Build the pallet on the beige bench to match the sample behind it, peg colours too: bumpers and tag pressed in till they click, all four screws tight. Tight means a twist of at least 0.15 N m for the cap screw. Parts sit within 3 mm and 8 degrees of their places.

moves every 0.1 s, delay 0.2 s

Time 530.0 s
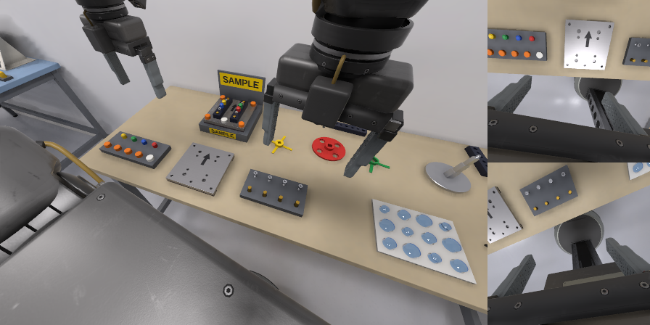C551 R521553293500600500586500450110e574479257 L441555348500600500586500449110e394481303 E530551

hold
E491499
E468496
E436492
E402487
E375484
E358482
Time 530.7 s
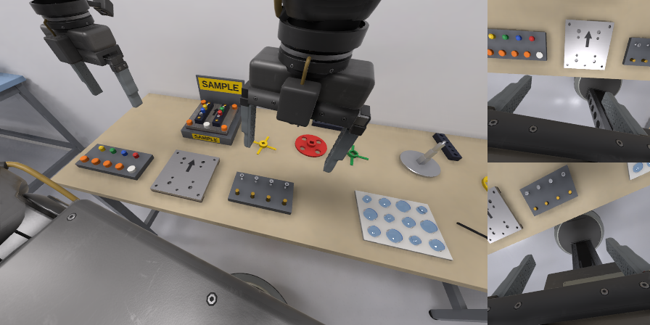C550 R514553296500600500591500459110e571480265 L429555341500600500591500458110e387481291 E524550

E355482
E366483
E390486
E424490
hold
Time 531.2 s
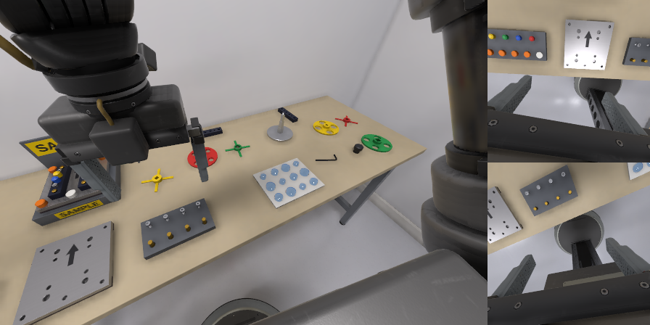C544 R465555289500600500594500534110e527482306 L372557262500600500594500533110e376483198 E480545

hold
hold
hold
hold
hold
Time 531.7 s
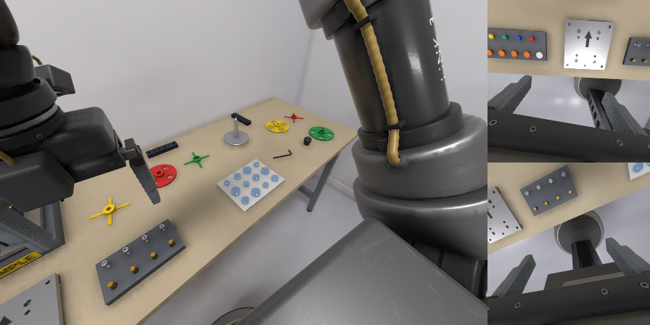C543 R454556281500600500586500552110e511482311 L368558236500600500586500551110e385484174 E468543

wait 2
R500498500
R500496500e500496500 Le498498500
R500494500e500494500
R500493500e500492501 Le495496499
R501492500e500491501 L501501500e494496499
R501489500e500489501 Le493494499
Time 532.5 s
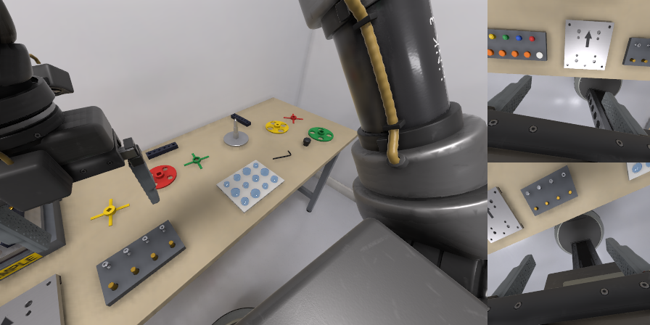C543 R454555281500600500586500552110e511482310 L368559236500600500586500551110e385484174 E468543

R500487500e500487500 Le492493500
R500485500e500486500 Le491492500
R500484500e500484500 L500500500e490492500
R500483500e500483501 Le490491500
R500482500e500481500 Le489490501
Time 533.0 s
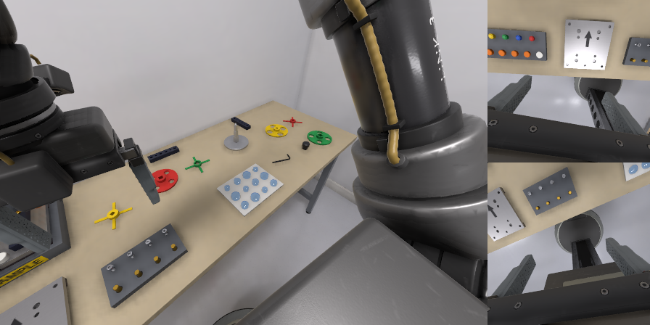C543 R454555281500600500586500552110e511483310 L368566236500600500586500551110e381488174 E468543

R500480500e500480500 Le489489501
R501478500e500479500 Le488488502
R501478500e500478500 L500500500e488488503
R500477500e500477500 Le488488503
R500476500e500477499 Le488488503
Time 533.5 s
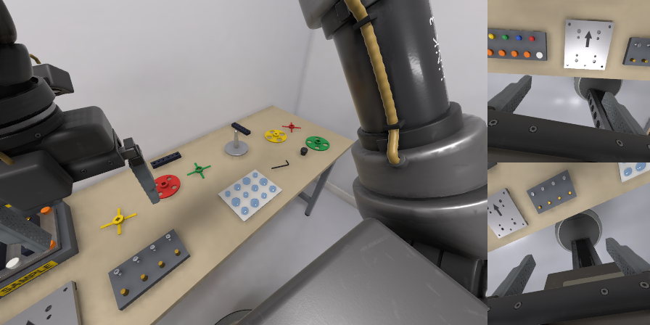C543 R454555281500600500586500552110e511483310 L368576236500600500586500551110e376492175 E468543

R500475500e500477499 Le488488504
R500475500e501476499 Le488488505
R500475500e501476499 Le489488505
R501475500e501476498 Le489488505
R501476500e501477499 Le489489506
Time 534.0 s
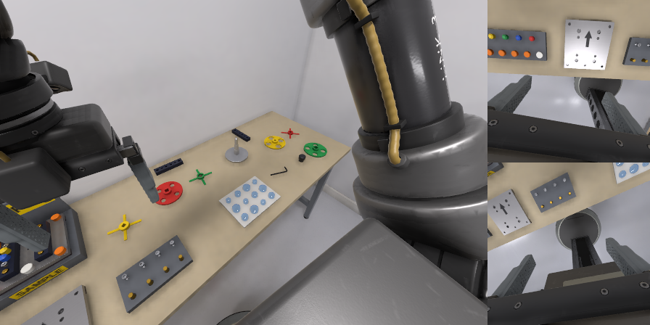C543 R454555281500600500586500552110e512482310 L368586236500600500586500551110e370496177 E468543

R500476500e500477499 Le489488506
R500477500e500477500 Le489489507
R500477500e500477500 Le489489507
R500477500e500477500 Le489489507
R500477500e500477500 Le490489508
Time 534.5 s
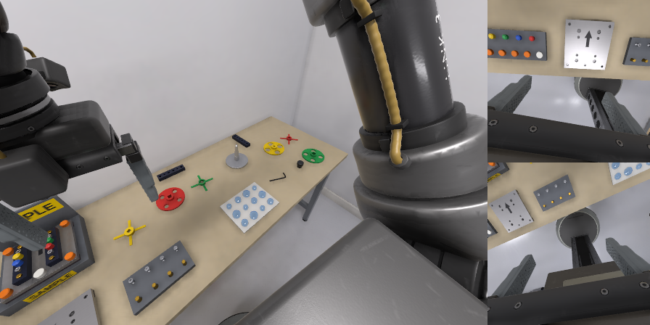C543 R454554281500600500586500552110e512483310 L368598236500600500586500551110e365503180 E468543

R500477500e500477500 Le490489508
R500478500e500478501 Le490489508
R500480500e499479502 Le490490508
R501482500e499479503 Le490490508
R501483500e498480503 Le491491508
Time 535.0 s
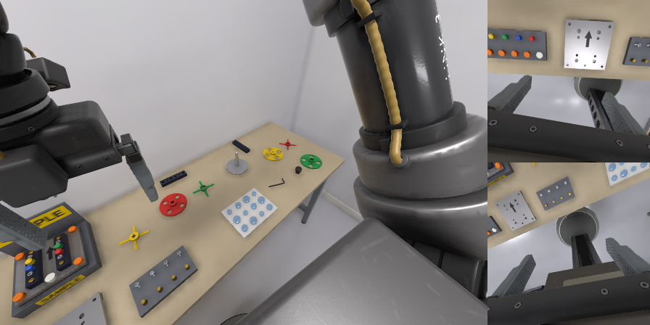C543 R454554281500600500586500552110e512482310 L368610236500600500586500551110e360509184 E468543

R501484501e499482502 Le493492507
R500485500e500485501 Le494493506
R500486500e500487500 Le496494505
R500488500e500489500 Le496495504
R501491500e500491500 L501499500
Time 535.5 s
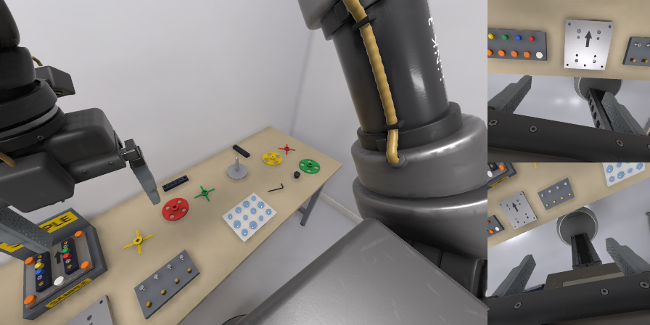C543 R454556281500600500586500552110e511483311 L368619236500600500586500551110e356514188 E468543

R500493500e500493500
R500495500e500495500 L500498500
R500496500
L500499500
hold
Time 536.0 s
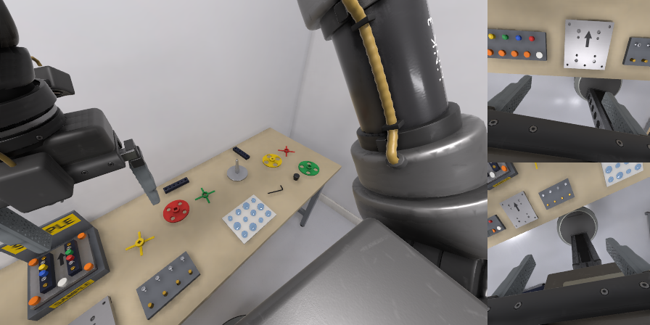C543 R454556281500600500586500552110e511482311 L368623236500600500586500551110e354516190 E468543

hold
hold
E509502
E530507
E561515
E594523
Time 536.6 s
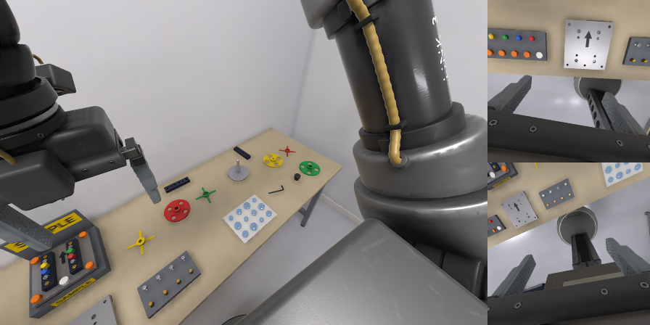C543 R455555282500600500586500550110e513482310 L368623239500600500587500550110e353516192 E469543

E623530
E643534
E653537
E651536
E637533
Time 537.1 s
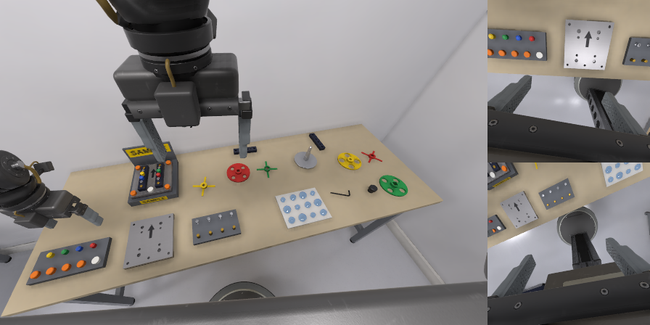C551 R488553297500600500600500497110e553479291 L392620307500600500600500496110e355513275 E501551

E613527
E580519
hold
hold
hold
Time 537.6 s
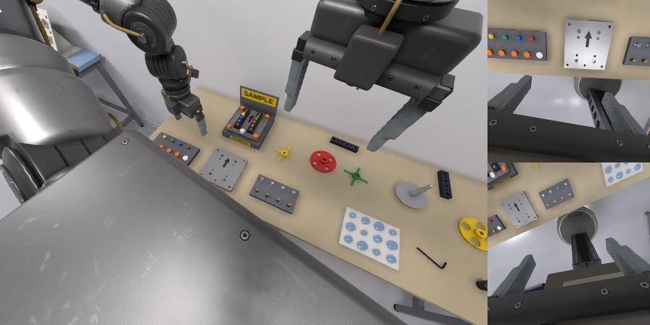C560 R529550292500600500579500438110e577477248 L457617356500600500578500438110e409511353 E538560

hold
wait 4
L499500500
L497499502501499500500
L494499504
L491498505501498500500e491499495
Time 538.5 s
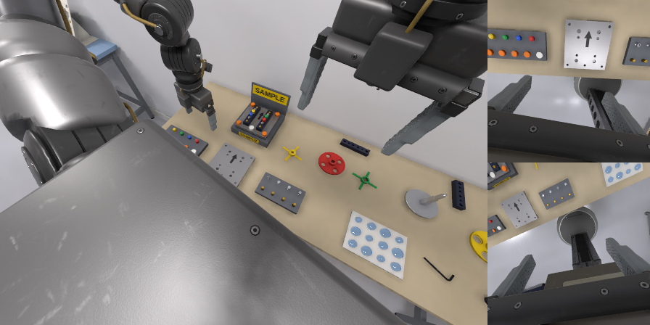C560 R532550290500600500576500435110e578477245 L462617358500600500576500435110e414510356 E540560

L488498507502497500500e489498493
L486498508503497500500e487498492
L484499509503496500500e484501491
L481499509502496499500e481502489
L479500509502495499500e479503487
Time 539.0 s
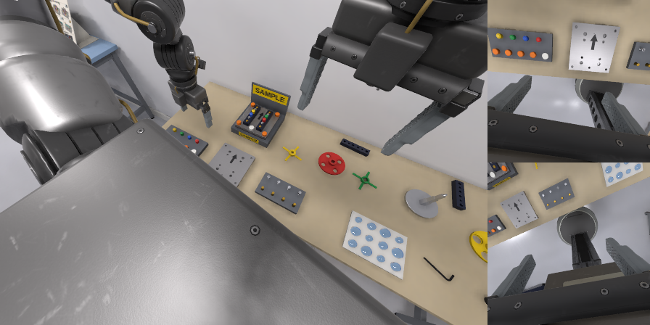C560 R532550290500600500576500435110e578477245 L457617361500600503578501438110e409510354 E540560

L477501508502495499500e478505487
L476503507502495500500e477508487
L476504506502496499500e476509486
L477507504502496499500e476512486
L478509503501496498500e476515486
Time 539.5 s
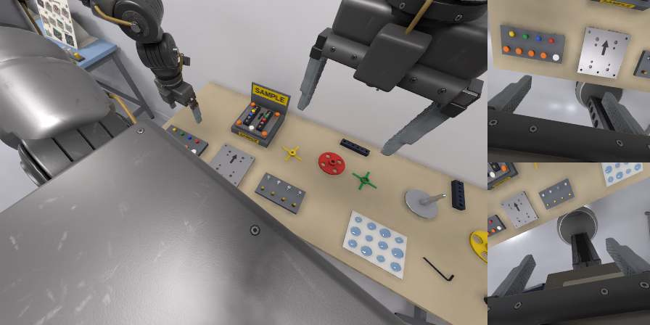C560 R532550290500600500576500435110e578477245 L447617365502600506583502444110e398513348 E540560

L479512501500496498500e477519487
L481514499499497498500e478522488
L484517497499498498500e480524490
L488520496499499498500e482527491
L492522494498500498500e484529493
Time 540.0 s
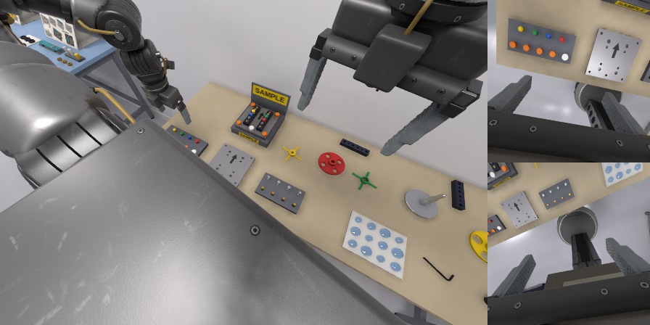C560 R532550290500600500576500435110e578477245 L436622366505600507586499450110e386521341 E540560

L496523493498501498500e487530496
L499522493498503497500e490529497
L503524493497504497500e495530501
L506524493497506498500e497530503
L509523494498507499500e500528506
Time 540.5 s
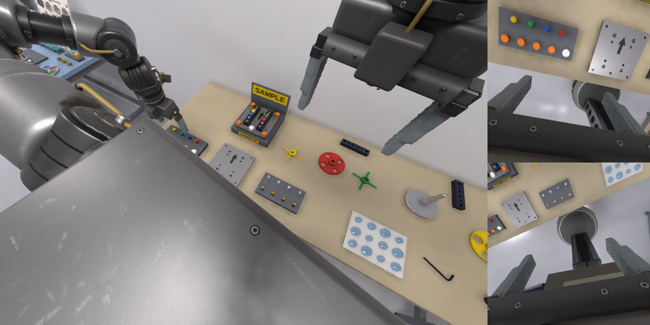C560 R532550290500600500576500435110e578477245 L433633364509599504586494449110e378535338 E540560

L511521496498508499500e503525508
L512520496498508499500e506523510
Re499500499 L512518497499509500500e508521510
L512515499499509501500e509517512
L512514500500510501500
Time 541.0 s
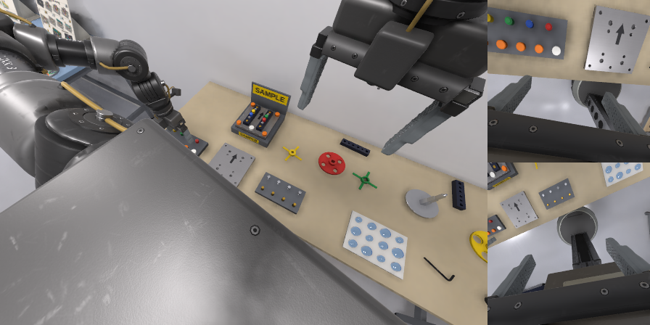C560 R532550290500600500576500435110e578476245 L437644361512599498579489439110e379548341 E540560

L511512501500510501500
L510509503501510502500
L508507504501510502500e512507512
L507506505501510503500e512506512
Re501499502 L505504507502509503500e513499512
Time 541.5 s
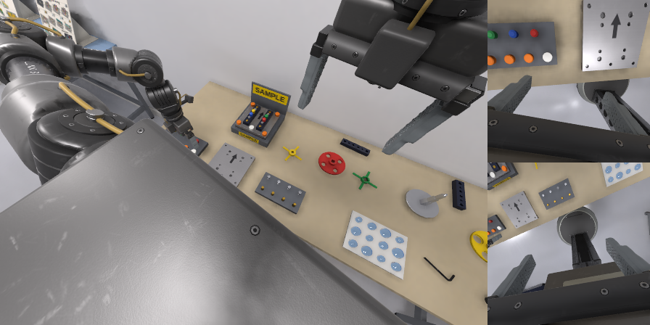C560 R532550290500600500576500435110e577476245 L442650361510599496568490427110e384555347 E540560

L504503507502508503500e512499511
Re500501500 L502500509502508503500e511495510
L501500508502507503500e510495510
L500500506502506503500
L500499505502505503500
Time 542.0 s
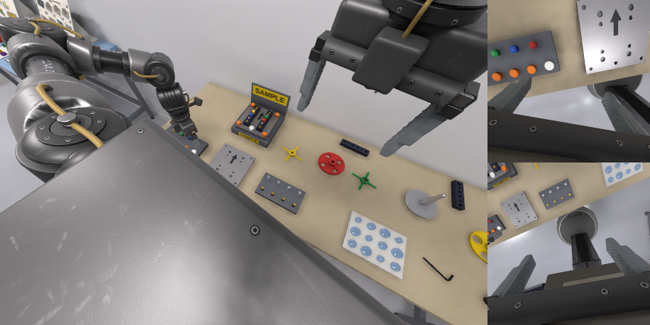C560 R532551290500600500576500435110e578477245 L445653365505600497556495417110e390556352 E540560

L500499504501504502500
L500499504501502501500
L500499503501501501500
Re500501500 L500499502500501501500e503496503
hold
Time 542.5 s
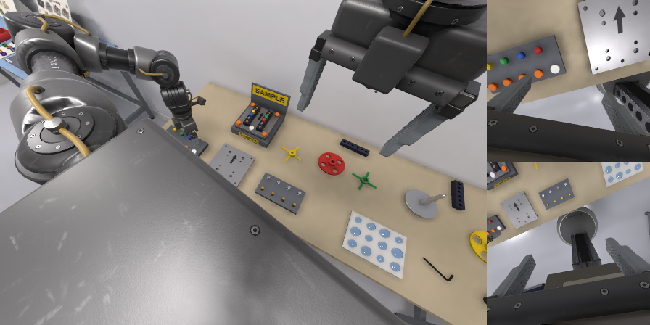C560 R532551290500600500576500435110e578477246 L445653367501600499550499413110e393556354 E540560

L501500500
hold
hold
L498503500500500500488
L496508501501500500476
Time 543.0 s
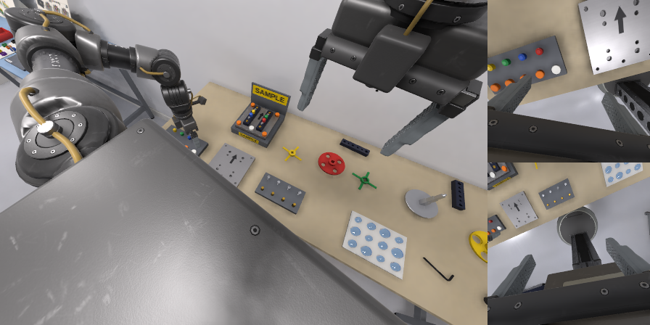C560 R532550290500600500576500435110e578477246 L445653368500600499549499413110e394554355 E540560

L492517502
L491523504500500500468
L489527505
L489528505500500500484
L488530504
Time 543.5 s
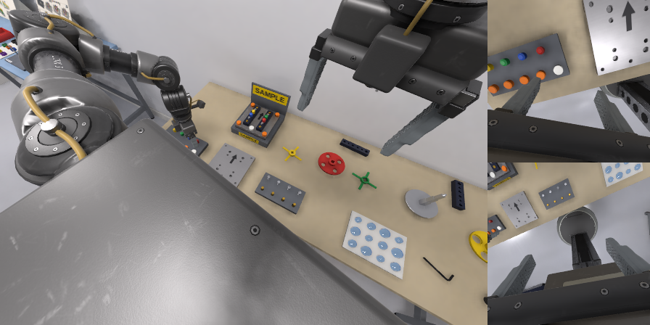C560 R532550290500600500576500435110e578477246 L442659369500600500549500413077e394556355 E540560

L488529504501500500488
L489528505
L489526505501500499495
L492520504
L495513502
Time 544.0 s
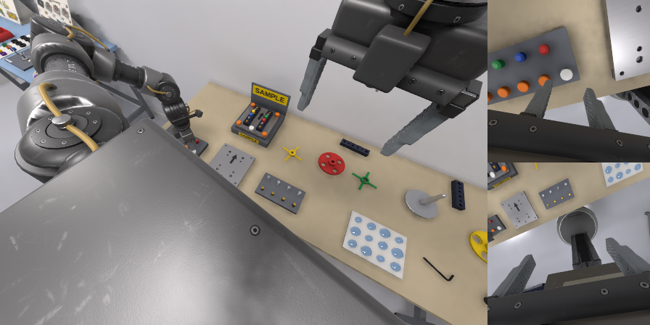C560 R532550290500600500576500435110e578477246 L437674371500600500549500413049e397560357 E540560

L498506501500500500500
hold
hold
hold
hold
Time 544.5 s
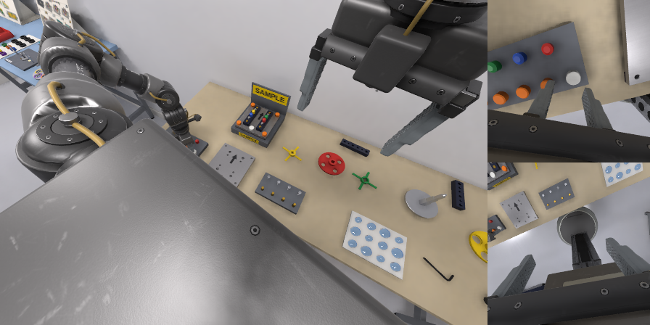C560 R532550290500600500576500435110e578477246 L434680373500600500549500413044e398562357 E540560

L501501500
L502502499
L502504499
L502505499
L503505499
L503505499
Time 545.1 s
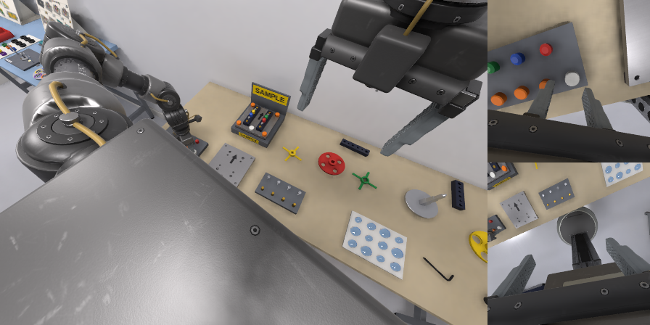C560 R532550290500600500576500435110e578477246 L435681372500600500549500413044e399563358 E540560

L502506499
L501506499
L502506499
L502505499
L502505499
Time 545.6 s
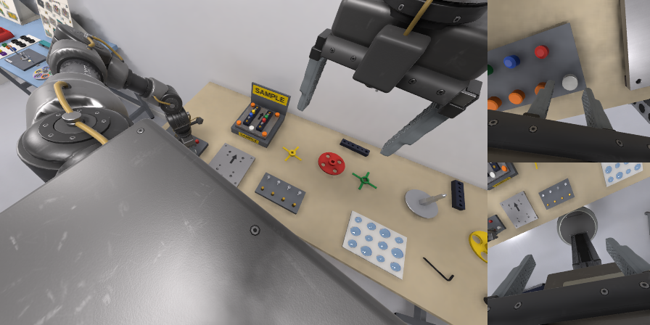C560 R532550290500600500576500435110e578477246 L436684372500600500549500413044e401564359 E540560

L501506499
L501506500
L501506500
L501505500
L500505499
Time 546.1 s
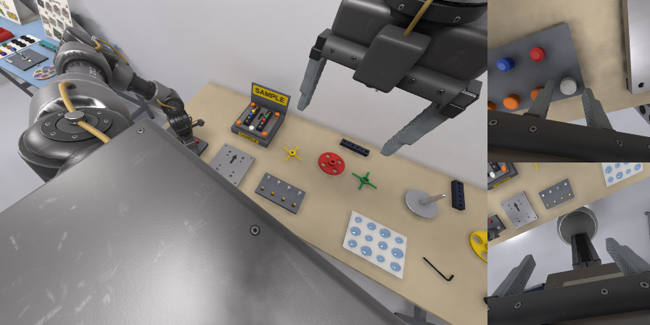C560 R532550290500600500576500435110e578477246 L436687372500600500549500413044e403566360 E540560

L500505499e500506499
L500504499e499506498
hold
hold
hold
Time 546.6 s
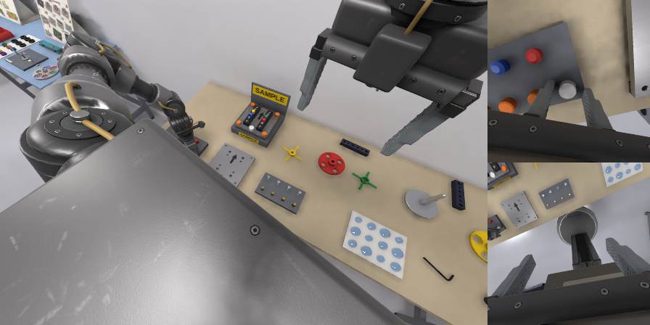C560 R532550290500600500576500435110e578477246 L437689372500600500549500413044e403569360 E540560

hold
L500500501499499500493
L500500502499499500487
L500500502500500500500
L500500500
hold
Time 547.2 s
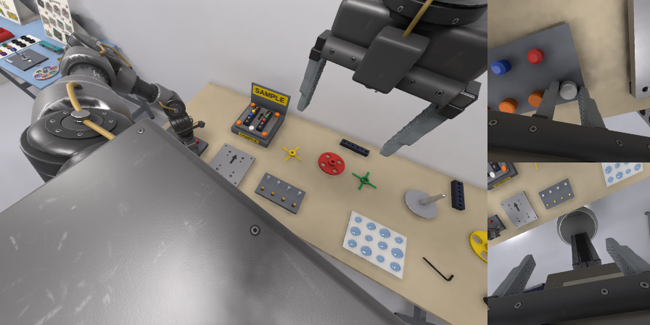C560 R532551290500600500576500435110e578477246 L436690372500600499549499413031e404569360 E540560

hold
L500500500500500500469
hold
hold
hold
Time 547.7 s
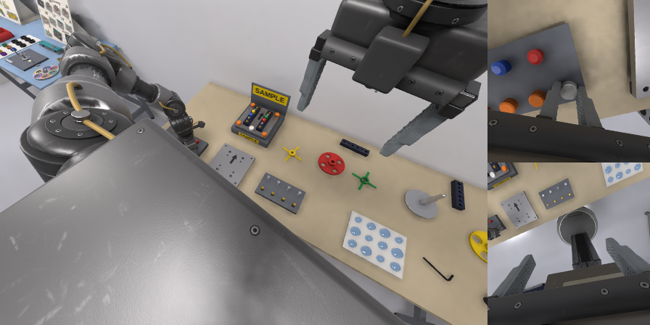C560 R532551290500600500576500435110e578477246 L436690372500600500549500413024e404569360 E540560

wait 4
L500497500
L500493500
L500485500
L502480498
L509478492
L516482485
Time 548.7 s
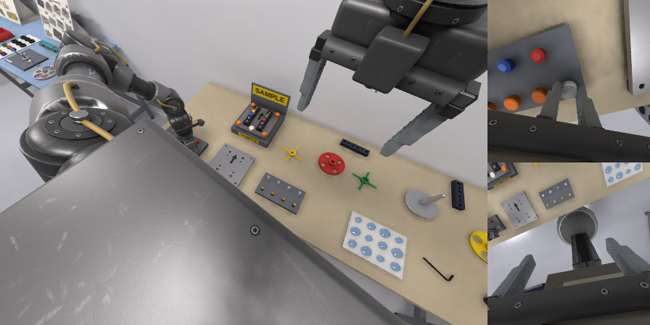C560 R532551290500600500576500435110e578477246 L436686372500600500549500413024e402567359 E540560

L525489480
L529495476
R501500500 L531499474
L530500473
L531500473e525508513
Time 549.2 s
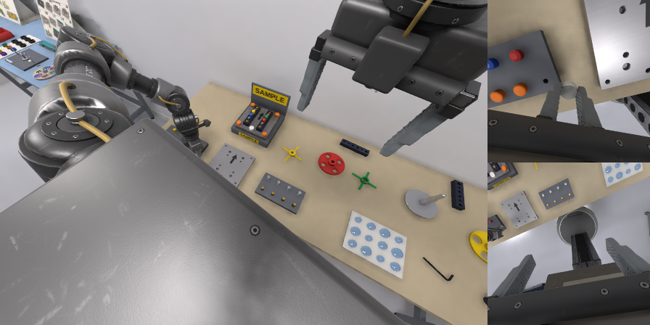C560 R532551290500600500576500435110e578477246 L446680364500600500549500413024e402566360 E540560

L531500473e529508514
L531500475
L530500474
L530500474
L528501475
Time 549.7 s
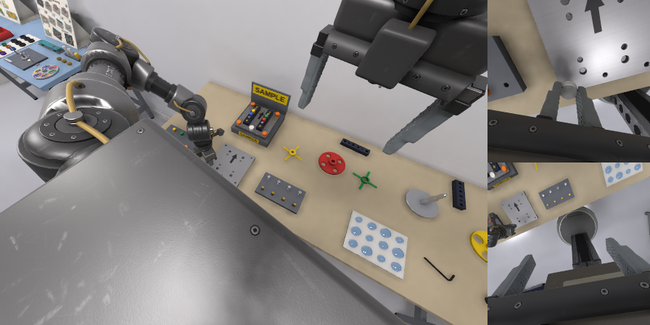C560 R532549290500600500576500435110e578476245 L461679351500600500549500413024e415569365 E540560

L522506480
L516511486
L508512493
L503509498
L500505499
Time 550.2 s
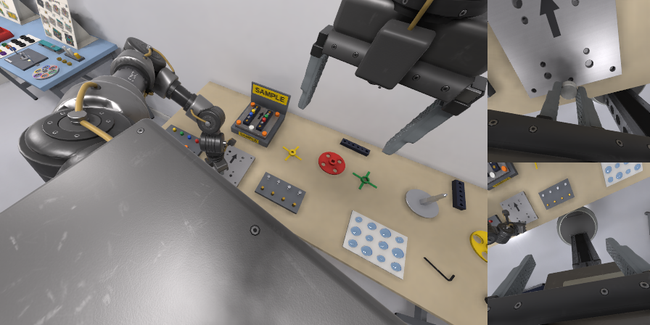C560 R532550290500600500576500435110e577476245 L472681341500600500549500413024e429576369 E540560

hold
hold
hold
L500501500
L501503500
L501505500
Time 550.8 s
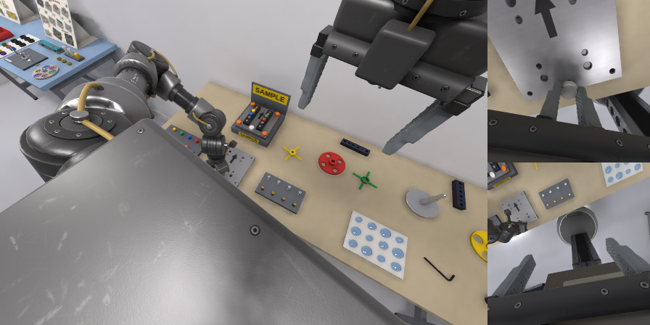C560 R532550290500600500576500435110e578477245 L473683340500600500549500413024e430578368 E540560

L501505500
L500505500
L500505500
L500504500
L500504500
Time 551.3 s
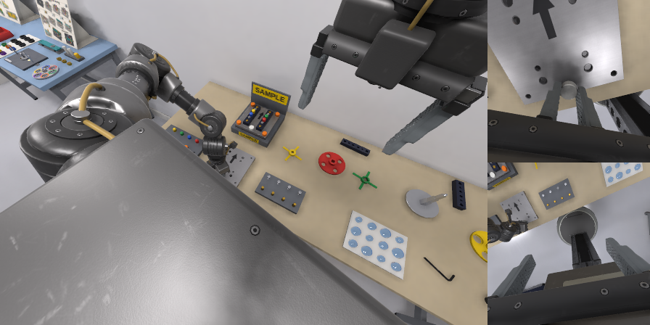C560 R532550290500600500576500435110e578476245 L473685340500600500549500413024e431579368 E540560

L500503500
L500503500
L500503500
L501504499
L501504499
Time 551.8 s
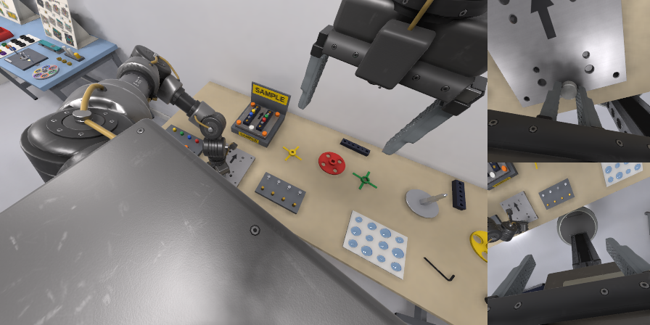C560 R532550290500600500576500435110e578477245 L473687340500600500549500413024e431580368 E540560

L501504500
hold
L501499500
hold
hold
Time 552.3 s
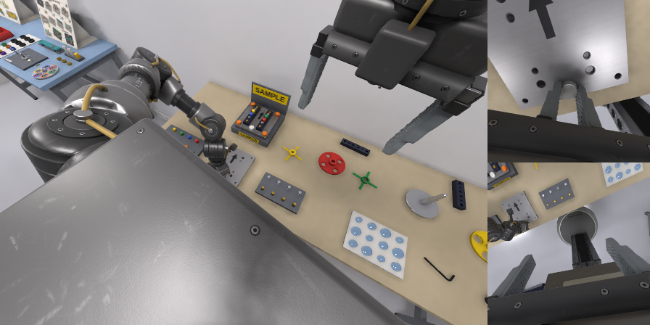C560 R532550290500600500576500435110e578477245 L473689340500600500549500413024e432581368 E540560

hold
hold
hold
L501500500
L501501500
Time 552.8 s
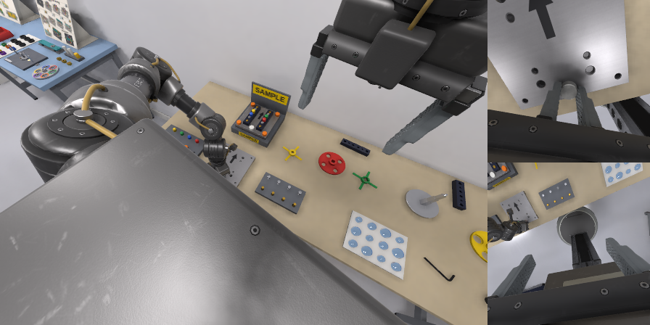C560 R532550290500600500576500435110e578476245 L473689340500600499549499413024e431581368 E540560

L501502500
L501503500
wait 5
L501502500
L501501500
L501500500
hold
L501499500
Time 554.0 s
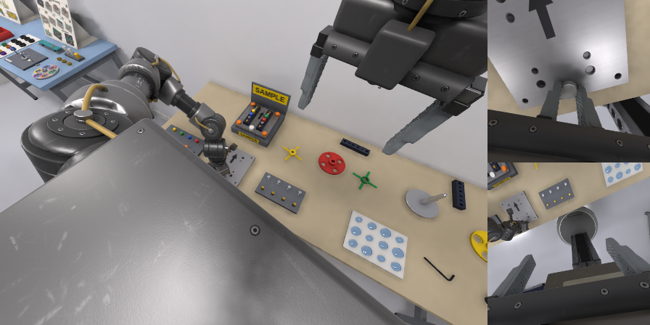C560 R532550290500600500576500435110e578477245 L473689340500600500549500413024e431581368 E540560

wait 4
L501499500501500500516
hold
hold
hold
L499499500
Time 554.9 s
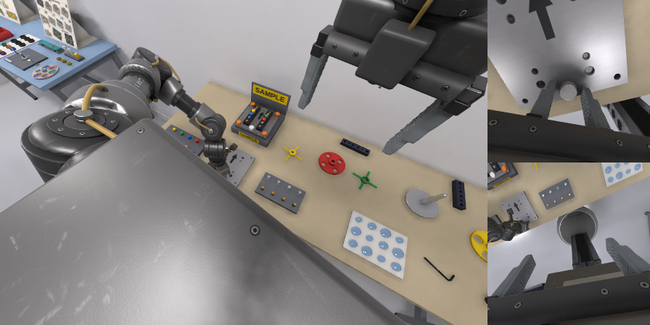C560 R532550290500600500576500435110e578476245 L473689340500600500549500413040e431581368 E540560

L499496500
L499491500
L500486499
L497483502
L491482508
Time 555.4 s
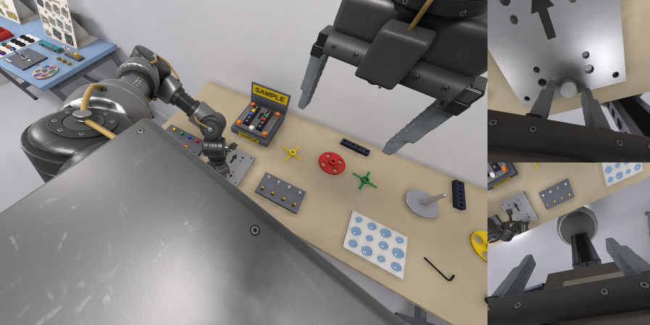C560 R532550290500600500576500435110e578476245 L473686340500600500549500413040e431580368 E540560

L481486515
L474492520
L470498523
L469500524
L469501524e471487490
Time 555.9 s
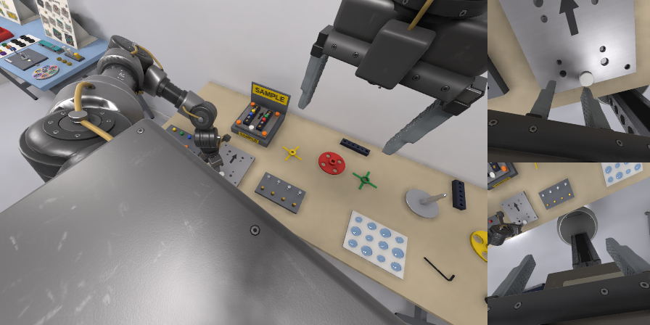C560 R532550290500600500576500435110e578476245 L465680347500600500549500413040e421574367 E540560

L470500523
L469500523
L469500523
L468500524
L469500524
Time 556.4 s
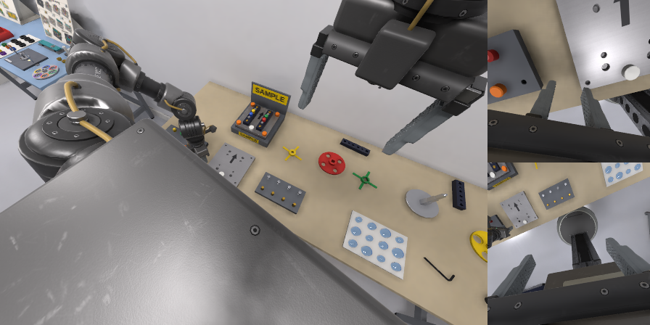C560 R532550290500600500576500435110e578477245 L452680357500600500549500413040e407568362 E540560

L469500524
L470500524
L470500523
L473500521
L477502518
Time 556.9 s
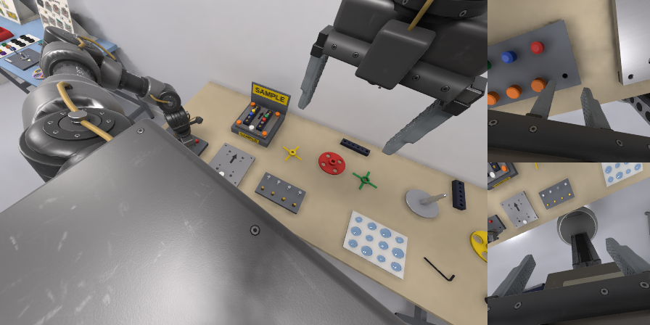C560 R532550290500600500576500435110e578477245 L435680371500600500549500413040e397564357 E540560

L483506514
L489508509
L495508504
L498506501
L500503499
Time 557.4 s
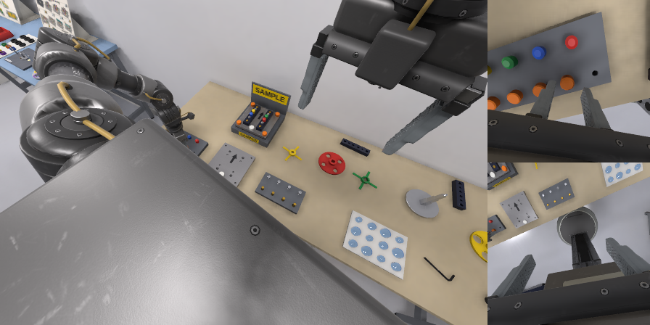C560 R532550290500600500576500435110e578477245 L426683378500600500549500413040e395564355 E540560

hold
hold
hold
L501503500
L501506501
L501509501e507503505
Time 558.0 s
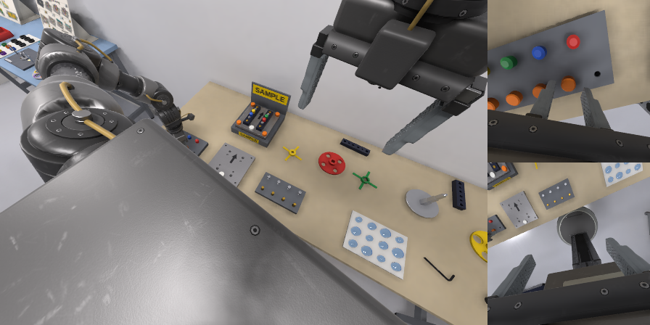C560 R532550290500600500576500435110e578476245 L425684378500600500549500413040e396565355 E540560

L500509500500501500496e507502505
L500507500
L500505500500500500500
hold
hold
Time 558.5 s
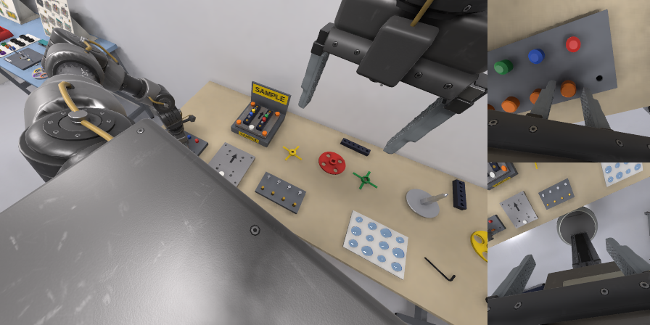C560 R532549290500600500576500435110e577476245 L426687378500600500548500412036e398566357 E540560

hold
L500499499500500500495
hold
L500500500
hold
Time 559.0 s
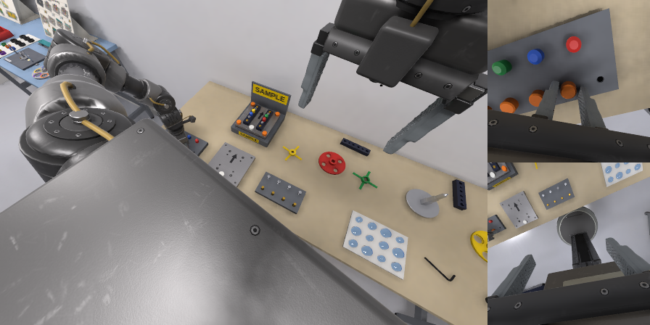C560 R532549290500600500576500435110e578476245 L426688378500600500549500413031e399566357 E540560

L500500500500500500469
hold
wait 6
L500498500
L500495500
L500490500
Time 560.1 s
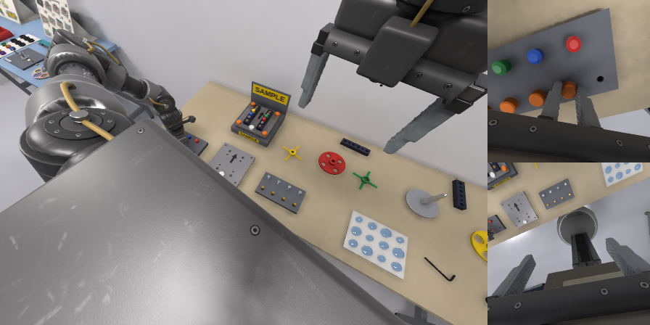C560 R532549290500600500576500435110e578476245 L426688378500600500549500413022e399566357 E540560

L500485499
L503481497
L507479495
L517485488
L525493481
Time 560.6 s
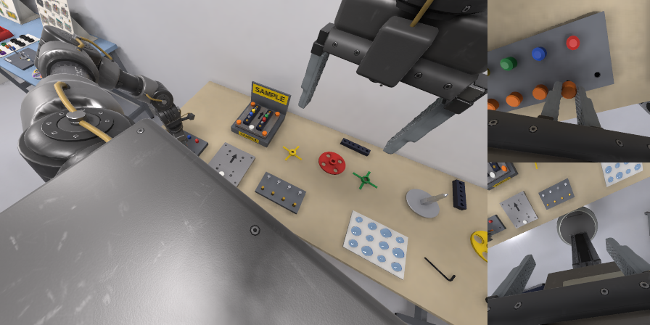C560 R532549290500600500576500435110e578476245 L426682378500600500549500413022e396563356 E540560

L531498477
L533499476
L533500475
L533500475
L533500475e522506513
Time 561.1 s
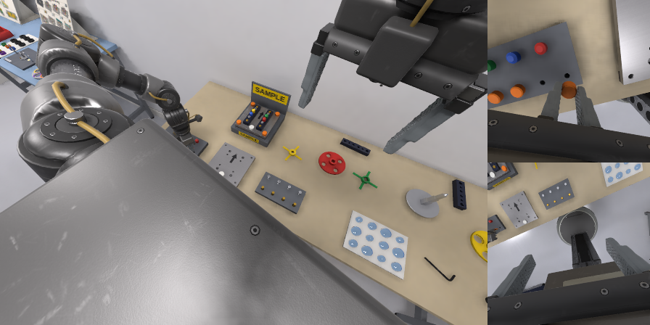C560 R532549290500600500576500435110e577476245 L438678369500600500549500413022e397563357 E540560

L533500475
L533499475
L533499475
L533500475
L533500475
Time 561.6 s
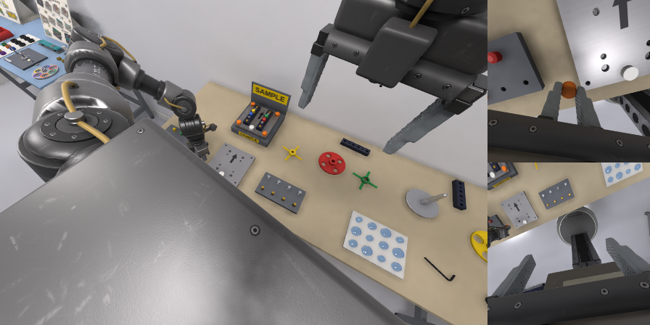C560 R532549290500600500576500435110e578476245 L454678357500600500549500413022e408567363 E540560

L533500475
L533500475
L533500475e544511510
L533500475
L532500477
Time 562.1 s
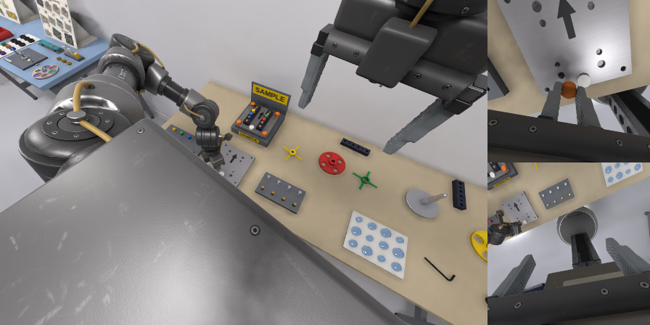C560 R532549290500600500576500435110e578476245 L470678344500600500549500413022e425574368 E540560

L531501477
L527503479
L522505483
L513510489
L506513495
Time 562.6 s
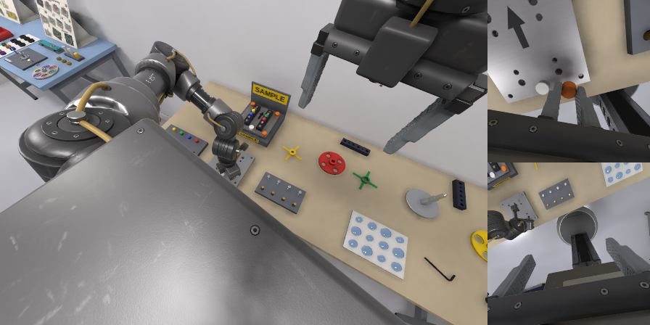C560 R532549290500600500576500435110e577476245 L485679333500600500549500413022e446580370 E540560

L501512498
L500507500
L500503500500500500500
L500501500
hold
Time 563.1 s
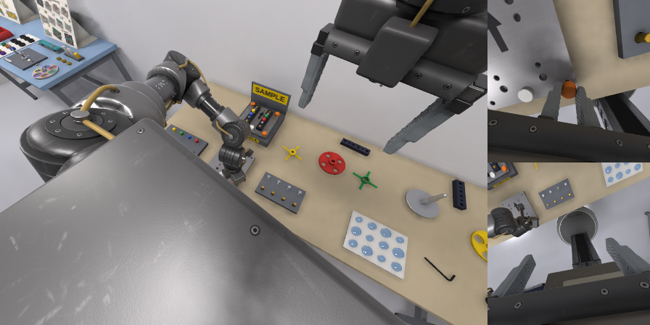C560 R532549290500600500576500435110e578476245 L489684330500600500549500413022e451584369 E540560

hold
hold
L500501501
L500503502
L501504502
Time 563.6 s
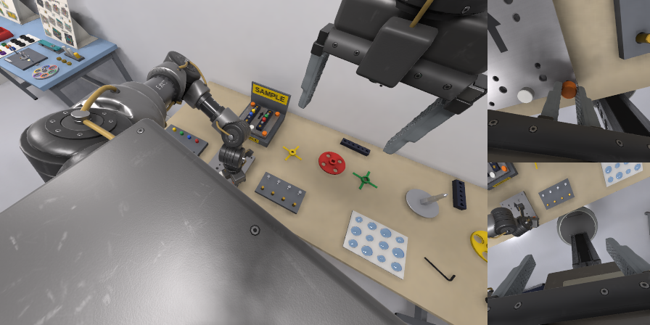C560 R532549290500600500576500435110e578476245 L489684330500600500549500413022e451584369 E540560

L501504501
L501504500
L500505499
L500505499
L500506500
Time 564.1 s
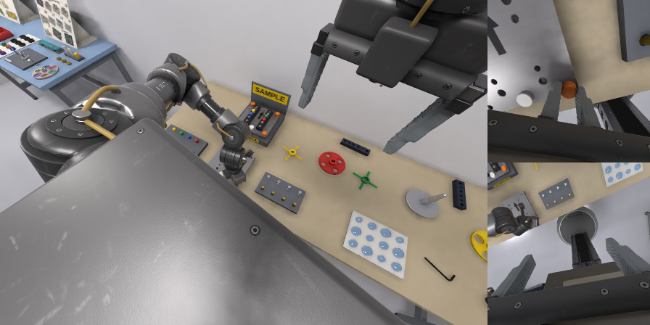C560 R532549290500600500576500435110e577476245 L489686330500600500549500413022e451585368 E540560

L500506500
L500505500
L500505500
L500506500
L500500500
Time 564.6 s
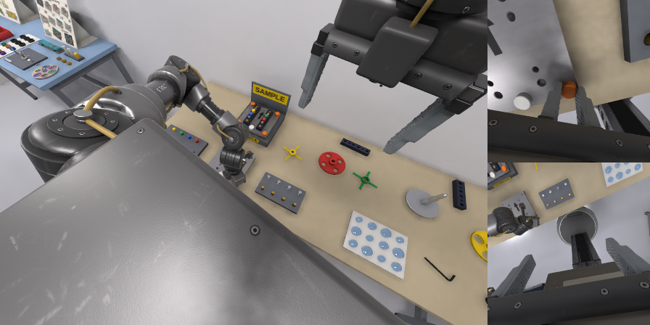C560 R532549290500600500576500435110e578476245 L489688330500600500549500413022e451587368 E540560

hold
hold
hold
hold
hold
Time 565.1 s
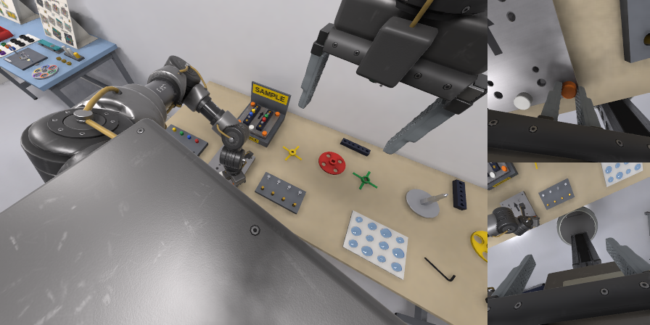C560 R532549290500600500576500435110e577476245 L489688330500600500549500413022e451587368 E540560

hold
L501499500
hold
hold
hold
hold
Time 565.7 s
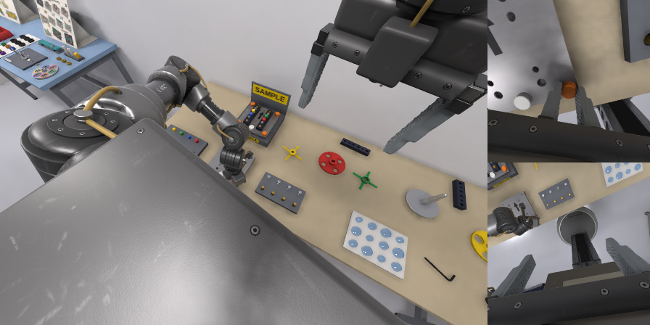C560 R532549290500600500576500435110e578476245 L489688330500600500549500413022e451587368 E540560

hold
L501499500500500500517
hold
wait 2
L499499500
L499497500
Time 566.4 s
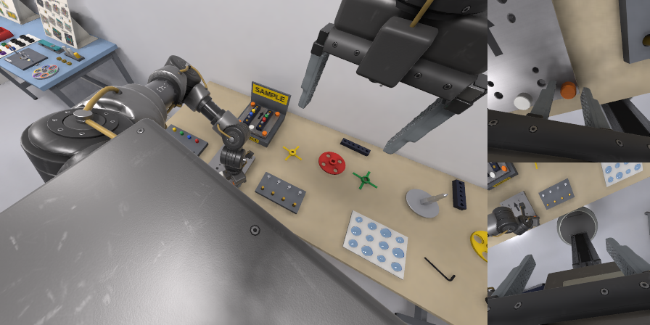C560 R532549290500600500576500435110e578476245 L489688330500600500549500413039e451587368 E540560

L499493500
L500489500
L498484501
L495481504
L488483509
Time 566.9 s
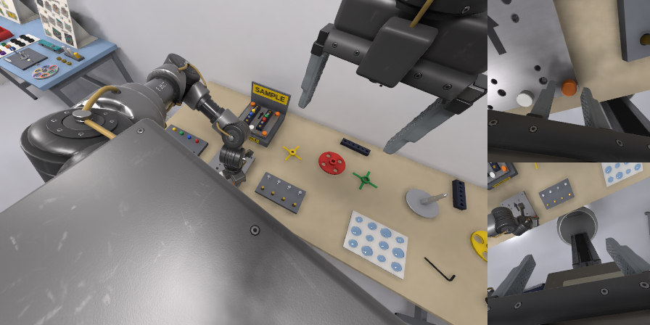C560 R532549290500600500576500435110e578476245 L489685330500600500549500413039e451585368 E540560

L478491515
L471497520
L467500523
L466500525e456485495
L465500524e457484493
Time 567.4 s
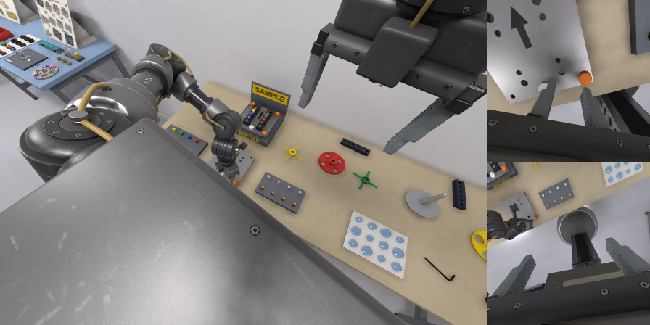C560 R532549290500600500576500435110e577476245 L481679336500600500549500413039e440579370 E540560

L466500525
L466500524
L466500524
L465500525
L466501525
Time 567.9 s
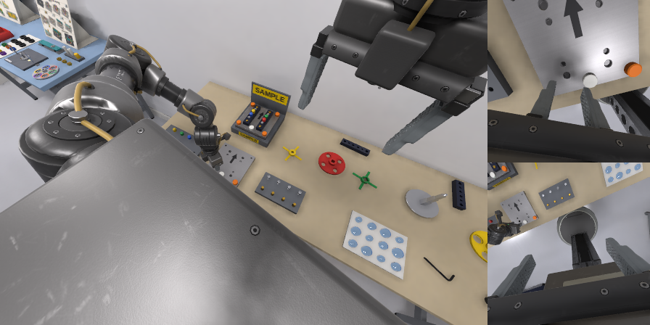C560 R532550290500600500576500435110e578477245 L465680348500600500548500413039e419573366 E540560

L466500526
L466500525
L466500525
L465500525
L466500524500500500500
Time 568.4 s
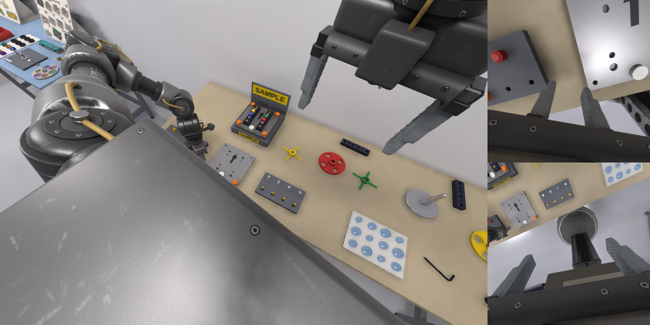C560 R532550290500600500576500435110e578477245 L448680361500600500548500413039e403567360 E540560

L466500524
L466500524
L467499524
L469499523
L471500521
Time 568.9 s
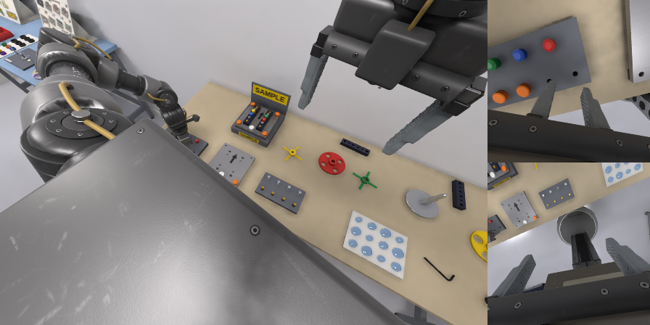C560 R532550290500600500576500435110e578477245 L431680374500600500548499412039e395564355 E540560

L475501518
L481503514
L487507510
L493509505
L497508502
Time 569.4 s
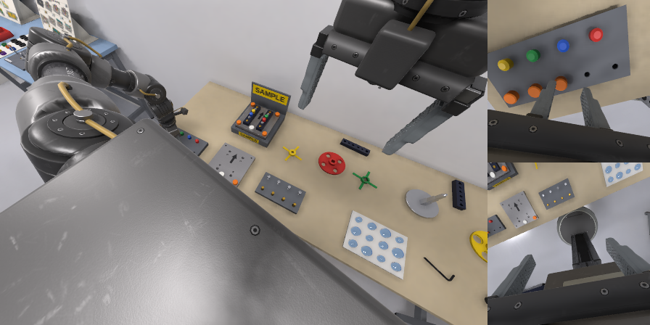C560 R532550290500600500576500435110e578477245 L417681384500600500549500413039e393563353 E540560

L499505500e505500504
Le503499503
hold
hold
hold
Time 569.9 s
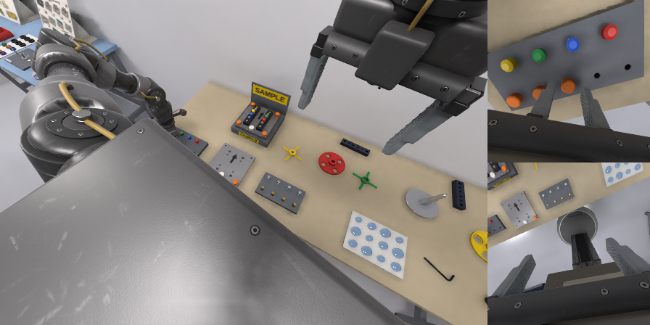C560 R532550290500600500576500435110e578477245 L415684385500600500548500413039e395564355 E540560

L499503499
L499507499
L499509499
L500509499500500500496
L500508500
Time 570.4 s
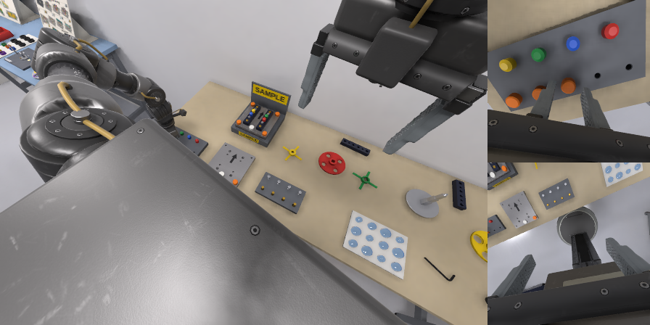C560 R532549290500600500576500435110e578476245 L415685385500600500549500413039e395565355 E540560

L500506500
hold
hold
hold
L500500499500500500496
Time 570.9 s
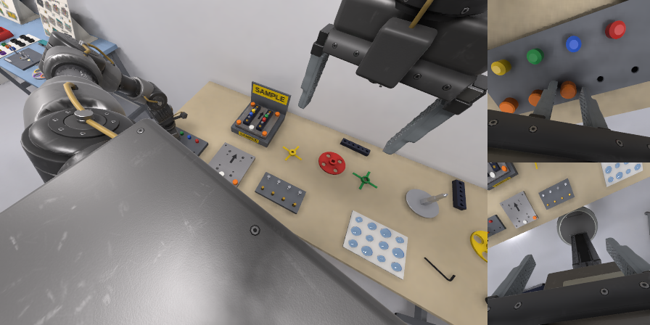C560 R532549290500600500576500435110e578476245 L415688385500600500549500413035e397567356 E540560

hold
L500500500500500500469
hold
hold
hold
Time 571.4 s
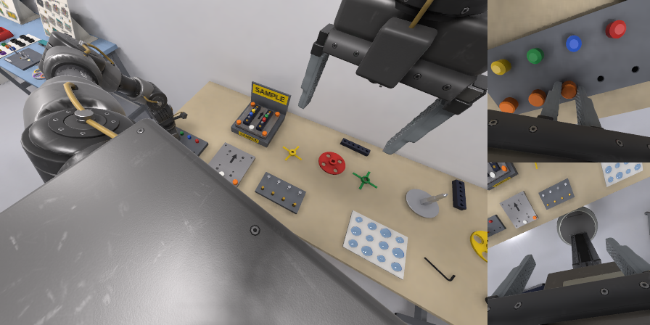C560 R532549290500600500576500435110e578476245 L415688385500600500549500413022e397567356 E540560

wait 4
L500497499
L500495499
L500490499
L501486499
L502481499
L506480498
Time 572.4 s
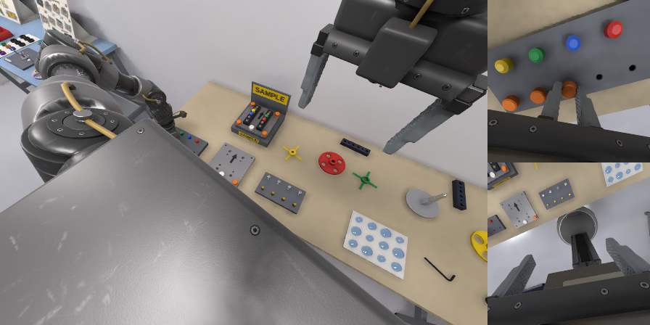C560 R532549290500600500576500435110e578476245 L415686384500600500549500413022e396566355 E540560

L516484496
L528491494
L536497492
L541499492
L541500491
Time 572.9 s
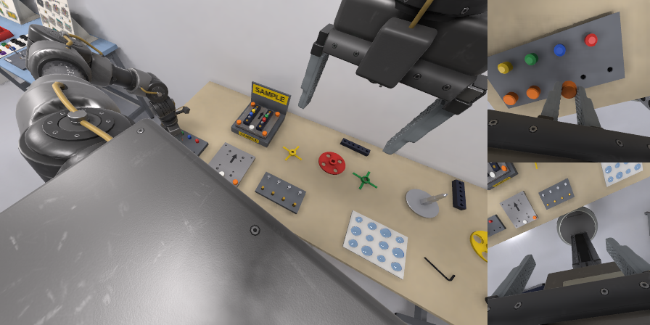C560 R532549290500600500576500435110e578476245 L423679383500600500549500413022e393562354 E540560

L541500491e521504514
L541500490
L542499491
L541500491
L541500491
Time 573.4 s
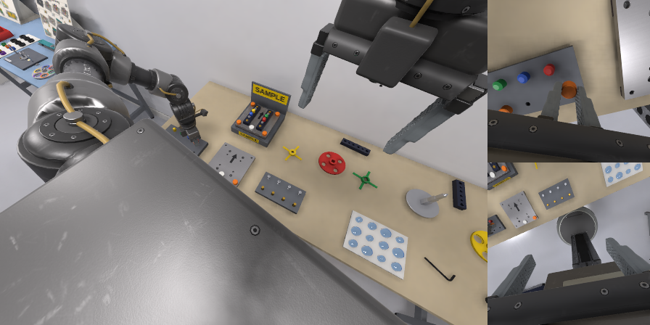C560 R532549290500600500576500435110e578476245 L443678378500600500549500413022e403565360 E540560

L541500490
L542500491
L542500490
L541500490e534505511
L541499490e535504511
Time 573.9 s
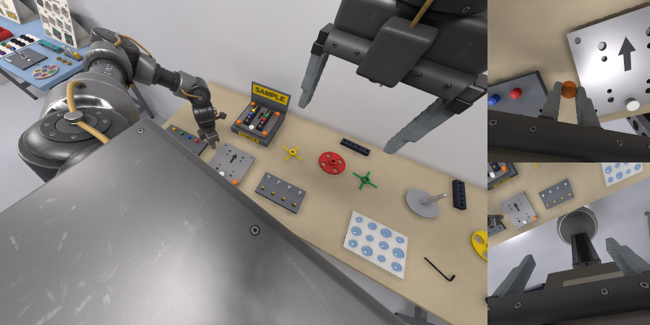C560 R532549290500600500576500435110e578476245 L463678373500600500549500413022e416569366 E540560

L542499491e536505509
L542500490e536507507
L541500491e537506506
L541501491e538507505
L540500492e537506503
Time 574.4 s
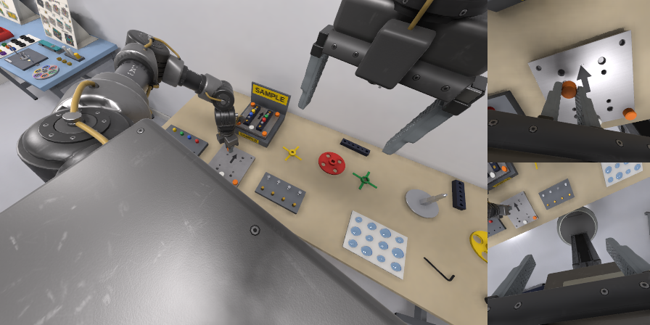C560 R532550290500600500576500435110e578477245 L484679368500600500549500413022e433572371 E540560

L539499492e536505501
L535500492e533505500
L530502493e528505499
L524505494
L515509496
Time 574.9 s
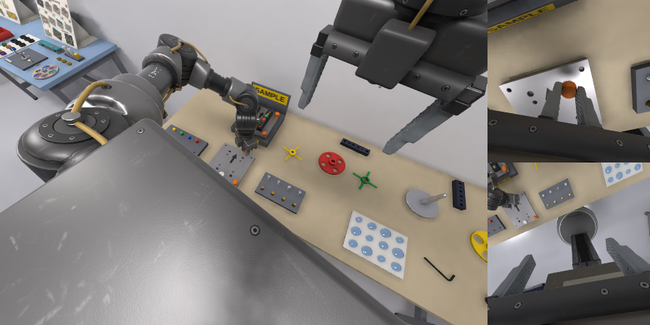C560 R532549290500600500576500435110e577476245 L502679364500600500549500413022e451575372 E540560

L507512498
L503510500
L500507500
hold
hold
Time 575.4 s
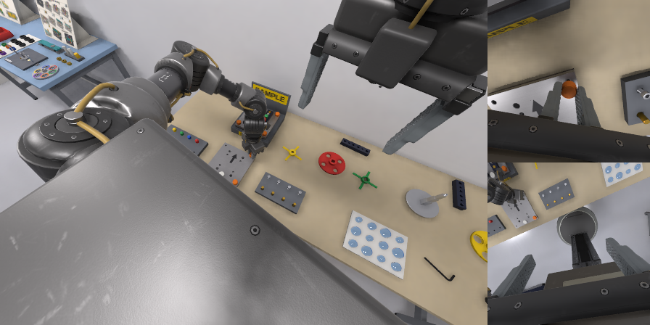C560 R532549290500600500576500435110e578476245 L508683363500600500549500413022e459578370 E540560

hold
L501500500
L501502501
L500504501
L500505501
L500505500
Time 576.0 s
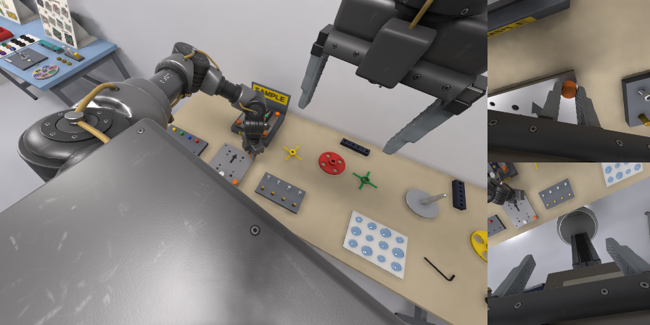C560 R532549290500600500576500435110e578476245 L508684363500600500549500413022e459579370 E540560

L500504500
L500504499
L500505499
L500505499
L500505500
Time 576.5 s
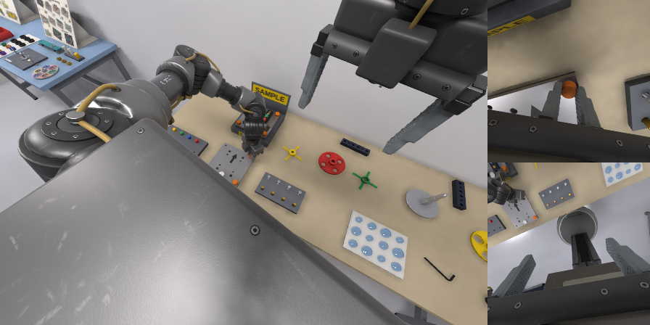C560 R532549290500600500576500435110e578476245 L508686363500600500548500413022e460581370 E540560

L500505500
L500505500
L501505500
L501506500
L500500501
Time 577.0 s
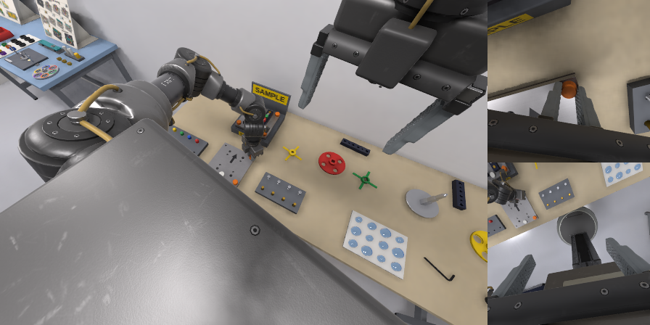C560 R532549290500600500576500435110e578476245 L508689363500600499548500413022e460582369 E540560

L500500500
hold
hold
hold
hold
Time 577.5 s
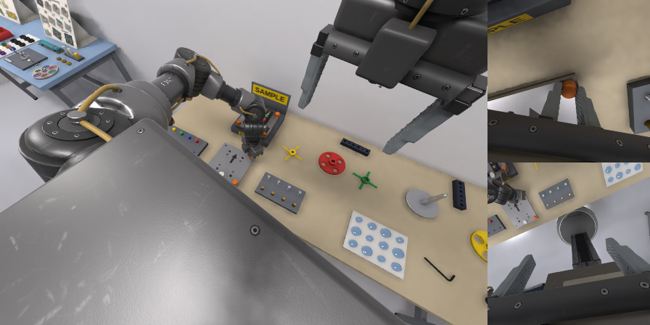C560 R532549290500600500576500435110e578476245 L508688363500600499549499413022e460582369 E540560

L501500500
hold
L501499500
hold
hold
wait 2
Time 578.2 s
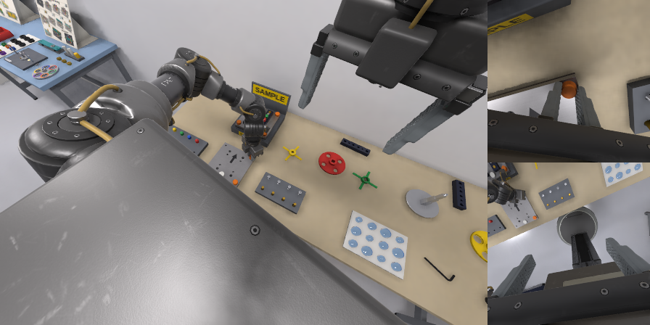C560 R532549290500600500576500435110e578476245 L508688363500600499548499413022e460582369 E540560

L501499500500500500517
hold
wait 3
L499498500
L499494500
L500489500
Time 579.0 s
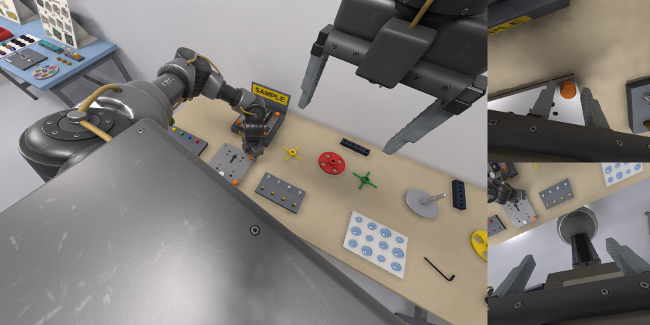C560 R532549290500600500576500435110e578476245 L508688363500600499548499413039e460582369 E540560

L499485500
L496481501
L488483503
L478489506
L468496508
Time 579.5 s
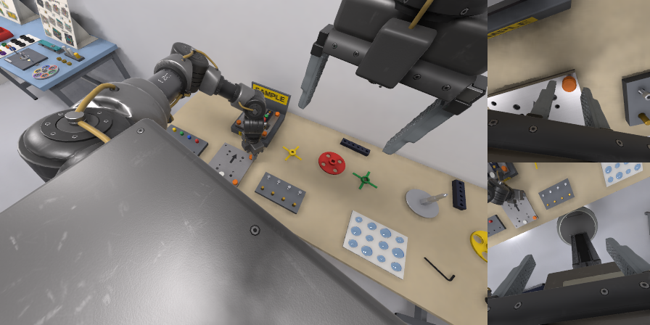C560 R532549290500600500576500435110e578476245 L507683363500600499548499413039e458579370 E540560

L462499509
L459500510e463492499
L458500511e463491498
L458500511e463491496
L458500510e462493495
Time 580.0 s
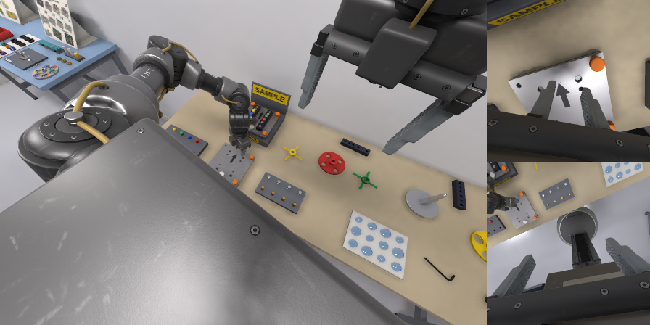C560 R532549290500600500576500435110e578476245 L493680367500600499548499413039e443575371 E540560

L457500510501499500500e463492493
L457500510
L458499510
L458500510
L459499511
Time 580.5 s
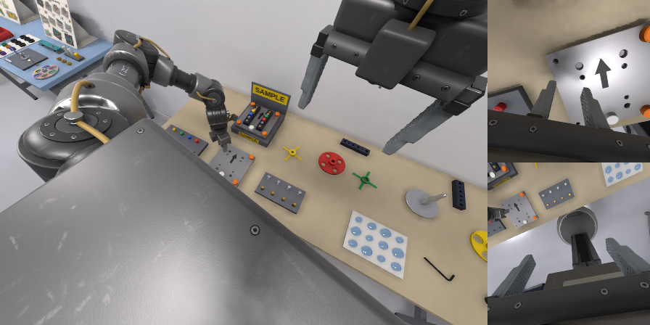C560 R532550290500600500576500435110e578477245 L472680373500600500549500413039e425571369 E540560

L458499511
L457500511
L457501511
L457501511
L458500510
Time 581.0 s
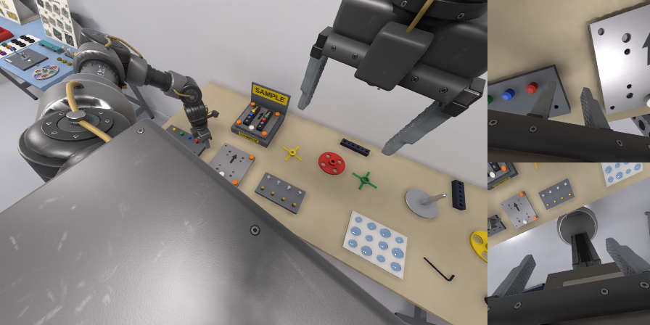C560 R532550290500600500576500435110e578477245 L453680378500600500549500413039e409568363 E540560

L458499510
L459499510
L459499510
L459500510
L460500510
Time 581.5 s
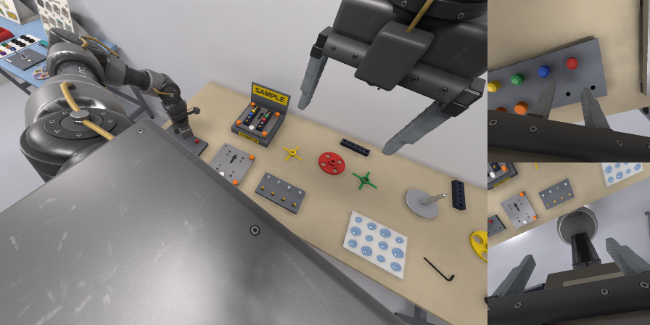C560 R532550290500600500576500435110e578477245 L432680384500600500549500413039e398565357 E540560

L463500509
L468500508
L473501507
L480503505
L486507503
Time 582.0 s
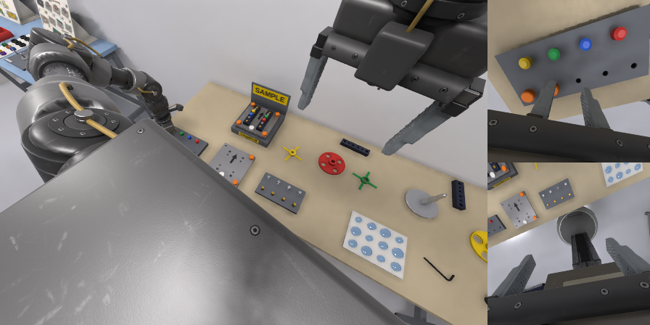C560 R532550290500600500576500435110e578477245 L411680389500600500549500413039e393563353 E540560

L492509502
L497507501
L499504500
hold
hold
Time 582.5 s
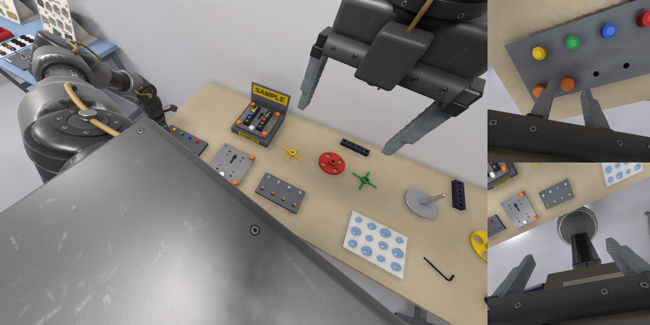C560 R532550290500600500576500435110e578477245 L404683391500600500549500413039e393565353 E540560

hold
L500503500
L500507500
L500510500
L499510500500500500496e507504505
L500509500
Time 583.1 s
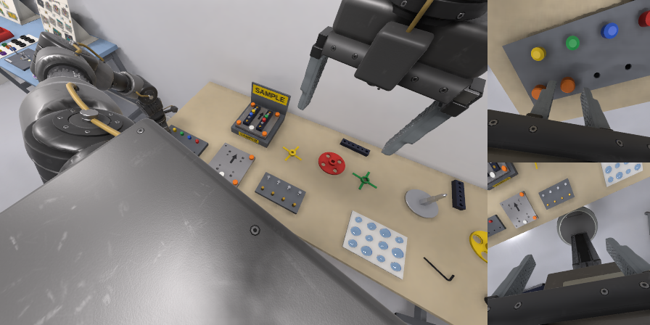C560 R532550290500600500576500435110e578477245 L404685391500600500549500413039e394566354 E540560

L501505501
L500502500500500500506
hold
hold
L500500500500500500496
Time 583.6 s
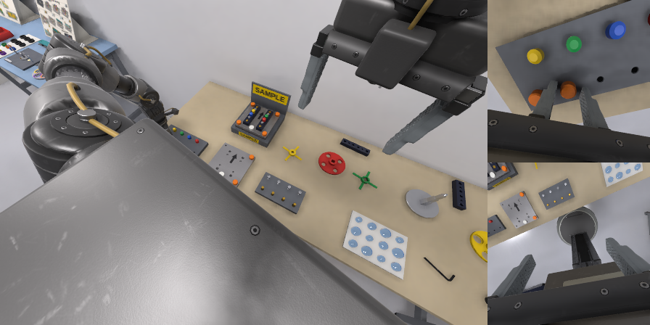C560 R532550290500600500576500435110e578476245 L404688391500600500549500413035e396568355 E540560

hold
hold
hold
L501500499500500500469
hold
hold
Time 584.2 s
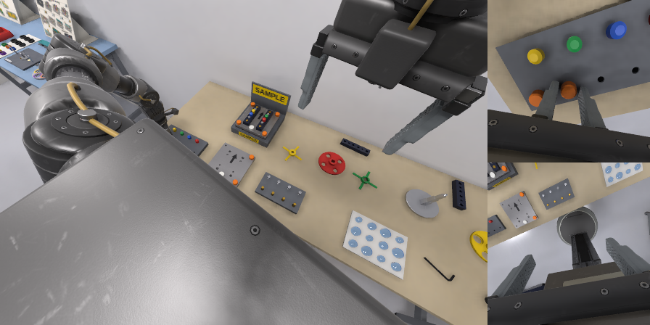C560 R532550290500600500576500435110e578476245 L404688391500600500549500413031e397568355 E540560

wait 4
L500500500
hold
hold
L500498500
L500495500
L500489500
L501484499
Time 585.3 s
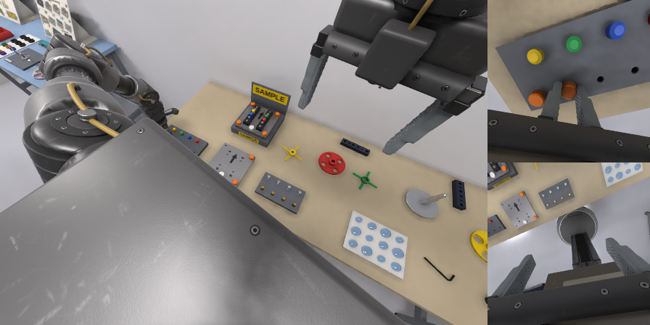C560 R532550290500600500576500435110e578476245 L404688391500600500549500413022e396568355 E540560

L505480499
L510480498
L522485498
L532493497
L538498495
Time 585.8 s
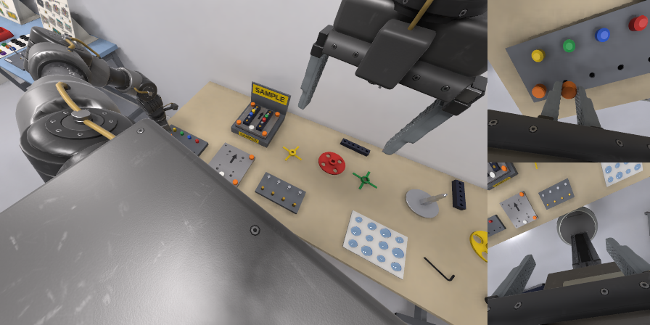C560 R532550290500600500576500435110e578476245 L407680391500600500549500413022e393563353 E540560

L540499495
L541500495
L540500495
L540500495
L540500495e521503513
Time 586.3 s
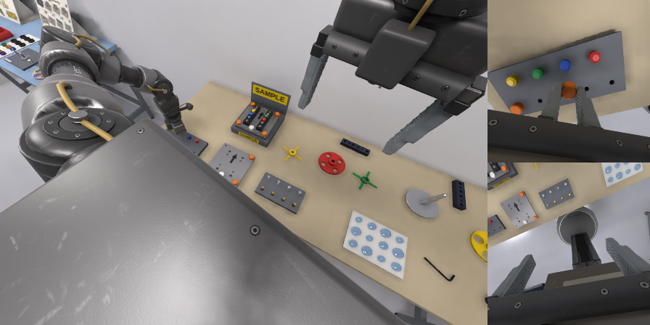C560 R532550290500600500576500435110e578476245 L426679388500600500549500413022e397564356 E540560

L540500496
L541499496
L540499495
L540499495
L539500495
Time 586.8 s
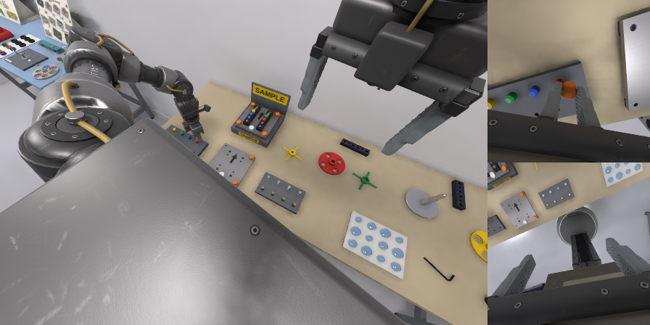C560 R532550290500600500576500435110e578477245 L445679386500600500549500413022e407566362 E540560

L540500496
L540500496
L539500496e531504511
L535501496
L529504496
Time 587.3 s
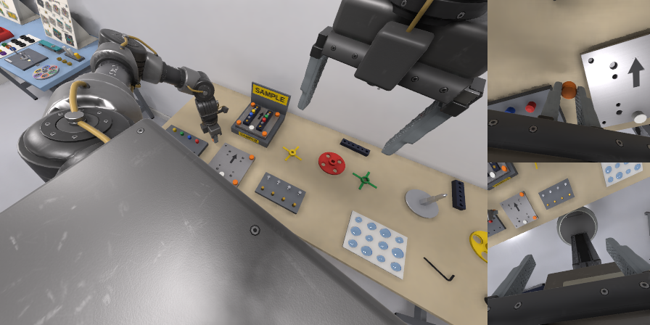C560 R532550290500600500576500435110e578477245 L465679384500600500549500413022e420570367 E540560

L519509497
L510513498
L503511499
L500508500
hold
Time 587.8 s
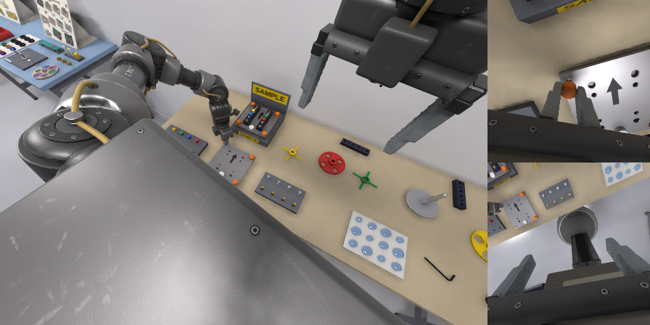C560 R532549290500600500576500435110e577476245 L475682382500600500549500413022e431572370 E540560

hold
hold
L500500499
L501502500
L501504500
L501505500
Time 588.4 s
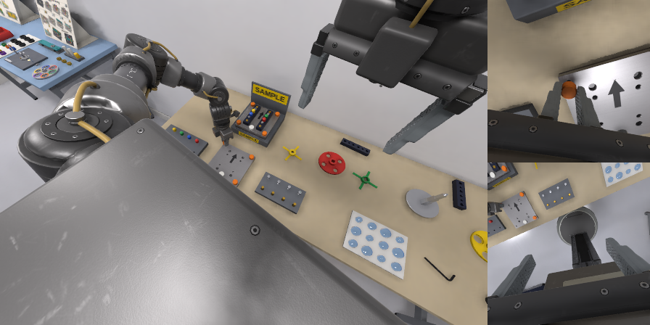C560 R532549290500600500576500435110e578476245 L476684382500600500549500413022e431574370 E540560

L500505500
L500505500
L500504500
L500504500
L500505500
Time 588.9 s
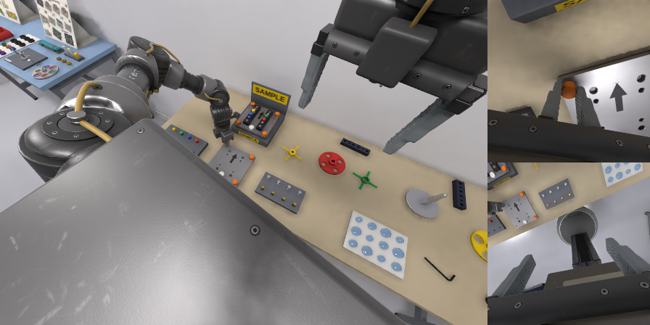C560 R532549290500600500576500435110e578476245 L476687382500600500549500413022e433575370 E540560

L500505499
L501505499
L500505499
L500506499
hold
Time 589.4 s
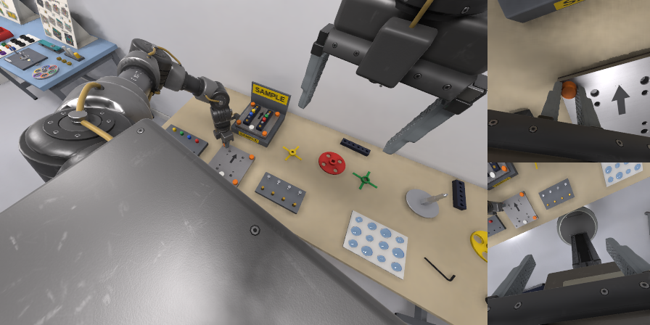C560 R532549290500600500576500435110e578476245 L476688382500600500549500413022e433577369 E540560

L500501500
hold
hold
hold
hold
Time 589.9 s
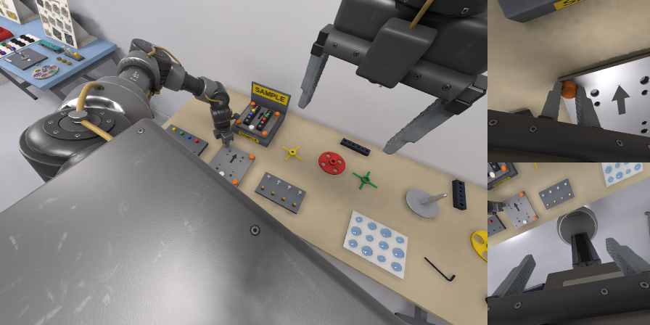C560 R532549290500600500576500435110e578476245 L476688382501600500549500413022e433577369 E540560

hold
L500500499
L500499499
hold
hold
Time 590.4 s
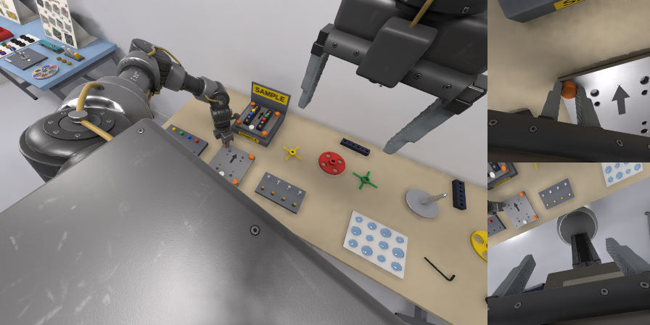C560 R532549290500600500576500435110e578476245 L476688382501600500549500413022e433577369 E540560

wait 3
L500498500500500501517
hold
hold
L500499500500500500500
L501500499
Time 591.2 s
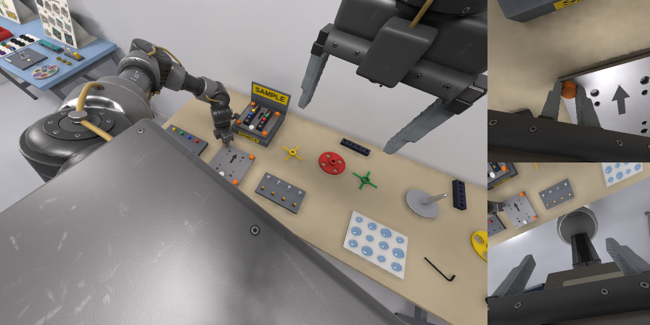C560 R532549290500600500576500435110e578476245 L476688382500600500549500413022e433577369 E540560

hold
L500499500
L500496500
L500492500
L500488500
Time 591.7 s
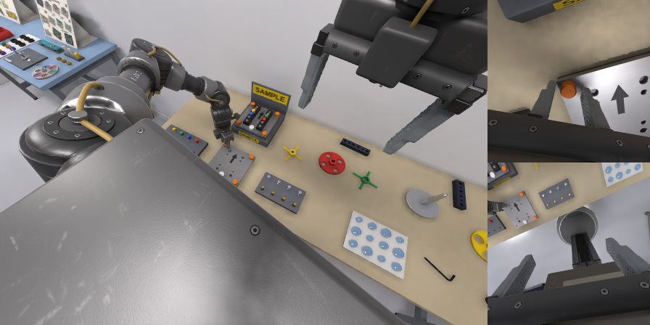C560 R532549290500600500576500435110e578476245 L476688382500600500549500413039e433576369 E540560

L497484500
L493480501
L483483503
L472491505
L463498506
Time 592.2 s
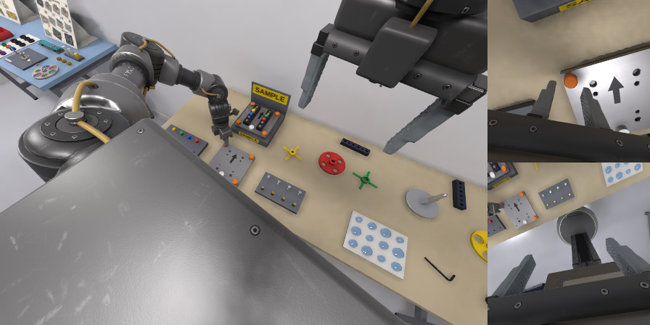C560 R532549290500600500576500435110e577476245 L474681382500600500549500413039e430573370 E540560

L459500506
L459500507
L459500507
L459500507e477491491
L458499506
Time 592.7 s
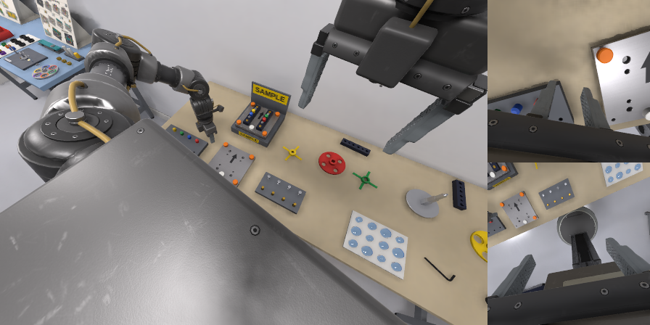C560 R532549290500600500576500435110e578476245 L458679385500600500549500413039e417569366 E540560

L458499507
L458500507
L459500507
L459499507
L460499507
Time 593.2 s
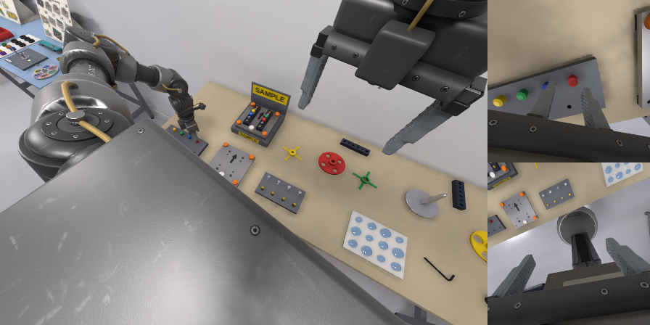C560 R532550290500600500576500435110e578477245 L437680389500600500549500413039e405566361 E540560

L460499506
L459499506
L459499507
L459499508
L461500507500501501500
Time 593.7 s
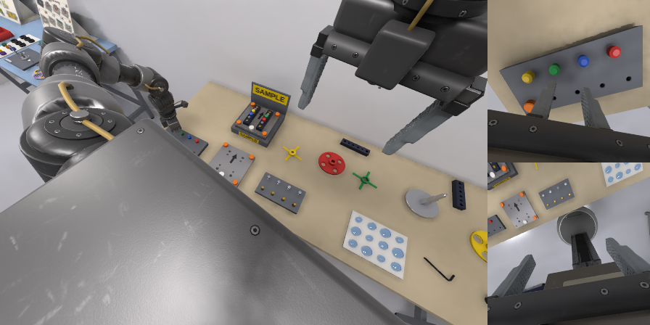C560 R532550290500600500576500435110e578477245 L415679393500600500549500413039e397564356 E540560

L464501506
L468502505
L475504504
L483507503
L490509502
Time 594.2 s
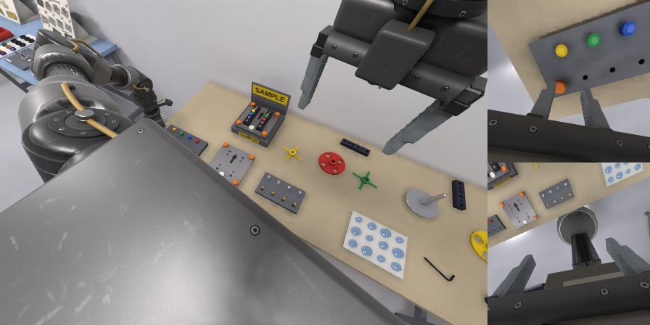C560 R532550290500600500576500435110e578477245 L397680397500600500548500412039e394565354 E540560

L495508501
L499505500
hold
hold
hold
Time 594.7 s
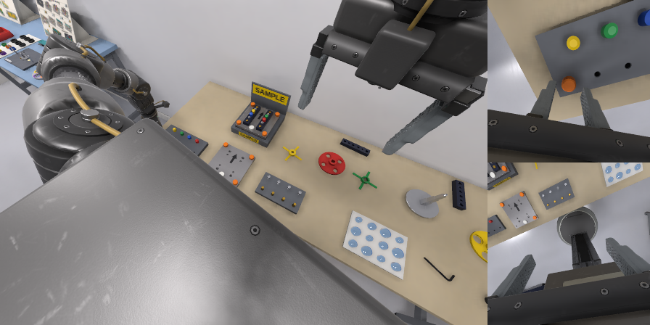C560 R532550290500600500576500435110e578477245 L393683397500600500548500412039e395567355 E540560

hold
L500503500
L500507500
L500511500
L500511501500500500496
L500509500
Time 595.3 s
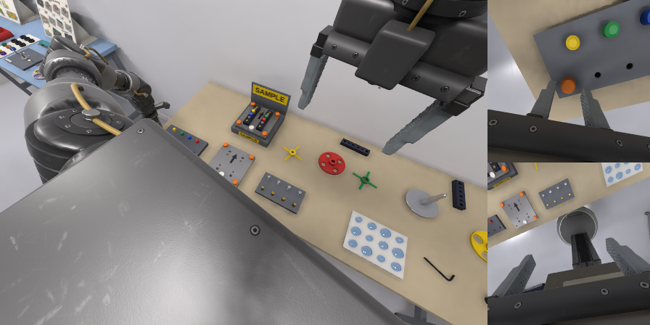C560 R532550290500600500576500435110e578477245 L393685397499600500548500412039e396568355 E540560

L500506500
hold
hold
hold
L500500500500500500496
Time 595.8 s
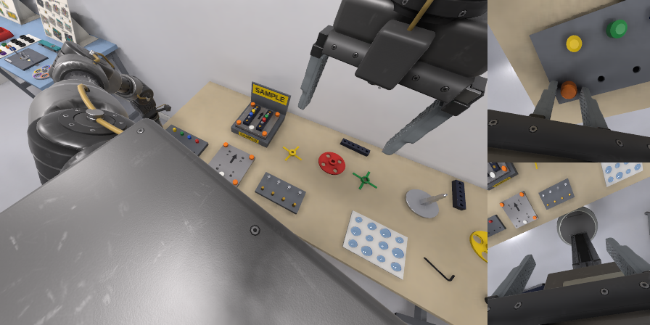C560 R532550290500600500576500435110e578477245 L393689397499600499548500412035e398572356 E540560

hold
L501500500500500500469
hold
hold
hold
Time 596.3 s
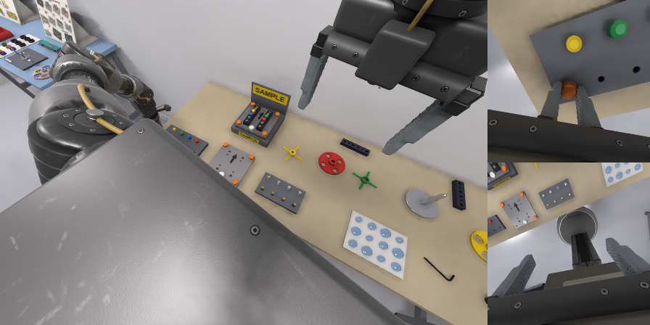C560 R532550290500600500576500435110e578477245 L393689398499600499548500412022e398572356 E540560

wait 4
L500498500
L500495500
L500490500
L501485500
L503480498
L507478494
L515484488
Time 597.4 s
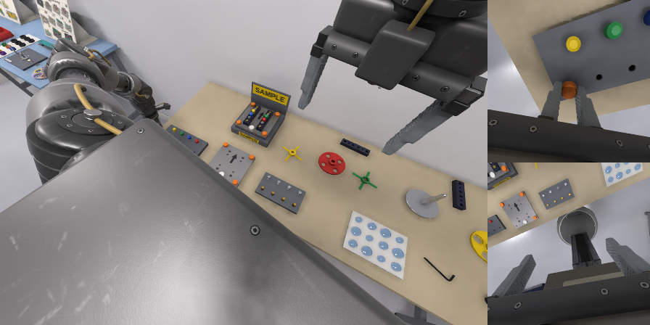C560 R532550290500600500576500435110e578477245 L394686398499600500548500412022e397569355 E540560

L524492481
L531498477
L532499476
L534500475
L533500475
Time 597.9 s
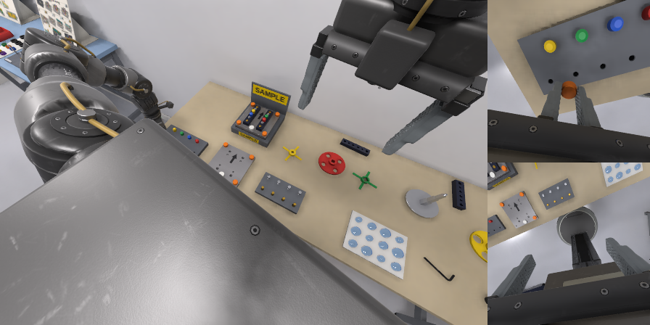C560 R532550290500600500576500435110e578477245 L402679391499600500548500412022e391563352 E540560

L533500475500499499500
L533500475e503498503
L534500475
L534499476
L533500475
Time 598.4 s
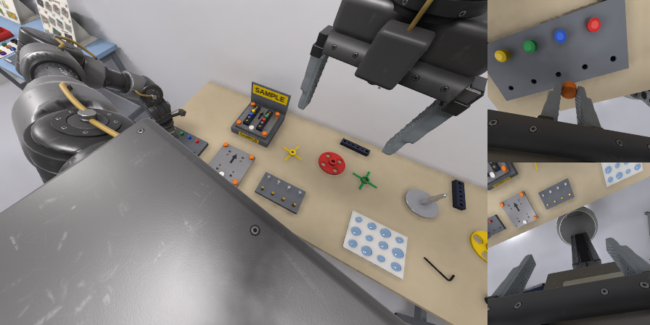C560 R532550290500600500576500435110e578477245 L418679379500600500549500413022e390562351 E540560

L533499475
L533499475
L532499475
L532500476e517506512
L533500476e521507514
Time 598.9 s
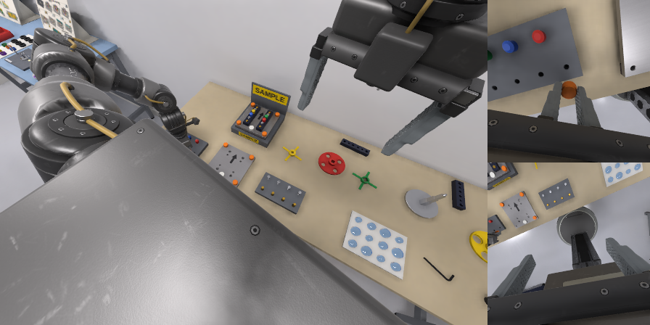C560 R532550290500600500576500435110e578477245 L435679366500600500549500413022e394564354 E540560

L532500477
L530501476499500500500
L526502480
L522505483
L514509489
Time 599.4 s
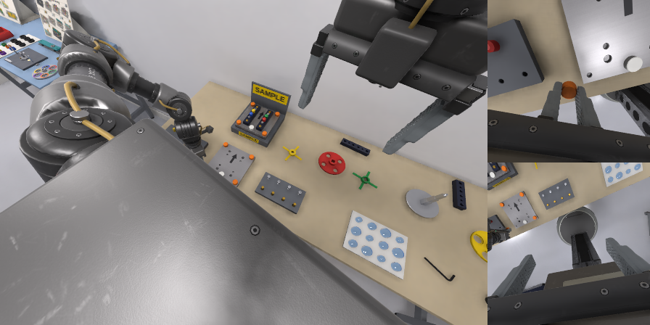C560 R532549290500600500576500435110e578476245 L450679354500600500549500413022e404568360 E540560

L508512494
L502511498
L500508499
hold
hold
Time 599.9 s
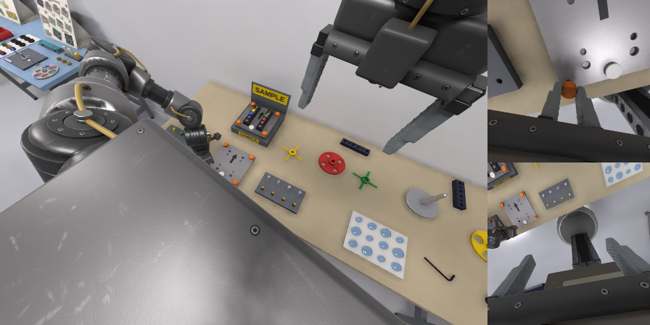C560 R532549290500600500576500435110e578476245 L456683349500600499549499413022e411573363 E540560

hold
L501501500
L500503500
L500504500
L499505500
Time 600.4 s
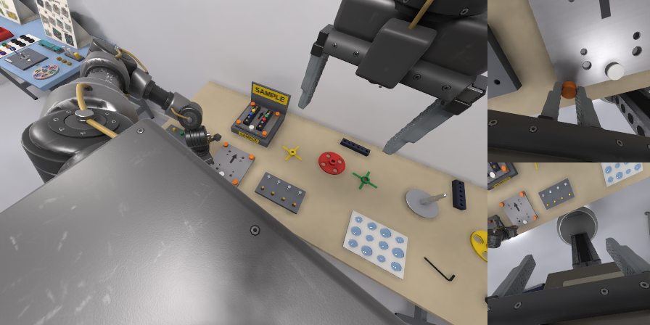C560 R532549290500600500576500435110e578476245 L456684349500600499549499413022e411574363 E540560

L500505500
L500505500
L500504500
L500505500
L500505499
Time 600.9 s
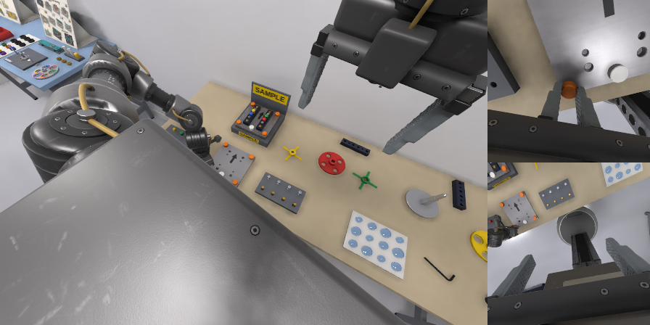C560 R532549290500600500576500435110e578476245 L456687349500600499549499413022e412575363 E540560

L500505499
L500505500
L500505500
L500506500
L500500500
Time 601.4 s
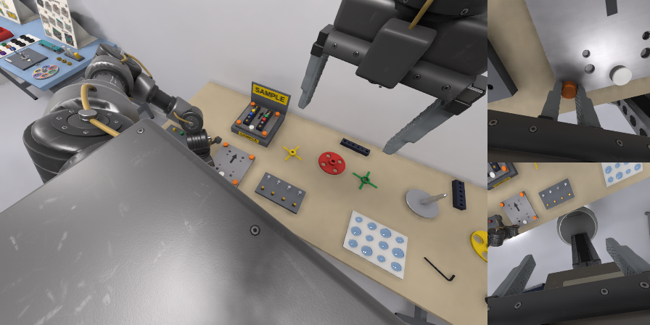C560 R532549290500600500576500435110e578476245 L456689349500600499549500413022e413576363 E540560

hold
hold
hold
hold
hold
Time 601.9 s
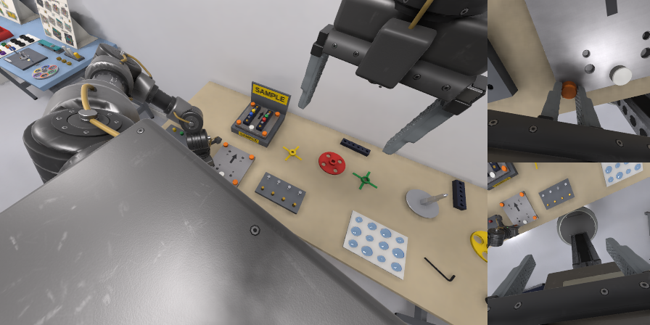C560 R532549290500600500576500435110e578476245 L456689349500600499549500413022e413576362 E540560

hold
L500499500
hold
hold
hold
hold
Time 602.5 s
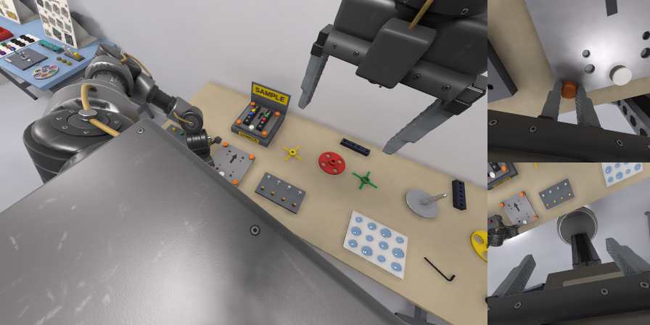C560 R532549290500600500576500435110e578476245 L456689349500600499549500413022e413576363 E540560

hold
L500499500500500499517
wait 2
L501500499500500500500
L501498499
L500496500
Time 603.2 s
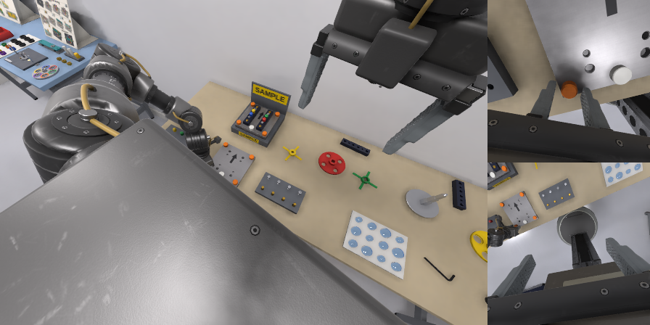C560 R532549290500600500576500435110e578476245 L456688349501600500549499413039e412576363 E540560

L500491500
L500485500
L503480498
L509477497500501500500
L519480493
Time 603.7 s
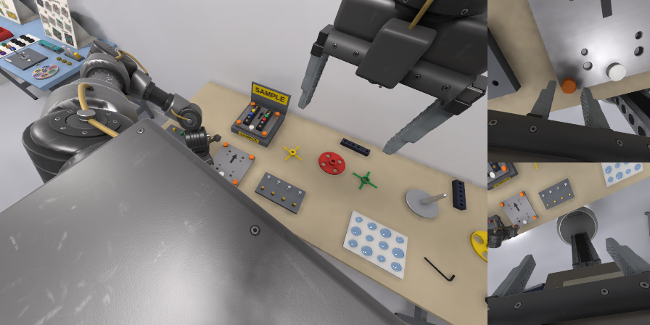C560 R532549290500600500576500435110e578476245 L456684349501600500549499413039e411574362 E540560

L529487489500503500500
L535494486500503500503
L538497485500504500500e544509514
L537497485500503501494
L537496485500504501500
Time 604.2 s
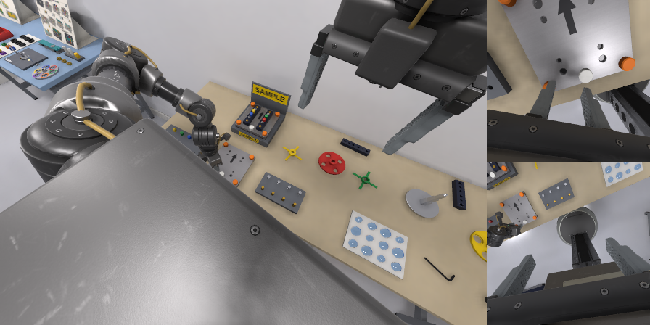C560 R532549290500600500576500435110e578476245 L466677345501600500546499411040e418574366 E540560

L537496486500503500491
L538496485500503500500
L537496485500503500500
L537496485500504500500
L538497485500504500495
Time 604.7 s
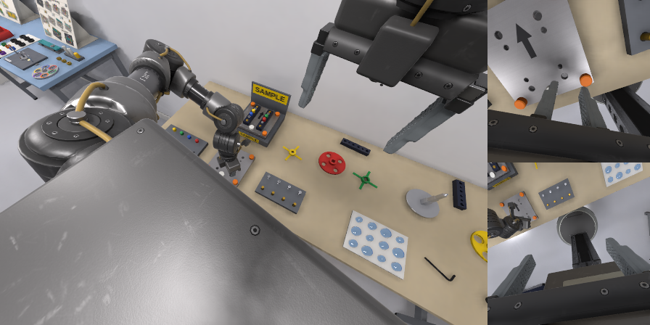C560 R532549290500600500576500435110e577476245 L485675338500600500541500409033e441578370 E540560

L537497485500504500500
L536496486500503500500e543500496
L533496487500503500500e539498495
L529497489e534498494
L523498490500502500500e527501495
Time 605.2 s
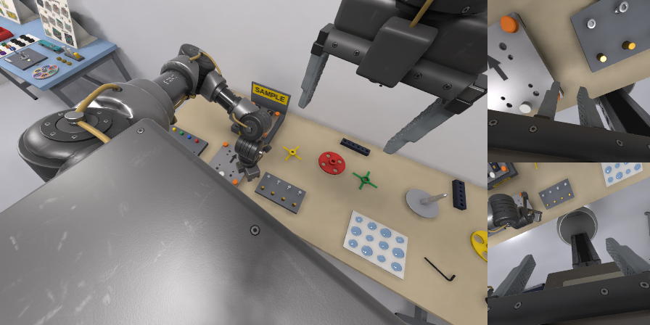C560 R532549290500600500576500435110e577477245 L505674330500600500535500406028e463580369 E540560

L517498493e519501496
L511499495e512501497
L507499498
hold
hold
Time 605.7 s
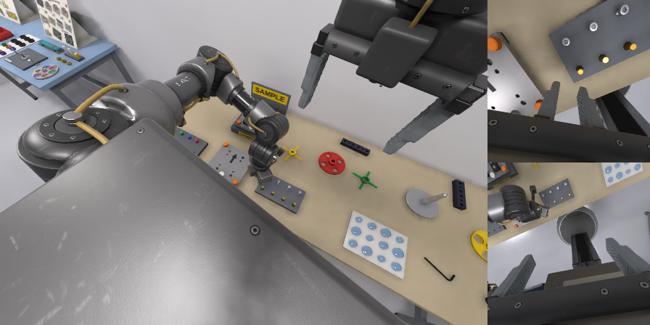C560 R532549290500600500576500435110e577476245 L514673326500600500533500406028e476580367 E540560

hold
L502502498
L505506496
L508510494
L510513493
L509516494
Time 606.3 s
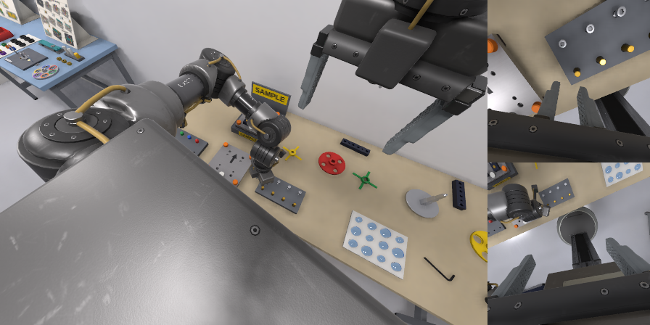C560 R532549290500600500576500435110e578476245 L516674325500600500533500406028e478581366 E540560

L507517496
L503515497
L502512499
hold
L500502500
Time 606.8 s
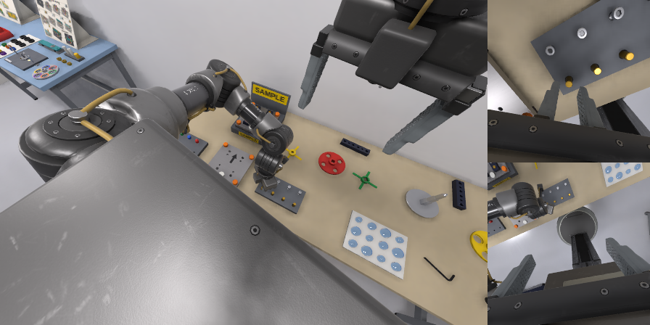C560 R532549290500600500576500435110e577476245 L519681323500600500533500406028e481587363 E540560

hold
hold
L501504500
L501507500
L500510500
L500510500500500500495
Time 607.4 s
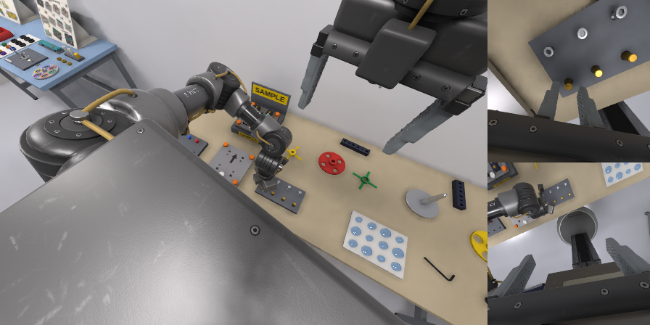C560 R532549290500600500576500435110e578476245 L519684323500600500533500406028e481588362 E540560

L500509500
L501506500
hold
hold
hold
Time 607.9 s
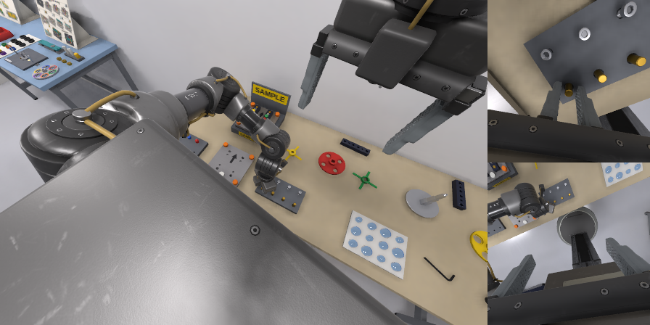C560 R532549290500600500576500435110e578476245 L519688323500600500533500406023e480591361 E540560

L500500500500500500495
hold
L500500500500500500482
hold
hold
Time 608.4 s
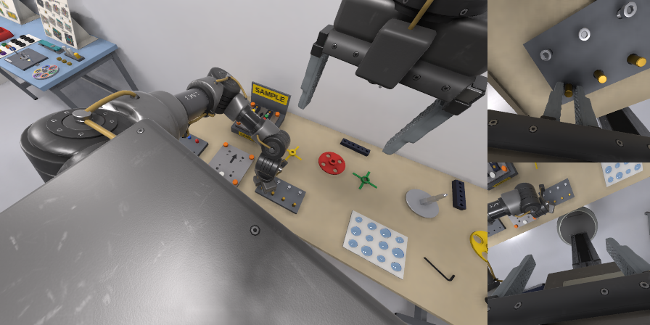C560 R532549290500600500576500435110e578476245 L519688323500600500533500406018e480591361 E540560

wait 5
L500497499
L500494499
L500489500
L499483500e502487505
L499476501e502482507
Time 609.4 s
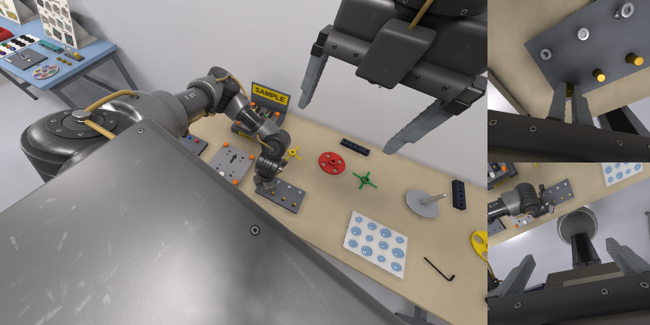C560 R532549290500600500576500435110e578476245 L519687323500600500533500406010e481591361 E540560

L497473503e499480508
L490478513e487482511
L482486523e474485514
L476494530e464488514
L475498532e461490512
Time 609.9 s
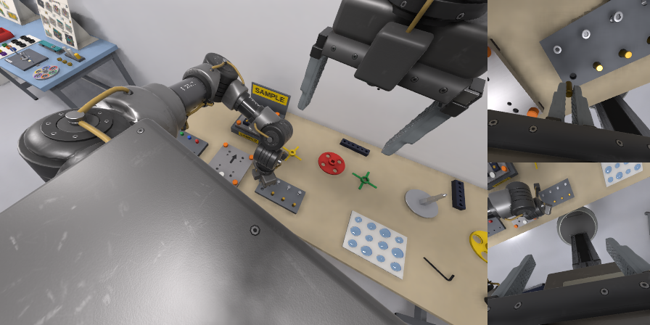C560 R532550290500600500576500435110e578477246 L517676326500600500533500406010e479583365 E540560

L474500533e461491510
L475501533500499500500e461491508
L476500532
L476499531
L475500532
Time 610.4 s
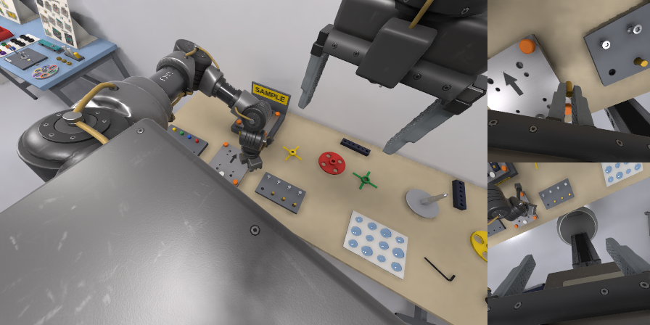C560 R532549290500600500576500435110e578477245 L505675342500600499534499406010e461578370 E540560

L475500533
L474500533
L474500533
L474500532e473490499
L476500531e477491499
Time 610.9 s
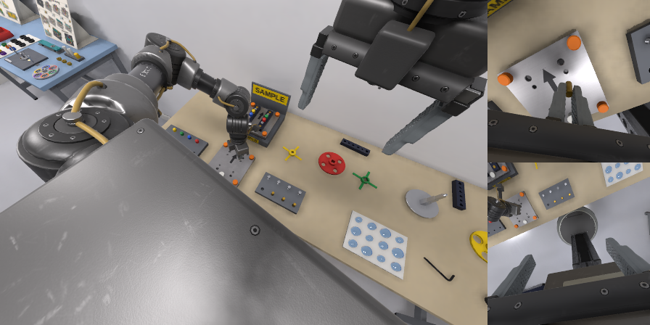C560 R532550290500600500576500435110e578477245 L492675358500600499534499406010e444574371 E540560

L477503529e481494498
L481507523
L489512514
L495516506
L499513502
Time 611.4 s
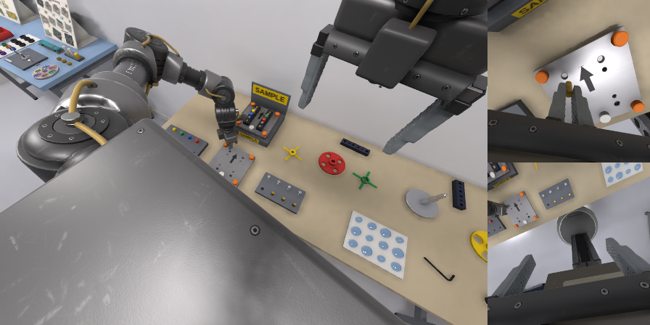C560 R532549290500600500576500435110e578476245 L482677372501600499534499406010e433571371 E540560

L500508500
hold
L500501499
hold
hold
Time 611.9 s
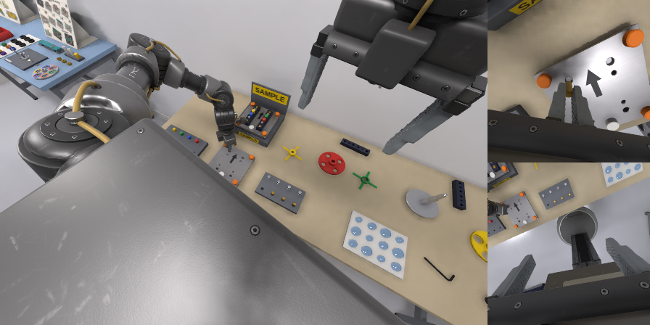C560 R532550290500600500576500435110e578476245 L481682373500600500534500406010e434574370 E540560

hold
L501501500
L502503500
L502504500
L501505500
L500505500
L499505499
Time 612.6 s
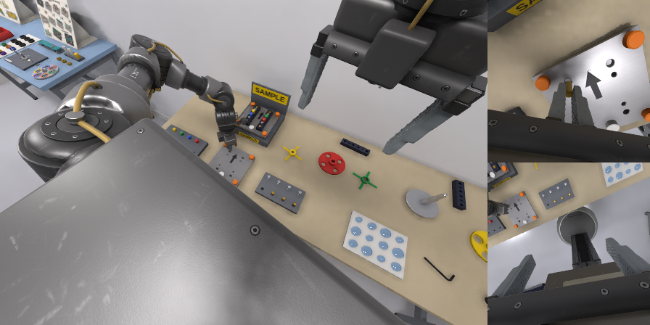C560 R532550290500600500576500435110e578476245 L482683373500600500534499406010e434574370 E540560

L499504499
L500504499
L500505499
L500505499
L500505499
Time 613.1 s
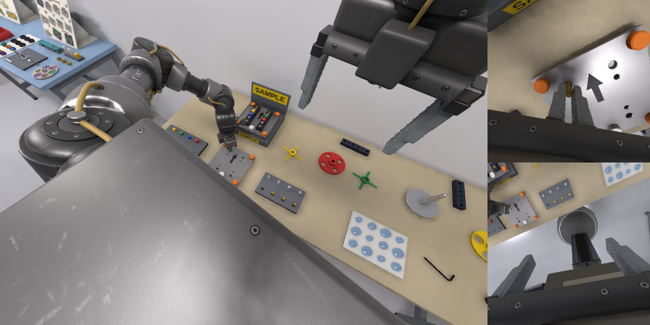C560 R532550290500600500576500435110e578476245 L481686373501600500534500406010e435576370 E540560

L500505499
L500500500
hold
hold
L500500499
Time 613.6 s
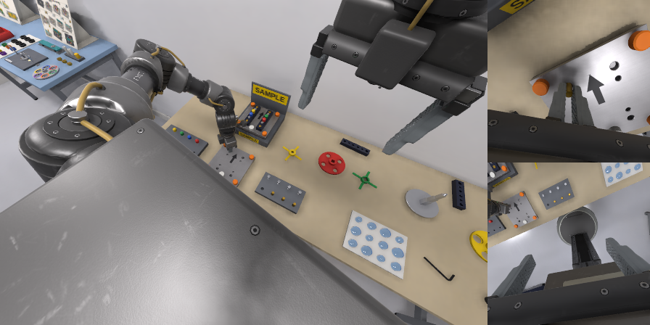C560 R532550290500600500576500435110e578477246 L482687374500600500534500406010e436577370 E540560

hold
hold
L500500499500500500514
L500500499500500500512
hold
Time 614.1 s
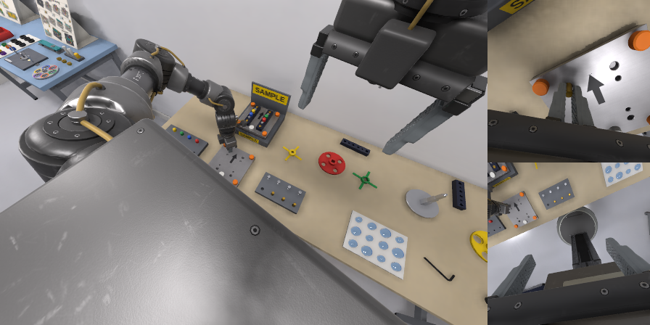C560 R532550290500600500576500435110e578476245 L482687373500600500534500406010e435577370 E540560

hold
L500499500
L500498500
L500495500
L500490500
L500486500
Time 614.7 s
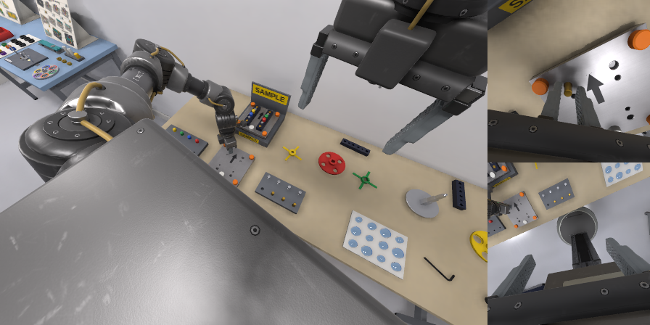C560 R532550290500600500576500435110e578476245 L481687373500600500534500406022e435577370 E540560

L504482497
L509482491
L516487482
L522494475
L526499471
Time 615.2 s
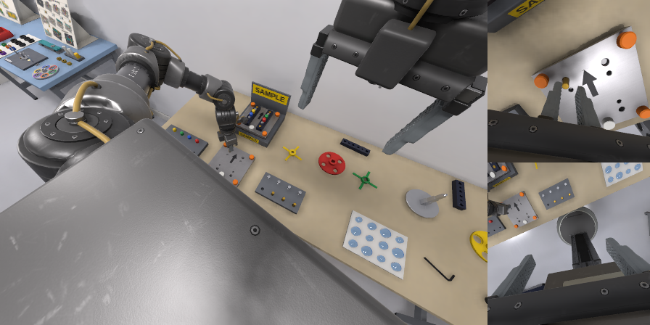C560 R532550290500600500576500435110e578476245 L483680371501600500534500406022e434573370 E540560

L527501470499500500504e528506502
L526501470
L527500470500501500500
L526500470
L527500469
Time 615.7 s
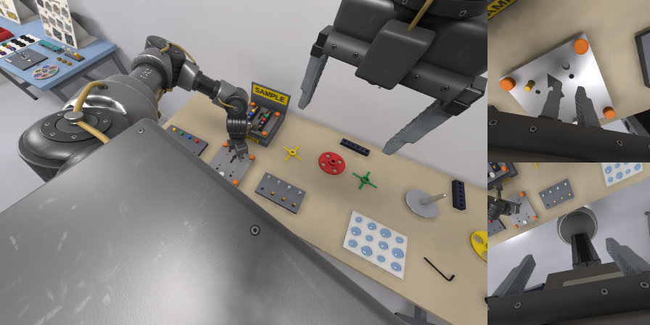C560 R532550290500600500576500435110e578477245 L495679358501600499534499406026e445576371 E540560

L526500469
L527500469
L526500469e538507494
L527500469
L527500469
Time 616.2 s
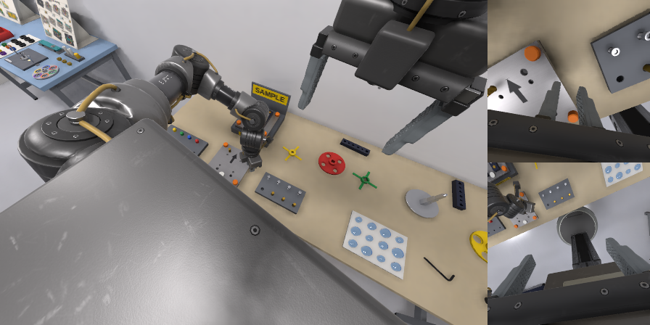C560 R532550290500600500576500435110e578477245 L507679343501600500533500406026e461581369 E540560

L527500469500500500504
L526500469
L525500470
L523500473500500500497
L520502477e528504486
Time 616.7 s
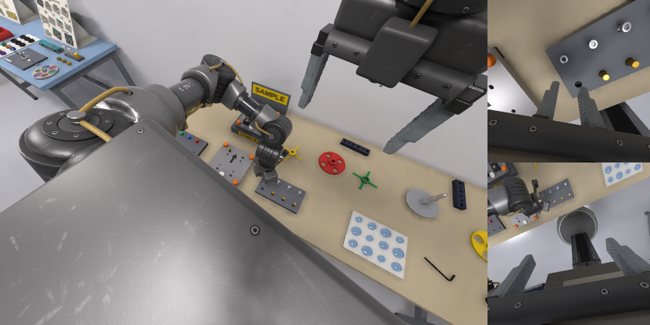C560 R532549290500600500576500435110e577476245 L521678327500600500533500406030e479585364 E540560

L515506483
L509511489
L504511495
L501508499
L501504500
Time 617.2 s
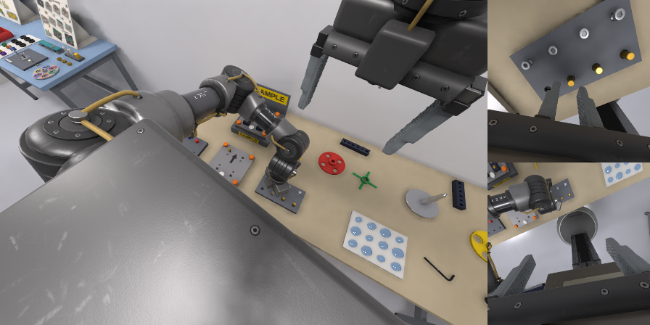C560 R532550290500600500576500435110e577477245 L529681317500600500533500406027e491588358 E540560

hold
hold
hold
L500503499
L500506499
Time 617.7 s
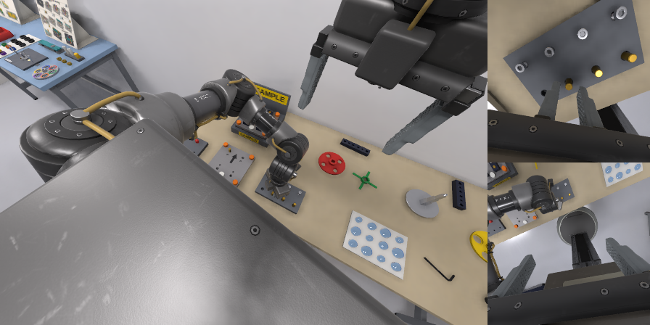C560 R532550290500600500576500435110e578477245 L530683316500600500533500406027e492590357 E540560

L499509499
L500509500500500500496
L500508500
L501505500
L500503500
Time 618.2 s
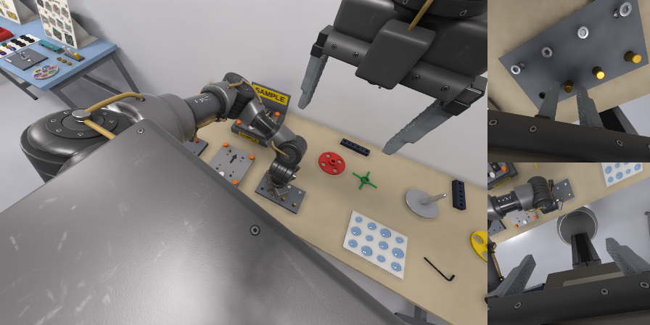C560 R532550290500600500576500435110e578476245 L530686316500600500533500406027e491592356 E540560

hold
hold
L500500500500500500495
hold
L500500500500500500482
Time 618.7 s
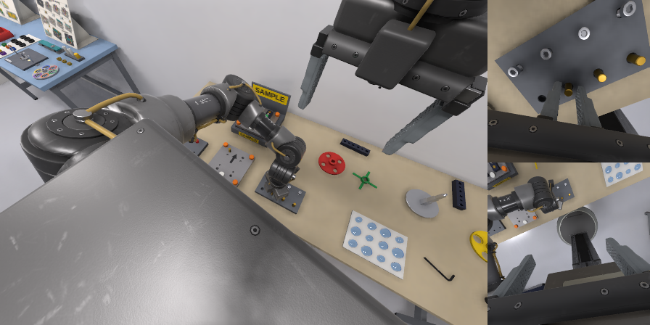C560 R532550290500600500576500435110e578477245 L530688316500600500533500406023e491593355 E540560

hold
hold
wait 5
L500497500
L500494500
L500489499
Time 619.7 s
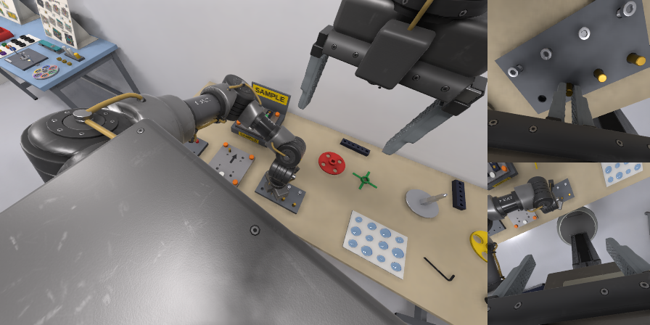C560 R532550290500600500576500435110e578477245 L530688316500600500533500406010e491593355 E540560

L500484499
L500477500
L498474502e503480508
L487478507e497474513
L476485513e485476517
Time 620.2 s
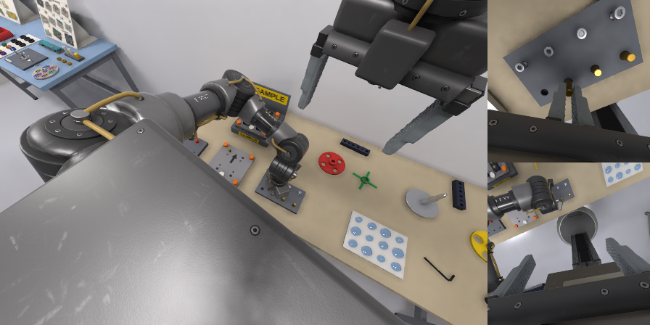C560 R532550290500600500576500435110e578477245 L530682316501600500533500406010e491589357 E540560

L466493517e471485518
L463497519
L461499519
L462500519
L463500519
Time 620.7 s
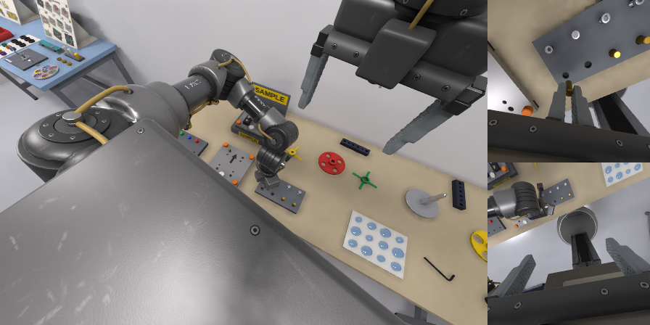C560 R532549290500600500576500435110e577476245 L520675322500600500533500406010e482580365 E540560

L464500519
L463500518
L461500518
L460500518499500501500
L462500519
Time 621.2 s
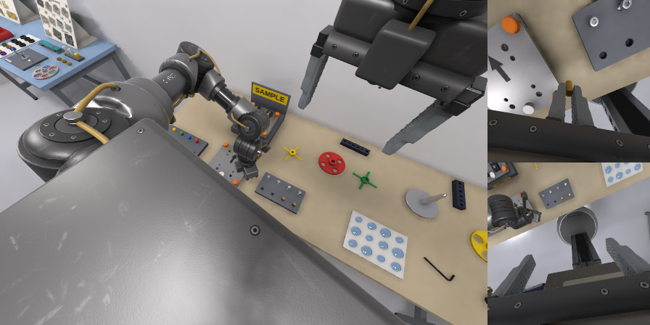C560 R532550290500600500576500435110e578477245 L500675332501600500533500406010e460579370 E540560

L462500519
L463500519
L463500519
L465500519
L469504516
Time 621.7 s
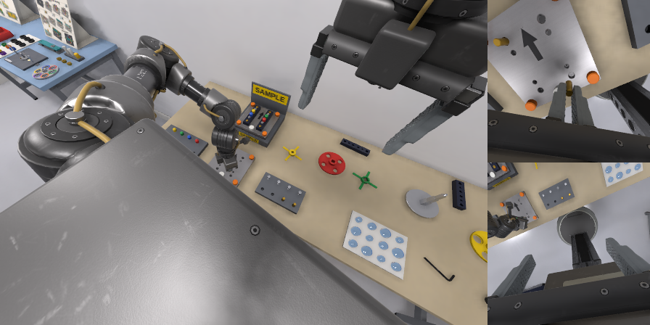C560 R532550290500600500576500435110e578477245 L481675342500600499533499406010e436575370 E540560

L475509512
L486514507
L495516503
L500513500
L500508500
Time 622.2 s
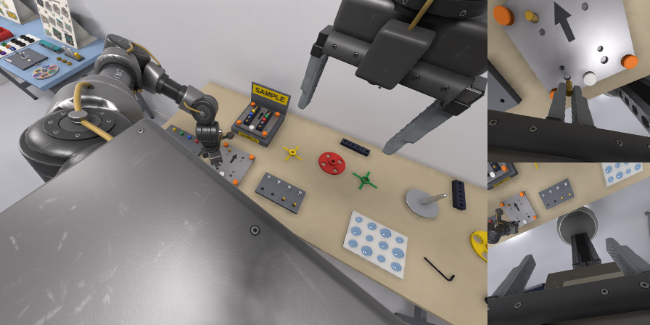C560 R532550290500600500576500435110e578477245 L467678349500600499533499406010e421573367 E540560

L500504499
hold
hold
L501499500
hold
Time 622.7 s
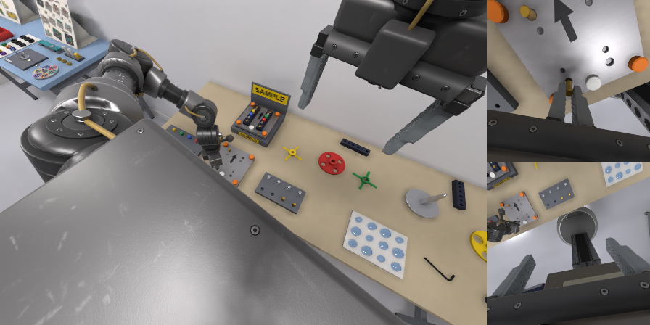C560 R532550290500600500576500435110e578477245 L467682349500600499533499406010e421576366 E540560

L501500500
L500502500
L499504500
L499505500
L500505500
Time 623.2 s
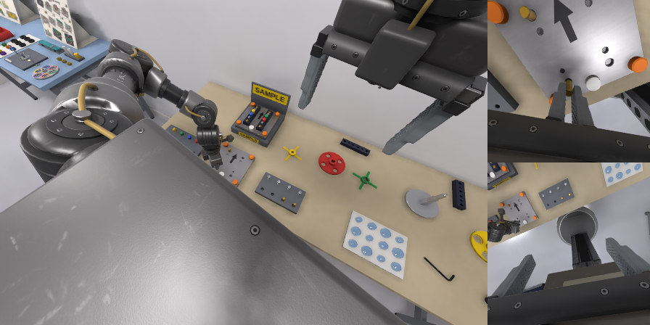C560 R532550290500600500576500435110e578477245 L467682349500600499533499406010e421576366 E540560

L500505500
L500505499
L500505499
L500504500e503500501
L500504500e503500501
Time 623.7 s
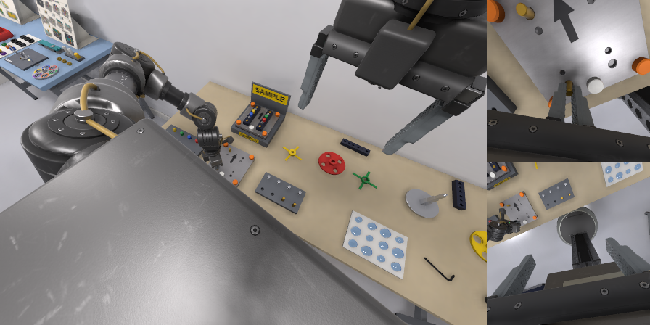C560 R532550290500600500576500435110e578477245 L467685349500600499533499406010e421577366 E540560

L500504500e502501501
L500504500
L500500500
hold
L500500500
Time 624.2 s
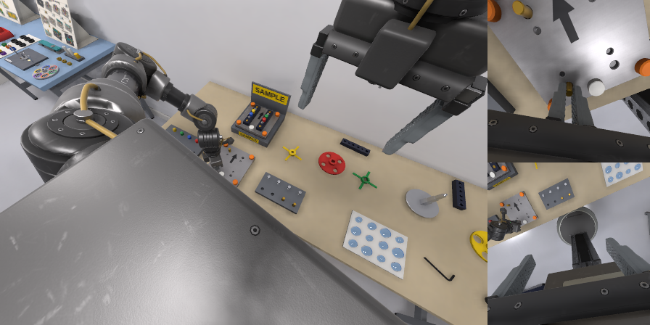C560 R532549290500600500576500435110e578476245 L467686349500600499533499406010e422577367 E540560

hold
hold
hold
L500500500500500500515
L500500500500500500512
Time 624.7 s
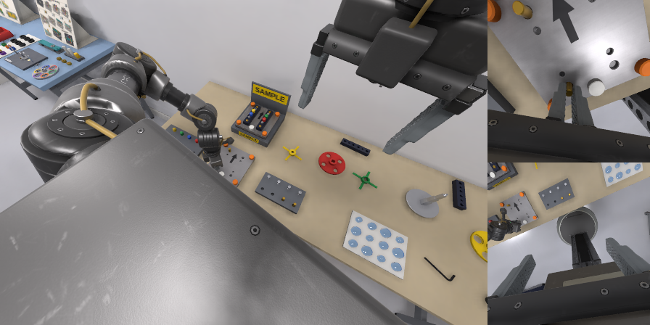C560 R532549290500600500576500435110e578476245 L467686349500600499533499406010e422577366 E540560

hold
hold
L500499499
L500497499
L500494500
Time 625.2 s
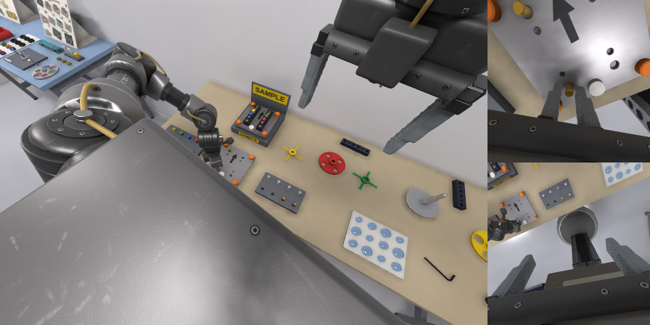C560 R532549290500600500576500435110e578476245 L467686349500600499533499406022e422577366 E540560

L501489500
L502485499
L507481497
L514482494
L523489488
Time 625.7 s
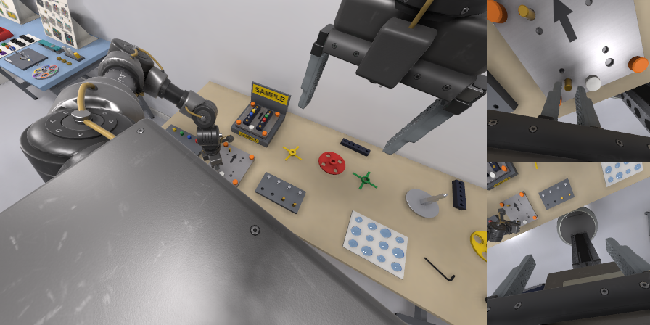C560 R532549290500600500576500435110e578476245 L467682349500600499533499406022e421575366 E540560

L531496484
L535500481
L537501481
L538501480e548509504
L537500481501500500505e548507502
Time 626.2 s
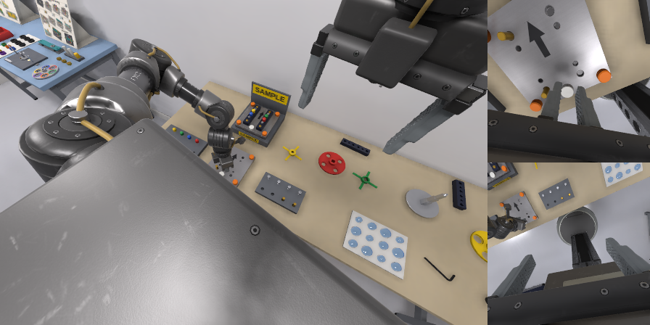C560 R532549290500600500576500435110e578476245 L480678342500600499533499406022e433577369 E540560

L537500481e547507500
L537501481e546509497
L538500481500500500497e545508495
L538500481e545507493
L537500480e544506491
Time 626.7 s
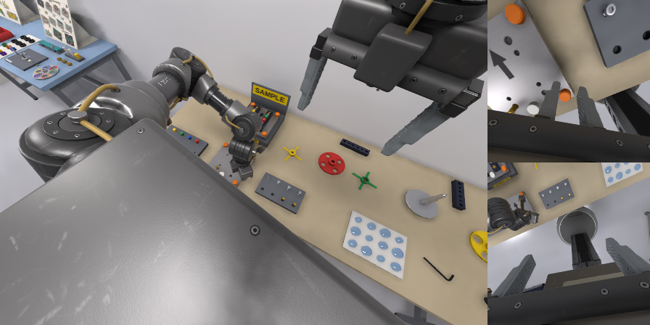C560 R532550290500600500576500435110e578477245 L499679332500600500533500406027e456582369 E540560

L537500480e543506489
L537500480e541505488
L536501480e540505486
L537500480e539504485
L537499481500500499503e538502483
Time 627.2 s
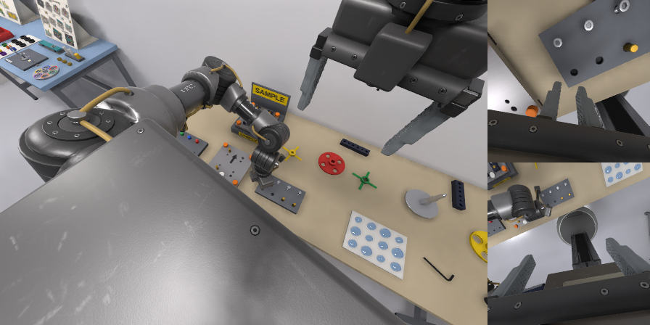C560 R532550290500600500576500435110e578477245 L515679324500600500533500406024e478585364 E540560

L536499482
L533501484
L529502485
L524504487
L516507491
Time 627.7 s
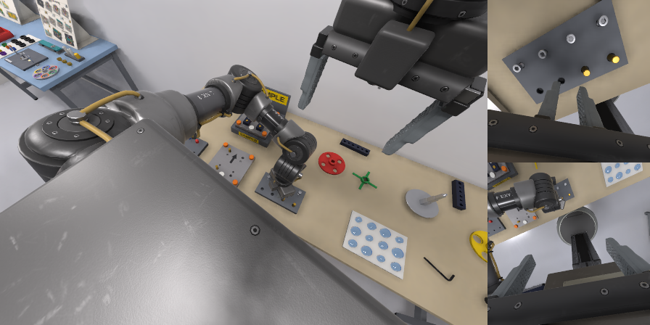C560 R532550290500600500576500435110e578477245 L533679314500600500533499406027e496586356 E540560

L509511495
L504510498
L501507499
L500503500
hold
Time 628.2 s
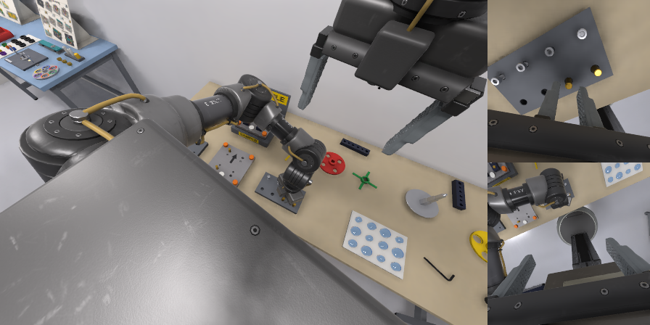C560 R532550290500600500576500435110e578477245 L541683310500600500533500406027e502589350 E540560

hold
L500503500
L500506500
L500509500
L500510499501500500496
L500508499
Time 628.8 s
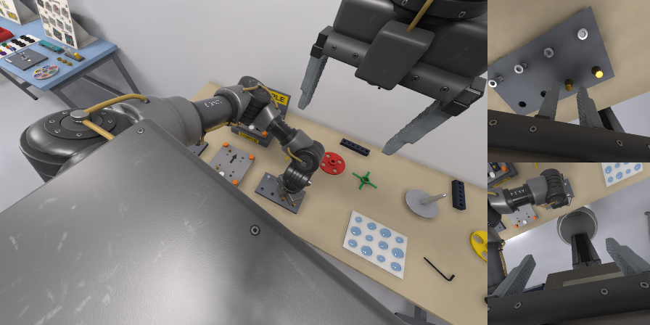C560 R532550290500600500576500435110e578477245 L540685310501600500533499406027e502591350 E540560

L500505499
L500503501
hold
L500500500
L500499500500500500495
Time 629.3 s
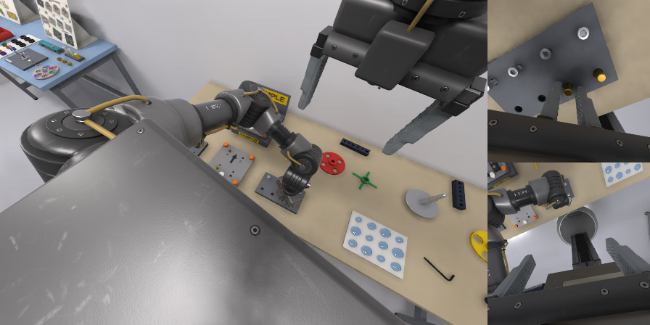C560 R532550290500600500576500435110e578477245 L541688310501600501533500405023e502593349 E540560

hold
L500500500
hold
L500500500500500500482
hold
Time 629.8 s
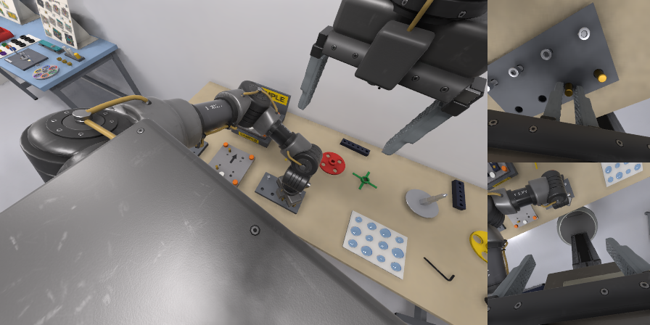C560 R532550290500600500576500435110e578477245 L541688310501600501533500406018e502593349 E540560

hold
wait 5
L500498499
L500495499
L500489500
L500484500
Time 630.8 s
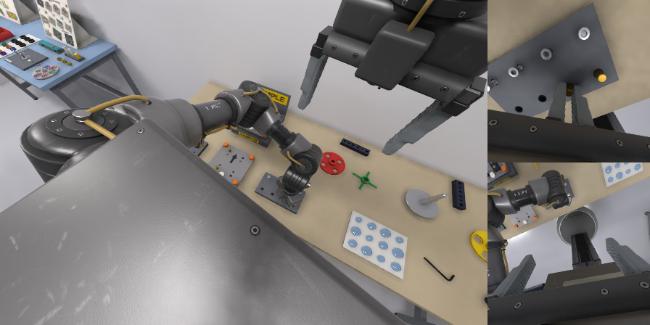C560 R532550290500600500576500435110e578477245 L541688310501600500533500406010e502593348 E540560

L500478500e503484506
L498475501e502481508
L491477510e495479514
L483484520e487476520
L477491528499500501500e477479523
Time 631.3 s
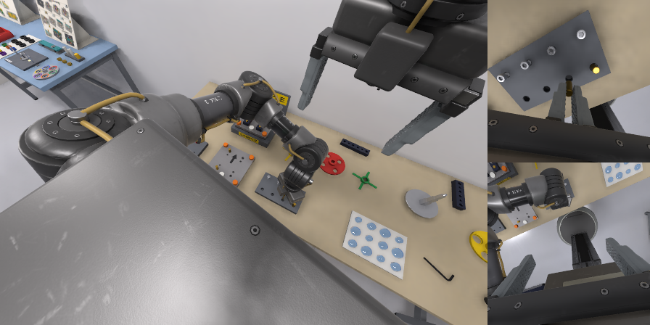C560 R532550290500600500576500435110e578477245 L540679310501600501533500405010e503587351 E540560

L475496531e470486522
L473499532e465492521
L473500532e464494519
L474500531e464493517
L475500531e463494515
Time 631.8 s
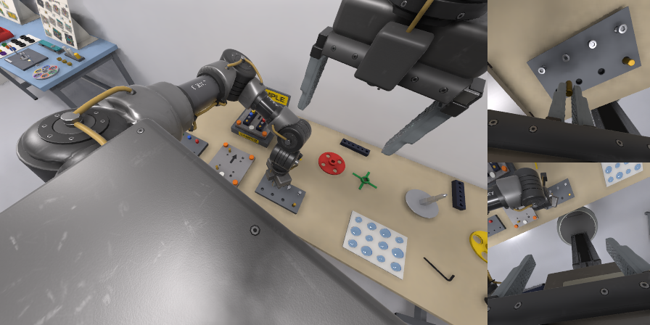C560 R532550290500600500576500435110e578477245 L530675323500600500533500406010e492579361 E540560

L474500532e461497513
L474500532
L473500532
L474499532
L474499532
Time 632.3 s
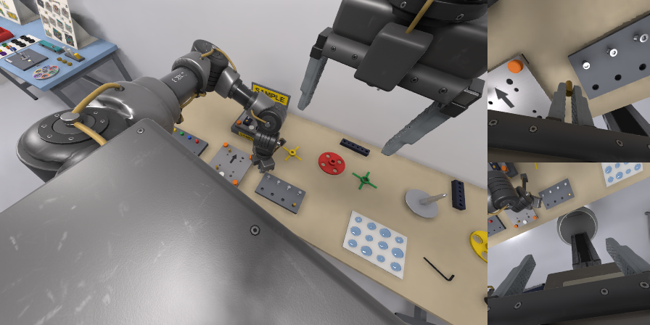C560 R532550290500600500576500435110e578477245 L517675339500600500533500405010e473577369 E540560

L474499531
L475500531
L476501529
L479505526
L484510520e486499500
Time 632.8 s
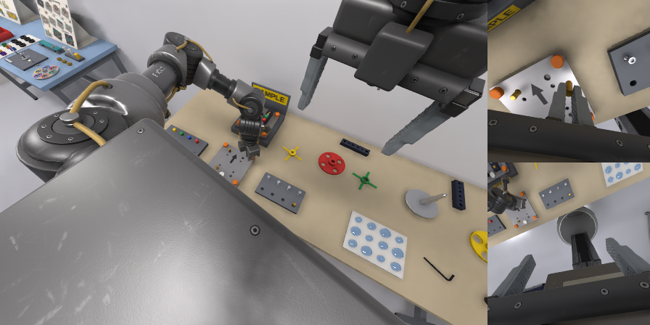C560 R532550290500600500576500435110e578477245 L503675356500600500533500405010e456574372 E540560

L491514512
L496515505
L500512500
L500508499
hold
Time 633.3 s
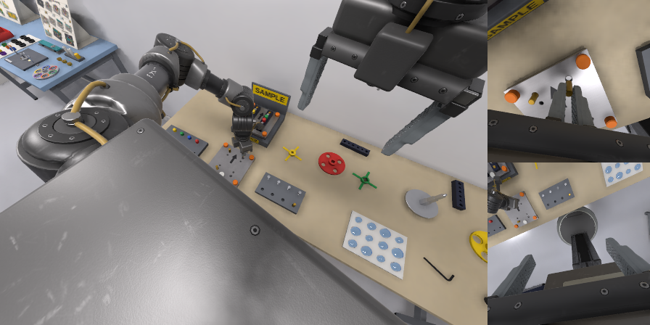C560 R532550290500600500576500435110e578477245 L498681364500600500533500406010e449575372 E540560

L499501500
hold
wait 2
L500501499
L499503499
L499504499
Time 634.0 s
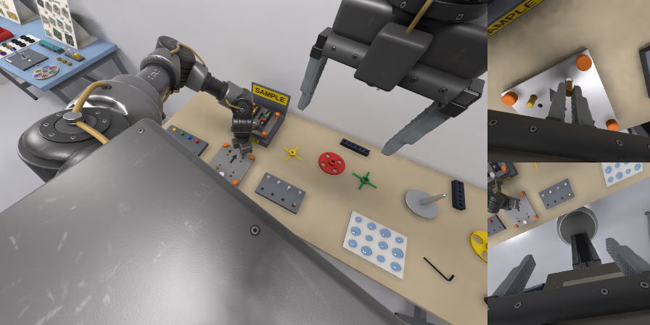C560 R532550290500600500576500435110e578477245 L498682364500600500533500406010e450576371 E540560

L499505500
L500505500
L500505500
L500505500
L499505500
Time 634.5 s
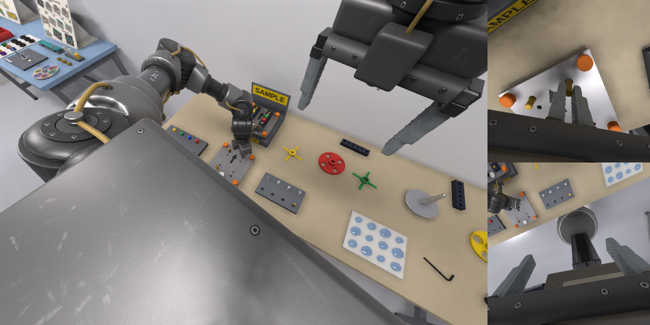C560 R532550290500600500576500435110e578477245 L497685363500600500533500406010e450577371 E540560

L499506499
L499505499
L499505499
L499505499
hold
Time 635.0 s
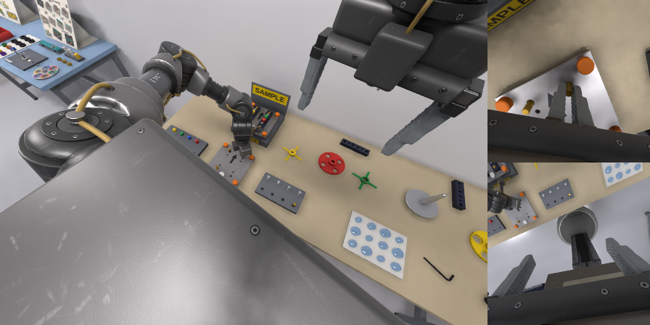C560 R532550290500600500576500435110e578477245 L498687363501600500533500406010e450579370 E540560

L500500500
hold
hold
hold
hold
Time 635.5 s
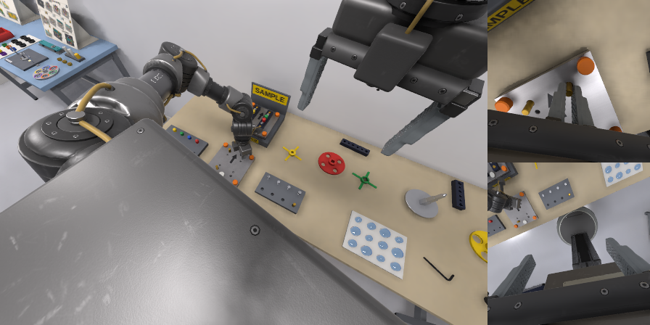C560 R532550290500600500576500435110e578477245 L498687364500600500533500406010e450579370 E540560

hold
L499500499499500500515
L499500499499500500512
hold
hold
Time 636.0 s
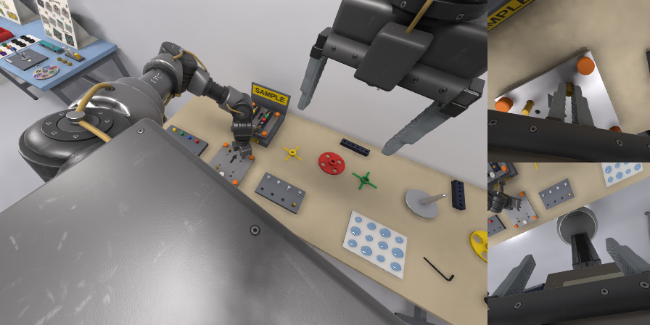C560 R532550290500600500576500435110e578477245 L497687364500600500533500406014e450579370 E540560

L500498500
L500497500
L500493500
L500489500
L502484499
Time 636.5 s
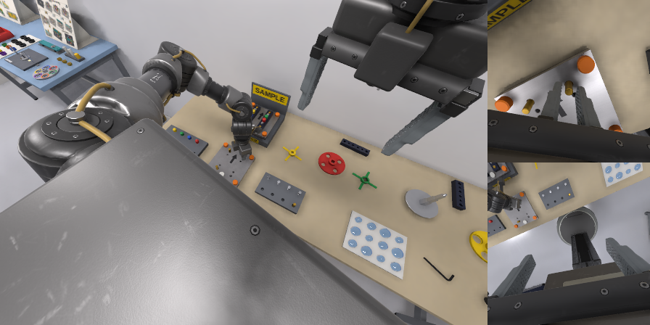C560 R532550290500600500576500435110e578477245 L497687363500600499533499406022e450579371 E540560

L505481494
L511483488
L518491480
L524497475
L527500471e532506497
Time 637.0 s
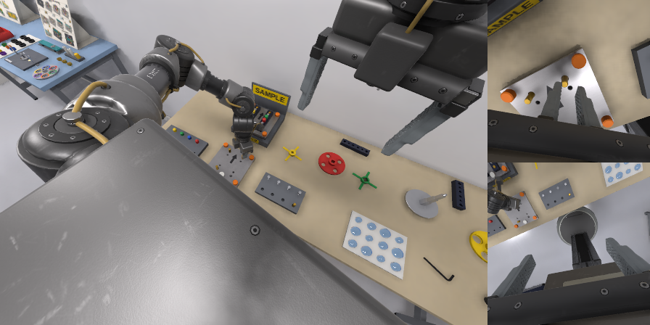C560 R532550290500600500576500435110e578477245 L499680362500600499533499406022e450575371 E540560

L528500470e535506496
L528500470e536506494
L527500470500500500505
L527500470500500500500
L527501470
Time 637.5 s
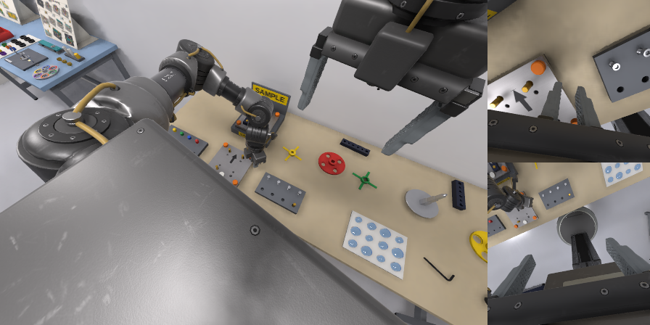C560 R532550290500600500576500435110e578477245 L510679349500600499533499406022e465578370 E540560

L527500471500500500497
L527500470
L527500470
L527500469e537505484
L527500470e536504482
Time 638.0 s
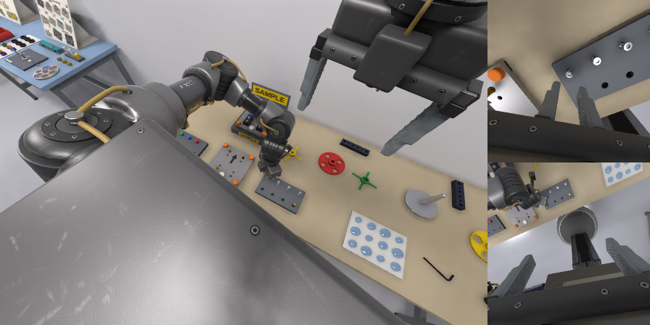C560 R532550290500600500576500435110e578477245 L525679333500600499533499406024e481582364 E540560

L527500471e535504481
L528500471
L527501470500500500503
L526500471
L523501473
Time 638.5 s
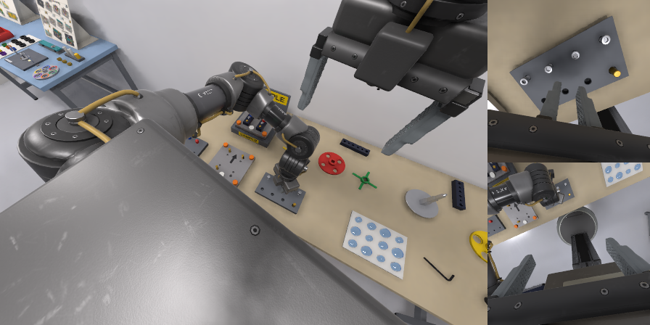C560 R532550290500600500576500435110e578477245 L537679319500600499533499406024e498585355 E540560

L521502476
L517504481
L511508489
L505511495
L501510498
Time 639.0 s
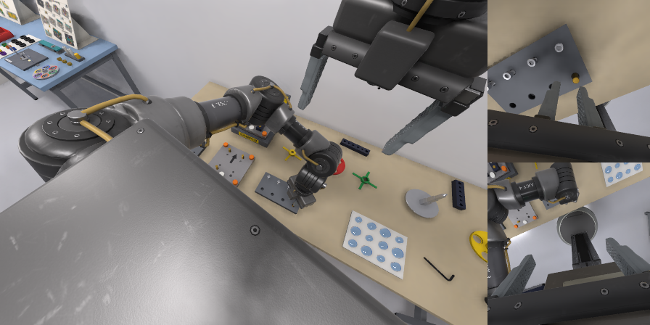C560 R532550290500600500576500435110e578477245 L549680305500600499533499406027e510587345 E540560

L500506499
hold
hold
hold
L501503500
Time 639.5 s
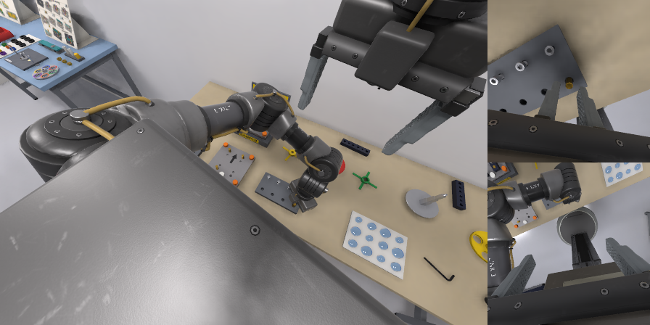C560 R532550290500600500576500435110e578477245 L551683303500600499533499406027e511590342 E540560

L501506500
L501509500
L501509500500500500496
L500508500e502501497
L500506500
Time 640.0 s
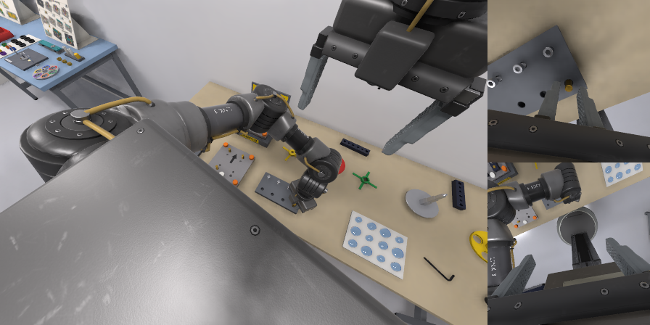C560 R532550290500600500576500435110e578477245 L551685304500600499533499406027e511591341 E540560

hold
hold
hold
L500500500500500500495
L500500500
hold
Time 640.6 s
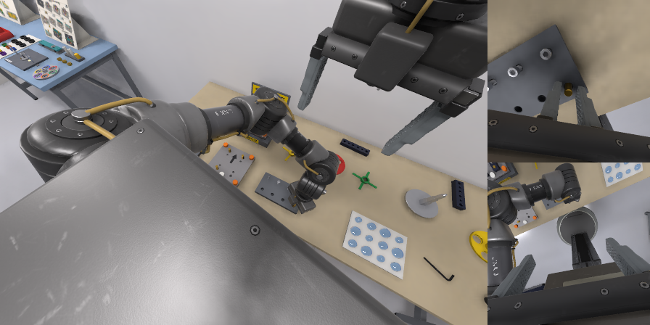C560 R532550290500600500576500435110e578477245 L551688303500600499533499406023e512592341 E540560

L500500500500500500505
hold
hold
L500500500500500500482
hold
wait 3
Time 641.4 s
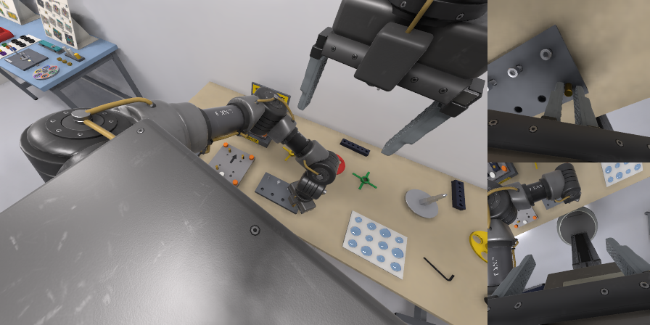C560 R532550290500600500576500435110e578477245 L551688304500600499533499406011e512592341 E540560

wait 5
L500497500
L500494500
L500490500
L499486500
L499479500
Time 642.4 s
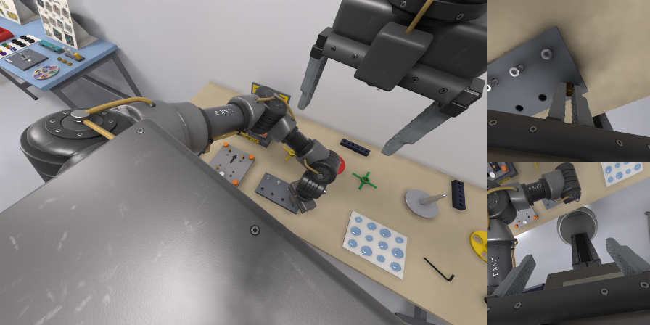C560 R532550290500600500576500435110e578477245 L551687304500600499533499406010e512592341 E540560

L498475501
L490477505
L479483511e488483519
L469490517e482481523
L463496519e476486525
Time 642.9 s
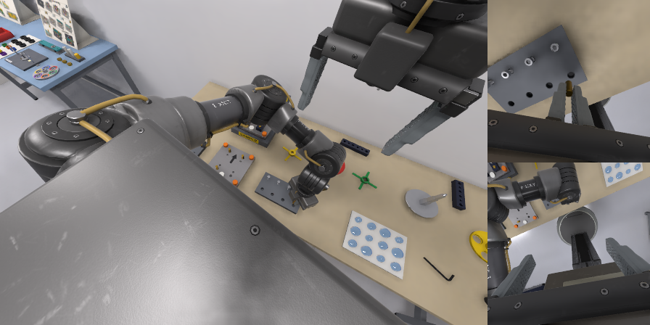C560 R532550290500600500576500435110e578477246 L549677305500600499533499406010e511586345 E540560

L461500519
L462500518
L463499519
L463500519
L464500518
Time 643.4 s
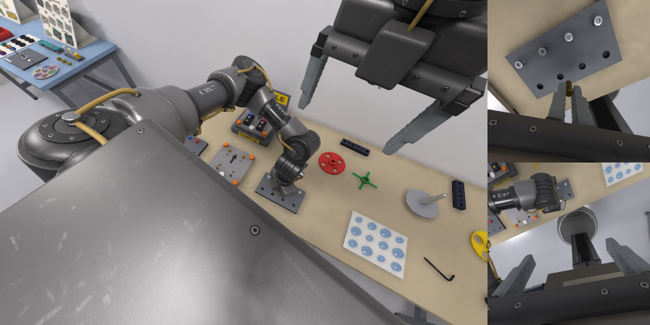C560 R532550290500600500576500435110e578477245 L533675313500600499533499406010e499581356 E540560

L463500518e463495516
L463500519e462494515
L462500519e456499514
L461500519
L461500519
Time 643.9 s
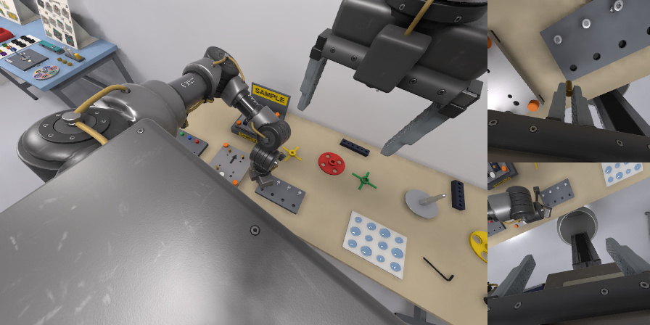C560 R532550290500600500576500435110e578477246 L515675323500600499533499406010e480580366 E540560

L461500520
L463501519
L463500519
L466501517
L472506514
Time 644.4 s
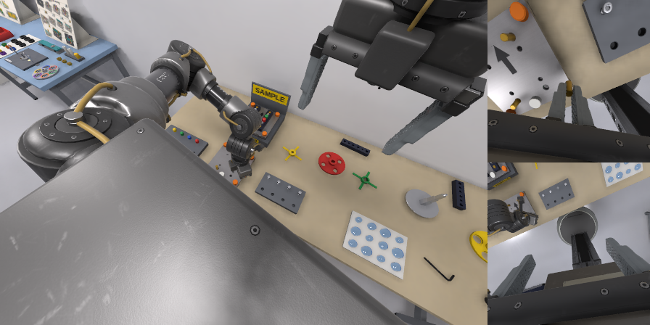C560 R532550290500600500576500435110e578477245 L494675334500600499533499406010e456578371 E540560

L479512511
L488515506
L496515502e498506498
L501512500e503505499
L501508500
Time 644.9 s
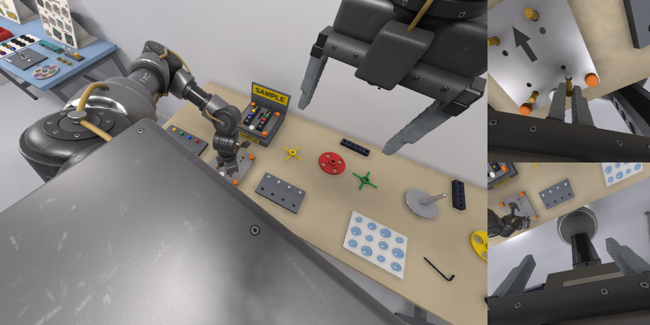C560 R532550290500600500576500435110e578477245 L483679339500600499533499406010e440578370 E540560

hold
hold
hold
hold
hold
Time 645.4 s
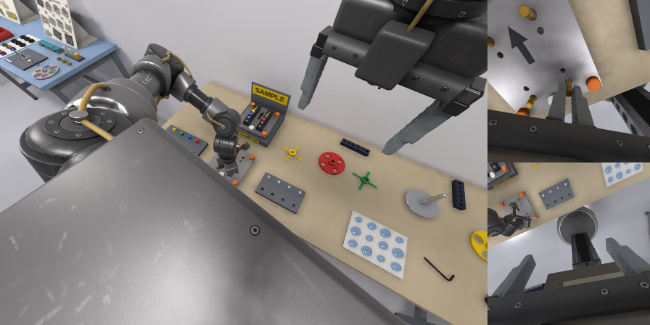C560 R532550290500600500576500435110e578477245 L483683339500600499533499406010e441580370 E540560

L500501499
L500503499
L499504499
L500505500
L500505500
L501505499
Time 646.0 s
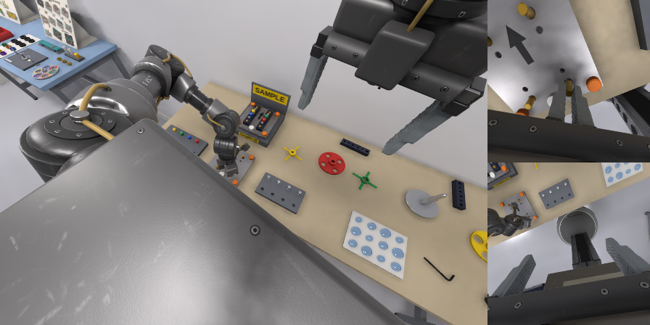C560 R532550290500600500576500435110e578477245 L483684339500600499533499406010e441581369 E540560

L500504499
L499505499
L499505499500500500500
L499505499
L499504499
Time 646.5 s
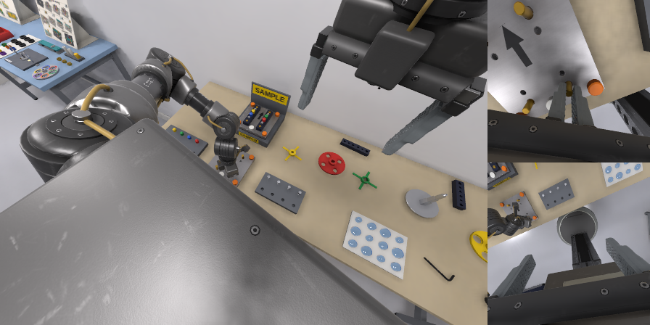C560 R532550290500600500576500435110e578477245 L483686339500600500533499406010e441582369 E540560

L500500500500500500500
L499500499
hold
hold
hold
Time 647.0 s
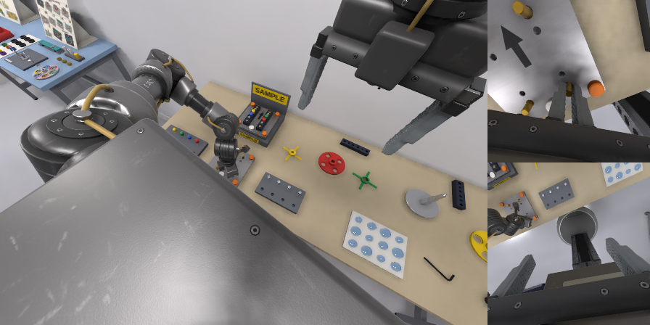C560 R532550290500600500576500435110e578477245 L483687339501600500533500406010e440583369 E540560

hold
L499500499500500501514
L499500499499500501512
hold
hold
hold
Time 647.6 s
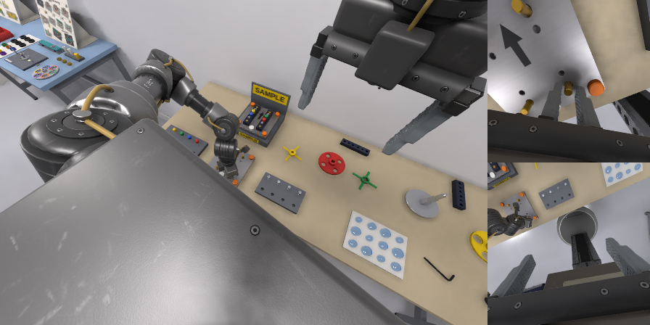C560 R532550290500600500576500435110e578477245 L483687339500600499533500406022e441583369 E540560

L501499500
L500498500
L500495500
L500493500
L500490500
L500488500
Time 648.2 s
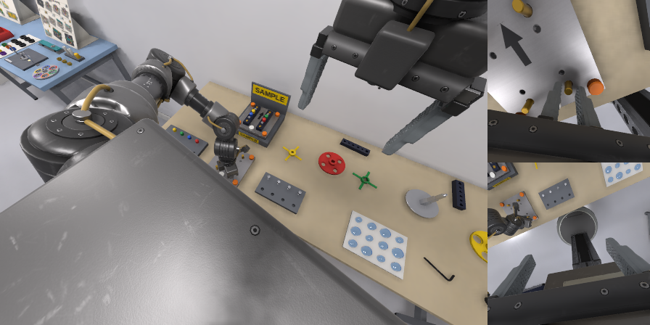C560 R532550290500600500576500435110e578477245 L483686339500600499533499406022e440582369 E540560

L500485500500503500500
L500483500500507500500
L501481500500511500500
L500480501500515500504
L501479504500516500500
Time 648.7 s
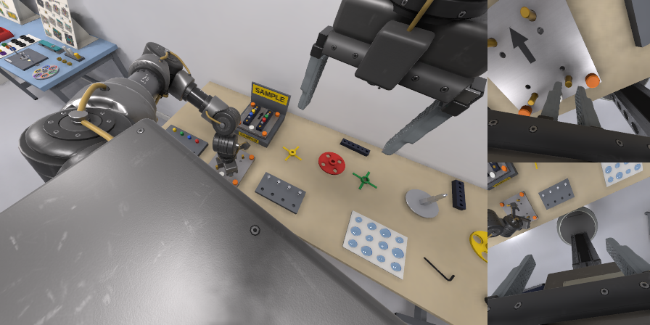C560 R532550290500600500576500435110e578477245 L483680339500600499529499404022e440579370 E540560

L501480506500516501503
L502480507500516501500
L502481508500517500504
L501481508500516500500e498483503
L501481509500516500503
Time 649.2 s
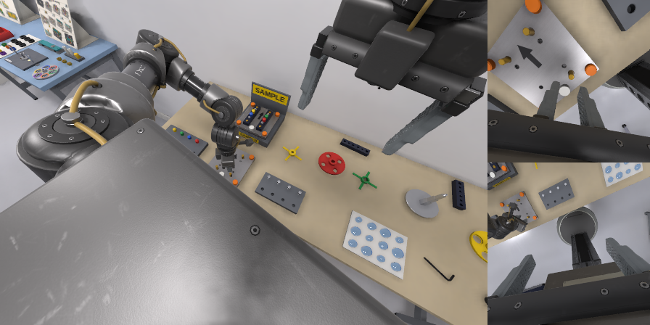C560 R532550290500600500576500435110e578477245 L484670341500600500503500400029e439572372 E540560

L501481508500516501500
L502481509500517500504
L502481508500516500500
L502481508500516500503
L502481508501516500500
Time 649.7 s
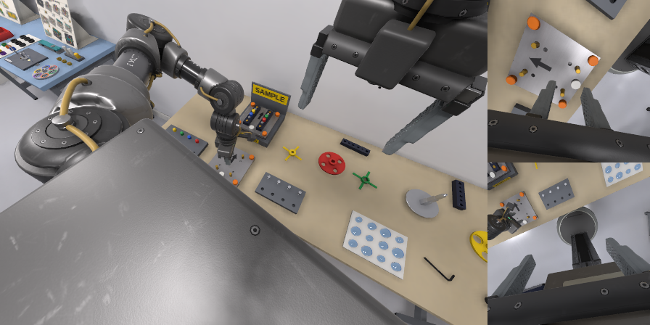C560 R532550290500600500576500435110e578477245 L484660346500600500475500403040e438564373 E540560

L501480509500516501503
L501480509500516501500
L502481509500516500503
L502482508500516500500e498485500
L501483507500515500500e500481500
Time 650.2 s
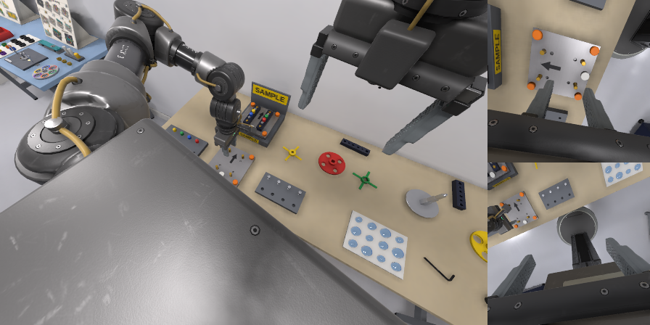C560 R532550290500600500576500435110e578477245 L485650350499600500449499414046e436557373 E540560

Re501499502 L501484507500512500500e501481500
L501487506500510500500e500484499
Re499501498 L501490505
L501492503
L501493502
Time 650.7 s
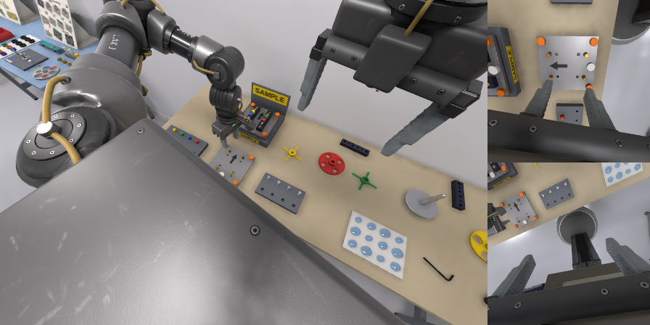C560 R532550290500600500576500435110e578477245 L486642354499600500430500428049e435549373 E540560

L500498501
L500498501
hold
hold
hold
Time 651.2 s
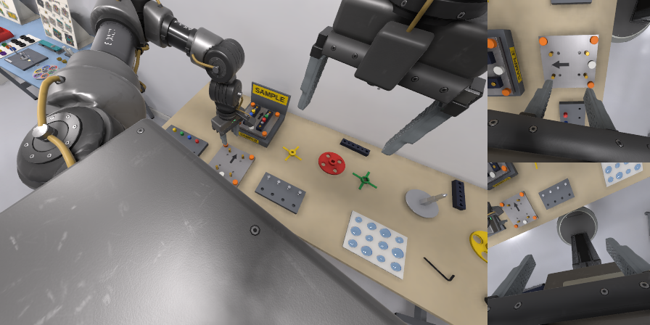C560 R532550290500600500576500435110e578477245 L486640355499600500429500430049e435546373 E540560

hold
R501500500500502500500
R502501501500504500500
R504501503501507501500
R505502504501509501500
R506502504501512501500
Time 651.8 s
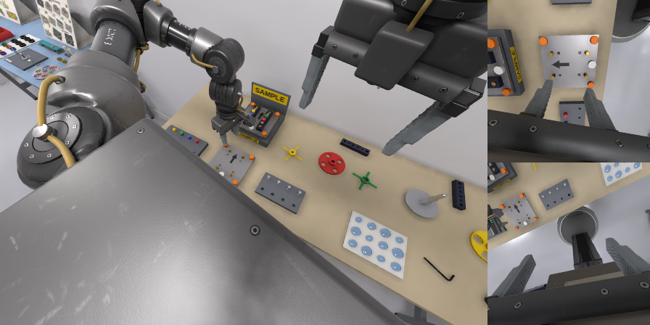C560 R532550291500600500574500432110e578477245 L486640355499600500429500429049e435546373 E540560

R507503505501515501500
R509504506501517502500e508504500
R510505507501519502500e509504499
R512505507501522502500e511505500
R513505508501524503500e512506501
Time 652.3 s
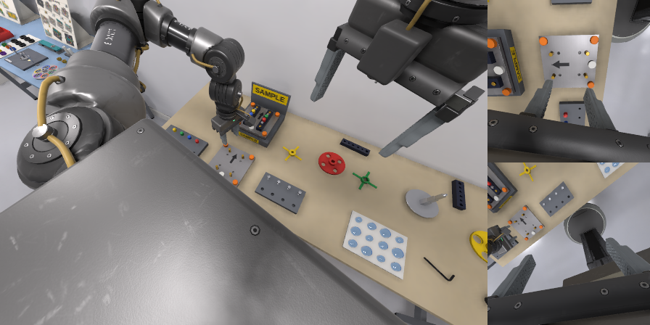C560 R536551293498600502555503417110e582479246 L486640355499600500429500429049e435546373 E540560

R514506508500527503500e514507501
R515508509500529503500e514508502
R517509509500531503500e515509502
R518510510500533503500e516510501
R519511510500535504500e517511500
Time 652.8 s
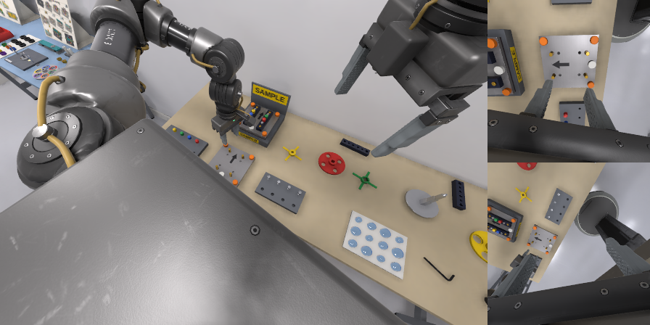C560 R542555297495600504513505401110e588482246 L486640355499600500429500429049e435546373 E540560

R520511510500537504500e518512500
R522513509499539505500e519513500
R523514509499540505500e519514500
R524516509498542505500e519515500
R524517508498543505500e519515500
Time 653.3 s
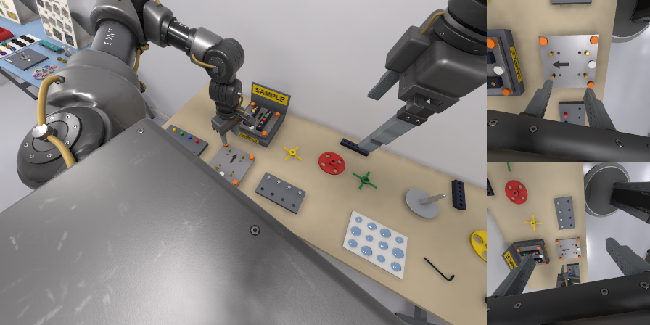C560 R552561302491599508452502412110e596487247 L486640355499600500429500429049e435546373 E540560

R525519507497545505500e520516499
R526521507497546506500e520517498
R527522506497547506500e520518497
R527523505497547506500e520518497
R528524503496548506500e519519497
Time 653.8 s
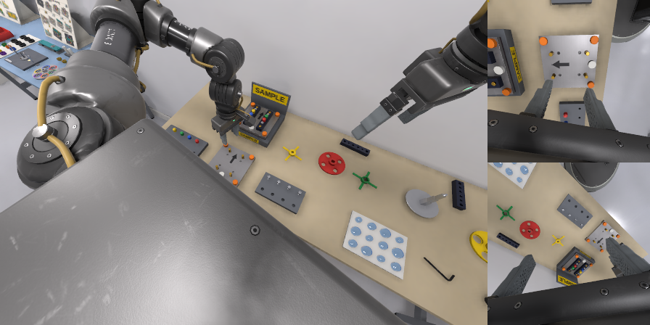C560 R564570306489599511405492470110e606495246 L486640355499600500429500429049e435546373 E540560

R528525502495549506500e519519496
R528526500495549506500e518520496
R528528499495549506500e518520495
R528529498495550506500e518521495
R528529496495550505500e517521494
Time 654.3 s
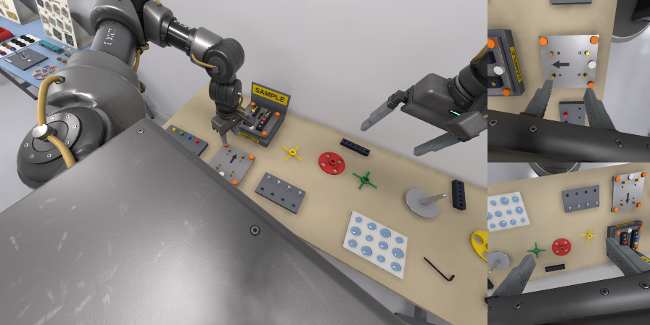C560 R578582308488598513415483551110e615505244 L486640355499600500429500429049e435546373 E540560

R527530494495549505500e516521494
R526531493495548505500e515521493
R526531492495549505500e515521492
R525531490494548505500e514521492
R524530488495547505500e514520492
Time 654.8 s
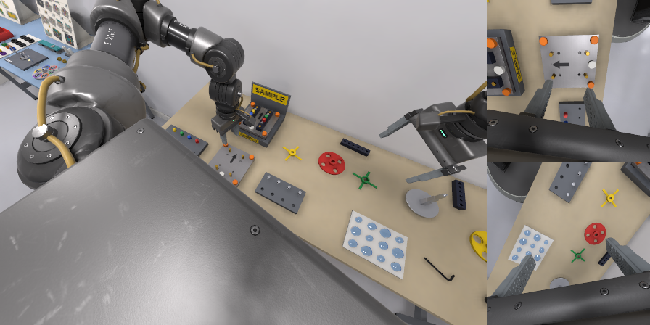C560 R592597305490599514484485598110e624515241 L486639355499600500429500429049e435546373 E540560

R523531487495546504500e513520492
R522531485495545503500e512520491
R521531484495544503500e511520491
R520528484495542503500e510518491
R518528484495540502500e509518491
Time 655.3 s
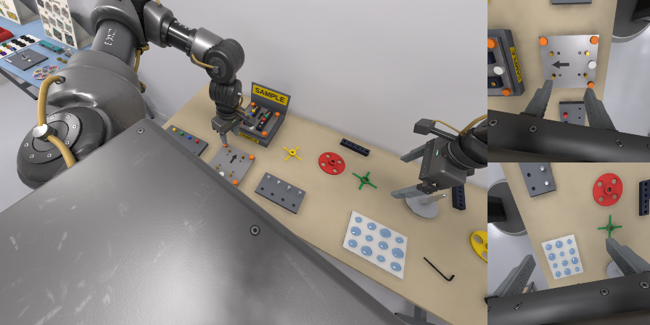C560 R604613299493599512560495580110e630526237 L486640355499600500429500429049e435546373 E540560

R517528483495538502500e508518491
R516526483496537501500e508516491
R515524483496536501500e508514490
R514523483497534500500e507514491
R513523482497532500500e506514491
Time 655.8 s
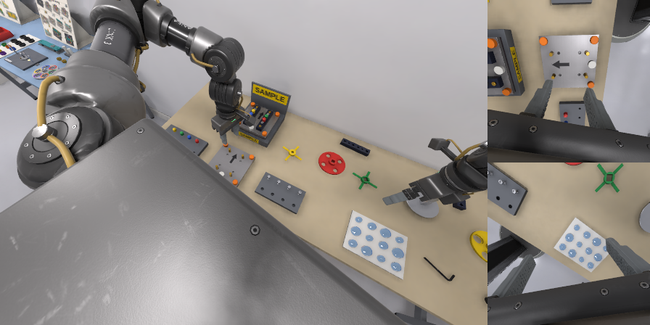C560 R612625291495600508595502531110e635535232 L486639355499600500429500429049e435546373 E540560

R511520484497529500500e505512492
R510520484497527500500e505512492
R509516485498524500500e504511492
R508515486498522500500e504509492
R507514487498520500500e503509494
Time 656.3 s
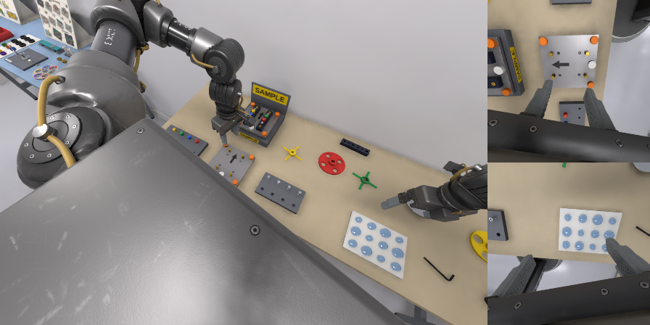C560 R618637282498600504596503473110e638542228 L486640355499600500429500429049e435547373 E540560

R506512488498518499500e502507496
R505510489498515499500
R504509491499512499500
R503506494499510500500
R502505495499508500500
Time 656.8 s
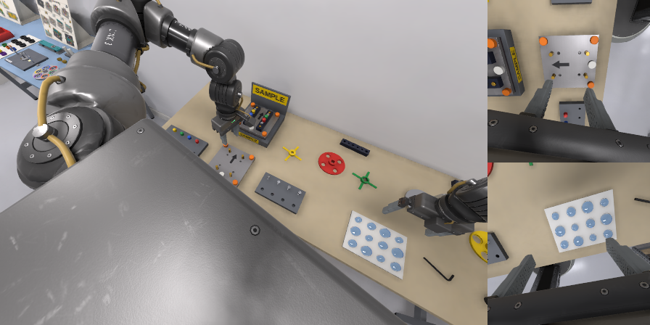C560 R621644276500600501583500445110e639546225 L486640355499600500429500429049e435547373 E540560

R501503496
R501502498500502500500
hold
hold
hold
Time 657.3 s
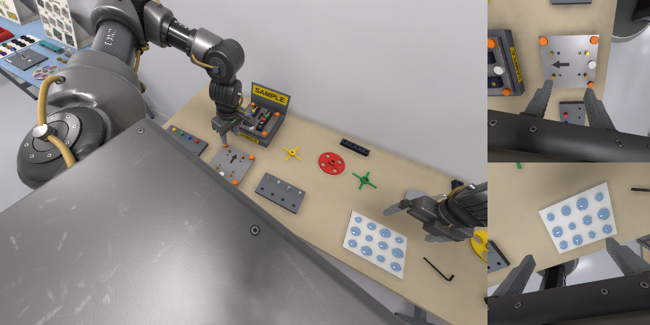C560 R622646274500600500577500437110e640548224 L486640355499600500429500429049e435546373 E540560

E494499
E478496
E452492
E422487
E393482
E368478
E347475
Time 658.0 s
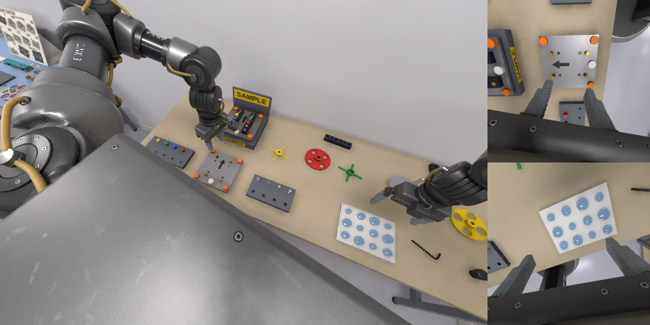C559 R614646293500600500587500450110e640548246 L467640351499600500441500419049e413547361 E531559

E335473
E330472
E333472
E341473
E356476
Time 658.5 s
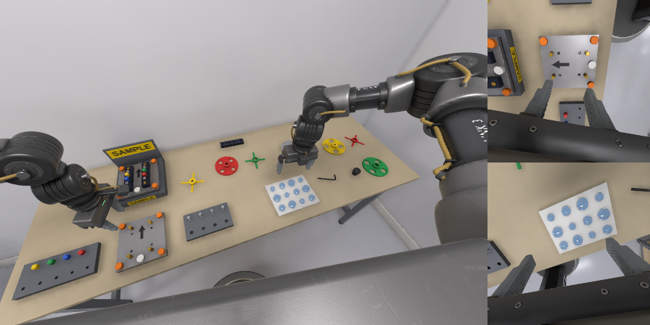C551 R537649356500600500597500526110e588551342 L392643293499600499516500401049e347549263 E486551

E379480
E407484
E439490
hold
hold
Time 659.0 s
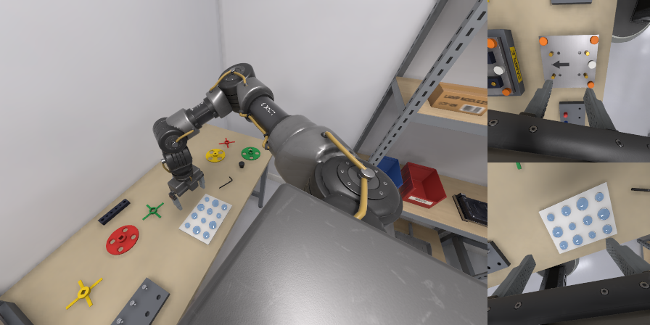C544 R443651350500600500554500584110e491553373 L378645205500600499578500438049e366552152 E444544

hold
hold
hold
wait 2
B500500497
B500500490
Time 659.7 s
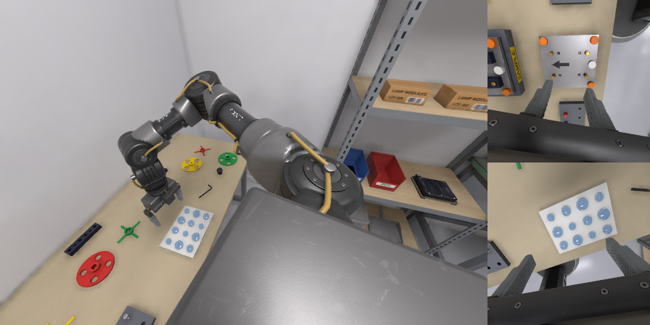C543 R430651343500600500544500590110e475553371 L381645192500600499585500447049e375552138 E437543

B500500479
R501500501 L500499502 B500500468
B500500457
R502500502 L500499502499501500500 B500500448
B500500440
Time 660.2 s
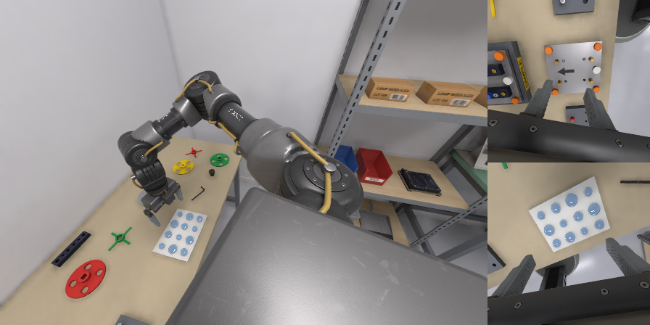C543 R430651343500600500544500590110e472553371 L381645193500600499585500447049e377552136 E437543

L501500501 B500500433
L501500501 B500500427
R501500500 B500500422
B500500419
B500500418
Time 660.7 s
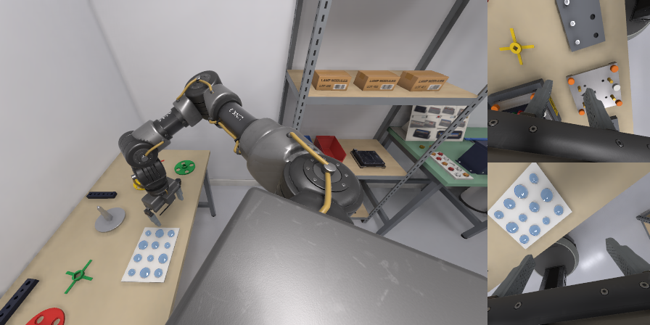C543 R430651343500600500544500590110e475553372 L381645193500600499584499446049e375552139 E437543

B500500419
B500500421
B500500424
B500500428
B500500436
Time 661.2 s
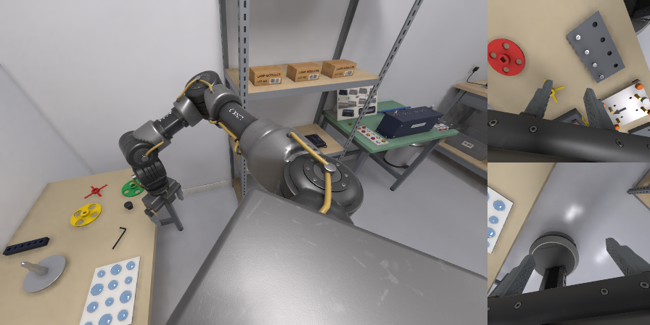C543 R430651343500600500544500590110e475553371 L381645192500600498584499446049e375552139 E437543

B500500443
B500500453
R499499499 B500500462
L500500498 B500500472
B500500483
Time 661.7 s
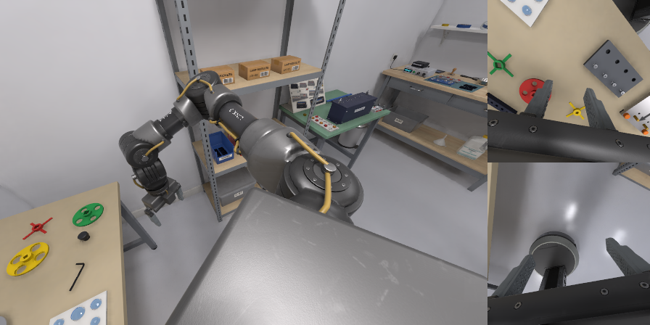C543 R430651343500600500544500590110e473553371 L381645192500600498584499446049e376552137 E437543

R499500498 L500500498 B502500494
B508500499
R499500499 B519500501
B531500501
B541500500
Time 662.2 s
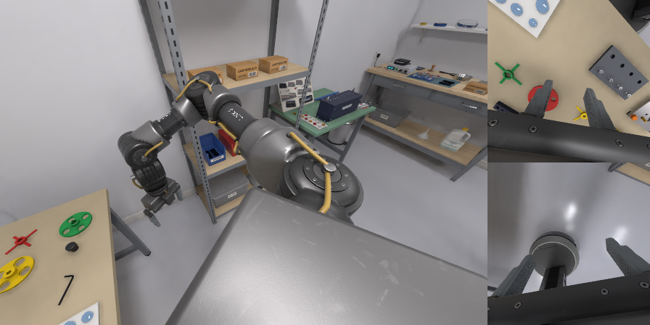C543 R429651343500600500544500590110e474553372 L381645192500600499584500446049e374552139 E437543

B550500500
B559500500
B564500500
B566500499
B567500499
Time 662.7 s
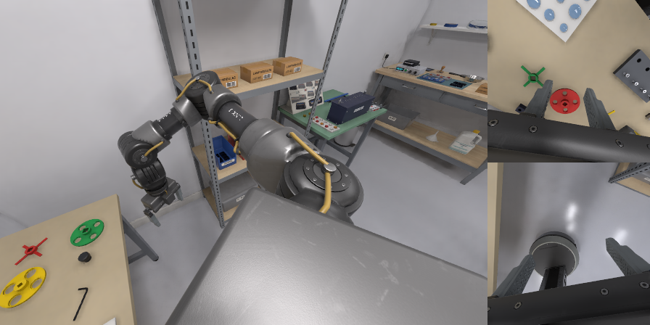C543 R430651343500600500544500590110e477553370 L381645192500600499584499446049e378552137 E437543

B564500500
B560500500
B552500500
B544500500
B535500500
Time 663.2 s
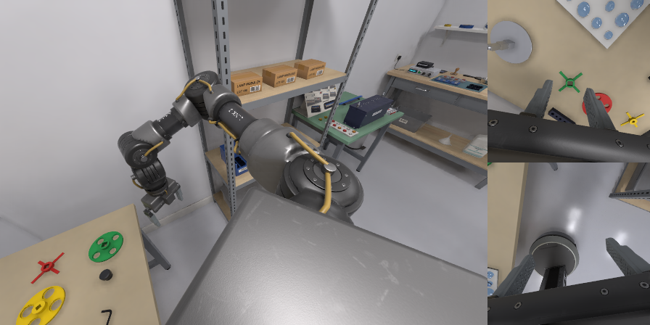C543 R430651342500600500544500590110e478553370 L382646192500600498584499446049e378552137 E437543

B523500500
B510500500
B503500503
B502500511
B504500521
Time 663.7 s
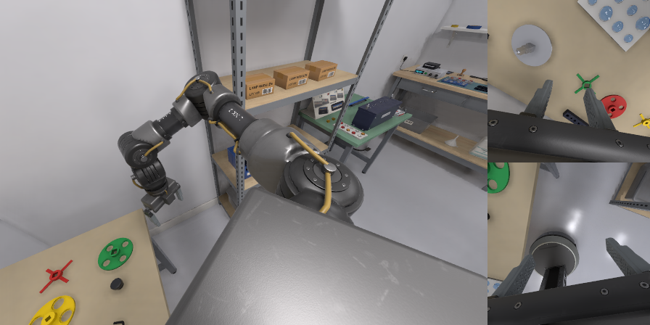C543 R430652342501600500544500590110e476553371 L382646192501600498584499446049e376552138 E437543

L498501499 B505500531
R495501500 L497502499500499500500 B507500540
B509500549
B511501556
R501499498 B512501563
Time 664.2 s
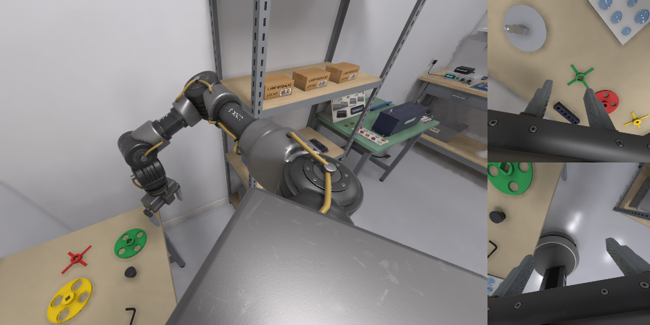C543 R429651342500600500544500590110e478553371 L381645192500600498585499447049e374552140 E437543

B513501570
B514501574
L499501499 B515501578
B516501581
B516501583
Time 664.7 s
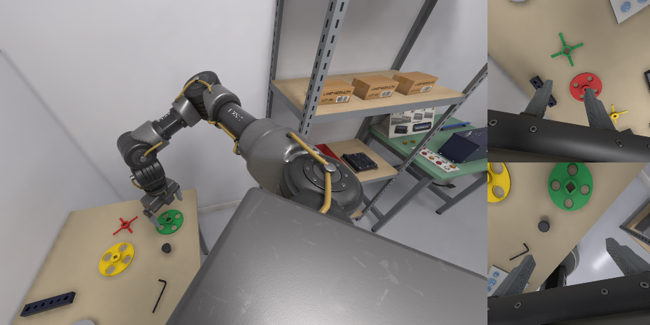C543 R429651342500600500544500590110e479553372 L381645192500600498585499447049e373552142 E437543

L501499499 B516501585
B516501585
B516501583
B515501578
R500500500 B514501574
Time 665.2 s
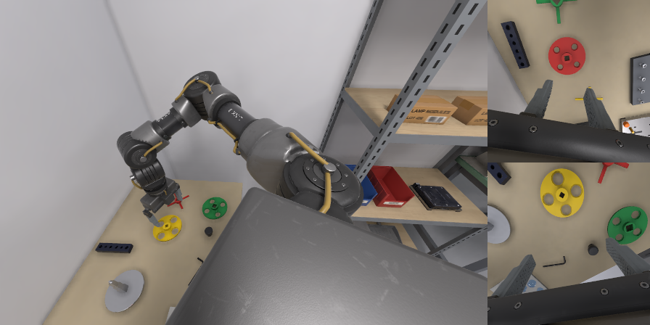C543 R429651342500600500544500590110e479553372 L381645192500600499585499447049e373552142 E437543

B513501569
B513501564
B511501557
L500500501 B510501549
R501500501 B508501540
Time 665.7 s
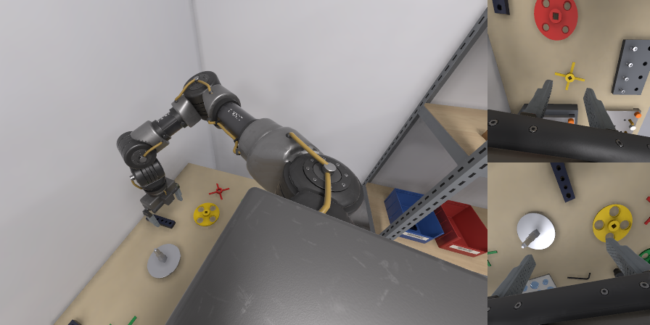C543 R429651342500600500544500590110e478553372 L381645192500600499585500447049e374552141 E437543

B506501531
B504500522
R502499501 L501499501 B502500512
R502499501
hold
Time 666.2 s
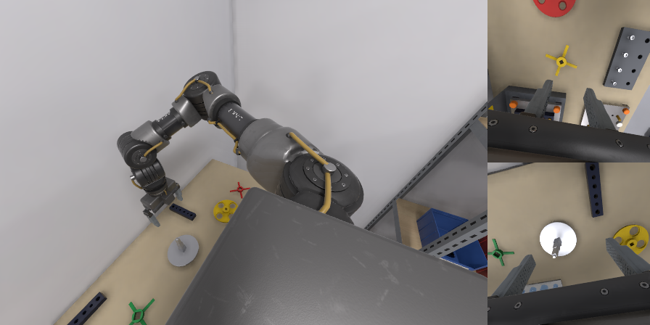C543 R429651343500600500544500590110e475553371 L381646192500600499585499447049e375552139 E437543

hold
hold
L500500500
hold
hold
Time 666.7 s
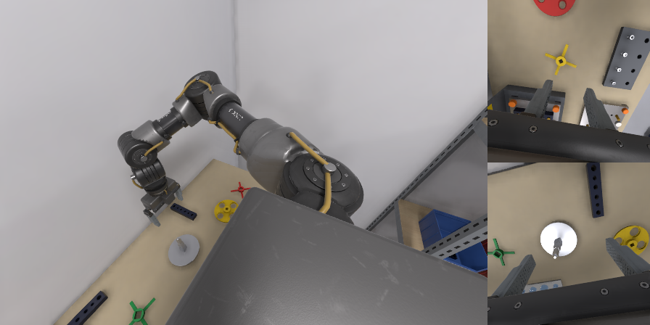C543 R430651343500600500544500590110e475553371 L381645192500600499585499447049e375552138 E437543

hold
E506500
E527502
E559506
E593510
E620513
E635514
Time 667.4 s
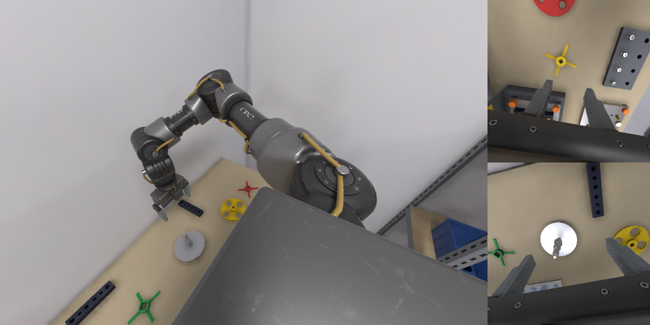C543 R440651348500600500552500585110e488553373 L378645203500600499579499439049e367552150 E442544

E636514
E621513
E592510
E555506
hold
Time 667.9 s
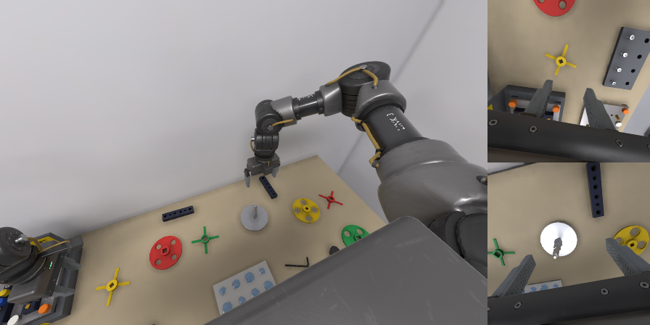C547 R525650359500600500594500535110e577552349 L387644283499600499525499403049e345550248 E480548

hold
hold
hold
hold
hold
R501501501500500500493 L502501502
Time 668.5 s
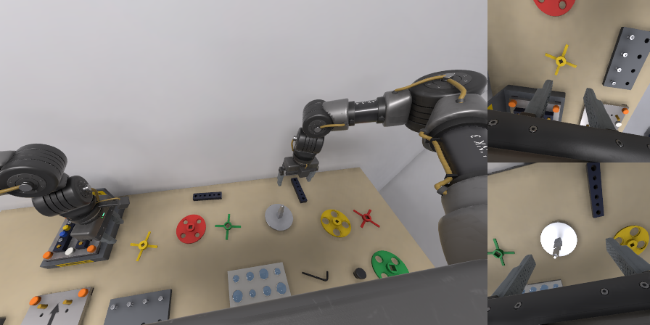C549 R549649352500600500599500517110e599551332 L398643303499600499506499400049e351550277 E491549

R502502502500500500485 L504502504500500500504
R504503504 L509504509501500500500
R506504506500500500488 L513506513
R508506508 L518508518502500500500
R510508510500500500493 L523510522
R513510512 L527512527502500500500
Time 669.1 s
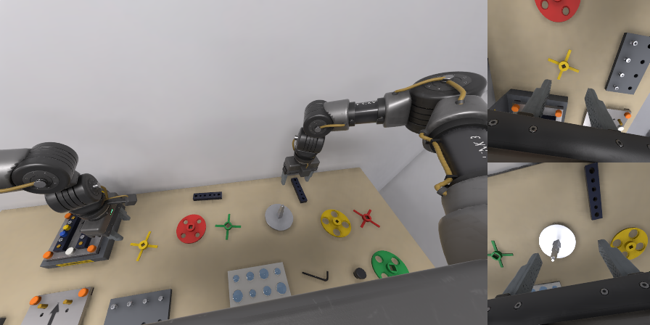C549 R551650353500600500599500517088e599552332 L402645307499600500506500400053e354551281 E491549

R514512513500500500492 L530514530503500500500
R515513514 L531515531
R514512514500500500493 L531515531503501500503
R514511514 L530515531503501500500e532509528
R514512513501500500493 L530515532504500500500
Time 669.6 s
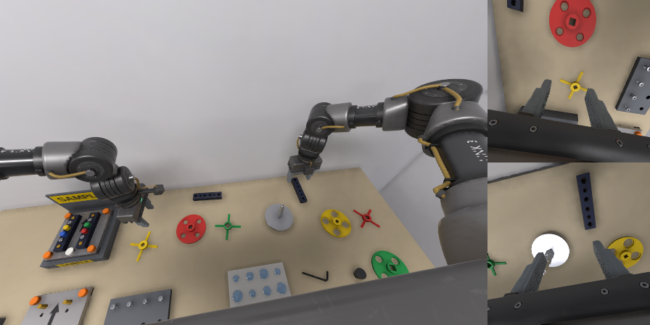C549 R557656360500600500599500517067e601555331 L416652320499600504506504400053e366556295 E491549

R514512514 L530515531503500500496
R514511514501501500494 L531515531503500499500
R513512514 L531515531503500500500
R513513513500500500500 L531516531503500500500
R512515512 L531515532503501500500
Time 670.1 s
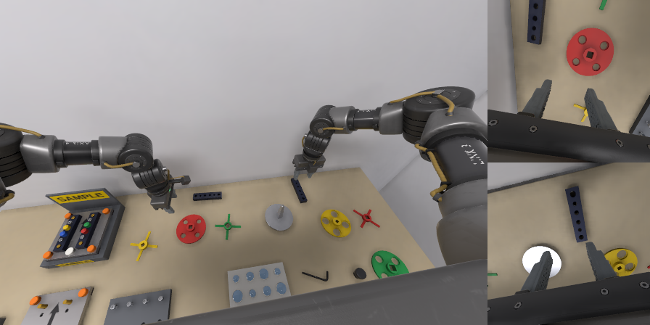C549 R564662366500600500599500516053e601559331 L432660336499600508506509401052e382561307 E491549

R511517511 L531515531503501500500
R507520508e493511502 L530516531504500500500e537511514
R505520505e492511503 L529518529
R502520502 L523521527503500500500
R501518501 L517523522503500500500
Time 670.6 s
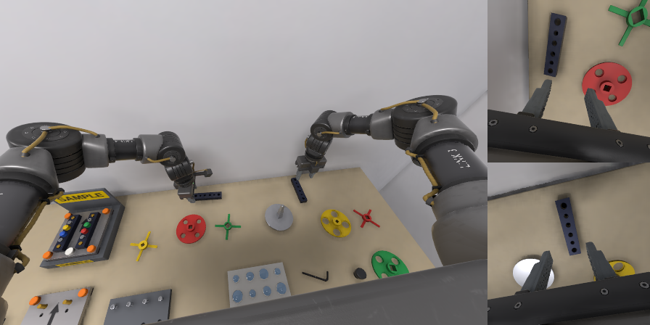C549 R569669371500600500599500516053e599564331 L446667350499599512505512401052e400568315 E491549

R500515500 L510522516
R499511499 L506518511502500500500
R499508500 L503513507
R499505499 L502509504
R500502500
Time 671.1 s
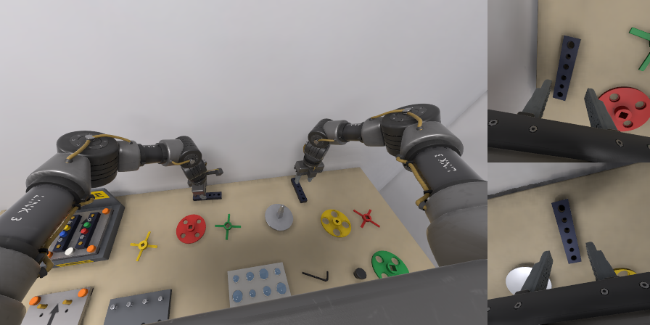C549 R570677372500600500599500516053e596570332 L454677360499599516505516401052e413576318 E491549

hold
hold
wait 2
L500500500501500500505
R500501500 L500501500500500500500
R500502500500500500503 L500502500499500499510
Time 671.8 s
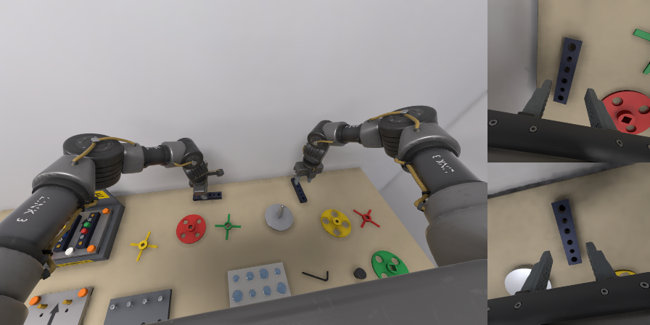C549 R569679372500600500599500516053e596571332 L455679361499599517505517402052e415578318 E491549

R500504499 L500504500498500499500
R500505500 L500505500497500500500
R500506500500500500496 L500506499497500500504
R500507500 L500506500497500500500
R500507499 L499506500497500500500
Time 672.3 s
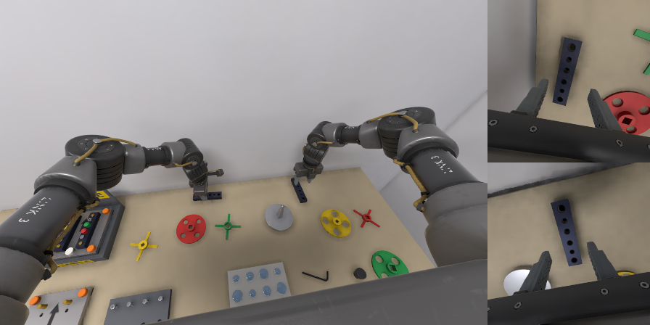C549 R570680372500600500599500516056e595572332 L455681361499599515505515401062e416579318 E491549

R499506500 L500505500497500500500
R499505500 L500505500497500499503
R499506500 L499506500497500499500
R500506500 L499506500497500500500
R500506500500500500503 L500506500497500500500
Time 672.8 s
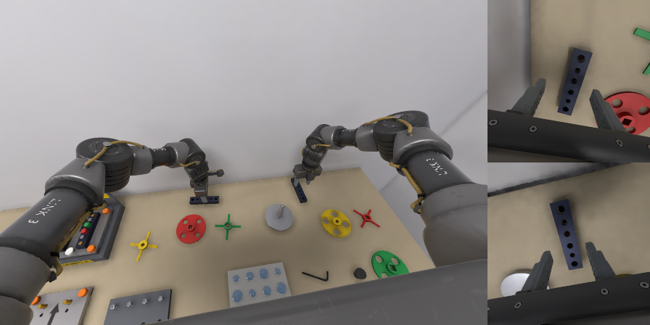C549 R569684372500600500599500516052e594574332 L454684361500600509505509401069e419581318 E491549

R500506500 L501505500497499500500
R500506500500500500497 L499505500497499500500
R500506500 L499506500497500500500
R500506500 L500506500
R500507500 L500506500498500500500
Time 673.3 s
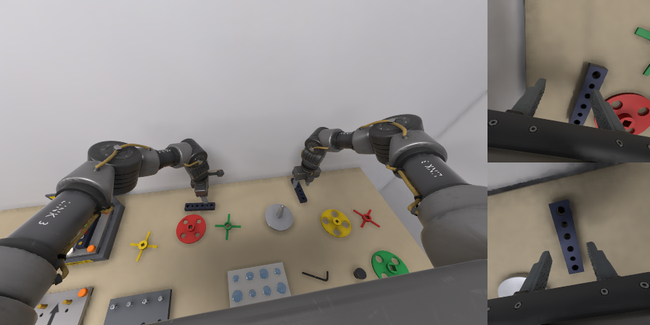C549 R569687372500600500599500516055e593577332 L454686361500600504506504400069e424583317 E491549

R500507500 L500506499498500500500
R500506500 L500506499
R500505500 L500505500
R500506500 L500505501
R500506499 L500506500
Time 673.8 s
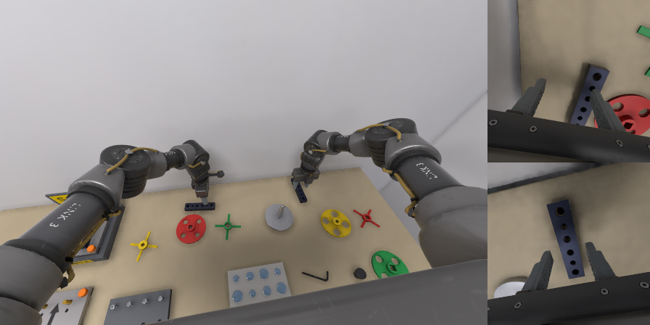C549 R569690372500600500599500516051e591579331 L454690361500600500506500400069e428586317 E491549

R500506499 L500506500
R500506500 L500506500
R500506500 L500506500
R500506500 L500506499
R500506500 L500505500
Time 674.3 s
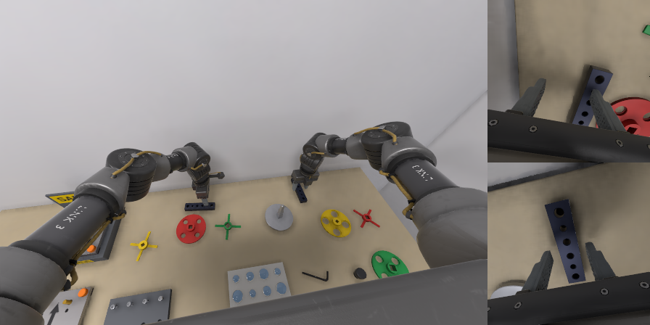C549 R569693372500600500599500516051e590582331 L454692361500600500506500400069e430588316 E491549

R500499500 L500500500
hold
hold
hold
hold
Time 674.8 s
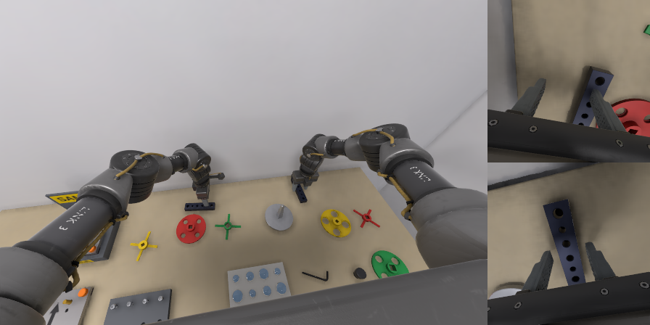C549 R570694372500600500599500516051e590583331 L454693361500600500506500400069e431589316 E491549

hold
L499498500
L499495499500500500493
L498491497
L496490494500501500487
L492493490
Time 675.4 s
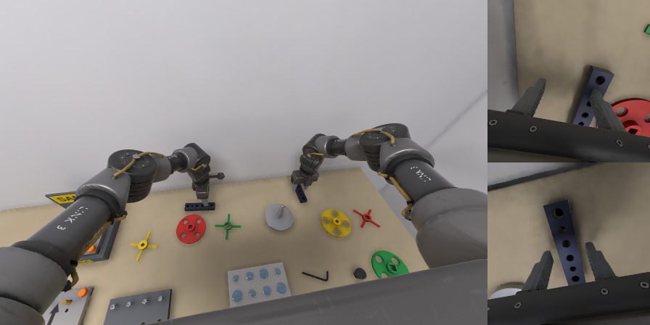C549 R570694372500600500599500516051e590583331 L454693361500600500506500400069e430588316 E491549

L490497486500501499494
L489499485500501499500
L489500485500501500495
L489501486499501500500
L491503487499501500500
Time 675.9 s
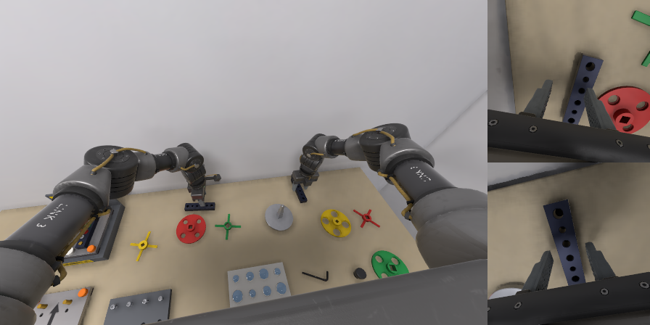C549 R570694372500600500599500516051e590583331 L450690356501600501504501400050e419585316 E491549

L494504491
L498505495500501500500
hold
L499502499
hold
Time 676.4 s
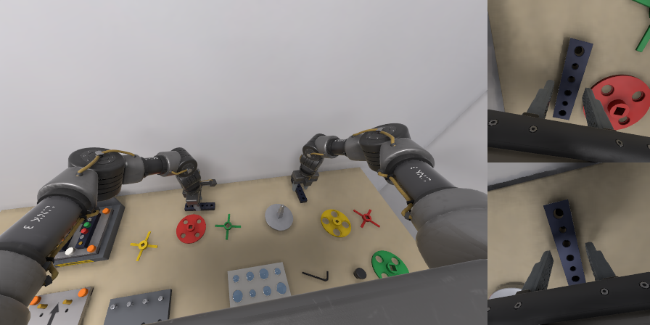C549 R570694372500600500599500516051e590583331 L447691351500600500503500400045e413586315 E491549

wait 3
R499501500 L500502500
R499503501 L501504500
R499504501 L501506500
R500504500 L500506500
R500504500 L500506499
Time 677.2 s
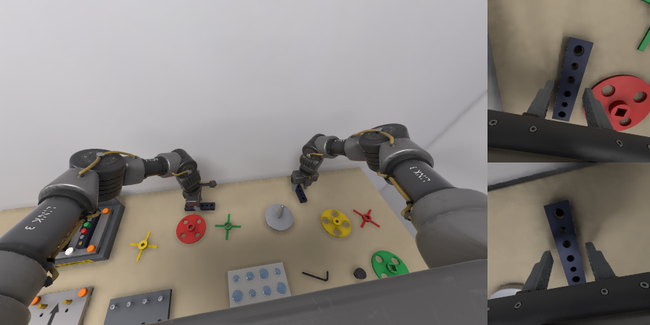C549 R569694372500600500599500516051e589583331 L447692351500600500502500400045e413587315 E491549

R500504500 L500506499
R500504500 L500506500
R500503500 L500505500
L501503500
hold
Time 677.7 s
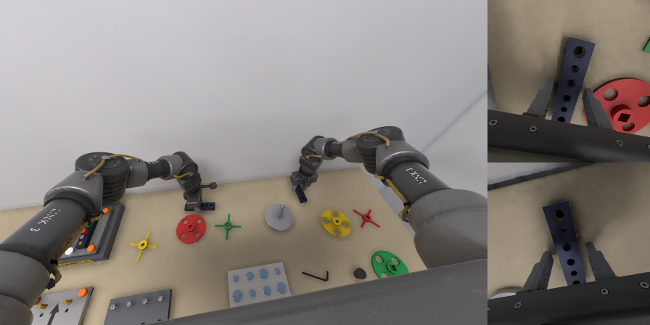C549 R569697373500600500599500516051e588585331 L447696351500600500502500400045e415589314 E491549

R500500499
hold
hold
hold
R500500500500500499488 L500500500500500500491
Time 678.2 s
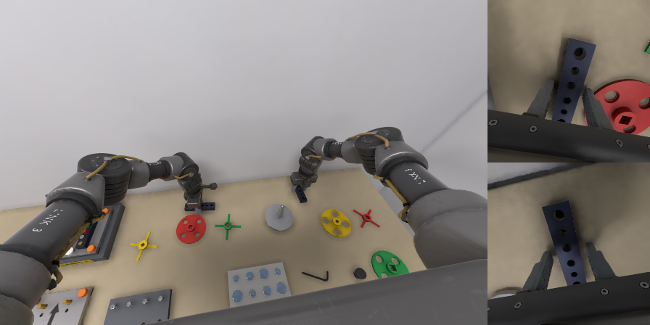C549 R569697372500600500599500516051e588585331 L447696351500600500502500400045e415589314 E491549

hold
hold
hold
R500500500500500500461 L500500500500500500464
hold
hold
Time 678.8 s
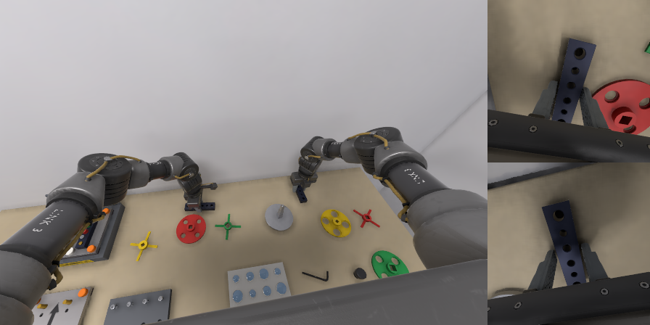C549 R569697372501600500599499516039e587585331 L447696351500600500502500400036e415589314 E491549

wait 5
R500499500 L500499500
R500498500
R500495499 L500497500
R499492499 L499495499
R499489499 L499492499
R499487499 L500491499
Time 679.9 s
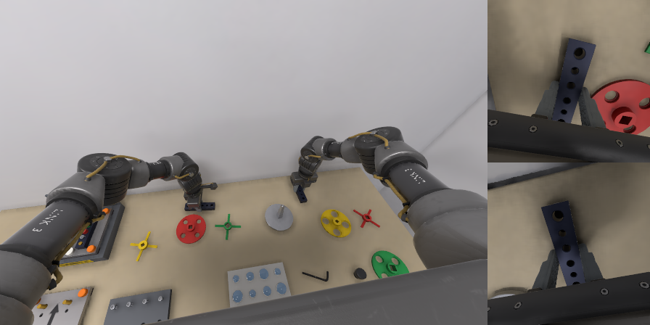C549 R569697372501600500599499516032e588585331 L447696351500600500502500400032e415589314 E491549

R500484498 L500489499
R500482498 L500487499
R501480499 L500485499
R500478499 L500484499500499500500
R500476498 L499484498500496500500
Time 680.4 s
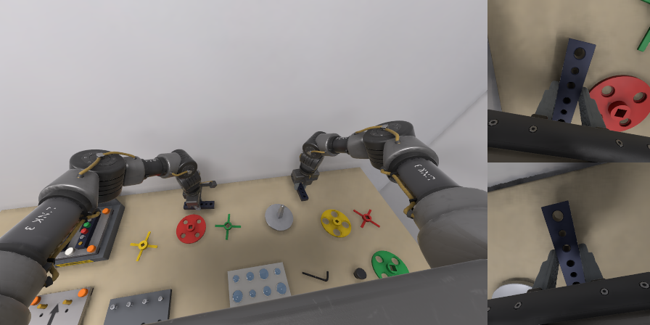C549 R569690372501600500599499516032e591580331 L447692350500600500502500400032e413586314 E491549

R500475498500501501500e511480500 L499483497500492500500
R500475497 L498483497500487500500
R500474498 L497483496500482500500
R499474498 L496484496500480499500e488492499
R499473498 L495484495500480500500
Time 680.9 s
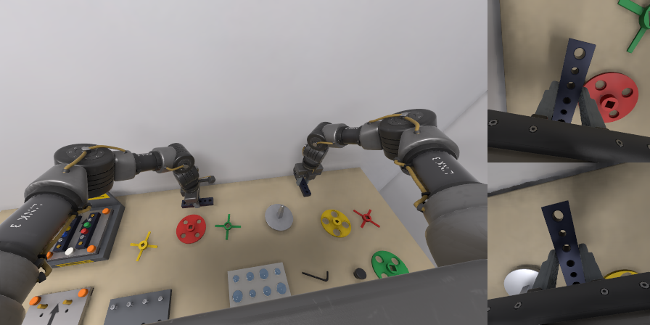C549 R569679371500600500599500515032e597572331 L446684350500600500513500401032e408582315 E491549

R499475497 L494484495499480500500
R498475497 L493485494499480500500
R497476495 L493485494500480500500
R493476494 L492486493500480500500
R490478492 L491487493500480500500
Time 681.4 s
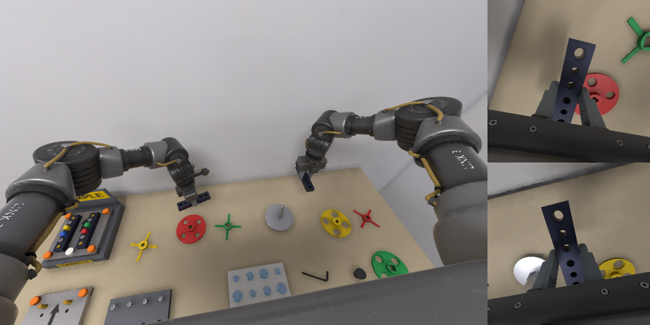C549 R569667370500600500599500515032e601564330 L444677348500600500546500411032e402579314 E491549

R486480491 L490488492500480499500
R483484490e496488503 L490488492500480500500
R480487489 L490488492500479500500
R479492488500501500500 L491488493500480500500e489487498
R478495489 L490488492500480500500e488485499
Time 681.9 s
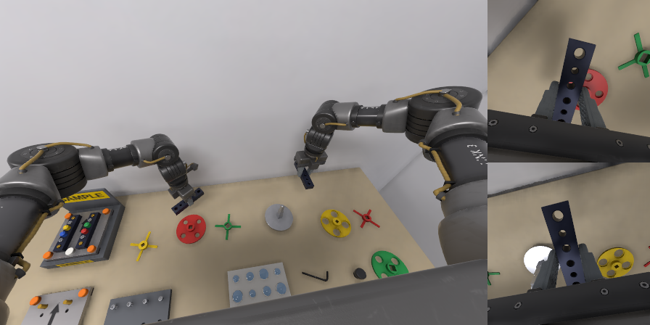C549 R563657367500600500599500515032e602558330 L439671344501600500573500432032e394578311 E491549

R478497489 L491487492500480500500e488487497
R479498488 L491487492499480500500e488489496
R478498488 L491487492499480500500e490485497
R478499487 L490488492500480500500e489488496
R478498488 L490488493500480500500e488492494
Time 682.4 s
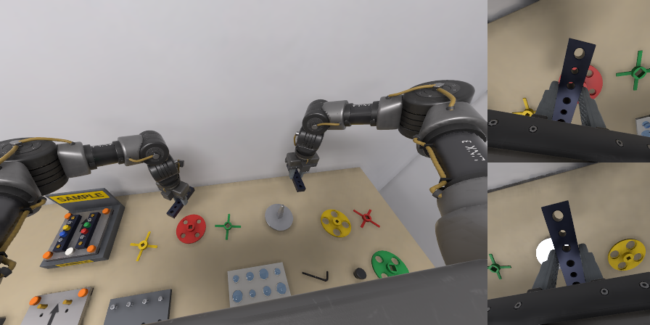C549 R553654361500600501599500514032e598556332 L435665341500600500592500462032e388572309 E491549

R480499489 L491489493500482500500e488495494
R482499490 L492490493500484500500e491491496
R483499491 L493491494500485500500e492487497
R486498492 L494492495500487500500e494488498
R489499493 L495493495500489500500
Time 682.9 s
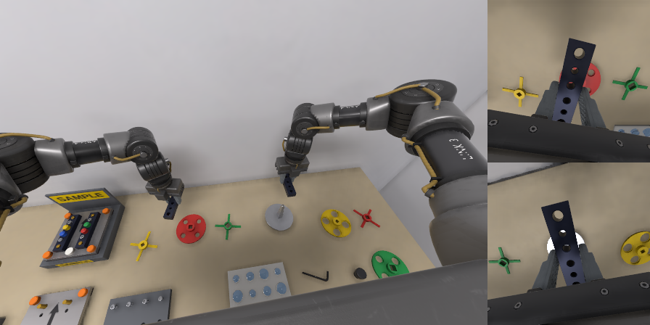C549 R542654356500600500599500514032e592557334 L430659337500600500600500493032e383567307 E491549

R491498495 L496494496500492500500
R492498496 L497495497500494500500
R495499496 L498497498500496500500
R497499498 L499497499500497500500
hold
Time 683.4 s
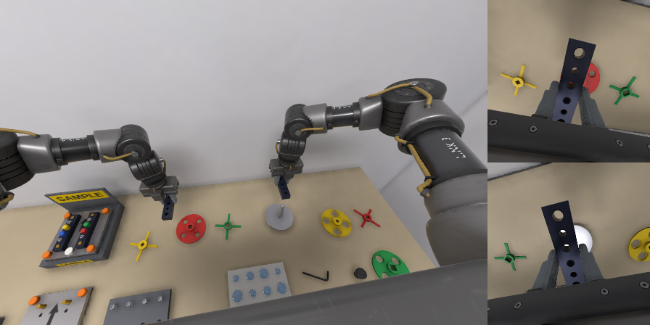C549 R537653353500600500599500514032e588557336 L428656335500600501599500511032e380564306 E491549

L500499499
hold
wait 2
E502500
E514499
E536496
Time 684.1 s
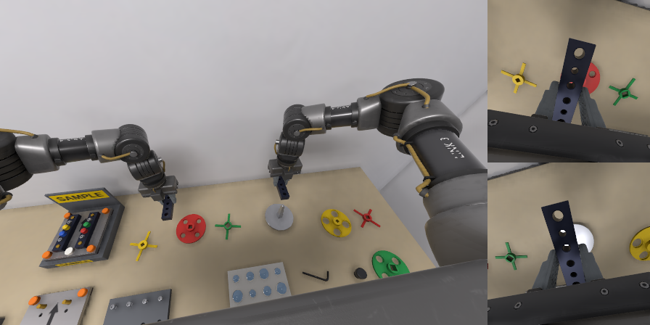C549 R536653353500600500599500514032e588557336 L427655335500600501599500513032e380563306 E491549

E567494
E597491
E625488
E646486
E659485
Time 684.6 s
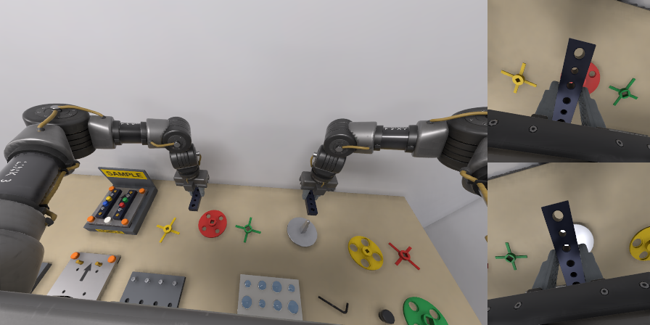C547 R562654340500600500600500492032e609557312 L453656348500600500600500491032e400564330 E504548

E665485
E662485
E650486
E631487
E604490
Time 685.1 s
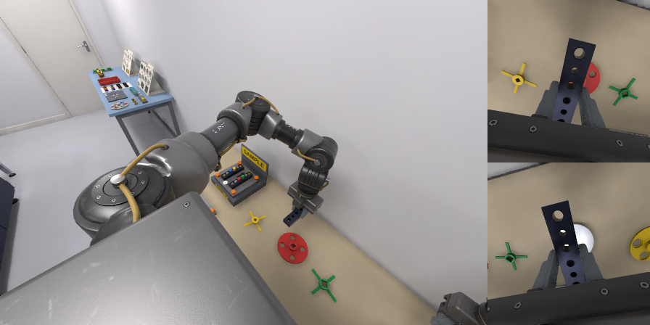C543 R622655258500600500562500422032e633559205 L552657343501600500561500421032e503565369 E551543

E572493
hold
hold
hold
hold
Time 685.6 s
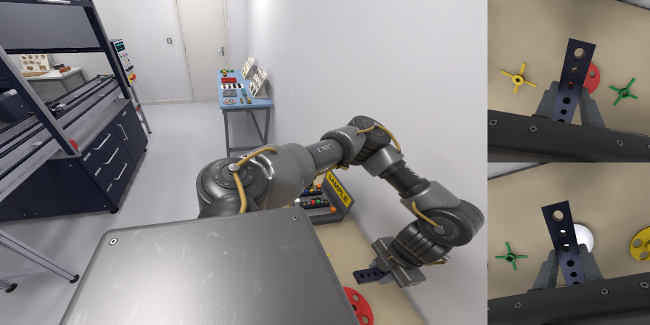C540 R618656189500600500513500401032e600560138 L602658298500600500512500401032e574566346 E582540

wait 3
B500500499
B499500494
B498500485
B496500476
R499499498500501500500 L500498498 B495500467
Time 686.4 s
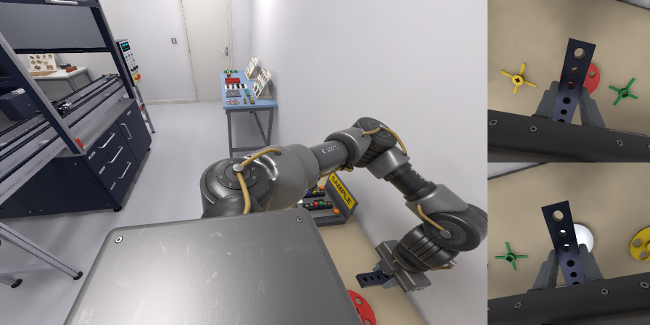C540 R617656187500600500512500401032e599560136 L603658297500600500510500401032e575566345 E583540

B493500459
R499499498 B492500451
L499499499 B491500444
R498499499 B491501437
B490501431
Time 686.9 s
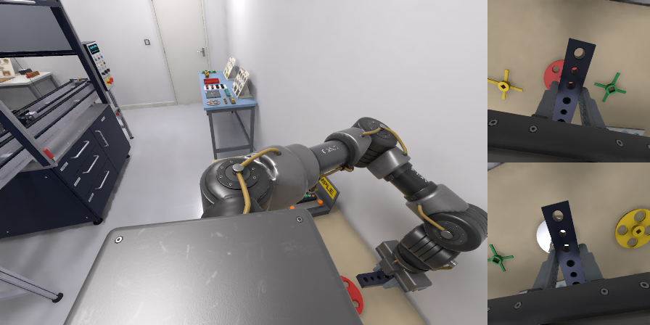C540 R617656187500600500511500401032e599560136 L603658296500600500510500401032e575566345 E583540

B488501427
B487501424
L499498499 B487501419
B487501417
B487501415
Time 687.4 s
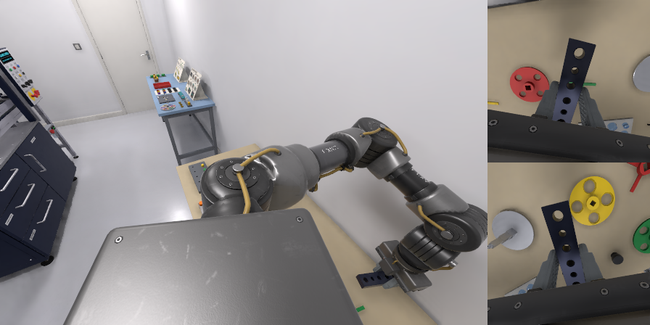C540 R617656187500600500511500401032e599560136 L603658296500600500510500401032e575566345 E583540

R500499499 B487501414
B487501415
B487501417
B487501419
B488501424
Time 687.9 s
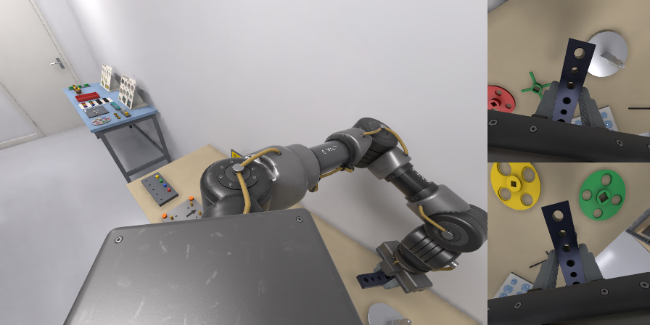C540 R617656187500600500511500401032e599560136 L603658296500600500510500401032e575566344 E583540

B488501426
B489501431
R499499501 B490501437
L499499501 B491501444
B493501452
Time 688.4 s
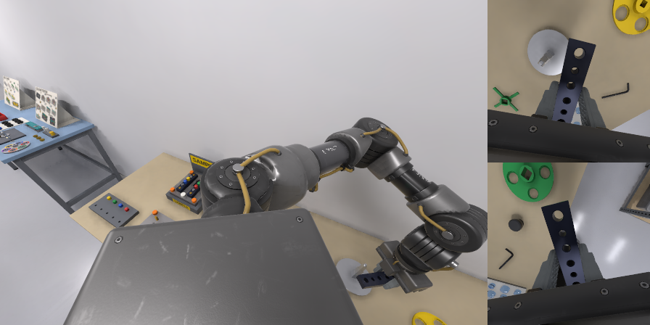C540 R617656187500600500511500401032e599560136 L603658296500600500510500401032e576566344 E583540

R500499502 B494501459
B495501467
L500500501 B496500476
R500499501 B497500485
R500499502 L499499502 B498500493
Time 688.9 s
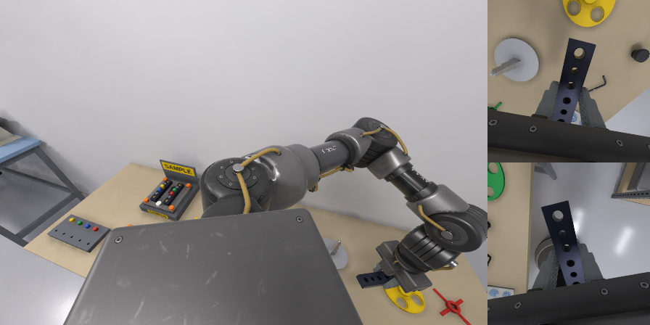C540 R617656187500600500511500401032e599560136 L603658296500600500510500401032e576566345 E583540

B497500498
B491500500
B482500500
L497498499 B474500501
B466500501
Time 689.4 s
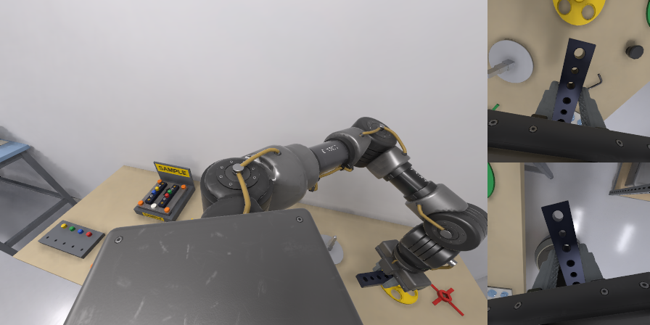C540 R617657188500600500511500401032e598560136 L603658297500600500510500401032e574566345 E583540

B459500501
B452500501
B447500501
B443500501
B437500501
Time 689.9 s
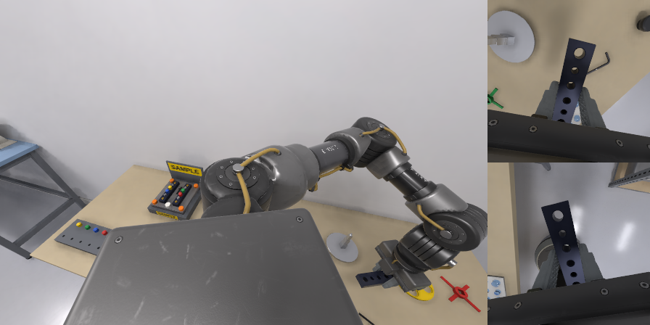C540 R617656188500600500511500401032e599560137 L603658297500600500510500401032e575566345 E583540

B433500500
B430500500
B426500500
B426500500
B426500499
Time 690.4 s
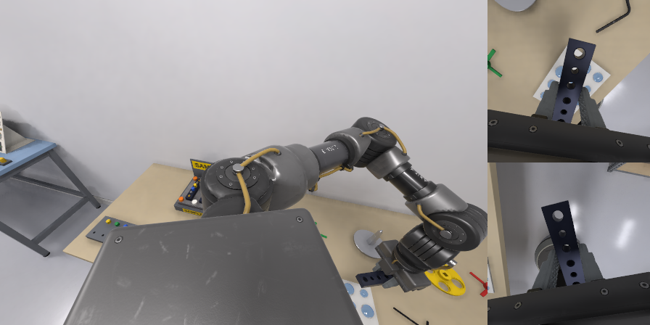C540 R617656188500600500511500401032e599560137 L603658297500600500510500401032e575566345 E583540

B427500499
B429500500
B431500500
B433500500
B438500500
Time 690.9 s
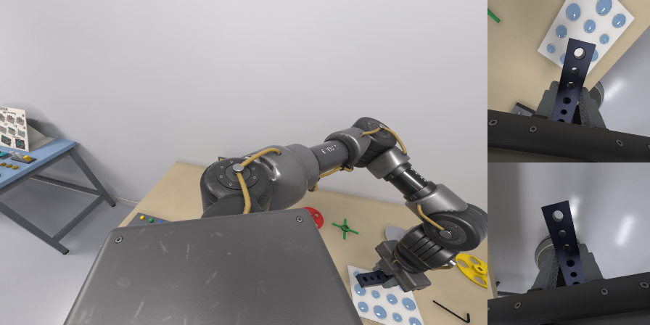C540 R618656188500600500511500401032e600560137 L603658297501600500510500401032e576567345 E583540

B442500500
B447500500
B453500499
B462500500
B469500500
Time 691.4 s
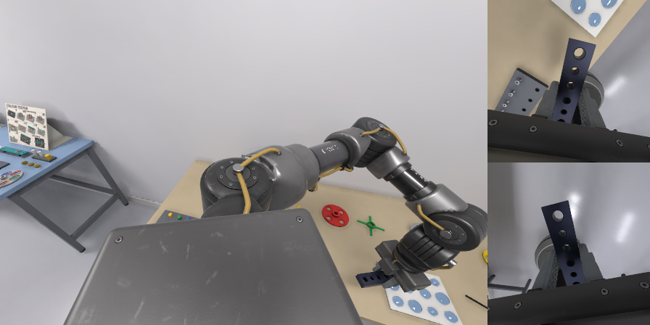C540 R617656188500600500511500401032e600560137 L603658297501600500510500401032e576567345 E583540

B475500500
B484500500
B492500500
B498500502
B500500507
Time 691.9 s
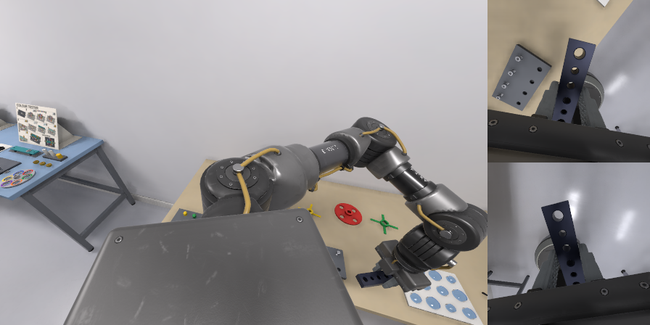C540 R618656188500600500511500401032e600560137 L603658297501600500510500401032e576567345 E583540

B500500516
B500500526
B500500535
R498498502 L498499502 B500500543
R500499502500499500500 B500500551
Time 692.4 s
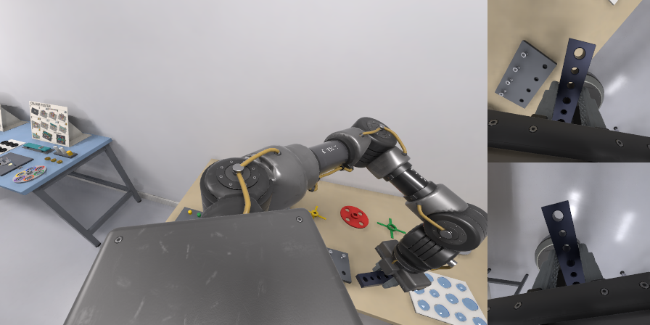C540 R617657188500600500511500401032e599560137 L603658297500600500510500401032e575566345 E583540

B500500556
L500499501 B500500564
L499499501500499500500 B500500569
R499498501 L498498501 B500500575
L498499501 B500500578
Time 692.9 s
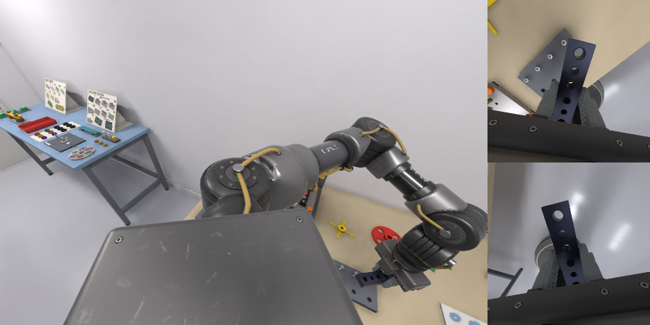C540 R617656188500600500512500401032e599560137 L603658297500600500510500401032e575567345 E583540

B500500582
B500500583
R499499500 B500500585
B500500585
B500500583
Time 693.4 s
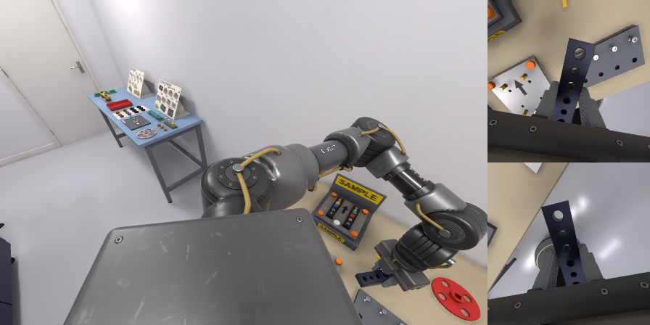C540 R617656188500600500512500401032e602560141 L603658297500600500511500401032e571567348 E583540

B500500583
B500500581
B500500576
B500500573
B500500568
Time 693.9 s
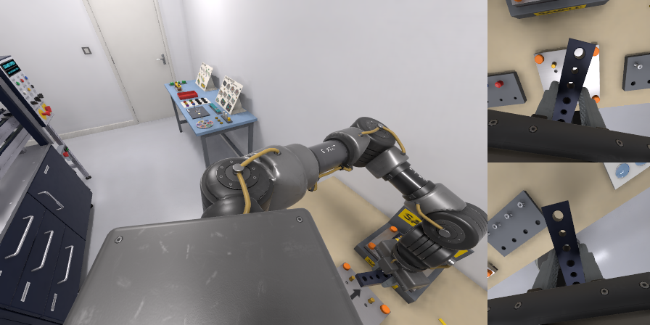C540 R617656188500600500512500401032e599560137 L603658297500600500511500401032e575567345 E583540

R499499499 B500500562
B500500554
B500500547
R499499498 L500498498 B500500540
B500500532
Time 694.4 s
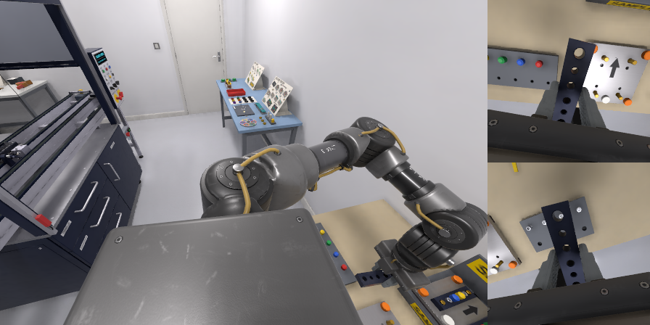C540 R617656188500600500512500401032e599560137 L603658297500600500511500401032e575567345 E583540

B500500524
R500499499 L500499499 B500500514
R500499498 L500499498500501500500
L500499498
hold
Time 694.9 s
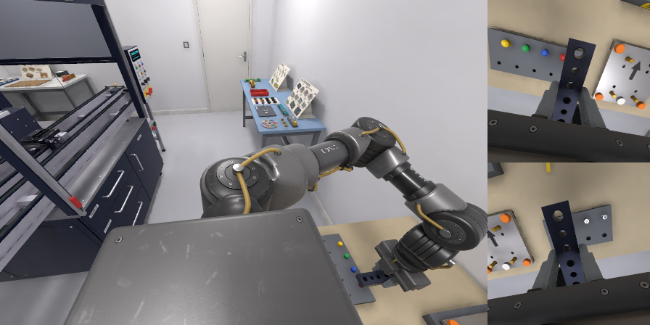C540 R617656188500600500512500401032e600560137 L603658297500600500511500401032e575566345 E583540

R499499500
R499499501
hold
hold
hold
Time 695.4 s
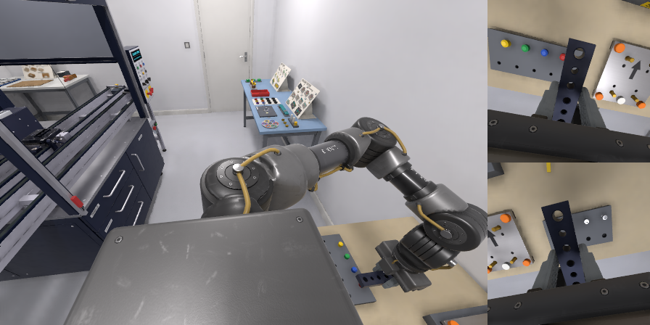C540 R617656188500600500512500401032e599560137 L603658297500600500510500401032e575567345 E583540

hold
E494501
E476505
E447511
E414518
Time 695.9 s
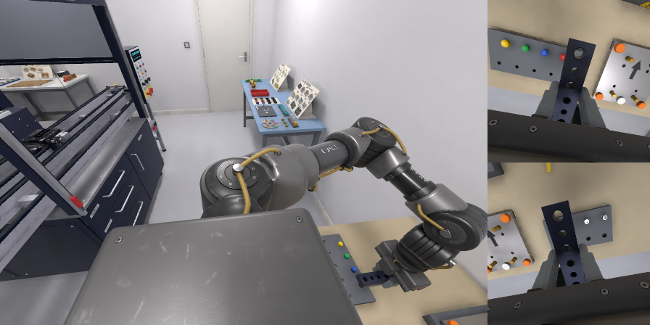C540 R617656188500600500512500401032e599560137 L603658297500600500511500401032e575567345 E583540

E384524
E360529
E346532
E340533
E343533
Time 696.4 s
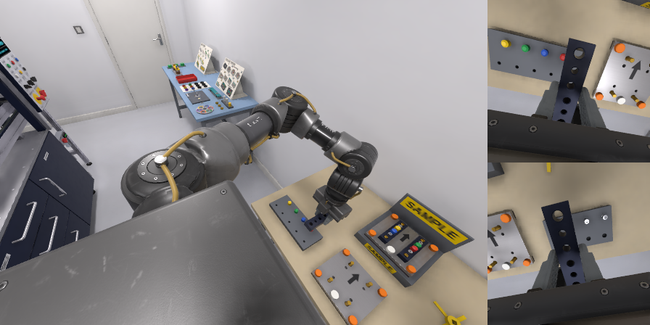C545 R624654245500600500554500416032e630558191 L563656337500600500553500415032e517565368 E557545

E357530
E379525
E408519
E443512
hold
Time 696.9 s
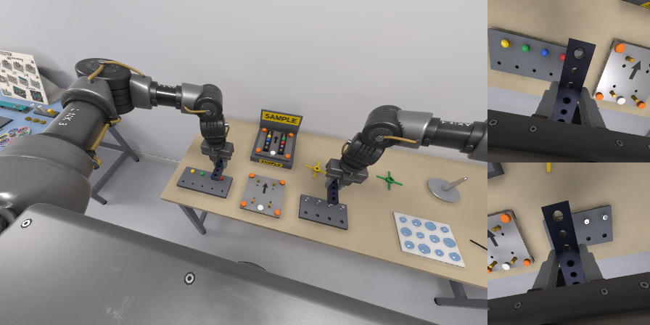C555 R575651333500600500598500480032e618555300 L467653354500600500598500479032e413562343 E511555

hold
hold
hold
hold
hold
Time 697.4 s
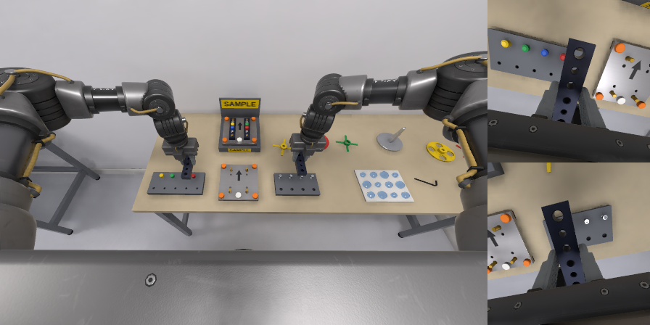C557 R554651347500600500600500499032e602554323 L444653346500600500600500498032e393561324 E500557

L503501499
L507503499
L514506499
L521509499
L528513499
L532515499
L534515499
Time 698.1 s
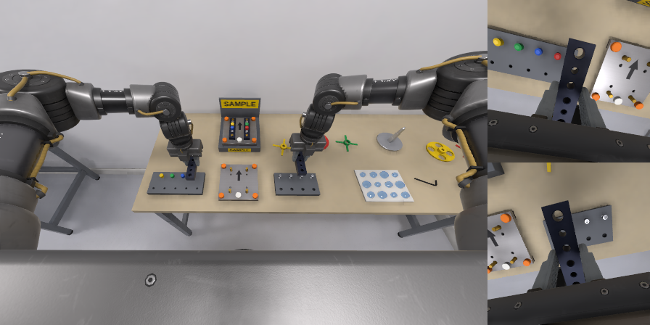C557 R554651347500600500600500499032e602555323 L449655346500600500600500498032e397563326 E500557

L535516498
L535516499
L534516499e534511505
L535515499e536510504
L534516499e535511503
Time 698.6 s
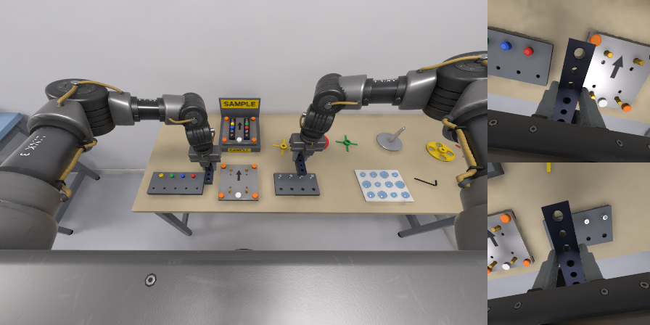C557 R554651347500600500600500499032e602554323 L465663345500600500600500498032e412570329 E500557

L531519499
L527522500
L518523499
L509523499
L502518499
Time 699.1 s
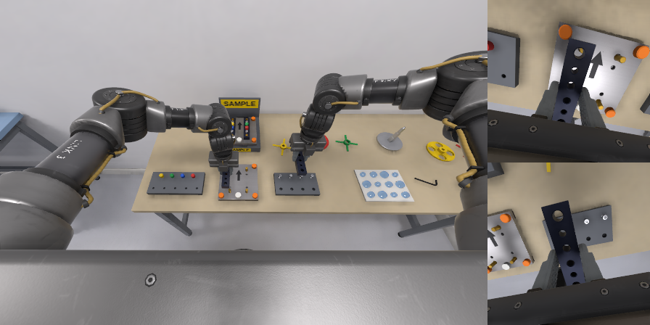C557 R554650347500600500600500499032e602554323 L481673345500600500600500498032e429577330 E500557

L500511499
L500505499
hold
L500499500
hold
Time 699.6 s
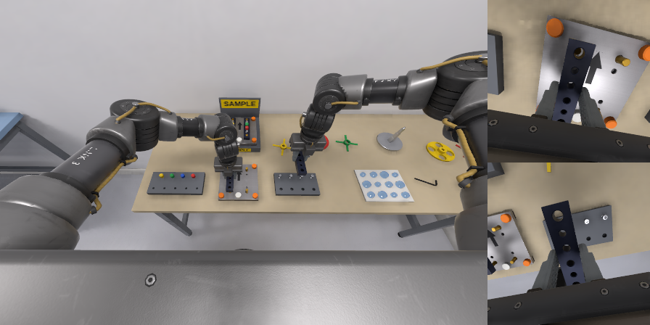C557 R554650347500600500600500499032e602554323 L484681344500600500600500498032e433583328 E500557

hold
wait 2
L499501500
L498502500
L498504500
L499504500
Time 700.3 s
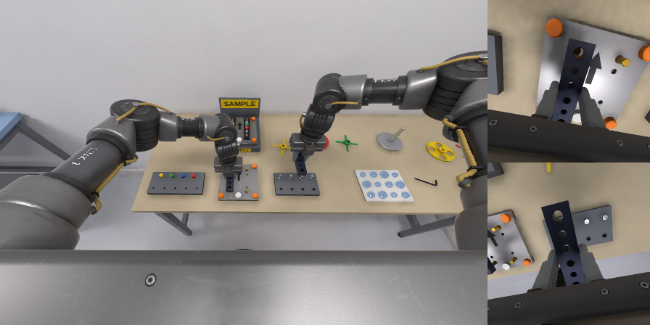C557 R554650347500600500600500499032e602554323 L483681344500600500600500498032e433583328 E500557

L500504499
L500504499
L500504499
L500504500
L500504500
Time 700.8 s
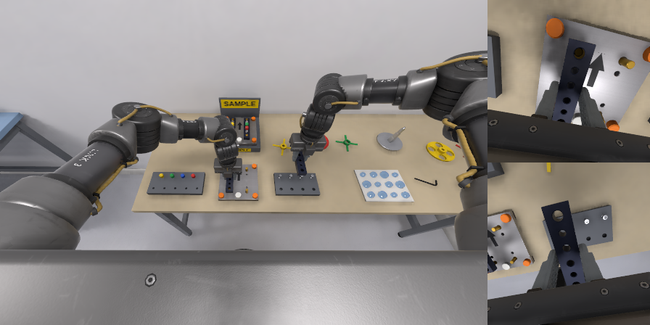C557 R554650347500600500600500499032e602554323 L483683344500600500600500498032e433584328 E500557

L499504500
L500504499
L500504499
L500504499
L500504500
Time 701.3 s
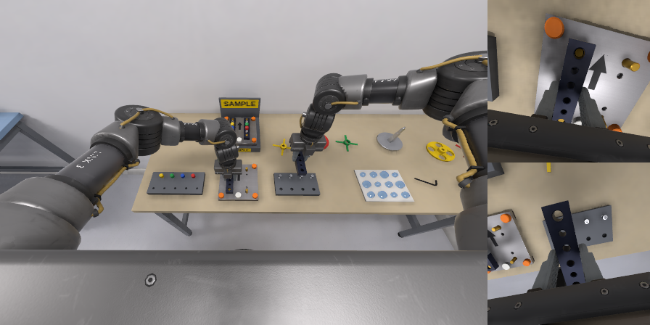C557 R554650347500600500600500499032e602554323 L483686345500600500600500498032e433586327 E500557

L500504500
L500504500
L499503500
L499504500
L500499500
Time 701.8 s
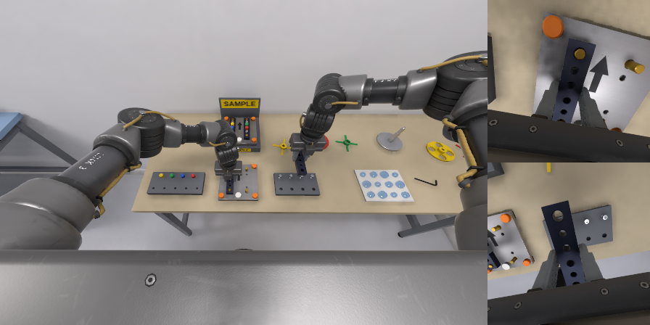C557 R554650347500600500600500499032e602554323 L483688345500600500600500498032e434587327 E500557

hold
hold
hold
hold
hold
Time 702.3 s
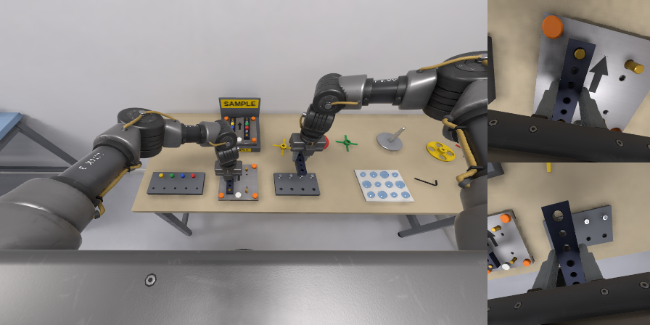C557 R554650347500600500600500499032e602554322 L483688344500600500600500498032e434587327 E500557

L499500500500500500514
hold
L499500499
hold
hold
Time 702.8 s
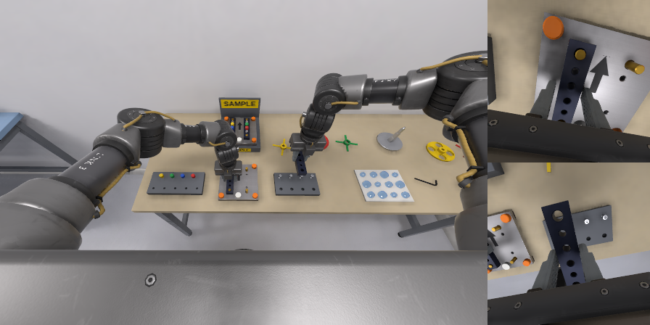C557 R554650347500600500600500499032e602554323 L483688345500600500600500498046e434587327 E500557

hold
L500500500
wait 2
L500498500
L500495500
L500490500
L499486499
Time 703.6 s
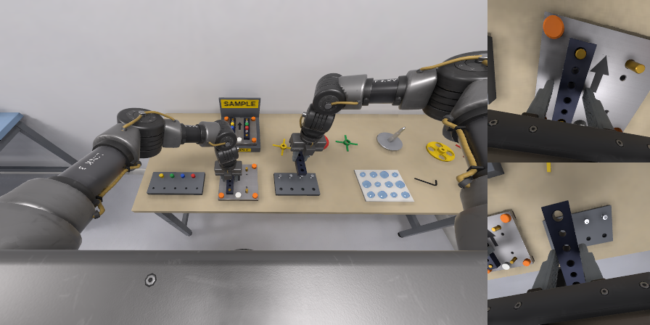C557 R554650347500600500600500499032e602554323 L483688345500600500600500498046e434587327 E500557

L497481500
L493478500
R498500499 L483483501
R495501499 L472491501
R490503499 L463496502e468492499
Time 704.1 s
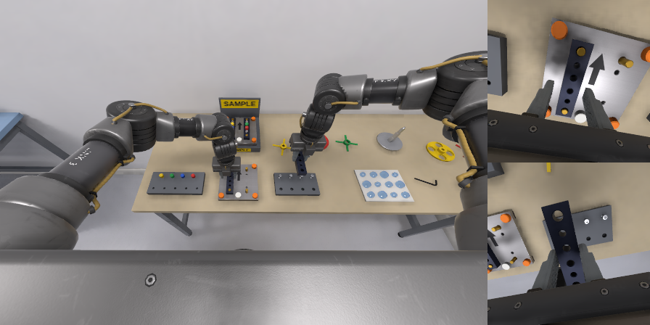C557 R554650347500600500600500499032e602554323 L481679345500600501600500498046e431583328 E500557

R485505500 L460497503
R479508499 L460499503
R474510498 L460500502499500500497
R471511498 L460500502499501500507
R468513498 L460500502500500500505
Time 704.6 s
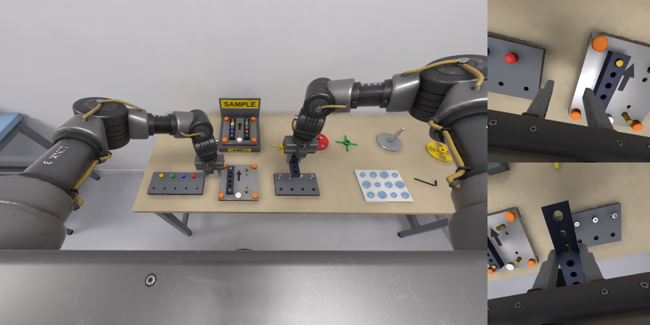C557 R547654347500600500600500499032e598557325 L463678346500600500600500498046e415580328 E500557

R467513498 L460500502500500500500e469493492
R467513497 L460499502500500500506
R468512497 L460499503
R468513498e469510504 L460499502
R467513497e468510503 L460500502
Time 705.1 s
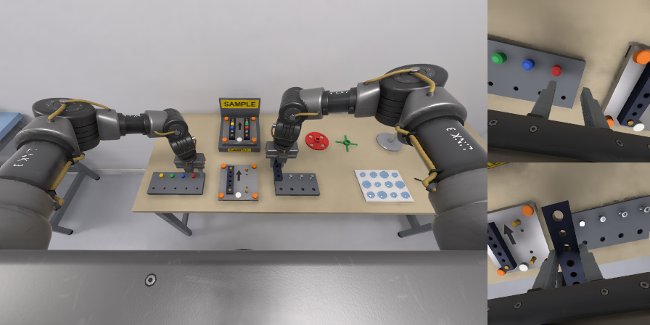C557 R531660346500600500600500499032e584563328 L443678348500600500600500498039e399577324 E500557

R468513497e468510502 L461500502500500500496
R468513497e469512501 L461500502
R468513498e468512499 L461499503
R468514497e467512498 L462499503
R469515497 L464499503
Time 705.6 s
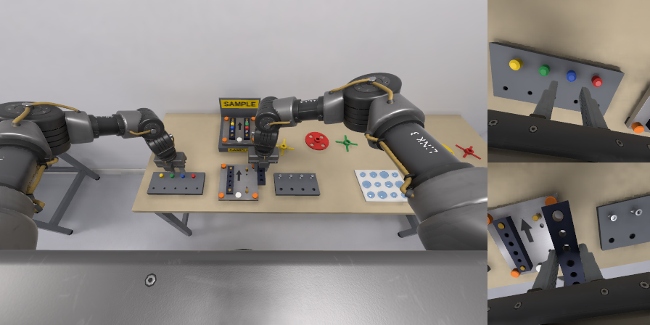C557 R515667345500600500600500499032e568568330 L424677349501600500600499498035e386574318 E500557

R475519497e474520494 L468500501
R482521499e481524492 L471499501500500500503
R490521499e488522493 L477499501
R496518500 L483499501
R499512500 L489499501500500501497
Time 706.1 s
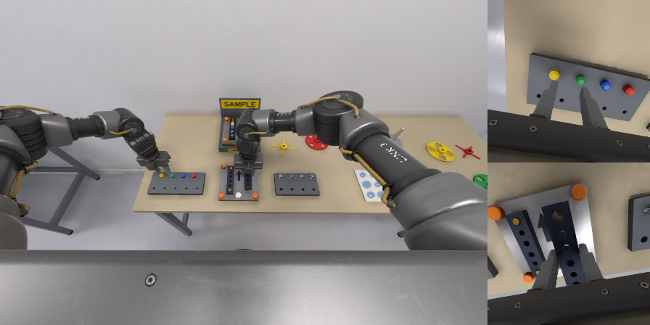C557 R504676344500600500600500500032e554578328 L409678350501600500600499498035e377573313 E500557

R501508500 L492499501
L496500500
hold
hold
hold
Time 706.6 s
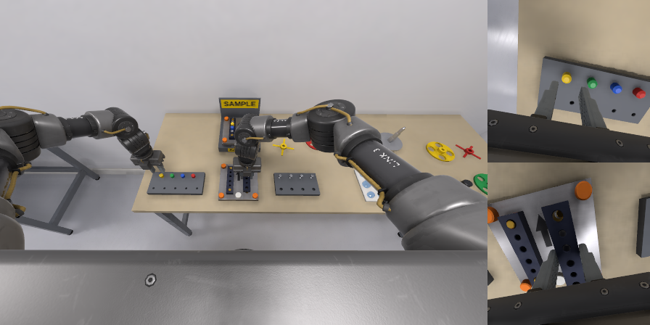C557 R502682344500600500600500499032e552582326 L403677351500600500600500498033e374572311 E500557

hold
R501500500500501500500
R501501500
R501503500500501500500
R501503500
R500504499
R500504499
R500504499e500508497
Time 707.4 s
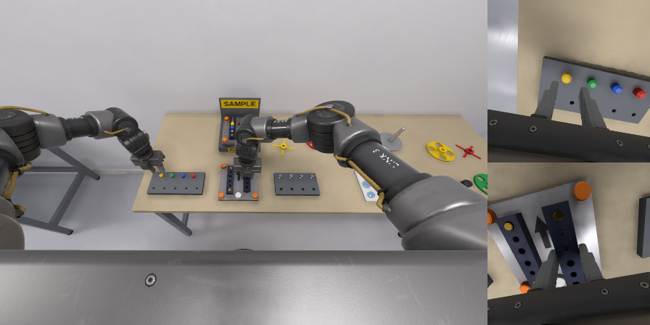C557 R503683344500600500600500498032e552583326 L403677351500600500600500498033e374572311 E500557

R500504500e501509497
R500505500e501509497
R500505500e501508497
R500504499
R500504499
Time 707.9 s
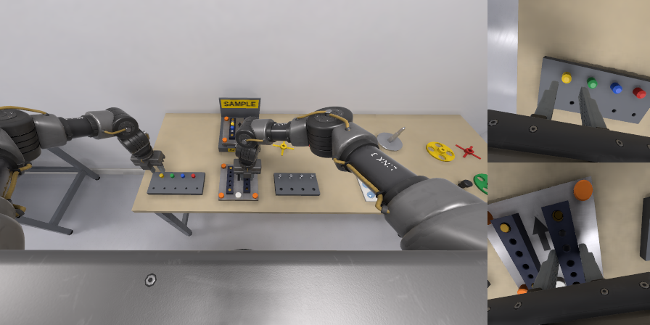C557 R502685344500600500600500498032e552586325 L403677351500600500600500498033e374572311 E500557

R500504500
R500504500
R500504500
R501504499
R501504499
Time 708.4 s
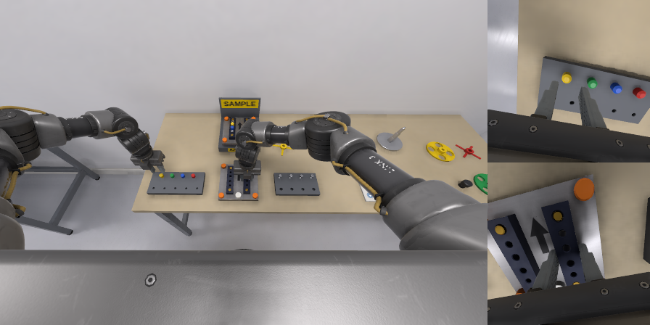C557 R502688344500600500600500498032e551589324 L403677351500600500600500498033e374572311 E500557

R501503499
R500504500
R500500500
hold
hold
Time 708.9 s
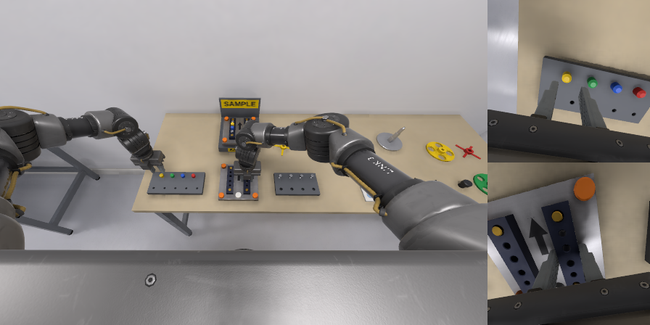C557 R503689344500600500600500498032e551590324 L403677351500600500600500498033e375572312 E500557

hold
hold
hold
R500500500500500500515
R501500500500500500513
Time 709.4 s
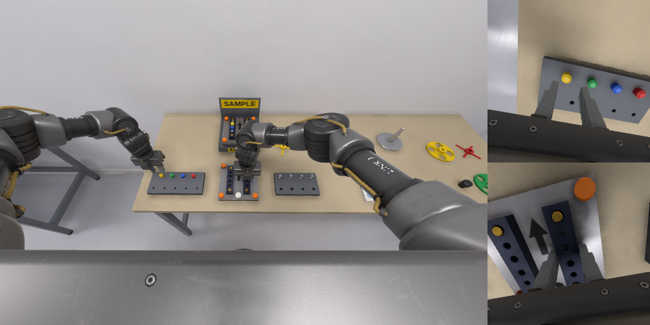C557 R503689344500600500600500498032e551590324 L403677351500600500600500498033e374572311 E500557

hold
hold
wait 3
R500499499
R500498500
R500496500
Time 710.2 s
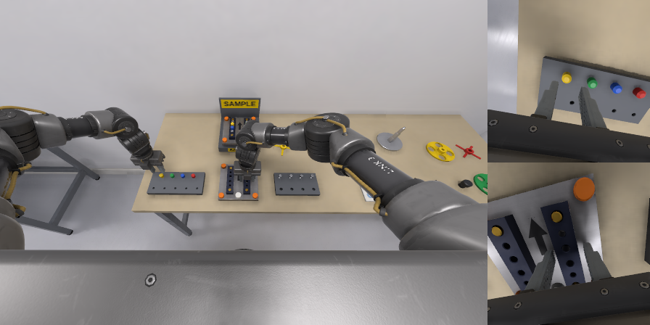C557 R503689344500600500600500498045e551590323 L403677351500600500600500498033e374572311 E500557

R500493500
R500490500
R500487500
R502484500500498500500
R506483500500496500500
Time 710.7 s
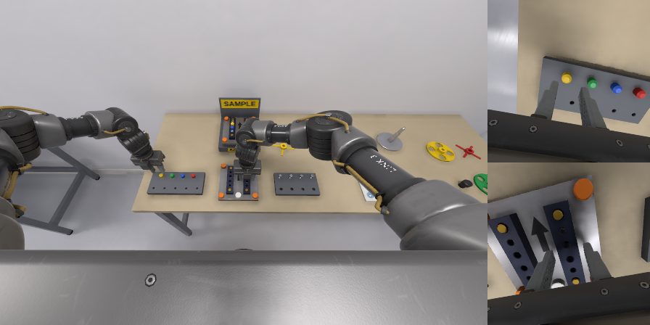C557 R503686344500600500600500498045e552588324 L403677351500600500600500498033e374572311 E500557

R511486501500492500500
R517492502500488500497
R522496503500485500507
R523499503500484500500
R523500503500483500500
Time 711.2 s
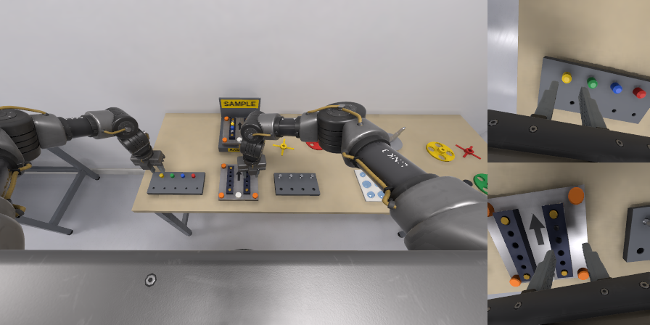C557 R507679345500600501600500509042e558584326 L403677351500600500600500498033e375572311 E500557

R523500503500484500496e518491503
R523500502499484500500
R522500502499484500493
R523500502500484500500
R523500503500484500500
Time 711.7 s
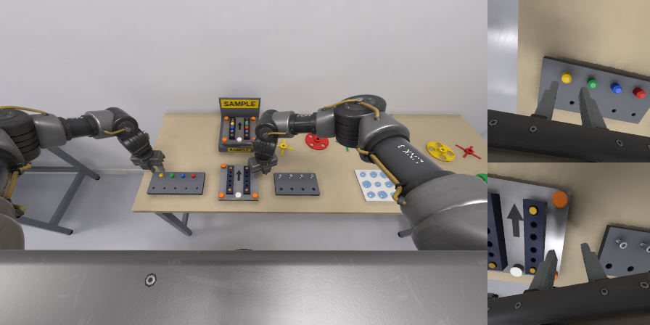C557 R519679346500600500592500538035e567580327 L403677351500600500600500498033e374572311 E500557

R523500503500484500500
R523500503500484500496
R522500502500484500500
R523500503500484500500
R522500503500484500500
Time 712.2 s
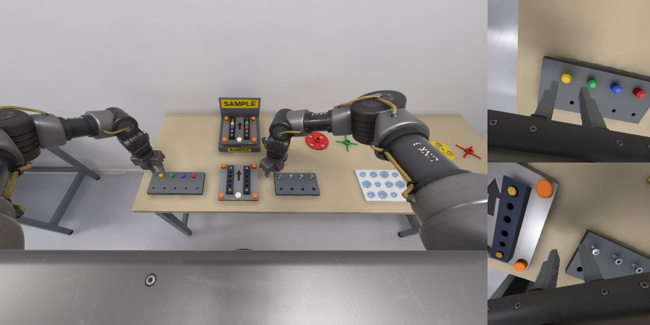C557 R530679347500600500578500562031e576577327 L403677351500600500600500498033e374572311 E500557

R521501503500485500500
R519503502500487500500e511494499
R514507502500491500503
R509509502
R504510501500499500500
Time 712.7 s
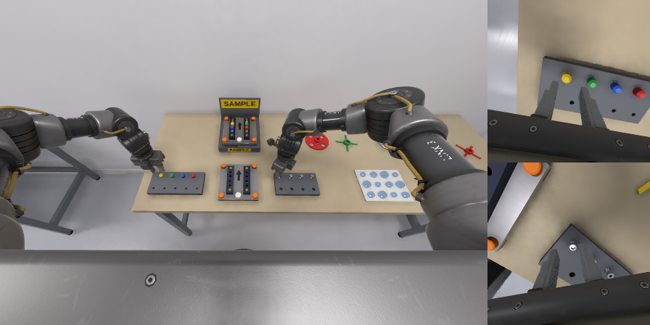C557 R540680349500600500560500580031e584575327 L403677351500600500600500498033e374572311 E500557

R502507500500500500495
R500505499
hold
R500501500
hold
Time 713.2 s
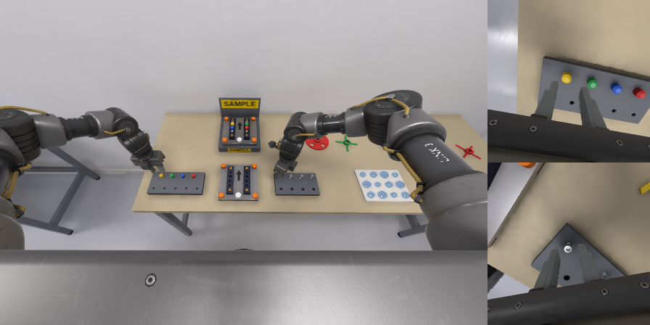C557 R542684349500600500558500581029e584576326 L403677351500600500600500498033e374572311 E500557

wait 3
R500502499
R500504498
R500506498
R500506499500500500495
R500505500
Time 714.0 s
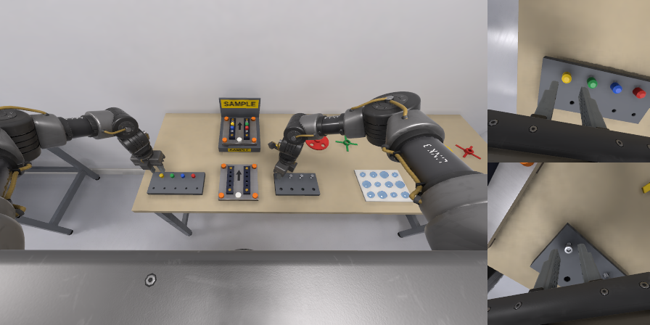C557 R542685349500600500559500581029e584577326 L403677351500600500600500498033e374572311 E500557

R500504500
hold
hold
hold
R500500500500500500496
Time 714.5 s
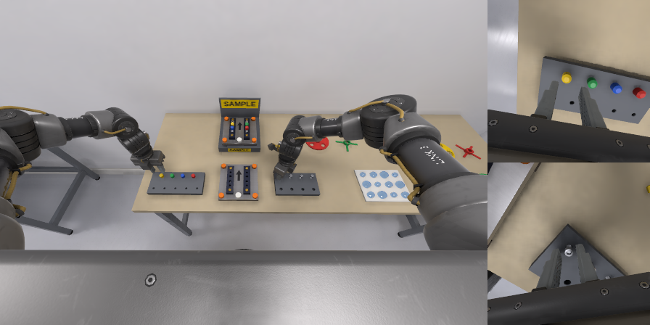C557 R542687349500600500559500581024e583579325 L403677351500600500600500498033e374572311 E500557

hold
R500500500500500500480
hold
hold
hold
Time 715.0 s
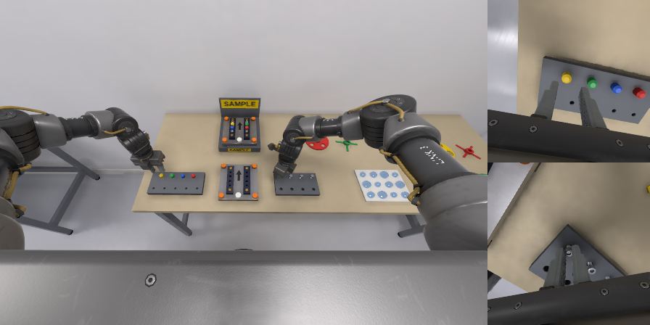C557 R542687349500600500559500581011e583579325 L403677351500600500600500498033e374572311 E500557

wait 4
R500497499
R500494499
R500488500
R500482500
R499474501
R497471500
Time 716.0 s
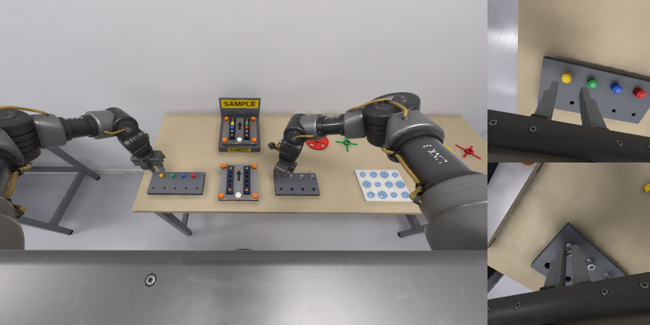C557 R542685348500600500559500581010e584577326 L403677351500600500600500498033e374572311 E500557

R485475501e491482506
R472485501
R461493502
R459498502
R458500503
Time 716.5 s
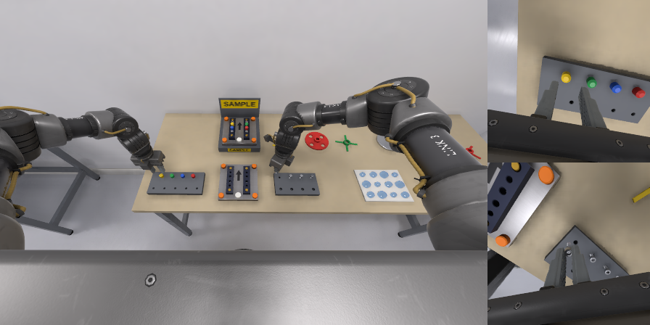C557 R534674349500600500558500581010e582570328 L402677351500600500600500498033e374572311 E500557

R460500503
R459500502501500500500
R459499502e459501500
R458499503
R459499504
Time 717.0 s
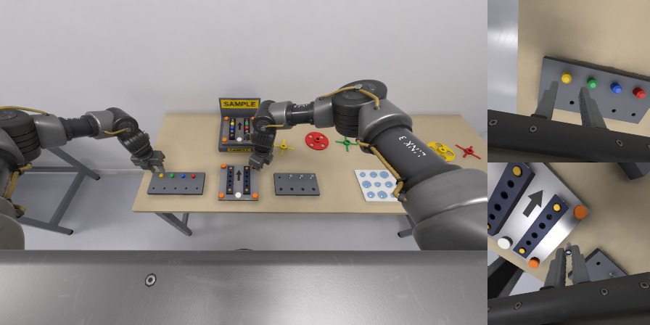C557 R514673351500600500559500581010e564572330 L403678351500600500600500498033e374572311 E500557

R459500503
R460500502
R463500502
R466501502
R473504502
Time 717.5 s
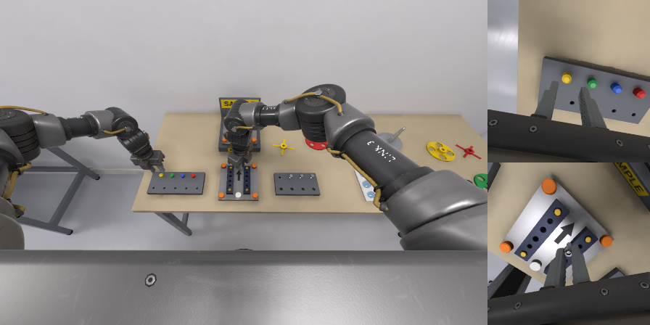C557 R494673352500600500558500581010e543573327 L403677351500600500600500498033e374572311 E500557

R481508501
R490509501
R496508501
hold
hold
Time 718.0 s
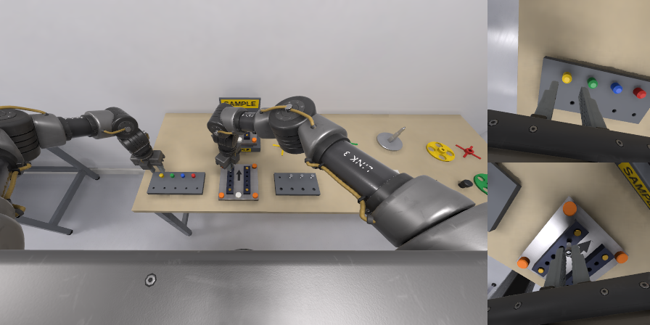C557 R484676353500600500559500581010e528577322 L403677351500600500600500498033e375572311 E500557

hold
R501500500
R501501500
R501503499
R501504499
R501505499
R500505500
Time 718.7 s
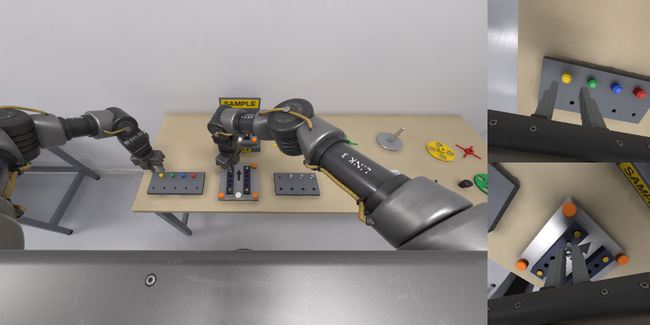C557 R484677353500600501559500581010e527578321 L403677351500600500600500498033e374572311 E500557

R500505500
R500505500
R500505500
R500505500
R500505500
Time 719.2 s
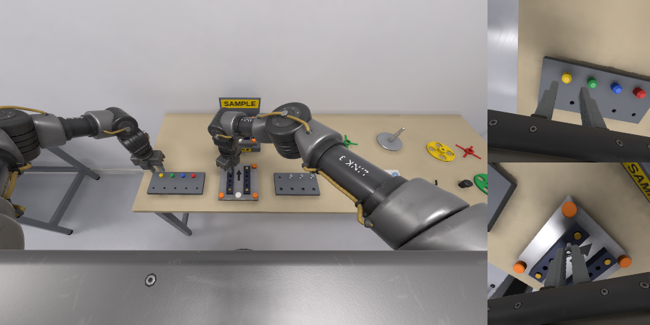C557 R484679353500600501558500581010e526580320 L403677351500600500600500498033e374572311 E500557

R500504500
R499504500
R500504500
R500503500
R500503500
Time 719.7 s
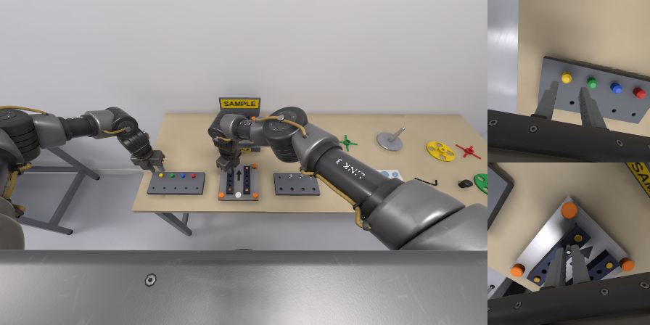C557 R484682353500600501558500581010e524582319 L403677351500600500600500498033e374572311 E500557

R500502500
R500502500
R500500500
hold
hold
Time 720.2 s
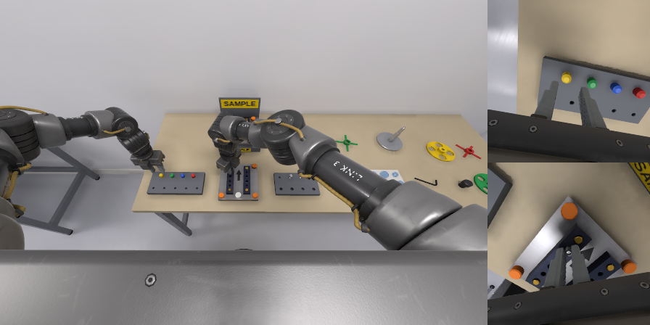C557 R484683353500600500559500581010e523583318 L403677351500600500600500498033e374572311 E500557

hold
hold
hold
R500500500500500500506
hold
hold
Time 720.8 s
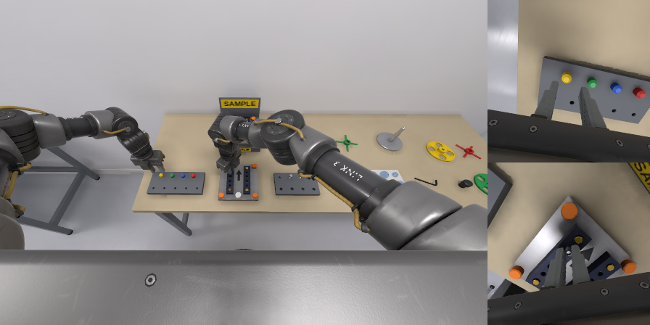C557 R484683353500600500559500581010e523583318 L403677351500600500600500498033e374572311 E500557

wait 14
R500500500500501500500
R500500500500507500500
R500500500500513500500
R500500500500516500500
R500500500500517500500
R500500500500517500500
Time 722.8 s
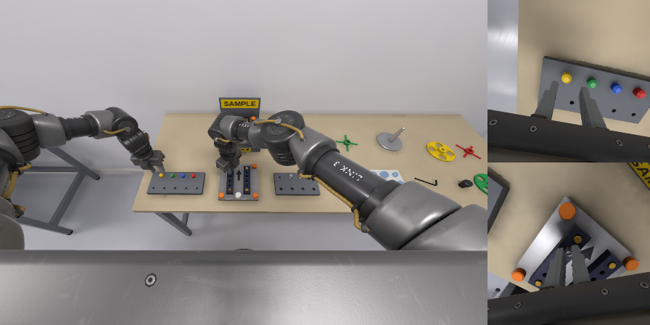C557 R484683353500600500565500576011e523584318 L403677351500600500600500498033e374572311 E500557

R500500500500517500500
R500500500500516500500
R500500500500516500500
R500500500500517500500
R500500500500517500500
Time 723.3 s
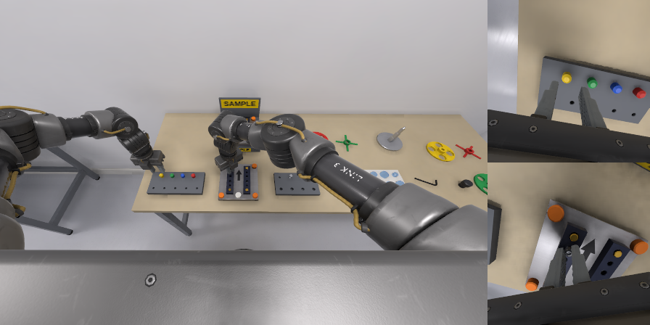C557 R484683353500600500584500554011e523585317 L403677351500600500600500498033e374572311 E500557

R500500500500517500500
R500500500500517500500
R500500500500517500500
R500500500500516500500
R500500500500516500500
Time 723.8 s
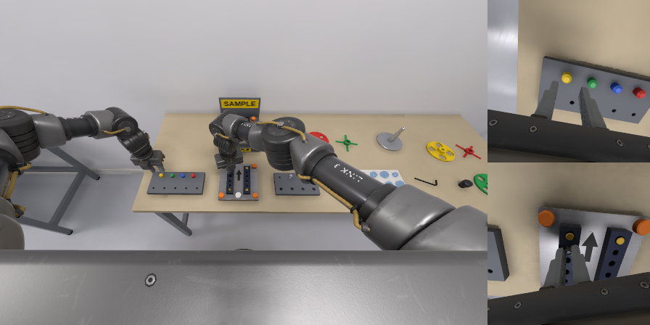C557 R484683353500600500596500527011e523586316 L403677351500600500600500498033e374572311 E500557

R500500500500517500500
R500500500500517500500
R500500500500515500500
R500500500500509500500
R500500500500504500500
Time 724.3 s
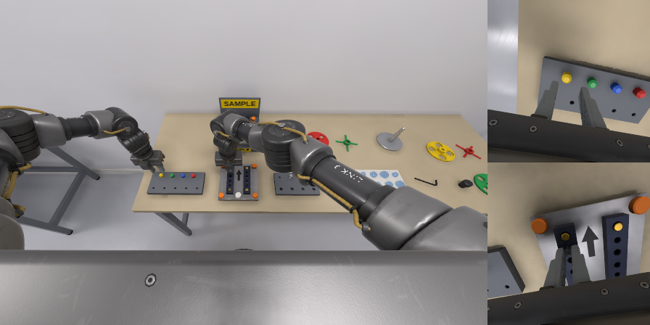C557 R484683353500600500600500499011e522588315 L403677351500600500600500498033e374572311 E500557

hold
hold
R500500500500503500500
R500500500500517500500
R500500500501532500500
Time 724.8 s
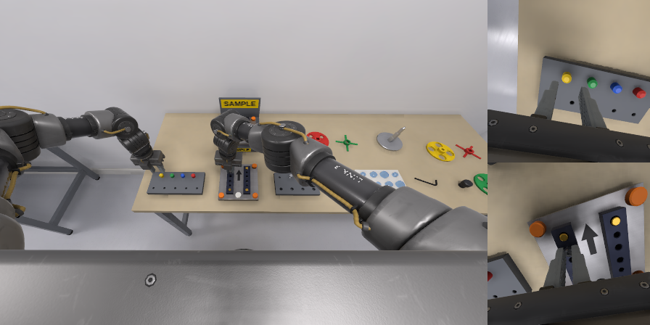C557 R484683353501600500600500490011e522588315 L403677351500600500600500498033e374572311 E500557

R500500500501540500500
R500500501500538501500
R500500501500533501500
R500500501500530500500
R500500501500529500500
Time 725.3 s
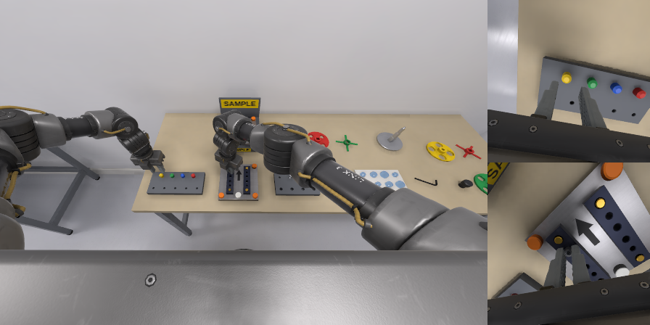C557 R483683353501600500583500445011e523589315 L403677351500600500600500498033e374572311 E500557

R500500501500519501500
R500500501500508501500
hold
hold
hold
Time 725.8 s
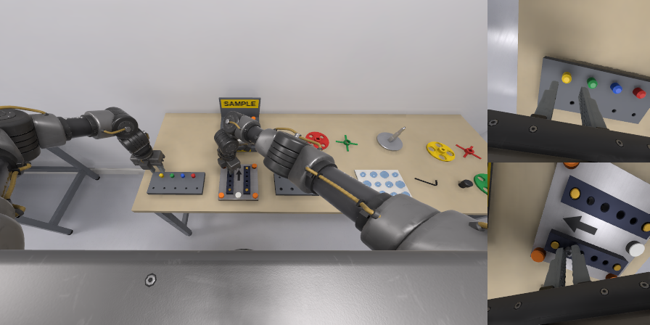C557 R483683353500600500557500418011e526595314 L403677351500600500600500498033e374572311 E500557

R500500500500500500515
R500500500500500500508
hold
hold
hold
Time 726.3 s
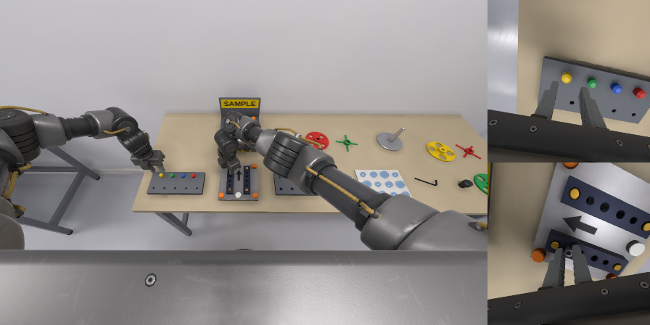C557 R483683353501600500556500417021e526595314 L403677351500600500600500498033e374572311 E500557

hold
hold
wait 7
R500500500500494500500
R500500500500482500500
R500500500500472500500
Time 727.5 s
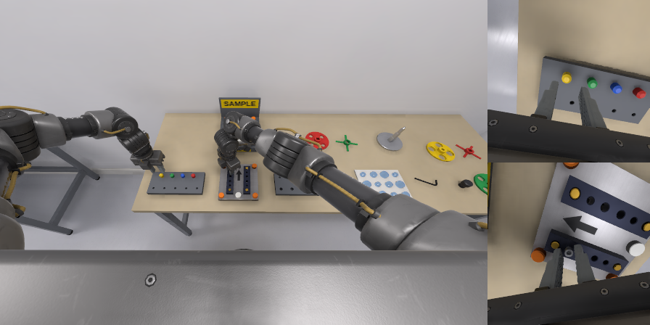C557 R483683353501600500556500417019e526595314 L403677351500600500600500498033e374572311 E500557

R501500500500467500500
R501500500500466500500
R501499500500466500500
R500499500500466500500
R500499500500467500500
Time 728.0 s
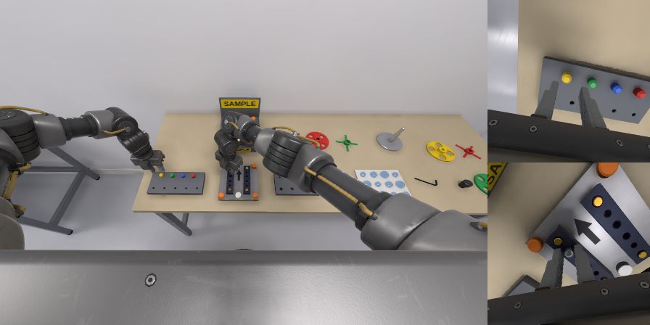C557 R484684353501600500586500450019e525593314 L403677351500600500600500498033e374572311 E500557

R500500500500466500500
R500500499500467500500
R500500499500467500500
R500500500500466500500
R500500500500466500500
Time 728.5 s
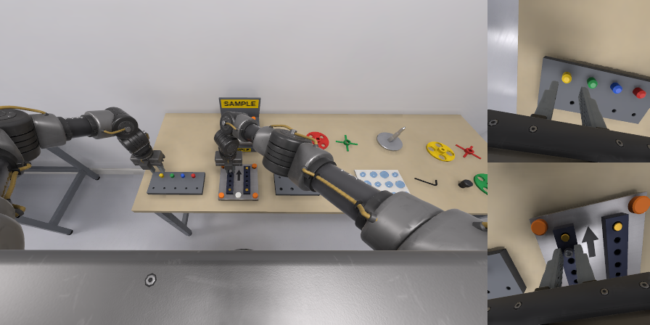C557 R484683353500600500600500500019e524592314 L403677351500600500600500498033e374572311 E500557

R500499500500466500500
R500499500500467500500
R500500500500467500500
R500500499500467500500
R501500499500467500500
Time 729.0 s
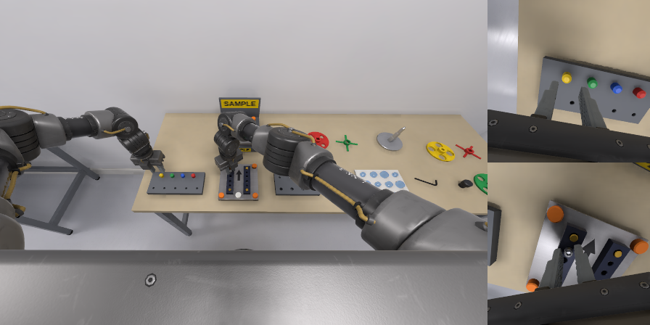C557 R484683353500600501583500555019e524591315 L403677351500600500600500498033e374572311 E500557

R501500500500466499500
R501500500500466499500
R499499500500466500500
R500499500500466500500
R500500500500467500500
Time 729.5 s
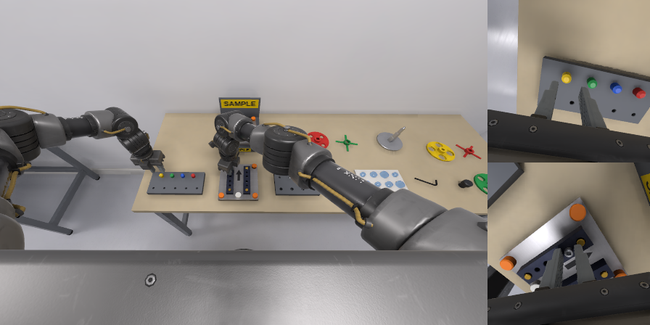C557 R484684353500600501535499594019e522590314 L403677351500600500600500498033e374572311 E500557

R500500500500467500500
R500500500500466500500
R500500500500466500500
R500500500500467500500
R501500500500473500500
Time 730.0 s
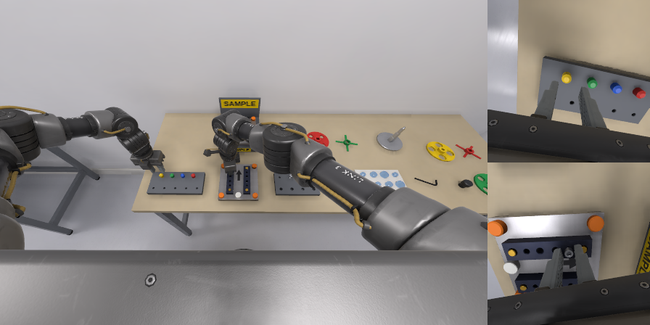C557 R483683353500600501483499599019e522588315 L403677351500600500600500498033e374572311 E500557

R501500500500485500500
R501500500
hold
hold
hold
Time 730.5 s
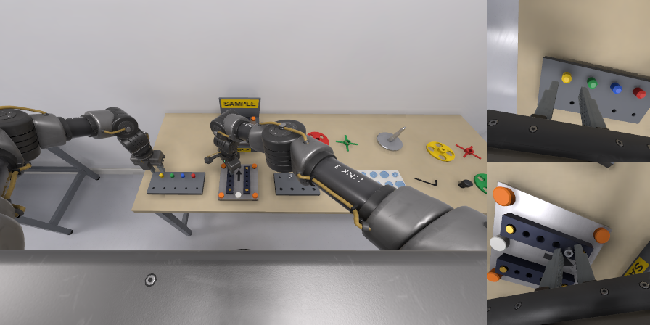C557 R484684354500600501444500583019e523588316 L403677351500600500600500498033e374572311 E500557

hold
hold
R501500500500500500496
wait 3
R500499500500500500496
hold
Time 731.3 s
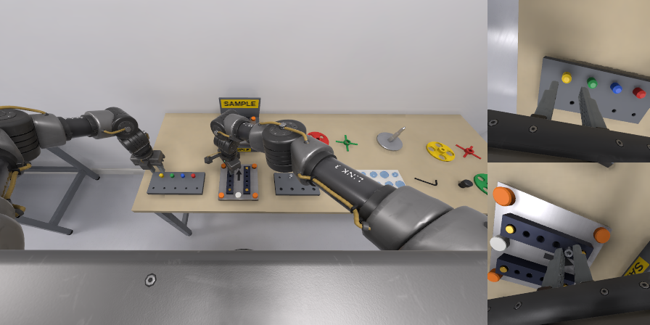C557 R484684354500600501444500583015e523588316 L403677351500600500600500498033e374572311 E500557

R500500500500500500497
hold
hold
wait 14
R500500500500507500500
R500500500500523500500
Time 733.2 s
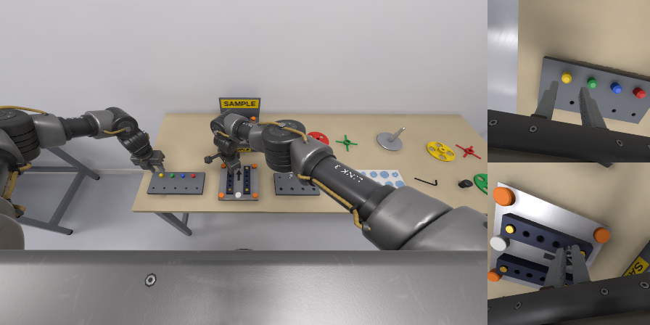C557 R484683354500600500444500583011e523587316 L403677351500600500600500498033e374572311 E500557

R500500499500537500500
R500500499501543501500
R500500499500543501500
R500500500500543501500
R501500500500543500500
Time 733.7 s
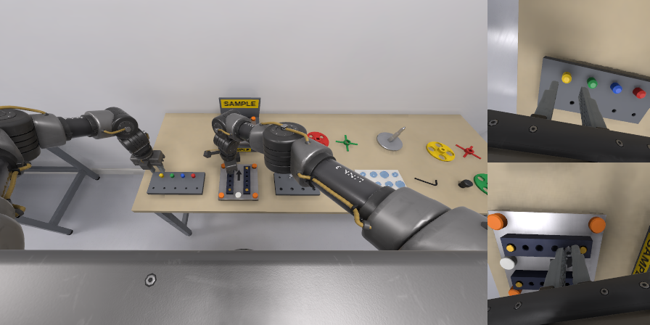C557 R484683354500600501482499598011e524589315 L403677351500600500600500498033e374572311 E500557

R500500500500543500500
R500500500500543500500
R500500500500543500500
R500500500500543500500
R501500500500543501500
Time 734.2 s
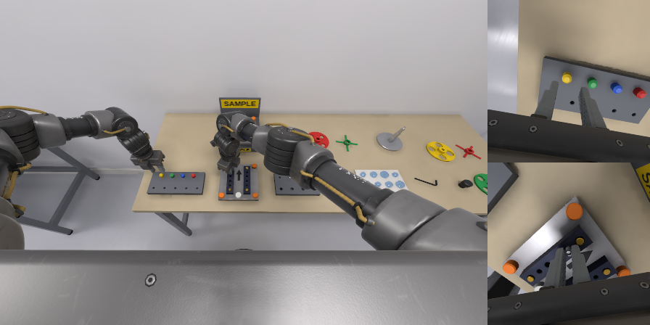C557 R484683353501600501554499584011e524591315 L403677351500600500600500498033e375572311 E500557

R500499500500544501500
R500499500500544500500
R500499500500543500500
R500500500500544500500
R500500500500543500500
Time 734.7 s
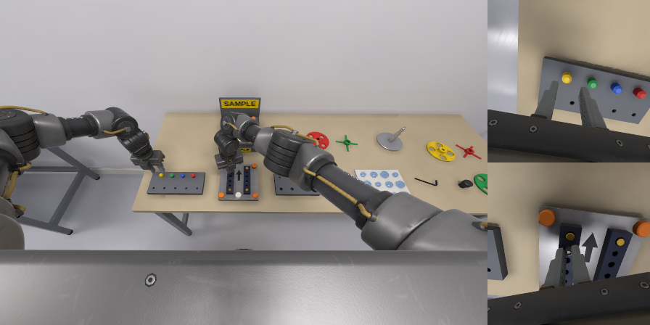C557 R484683353500600500595499532011e525593314 L403677351500600500600500498033e375572311 E500557

R500500500500544500500
R500500500500543501500
R501500500500543501500
R501500500500543500500
R501500500500536500500
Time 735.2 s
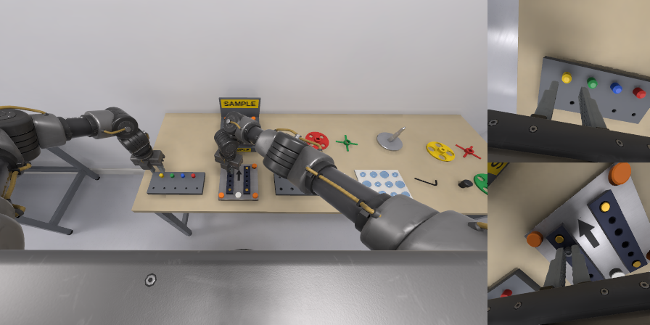C557 R484684353501600500588499453011e526595313 L403677351500600500600500498033e374572311 E500557

R501500500501520500500
hold
R501499500500501500500
hold
hold
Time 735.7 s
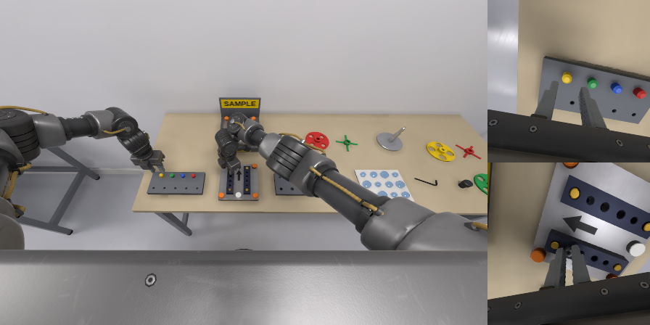C557 R483684353500600500556500417011e529598313 L403677351500600500600500498033e375572311 E500557

R500500500500500500508
hold
hold
hold
hold
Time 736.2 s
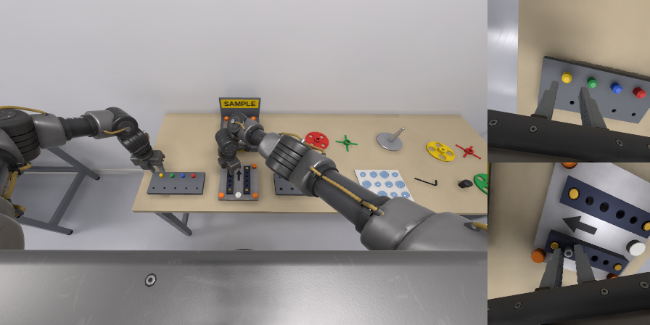C557 R483684353500600500555500417019e528598313 L403677351500600500600500498033e374572311 E500557

hold
hold
hold
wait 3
R500500499500494500500
R501499499500482500500
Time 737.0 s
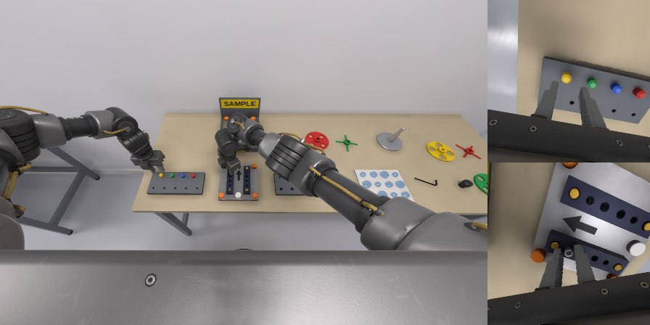C557 R483684353500600500556500417019e528598313 L403677351500600500600500498033e374572311 E500557

R501499500500471500500
R501500501500467500500
R500500500500466500500
R500500500500467500500
R500500500500467500500
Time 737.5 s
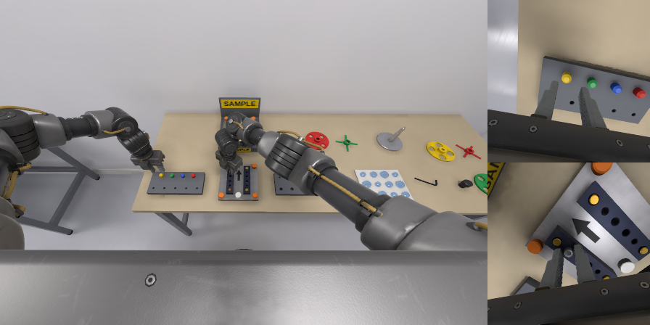C557 R483684353500600500583500444019e527596313 L403677351500600500600500498033e374572311 E500557

R500500500500466500500
R500499500500466500500
R501499500500467500500
R501500500500467500500
R501500500500466500500
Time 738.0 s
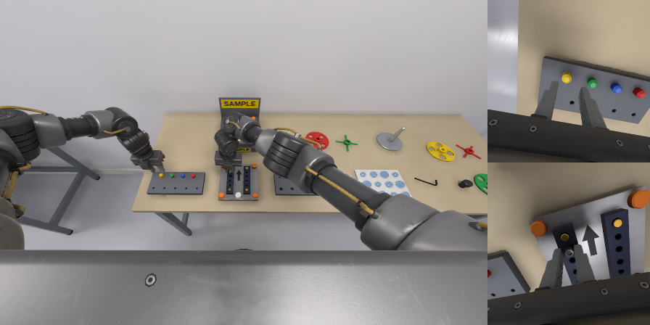C557 R483684353500600500600500499019e526594314 L403677351500600500600500498033e374572311 E500557

R500500500500466499500
R500499500500467499500
R500499499500467500500
R501500500500467500500
R501500500500467500500
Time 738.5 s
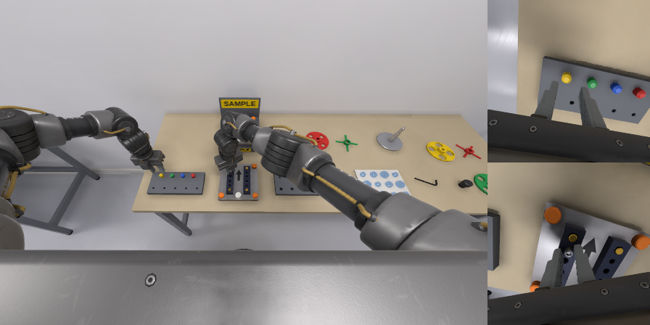C557 R484684353501600500587499549019e524592314 L403677351500600500600500498033e374572311 E500557

R499500500500467500500
R499500499500466500500
R500500500500466500500
R501499500500466500500
R501499500500466500500
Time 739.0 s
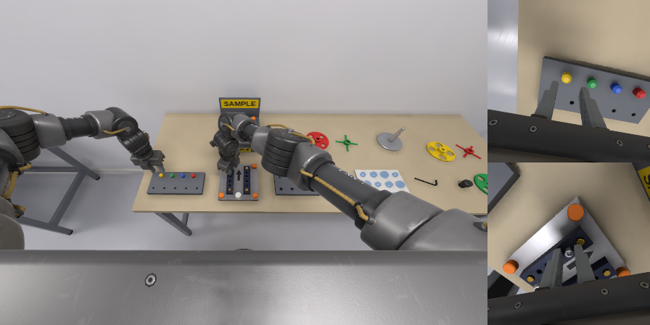C557 R484684353500600500546499589019e523591314 L403677351500600500600500498033e374572311 E500557

R501500500500467500500
R500500500500467500500
R499500500500467500500
R499500500500466500500
R500500500500466500500
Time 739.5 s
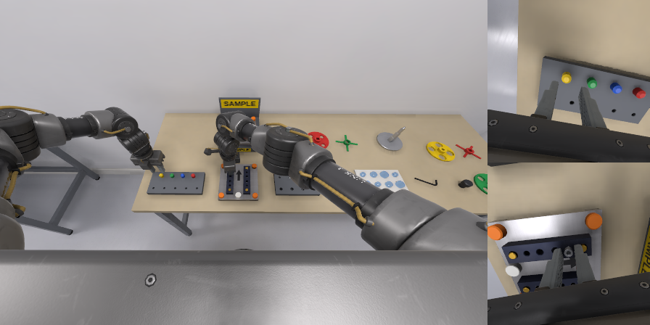C557 R484684354500600501484499599019e523590314 L403677351500600500600500498033e374572311 E500557

R501499500500472500500
R501499500500485500500
hold
R500500500
hold
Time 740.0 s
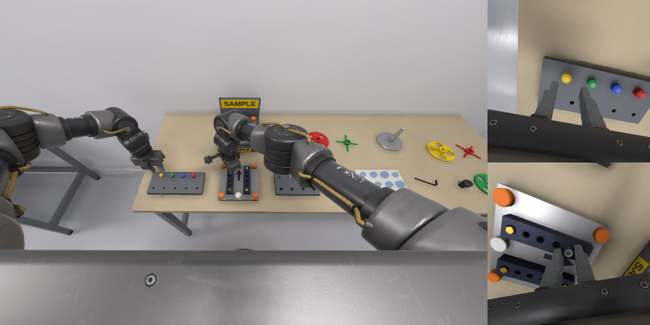C557 R483683354500600501444500583019e523589315 L403677351500600500600500498033e374572311 E500557

hold
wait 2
R500500500500500500496
hold
hold
R501500500500500500496
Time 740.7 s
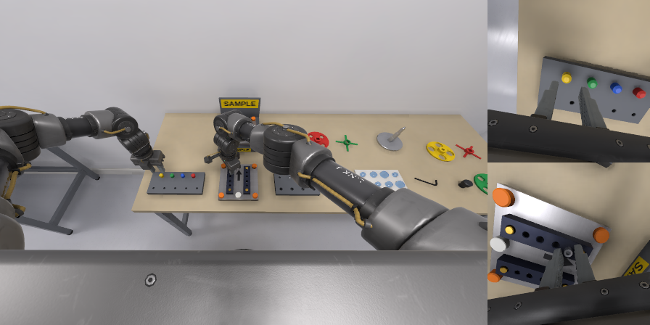C557 R483683354500600500445500583016e523589315 L403677351500600500600500498033e374572311 E500557

hold
R500500500501500500497
hold
hold
hold
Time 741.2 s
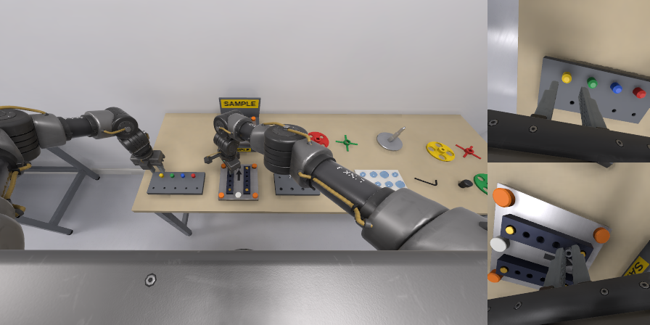C557 R484683354500600501444499583011e523589315 L403677351500600500600500498033e374572311 E500557

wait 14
R500500500500507500500
R500500500500523500500
R500500500500537500500
R500500500500542500500
R500500500500543500500
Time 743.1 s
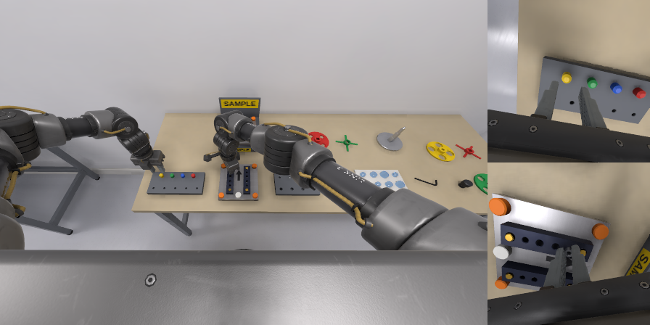C557 R484683354500600501462499592011e523590315 L403677351500600500600500498033e374572311 E500557

R500500500500544501500
R501500500500544501500
R501500500500543501500
R501500500500543500500
R500500500500544500500
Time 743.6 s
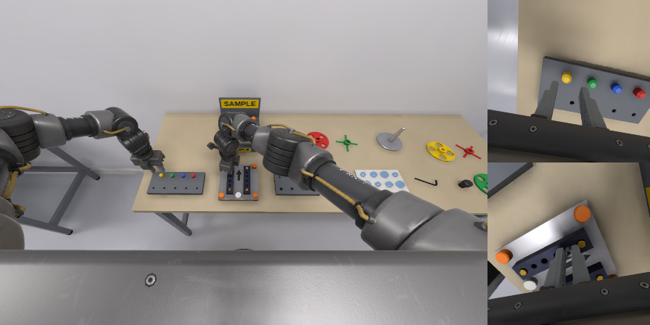C557 R484684353500600501534499594011e524592314 L403677351500600500600500498033e374572311 E500557

R500500500500543500500
R500500500500543500500
R500500500500543500500
R501500500500543500500
R501500500500543501500
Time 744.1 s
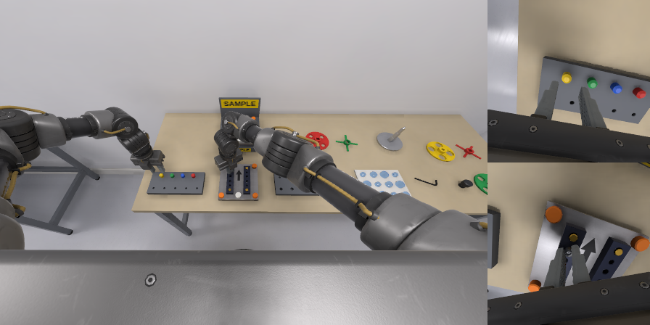C557 R484684353501600500589499545011e525593314 L403677351500600500600500498033e374572311 E500557

R501500500500543501500
R501500500500544500500
R501500500500543500500
R500500500500543500500
R500500500500543500500
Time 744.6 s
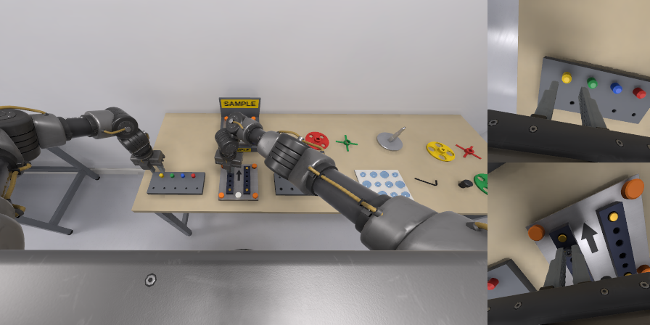C557 R484684353500600500598500480011e527596313 L403677351500600500600500498033e374572311 E500557

R500500500500544500500
R500500500500536500500
R500500500500520500500
R500500500501507500500
hold
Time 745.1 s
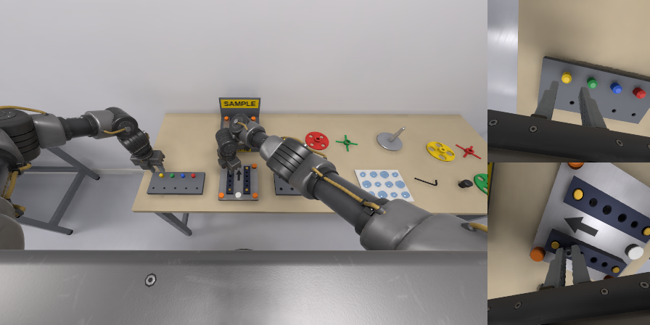C557 R483684353500600499558499418011e529600312 L403677351500600500600500498033e374572311 E500557

hold
R500500500500500500508
hold
hold
hold
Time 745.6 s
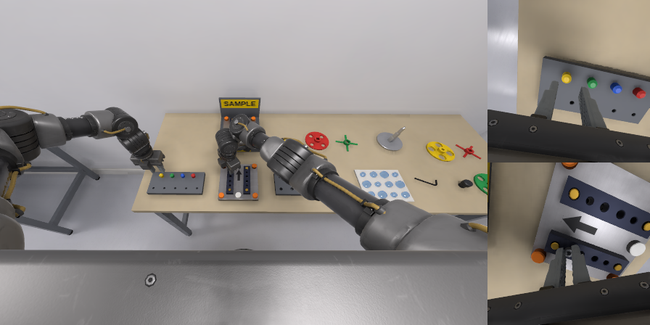C557 R483684353500600500555500417013e529601312 L403677351500600500600500498033e374572311 E500557

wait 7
R501500500500494500500
R501500500500482500500
R500500500500472500500
R500499499500467500500
R500499499500466500500
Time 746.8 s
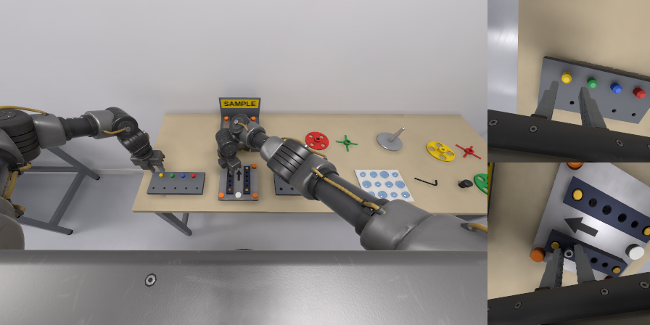C557 R484684353500600500563500423019e529600312 L403677351500600500600500498033e374572311 E500557

R501499500500466500500
R500500500500466500500
R500500500500466500500
R500500500500466500500
R500499500500467500500
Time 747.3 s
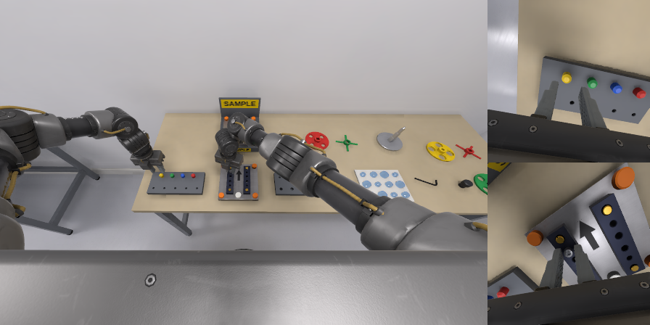C557 R484684353500600500595500470019e528598313 L403677351500600500600500498033e374572311 E500557

R499499500500467500500
R499500499500466500500
R500500499500466499500
R501500499500467499500
R501499500500467500500
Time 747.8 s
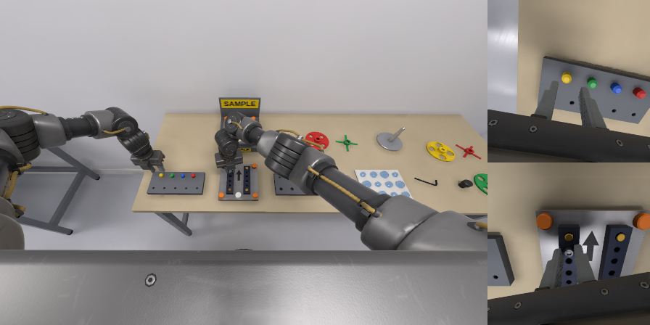C557 R483684353500600501596500527019e527596314 L403677351500600500600500498033e374572311 E500557

R501500500500467500500
R501500501500467500500
R500500500500466500500
R500500500500466500500
R499500500500466500500
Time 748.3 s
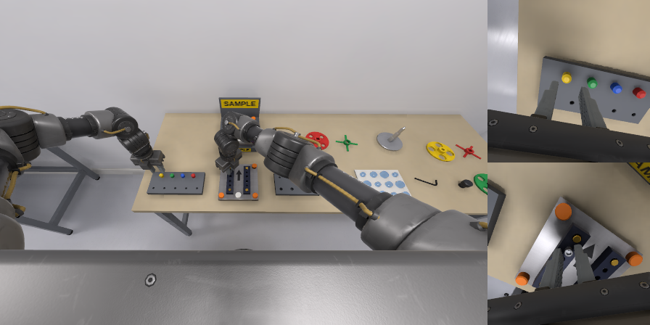C557 R484684353500600501566499575019e526594314 L403677351500600500600500498033e374572311 E500557

R500499501500467500500
R500499500500466500500
R500500499500466500500
R500500499500466500500
R500500500500467500500
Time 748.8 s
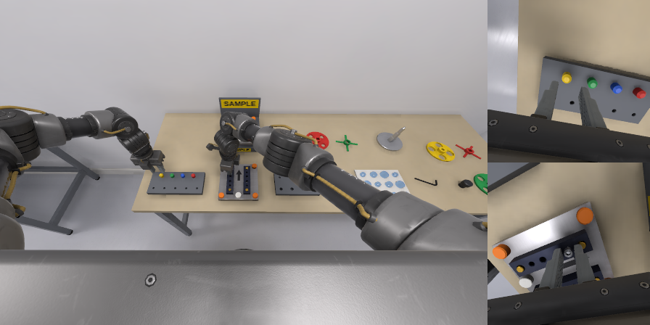C557 R484684354500600501519499598019e525592314 L403677351500600500600500498033e374572311 E500557

R500500500500467499500
R500500500500467500500
R500499500500472500500
R501500500500485500500
hold
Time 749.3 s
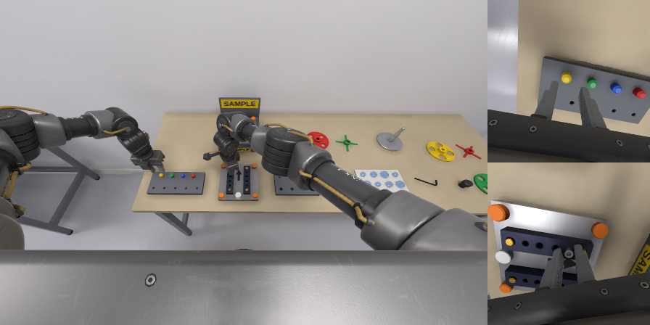C557 R483684354500600500456500590019e523591314 L403677351500600500600500498033e374572311 E500557

hold
R500500500500500500500
hold
hold
R501499500
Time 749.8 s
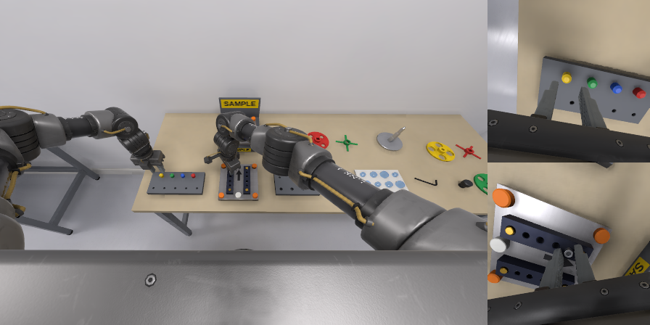C557 R483684354500600500444500583019e523590314 L403677351500600500600500498033e374572311 E500557

hold
hold
hold
R500500500500500500496
hold
hold
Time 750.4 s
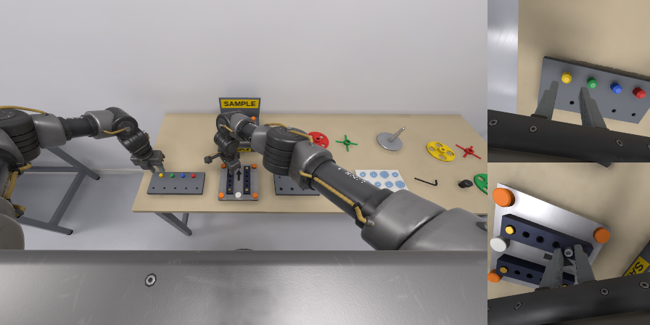C557 R484684354500600500445500583019e523590314 L403677351500600500600500498033e374572311 E500557

R500500500500500500496
hold
R500500500500500500497
hold
hold
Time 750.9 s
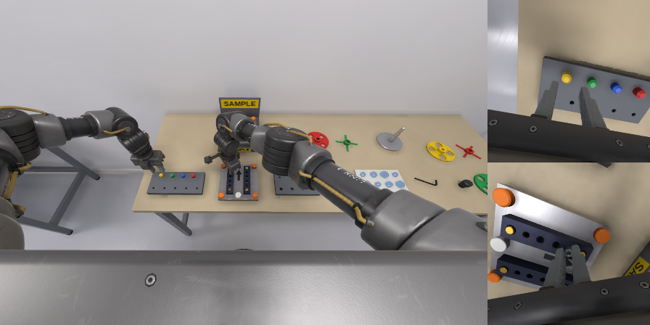C557 R483684354500600500445500583011e523590314 L403677351500600500600500498033e374572311 E500557

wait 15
R500500500500507500500
R500500500500521500500
R500500500500533500500
R500500500501538500500
R500500500501538500500
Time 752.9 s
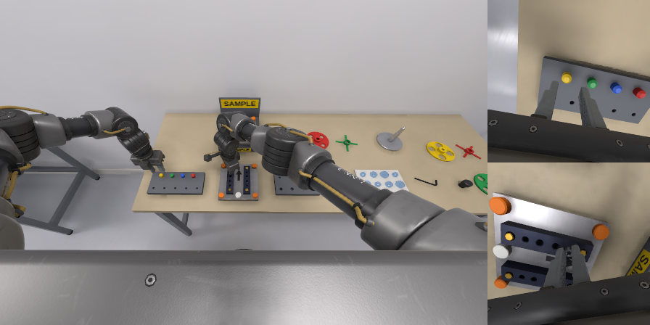C557 R484684354500600500460500592011e523590314 L403677351500600500600500498033e374572311 E500557

R501500500500538501500
R501500500500532501500
R501500500500519500500
hold
hold
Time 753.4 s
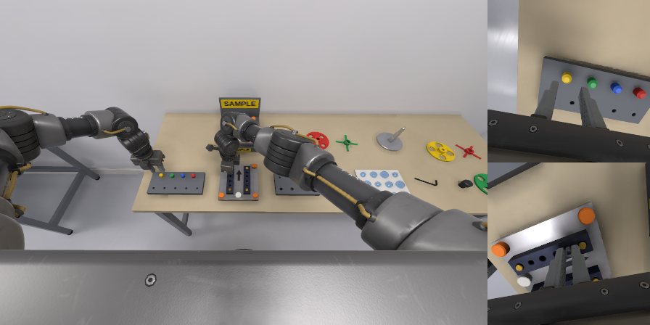C557 R484684353500600501516499599011e525593314 L403677351500600500600500498033e374572311 E500557

hold
R500500500500499500508
hold
hold
hold
hold
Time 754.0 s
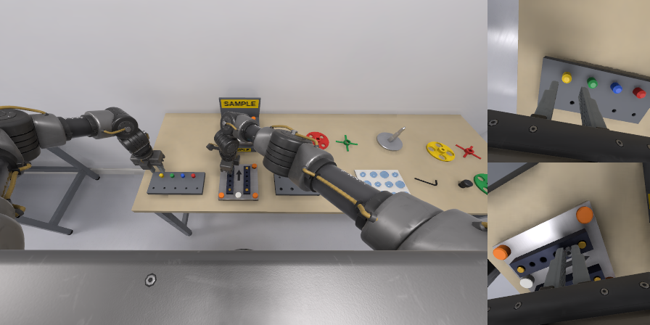C557 R484684354500600501521499598015e525593314 L403677351500600500600500498033e374572311 E500557

hold
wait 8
R501500499500500500496
hold
hold
R500499500500500500496
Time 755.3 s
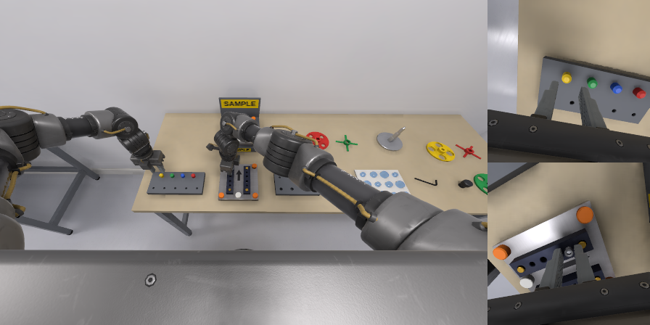C557 R484684353500600501521499598015e525593314 L403677351500600500600500498033e374572311 E500557

hold
R500499500500500500497
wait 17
R500500500500503500500
R500500500500509500500
R500500500500515500500
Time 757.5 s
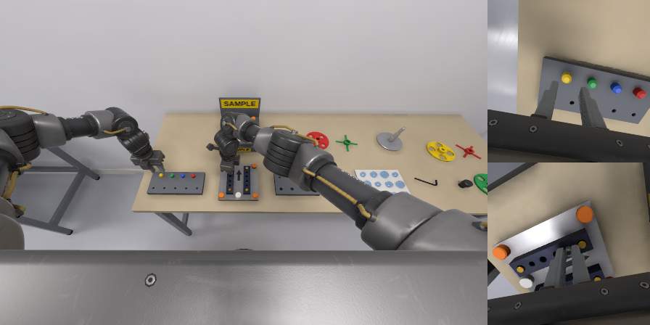C557 R484684353500600501521499598011e525593314 L403677351500600500600500498033e374572311 E500557

R500500500500517500500
R500500500500517500500
R500500500500516500500
R500499500500517500500
R500499500500517501500
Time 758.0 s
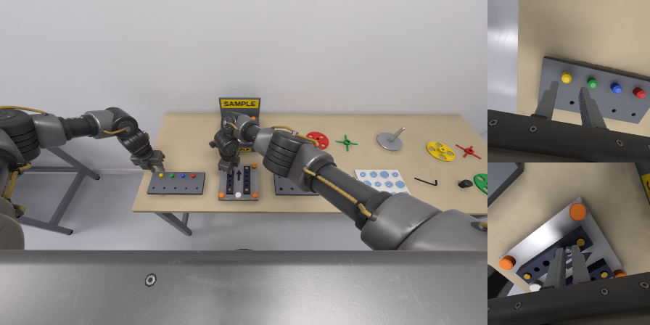C557 R484684353501600500542499591011e525593314 L403677351500600500600500498033e374572311 E500557

R500499500500517501500
R500499500500517500500
R500499500501517500500
R501499500501516500500
R501499500500516500500
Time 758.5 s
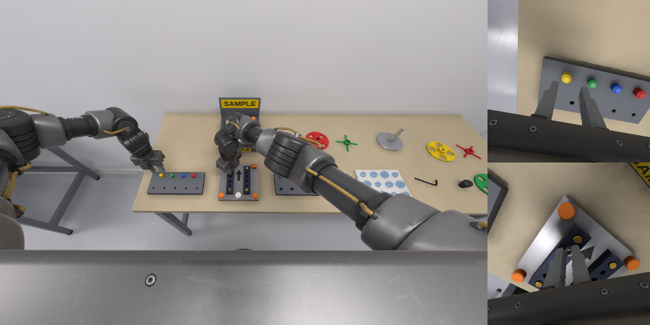C557 R484684353500600500566500575011e526594314 L403677351500600500600500498033e374572311 E500557

R501499500500517500500
R500499500500517500500
R500499500500517500500
R500499500500517500500
R500499500500517500500
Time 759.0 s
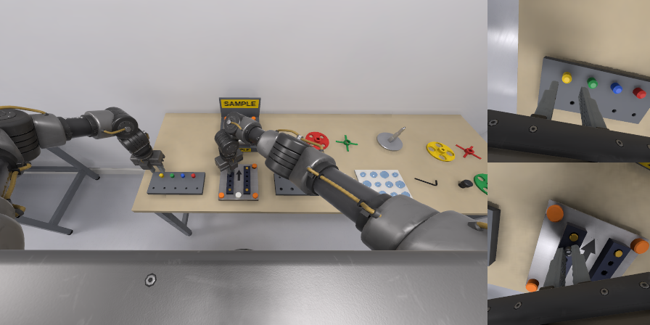C557 R484684353500600501585499553011e527596313 L403677351500600500600500498033e375572311 E500557

R500499500500514500500
hold
hold
hold
R501499500500507500500
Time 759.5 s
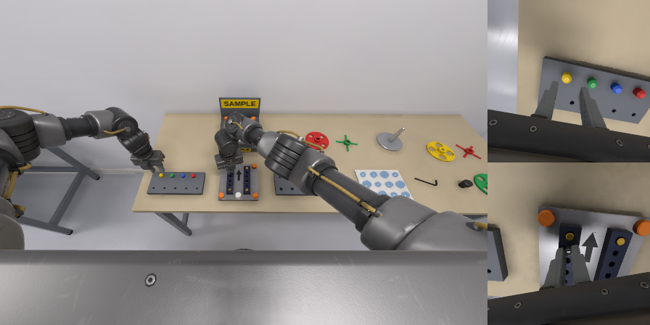C557 R484684353501600500595499531011e527596313 L403677351500600500600500498033e374572311 E500557

R500500500500521500500
R500500500501533500500
R500500500501539500500
R500500500500539501500
R500500500500539501500
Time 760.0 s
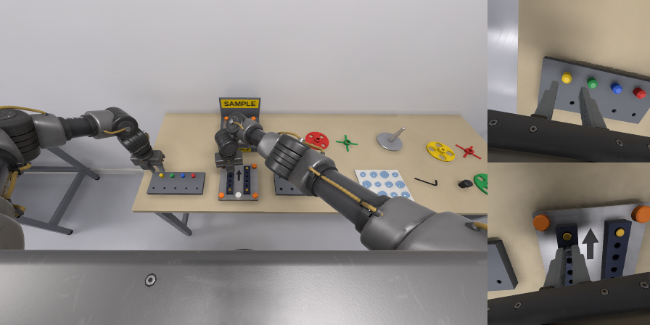C557 R484684353501600500600499507011e528598313 L403677351500600500600500498033e375572311 E500557

R500500500500539500500
R500500500500539500500
R500500500500539500500
R500500500501533500500
R501500500501519500500
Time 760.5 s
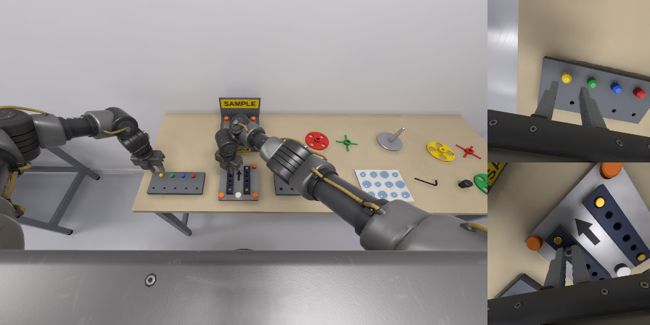C557 R483684353501600500582499443011e529601311 L403677351500600500600500498033e374572311 E500557

hold
hold
R500500500500500500508
hold
hold
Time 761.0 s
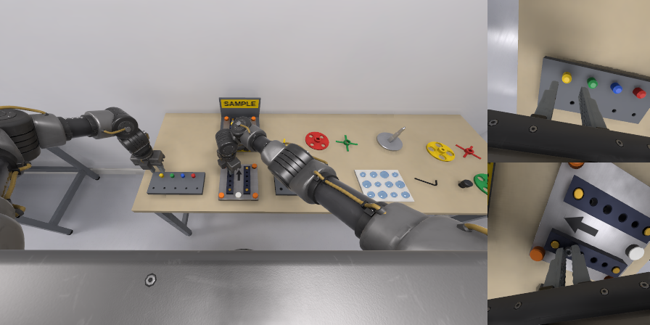C557 R483684353501600500561500421011e530604310 L403677351500600500600500498033e375572311 E500557

hold
hold
hold
hold
hold
hold
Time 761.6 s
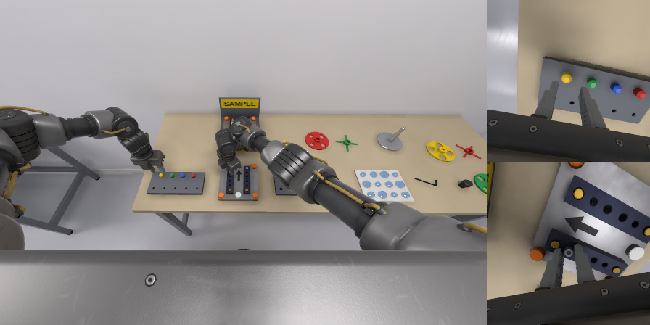C557 R483684353501600501561500421019e530604310 L403677351500600500600500498033e374572311 E500557

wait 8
R500500500500494500500
R501500500500482500500
R501499500500471500500
R501499500500467500500
R500500500500466500500
R500500500500467500500
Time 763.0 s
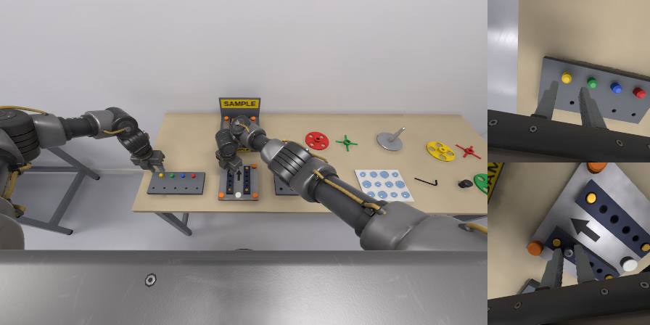C557 R483684353501600501580500440019e530603311 L403677351500600500600500498033e374572311 E500557

R500499500500466500500
R500499500500467500500
R500500500499466500500
R500500500500467500500
R500500500500466500500
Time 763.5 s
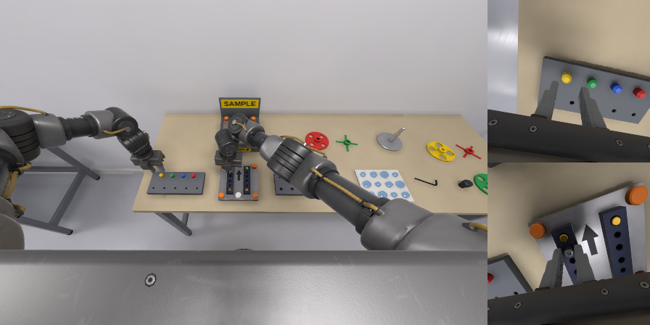C557 R484684353500600501600500494019e529600312 L403677351500600500600500498033e374572311 E500557

R500500499500466499500
R500499499500466499500
R500499500500467500500
R501500500500466500500
R501500500500466500500
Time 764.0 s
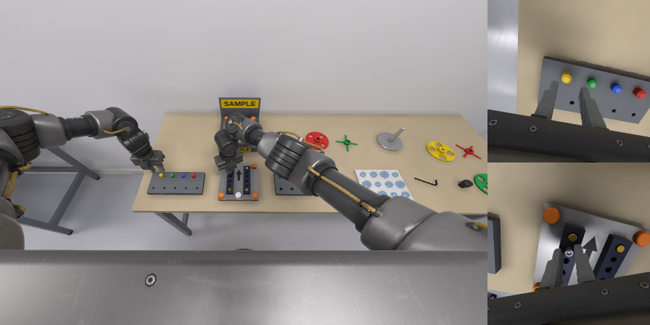C557 R484684353501600501587499550019e528597313 L403677351500600500600500498033e374572311 E500557

R500500499500466500500
R499499500500467500500
R499499500500467500500
R500500500500467500500
R501500500500467499500
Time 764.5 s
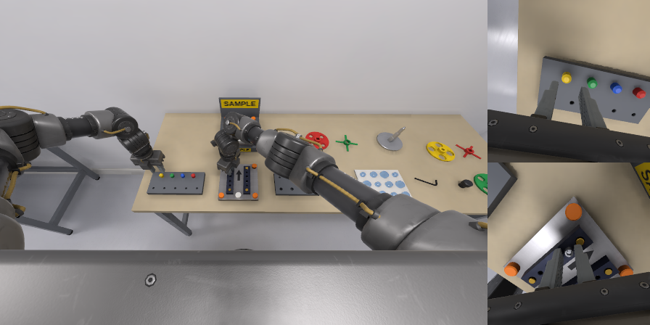C557 R483684353500600501545499589019e527595314 L403677351500600500600500498033e374572311 E500557

R501500500500466499500
R500500500500466500500
R500500500500467500500
R501499500500467500500
R501499500500466500500
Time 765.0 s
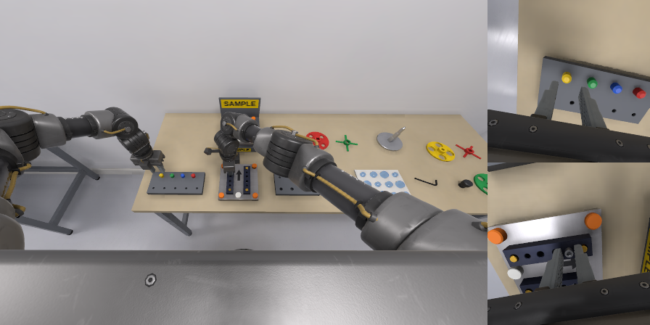C557 R484684353500600501494499600019e525593314 L403677351500600500600500498033e374572311 E500557

R500500500500466500500
R500500500500473500500
R500500500500485500500
hold
hold
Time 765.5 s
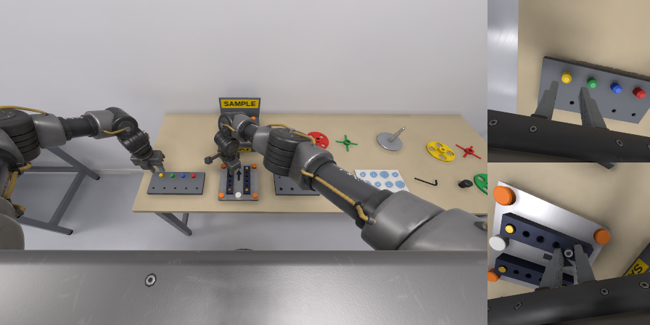C557 R483684354499600500440499580019e524592314 L403677351500600500600500498033e374572311 E500557

hold
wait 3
R500500499500500500496
hold
R500500500500500500496
hold
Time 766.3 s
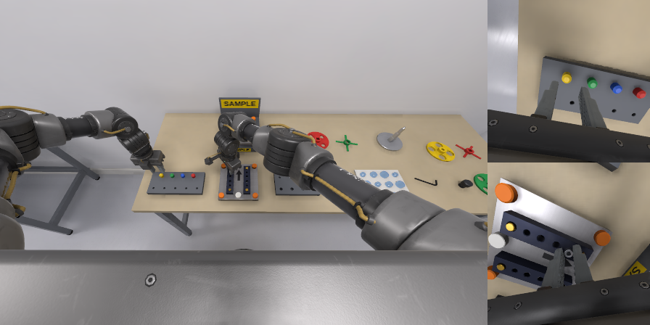C557 R483684353499600500439499579015e524592314 L403677351500600500600500498033e374572311 E500557

R501499500500500499497
hold
hold
hold
hold
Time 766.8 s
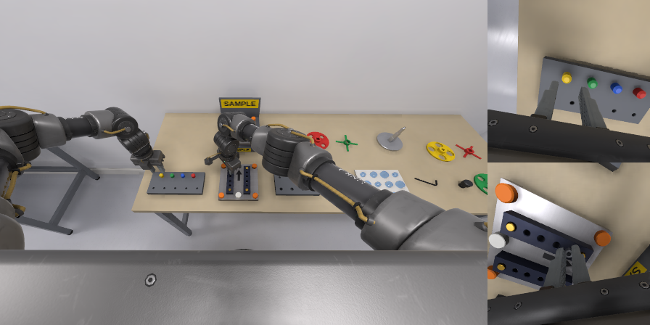C557 R483684353500600500439500579011e523591314 L403677351500600500600500498033e374572311 E500557

hold
hold
hold
R500499500
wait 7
R500499500500507500500
R500499500500523501500
R500500500500537501500
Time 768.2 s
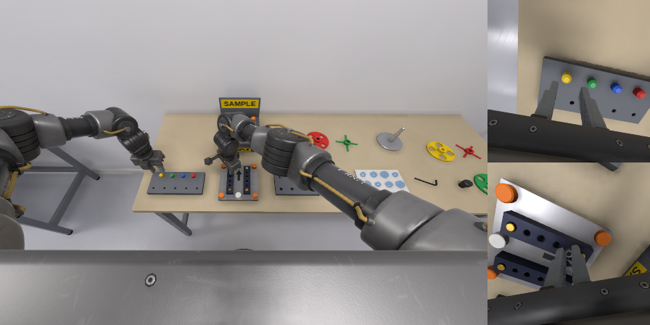C557 R483684353500600500439500579011e523591314 L403677351500600500600500498033e374572311 E500557

R500500500500543500500
R500500500500543500500
R500500500500543500500
R500500500500543500500
R500500500500543500500
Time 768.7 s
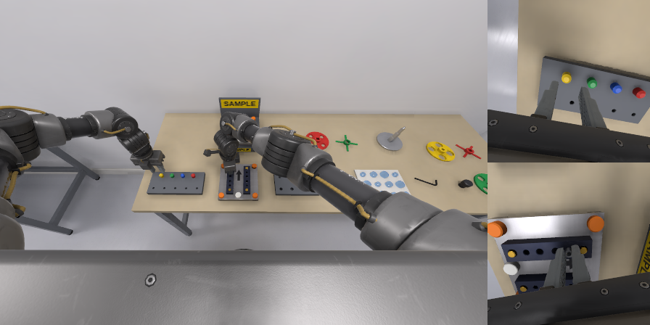C557 R483684354500600500491500600011e524593314 L403677351500600500600500498033e374572311 E500557

R500500500500543501500
R500500500501544501500
R501500500501544500500
R501500500500544500500
R501500500500543501500
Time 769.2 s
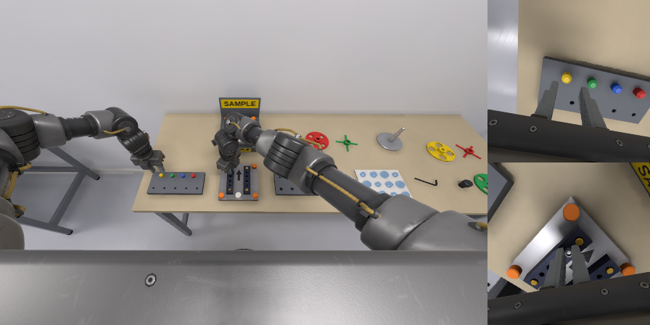C557 R484684353500600501561499579011e527595313 L403677351500600500600500498033e374572311 E500557

R500500500500543501500
R500500500500543500500
R500500500500544500500
R500500499500543500500
R500500499500543501500
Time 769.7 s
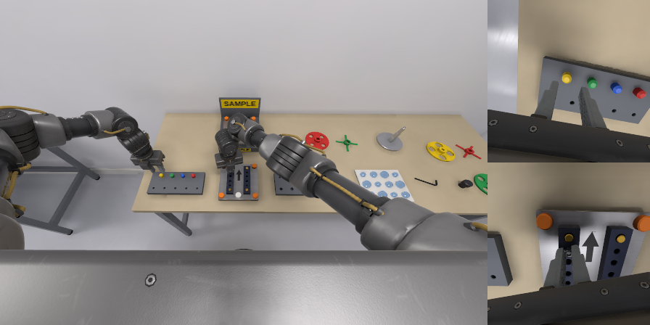C557 R484684353501600501599499516011e528599312 L403677351500600500600500498033e374572311 E500557

R501500499500543501500
R501500499501544501500
R500500499500543500500
R501500499500536500500
R501500499500520500500
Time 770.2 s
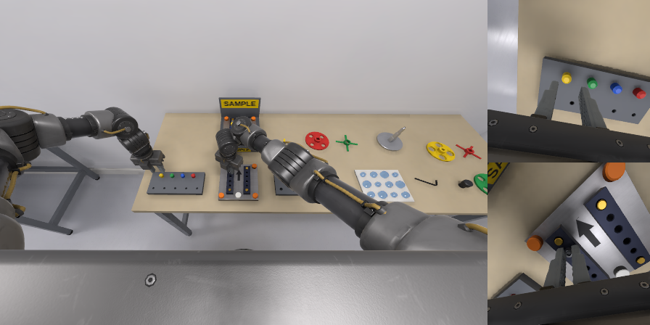C557 R484684353500600500587500451011e531604310 L403677351500600500600500498033e374572311 E500557

hold
hold
R500500500500500500508
hold
hold
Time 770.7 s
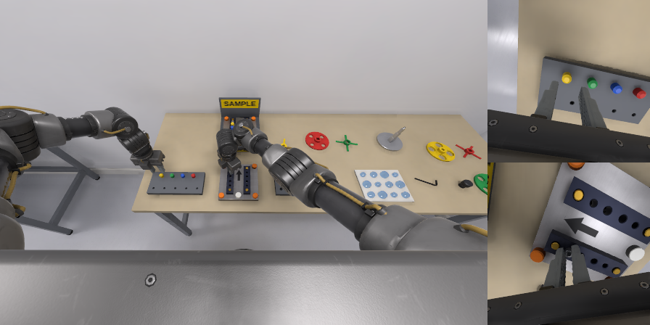C557 R484684353501600501561500421011e531606308 L403677351500600500600500498033e374572311 E500557

hold
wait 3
R501499499
hold
hold
R500500500
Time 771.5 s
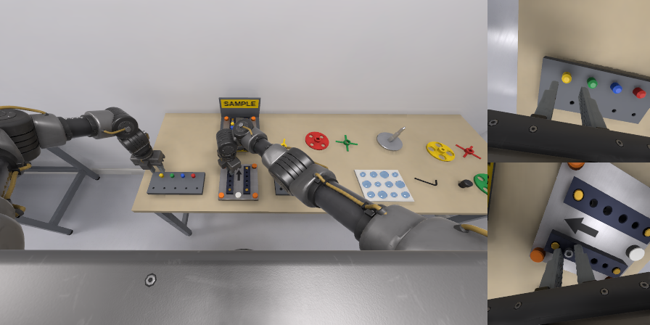C557 R484684353501600501561500421019e531606308 L403677351500600500600500498033e374572311 E500557

hold
hold
R500500500500494500500
R500500500500482500500
R500500500500471500500
R500500500500467500500
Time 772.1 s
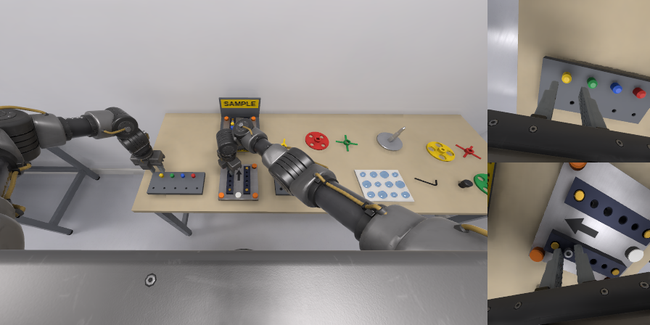C557 R484684353501600501565500424019e531606309 L403677351500600500600500498033e374572311 E500557

R500500500500466500500
R499499500500466500500
R500499500500467500500
R500499499500467500500
R501500499500466500500
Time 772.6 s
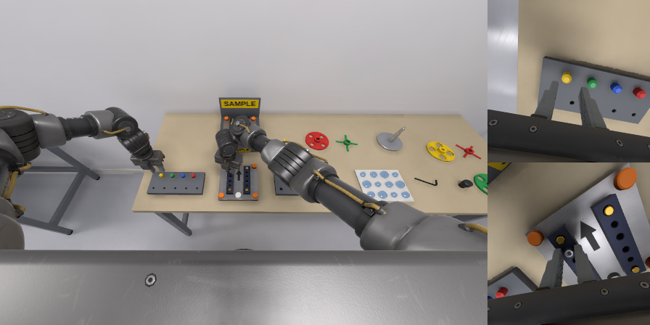C557 R483684353500600501596500471019e530603311 L403677351500600500600500498033e374572311 E500557

R500500500500466500500
R500500500499466499500
R500500500499467499500
R500499500500467500500
R500499500500467500500
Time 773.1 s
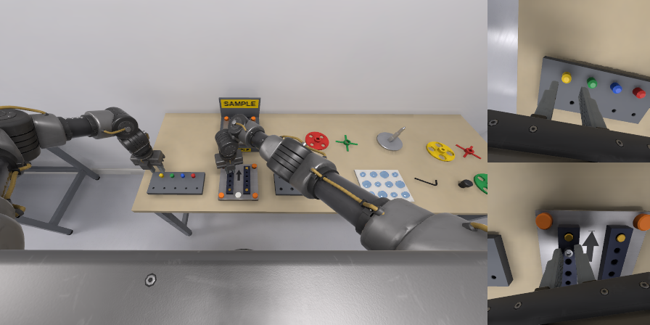C557 R484684353501600501596499528019e529600312 L403677351500600500600500498033e374572311 E500557

R500500499500466500500
R500500499500466500500
R500500500500466500500
R500499501500467500500
R500499500500467500500
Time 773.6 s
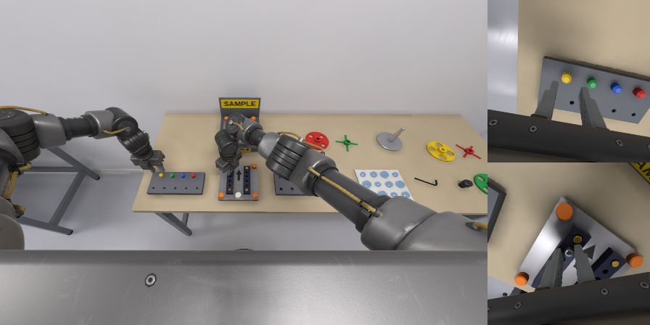C557 R484684353500600501565499576019e528597313 L403677351500600500600500498033e374572311 E500557

R500500500500467500500
R500500500500466500500
R500500500500466500500
R500500499500466499500
R501500499500467499500
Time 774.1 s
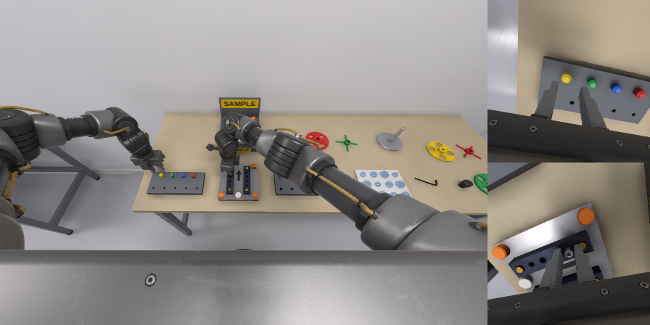C557 R483684354499600501518499598019e526595314 L403677351500600500600500498033e374572311 E500557

R500499500500467500500
R501499500500467500500
R500500500500466500500
R500500500500472500500
R500500500500485500500
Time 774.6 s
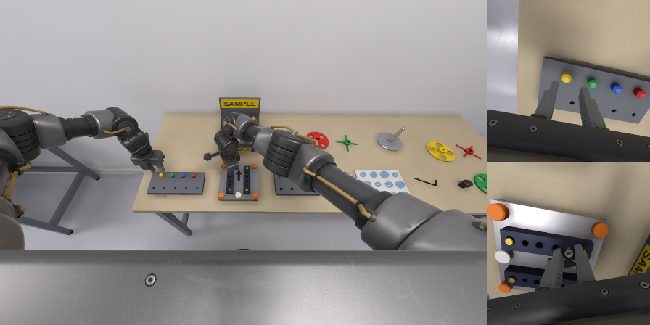C557 R484684354500600500461499592019e525593314 L403677351500600500600500498033e374572311 E500557

R500500500500495500500
hold
hold
hold
hold
hold
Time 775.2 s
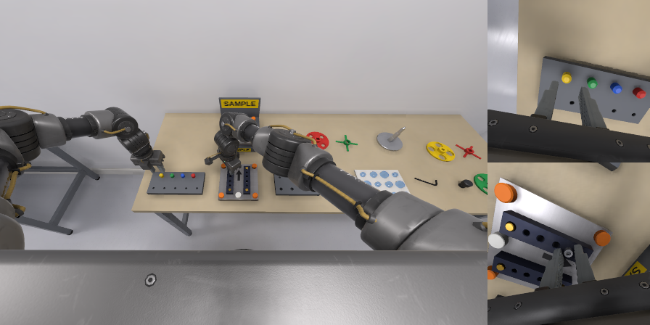C557 R483684354500600500439499579019e524592314 L403677351500600500600500498033e374572311 E500557

R500500500500500500496
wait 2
R500499499500500500496
hold
R500499500500500500497
hold
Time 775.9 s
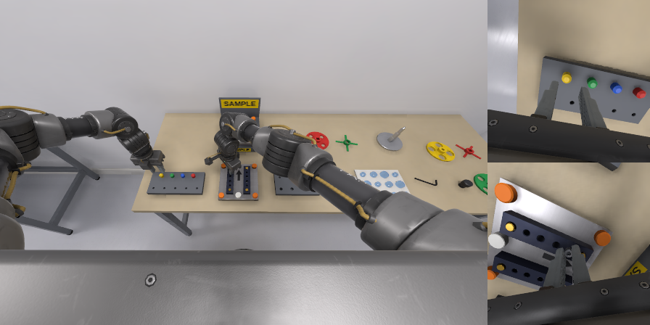C557 R483684354500600500439500579011e524592314 L403677351500600500600500498033e374572311 E500557

hold
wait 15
R500500500500508500500
R500500500500523500500
R500500500500537500500
R500500500500543500500
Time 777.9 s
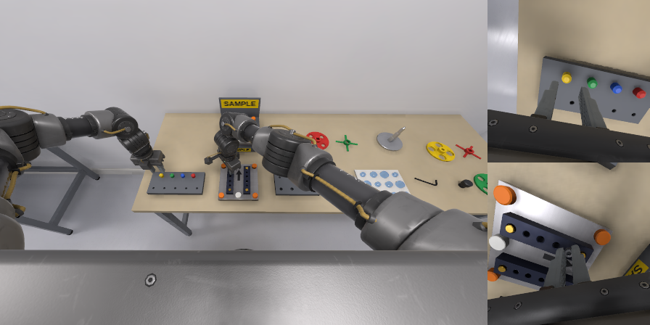C557 R483684354500600500442500581011e524592314 L403677351500600500600500498033e374572311 E500557

R500500500500543501500
R500500500500543501500
R500500500500543500500
R501499500500544500500
R501499500500543500500
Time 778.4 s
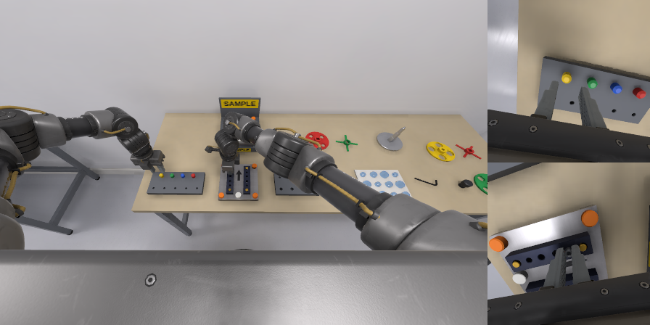C557 R484684353500600500514500599011e526594314 L403677351500600500600500498033e374572311 E500557

R501499500500543500500
R501499500501543500500
R501499500501543501500
R501499500500544501500
R500500500500544501500
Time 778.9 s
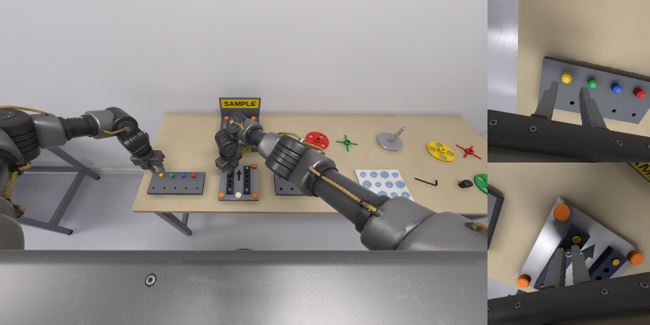C557 R484684353500600501577499563011e528597313 L403677351500600500600500498033e375572311 E500557

R500500500500544500500
R500500500500543500500
R500500500500543500500
R500500499500543500500
R500500499500543500500
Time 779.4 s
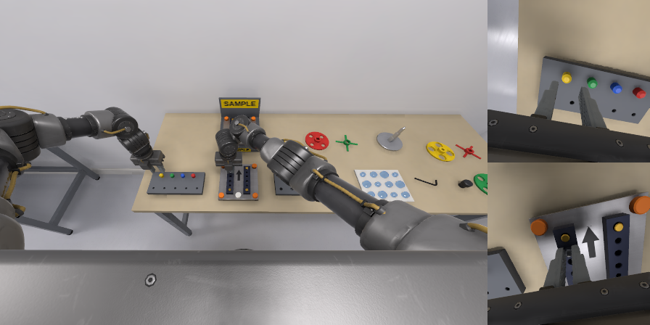C557 R484684353500600501600500500011e530602311 L403677351500600500600500498033e374572311 E500557

R501500499501543501500
R501500499501543501500
R501500499500536500500
R501500499500520500500
hold
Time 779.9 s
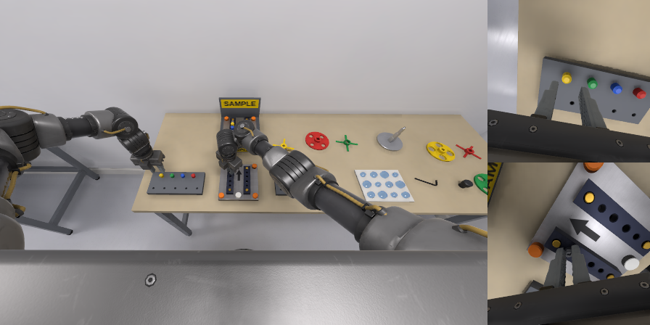C557 R484684353500600501569500427011e532608307 L403677351500600500600500498033e375572311 E500557

hold
hold
R500500500500500500508
hold
hold
hold
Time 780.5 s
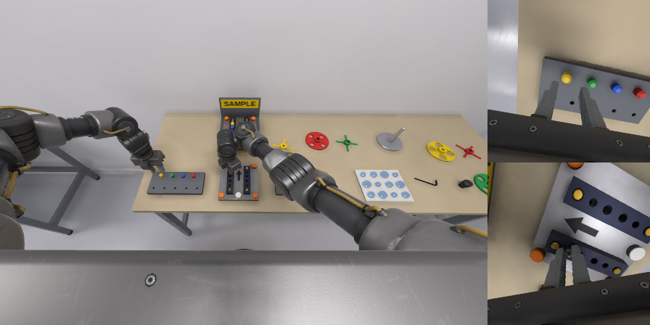C557 R484684353501600501560500420016e532609306 L403677351500600500600500498033e374572311 E500557

hold
hold
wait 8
R501499499500494500500
R501500500500482500500
R500500500500472500500
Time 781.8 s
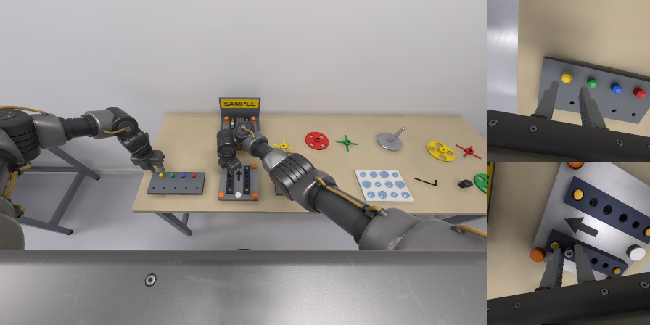C557 R483684353501600501560500420019e531609306 L403677351500600500600500498033e374572311 E500557

R500500500500467500500
R500499500500466500500
R500499500500466500500
R500500500500466500500
R500500500500467500500
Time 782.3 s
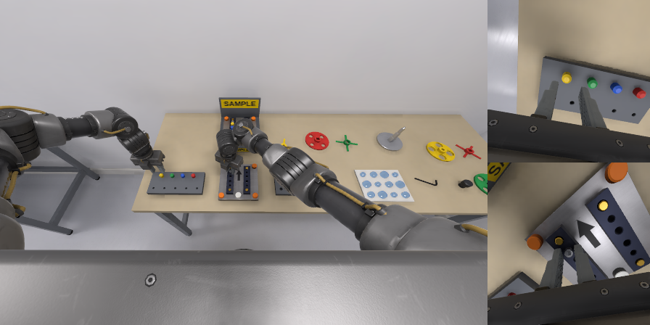C557 R484684353500600501589501454019e531606309 L403677351500600500600500498033e374572311 E500557

R500500500499466500500
R500499500499466500500
R500499500500467500500
R501500499500467500500
R501500500500466500500
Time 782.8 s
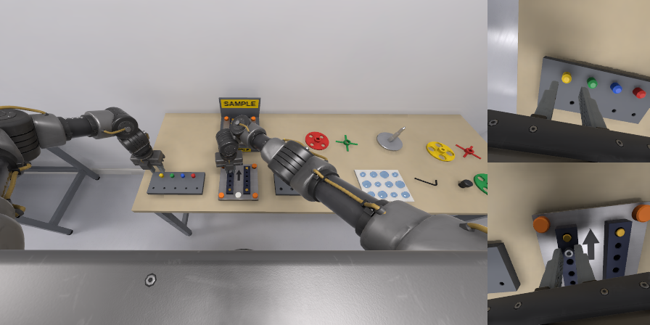C557 R484684353500600501599500516019e530602311 L403677351500600500600500498033e374572311 E500557

R500499500500466500500
R499500500500466499500
R499500500500467499500
R500499500500467500500
R501499499500466500500
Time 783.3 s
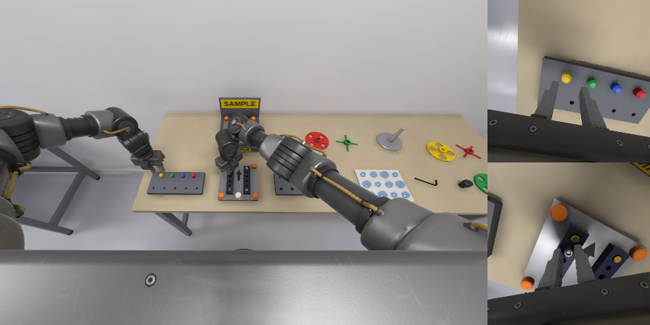C557 R484684353500600501574500567019e529599312 L403677351500600500600500498033e374572311 E500557

R501499499500466500500
R500500499500467500500
R499500499500466500500
R499500500500466500500
R500500500500466500500
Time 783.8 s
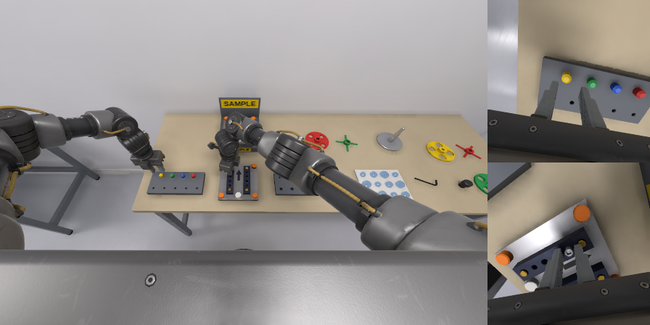C557 R484684353500600500525500597019e527596313 L403677351500600500600500498033e374572311 E500557

R501500500500467500500
R501500500500467500500
R500499501500467500500
R500499501500466499500
R500500500500472499500
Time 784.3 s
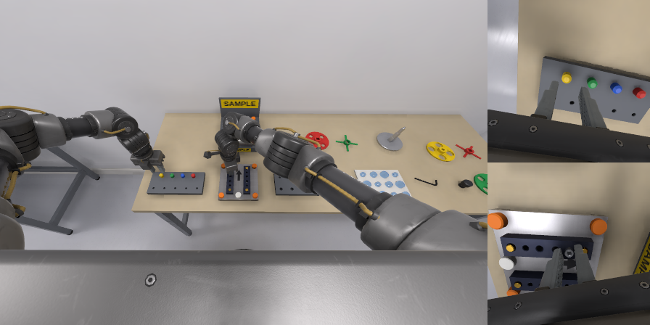C557 R483684353499600500468500595019e526594314 L403677351500600500600500498033e374572311 E500557

R500500500500484500500
hold
R501500500
hold
R500500499
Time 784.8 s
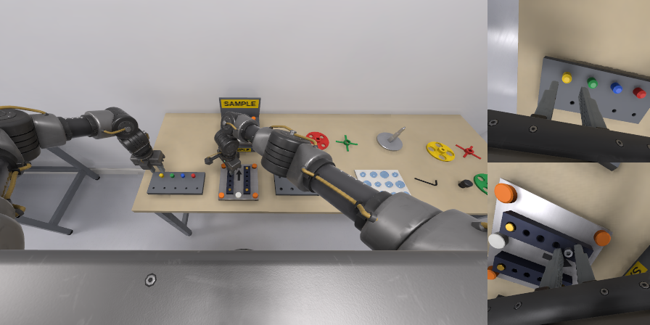C557 R483684354500600500439500580019e524592314 L403677351500600500600500498033e374572311 E500557

hold
hold
hold
R501500500500500500496
hold
hold
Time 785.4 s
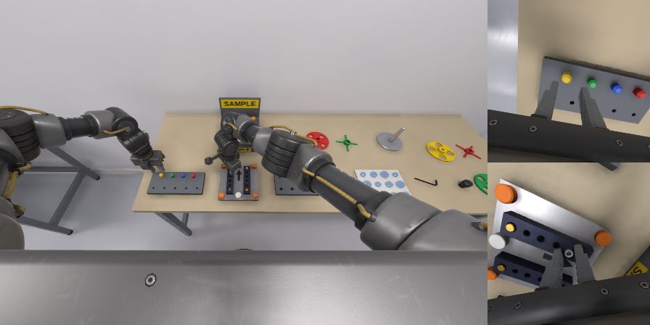C557 R483684354500600500440500580019e524593314 L403677351500600500600500498033e374572311 E500557

R500499499500500500496
hold
R500499499500500500497
hold
R500500500
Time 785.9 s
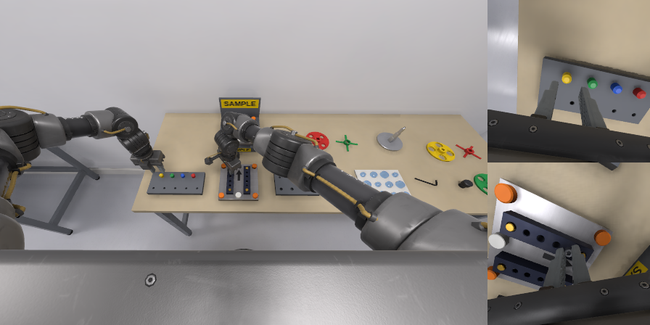C557 R484684353500600500440500580011e525593314 L403677351500600500600500498033e375572311 E500557

hold
hold
hold
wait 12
R500500500500508500500
R500500499500523500500
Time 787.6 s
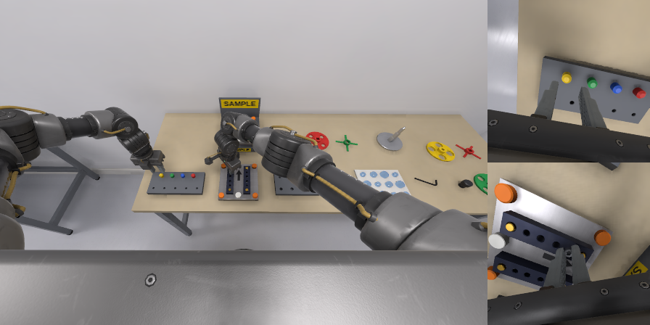C557 R483684354500600500440500580011e524593314 L403677351500600500600500498033e374572311 E500557

R500500499500537500500
R500500499500542500500
R500500500500543500500
R500500500500543501500
R500500500500544501500
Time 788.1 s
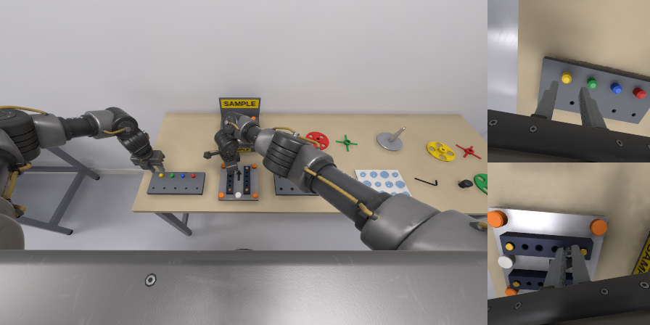C557 R484684353500600500478500597011e525594313 L403677351500600500600500498033e374572311 E500557

R500500500500544501500
R500499500500543500500
R500499500500543500500
R500499500500543500500
R500499500500544501500
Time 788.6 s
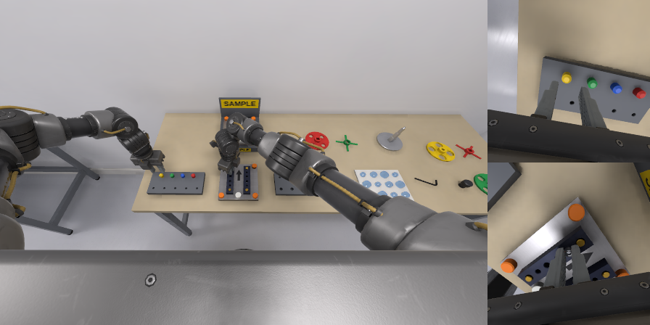C557 R484684353500600500550500587011e528597313 L403677351500600500600500498033e374572311 E500557

R500499500501543501500
R500500500501543501500
R500500500500543500500
R500500500500544500500
R501500500500543500500
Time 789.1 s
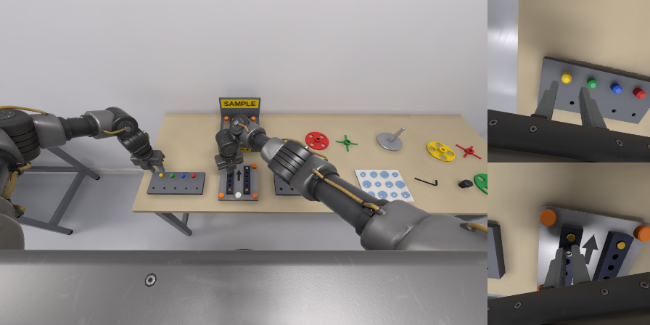C557 R484684353500600501593500537011e530602311 L403677351500600500600500498033e374572311 E500557

R501500500500543501500
R501500500500543501500
R501500500501543500500
R501500500501530500500
R501500500500522500500
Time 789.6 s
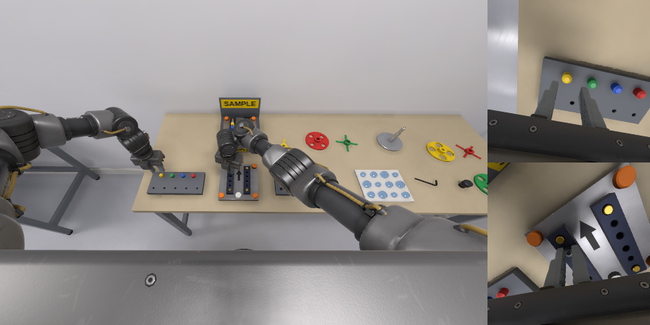C557 R484684353500600501590500457011e531607308 L403677351500600500600500498033e375572311 E500557

R501500500500523500500
R501500500500520500500
hold
hold
R501500500500500500500
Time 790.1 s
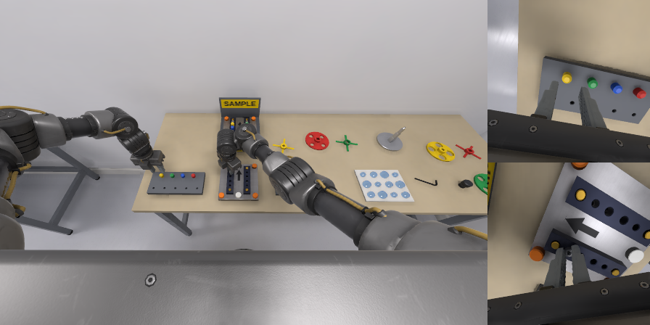C557 R484684353501600501561500421011e532612304 L403677351500600500600500498033e375572311 E500557

hold
R500500500500500500508
hold
hold
hold
hold
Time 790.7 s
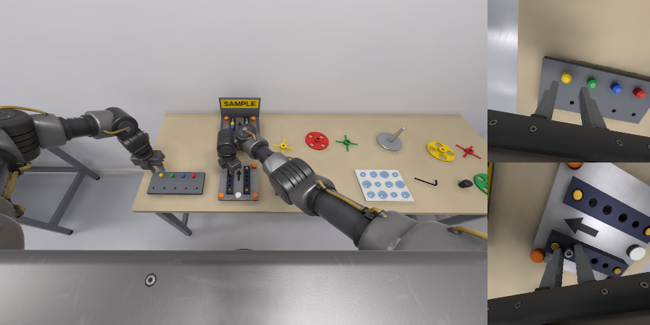C557 R483684353501600501560500420019e531612304 L403677351500600500600500498033e374572311 E500557

hold
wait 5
R501500500500493500500
R501500500500480500500
R501500500500471500500
R500500500500467500500
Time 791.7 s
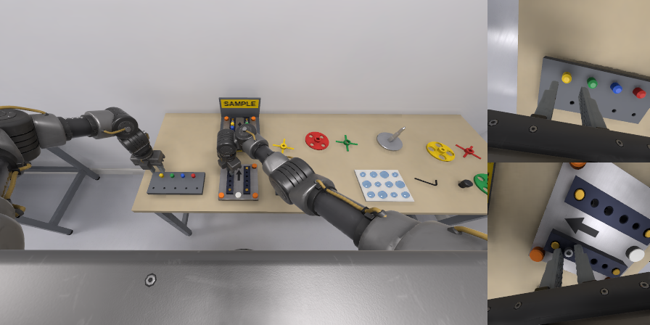C557 R484684353501600501565500424019e531611304 L403677351500600500600500498033e374572311 E500557

R500500500500466500500
R500499500500466500500
R500499499499467500500
R500499500499467500500
R500500500500466500500
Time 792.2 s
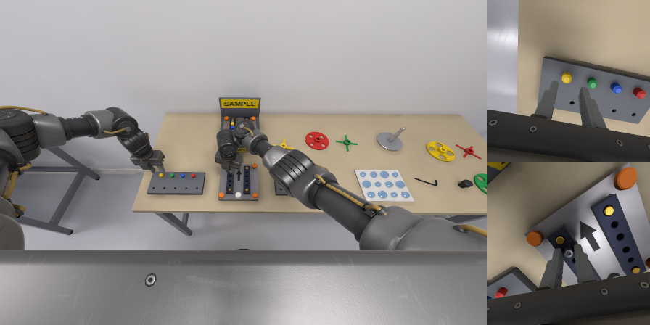C557 R484684353500600501596500471019e531607308 L403677351500600500600500498033e374572311 E500557

R500500500500466500500
R500500499500467500500
R499499499500467500500
R500500500500467500500
R500500500500467500500
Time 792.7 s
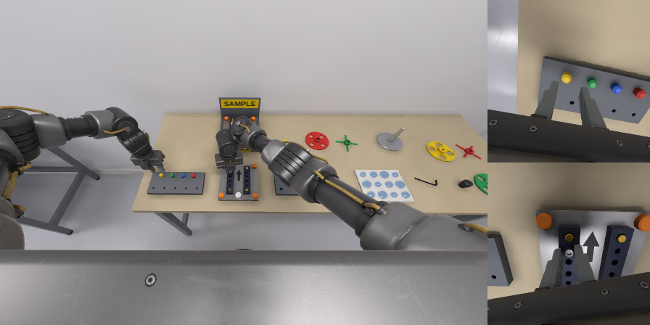C557 R484684353500600501596500528019e530603310 L403677351500600500600500498033e374572311 E500557

R501500500500467499500
R500499500500466499500
R500499500500466500500
R500499500500466500500
R501500500500466500500
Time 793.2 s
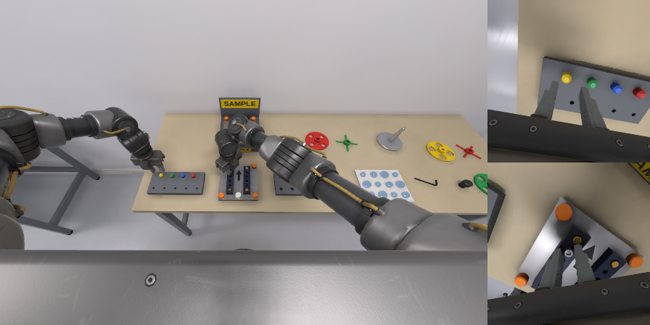C557 R484684353500600501565499576019e529600312 L403677351500600500600500498033e374572311 E500557

R500500500500467500500
R500500499500467500500
R499499500500467500500
R500499500500466500500
R500500500500466500500
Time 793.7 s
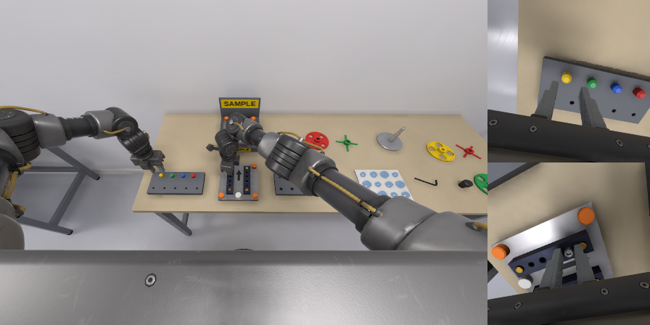C557 R484684353500600501512499599019e528597313 L403677351500600500600500498033e374572311 E500557

R501500500500466499500
R500500500500467499500
R500499500500467500500
R500500500500473500500
R501500500500486500500
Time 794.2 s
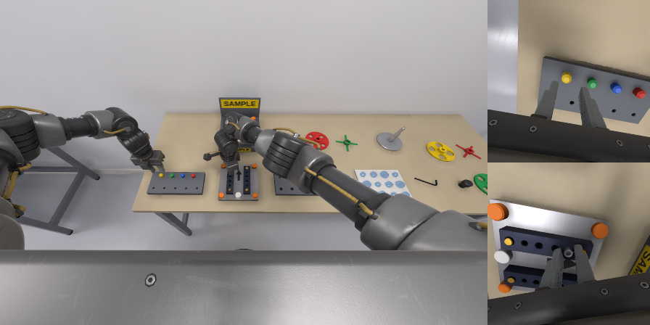C557 R483684354500600500456500590019e525594314 L403677351500600500600500498033e374572311 E500557

hold
R500500500500500500500
hold
hold
hold
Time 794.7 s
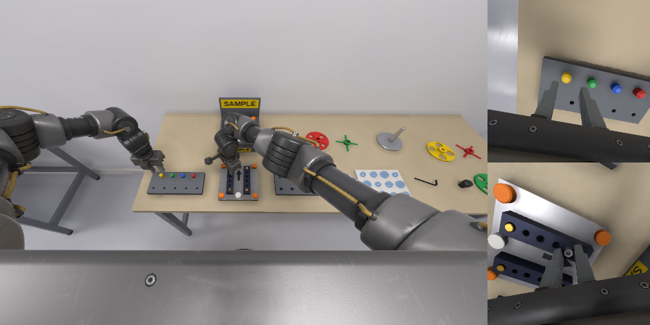C557 R483684354500600500440500580019e525594314 L403677351500600500600500498033e374572311 E500557

hold
R500500499500500500496
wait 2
R501499500
R501499500500500500496
hold
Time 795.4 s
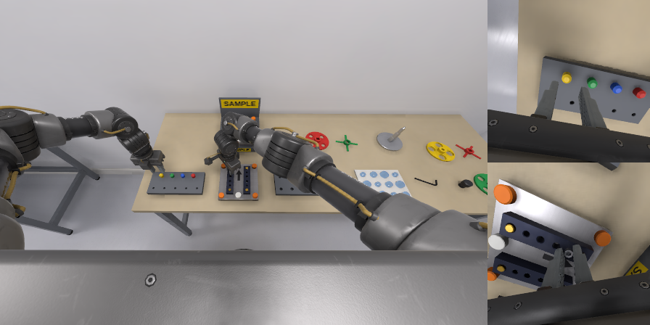C557 R483684354500600500440500580015e525594314 L403677351500600500600500498033e374572311 E500557

R500500500500500500497
hold
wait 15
R500500500500509500500
R500500500500525500500
R500500500500538500500
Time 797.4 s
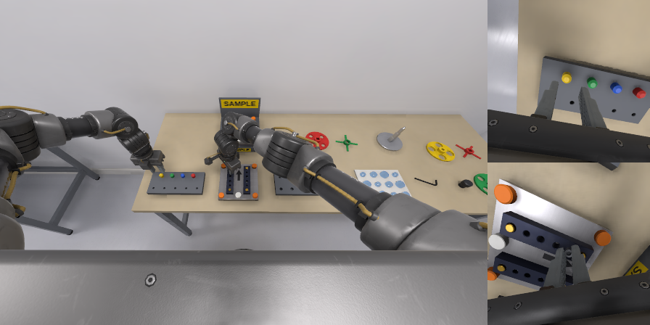C557 R483684354500600500441500580011e525594314 L403677351500600500600500498033e374572311 E500557

R500500500500542500500
R500500500500543501500
R501500500500543501500
R501500500500544501500
R501500500500544500500
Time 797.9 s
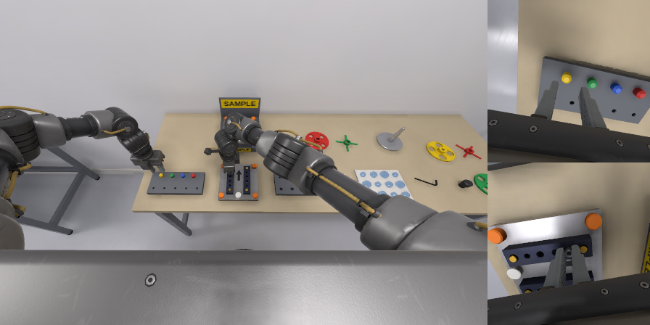C557 R484684353500600500501500600011e526596313 L403677351500600500600500498033e374572311 E500557

R501500500500544500500
R501500500500544500500
R501500500500543500500
R501500500500543500500
R501500500500543500500
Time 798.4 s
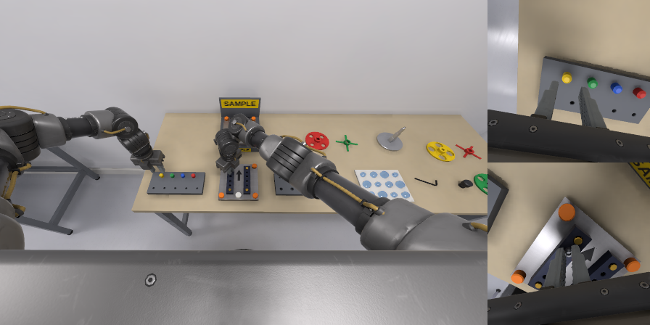C557 R484684353500600500569500572011e529599312 L403677351500600500600500498033e374572311 E500557

R501500500500543500500
R500499500501543500500
R500499500501543500500
R500499500501544501500
R501499500500543501500
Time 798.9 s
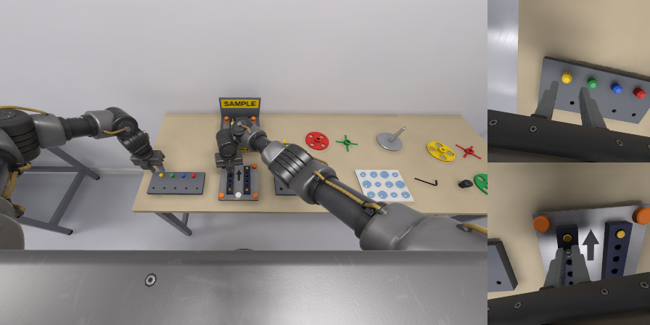C557 R484684353501600501600499506011e530604310 L403677351500600500600500498033e375572311 E500557

R501500500500543501500
R501500500500543500500
R501500500500542500500
R500500500500531500500
R500500500501518500500
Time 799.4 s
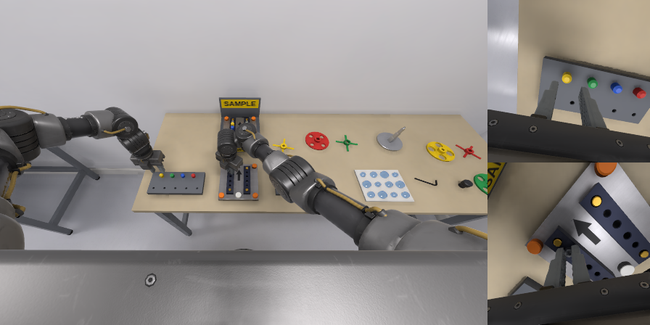C557 R484684353500600501582500442011e532611305 L403677351500600500600500498033e375572311 E500557

R500500500501507500500
hold
hold
R500500500500500500508
hold
hold
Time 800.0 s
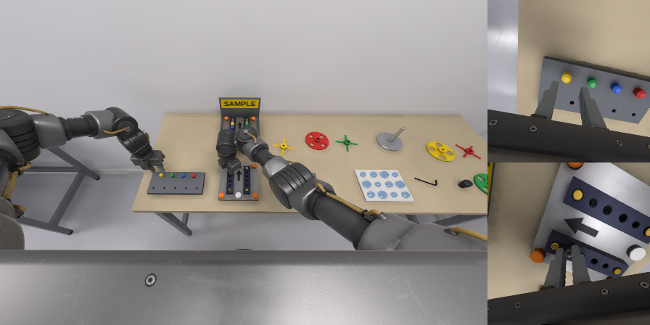C557 R484684353501600501560500420011e531614302 L403677351500600500600500498033e374572311 E500557

hold
hold
hold
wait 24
R500500500500493500500
R500500500500481500500
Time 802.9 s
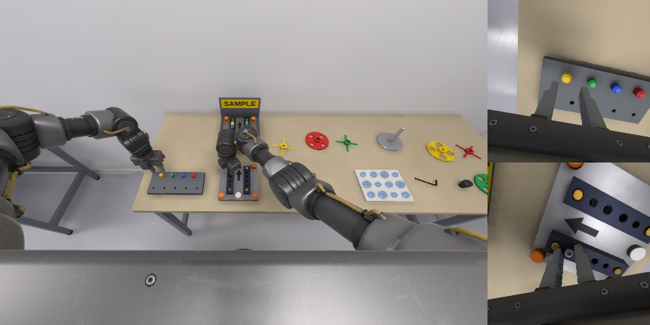C557 R483684353501600501560500420019e531614302 L403677351500600500600500498033e374572311 E500557

R500500500500471500500
R501499500500467500500
R501500500500466500500
R500499500500466500500
R500500499499467500500
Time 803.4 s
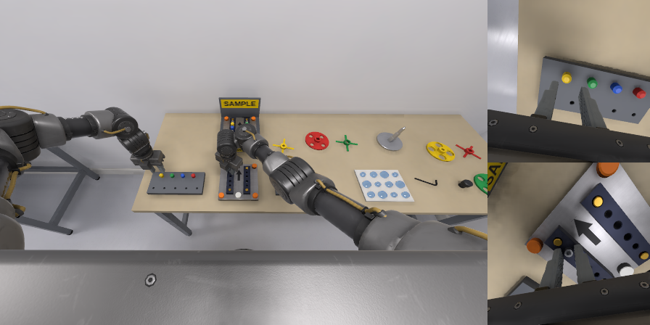C557 R484684353501600501583500444019e532611305 L403677351500600500600500498033e374572311 E500557

R500499500500467500500
R500500500500467500500
R500500500500466500500
R500500500499466500500
R500499499500466500500
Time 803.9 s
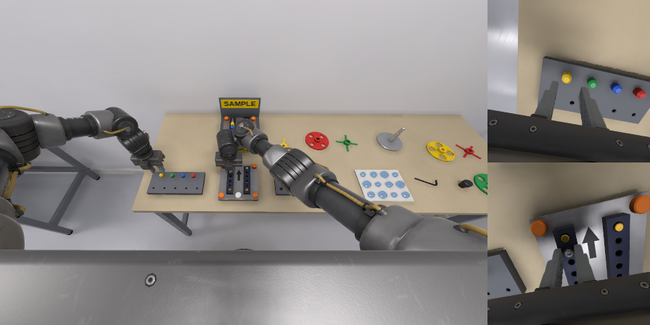C557 R484684353500600501600500505019e532607308 L403677351500600500600500498033e374572311 E500557

R500499499500467499500
R500500500500467499500
R500499500500466500500
R500500500500467500500
R500500500500466500500
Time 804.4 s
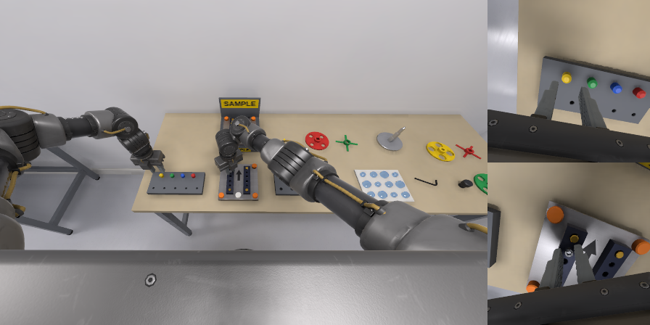C557 R484684353500600501581499559019e530602311 L403677351500600500600500498033e374572311 E500557

R500500500500466500500
R500500500500466500500
R500500500500467500500
R500499500500467500500
R500499500499467499500
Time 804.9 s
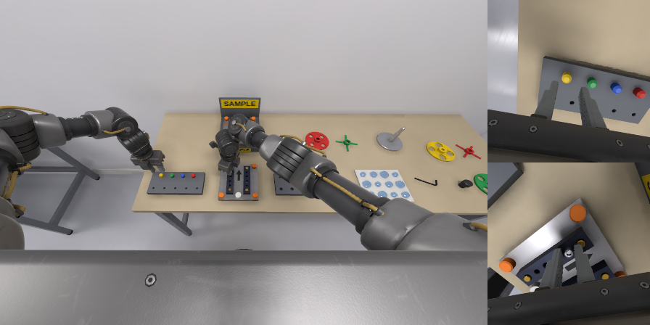C557 R484684354499600501535499594019e529599312 L403677351500600500600500498033e374572311 E500557

R500500500500466499500
R500500500500466500500
R501500499500466500500
R500499499500466500500
R500500499500467500500
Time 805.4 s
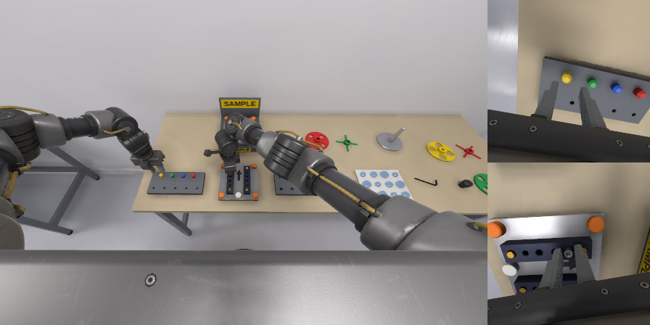C557 R484684354500600500478500598019e527596313 L403677351500600500600500498033e375572311 E500557

R500500500500473500500
hold
R501499500500496500500
R501500500
hold
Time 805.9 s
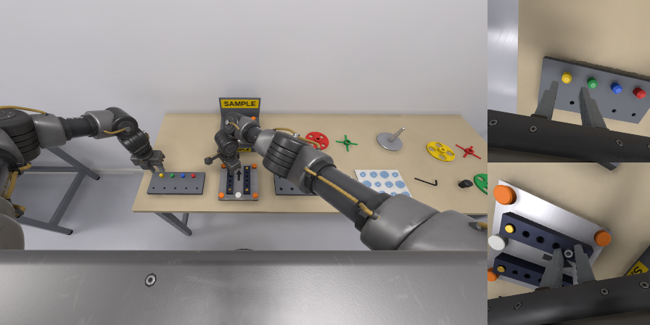C557 R483684354500600500441500580019e525594314 L403677351500600500600500498033e374572311 E500557

R500500500
hold
hold
R500500500500500500496
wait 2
R500500500500500500496
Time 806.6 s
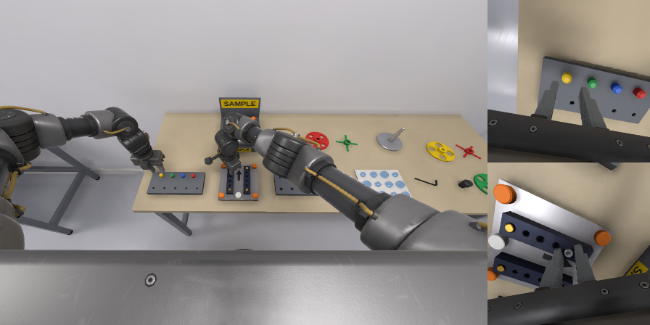C557 R483684354500600500440500580019e525594314 L403677351500600500600500498033e374572311 E500557

hold
R500500500500500500497
hold
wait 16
R500500500500509500500
R500500500500525500500
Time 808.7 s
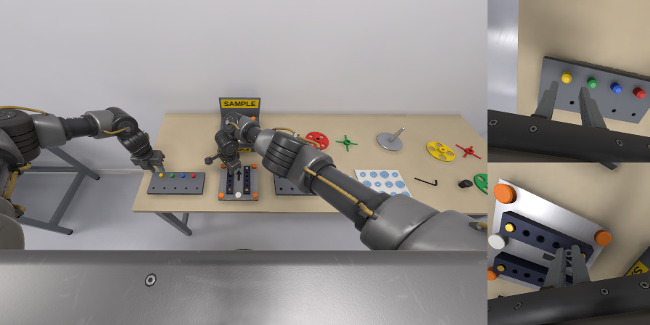C557 R483684354500600500440500580011e525594314 L403677351500600500600500498033e374572311 E500557

R500500500500538500500
R500500500500543500500
R500499500500543501500
R500499500501543501500
R500499500501544500500
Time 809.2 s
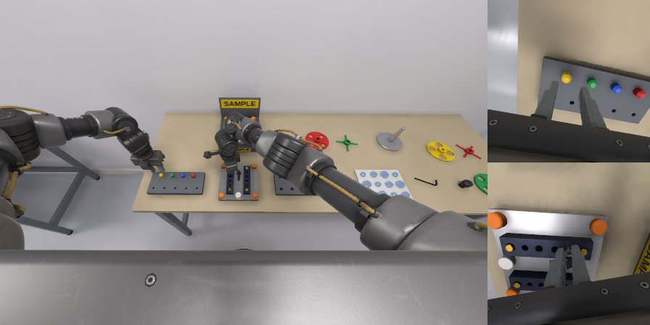C557 R484684354500600500480500598011e526595313 L403677351500600500600500498033e374572311 E500557

R500499500500543500500
R500499499500543500500
R500499499500543501500
R500499499500544501500
R500499500500543501500
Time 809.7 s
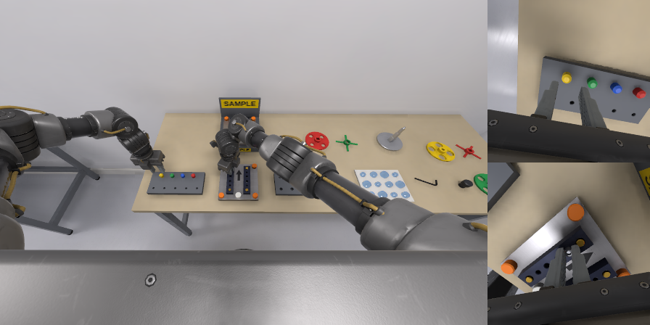C557 R484684353500600501551499586011e529600312 L403677351500600500600500498033e374572311 E500557

R500500500500544500500
R501500500500544500500
R500500500500544500506
R500500500500538500500
R501500499500527500500
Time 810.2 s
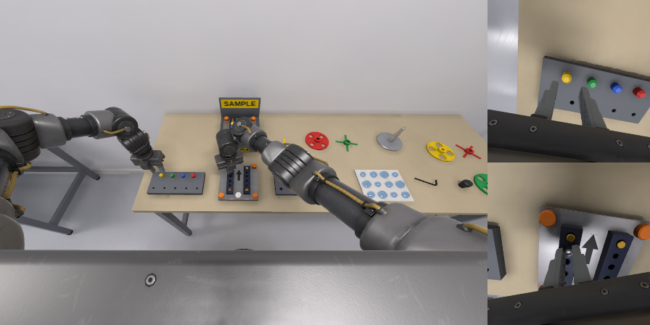C557 R484684353500600501596500528012e531605310 L403677351500600500600500498033e374572311 E500557

R501500499500518500500
R501500499500514500506
R501500500500514500500
R500500500500514500506
R500500500500514500500
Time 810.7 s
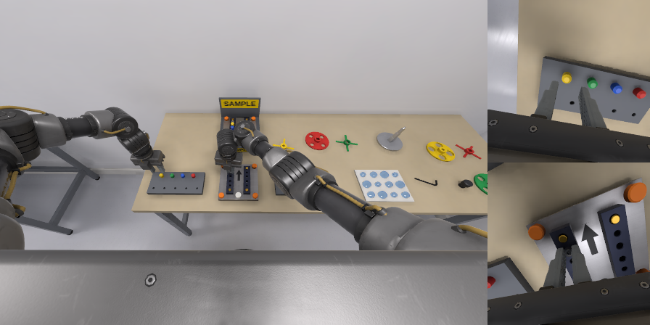C557 R484684353500600501599500484011e531608307 L403677351500600500600500498033e374572311 E500557

R500500500500514500500
R500500500500515500500
R500500500501521500500
R500500499501531500500
R500501499500540501500
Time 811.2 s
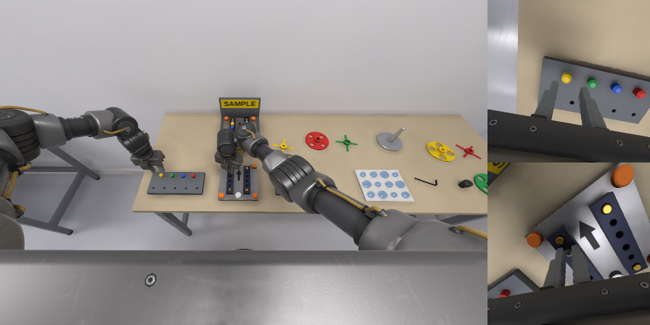C557 R484684353501600501591500459011e531610305 L403677351500600500600500498033e374572311 E500557

R500501499500535501500
R501501500500519500500
R500500500500500500500
hold
hold
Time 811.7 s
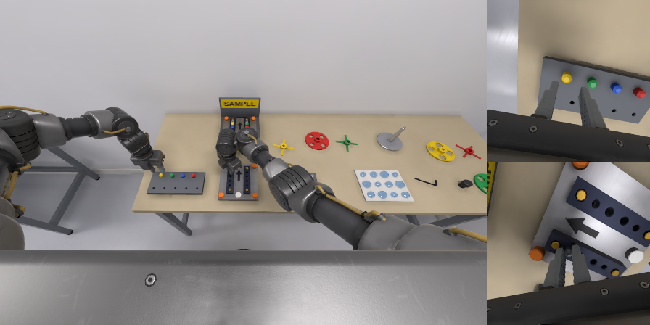C557 R484684353500600501564500423012e531615301 L403677351500600500600500498033e374572311 E500557

hold
hold
R500500500500500500515
R500500500500500500510
hold
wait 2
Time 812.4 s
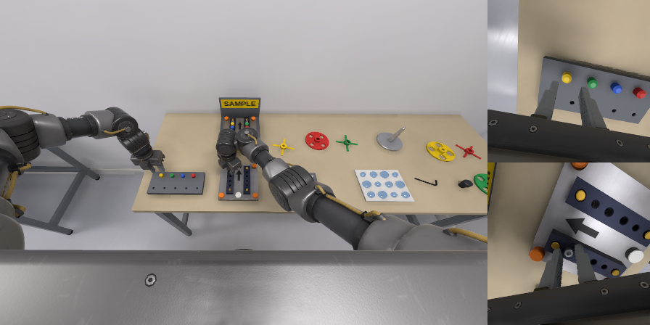C557 R484684353500600500563500423023e531615301 L403677351500600500600500498033e374572311 E500557

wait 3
Re501494506
Re501491509
R501496500
R501493500
R500500500
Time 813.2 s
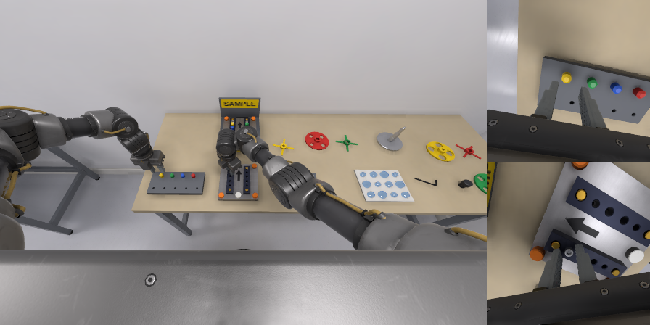C557 R483684353500600501564500423022e531613303 L403677351500600500600500498033e374572311 E500557

hold
hold
hold
hold
hold
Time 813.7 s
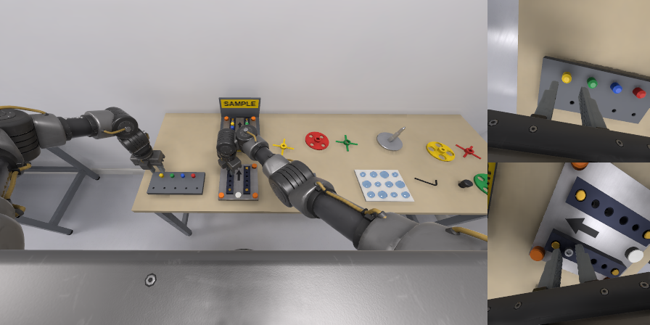C557 R484684353500600500564500423022e531613303 L403677351500600500600500498033e374572311 E500557

R500497499 L500497500
R500490499e500491500 L500491500e500491500
R500484500e500483500 L500484500e500484500
R500482500e500480501 L501482499e501482500
R501489499e501488500 L501489499e501489500
hold
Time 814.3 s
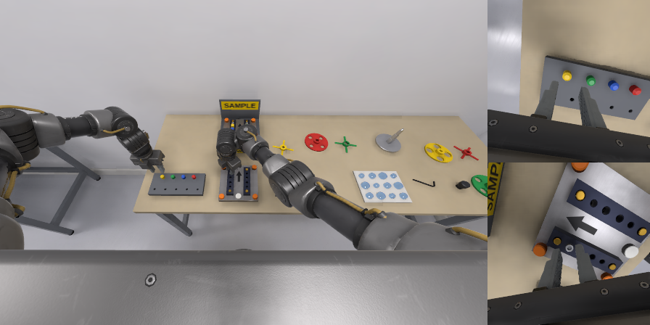C557 R483683353500600501564500423022e531614303 L403677351500600500600500498033e374573311 E500557

hold
hold
L500499500
hold
hold
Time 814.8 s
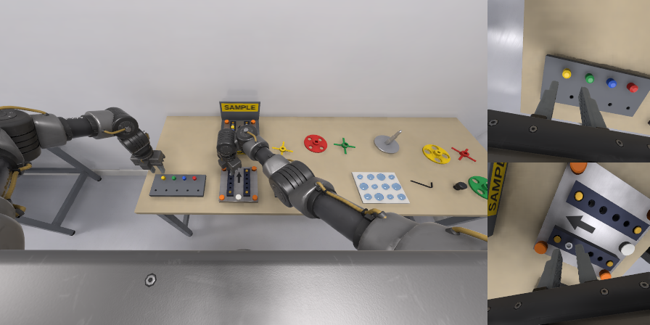C557 R484684353500600500564500423022e531613303 L403677351500600500600500498033e375572311 E500557

R502499500 B500500501
R503500501 L498500499 B500500504
R503500501500501500500 L496500497500499500500 B500500507
R503500500 L494500495 B500500510
R505500499500502500500 L494500495500499500500 B500500512
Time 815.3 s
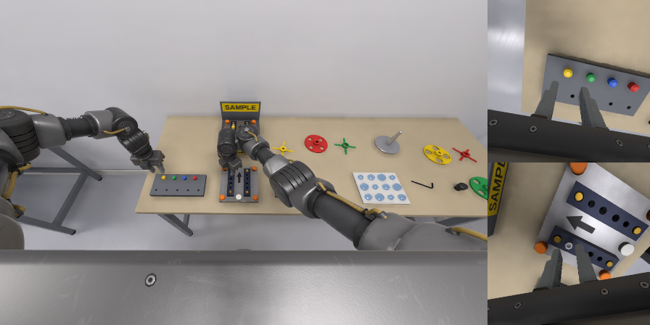C557 R484684353500600501564500423022e532613303 L402677351500600500600500498033e374572311 E500557

R509500500500502500500 L494500495500499500500 B500500515
R511500501500502500500 L495499496500498500500 B500500517
R513500501500502500500 L495499496 B500500519
R515500501500503500500 L496500496500499500500 B500500520
R517500501500504500500 L496500496 B500500521
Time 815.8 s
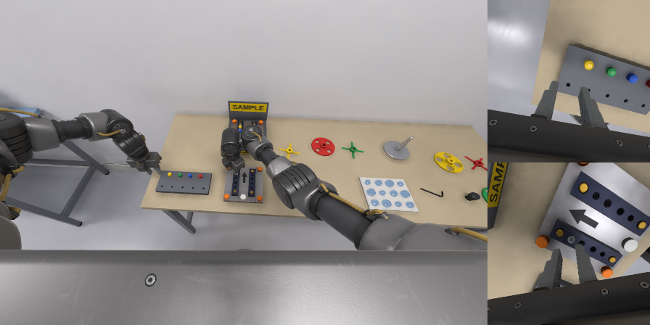C557 R488684353500600501561500421022e534615302 L399677349500600500600500500033e372572310 E500557

R520500501500504500500 L497500497500499500500 B500500523
R520500500500504500500 L497500498 B500500524
R521500500500505499500 L498500498 B500500524
R522500500500505499500 B500500524
R523500499500505500500 B500500523
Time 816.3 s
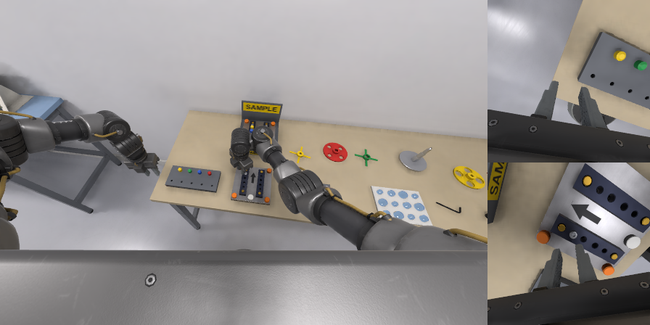C557 R496684354500600501556501417022e538619300 L398677347500600500600500501033e370572308 E500557

R523500499500505500500 B500500523
R523500499500505500500e507506495 B500500522
R522500498500505500500 L502499501 B500500520
R522500498500504500500 L503500502 B500500519
R521500498500504500500 L503500503 B500500518
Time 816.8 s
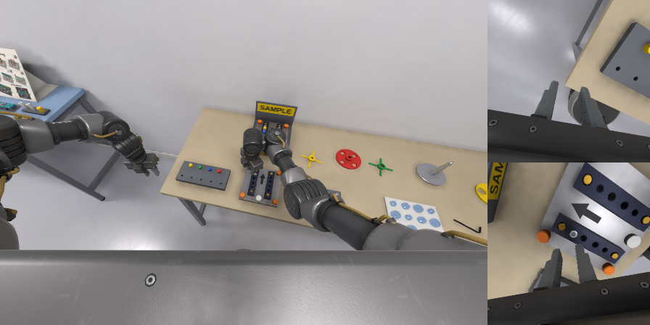C557 R508684353500600501548501412022e542624296 L398677347500600500600500502033e370572308 E500557

R518500498500504499500 L503500502500501500500 B500500515
R517500498500504499500 L504499503 B500500513
R515500497499503500500 L505499503500501500500 B500500510
R513500498500503500500 L506500504500501500500 B500500508
R510500498500502500500 L507500504500502500500 B500500505
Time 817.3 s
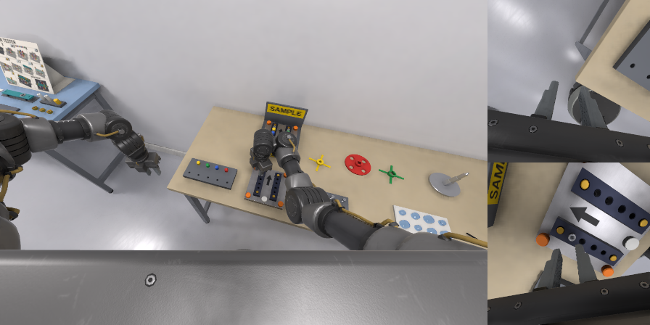C557 R517684352501600501542501409022e544627292 L399677348500600500600500501033e371572309 E500557

R509500499500502500500 L506500505
R507500499 L505499505500501500500
R506500499 L505500504500501500500
R504500499500501499500 L505500502
hold
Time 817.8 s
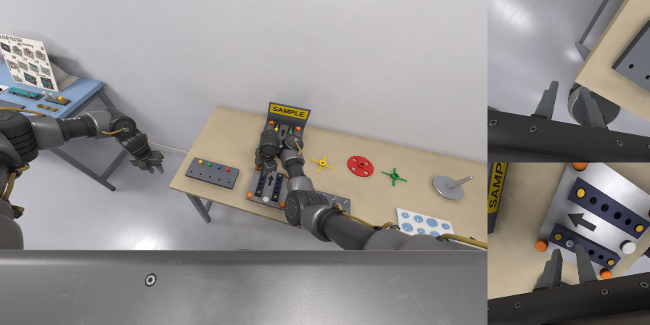C557 R522684351500600501539500408022e543628290 L402677350500600500600500498033e373572310 E500557

hold
hold
hold
R498498502501498500500
R495495506502496501500
R491490511504492501500
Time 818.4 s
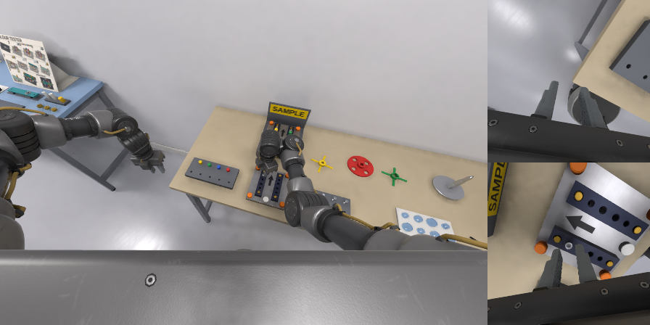C557 R523684351501600501538500408022e543629290 L403677351500600500600500498033e374572311 E500557

R486486516506489501500
R481483519508485501500e503493510
R477480521509482501500e504492511
R474477522510478501500e504490513
R470474523511475501500
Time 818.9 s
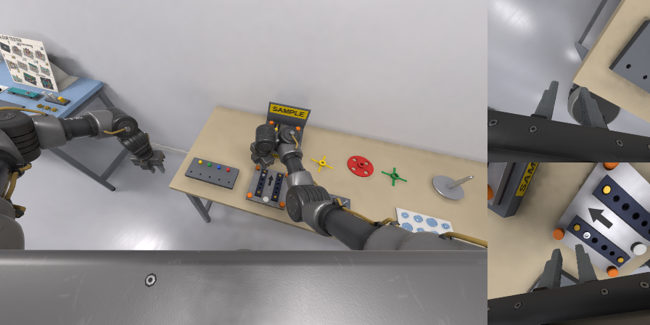C557 R516678358499599510555509417022e544626293 L403677351500600500600500498033e374572311 E500557

R466473521512472500500
R464473518513469499500
R462474515514466497500
R462476511513463496500e509481521
R464480506513461495500e510478523
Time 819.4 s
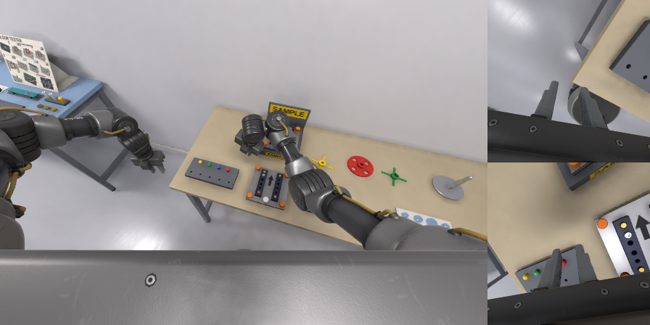C557 R500665369491596527586521454022e546620301 L403677351500600500600500498033e374573311 E500557

R469486501511460494500e512478522
R473492495510460493500e512478520
R479498491509459491500e513476520
R487505486507459490500e514476519
R496511484505460488500e514475518
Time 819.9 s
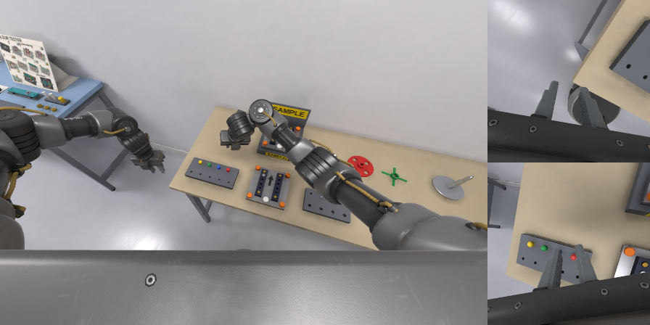C557 R485658371480591536598515515022e550610312 L403677351500600500600500498033e374572311 E500557

R506516483503461487500e514474517
R515520483501463487500e514474516
R525522483498466487500e515475514
R532523483497469487500e514476513
R537521485496471487500e513477511
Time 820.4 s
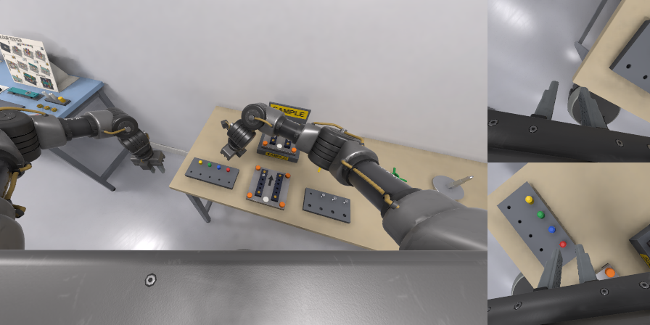C557 R484664364477593529567494574022e557598320 L403677351500600500600500498033e374572311 E500557

R542520486495474487500e513478510
R543517488494478488500e512480508
R543515489493481490500e511482507
R541512491493483491500e510483506
R538509492494486492500e508485505
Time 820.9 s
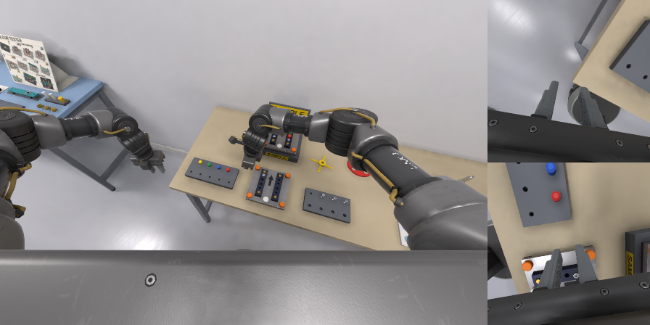C557 R505675356489599512520491597022e564587325 L403677351500600500600500498033e374572311 E500557

R533506494495489493500e507488503
R526504495496492495500e505490502
R518503496497495497500e503493502
R510501498498497498500
R505500499
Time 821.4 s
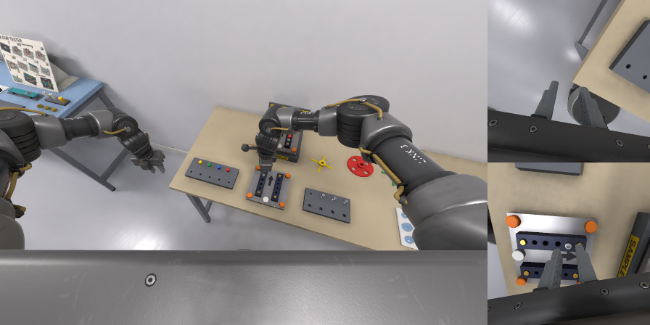C557 R520679352498600502500498600022e569580327 L403677351500600500600500498033e374573311 E500557

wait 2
R500500500
hold
R500503500
R500508500
R500514500
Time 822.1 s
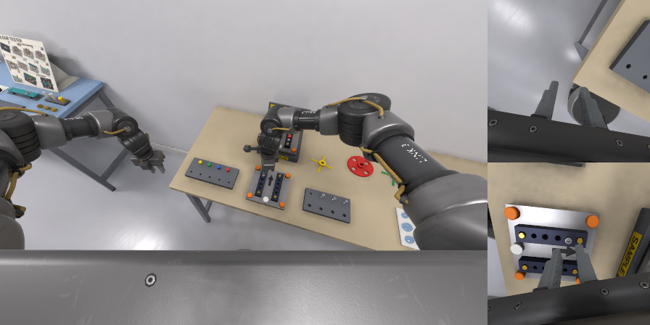C557 R523679352500600500498500600022e569579328 L403677351500600500600500498033e374573311 E500557

R500518500
R500519500
R500518500
R501515500
R500512500
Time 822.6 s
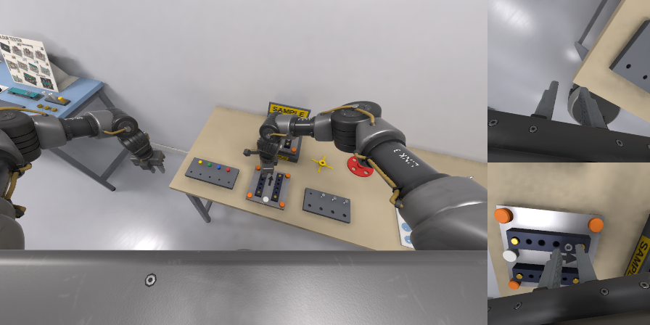C557 R523687352500600500498500600022e567584326 L403677351500600500600500498033e374573311 E500557

R500506500
hold
hold
R500501500
hold
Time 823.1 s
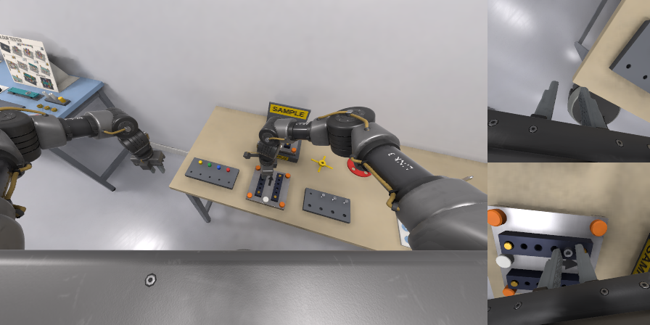C557 R523691352500600500498500600022e566587325 L403677351500600500600500498033e374573311 E500557

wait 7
R500500500
R501499499
hold
hold
hold
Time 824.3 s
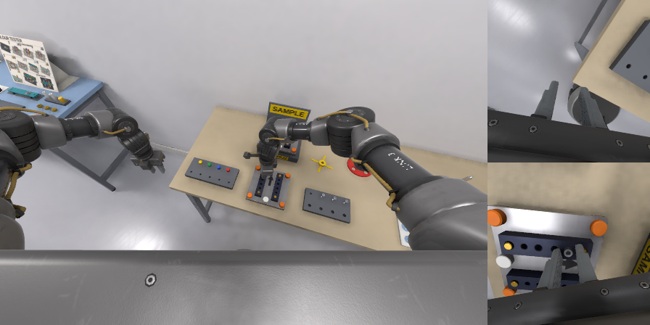C557 R523691352500600500498500600022e566587325 L403677351500600500600500498033e374573311 E500557

R500500500500500500496
hold
hold
R500500500500500500496
hold
R500499499500500500496
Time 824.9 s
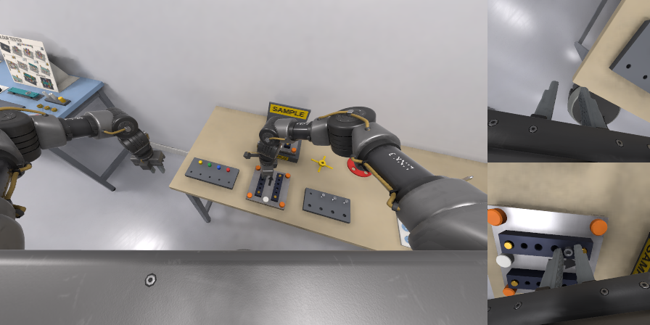C557 R523691352500600500498500600018e566587325 L403677351500600500600500498033e374573311 E500557

hold
R500500500500500500497
hold
hold
hold
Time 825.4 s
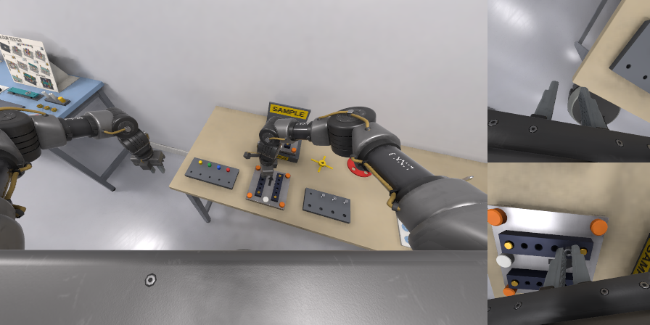C557 R523691352500600500498500600011e566587325 L403677351500600500600500498033e374573311 E500557

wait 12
R500500500500504500500
R500500500500510500500
R500500500500514500500
R500500500500516500500
R500500500500517500500
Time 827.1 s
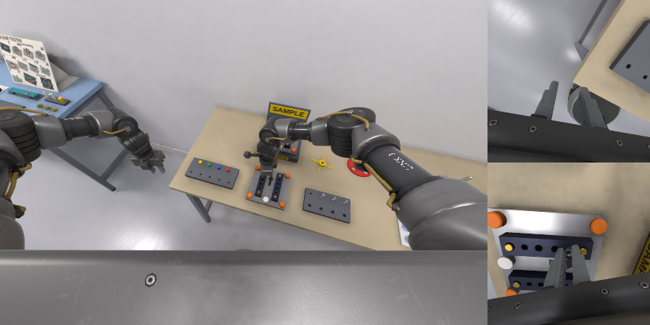C557 R523691352500600500504500600011e566587325 L403677351500600500600500498033e374573311 E500557

R500500500500518500500
R500500500500515500500
R501500500500511500500
R501500500500508500500
R501500500500507500500
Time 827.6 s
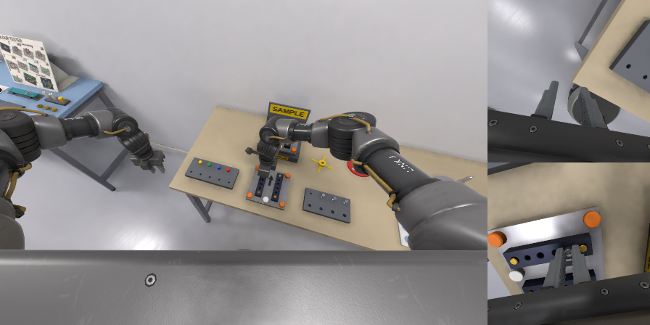C557 R523691352500600500530500595012e567589324 L403677351500600500600500498033e374573311 E500557

R500500500500506500500
R500500500500506500500
R500500500500506500500
R500500500500506500500
R500500500500506500506
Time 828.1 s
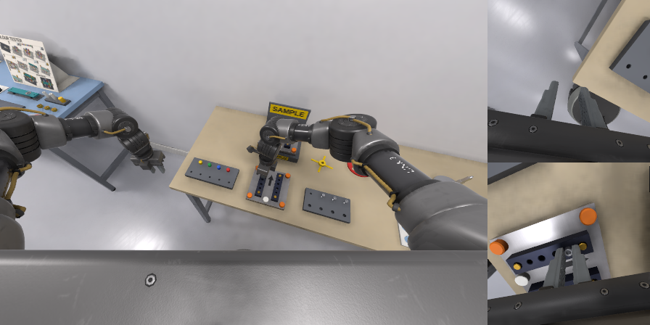C557 R523691352500600500541500591012e567590324 L403677351500600500600500498033e374573311 E500557

R500500501500508500500
R500500501500512500500
R500500500500515500500
R500500500500517500500
R500500500500517500500
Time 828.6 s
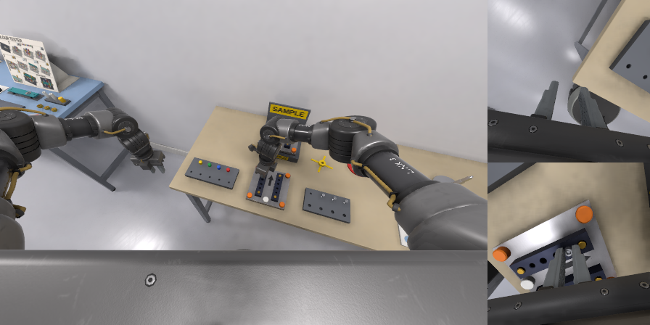C557 R523691352500600500553500585012e567591323 L403677351500600500600500498033e374573311 E500557

R500500500500517500500
R500500500500517500500
R500500500500517500500
R500500500500517500500
R500500500500513500506
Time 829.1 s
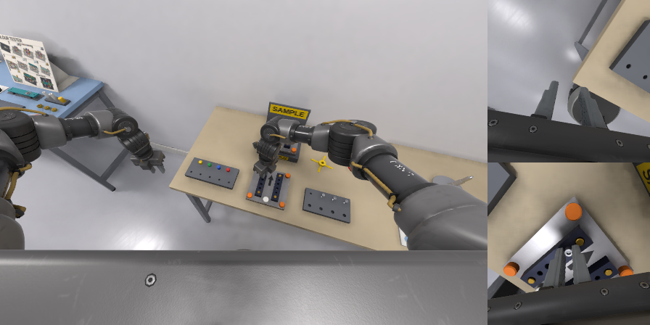C557 R523691351500600500575500566012e568594322 L403677351500600500600500498033e374573311 E500557

R500500500500507500500
R501500500500502500506
hold
hold
hold
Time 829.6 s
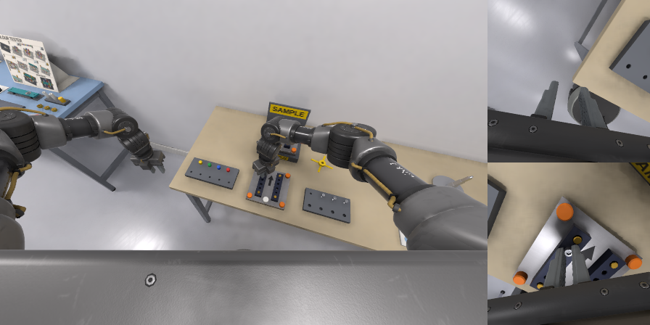C557 R523691351500600500586500552011e568595321 L403677351500600500600500498033e374573311 E500557

hold
R500500500500507500500
R500500500500519500500
R500500500500529500500
R500500500500534500500
R500500500500535500500
R500500500501534500500
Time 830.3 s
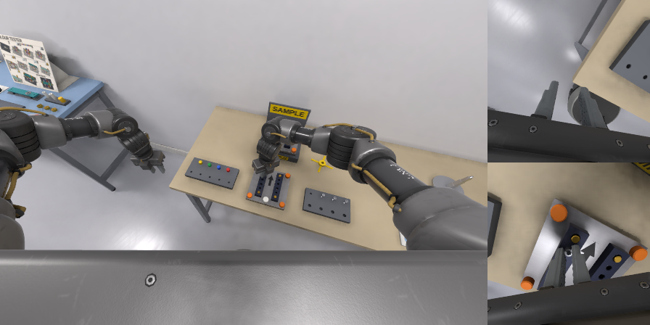C557 R523691351500600500595500533011e568597321 L403677351500600500600500498033e374573311 E500557

R500500500500488500500
hold
R500500500500481500506
R500500499500499500506
hold
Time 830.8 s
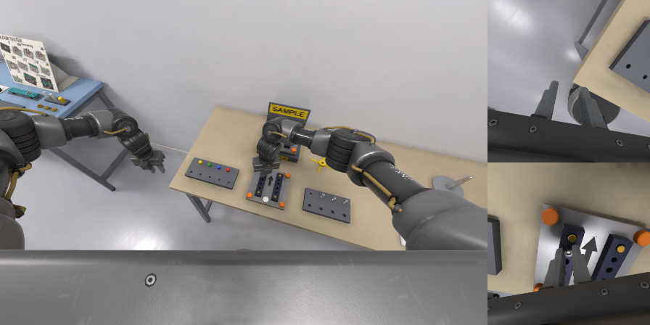C557 R523691352500600500598500519012e568598320 L403677351500600500600500498033e374573311 E500557

R500500500500500500514
R500500500500500500507
hold
hold
hold
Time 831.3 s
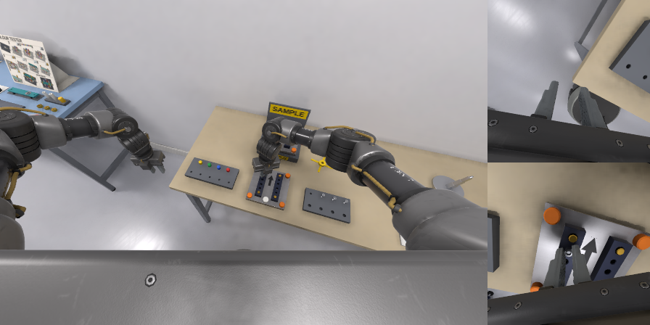C557 R523691352500600500598500520012e568598320 L403677351500600500600500498033e374573311 E500557

hold
hold
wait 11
R501500500500499500500
hold
R501500500500499500500
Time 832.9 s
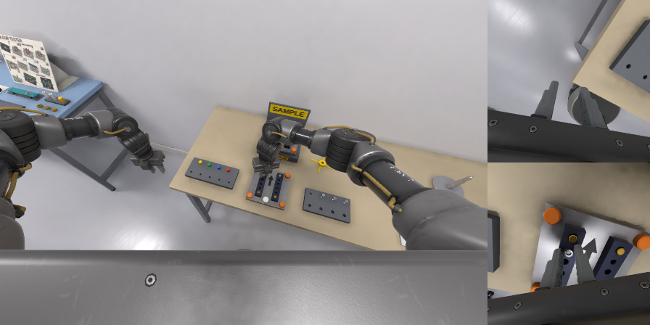C557 R523691351500600500598500520019e568598320 L403677351500600500600500498033e374573311 E500557

R500499500500499500500
hold
hold
hold
hold
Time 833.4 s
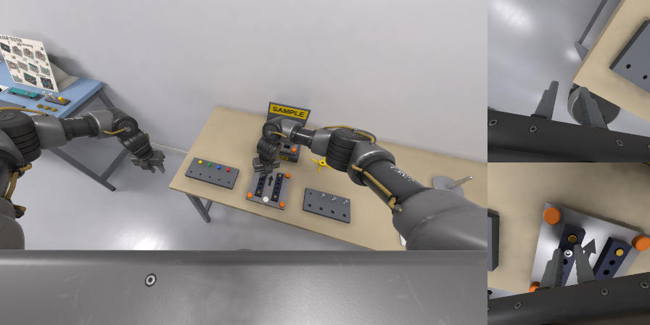C557 R523691352500600500598500522019e568598320 L403677351500600500600500498033e374573311 E500557

hold
hold
R500500500500500500496
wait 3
R500500500500500500496
hold
R501500500500500500497
hold
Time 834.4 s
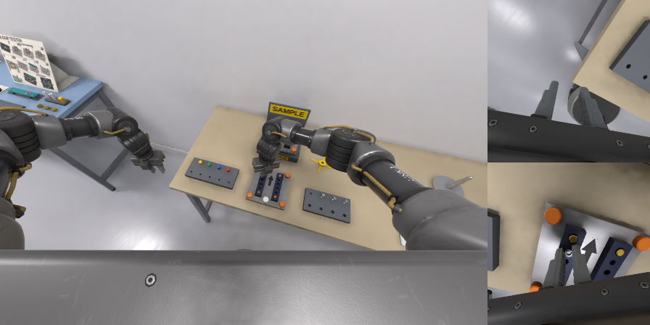C557 R523691352500600500598500522012e568598320 L403677351500600500600500498033e374573311 E500557

R501500500500500500497
hold
hold
hold
R500500500
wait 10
R500500500500503500500
R500500500500507500500
R500500500500510500500
R500500500500512500500
R500500499500512500500
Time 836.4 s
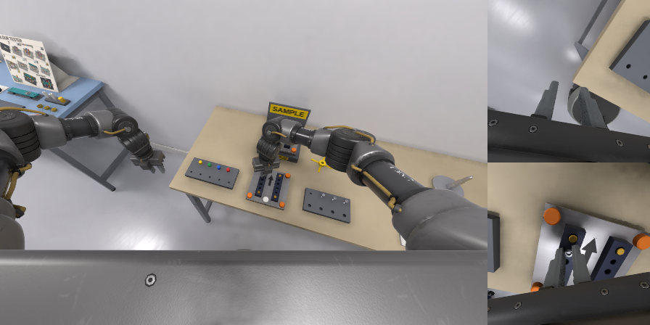C557 R523691352500600500598500518012e568598320 L403677351500600500600500498033e374573311 E500557

R500500499500512500500
R500500500500512500500
R500500500500512500500
R500500500500512500500
R500500500500512500500
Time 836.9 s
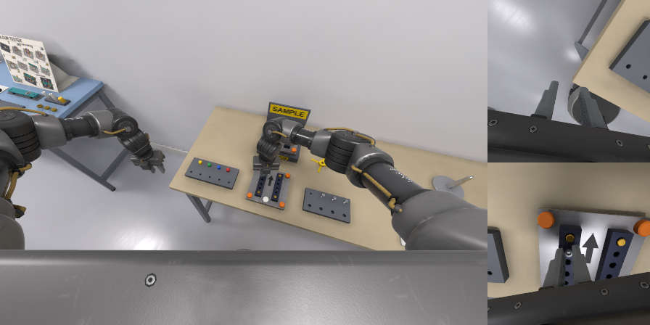C557 R523691351500600500600500498012e568600319 L403677351500600500600500498033e374573311 E500557

R500500500500512500500
R500500500500511500500
R500500499500511500500
R500500499500512500500
R500500500500512500500
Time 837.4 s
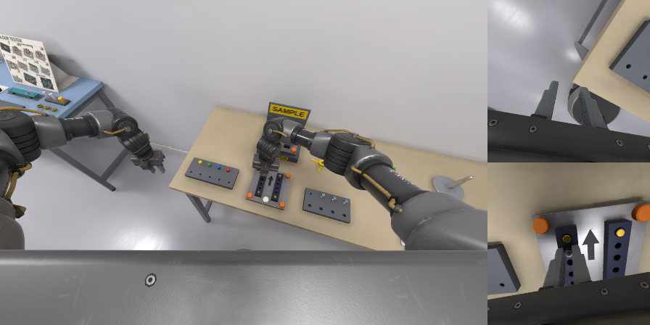C557 R523691352500600500598500478012e568601318 L403677351500600500600500498033e374573311 E500557

R500500500500512500500
R500500500500511500500
R500500500500511500500
R500500500500509500497
hold
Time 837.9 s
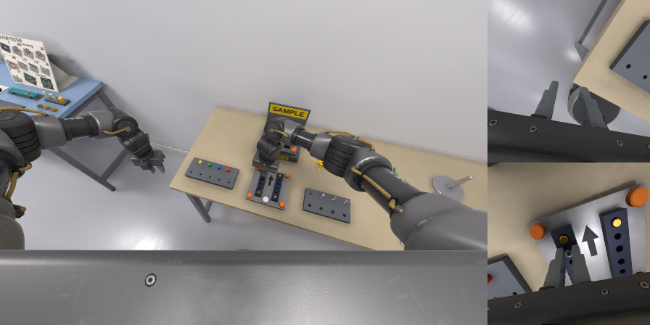C557 R523691352500600500591500459011e568602317 L403677351500600500600500498033e374573311 E500557

hold
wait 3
R500500500500500500508
hold
hold
hold
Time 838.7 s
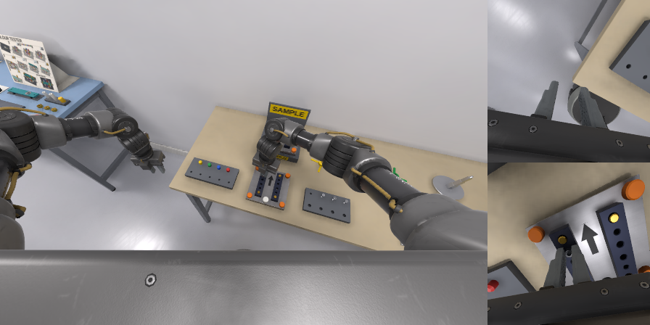C557 R523691352500600500588500452011e568603317 L403677351500600500600500498033e374573311 E500557

hold
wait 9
R500500500500493500500
R500500499500481500500
R500500499500471500500
R501500499500467500500
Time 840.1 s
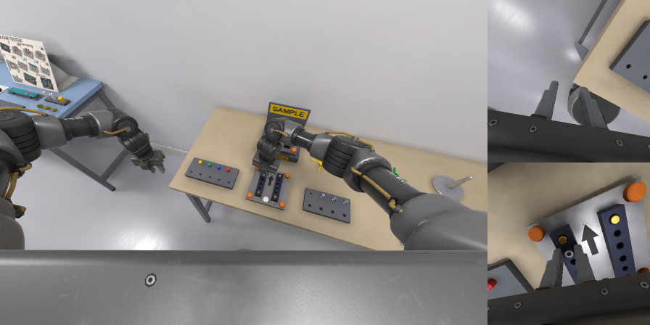C557 R523691352500600500590500457019e568603317 L403677351500600500600500498033e374573311 E500557

R501499500500466500500
R501499500500466500500
R500500499500467500500
R500500499500467500500
R500500500500467500500
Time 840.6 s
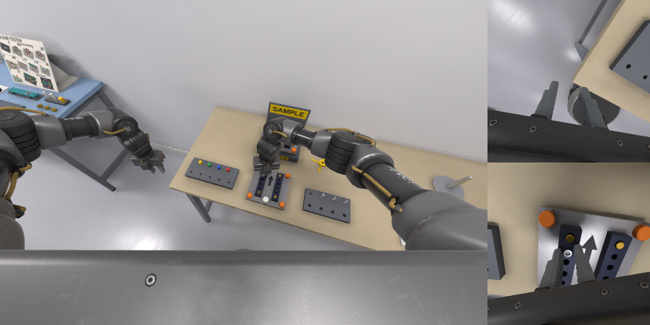C557 R523690352501600500599499513019e568600319 L403677351500600500600500498033e374573311 E500557

R500499500500466500500
R500500499500466500500
R500500499500467500500
R500500500500467500500
R500499500500466500500
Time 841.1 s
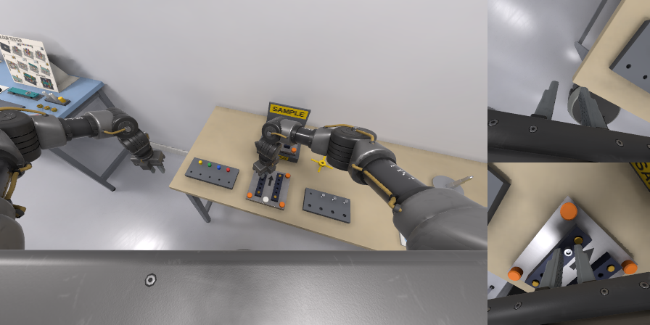C557 R523691351500600500576499565019e568597320 L403677351500600500600500498033e374573311 E500557

R500500500500466500500
R500500500500467500500
R499500500500467500500
R499500500500467500500
R500500500500466500500
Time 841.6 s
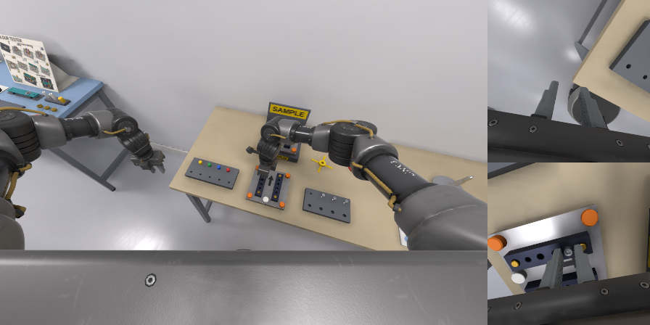C557 R523691352500600501529499596019e568594322 L403677351500600500600500498033e374573311 E500557

R500499500500466500500
R501499499500467500500
R500500500500467500500
R501500500500466500500
R500500500500467500500
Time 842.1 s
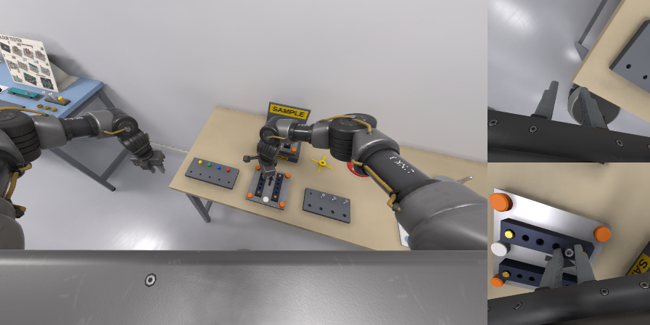C557 R523691352500600501472499596019e567590324 L403677351500600500600500498033e374573311 E500557

R501499500500467500500
R500499500500467500500
R500500500500466500500
R500500500500473500500
R500500500500486500500
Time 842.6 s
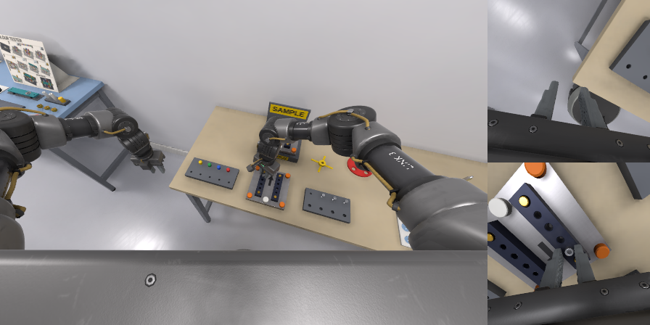C557 R523691352500600500424500565019e566586325 L403677351500600500600500498033e374573311 E500557

hold
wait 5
R500500500500500500496
hold
hold
R500499500500500500496
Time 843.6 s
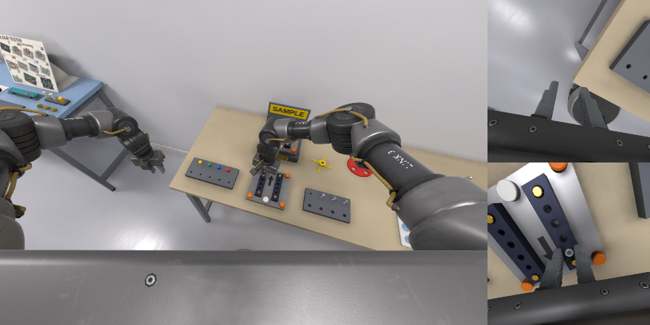C557 R523691352500600500413500550019e565585326 L403677351500600500600500498033e374573311 E500557

hold
R501499499500500500497
hold
hold
hold
R501499500
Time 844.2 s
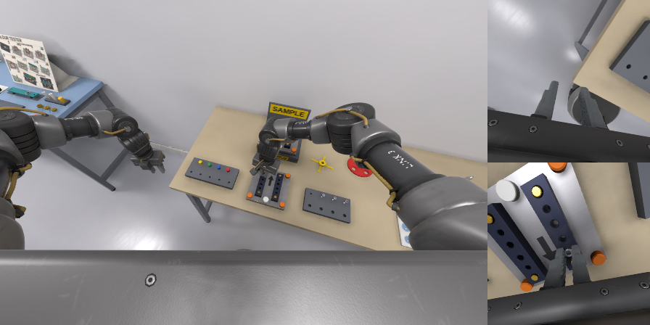C557 R523691352500600500413500550011e565585326 L403677351500600500600500498033e374573311 E500557

hold
hold
hold
R500499500
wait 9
R500499500500507500500
R500500500500521500500
R500500500500532500500
R500500500500536500500
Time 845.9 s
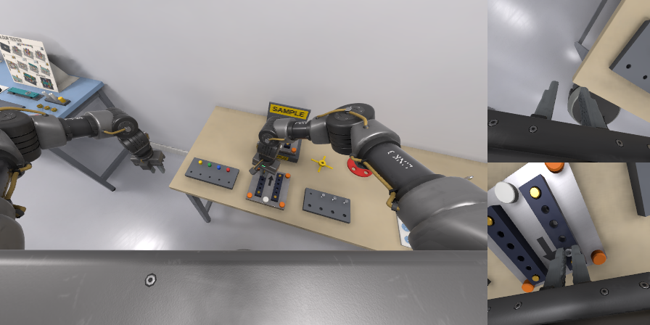C557 R523691352500600500415500552011e565585326 L403677351500600500600500498033e374573311 E500557

R500500500500537500500
R500500500500537500500
R500500500500532500506
R500500500500523500500
R500500500500516500500
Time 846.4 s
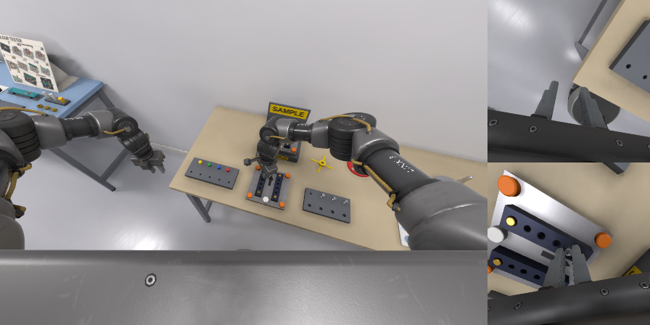C557 R523691352500600500463500593012e567590324 L403677351500600500600500498033e374573311 E500557

R500500500500513500500
R500500500501512500506
R500500500501512500500
R500500500500512500500
R500500500500512500506
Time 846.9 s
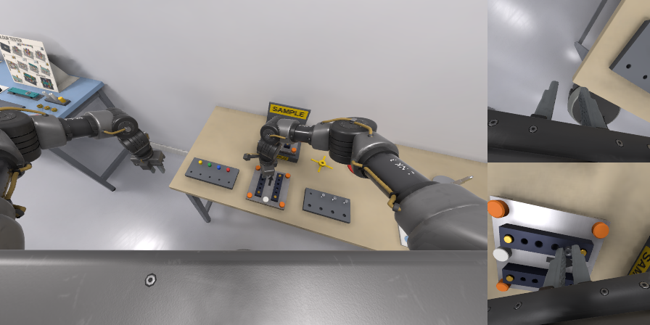C557 R523691352500600501489499599011e568592323 L403677351500600500600500498033e374573311 E500557

R500500500500511500500
R500500500500517500500
R500500500500526500500
R500500500500534500500
R501500500500531500500
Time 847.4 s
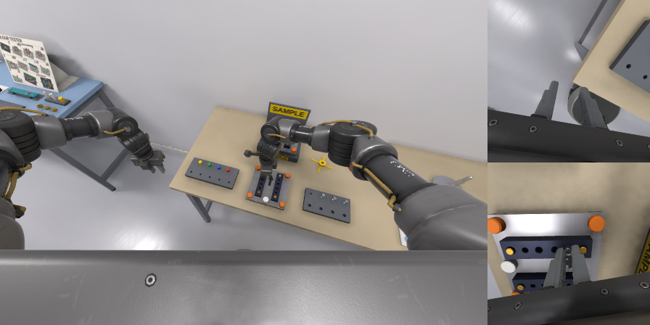C557 R523691352500600500509500600011e568594322 L403677351500600500600500498033e374573311 E500557

R501500500500523500500
R501500500500516500500
R500500500500513500500
R500500501500512500500
R500500500500512500500
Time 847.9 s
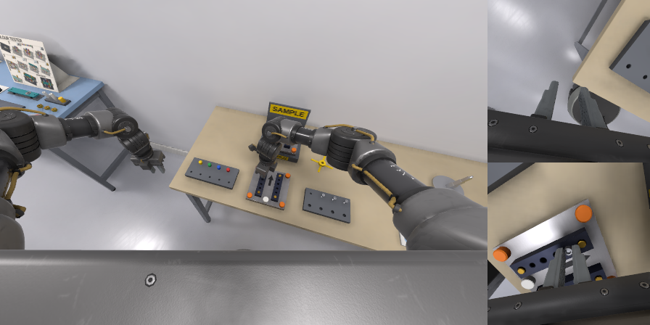C557 R523690351500600500553500585012e568597320 L403677351500600500600500498033e374573311 E500557

R500500500501512500500
R500500500501512500500
R500500500500512500500
R501500500500510500500
hold
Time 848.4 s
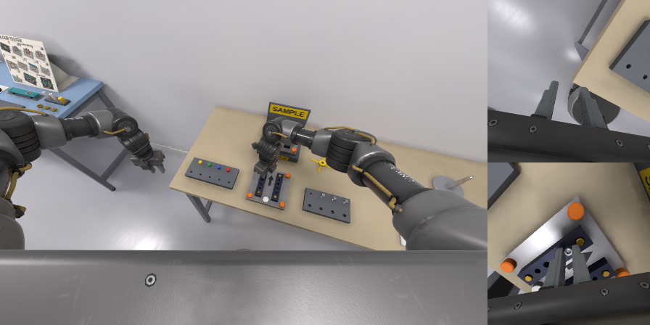C557 R523690351500600500570499572012e569599320 L403677351500600500600500498033e374573311 E500557

hold
hold
R500500500500500500514e499517490
R500500500500500500507e499519488
hold
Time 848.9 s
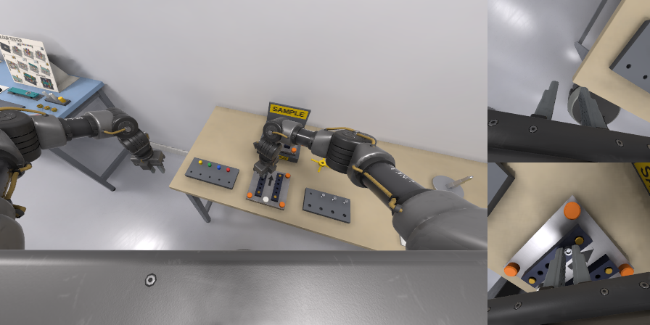C557 R523690351500600500574500567012e569599319 L403677351500600500600500498033e374573311 E500557

hold
hold
hold
hold
hold
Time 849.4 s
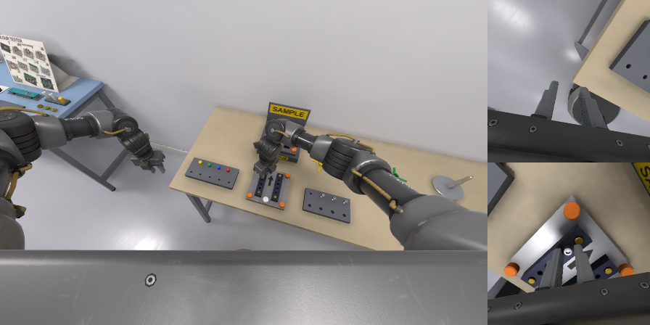C557 R523691351500600500574499567019e568604316 L403678351500600500600500498033e374573311 E500557

hold
hold
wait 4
R500500500500507500500
R500500501500515500500e499497502
R499500501500519500500e499497502
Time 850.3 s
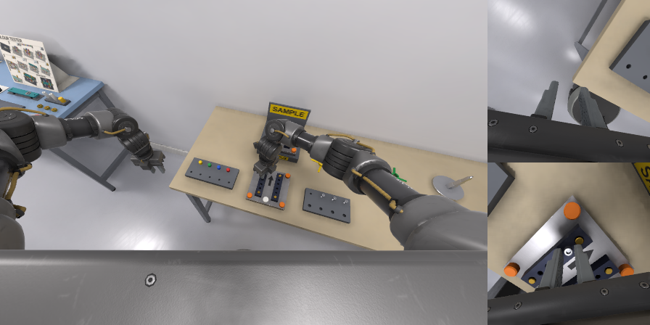C557 R523691351500600500574500567019e568604316 L403678351500600500600500498033e374573311 E500557

R499500501500519500500
R500501500500518500500
R500501500500516500500
R500501500500510500500
R500502499500504500500
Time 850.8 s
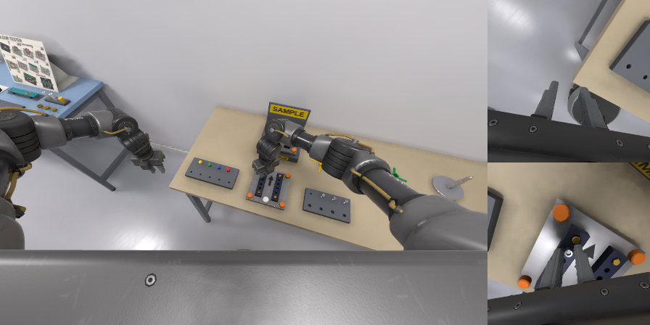C557 R523691352500600500590500543019e568604316 L403677351500600500600500498033e374573311 E500557

hold
hold
hold
R501499501500500500481
hold
R500499500
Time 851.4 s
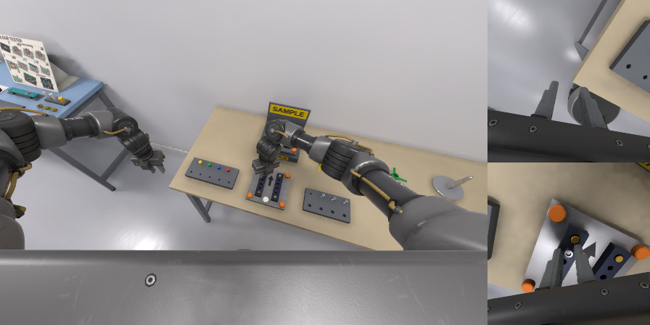C557 R523692351500600500594500535019e568605316 L403677351500600500600500498033e374573311 E500557

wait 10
R501498500
hold
hold
R501498500500502500500
R500498500500504500500
R500498500500505500500
R501498500500506500500
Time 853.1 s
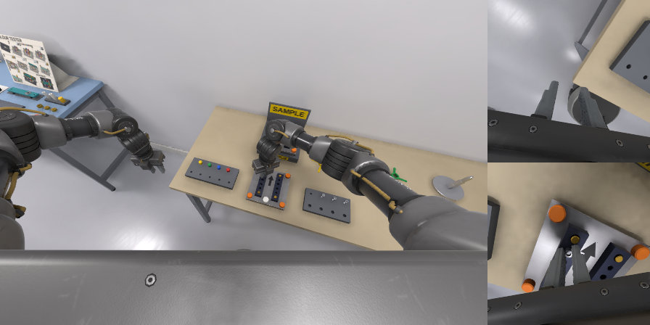C557 R523691351500600500594500534011e568605316 L403678351500600500600500498033e374573311 E500557

hold
R501498500500503500500
R501498500500503500500
hold
R501499500501502499500
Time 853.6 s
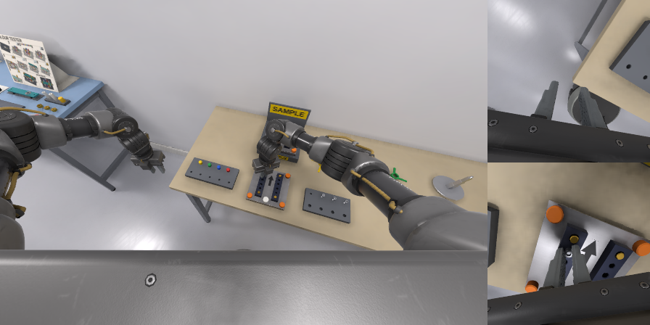C557 R523691351500600500596500528012e568605315 L403678351500600500600500498033e374573311 E500557

R501499500501502499500
R501498500500503500500
hold
R500498500500502500500
R500498500500502499500
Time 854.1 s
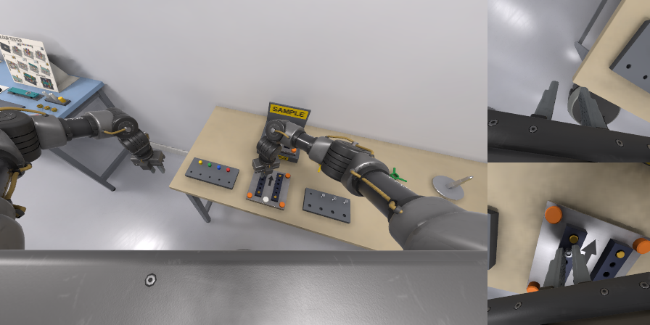C557 R523691351500600500597500525012e568605315 L403677351500600500600500498033e374573311 E500557

R500498500500503500500
R500498500500503500500
R500498500501504500500
R500500500500500500500
hold
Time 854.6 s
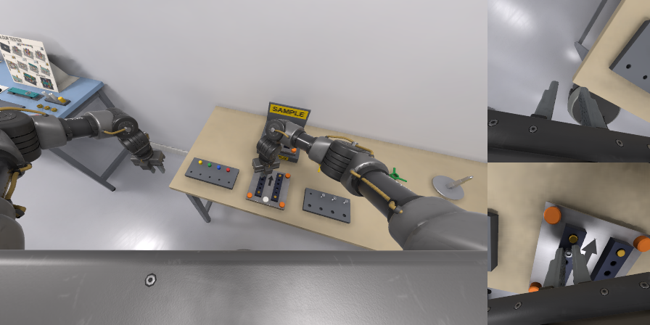C557 R523691351500600499598500522012e567605315 L403677351500600500600500498033e374573311 E500557

hold
hold
hold
R500500500500501500500
R500500500500502500500
R500500500500504500500
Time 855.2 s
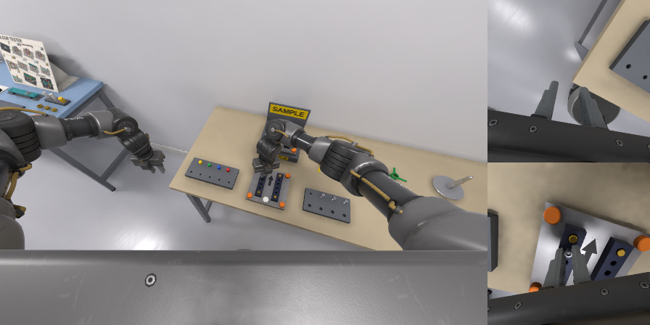C557 R523691351500600499598500522012e567605315 L403677351500600500600500498033e374573311 E500557

R500500500500504500500
R500500500500504500500
R500500500500504500500
hold
hold
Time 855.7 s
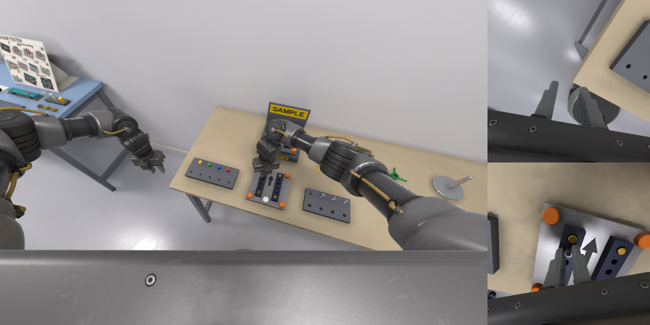C557 R523691351500600499598500517012e567606315 L403677351500600500600500498033e374573311 E500557

hold
hold
hold
hold
hold
R500501499
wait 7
R500501499500503500500
R500501499500505500500
R500501499500506500500
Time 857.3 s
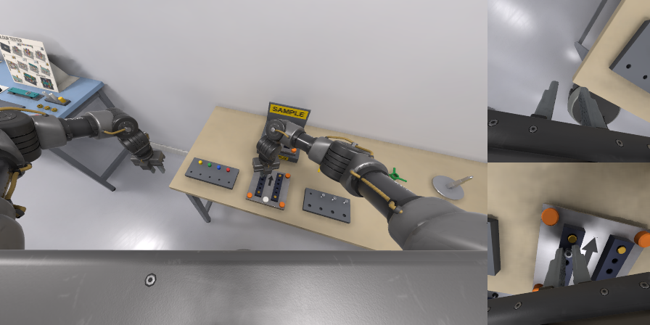C557 R523691351500600500599500516012e567606315 L403677351500600500600500498033e374573311 E500557

R500501499500506500500
R500501500500505500500
R500501500500504500500
R500501500500503500500
R500501500500503500500
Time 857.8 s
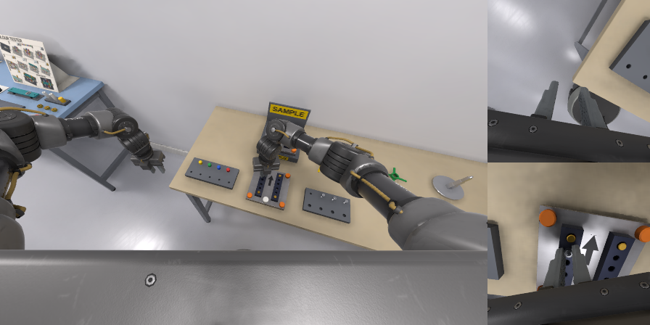C557 R523691351500600500600500508012e567606315 L403677351500600500600500498033e374573311 E500557

R500501499500503500500
R500501499500503500500
R500501499499503501500
R500501499499503501500
R500501499500503500500
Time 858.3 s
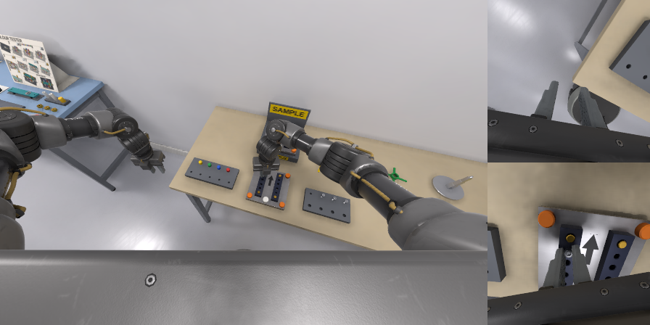C557 R523691351500600500600500504012e567607315 L403677351500600500600500498033e374573311 E500557

hold
R500501499500503500500
hold
R500501500499504500500
R500501500499505500500
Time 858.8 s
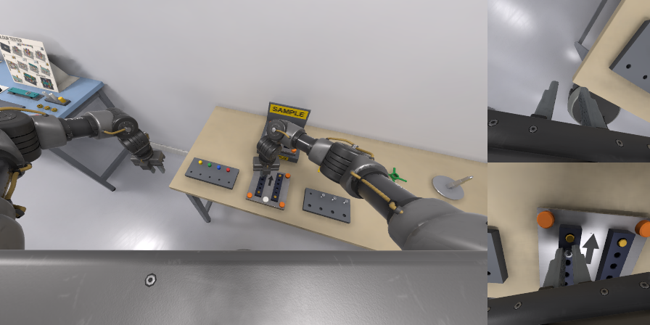C557 R523691351500600500600500501012e568607314 L403677351500600500600500498033e374573311 E500557

R500501500500507500500
R500501500500507500500
R500501500500507500500
R500501500500507500500
R500501500500506500500
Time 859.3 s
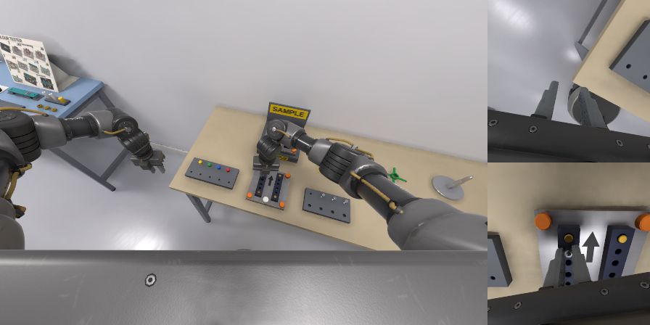C557 R523691351500600499600500492012e567607314 L403677351500600500600500498033e374573311 E500557

R500501500500506500500
R500500500500507500500
R500500499500507500500
R500500500500506500500
R500500500500506500500
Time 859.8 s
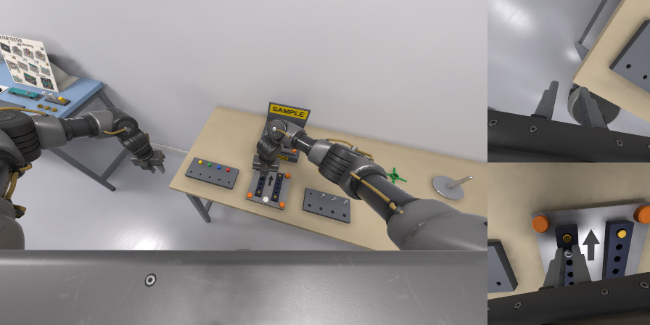C557 R523691351500600499599500483012e567608314 L403677351500600500600500498033e374573311 E500557

R500500500500506500500
R500501500500506500500
R500501500500506500500
R500501500500506500500
hold
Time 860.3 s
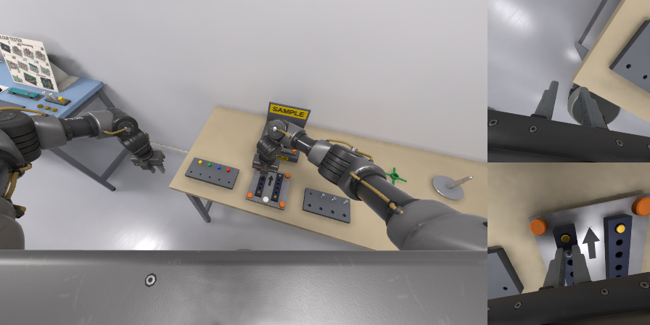C557 R523691351500600499596500474012e567608314 L403677351500600500600500498033e374573311 E500557

R500501499500502500500
hold
hold
R500500500
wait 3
R500500500500500500514
R500500500500500500510
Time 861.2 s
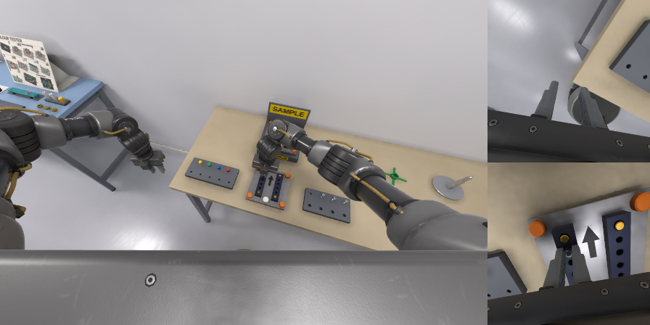C557 R523691351500600499595500468012e567609313 L403677351500600500600500498033e374573311 E500557

hold
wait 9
R500499500
R500496500
R500494500
R500491500
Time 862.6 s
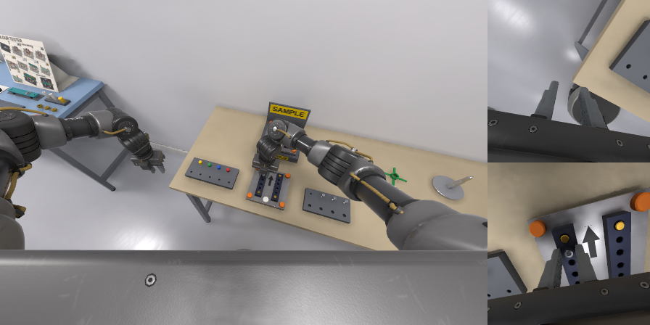C557 R523691351500600499595500468022e567609313 L403677351500600500600500498033e374573311 E500557

R500490499
R501487499500498500500e506491506
R502486499500496500500e509486509
R507487498500491500500e514484510
R512490495500488500500e518487506
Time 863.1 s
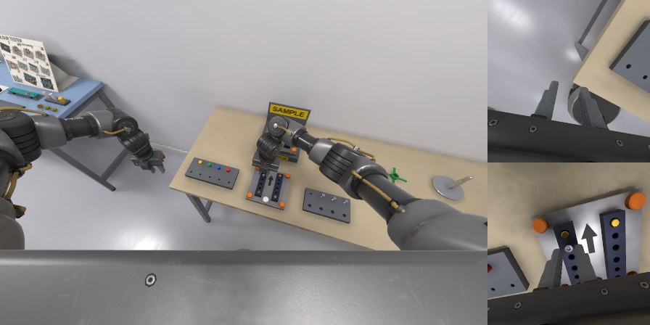C557 R523687351500600500595500468022e568607314 L403677351500600500600500498033e374573311 E500557

R519494493500485500500e523488504
R522497492499483500500e526489502
R524499491499481500500e527489502
R524499491499481500504e527488501
R524499491500481500500e527485501
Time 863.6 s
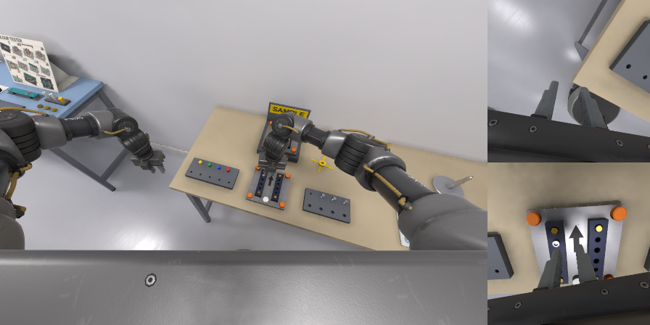C557 R529683349500600500599500489022e578600317 L403678351500600500600500498033e374573311 E500557

R524500491500482500500e526485501
R525500492500481500500e525484500
R525500492499481500500e524484500
R525500491499481501500e523486498
R525501491500482500500
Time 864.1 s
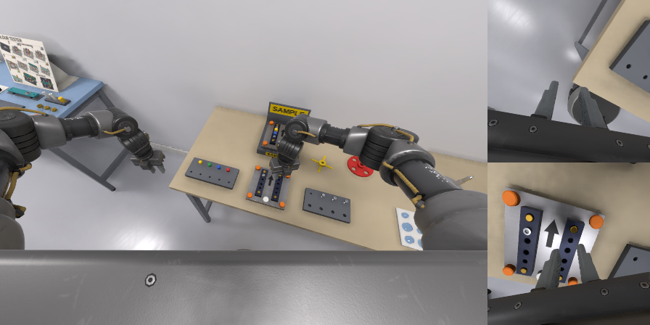C557 R541682344501600500598499522026e591593318 L403677351500600500600500498033e374573311 E500557

R524500491500482500503
R523500491500481500500
R523500491500481500500
R524500492500482500497
R524500492500482500500
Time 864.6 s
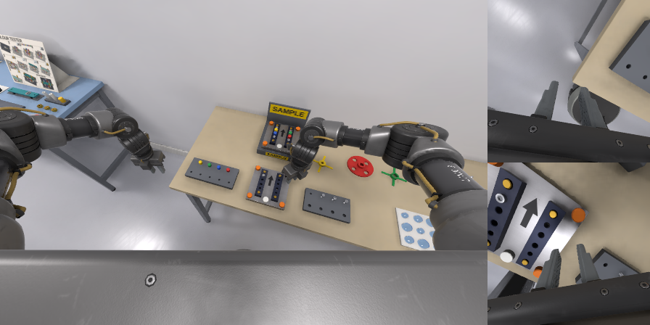C557 R553683340500600500585500552029e602589315 L403677351500600500600500498033e374573311 E500557

R524500491500481500500
R524500490500481500500
R524500491500482500500
R525500491500482500500
R524501491499481500500
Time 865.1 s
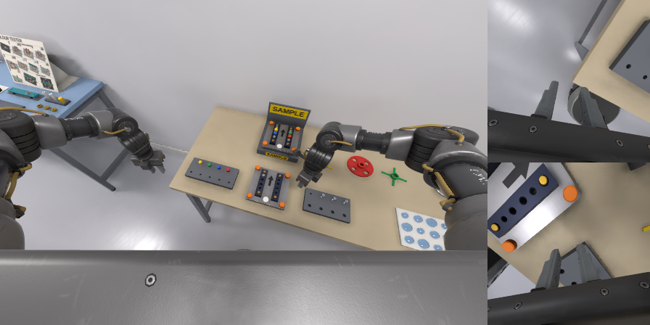C557 R565683336500600500565500576026e612586310 L403677351500600500600500498033e374573311 E500557

R524501492500481500505
R523500492500482500500e517491490
R525500491500482500500e518490489
R524500491500482500500
R522501492500483500500
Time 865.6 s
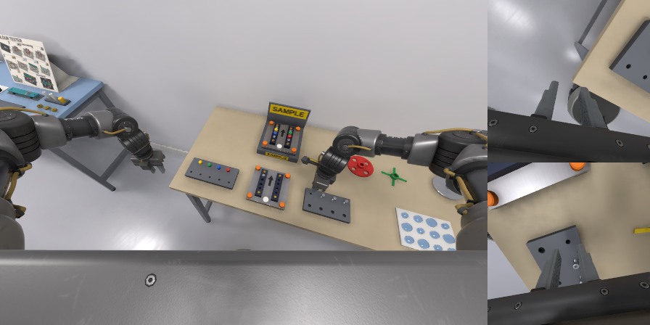C557 R577683331500600500537500593028e622583304 L403677351500600500600500498033e374573311 E500557

R520502493500484500500
R517505495500486500500
R512509496500487500500
R506512497500490500503
R502512499500492500500
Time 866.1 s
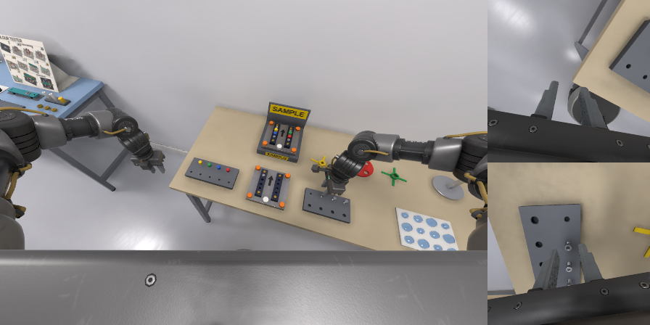C557 R587684328500600500509500600031e628580299 L403677351500600500600500498033e374573311 E500557

R500510500
R499508500500498500494
R499506499
R500503500
hold
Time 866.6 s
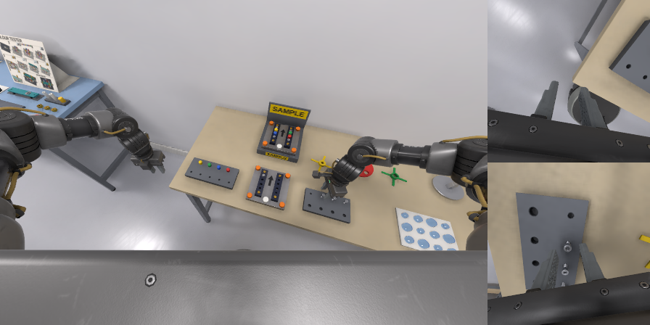C557 R589689327500600500497500600034e628583298 L403677351500600500600500498033e374573311 E500557

R500500500
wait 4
R500502500
R501505499
R501507499
R501508499500500500496
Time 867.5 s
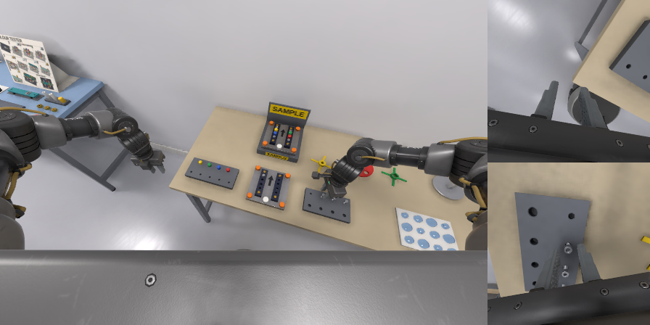C557 R589690327500600500497500600028e628583298 L403677351500600500600500498033e374573311 E500557

R500507499
hold
R499501500
hold
R500500500500500500496
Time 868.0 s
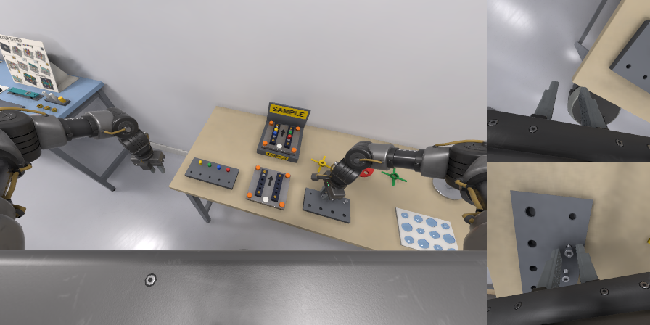C557 R589694327500600500497500600024e627585298 L403677351500600500600500498033e374573311 E500557

hold
R500500500500500500480
R500500500
hold
hold
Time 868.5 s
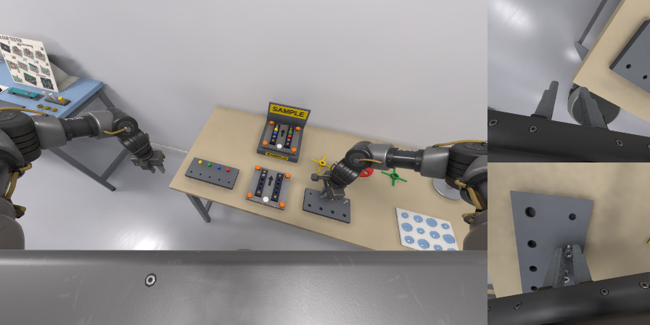C557 R589694327500600500497500600012e627585298 L403677351500600500600500498033e374573311 E500557

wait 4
R500499500
R500498500
R500496500
R500494500
R500492500
R500490500
R500488499
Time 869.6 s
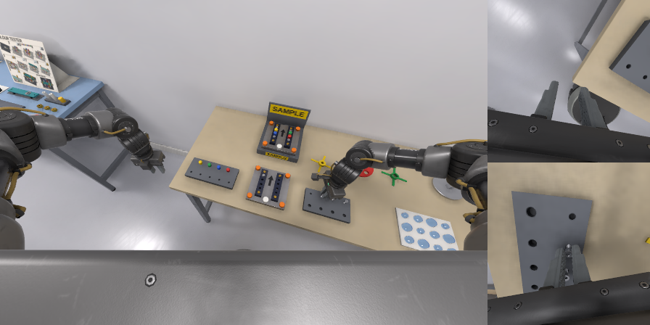C557 R589692327500600500497500600012e627585298 L403677351500600500600500498033e374573311 E500557

R501485499
R501483500
R499481501500498500500
R494482501500491500500e500487506
R488484502500485500500
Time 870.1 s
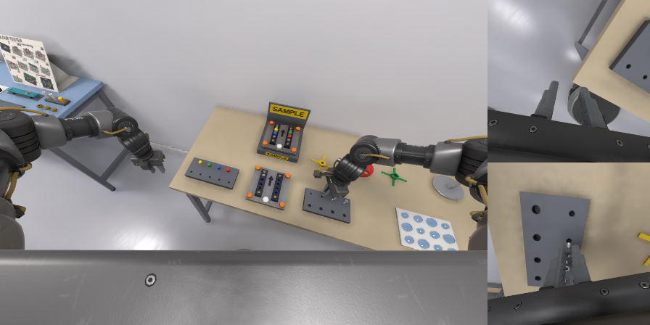C557 R589686327500600500497500600012e629581297 L403677351500600500600500498033e374573311 E500557

R481490502499481500500
R476496502499480500500
R474499503500479500500
R475500503500479500500
R476500502500480500500
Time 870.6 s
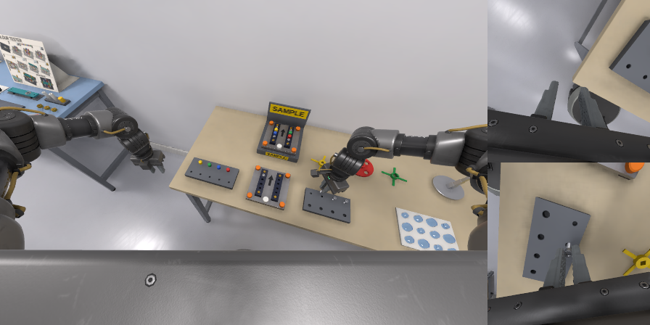C557 R582679328500600500473500596012e627577302 L403677351500600500600500498033e374572311 E500557

R476501502500480500500
R475500502500480500500
R475500503500480501500
R474499503500480501500
R475499504500480500500e478498515
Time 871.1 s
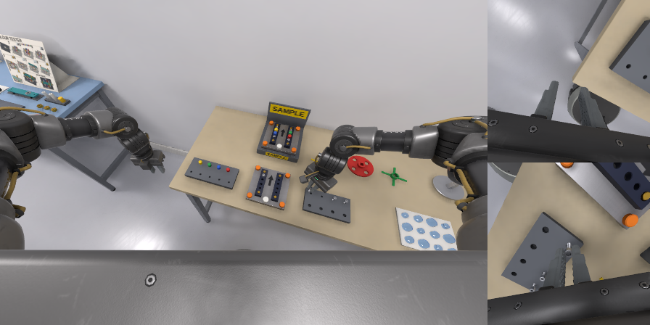C557 R571680329500600500444500583012e618578309 L403677351500600500600500498033e374572311 E500557

R474499503500480500500e476497515
R475500503500480500500
R474500502500480500500
R475500503500480500500
R475500503500480500500
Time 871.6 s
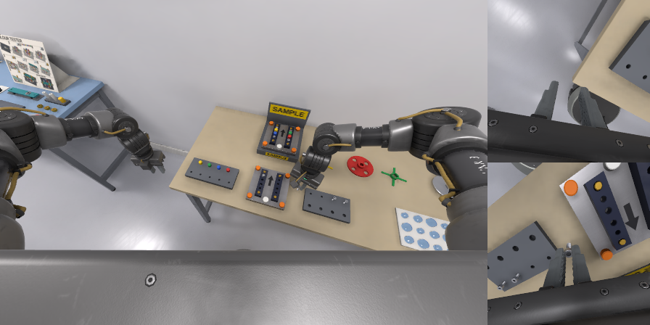C557 R557680331500600500417500556012e607578316 L403678351500600500600500498033e374573311 E500557

R476500502500480500500
R475500502500480501500
R475499503500480501500
R475499503500480500500
R475500503501480500500
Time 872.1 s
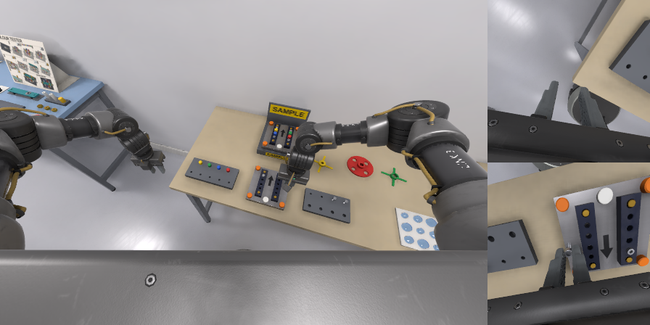C557 R546680332500600499404500528012e596579322 L403678351500600500600500498033e374573311 E500557

R475500503501480500500
R475500502500480500500
R476500502500480500500
R476500502500481500500
R478500502500482500500e476495506
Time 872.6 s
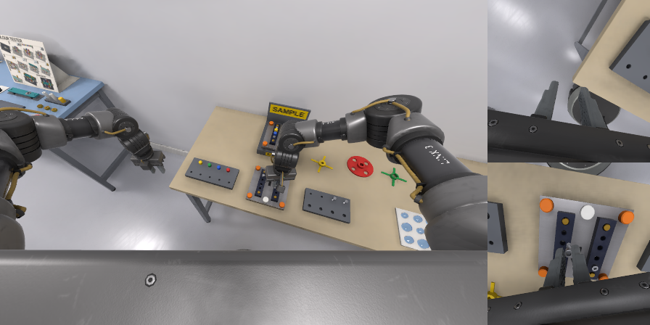C557 R534680334500600500400500493012e583578326 L403678351500600500600500498033e374573311 E500557

R480499502500484500500
R483500502500490500500
R484500501500496501500
R488503500
R491505501
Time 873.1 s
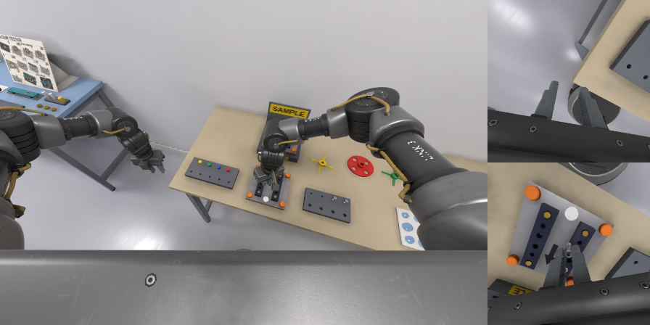C557 R522679335500600500407500463012e572576328 L403677351500600500600500498033e374572311 E500557

R494507501
R497506501
R499504500
R500503500
hold
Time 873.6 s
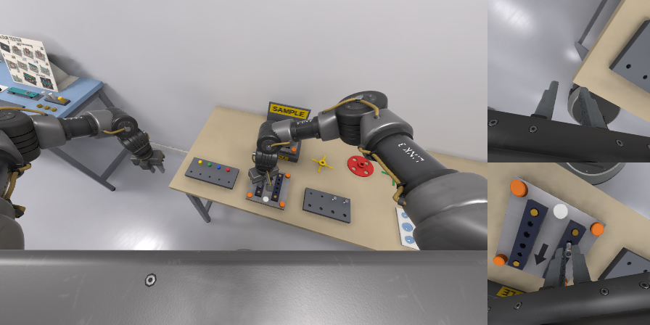C557 R517682335500600500407499462012e568578328 L403677351500600500600500498033e374572311 E500557

hold
hold
hold
R500502501
R499503501
R499505500
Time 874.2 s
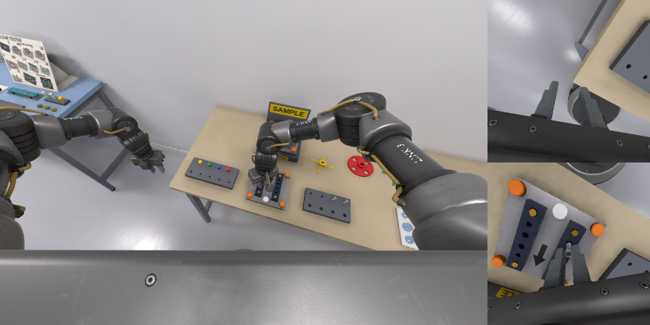C557 R517683336499600500407499462012e568579328 L403677351500600500600500498033e374572311 E500557

R500505500
R501505500
R500504500
R500505500
R500505500
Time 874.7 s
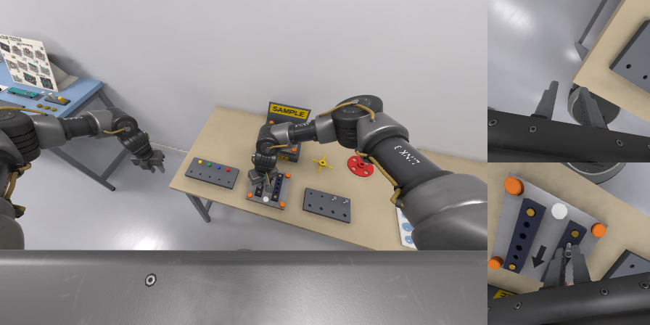C557 R517685336500600500407499462012e567580327 L403677351500600500600500498033e374572311 E500557

R500505500
R500505500
R500505500
R500504500
R500503500
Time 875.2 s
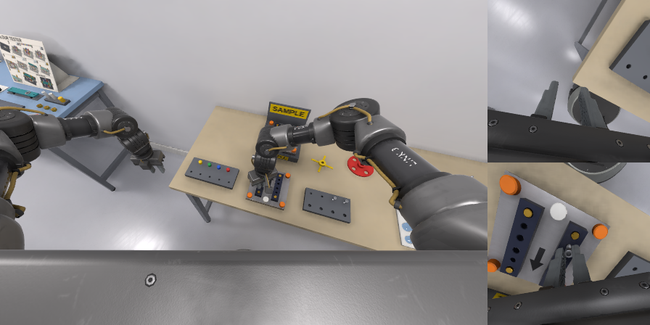C557 R517687336500600500407499462012e567582327 L403677351500600500600500498033e374572311 E500557

R500503500
hold
R500502500
R500502500
R501503500
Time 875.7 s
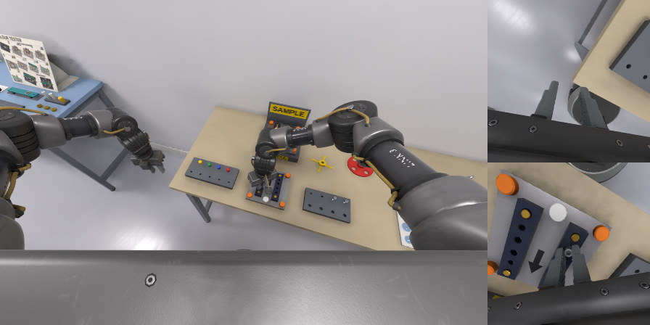C557 R517689336500600500407500462012e566584326 L403677351500600500600500498033e374572311 E500557

R500500500
hold
hold
hold
hold
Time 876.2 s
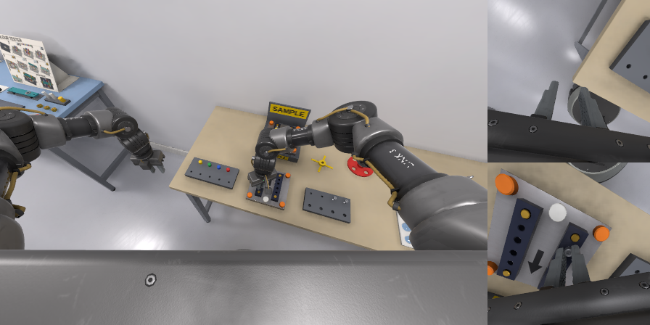C557 R517689336500600500407499462010e566584326 L403677351500600500600500498033e374572311 E500557

hold
R501501500
R501501500500503500500
R501501500500519500500
R501501500500537500500
R501501500500548500500
R500501500500551500500
R500501500500551500500
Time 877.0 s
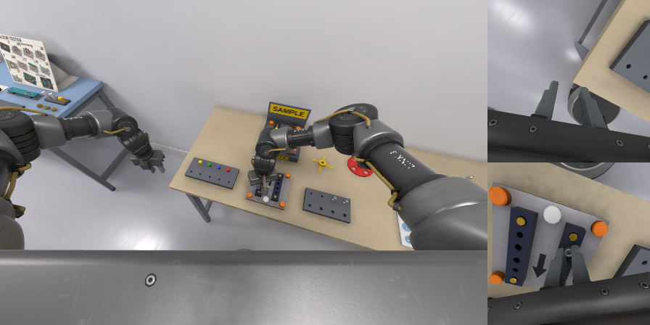C557 R517689336500600500401500485010e567586326 L403677351500600500600500498033e374572311 E500557

R500501500500550500500
R500501500500550500500
R499501500500551500500e503511494
R499501500500551501500
R499501500500550501500
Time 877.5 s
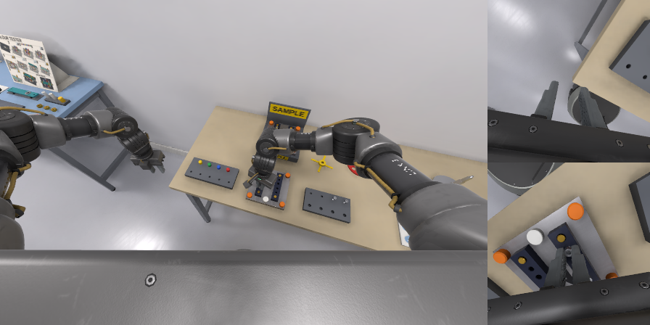C557 R517690336500600500424500565010e570593322 L403677351500600500600500498033e374572311 E500557

R499501501500551500500
R499500501500551500500e500505498
R499500501500551501500e500502499
R499500501500551501500e500498501
R499500502500551500500e500501500
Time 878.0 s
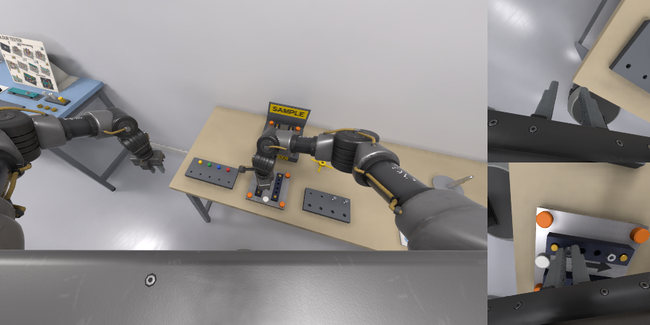C557 R518690336500600500500500600010e571598320 L403677351500600500600500498033e374572311 E500557

R499500502500551500500e499499501
R499500502501551500500e500501500
R499500502501548500500e500497501
R499500502501532500500e500497502
hold
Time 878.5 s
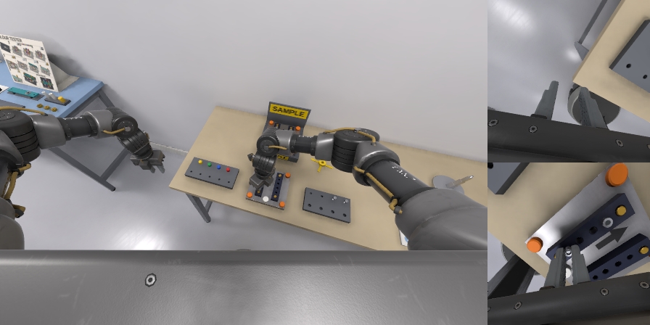C557 R518690335500600500576500565010e571598320 L403677351500600500600500498033e374572311 E500557

hold
hold
R500500500500500500500
hold
hold
hold
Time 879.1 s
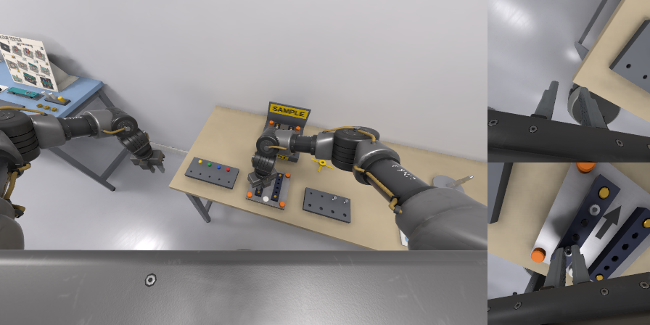C557 R518689335501600500591500542010e571597320 L403677351500600500600500498033e374572311 E500557

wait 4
R500500500500500500514
R500500501500500500509
R500501501
R500501501
R500500501501500501500
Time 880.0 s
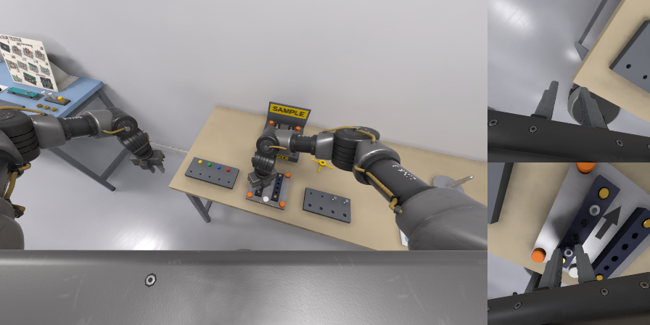C557 R518689335501600500591500542024e571597320 L403677351500600500600500498033e374572311 E500557

R500500500501487501500
R500500500500466500500
R500500500500450500500
R500500500500445500500
R500499500500444500500e495483508
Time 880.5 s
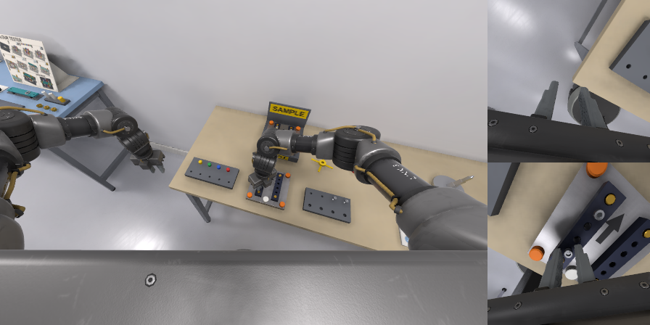C557 R518690336500600500581500559019e571596321 L403677351500600500600500498033e374572311 E500557

R500499500500444500500e493482509
R501499500500443500500e494482508
R501500500500444500500e494485506
R500500500500444500500e492485506
R500500500500443500500e491485506
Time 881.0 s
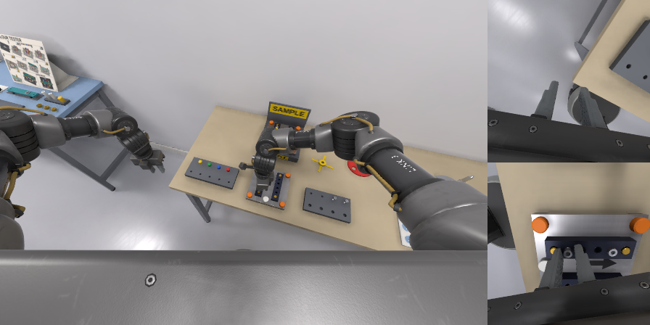C557 R518689336500600500497500600019e568588324 L403677351500600500600500498033e374572311 E500557

R500500500500444500500e491484506
R500499500500444500500e490484505
R500500499500443500500e494491503
R501499500500444500500e499497501
R500500499500444500500e500499500
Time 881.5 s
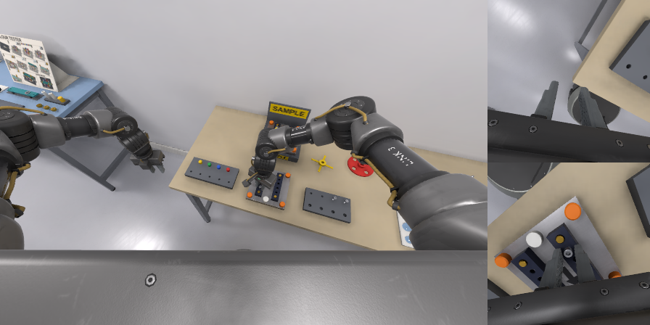C557 R517690336500600500416500555019e564581327 L403677351500600500600500498033e374572311 E500557

R500499500500444500500e500499500
R500500500500457500500
R500500500500477500500
R500500500
R500500500500500500481
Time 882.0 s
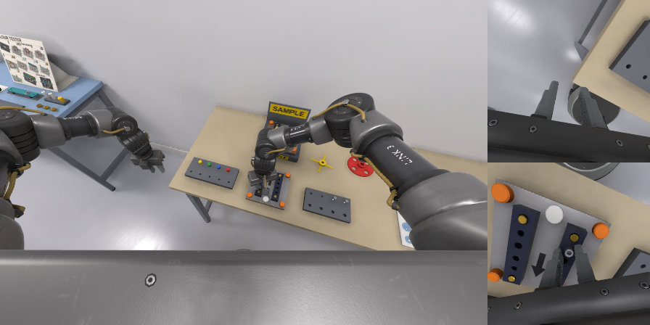C557 R517689336500600500406500467019e563579328 L403677351500600500600500498033e374572311 E500557

hold
hold
hold
hold
hold
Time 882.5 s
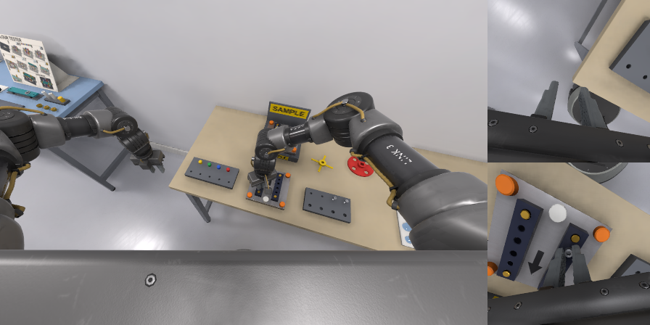C557 R517689336500600499407500462012e563579328 L403677351500600500600500498033e374572311 E500557

hold
R501501500500503500500
R501501500500519500500
R501501500500537500500
R501501500500548500500
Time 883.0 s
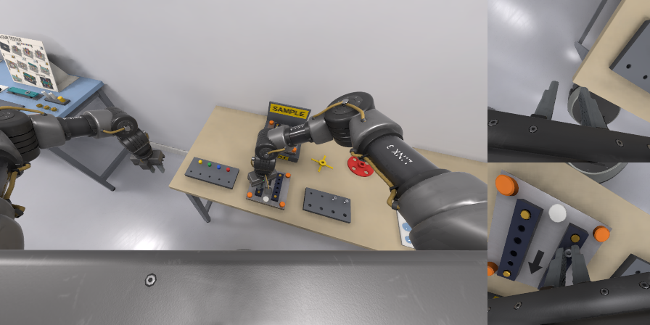C557 R517689336500600500407500463010e563579328 L403677351500600500600500498033e374572311 E500557

R501501500500550500500
R501501500500551500500
R501501500500551500500
R500501500500550500500
R500501500500550500500
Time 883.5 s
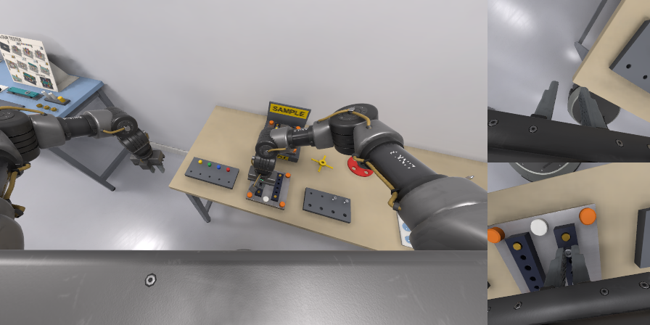C557 R517689336500600500407500536010e567586325 L403677351500600500600500498033e374572311 E500557

R500501500500550500500
R500501500500550500500e504512494
R500501500500550500500e504511494
R500501500500551500500e503512494
R500501500500551500500e503513493
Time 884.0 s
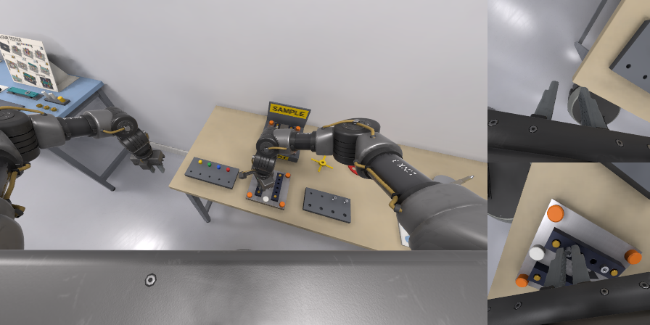C557 R518689336500600500466500594010e570593322 L403677351500600500600500498033e374572311 E500557

R500501501500550500500e502511494
R500501501500550500500e501504497
R500501501500550500500e500502499
R500501501500550500500e500499501
R500501501500548500500e500502499
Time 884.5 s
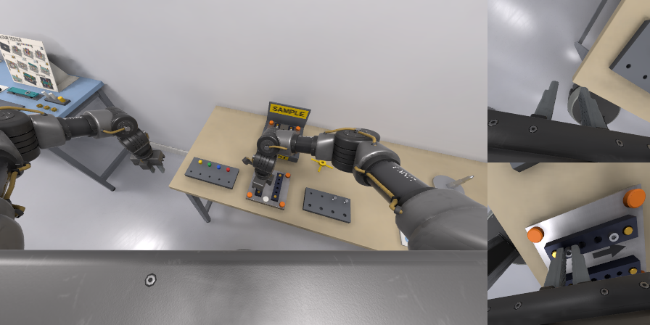C557 R518689336500600500549500587010e571598320 L403677351500600500600500498033e374572311 E500557

R500501501500532500500
hold
hold
hold
R500500500500500500500
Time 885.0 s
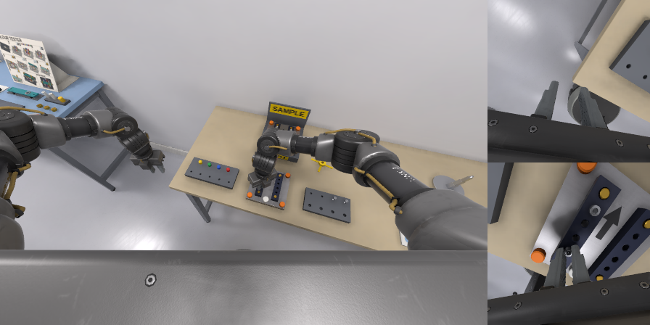C557 R518690335500600500591500542010e571599319 L403677351500600500600500498033e374572311 E500557

hold
hold
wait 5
R500500500500500500514
R500500501500500500509
R500500501501500500500e499496502
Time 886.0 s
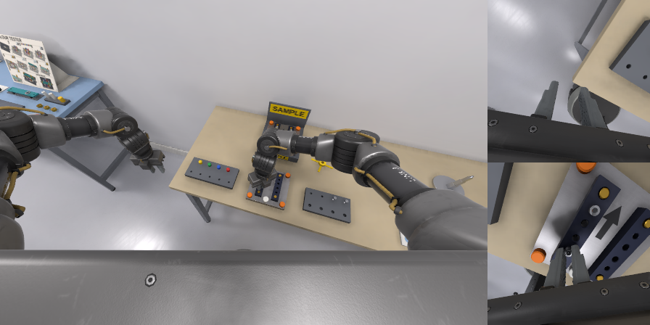C557 R518690335500600500591500542010e571599319 L403677351500600500600500498033e374572311 E500557

Re499496502
R500500500500495500500
R500500500500476500500e498489506
R500500500500457500500e496484509
R500499500500446500500e496483509
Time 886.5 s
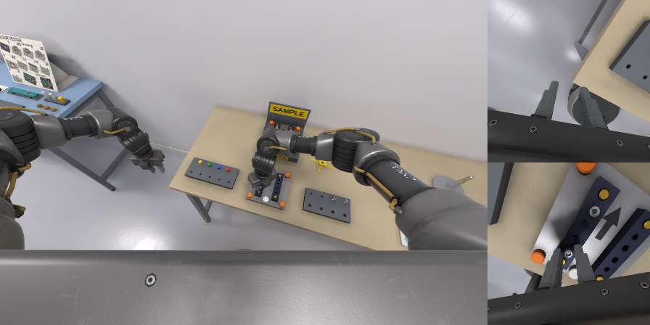C557 R518690335500600501591500542019e571598320 L403677351500600500600500498033e374572311 E500557

R500500500500444500500e497488506
R501499500500443500500e497489505
R501500500500443500500e496488505
R500499500500444500500e494486506
R500500500500444500500e492485506
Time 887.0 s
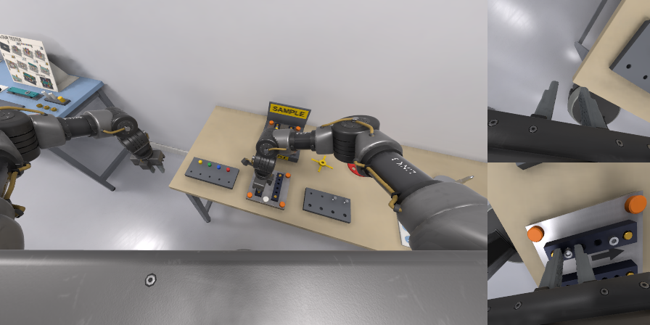C557 R518690336500600501526500596019e569591323 L403677351500600500600500498033e374572311 E500557

R499500500500444500500e492485506
R500500500500443500500e491484506
R500499500500444500500e491484506
R500499500500443500500e491486505
R500500499500444500500e496495502
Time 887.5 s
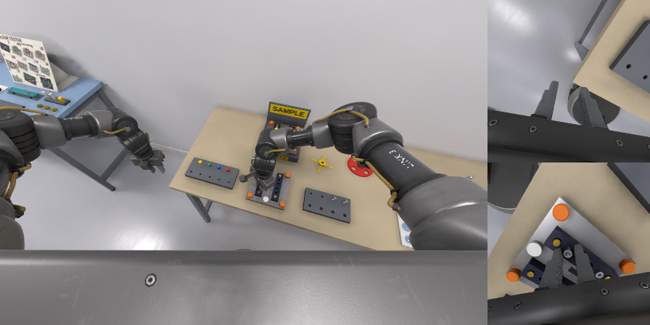C557 R518690336500600500436500577019e566584326 L403677351500600500600500498033e374572311 E500557

R500500500500444500500e498497501
R501500499500444500500e500500500
R500500500500449500500e500500500
R500500500500467500500e501501499
R500500500
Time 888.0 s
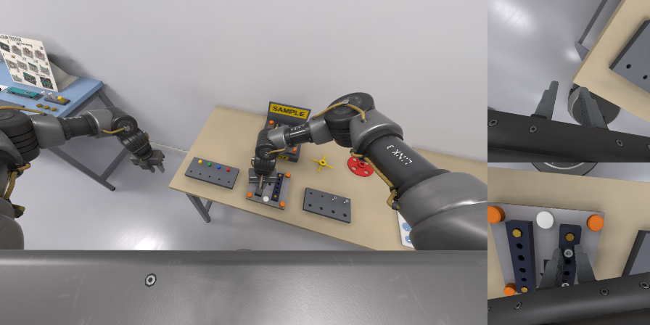C557 R517689336500600500400500490019e563579328 L403677351500600500600500498033e374572311 E500557

hold
R500500499500500500481
hold
hold
hold
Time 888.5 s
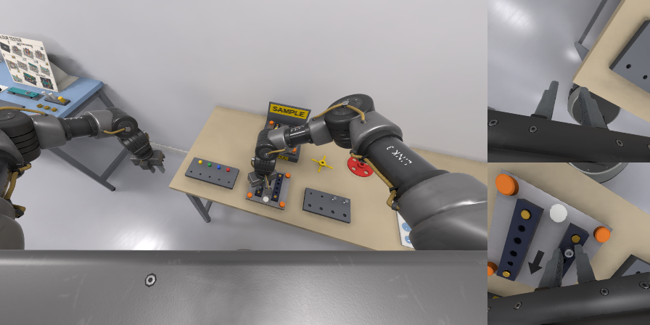C557 R517690336500600500408500462019e563580328 L403677351500600500600500498033e374572311 E500557

hold
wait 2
R500501500500504500500
R500501500500520500500
R500501500500537500500
R500501500500547500500
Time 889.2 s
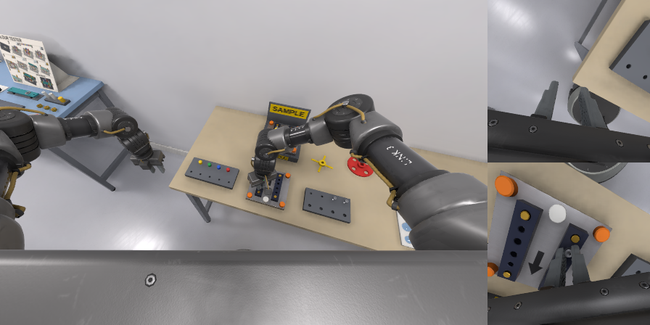C557 R517690336500600500406500466010e563580328 L403677351500600500600500498033e374572311 E500557

R500501500500550500500
R500501500500550500500
R500500500500551500500
R500500500500551500500e507512495
R500500500500551500500e506511495
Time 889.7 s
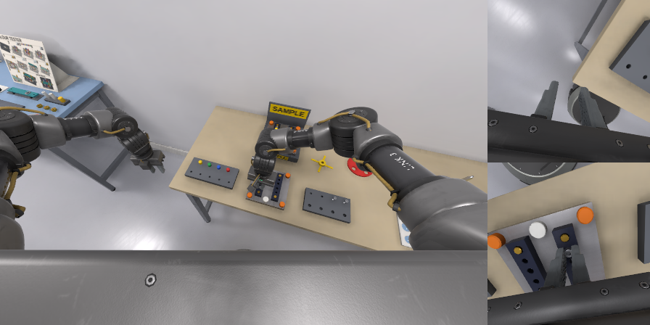C557 R517690336500600500410500543010e567587325 L403677351500600500600500498033e374572311 E500557

R500500500500550500500e506512494
R500500500500551500500e506513493
R500500500500550500500e505513494
R500500500500550500500e504513494
R500500500500550500500e504512493
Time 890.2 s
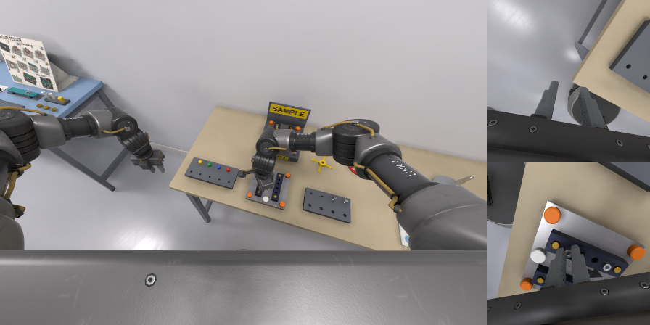C557 R518690336500600500475500597010e570593322 L403677351500600500600500498033e374572311 E500557

R500500500500550500500e502510494
R500500500501550500500e501504497
R500500501501550500500e500502499
R500500501500550500500e500499501
R500500501500547500500e500498501
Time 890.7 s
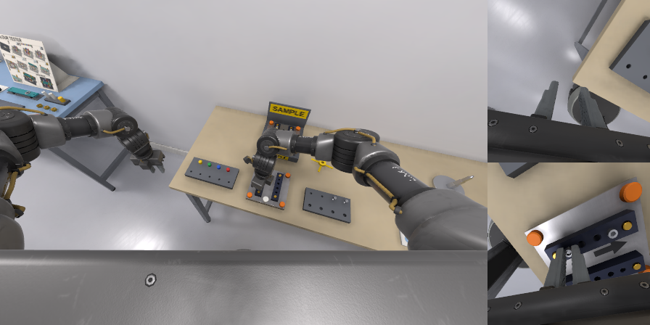C557 R518690336500600500550500587010e571598320 L403677351500600500600500498033e374572311 E500557

R500500501500530500500e500497501
R500500501500513500500
hold
hold
R500500501500500500514
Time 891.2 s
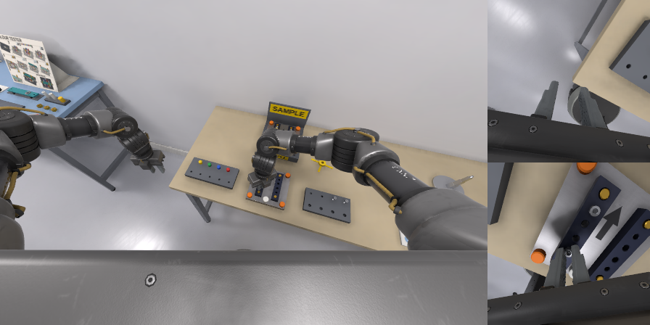C557 R518690335500600500591500542010e571598320 L403677351500600500600500498033e374572311 E500557

R500500501500500500509
R500500500
hold
hold
hold
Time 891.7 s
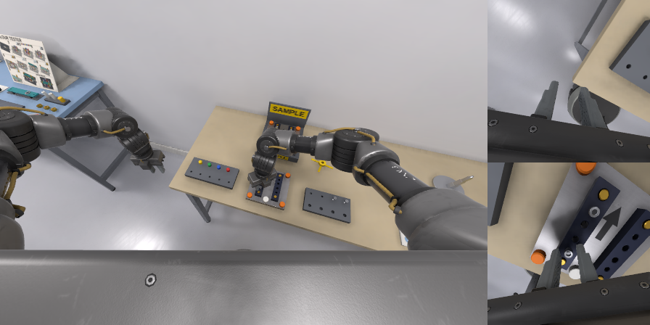C557 R518690335500600500591500541024e571598320 L403677351500600500600500498033e374572311 E500557

R500499500500500500505
hold
R500500500500496500500
R500500500500478500500
R500500500500458500500
R500500500500446500500
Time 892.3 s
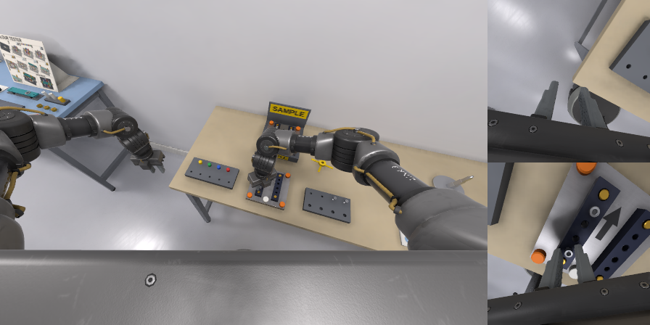C557 R518690335500600500590500543019e571598320 L403677351500600500600500498033e374572311 E500557

R501500499500445500500e497484508
R500499500500444501500e497483508
R500500500500443501500e496483508
R500500500500443500500
R501500500500444500500
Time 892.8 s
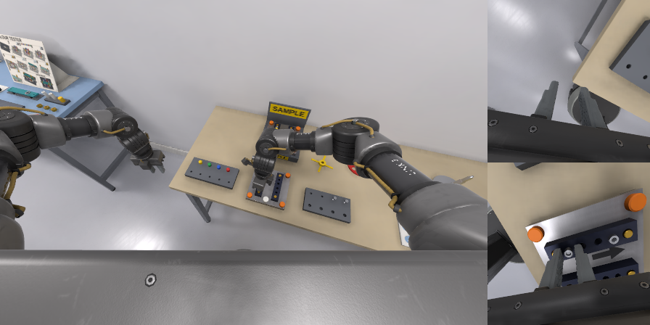C557 R518690336500600500529500596019e569591323 L403677351500600500600500498033e374572311 E500557

R500499500500444500500
R500500499500444500500
R500499500500444500500e490482506
R501500500500444500500e490484505
R500499500500444500500e494490503
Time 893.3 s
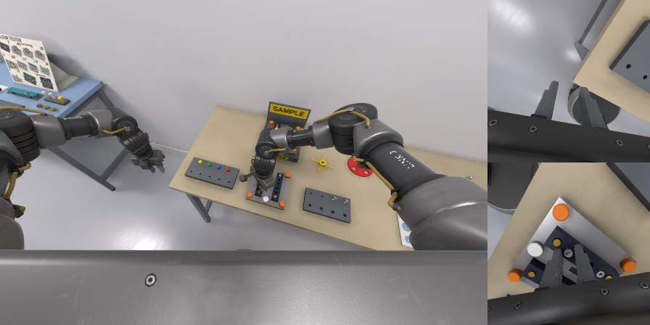C557 R517690336500600500445500583019e566584326 L403677351500600500600500498033e374572311 E500557

R500500500500444500500e499498501
R500500500500443500500e499498501
R501500500500447500500e500499500
R500499499500465500500e501501499
hold
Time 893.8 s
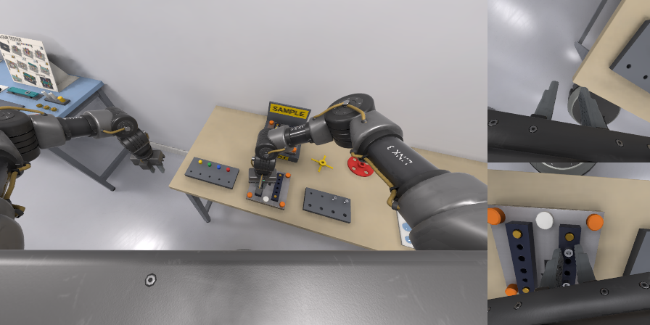C557 R517689336500600500400500492019e563580328 L403677351500600500600500498033e374572311 E500557

R500500500
R500500501500500500481
R500500500
hold
hold
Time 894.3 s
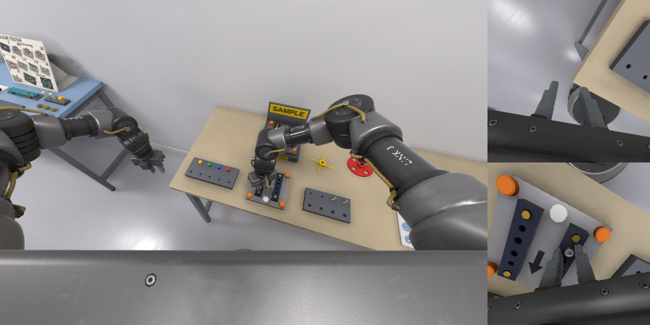C557 R517690336500600500407500462019e563580327 L403677351500600500600500498033e374572311 E500557

hold
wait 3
R501501500500503500500
R501501500500519500500
R501501500500537500500
R501501500500548500500
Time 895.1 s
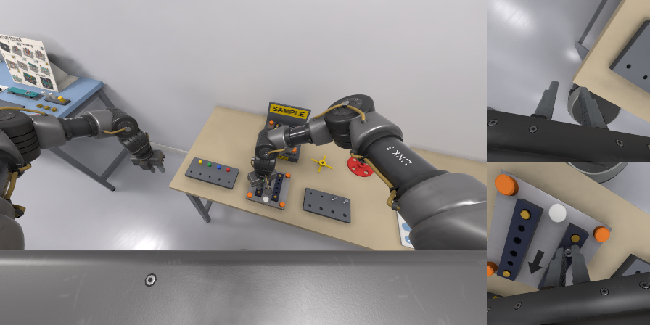C557 R517690336500600499407500462010e564581327 L403677351500600500600500498033e374572311 E500557

R500501500500551500500
R500501500500551500500
R500501500500551500500e507513495
R500501500500551500500e506512495
R500501500500550500500e506513494
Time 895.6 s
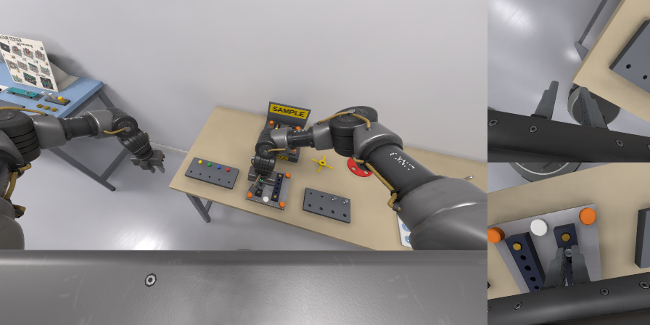C557 R517690336500600500407500536010e567587325 L403677351500600500600500498033e374572311 E500557

R500501500500550500500e505514493
R500501500500551500500e504514493
R500501500500551500500e504513493
R500501500500551500500e503513493
R500501501500551500500e503513493
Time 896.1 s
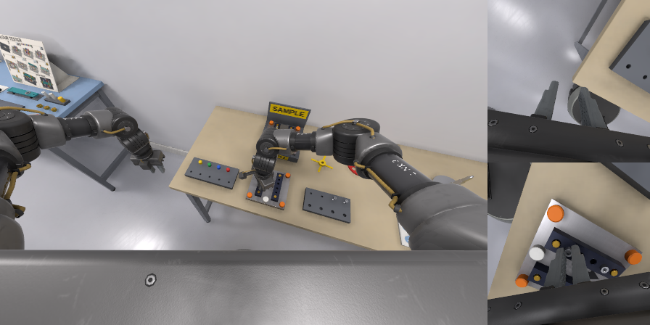C557 R518690336500600500458500591010e570593322 L403677351500600500600500498033e374572311 E500557

R500501501500551500500e501508496
R500500501500551500500e500504498
R500500501500551500500e499500500
R500500501500550500500e499501500
R500501501500547500500e499501500
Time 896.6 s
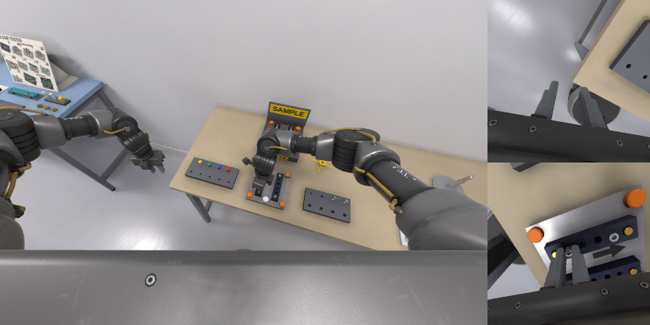C557 R518690336500600500549500587010e571598320 L403677351500600500600500498033e374572311 E500557

R500501501500531500500e499500500
hold
R500500501500503500500
hold
hold
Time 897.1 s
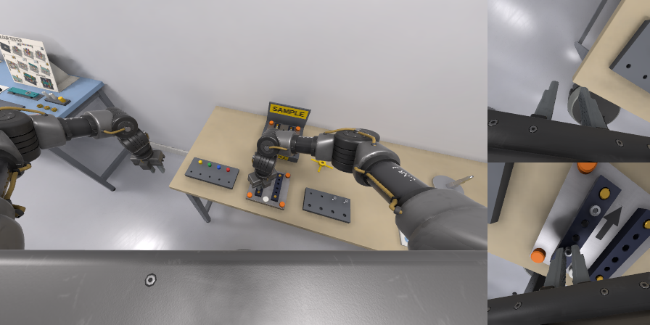C557 R518690335500600500591500542010e571598320 L403677351500600500600500498033e374572311 E500557

hold
R500500501500500500515
R500500501500500500509
hold
hold
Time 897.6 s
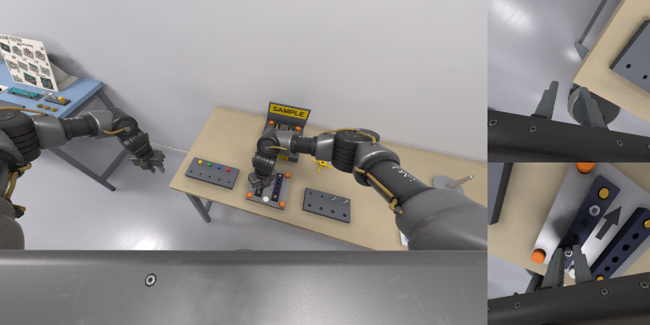C557 R518690335500600500591500541022e571598320 L403677351500600500600500498033e374572311 E500557

hold
hold
R500499500501488500500
R500500500500467500500
R500500500500451500500
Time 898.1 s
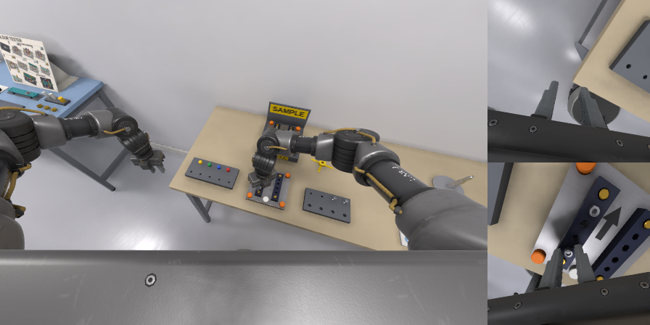C557 R518690336500600500591500542019e571598320 L403677351500600500600500498033e374572311 E500557

R500500500500444500500
R500499499500444500500e496484509
R500499500500444500500e494483509
R501500500500444500500e494483508
R501500500500444500500
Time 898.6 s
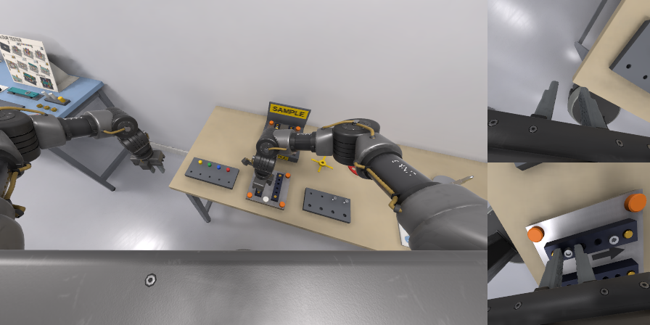C557 R518690336500600500528500596019e570593322 L403677351500600500600500498033e374572311 E500557

R500500500500444500500
R500499500500444500500
R500500499500444500500
R500500500500443500500e490483506
R500500500500443500500e490486505
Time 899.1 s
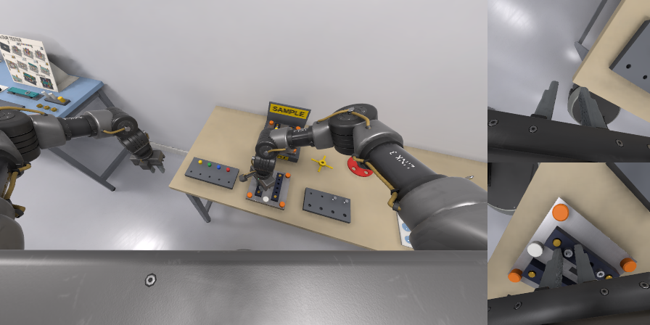C557 R517690336500600500437500578019e567585326 L403677351500600500600500498033e374572311 E500557

R500499500500444500500e494491503
R500499500500444500500e499497501
R500500499500444500500e500500500
R501500500500455500500e502503499
R501500500500476500500
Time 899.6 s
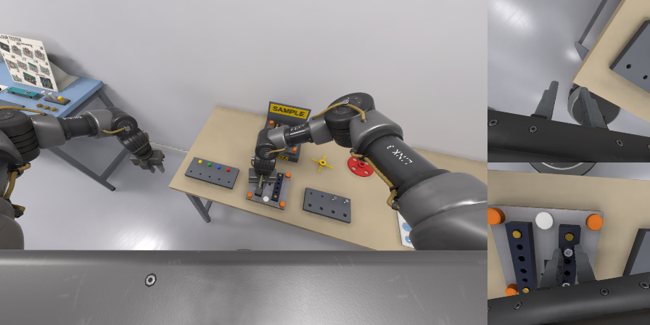C557 R517689336500600500400500492019e563579328 L403677351500600500600500498033e374572311 E500557

hold
R500500499500499500500
R499500499500500500481
R500500500
hold
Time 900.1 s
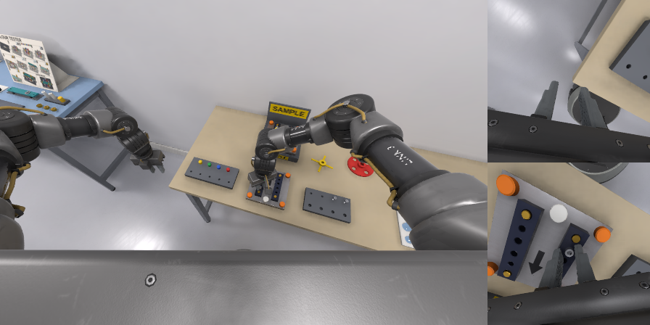C557 R517689336500600499408500462019e564580327 L403677351500600500600500498033e374572311 E500557

hold
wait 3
R500501500500503500500
R500501500500519500500
R500501500500537500500
R500501500500547500500
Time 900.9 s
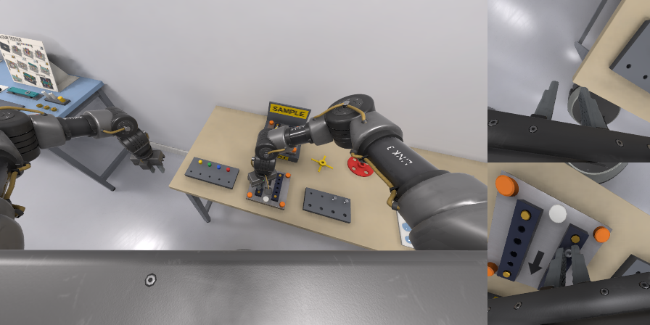C557 R517689336500600499407500462010e564580328 L403677351500600500600500498033e374572311 E500557

R500501501500550500500
R500501501500551500500
R500501501500551500500
R500501501500551500500
R500501501501551500500e506512494
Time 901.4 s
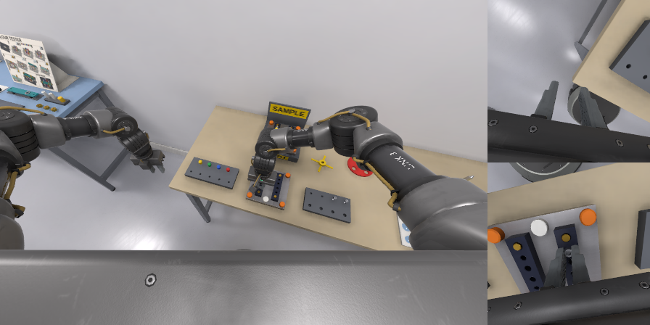C557 R517690336500600499406500535010e567587325 L403677351500600500600500498033e374572311 E500557

R500501501501551500500e505511494
R500501501500551500500e504512494
R500501501500551500500e505513493
R500501501500551500500e504513493
R500500501500550500500
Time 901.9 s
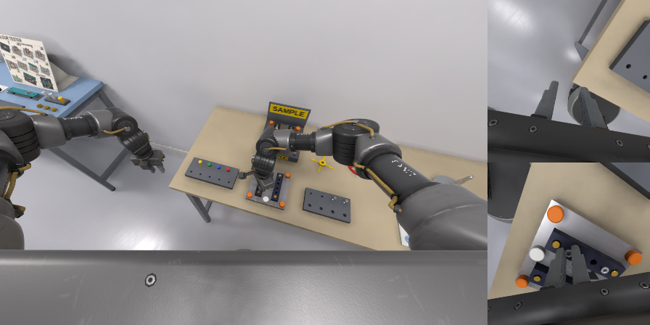C557 R517690336500600500466500594010e570594322 L403677351500600500600500498033e374572311 E500557

R500500501500550500500e502507496
R500500501500551500500e501503498
R500500501500550500500e500500500
R500500501500551500500e500501500
R500500501500548500500e500500500
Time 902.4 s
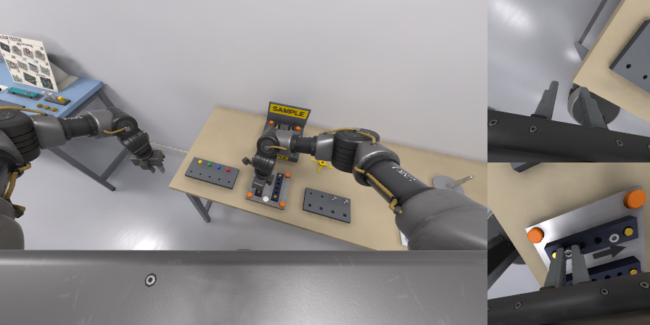C557 R518690336500600500549500587010e571598320 L403677351500600500600500498033e374572311 E500557

R500500501500531500500
hold
R500500500501503500500
hold
hold
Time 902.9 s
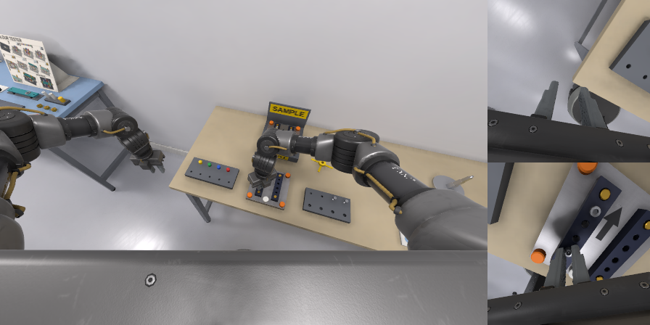C557 R518690336500600500591500542010e571598320 L403677351500600500600500498033e374572311 E500557

hold
R500500500500500500514
R500499500500500500509
hold
hold
R501500500500488500500
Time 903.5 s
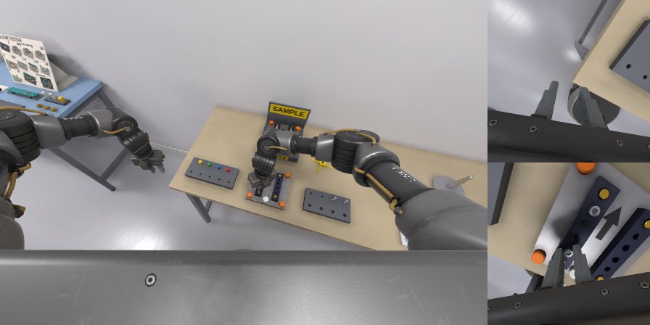C557 R518690335500600501591500541019e571599319 L403677351500600500600500498033e374572311 E500557

R501500500500467500500
R500500500500451500500e497486508
R499500500500444500500e495483509
R500500500500444500500
R500499500500444500500
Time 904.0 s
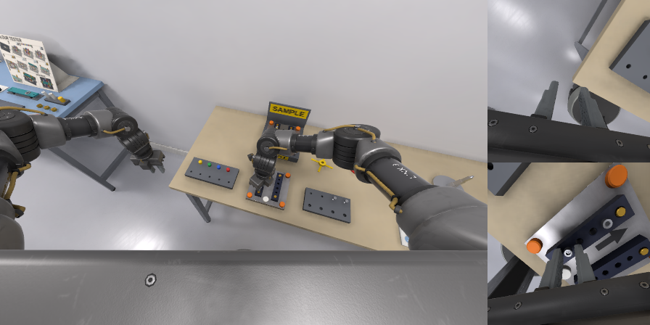C557 R518690336500600501562500578019e571596321 L403677351500600500600500498033e374572311 E500557

R500499500500444500500
R500500500500443500500
R500500500500444500500e492483507
R500500499500444500500e491482507
R500499500500444500500e491482507
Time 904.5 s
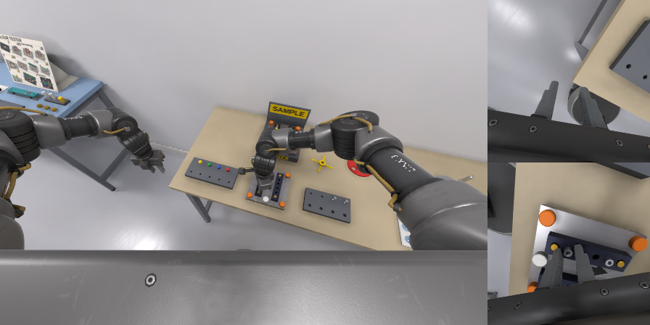C557 R518690336499600500471500596019e568589324 L403677351500600500600500498033e374572311 E500557

R501500500500444500500e491484506
R500499500500444500500e490485505
R500499500500444500500e495492502
R500499500500444500500e499499500
R501501499500444500500e502503499
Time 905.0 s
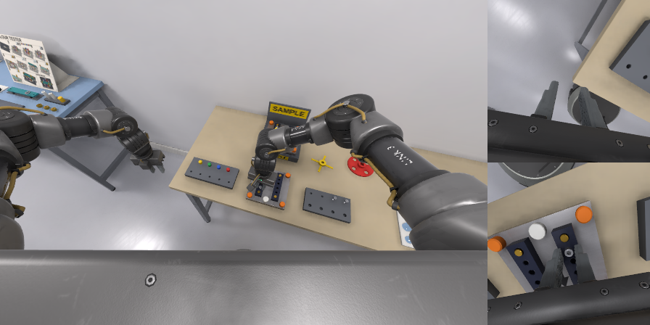C557 R517690336500600500408500539019e564580327 L403677351500600500600500498033e374572311 E500557

R501501500500455500500e503504499
R500500500500475500500
hold
hold
R500500500500500500481
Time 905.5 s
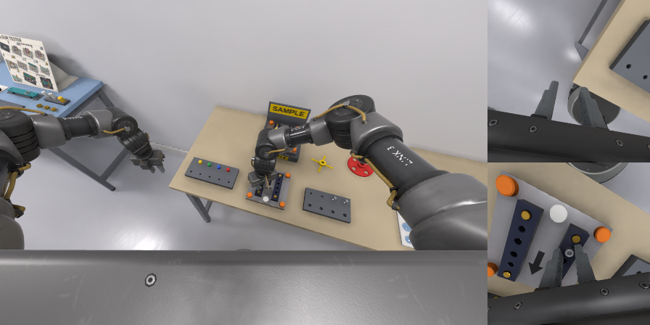C557 R517690336500600500408500462019e564581327 L403677351500600500600500498033e374572311 E500557

hold
hold
hold
hold
hold
hold
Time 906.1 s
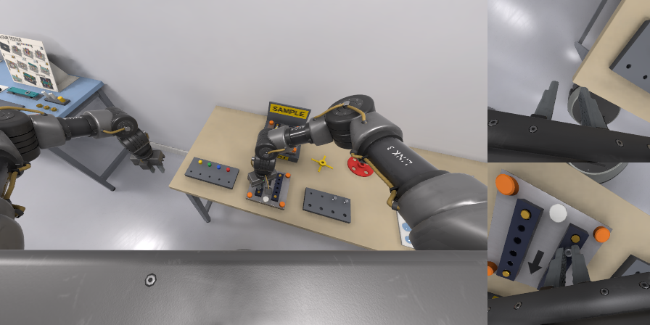C557 R517690336500600499408500462011e564581327 L403677351500600500600500498033e374572311 E500557

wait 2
R500500500500504500500
R500501500500520500500
R500501500500537500500
R500501500500547500500
R500501500500550500500
R500501500500551500500
R500500500500551500500
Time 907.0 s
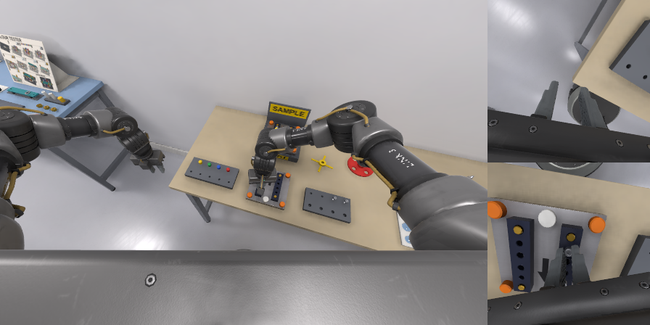C557 R517690336500600500400500502010e566584326 L403677351500600500600500498033e374572311 E500557

R500500500500550500500
R500500500500550500500e505511495
R500500500500551500500e504511495
R500500500500550500500e504512494
R500500500500550500500e504513493
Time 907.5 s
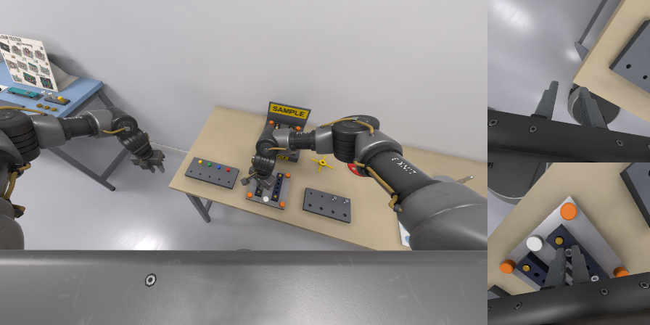C557 R517690336500600500437500577010e569591323 L403677351500600500600500498033e374572311 E500557

R500500500500550500500e503512493
R500500501500550500500e502511494
R500500501500549500500e501505498
R500500501500550500500e500503499
R500500501500550500500e500499500
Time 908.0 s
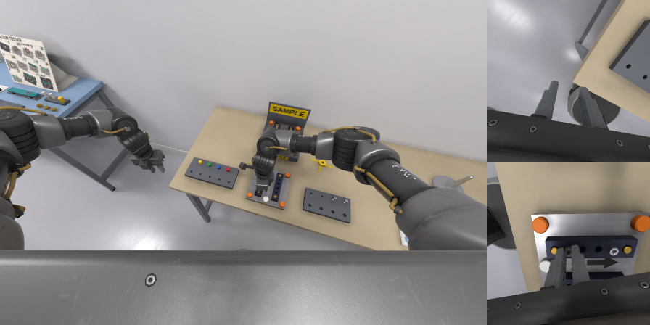C557 R518690336500600500518500598010e571597320 L403677351500600500600500498033e374572311 E500557

R500500501500550500500e500500499
R500500501500546500500e499497502
R500500501500531500500e499497502
Re499497502
hold
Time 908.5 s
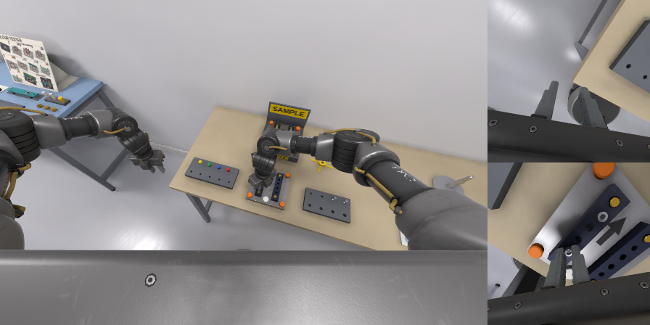C557 R518690335500600500585500552010e571598320 L403677351500600500600500498033e374572311 E500557

hold
R500500500500500500500
hold
hold
hold
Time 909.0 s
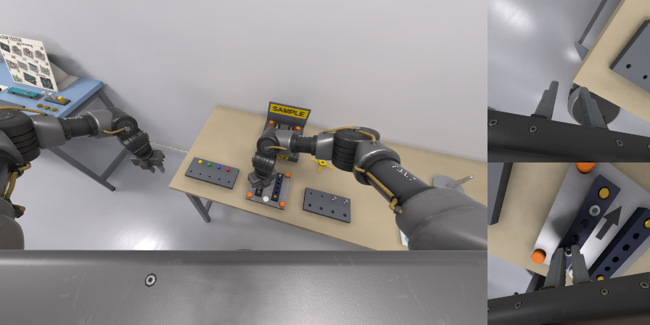C557 R518690335500600500591500541010e571597320 L403677351500600500600500498033e374572311 E500557

R500500500500499500514
R500500500500499500509
R500500501
R500500501501500500500
R500500500501499500500
R500500499500483500500
R500500500500462500500
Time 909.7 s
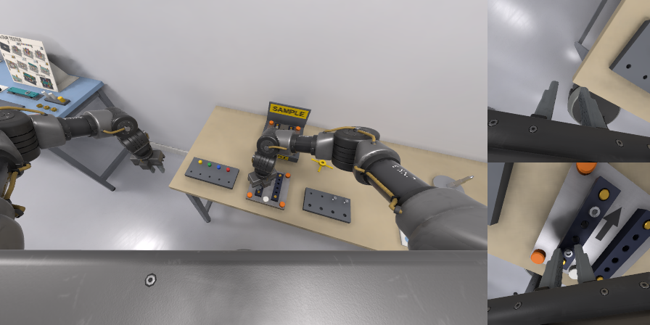C557 R518690336500600500591500542019e571597320 L403677351500600500600500498033e374572311 E500557

R500499500500448500500
R500500500500443500500
R500499500500443500500e494483508
R500500500500444500500e493482508
R500499500500443500500e493482508
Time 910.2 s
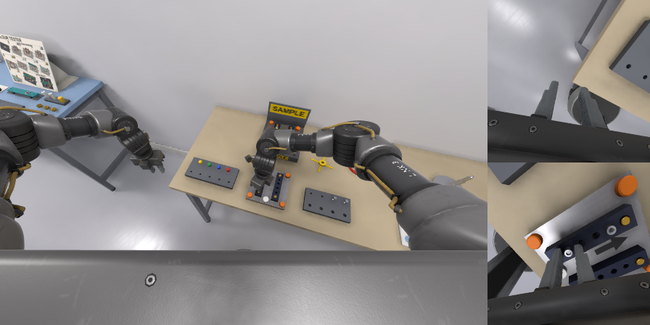C557 R518690336500600500549500587019e570593322 L403677351500600500600500498033e374572311 E500557

R500500499500443500500e493485507
R500499500500444500500e493485506
R501500500500444500500e492484506
R501500500500444500500e491484506
R500500499500444500500e492488504
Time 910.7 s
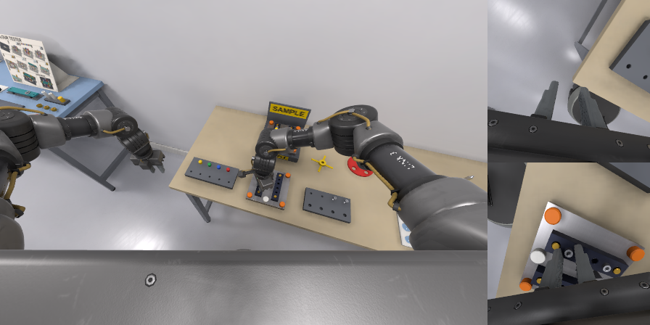C557 R517690336500600500457500590019e567585326 L403677351500600500600500498033e374572311 E500557

R500499500500444500500e495492502
R500500500500443500500e498497500
R500501500500444500500e500500500
R500500499500445500500e500500500
R500499500500460500500e500499501
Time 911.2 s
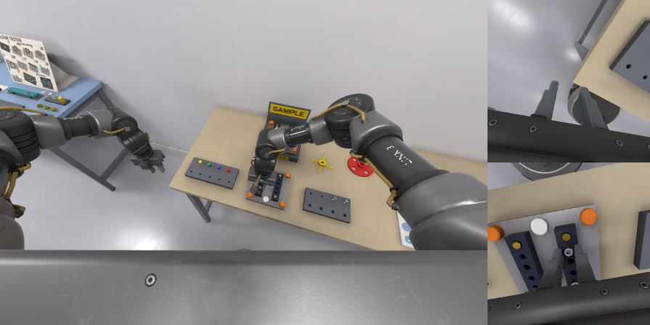C557 R517690336500600500403500525019e563580328 L403677351500600500600500498033e374572311 E500557

Re500499500
R500500500500496500500
R501500500500500500481
hold
hold
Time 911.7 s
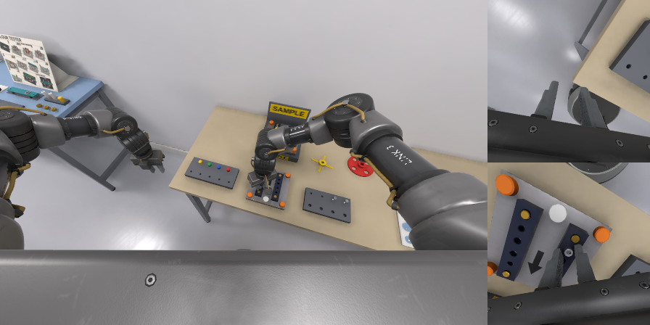C557 R517690336500600500408500462019e563580328 L403677351500600500600500498033e374572311 E500557

hold
hold
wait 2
R500501500500503500500
R500501500500519500500
R500501500500537500500
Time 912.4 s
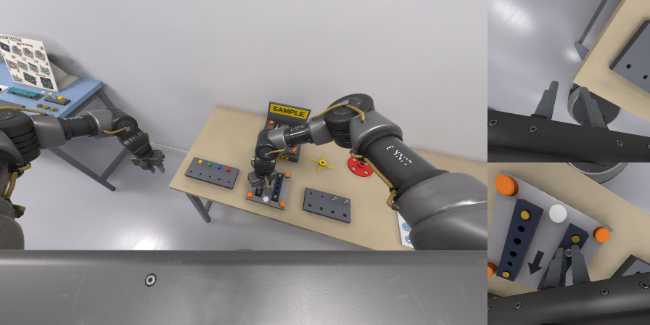C557 R517690336500600499407500462010e563580328 L403677351500600500600500498033e374572311 E500557

R500501500500548500500
R500500500500551500500
R500500500500551500500e507513495
R500500500500551500500e506512495
R500500500500550500500e506512495
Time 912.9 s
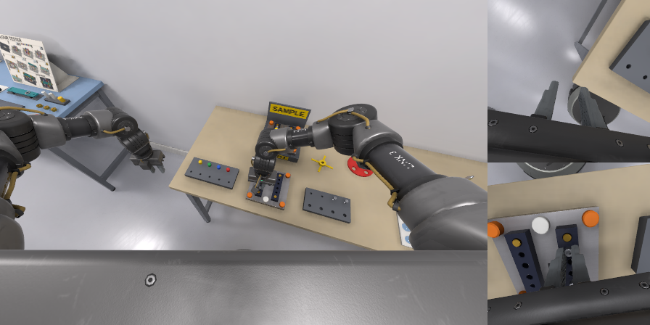C557 R517690336500600500402500519010e566585326 L403677351500600500600500498033e374572311 E500557

R500500500500550500500
R500500500500550500500
R500500500500551500500
R500500500500550500500
R500500500500550500500
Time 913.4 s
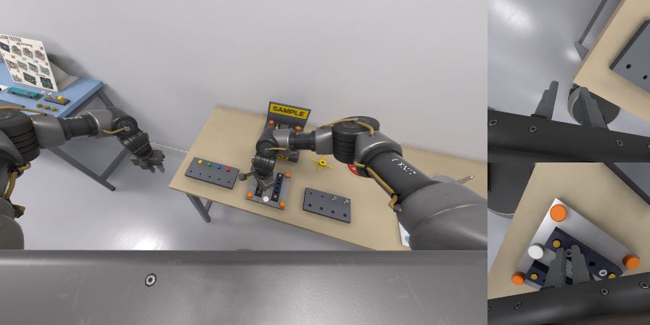C557 R517690336500600500459500591010e570592323 L403677351500600500600500498033e374572311 E500557

R500500500500550500500
R500500501500550500500e502508495
R500500501500550500500e500501499
R500500501500550500500e500500500
R500500501500550500500e500499501
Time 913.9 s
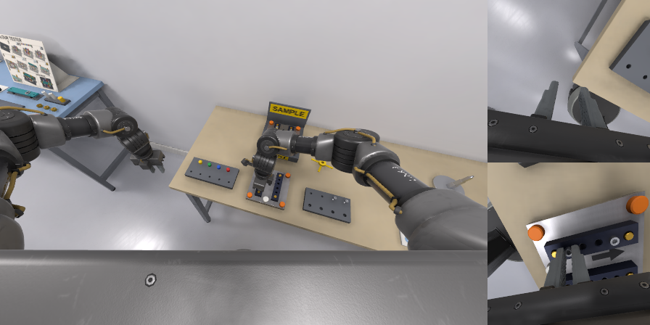C557 R518690336500600500542500591010e571598320 L403677351500600500600500498033e374572311 E500557

R500500500500547500500e501502499
R500500500501531500500e501502499
hold
hold
R500500500500500500500
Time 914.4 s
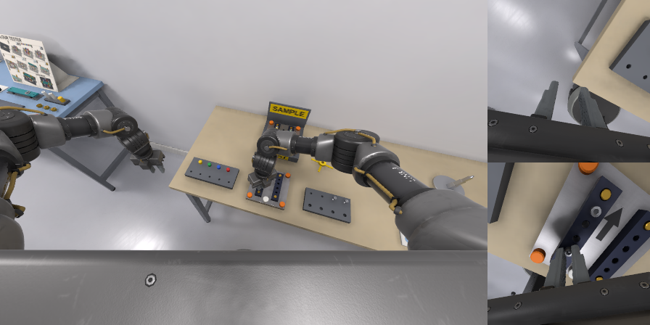C557 R518690335500600500590500544010e571599319 L403677351500600500600500498033e374572311 E500557

hold
R500500501500500500514
R500500501500500500509
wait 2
R500500499500488500500
R500500499500467500500
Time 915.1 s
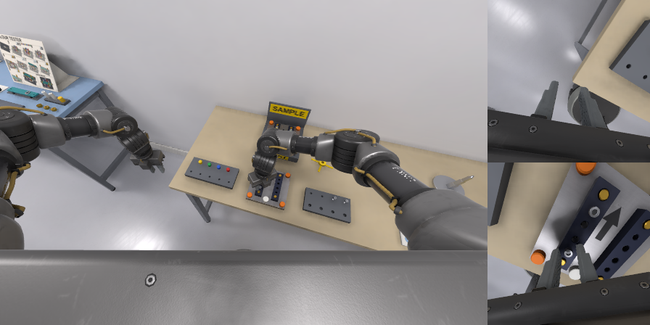C557 R518690336500600501591500541019e571598319 L403677351500600500600500498033e374572311 E500557

R500500499500451500500
R500499500500445500500
R500499500500444500500e496484508
R500500500500444500500e495483508
R500500500500444500500e494484508
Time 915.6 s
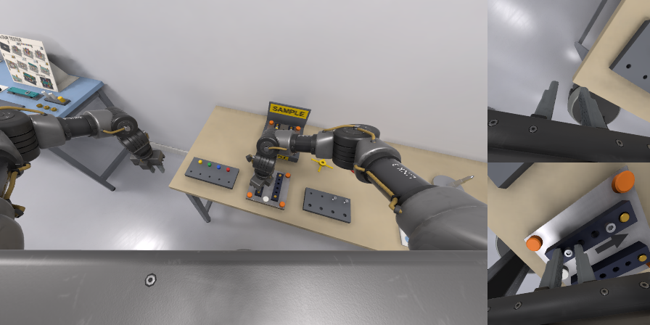C557 R518690336500600501555500584019e571595321 L403677351500600500600500498033e374572311 E500557

R500500500500443500500e494484507
R500499500500443500500
R500499500500444500500
R500500500500444500500
R501500500500443500500
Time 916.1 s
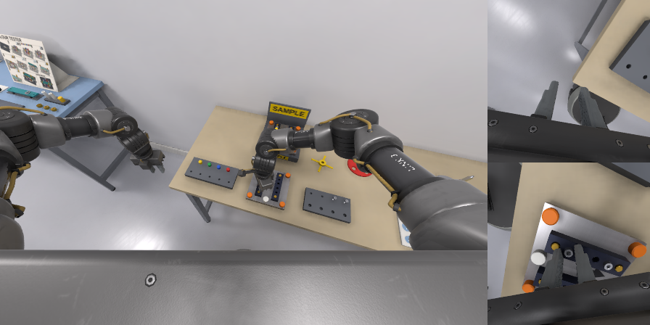C557 R518690336500600500471500596019e568587325 L403677351500600500600500498033e374572311 E500557

R500500499500443500500
R500499500500444500500
R500499500500443500500e496493502
R500499500500444500500e500498500
R501501499500456500500e502504499
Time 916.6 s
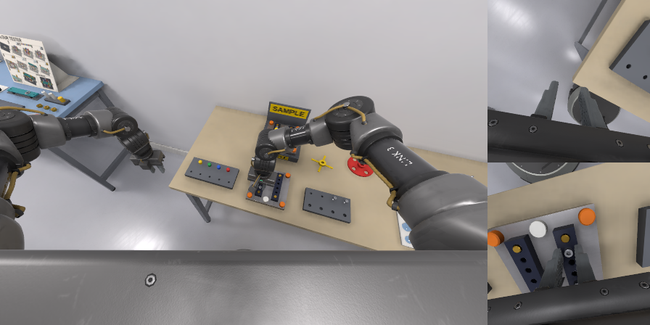C557 R517690336500600500405500530019e563581327 L403677351500600500600500498033e374572311 E500557

R501502500500475500500e503506498
R500503500e503507498
hold
hold
hold
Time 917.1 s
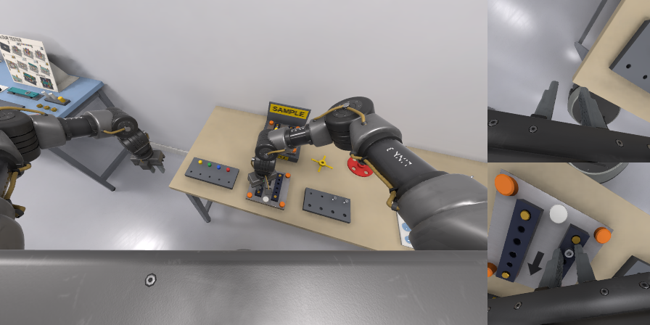C557 R517691336500600500408500461019e564582327 L403677351500600500600500498033e374572311 E500557

R501499500500500500481
hold
hold
hold
hold
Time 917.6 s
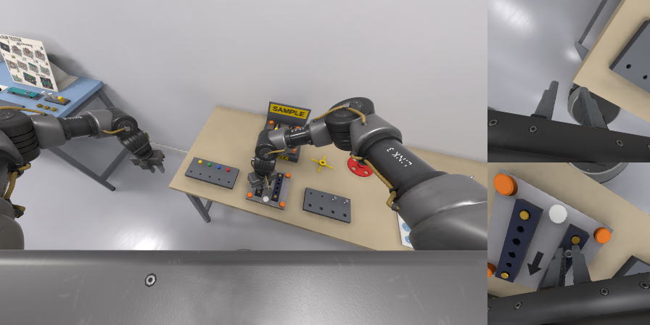C557 R517690336500600500408500462011e564582327 L403677351500600500600500498033e374572311 E500557

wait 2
R500500500500505500500
R500500500500509500500
R500500500500511500500
R500500500500511500500
R500500500500511500500
R500500500500511500500
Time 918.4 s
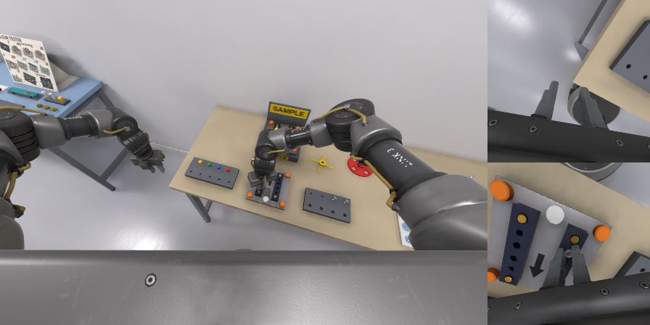C557 R517690336500600500404500471011e565583327 L403677351500600500600500498033e374572311 E500557

R500500500500510500500
R500500500500511500500
R500500500500511500500
R500500500500511500500
R500500500500510500500
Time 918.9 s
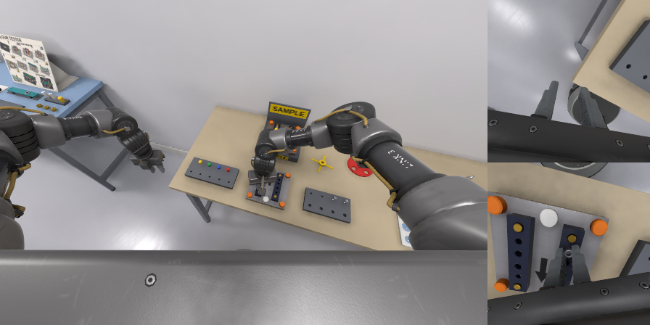C557 R517690336500600499401500489011e566584326 L403677351500600500600500498033e374572311 E500557

R500500500500511500500
R500500500500511500500
R500500500500511500500
R500500500500510500500
R500500500500510500500
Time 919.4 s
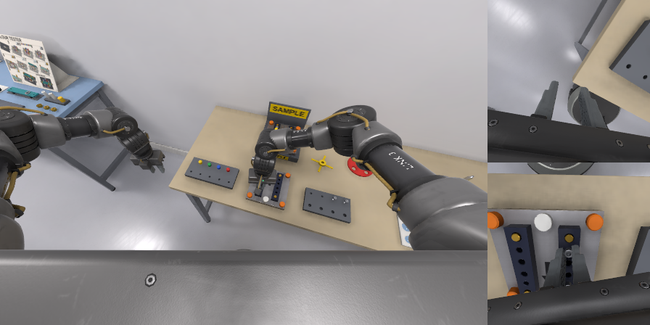C557 R517690336500600499400500508011e566586325 L403677351500600500600500498033e374572311 E500557

R500500500500511500500
R500500500500511500500
R500500500500511500500
R500500500500511500500
R500500500500511500500
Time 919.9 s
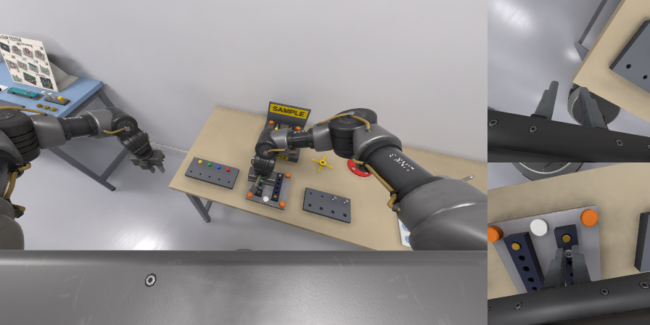C557 R517690336500600499403500524011e567588325 L403677351500600500600500498033e374572311 E500557

R500500500500511500500
R500500500500511500500
R500500500500511500500
R500500500500511500500
R500500500501511500500
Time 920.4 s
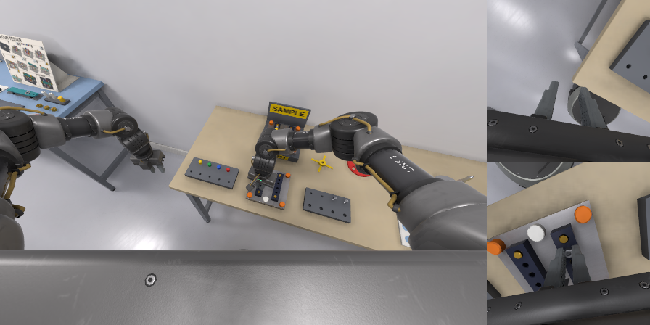C557 R517690336500600499410500544011e568589324 L403677351500600500600500498033e374572311 E500557

R500500500501511500500
R500500500500510500500
R500501500500510500500
R500501500500511500500e501500500
R500501500500511500500
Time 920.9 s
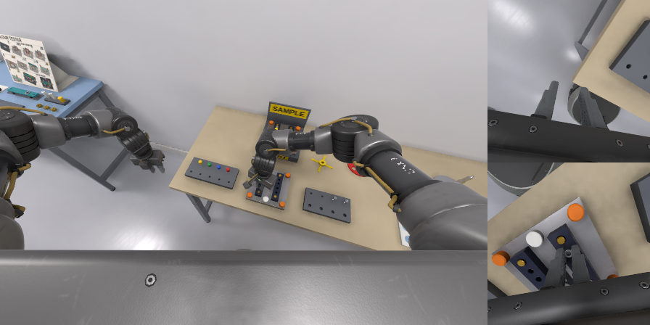C557 R517690336500600500420500560011e569591323 L403677351500600500600500498033e374572311 E500557

R500501500500511500500
R500501500500511500500
R500501500500511500500
R500501500500511500500
R500501500500510500500
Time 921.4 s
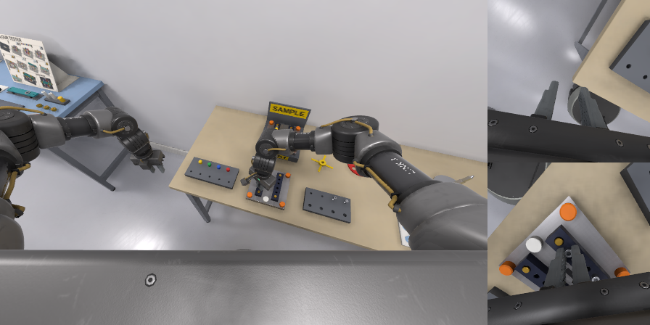C557 R517690336500600500432500574010e569591323 L403677351500600500600500498033e374572311 E500557

R500501500500506500500
hold
hold
R500501500500500500515
R500501500500500500509
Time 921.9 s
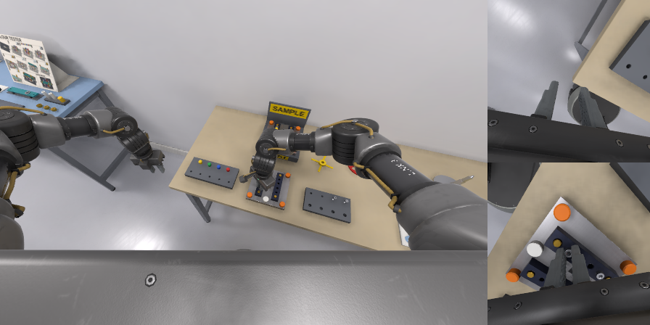C557 R517690336500600500443500582010e569593323 L403676351500600500600500498033e374572311 E500557

hold
hold
R500500500500497500500
R500499500500481501500
R500499500500464501500
R501500500500453500500
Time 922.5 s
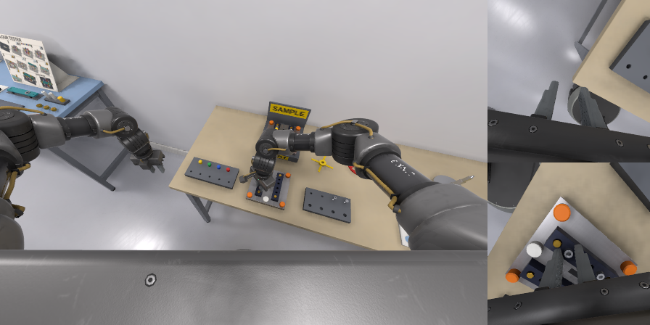C557 R517690336500600500442500581019e569593322 L403677351500600500600500498033e374572311 E500557

R500500500500451500500
R500500500500451500500e492484506
R499500500500451500500
R500499500500451500500
R501499500500454500500
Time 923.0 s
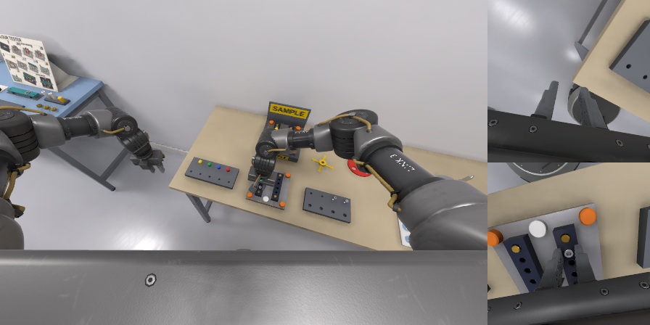C557 R517691336500600500402500521019e567587325 L403677351500600500600500498033e374572311 E500557

R500500500500470500500
R500500500500487500500
hold
hold
hold
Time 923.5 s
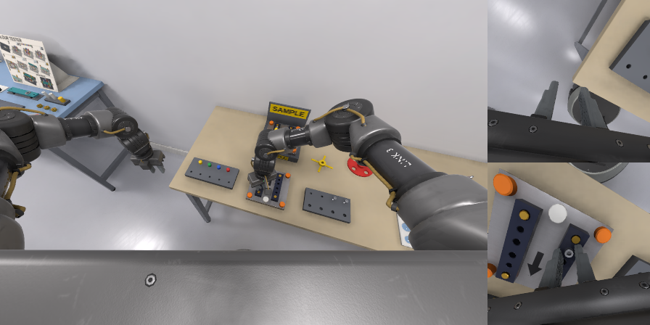C557 R517691336500600499408500462019e564583327 L403677351500600500600500498033e374572311 E500557

R500500499500501500481
hold
hold
hold
hold
hold
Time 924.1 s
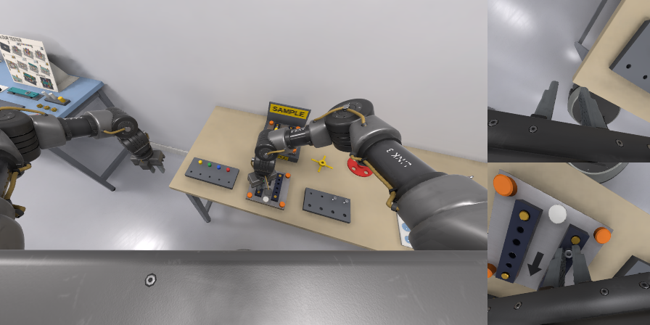C557 R517691336500600499407500462012e564583327 L403677351500600500600500498033e374572311 E500557

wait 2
R500500500500504500500
R500500500500508500500
R500500500500510500500
R500500500500511500500
R500500500500511500500
R500500500500511500500
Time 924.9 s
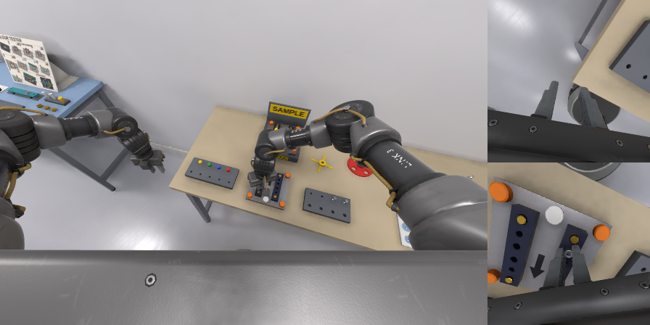C557 R517691336500600499404500472012e565583326 L403677351500600500600500498033e374572311 E500557

R500500500500511500500
R500500500500511500500
R500500500500511500500
R500500500500511500500
R500500500500511500500
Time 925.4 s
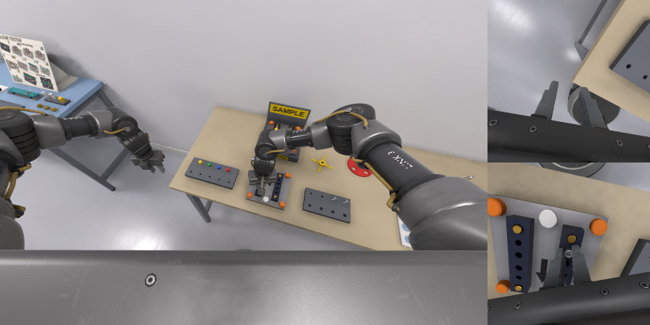C557 R517691336500600499400500491012e566585326 L403677351500600500600500498033e374572311 E500557

R500500500500510500500
R500500500500510500500
R500500500500511500500
R500500500500511500500
R500500500500511500500
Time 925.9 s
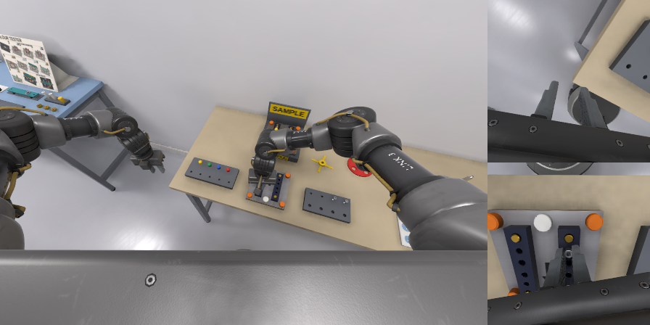C557 R517691336500600499400500507012e567587325 L403677351500600500600500498033e374572311 E500557

R500500500500511500500
R500500500500511500500
R500500500500510500500
R500500500500510500500e501500500
R500500500500511500500e501500500
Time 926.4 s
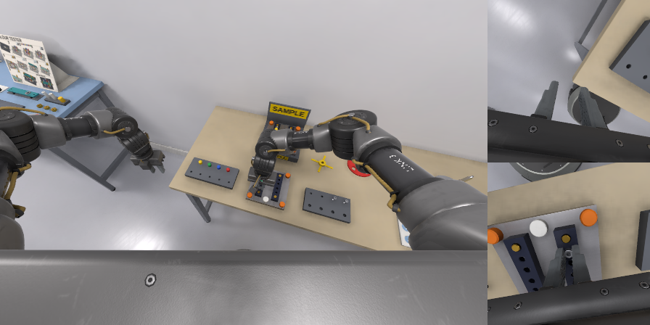C557 R517691336500600499404500528012e567588324 L403677351500600500600500498033e374572311 E500557

R500500500500511500500
R500500500500511500500
R500500500500511500500
R500500500500511500500
R500500500500511500500
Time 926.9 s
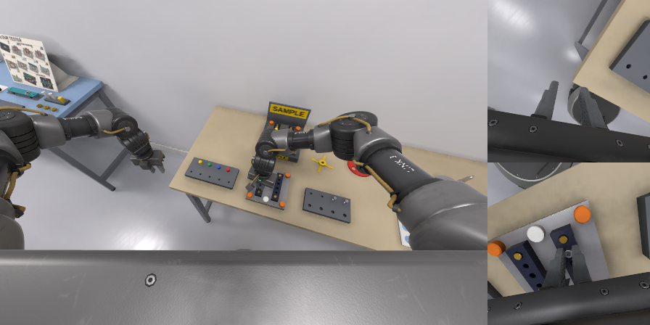C557 R517691336500600499411500545012e568589324 L403677351500600500600500498033e374572311 E500557

R500500500500511500500
R500500500500511500500
R500500500500510500500
R500500500500510500500
R500500500500511500500
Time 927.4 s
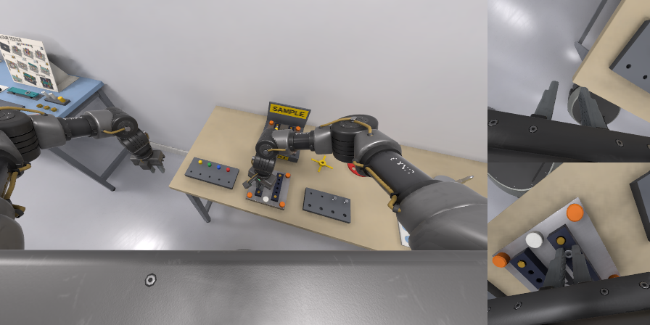C557 R517691336500600500421500561012e569591323 L403677351500600500600500498033e374572311 E500557

R500500500500511500500
R500500500500511500500
R500500500500511500500
R500500500500511500500
R500500500500510500500
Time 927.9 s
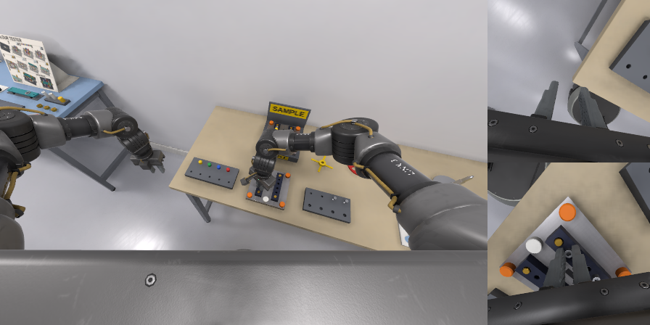C557 R517691336499600500432500574012e569592323 L403677351500600500600500498033e374572311 E500557

R500500500500506500500
R500500500500503500500
hold
hold
R500500500500500500515
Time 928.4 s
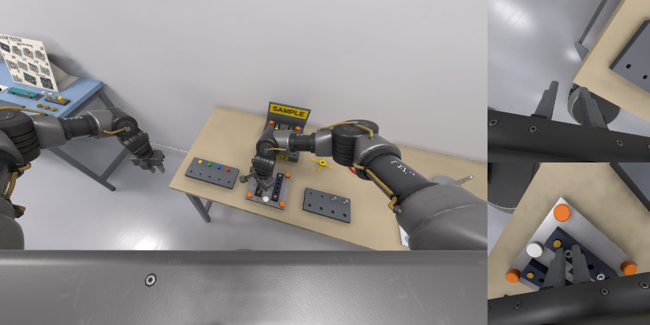C557 R517691336499600500443500582012e570594322 L403677351500600500600500498033e374572311 E500557

R500500500500500500508
hold
hold
R501500500500497500500
R501500500500481500500
R500500500500463500500
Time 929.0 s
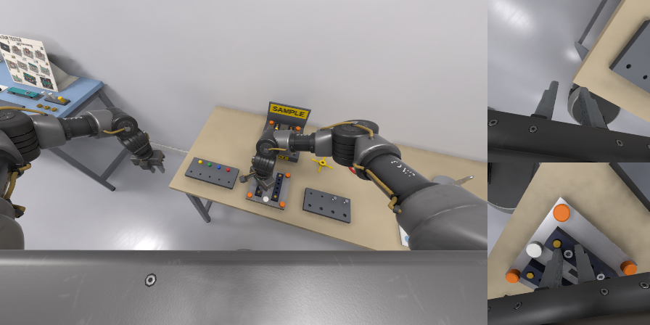C557 R517691336499600500443500582020e570594322 L403677351500600500600500498033e374572311 E500557

R499500500500453500500e493485507
R500500499500452500500e493484507
R500499500500451500500
R500499500500451500500
R500500500500451500500
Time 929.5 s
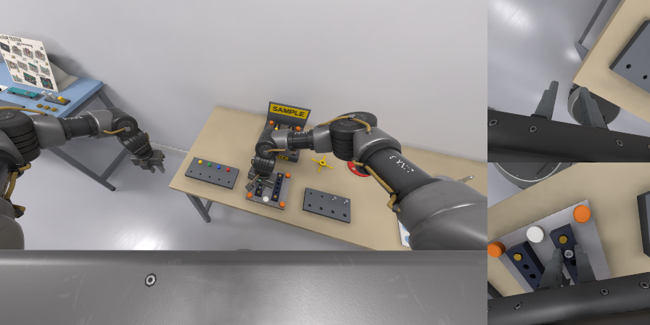C557 R517691336500600499407500538020e567589324 L403677351500600500600500498033e374572311 E500557

R501500500500455501500
R501500499500470501500
R501499500500487500500
hold
R500500500500500500480
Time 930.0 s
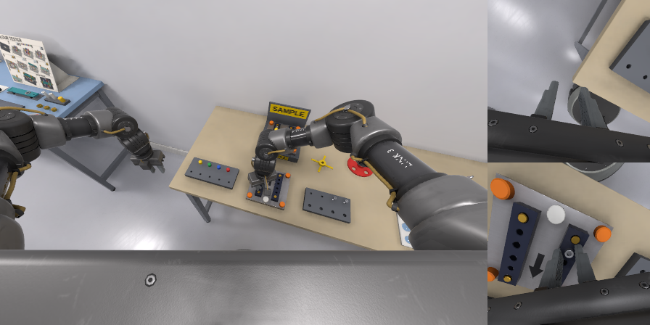C557 R517691336500600499407499464020e565583327 L403677351500600500600500498033e374572311 E500557

hold
hold
hold
hold
hold
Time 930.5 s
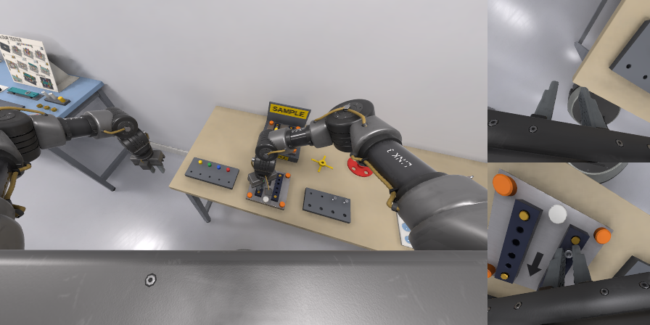C557 R517691336500600499408499462012e565583327 L403677351500600500600500498033e374572311 E500557

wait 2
R501500500500505500500
R501500500500511500500
R500500500500514500500
R500500500500514500500
R500500500500514500500
R500500500500514500500
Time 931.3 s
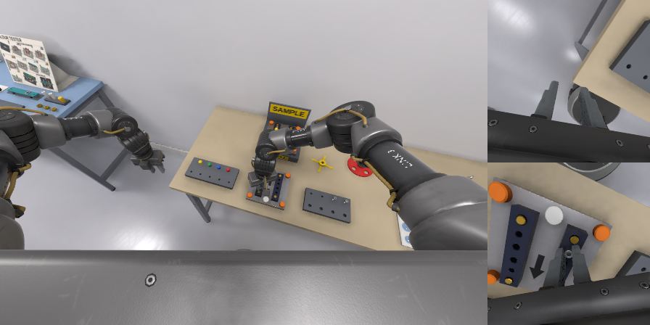C557 R517691336500600499404499471012e565584326 L403677351500600500600500498033e374572311 E500557

R500500500500514500500
R500500500500514500500
R500500500500514500500
R500500500500514500500e500501500
R500500500500514500500
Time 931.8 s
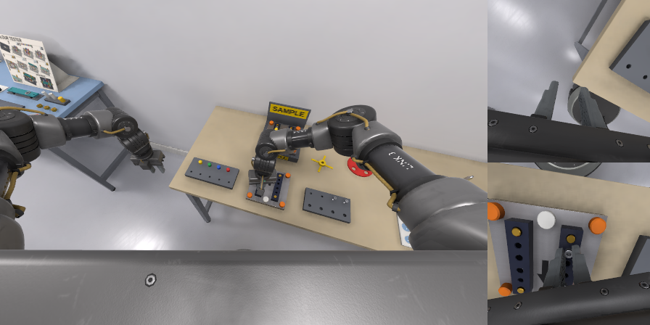C557 R517691336499600499400499494012e567586325 L403677351500600500600500498033e374572311 E500557

R500499500500514500500
R500499500500511500500
R500499501500508500500
R500499500500506500500
R500499500500505500500
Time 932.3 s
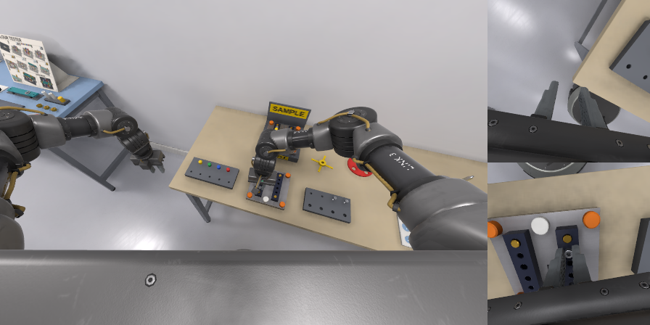C557 R517691336499600500402499517012e567587325 L403677351500600500600500498033e374572311 E500557

R500499500500505500500
R500499500500505500500
R500500500500508500500
R500500500500512500500
R500500500500514500500
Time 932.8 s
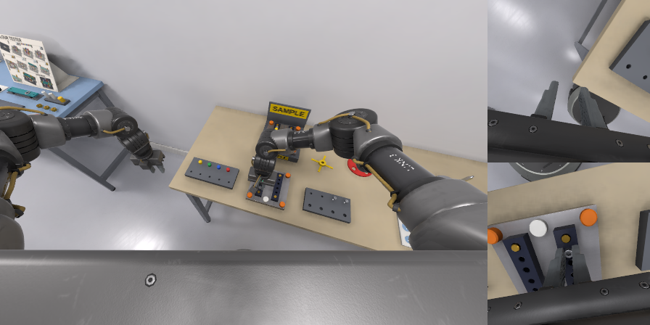C557 R517691336499600499404499527012e568588325 L403677351500600500600500498033e374572311 E500557

R500500500500514500500
R500500500500514500500
R500499499500514500500
R500499499500511500500
R500499499500507500500
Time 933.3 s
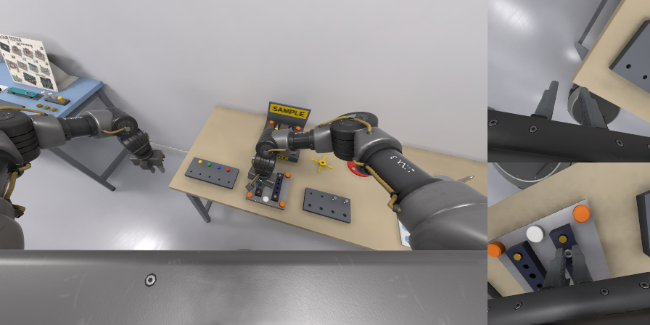C557 R517691336499600500412500547012e568590324 L403677351500600500600500498033e374572311 E500557

R500499499500505500500
R500499500500505500500
R500499500500505500500
R500499500500505500500
R500499500500505500500
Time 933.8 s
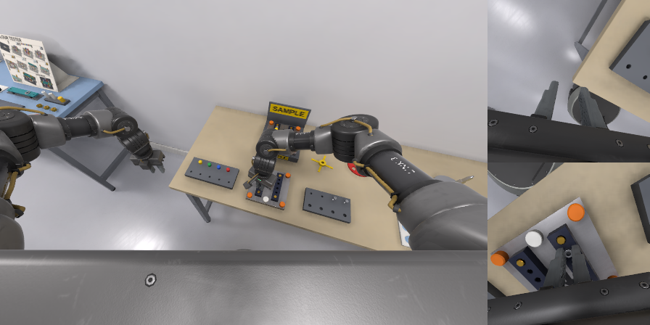C557 R517691336499600500419500558011e569591323 L403677351500600500600500498033e374572311 E500557

R500499500500506500500
R500499500500506500500
R500500500500505500500
R500500500500505500500
R500500499500505500500
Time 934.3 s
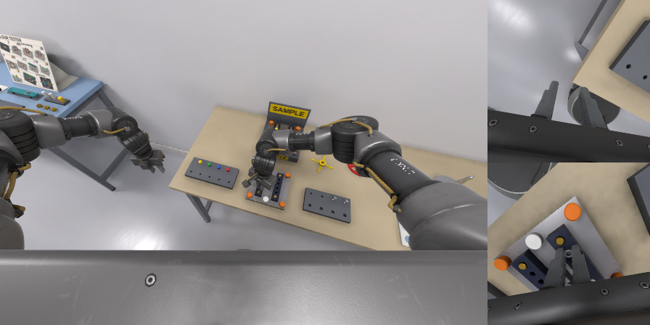C557 R517691336499600500424500564011e569591323 L403677351500600500600500498033e374572311 E500557

R500500499500505500500
R500500499500505500500
R500500500500505500500
R500499500500506500500
R500499500500506500500
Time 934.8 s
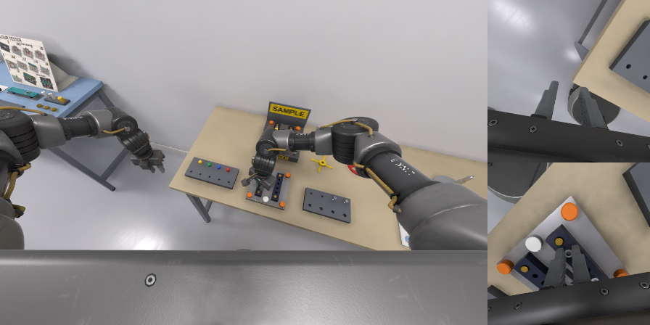C557 R517691336500600500429500571011e569592323 L403677351500600500600500498033e374572311 E500557

R500499500500506500500
R500499500500508500500
R500500500500511500500
R500500500500509500500
R500500500500498500500
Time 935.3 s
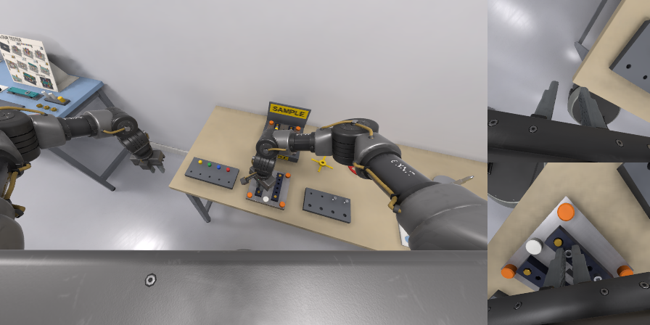C557 R517691336500600500436500577012e570593322 L403677351500600500600500498033e374572311 E500557

hold
R500500500500496500500
hold
hold
R500500500500502500500
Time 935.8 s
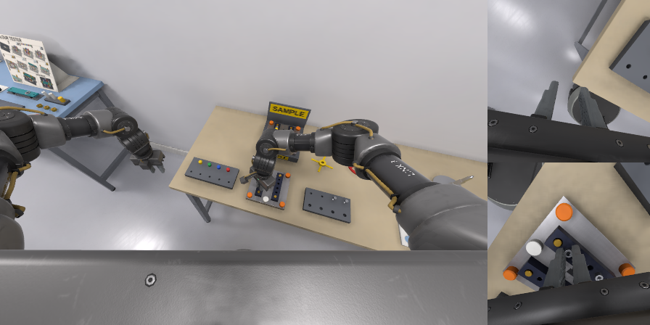C557 R518691336500600500438500579012e570593322 L403677351500600500600500498033e374572311 E500557

R500500500500504500500
R500500500500506500500
R500500500500506500500
R500500500500505500500
R500500500500504500500
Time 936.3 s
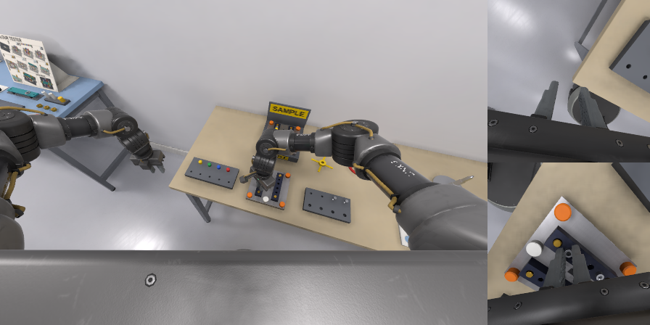C557 R517691336500600499442500581012e570593322 L403677351500600500600500498033e374572311 E500557

R500500500500503500500
R500500500500499500500
hold
hold
hold
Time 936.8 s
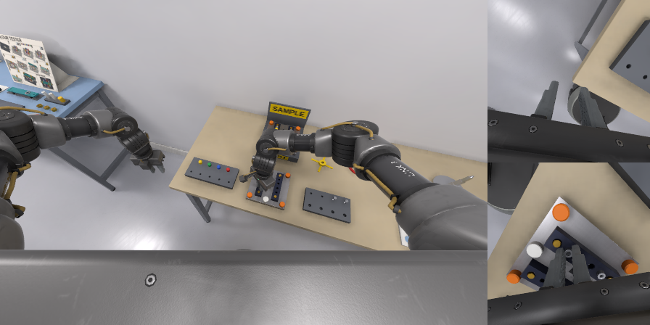C557 R518691336500600499444500583012e570594322 L403677351500600500600500498033e374572311 E500557

hold
R500500500500500500514
R500500500500500500508
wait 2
R500500500500492500500
R500500500500471500500
R500499500500452500500
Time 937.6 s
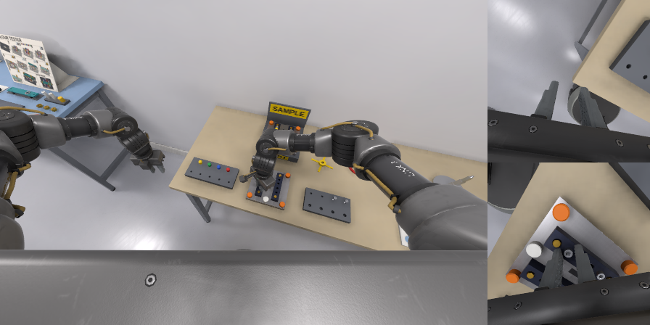C557 R518691336500600499444500583020e570594322 L403677351500600500600500498033e374572311 E500557

R500499500500443500500
R500500499500450500500
R500500499500471500500
hold
hold
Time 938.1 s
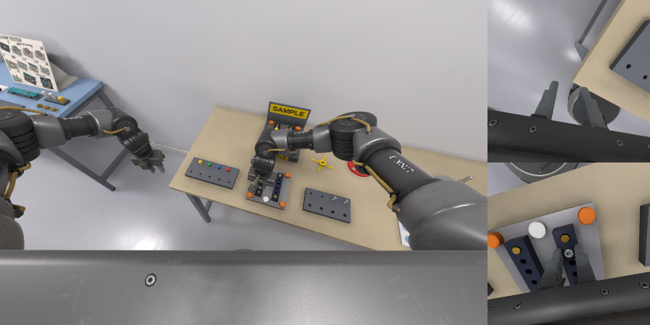C557 R517691336500600499403500526020e567589324 L403677351500600500600500498033e374572311 E500557

R500500500500500500480
hold
R500500500
hold
hold
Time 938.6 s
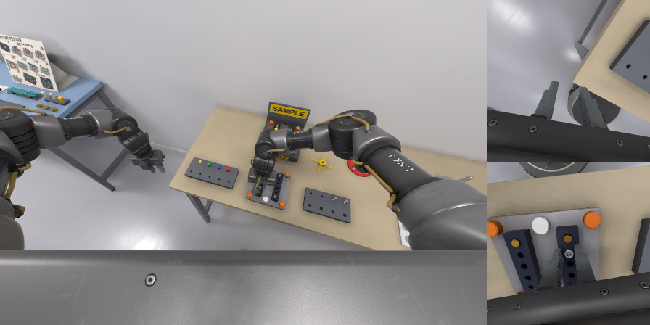C557 R517691336500600499401500517019e567588325 L403677351500600500600500498033e374572311 E500557

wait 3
R500500500500503500500
R501500500500506500500
R501500500500508500500
R501500500500508500500
R501500500500506500500
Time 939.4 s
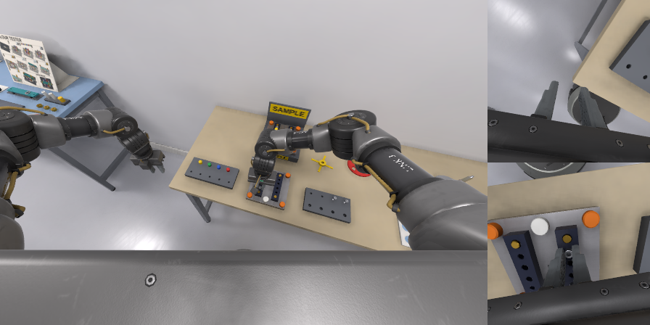C557 R517691336500600499402500521012e567589324 L403677351500600500600500498033e374572311 E500557

R501500500500504500500
R501500500500503500500
R501500500500503500500
R501500500500503500500
R501500500500503500500
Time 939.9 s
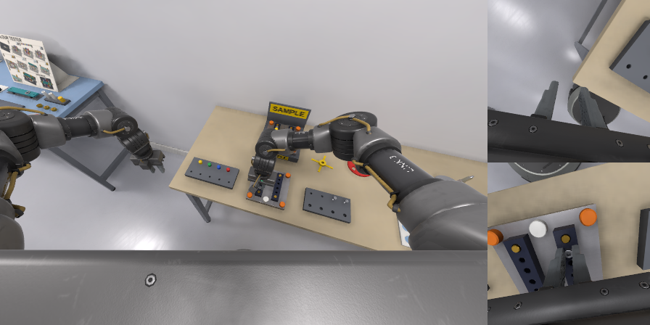C557 R517691336500600499404500529012e568589324 L403677351500600500600500498033e374572311 E500557

R501500500500504500500
R501500500500506500500
R501500500500507500500
R501500500500508499500
R501500499500508499500
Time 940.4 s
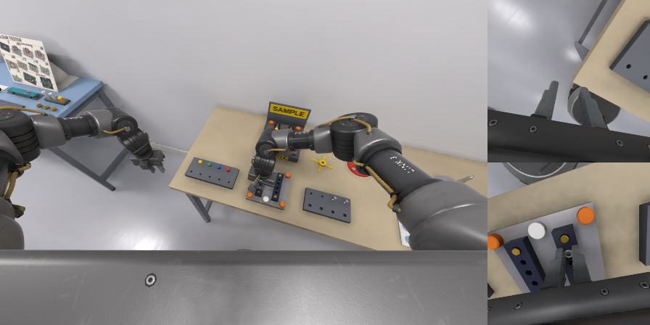C557 R517691336500600499406500535012e568590324 L403677351500600500600500498033e374572311 E500557

R500500499500508500500e499499501
R500500499500507500500
R500500500500507500500
R500500500500507500500
R501500500500507500500
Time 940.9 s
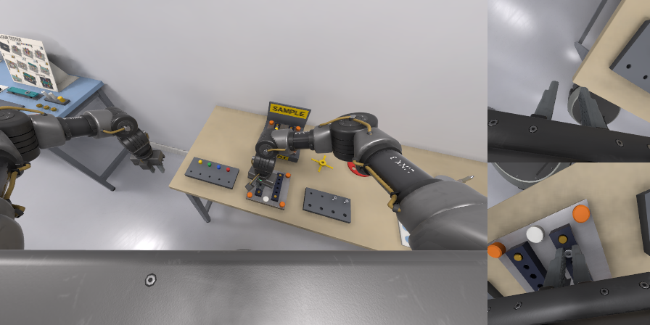C557 R517691336500600499412500547012e568590324 L403677351500600500600500498033e374572311 E500557

R500500500500506500500
R500500500500505500500
hold
R500500500500503500500
R500500500500503500500
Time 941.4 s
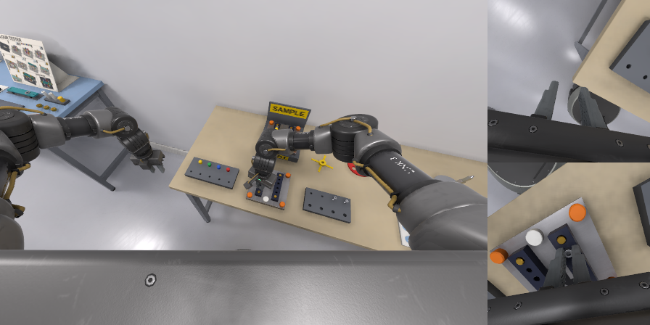C557 R517691336500600499416500555011e569591323 L403677351500600500600500498033e374572311 E500557

R500500500500503500500
R500500500500503500500
R500500500500503500500
R500500500500503500500
R500500500500503500500
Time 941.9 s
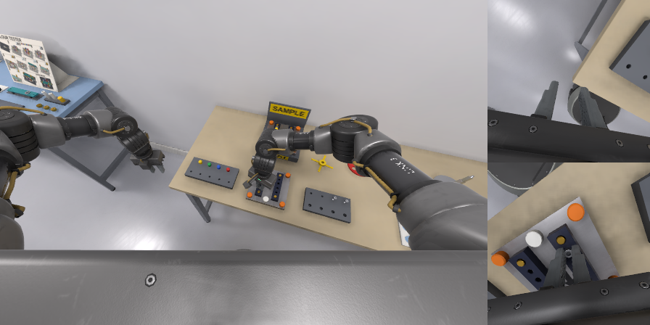C557 R517691336500600499419500559011e569591323 L403677351500600500600500498033e374572311 E500557

hold
R500500500500502500500
R500500500500502500500
hold
hold
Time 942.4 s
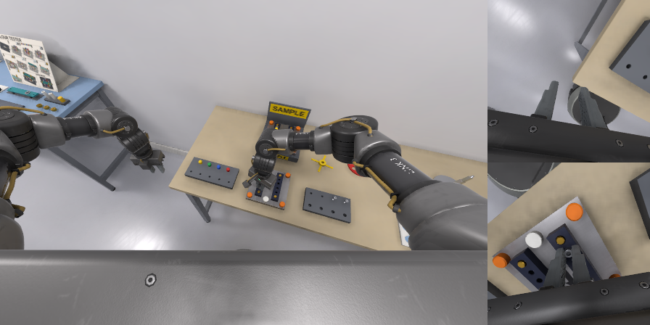C557 R517691336500600499421500561011e569591323 L403677351500600500600500498033e374572311 E500557

R500500499500501500515
R500500500500501500508
R500500500500500500500
hold
R500499499500497500500
R500499499500485500500
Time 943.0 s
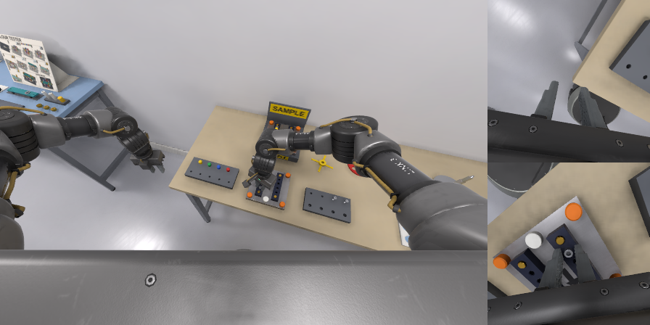C557 R518691336500600499422500563020e569591323 L403677351500600500600500498033e374572311 E500557

R500500500500470500500
R500500500500461500500
R500500500500459500500
R500500500500459500500
R500500500500461500500
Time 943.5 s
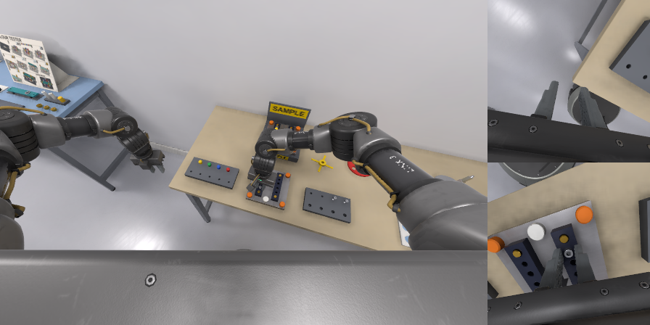C557 R517691336500600499405501532019e567589324 L403677351500600500600500498033e374572311 E500557

R500500500500474500500
hold
hold
R500500499500500501481
hold
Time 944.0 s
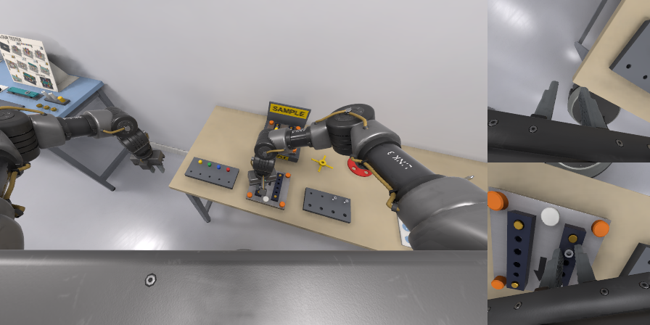C557 R517691336501600500402501482019e565585326 L403677351500600500600500498033e374572311 E500557

hold
hold
hold
hold
hold
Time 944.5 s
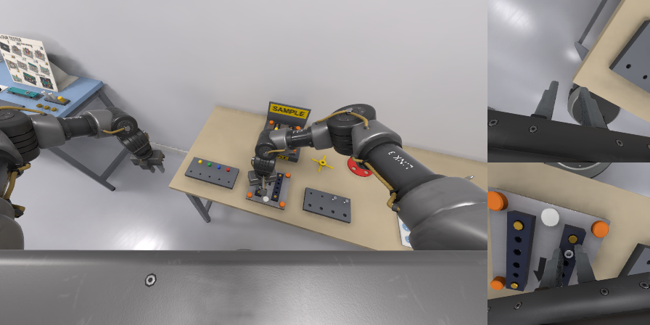C557 R517691336500600500402500482019e566585326 L403677351500600500600500498033e374572311 E500557

hold
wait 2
R501500500500517499500e500502499
R501500500500534499500e503506497
R500499500500543500500
R500499500500543500500
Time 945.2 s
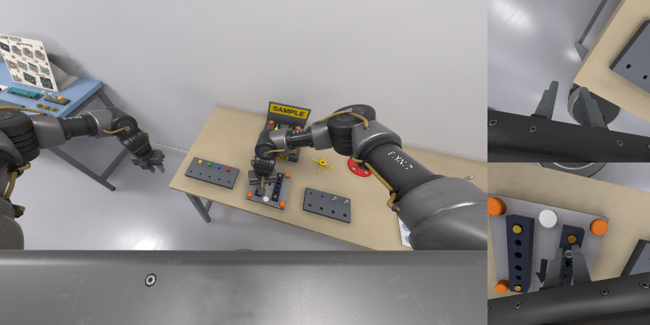C557 R517691336500600499400500495012e566586326 L403677351500600500600500498033e374572311 E500557

R500499500500534500500
R500500500500523500500
R500500500500516500500
R500500500500515500500
R500500500500515500500
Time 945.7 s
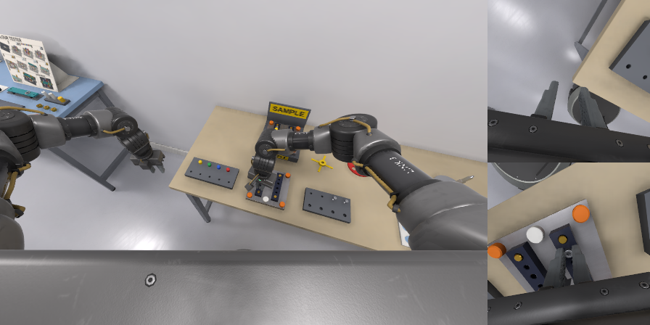C557 R517691336500600499412500547012e568590323 L403677351500600500600500498033e374572311 E500557

R500500500500514500500
R500500500500509500500
hold
hold
R500500500500501500515
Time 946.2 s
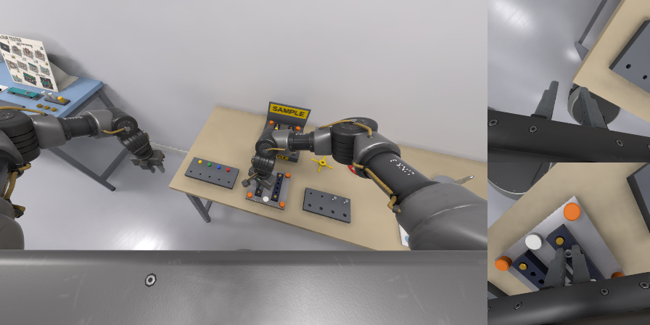C557 R517691336500600499425501566011e569592323 L403677351500600500600500498033e374572311 E500557

R500500500500500500510
hold
hold
hold
hold
R500499499
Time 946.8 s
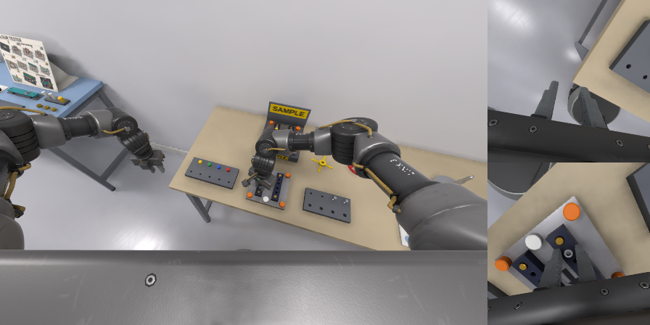C557 R517691336500600499425501566021e569592323 L403677351500600500600500498033e374572311 E500557

R500497499
R500494500
R500490500
R501485500
R506481499
R513481499500499500500
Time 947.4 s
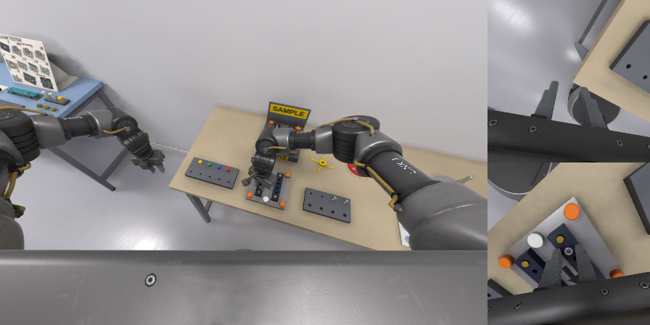C557 R517689336500600499425500566021e569591323 L403677351500600500600500498033e374572311 E500557

R525487496500494500500
R535495495500488500500e533489499
R541499495500484500500
R543500494500483500504
R543501494500483500500
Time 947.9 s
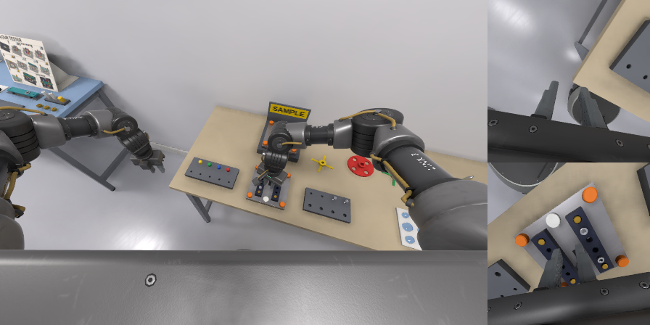C557 R528682334500600500418500557021e579586324 L403677351500600500600500498033e374572311 E500557

R543501494500483500500
R543501494500483500500
R543500494500484500500
R543501494500484500500
R544501494499483500500
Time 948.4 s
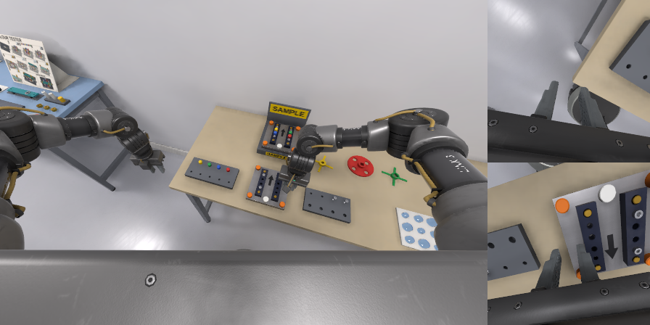C557 R549682331500600500405500531025e598582319 L403677351500600500600500498033e374572311 E500557

R543500493499483501500e534488484
R544500493500483500504
R544500493501484500500
R544500493500484500500
R544500494500483500500
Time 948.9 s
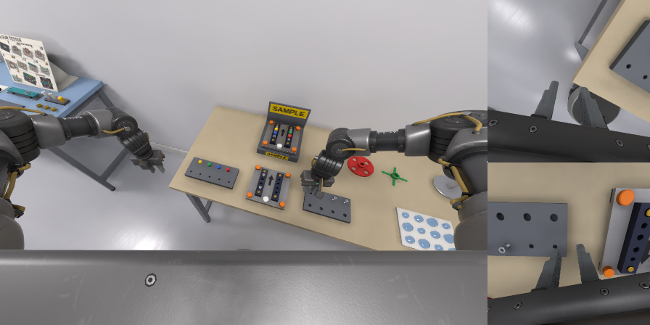C557 R568682328500600500400500506025e616577311 L403677351500600500600500498033e374572311 E500557

R543500494500483500500
R543500493500484500500
R541501493500485500500
R533505495500486500500
R526510496500488500500
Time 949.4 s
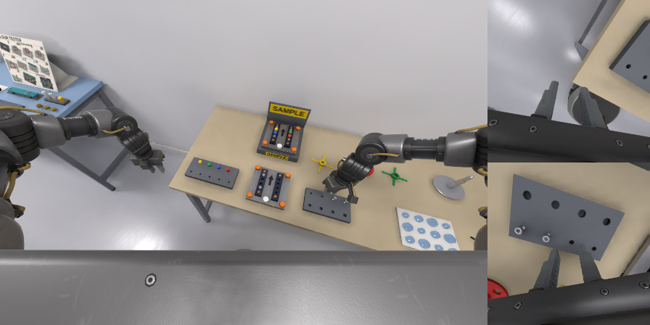C557 R592682324500600500403500475029e630573300 L403677351500600500600500498033e374572311 E500557

R514514498500493500500e502503497
R505515500
R500512501
R499508500
R500504500
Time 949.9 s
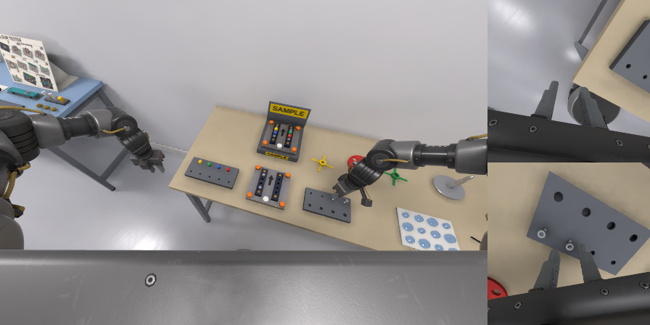C557 R601688323500600500408500462029e634573295 L403676351500600500600500498033e374572311 E500557

hold
hold
hold
R499502500
R499504499
R499507499
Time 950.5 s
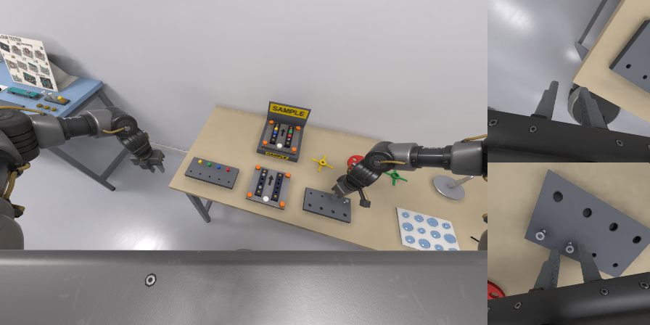C557 R601689323500600500407500462029e633574296 L403676351500600500600500498033e374572311 E500557

R499507500500500500495
R499506500
R499504500
hold
R500501500
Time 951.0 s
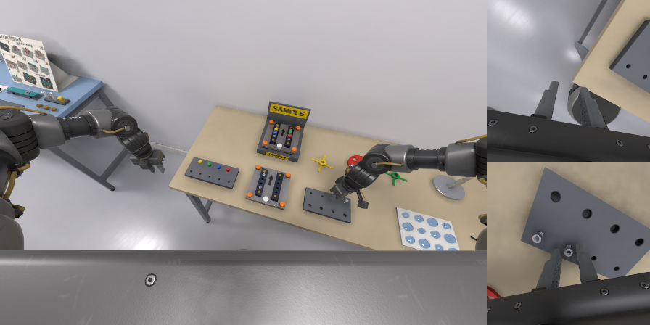C557 R600692323500600500407500462024e632576296 L403676351500600500600500498033e374572311 E500557

hold
R500500500500500500495
hold
R500500500500500500481
hold
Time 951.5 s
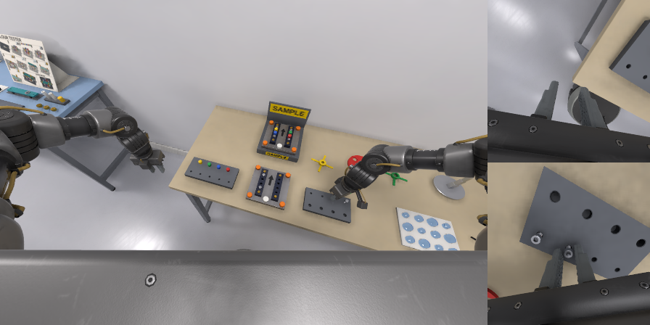C557 R600693323500600500407500462019e632577296 L403676351500600500600500498033e374572311 E500557

hold
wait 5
R500497500
R500494500
R500488500
R500483500
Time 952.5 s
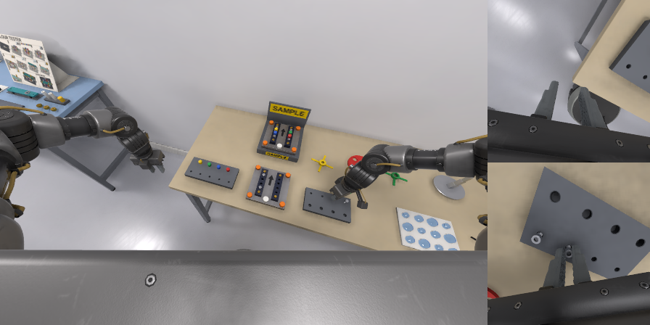C557 R600692323500600500407500462012e632577296 L403676351500600500600500498033e374572311 E500557

R500477500
R497473500
R488476504
R477482508
R467491512
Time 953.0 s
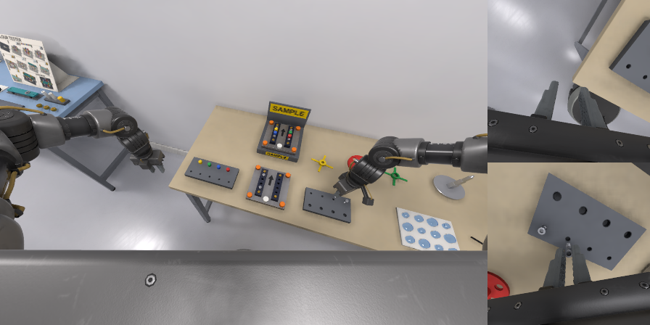C557 R599682323500600500407500462012e635571295 L403676351500600500600500498033e374572311 E500557

R463497514e475501526
R461500515
R462500515
R462500514
R462500513
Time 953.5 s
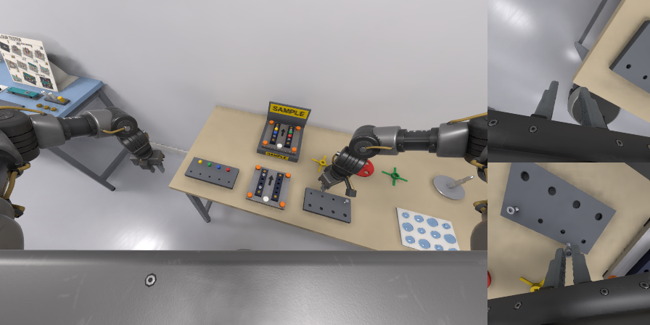C557 R583679329500600500407500462012e626570304 L403676351500600500600500498033e374572311 E500557

R461499515
R462499515
R462500514
R461500513
R462500513
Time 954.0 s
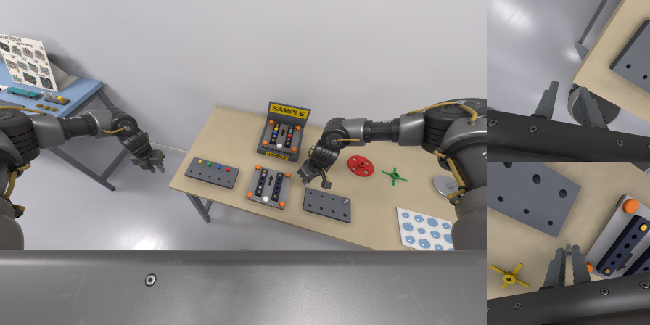C557 R564679337500600499407500462012e611573315 L403676351500600500600500498033e374572311 E500557

R463500514
R466500512e468501512
R470501511e471500510
R477503509
R484506506
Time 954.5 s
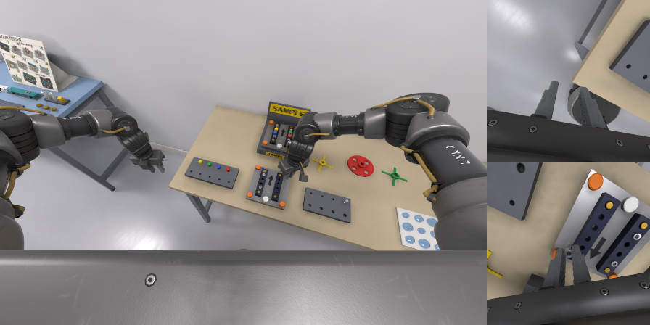C557 R548679343500600499407500462012e595575323 L403676351500600500600500498033e374572311 E500557

R491507503
R496506501501499501500
hold
R501501500
hold
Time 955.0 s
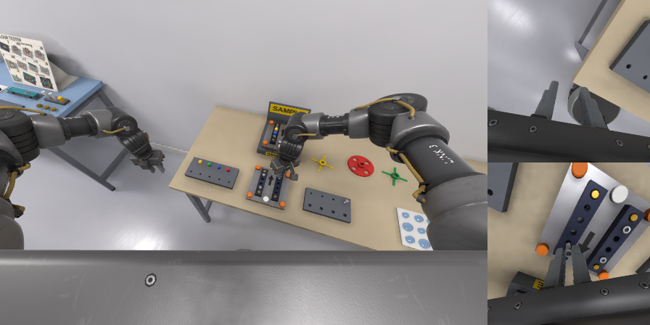C557 R540682346500600500408500462012e587577325 L403677351500600500600500498033e374572311 E500557

hold
hold
R500501501
R500502502
R499504502
R499504501
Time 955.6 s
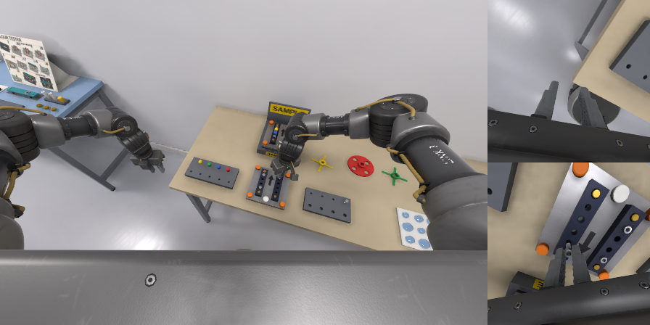C557 R540682346499600500408499461012e587578325 L403676351500600500600500498033e374572311 E500557

R500505500
R500505499
R500505499
R500504500
R500500500
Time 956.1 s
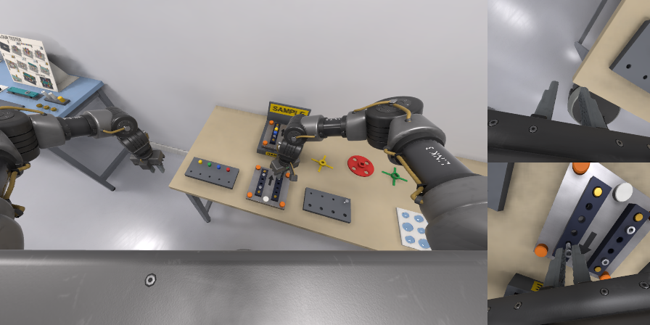C557 R540684346499600500408499461012e586579325 L403676351500600500600500498033e374572311 E500557

R500498501
hold
hold
hold
hold
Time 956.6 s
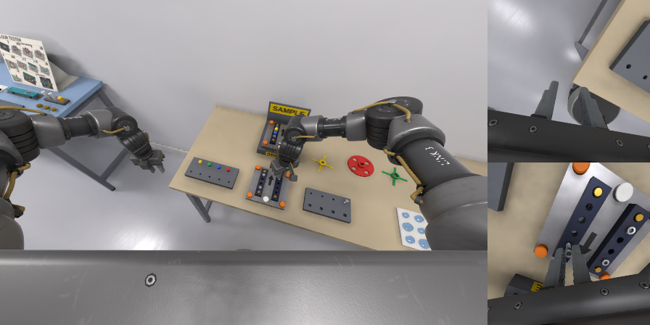C557 R540684346499600500408499461012e586579325 L403677351500600500600500498033e374572311 E500557

hold
R501501500
R501502499
R501504499
R500505499
R500505500
R500505500
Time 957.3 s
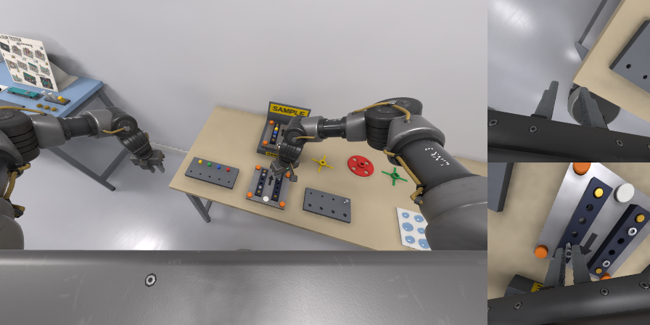C557 R540685346499600500408499461012e586580325 L403676351500600500600500498033e374572311 E500557

R500505500
R500505500
R500504500
R500503499
R500503499
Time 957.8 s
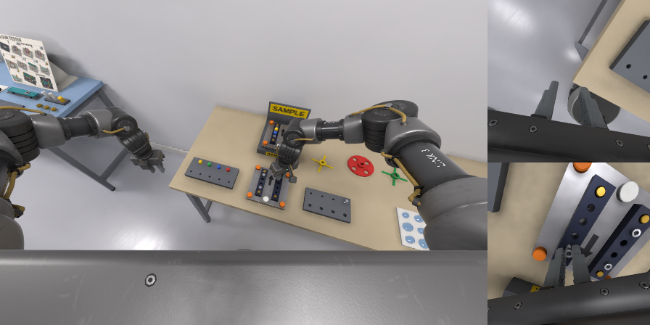C557 R540688346499600500408499461012e585581324 L403676351500600500600500498033e374572311 E500557

hold
R500502500
R500502500
R500503500
R500500500
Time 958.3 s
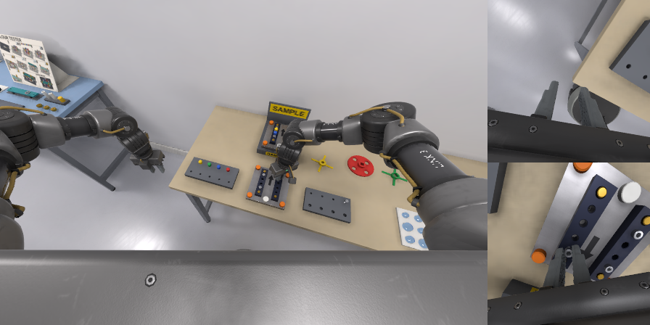C557 R540689346499600500408499461012e585582324 L403676351500600500600500498033e374572311 E500557

hold
hold
hold
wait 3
R500500500500504500500
R500501501500519500500
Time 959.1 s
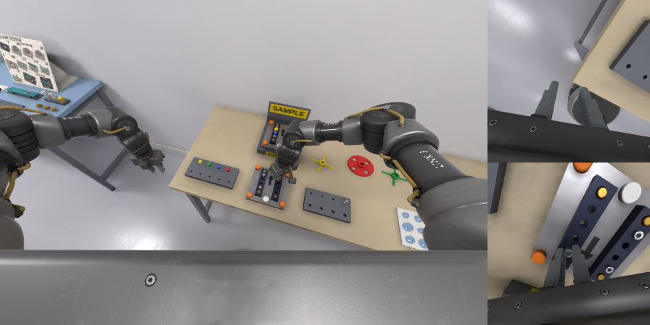C557 R540689346499600500408499461012e585583324 L403676351500600500600500498033e374572311 E500557

R500501501500537500500
R500500500500548500500
R500500500500550500500
R500500500500550500500
R500500501500550500500
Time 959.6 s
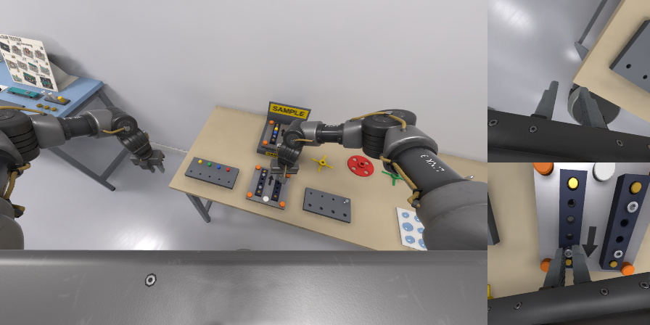C557 R540689346499600500400499502012e586586322 L403676351500600500600500498033e374572311 E500557

R500500501500550500500
R500500501500550500500
R499500501500550500500e500509496
R499500501500550500500
R499500501500550500500
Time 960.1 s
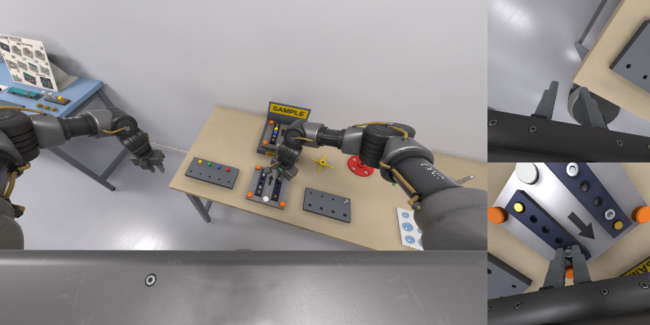C557 R541689346500600501443499582012e588592319 L403676351500600500600500498033e374572311 E500557

R499500501500550500500
R499500501500550501500
R499500501500550501500e500505497
R499500502500551500500e499501499
R499500502500550500500e499498501
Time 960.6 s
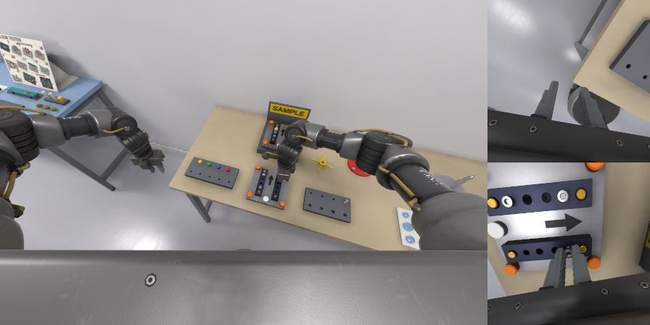C557 R541689346500600500525500597012e588598316 L403676351500600500600500498033e374572311 E500557

R500500502501550500500e500500500
R500500502501547500500e501500500
R500500502501531500500e500499500
R500500502501513500500
hold
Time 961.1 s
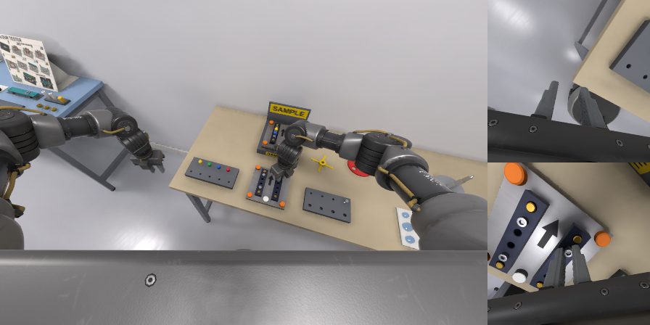C557 R541689346501600500588500547012e588598316 L403676351500600500600500498033e374572311 E500557

hold
hold
R500500500500500500500
hold
hold
hold
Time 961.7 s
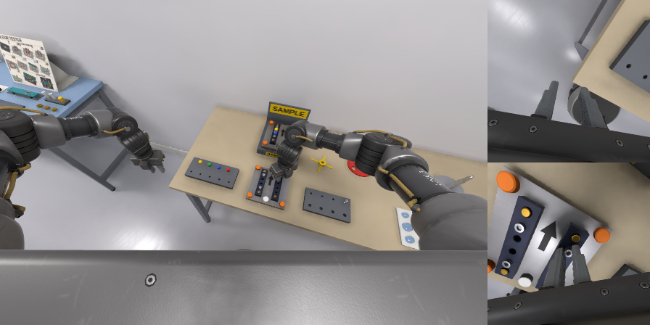C557 R541690346500600500591500541012e588598316 L403677351500600500600500498033e374572311 E500557

R500500500500500500500
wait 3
R500500500500500500514
R500500501500499500507
hold
R500500501
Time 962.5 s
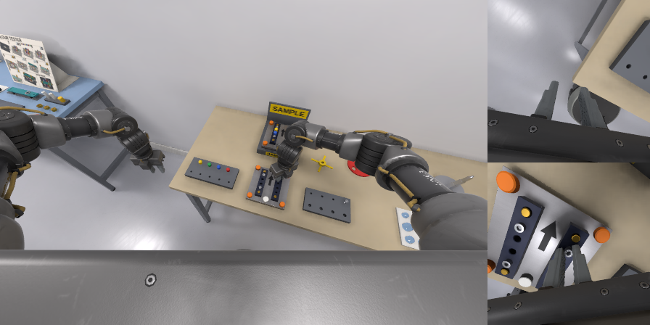C557 R541690346500600500591500541020e588598316 L403677351500600500600500498033e374572311 E500557

R500500500501495500500
R500499500501476500500
R500499500500457500500
R500499500500446500500
R500500500500444500500
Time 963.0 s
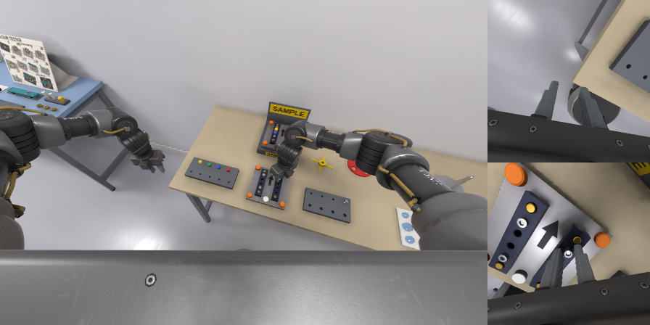C557 R541690346500600501580499560019e588598316 L403677351500600500600500498033e374572311 E500557

R500500500500444500500e498486508
R500500500500444500500e496485508
R500500500500444500500e496485508
R500499500500444500500
R500500500500444500500
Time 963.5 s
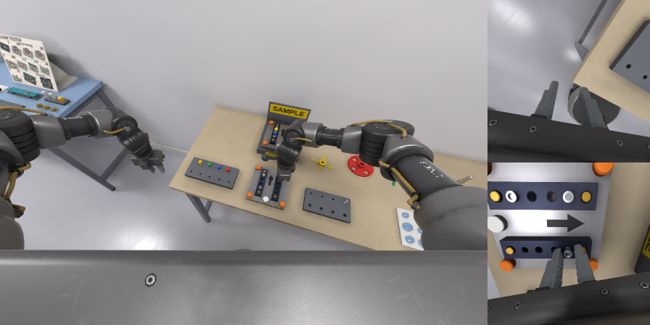C557 R541690346500600500497500600019e587591320 L403677351500600500600500498033e374572311 E500557

R500499500500444500500
R500500499500443500500
R500499500500444500500e493484507
R500500500500444500500e492484508
R500500500500444500500e492484507
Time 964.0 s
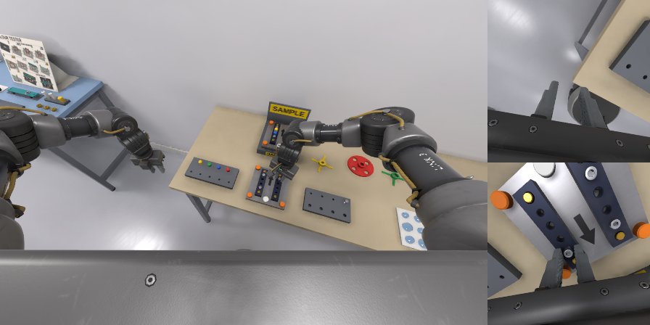C557 R541690346500600500416500554019e585585323 L403677351500600500600500498033e374572311 E500557

R500500500500443500500
R500499501500449500500e497493502
R500500499500467500500
hold
R500500500500498500500
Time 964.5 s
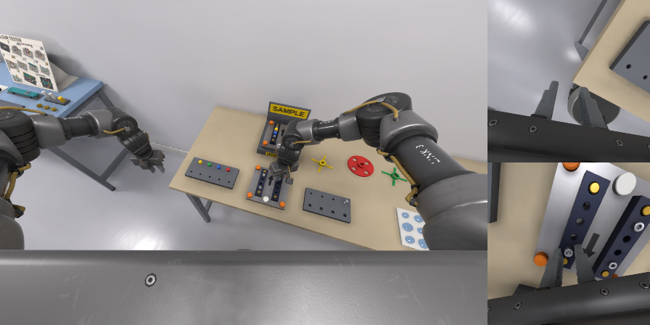C557 R540690346500600500406500467019e582578326 L403677351500600500600500498033e374572311 E500557

R500500500500500500481
R500500500
hold
hold
hold
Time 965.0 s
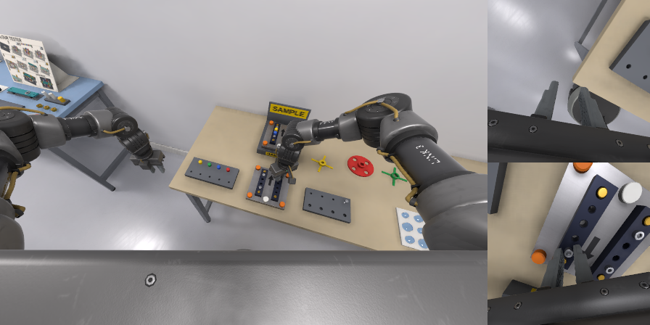C557 R540690346500600500408500462013e582578326 L403677351500600500600500498033e374572311 E500557

hold
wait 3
R500500500500503500500
R500500500500519500500
R500500500500537500500
R500500500500548501500
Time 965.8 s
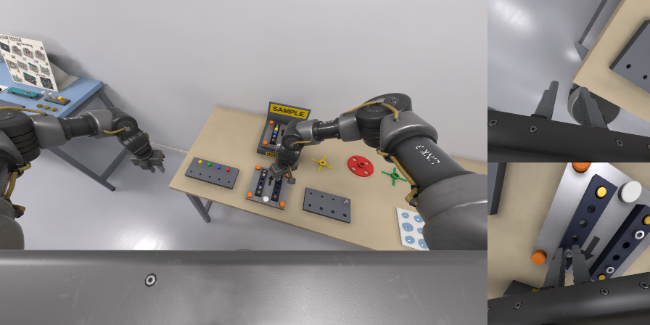C557 R540690346500600500407500463012e582579326 L403677351500600500600500498033e374572311 E500557

R500500500500550501500
R500500500500549500500
R500500500500550500500
R500500500500551500500
R500500500500550500500
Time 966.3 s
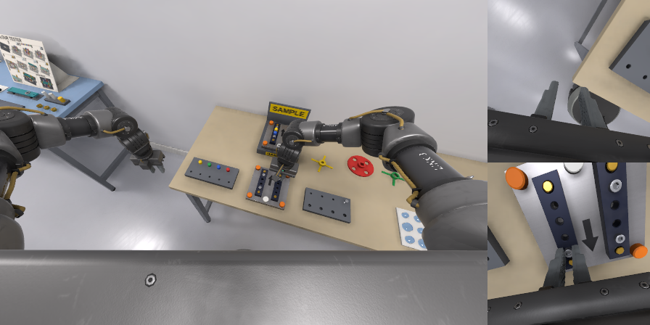C557 R541690346500600500410500543012e585585323 L403677351500600500600500498033e374572311 E500557

R500500501500550500500e503510495
R500500501500550500500e502509495
R500500501500550500500e502510495
R500500501500550500500e502511494
R500500501500550500500
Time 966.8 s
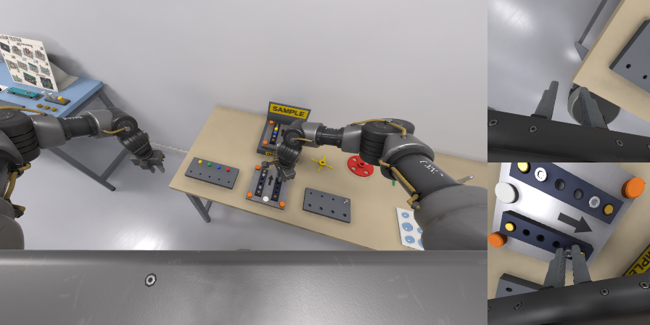C557 R541690346500600500474500597012e587591320 L403677351500600500600500498033e374572311 E500557

R499500501500550500500
R499500501500551500500
R499500501501551500500
R499500501501550500500e500506496
R500500501500546500500e500500500
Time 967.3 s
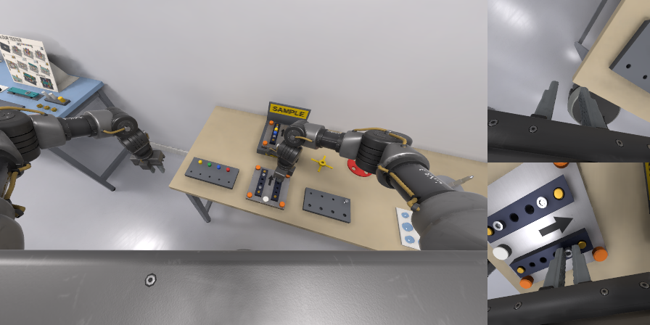C557 R541690346500600500549500587012e588597317 L403677351500600500600500498033e374572311 E500557

R500500502500531500500e500498502
hold
hold
R500500502501500500500
hold
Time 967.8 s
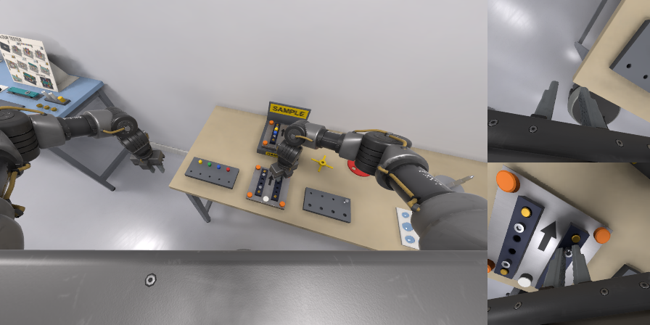C557 R541689346501600499591500542012e588598317 L403676351500600500600500498033e374572311 E500557

hold
hold
R500500500500500500500
hold
hold
hold
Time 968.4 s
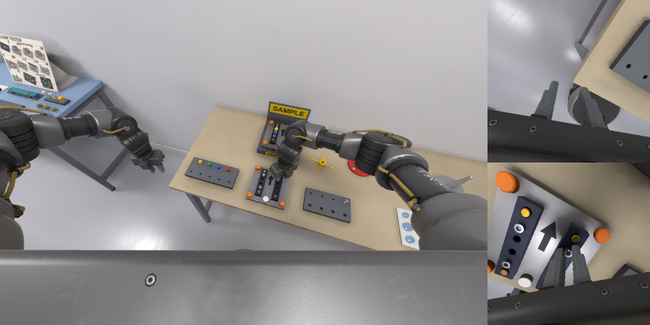C557 R541690346501600500591500541012e588598316 L403676351500600500600500498033e374572311 E500557

R500500500500500500500
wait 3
R500500500500500500515
R500499501500499500507
hold
R500499501501499500500
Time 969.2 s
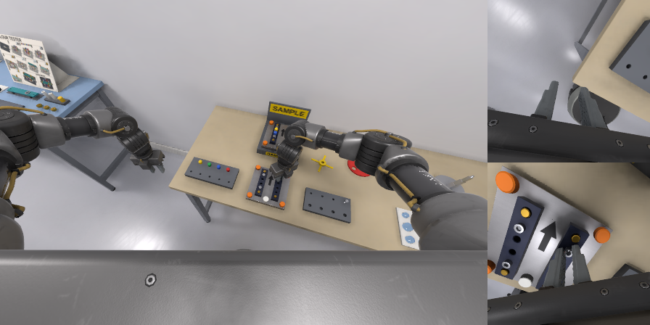C557 R541690346501600500591500541012e588598316 L403676351500600500600500498033e374572311 E500557

R500500500501494500500
R500500500500476500500
R500500500500457500500
R499500500500447500500
R500500499500444500500
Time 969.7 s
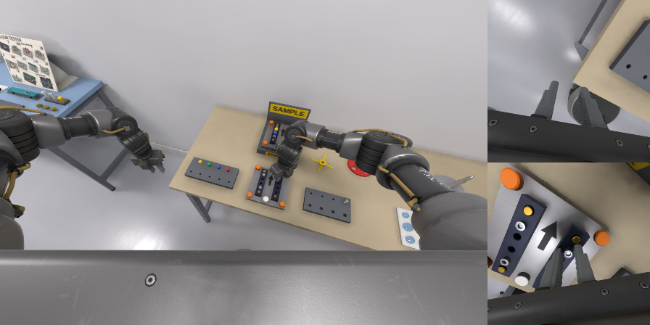C557 R541689346501600500585499553019e588597317 L403676351500600500600500498033e374572311 E500557

R500499500500443500500e498485508
R501499500500443500500e498484508
R500499500500444500500e497485508
R500500500500444500500e497487507
R500500500500444500500e496487507
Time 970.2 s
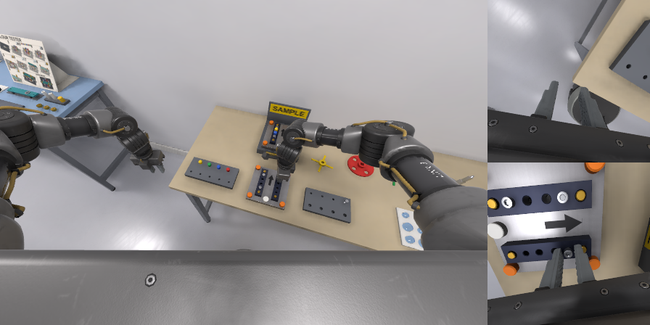C557 R541689346500600501507499600019e587591320 L403677351500600500600500498033e374572311 E500557

R500500500500444500500e495486507
R500500500500444500500e494485507
R500500499500443500500
R500499500500444500500
R500499500500444500500
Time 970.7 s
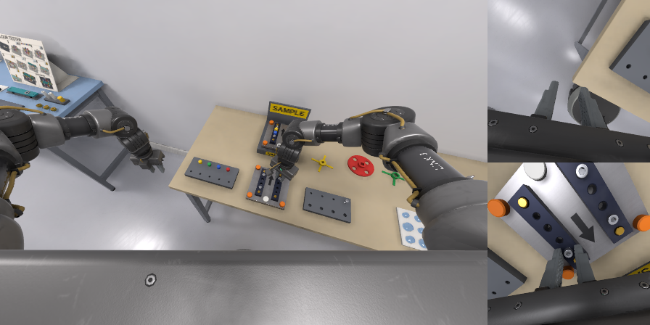C557 R541689346500600500422500562019e585584324 L403676351500600500600500498033e374572311 E500557

R500500500500444500500
R500500500500448500500e496493503
R500500499500467500500e499498500
R500499500500486500500e501501499
Re501500500
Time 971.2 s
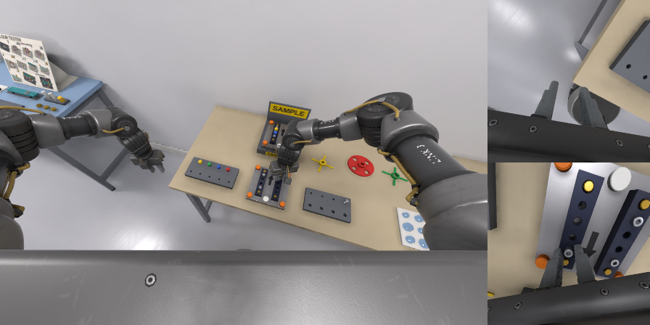C557 R540689346500600500404500473019e582578326 L403676351500600500600500498033e374572311 E500557

R501500500500500500481
hold
R500500500
hold
hold
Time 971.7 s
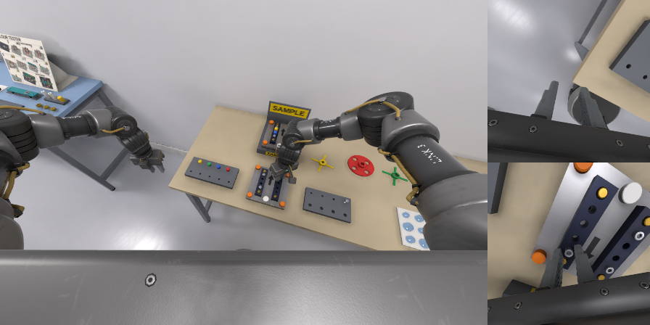C557 R540689346500600500408500461016e582578326 L403676351500600500600500498033e374572311 E500557

hold
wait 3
R500501500500503500500
R500501500500519500500
R500501500500537500500
R500501500500548500500
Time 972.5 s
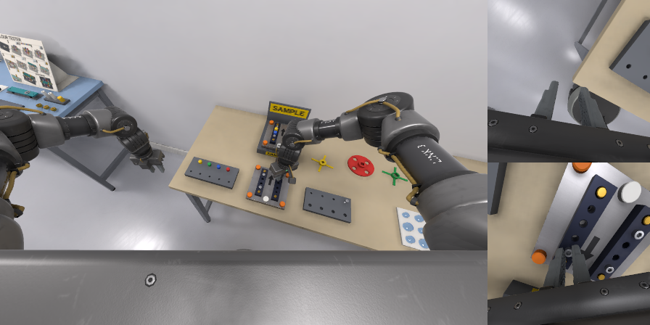C557 R540689346500600500406500465012e582578326 L403676351500600500600500498033e374572311 E500557

R500501500500551500500
R500501500500551500500
R500501500500551500500
R500501500500551500500e504511494
R500501500500551500500e503510494
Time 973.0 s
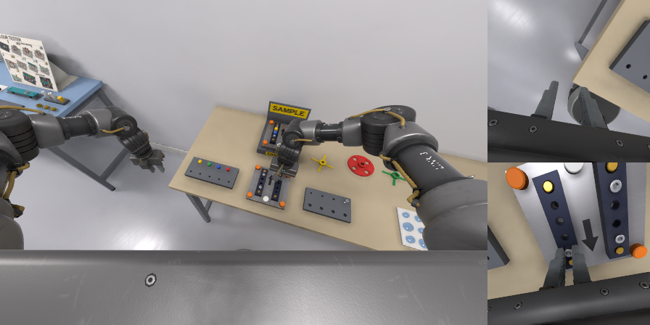C557 R541689346500600500410500543012e585584323 L403676351500600500600500498033e374572311 E500557

R500501500500551500500e503511494
R500501500500550500500e503513494
R500501500500550500500e503513494
R500500500500550500500e502512493
R500500500500551500500e502512493
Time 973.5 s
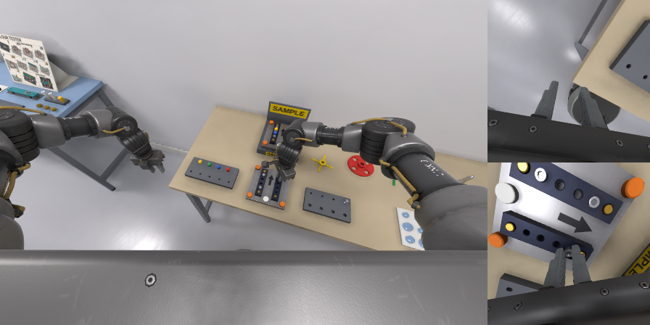C557 R541689346500600500474500597012e587590320 L403676351500600500600500498033e374572311 E500557

R500501501500550500500e501511494
R500501501500550500500
R500500501501550500500
R500500501501551500500e501508495
R500500501500548500500e500502499
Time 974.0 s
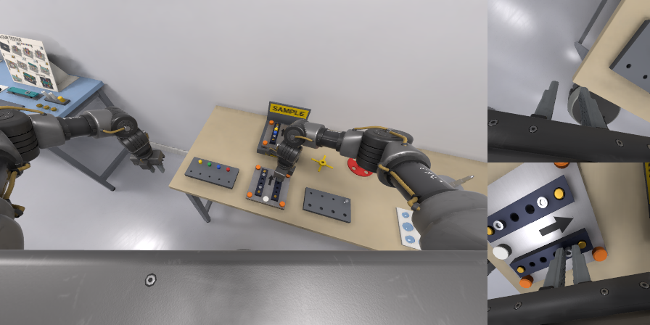C557 R541689346501600500556500583012e588596318 L403676351500600500600500498033e374572311 E500557

R500500501500531500500e499499501
hold
hold
hold
R500500501501500500514
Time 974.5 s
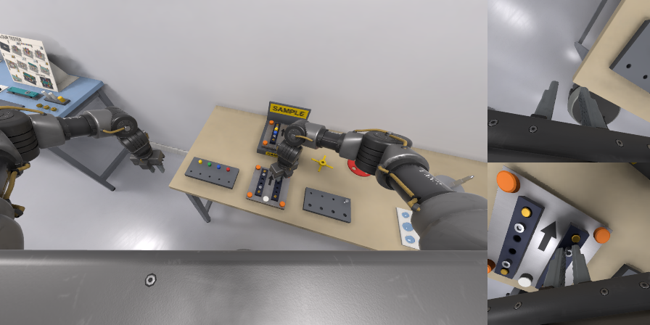C557 R541689346501600500591500542012e588598317 L403676351500600500600500498033e374572311 E500557

R500500501501500500508
hold
R500500500500499500500
R499499499500487500500
R499499499500467500500
R500500500500451500500
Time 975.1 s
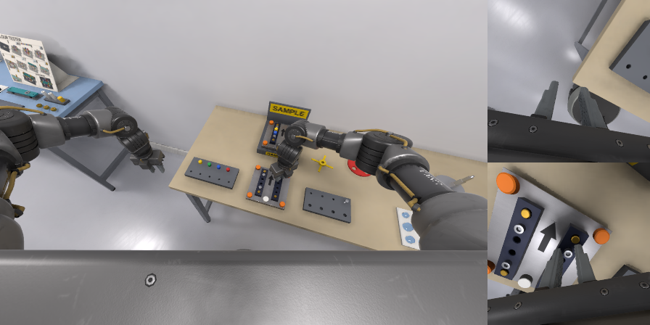C557 R541689346501600500591499542020e588598316 L403676351500600500600500498033e374572311 E500557

R500500500500445500500
R500500500500444500500e498485508
R500500500500444500500
R500500500500443500500
R500500500500443500500
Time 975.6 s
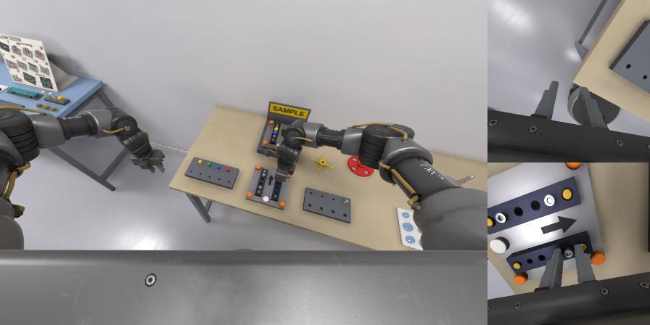C557 R541689346500600501528499596020e588593319 L403676351500600500600500498033e374572311 E500557

R501499500500444500500
R501499500500444500500e495484507
R500500500500443500500e494484508
R499500500500443500500e493484508
R500500499500444500500e493486507
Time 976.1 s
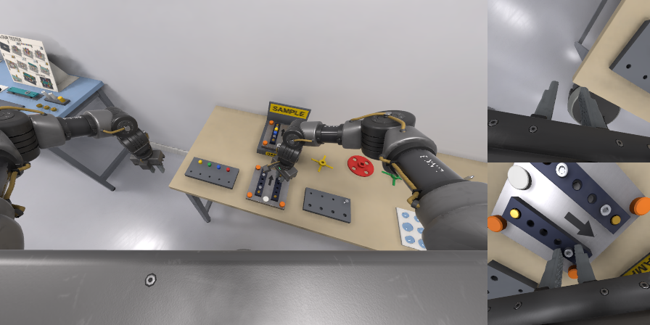C557 R541690346500600500437499578020e586587322 L403677351500600500600500498033e374572311 E500557

R500499500500445500500
R500500500500444500500
R500500500500444500500e495492504
R501499500500455500500e499496502
R500499500500476500500
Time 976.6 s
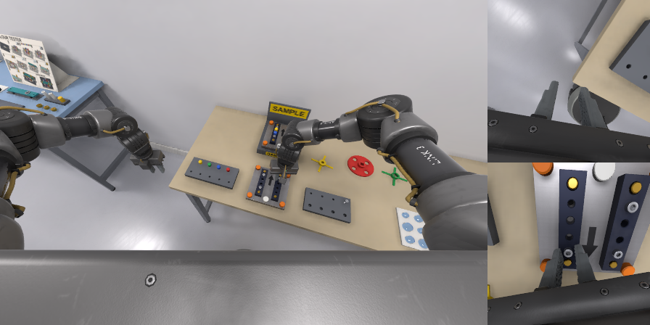C557 R540689346500600500400500492020e582579326 L403677351500600500600500498033e374572311 E500557

hold
hold
R501500500500500500480
hold
hold
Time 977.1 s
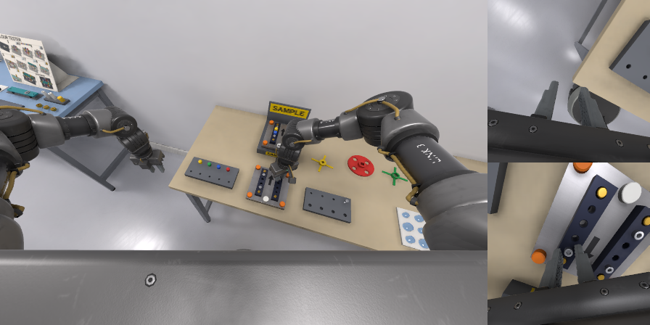C557 R540689346500600500408500462020e582577326 L403676351500600500600500498033e374572311 E500557

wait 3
R500501500
R500501500500504500500
R500501500500520500500
R500501500500537500500
R500501500500547500500
R500501500500550500500
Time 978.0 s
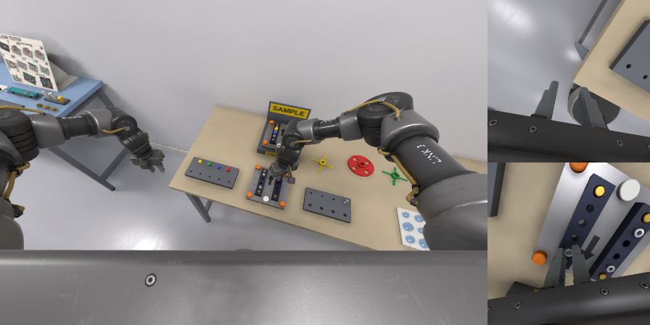C557 R540689346500600500404500471012e582578326 L403676351500600500600500498033e374572311 E500557

R500501500500551500500
R500501500500551500500
R500501500500551500500e504511494
R500501500500551500500
R500501500500551500500
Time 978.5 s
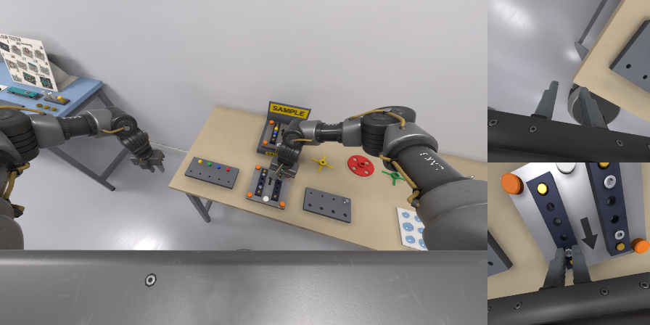C557 R541689346500600500410500543012e586585323 L403676351500600500600500498033e374572311 E500557

R499501500500551500500
R499501500500551500500
R499501500500550500500
R499501500500550500500
R499500500500551500500e502510495
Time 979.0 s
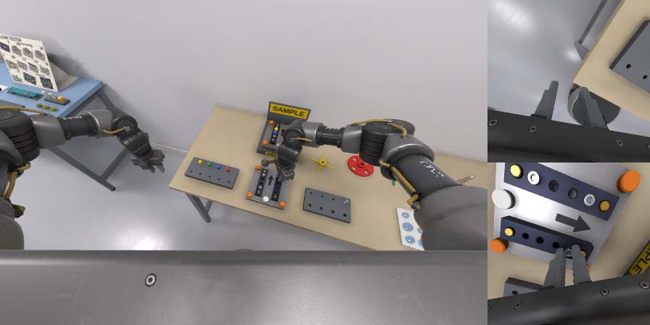C557 R541689346500600500474500597012e587591320 L403677351500600500600500498033e374572311 E500557

R499501500500551500500e502509495
R499501500501550500500e501510494
R499500500501550500500e501508495
R499500501500548500500e500503498
R500500501500531500500e500499500
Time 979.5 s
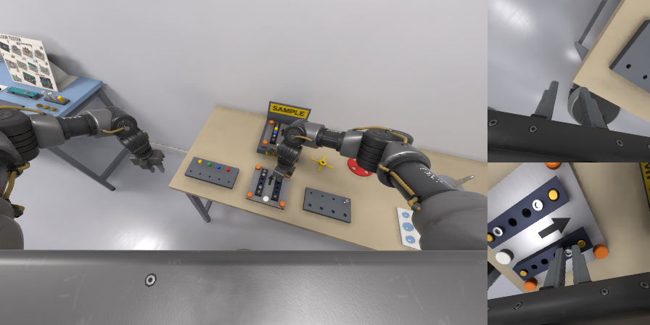C557 R541689346501600500563500578012e588596317 L403676351500600500600500498033e374572311 E500557

hold
hold
hold
hold
R500500501500500500514
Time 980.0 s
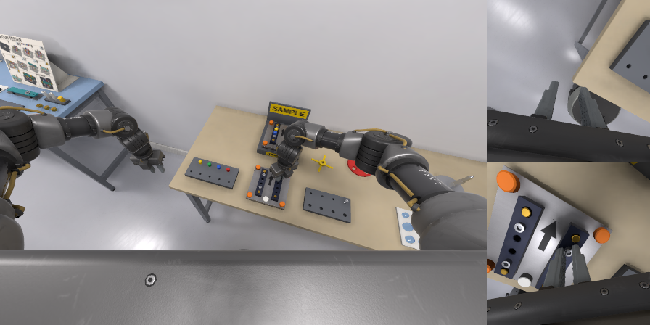C557 R541689346501600500591499542012e588597317 L403676351500600500600500498033e374572311 E500557

R500500501500500500508
hold
hold
R499499500501488500500
R499499499501467500500
R500500499500451500500
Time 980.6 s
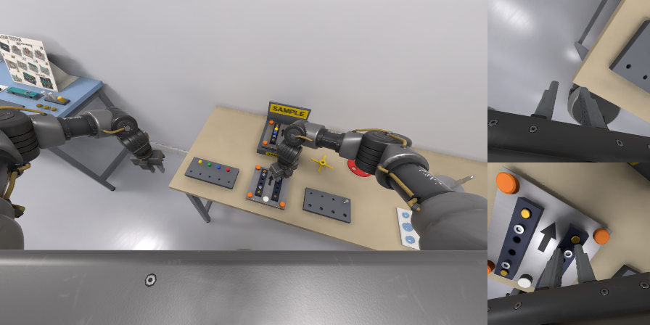C557 R541689346501600500590499543020e588597316 L403677351500600500600500498033e374572311 E500557

R500501500500445500500
R500500501500444500500e498485508
R500500500500444500500
R500499500500443500500
R500499499500444500500
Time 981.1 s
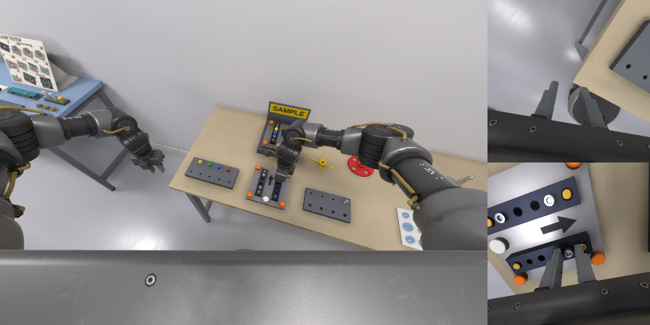C557 R541689346500600501528499596020e587593319 L403676351500600500600500498033e374572311 E500557

R500499500500444500500
R501500500500443500500
R500500500500443500500e494484508
R500500500500443500500e492483508
R500499500500444500500e492484508
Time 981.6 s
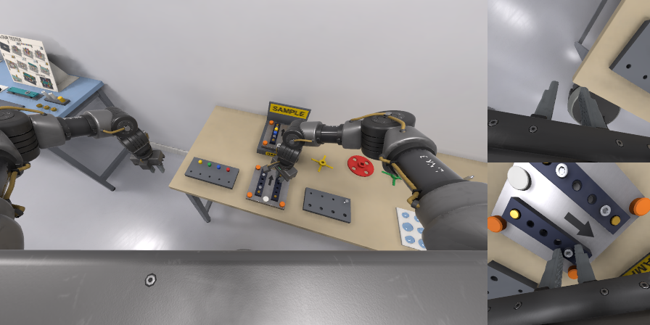C557 R541689346500600501445499584020e586587322 L403677351500600500600500498033e374572311 E500557

R500500500500444500500e492486506
R500500500500444500500
R500499500500444500500e495492503
R500500499500455500500e498496502
R500499500500476500500e500499501
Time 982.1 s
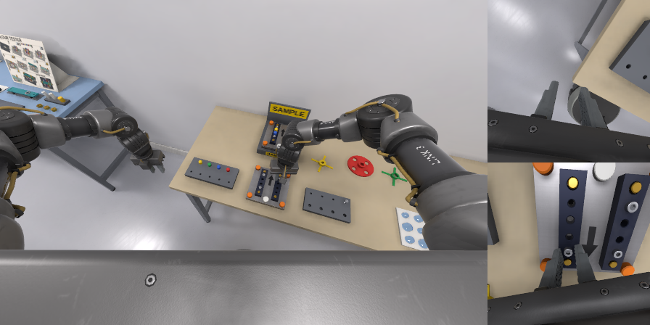C557 R540690346500600500400500492020e582579326 L403677351500600500600500498033e374572311 E500557

R500499500500493500500
hold
R501500500500500500480
hold
hold
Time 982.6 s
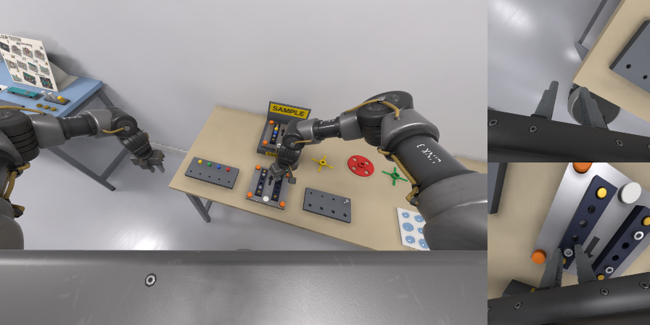C557 R540689346500600500408500462020e582577326 L403676351500600500600500498033e374572311 E500557

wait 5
R500501500
R500501500500503500500
R500501500500519500500
R500501500500537500500
R500501500500548500500
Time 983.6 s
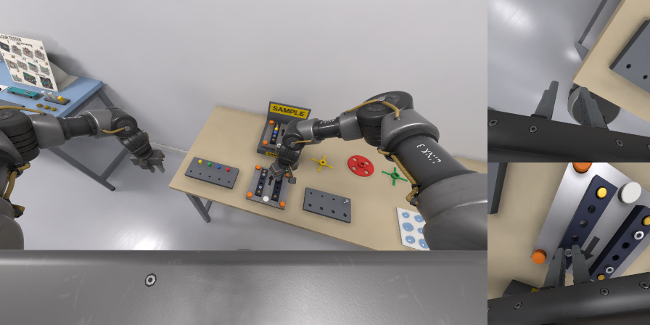C557 R540689346500600500407500463011e582578326 L403676351500600500600500498033e374572311 E500557

R500501500500550500500
R500501500500551500500
R500501500500551500500e505512494
R500501500500551500500e504511494
R500501500500551500500e504512494
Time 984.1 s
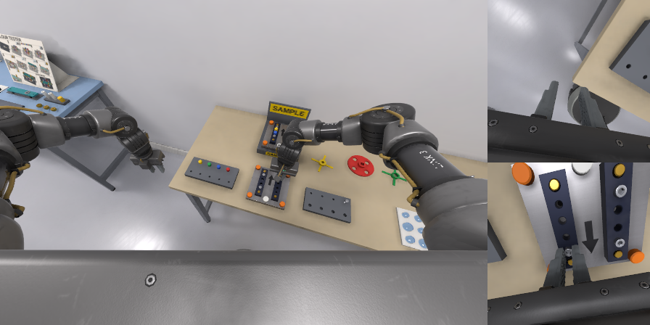C557 R541689346500600500404500527011e585584324 L403676351500600500600500498033e374572311 E500557

R500501500500551500500e504513494
R499501500500550500500e503513494
R499501500500551500500e503512493
R499501500500551500500e502512493
R499501500500551500500e502512493
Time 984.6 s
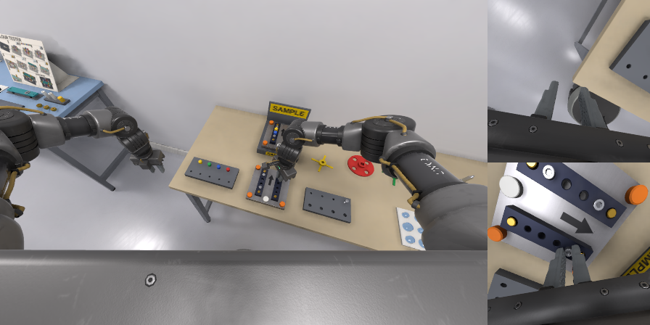C557 R541689346500600500466500594011e587589321 L403676351500600500600500498033e374572311 E500557

R499501500500551500500e502512493
R499501501500550500500e502512493
R499501501501550500500e502512493
R500501501501551500500e502511494
R500501501501547500500e501503498
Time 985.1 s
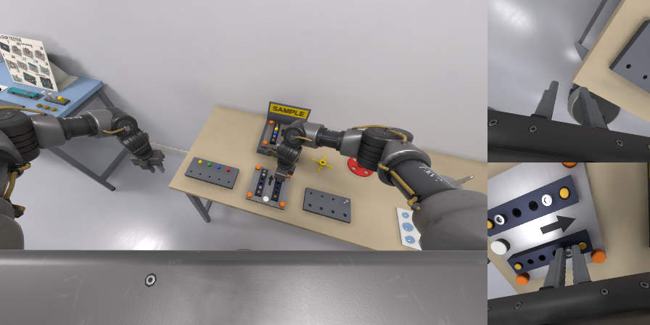C557 R541689346501600500549500587011e588595318 L403677351500600500600500498033e374572311 E500557

R500501501500531500500e500498500
R500500501500514500500
hold
hold
hold
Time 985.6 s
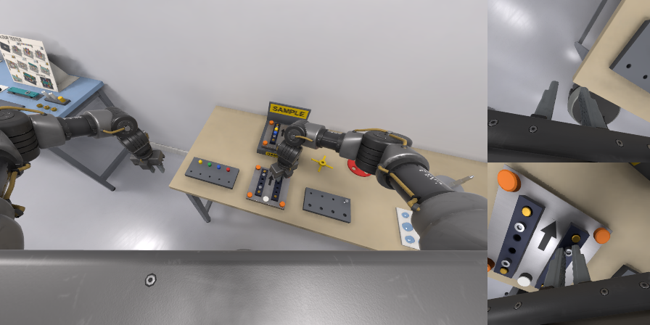C557 R541689346501600500590500543011e588597317 L403676351500600500600500498033e374572311 E500557

R500500501501500500514
R500500501501500500508
hold
hold
R499500500500488500500
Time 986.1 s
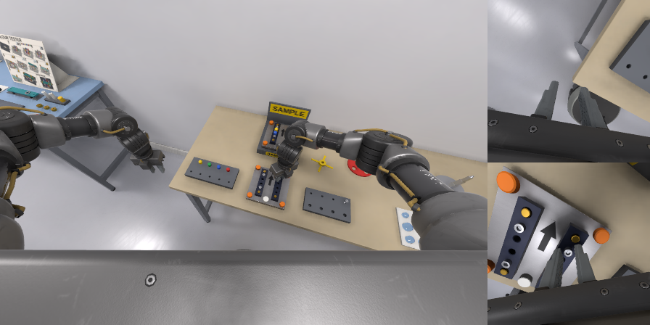C557 R541689346501600500591499542019e588597316 L403677351500600500600500498033e374572311 E500557

R499500500500468500500
R500499500500452500500
R500499500500445500500
R500499500500443500500e498485508
R500500499500443500500e497485508
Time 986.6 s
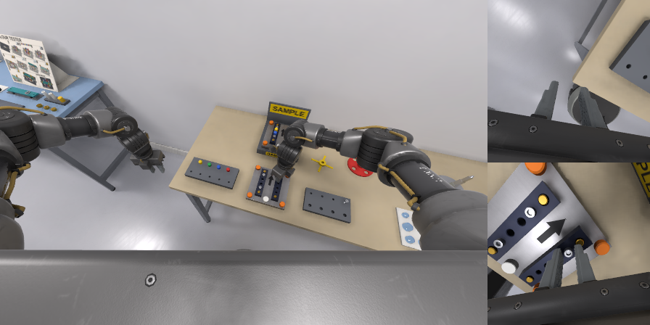C557 R541689346500600500563499578019e588595318 L403677351500600500600500498033e374572311 E500557

R500500500500443500500e497485508
R500500500500444500500e497487507
R500500500500444500500e496486507
R500499500500444500500
R500500499500444500500
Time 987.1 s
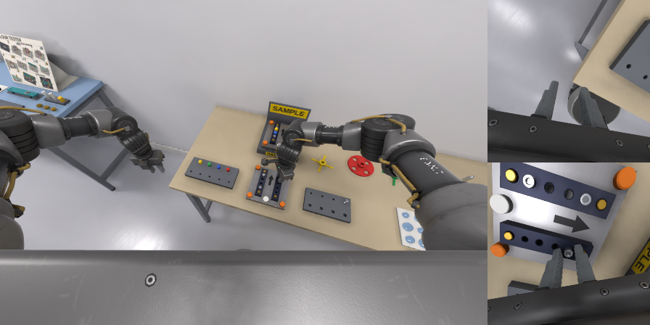C557 R541689346500600501471499596019e586588321 L403676351500600500600500498033e374572311 E500557

R500500499500444500500
R500500500500444500500
R500499500500443500500e491484507
R500499501500444500500
R500500500500443500500e494491504
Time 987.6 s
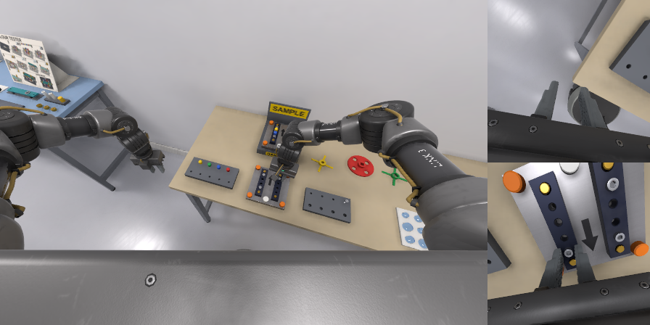C557 R540690346500600500405500531019e584582324 L403677351500600500600500498033e374572311 E500557

R500501499500455500500e498497502
R500500500500476500500
hold
hold
R500500499500500500481
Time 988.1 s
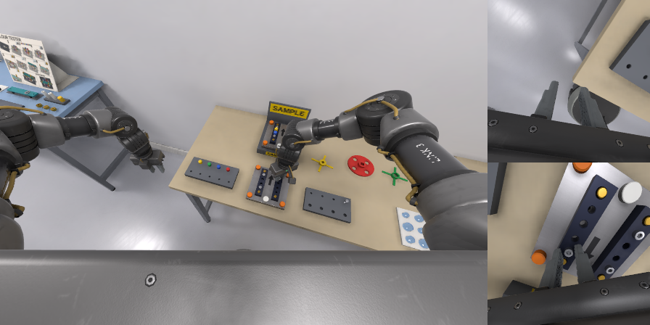C557 R540689346500600500407500462019e581577326 L403676351500600500600500498033e374572311 E500557

hold
hold
hold
hold
hold
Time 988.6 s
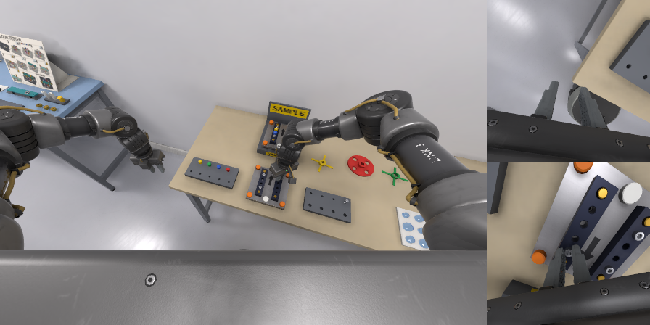C557 R540689346500600500408500461012e581577326 L403676351500600500600500498033e374572311 E500557

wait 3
R500501500500504500500
R500501500500519500500
R500501500500537500500
R500501500500548500500
R500501500500551500500
R500501500500550500500
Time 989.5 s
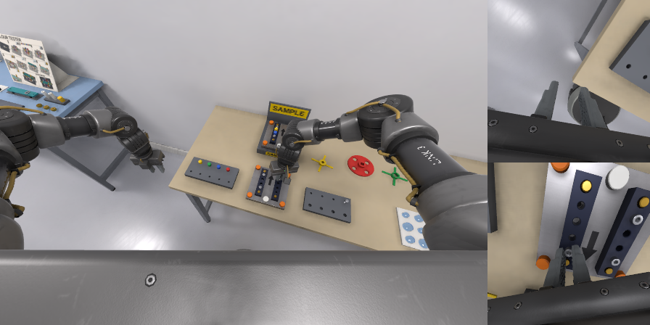C557 R540689346500600500400500493012e582579326 L403676351500600500600500498033e374572311 E500557

R500500500500551500500
R500500500500550500500
R500500500500550500500e504510494
R500500500500551500500e503510495
R500500500500550500500e503511494
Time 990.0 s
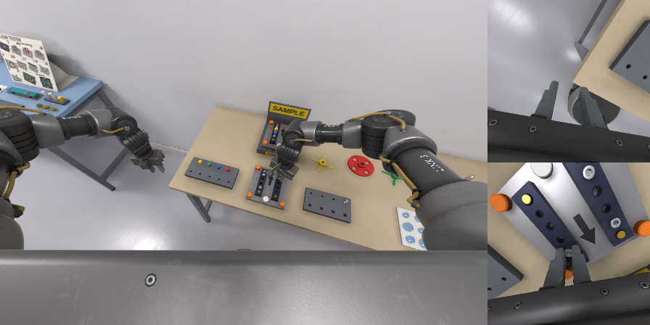C557 R541689346500600500430500571012e586586322 L403676351500600500600500498033e374572311 E500557

R500500501500550500500e503512494
R500500501500550500500e502512494
R500500501500551500500e502512494
R500500501500550500500e502511494
R500500501500550500500e501511494
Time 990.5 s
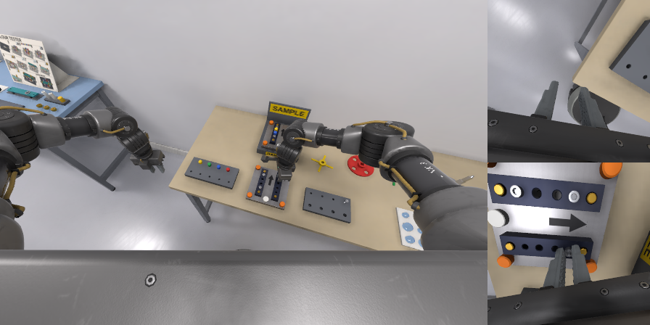C557 R541689346500600500509500600012e587592320 L403676351500600500600500498033e374572311 E500557

R500500501500550500500e501511494
R500500501501551500500e501511494
R500500501501546500500e501507496
R500500501500531500500e500502498
hold
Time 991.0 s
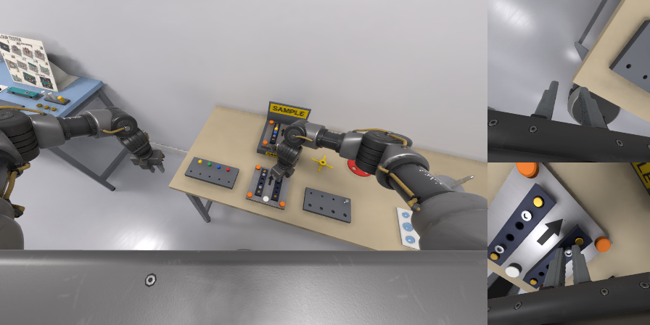C557 R541689346500600500581500558012e588597317 L403676351500600500600500498033e374572311 E500557

hold
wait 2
R500500501501499500514
R500500501501499500508
hold
hold
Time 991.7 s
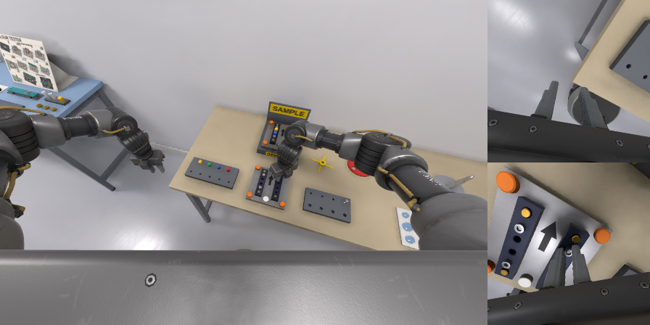C557 R541690346500600500591500542012e588598316 L403677351500600500600500498033e374572311 E500557

R500500500500488500500
R500499499500468500500
R500499499500451500500
R500499500500445500500
R500500500500443500500e498485508
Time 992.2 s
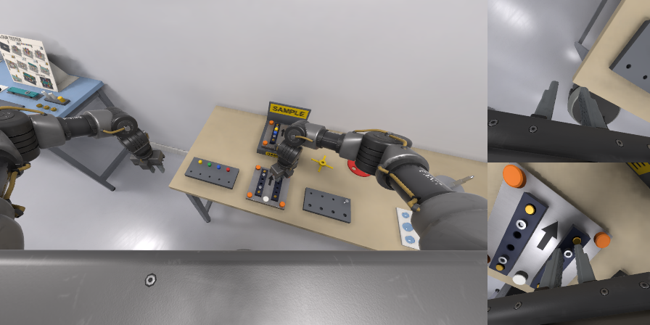C557 R541690346500600500582499558020e588597316 L403677351500600500600500498033e374572311 E500557

R500500500500444500500
R500500500500443500500
R500500500500444500500
R500499500500444500500
R500500499500444500500
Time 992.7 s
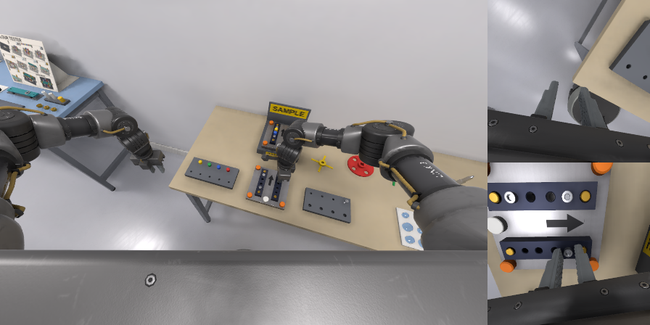C557 R541690346500600500500500600020e587591320 L403677351500600500600500498033e374572311 E500557

R500499500500444500500e495484508
R500500500500444500500e493483508
R500499500500444500500e493483508
R500500500500444500500
R500500500500444500500
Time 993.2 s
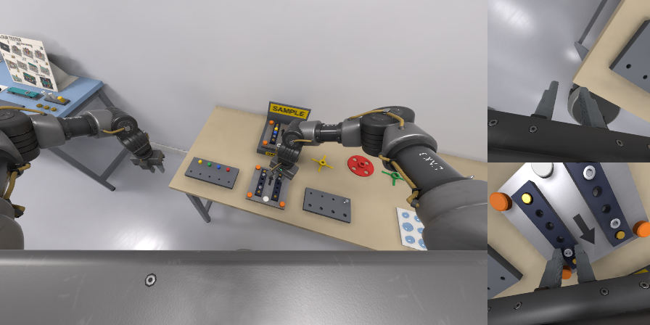C557 R540689346500600500417500556020e585584324 L403676351500600500600500498033e374572311 E500557

R500500499500444500500
R501499499500455500500e498495501
R500499500500476500500e502501499
R501500500e502502499
hold
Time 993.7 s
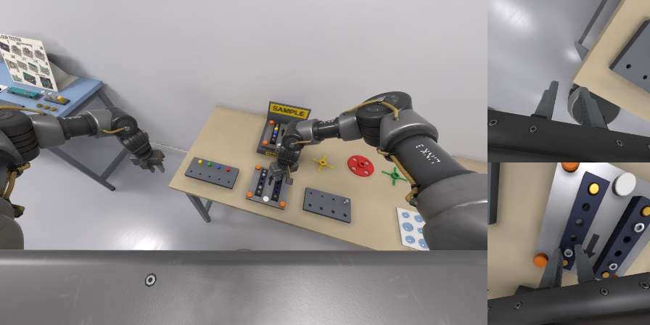C557 R540689346500600500405500468020e581578326 L403677351500600500600500498033e374572311 E500557

R500500500500500500480
hold
hold
hold
hold
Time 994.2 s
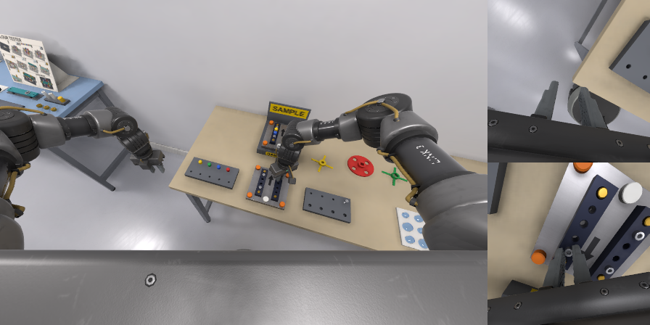C557 R540690346500600500408500461012e582579326 L403677351500600500600500498033e374572311 E500557

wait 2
R500500500500503500500
R500500500500519500500
R500500500500537500500
R500500500500548500500
R500500500500551500500
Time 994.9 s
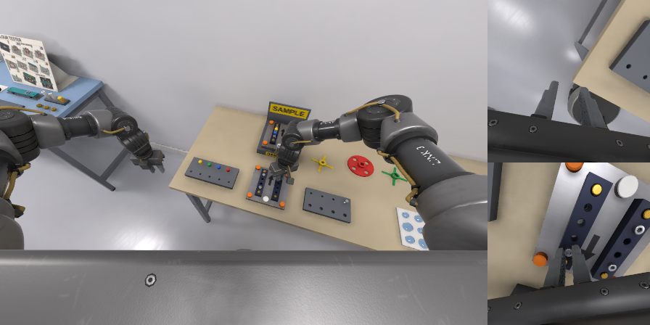C557 R540690346500600500405500470012e582579326 L403677351500600500600500498033e374572311 E500557

R500500500500550500500
R500500500500550500500
R499500500500550500500
R499500500500550500500e503510495
R499500500500550500500
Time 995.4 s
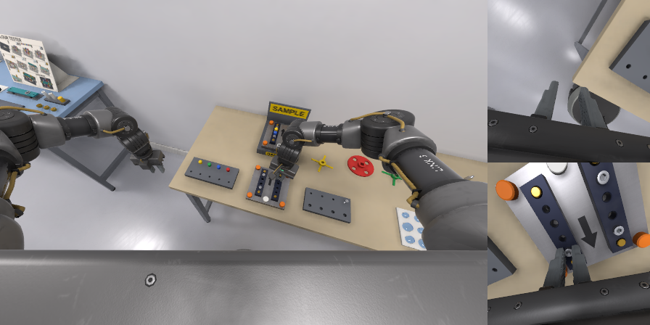C557 R541690346500600500419500558012e586586322 L403677351500600500600500498033e374572311 E500557

R499500500500550500500
R499500500500550500500
R499500500500550500500
R499500500500550500500
R499500501500550500500
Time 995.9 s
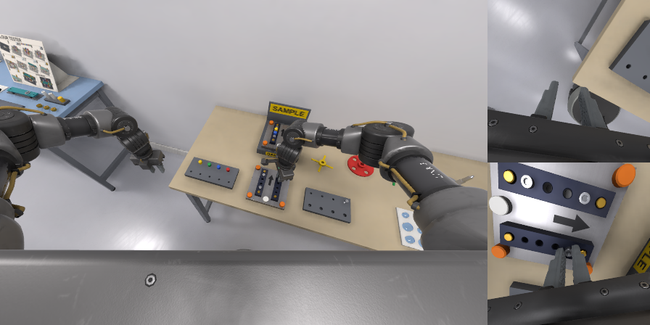C557 R541690346500600500483500598012e587592319 L403677351500600500600500498033e374572311 E500557

R499500501501551500500e501509495
R499500501501551500500
R499500501501550500500e501506496
R499500501500547500500e501502499
R499500501501531500500e500499500
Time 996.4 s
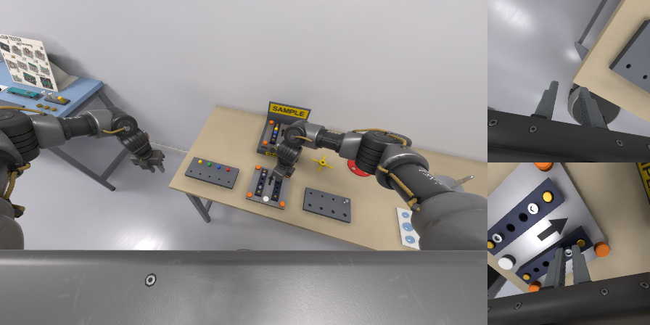C557 R541690346501600500570500571012e588597317 L403676351500600500600500498033e374572311 E500557

hold
R499500501501502500500
hold
hold
R500500501500499500514
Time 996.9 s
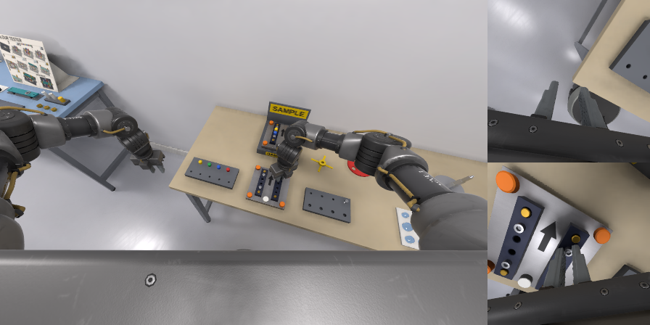C557 R541690346501600500591499541012e588598316 L403677351500600500600500498033e374572311 E500557

R500499501500499500508
hold
hold
hold
hold
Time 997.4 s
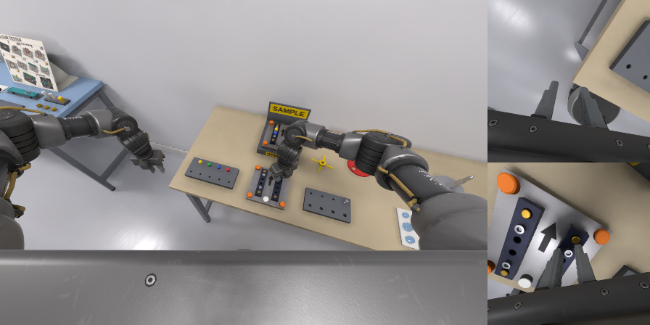C557 R541690346501600500591500542020e588598316 L403677351500600500600500498033e374572311 E500557

R500500500500488500500
R500500500500468500500
R499500500500451500500
R499500499500445500500
R500500499500444500500e499486508
R501500500500444500500e499485508
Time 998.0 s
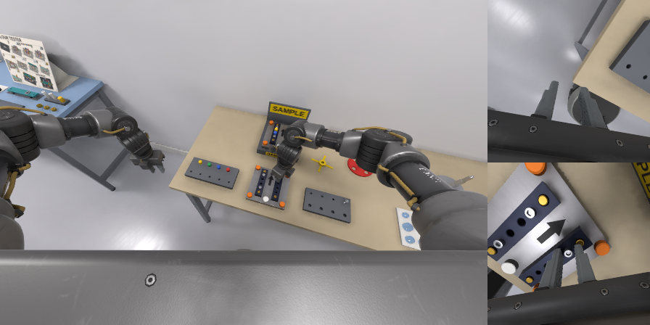C557 R541690346501600500562499578020e587596317 L403677351500600500600500498033e374572311 E500557

R501499500500444500500e498485508
R500499500500444500500e497486507
R500499500500444500500e496486507
R500500500500443500500e496486507
R500500499500443500500e495486507
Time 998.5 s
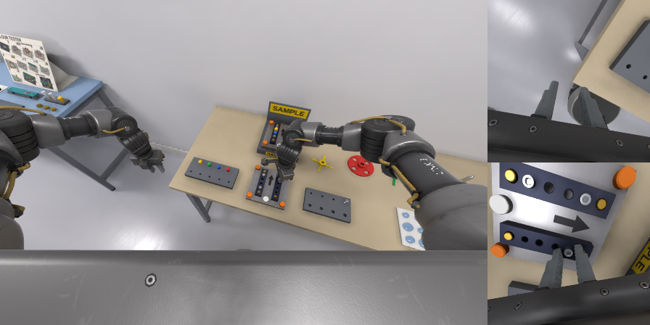C557 R541689346500600501471499596020e587589321 L403676351500600500600500498033e374572311 E500557

R500500500500443500500
R500499500500443500500
R500500500500444500500
R500499500500444500500
R500500500500444500500
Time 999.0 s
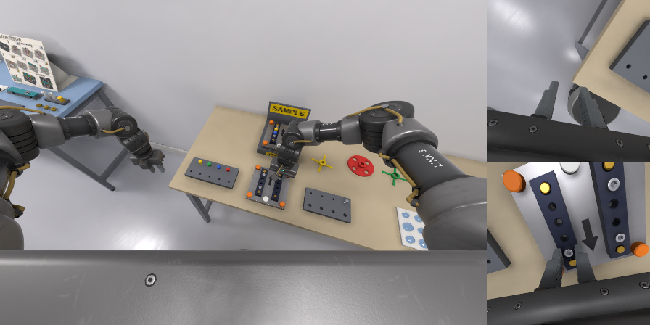C557 R541689346500600500405500530020e584582324 L403676351500600500600500498033e374572311 E500557

R500500500500456500500e497495502
R500500500500476500500
hold
hold
R500500500500500500480
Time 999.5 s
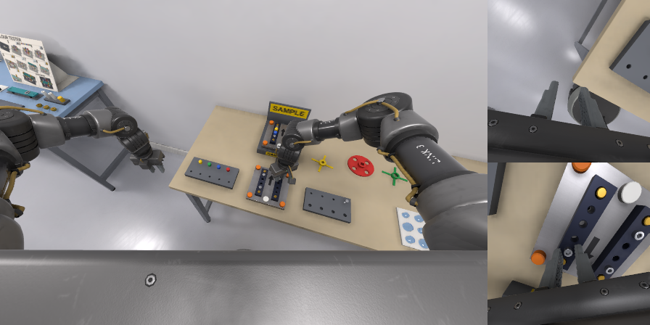C557 R540689346500600500408500462020e582578326 L403676351500600500600500498033e374572311 E500557

hold
hold
hold
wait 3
R500500500500503500500
R500500500500519500500
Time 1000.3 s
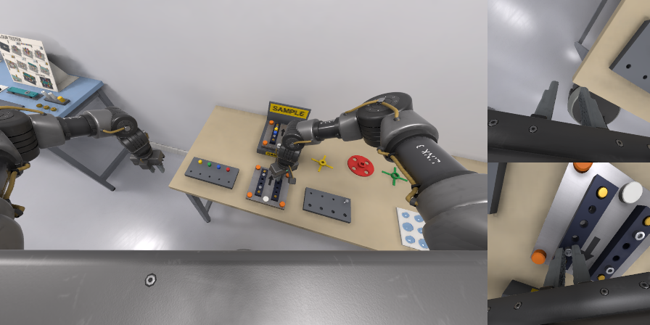C557 R540689346500600500408500462012e582578326 L403676351500600500600500498033e374572311 E500557

R500501500500537500500
R500501500500548500500
R500501500500550500500
R500501500500550500500
R500501500500551500500
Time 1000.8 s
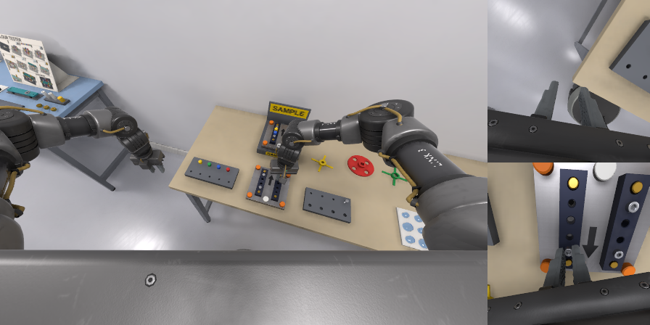C557 R540689346500600500401500510012e584581325 L403676351500600500600500498033e374572311 E500557

R499501500500550500500e504511494
R499501500500551500500e504511495
R499500500500551500500e503511494
R499500500500550500500e504512493
R499500500500550500500e503512493
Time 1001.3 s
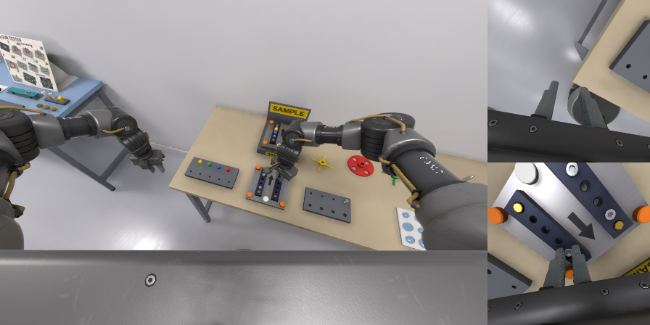C557 R541689346500600500444500583012e586587322 L403676351500600500600500498033e374572311 E500557

R499500500500550500500e502512494
R499500500500550501500e502511494
R499500501500550501500
R499500501500550500500
R499500501500550500500
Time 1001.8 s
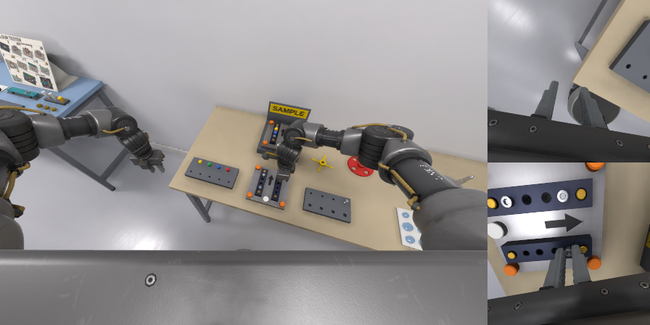C557 R541690346500600500526500597012e587594319 L403676351500600500600500498033e374572311 E500557

R499500501501550500500
R499500501501547500500e501503498
R500500501501531500500e501497502
R500500501501513500500
hold
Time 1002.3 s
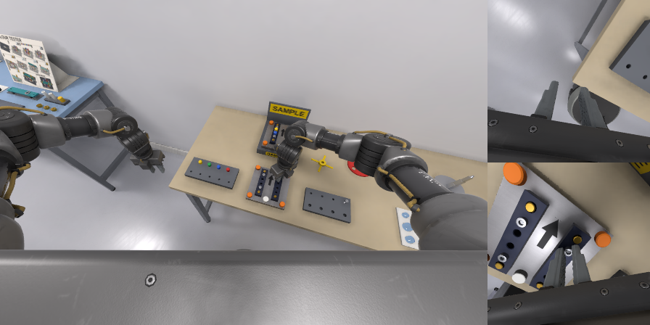C557 R541690346501600500588500547012e588599316 L403677351500600500600500498033e374572311 E500557

R500500501500500500500
hold
hold
R500500501500500500515
R500500501500500500508
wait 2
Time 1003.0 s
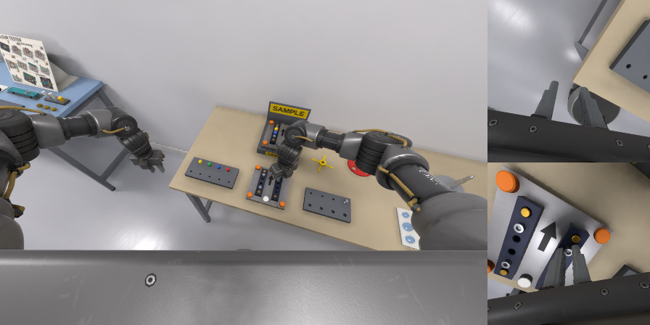C557 R541690346500600500591500542012e588598316 L403676351500600500600500498033e374572311 E500557

R500500499500488500500
R499500499500467500500
R499500500500451500500
R500500500500445500500
R501500500500444500500e499485507
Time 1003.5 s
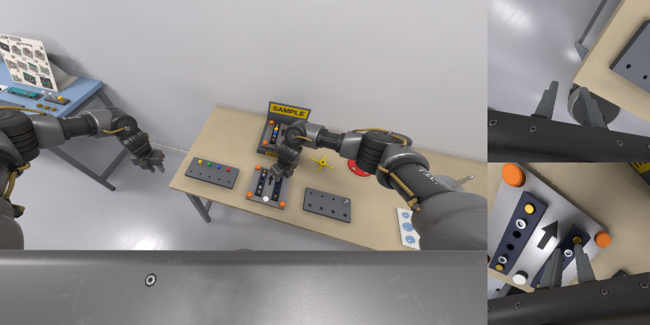C557 R541690346500600500586500551020e588597317 L403676351500600500600500498033e374572311 E500557

R500499500500443500500
R500499500500443500500
R500500500500443500500
R500500500500444501500
R500500500500444501500e496485508
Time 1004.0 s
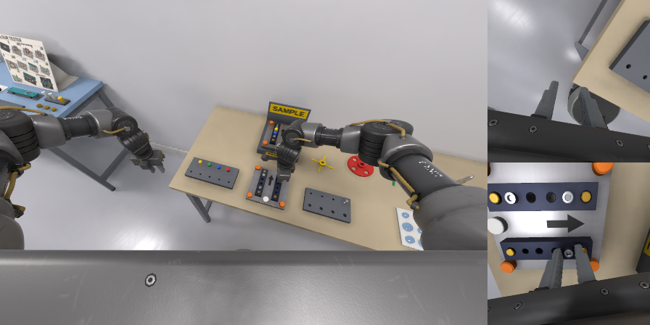C557 R541690346500600500499500600020e586590320 L403677351500600500600500498033e374572311 E500557

R500499500500444500500
R500499500500444500500
R500499500500443500500
R500500499500444500500
R500500500500444500500
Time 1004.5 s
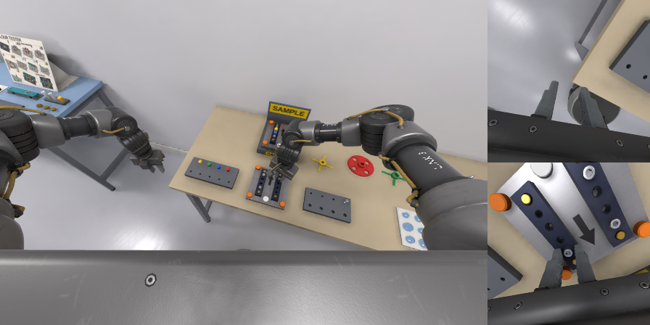C557 R540689346500600500417500556020e584583324 L403676351500600500600500498033e374572311 E500557

R500500500500444500500e495491504
R500500500500456500500e497494502
R500501500500476500500
R500501500500492500500
hold
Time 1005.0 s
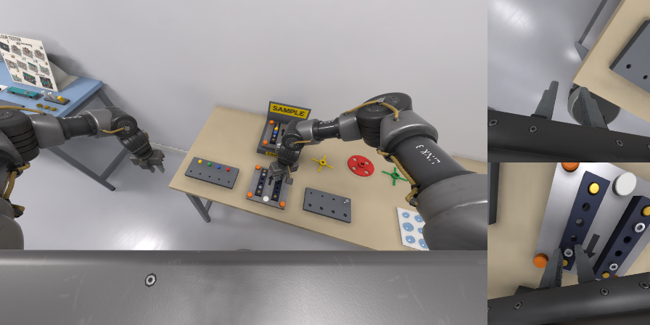C557 R540690346500600500405500468020e581578326 L403676351500600500600500498033e374572311 E500557

hold
R500500500500501500480
hold
hold
hold
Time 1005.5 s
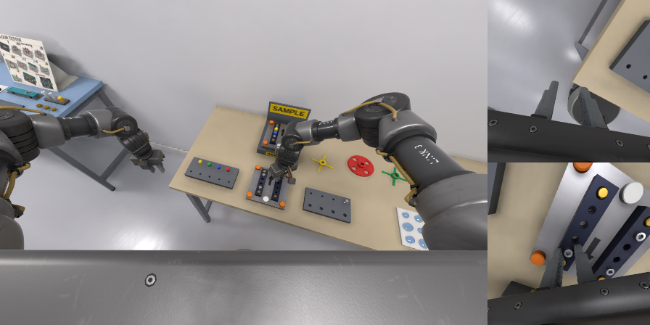C557 R540690346500600500408500462019e581578326 L403676351500600500600500498033e374572311 E500557

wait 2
R500500500500506501500
R500500500500513501500
R500500500500516500500
R500500500500517500500
R500500500500517500500
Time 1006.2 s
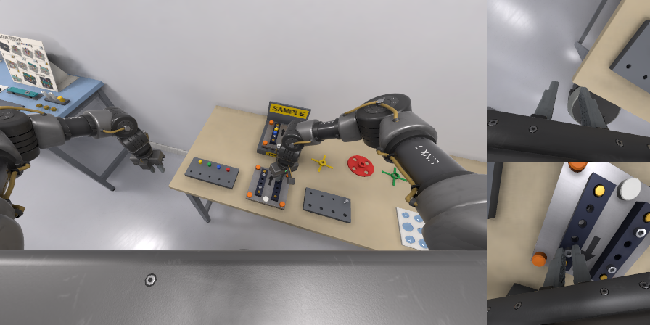C557 R540690346499600500405499469012e582579326 L403676351500600500600500498033e374572311 E500557

R500500500500517500500
R500500500500517500500
R500501500500517500500
R500501500500513500500
R500501500500509500500
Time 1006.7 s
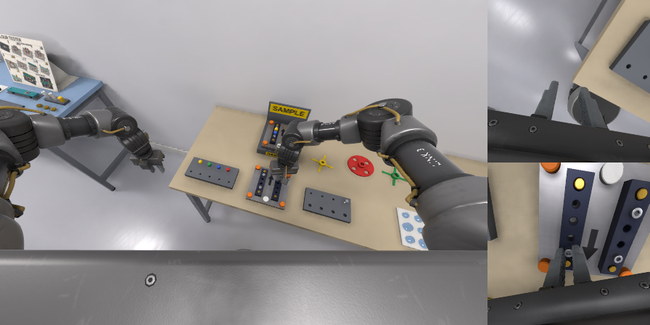C557 R540690346500600500400500497012e583581325 L403676351500600500600500498033e374572311 E500557

R500501500500506500500
R500501500500506500500
R500501500500506500500
R500501500500506500500
R500501499500509500500
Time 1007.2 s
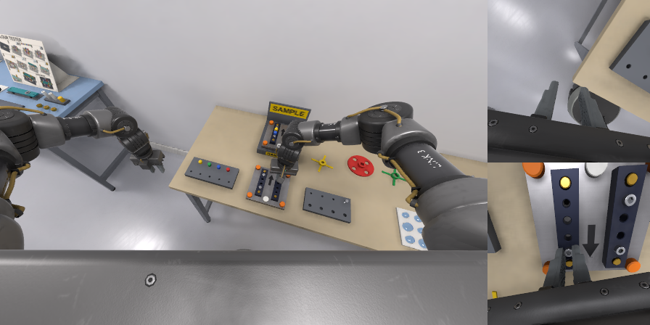C557 R541690346500600500401500513012e584583324 L403676351500600500600500498033e374572311 E500557

R500501499500513500500
R500501499500516500500
R500501500500517500500
R500501500500517500500
R500501500500516500500
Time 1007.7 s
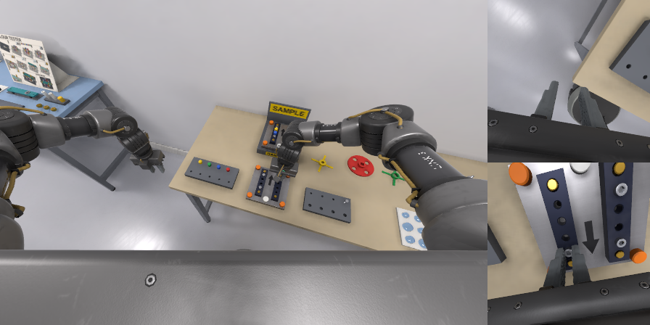C557 R541690346500600500405500531011e585584323 L403676351500600500600500498033e374572311 E500557

R500501500500516500500
R500501500500516500500
R500500500500500500500
hold
hold
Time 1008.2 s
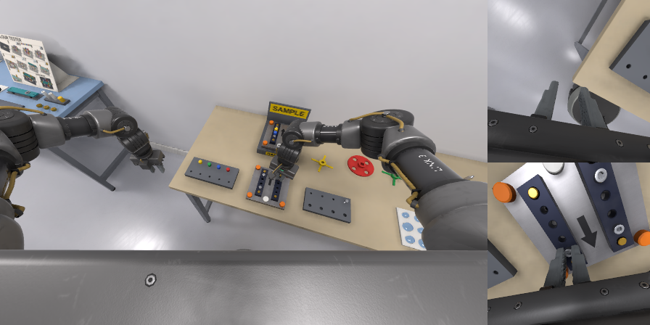C557 R541690346500600500416500554010e585586322 L403676351500600500600500498033e374572311 E500557

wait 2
R500500500500500500500
R500500500500504500500
R500500500500509500500
R500500500500513500500
R500500500500514500500
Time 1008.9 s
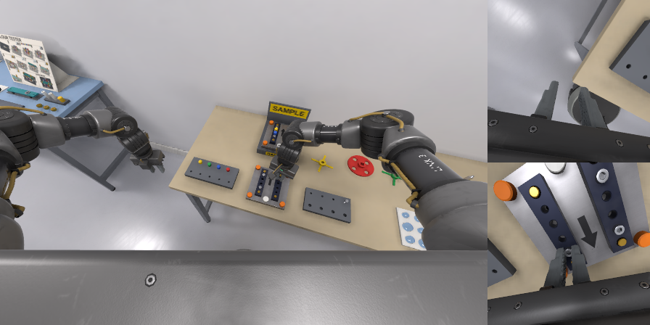C557 R541690346500600500415500553010e585586322 L403676351500600500600500498033e374572311 E500557

R500500500500514500500
R500500500500514500500
R500500500500515500500
R500500500500514500500
R500500500500510500500
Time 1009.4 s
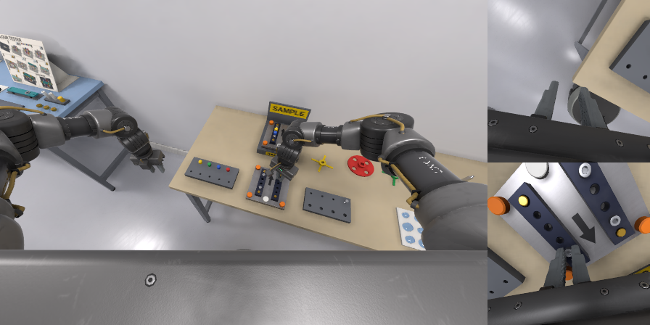C557 R541690346500600500428500570011e586588322 L403676351500600500600500498033e374572311 E500557

hold
hold
hold
R500500500500501500514
R500500500500501500510
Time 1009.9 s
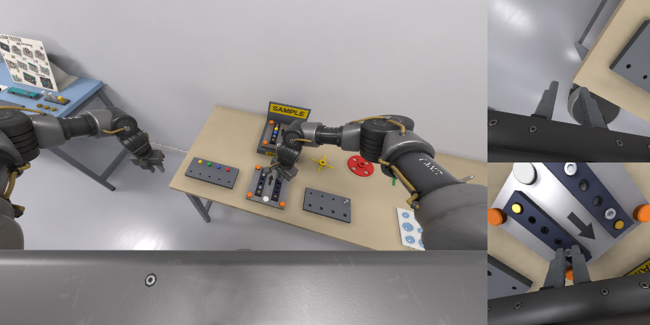C557 R541690346500600500438500578011e586589321 L403676351500600500600500498033e374572311 E500557

hold
R500500500500500500500
hold
hold
hold
hold
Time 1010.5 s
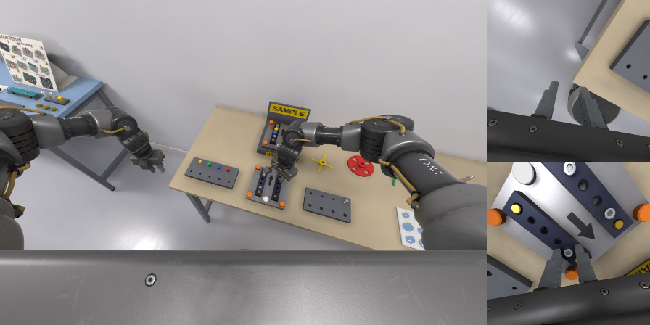C557 R541690346500600500438500579021e586589321 L403676351500600500600500498033e374572311 E500557

R500499500
R500497500
R500494500
R500489500
R501485499
R503481498
R510483496500497500500
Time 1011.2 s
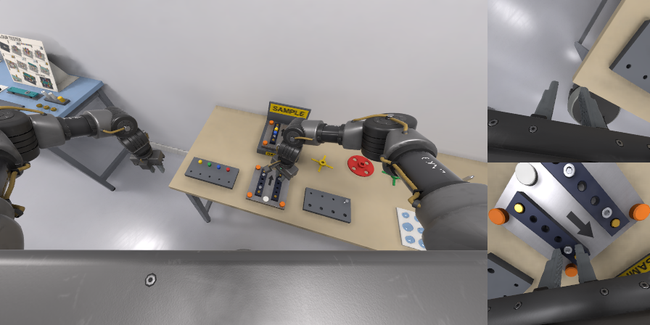C557 R541687346500600500438500579021e587588321 L403676351500600500600500498033e374572311 E500557

R520489493500492500500
R529495489500487500500
R534498488500483500500e531490492
R535500487500482500504e531489490
R535500487500482500500
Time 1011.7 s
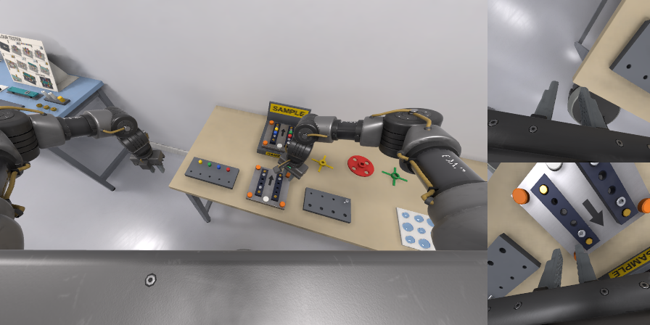C557 R549681343500600500429500570021e596583320 L403676351500600500600500498033e374572311 E500557

R535500486500482500500
R535501487499482500500
R536500487499482500500
R536500487500482500500
R537500487500482500500
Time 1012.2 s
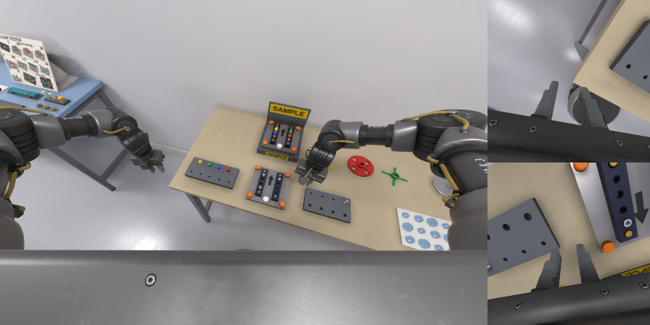C557 R567682336500600500410500545025e611579314 L403677351500600500600500498033e374572311 E500557

R536501487500481500500
R535501487500482500500
R535501487500482500500
R536500487500482500505
R535499487500481501500e523489480
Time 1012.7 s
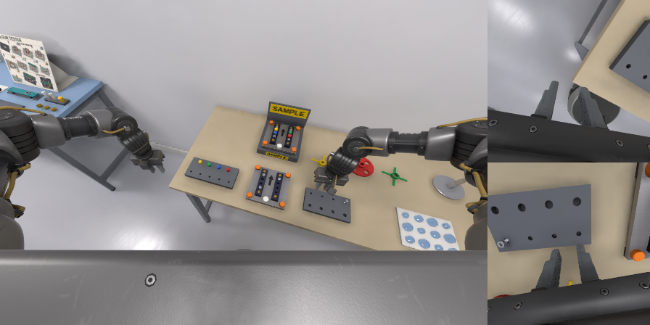C557 R582682331500600500402500518025e624575305 L403677351500600500600500498033e374572311 E500557

R536500487500482500500
R536500487500482500500
R534501487500483500500
R533501488500483500500
R528504491500485500503
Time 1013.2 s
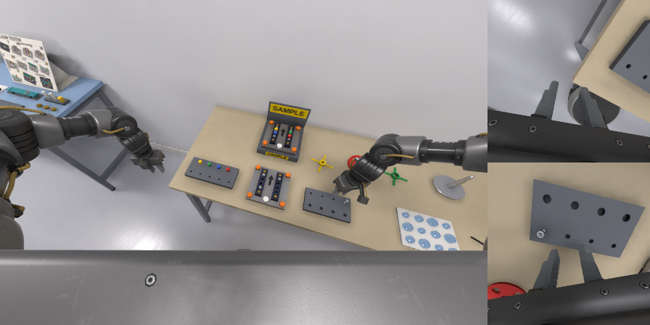C557 R602682323500600500401500483030e636571294 L403676351500600500600500498033e374572311 E500557

R521510493500488500500
R512514495500492500500
R505515498500496500500
R500513500500499500495
R500509500
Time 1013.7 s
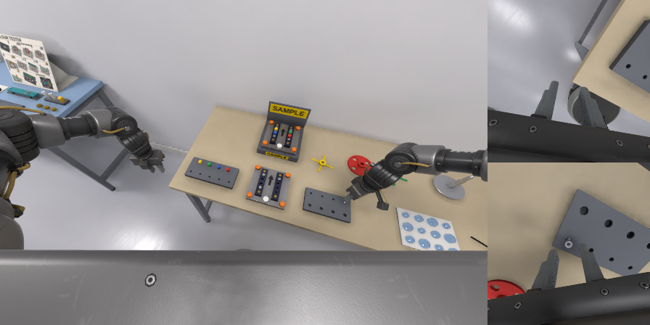C557 R612686319499600500407499463033e641570287 L403676351500600500600500498033e374572311 E500557

R500504500
R500501500
hold
hold
R500500500
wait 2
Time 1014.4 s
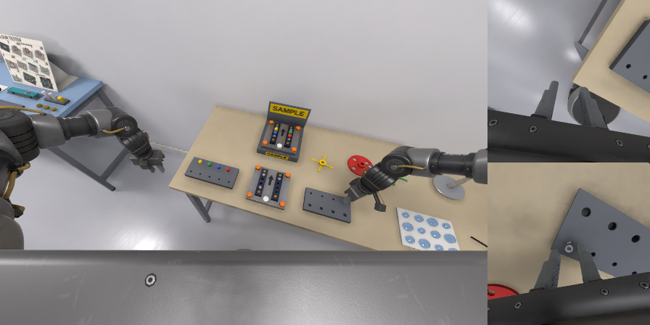C557 R612689319500600500407499463028e640573288 L403676351500600500600500498033e374572311 E500557

R500502499
R500505499
R500507499
R499508499500500500496
R499507499
R500505499
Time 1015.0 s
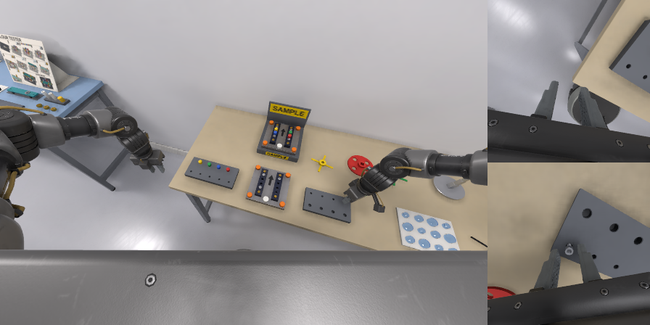C557 R612691319500600500407500463028e639574288 L403676351500600500600500498033e374572311 E500557

hold
hold
R500500500500500500496
hold
R500500500500500500480
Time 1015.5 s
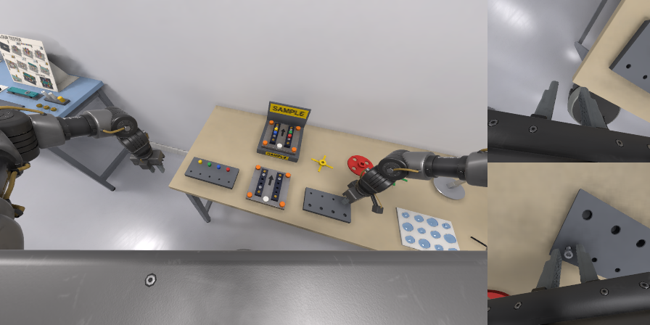C557 R612693319500600500407499463020e638575289 L403676351500600500600500498033e374572311 E500557

hold
hold
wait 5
R500497500
R500495500
R499490500
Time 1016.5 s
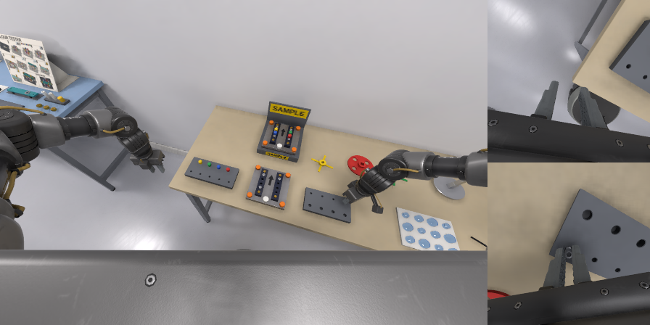C557 R612693319500600500407499463012e639575289 L403676351500600500600500498033e374572311 E500557

R499485500
R499479500
R498476500e505483498
R490476501
R480479503
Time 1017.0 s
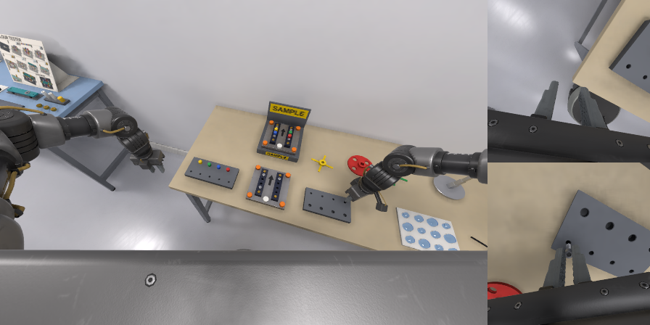C557 R612686319500600500407500463012e640572287 L403676351500600500600500498033e374572311 E500557

R470487504
R462495506
R459499506
R459500505
R459500505
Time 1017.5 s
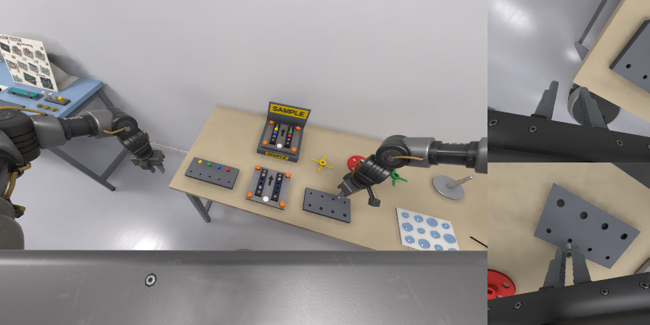C557 R599679321499600500407499463012e638568292 L403677351500600500600500498033e374572311 E500557

R459500505500499500500e474505527
R460500505
R459499505
R459499506
R459500506
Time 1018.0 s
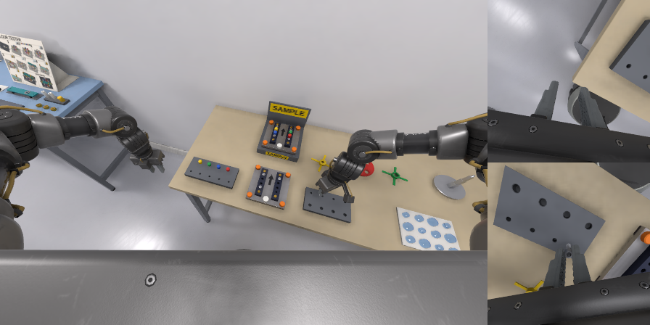C557 R579678323500600500408500462012e626571305 L403676351500600500600500498033e374572311 E500557

R460501505
R460501504
R460501505
R460500506
R460499506e462502517
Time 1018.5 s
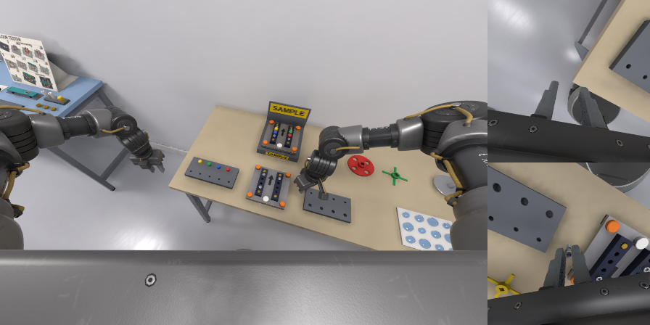C557 R559679326500600500408500462012e611575315 L403676351500600500600500498033e374572311 E500557

R462499505
R467499504
R471500503
R478503502
R485506502
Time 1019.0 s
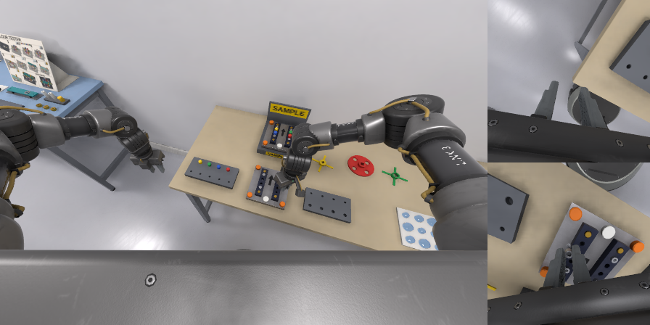C557 R541679329500600500408500462012e594577323 L403676351500600500600500498033e374572311 E500557

R492507501
R497506501
hold
hold
hold
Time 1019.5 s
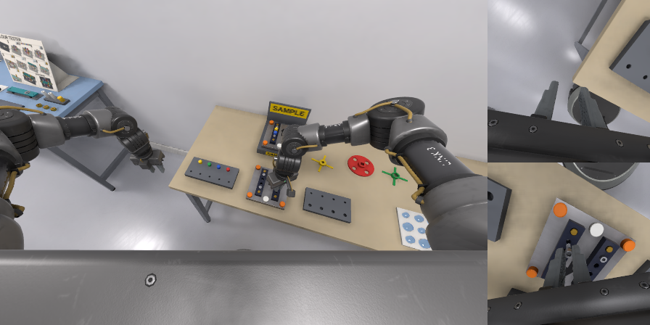C557 R535681330500600500408500462012e587579324 L403676351500600500600500498033e374572311 E500557

R500500500
R500501500
R500503500
R500504499
R500505499
R500505500
R500505500
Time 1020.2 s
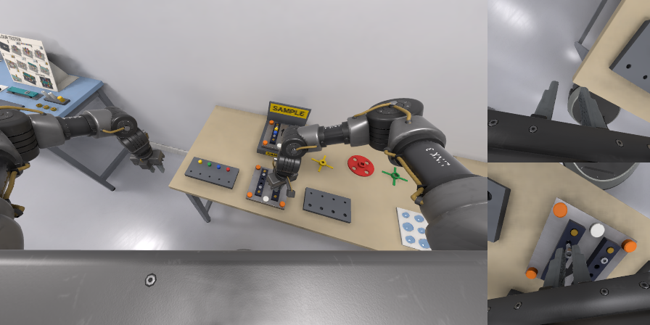C557 R535682330500600500408500462012e587580324 L403676351500600500600500498033e374572311 E500557

R500505499
R500505499
R500499500
hold
hold
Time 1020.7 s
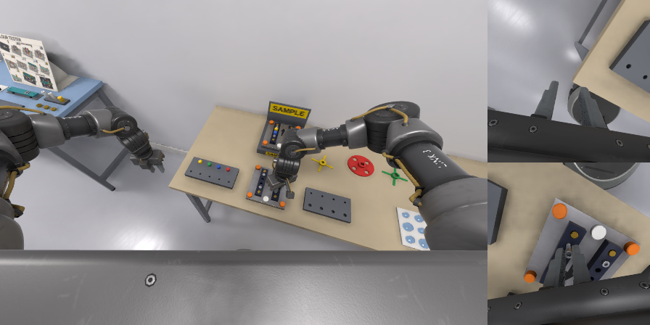C557 R535685330500600500408500462012e586582324 L403676351500600500600500498033e374572311 E500557

hold
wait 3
R500501499
R500502499
R500504500
R500504500
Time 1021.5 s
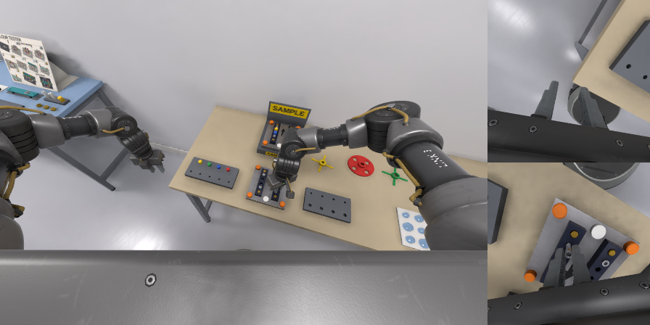C557 R535684330500600500408500462012e586581324 L403676351500600500600500498033e374572311 E500557

R501505500
R501505500
R500505500
R500504500
R500503500
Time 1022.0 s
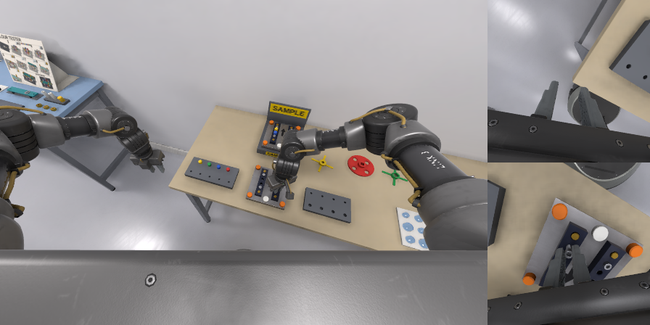C557 R535687330500600500408500462012e586583323 L403676351500600500600500498033e374572311 E500557

R500503500
hold
R500502499
R500502500
R500503500
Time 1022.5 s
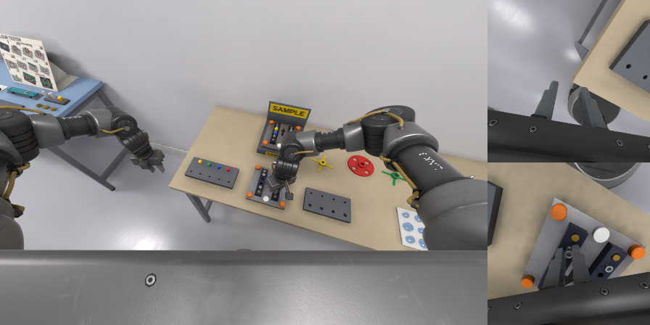C557 R535688330500600500408500462012e586584323 L403676351500600500600500498033e374572311 E500557

R500502500
R500500500
hold
hold
hold
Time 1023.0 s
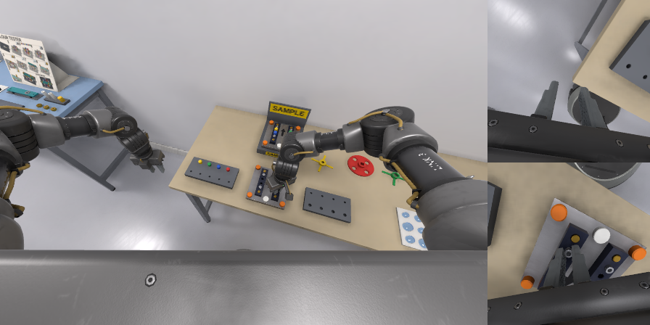C557 R535689330500600500408500462011e586585323 L403676351500600500600500498033e374572311 E500557

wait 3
R500500500500503499500
R500500500500519499500
R500500500500537500500
R500501500500548500500
R500501500500550500500
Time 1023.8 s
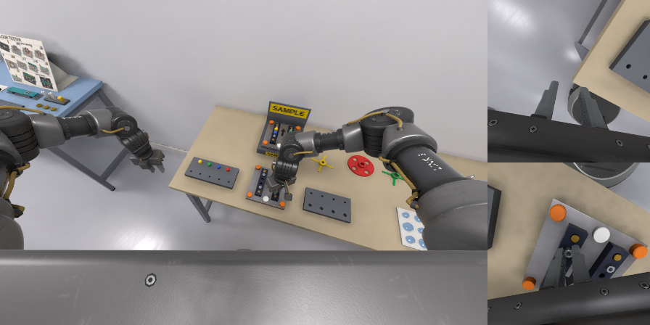C557 R535689330500600500405500470011e585585323 L403676351500600500600500498033e374572311 E500557

R500501500500550500500
R500500500500550500500
R500500500500550500500e503509495
R500500500500550500500
R499500500500551500500
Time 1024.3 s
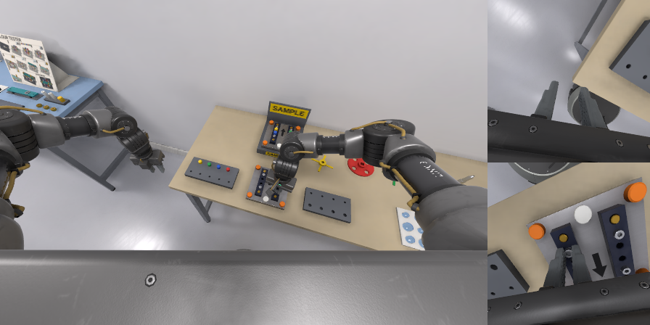C557 R535689330500600500414500551011e588592319 L403676351500600500600500498033e374572311 E500557

R499500500500550500500
R499500500500550500500
R499500500500550500500e500502499
R499500500500550500500e500499500
R499500500500549500500e499497502
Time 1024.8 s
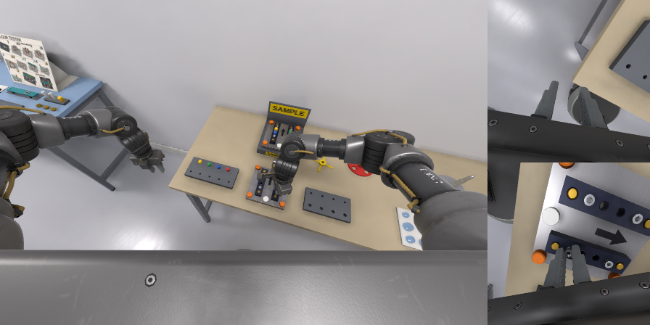C557 R535689330500600500483500599011e589597316 L403676351500600500600500498033e374572311 E500557

R499500501500550500500e500500500
R500500501500550500500e501503498
R500500501500550500500e501501499
R500500501500548500500e501499500
R500500501500532500500
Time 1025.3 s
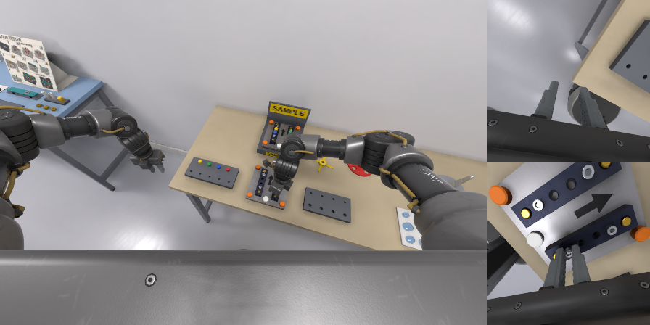C557 R536689330500600500563500578011e590597316 L403676351500600500600500498033e374572311 E500557

hold
hold
hold
R500500501500500500514
R500500501500500500508
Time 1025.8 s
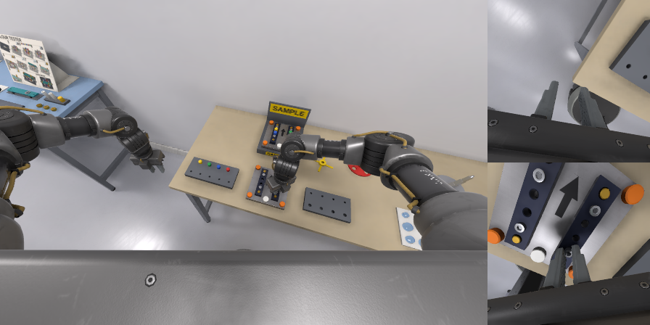C557 R536689330500600500591500542011e590597316 L403676351500600500600500498033e374572311 E500557

hold
hold
R500499499
hold
R500500500500488500500
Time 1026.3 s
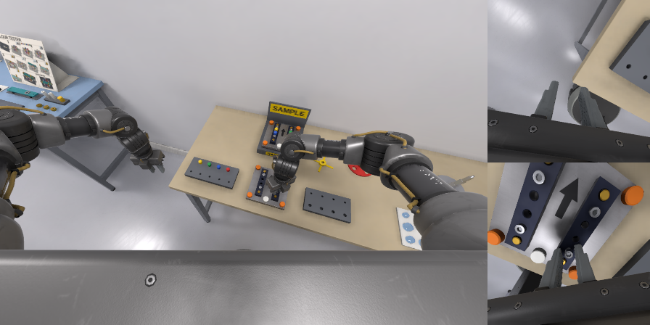C557 R536689330500600500591500542019e590597316 L403676351500600500600500498033e374572311 E500557

R500500500500468500500
R500500500500451500500
R500500500500445500500e497487508
R500500500500444500500e496486509
R500499499500444500500e496486508
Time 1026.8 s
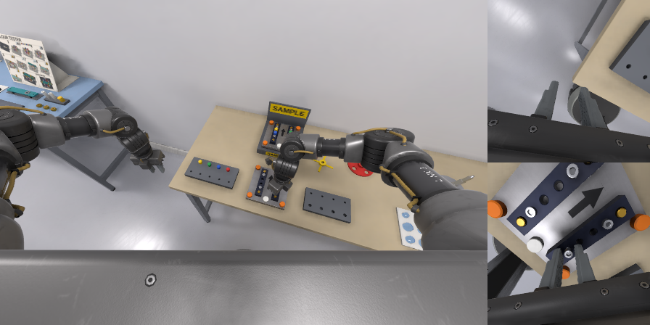C557 R536689330500600500562500579019e589595317 L403676351500600500600500498033e374572311 E500557

R500499499500443500500e496487507
R500500500500444500500e495486507
R500500500500444500500e494486507
R500500500500443500500e494486507
R500500500500444500500e493487507
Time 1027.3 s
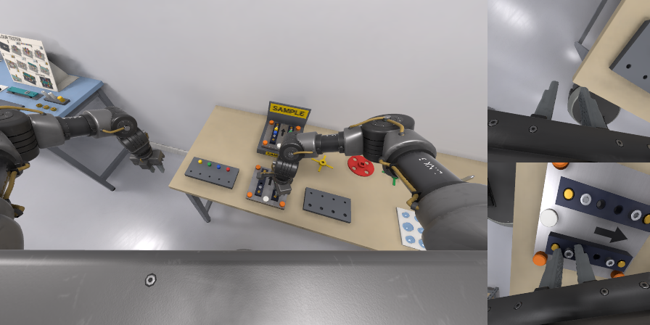C557 R536689330500600500471500596019e587588321 L403676351500600500600500498033e374572311 E500557

R500500500500444500500e493487507
R500499500500444500500e492486507
R500499500500444500500e491486506
R500500500500444500500
R500500500500443500500e496494502
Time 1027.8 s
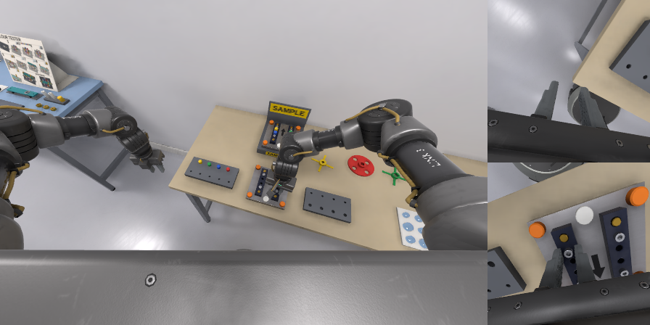C557 R535689330500600500405500530019e583581325 L403676351500600500600500498033e374572311 E500557

R501500500500455500500e499498501
R500499500500476500500e501500500
Re500500501
R500500500
R500500500500500500481
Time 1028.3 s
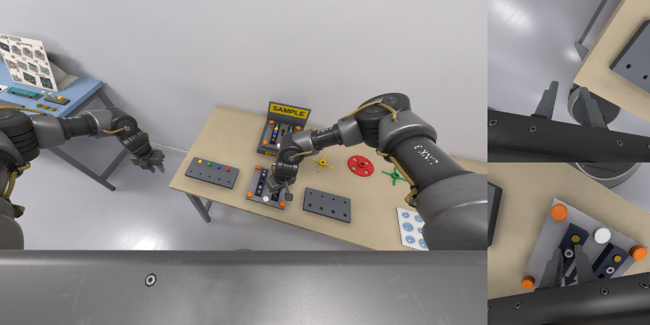C557 R535689330500600500408500462019e581578326 L403676351500600500600500498033e374572311 E500557

hold
hold
hold
hold
hold
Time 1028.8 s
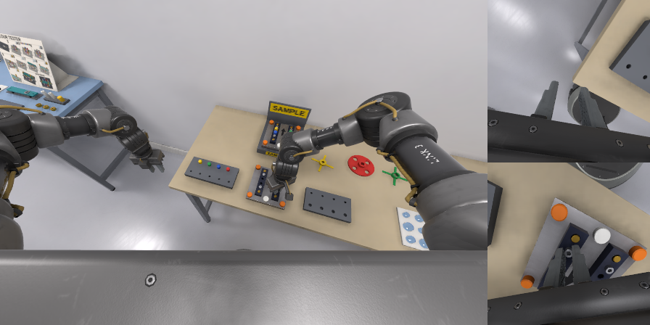C557 R535688330500600500408500461012e581578326 L403676351500600500600500498033e374571311 E500557

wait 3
R500501500500504500500
R500501500500519500500
R500501500500537500500
R500501500500547500500
R500501500500551500500
R500501500500551500500e507511494
R500501500500551500500e506510494
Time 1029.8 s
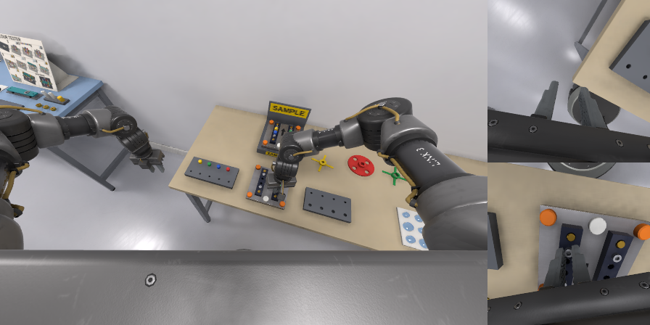C557 R535688330500600500400500502011e583581325 L403676351500600500600500498033e374572311 E500557

R500501500500550500500e506511494
R500501500500550500500e507512493
R499501500500550500500e506512493
R499501500500550500500e505512493
R499501500500550500500e505512493
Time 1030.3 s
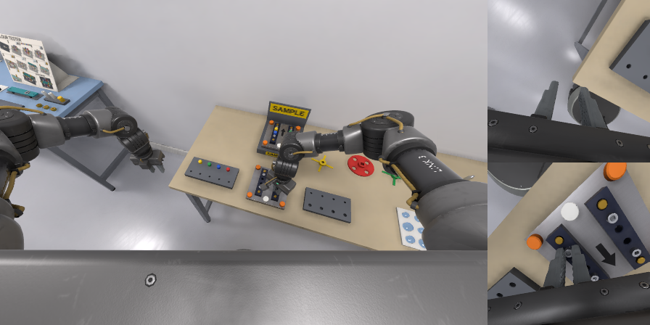C557 R536689330500600500430500572011e586587322 L403676351500600500600500498033e374572311 E500557

R499501500500550500500e505512493
R499501500500550500500e505512493
R499501500500551500500e504512493
R499501500500550500500e503512493
R499500501500551500500e503511493
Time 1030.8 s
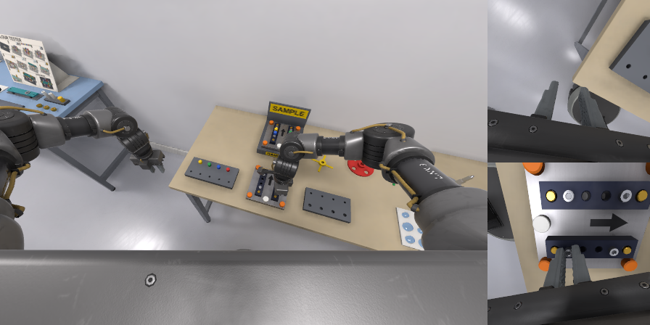C557 R536689330500600500517500599011e589593318 L403676351500600500600500498033e374572311 E500557

R499500501501551500500e502504497
R499500501501548500500e501501500
R499500501500531500500e501500500
R499500501500513500500e501501500
hold
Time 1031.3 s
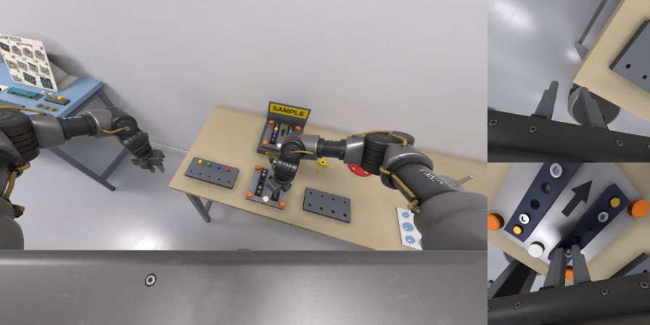C557 R536689330500600500585500552011e589597317 L403676351500600500600500498033e374572311 E500557

hold
hold
R499500501501500500514
R499500501501500500508
hold
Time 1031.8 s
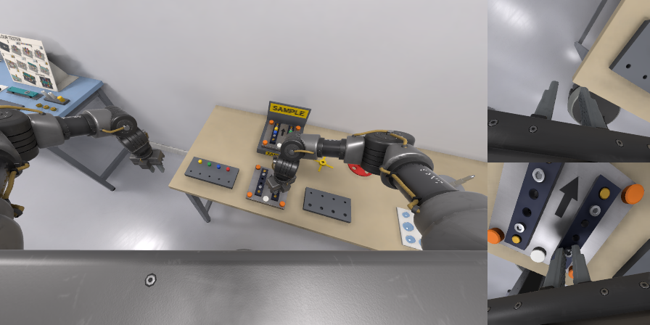C557 R536689330500600500591500542011e590596316 L403676351500600500600500498033e374572311 E500557

hold
R501500499500488500500
R501500499500468500500
R501499500500451500500
R500499500500444500500e496485508
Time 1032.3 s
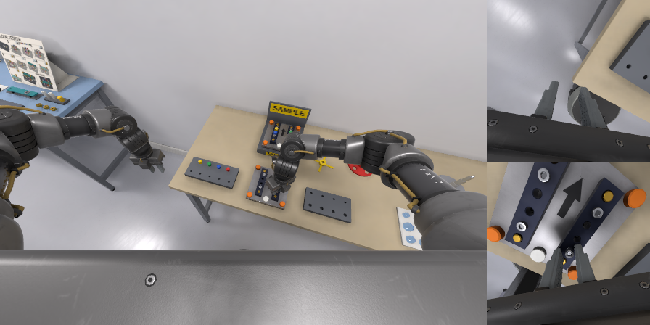C557 R536689329500600500586500551019e590596316 L403676351500600500600500498033e374572311 E500557

R500500500499443500500
R500500501500444500500
R500500500500444500500
R500499499500443500500e494486508
R500499500500444500500e493485508
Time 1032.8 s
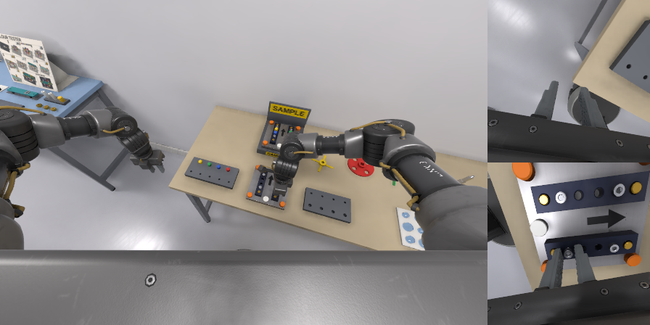C557 R536689330500600500509500600019e588591320 L403676351500600500600500498033e374572311 E500557

R501499500500443500500e493485508
R500499500500444500500e493486507
R500500500500443500500e492486507
R500500500500444500500e492486507
R500500500500443500500e491486506
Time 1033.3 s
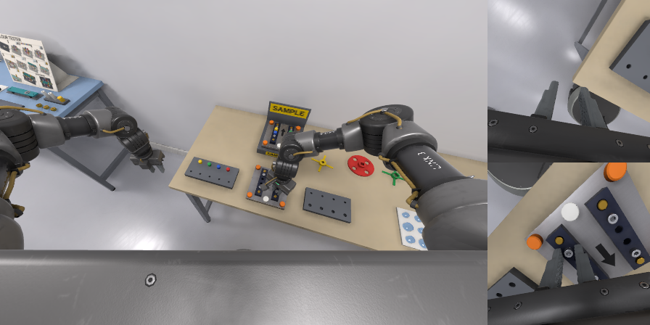C557 R535689330500600500423500564019e585584323 L403676351500600500600500498033e374572311 E500557

R500499499500444500500e494490504
R500499500500444500500e497495502
R501501500500455500500
R500500501500476500500
hold
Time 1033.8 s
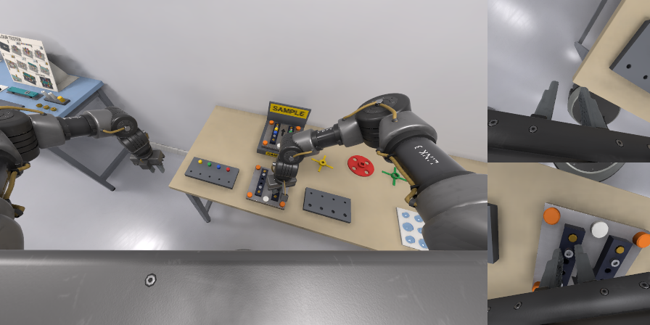C557 R535689330500600500402500482019e581579326 L403676351500600500600500498033e374572311 E500557

R500500499500499500500
R500500499500500500481
hold
hold
hold
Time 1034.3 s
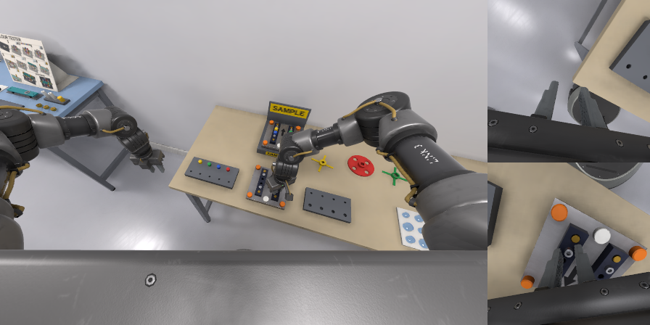C557 R535689330500600500408500461018e581578326 L403676351500600500600500498033e374572311 E500557

hold
R500500500
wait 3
R500501500500503500500
R500501500500519500500
R500501500500537500500
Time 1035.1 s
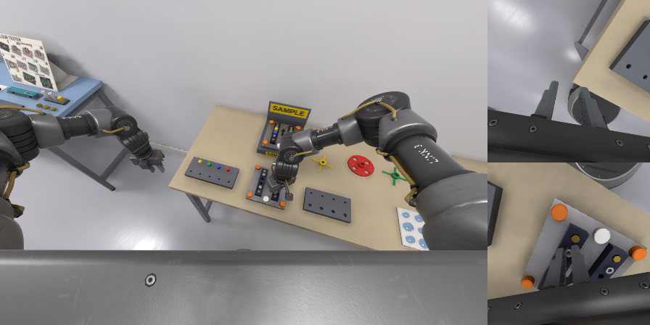C557 R535689330500600500408500462010e581578326 L403676351500600500600500498033e374572311 E500557

R500501500500548500500
R500501500500550500500
R500501500500551500500
R500501500500551500500e507511494
R500501500500551500500e506510494
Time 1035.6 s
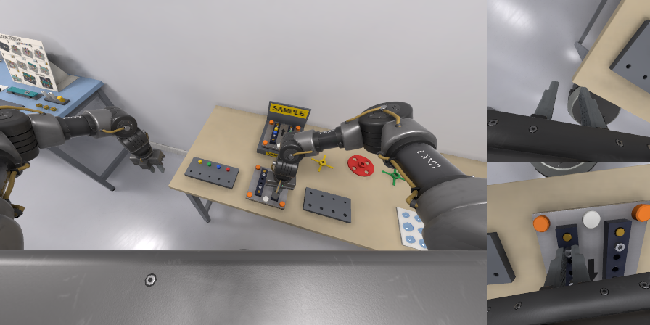C557 R535689330500600500402500519010e584583324 L403676351500600500600500498033e374572311 E500557

R500501500500551500500e506511494
R500501500500550500500e506512494
R500501500500551500500e506513493
R500501500500551500500e505512493
R500501500500551500500
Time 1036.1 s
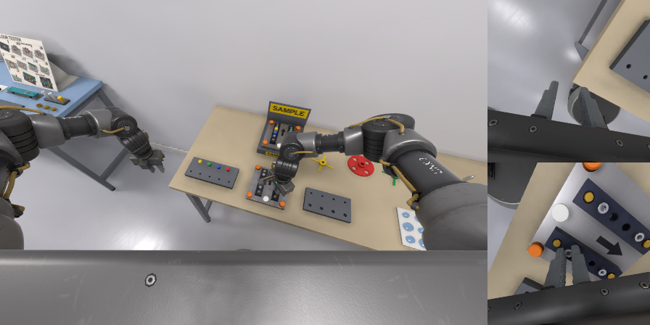C557 R536689330500600500450500587010e587588321 L403676351500600500600500498033e374572311 E500557

R500501500500550500500
R500501500500551500500
R500501500500551500500
R500501500500551500500e502510494
R500501500500550500500e501505497
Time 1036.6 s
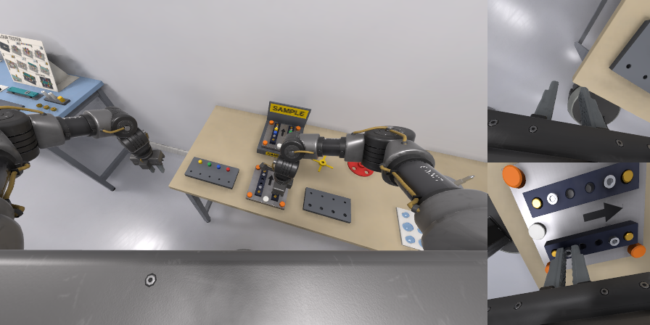C557 R536689330500600500541500591010e589594318 L403676351500600500600500498033e374572311 E500557

R500500500500547500500e500500500
R500500500500532500500e500499501
hold
hold
hold
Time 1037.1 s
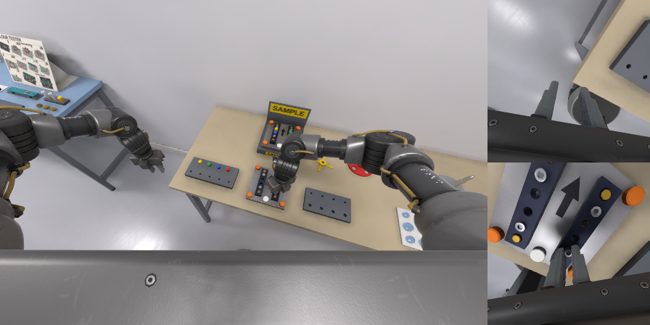C557 R536689329500600500591500542010e590596316 L403676351500600500600500498033e374572311 E500557

R500500500500500500514
R500500500500500500509
hold
hold
hold
R500499500
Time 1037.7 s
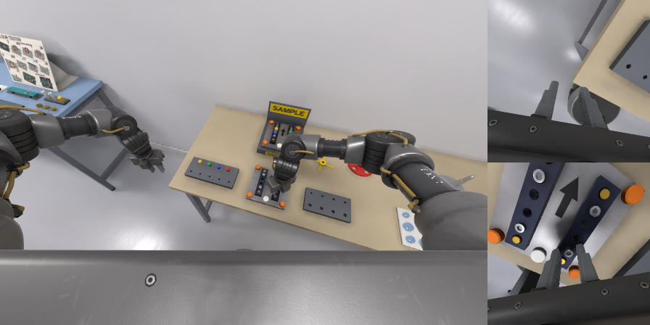C557 R536689329500600500591500542024e590596316 L403676351500600500600500498033e374572311 E500557

R500499500500497500500
R500500500500479500500
R500500500500458500500
R500500500500446500500
R500500500500444500500e495486508
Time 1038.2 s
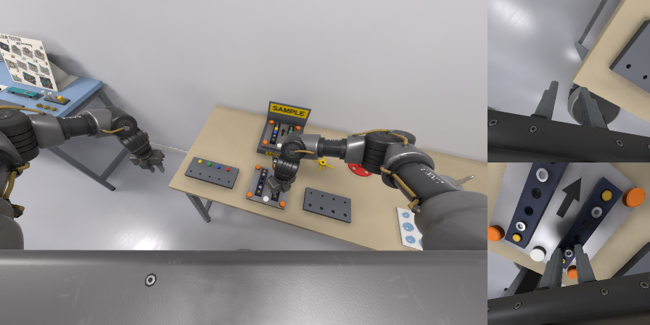C557 R536689330500600500586500551019e590596317 L403676351500600500600500498033e374572311 E500557

R500500500500444500500e495485509
R500499500500444500500e495485508
R500500500500444500500e495487507
R500499500500444500500e494486507
R500500500500443500500e494487507
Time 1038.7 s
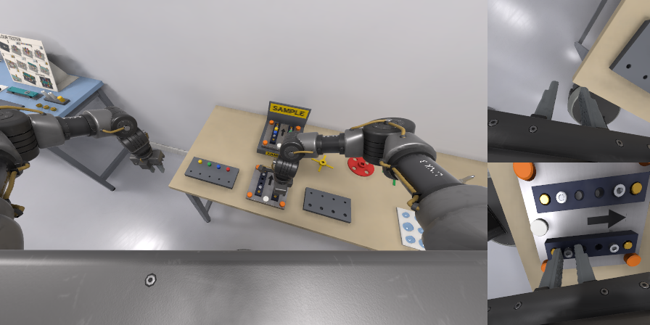C557 R536689330500600500509500600019e588590320 L403676351500600500600500498033e374572311 E500557

R500500500500443500500e493486507
R500500500500443500500e493486507
R500500500500443500500e492486507
R500500500500444500500e492486506
R500500499500444500500e491486506
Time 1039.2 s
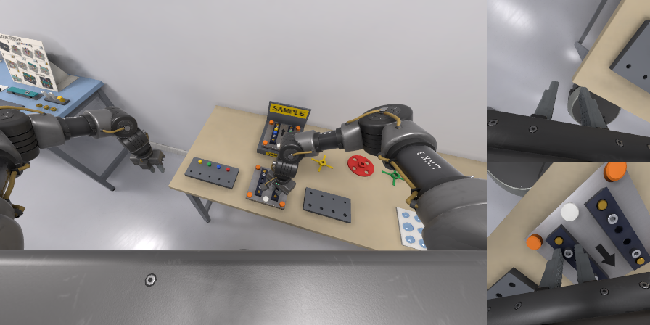C557 R535689330500600500423500564019e584583324 L403676351500600500600500498033e374572311 E500557

R501499500500443500500e496493503
R501500500500447500500e498496502
R500499500500465500500e499497501
hold
R500500499500497500500
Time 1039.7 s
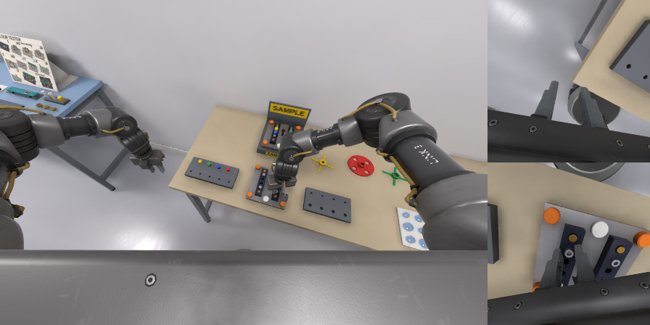C557 R535689330501600500401501483019e581578326 L403676351500600500600500498033e374572311 E500557

R500500500500500500481
hold
hold
hold
hold
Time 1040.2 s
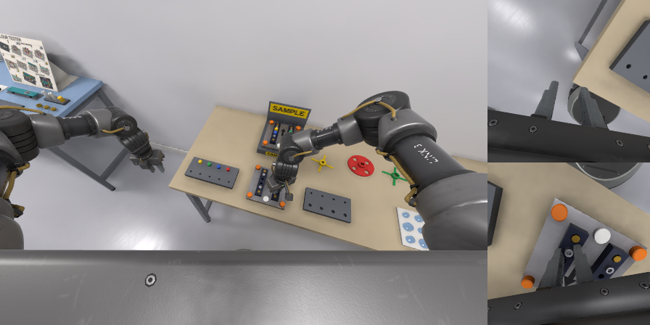C557 R535689330501600500408501462017e581578326 L403676351500600500600500498033e374572311 E500557

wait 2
R500501500500503500500
R500501500500519500500
R500501500500537500500
R500501500500548500500
R500501500500550501500
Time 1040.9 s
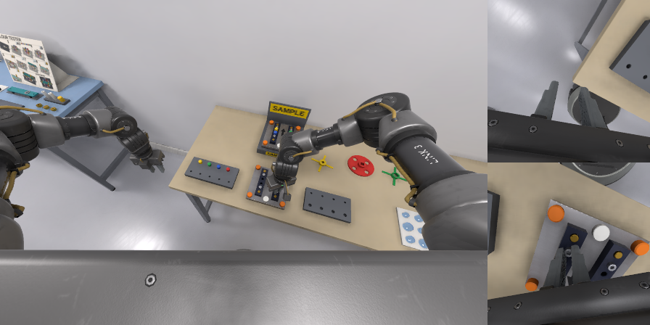C557 R535689330501600500405501470010e581578326 L403676351500600500600500498033e374572311 E500557

R500501500500551500500e508512494
R500501500500550500500e506511495
R500501500500551500500e506511494
R500501500500551500500e506512493
R500501500500551500500e506512493
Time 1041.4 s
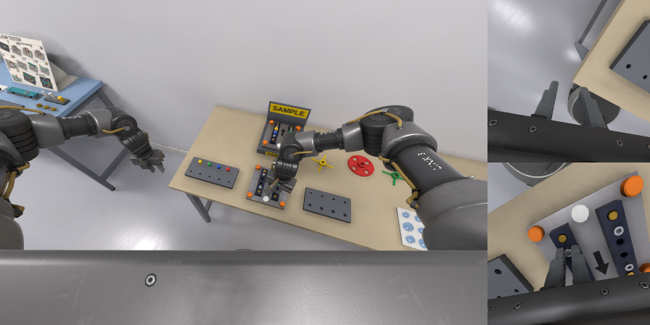C557 R535689330500600500418500558010e585584323 L403676351500600500600500498033e374572311 E500557

R500501500500551500500e506513494
R500501500500550500500e505513494
R500500500500550500500e505512493
R499501500500551500500e504511493
R499501500500551500500
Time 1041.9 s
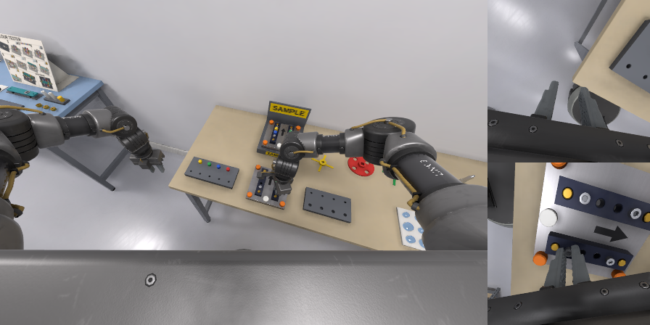C557 R536689330500600500491500600010e588590320 L403676351500600500600500498033e374572311 E500557

R500500500500550500500
R500500500500550500500
R500500500500550500500
R500500500500547500500e500501499
R500500500500531500500e499495503
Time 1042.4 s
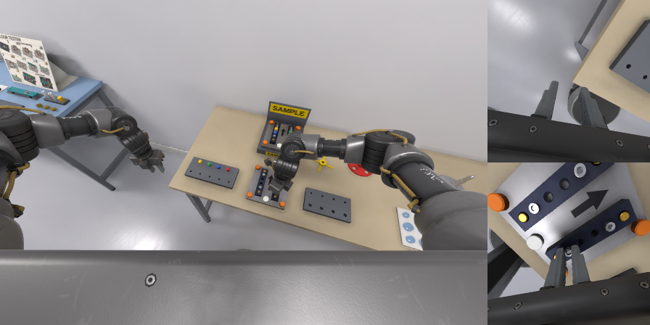C557 R536689329500600500570500572010e590596316 L403676351500600500600500498033e374572311 E500557

R500500500500514500500e499495503
hold
hold
hold
R500500500500499500515
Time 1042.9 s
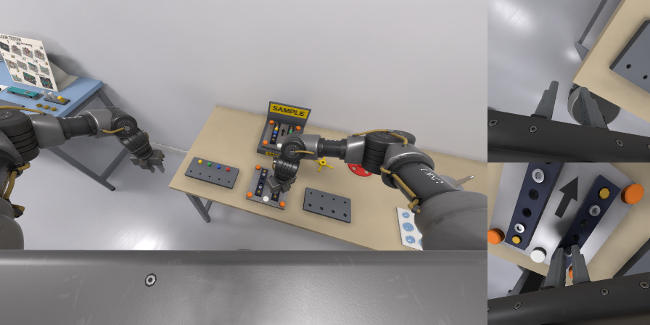C557 R536689329500600500591500542010e590596316 L403676351500600500600500498033e374572311 E500557

R500500500500499500509
hold
hold
R500500500500489500500
R500500500500468500500
R500499500500451500500
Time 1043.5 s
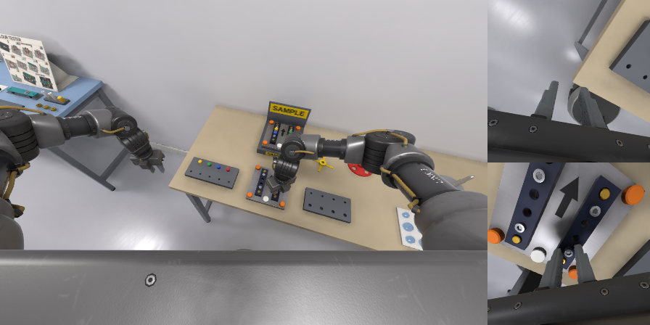C557 R536689329500600500591500542019e590596316 L403676351500600500600500498033e374572311 E500557

R500499500500444500500e496486508
R500500500500444500500e495485509
R500500500500444500500e495486508
R500500500500444500500e495487507
R500500500500444500500e494487507
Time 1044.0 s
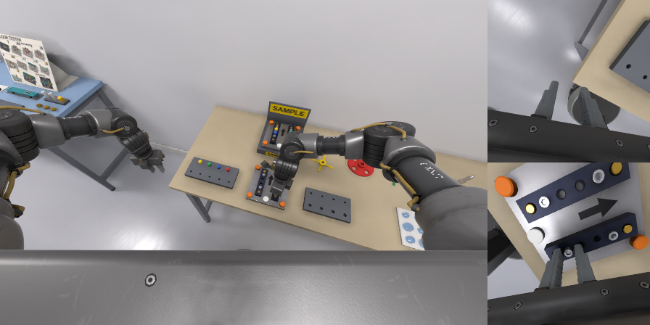C557 R536689330500600500546500589019e588591319 L403676351500600500600500498033e374572311 E500557

R500500500500444500500e494487507
R500500500500444500500e493487507
R500499500500443500500e493486507
R500499500500443500500e492486507
R500500499500444500500e492486506
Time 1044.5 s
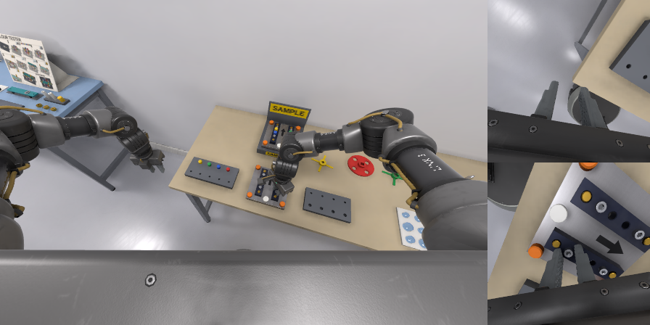C557 R535689330500600500445500584019e585585323 L403676351500600500600500498033e374572311 E500557

R500500500500444500500e491486506
R500500500500443500500e495492503
R501500500500444500500e499496502
R500500500500455500500e501500500
R500500500500476500500
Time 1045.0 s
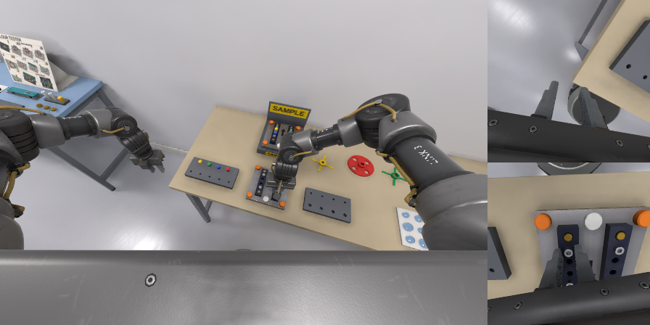C557 R535689330500600500401500511019e581579326 L403676351500600500600500498033e374572311 E500557

hold
hold
R500500500500500500481
hold
hold
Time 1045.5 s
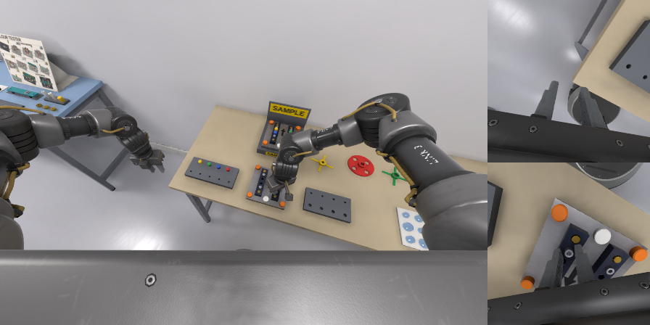C557 R535689330501600500408501462019e581579326 L403676351500600500600500498033e374572311 E500557

hold
hold
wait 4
R500500500500503500500
R500500500500519500500
R500500500500537500500
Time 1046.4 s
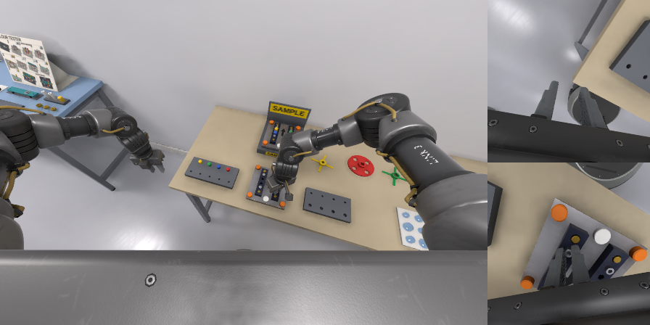C557 R535689330500600500408500461010e581579326 L403676351500600500600500498033e374572311 E500557

R500500500500548500500
R500500500500550500500
R500500500500550500500
R500500500500550500500e507510494
R500500500500550500500e506509495
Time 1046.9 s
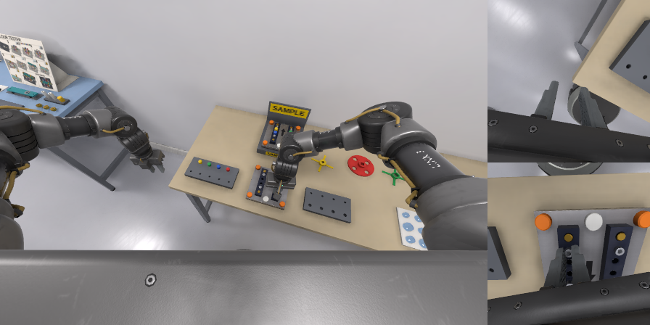C557 R535689330500600500402500519010e584583324 L403676351500600500600500498033e374572311 E500557

R500500500500550500500e506510494
R500500500500550500500e506512494
R500500500500550500500e505511494
R500500500500550500500
R500500500500550500500
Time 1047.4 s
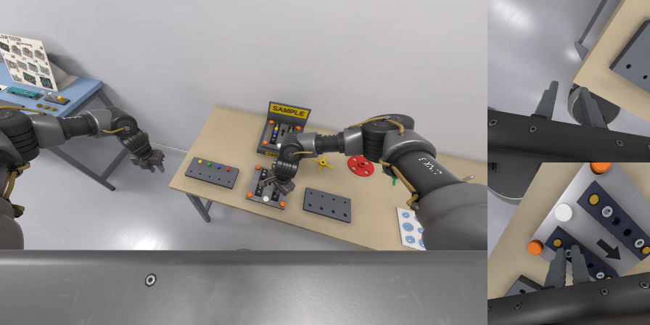C557 R536689330500600500450500587010e587589321 L403676351500600500600500498033e374572311 E500557

R500500500500550500500
R500500500500551500500
R500500500500550500500
R500500500500550500500e502508495
R500500500500550500500e500501499
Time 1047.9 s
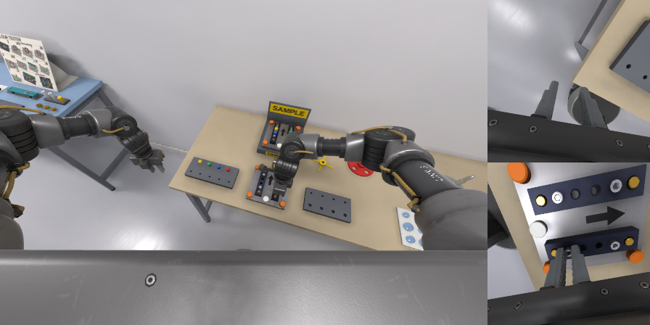C557 R536689330500600500534500594010e589595317 L403676351500600500600500498033e374572311 E500557

R500500500500547500500e500499501
R500500500500531500500
hold
hold
R500499500500500500500
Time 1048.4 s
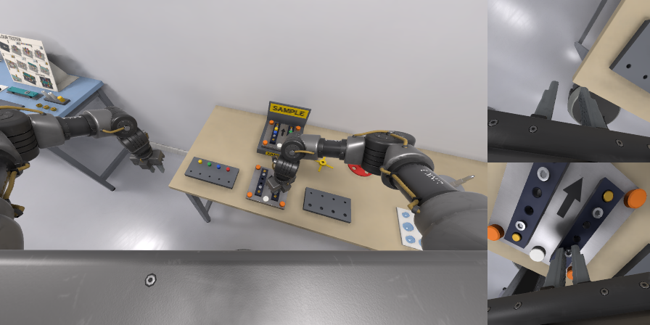C557 R536689330500600500590500544010e590597316 L403676351500600500600500498033e374572311 E500557

hold
hold
R500499500500500500514
R500499500500500500509
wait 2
R500500500500489500500
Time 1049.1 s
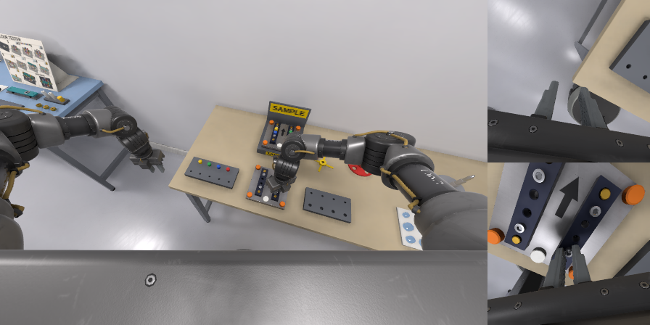C557 R536689329500600500591501542012e590597316 L403676351500600500600500498033e374572311 E500557

R500500500500468500500
R500500500500451500500
R500499500500445500500e496486508
R500500500500444500500e495485508
R500499500500443500500e495485508
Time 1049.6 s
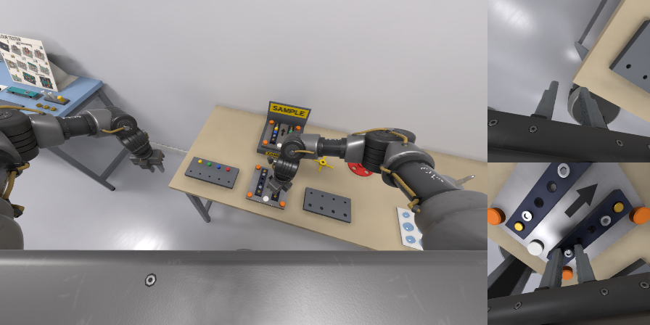C557 R536689330500600500569501572019e589595317 L403676351500600500600500498033e374572311 E500557

R500500499500443500500e495487507
R500500499500444500500e495487507
R500500500500444500500e494487507
R500500500500443500500e494486507
R500499500500444500500e493486507
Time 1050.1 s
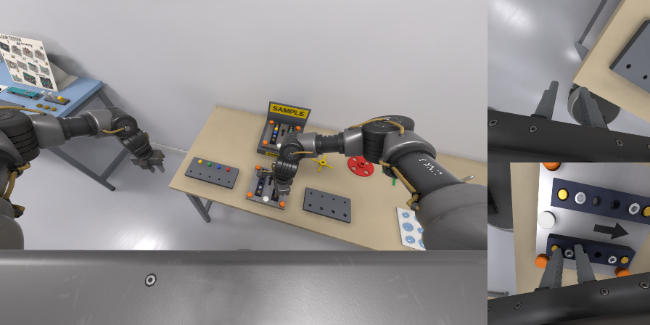C557 R536689330500600500481500598019e587588321 L403676351500600500600500498033e374572311 E500557

R500499500500443500500e493486507
R500499500500444500500e493486507
R500500500500444500500e492486507
R500500500500444500500
R500500501500443500500e497494502
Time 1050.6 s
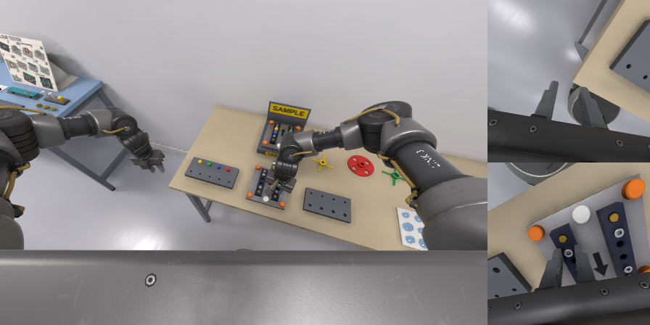C557 R535689330500600500408500539019e583581325 L403676351500600500600500498033e374572311 E500557

R500500500500455500500
R500500500500476501500
hold
hold
R500500500500501500481
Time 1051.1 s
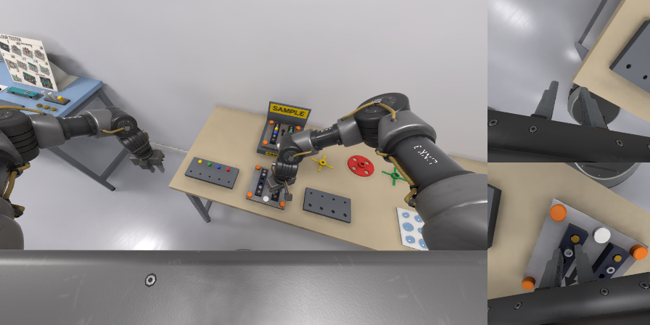C557 R535689330500600500407500462019e581578326 L403676351500600500600500498033e374572311 E500557

hold
hold
hold
hold
hold
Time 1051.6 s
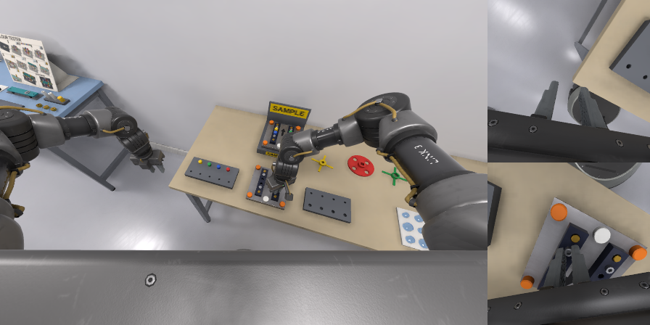C557 R535689330500600500408500462010e581578326 L403676351500600500600500498033e374572311 E500557

hold
R500500499500503500500
R501500499500519500500
R501500499500537500500
R500500499500547500500
R500500499500549500500
R500500499500550500500
R500500499500551500500e505511495
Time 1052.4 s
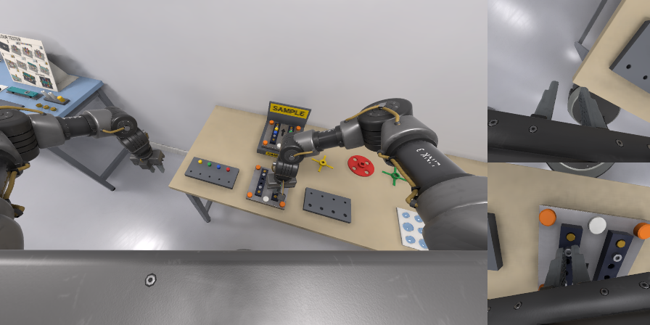C557 R535689330500600500400500494010e584582324 L403676351500600500600500498033e374572311 E500557

R500500499500550500500e505510495
R500500499500549500500e505510494
R499500499500550500500e505512493
R499500500500550500500e504512494
R499500500500550500500e505512494
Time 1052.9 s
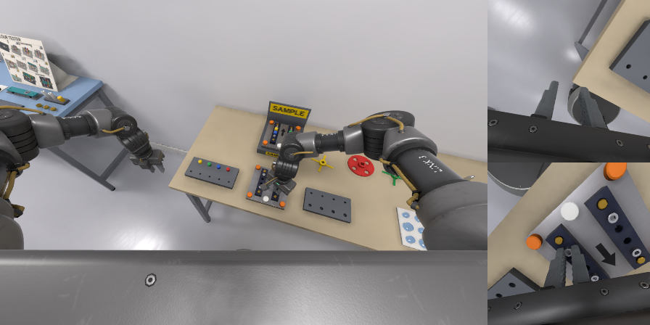C557 R536689330500600500436500577010e587587321 L403676351500600500600500498033e374572311 E500557

R499500500500550500500e505511494
R499500500500550501500e504511493
R499500500500550501500
R499500500500550500500
R499500501500550500500
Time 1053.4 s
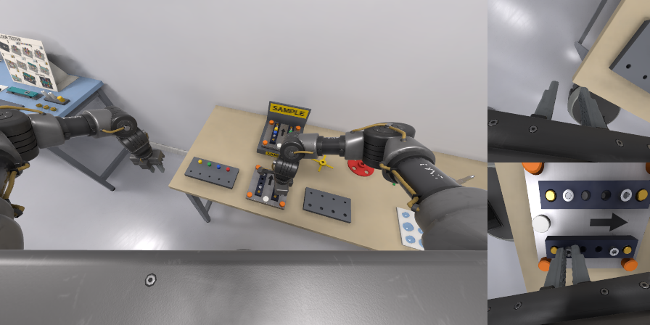C557 R536689330500600500517500599010e589593318 L403676351500600500600500498033e374572311 E500557

R499500501500551500500e502507496
R499500501500548501500e501500500
R499500501501532501500e501497502
Re501498501
hold
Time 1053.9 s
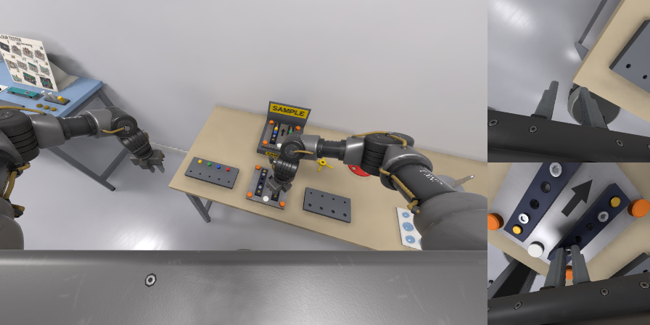C557 R536689330500600500585500552010e590597316 L403676351500600500600500498033e374572311 E500557

hold
R499500501500499500514
R499499501500499500509
hold
hold
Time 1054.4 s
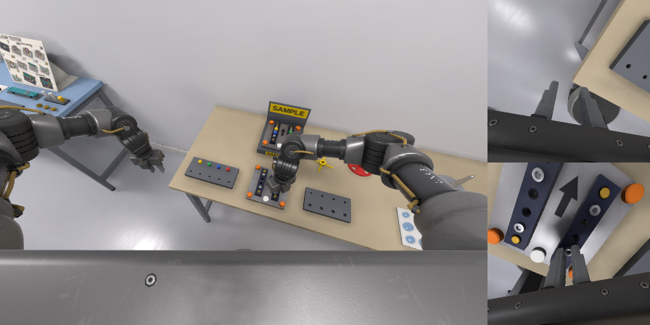C557 R536689330500600500591500542015e590596317 L403676351500600500600500498033e374572311 E500557

R501500500500488500500
R501500500500468500500
R500500500500452500500
R500500500500444500500
R500500500500443500500e496486508
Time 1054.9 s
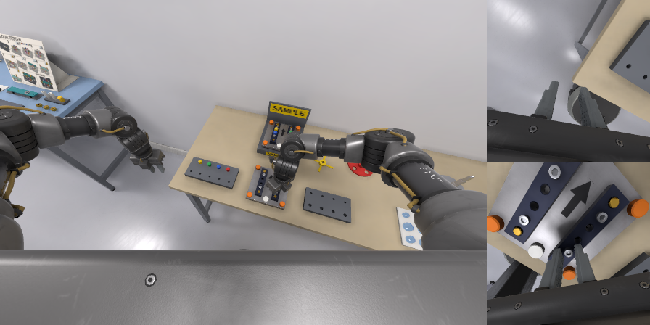C557 R536689330500600500582500558019e589595317 L403676351500600500600500498033e374572311 E500557

R500500500500443501500e496485508
R500500499500443500500e495485508
R501500499500444500500e494487507
R500499500500444500500
R500499500500444500500
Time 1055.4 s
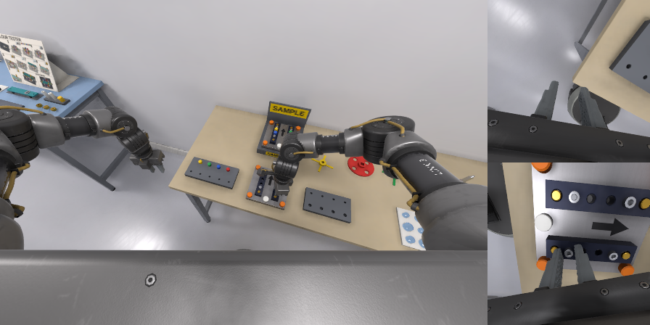C557 R535689330500600500490500599019e587589321 L403676351500600500600500498033e374572311 E500557

R500500500500444500500
R500500500500444500500e492486507
R500500500500444500500e491485508
R500499500500443500500e490485507
R500500499500443500500e493490504
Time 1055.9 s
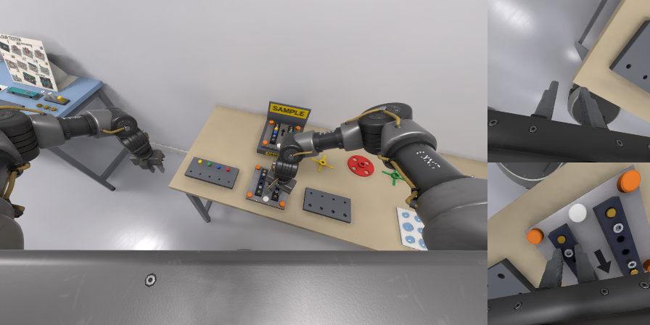C557 R535689330500600500412500548019e584583324 L403676351500600500600500498033e374572311 E500557

R500499500500443500500e497494502
R501501500500455500500
R500500501500476500500
hold
hold
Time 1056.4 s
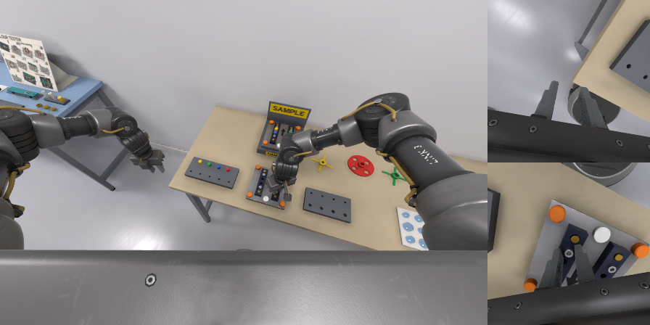C557 R535689330500600500407500464019e581578326 L403676351500600500600500498033e374572311 E500557

R500500499500500500481
hold
hold
R501499500
hold
hold
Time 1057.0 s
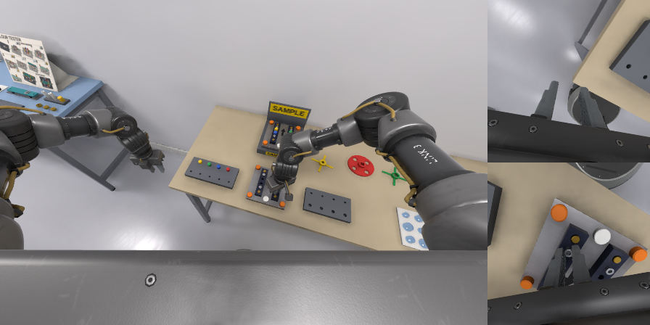C557 R535689330500600500408500461011e581578326 L403676351500600500600500498033e374572311 E500557

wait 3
R500500500
R500500500500504500500
R500500500500519500500
R500500500500537500500
R500500500500548500500
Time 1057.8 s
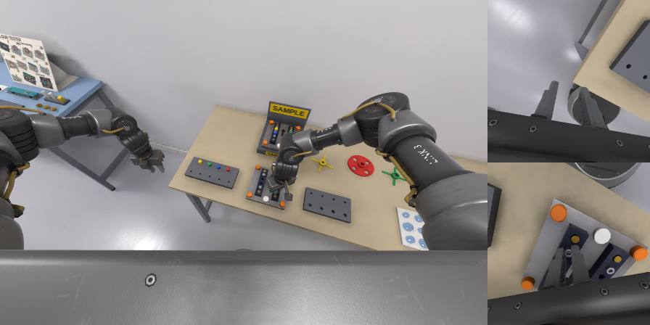C557 R535689330500600500406500465010e581578326 L403676351500600500600500498033e374572311 E500557

R500500500500550500500
R500500500500550500500e507511495
R500500500500549500500e506509495
R500500500500550500500e507510494
R500500500500550500500e507511493
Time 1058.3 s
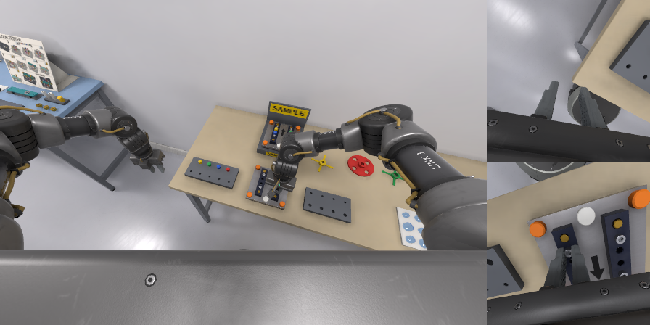C557 R535689330500600500407500536010e584584324 L403676351500600500600500498033e374572311 E500557

R500500500500550500500e506512494
R500500500500550500500e506512494
R500500500500550500500e505512494
R500500500500550500500e505511493
R500500500500550500500e504511493
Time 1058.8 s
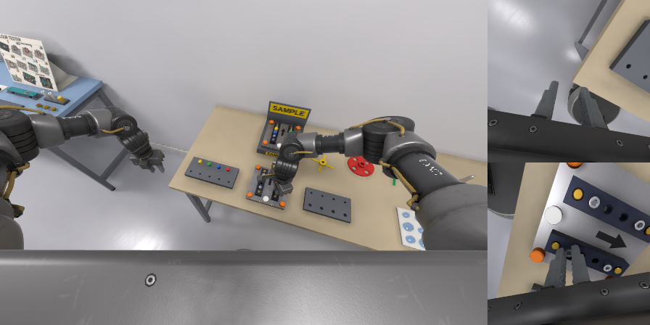C557 R536689330500600500475500597010e587589321 L403676351500600500600500498033e374572311 E500557

R500500500500549500500e503511493
R500500500500550500500e503511493
R500500500500550500500e503511494
R500500500500550500500e502510494
R500500500500547500500e501502499
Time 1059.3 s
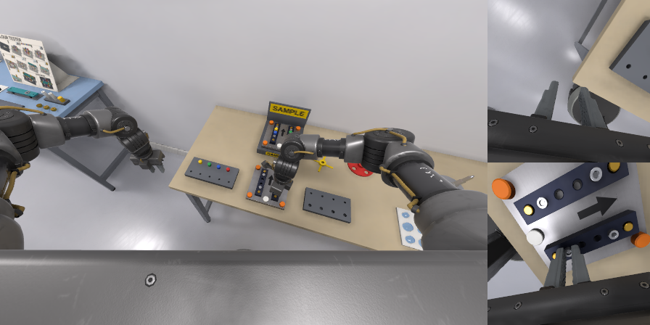C557 R536690330500600500557500582010e589595317 L403676351500600500600500498033e374572311 E500557

R500499500500532500500e499497502
hold
hold
hold
hold
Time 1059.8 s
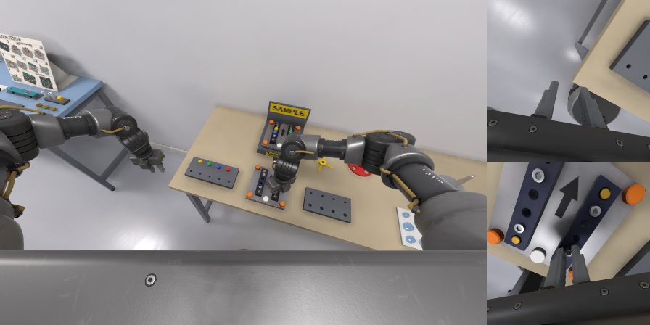C557 R536689330500600500591500542010e590596316 L403676351500600500600500498033e374572311 E500557

R500499500500500500514
R500499500500500500509
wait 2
R500500500500488500500
R500500500500468500500
R500500500500452500500
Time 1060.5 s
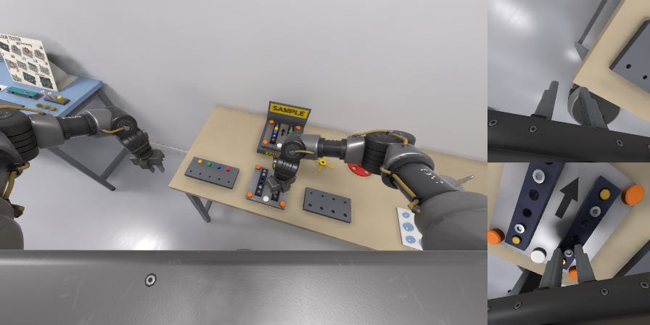C557 R536689330500600500591500542019e590596316 L403676351500600500600500498033e374572311 E500557

R500500500500444500500e495486508
R500500500500444500500e495485508
R500499500500443500500e495485508
R500500499500444500500e495487507
R500500499500443500500e494487508
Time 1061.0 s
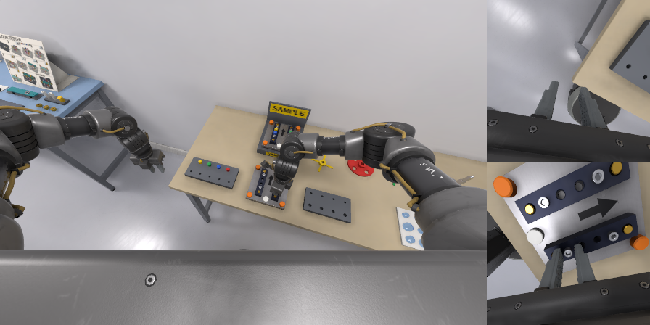C557 R536689330500600500546500589019e588591319 L403676351500600500600500498033e374572311 E500557

R500499500500444500500e494486508
R500499500500444500500e494486507
R500499500500443500500e493486507
R500500500500443500500e492486507
R500500500500444500500e492486506
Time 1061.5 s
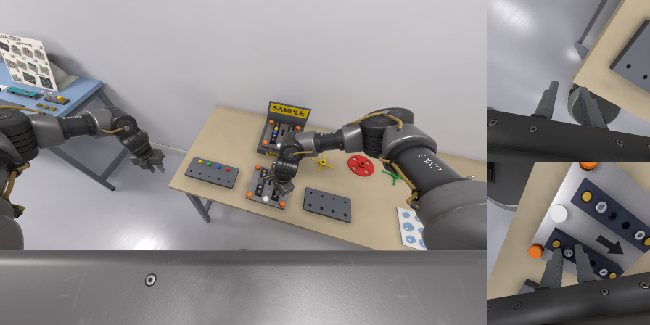C557 R535689330500600500445500584019e585585323 L403676351500600500600500498033e374572311 E500557

R500499501500444500500e491485506
R500500500500443500500e495492503
R500501500500444500500e498497502
R500500499500455500500e501500500
R500500500500476500500
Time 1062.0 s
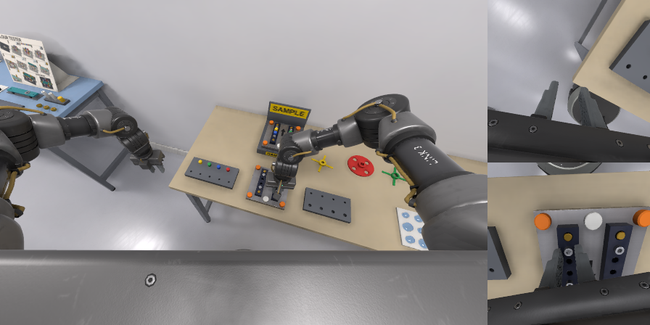C557 R535689330501600500400501501019e581579326 L403676351500600500600500498033e374572311 E500557

hold
R500500500
R500500500500500500481
hold
hold
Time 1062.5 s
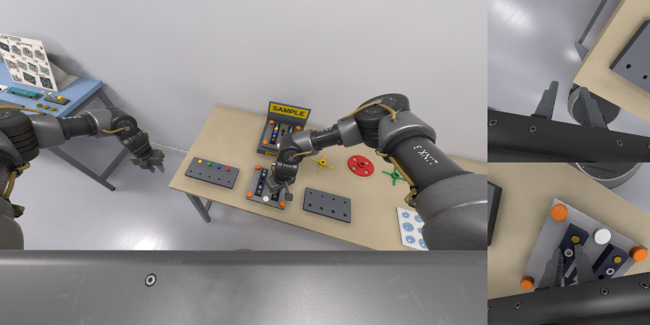C557 R535689330501600500408500462019e581579326 L403676351500600500600500498033e374572311 E500557

hold
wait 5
R500500499500504500500
R500500499500519500500
R500500499500537500500
R500500499500547500500
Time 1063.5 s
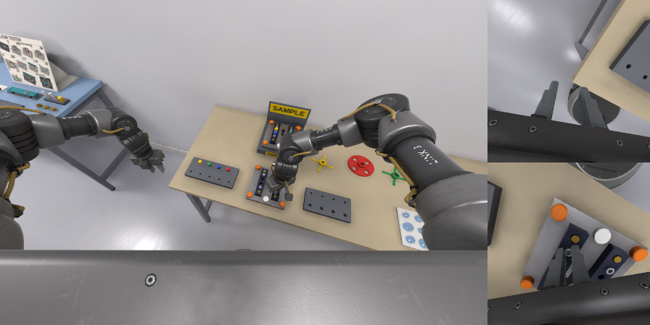C557 R535689330501600500407501463010e581579326 L403676351500600500600500498033e374572311 E500557

R500500499500550501500
R500500499500551500500
R500500499500551500500e506511494
R500500499500551500500e505510495
R499500499500549500500
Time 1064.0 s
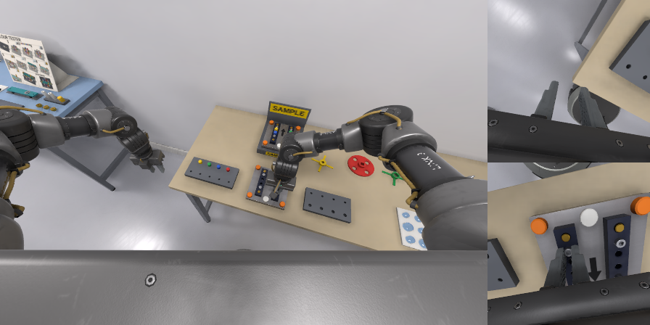C557 R535689330500600500406500535010e585585323 L403676351500600500600500498033e374572311 E500557

R499500499500549500500
R499500499500550500500
R499500500500550501500
R499500500500550501500
R499500500500550500500e504509494
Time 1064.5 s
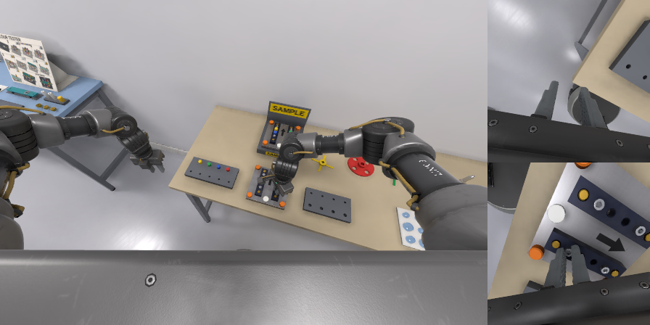C557 R536689330500600500467500594010e587591320 L403676351500600500600500498033e374572311 E500557

R499500500500550500500e502508495
R499500500500549500500
R499500501500550500500
R499500501500550500500e501504498
R499500501501547500500e501500500
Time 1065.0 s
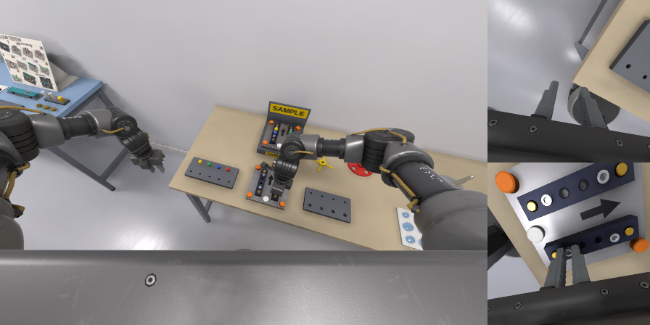C557 R536689330500600500549500587010e589596317 L403676351500600500600500498033e374572311 E500557

R499500501501531500500e501499500
hold
hold
hold
R500500501500500500514
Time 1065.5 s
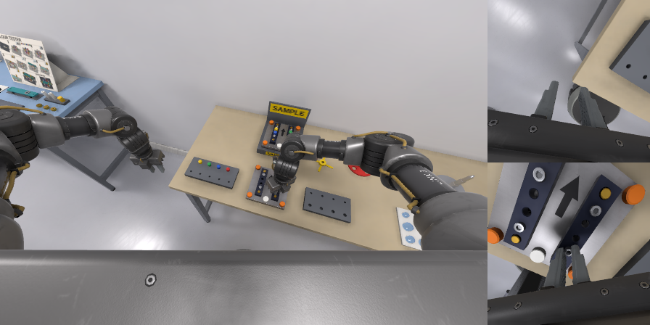C557 R536690329500600500591500542010e590597316 L403676351500600500600500498033e374572311 E500557

R500500501500500500509
hold
hold
R500500500500488500500
R500500500500468500500
R500499500500452500500
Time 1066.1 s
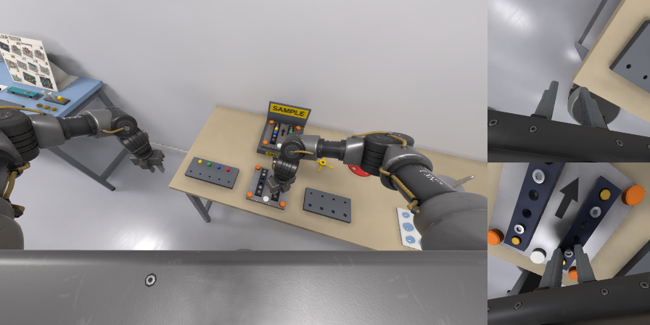C557 R536690330500600500591500542019e590597316 L403676351500600500600500498033e374572311 E500557

R500499500500444500500e498486508
R500499500500444501500e497485509
R500500499500444500500e496486508
R500500499500444500500e495487507
R500499500500443500500e494487507
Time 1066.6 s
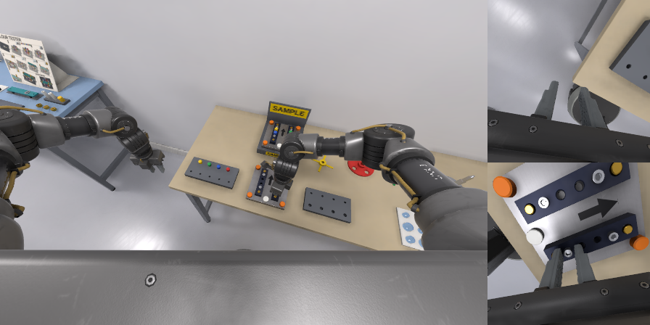C557 R536689330500600500537500593019e589592319 L403676351500600500600500498033e374572311 E500557

R501499500500443500500e494486507
R500500500500444500500e493487507
R500500500500444500500e492487507
R500500500500444500500e492487507
R500499500500443500500e492486507
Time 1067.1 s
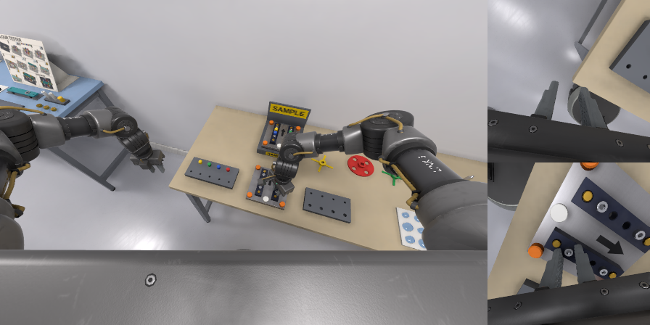C557 R535690330500600500445500583019e586586322 L403676351500600500600500498033e374572311 E500557

R500500499500444500500e491486507
R500500500500443500500e491487506
R500500500500443500500e496494503
R500501500500455500500e499499500
R500502500500476500500
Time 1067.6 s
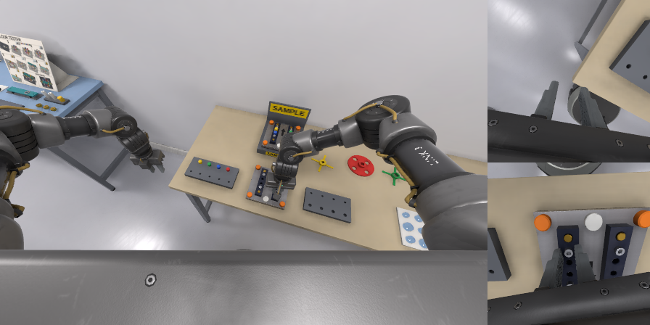C557 R535689330500600500400500502019e581579326 L403676351500600500600500498033e374572311 E500557

R501502500
hold
hold
hold
R500500500500500500481
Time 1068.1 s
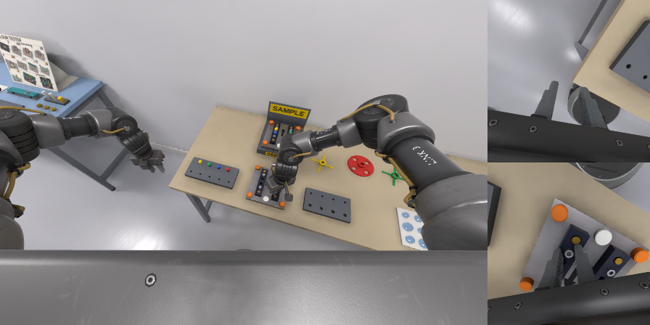C557 R535690330500600500408500461019e581579326 L403676351500600500600500498033e374572311 E500557

hold
hold
R500500500
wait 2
R500500500500507500500
R500500500500513500500
R500500500500517500500
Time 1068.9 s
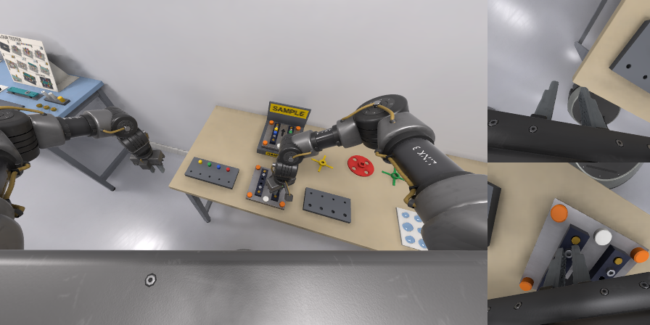C557 R535690330500600500408500461011e581579326 L403676351500600500600500498033e374572311 E500557

R500500500500517500500
R500500500500499500500
hold
hold
hold
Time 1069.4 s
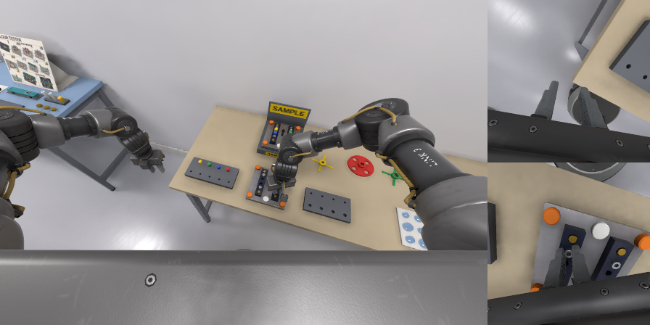C557 R535690330500600500402500478011e582581325 L403676351500600500600500498033e374572311 E500557

hold
R500500500500505500500
R500500499500510500500
R500500499500513500500
R500500500500514500500
R500500500500514500500
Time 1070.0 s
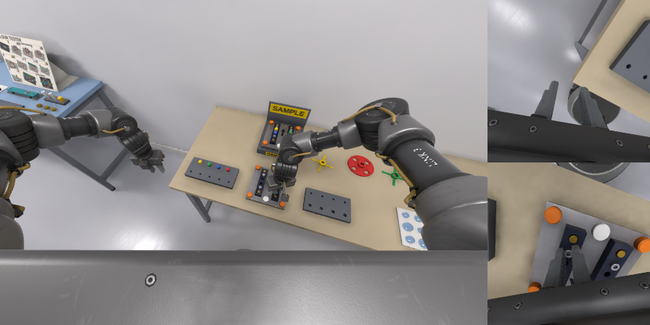C557 R535690330500600500403500477011e582581325 L403676351500600500600500498033e374572311 E500557

R500500500500514500500
R500500499500514500500
R500500499500514500500
R500500500500514500500
R500500500500513500500
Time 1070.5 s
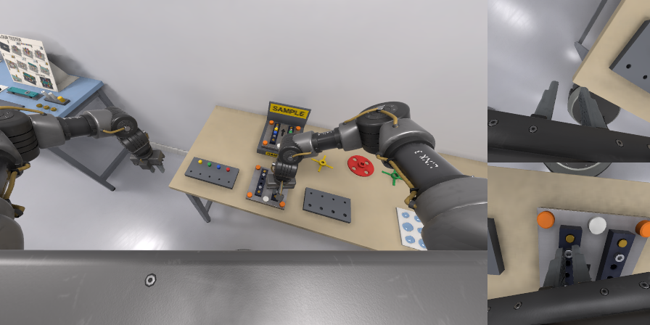C557 R535690330500600500400500501012e583583324 L403676351500600500600500498033e374572311 E500557

hold
R500500500500504500500
hold
hold
R500500500500500500514
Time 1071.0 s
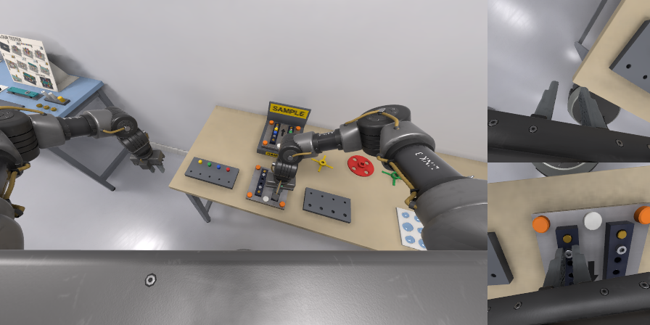C557 R535690330500600500401500517012e584584324 L403676351500600500600500498033e374572311 E500557

R500500500500500500509
hold
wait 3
R500499500
R500496500
R500492500
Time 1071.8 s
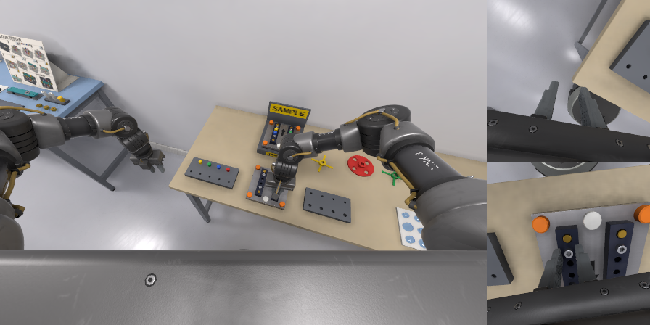C557 R535690330500600500402500518021e584584324 L403676351500600500600500498033e374572311 E500557

R500485500
R502478499e505483505
R508474496e511479504
R516475492500500500503
R524481488
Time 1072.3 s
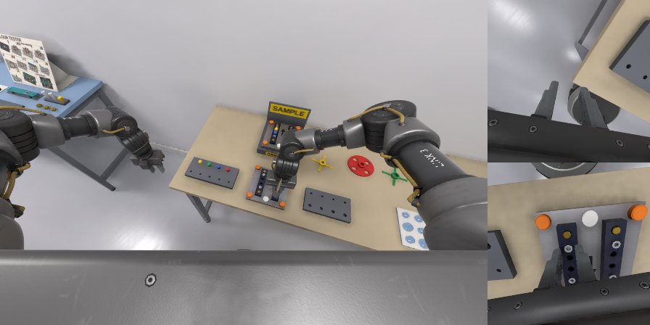C557 R535685330500600500402500518021e585580325 L403676351500600500600500498033e374572311 E500557

R531488485500500500505
R534492482
R535492482500500500503
R533492483
R533492484
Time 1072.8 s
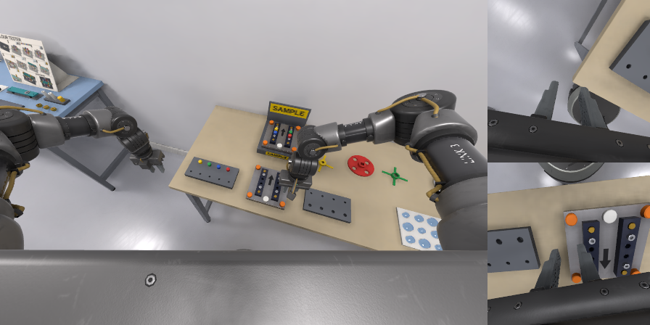C557 R547676324500600500402500518027e598573322 L403676351500600500600500498033e374572311 E500557

R534492484
R534492484499500500503e532489482
R530493486
R524494489
R517496491
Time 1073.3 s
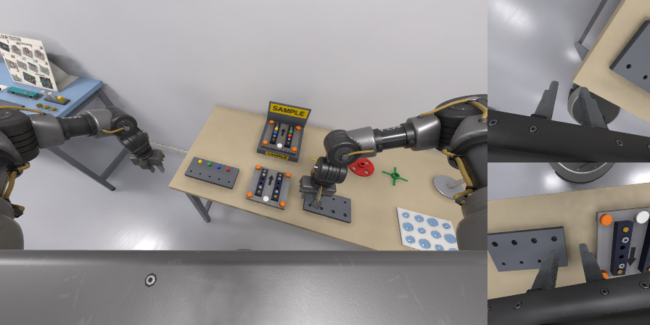C557 R564672315500600500402500518033e616569313 L403676351500600500600500498033e374572311 E500557

R510497494
hold
hold
R500500500
hold
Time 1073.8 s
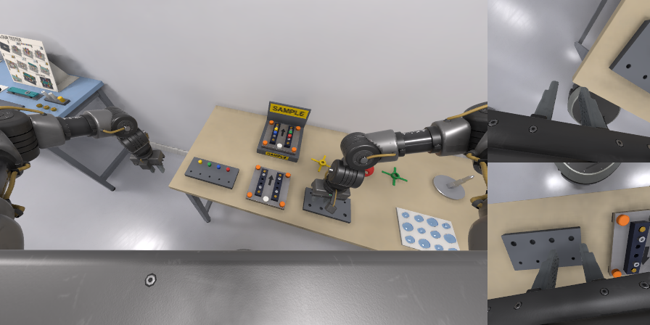C557 R572670311500600500402500518033e623567308 L403676351500600500600500498033e374572311 E500557

hold
B500500496
B500500484
B500500466
R502500499 L502499501 B500500450
L504499501 B500500439
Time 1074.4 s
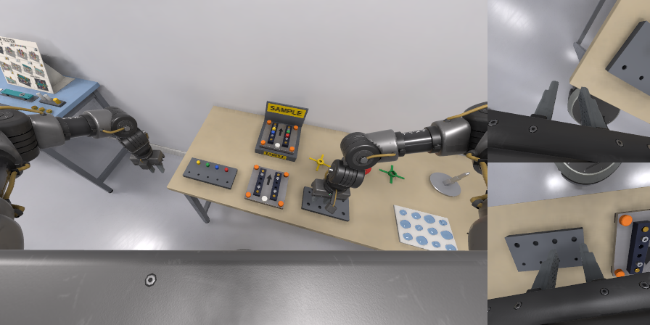C557 R572670311500600500402500518033e623567310 L403677351500600500600500498033e373572309 E500557

B500500433
B500500433
R500500499 B500500438
B500500449
R499499500 B500500462
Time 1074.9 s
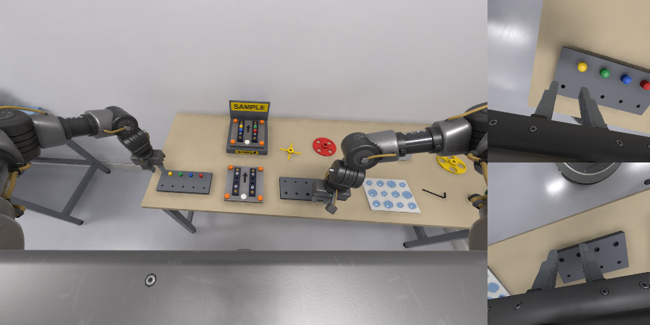C557 R572670311500600499402500518033e621567311 L403676351500600500600500498033e372572308 E500557

B500500479
L498500499
R498500501
hold
hold
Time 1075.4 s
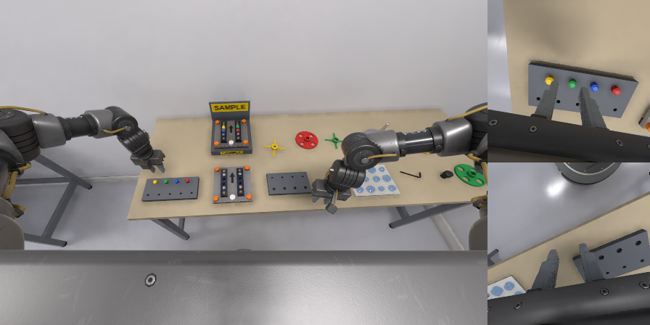C557 R572670311500600500402500518033e623567308 L403676351500600499600500498033e374572311 E500557

hold
hold
L501501499
L501503497500499500500
L503507495500498500500
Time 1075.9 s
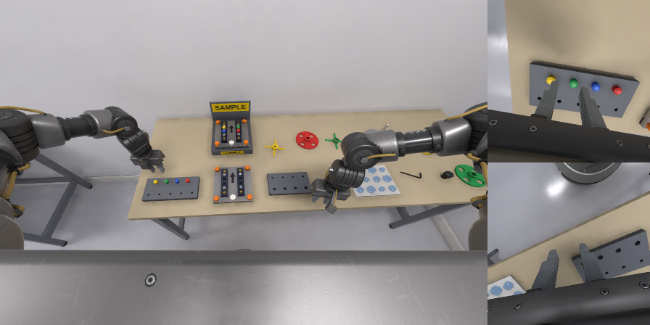C557 R572670311500600500402500518033e623567308 L403676351500600500600500498033e374572311 E500557

L505509494500497500500
L507511493500497500500
L507511492500497500500
L506512493500497500500
L504513494500497500500
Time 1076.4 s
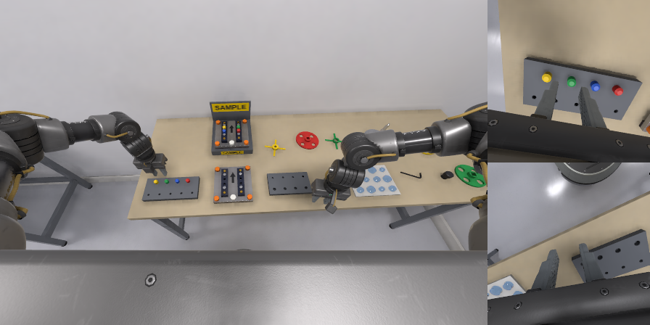C557 R572670311500600500402500518033e623567308 L405680349500600500600500501033e374574311 E500557

L503514496
L502513498501498500500
L501510499501498500500
L500506499
L500503500500499499500
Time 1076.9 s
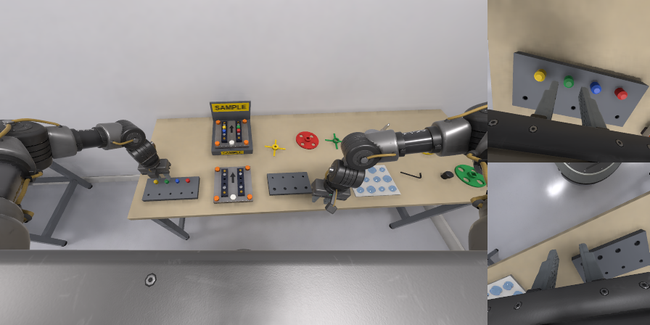C557 R572670311500600500402500518033e623567308 L407686346500600500600500506033e376579310 E500557

hold
L500500500
hold
hold
L500503500
L500507500
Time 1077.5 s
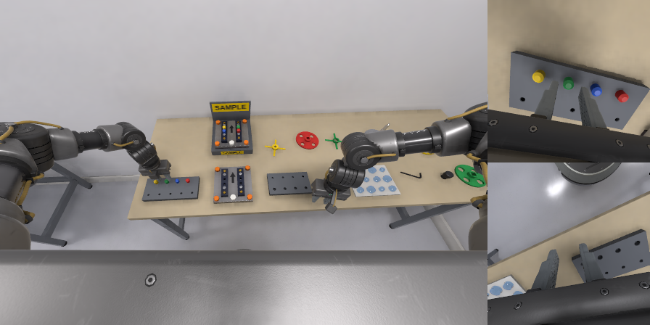C557 R572670311500600500402500518033e623567308 L407688346501600500600499507033e376580310 E500557

L500511500
L500512500500500500495
L499510500
L500507500
L500503500
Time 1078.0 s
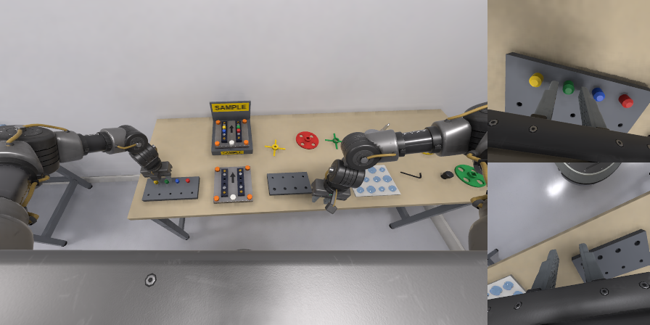C557 R572670311500600500402500518033e623567308 L407692346501600500600499507033e377583310 E500557

hold
hold
L500500500500500500496
hold
L500500500500500500476
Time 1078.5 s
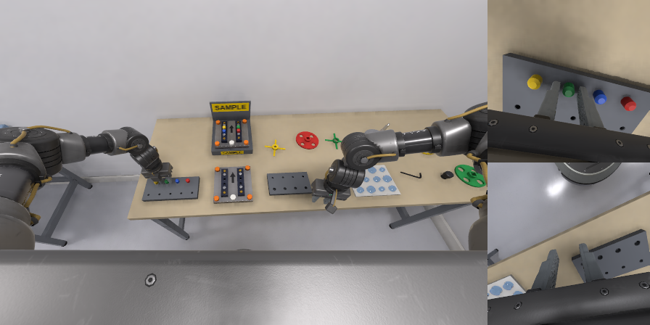C557 R572670311500600500402500518033e623567308 L407693346501600500600499507028e378584310 E500557

hold
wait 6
L500498500
L500495500
L500491500
L500487500
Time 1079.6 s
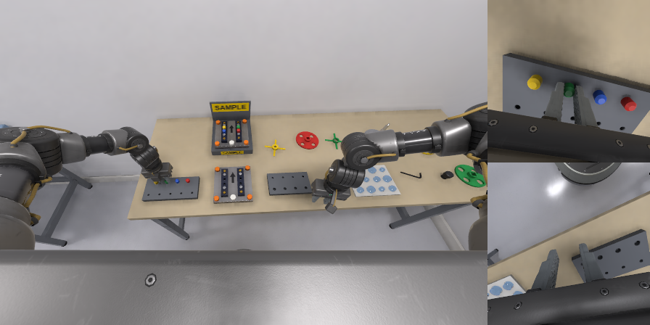C557 R572670311500600500402500518033e623567308 L407693346501600500600499507016e378584310 E500557

L500482500e495486502
L500478500
L503473500
L507472500
L519480500
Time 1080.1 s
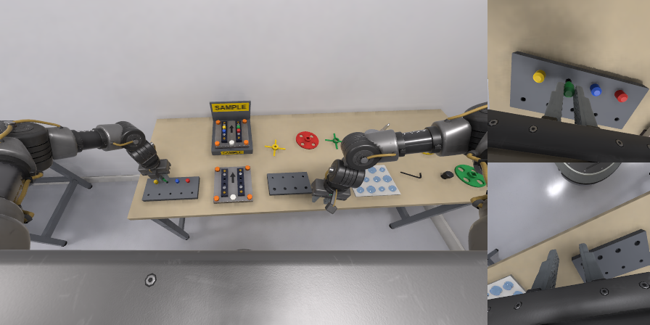C557 R572670311500600500402500518033e623567308 L407686346501600500600499507016e375579310 E500557

L532490501
L540498501
L542499502
L541500501e528503518
L541500501
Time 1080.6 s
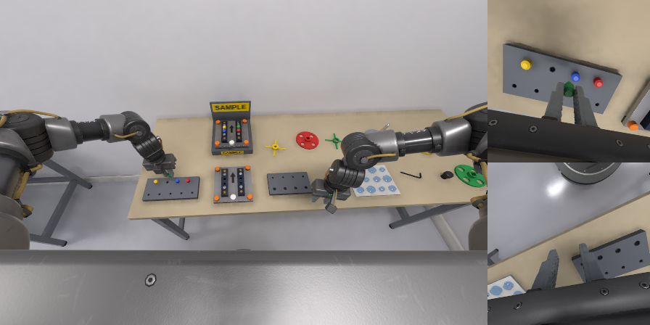C557 R572670311500600500402500518033e623567308 L418678346501600500600499507016e379576313 E500557

L540500501
L540500501
L541500501
L542500502
L542500501
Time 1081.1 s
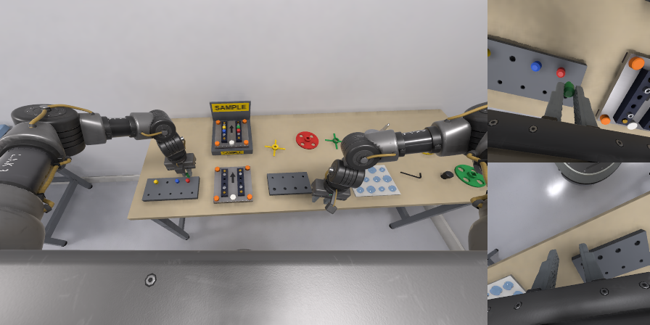C557 R572670311500600500402500518033e623567308 L438678347501600500600499507016e392578321 E500557

L541500501500500501500e536502512
L541499501
L540499502
L540499501
L541500501
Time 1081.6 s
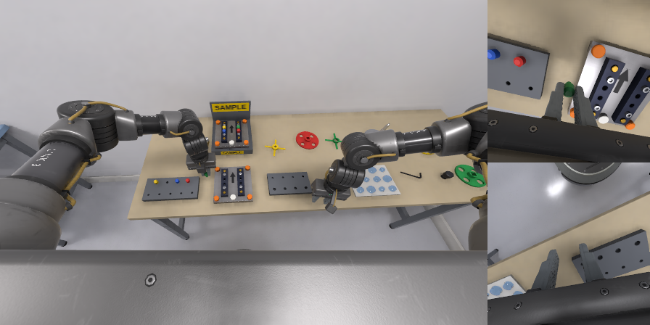C557 R572670311500600500402500518033e623567308 L459678347500600500600500507016e410580327 E500557

L541499501
L540500501
L538500501e538499502
L535500501
L530500502
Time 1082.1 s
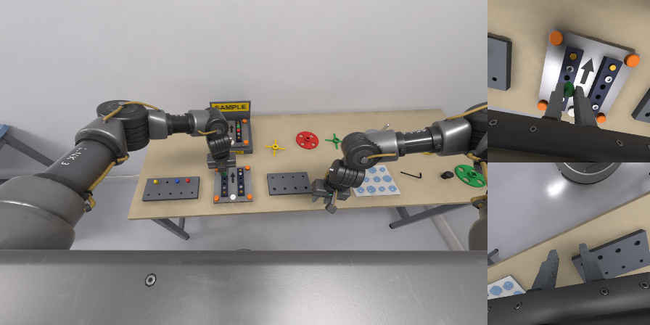C557 R572670311500600500402500518033e623567308 L479678348500600500600500507016e428583328 E500557

L526501501
L519504501
L513507500
L505508500
L502506500
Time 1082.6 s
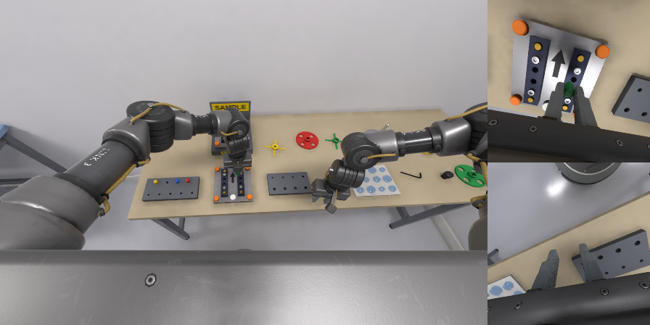C557 R572670311500600500402500518033e623567308 L493679348500600500600500507016e443583328 E500557

hold
hold
hold
hold
L500501499
L500503499
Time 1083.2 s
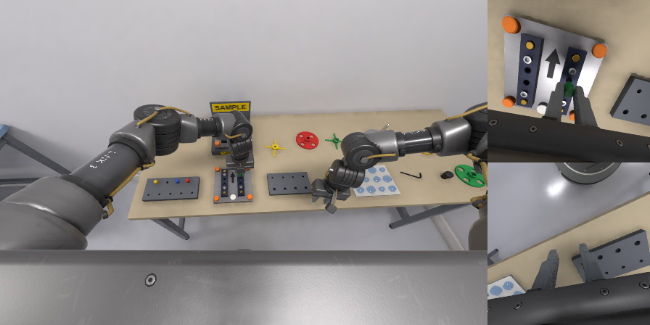C557 R572670311500600500402500518033e623567308 L495681348500600500600500507016e446585327 E500557

L500505499
L500505499
L500505499
L500505499
L500505500
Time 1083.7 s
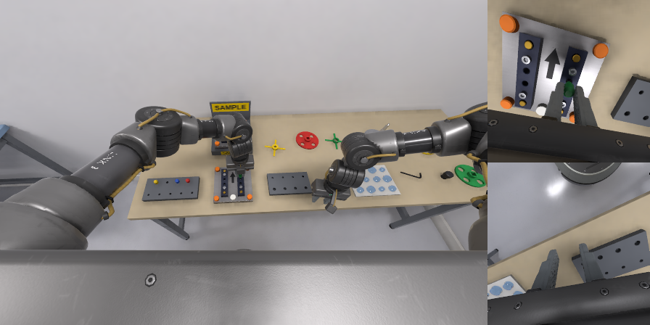C557 R572670311500600500402500518033e623567308 L495683348500600500600500508016e446586326 E500557

L500504500
L500504500
L500505500
L500505500
L500505500
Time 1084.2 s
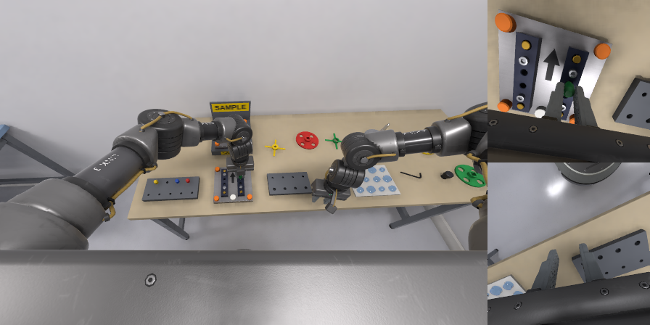C557 R572670311500600500402500518033e623567308 L495685348500600500600500507016e447587326 E500557

L500505500
L500505500
L500505500
L500505500e500508497
L500505500e500508497
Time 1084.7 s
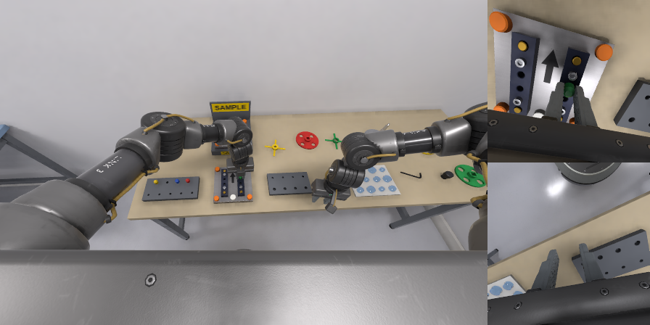C557 R572670311500600500402500518033e623567308 L495688348500600500600500507016e448589325 E500557

L499504500e500506497
hold
L500500500
hold
hold
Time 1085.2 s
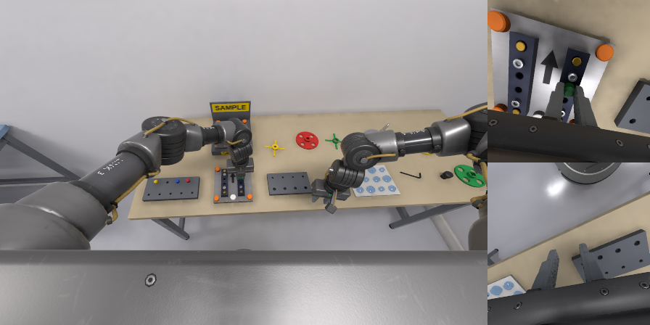C557 R572671312500600500402500518033e623568308 L495689348500600500600500507016e448591324 E500557

hold
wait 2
L500501500
L500502500
L500503500
hold
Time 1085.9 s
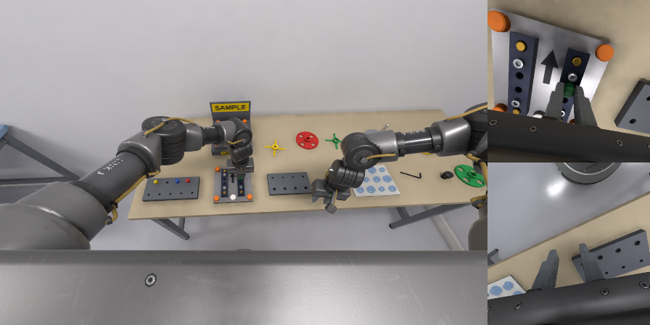C557 R572670311500600500402500518033e623567308 L495689348500600500600500507016e448591324 E500557

hold
hold
hold
L500500501
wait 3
L500500500
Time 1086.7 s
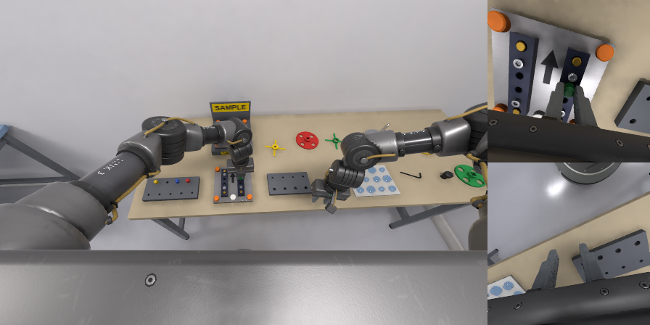C557 R572671312500600500402500518033e623568308 L495689348500600500600500507016e448591324 E500557

hold
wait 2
L500500500500500500515
L500500500500500500510
hold
hold
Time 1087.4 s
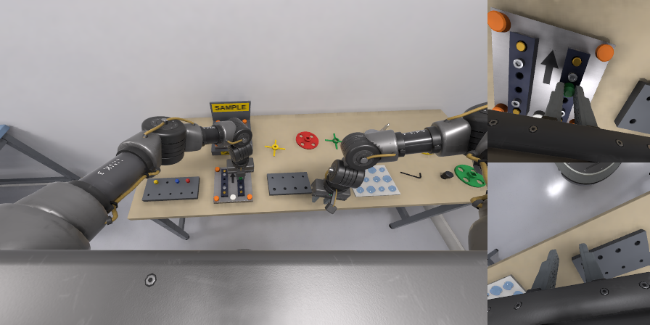C557 R572670311500600500402500518033e623567308 L495689348500600500600500507016e448591324 E500557

hold
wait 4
L500499500
L500496500
L500490500
L498484499
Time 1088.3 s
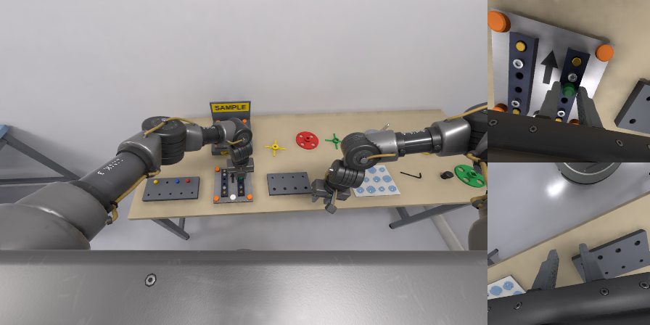C557 R572671311500600500402500518033e623568308 L495689348500600500600500507026e448591324 E500557

L492481500
L485481500
L473489500
L465496499500500500504
L460501499
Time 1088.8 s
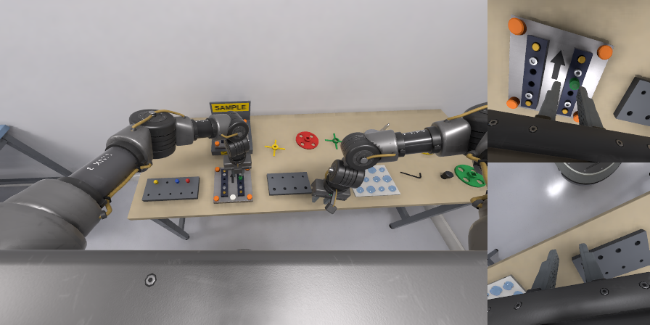C557 R572671311500600500402500518033e623568308 L491681348500600500600500507026e442588326 E500557

L460501499e462497500
L460501499e463496499
L461501499e464496497
L461501499
L460501499
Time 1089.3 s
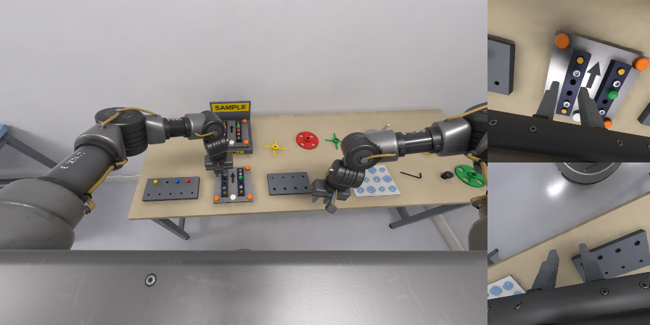C557 R572670311500600500402500518033e623567308 L472681348500600500600500507030e424586327 E500557

L460501499
L460500499
L460500499
L460500498500500500504
L460500499e469493490
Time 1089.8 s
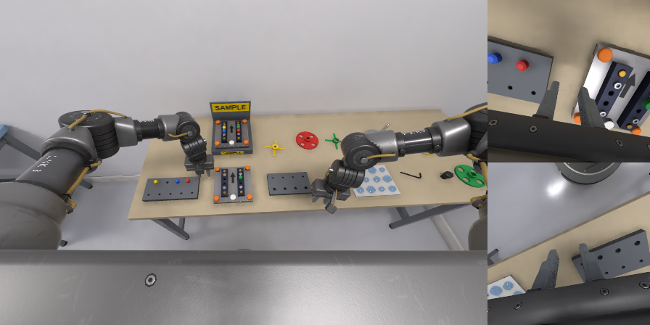C557 R572671311500600500402500518033e623568308 L452681347500600500600500507030e406585324 E500557

L461501499e472493490
L466506500500500500497e478497490
L474512499
L486516499
L495516500
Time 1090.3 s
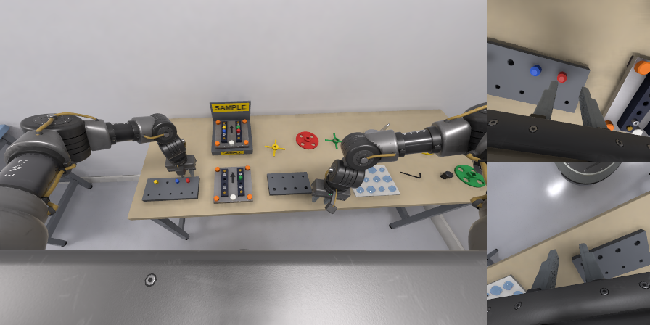C557 R572671311500600500402500518033e623568308 L434683347500600500600500507032e391583319 E500557

L500513500
L501508500
hold
hold
hold
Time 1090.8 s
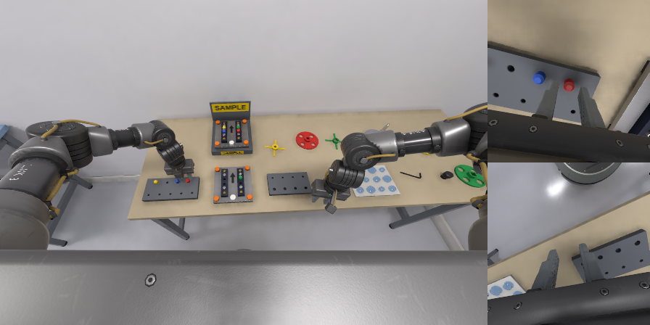C557 R572671311500600500402500518033e623568308 L431689347500600500600500507031e391587317 E500557

L500504499
L501508499
L501511499
L501511499500500500497
L500509499
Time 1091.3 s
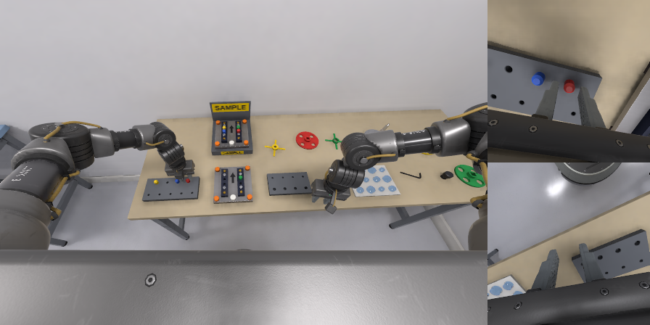C557 R572671311500600500402500518033e623568308 L432691347500600500600500507031e391588317 E500557

L500506500
L500503500
hold
hold
L499500500500500500496
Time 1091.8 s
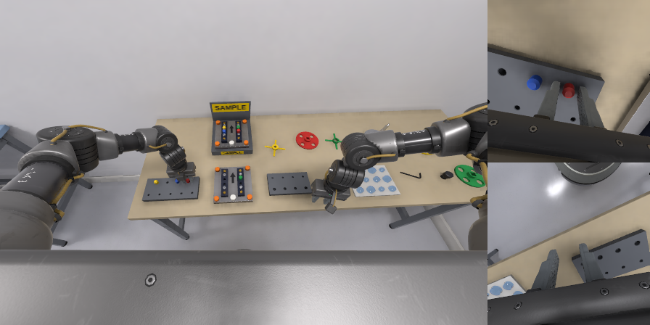C557 R572671311500600500402500518033e623568308 L432694347500600500600500507028e393590316 E500557

hold
L500500500500500500476
hold
hold
hold
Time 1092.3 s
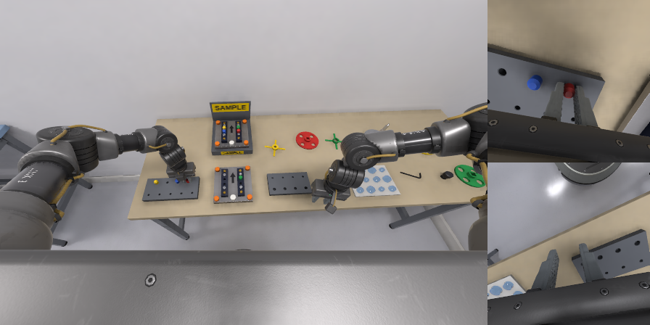C557 R572671311500600500402500518033e623568308 L432695347500600500600500507016e393590316 E500557

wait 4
L500498500
L499494500
L499488500
L500483500
L500476500
L502471500e493481505
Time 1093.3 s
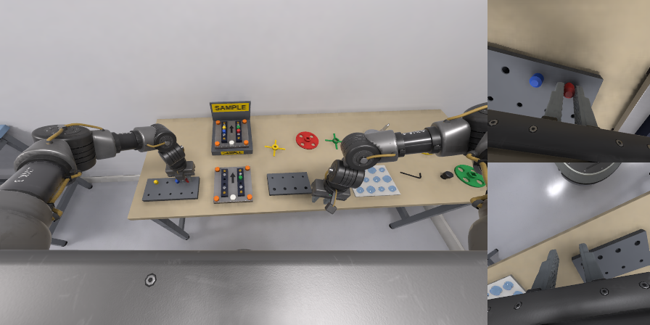C557 R572671311500600500402500518033e623568308 L432692347500600500600500507016e392589316 E500557

L511473499
L523478499499500500500
L534487498
L539495498499499500500
L542499497
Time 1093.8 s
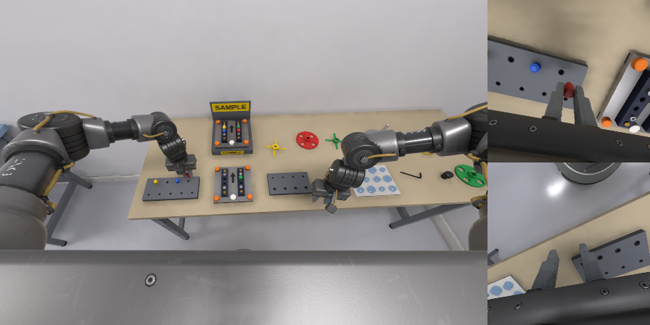C557 R572670311500600500402500518033e623567308 L438679347500600500600500507016e391582319 E500557

L543499497500499500500
L541500496500499500500e532504510
L542501496e534503509
L542500496500499499500e534503508
L542500496
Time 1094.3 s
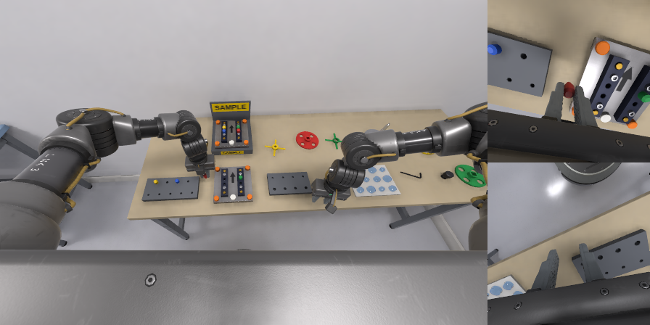C557 R572670311500600500402500518033e623567308 L458678345500600499600500509016e406584324 E500557

L542500497501499500500
L542500497
L543500497500499500500
L542500497
L538500497
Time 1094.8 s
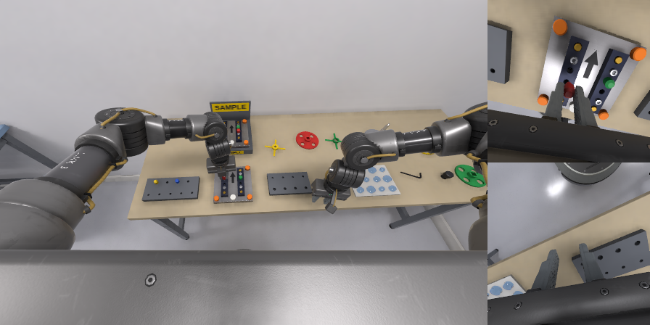C557 R572670311500600500402500518033e623567308 L479679343500600500599500510016e424586327 E500557

L532502497
L523507498
L513512499
L505512500e508503497
L501508500
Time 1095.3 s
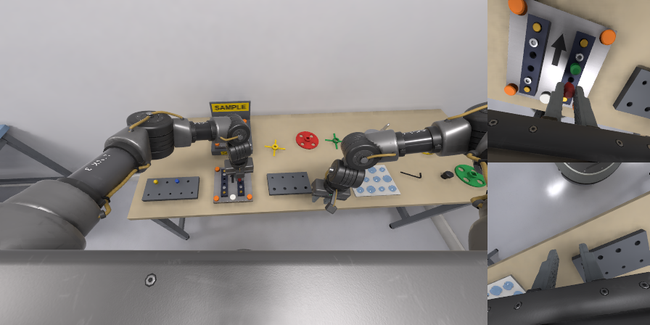C557 R572670311500600500402500518033e623567308 L494680342500600499599500511016e440588326 E500557

L500503500501499500500
hold
L500500500
hold
hold
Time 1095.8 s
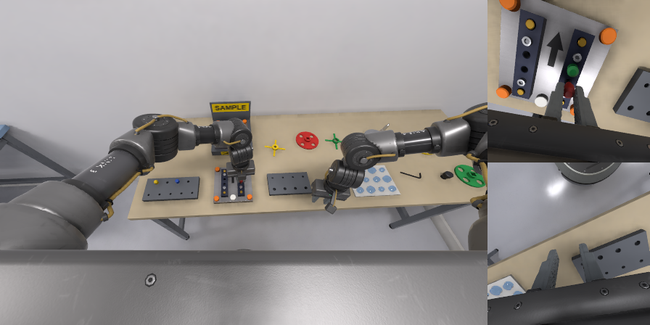C557 R572671311500600500402500518033e623568308 L495684342500600500599500512016e443590325 E500557

hold
L499502499
L499503498
L499505499
L499505500
L500505500
L500504500
L500505500
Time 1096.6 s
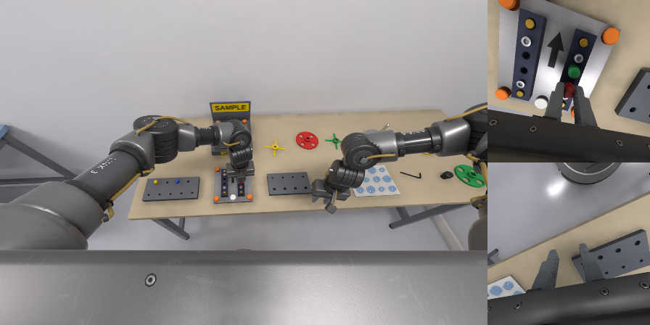C557 R572671311500600500402500518033e623568308 L495686341500600500599500512016e443591325 E500557

L500505500
L500505500
L500505500
L499505500
L499505500
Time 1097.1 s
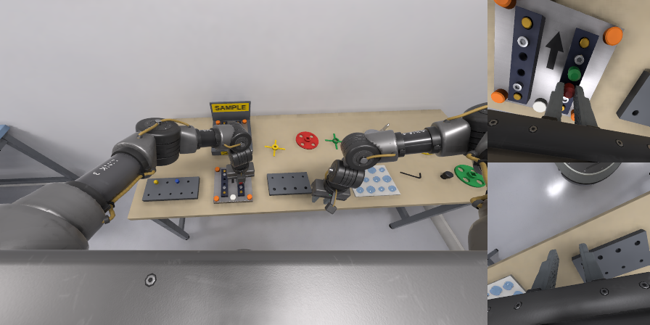C557 R572671311500600500402500518033e623568308 L495688341500600500599500512016e444592324 E500557

L499504500
hold
hold
L500503500499500500500
hold
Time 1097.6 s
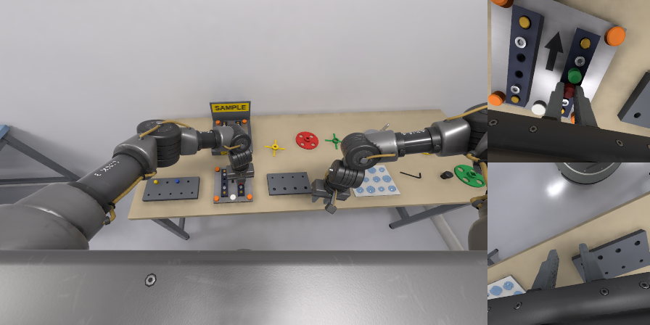C557 R572671312500600500402500518033e623568308 L495690342501600500599499512016e444593324 E500557

L500500500500500500500
hold
hold
hold
hold
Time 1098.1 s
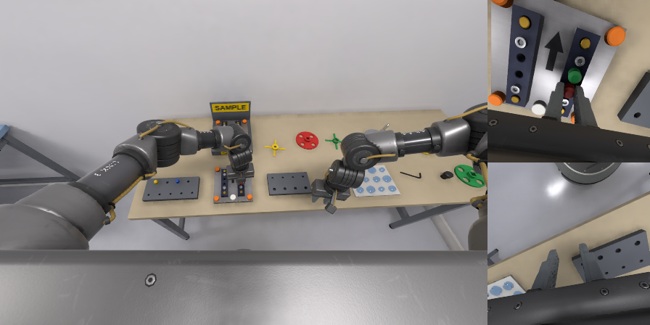C557 R572671311500600500402500518033e623568308 L495690341501600500599499512016e444593323 E500557

hold
L500500500500500500515
L499500499500500500510
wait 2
L500500500
hold
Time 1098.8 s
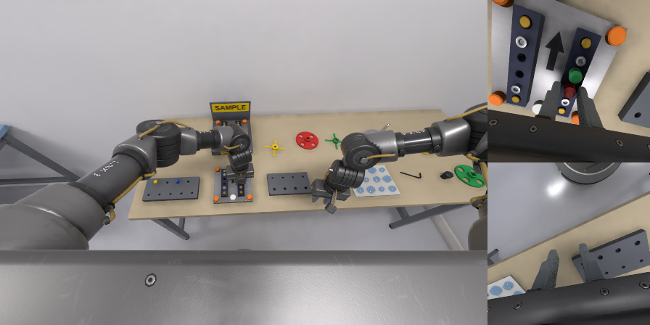C557 R572671311500600500402500518033e623568308 L495690341501600500599499512026e444594323 E500557

hold
L501498500
L501496500
L500492500
L499488500
L498482500
L496479500
L487482501
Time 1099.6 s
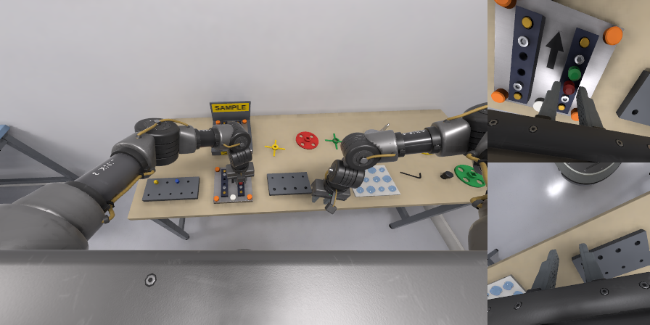C557 R572671311500600500402500518033e623568308 L495687341501600500599499512026e443592324 E500557

L476489501
L466495501
L461498501499501500500
L458500501e461495500
L458500501500502500504e461494498
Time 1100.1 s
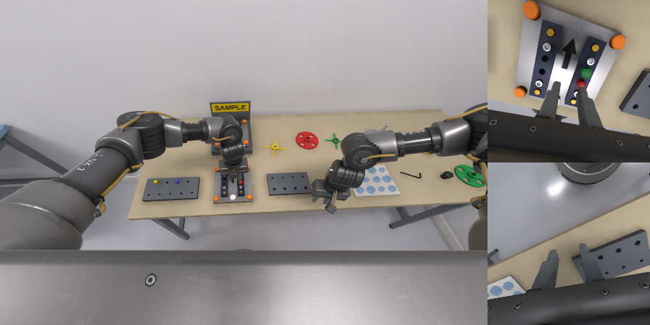C557 R572671311500600500402500518033e623568308 L488680342501600500599499512026e433589326 E500557

L457500501e461495496
L457500501500501500500e461496494
L456501501500501500500e462496493
L455500500
L455500501500502500500
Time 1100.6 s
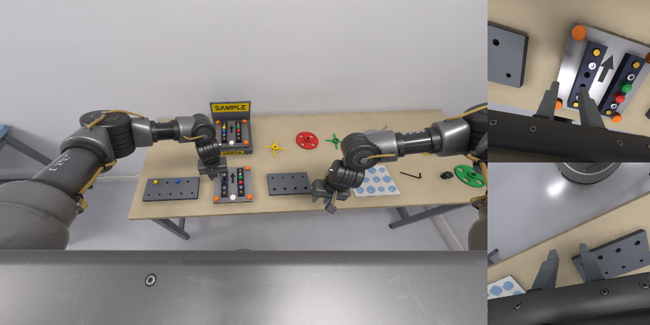C557 R572671311500600500402500518033e623568308 L466680343501600500600499510030e413587325 E500557

L456500501
L456500501500501500503
L458500501500501500500
L458500501e471491488
L457501501500501501500
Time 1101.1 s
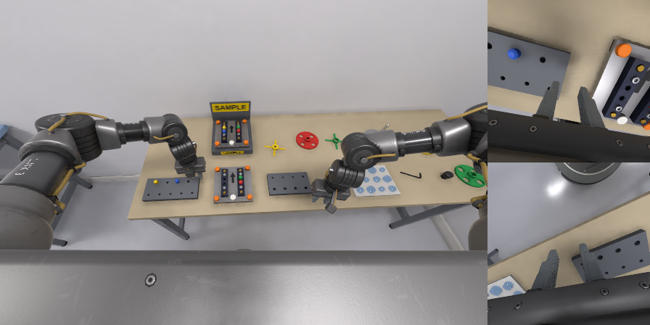C557 R572670311500600500402500518033e623567308 L444680343501600500600499507030e395584320 E500557

L456500501500501501497
L457500501500502500500
L456500501
L457501501500501500500
L457501500500501500500
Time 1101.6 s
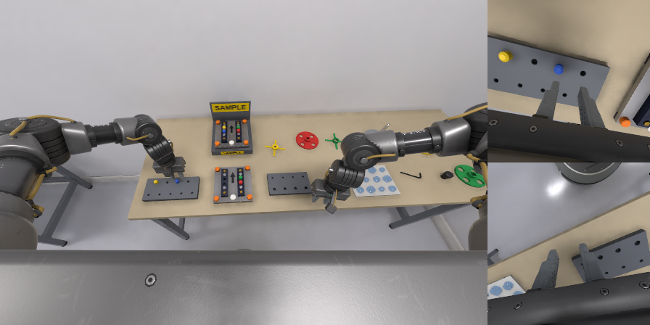C557 R572671311500600500402500518033e623568308 L422680344500600500600500505030e380580313 E500557

L459500501e482492487
L462500501500501500504
L466501502
L474508501
L483514500500501500497
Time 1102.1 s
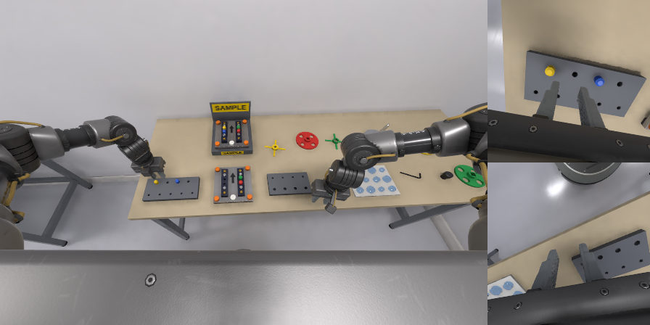C557 R572671311500600500402500518033e623568308 L402681345501600500600499503031e370578306 E500557

L491517500
L497514500
L500511500
L501507500
hold
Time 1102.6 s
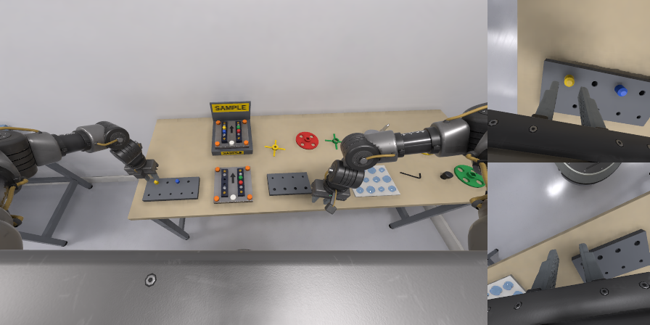C557 R572671311500600500402500518033e623568308 L394686345501600500600499502031e369580304 E500557

hold
hold
L500504500
L500508500
L501512500
L500513500500500500497
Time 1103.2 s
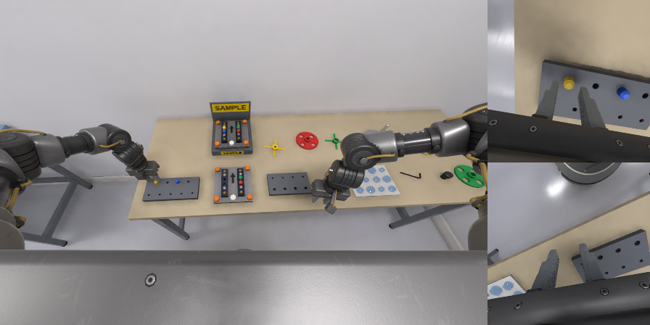C557 R572671311500600500402500518033e623568308 L394688346501600500600499502031e370582304 E500557

L500511500
L500508499
hold
hold
hold
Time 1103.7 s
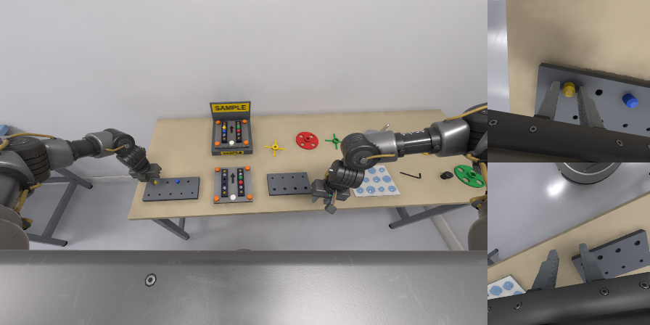C557 R572671311500600500402500518033e623568308 L394694345501600500600499502028e372585304 E500557

L500500500500500500496
hold
L500500500500500500476
hold
hold
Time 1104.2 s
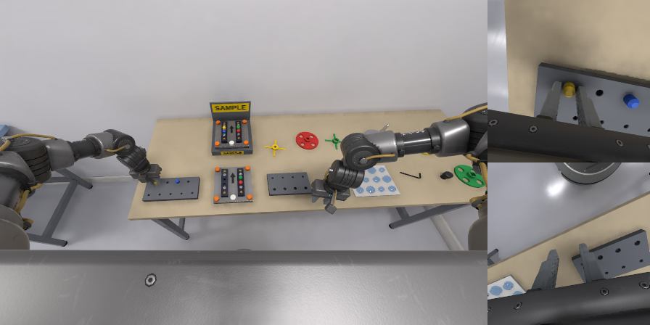C557 R572671311500600500402500518033e623568308 L394695345501600500600499502024e372586304 E500557

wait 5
L500498500
L500495500
L500491500
L501486499
L500481500e493486501
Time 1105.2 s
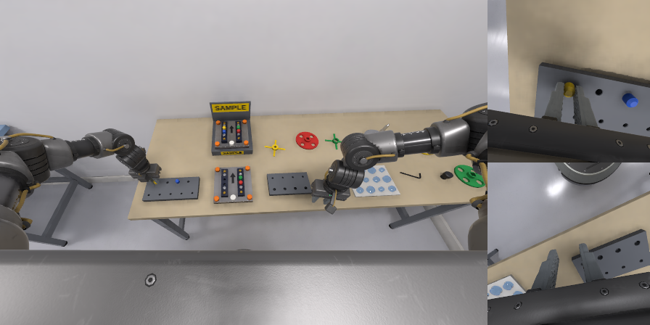C557 R572671311500600500402500518033e623568308 L394693345501600500600499502016e372585304 E500557

L501476500
L505474500
L513474500
L524482501
L535492501
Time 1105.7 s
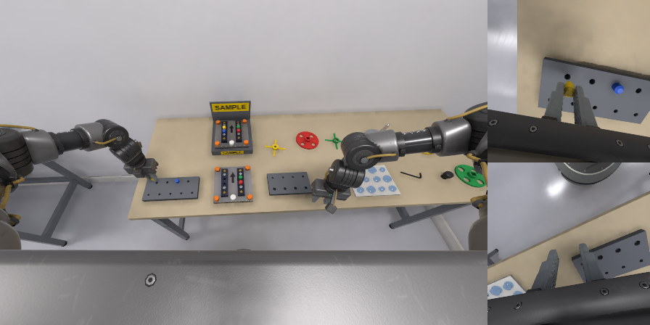C557 R572670311500600500402500518033e623567308 L396682345501600500600499502016e368578304 E500557

L541498501
L542499502
L541500501e523504517
L540501501
L541500501
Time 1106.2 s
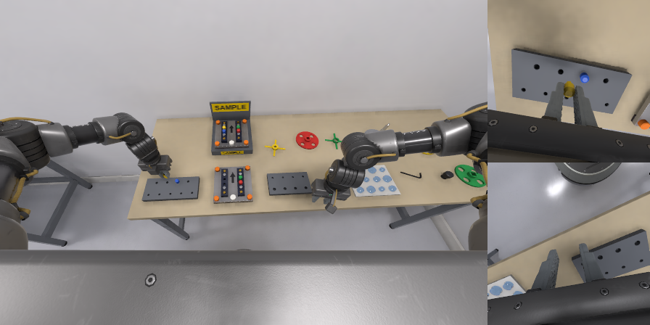C557 R572670311500600500402500518033e623567308 L413679346501600500600499502016e374578309 E500557

L541500501
L541500501
L540501501500500501500
L541500501e531504516
L541500502e533503515
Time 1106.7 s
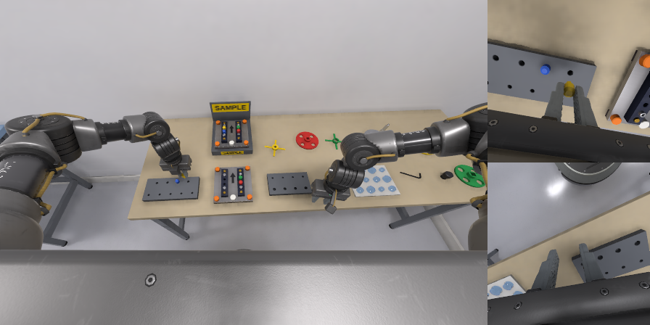C557 R572671311500600500402500518033e623568308 L433679346500600500600500502016e387582317 E500557

L541500502e533503513
L541500502
L541501501
L540500502
L539500501
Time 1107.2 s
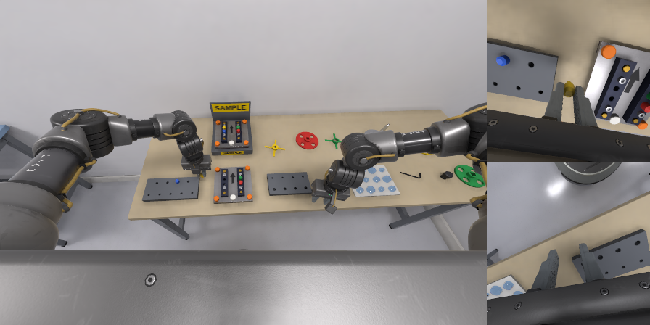C557 R572671311500600500402500518033e623568308 L451680347500600500600500502016e403584323 E500557

L536499501
L531500500
L527501500
L520505500
L513508500
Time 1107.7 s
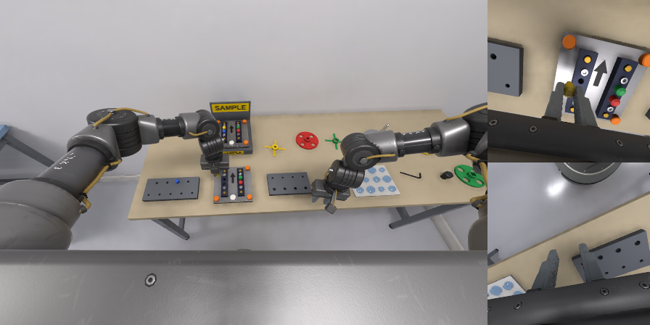C557 R572671311500600500402500518033e623568308 L471680347500600500600500502016e419586326 E500557

L506509500
L501507500e503501500
hold
hold
hold
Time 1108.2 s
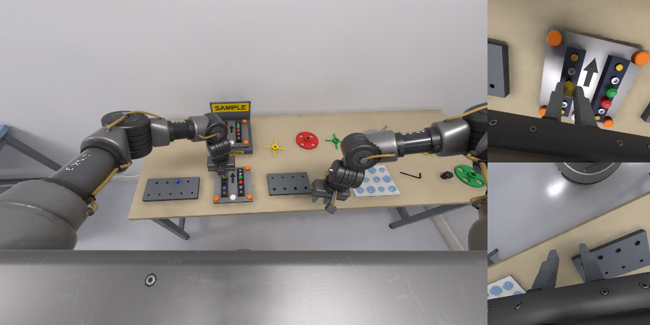C557 R572671311500600500402500518033e623568308 L476683347500600500600500502016e426588326 E500557

L500500500
L501502499
L501503499
L500504499
L500504500
L500505500
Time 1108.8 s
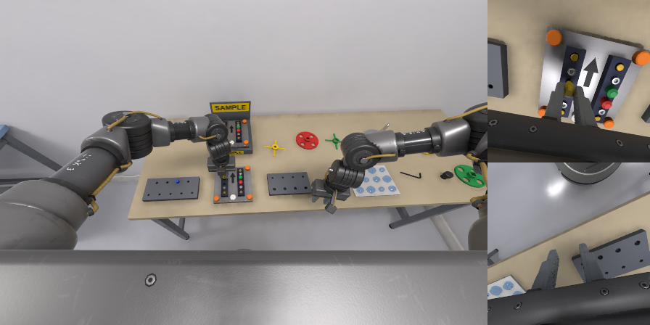C557 R572671311500600500402500518033e623568308 L476684347500600500600500502016e426588326 E500557

L500505500
L499505500
L500504500
L500504500
L500505500
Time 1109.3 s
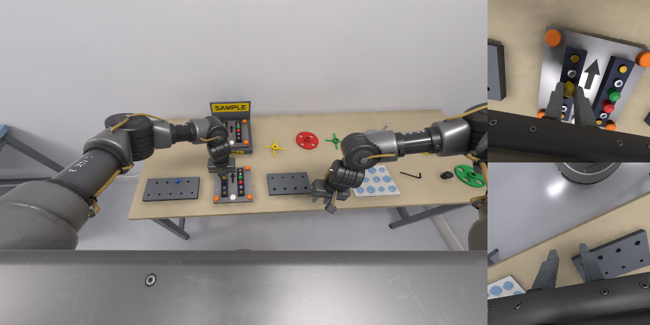C557 R572671311500600500402500518033e623568308 L476686347500600500600500502016e427590326 E500557

L500506500
L500505500
L500505500
L500505500
L500504500
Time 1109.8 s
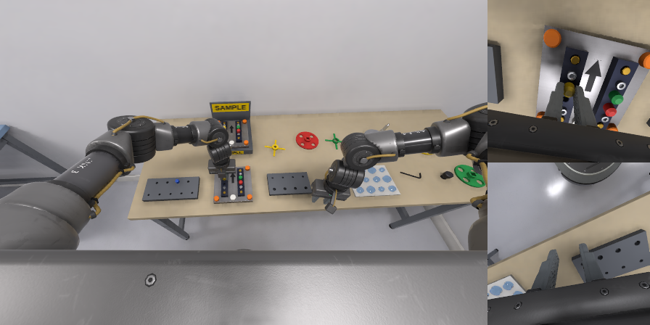C557 R572671311500600500402500518033e623568308 L476688347500600500600500502016e428591325 E500557

L500503500
hold
hold
L500500500
hold
hold
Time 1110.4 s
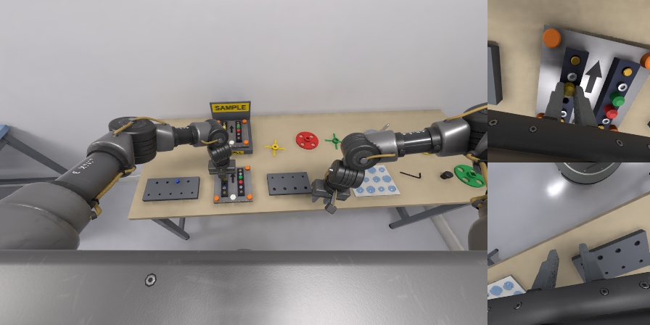C557 R572671312500600500402500518033e623568308 L476689347500600500600500502016e428592325 E500557

hold
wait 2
L500500500500500500515
L500500500500499500510
hold
L500500499500500500500
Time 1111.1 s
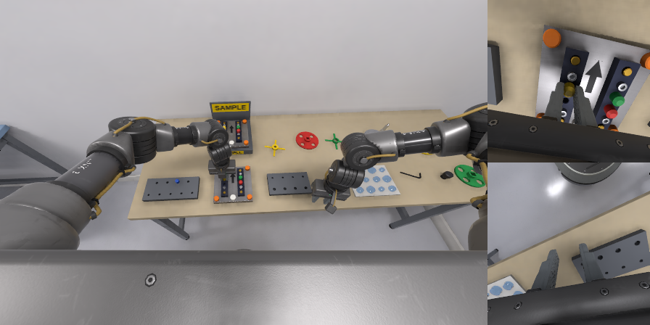C557 R572671311500600500402500518033e623568308 L476689347500600500600500502016e428592325 E500557

hold
hold
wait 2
L500499500
L500496500
L500491501
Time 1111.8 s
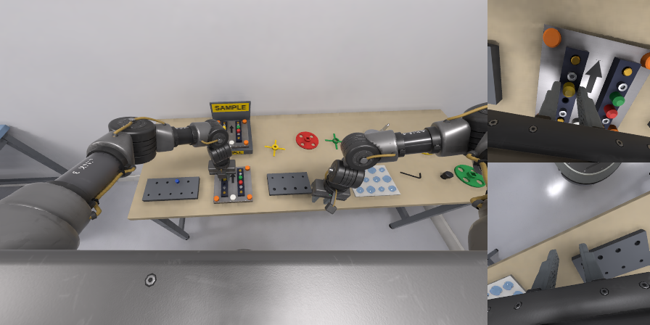C557 R572671311500600500402500518033e623568308 L476689347500600500600500502026e428592325 E500557

L500485501
L496481500
L489480500
L479484500
L468492499500500500500
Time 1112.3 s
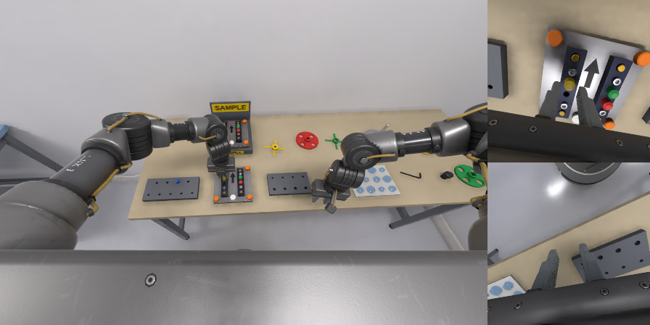C557 R572671311500600500402500518033e623568308 L475683347500600500600500502026e426589326 E500557

L462499498500500500504
L460501499
L460501499e465494493
L460500499
L461500499
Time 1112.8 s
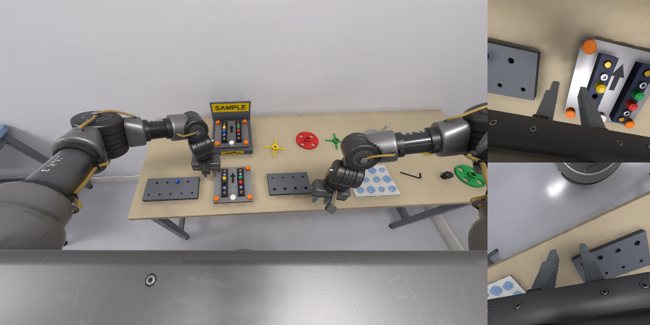C557 R572671311500600500402500518033e623568308 L459680347500600500600500502030e411587325 E500557

L460500498
L460501498
L461501499
L462501500500500500504
L461501500e473492487
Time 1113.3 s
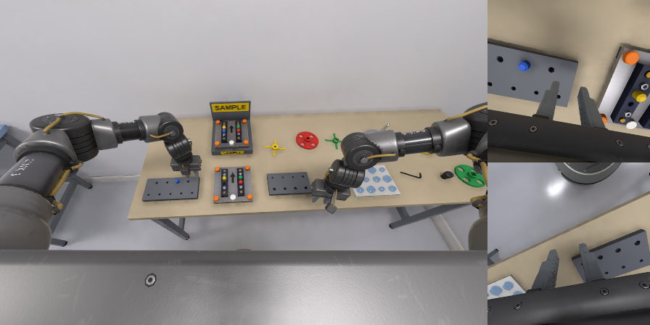C557 R572670311500600500402500518033e623567308 L441680346500600500600500502030e394584320 E500557

L463503499e475493487
L467506500501500500500e480497488
L475511499
L487515500
L496516500
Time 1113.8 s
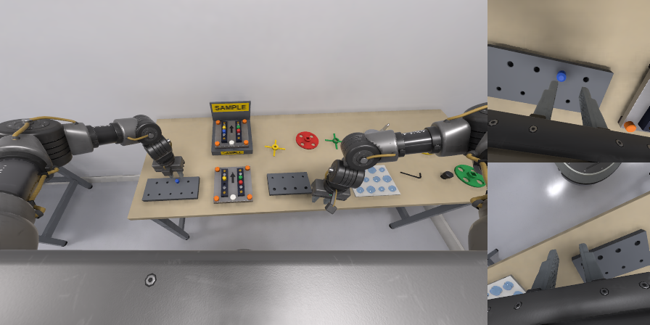C557 R572671311500600500402500518033e623568308 L421682347500600501600500502034e382582314 E500557

L500512500500500500503
L500507500
hold
L500501499500500500496
hold
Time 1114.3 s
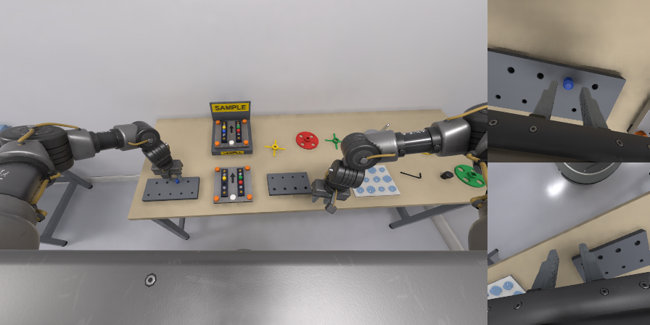C557 R572671311500600500402500518033e623568308 L419688346500600501600500502037e382585312 E500557

hold
hold
hold
hold
L499503500
L499507500
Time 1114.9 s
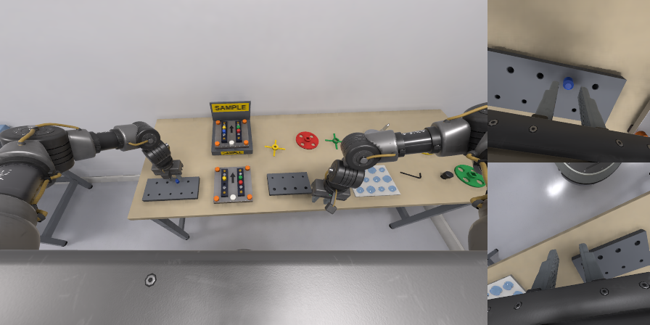C557 R572671311500600500402500518033e623568308 L419688346500600501600500502031e382585312 E500557

L499510500
L500511500500500500497
L500509500500500500507
L500507500
L500504500
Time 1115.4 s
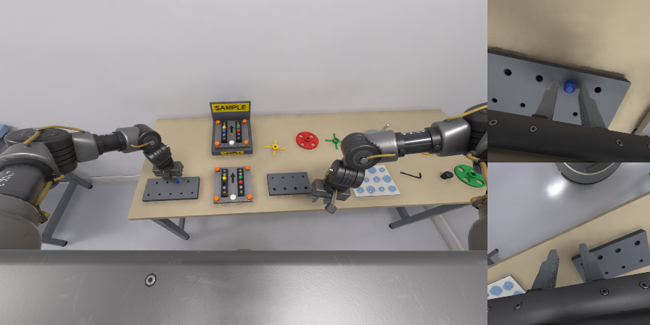C557 R572671311500600500402500518033e623568308 L419692346500600500600500502031e383587312 E500557

hold
hold
L500500500500500500496
hold
hold
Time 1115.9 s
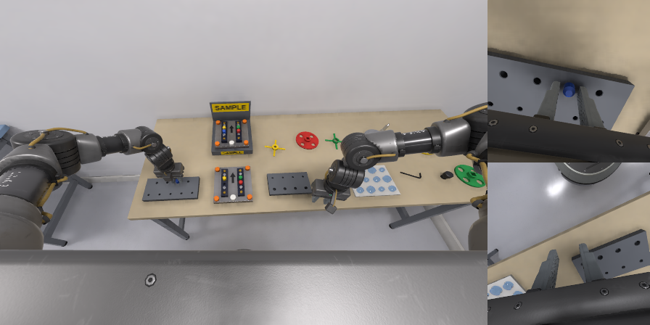C557 R572671311500600500402500518033e623568308 L419694346500600500600500502028e384589312 E500557

hold
L500499500500500500476
hold
hold
hold
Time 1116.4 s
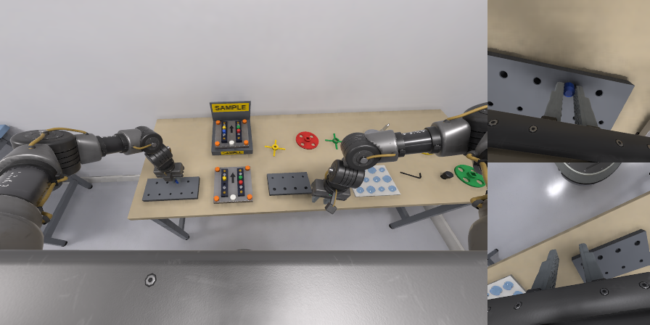C557 R572671311500600500402500518033e623568308 L419694346500600500600500502017e384589312 E500557

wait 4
L500497500
L500494500
L500488500
L500482500
L501474500
L503470499e492481503
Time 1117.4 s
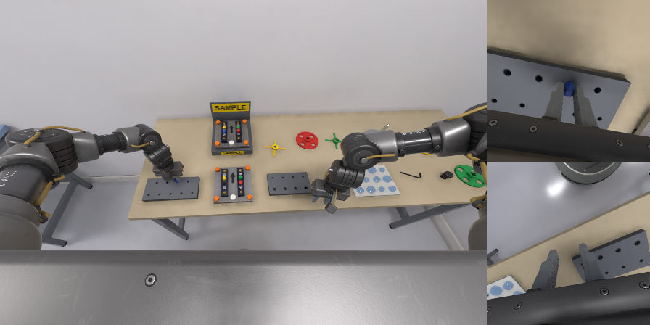C557 R572671311500600500402500518033e623568308 L419690346500600500600500502016e383587312 E500557

L514474498e500484506
L526482498e510492510
L535491497e519500512
L540497497e523504513
L541500497e526506513
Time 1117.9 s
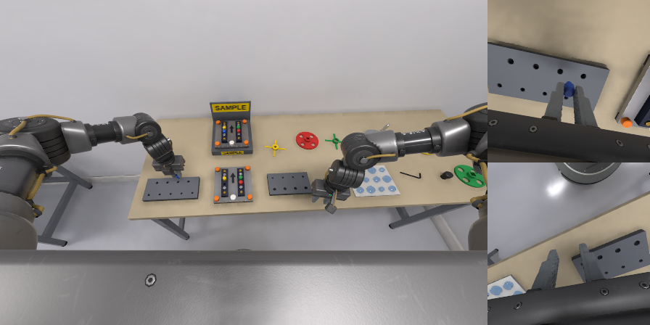C557 R572671312500600500402500518033e623567308 L426679346500600501600500502016e382580314 E500557

L541500496e528506513
L540500495e528506512
L541500495500500499500e529506511
L540501495
L541500496
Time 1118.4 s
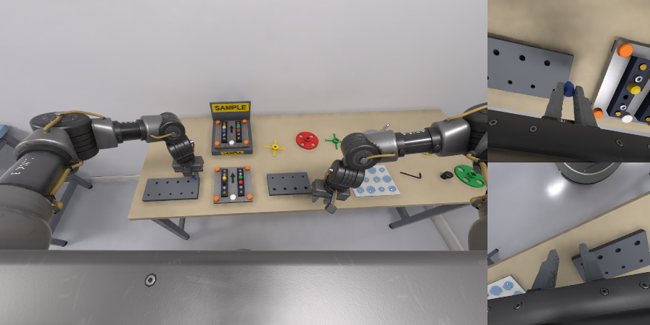C557 R572671311500600500402500518033e623568308 L444679344500600500600500502016e395583320 E500557

L541500496
L540499497
L538500496
L535501497
L527505497
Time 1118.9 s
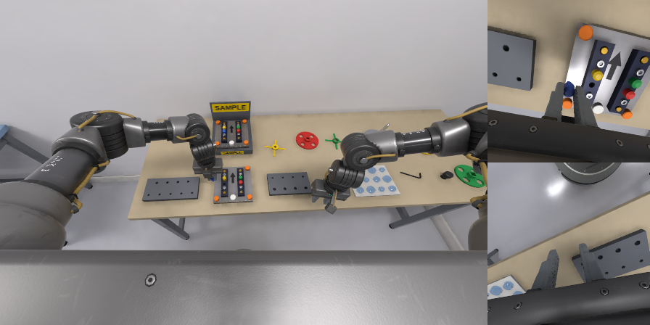C557 R572671311500600500402500518033e623568308 L466679342501600500600499502016e411586325 E500557

L518508499e519503502
L509509499
L504507500
hold
hold
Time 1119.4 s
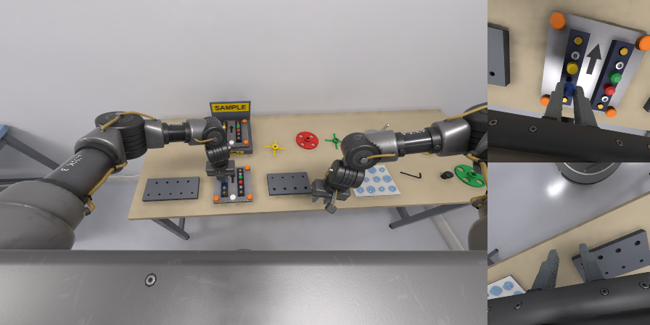C557 R572671311500600500402500518033e623568308 L476681341500600500600500502016e422588326 E500557

hold
L500500501
L499502501
L499503502
L499504501
L500504500
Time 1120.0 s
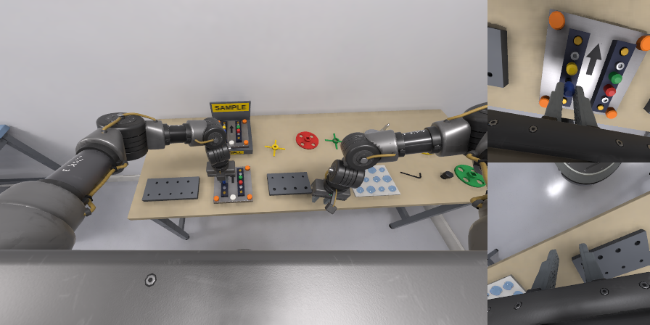C557 R572671311500600500402500518033e623568308 L476682341501600500600499502016e423589326 E500557

L500505499
L500505500
L500505500
L500505500
L500505500
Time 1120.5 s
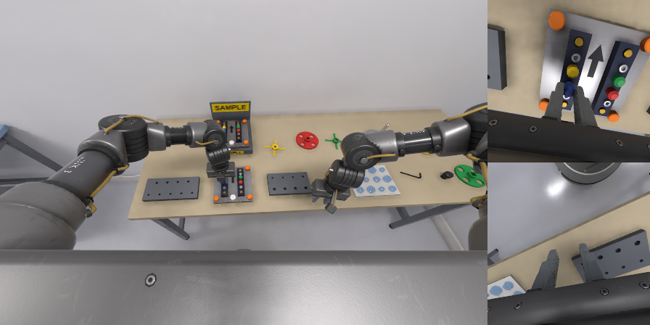C557 R572671311500600500402500518033e623568308 L476685341501600500600499502016e423591325 E500557

L500506500
L500507500
L499499501
hold
hold
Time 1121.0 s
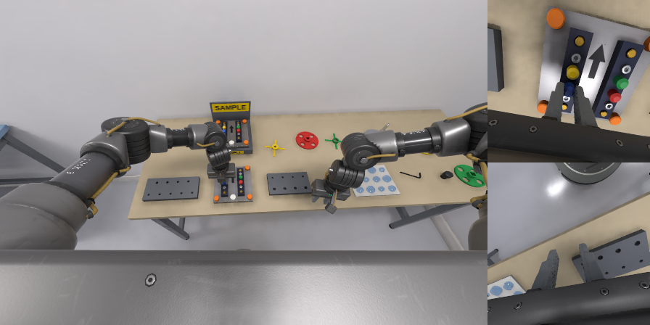C557 R572671312500600500402500518033e623568308 L476687341501600500600499502016e424592325 E500557

hold
hold
hold
hold
L500500500
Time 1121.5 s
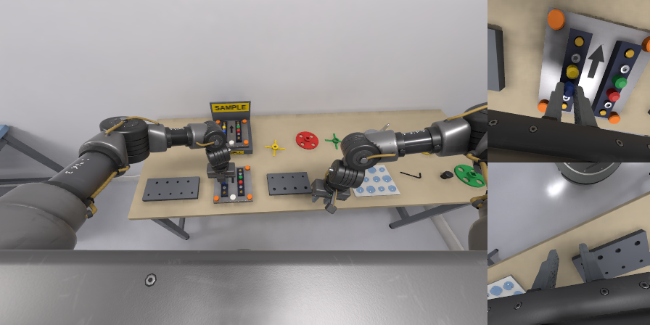C557 R572671312500600500402500518033e623568308 L476686341501600500600499502016e423591325 E500557

L500501500
L500503500
L500504500
L500504500
L500505500
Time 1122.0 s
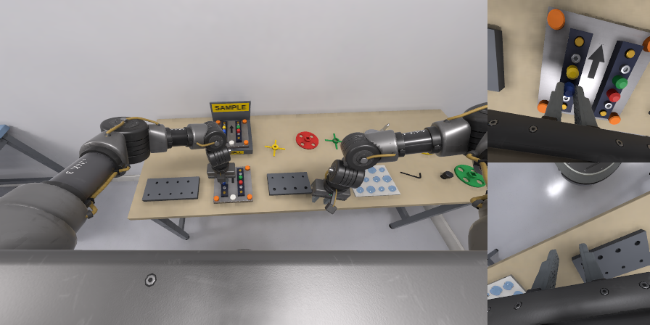C557 R572671311500600500402500518033e623568308 L476687341501600500600499502016e424592325 E500557

L500505500
L500505500
L500504500
L500504500
hold
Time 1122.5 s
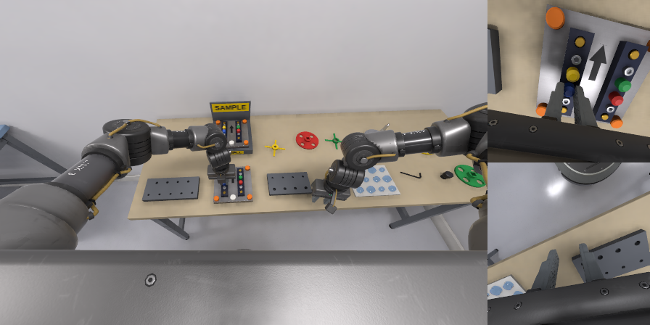C557 R572671311500600500402500518033e623568308 L476689341501600500600499502016e424593324 E500557

L500500500
hold
hold
hold
hold
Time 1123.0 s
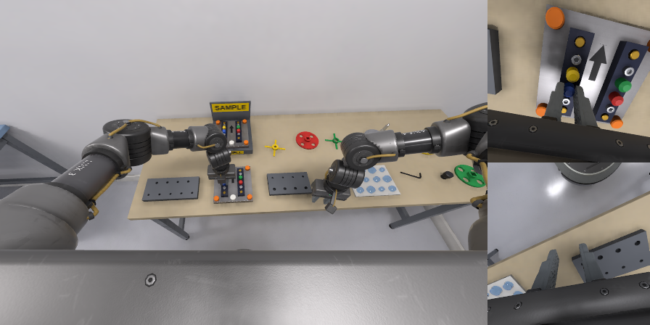C557 R572671311500600500402500518033e623568308 L476689341501600500600499502016e424593324 E500557

hold
L500500500500500500514
L500500500500500500510
hold
hold
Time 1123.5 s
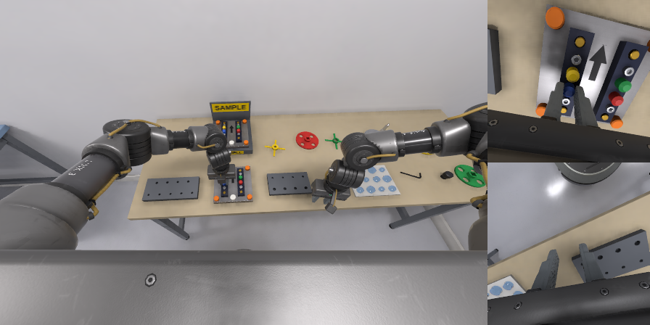C557 R572671311500600500402500518033e623568308 L476689341501600500600499502025e424593324 E500557

hold
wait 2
L500497500
L499493500
L499483500
L499474500500500500516
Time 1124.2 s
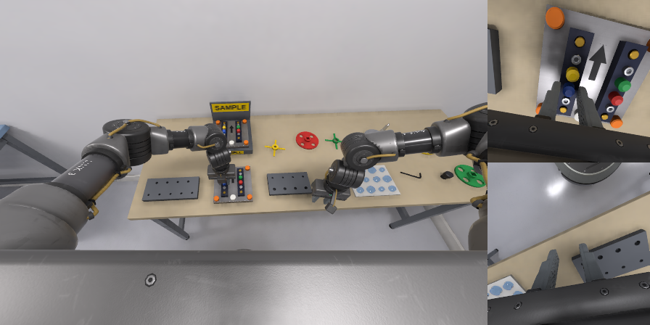C557 R572671311500600500402500518033e623568308 L476689341501600500600499502026e424593324 E500557

L499467499
L497464497500500500534e492476508
L492464494e488467510
L485466491499500500531e483465509
L481468488e478475504
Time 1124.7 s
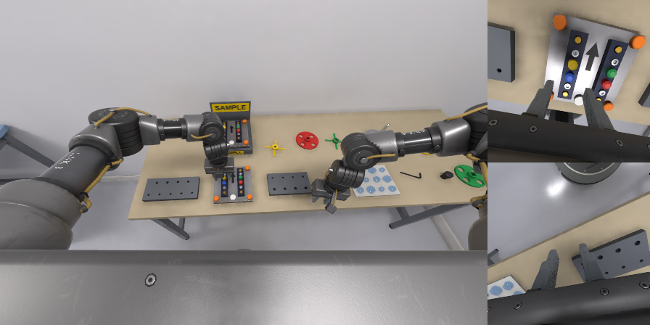C557 R572671311500600500402500518033e623568308 L475674340501600501600499502053e421586327 E500557

L480469488499500500514e474497495
L483477491e478508492
L490489496e489508495
hold
hold
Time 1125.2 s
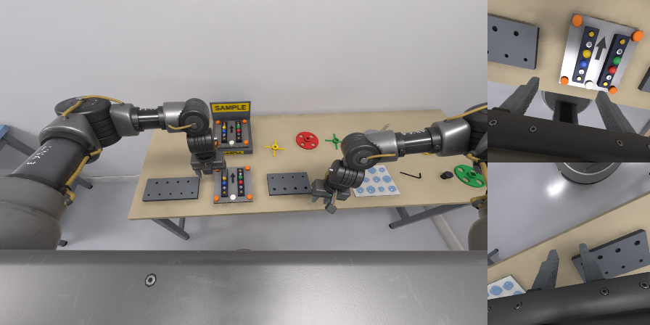C557 R572671312500600500402500518033e623568308 L467660336501600500600499502088e410578327 E500557

hold
hold
hold
hold
L496501500
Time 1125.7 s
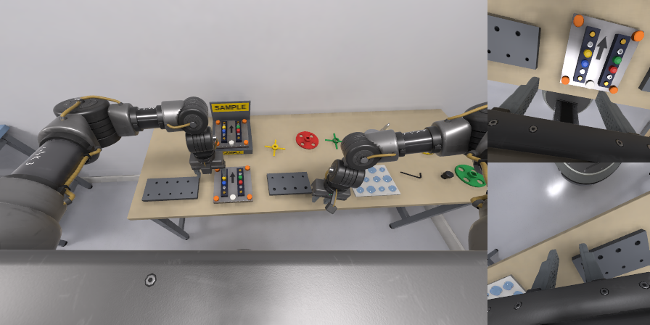C557 R572670311500600500402500518033e623567308 L467659336501600500600499502088e409578327 E500557

L492501500e492494499
L483500499e484487498
L475500499e478482497
L466500500e472479496
L462501500e469478494
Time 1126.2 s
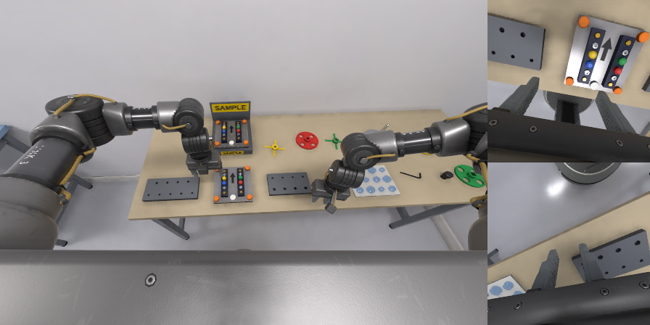C557 R572671311500600500402500518033e623568308 L464660335501600500600499502088e406577327 E500557

L461500500e467483490
L461500500e467490486
L461500500
L460501499
L460501499
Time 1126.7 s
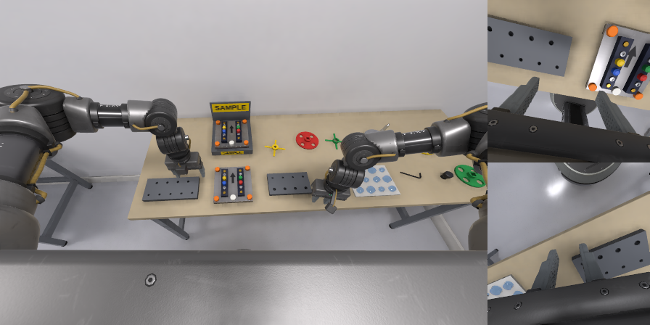C557 R572671311500600500402500518033e623568308 L444660336501600500600499502088e391568323 E500557

L461501500
L464500500
L469500500
L478500500
L486500500
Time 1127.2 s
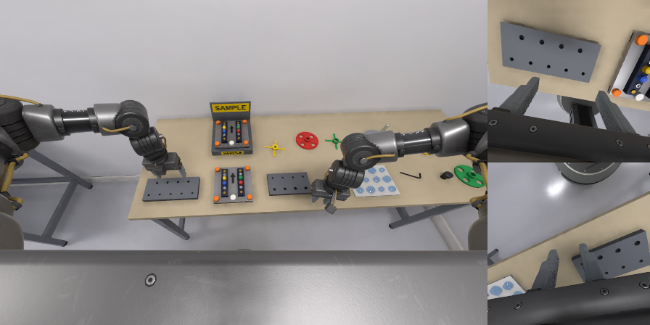C557 R572671311500600500402500518033e623568308 L425661336501600500600499502088e376567314 E500557

L494500500
hold
hold
hold
hold
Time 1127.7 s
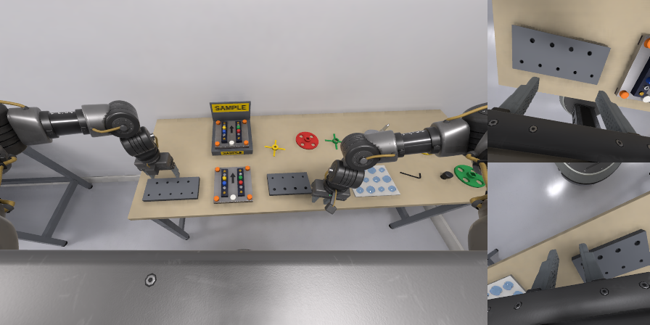C557 R572671311500600500402500518033e623568308 L420661336501600500600499502088e371567310 E500557

hold
hold
hold
hold
hold
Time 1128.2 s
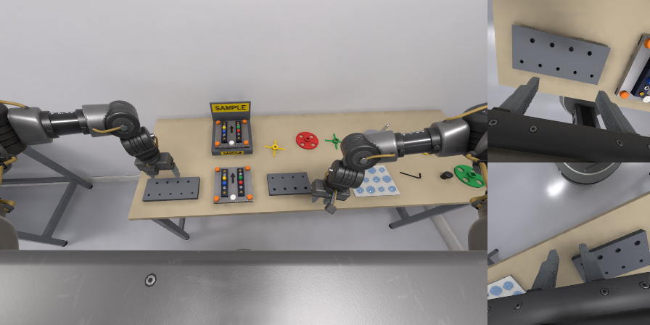C557 R572671311500600500402500518033e623568308 L420661336501600500600499502088e372567310 E500557

done
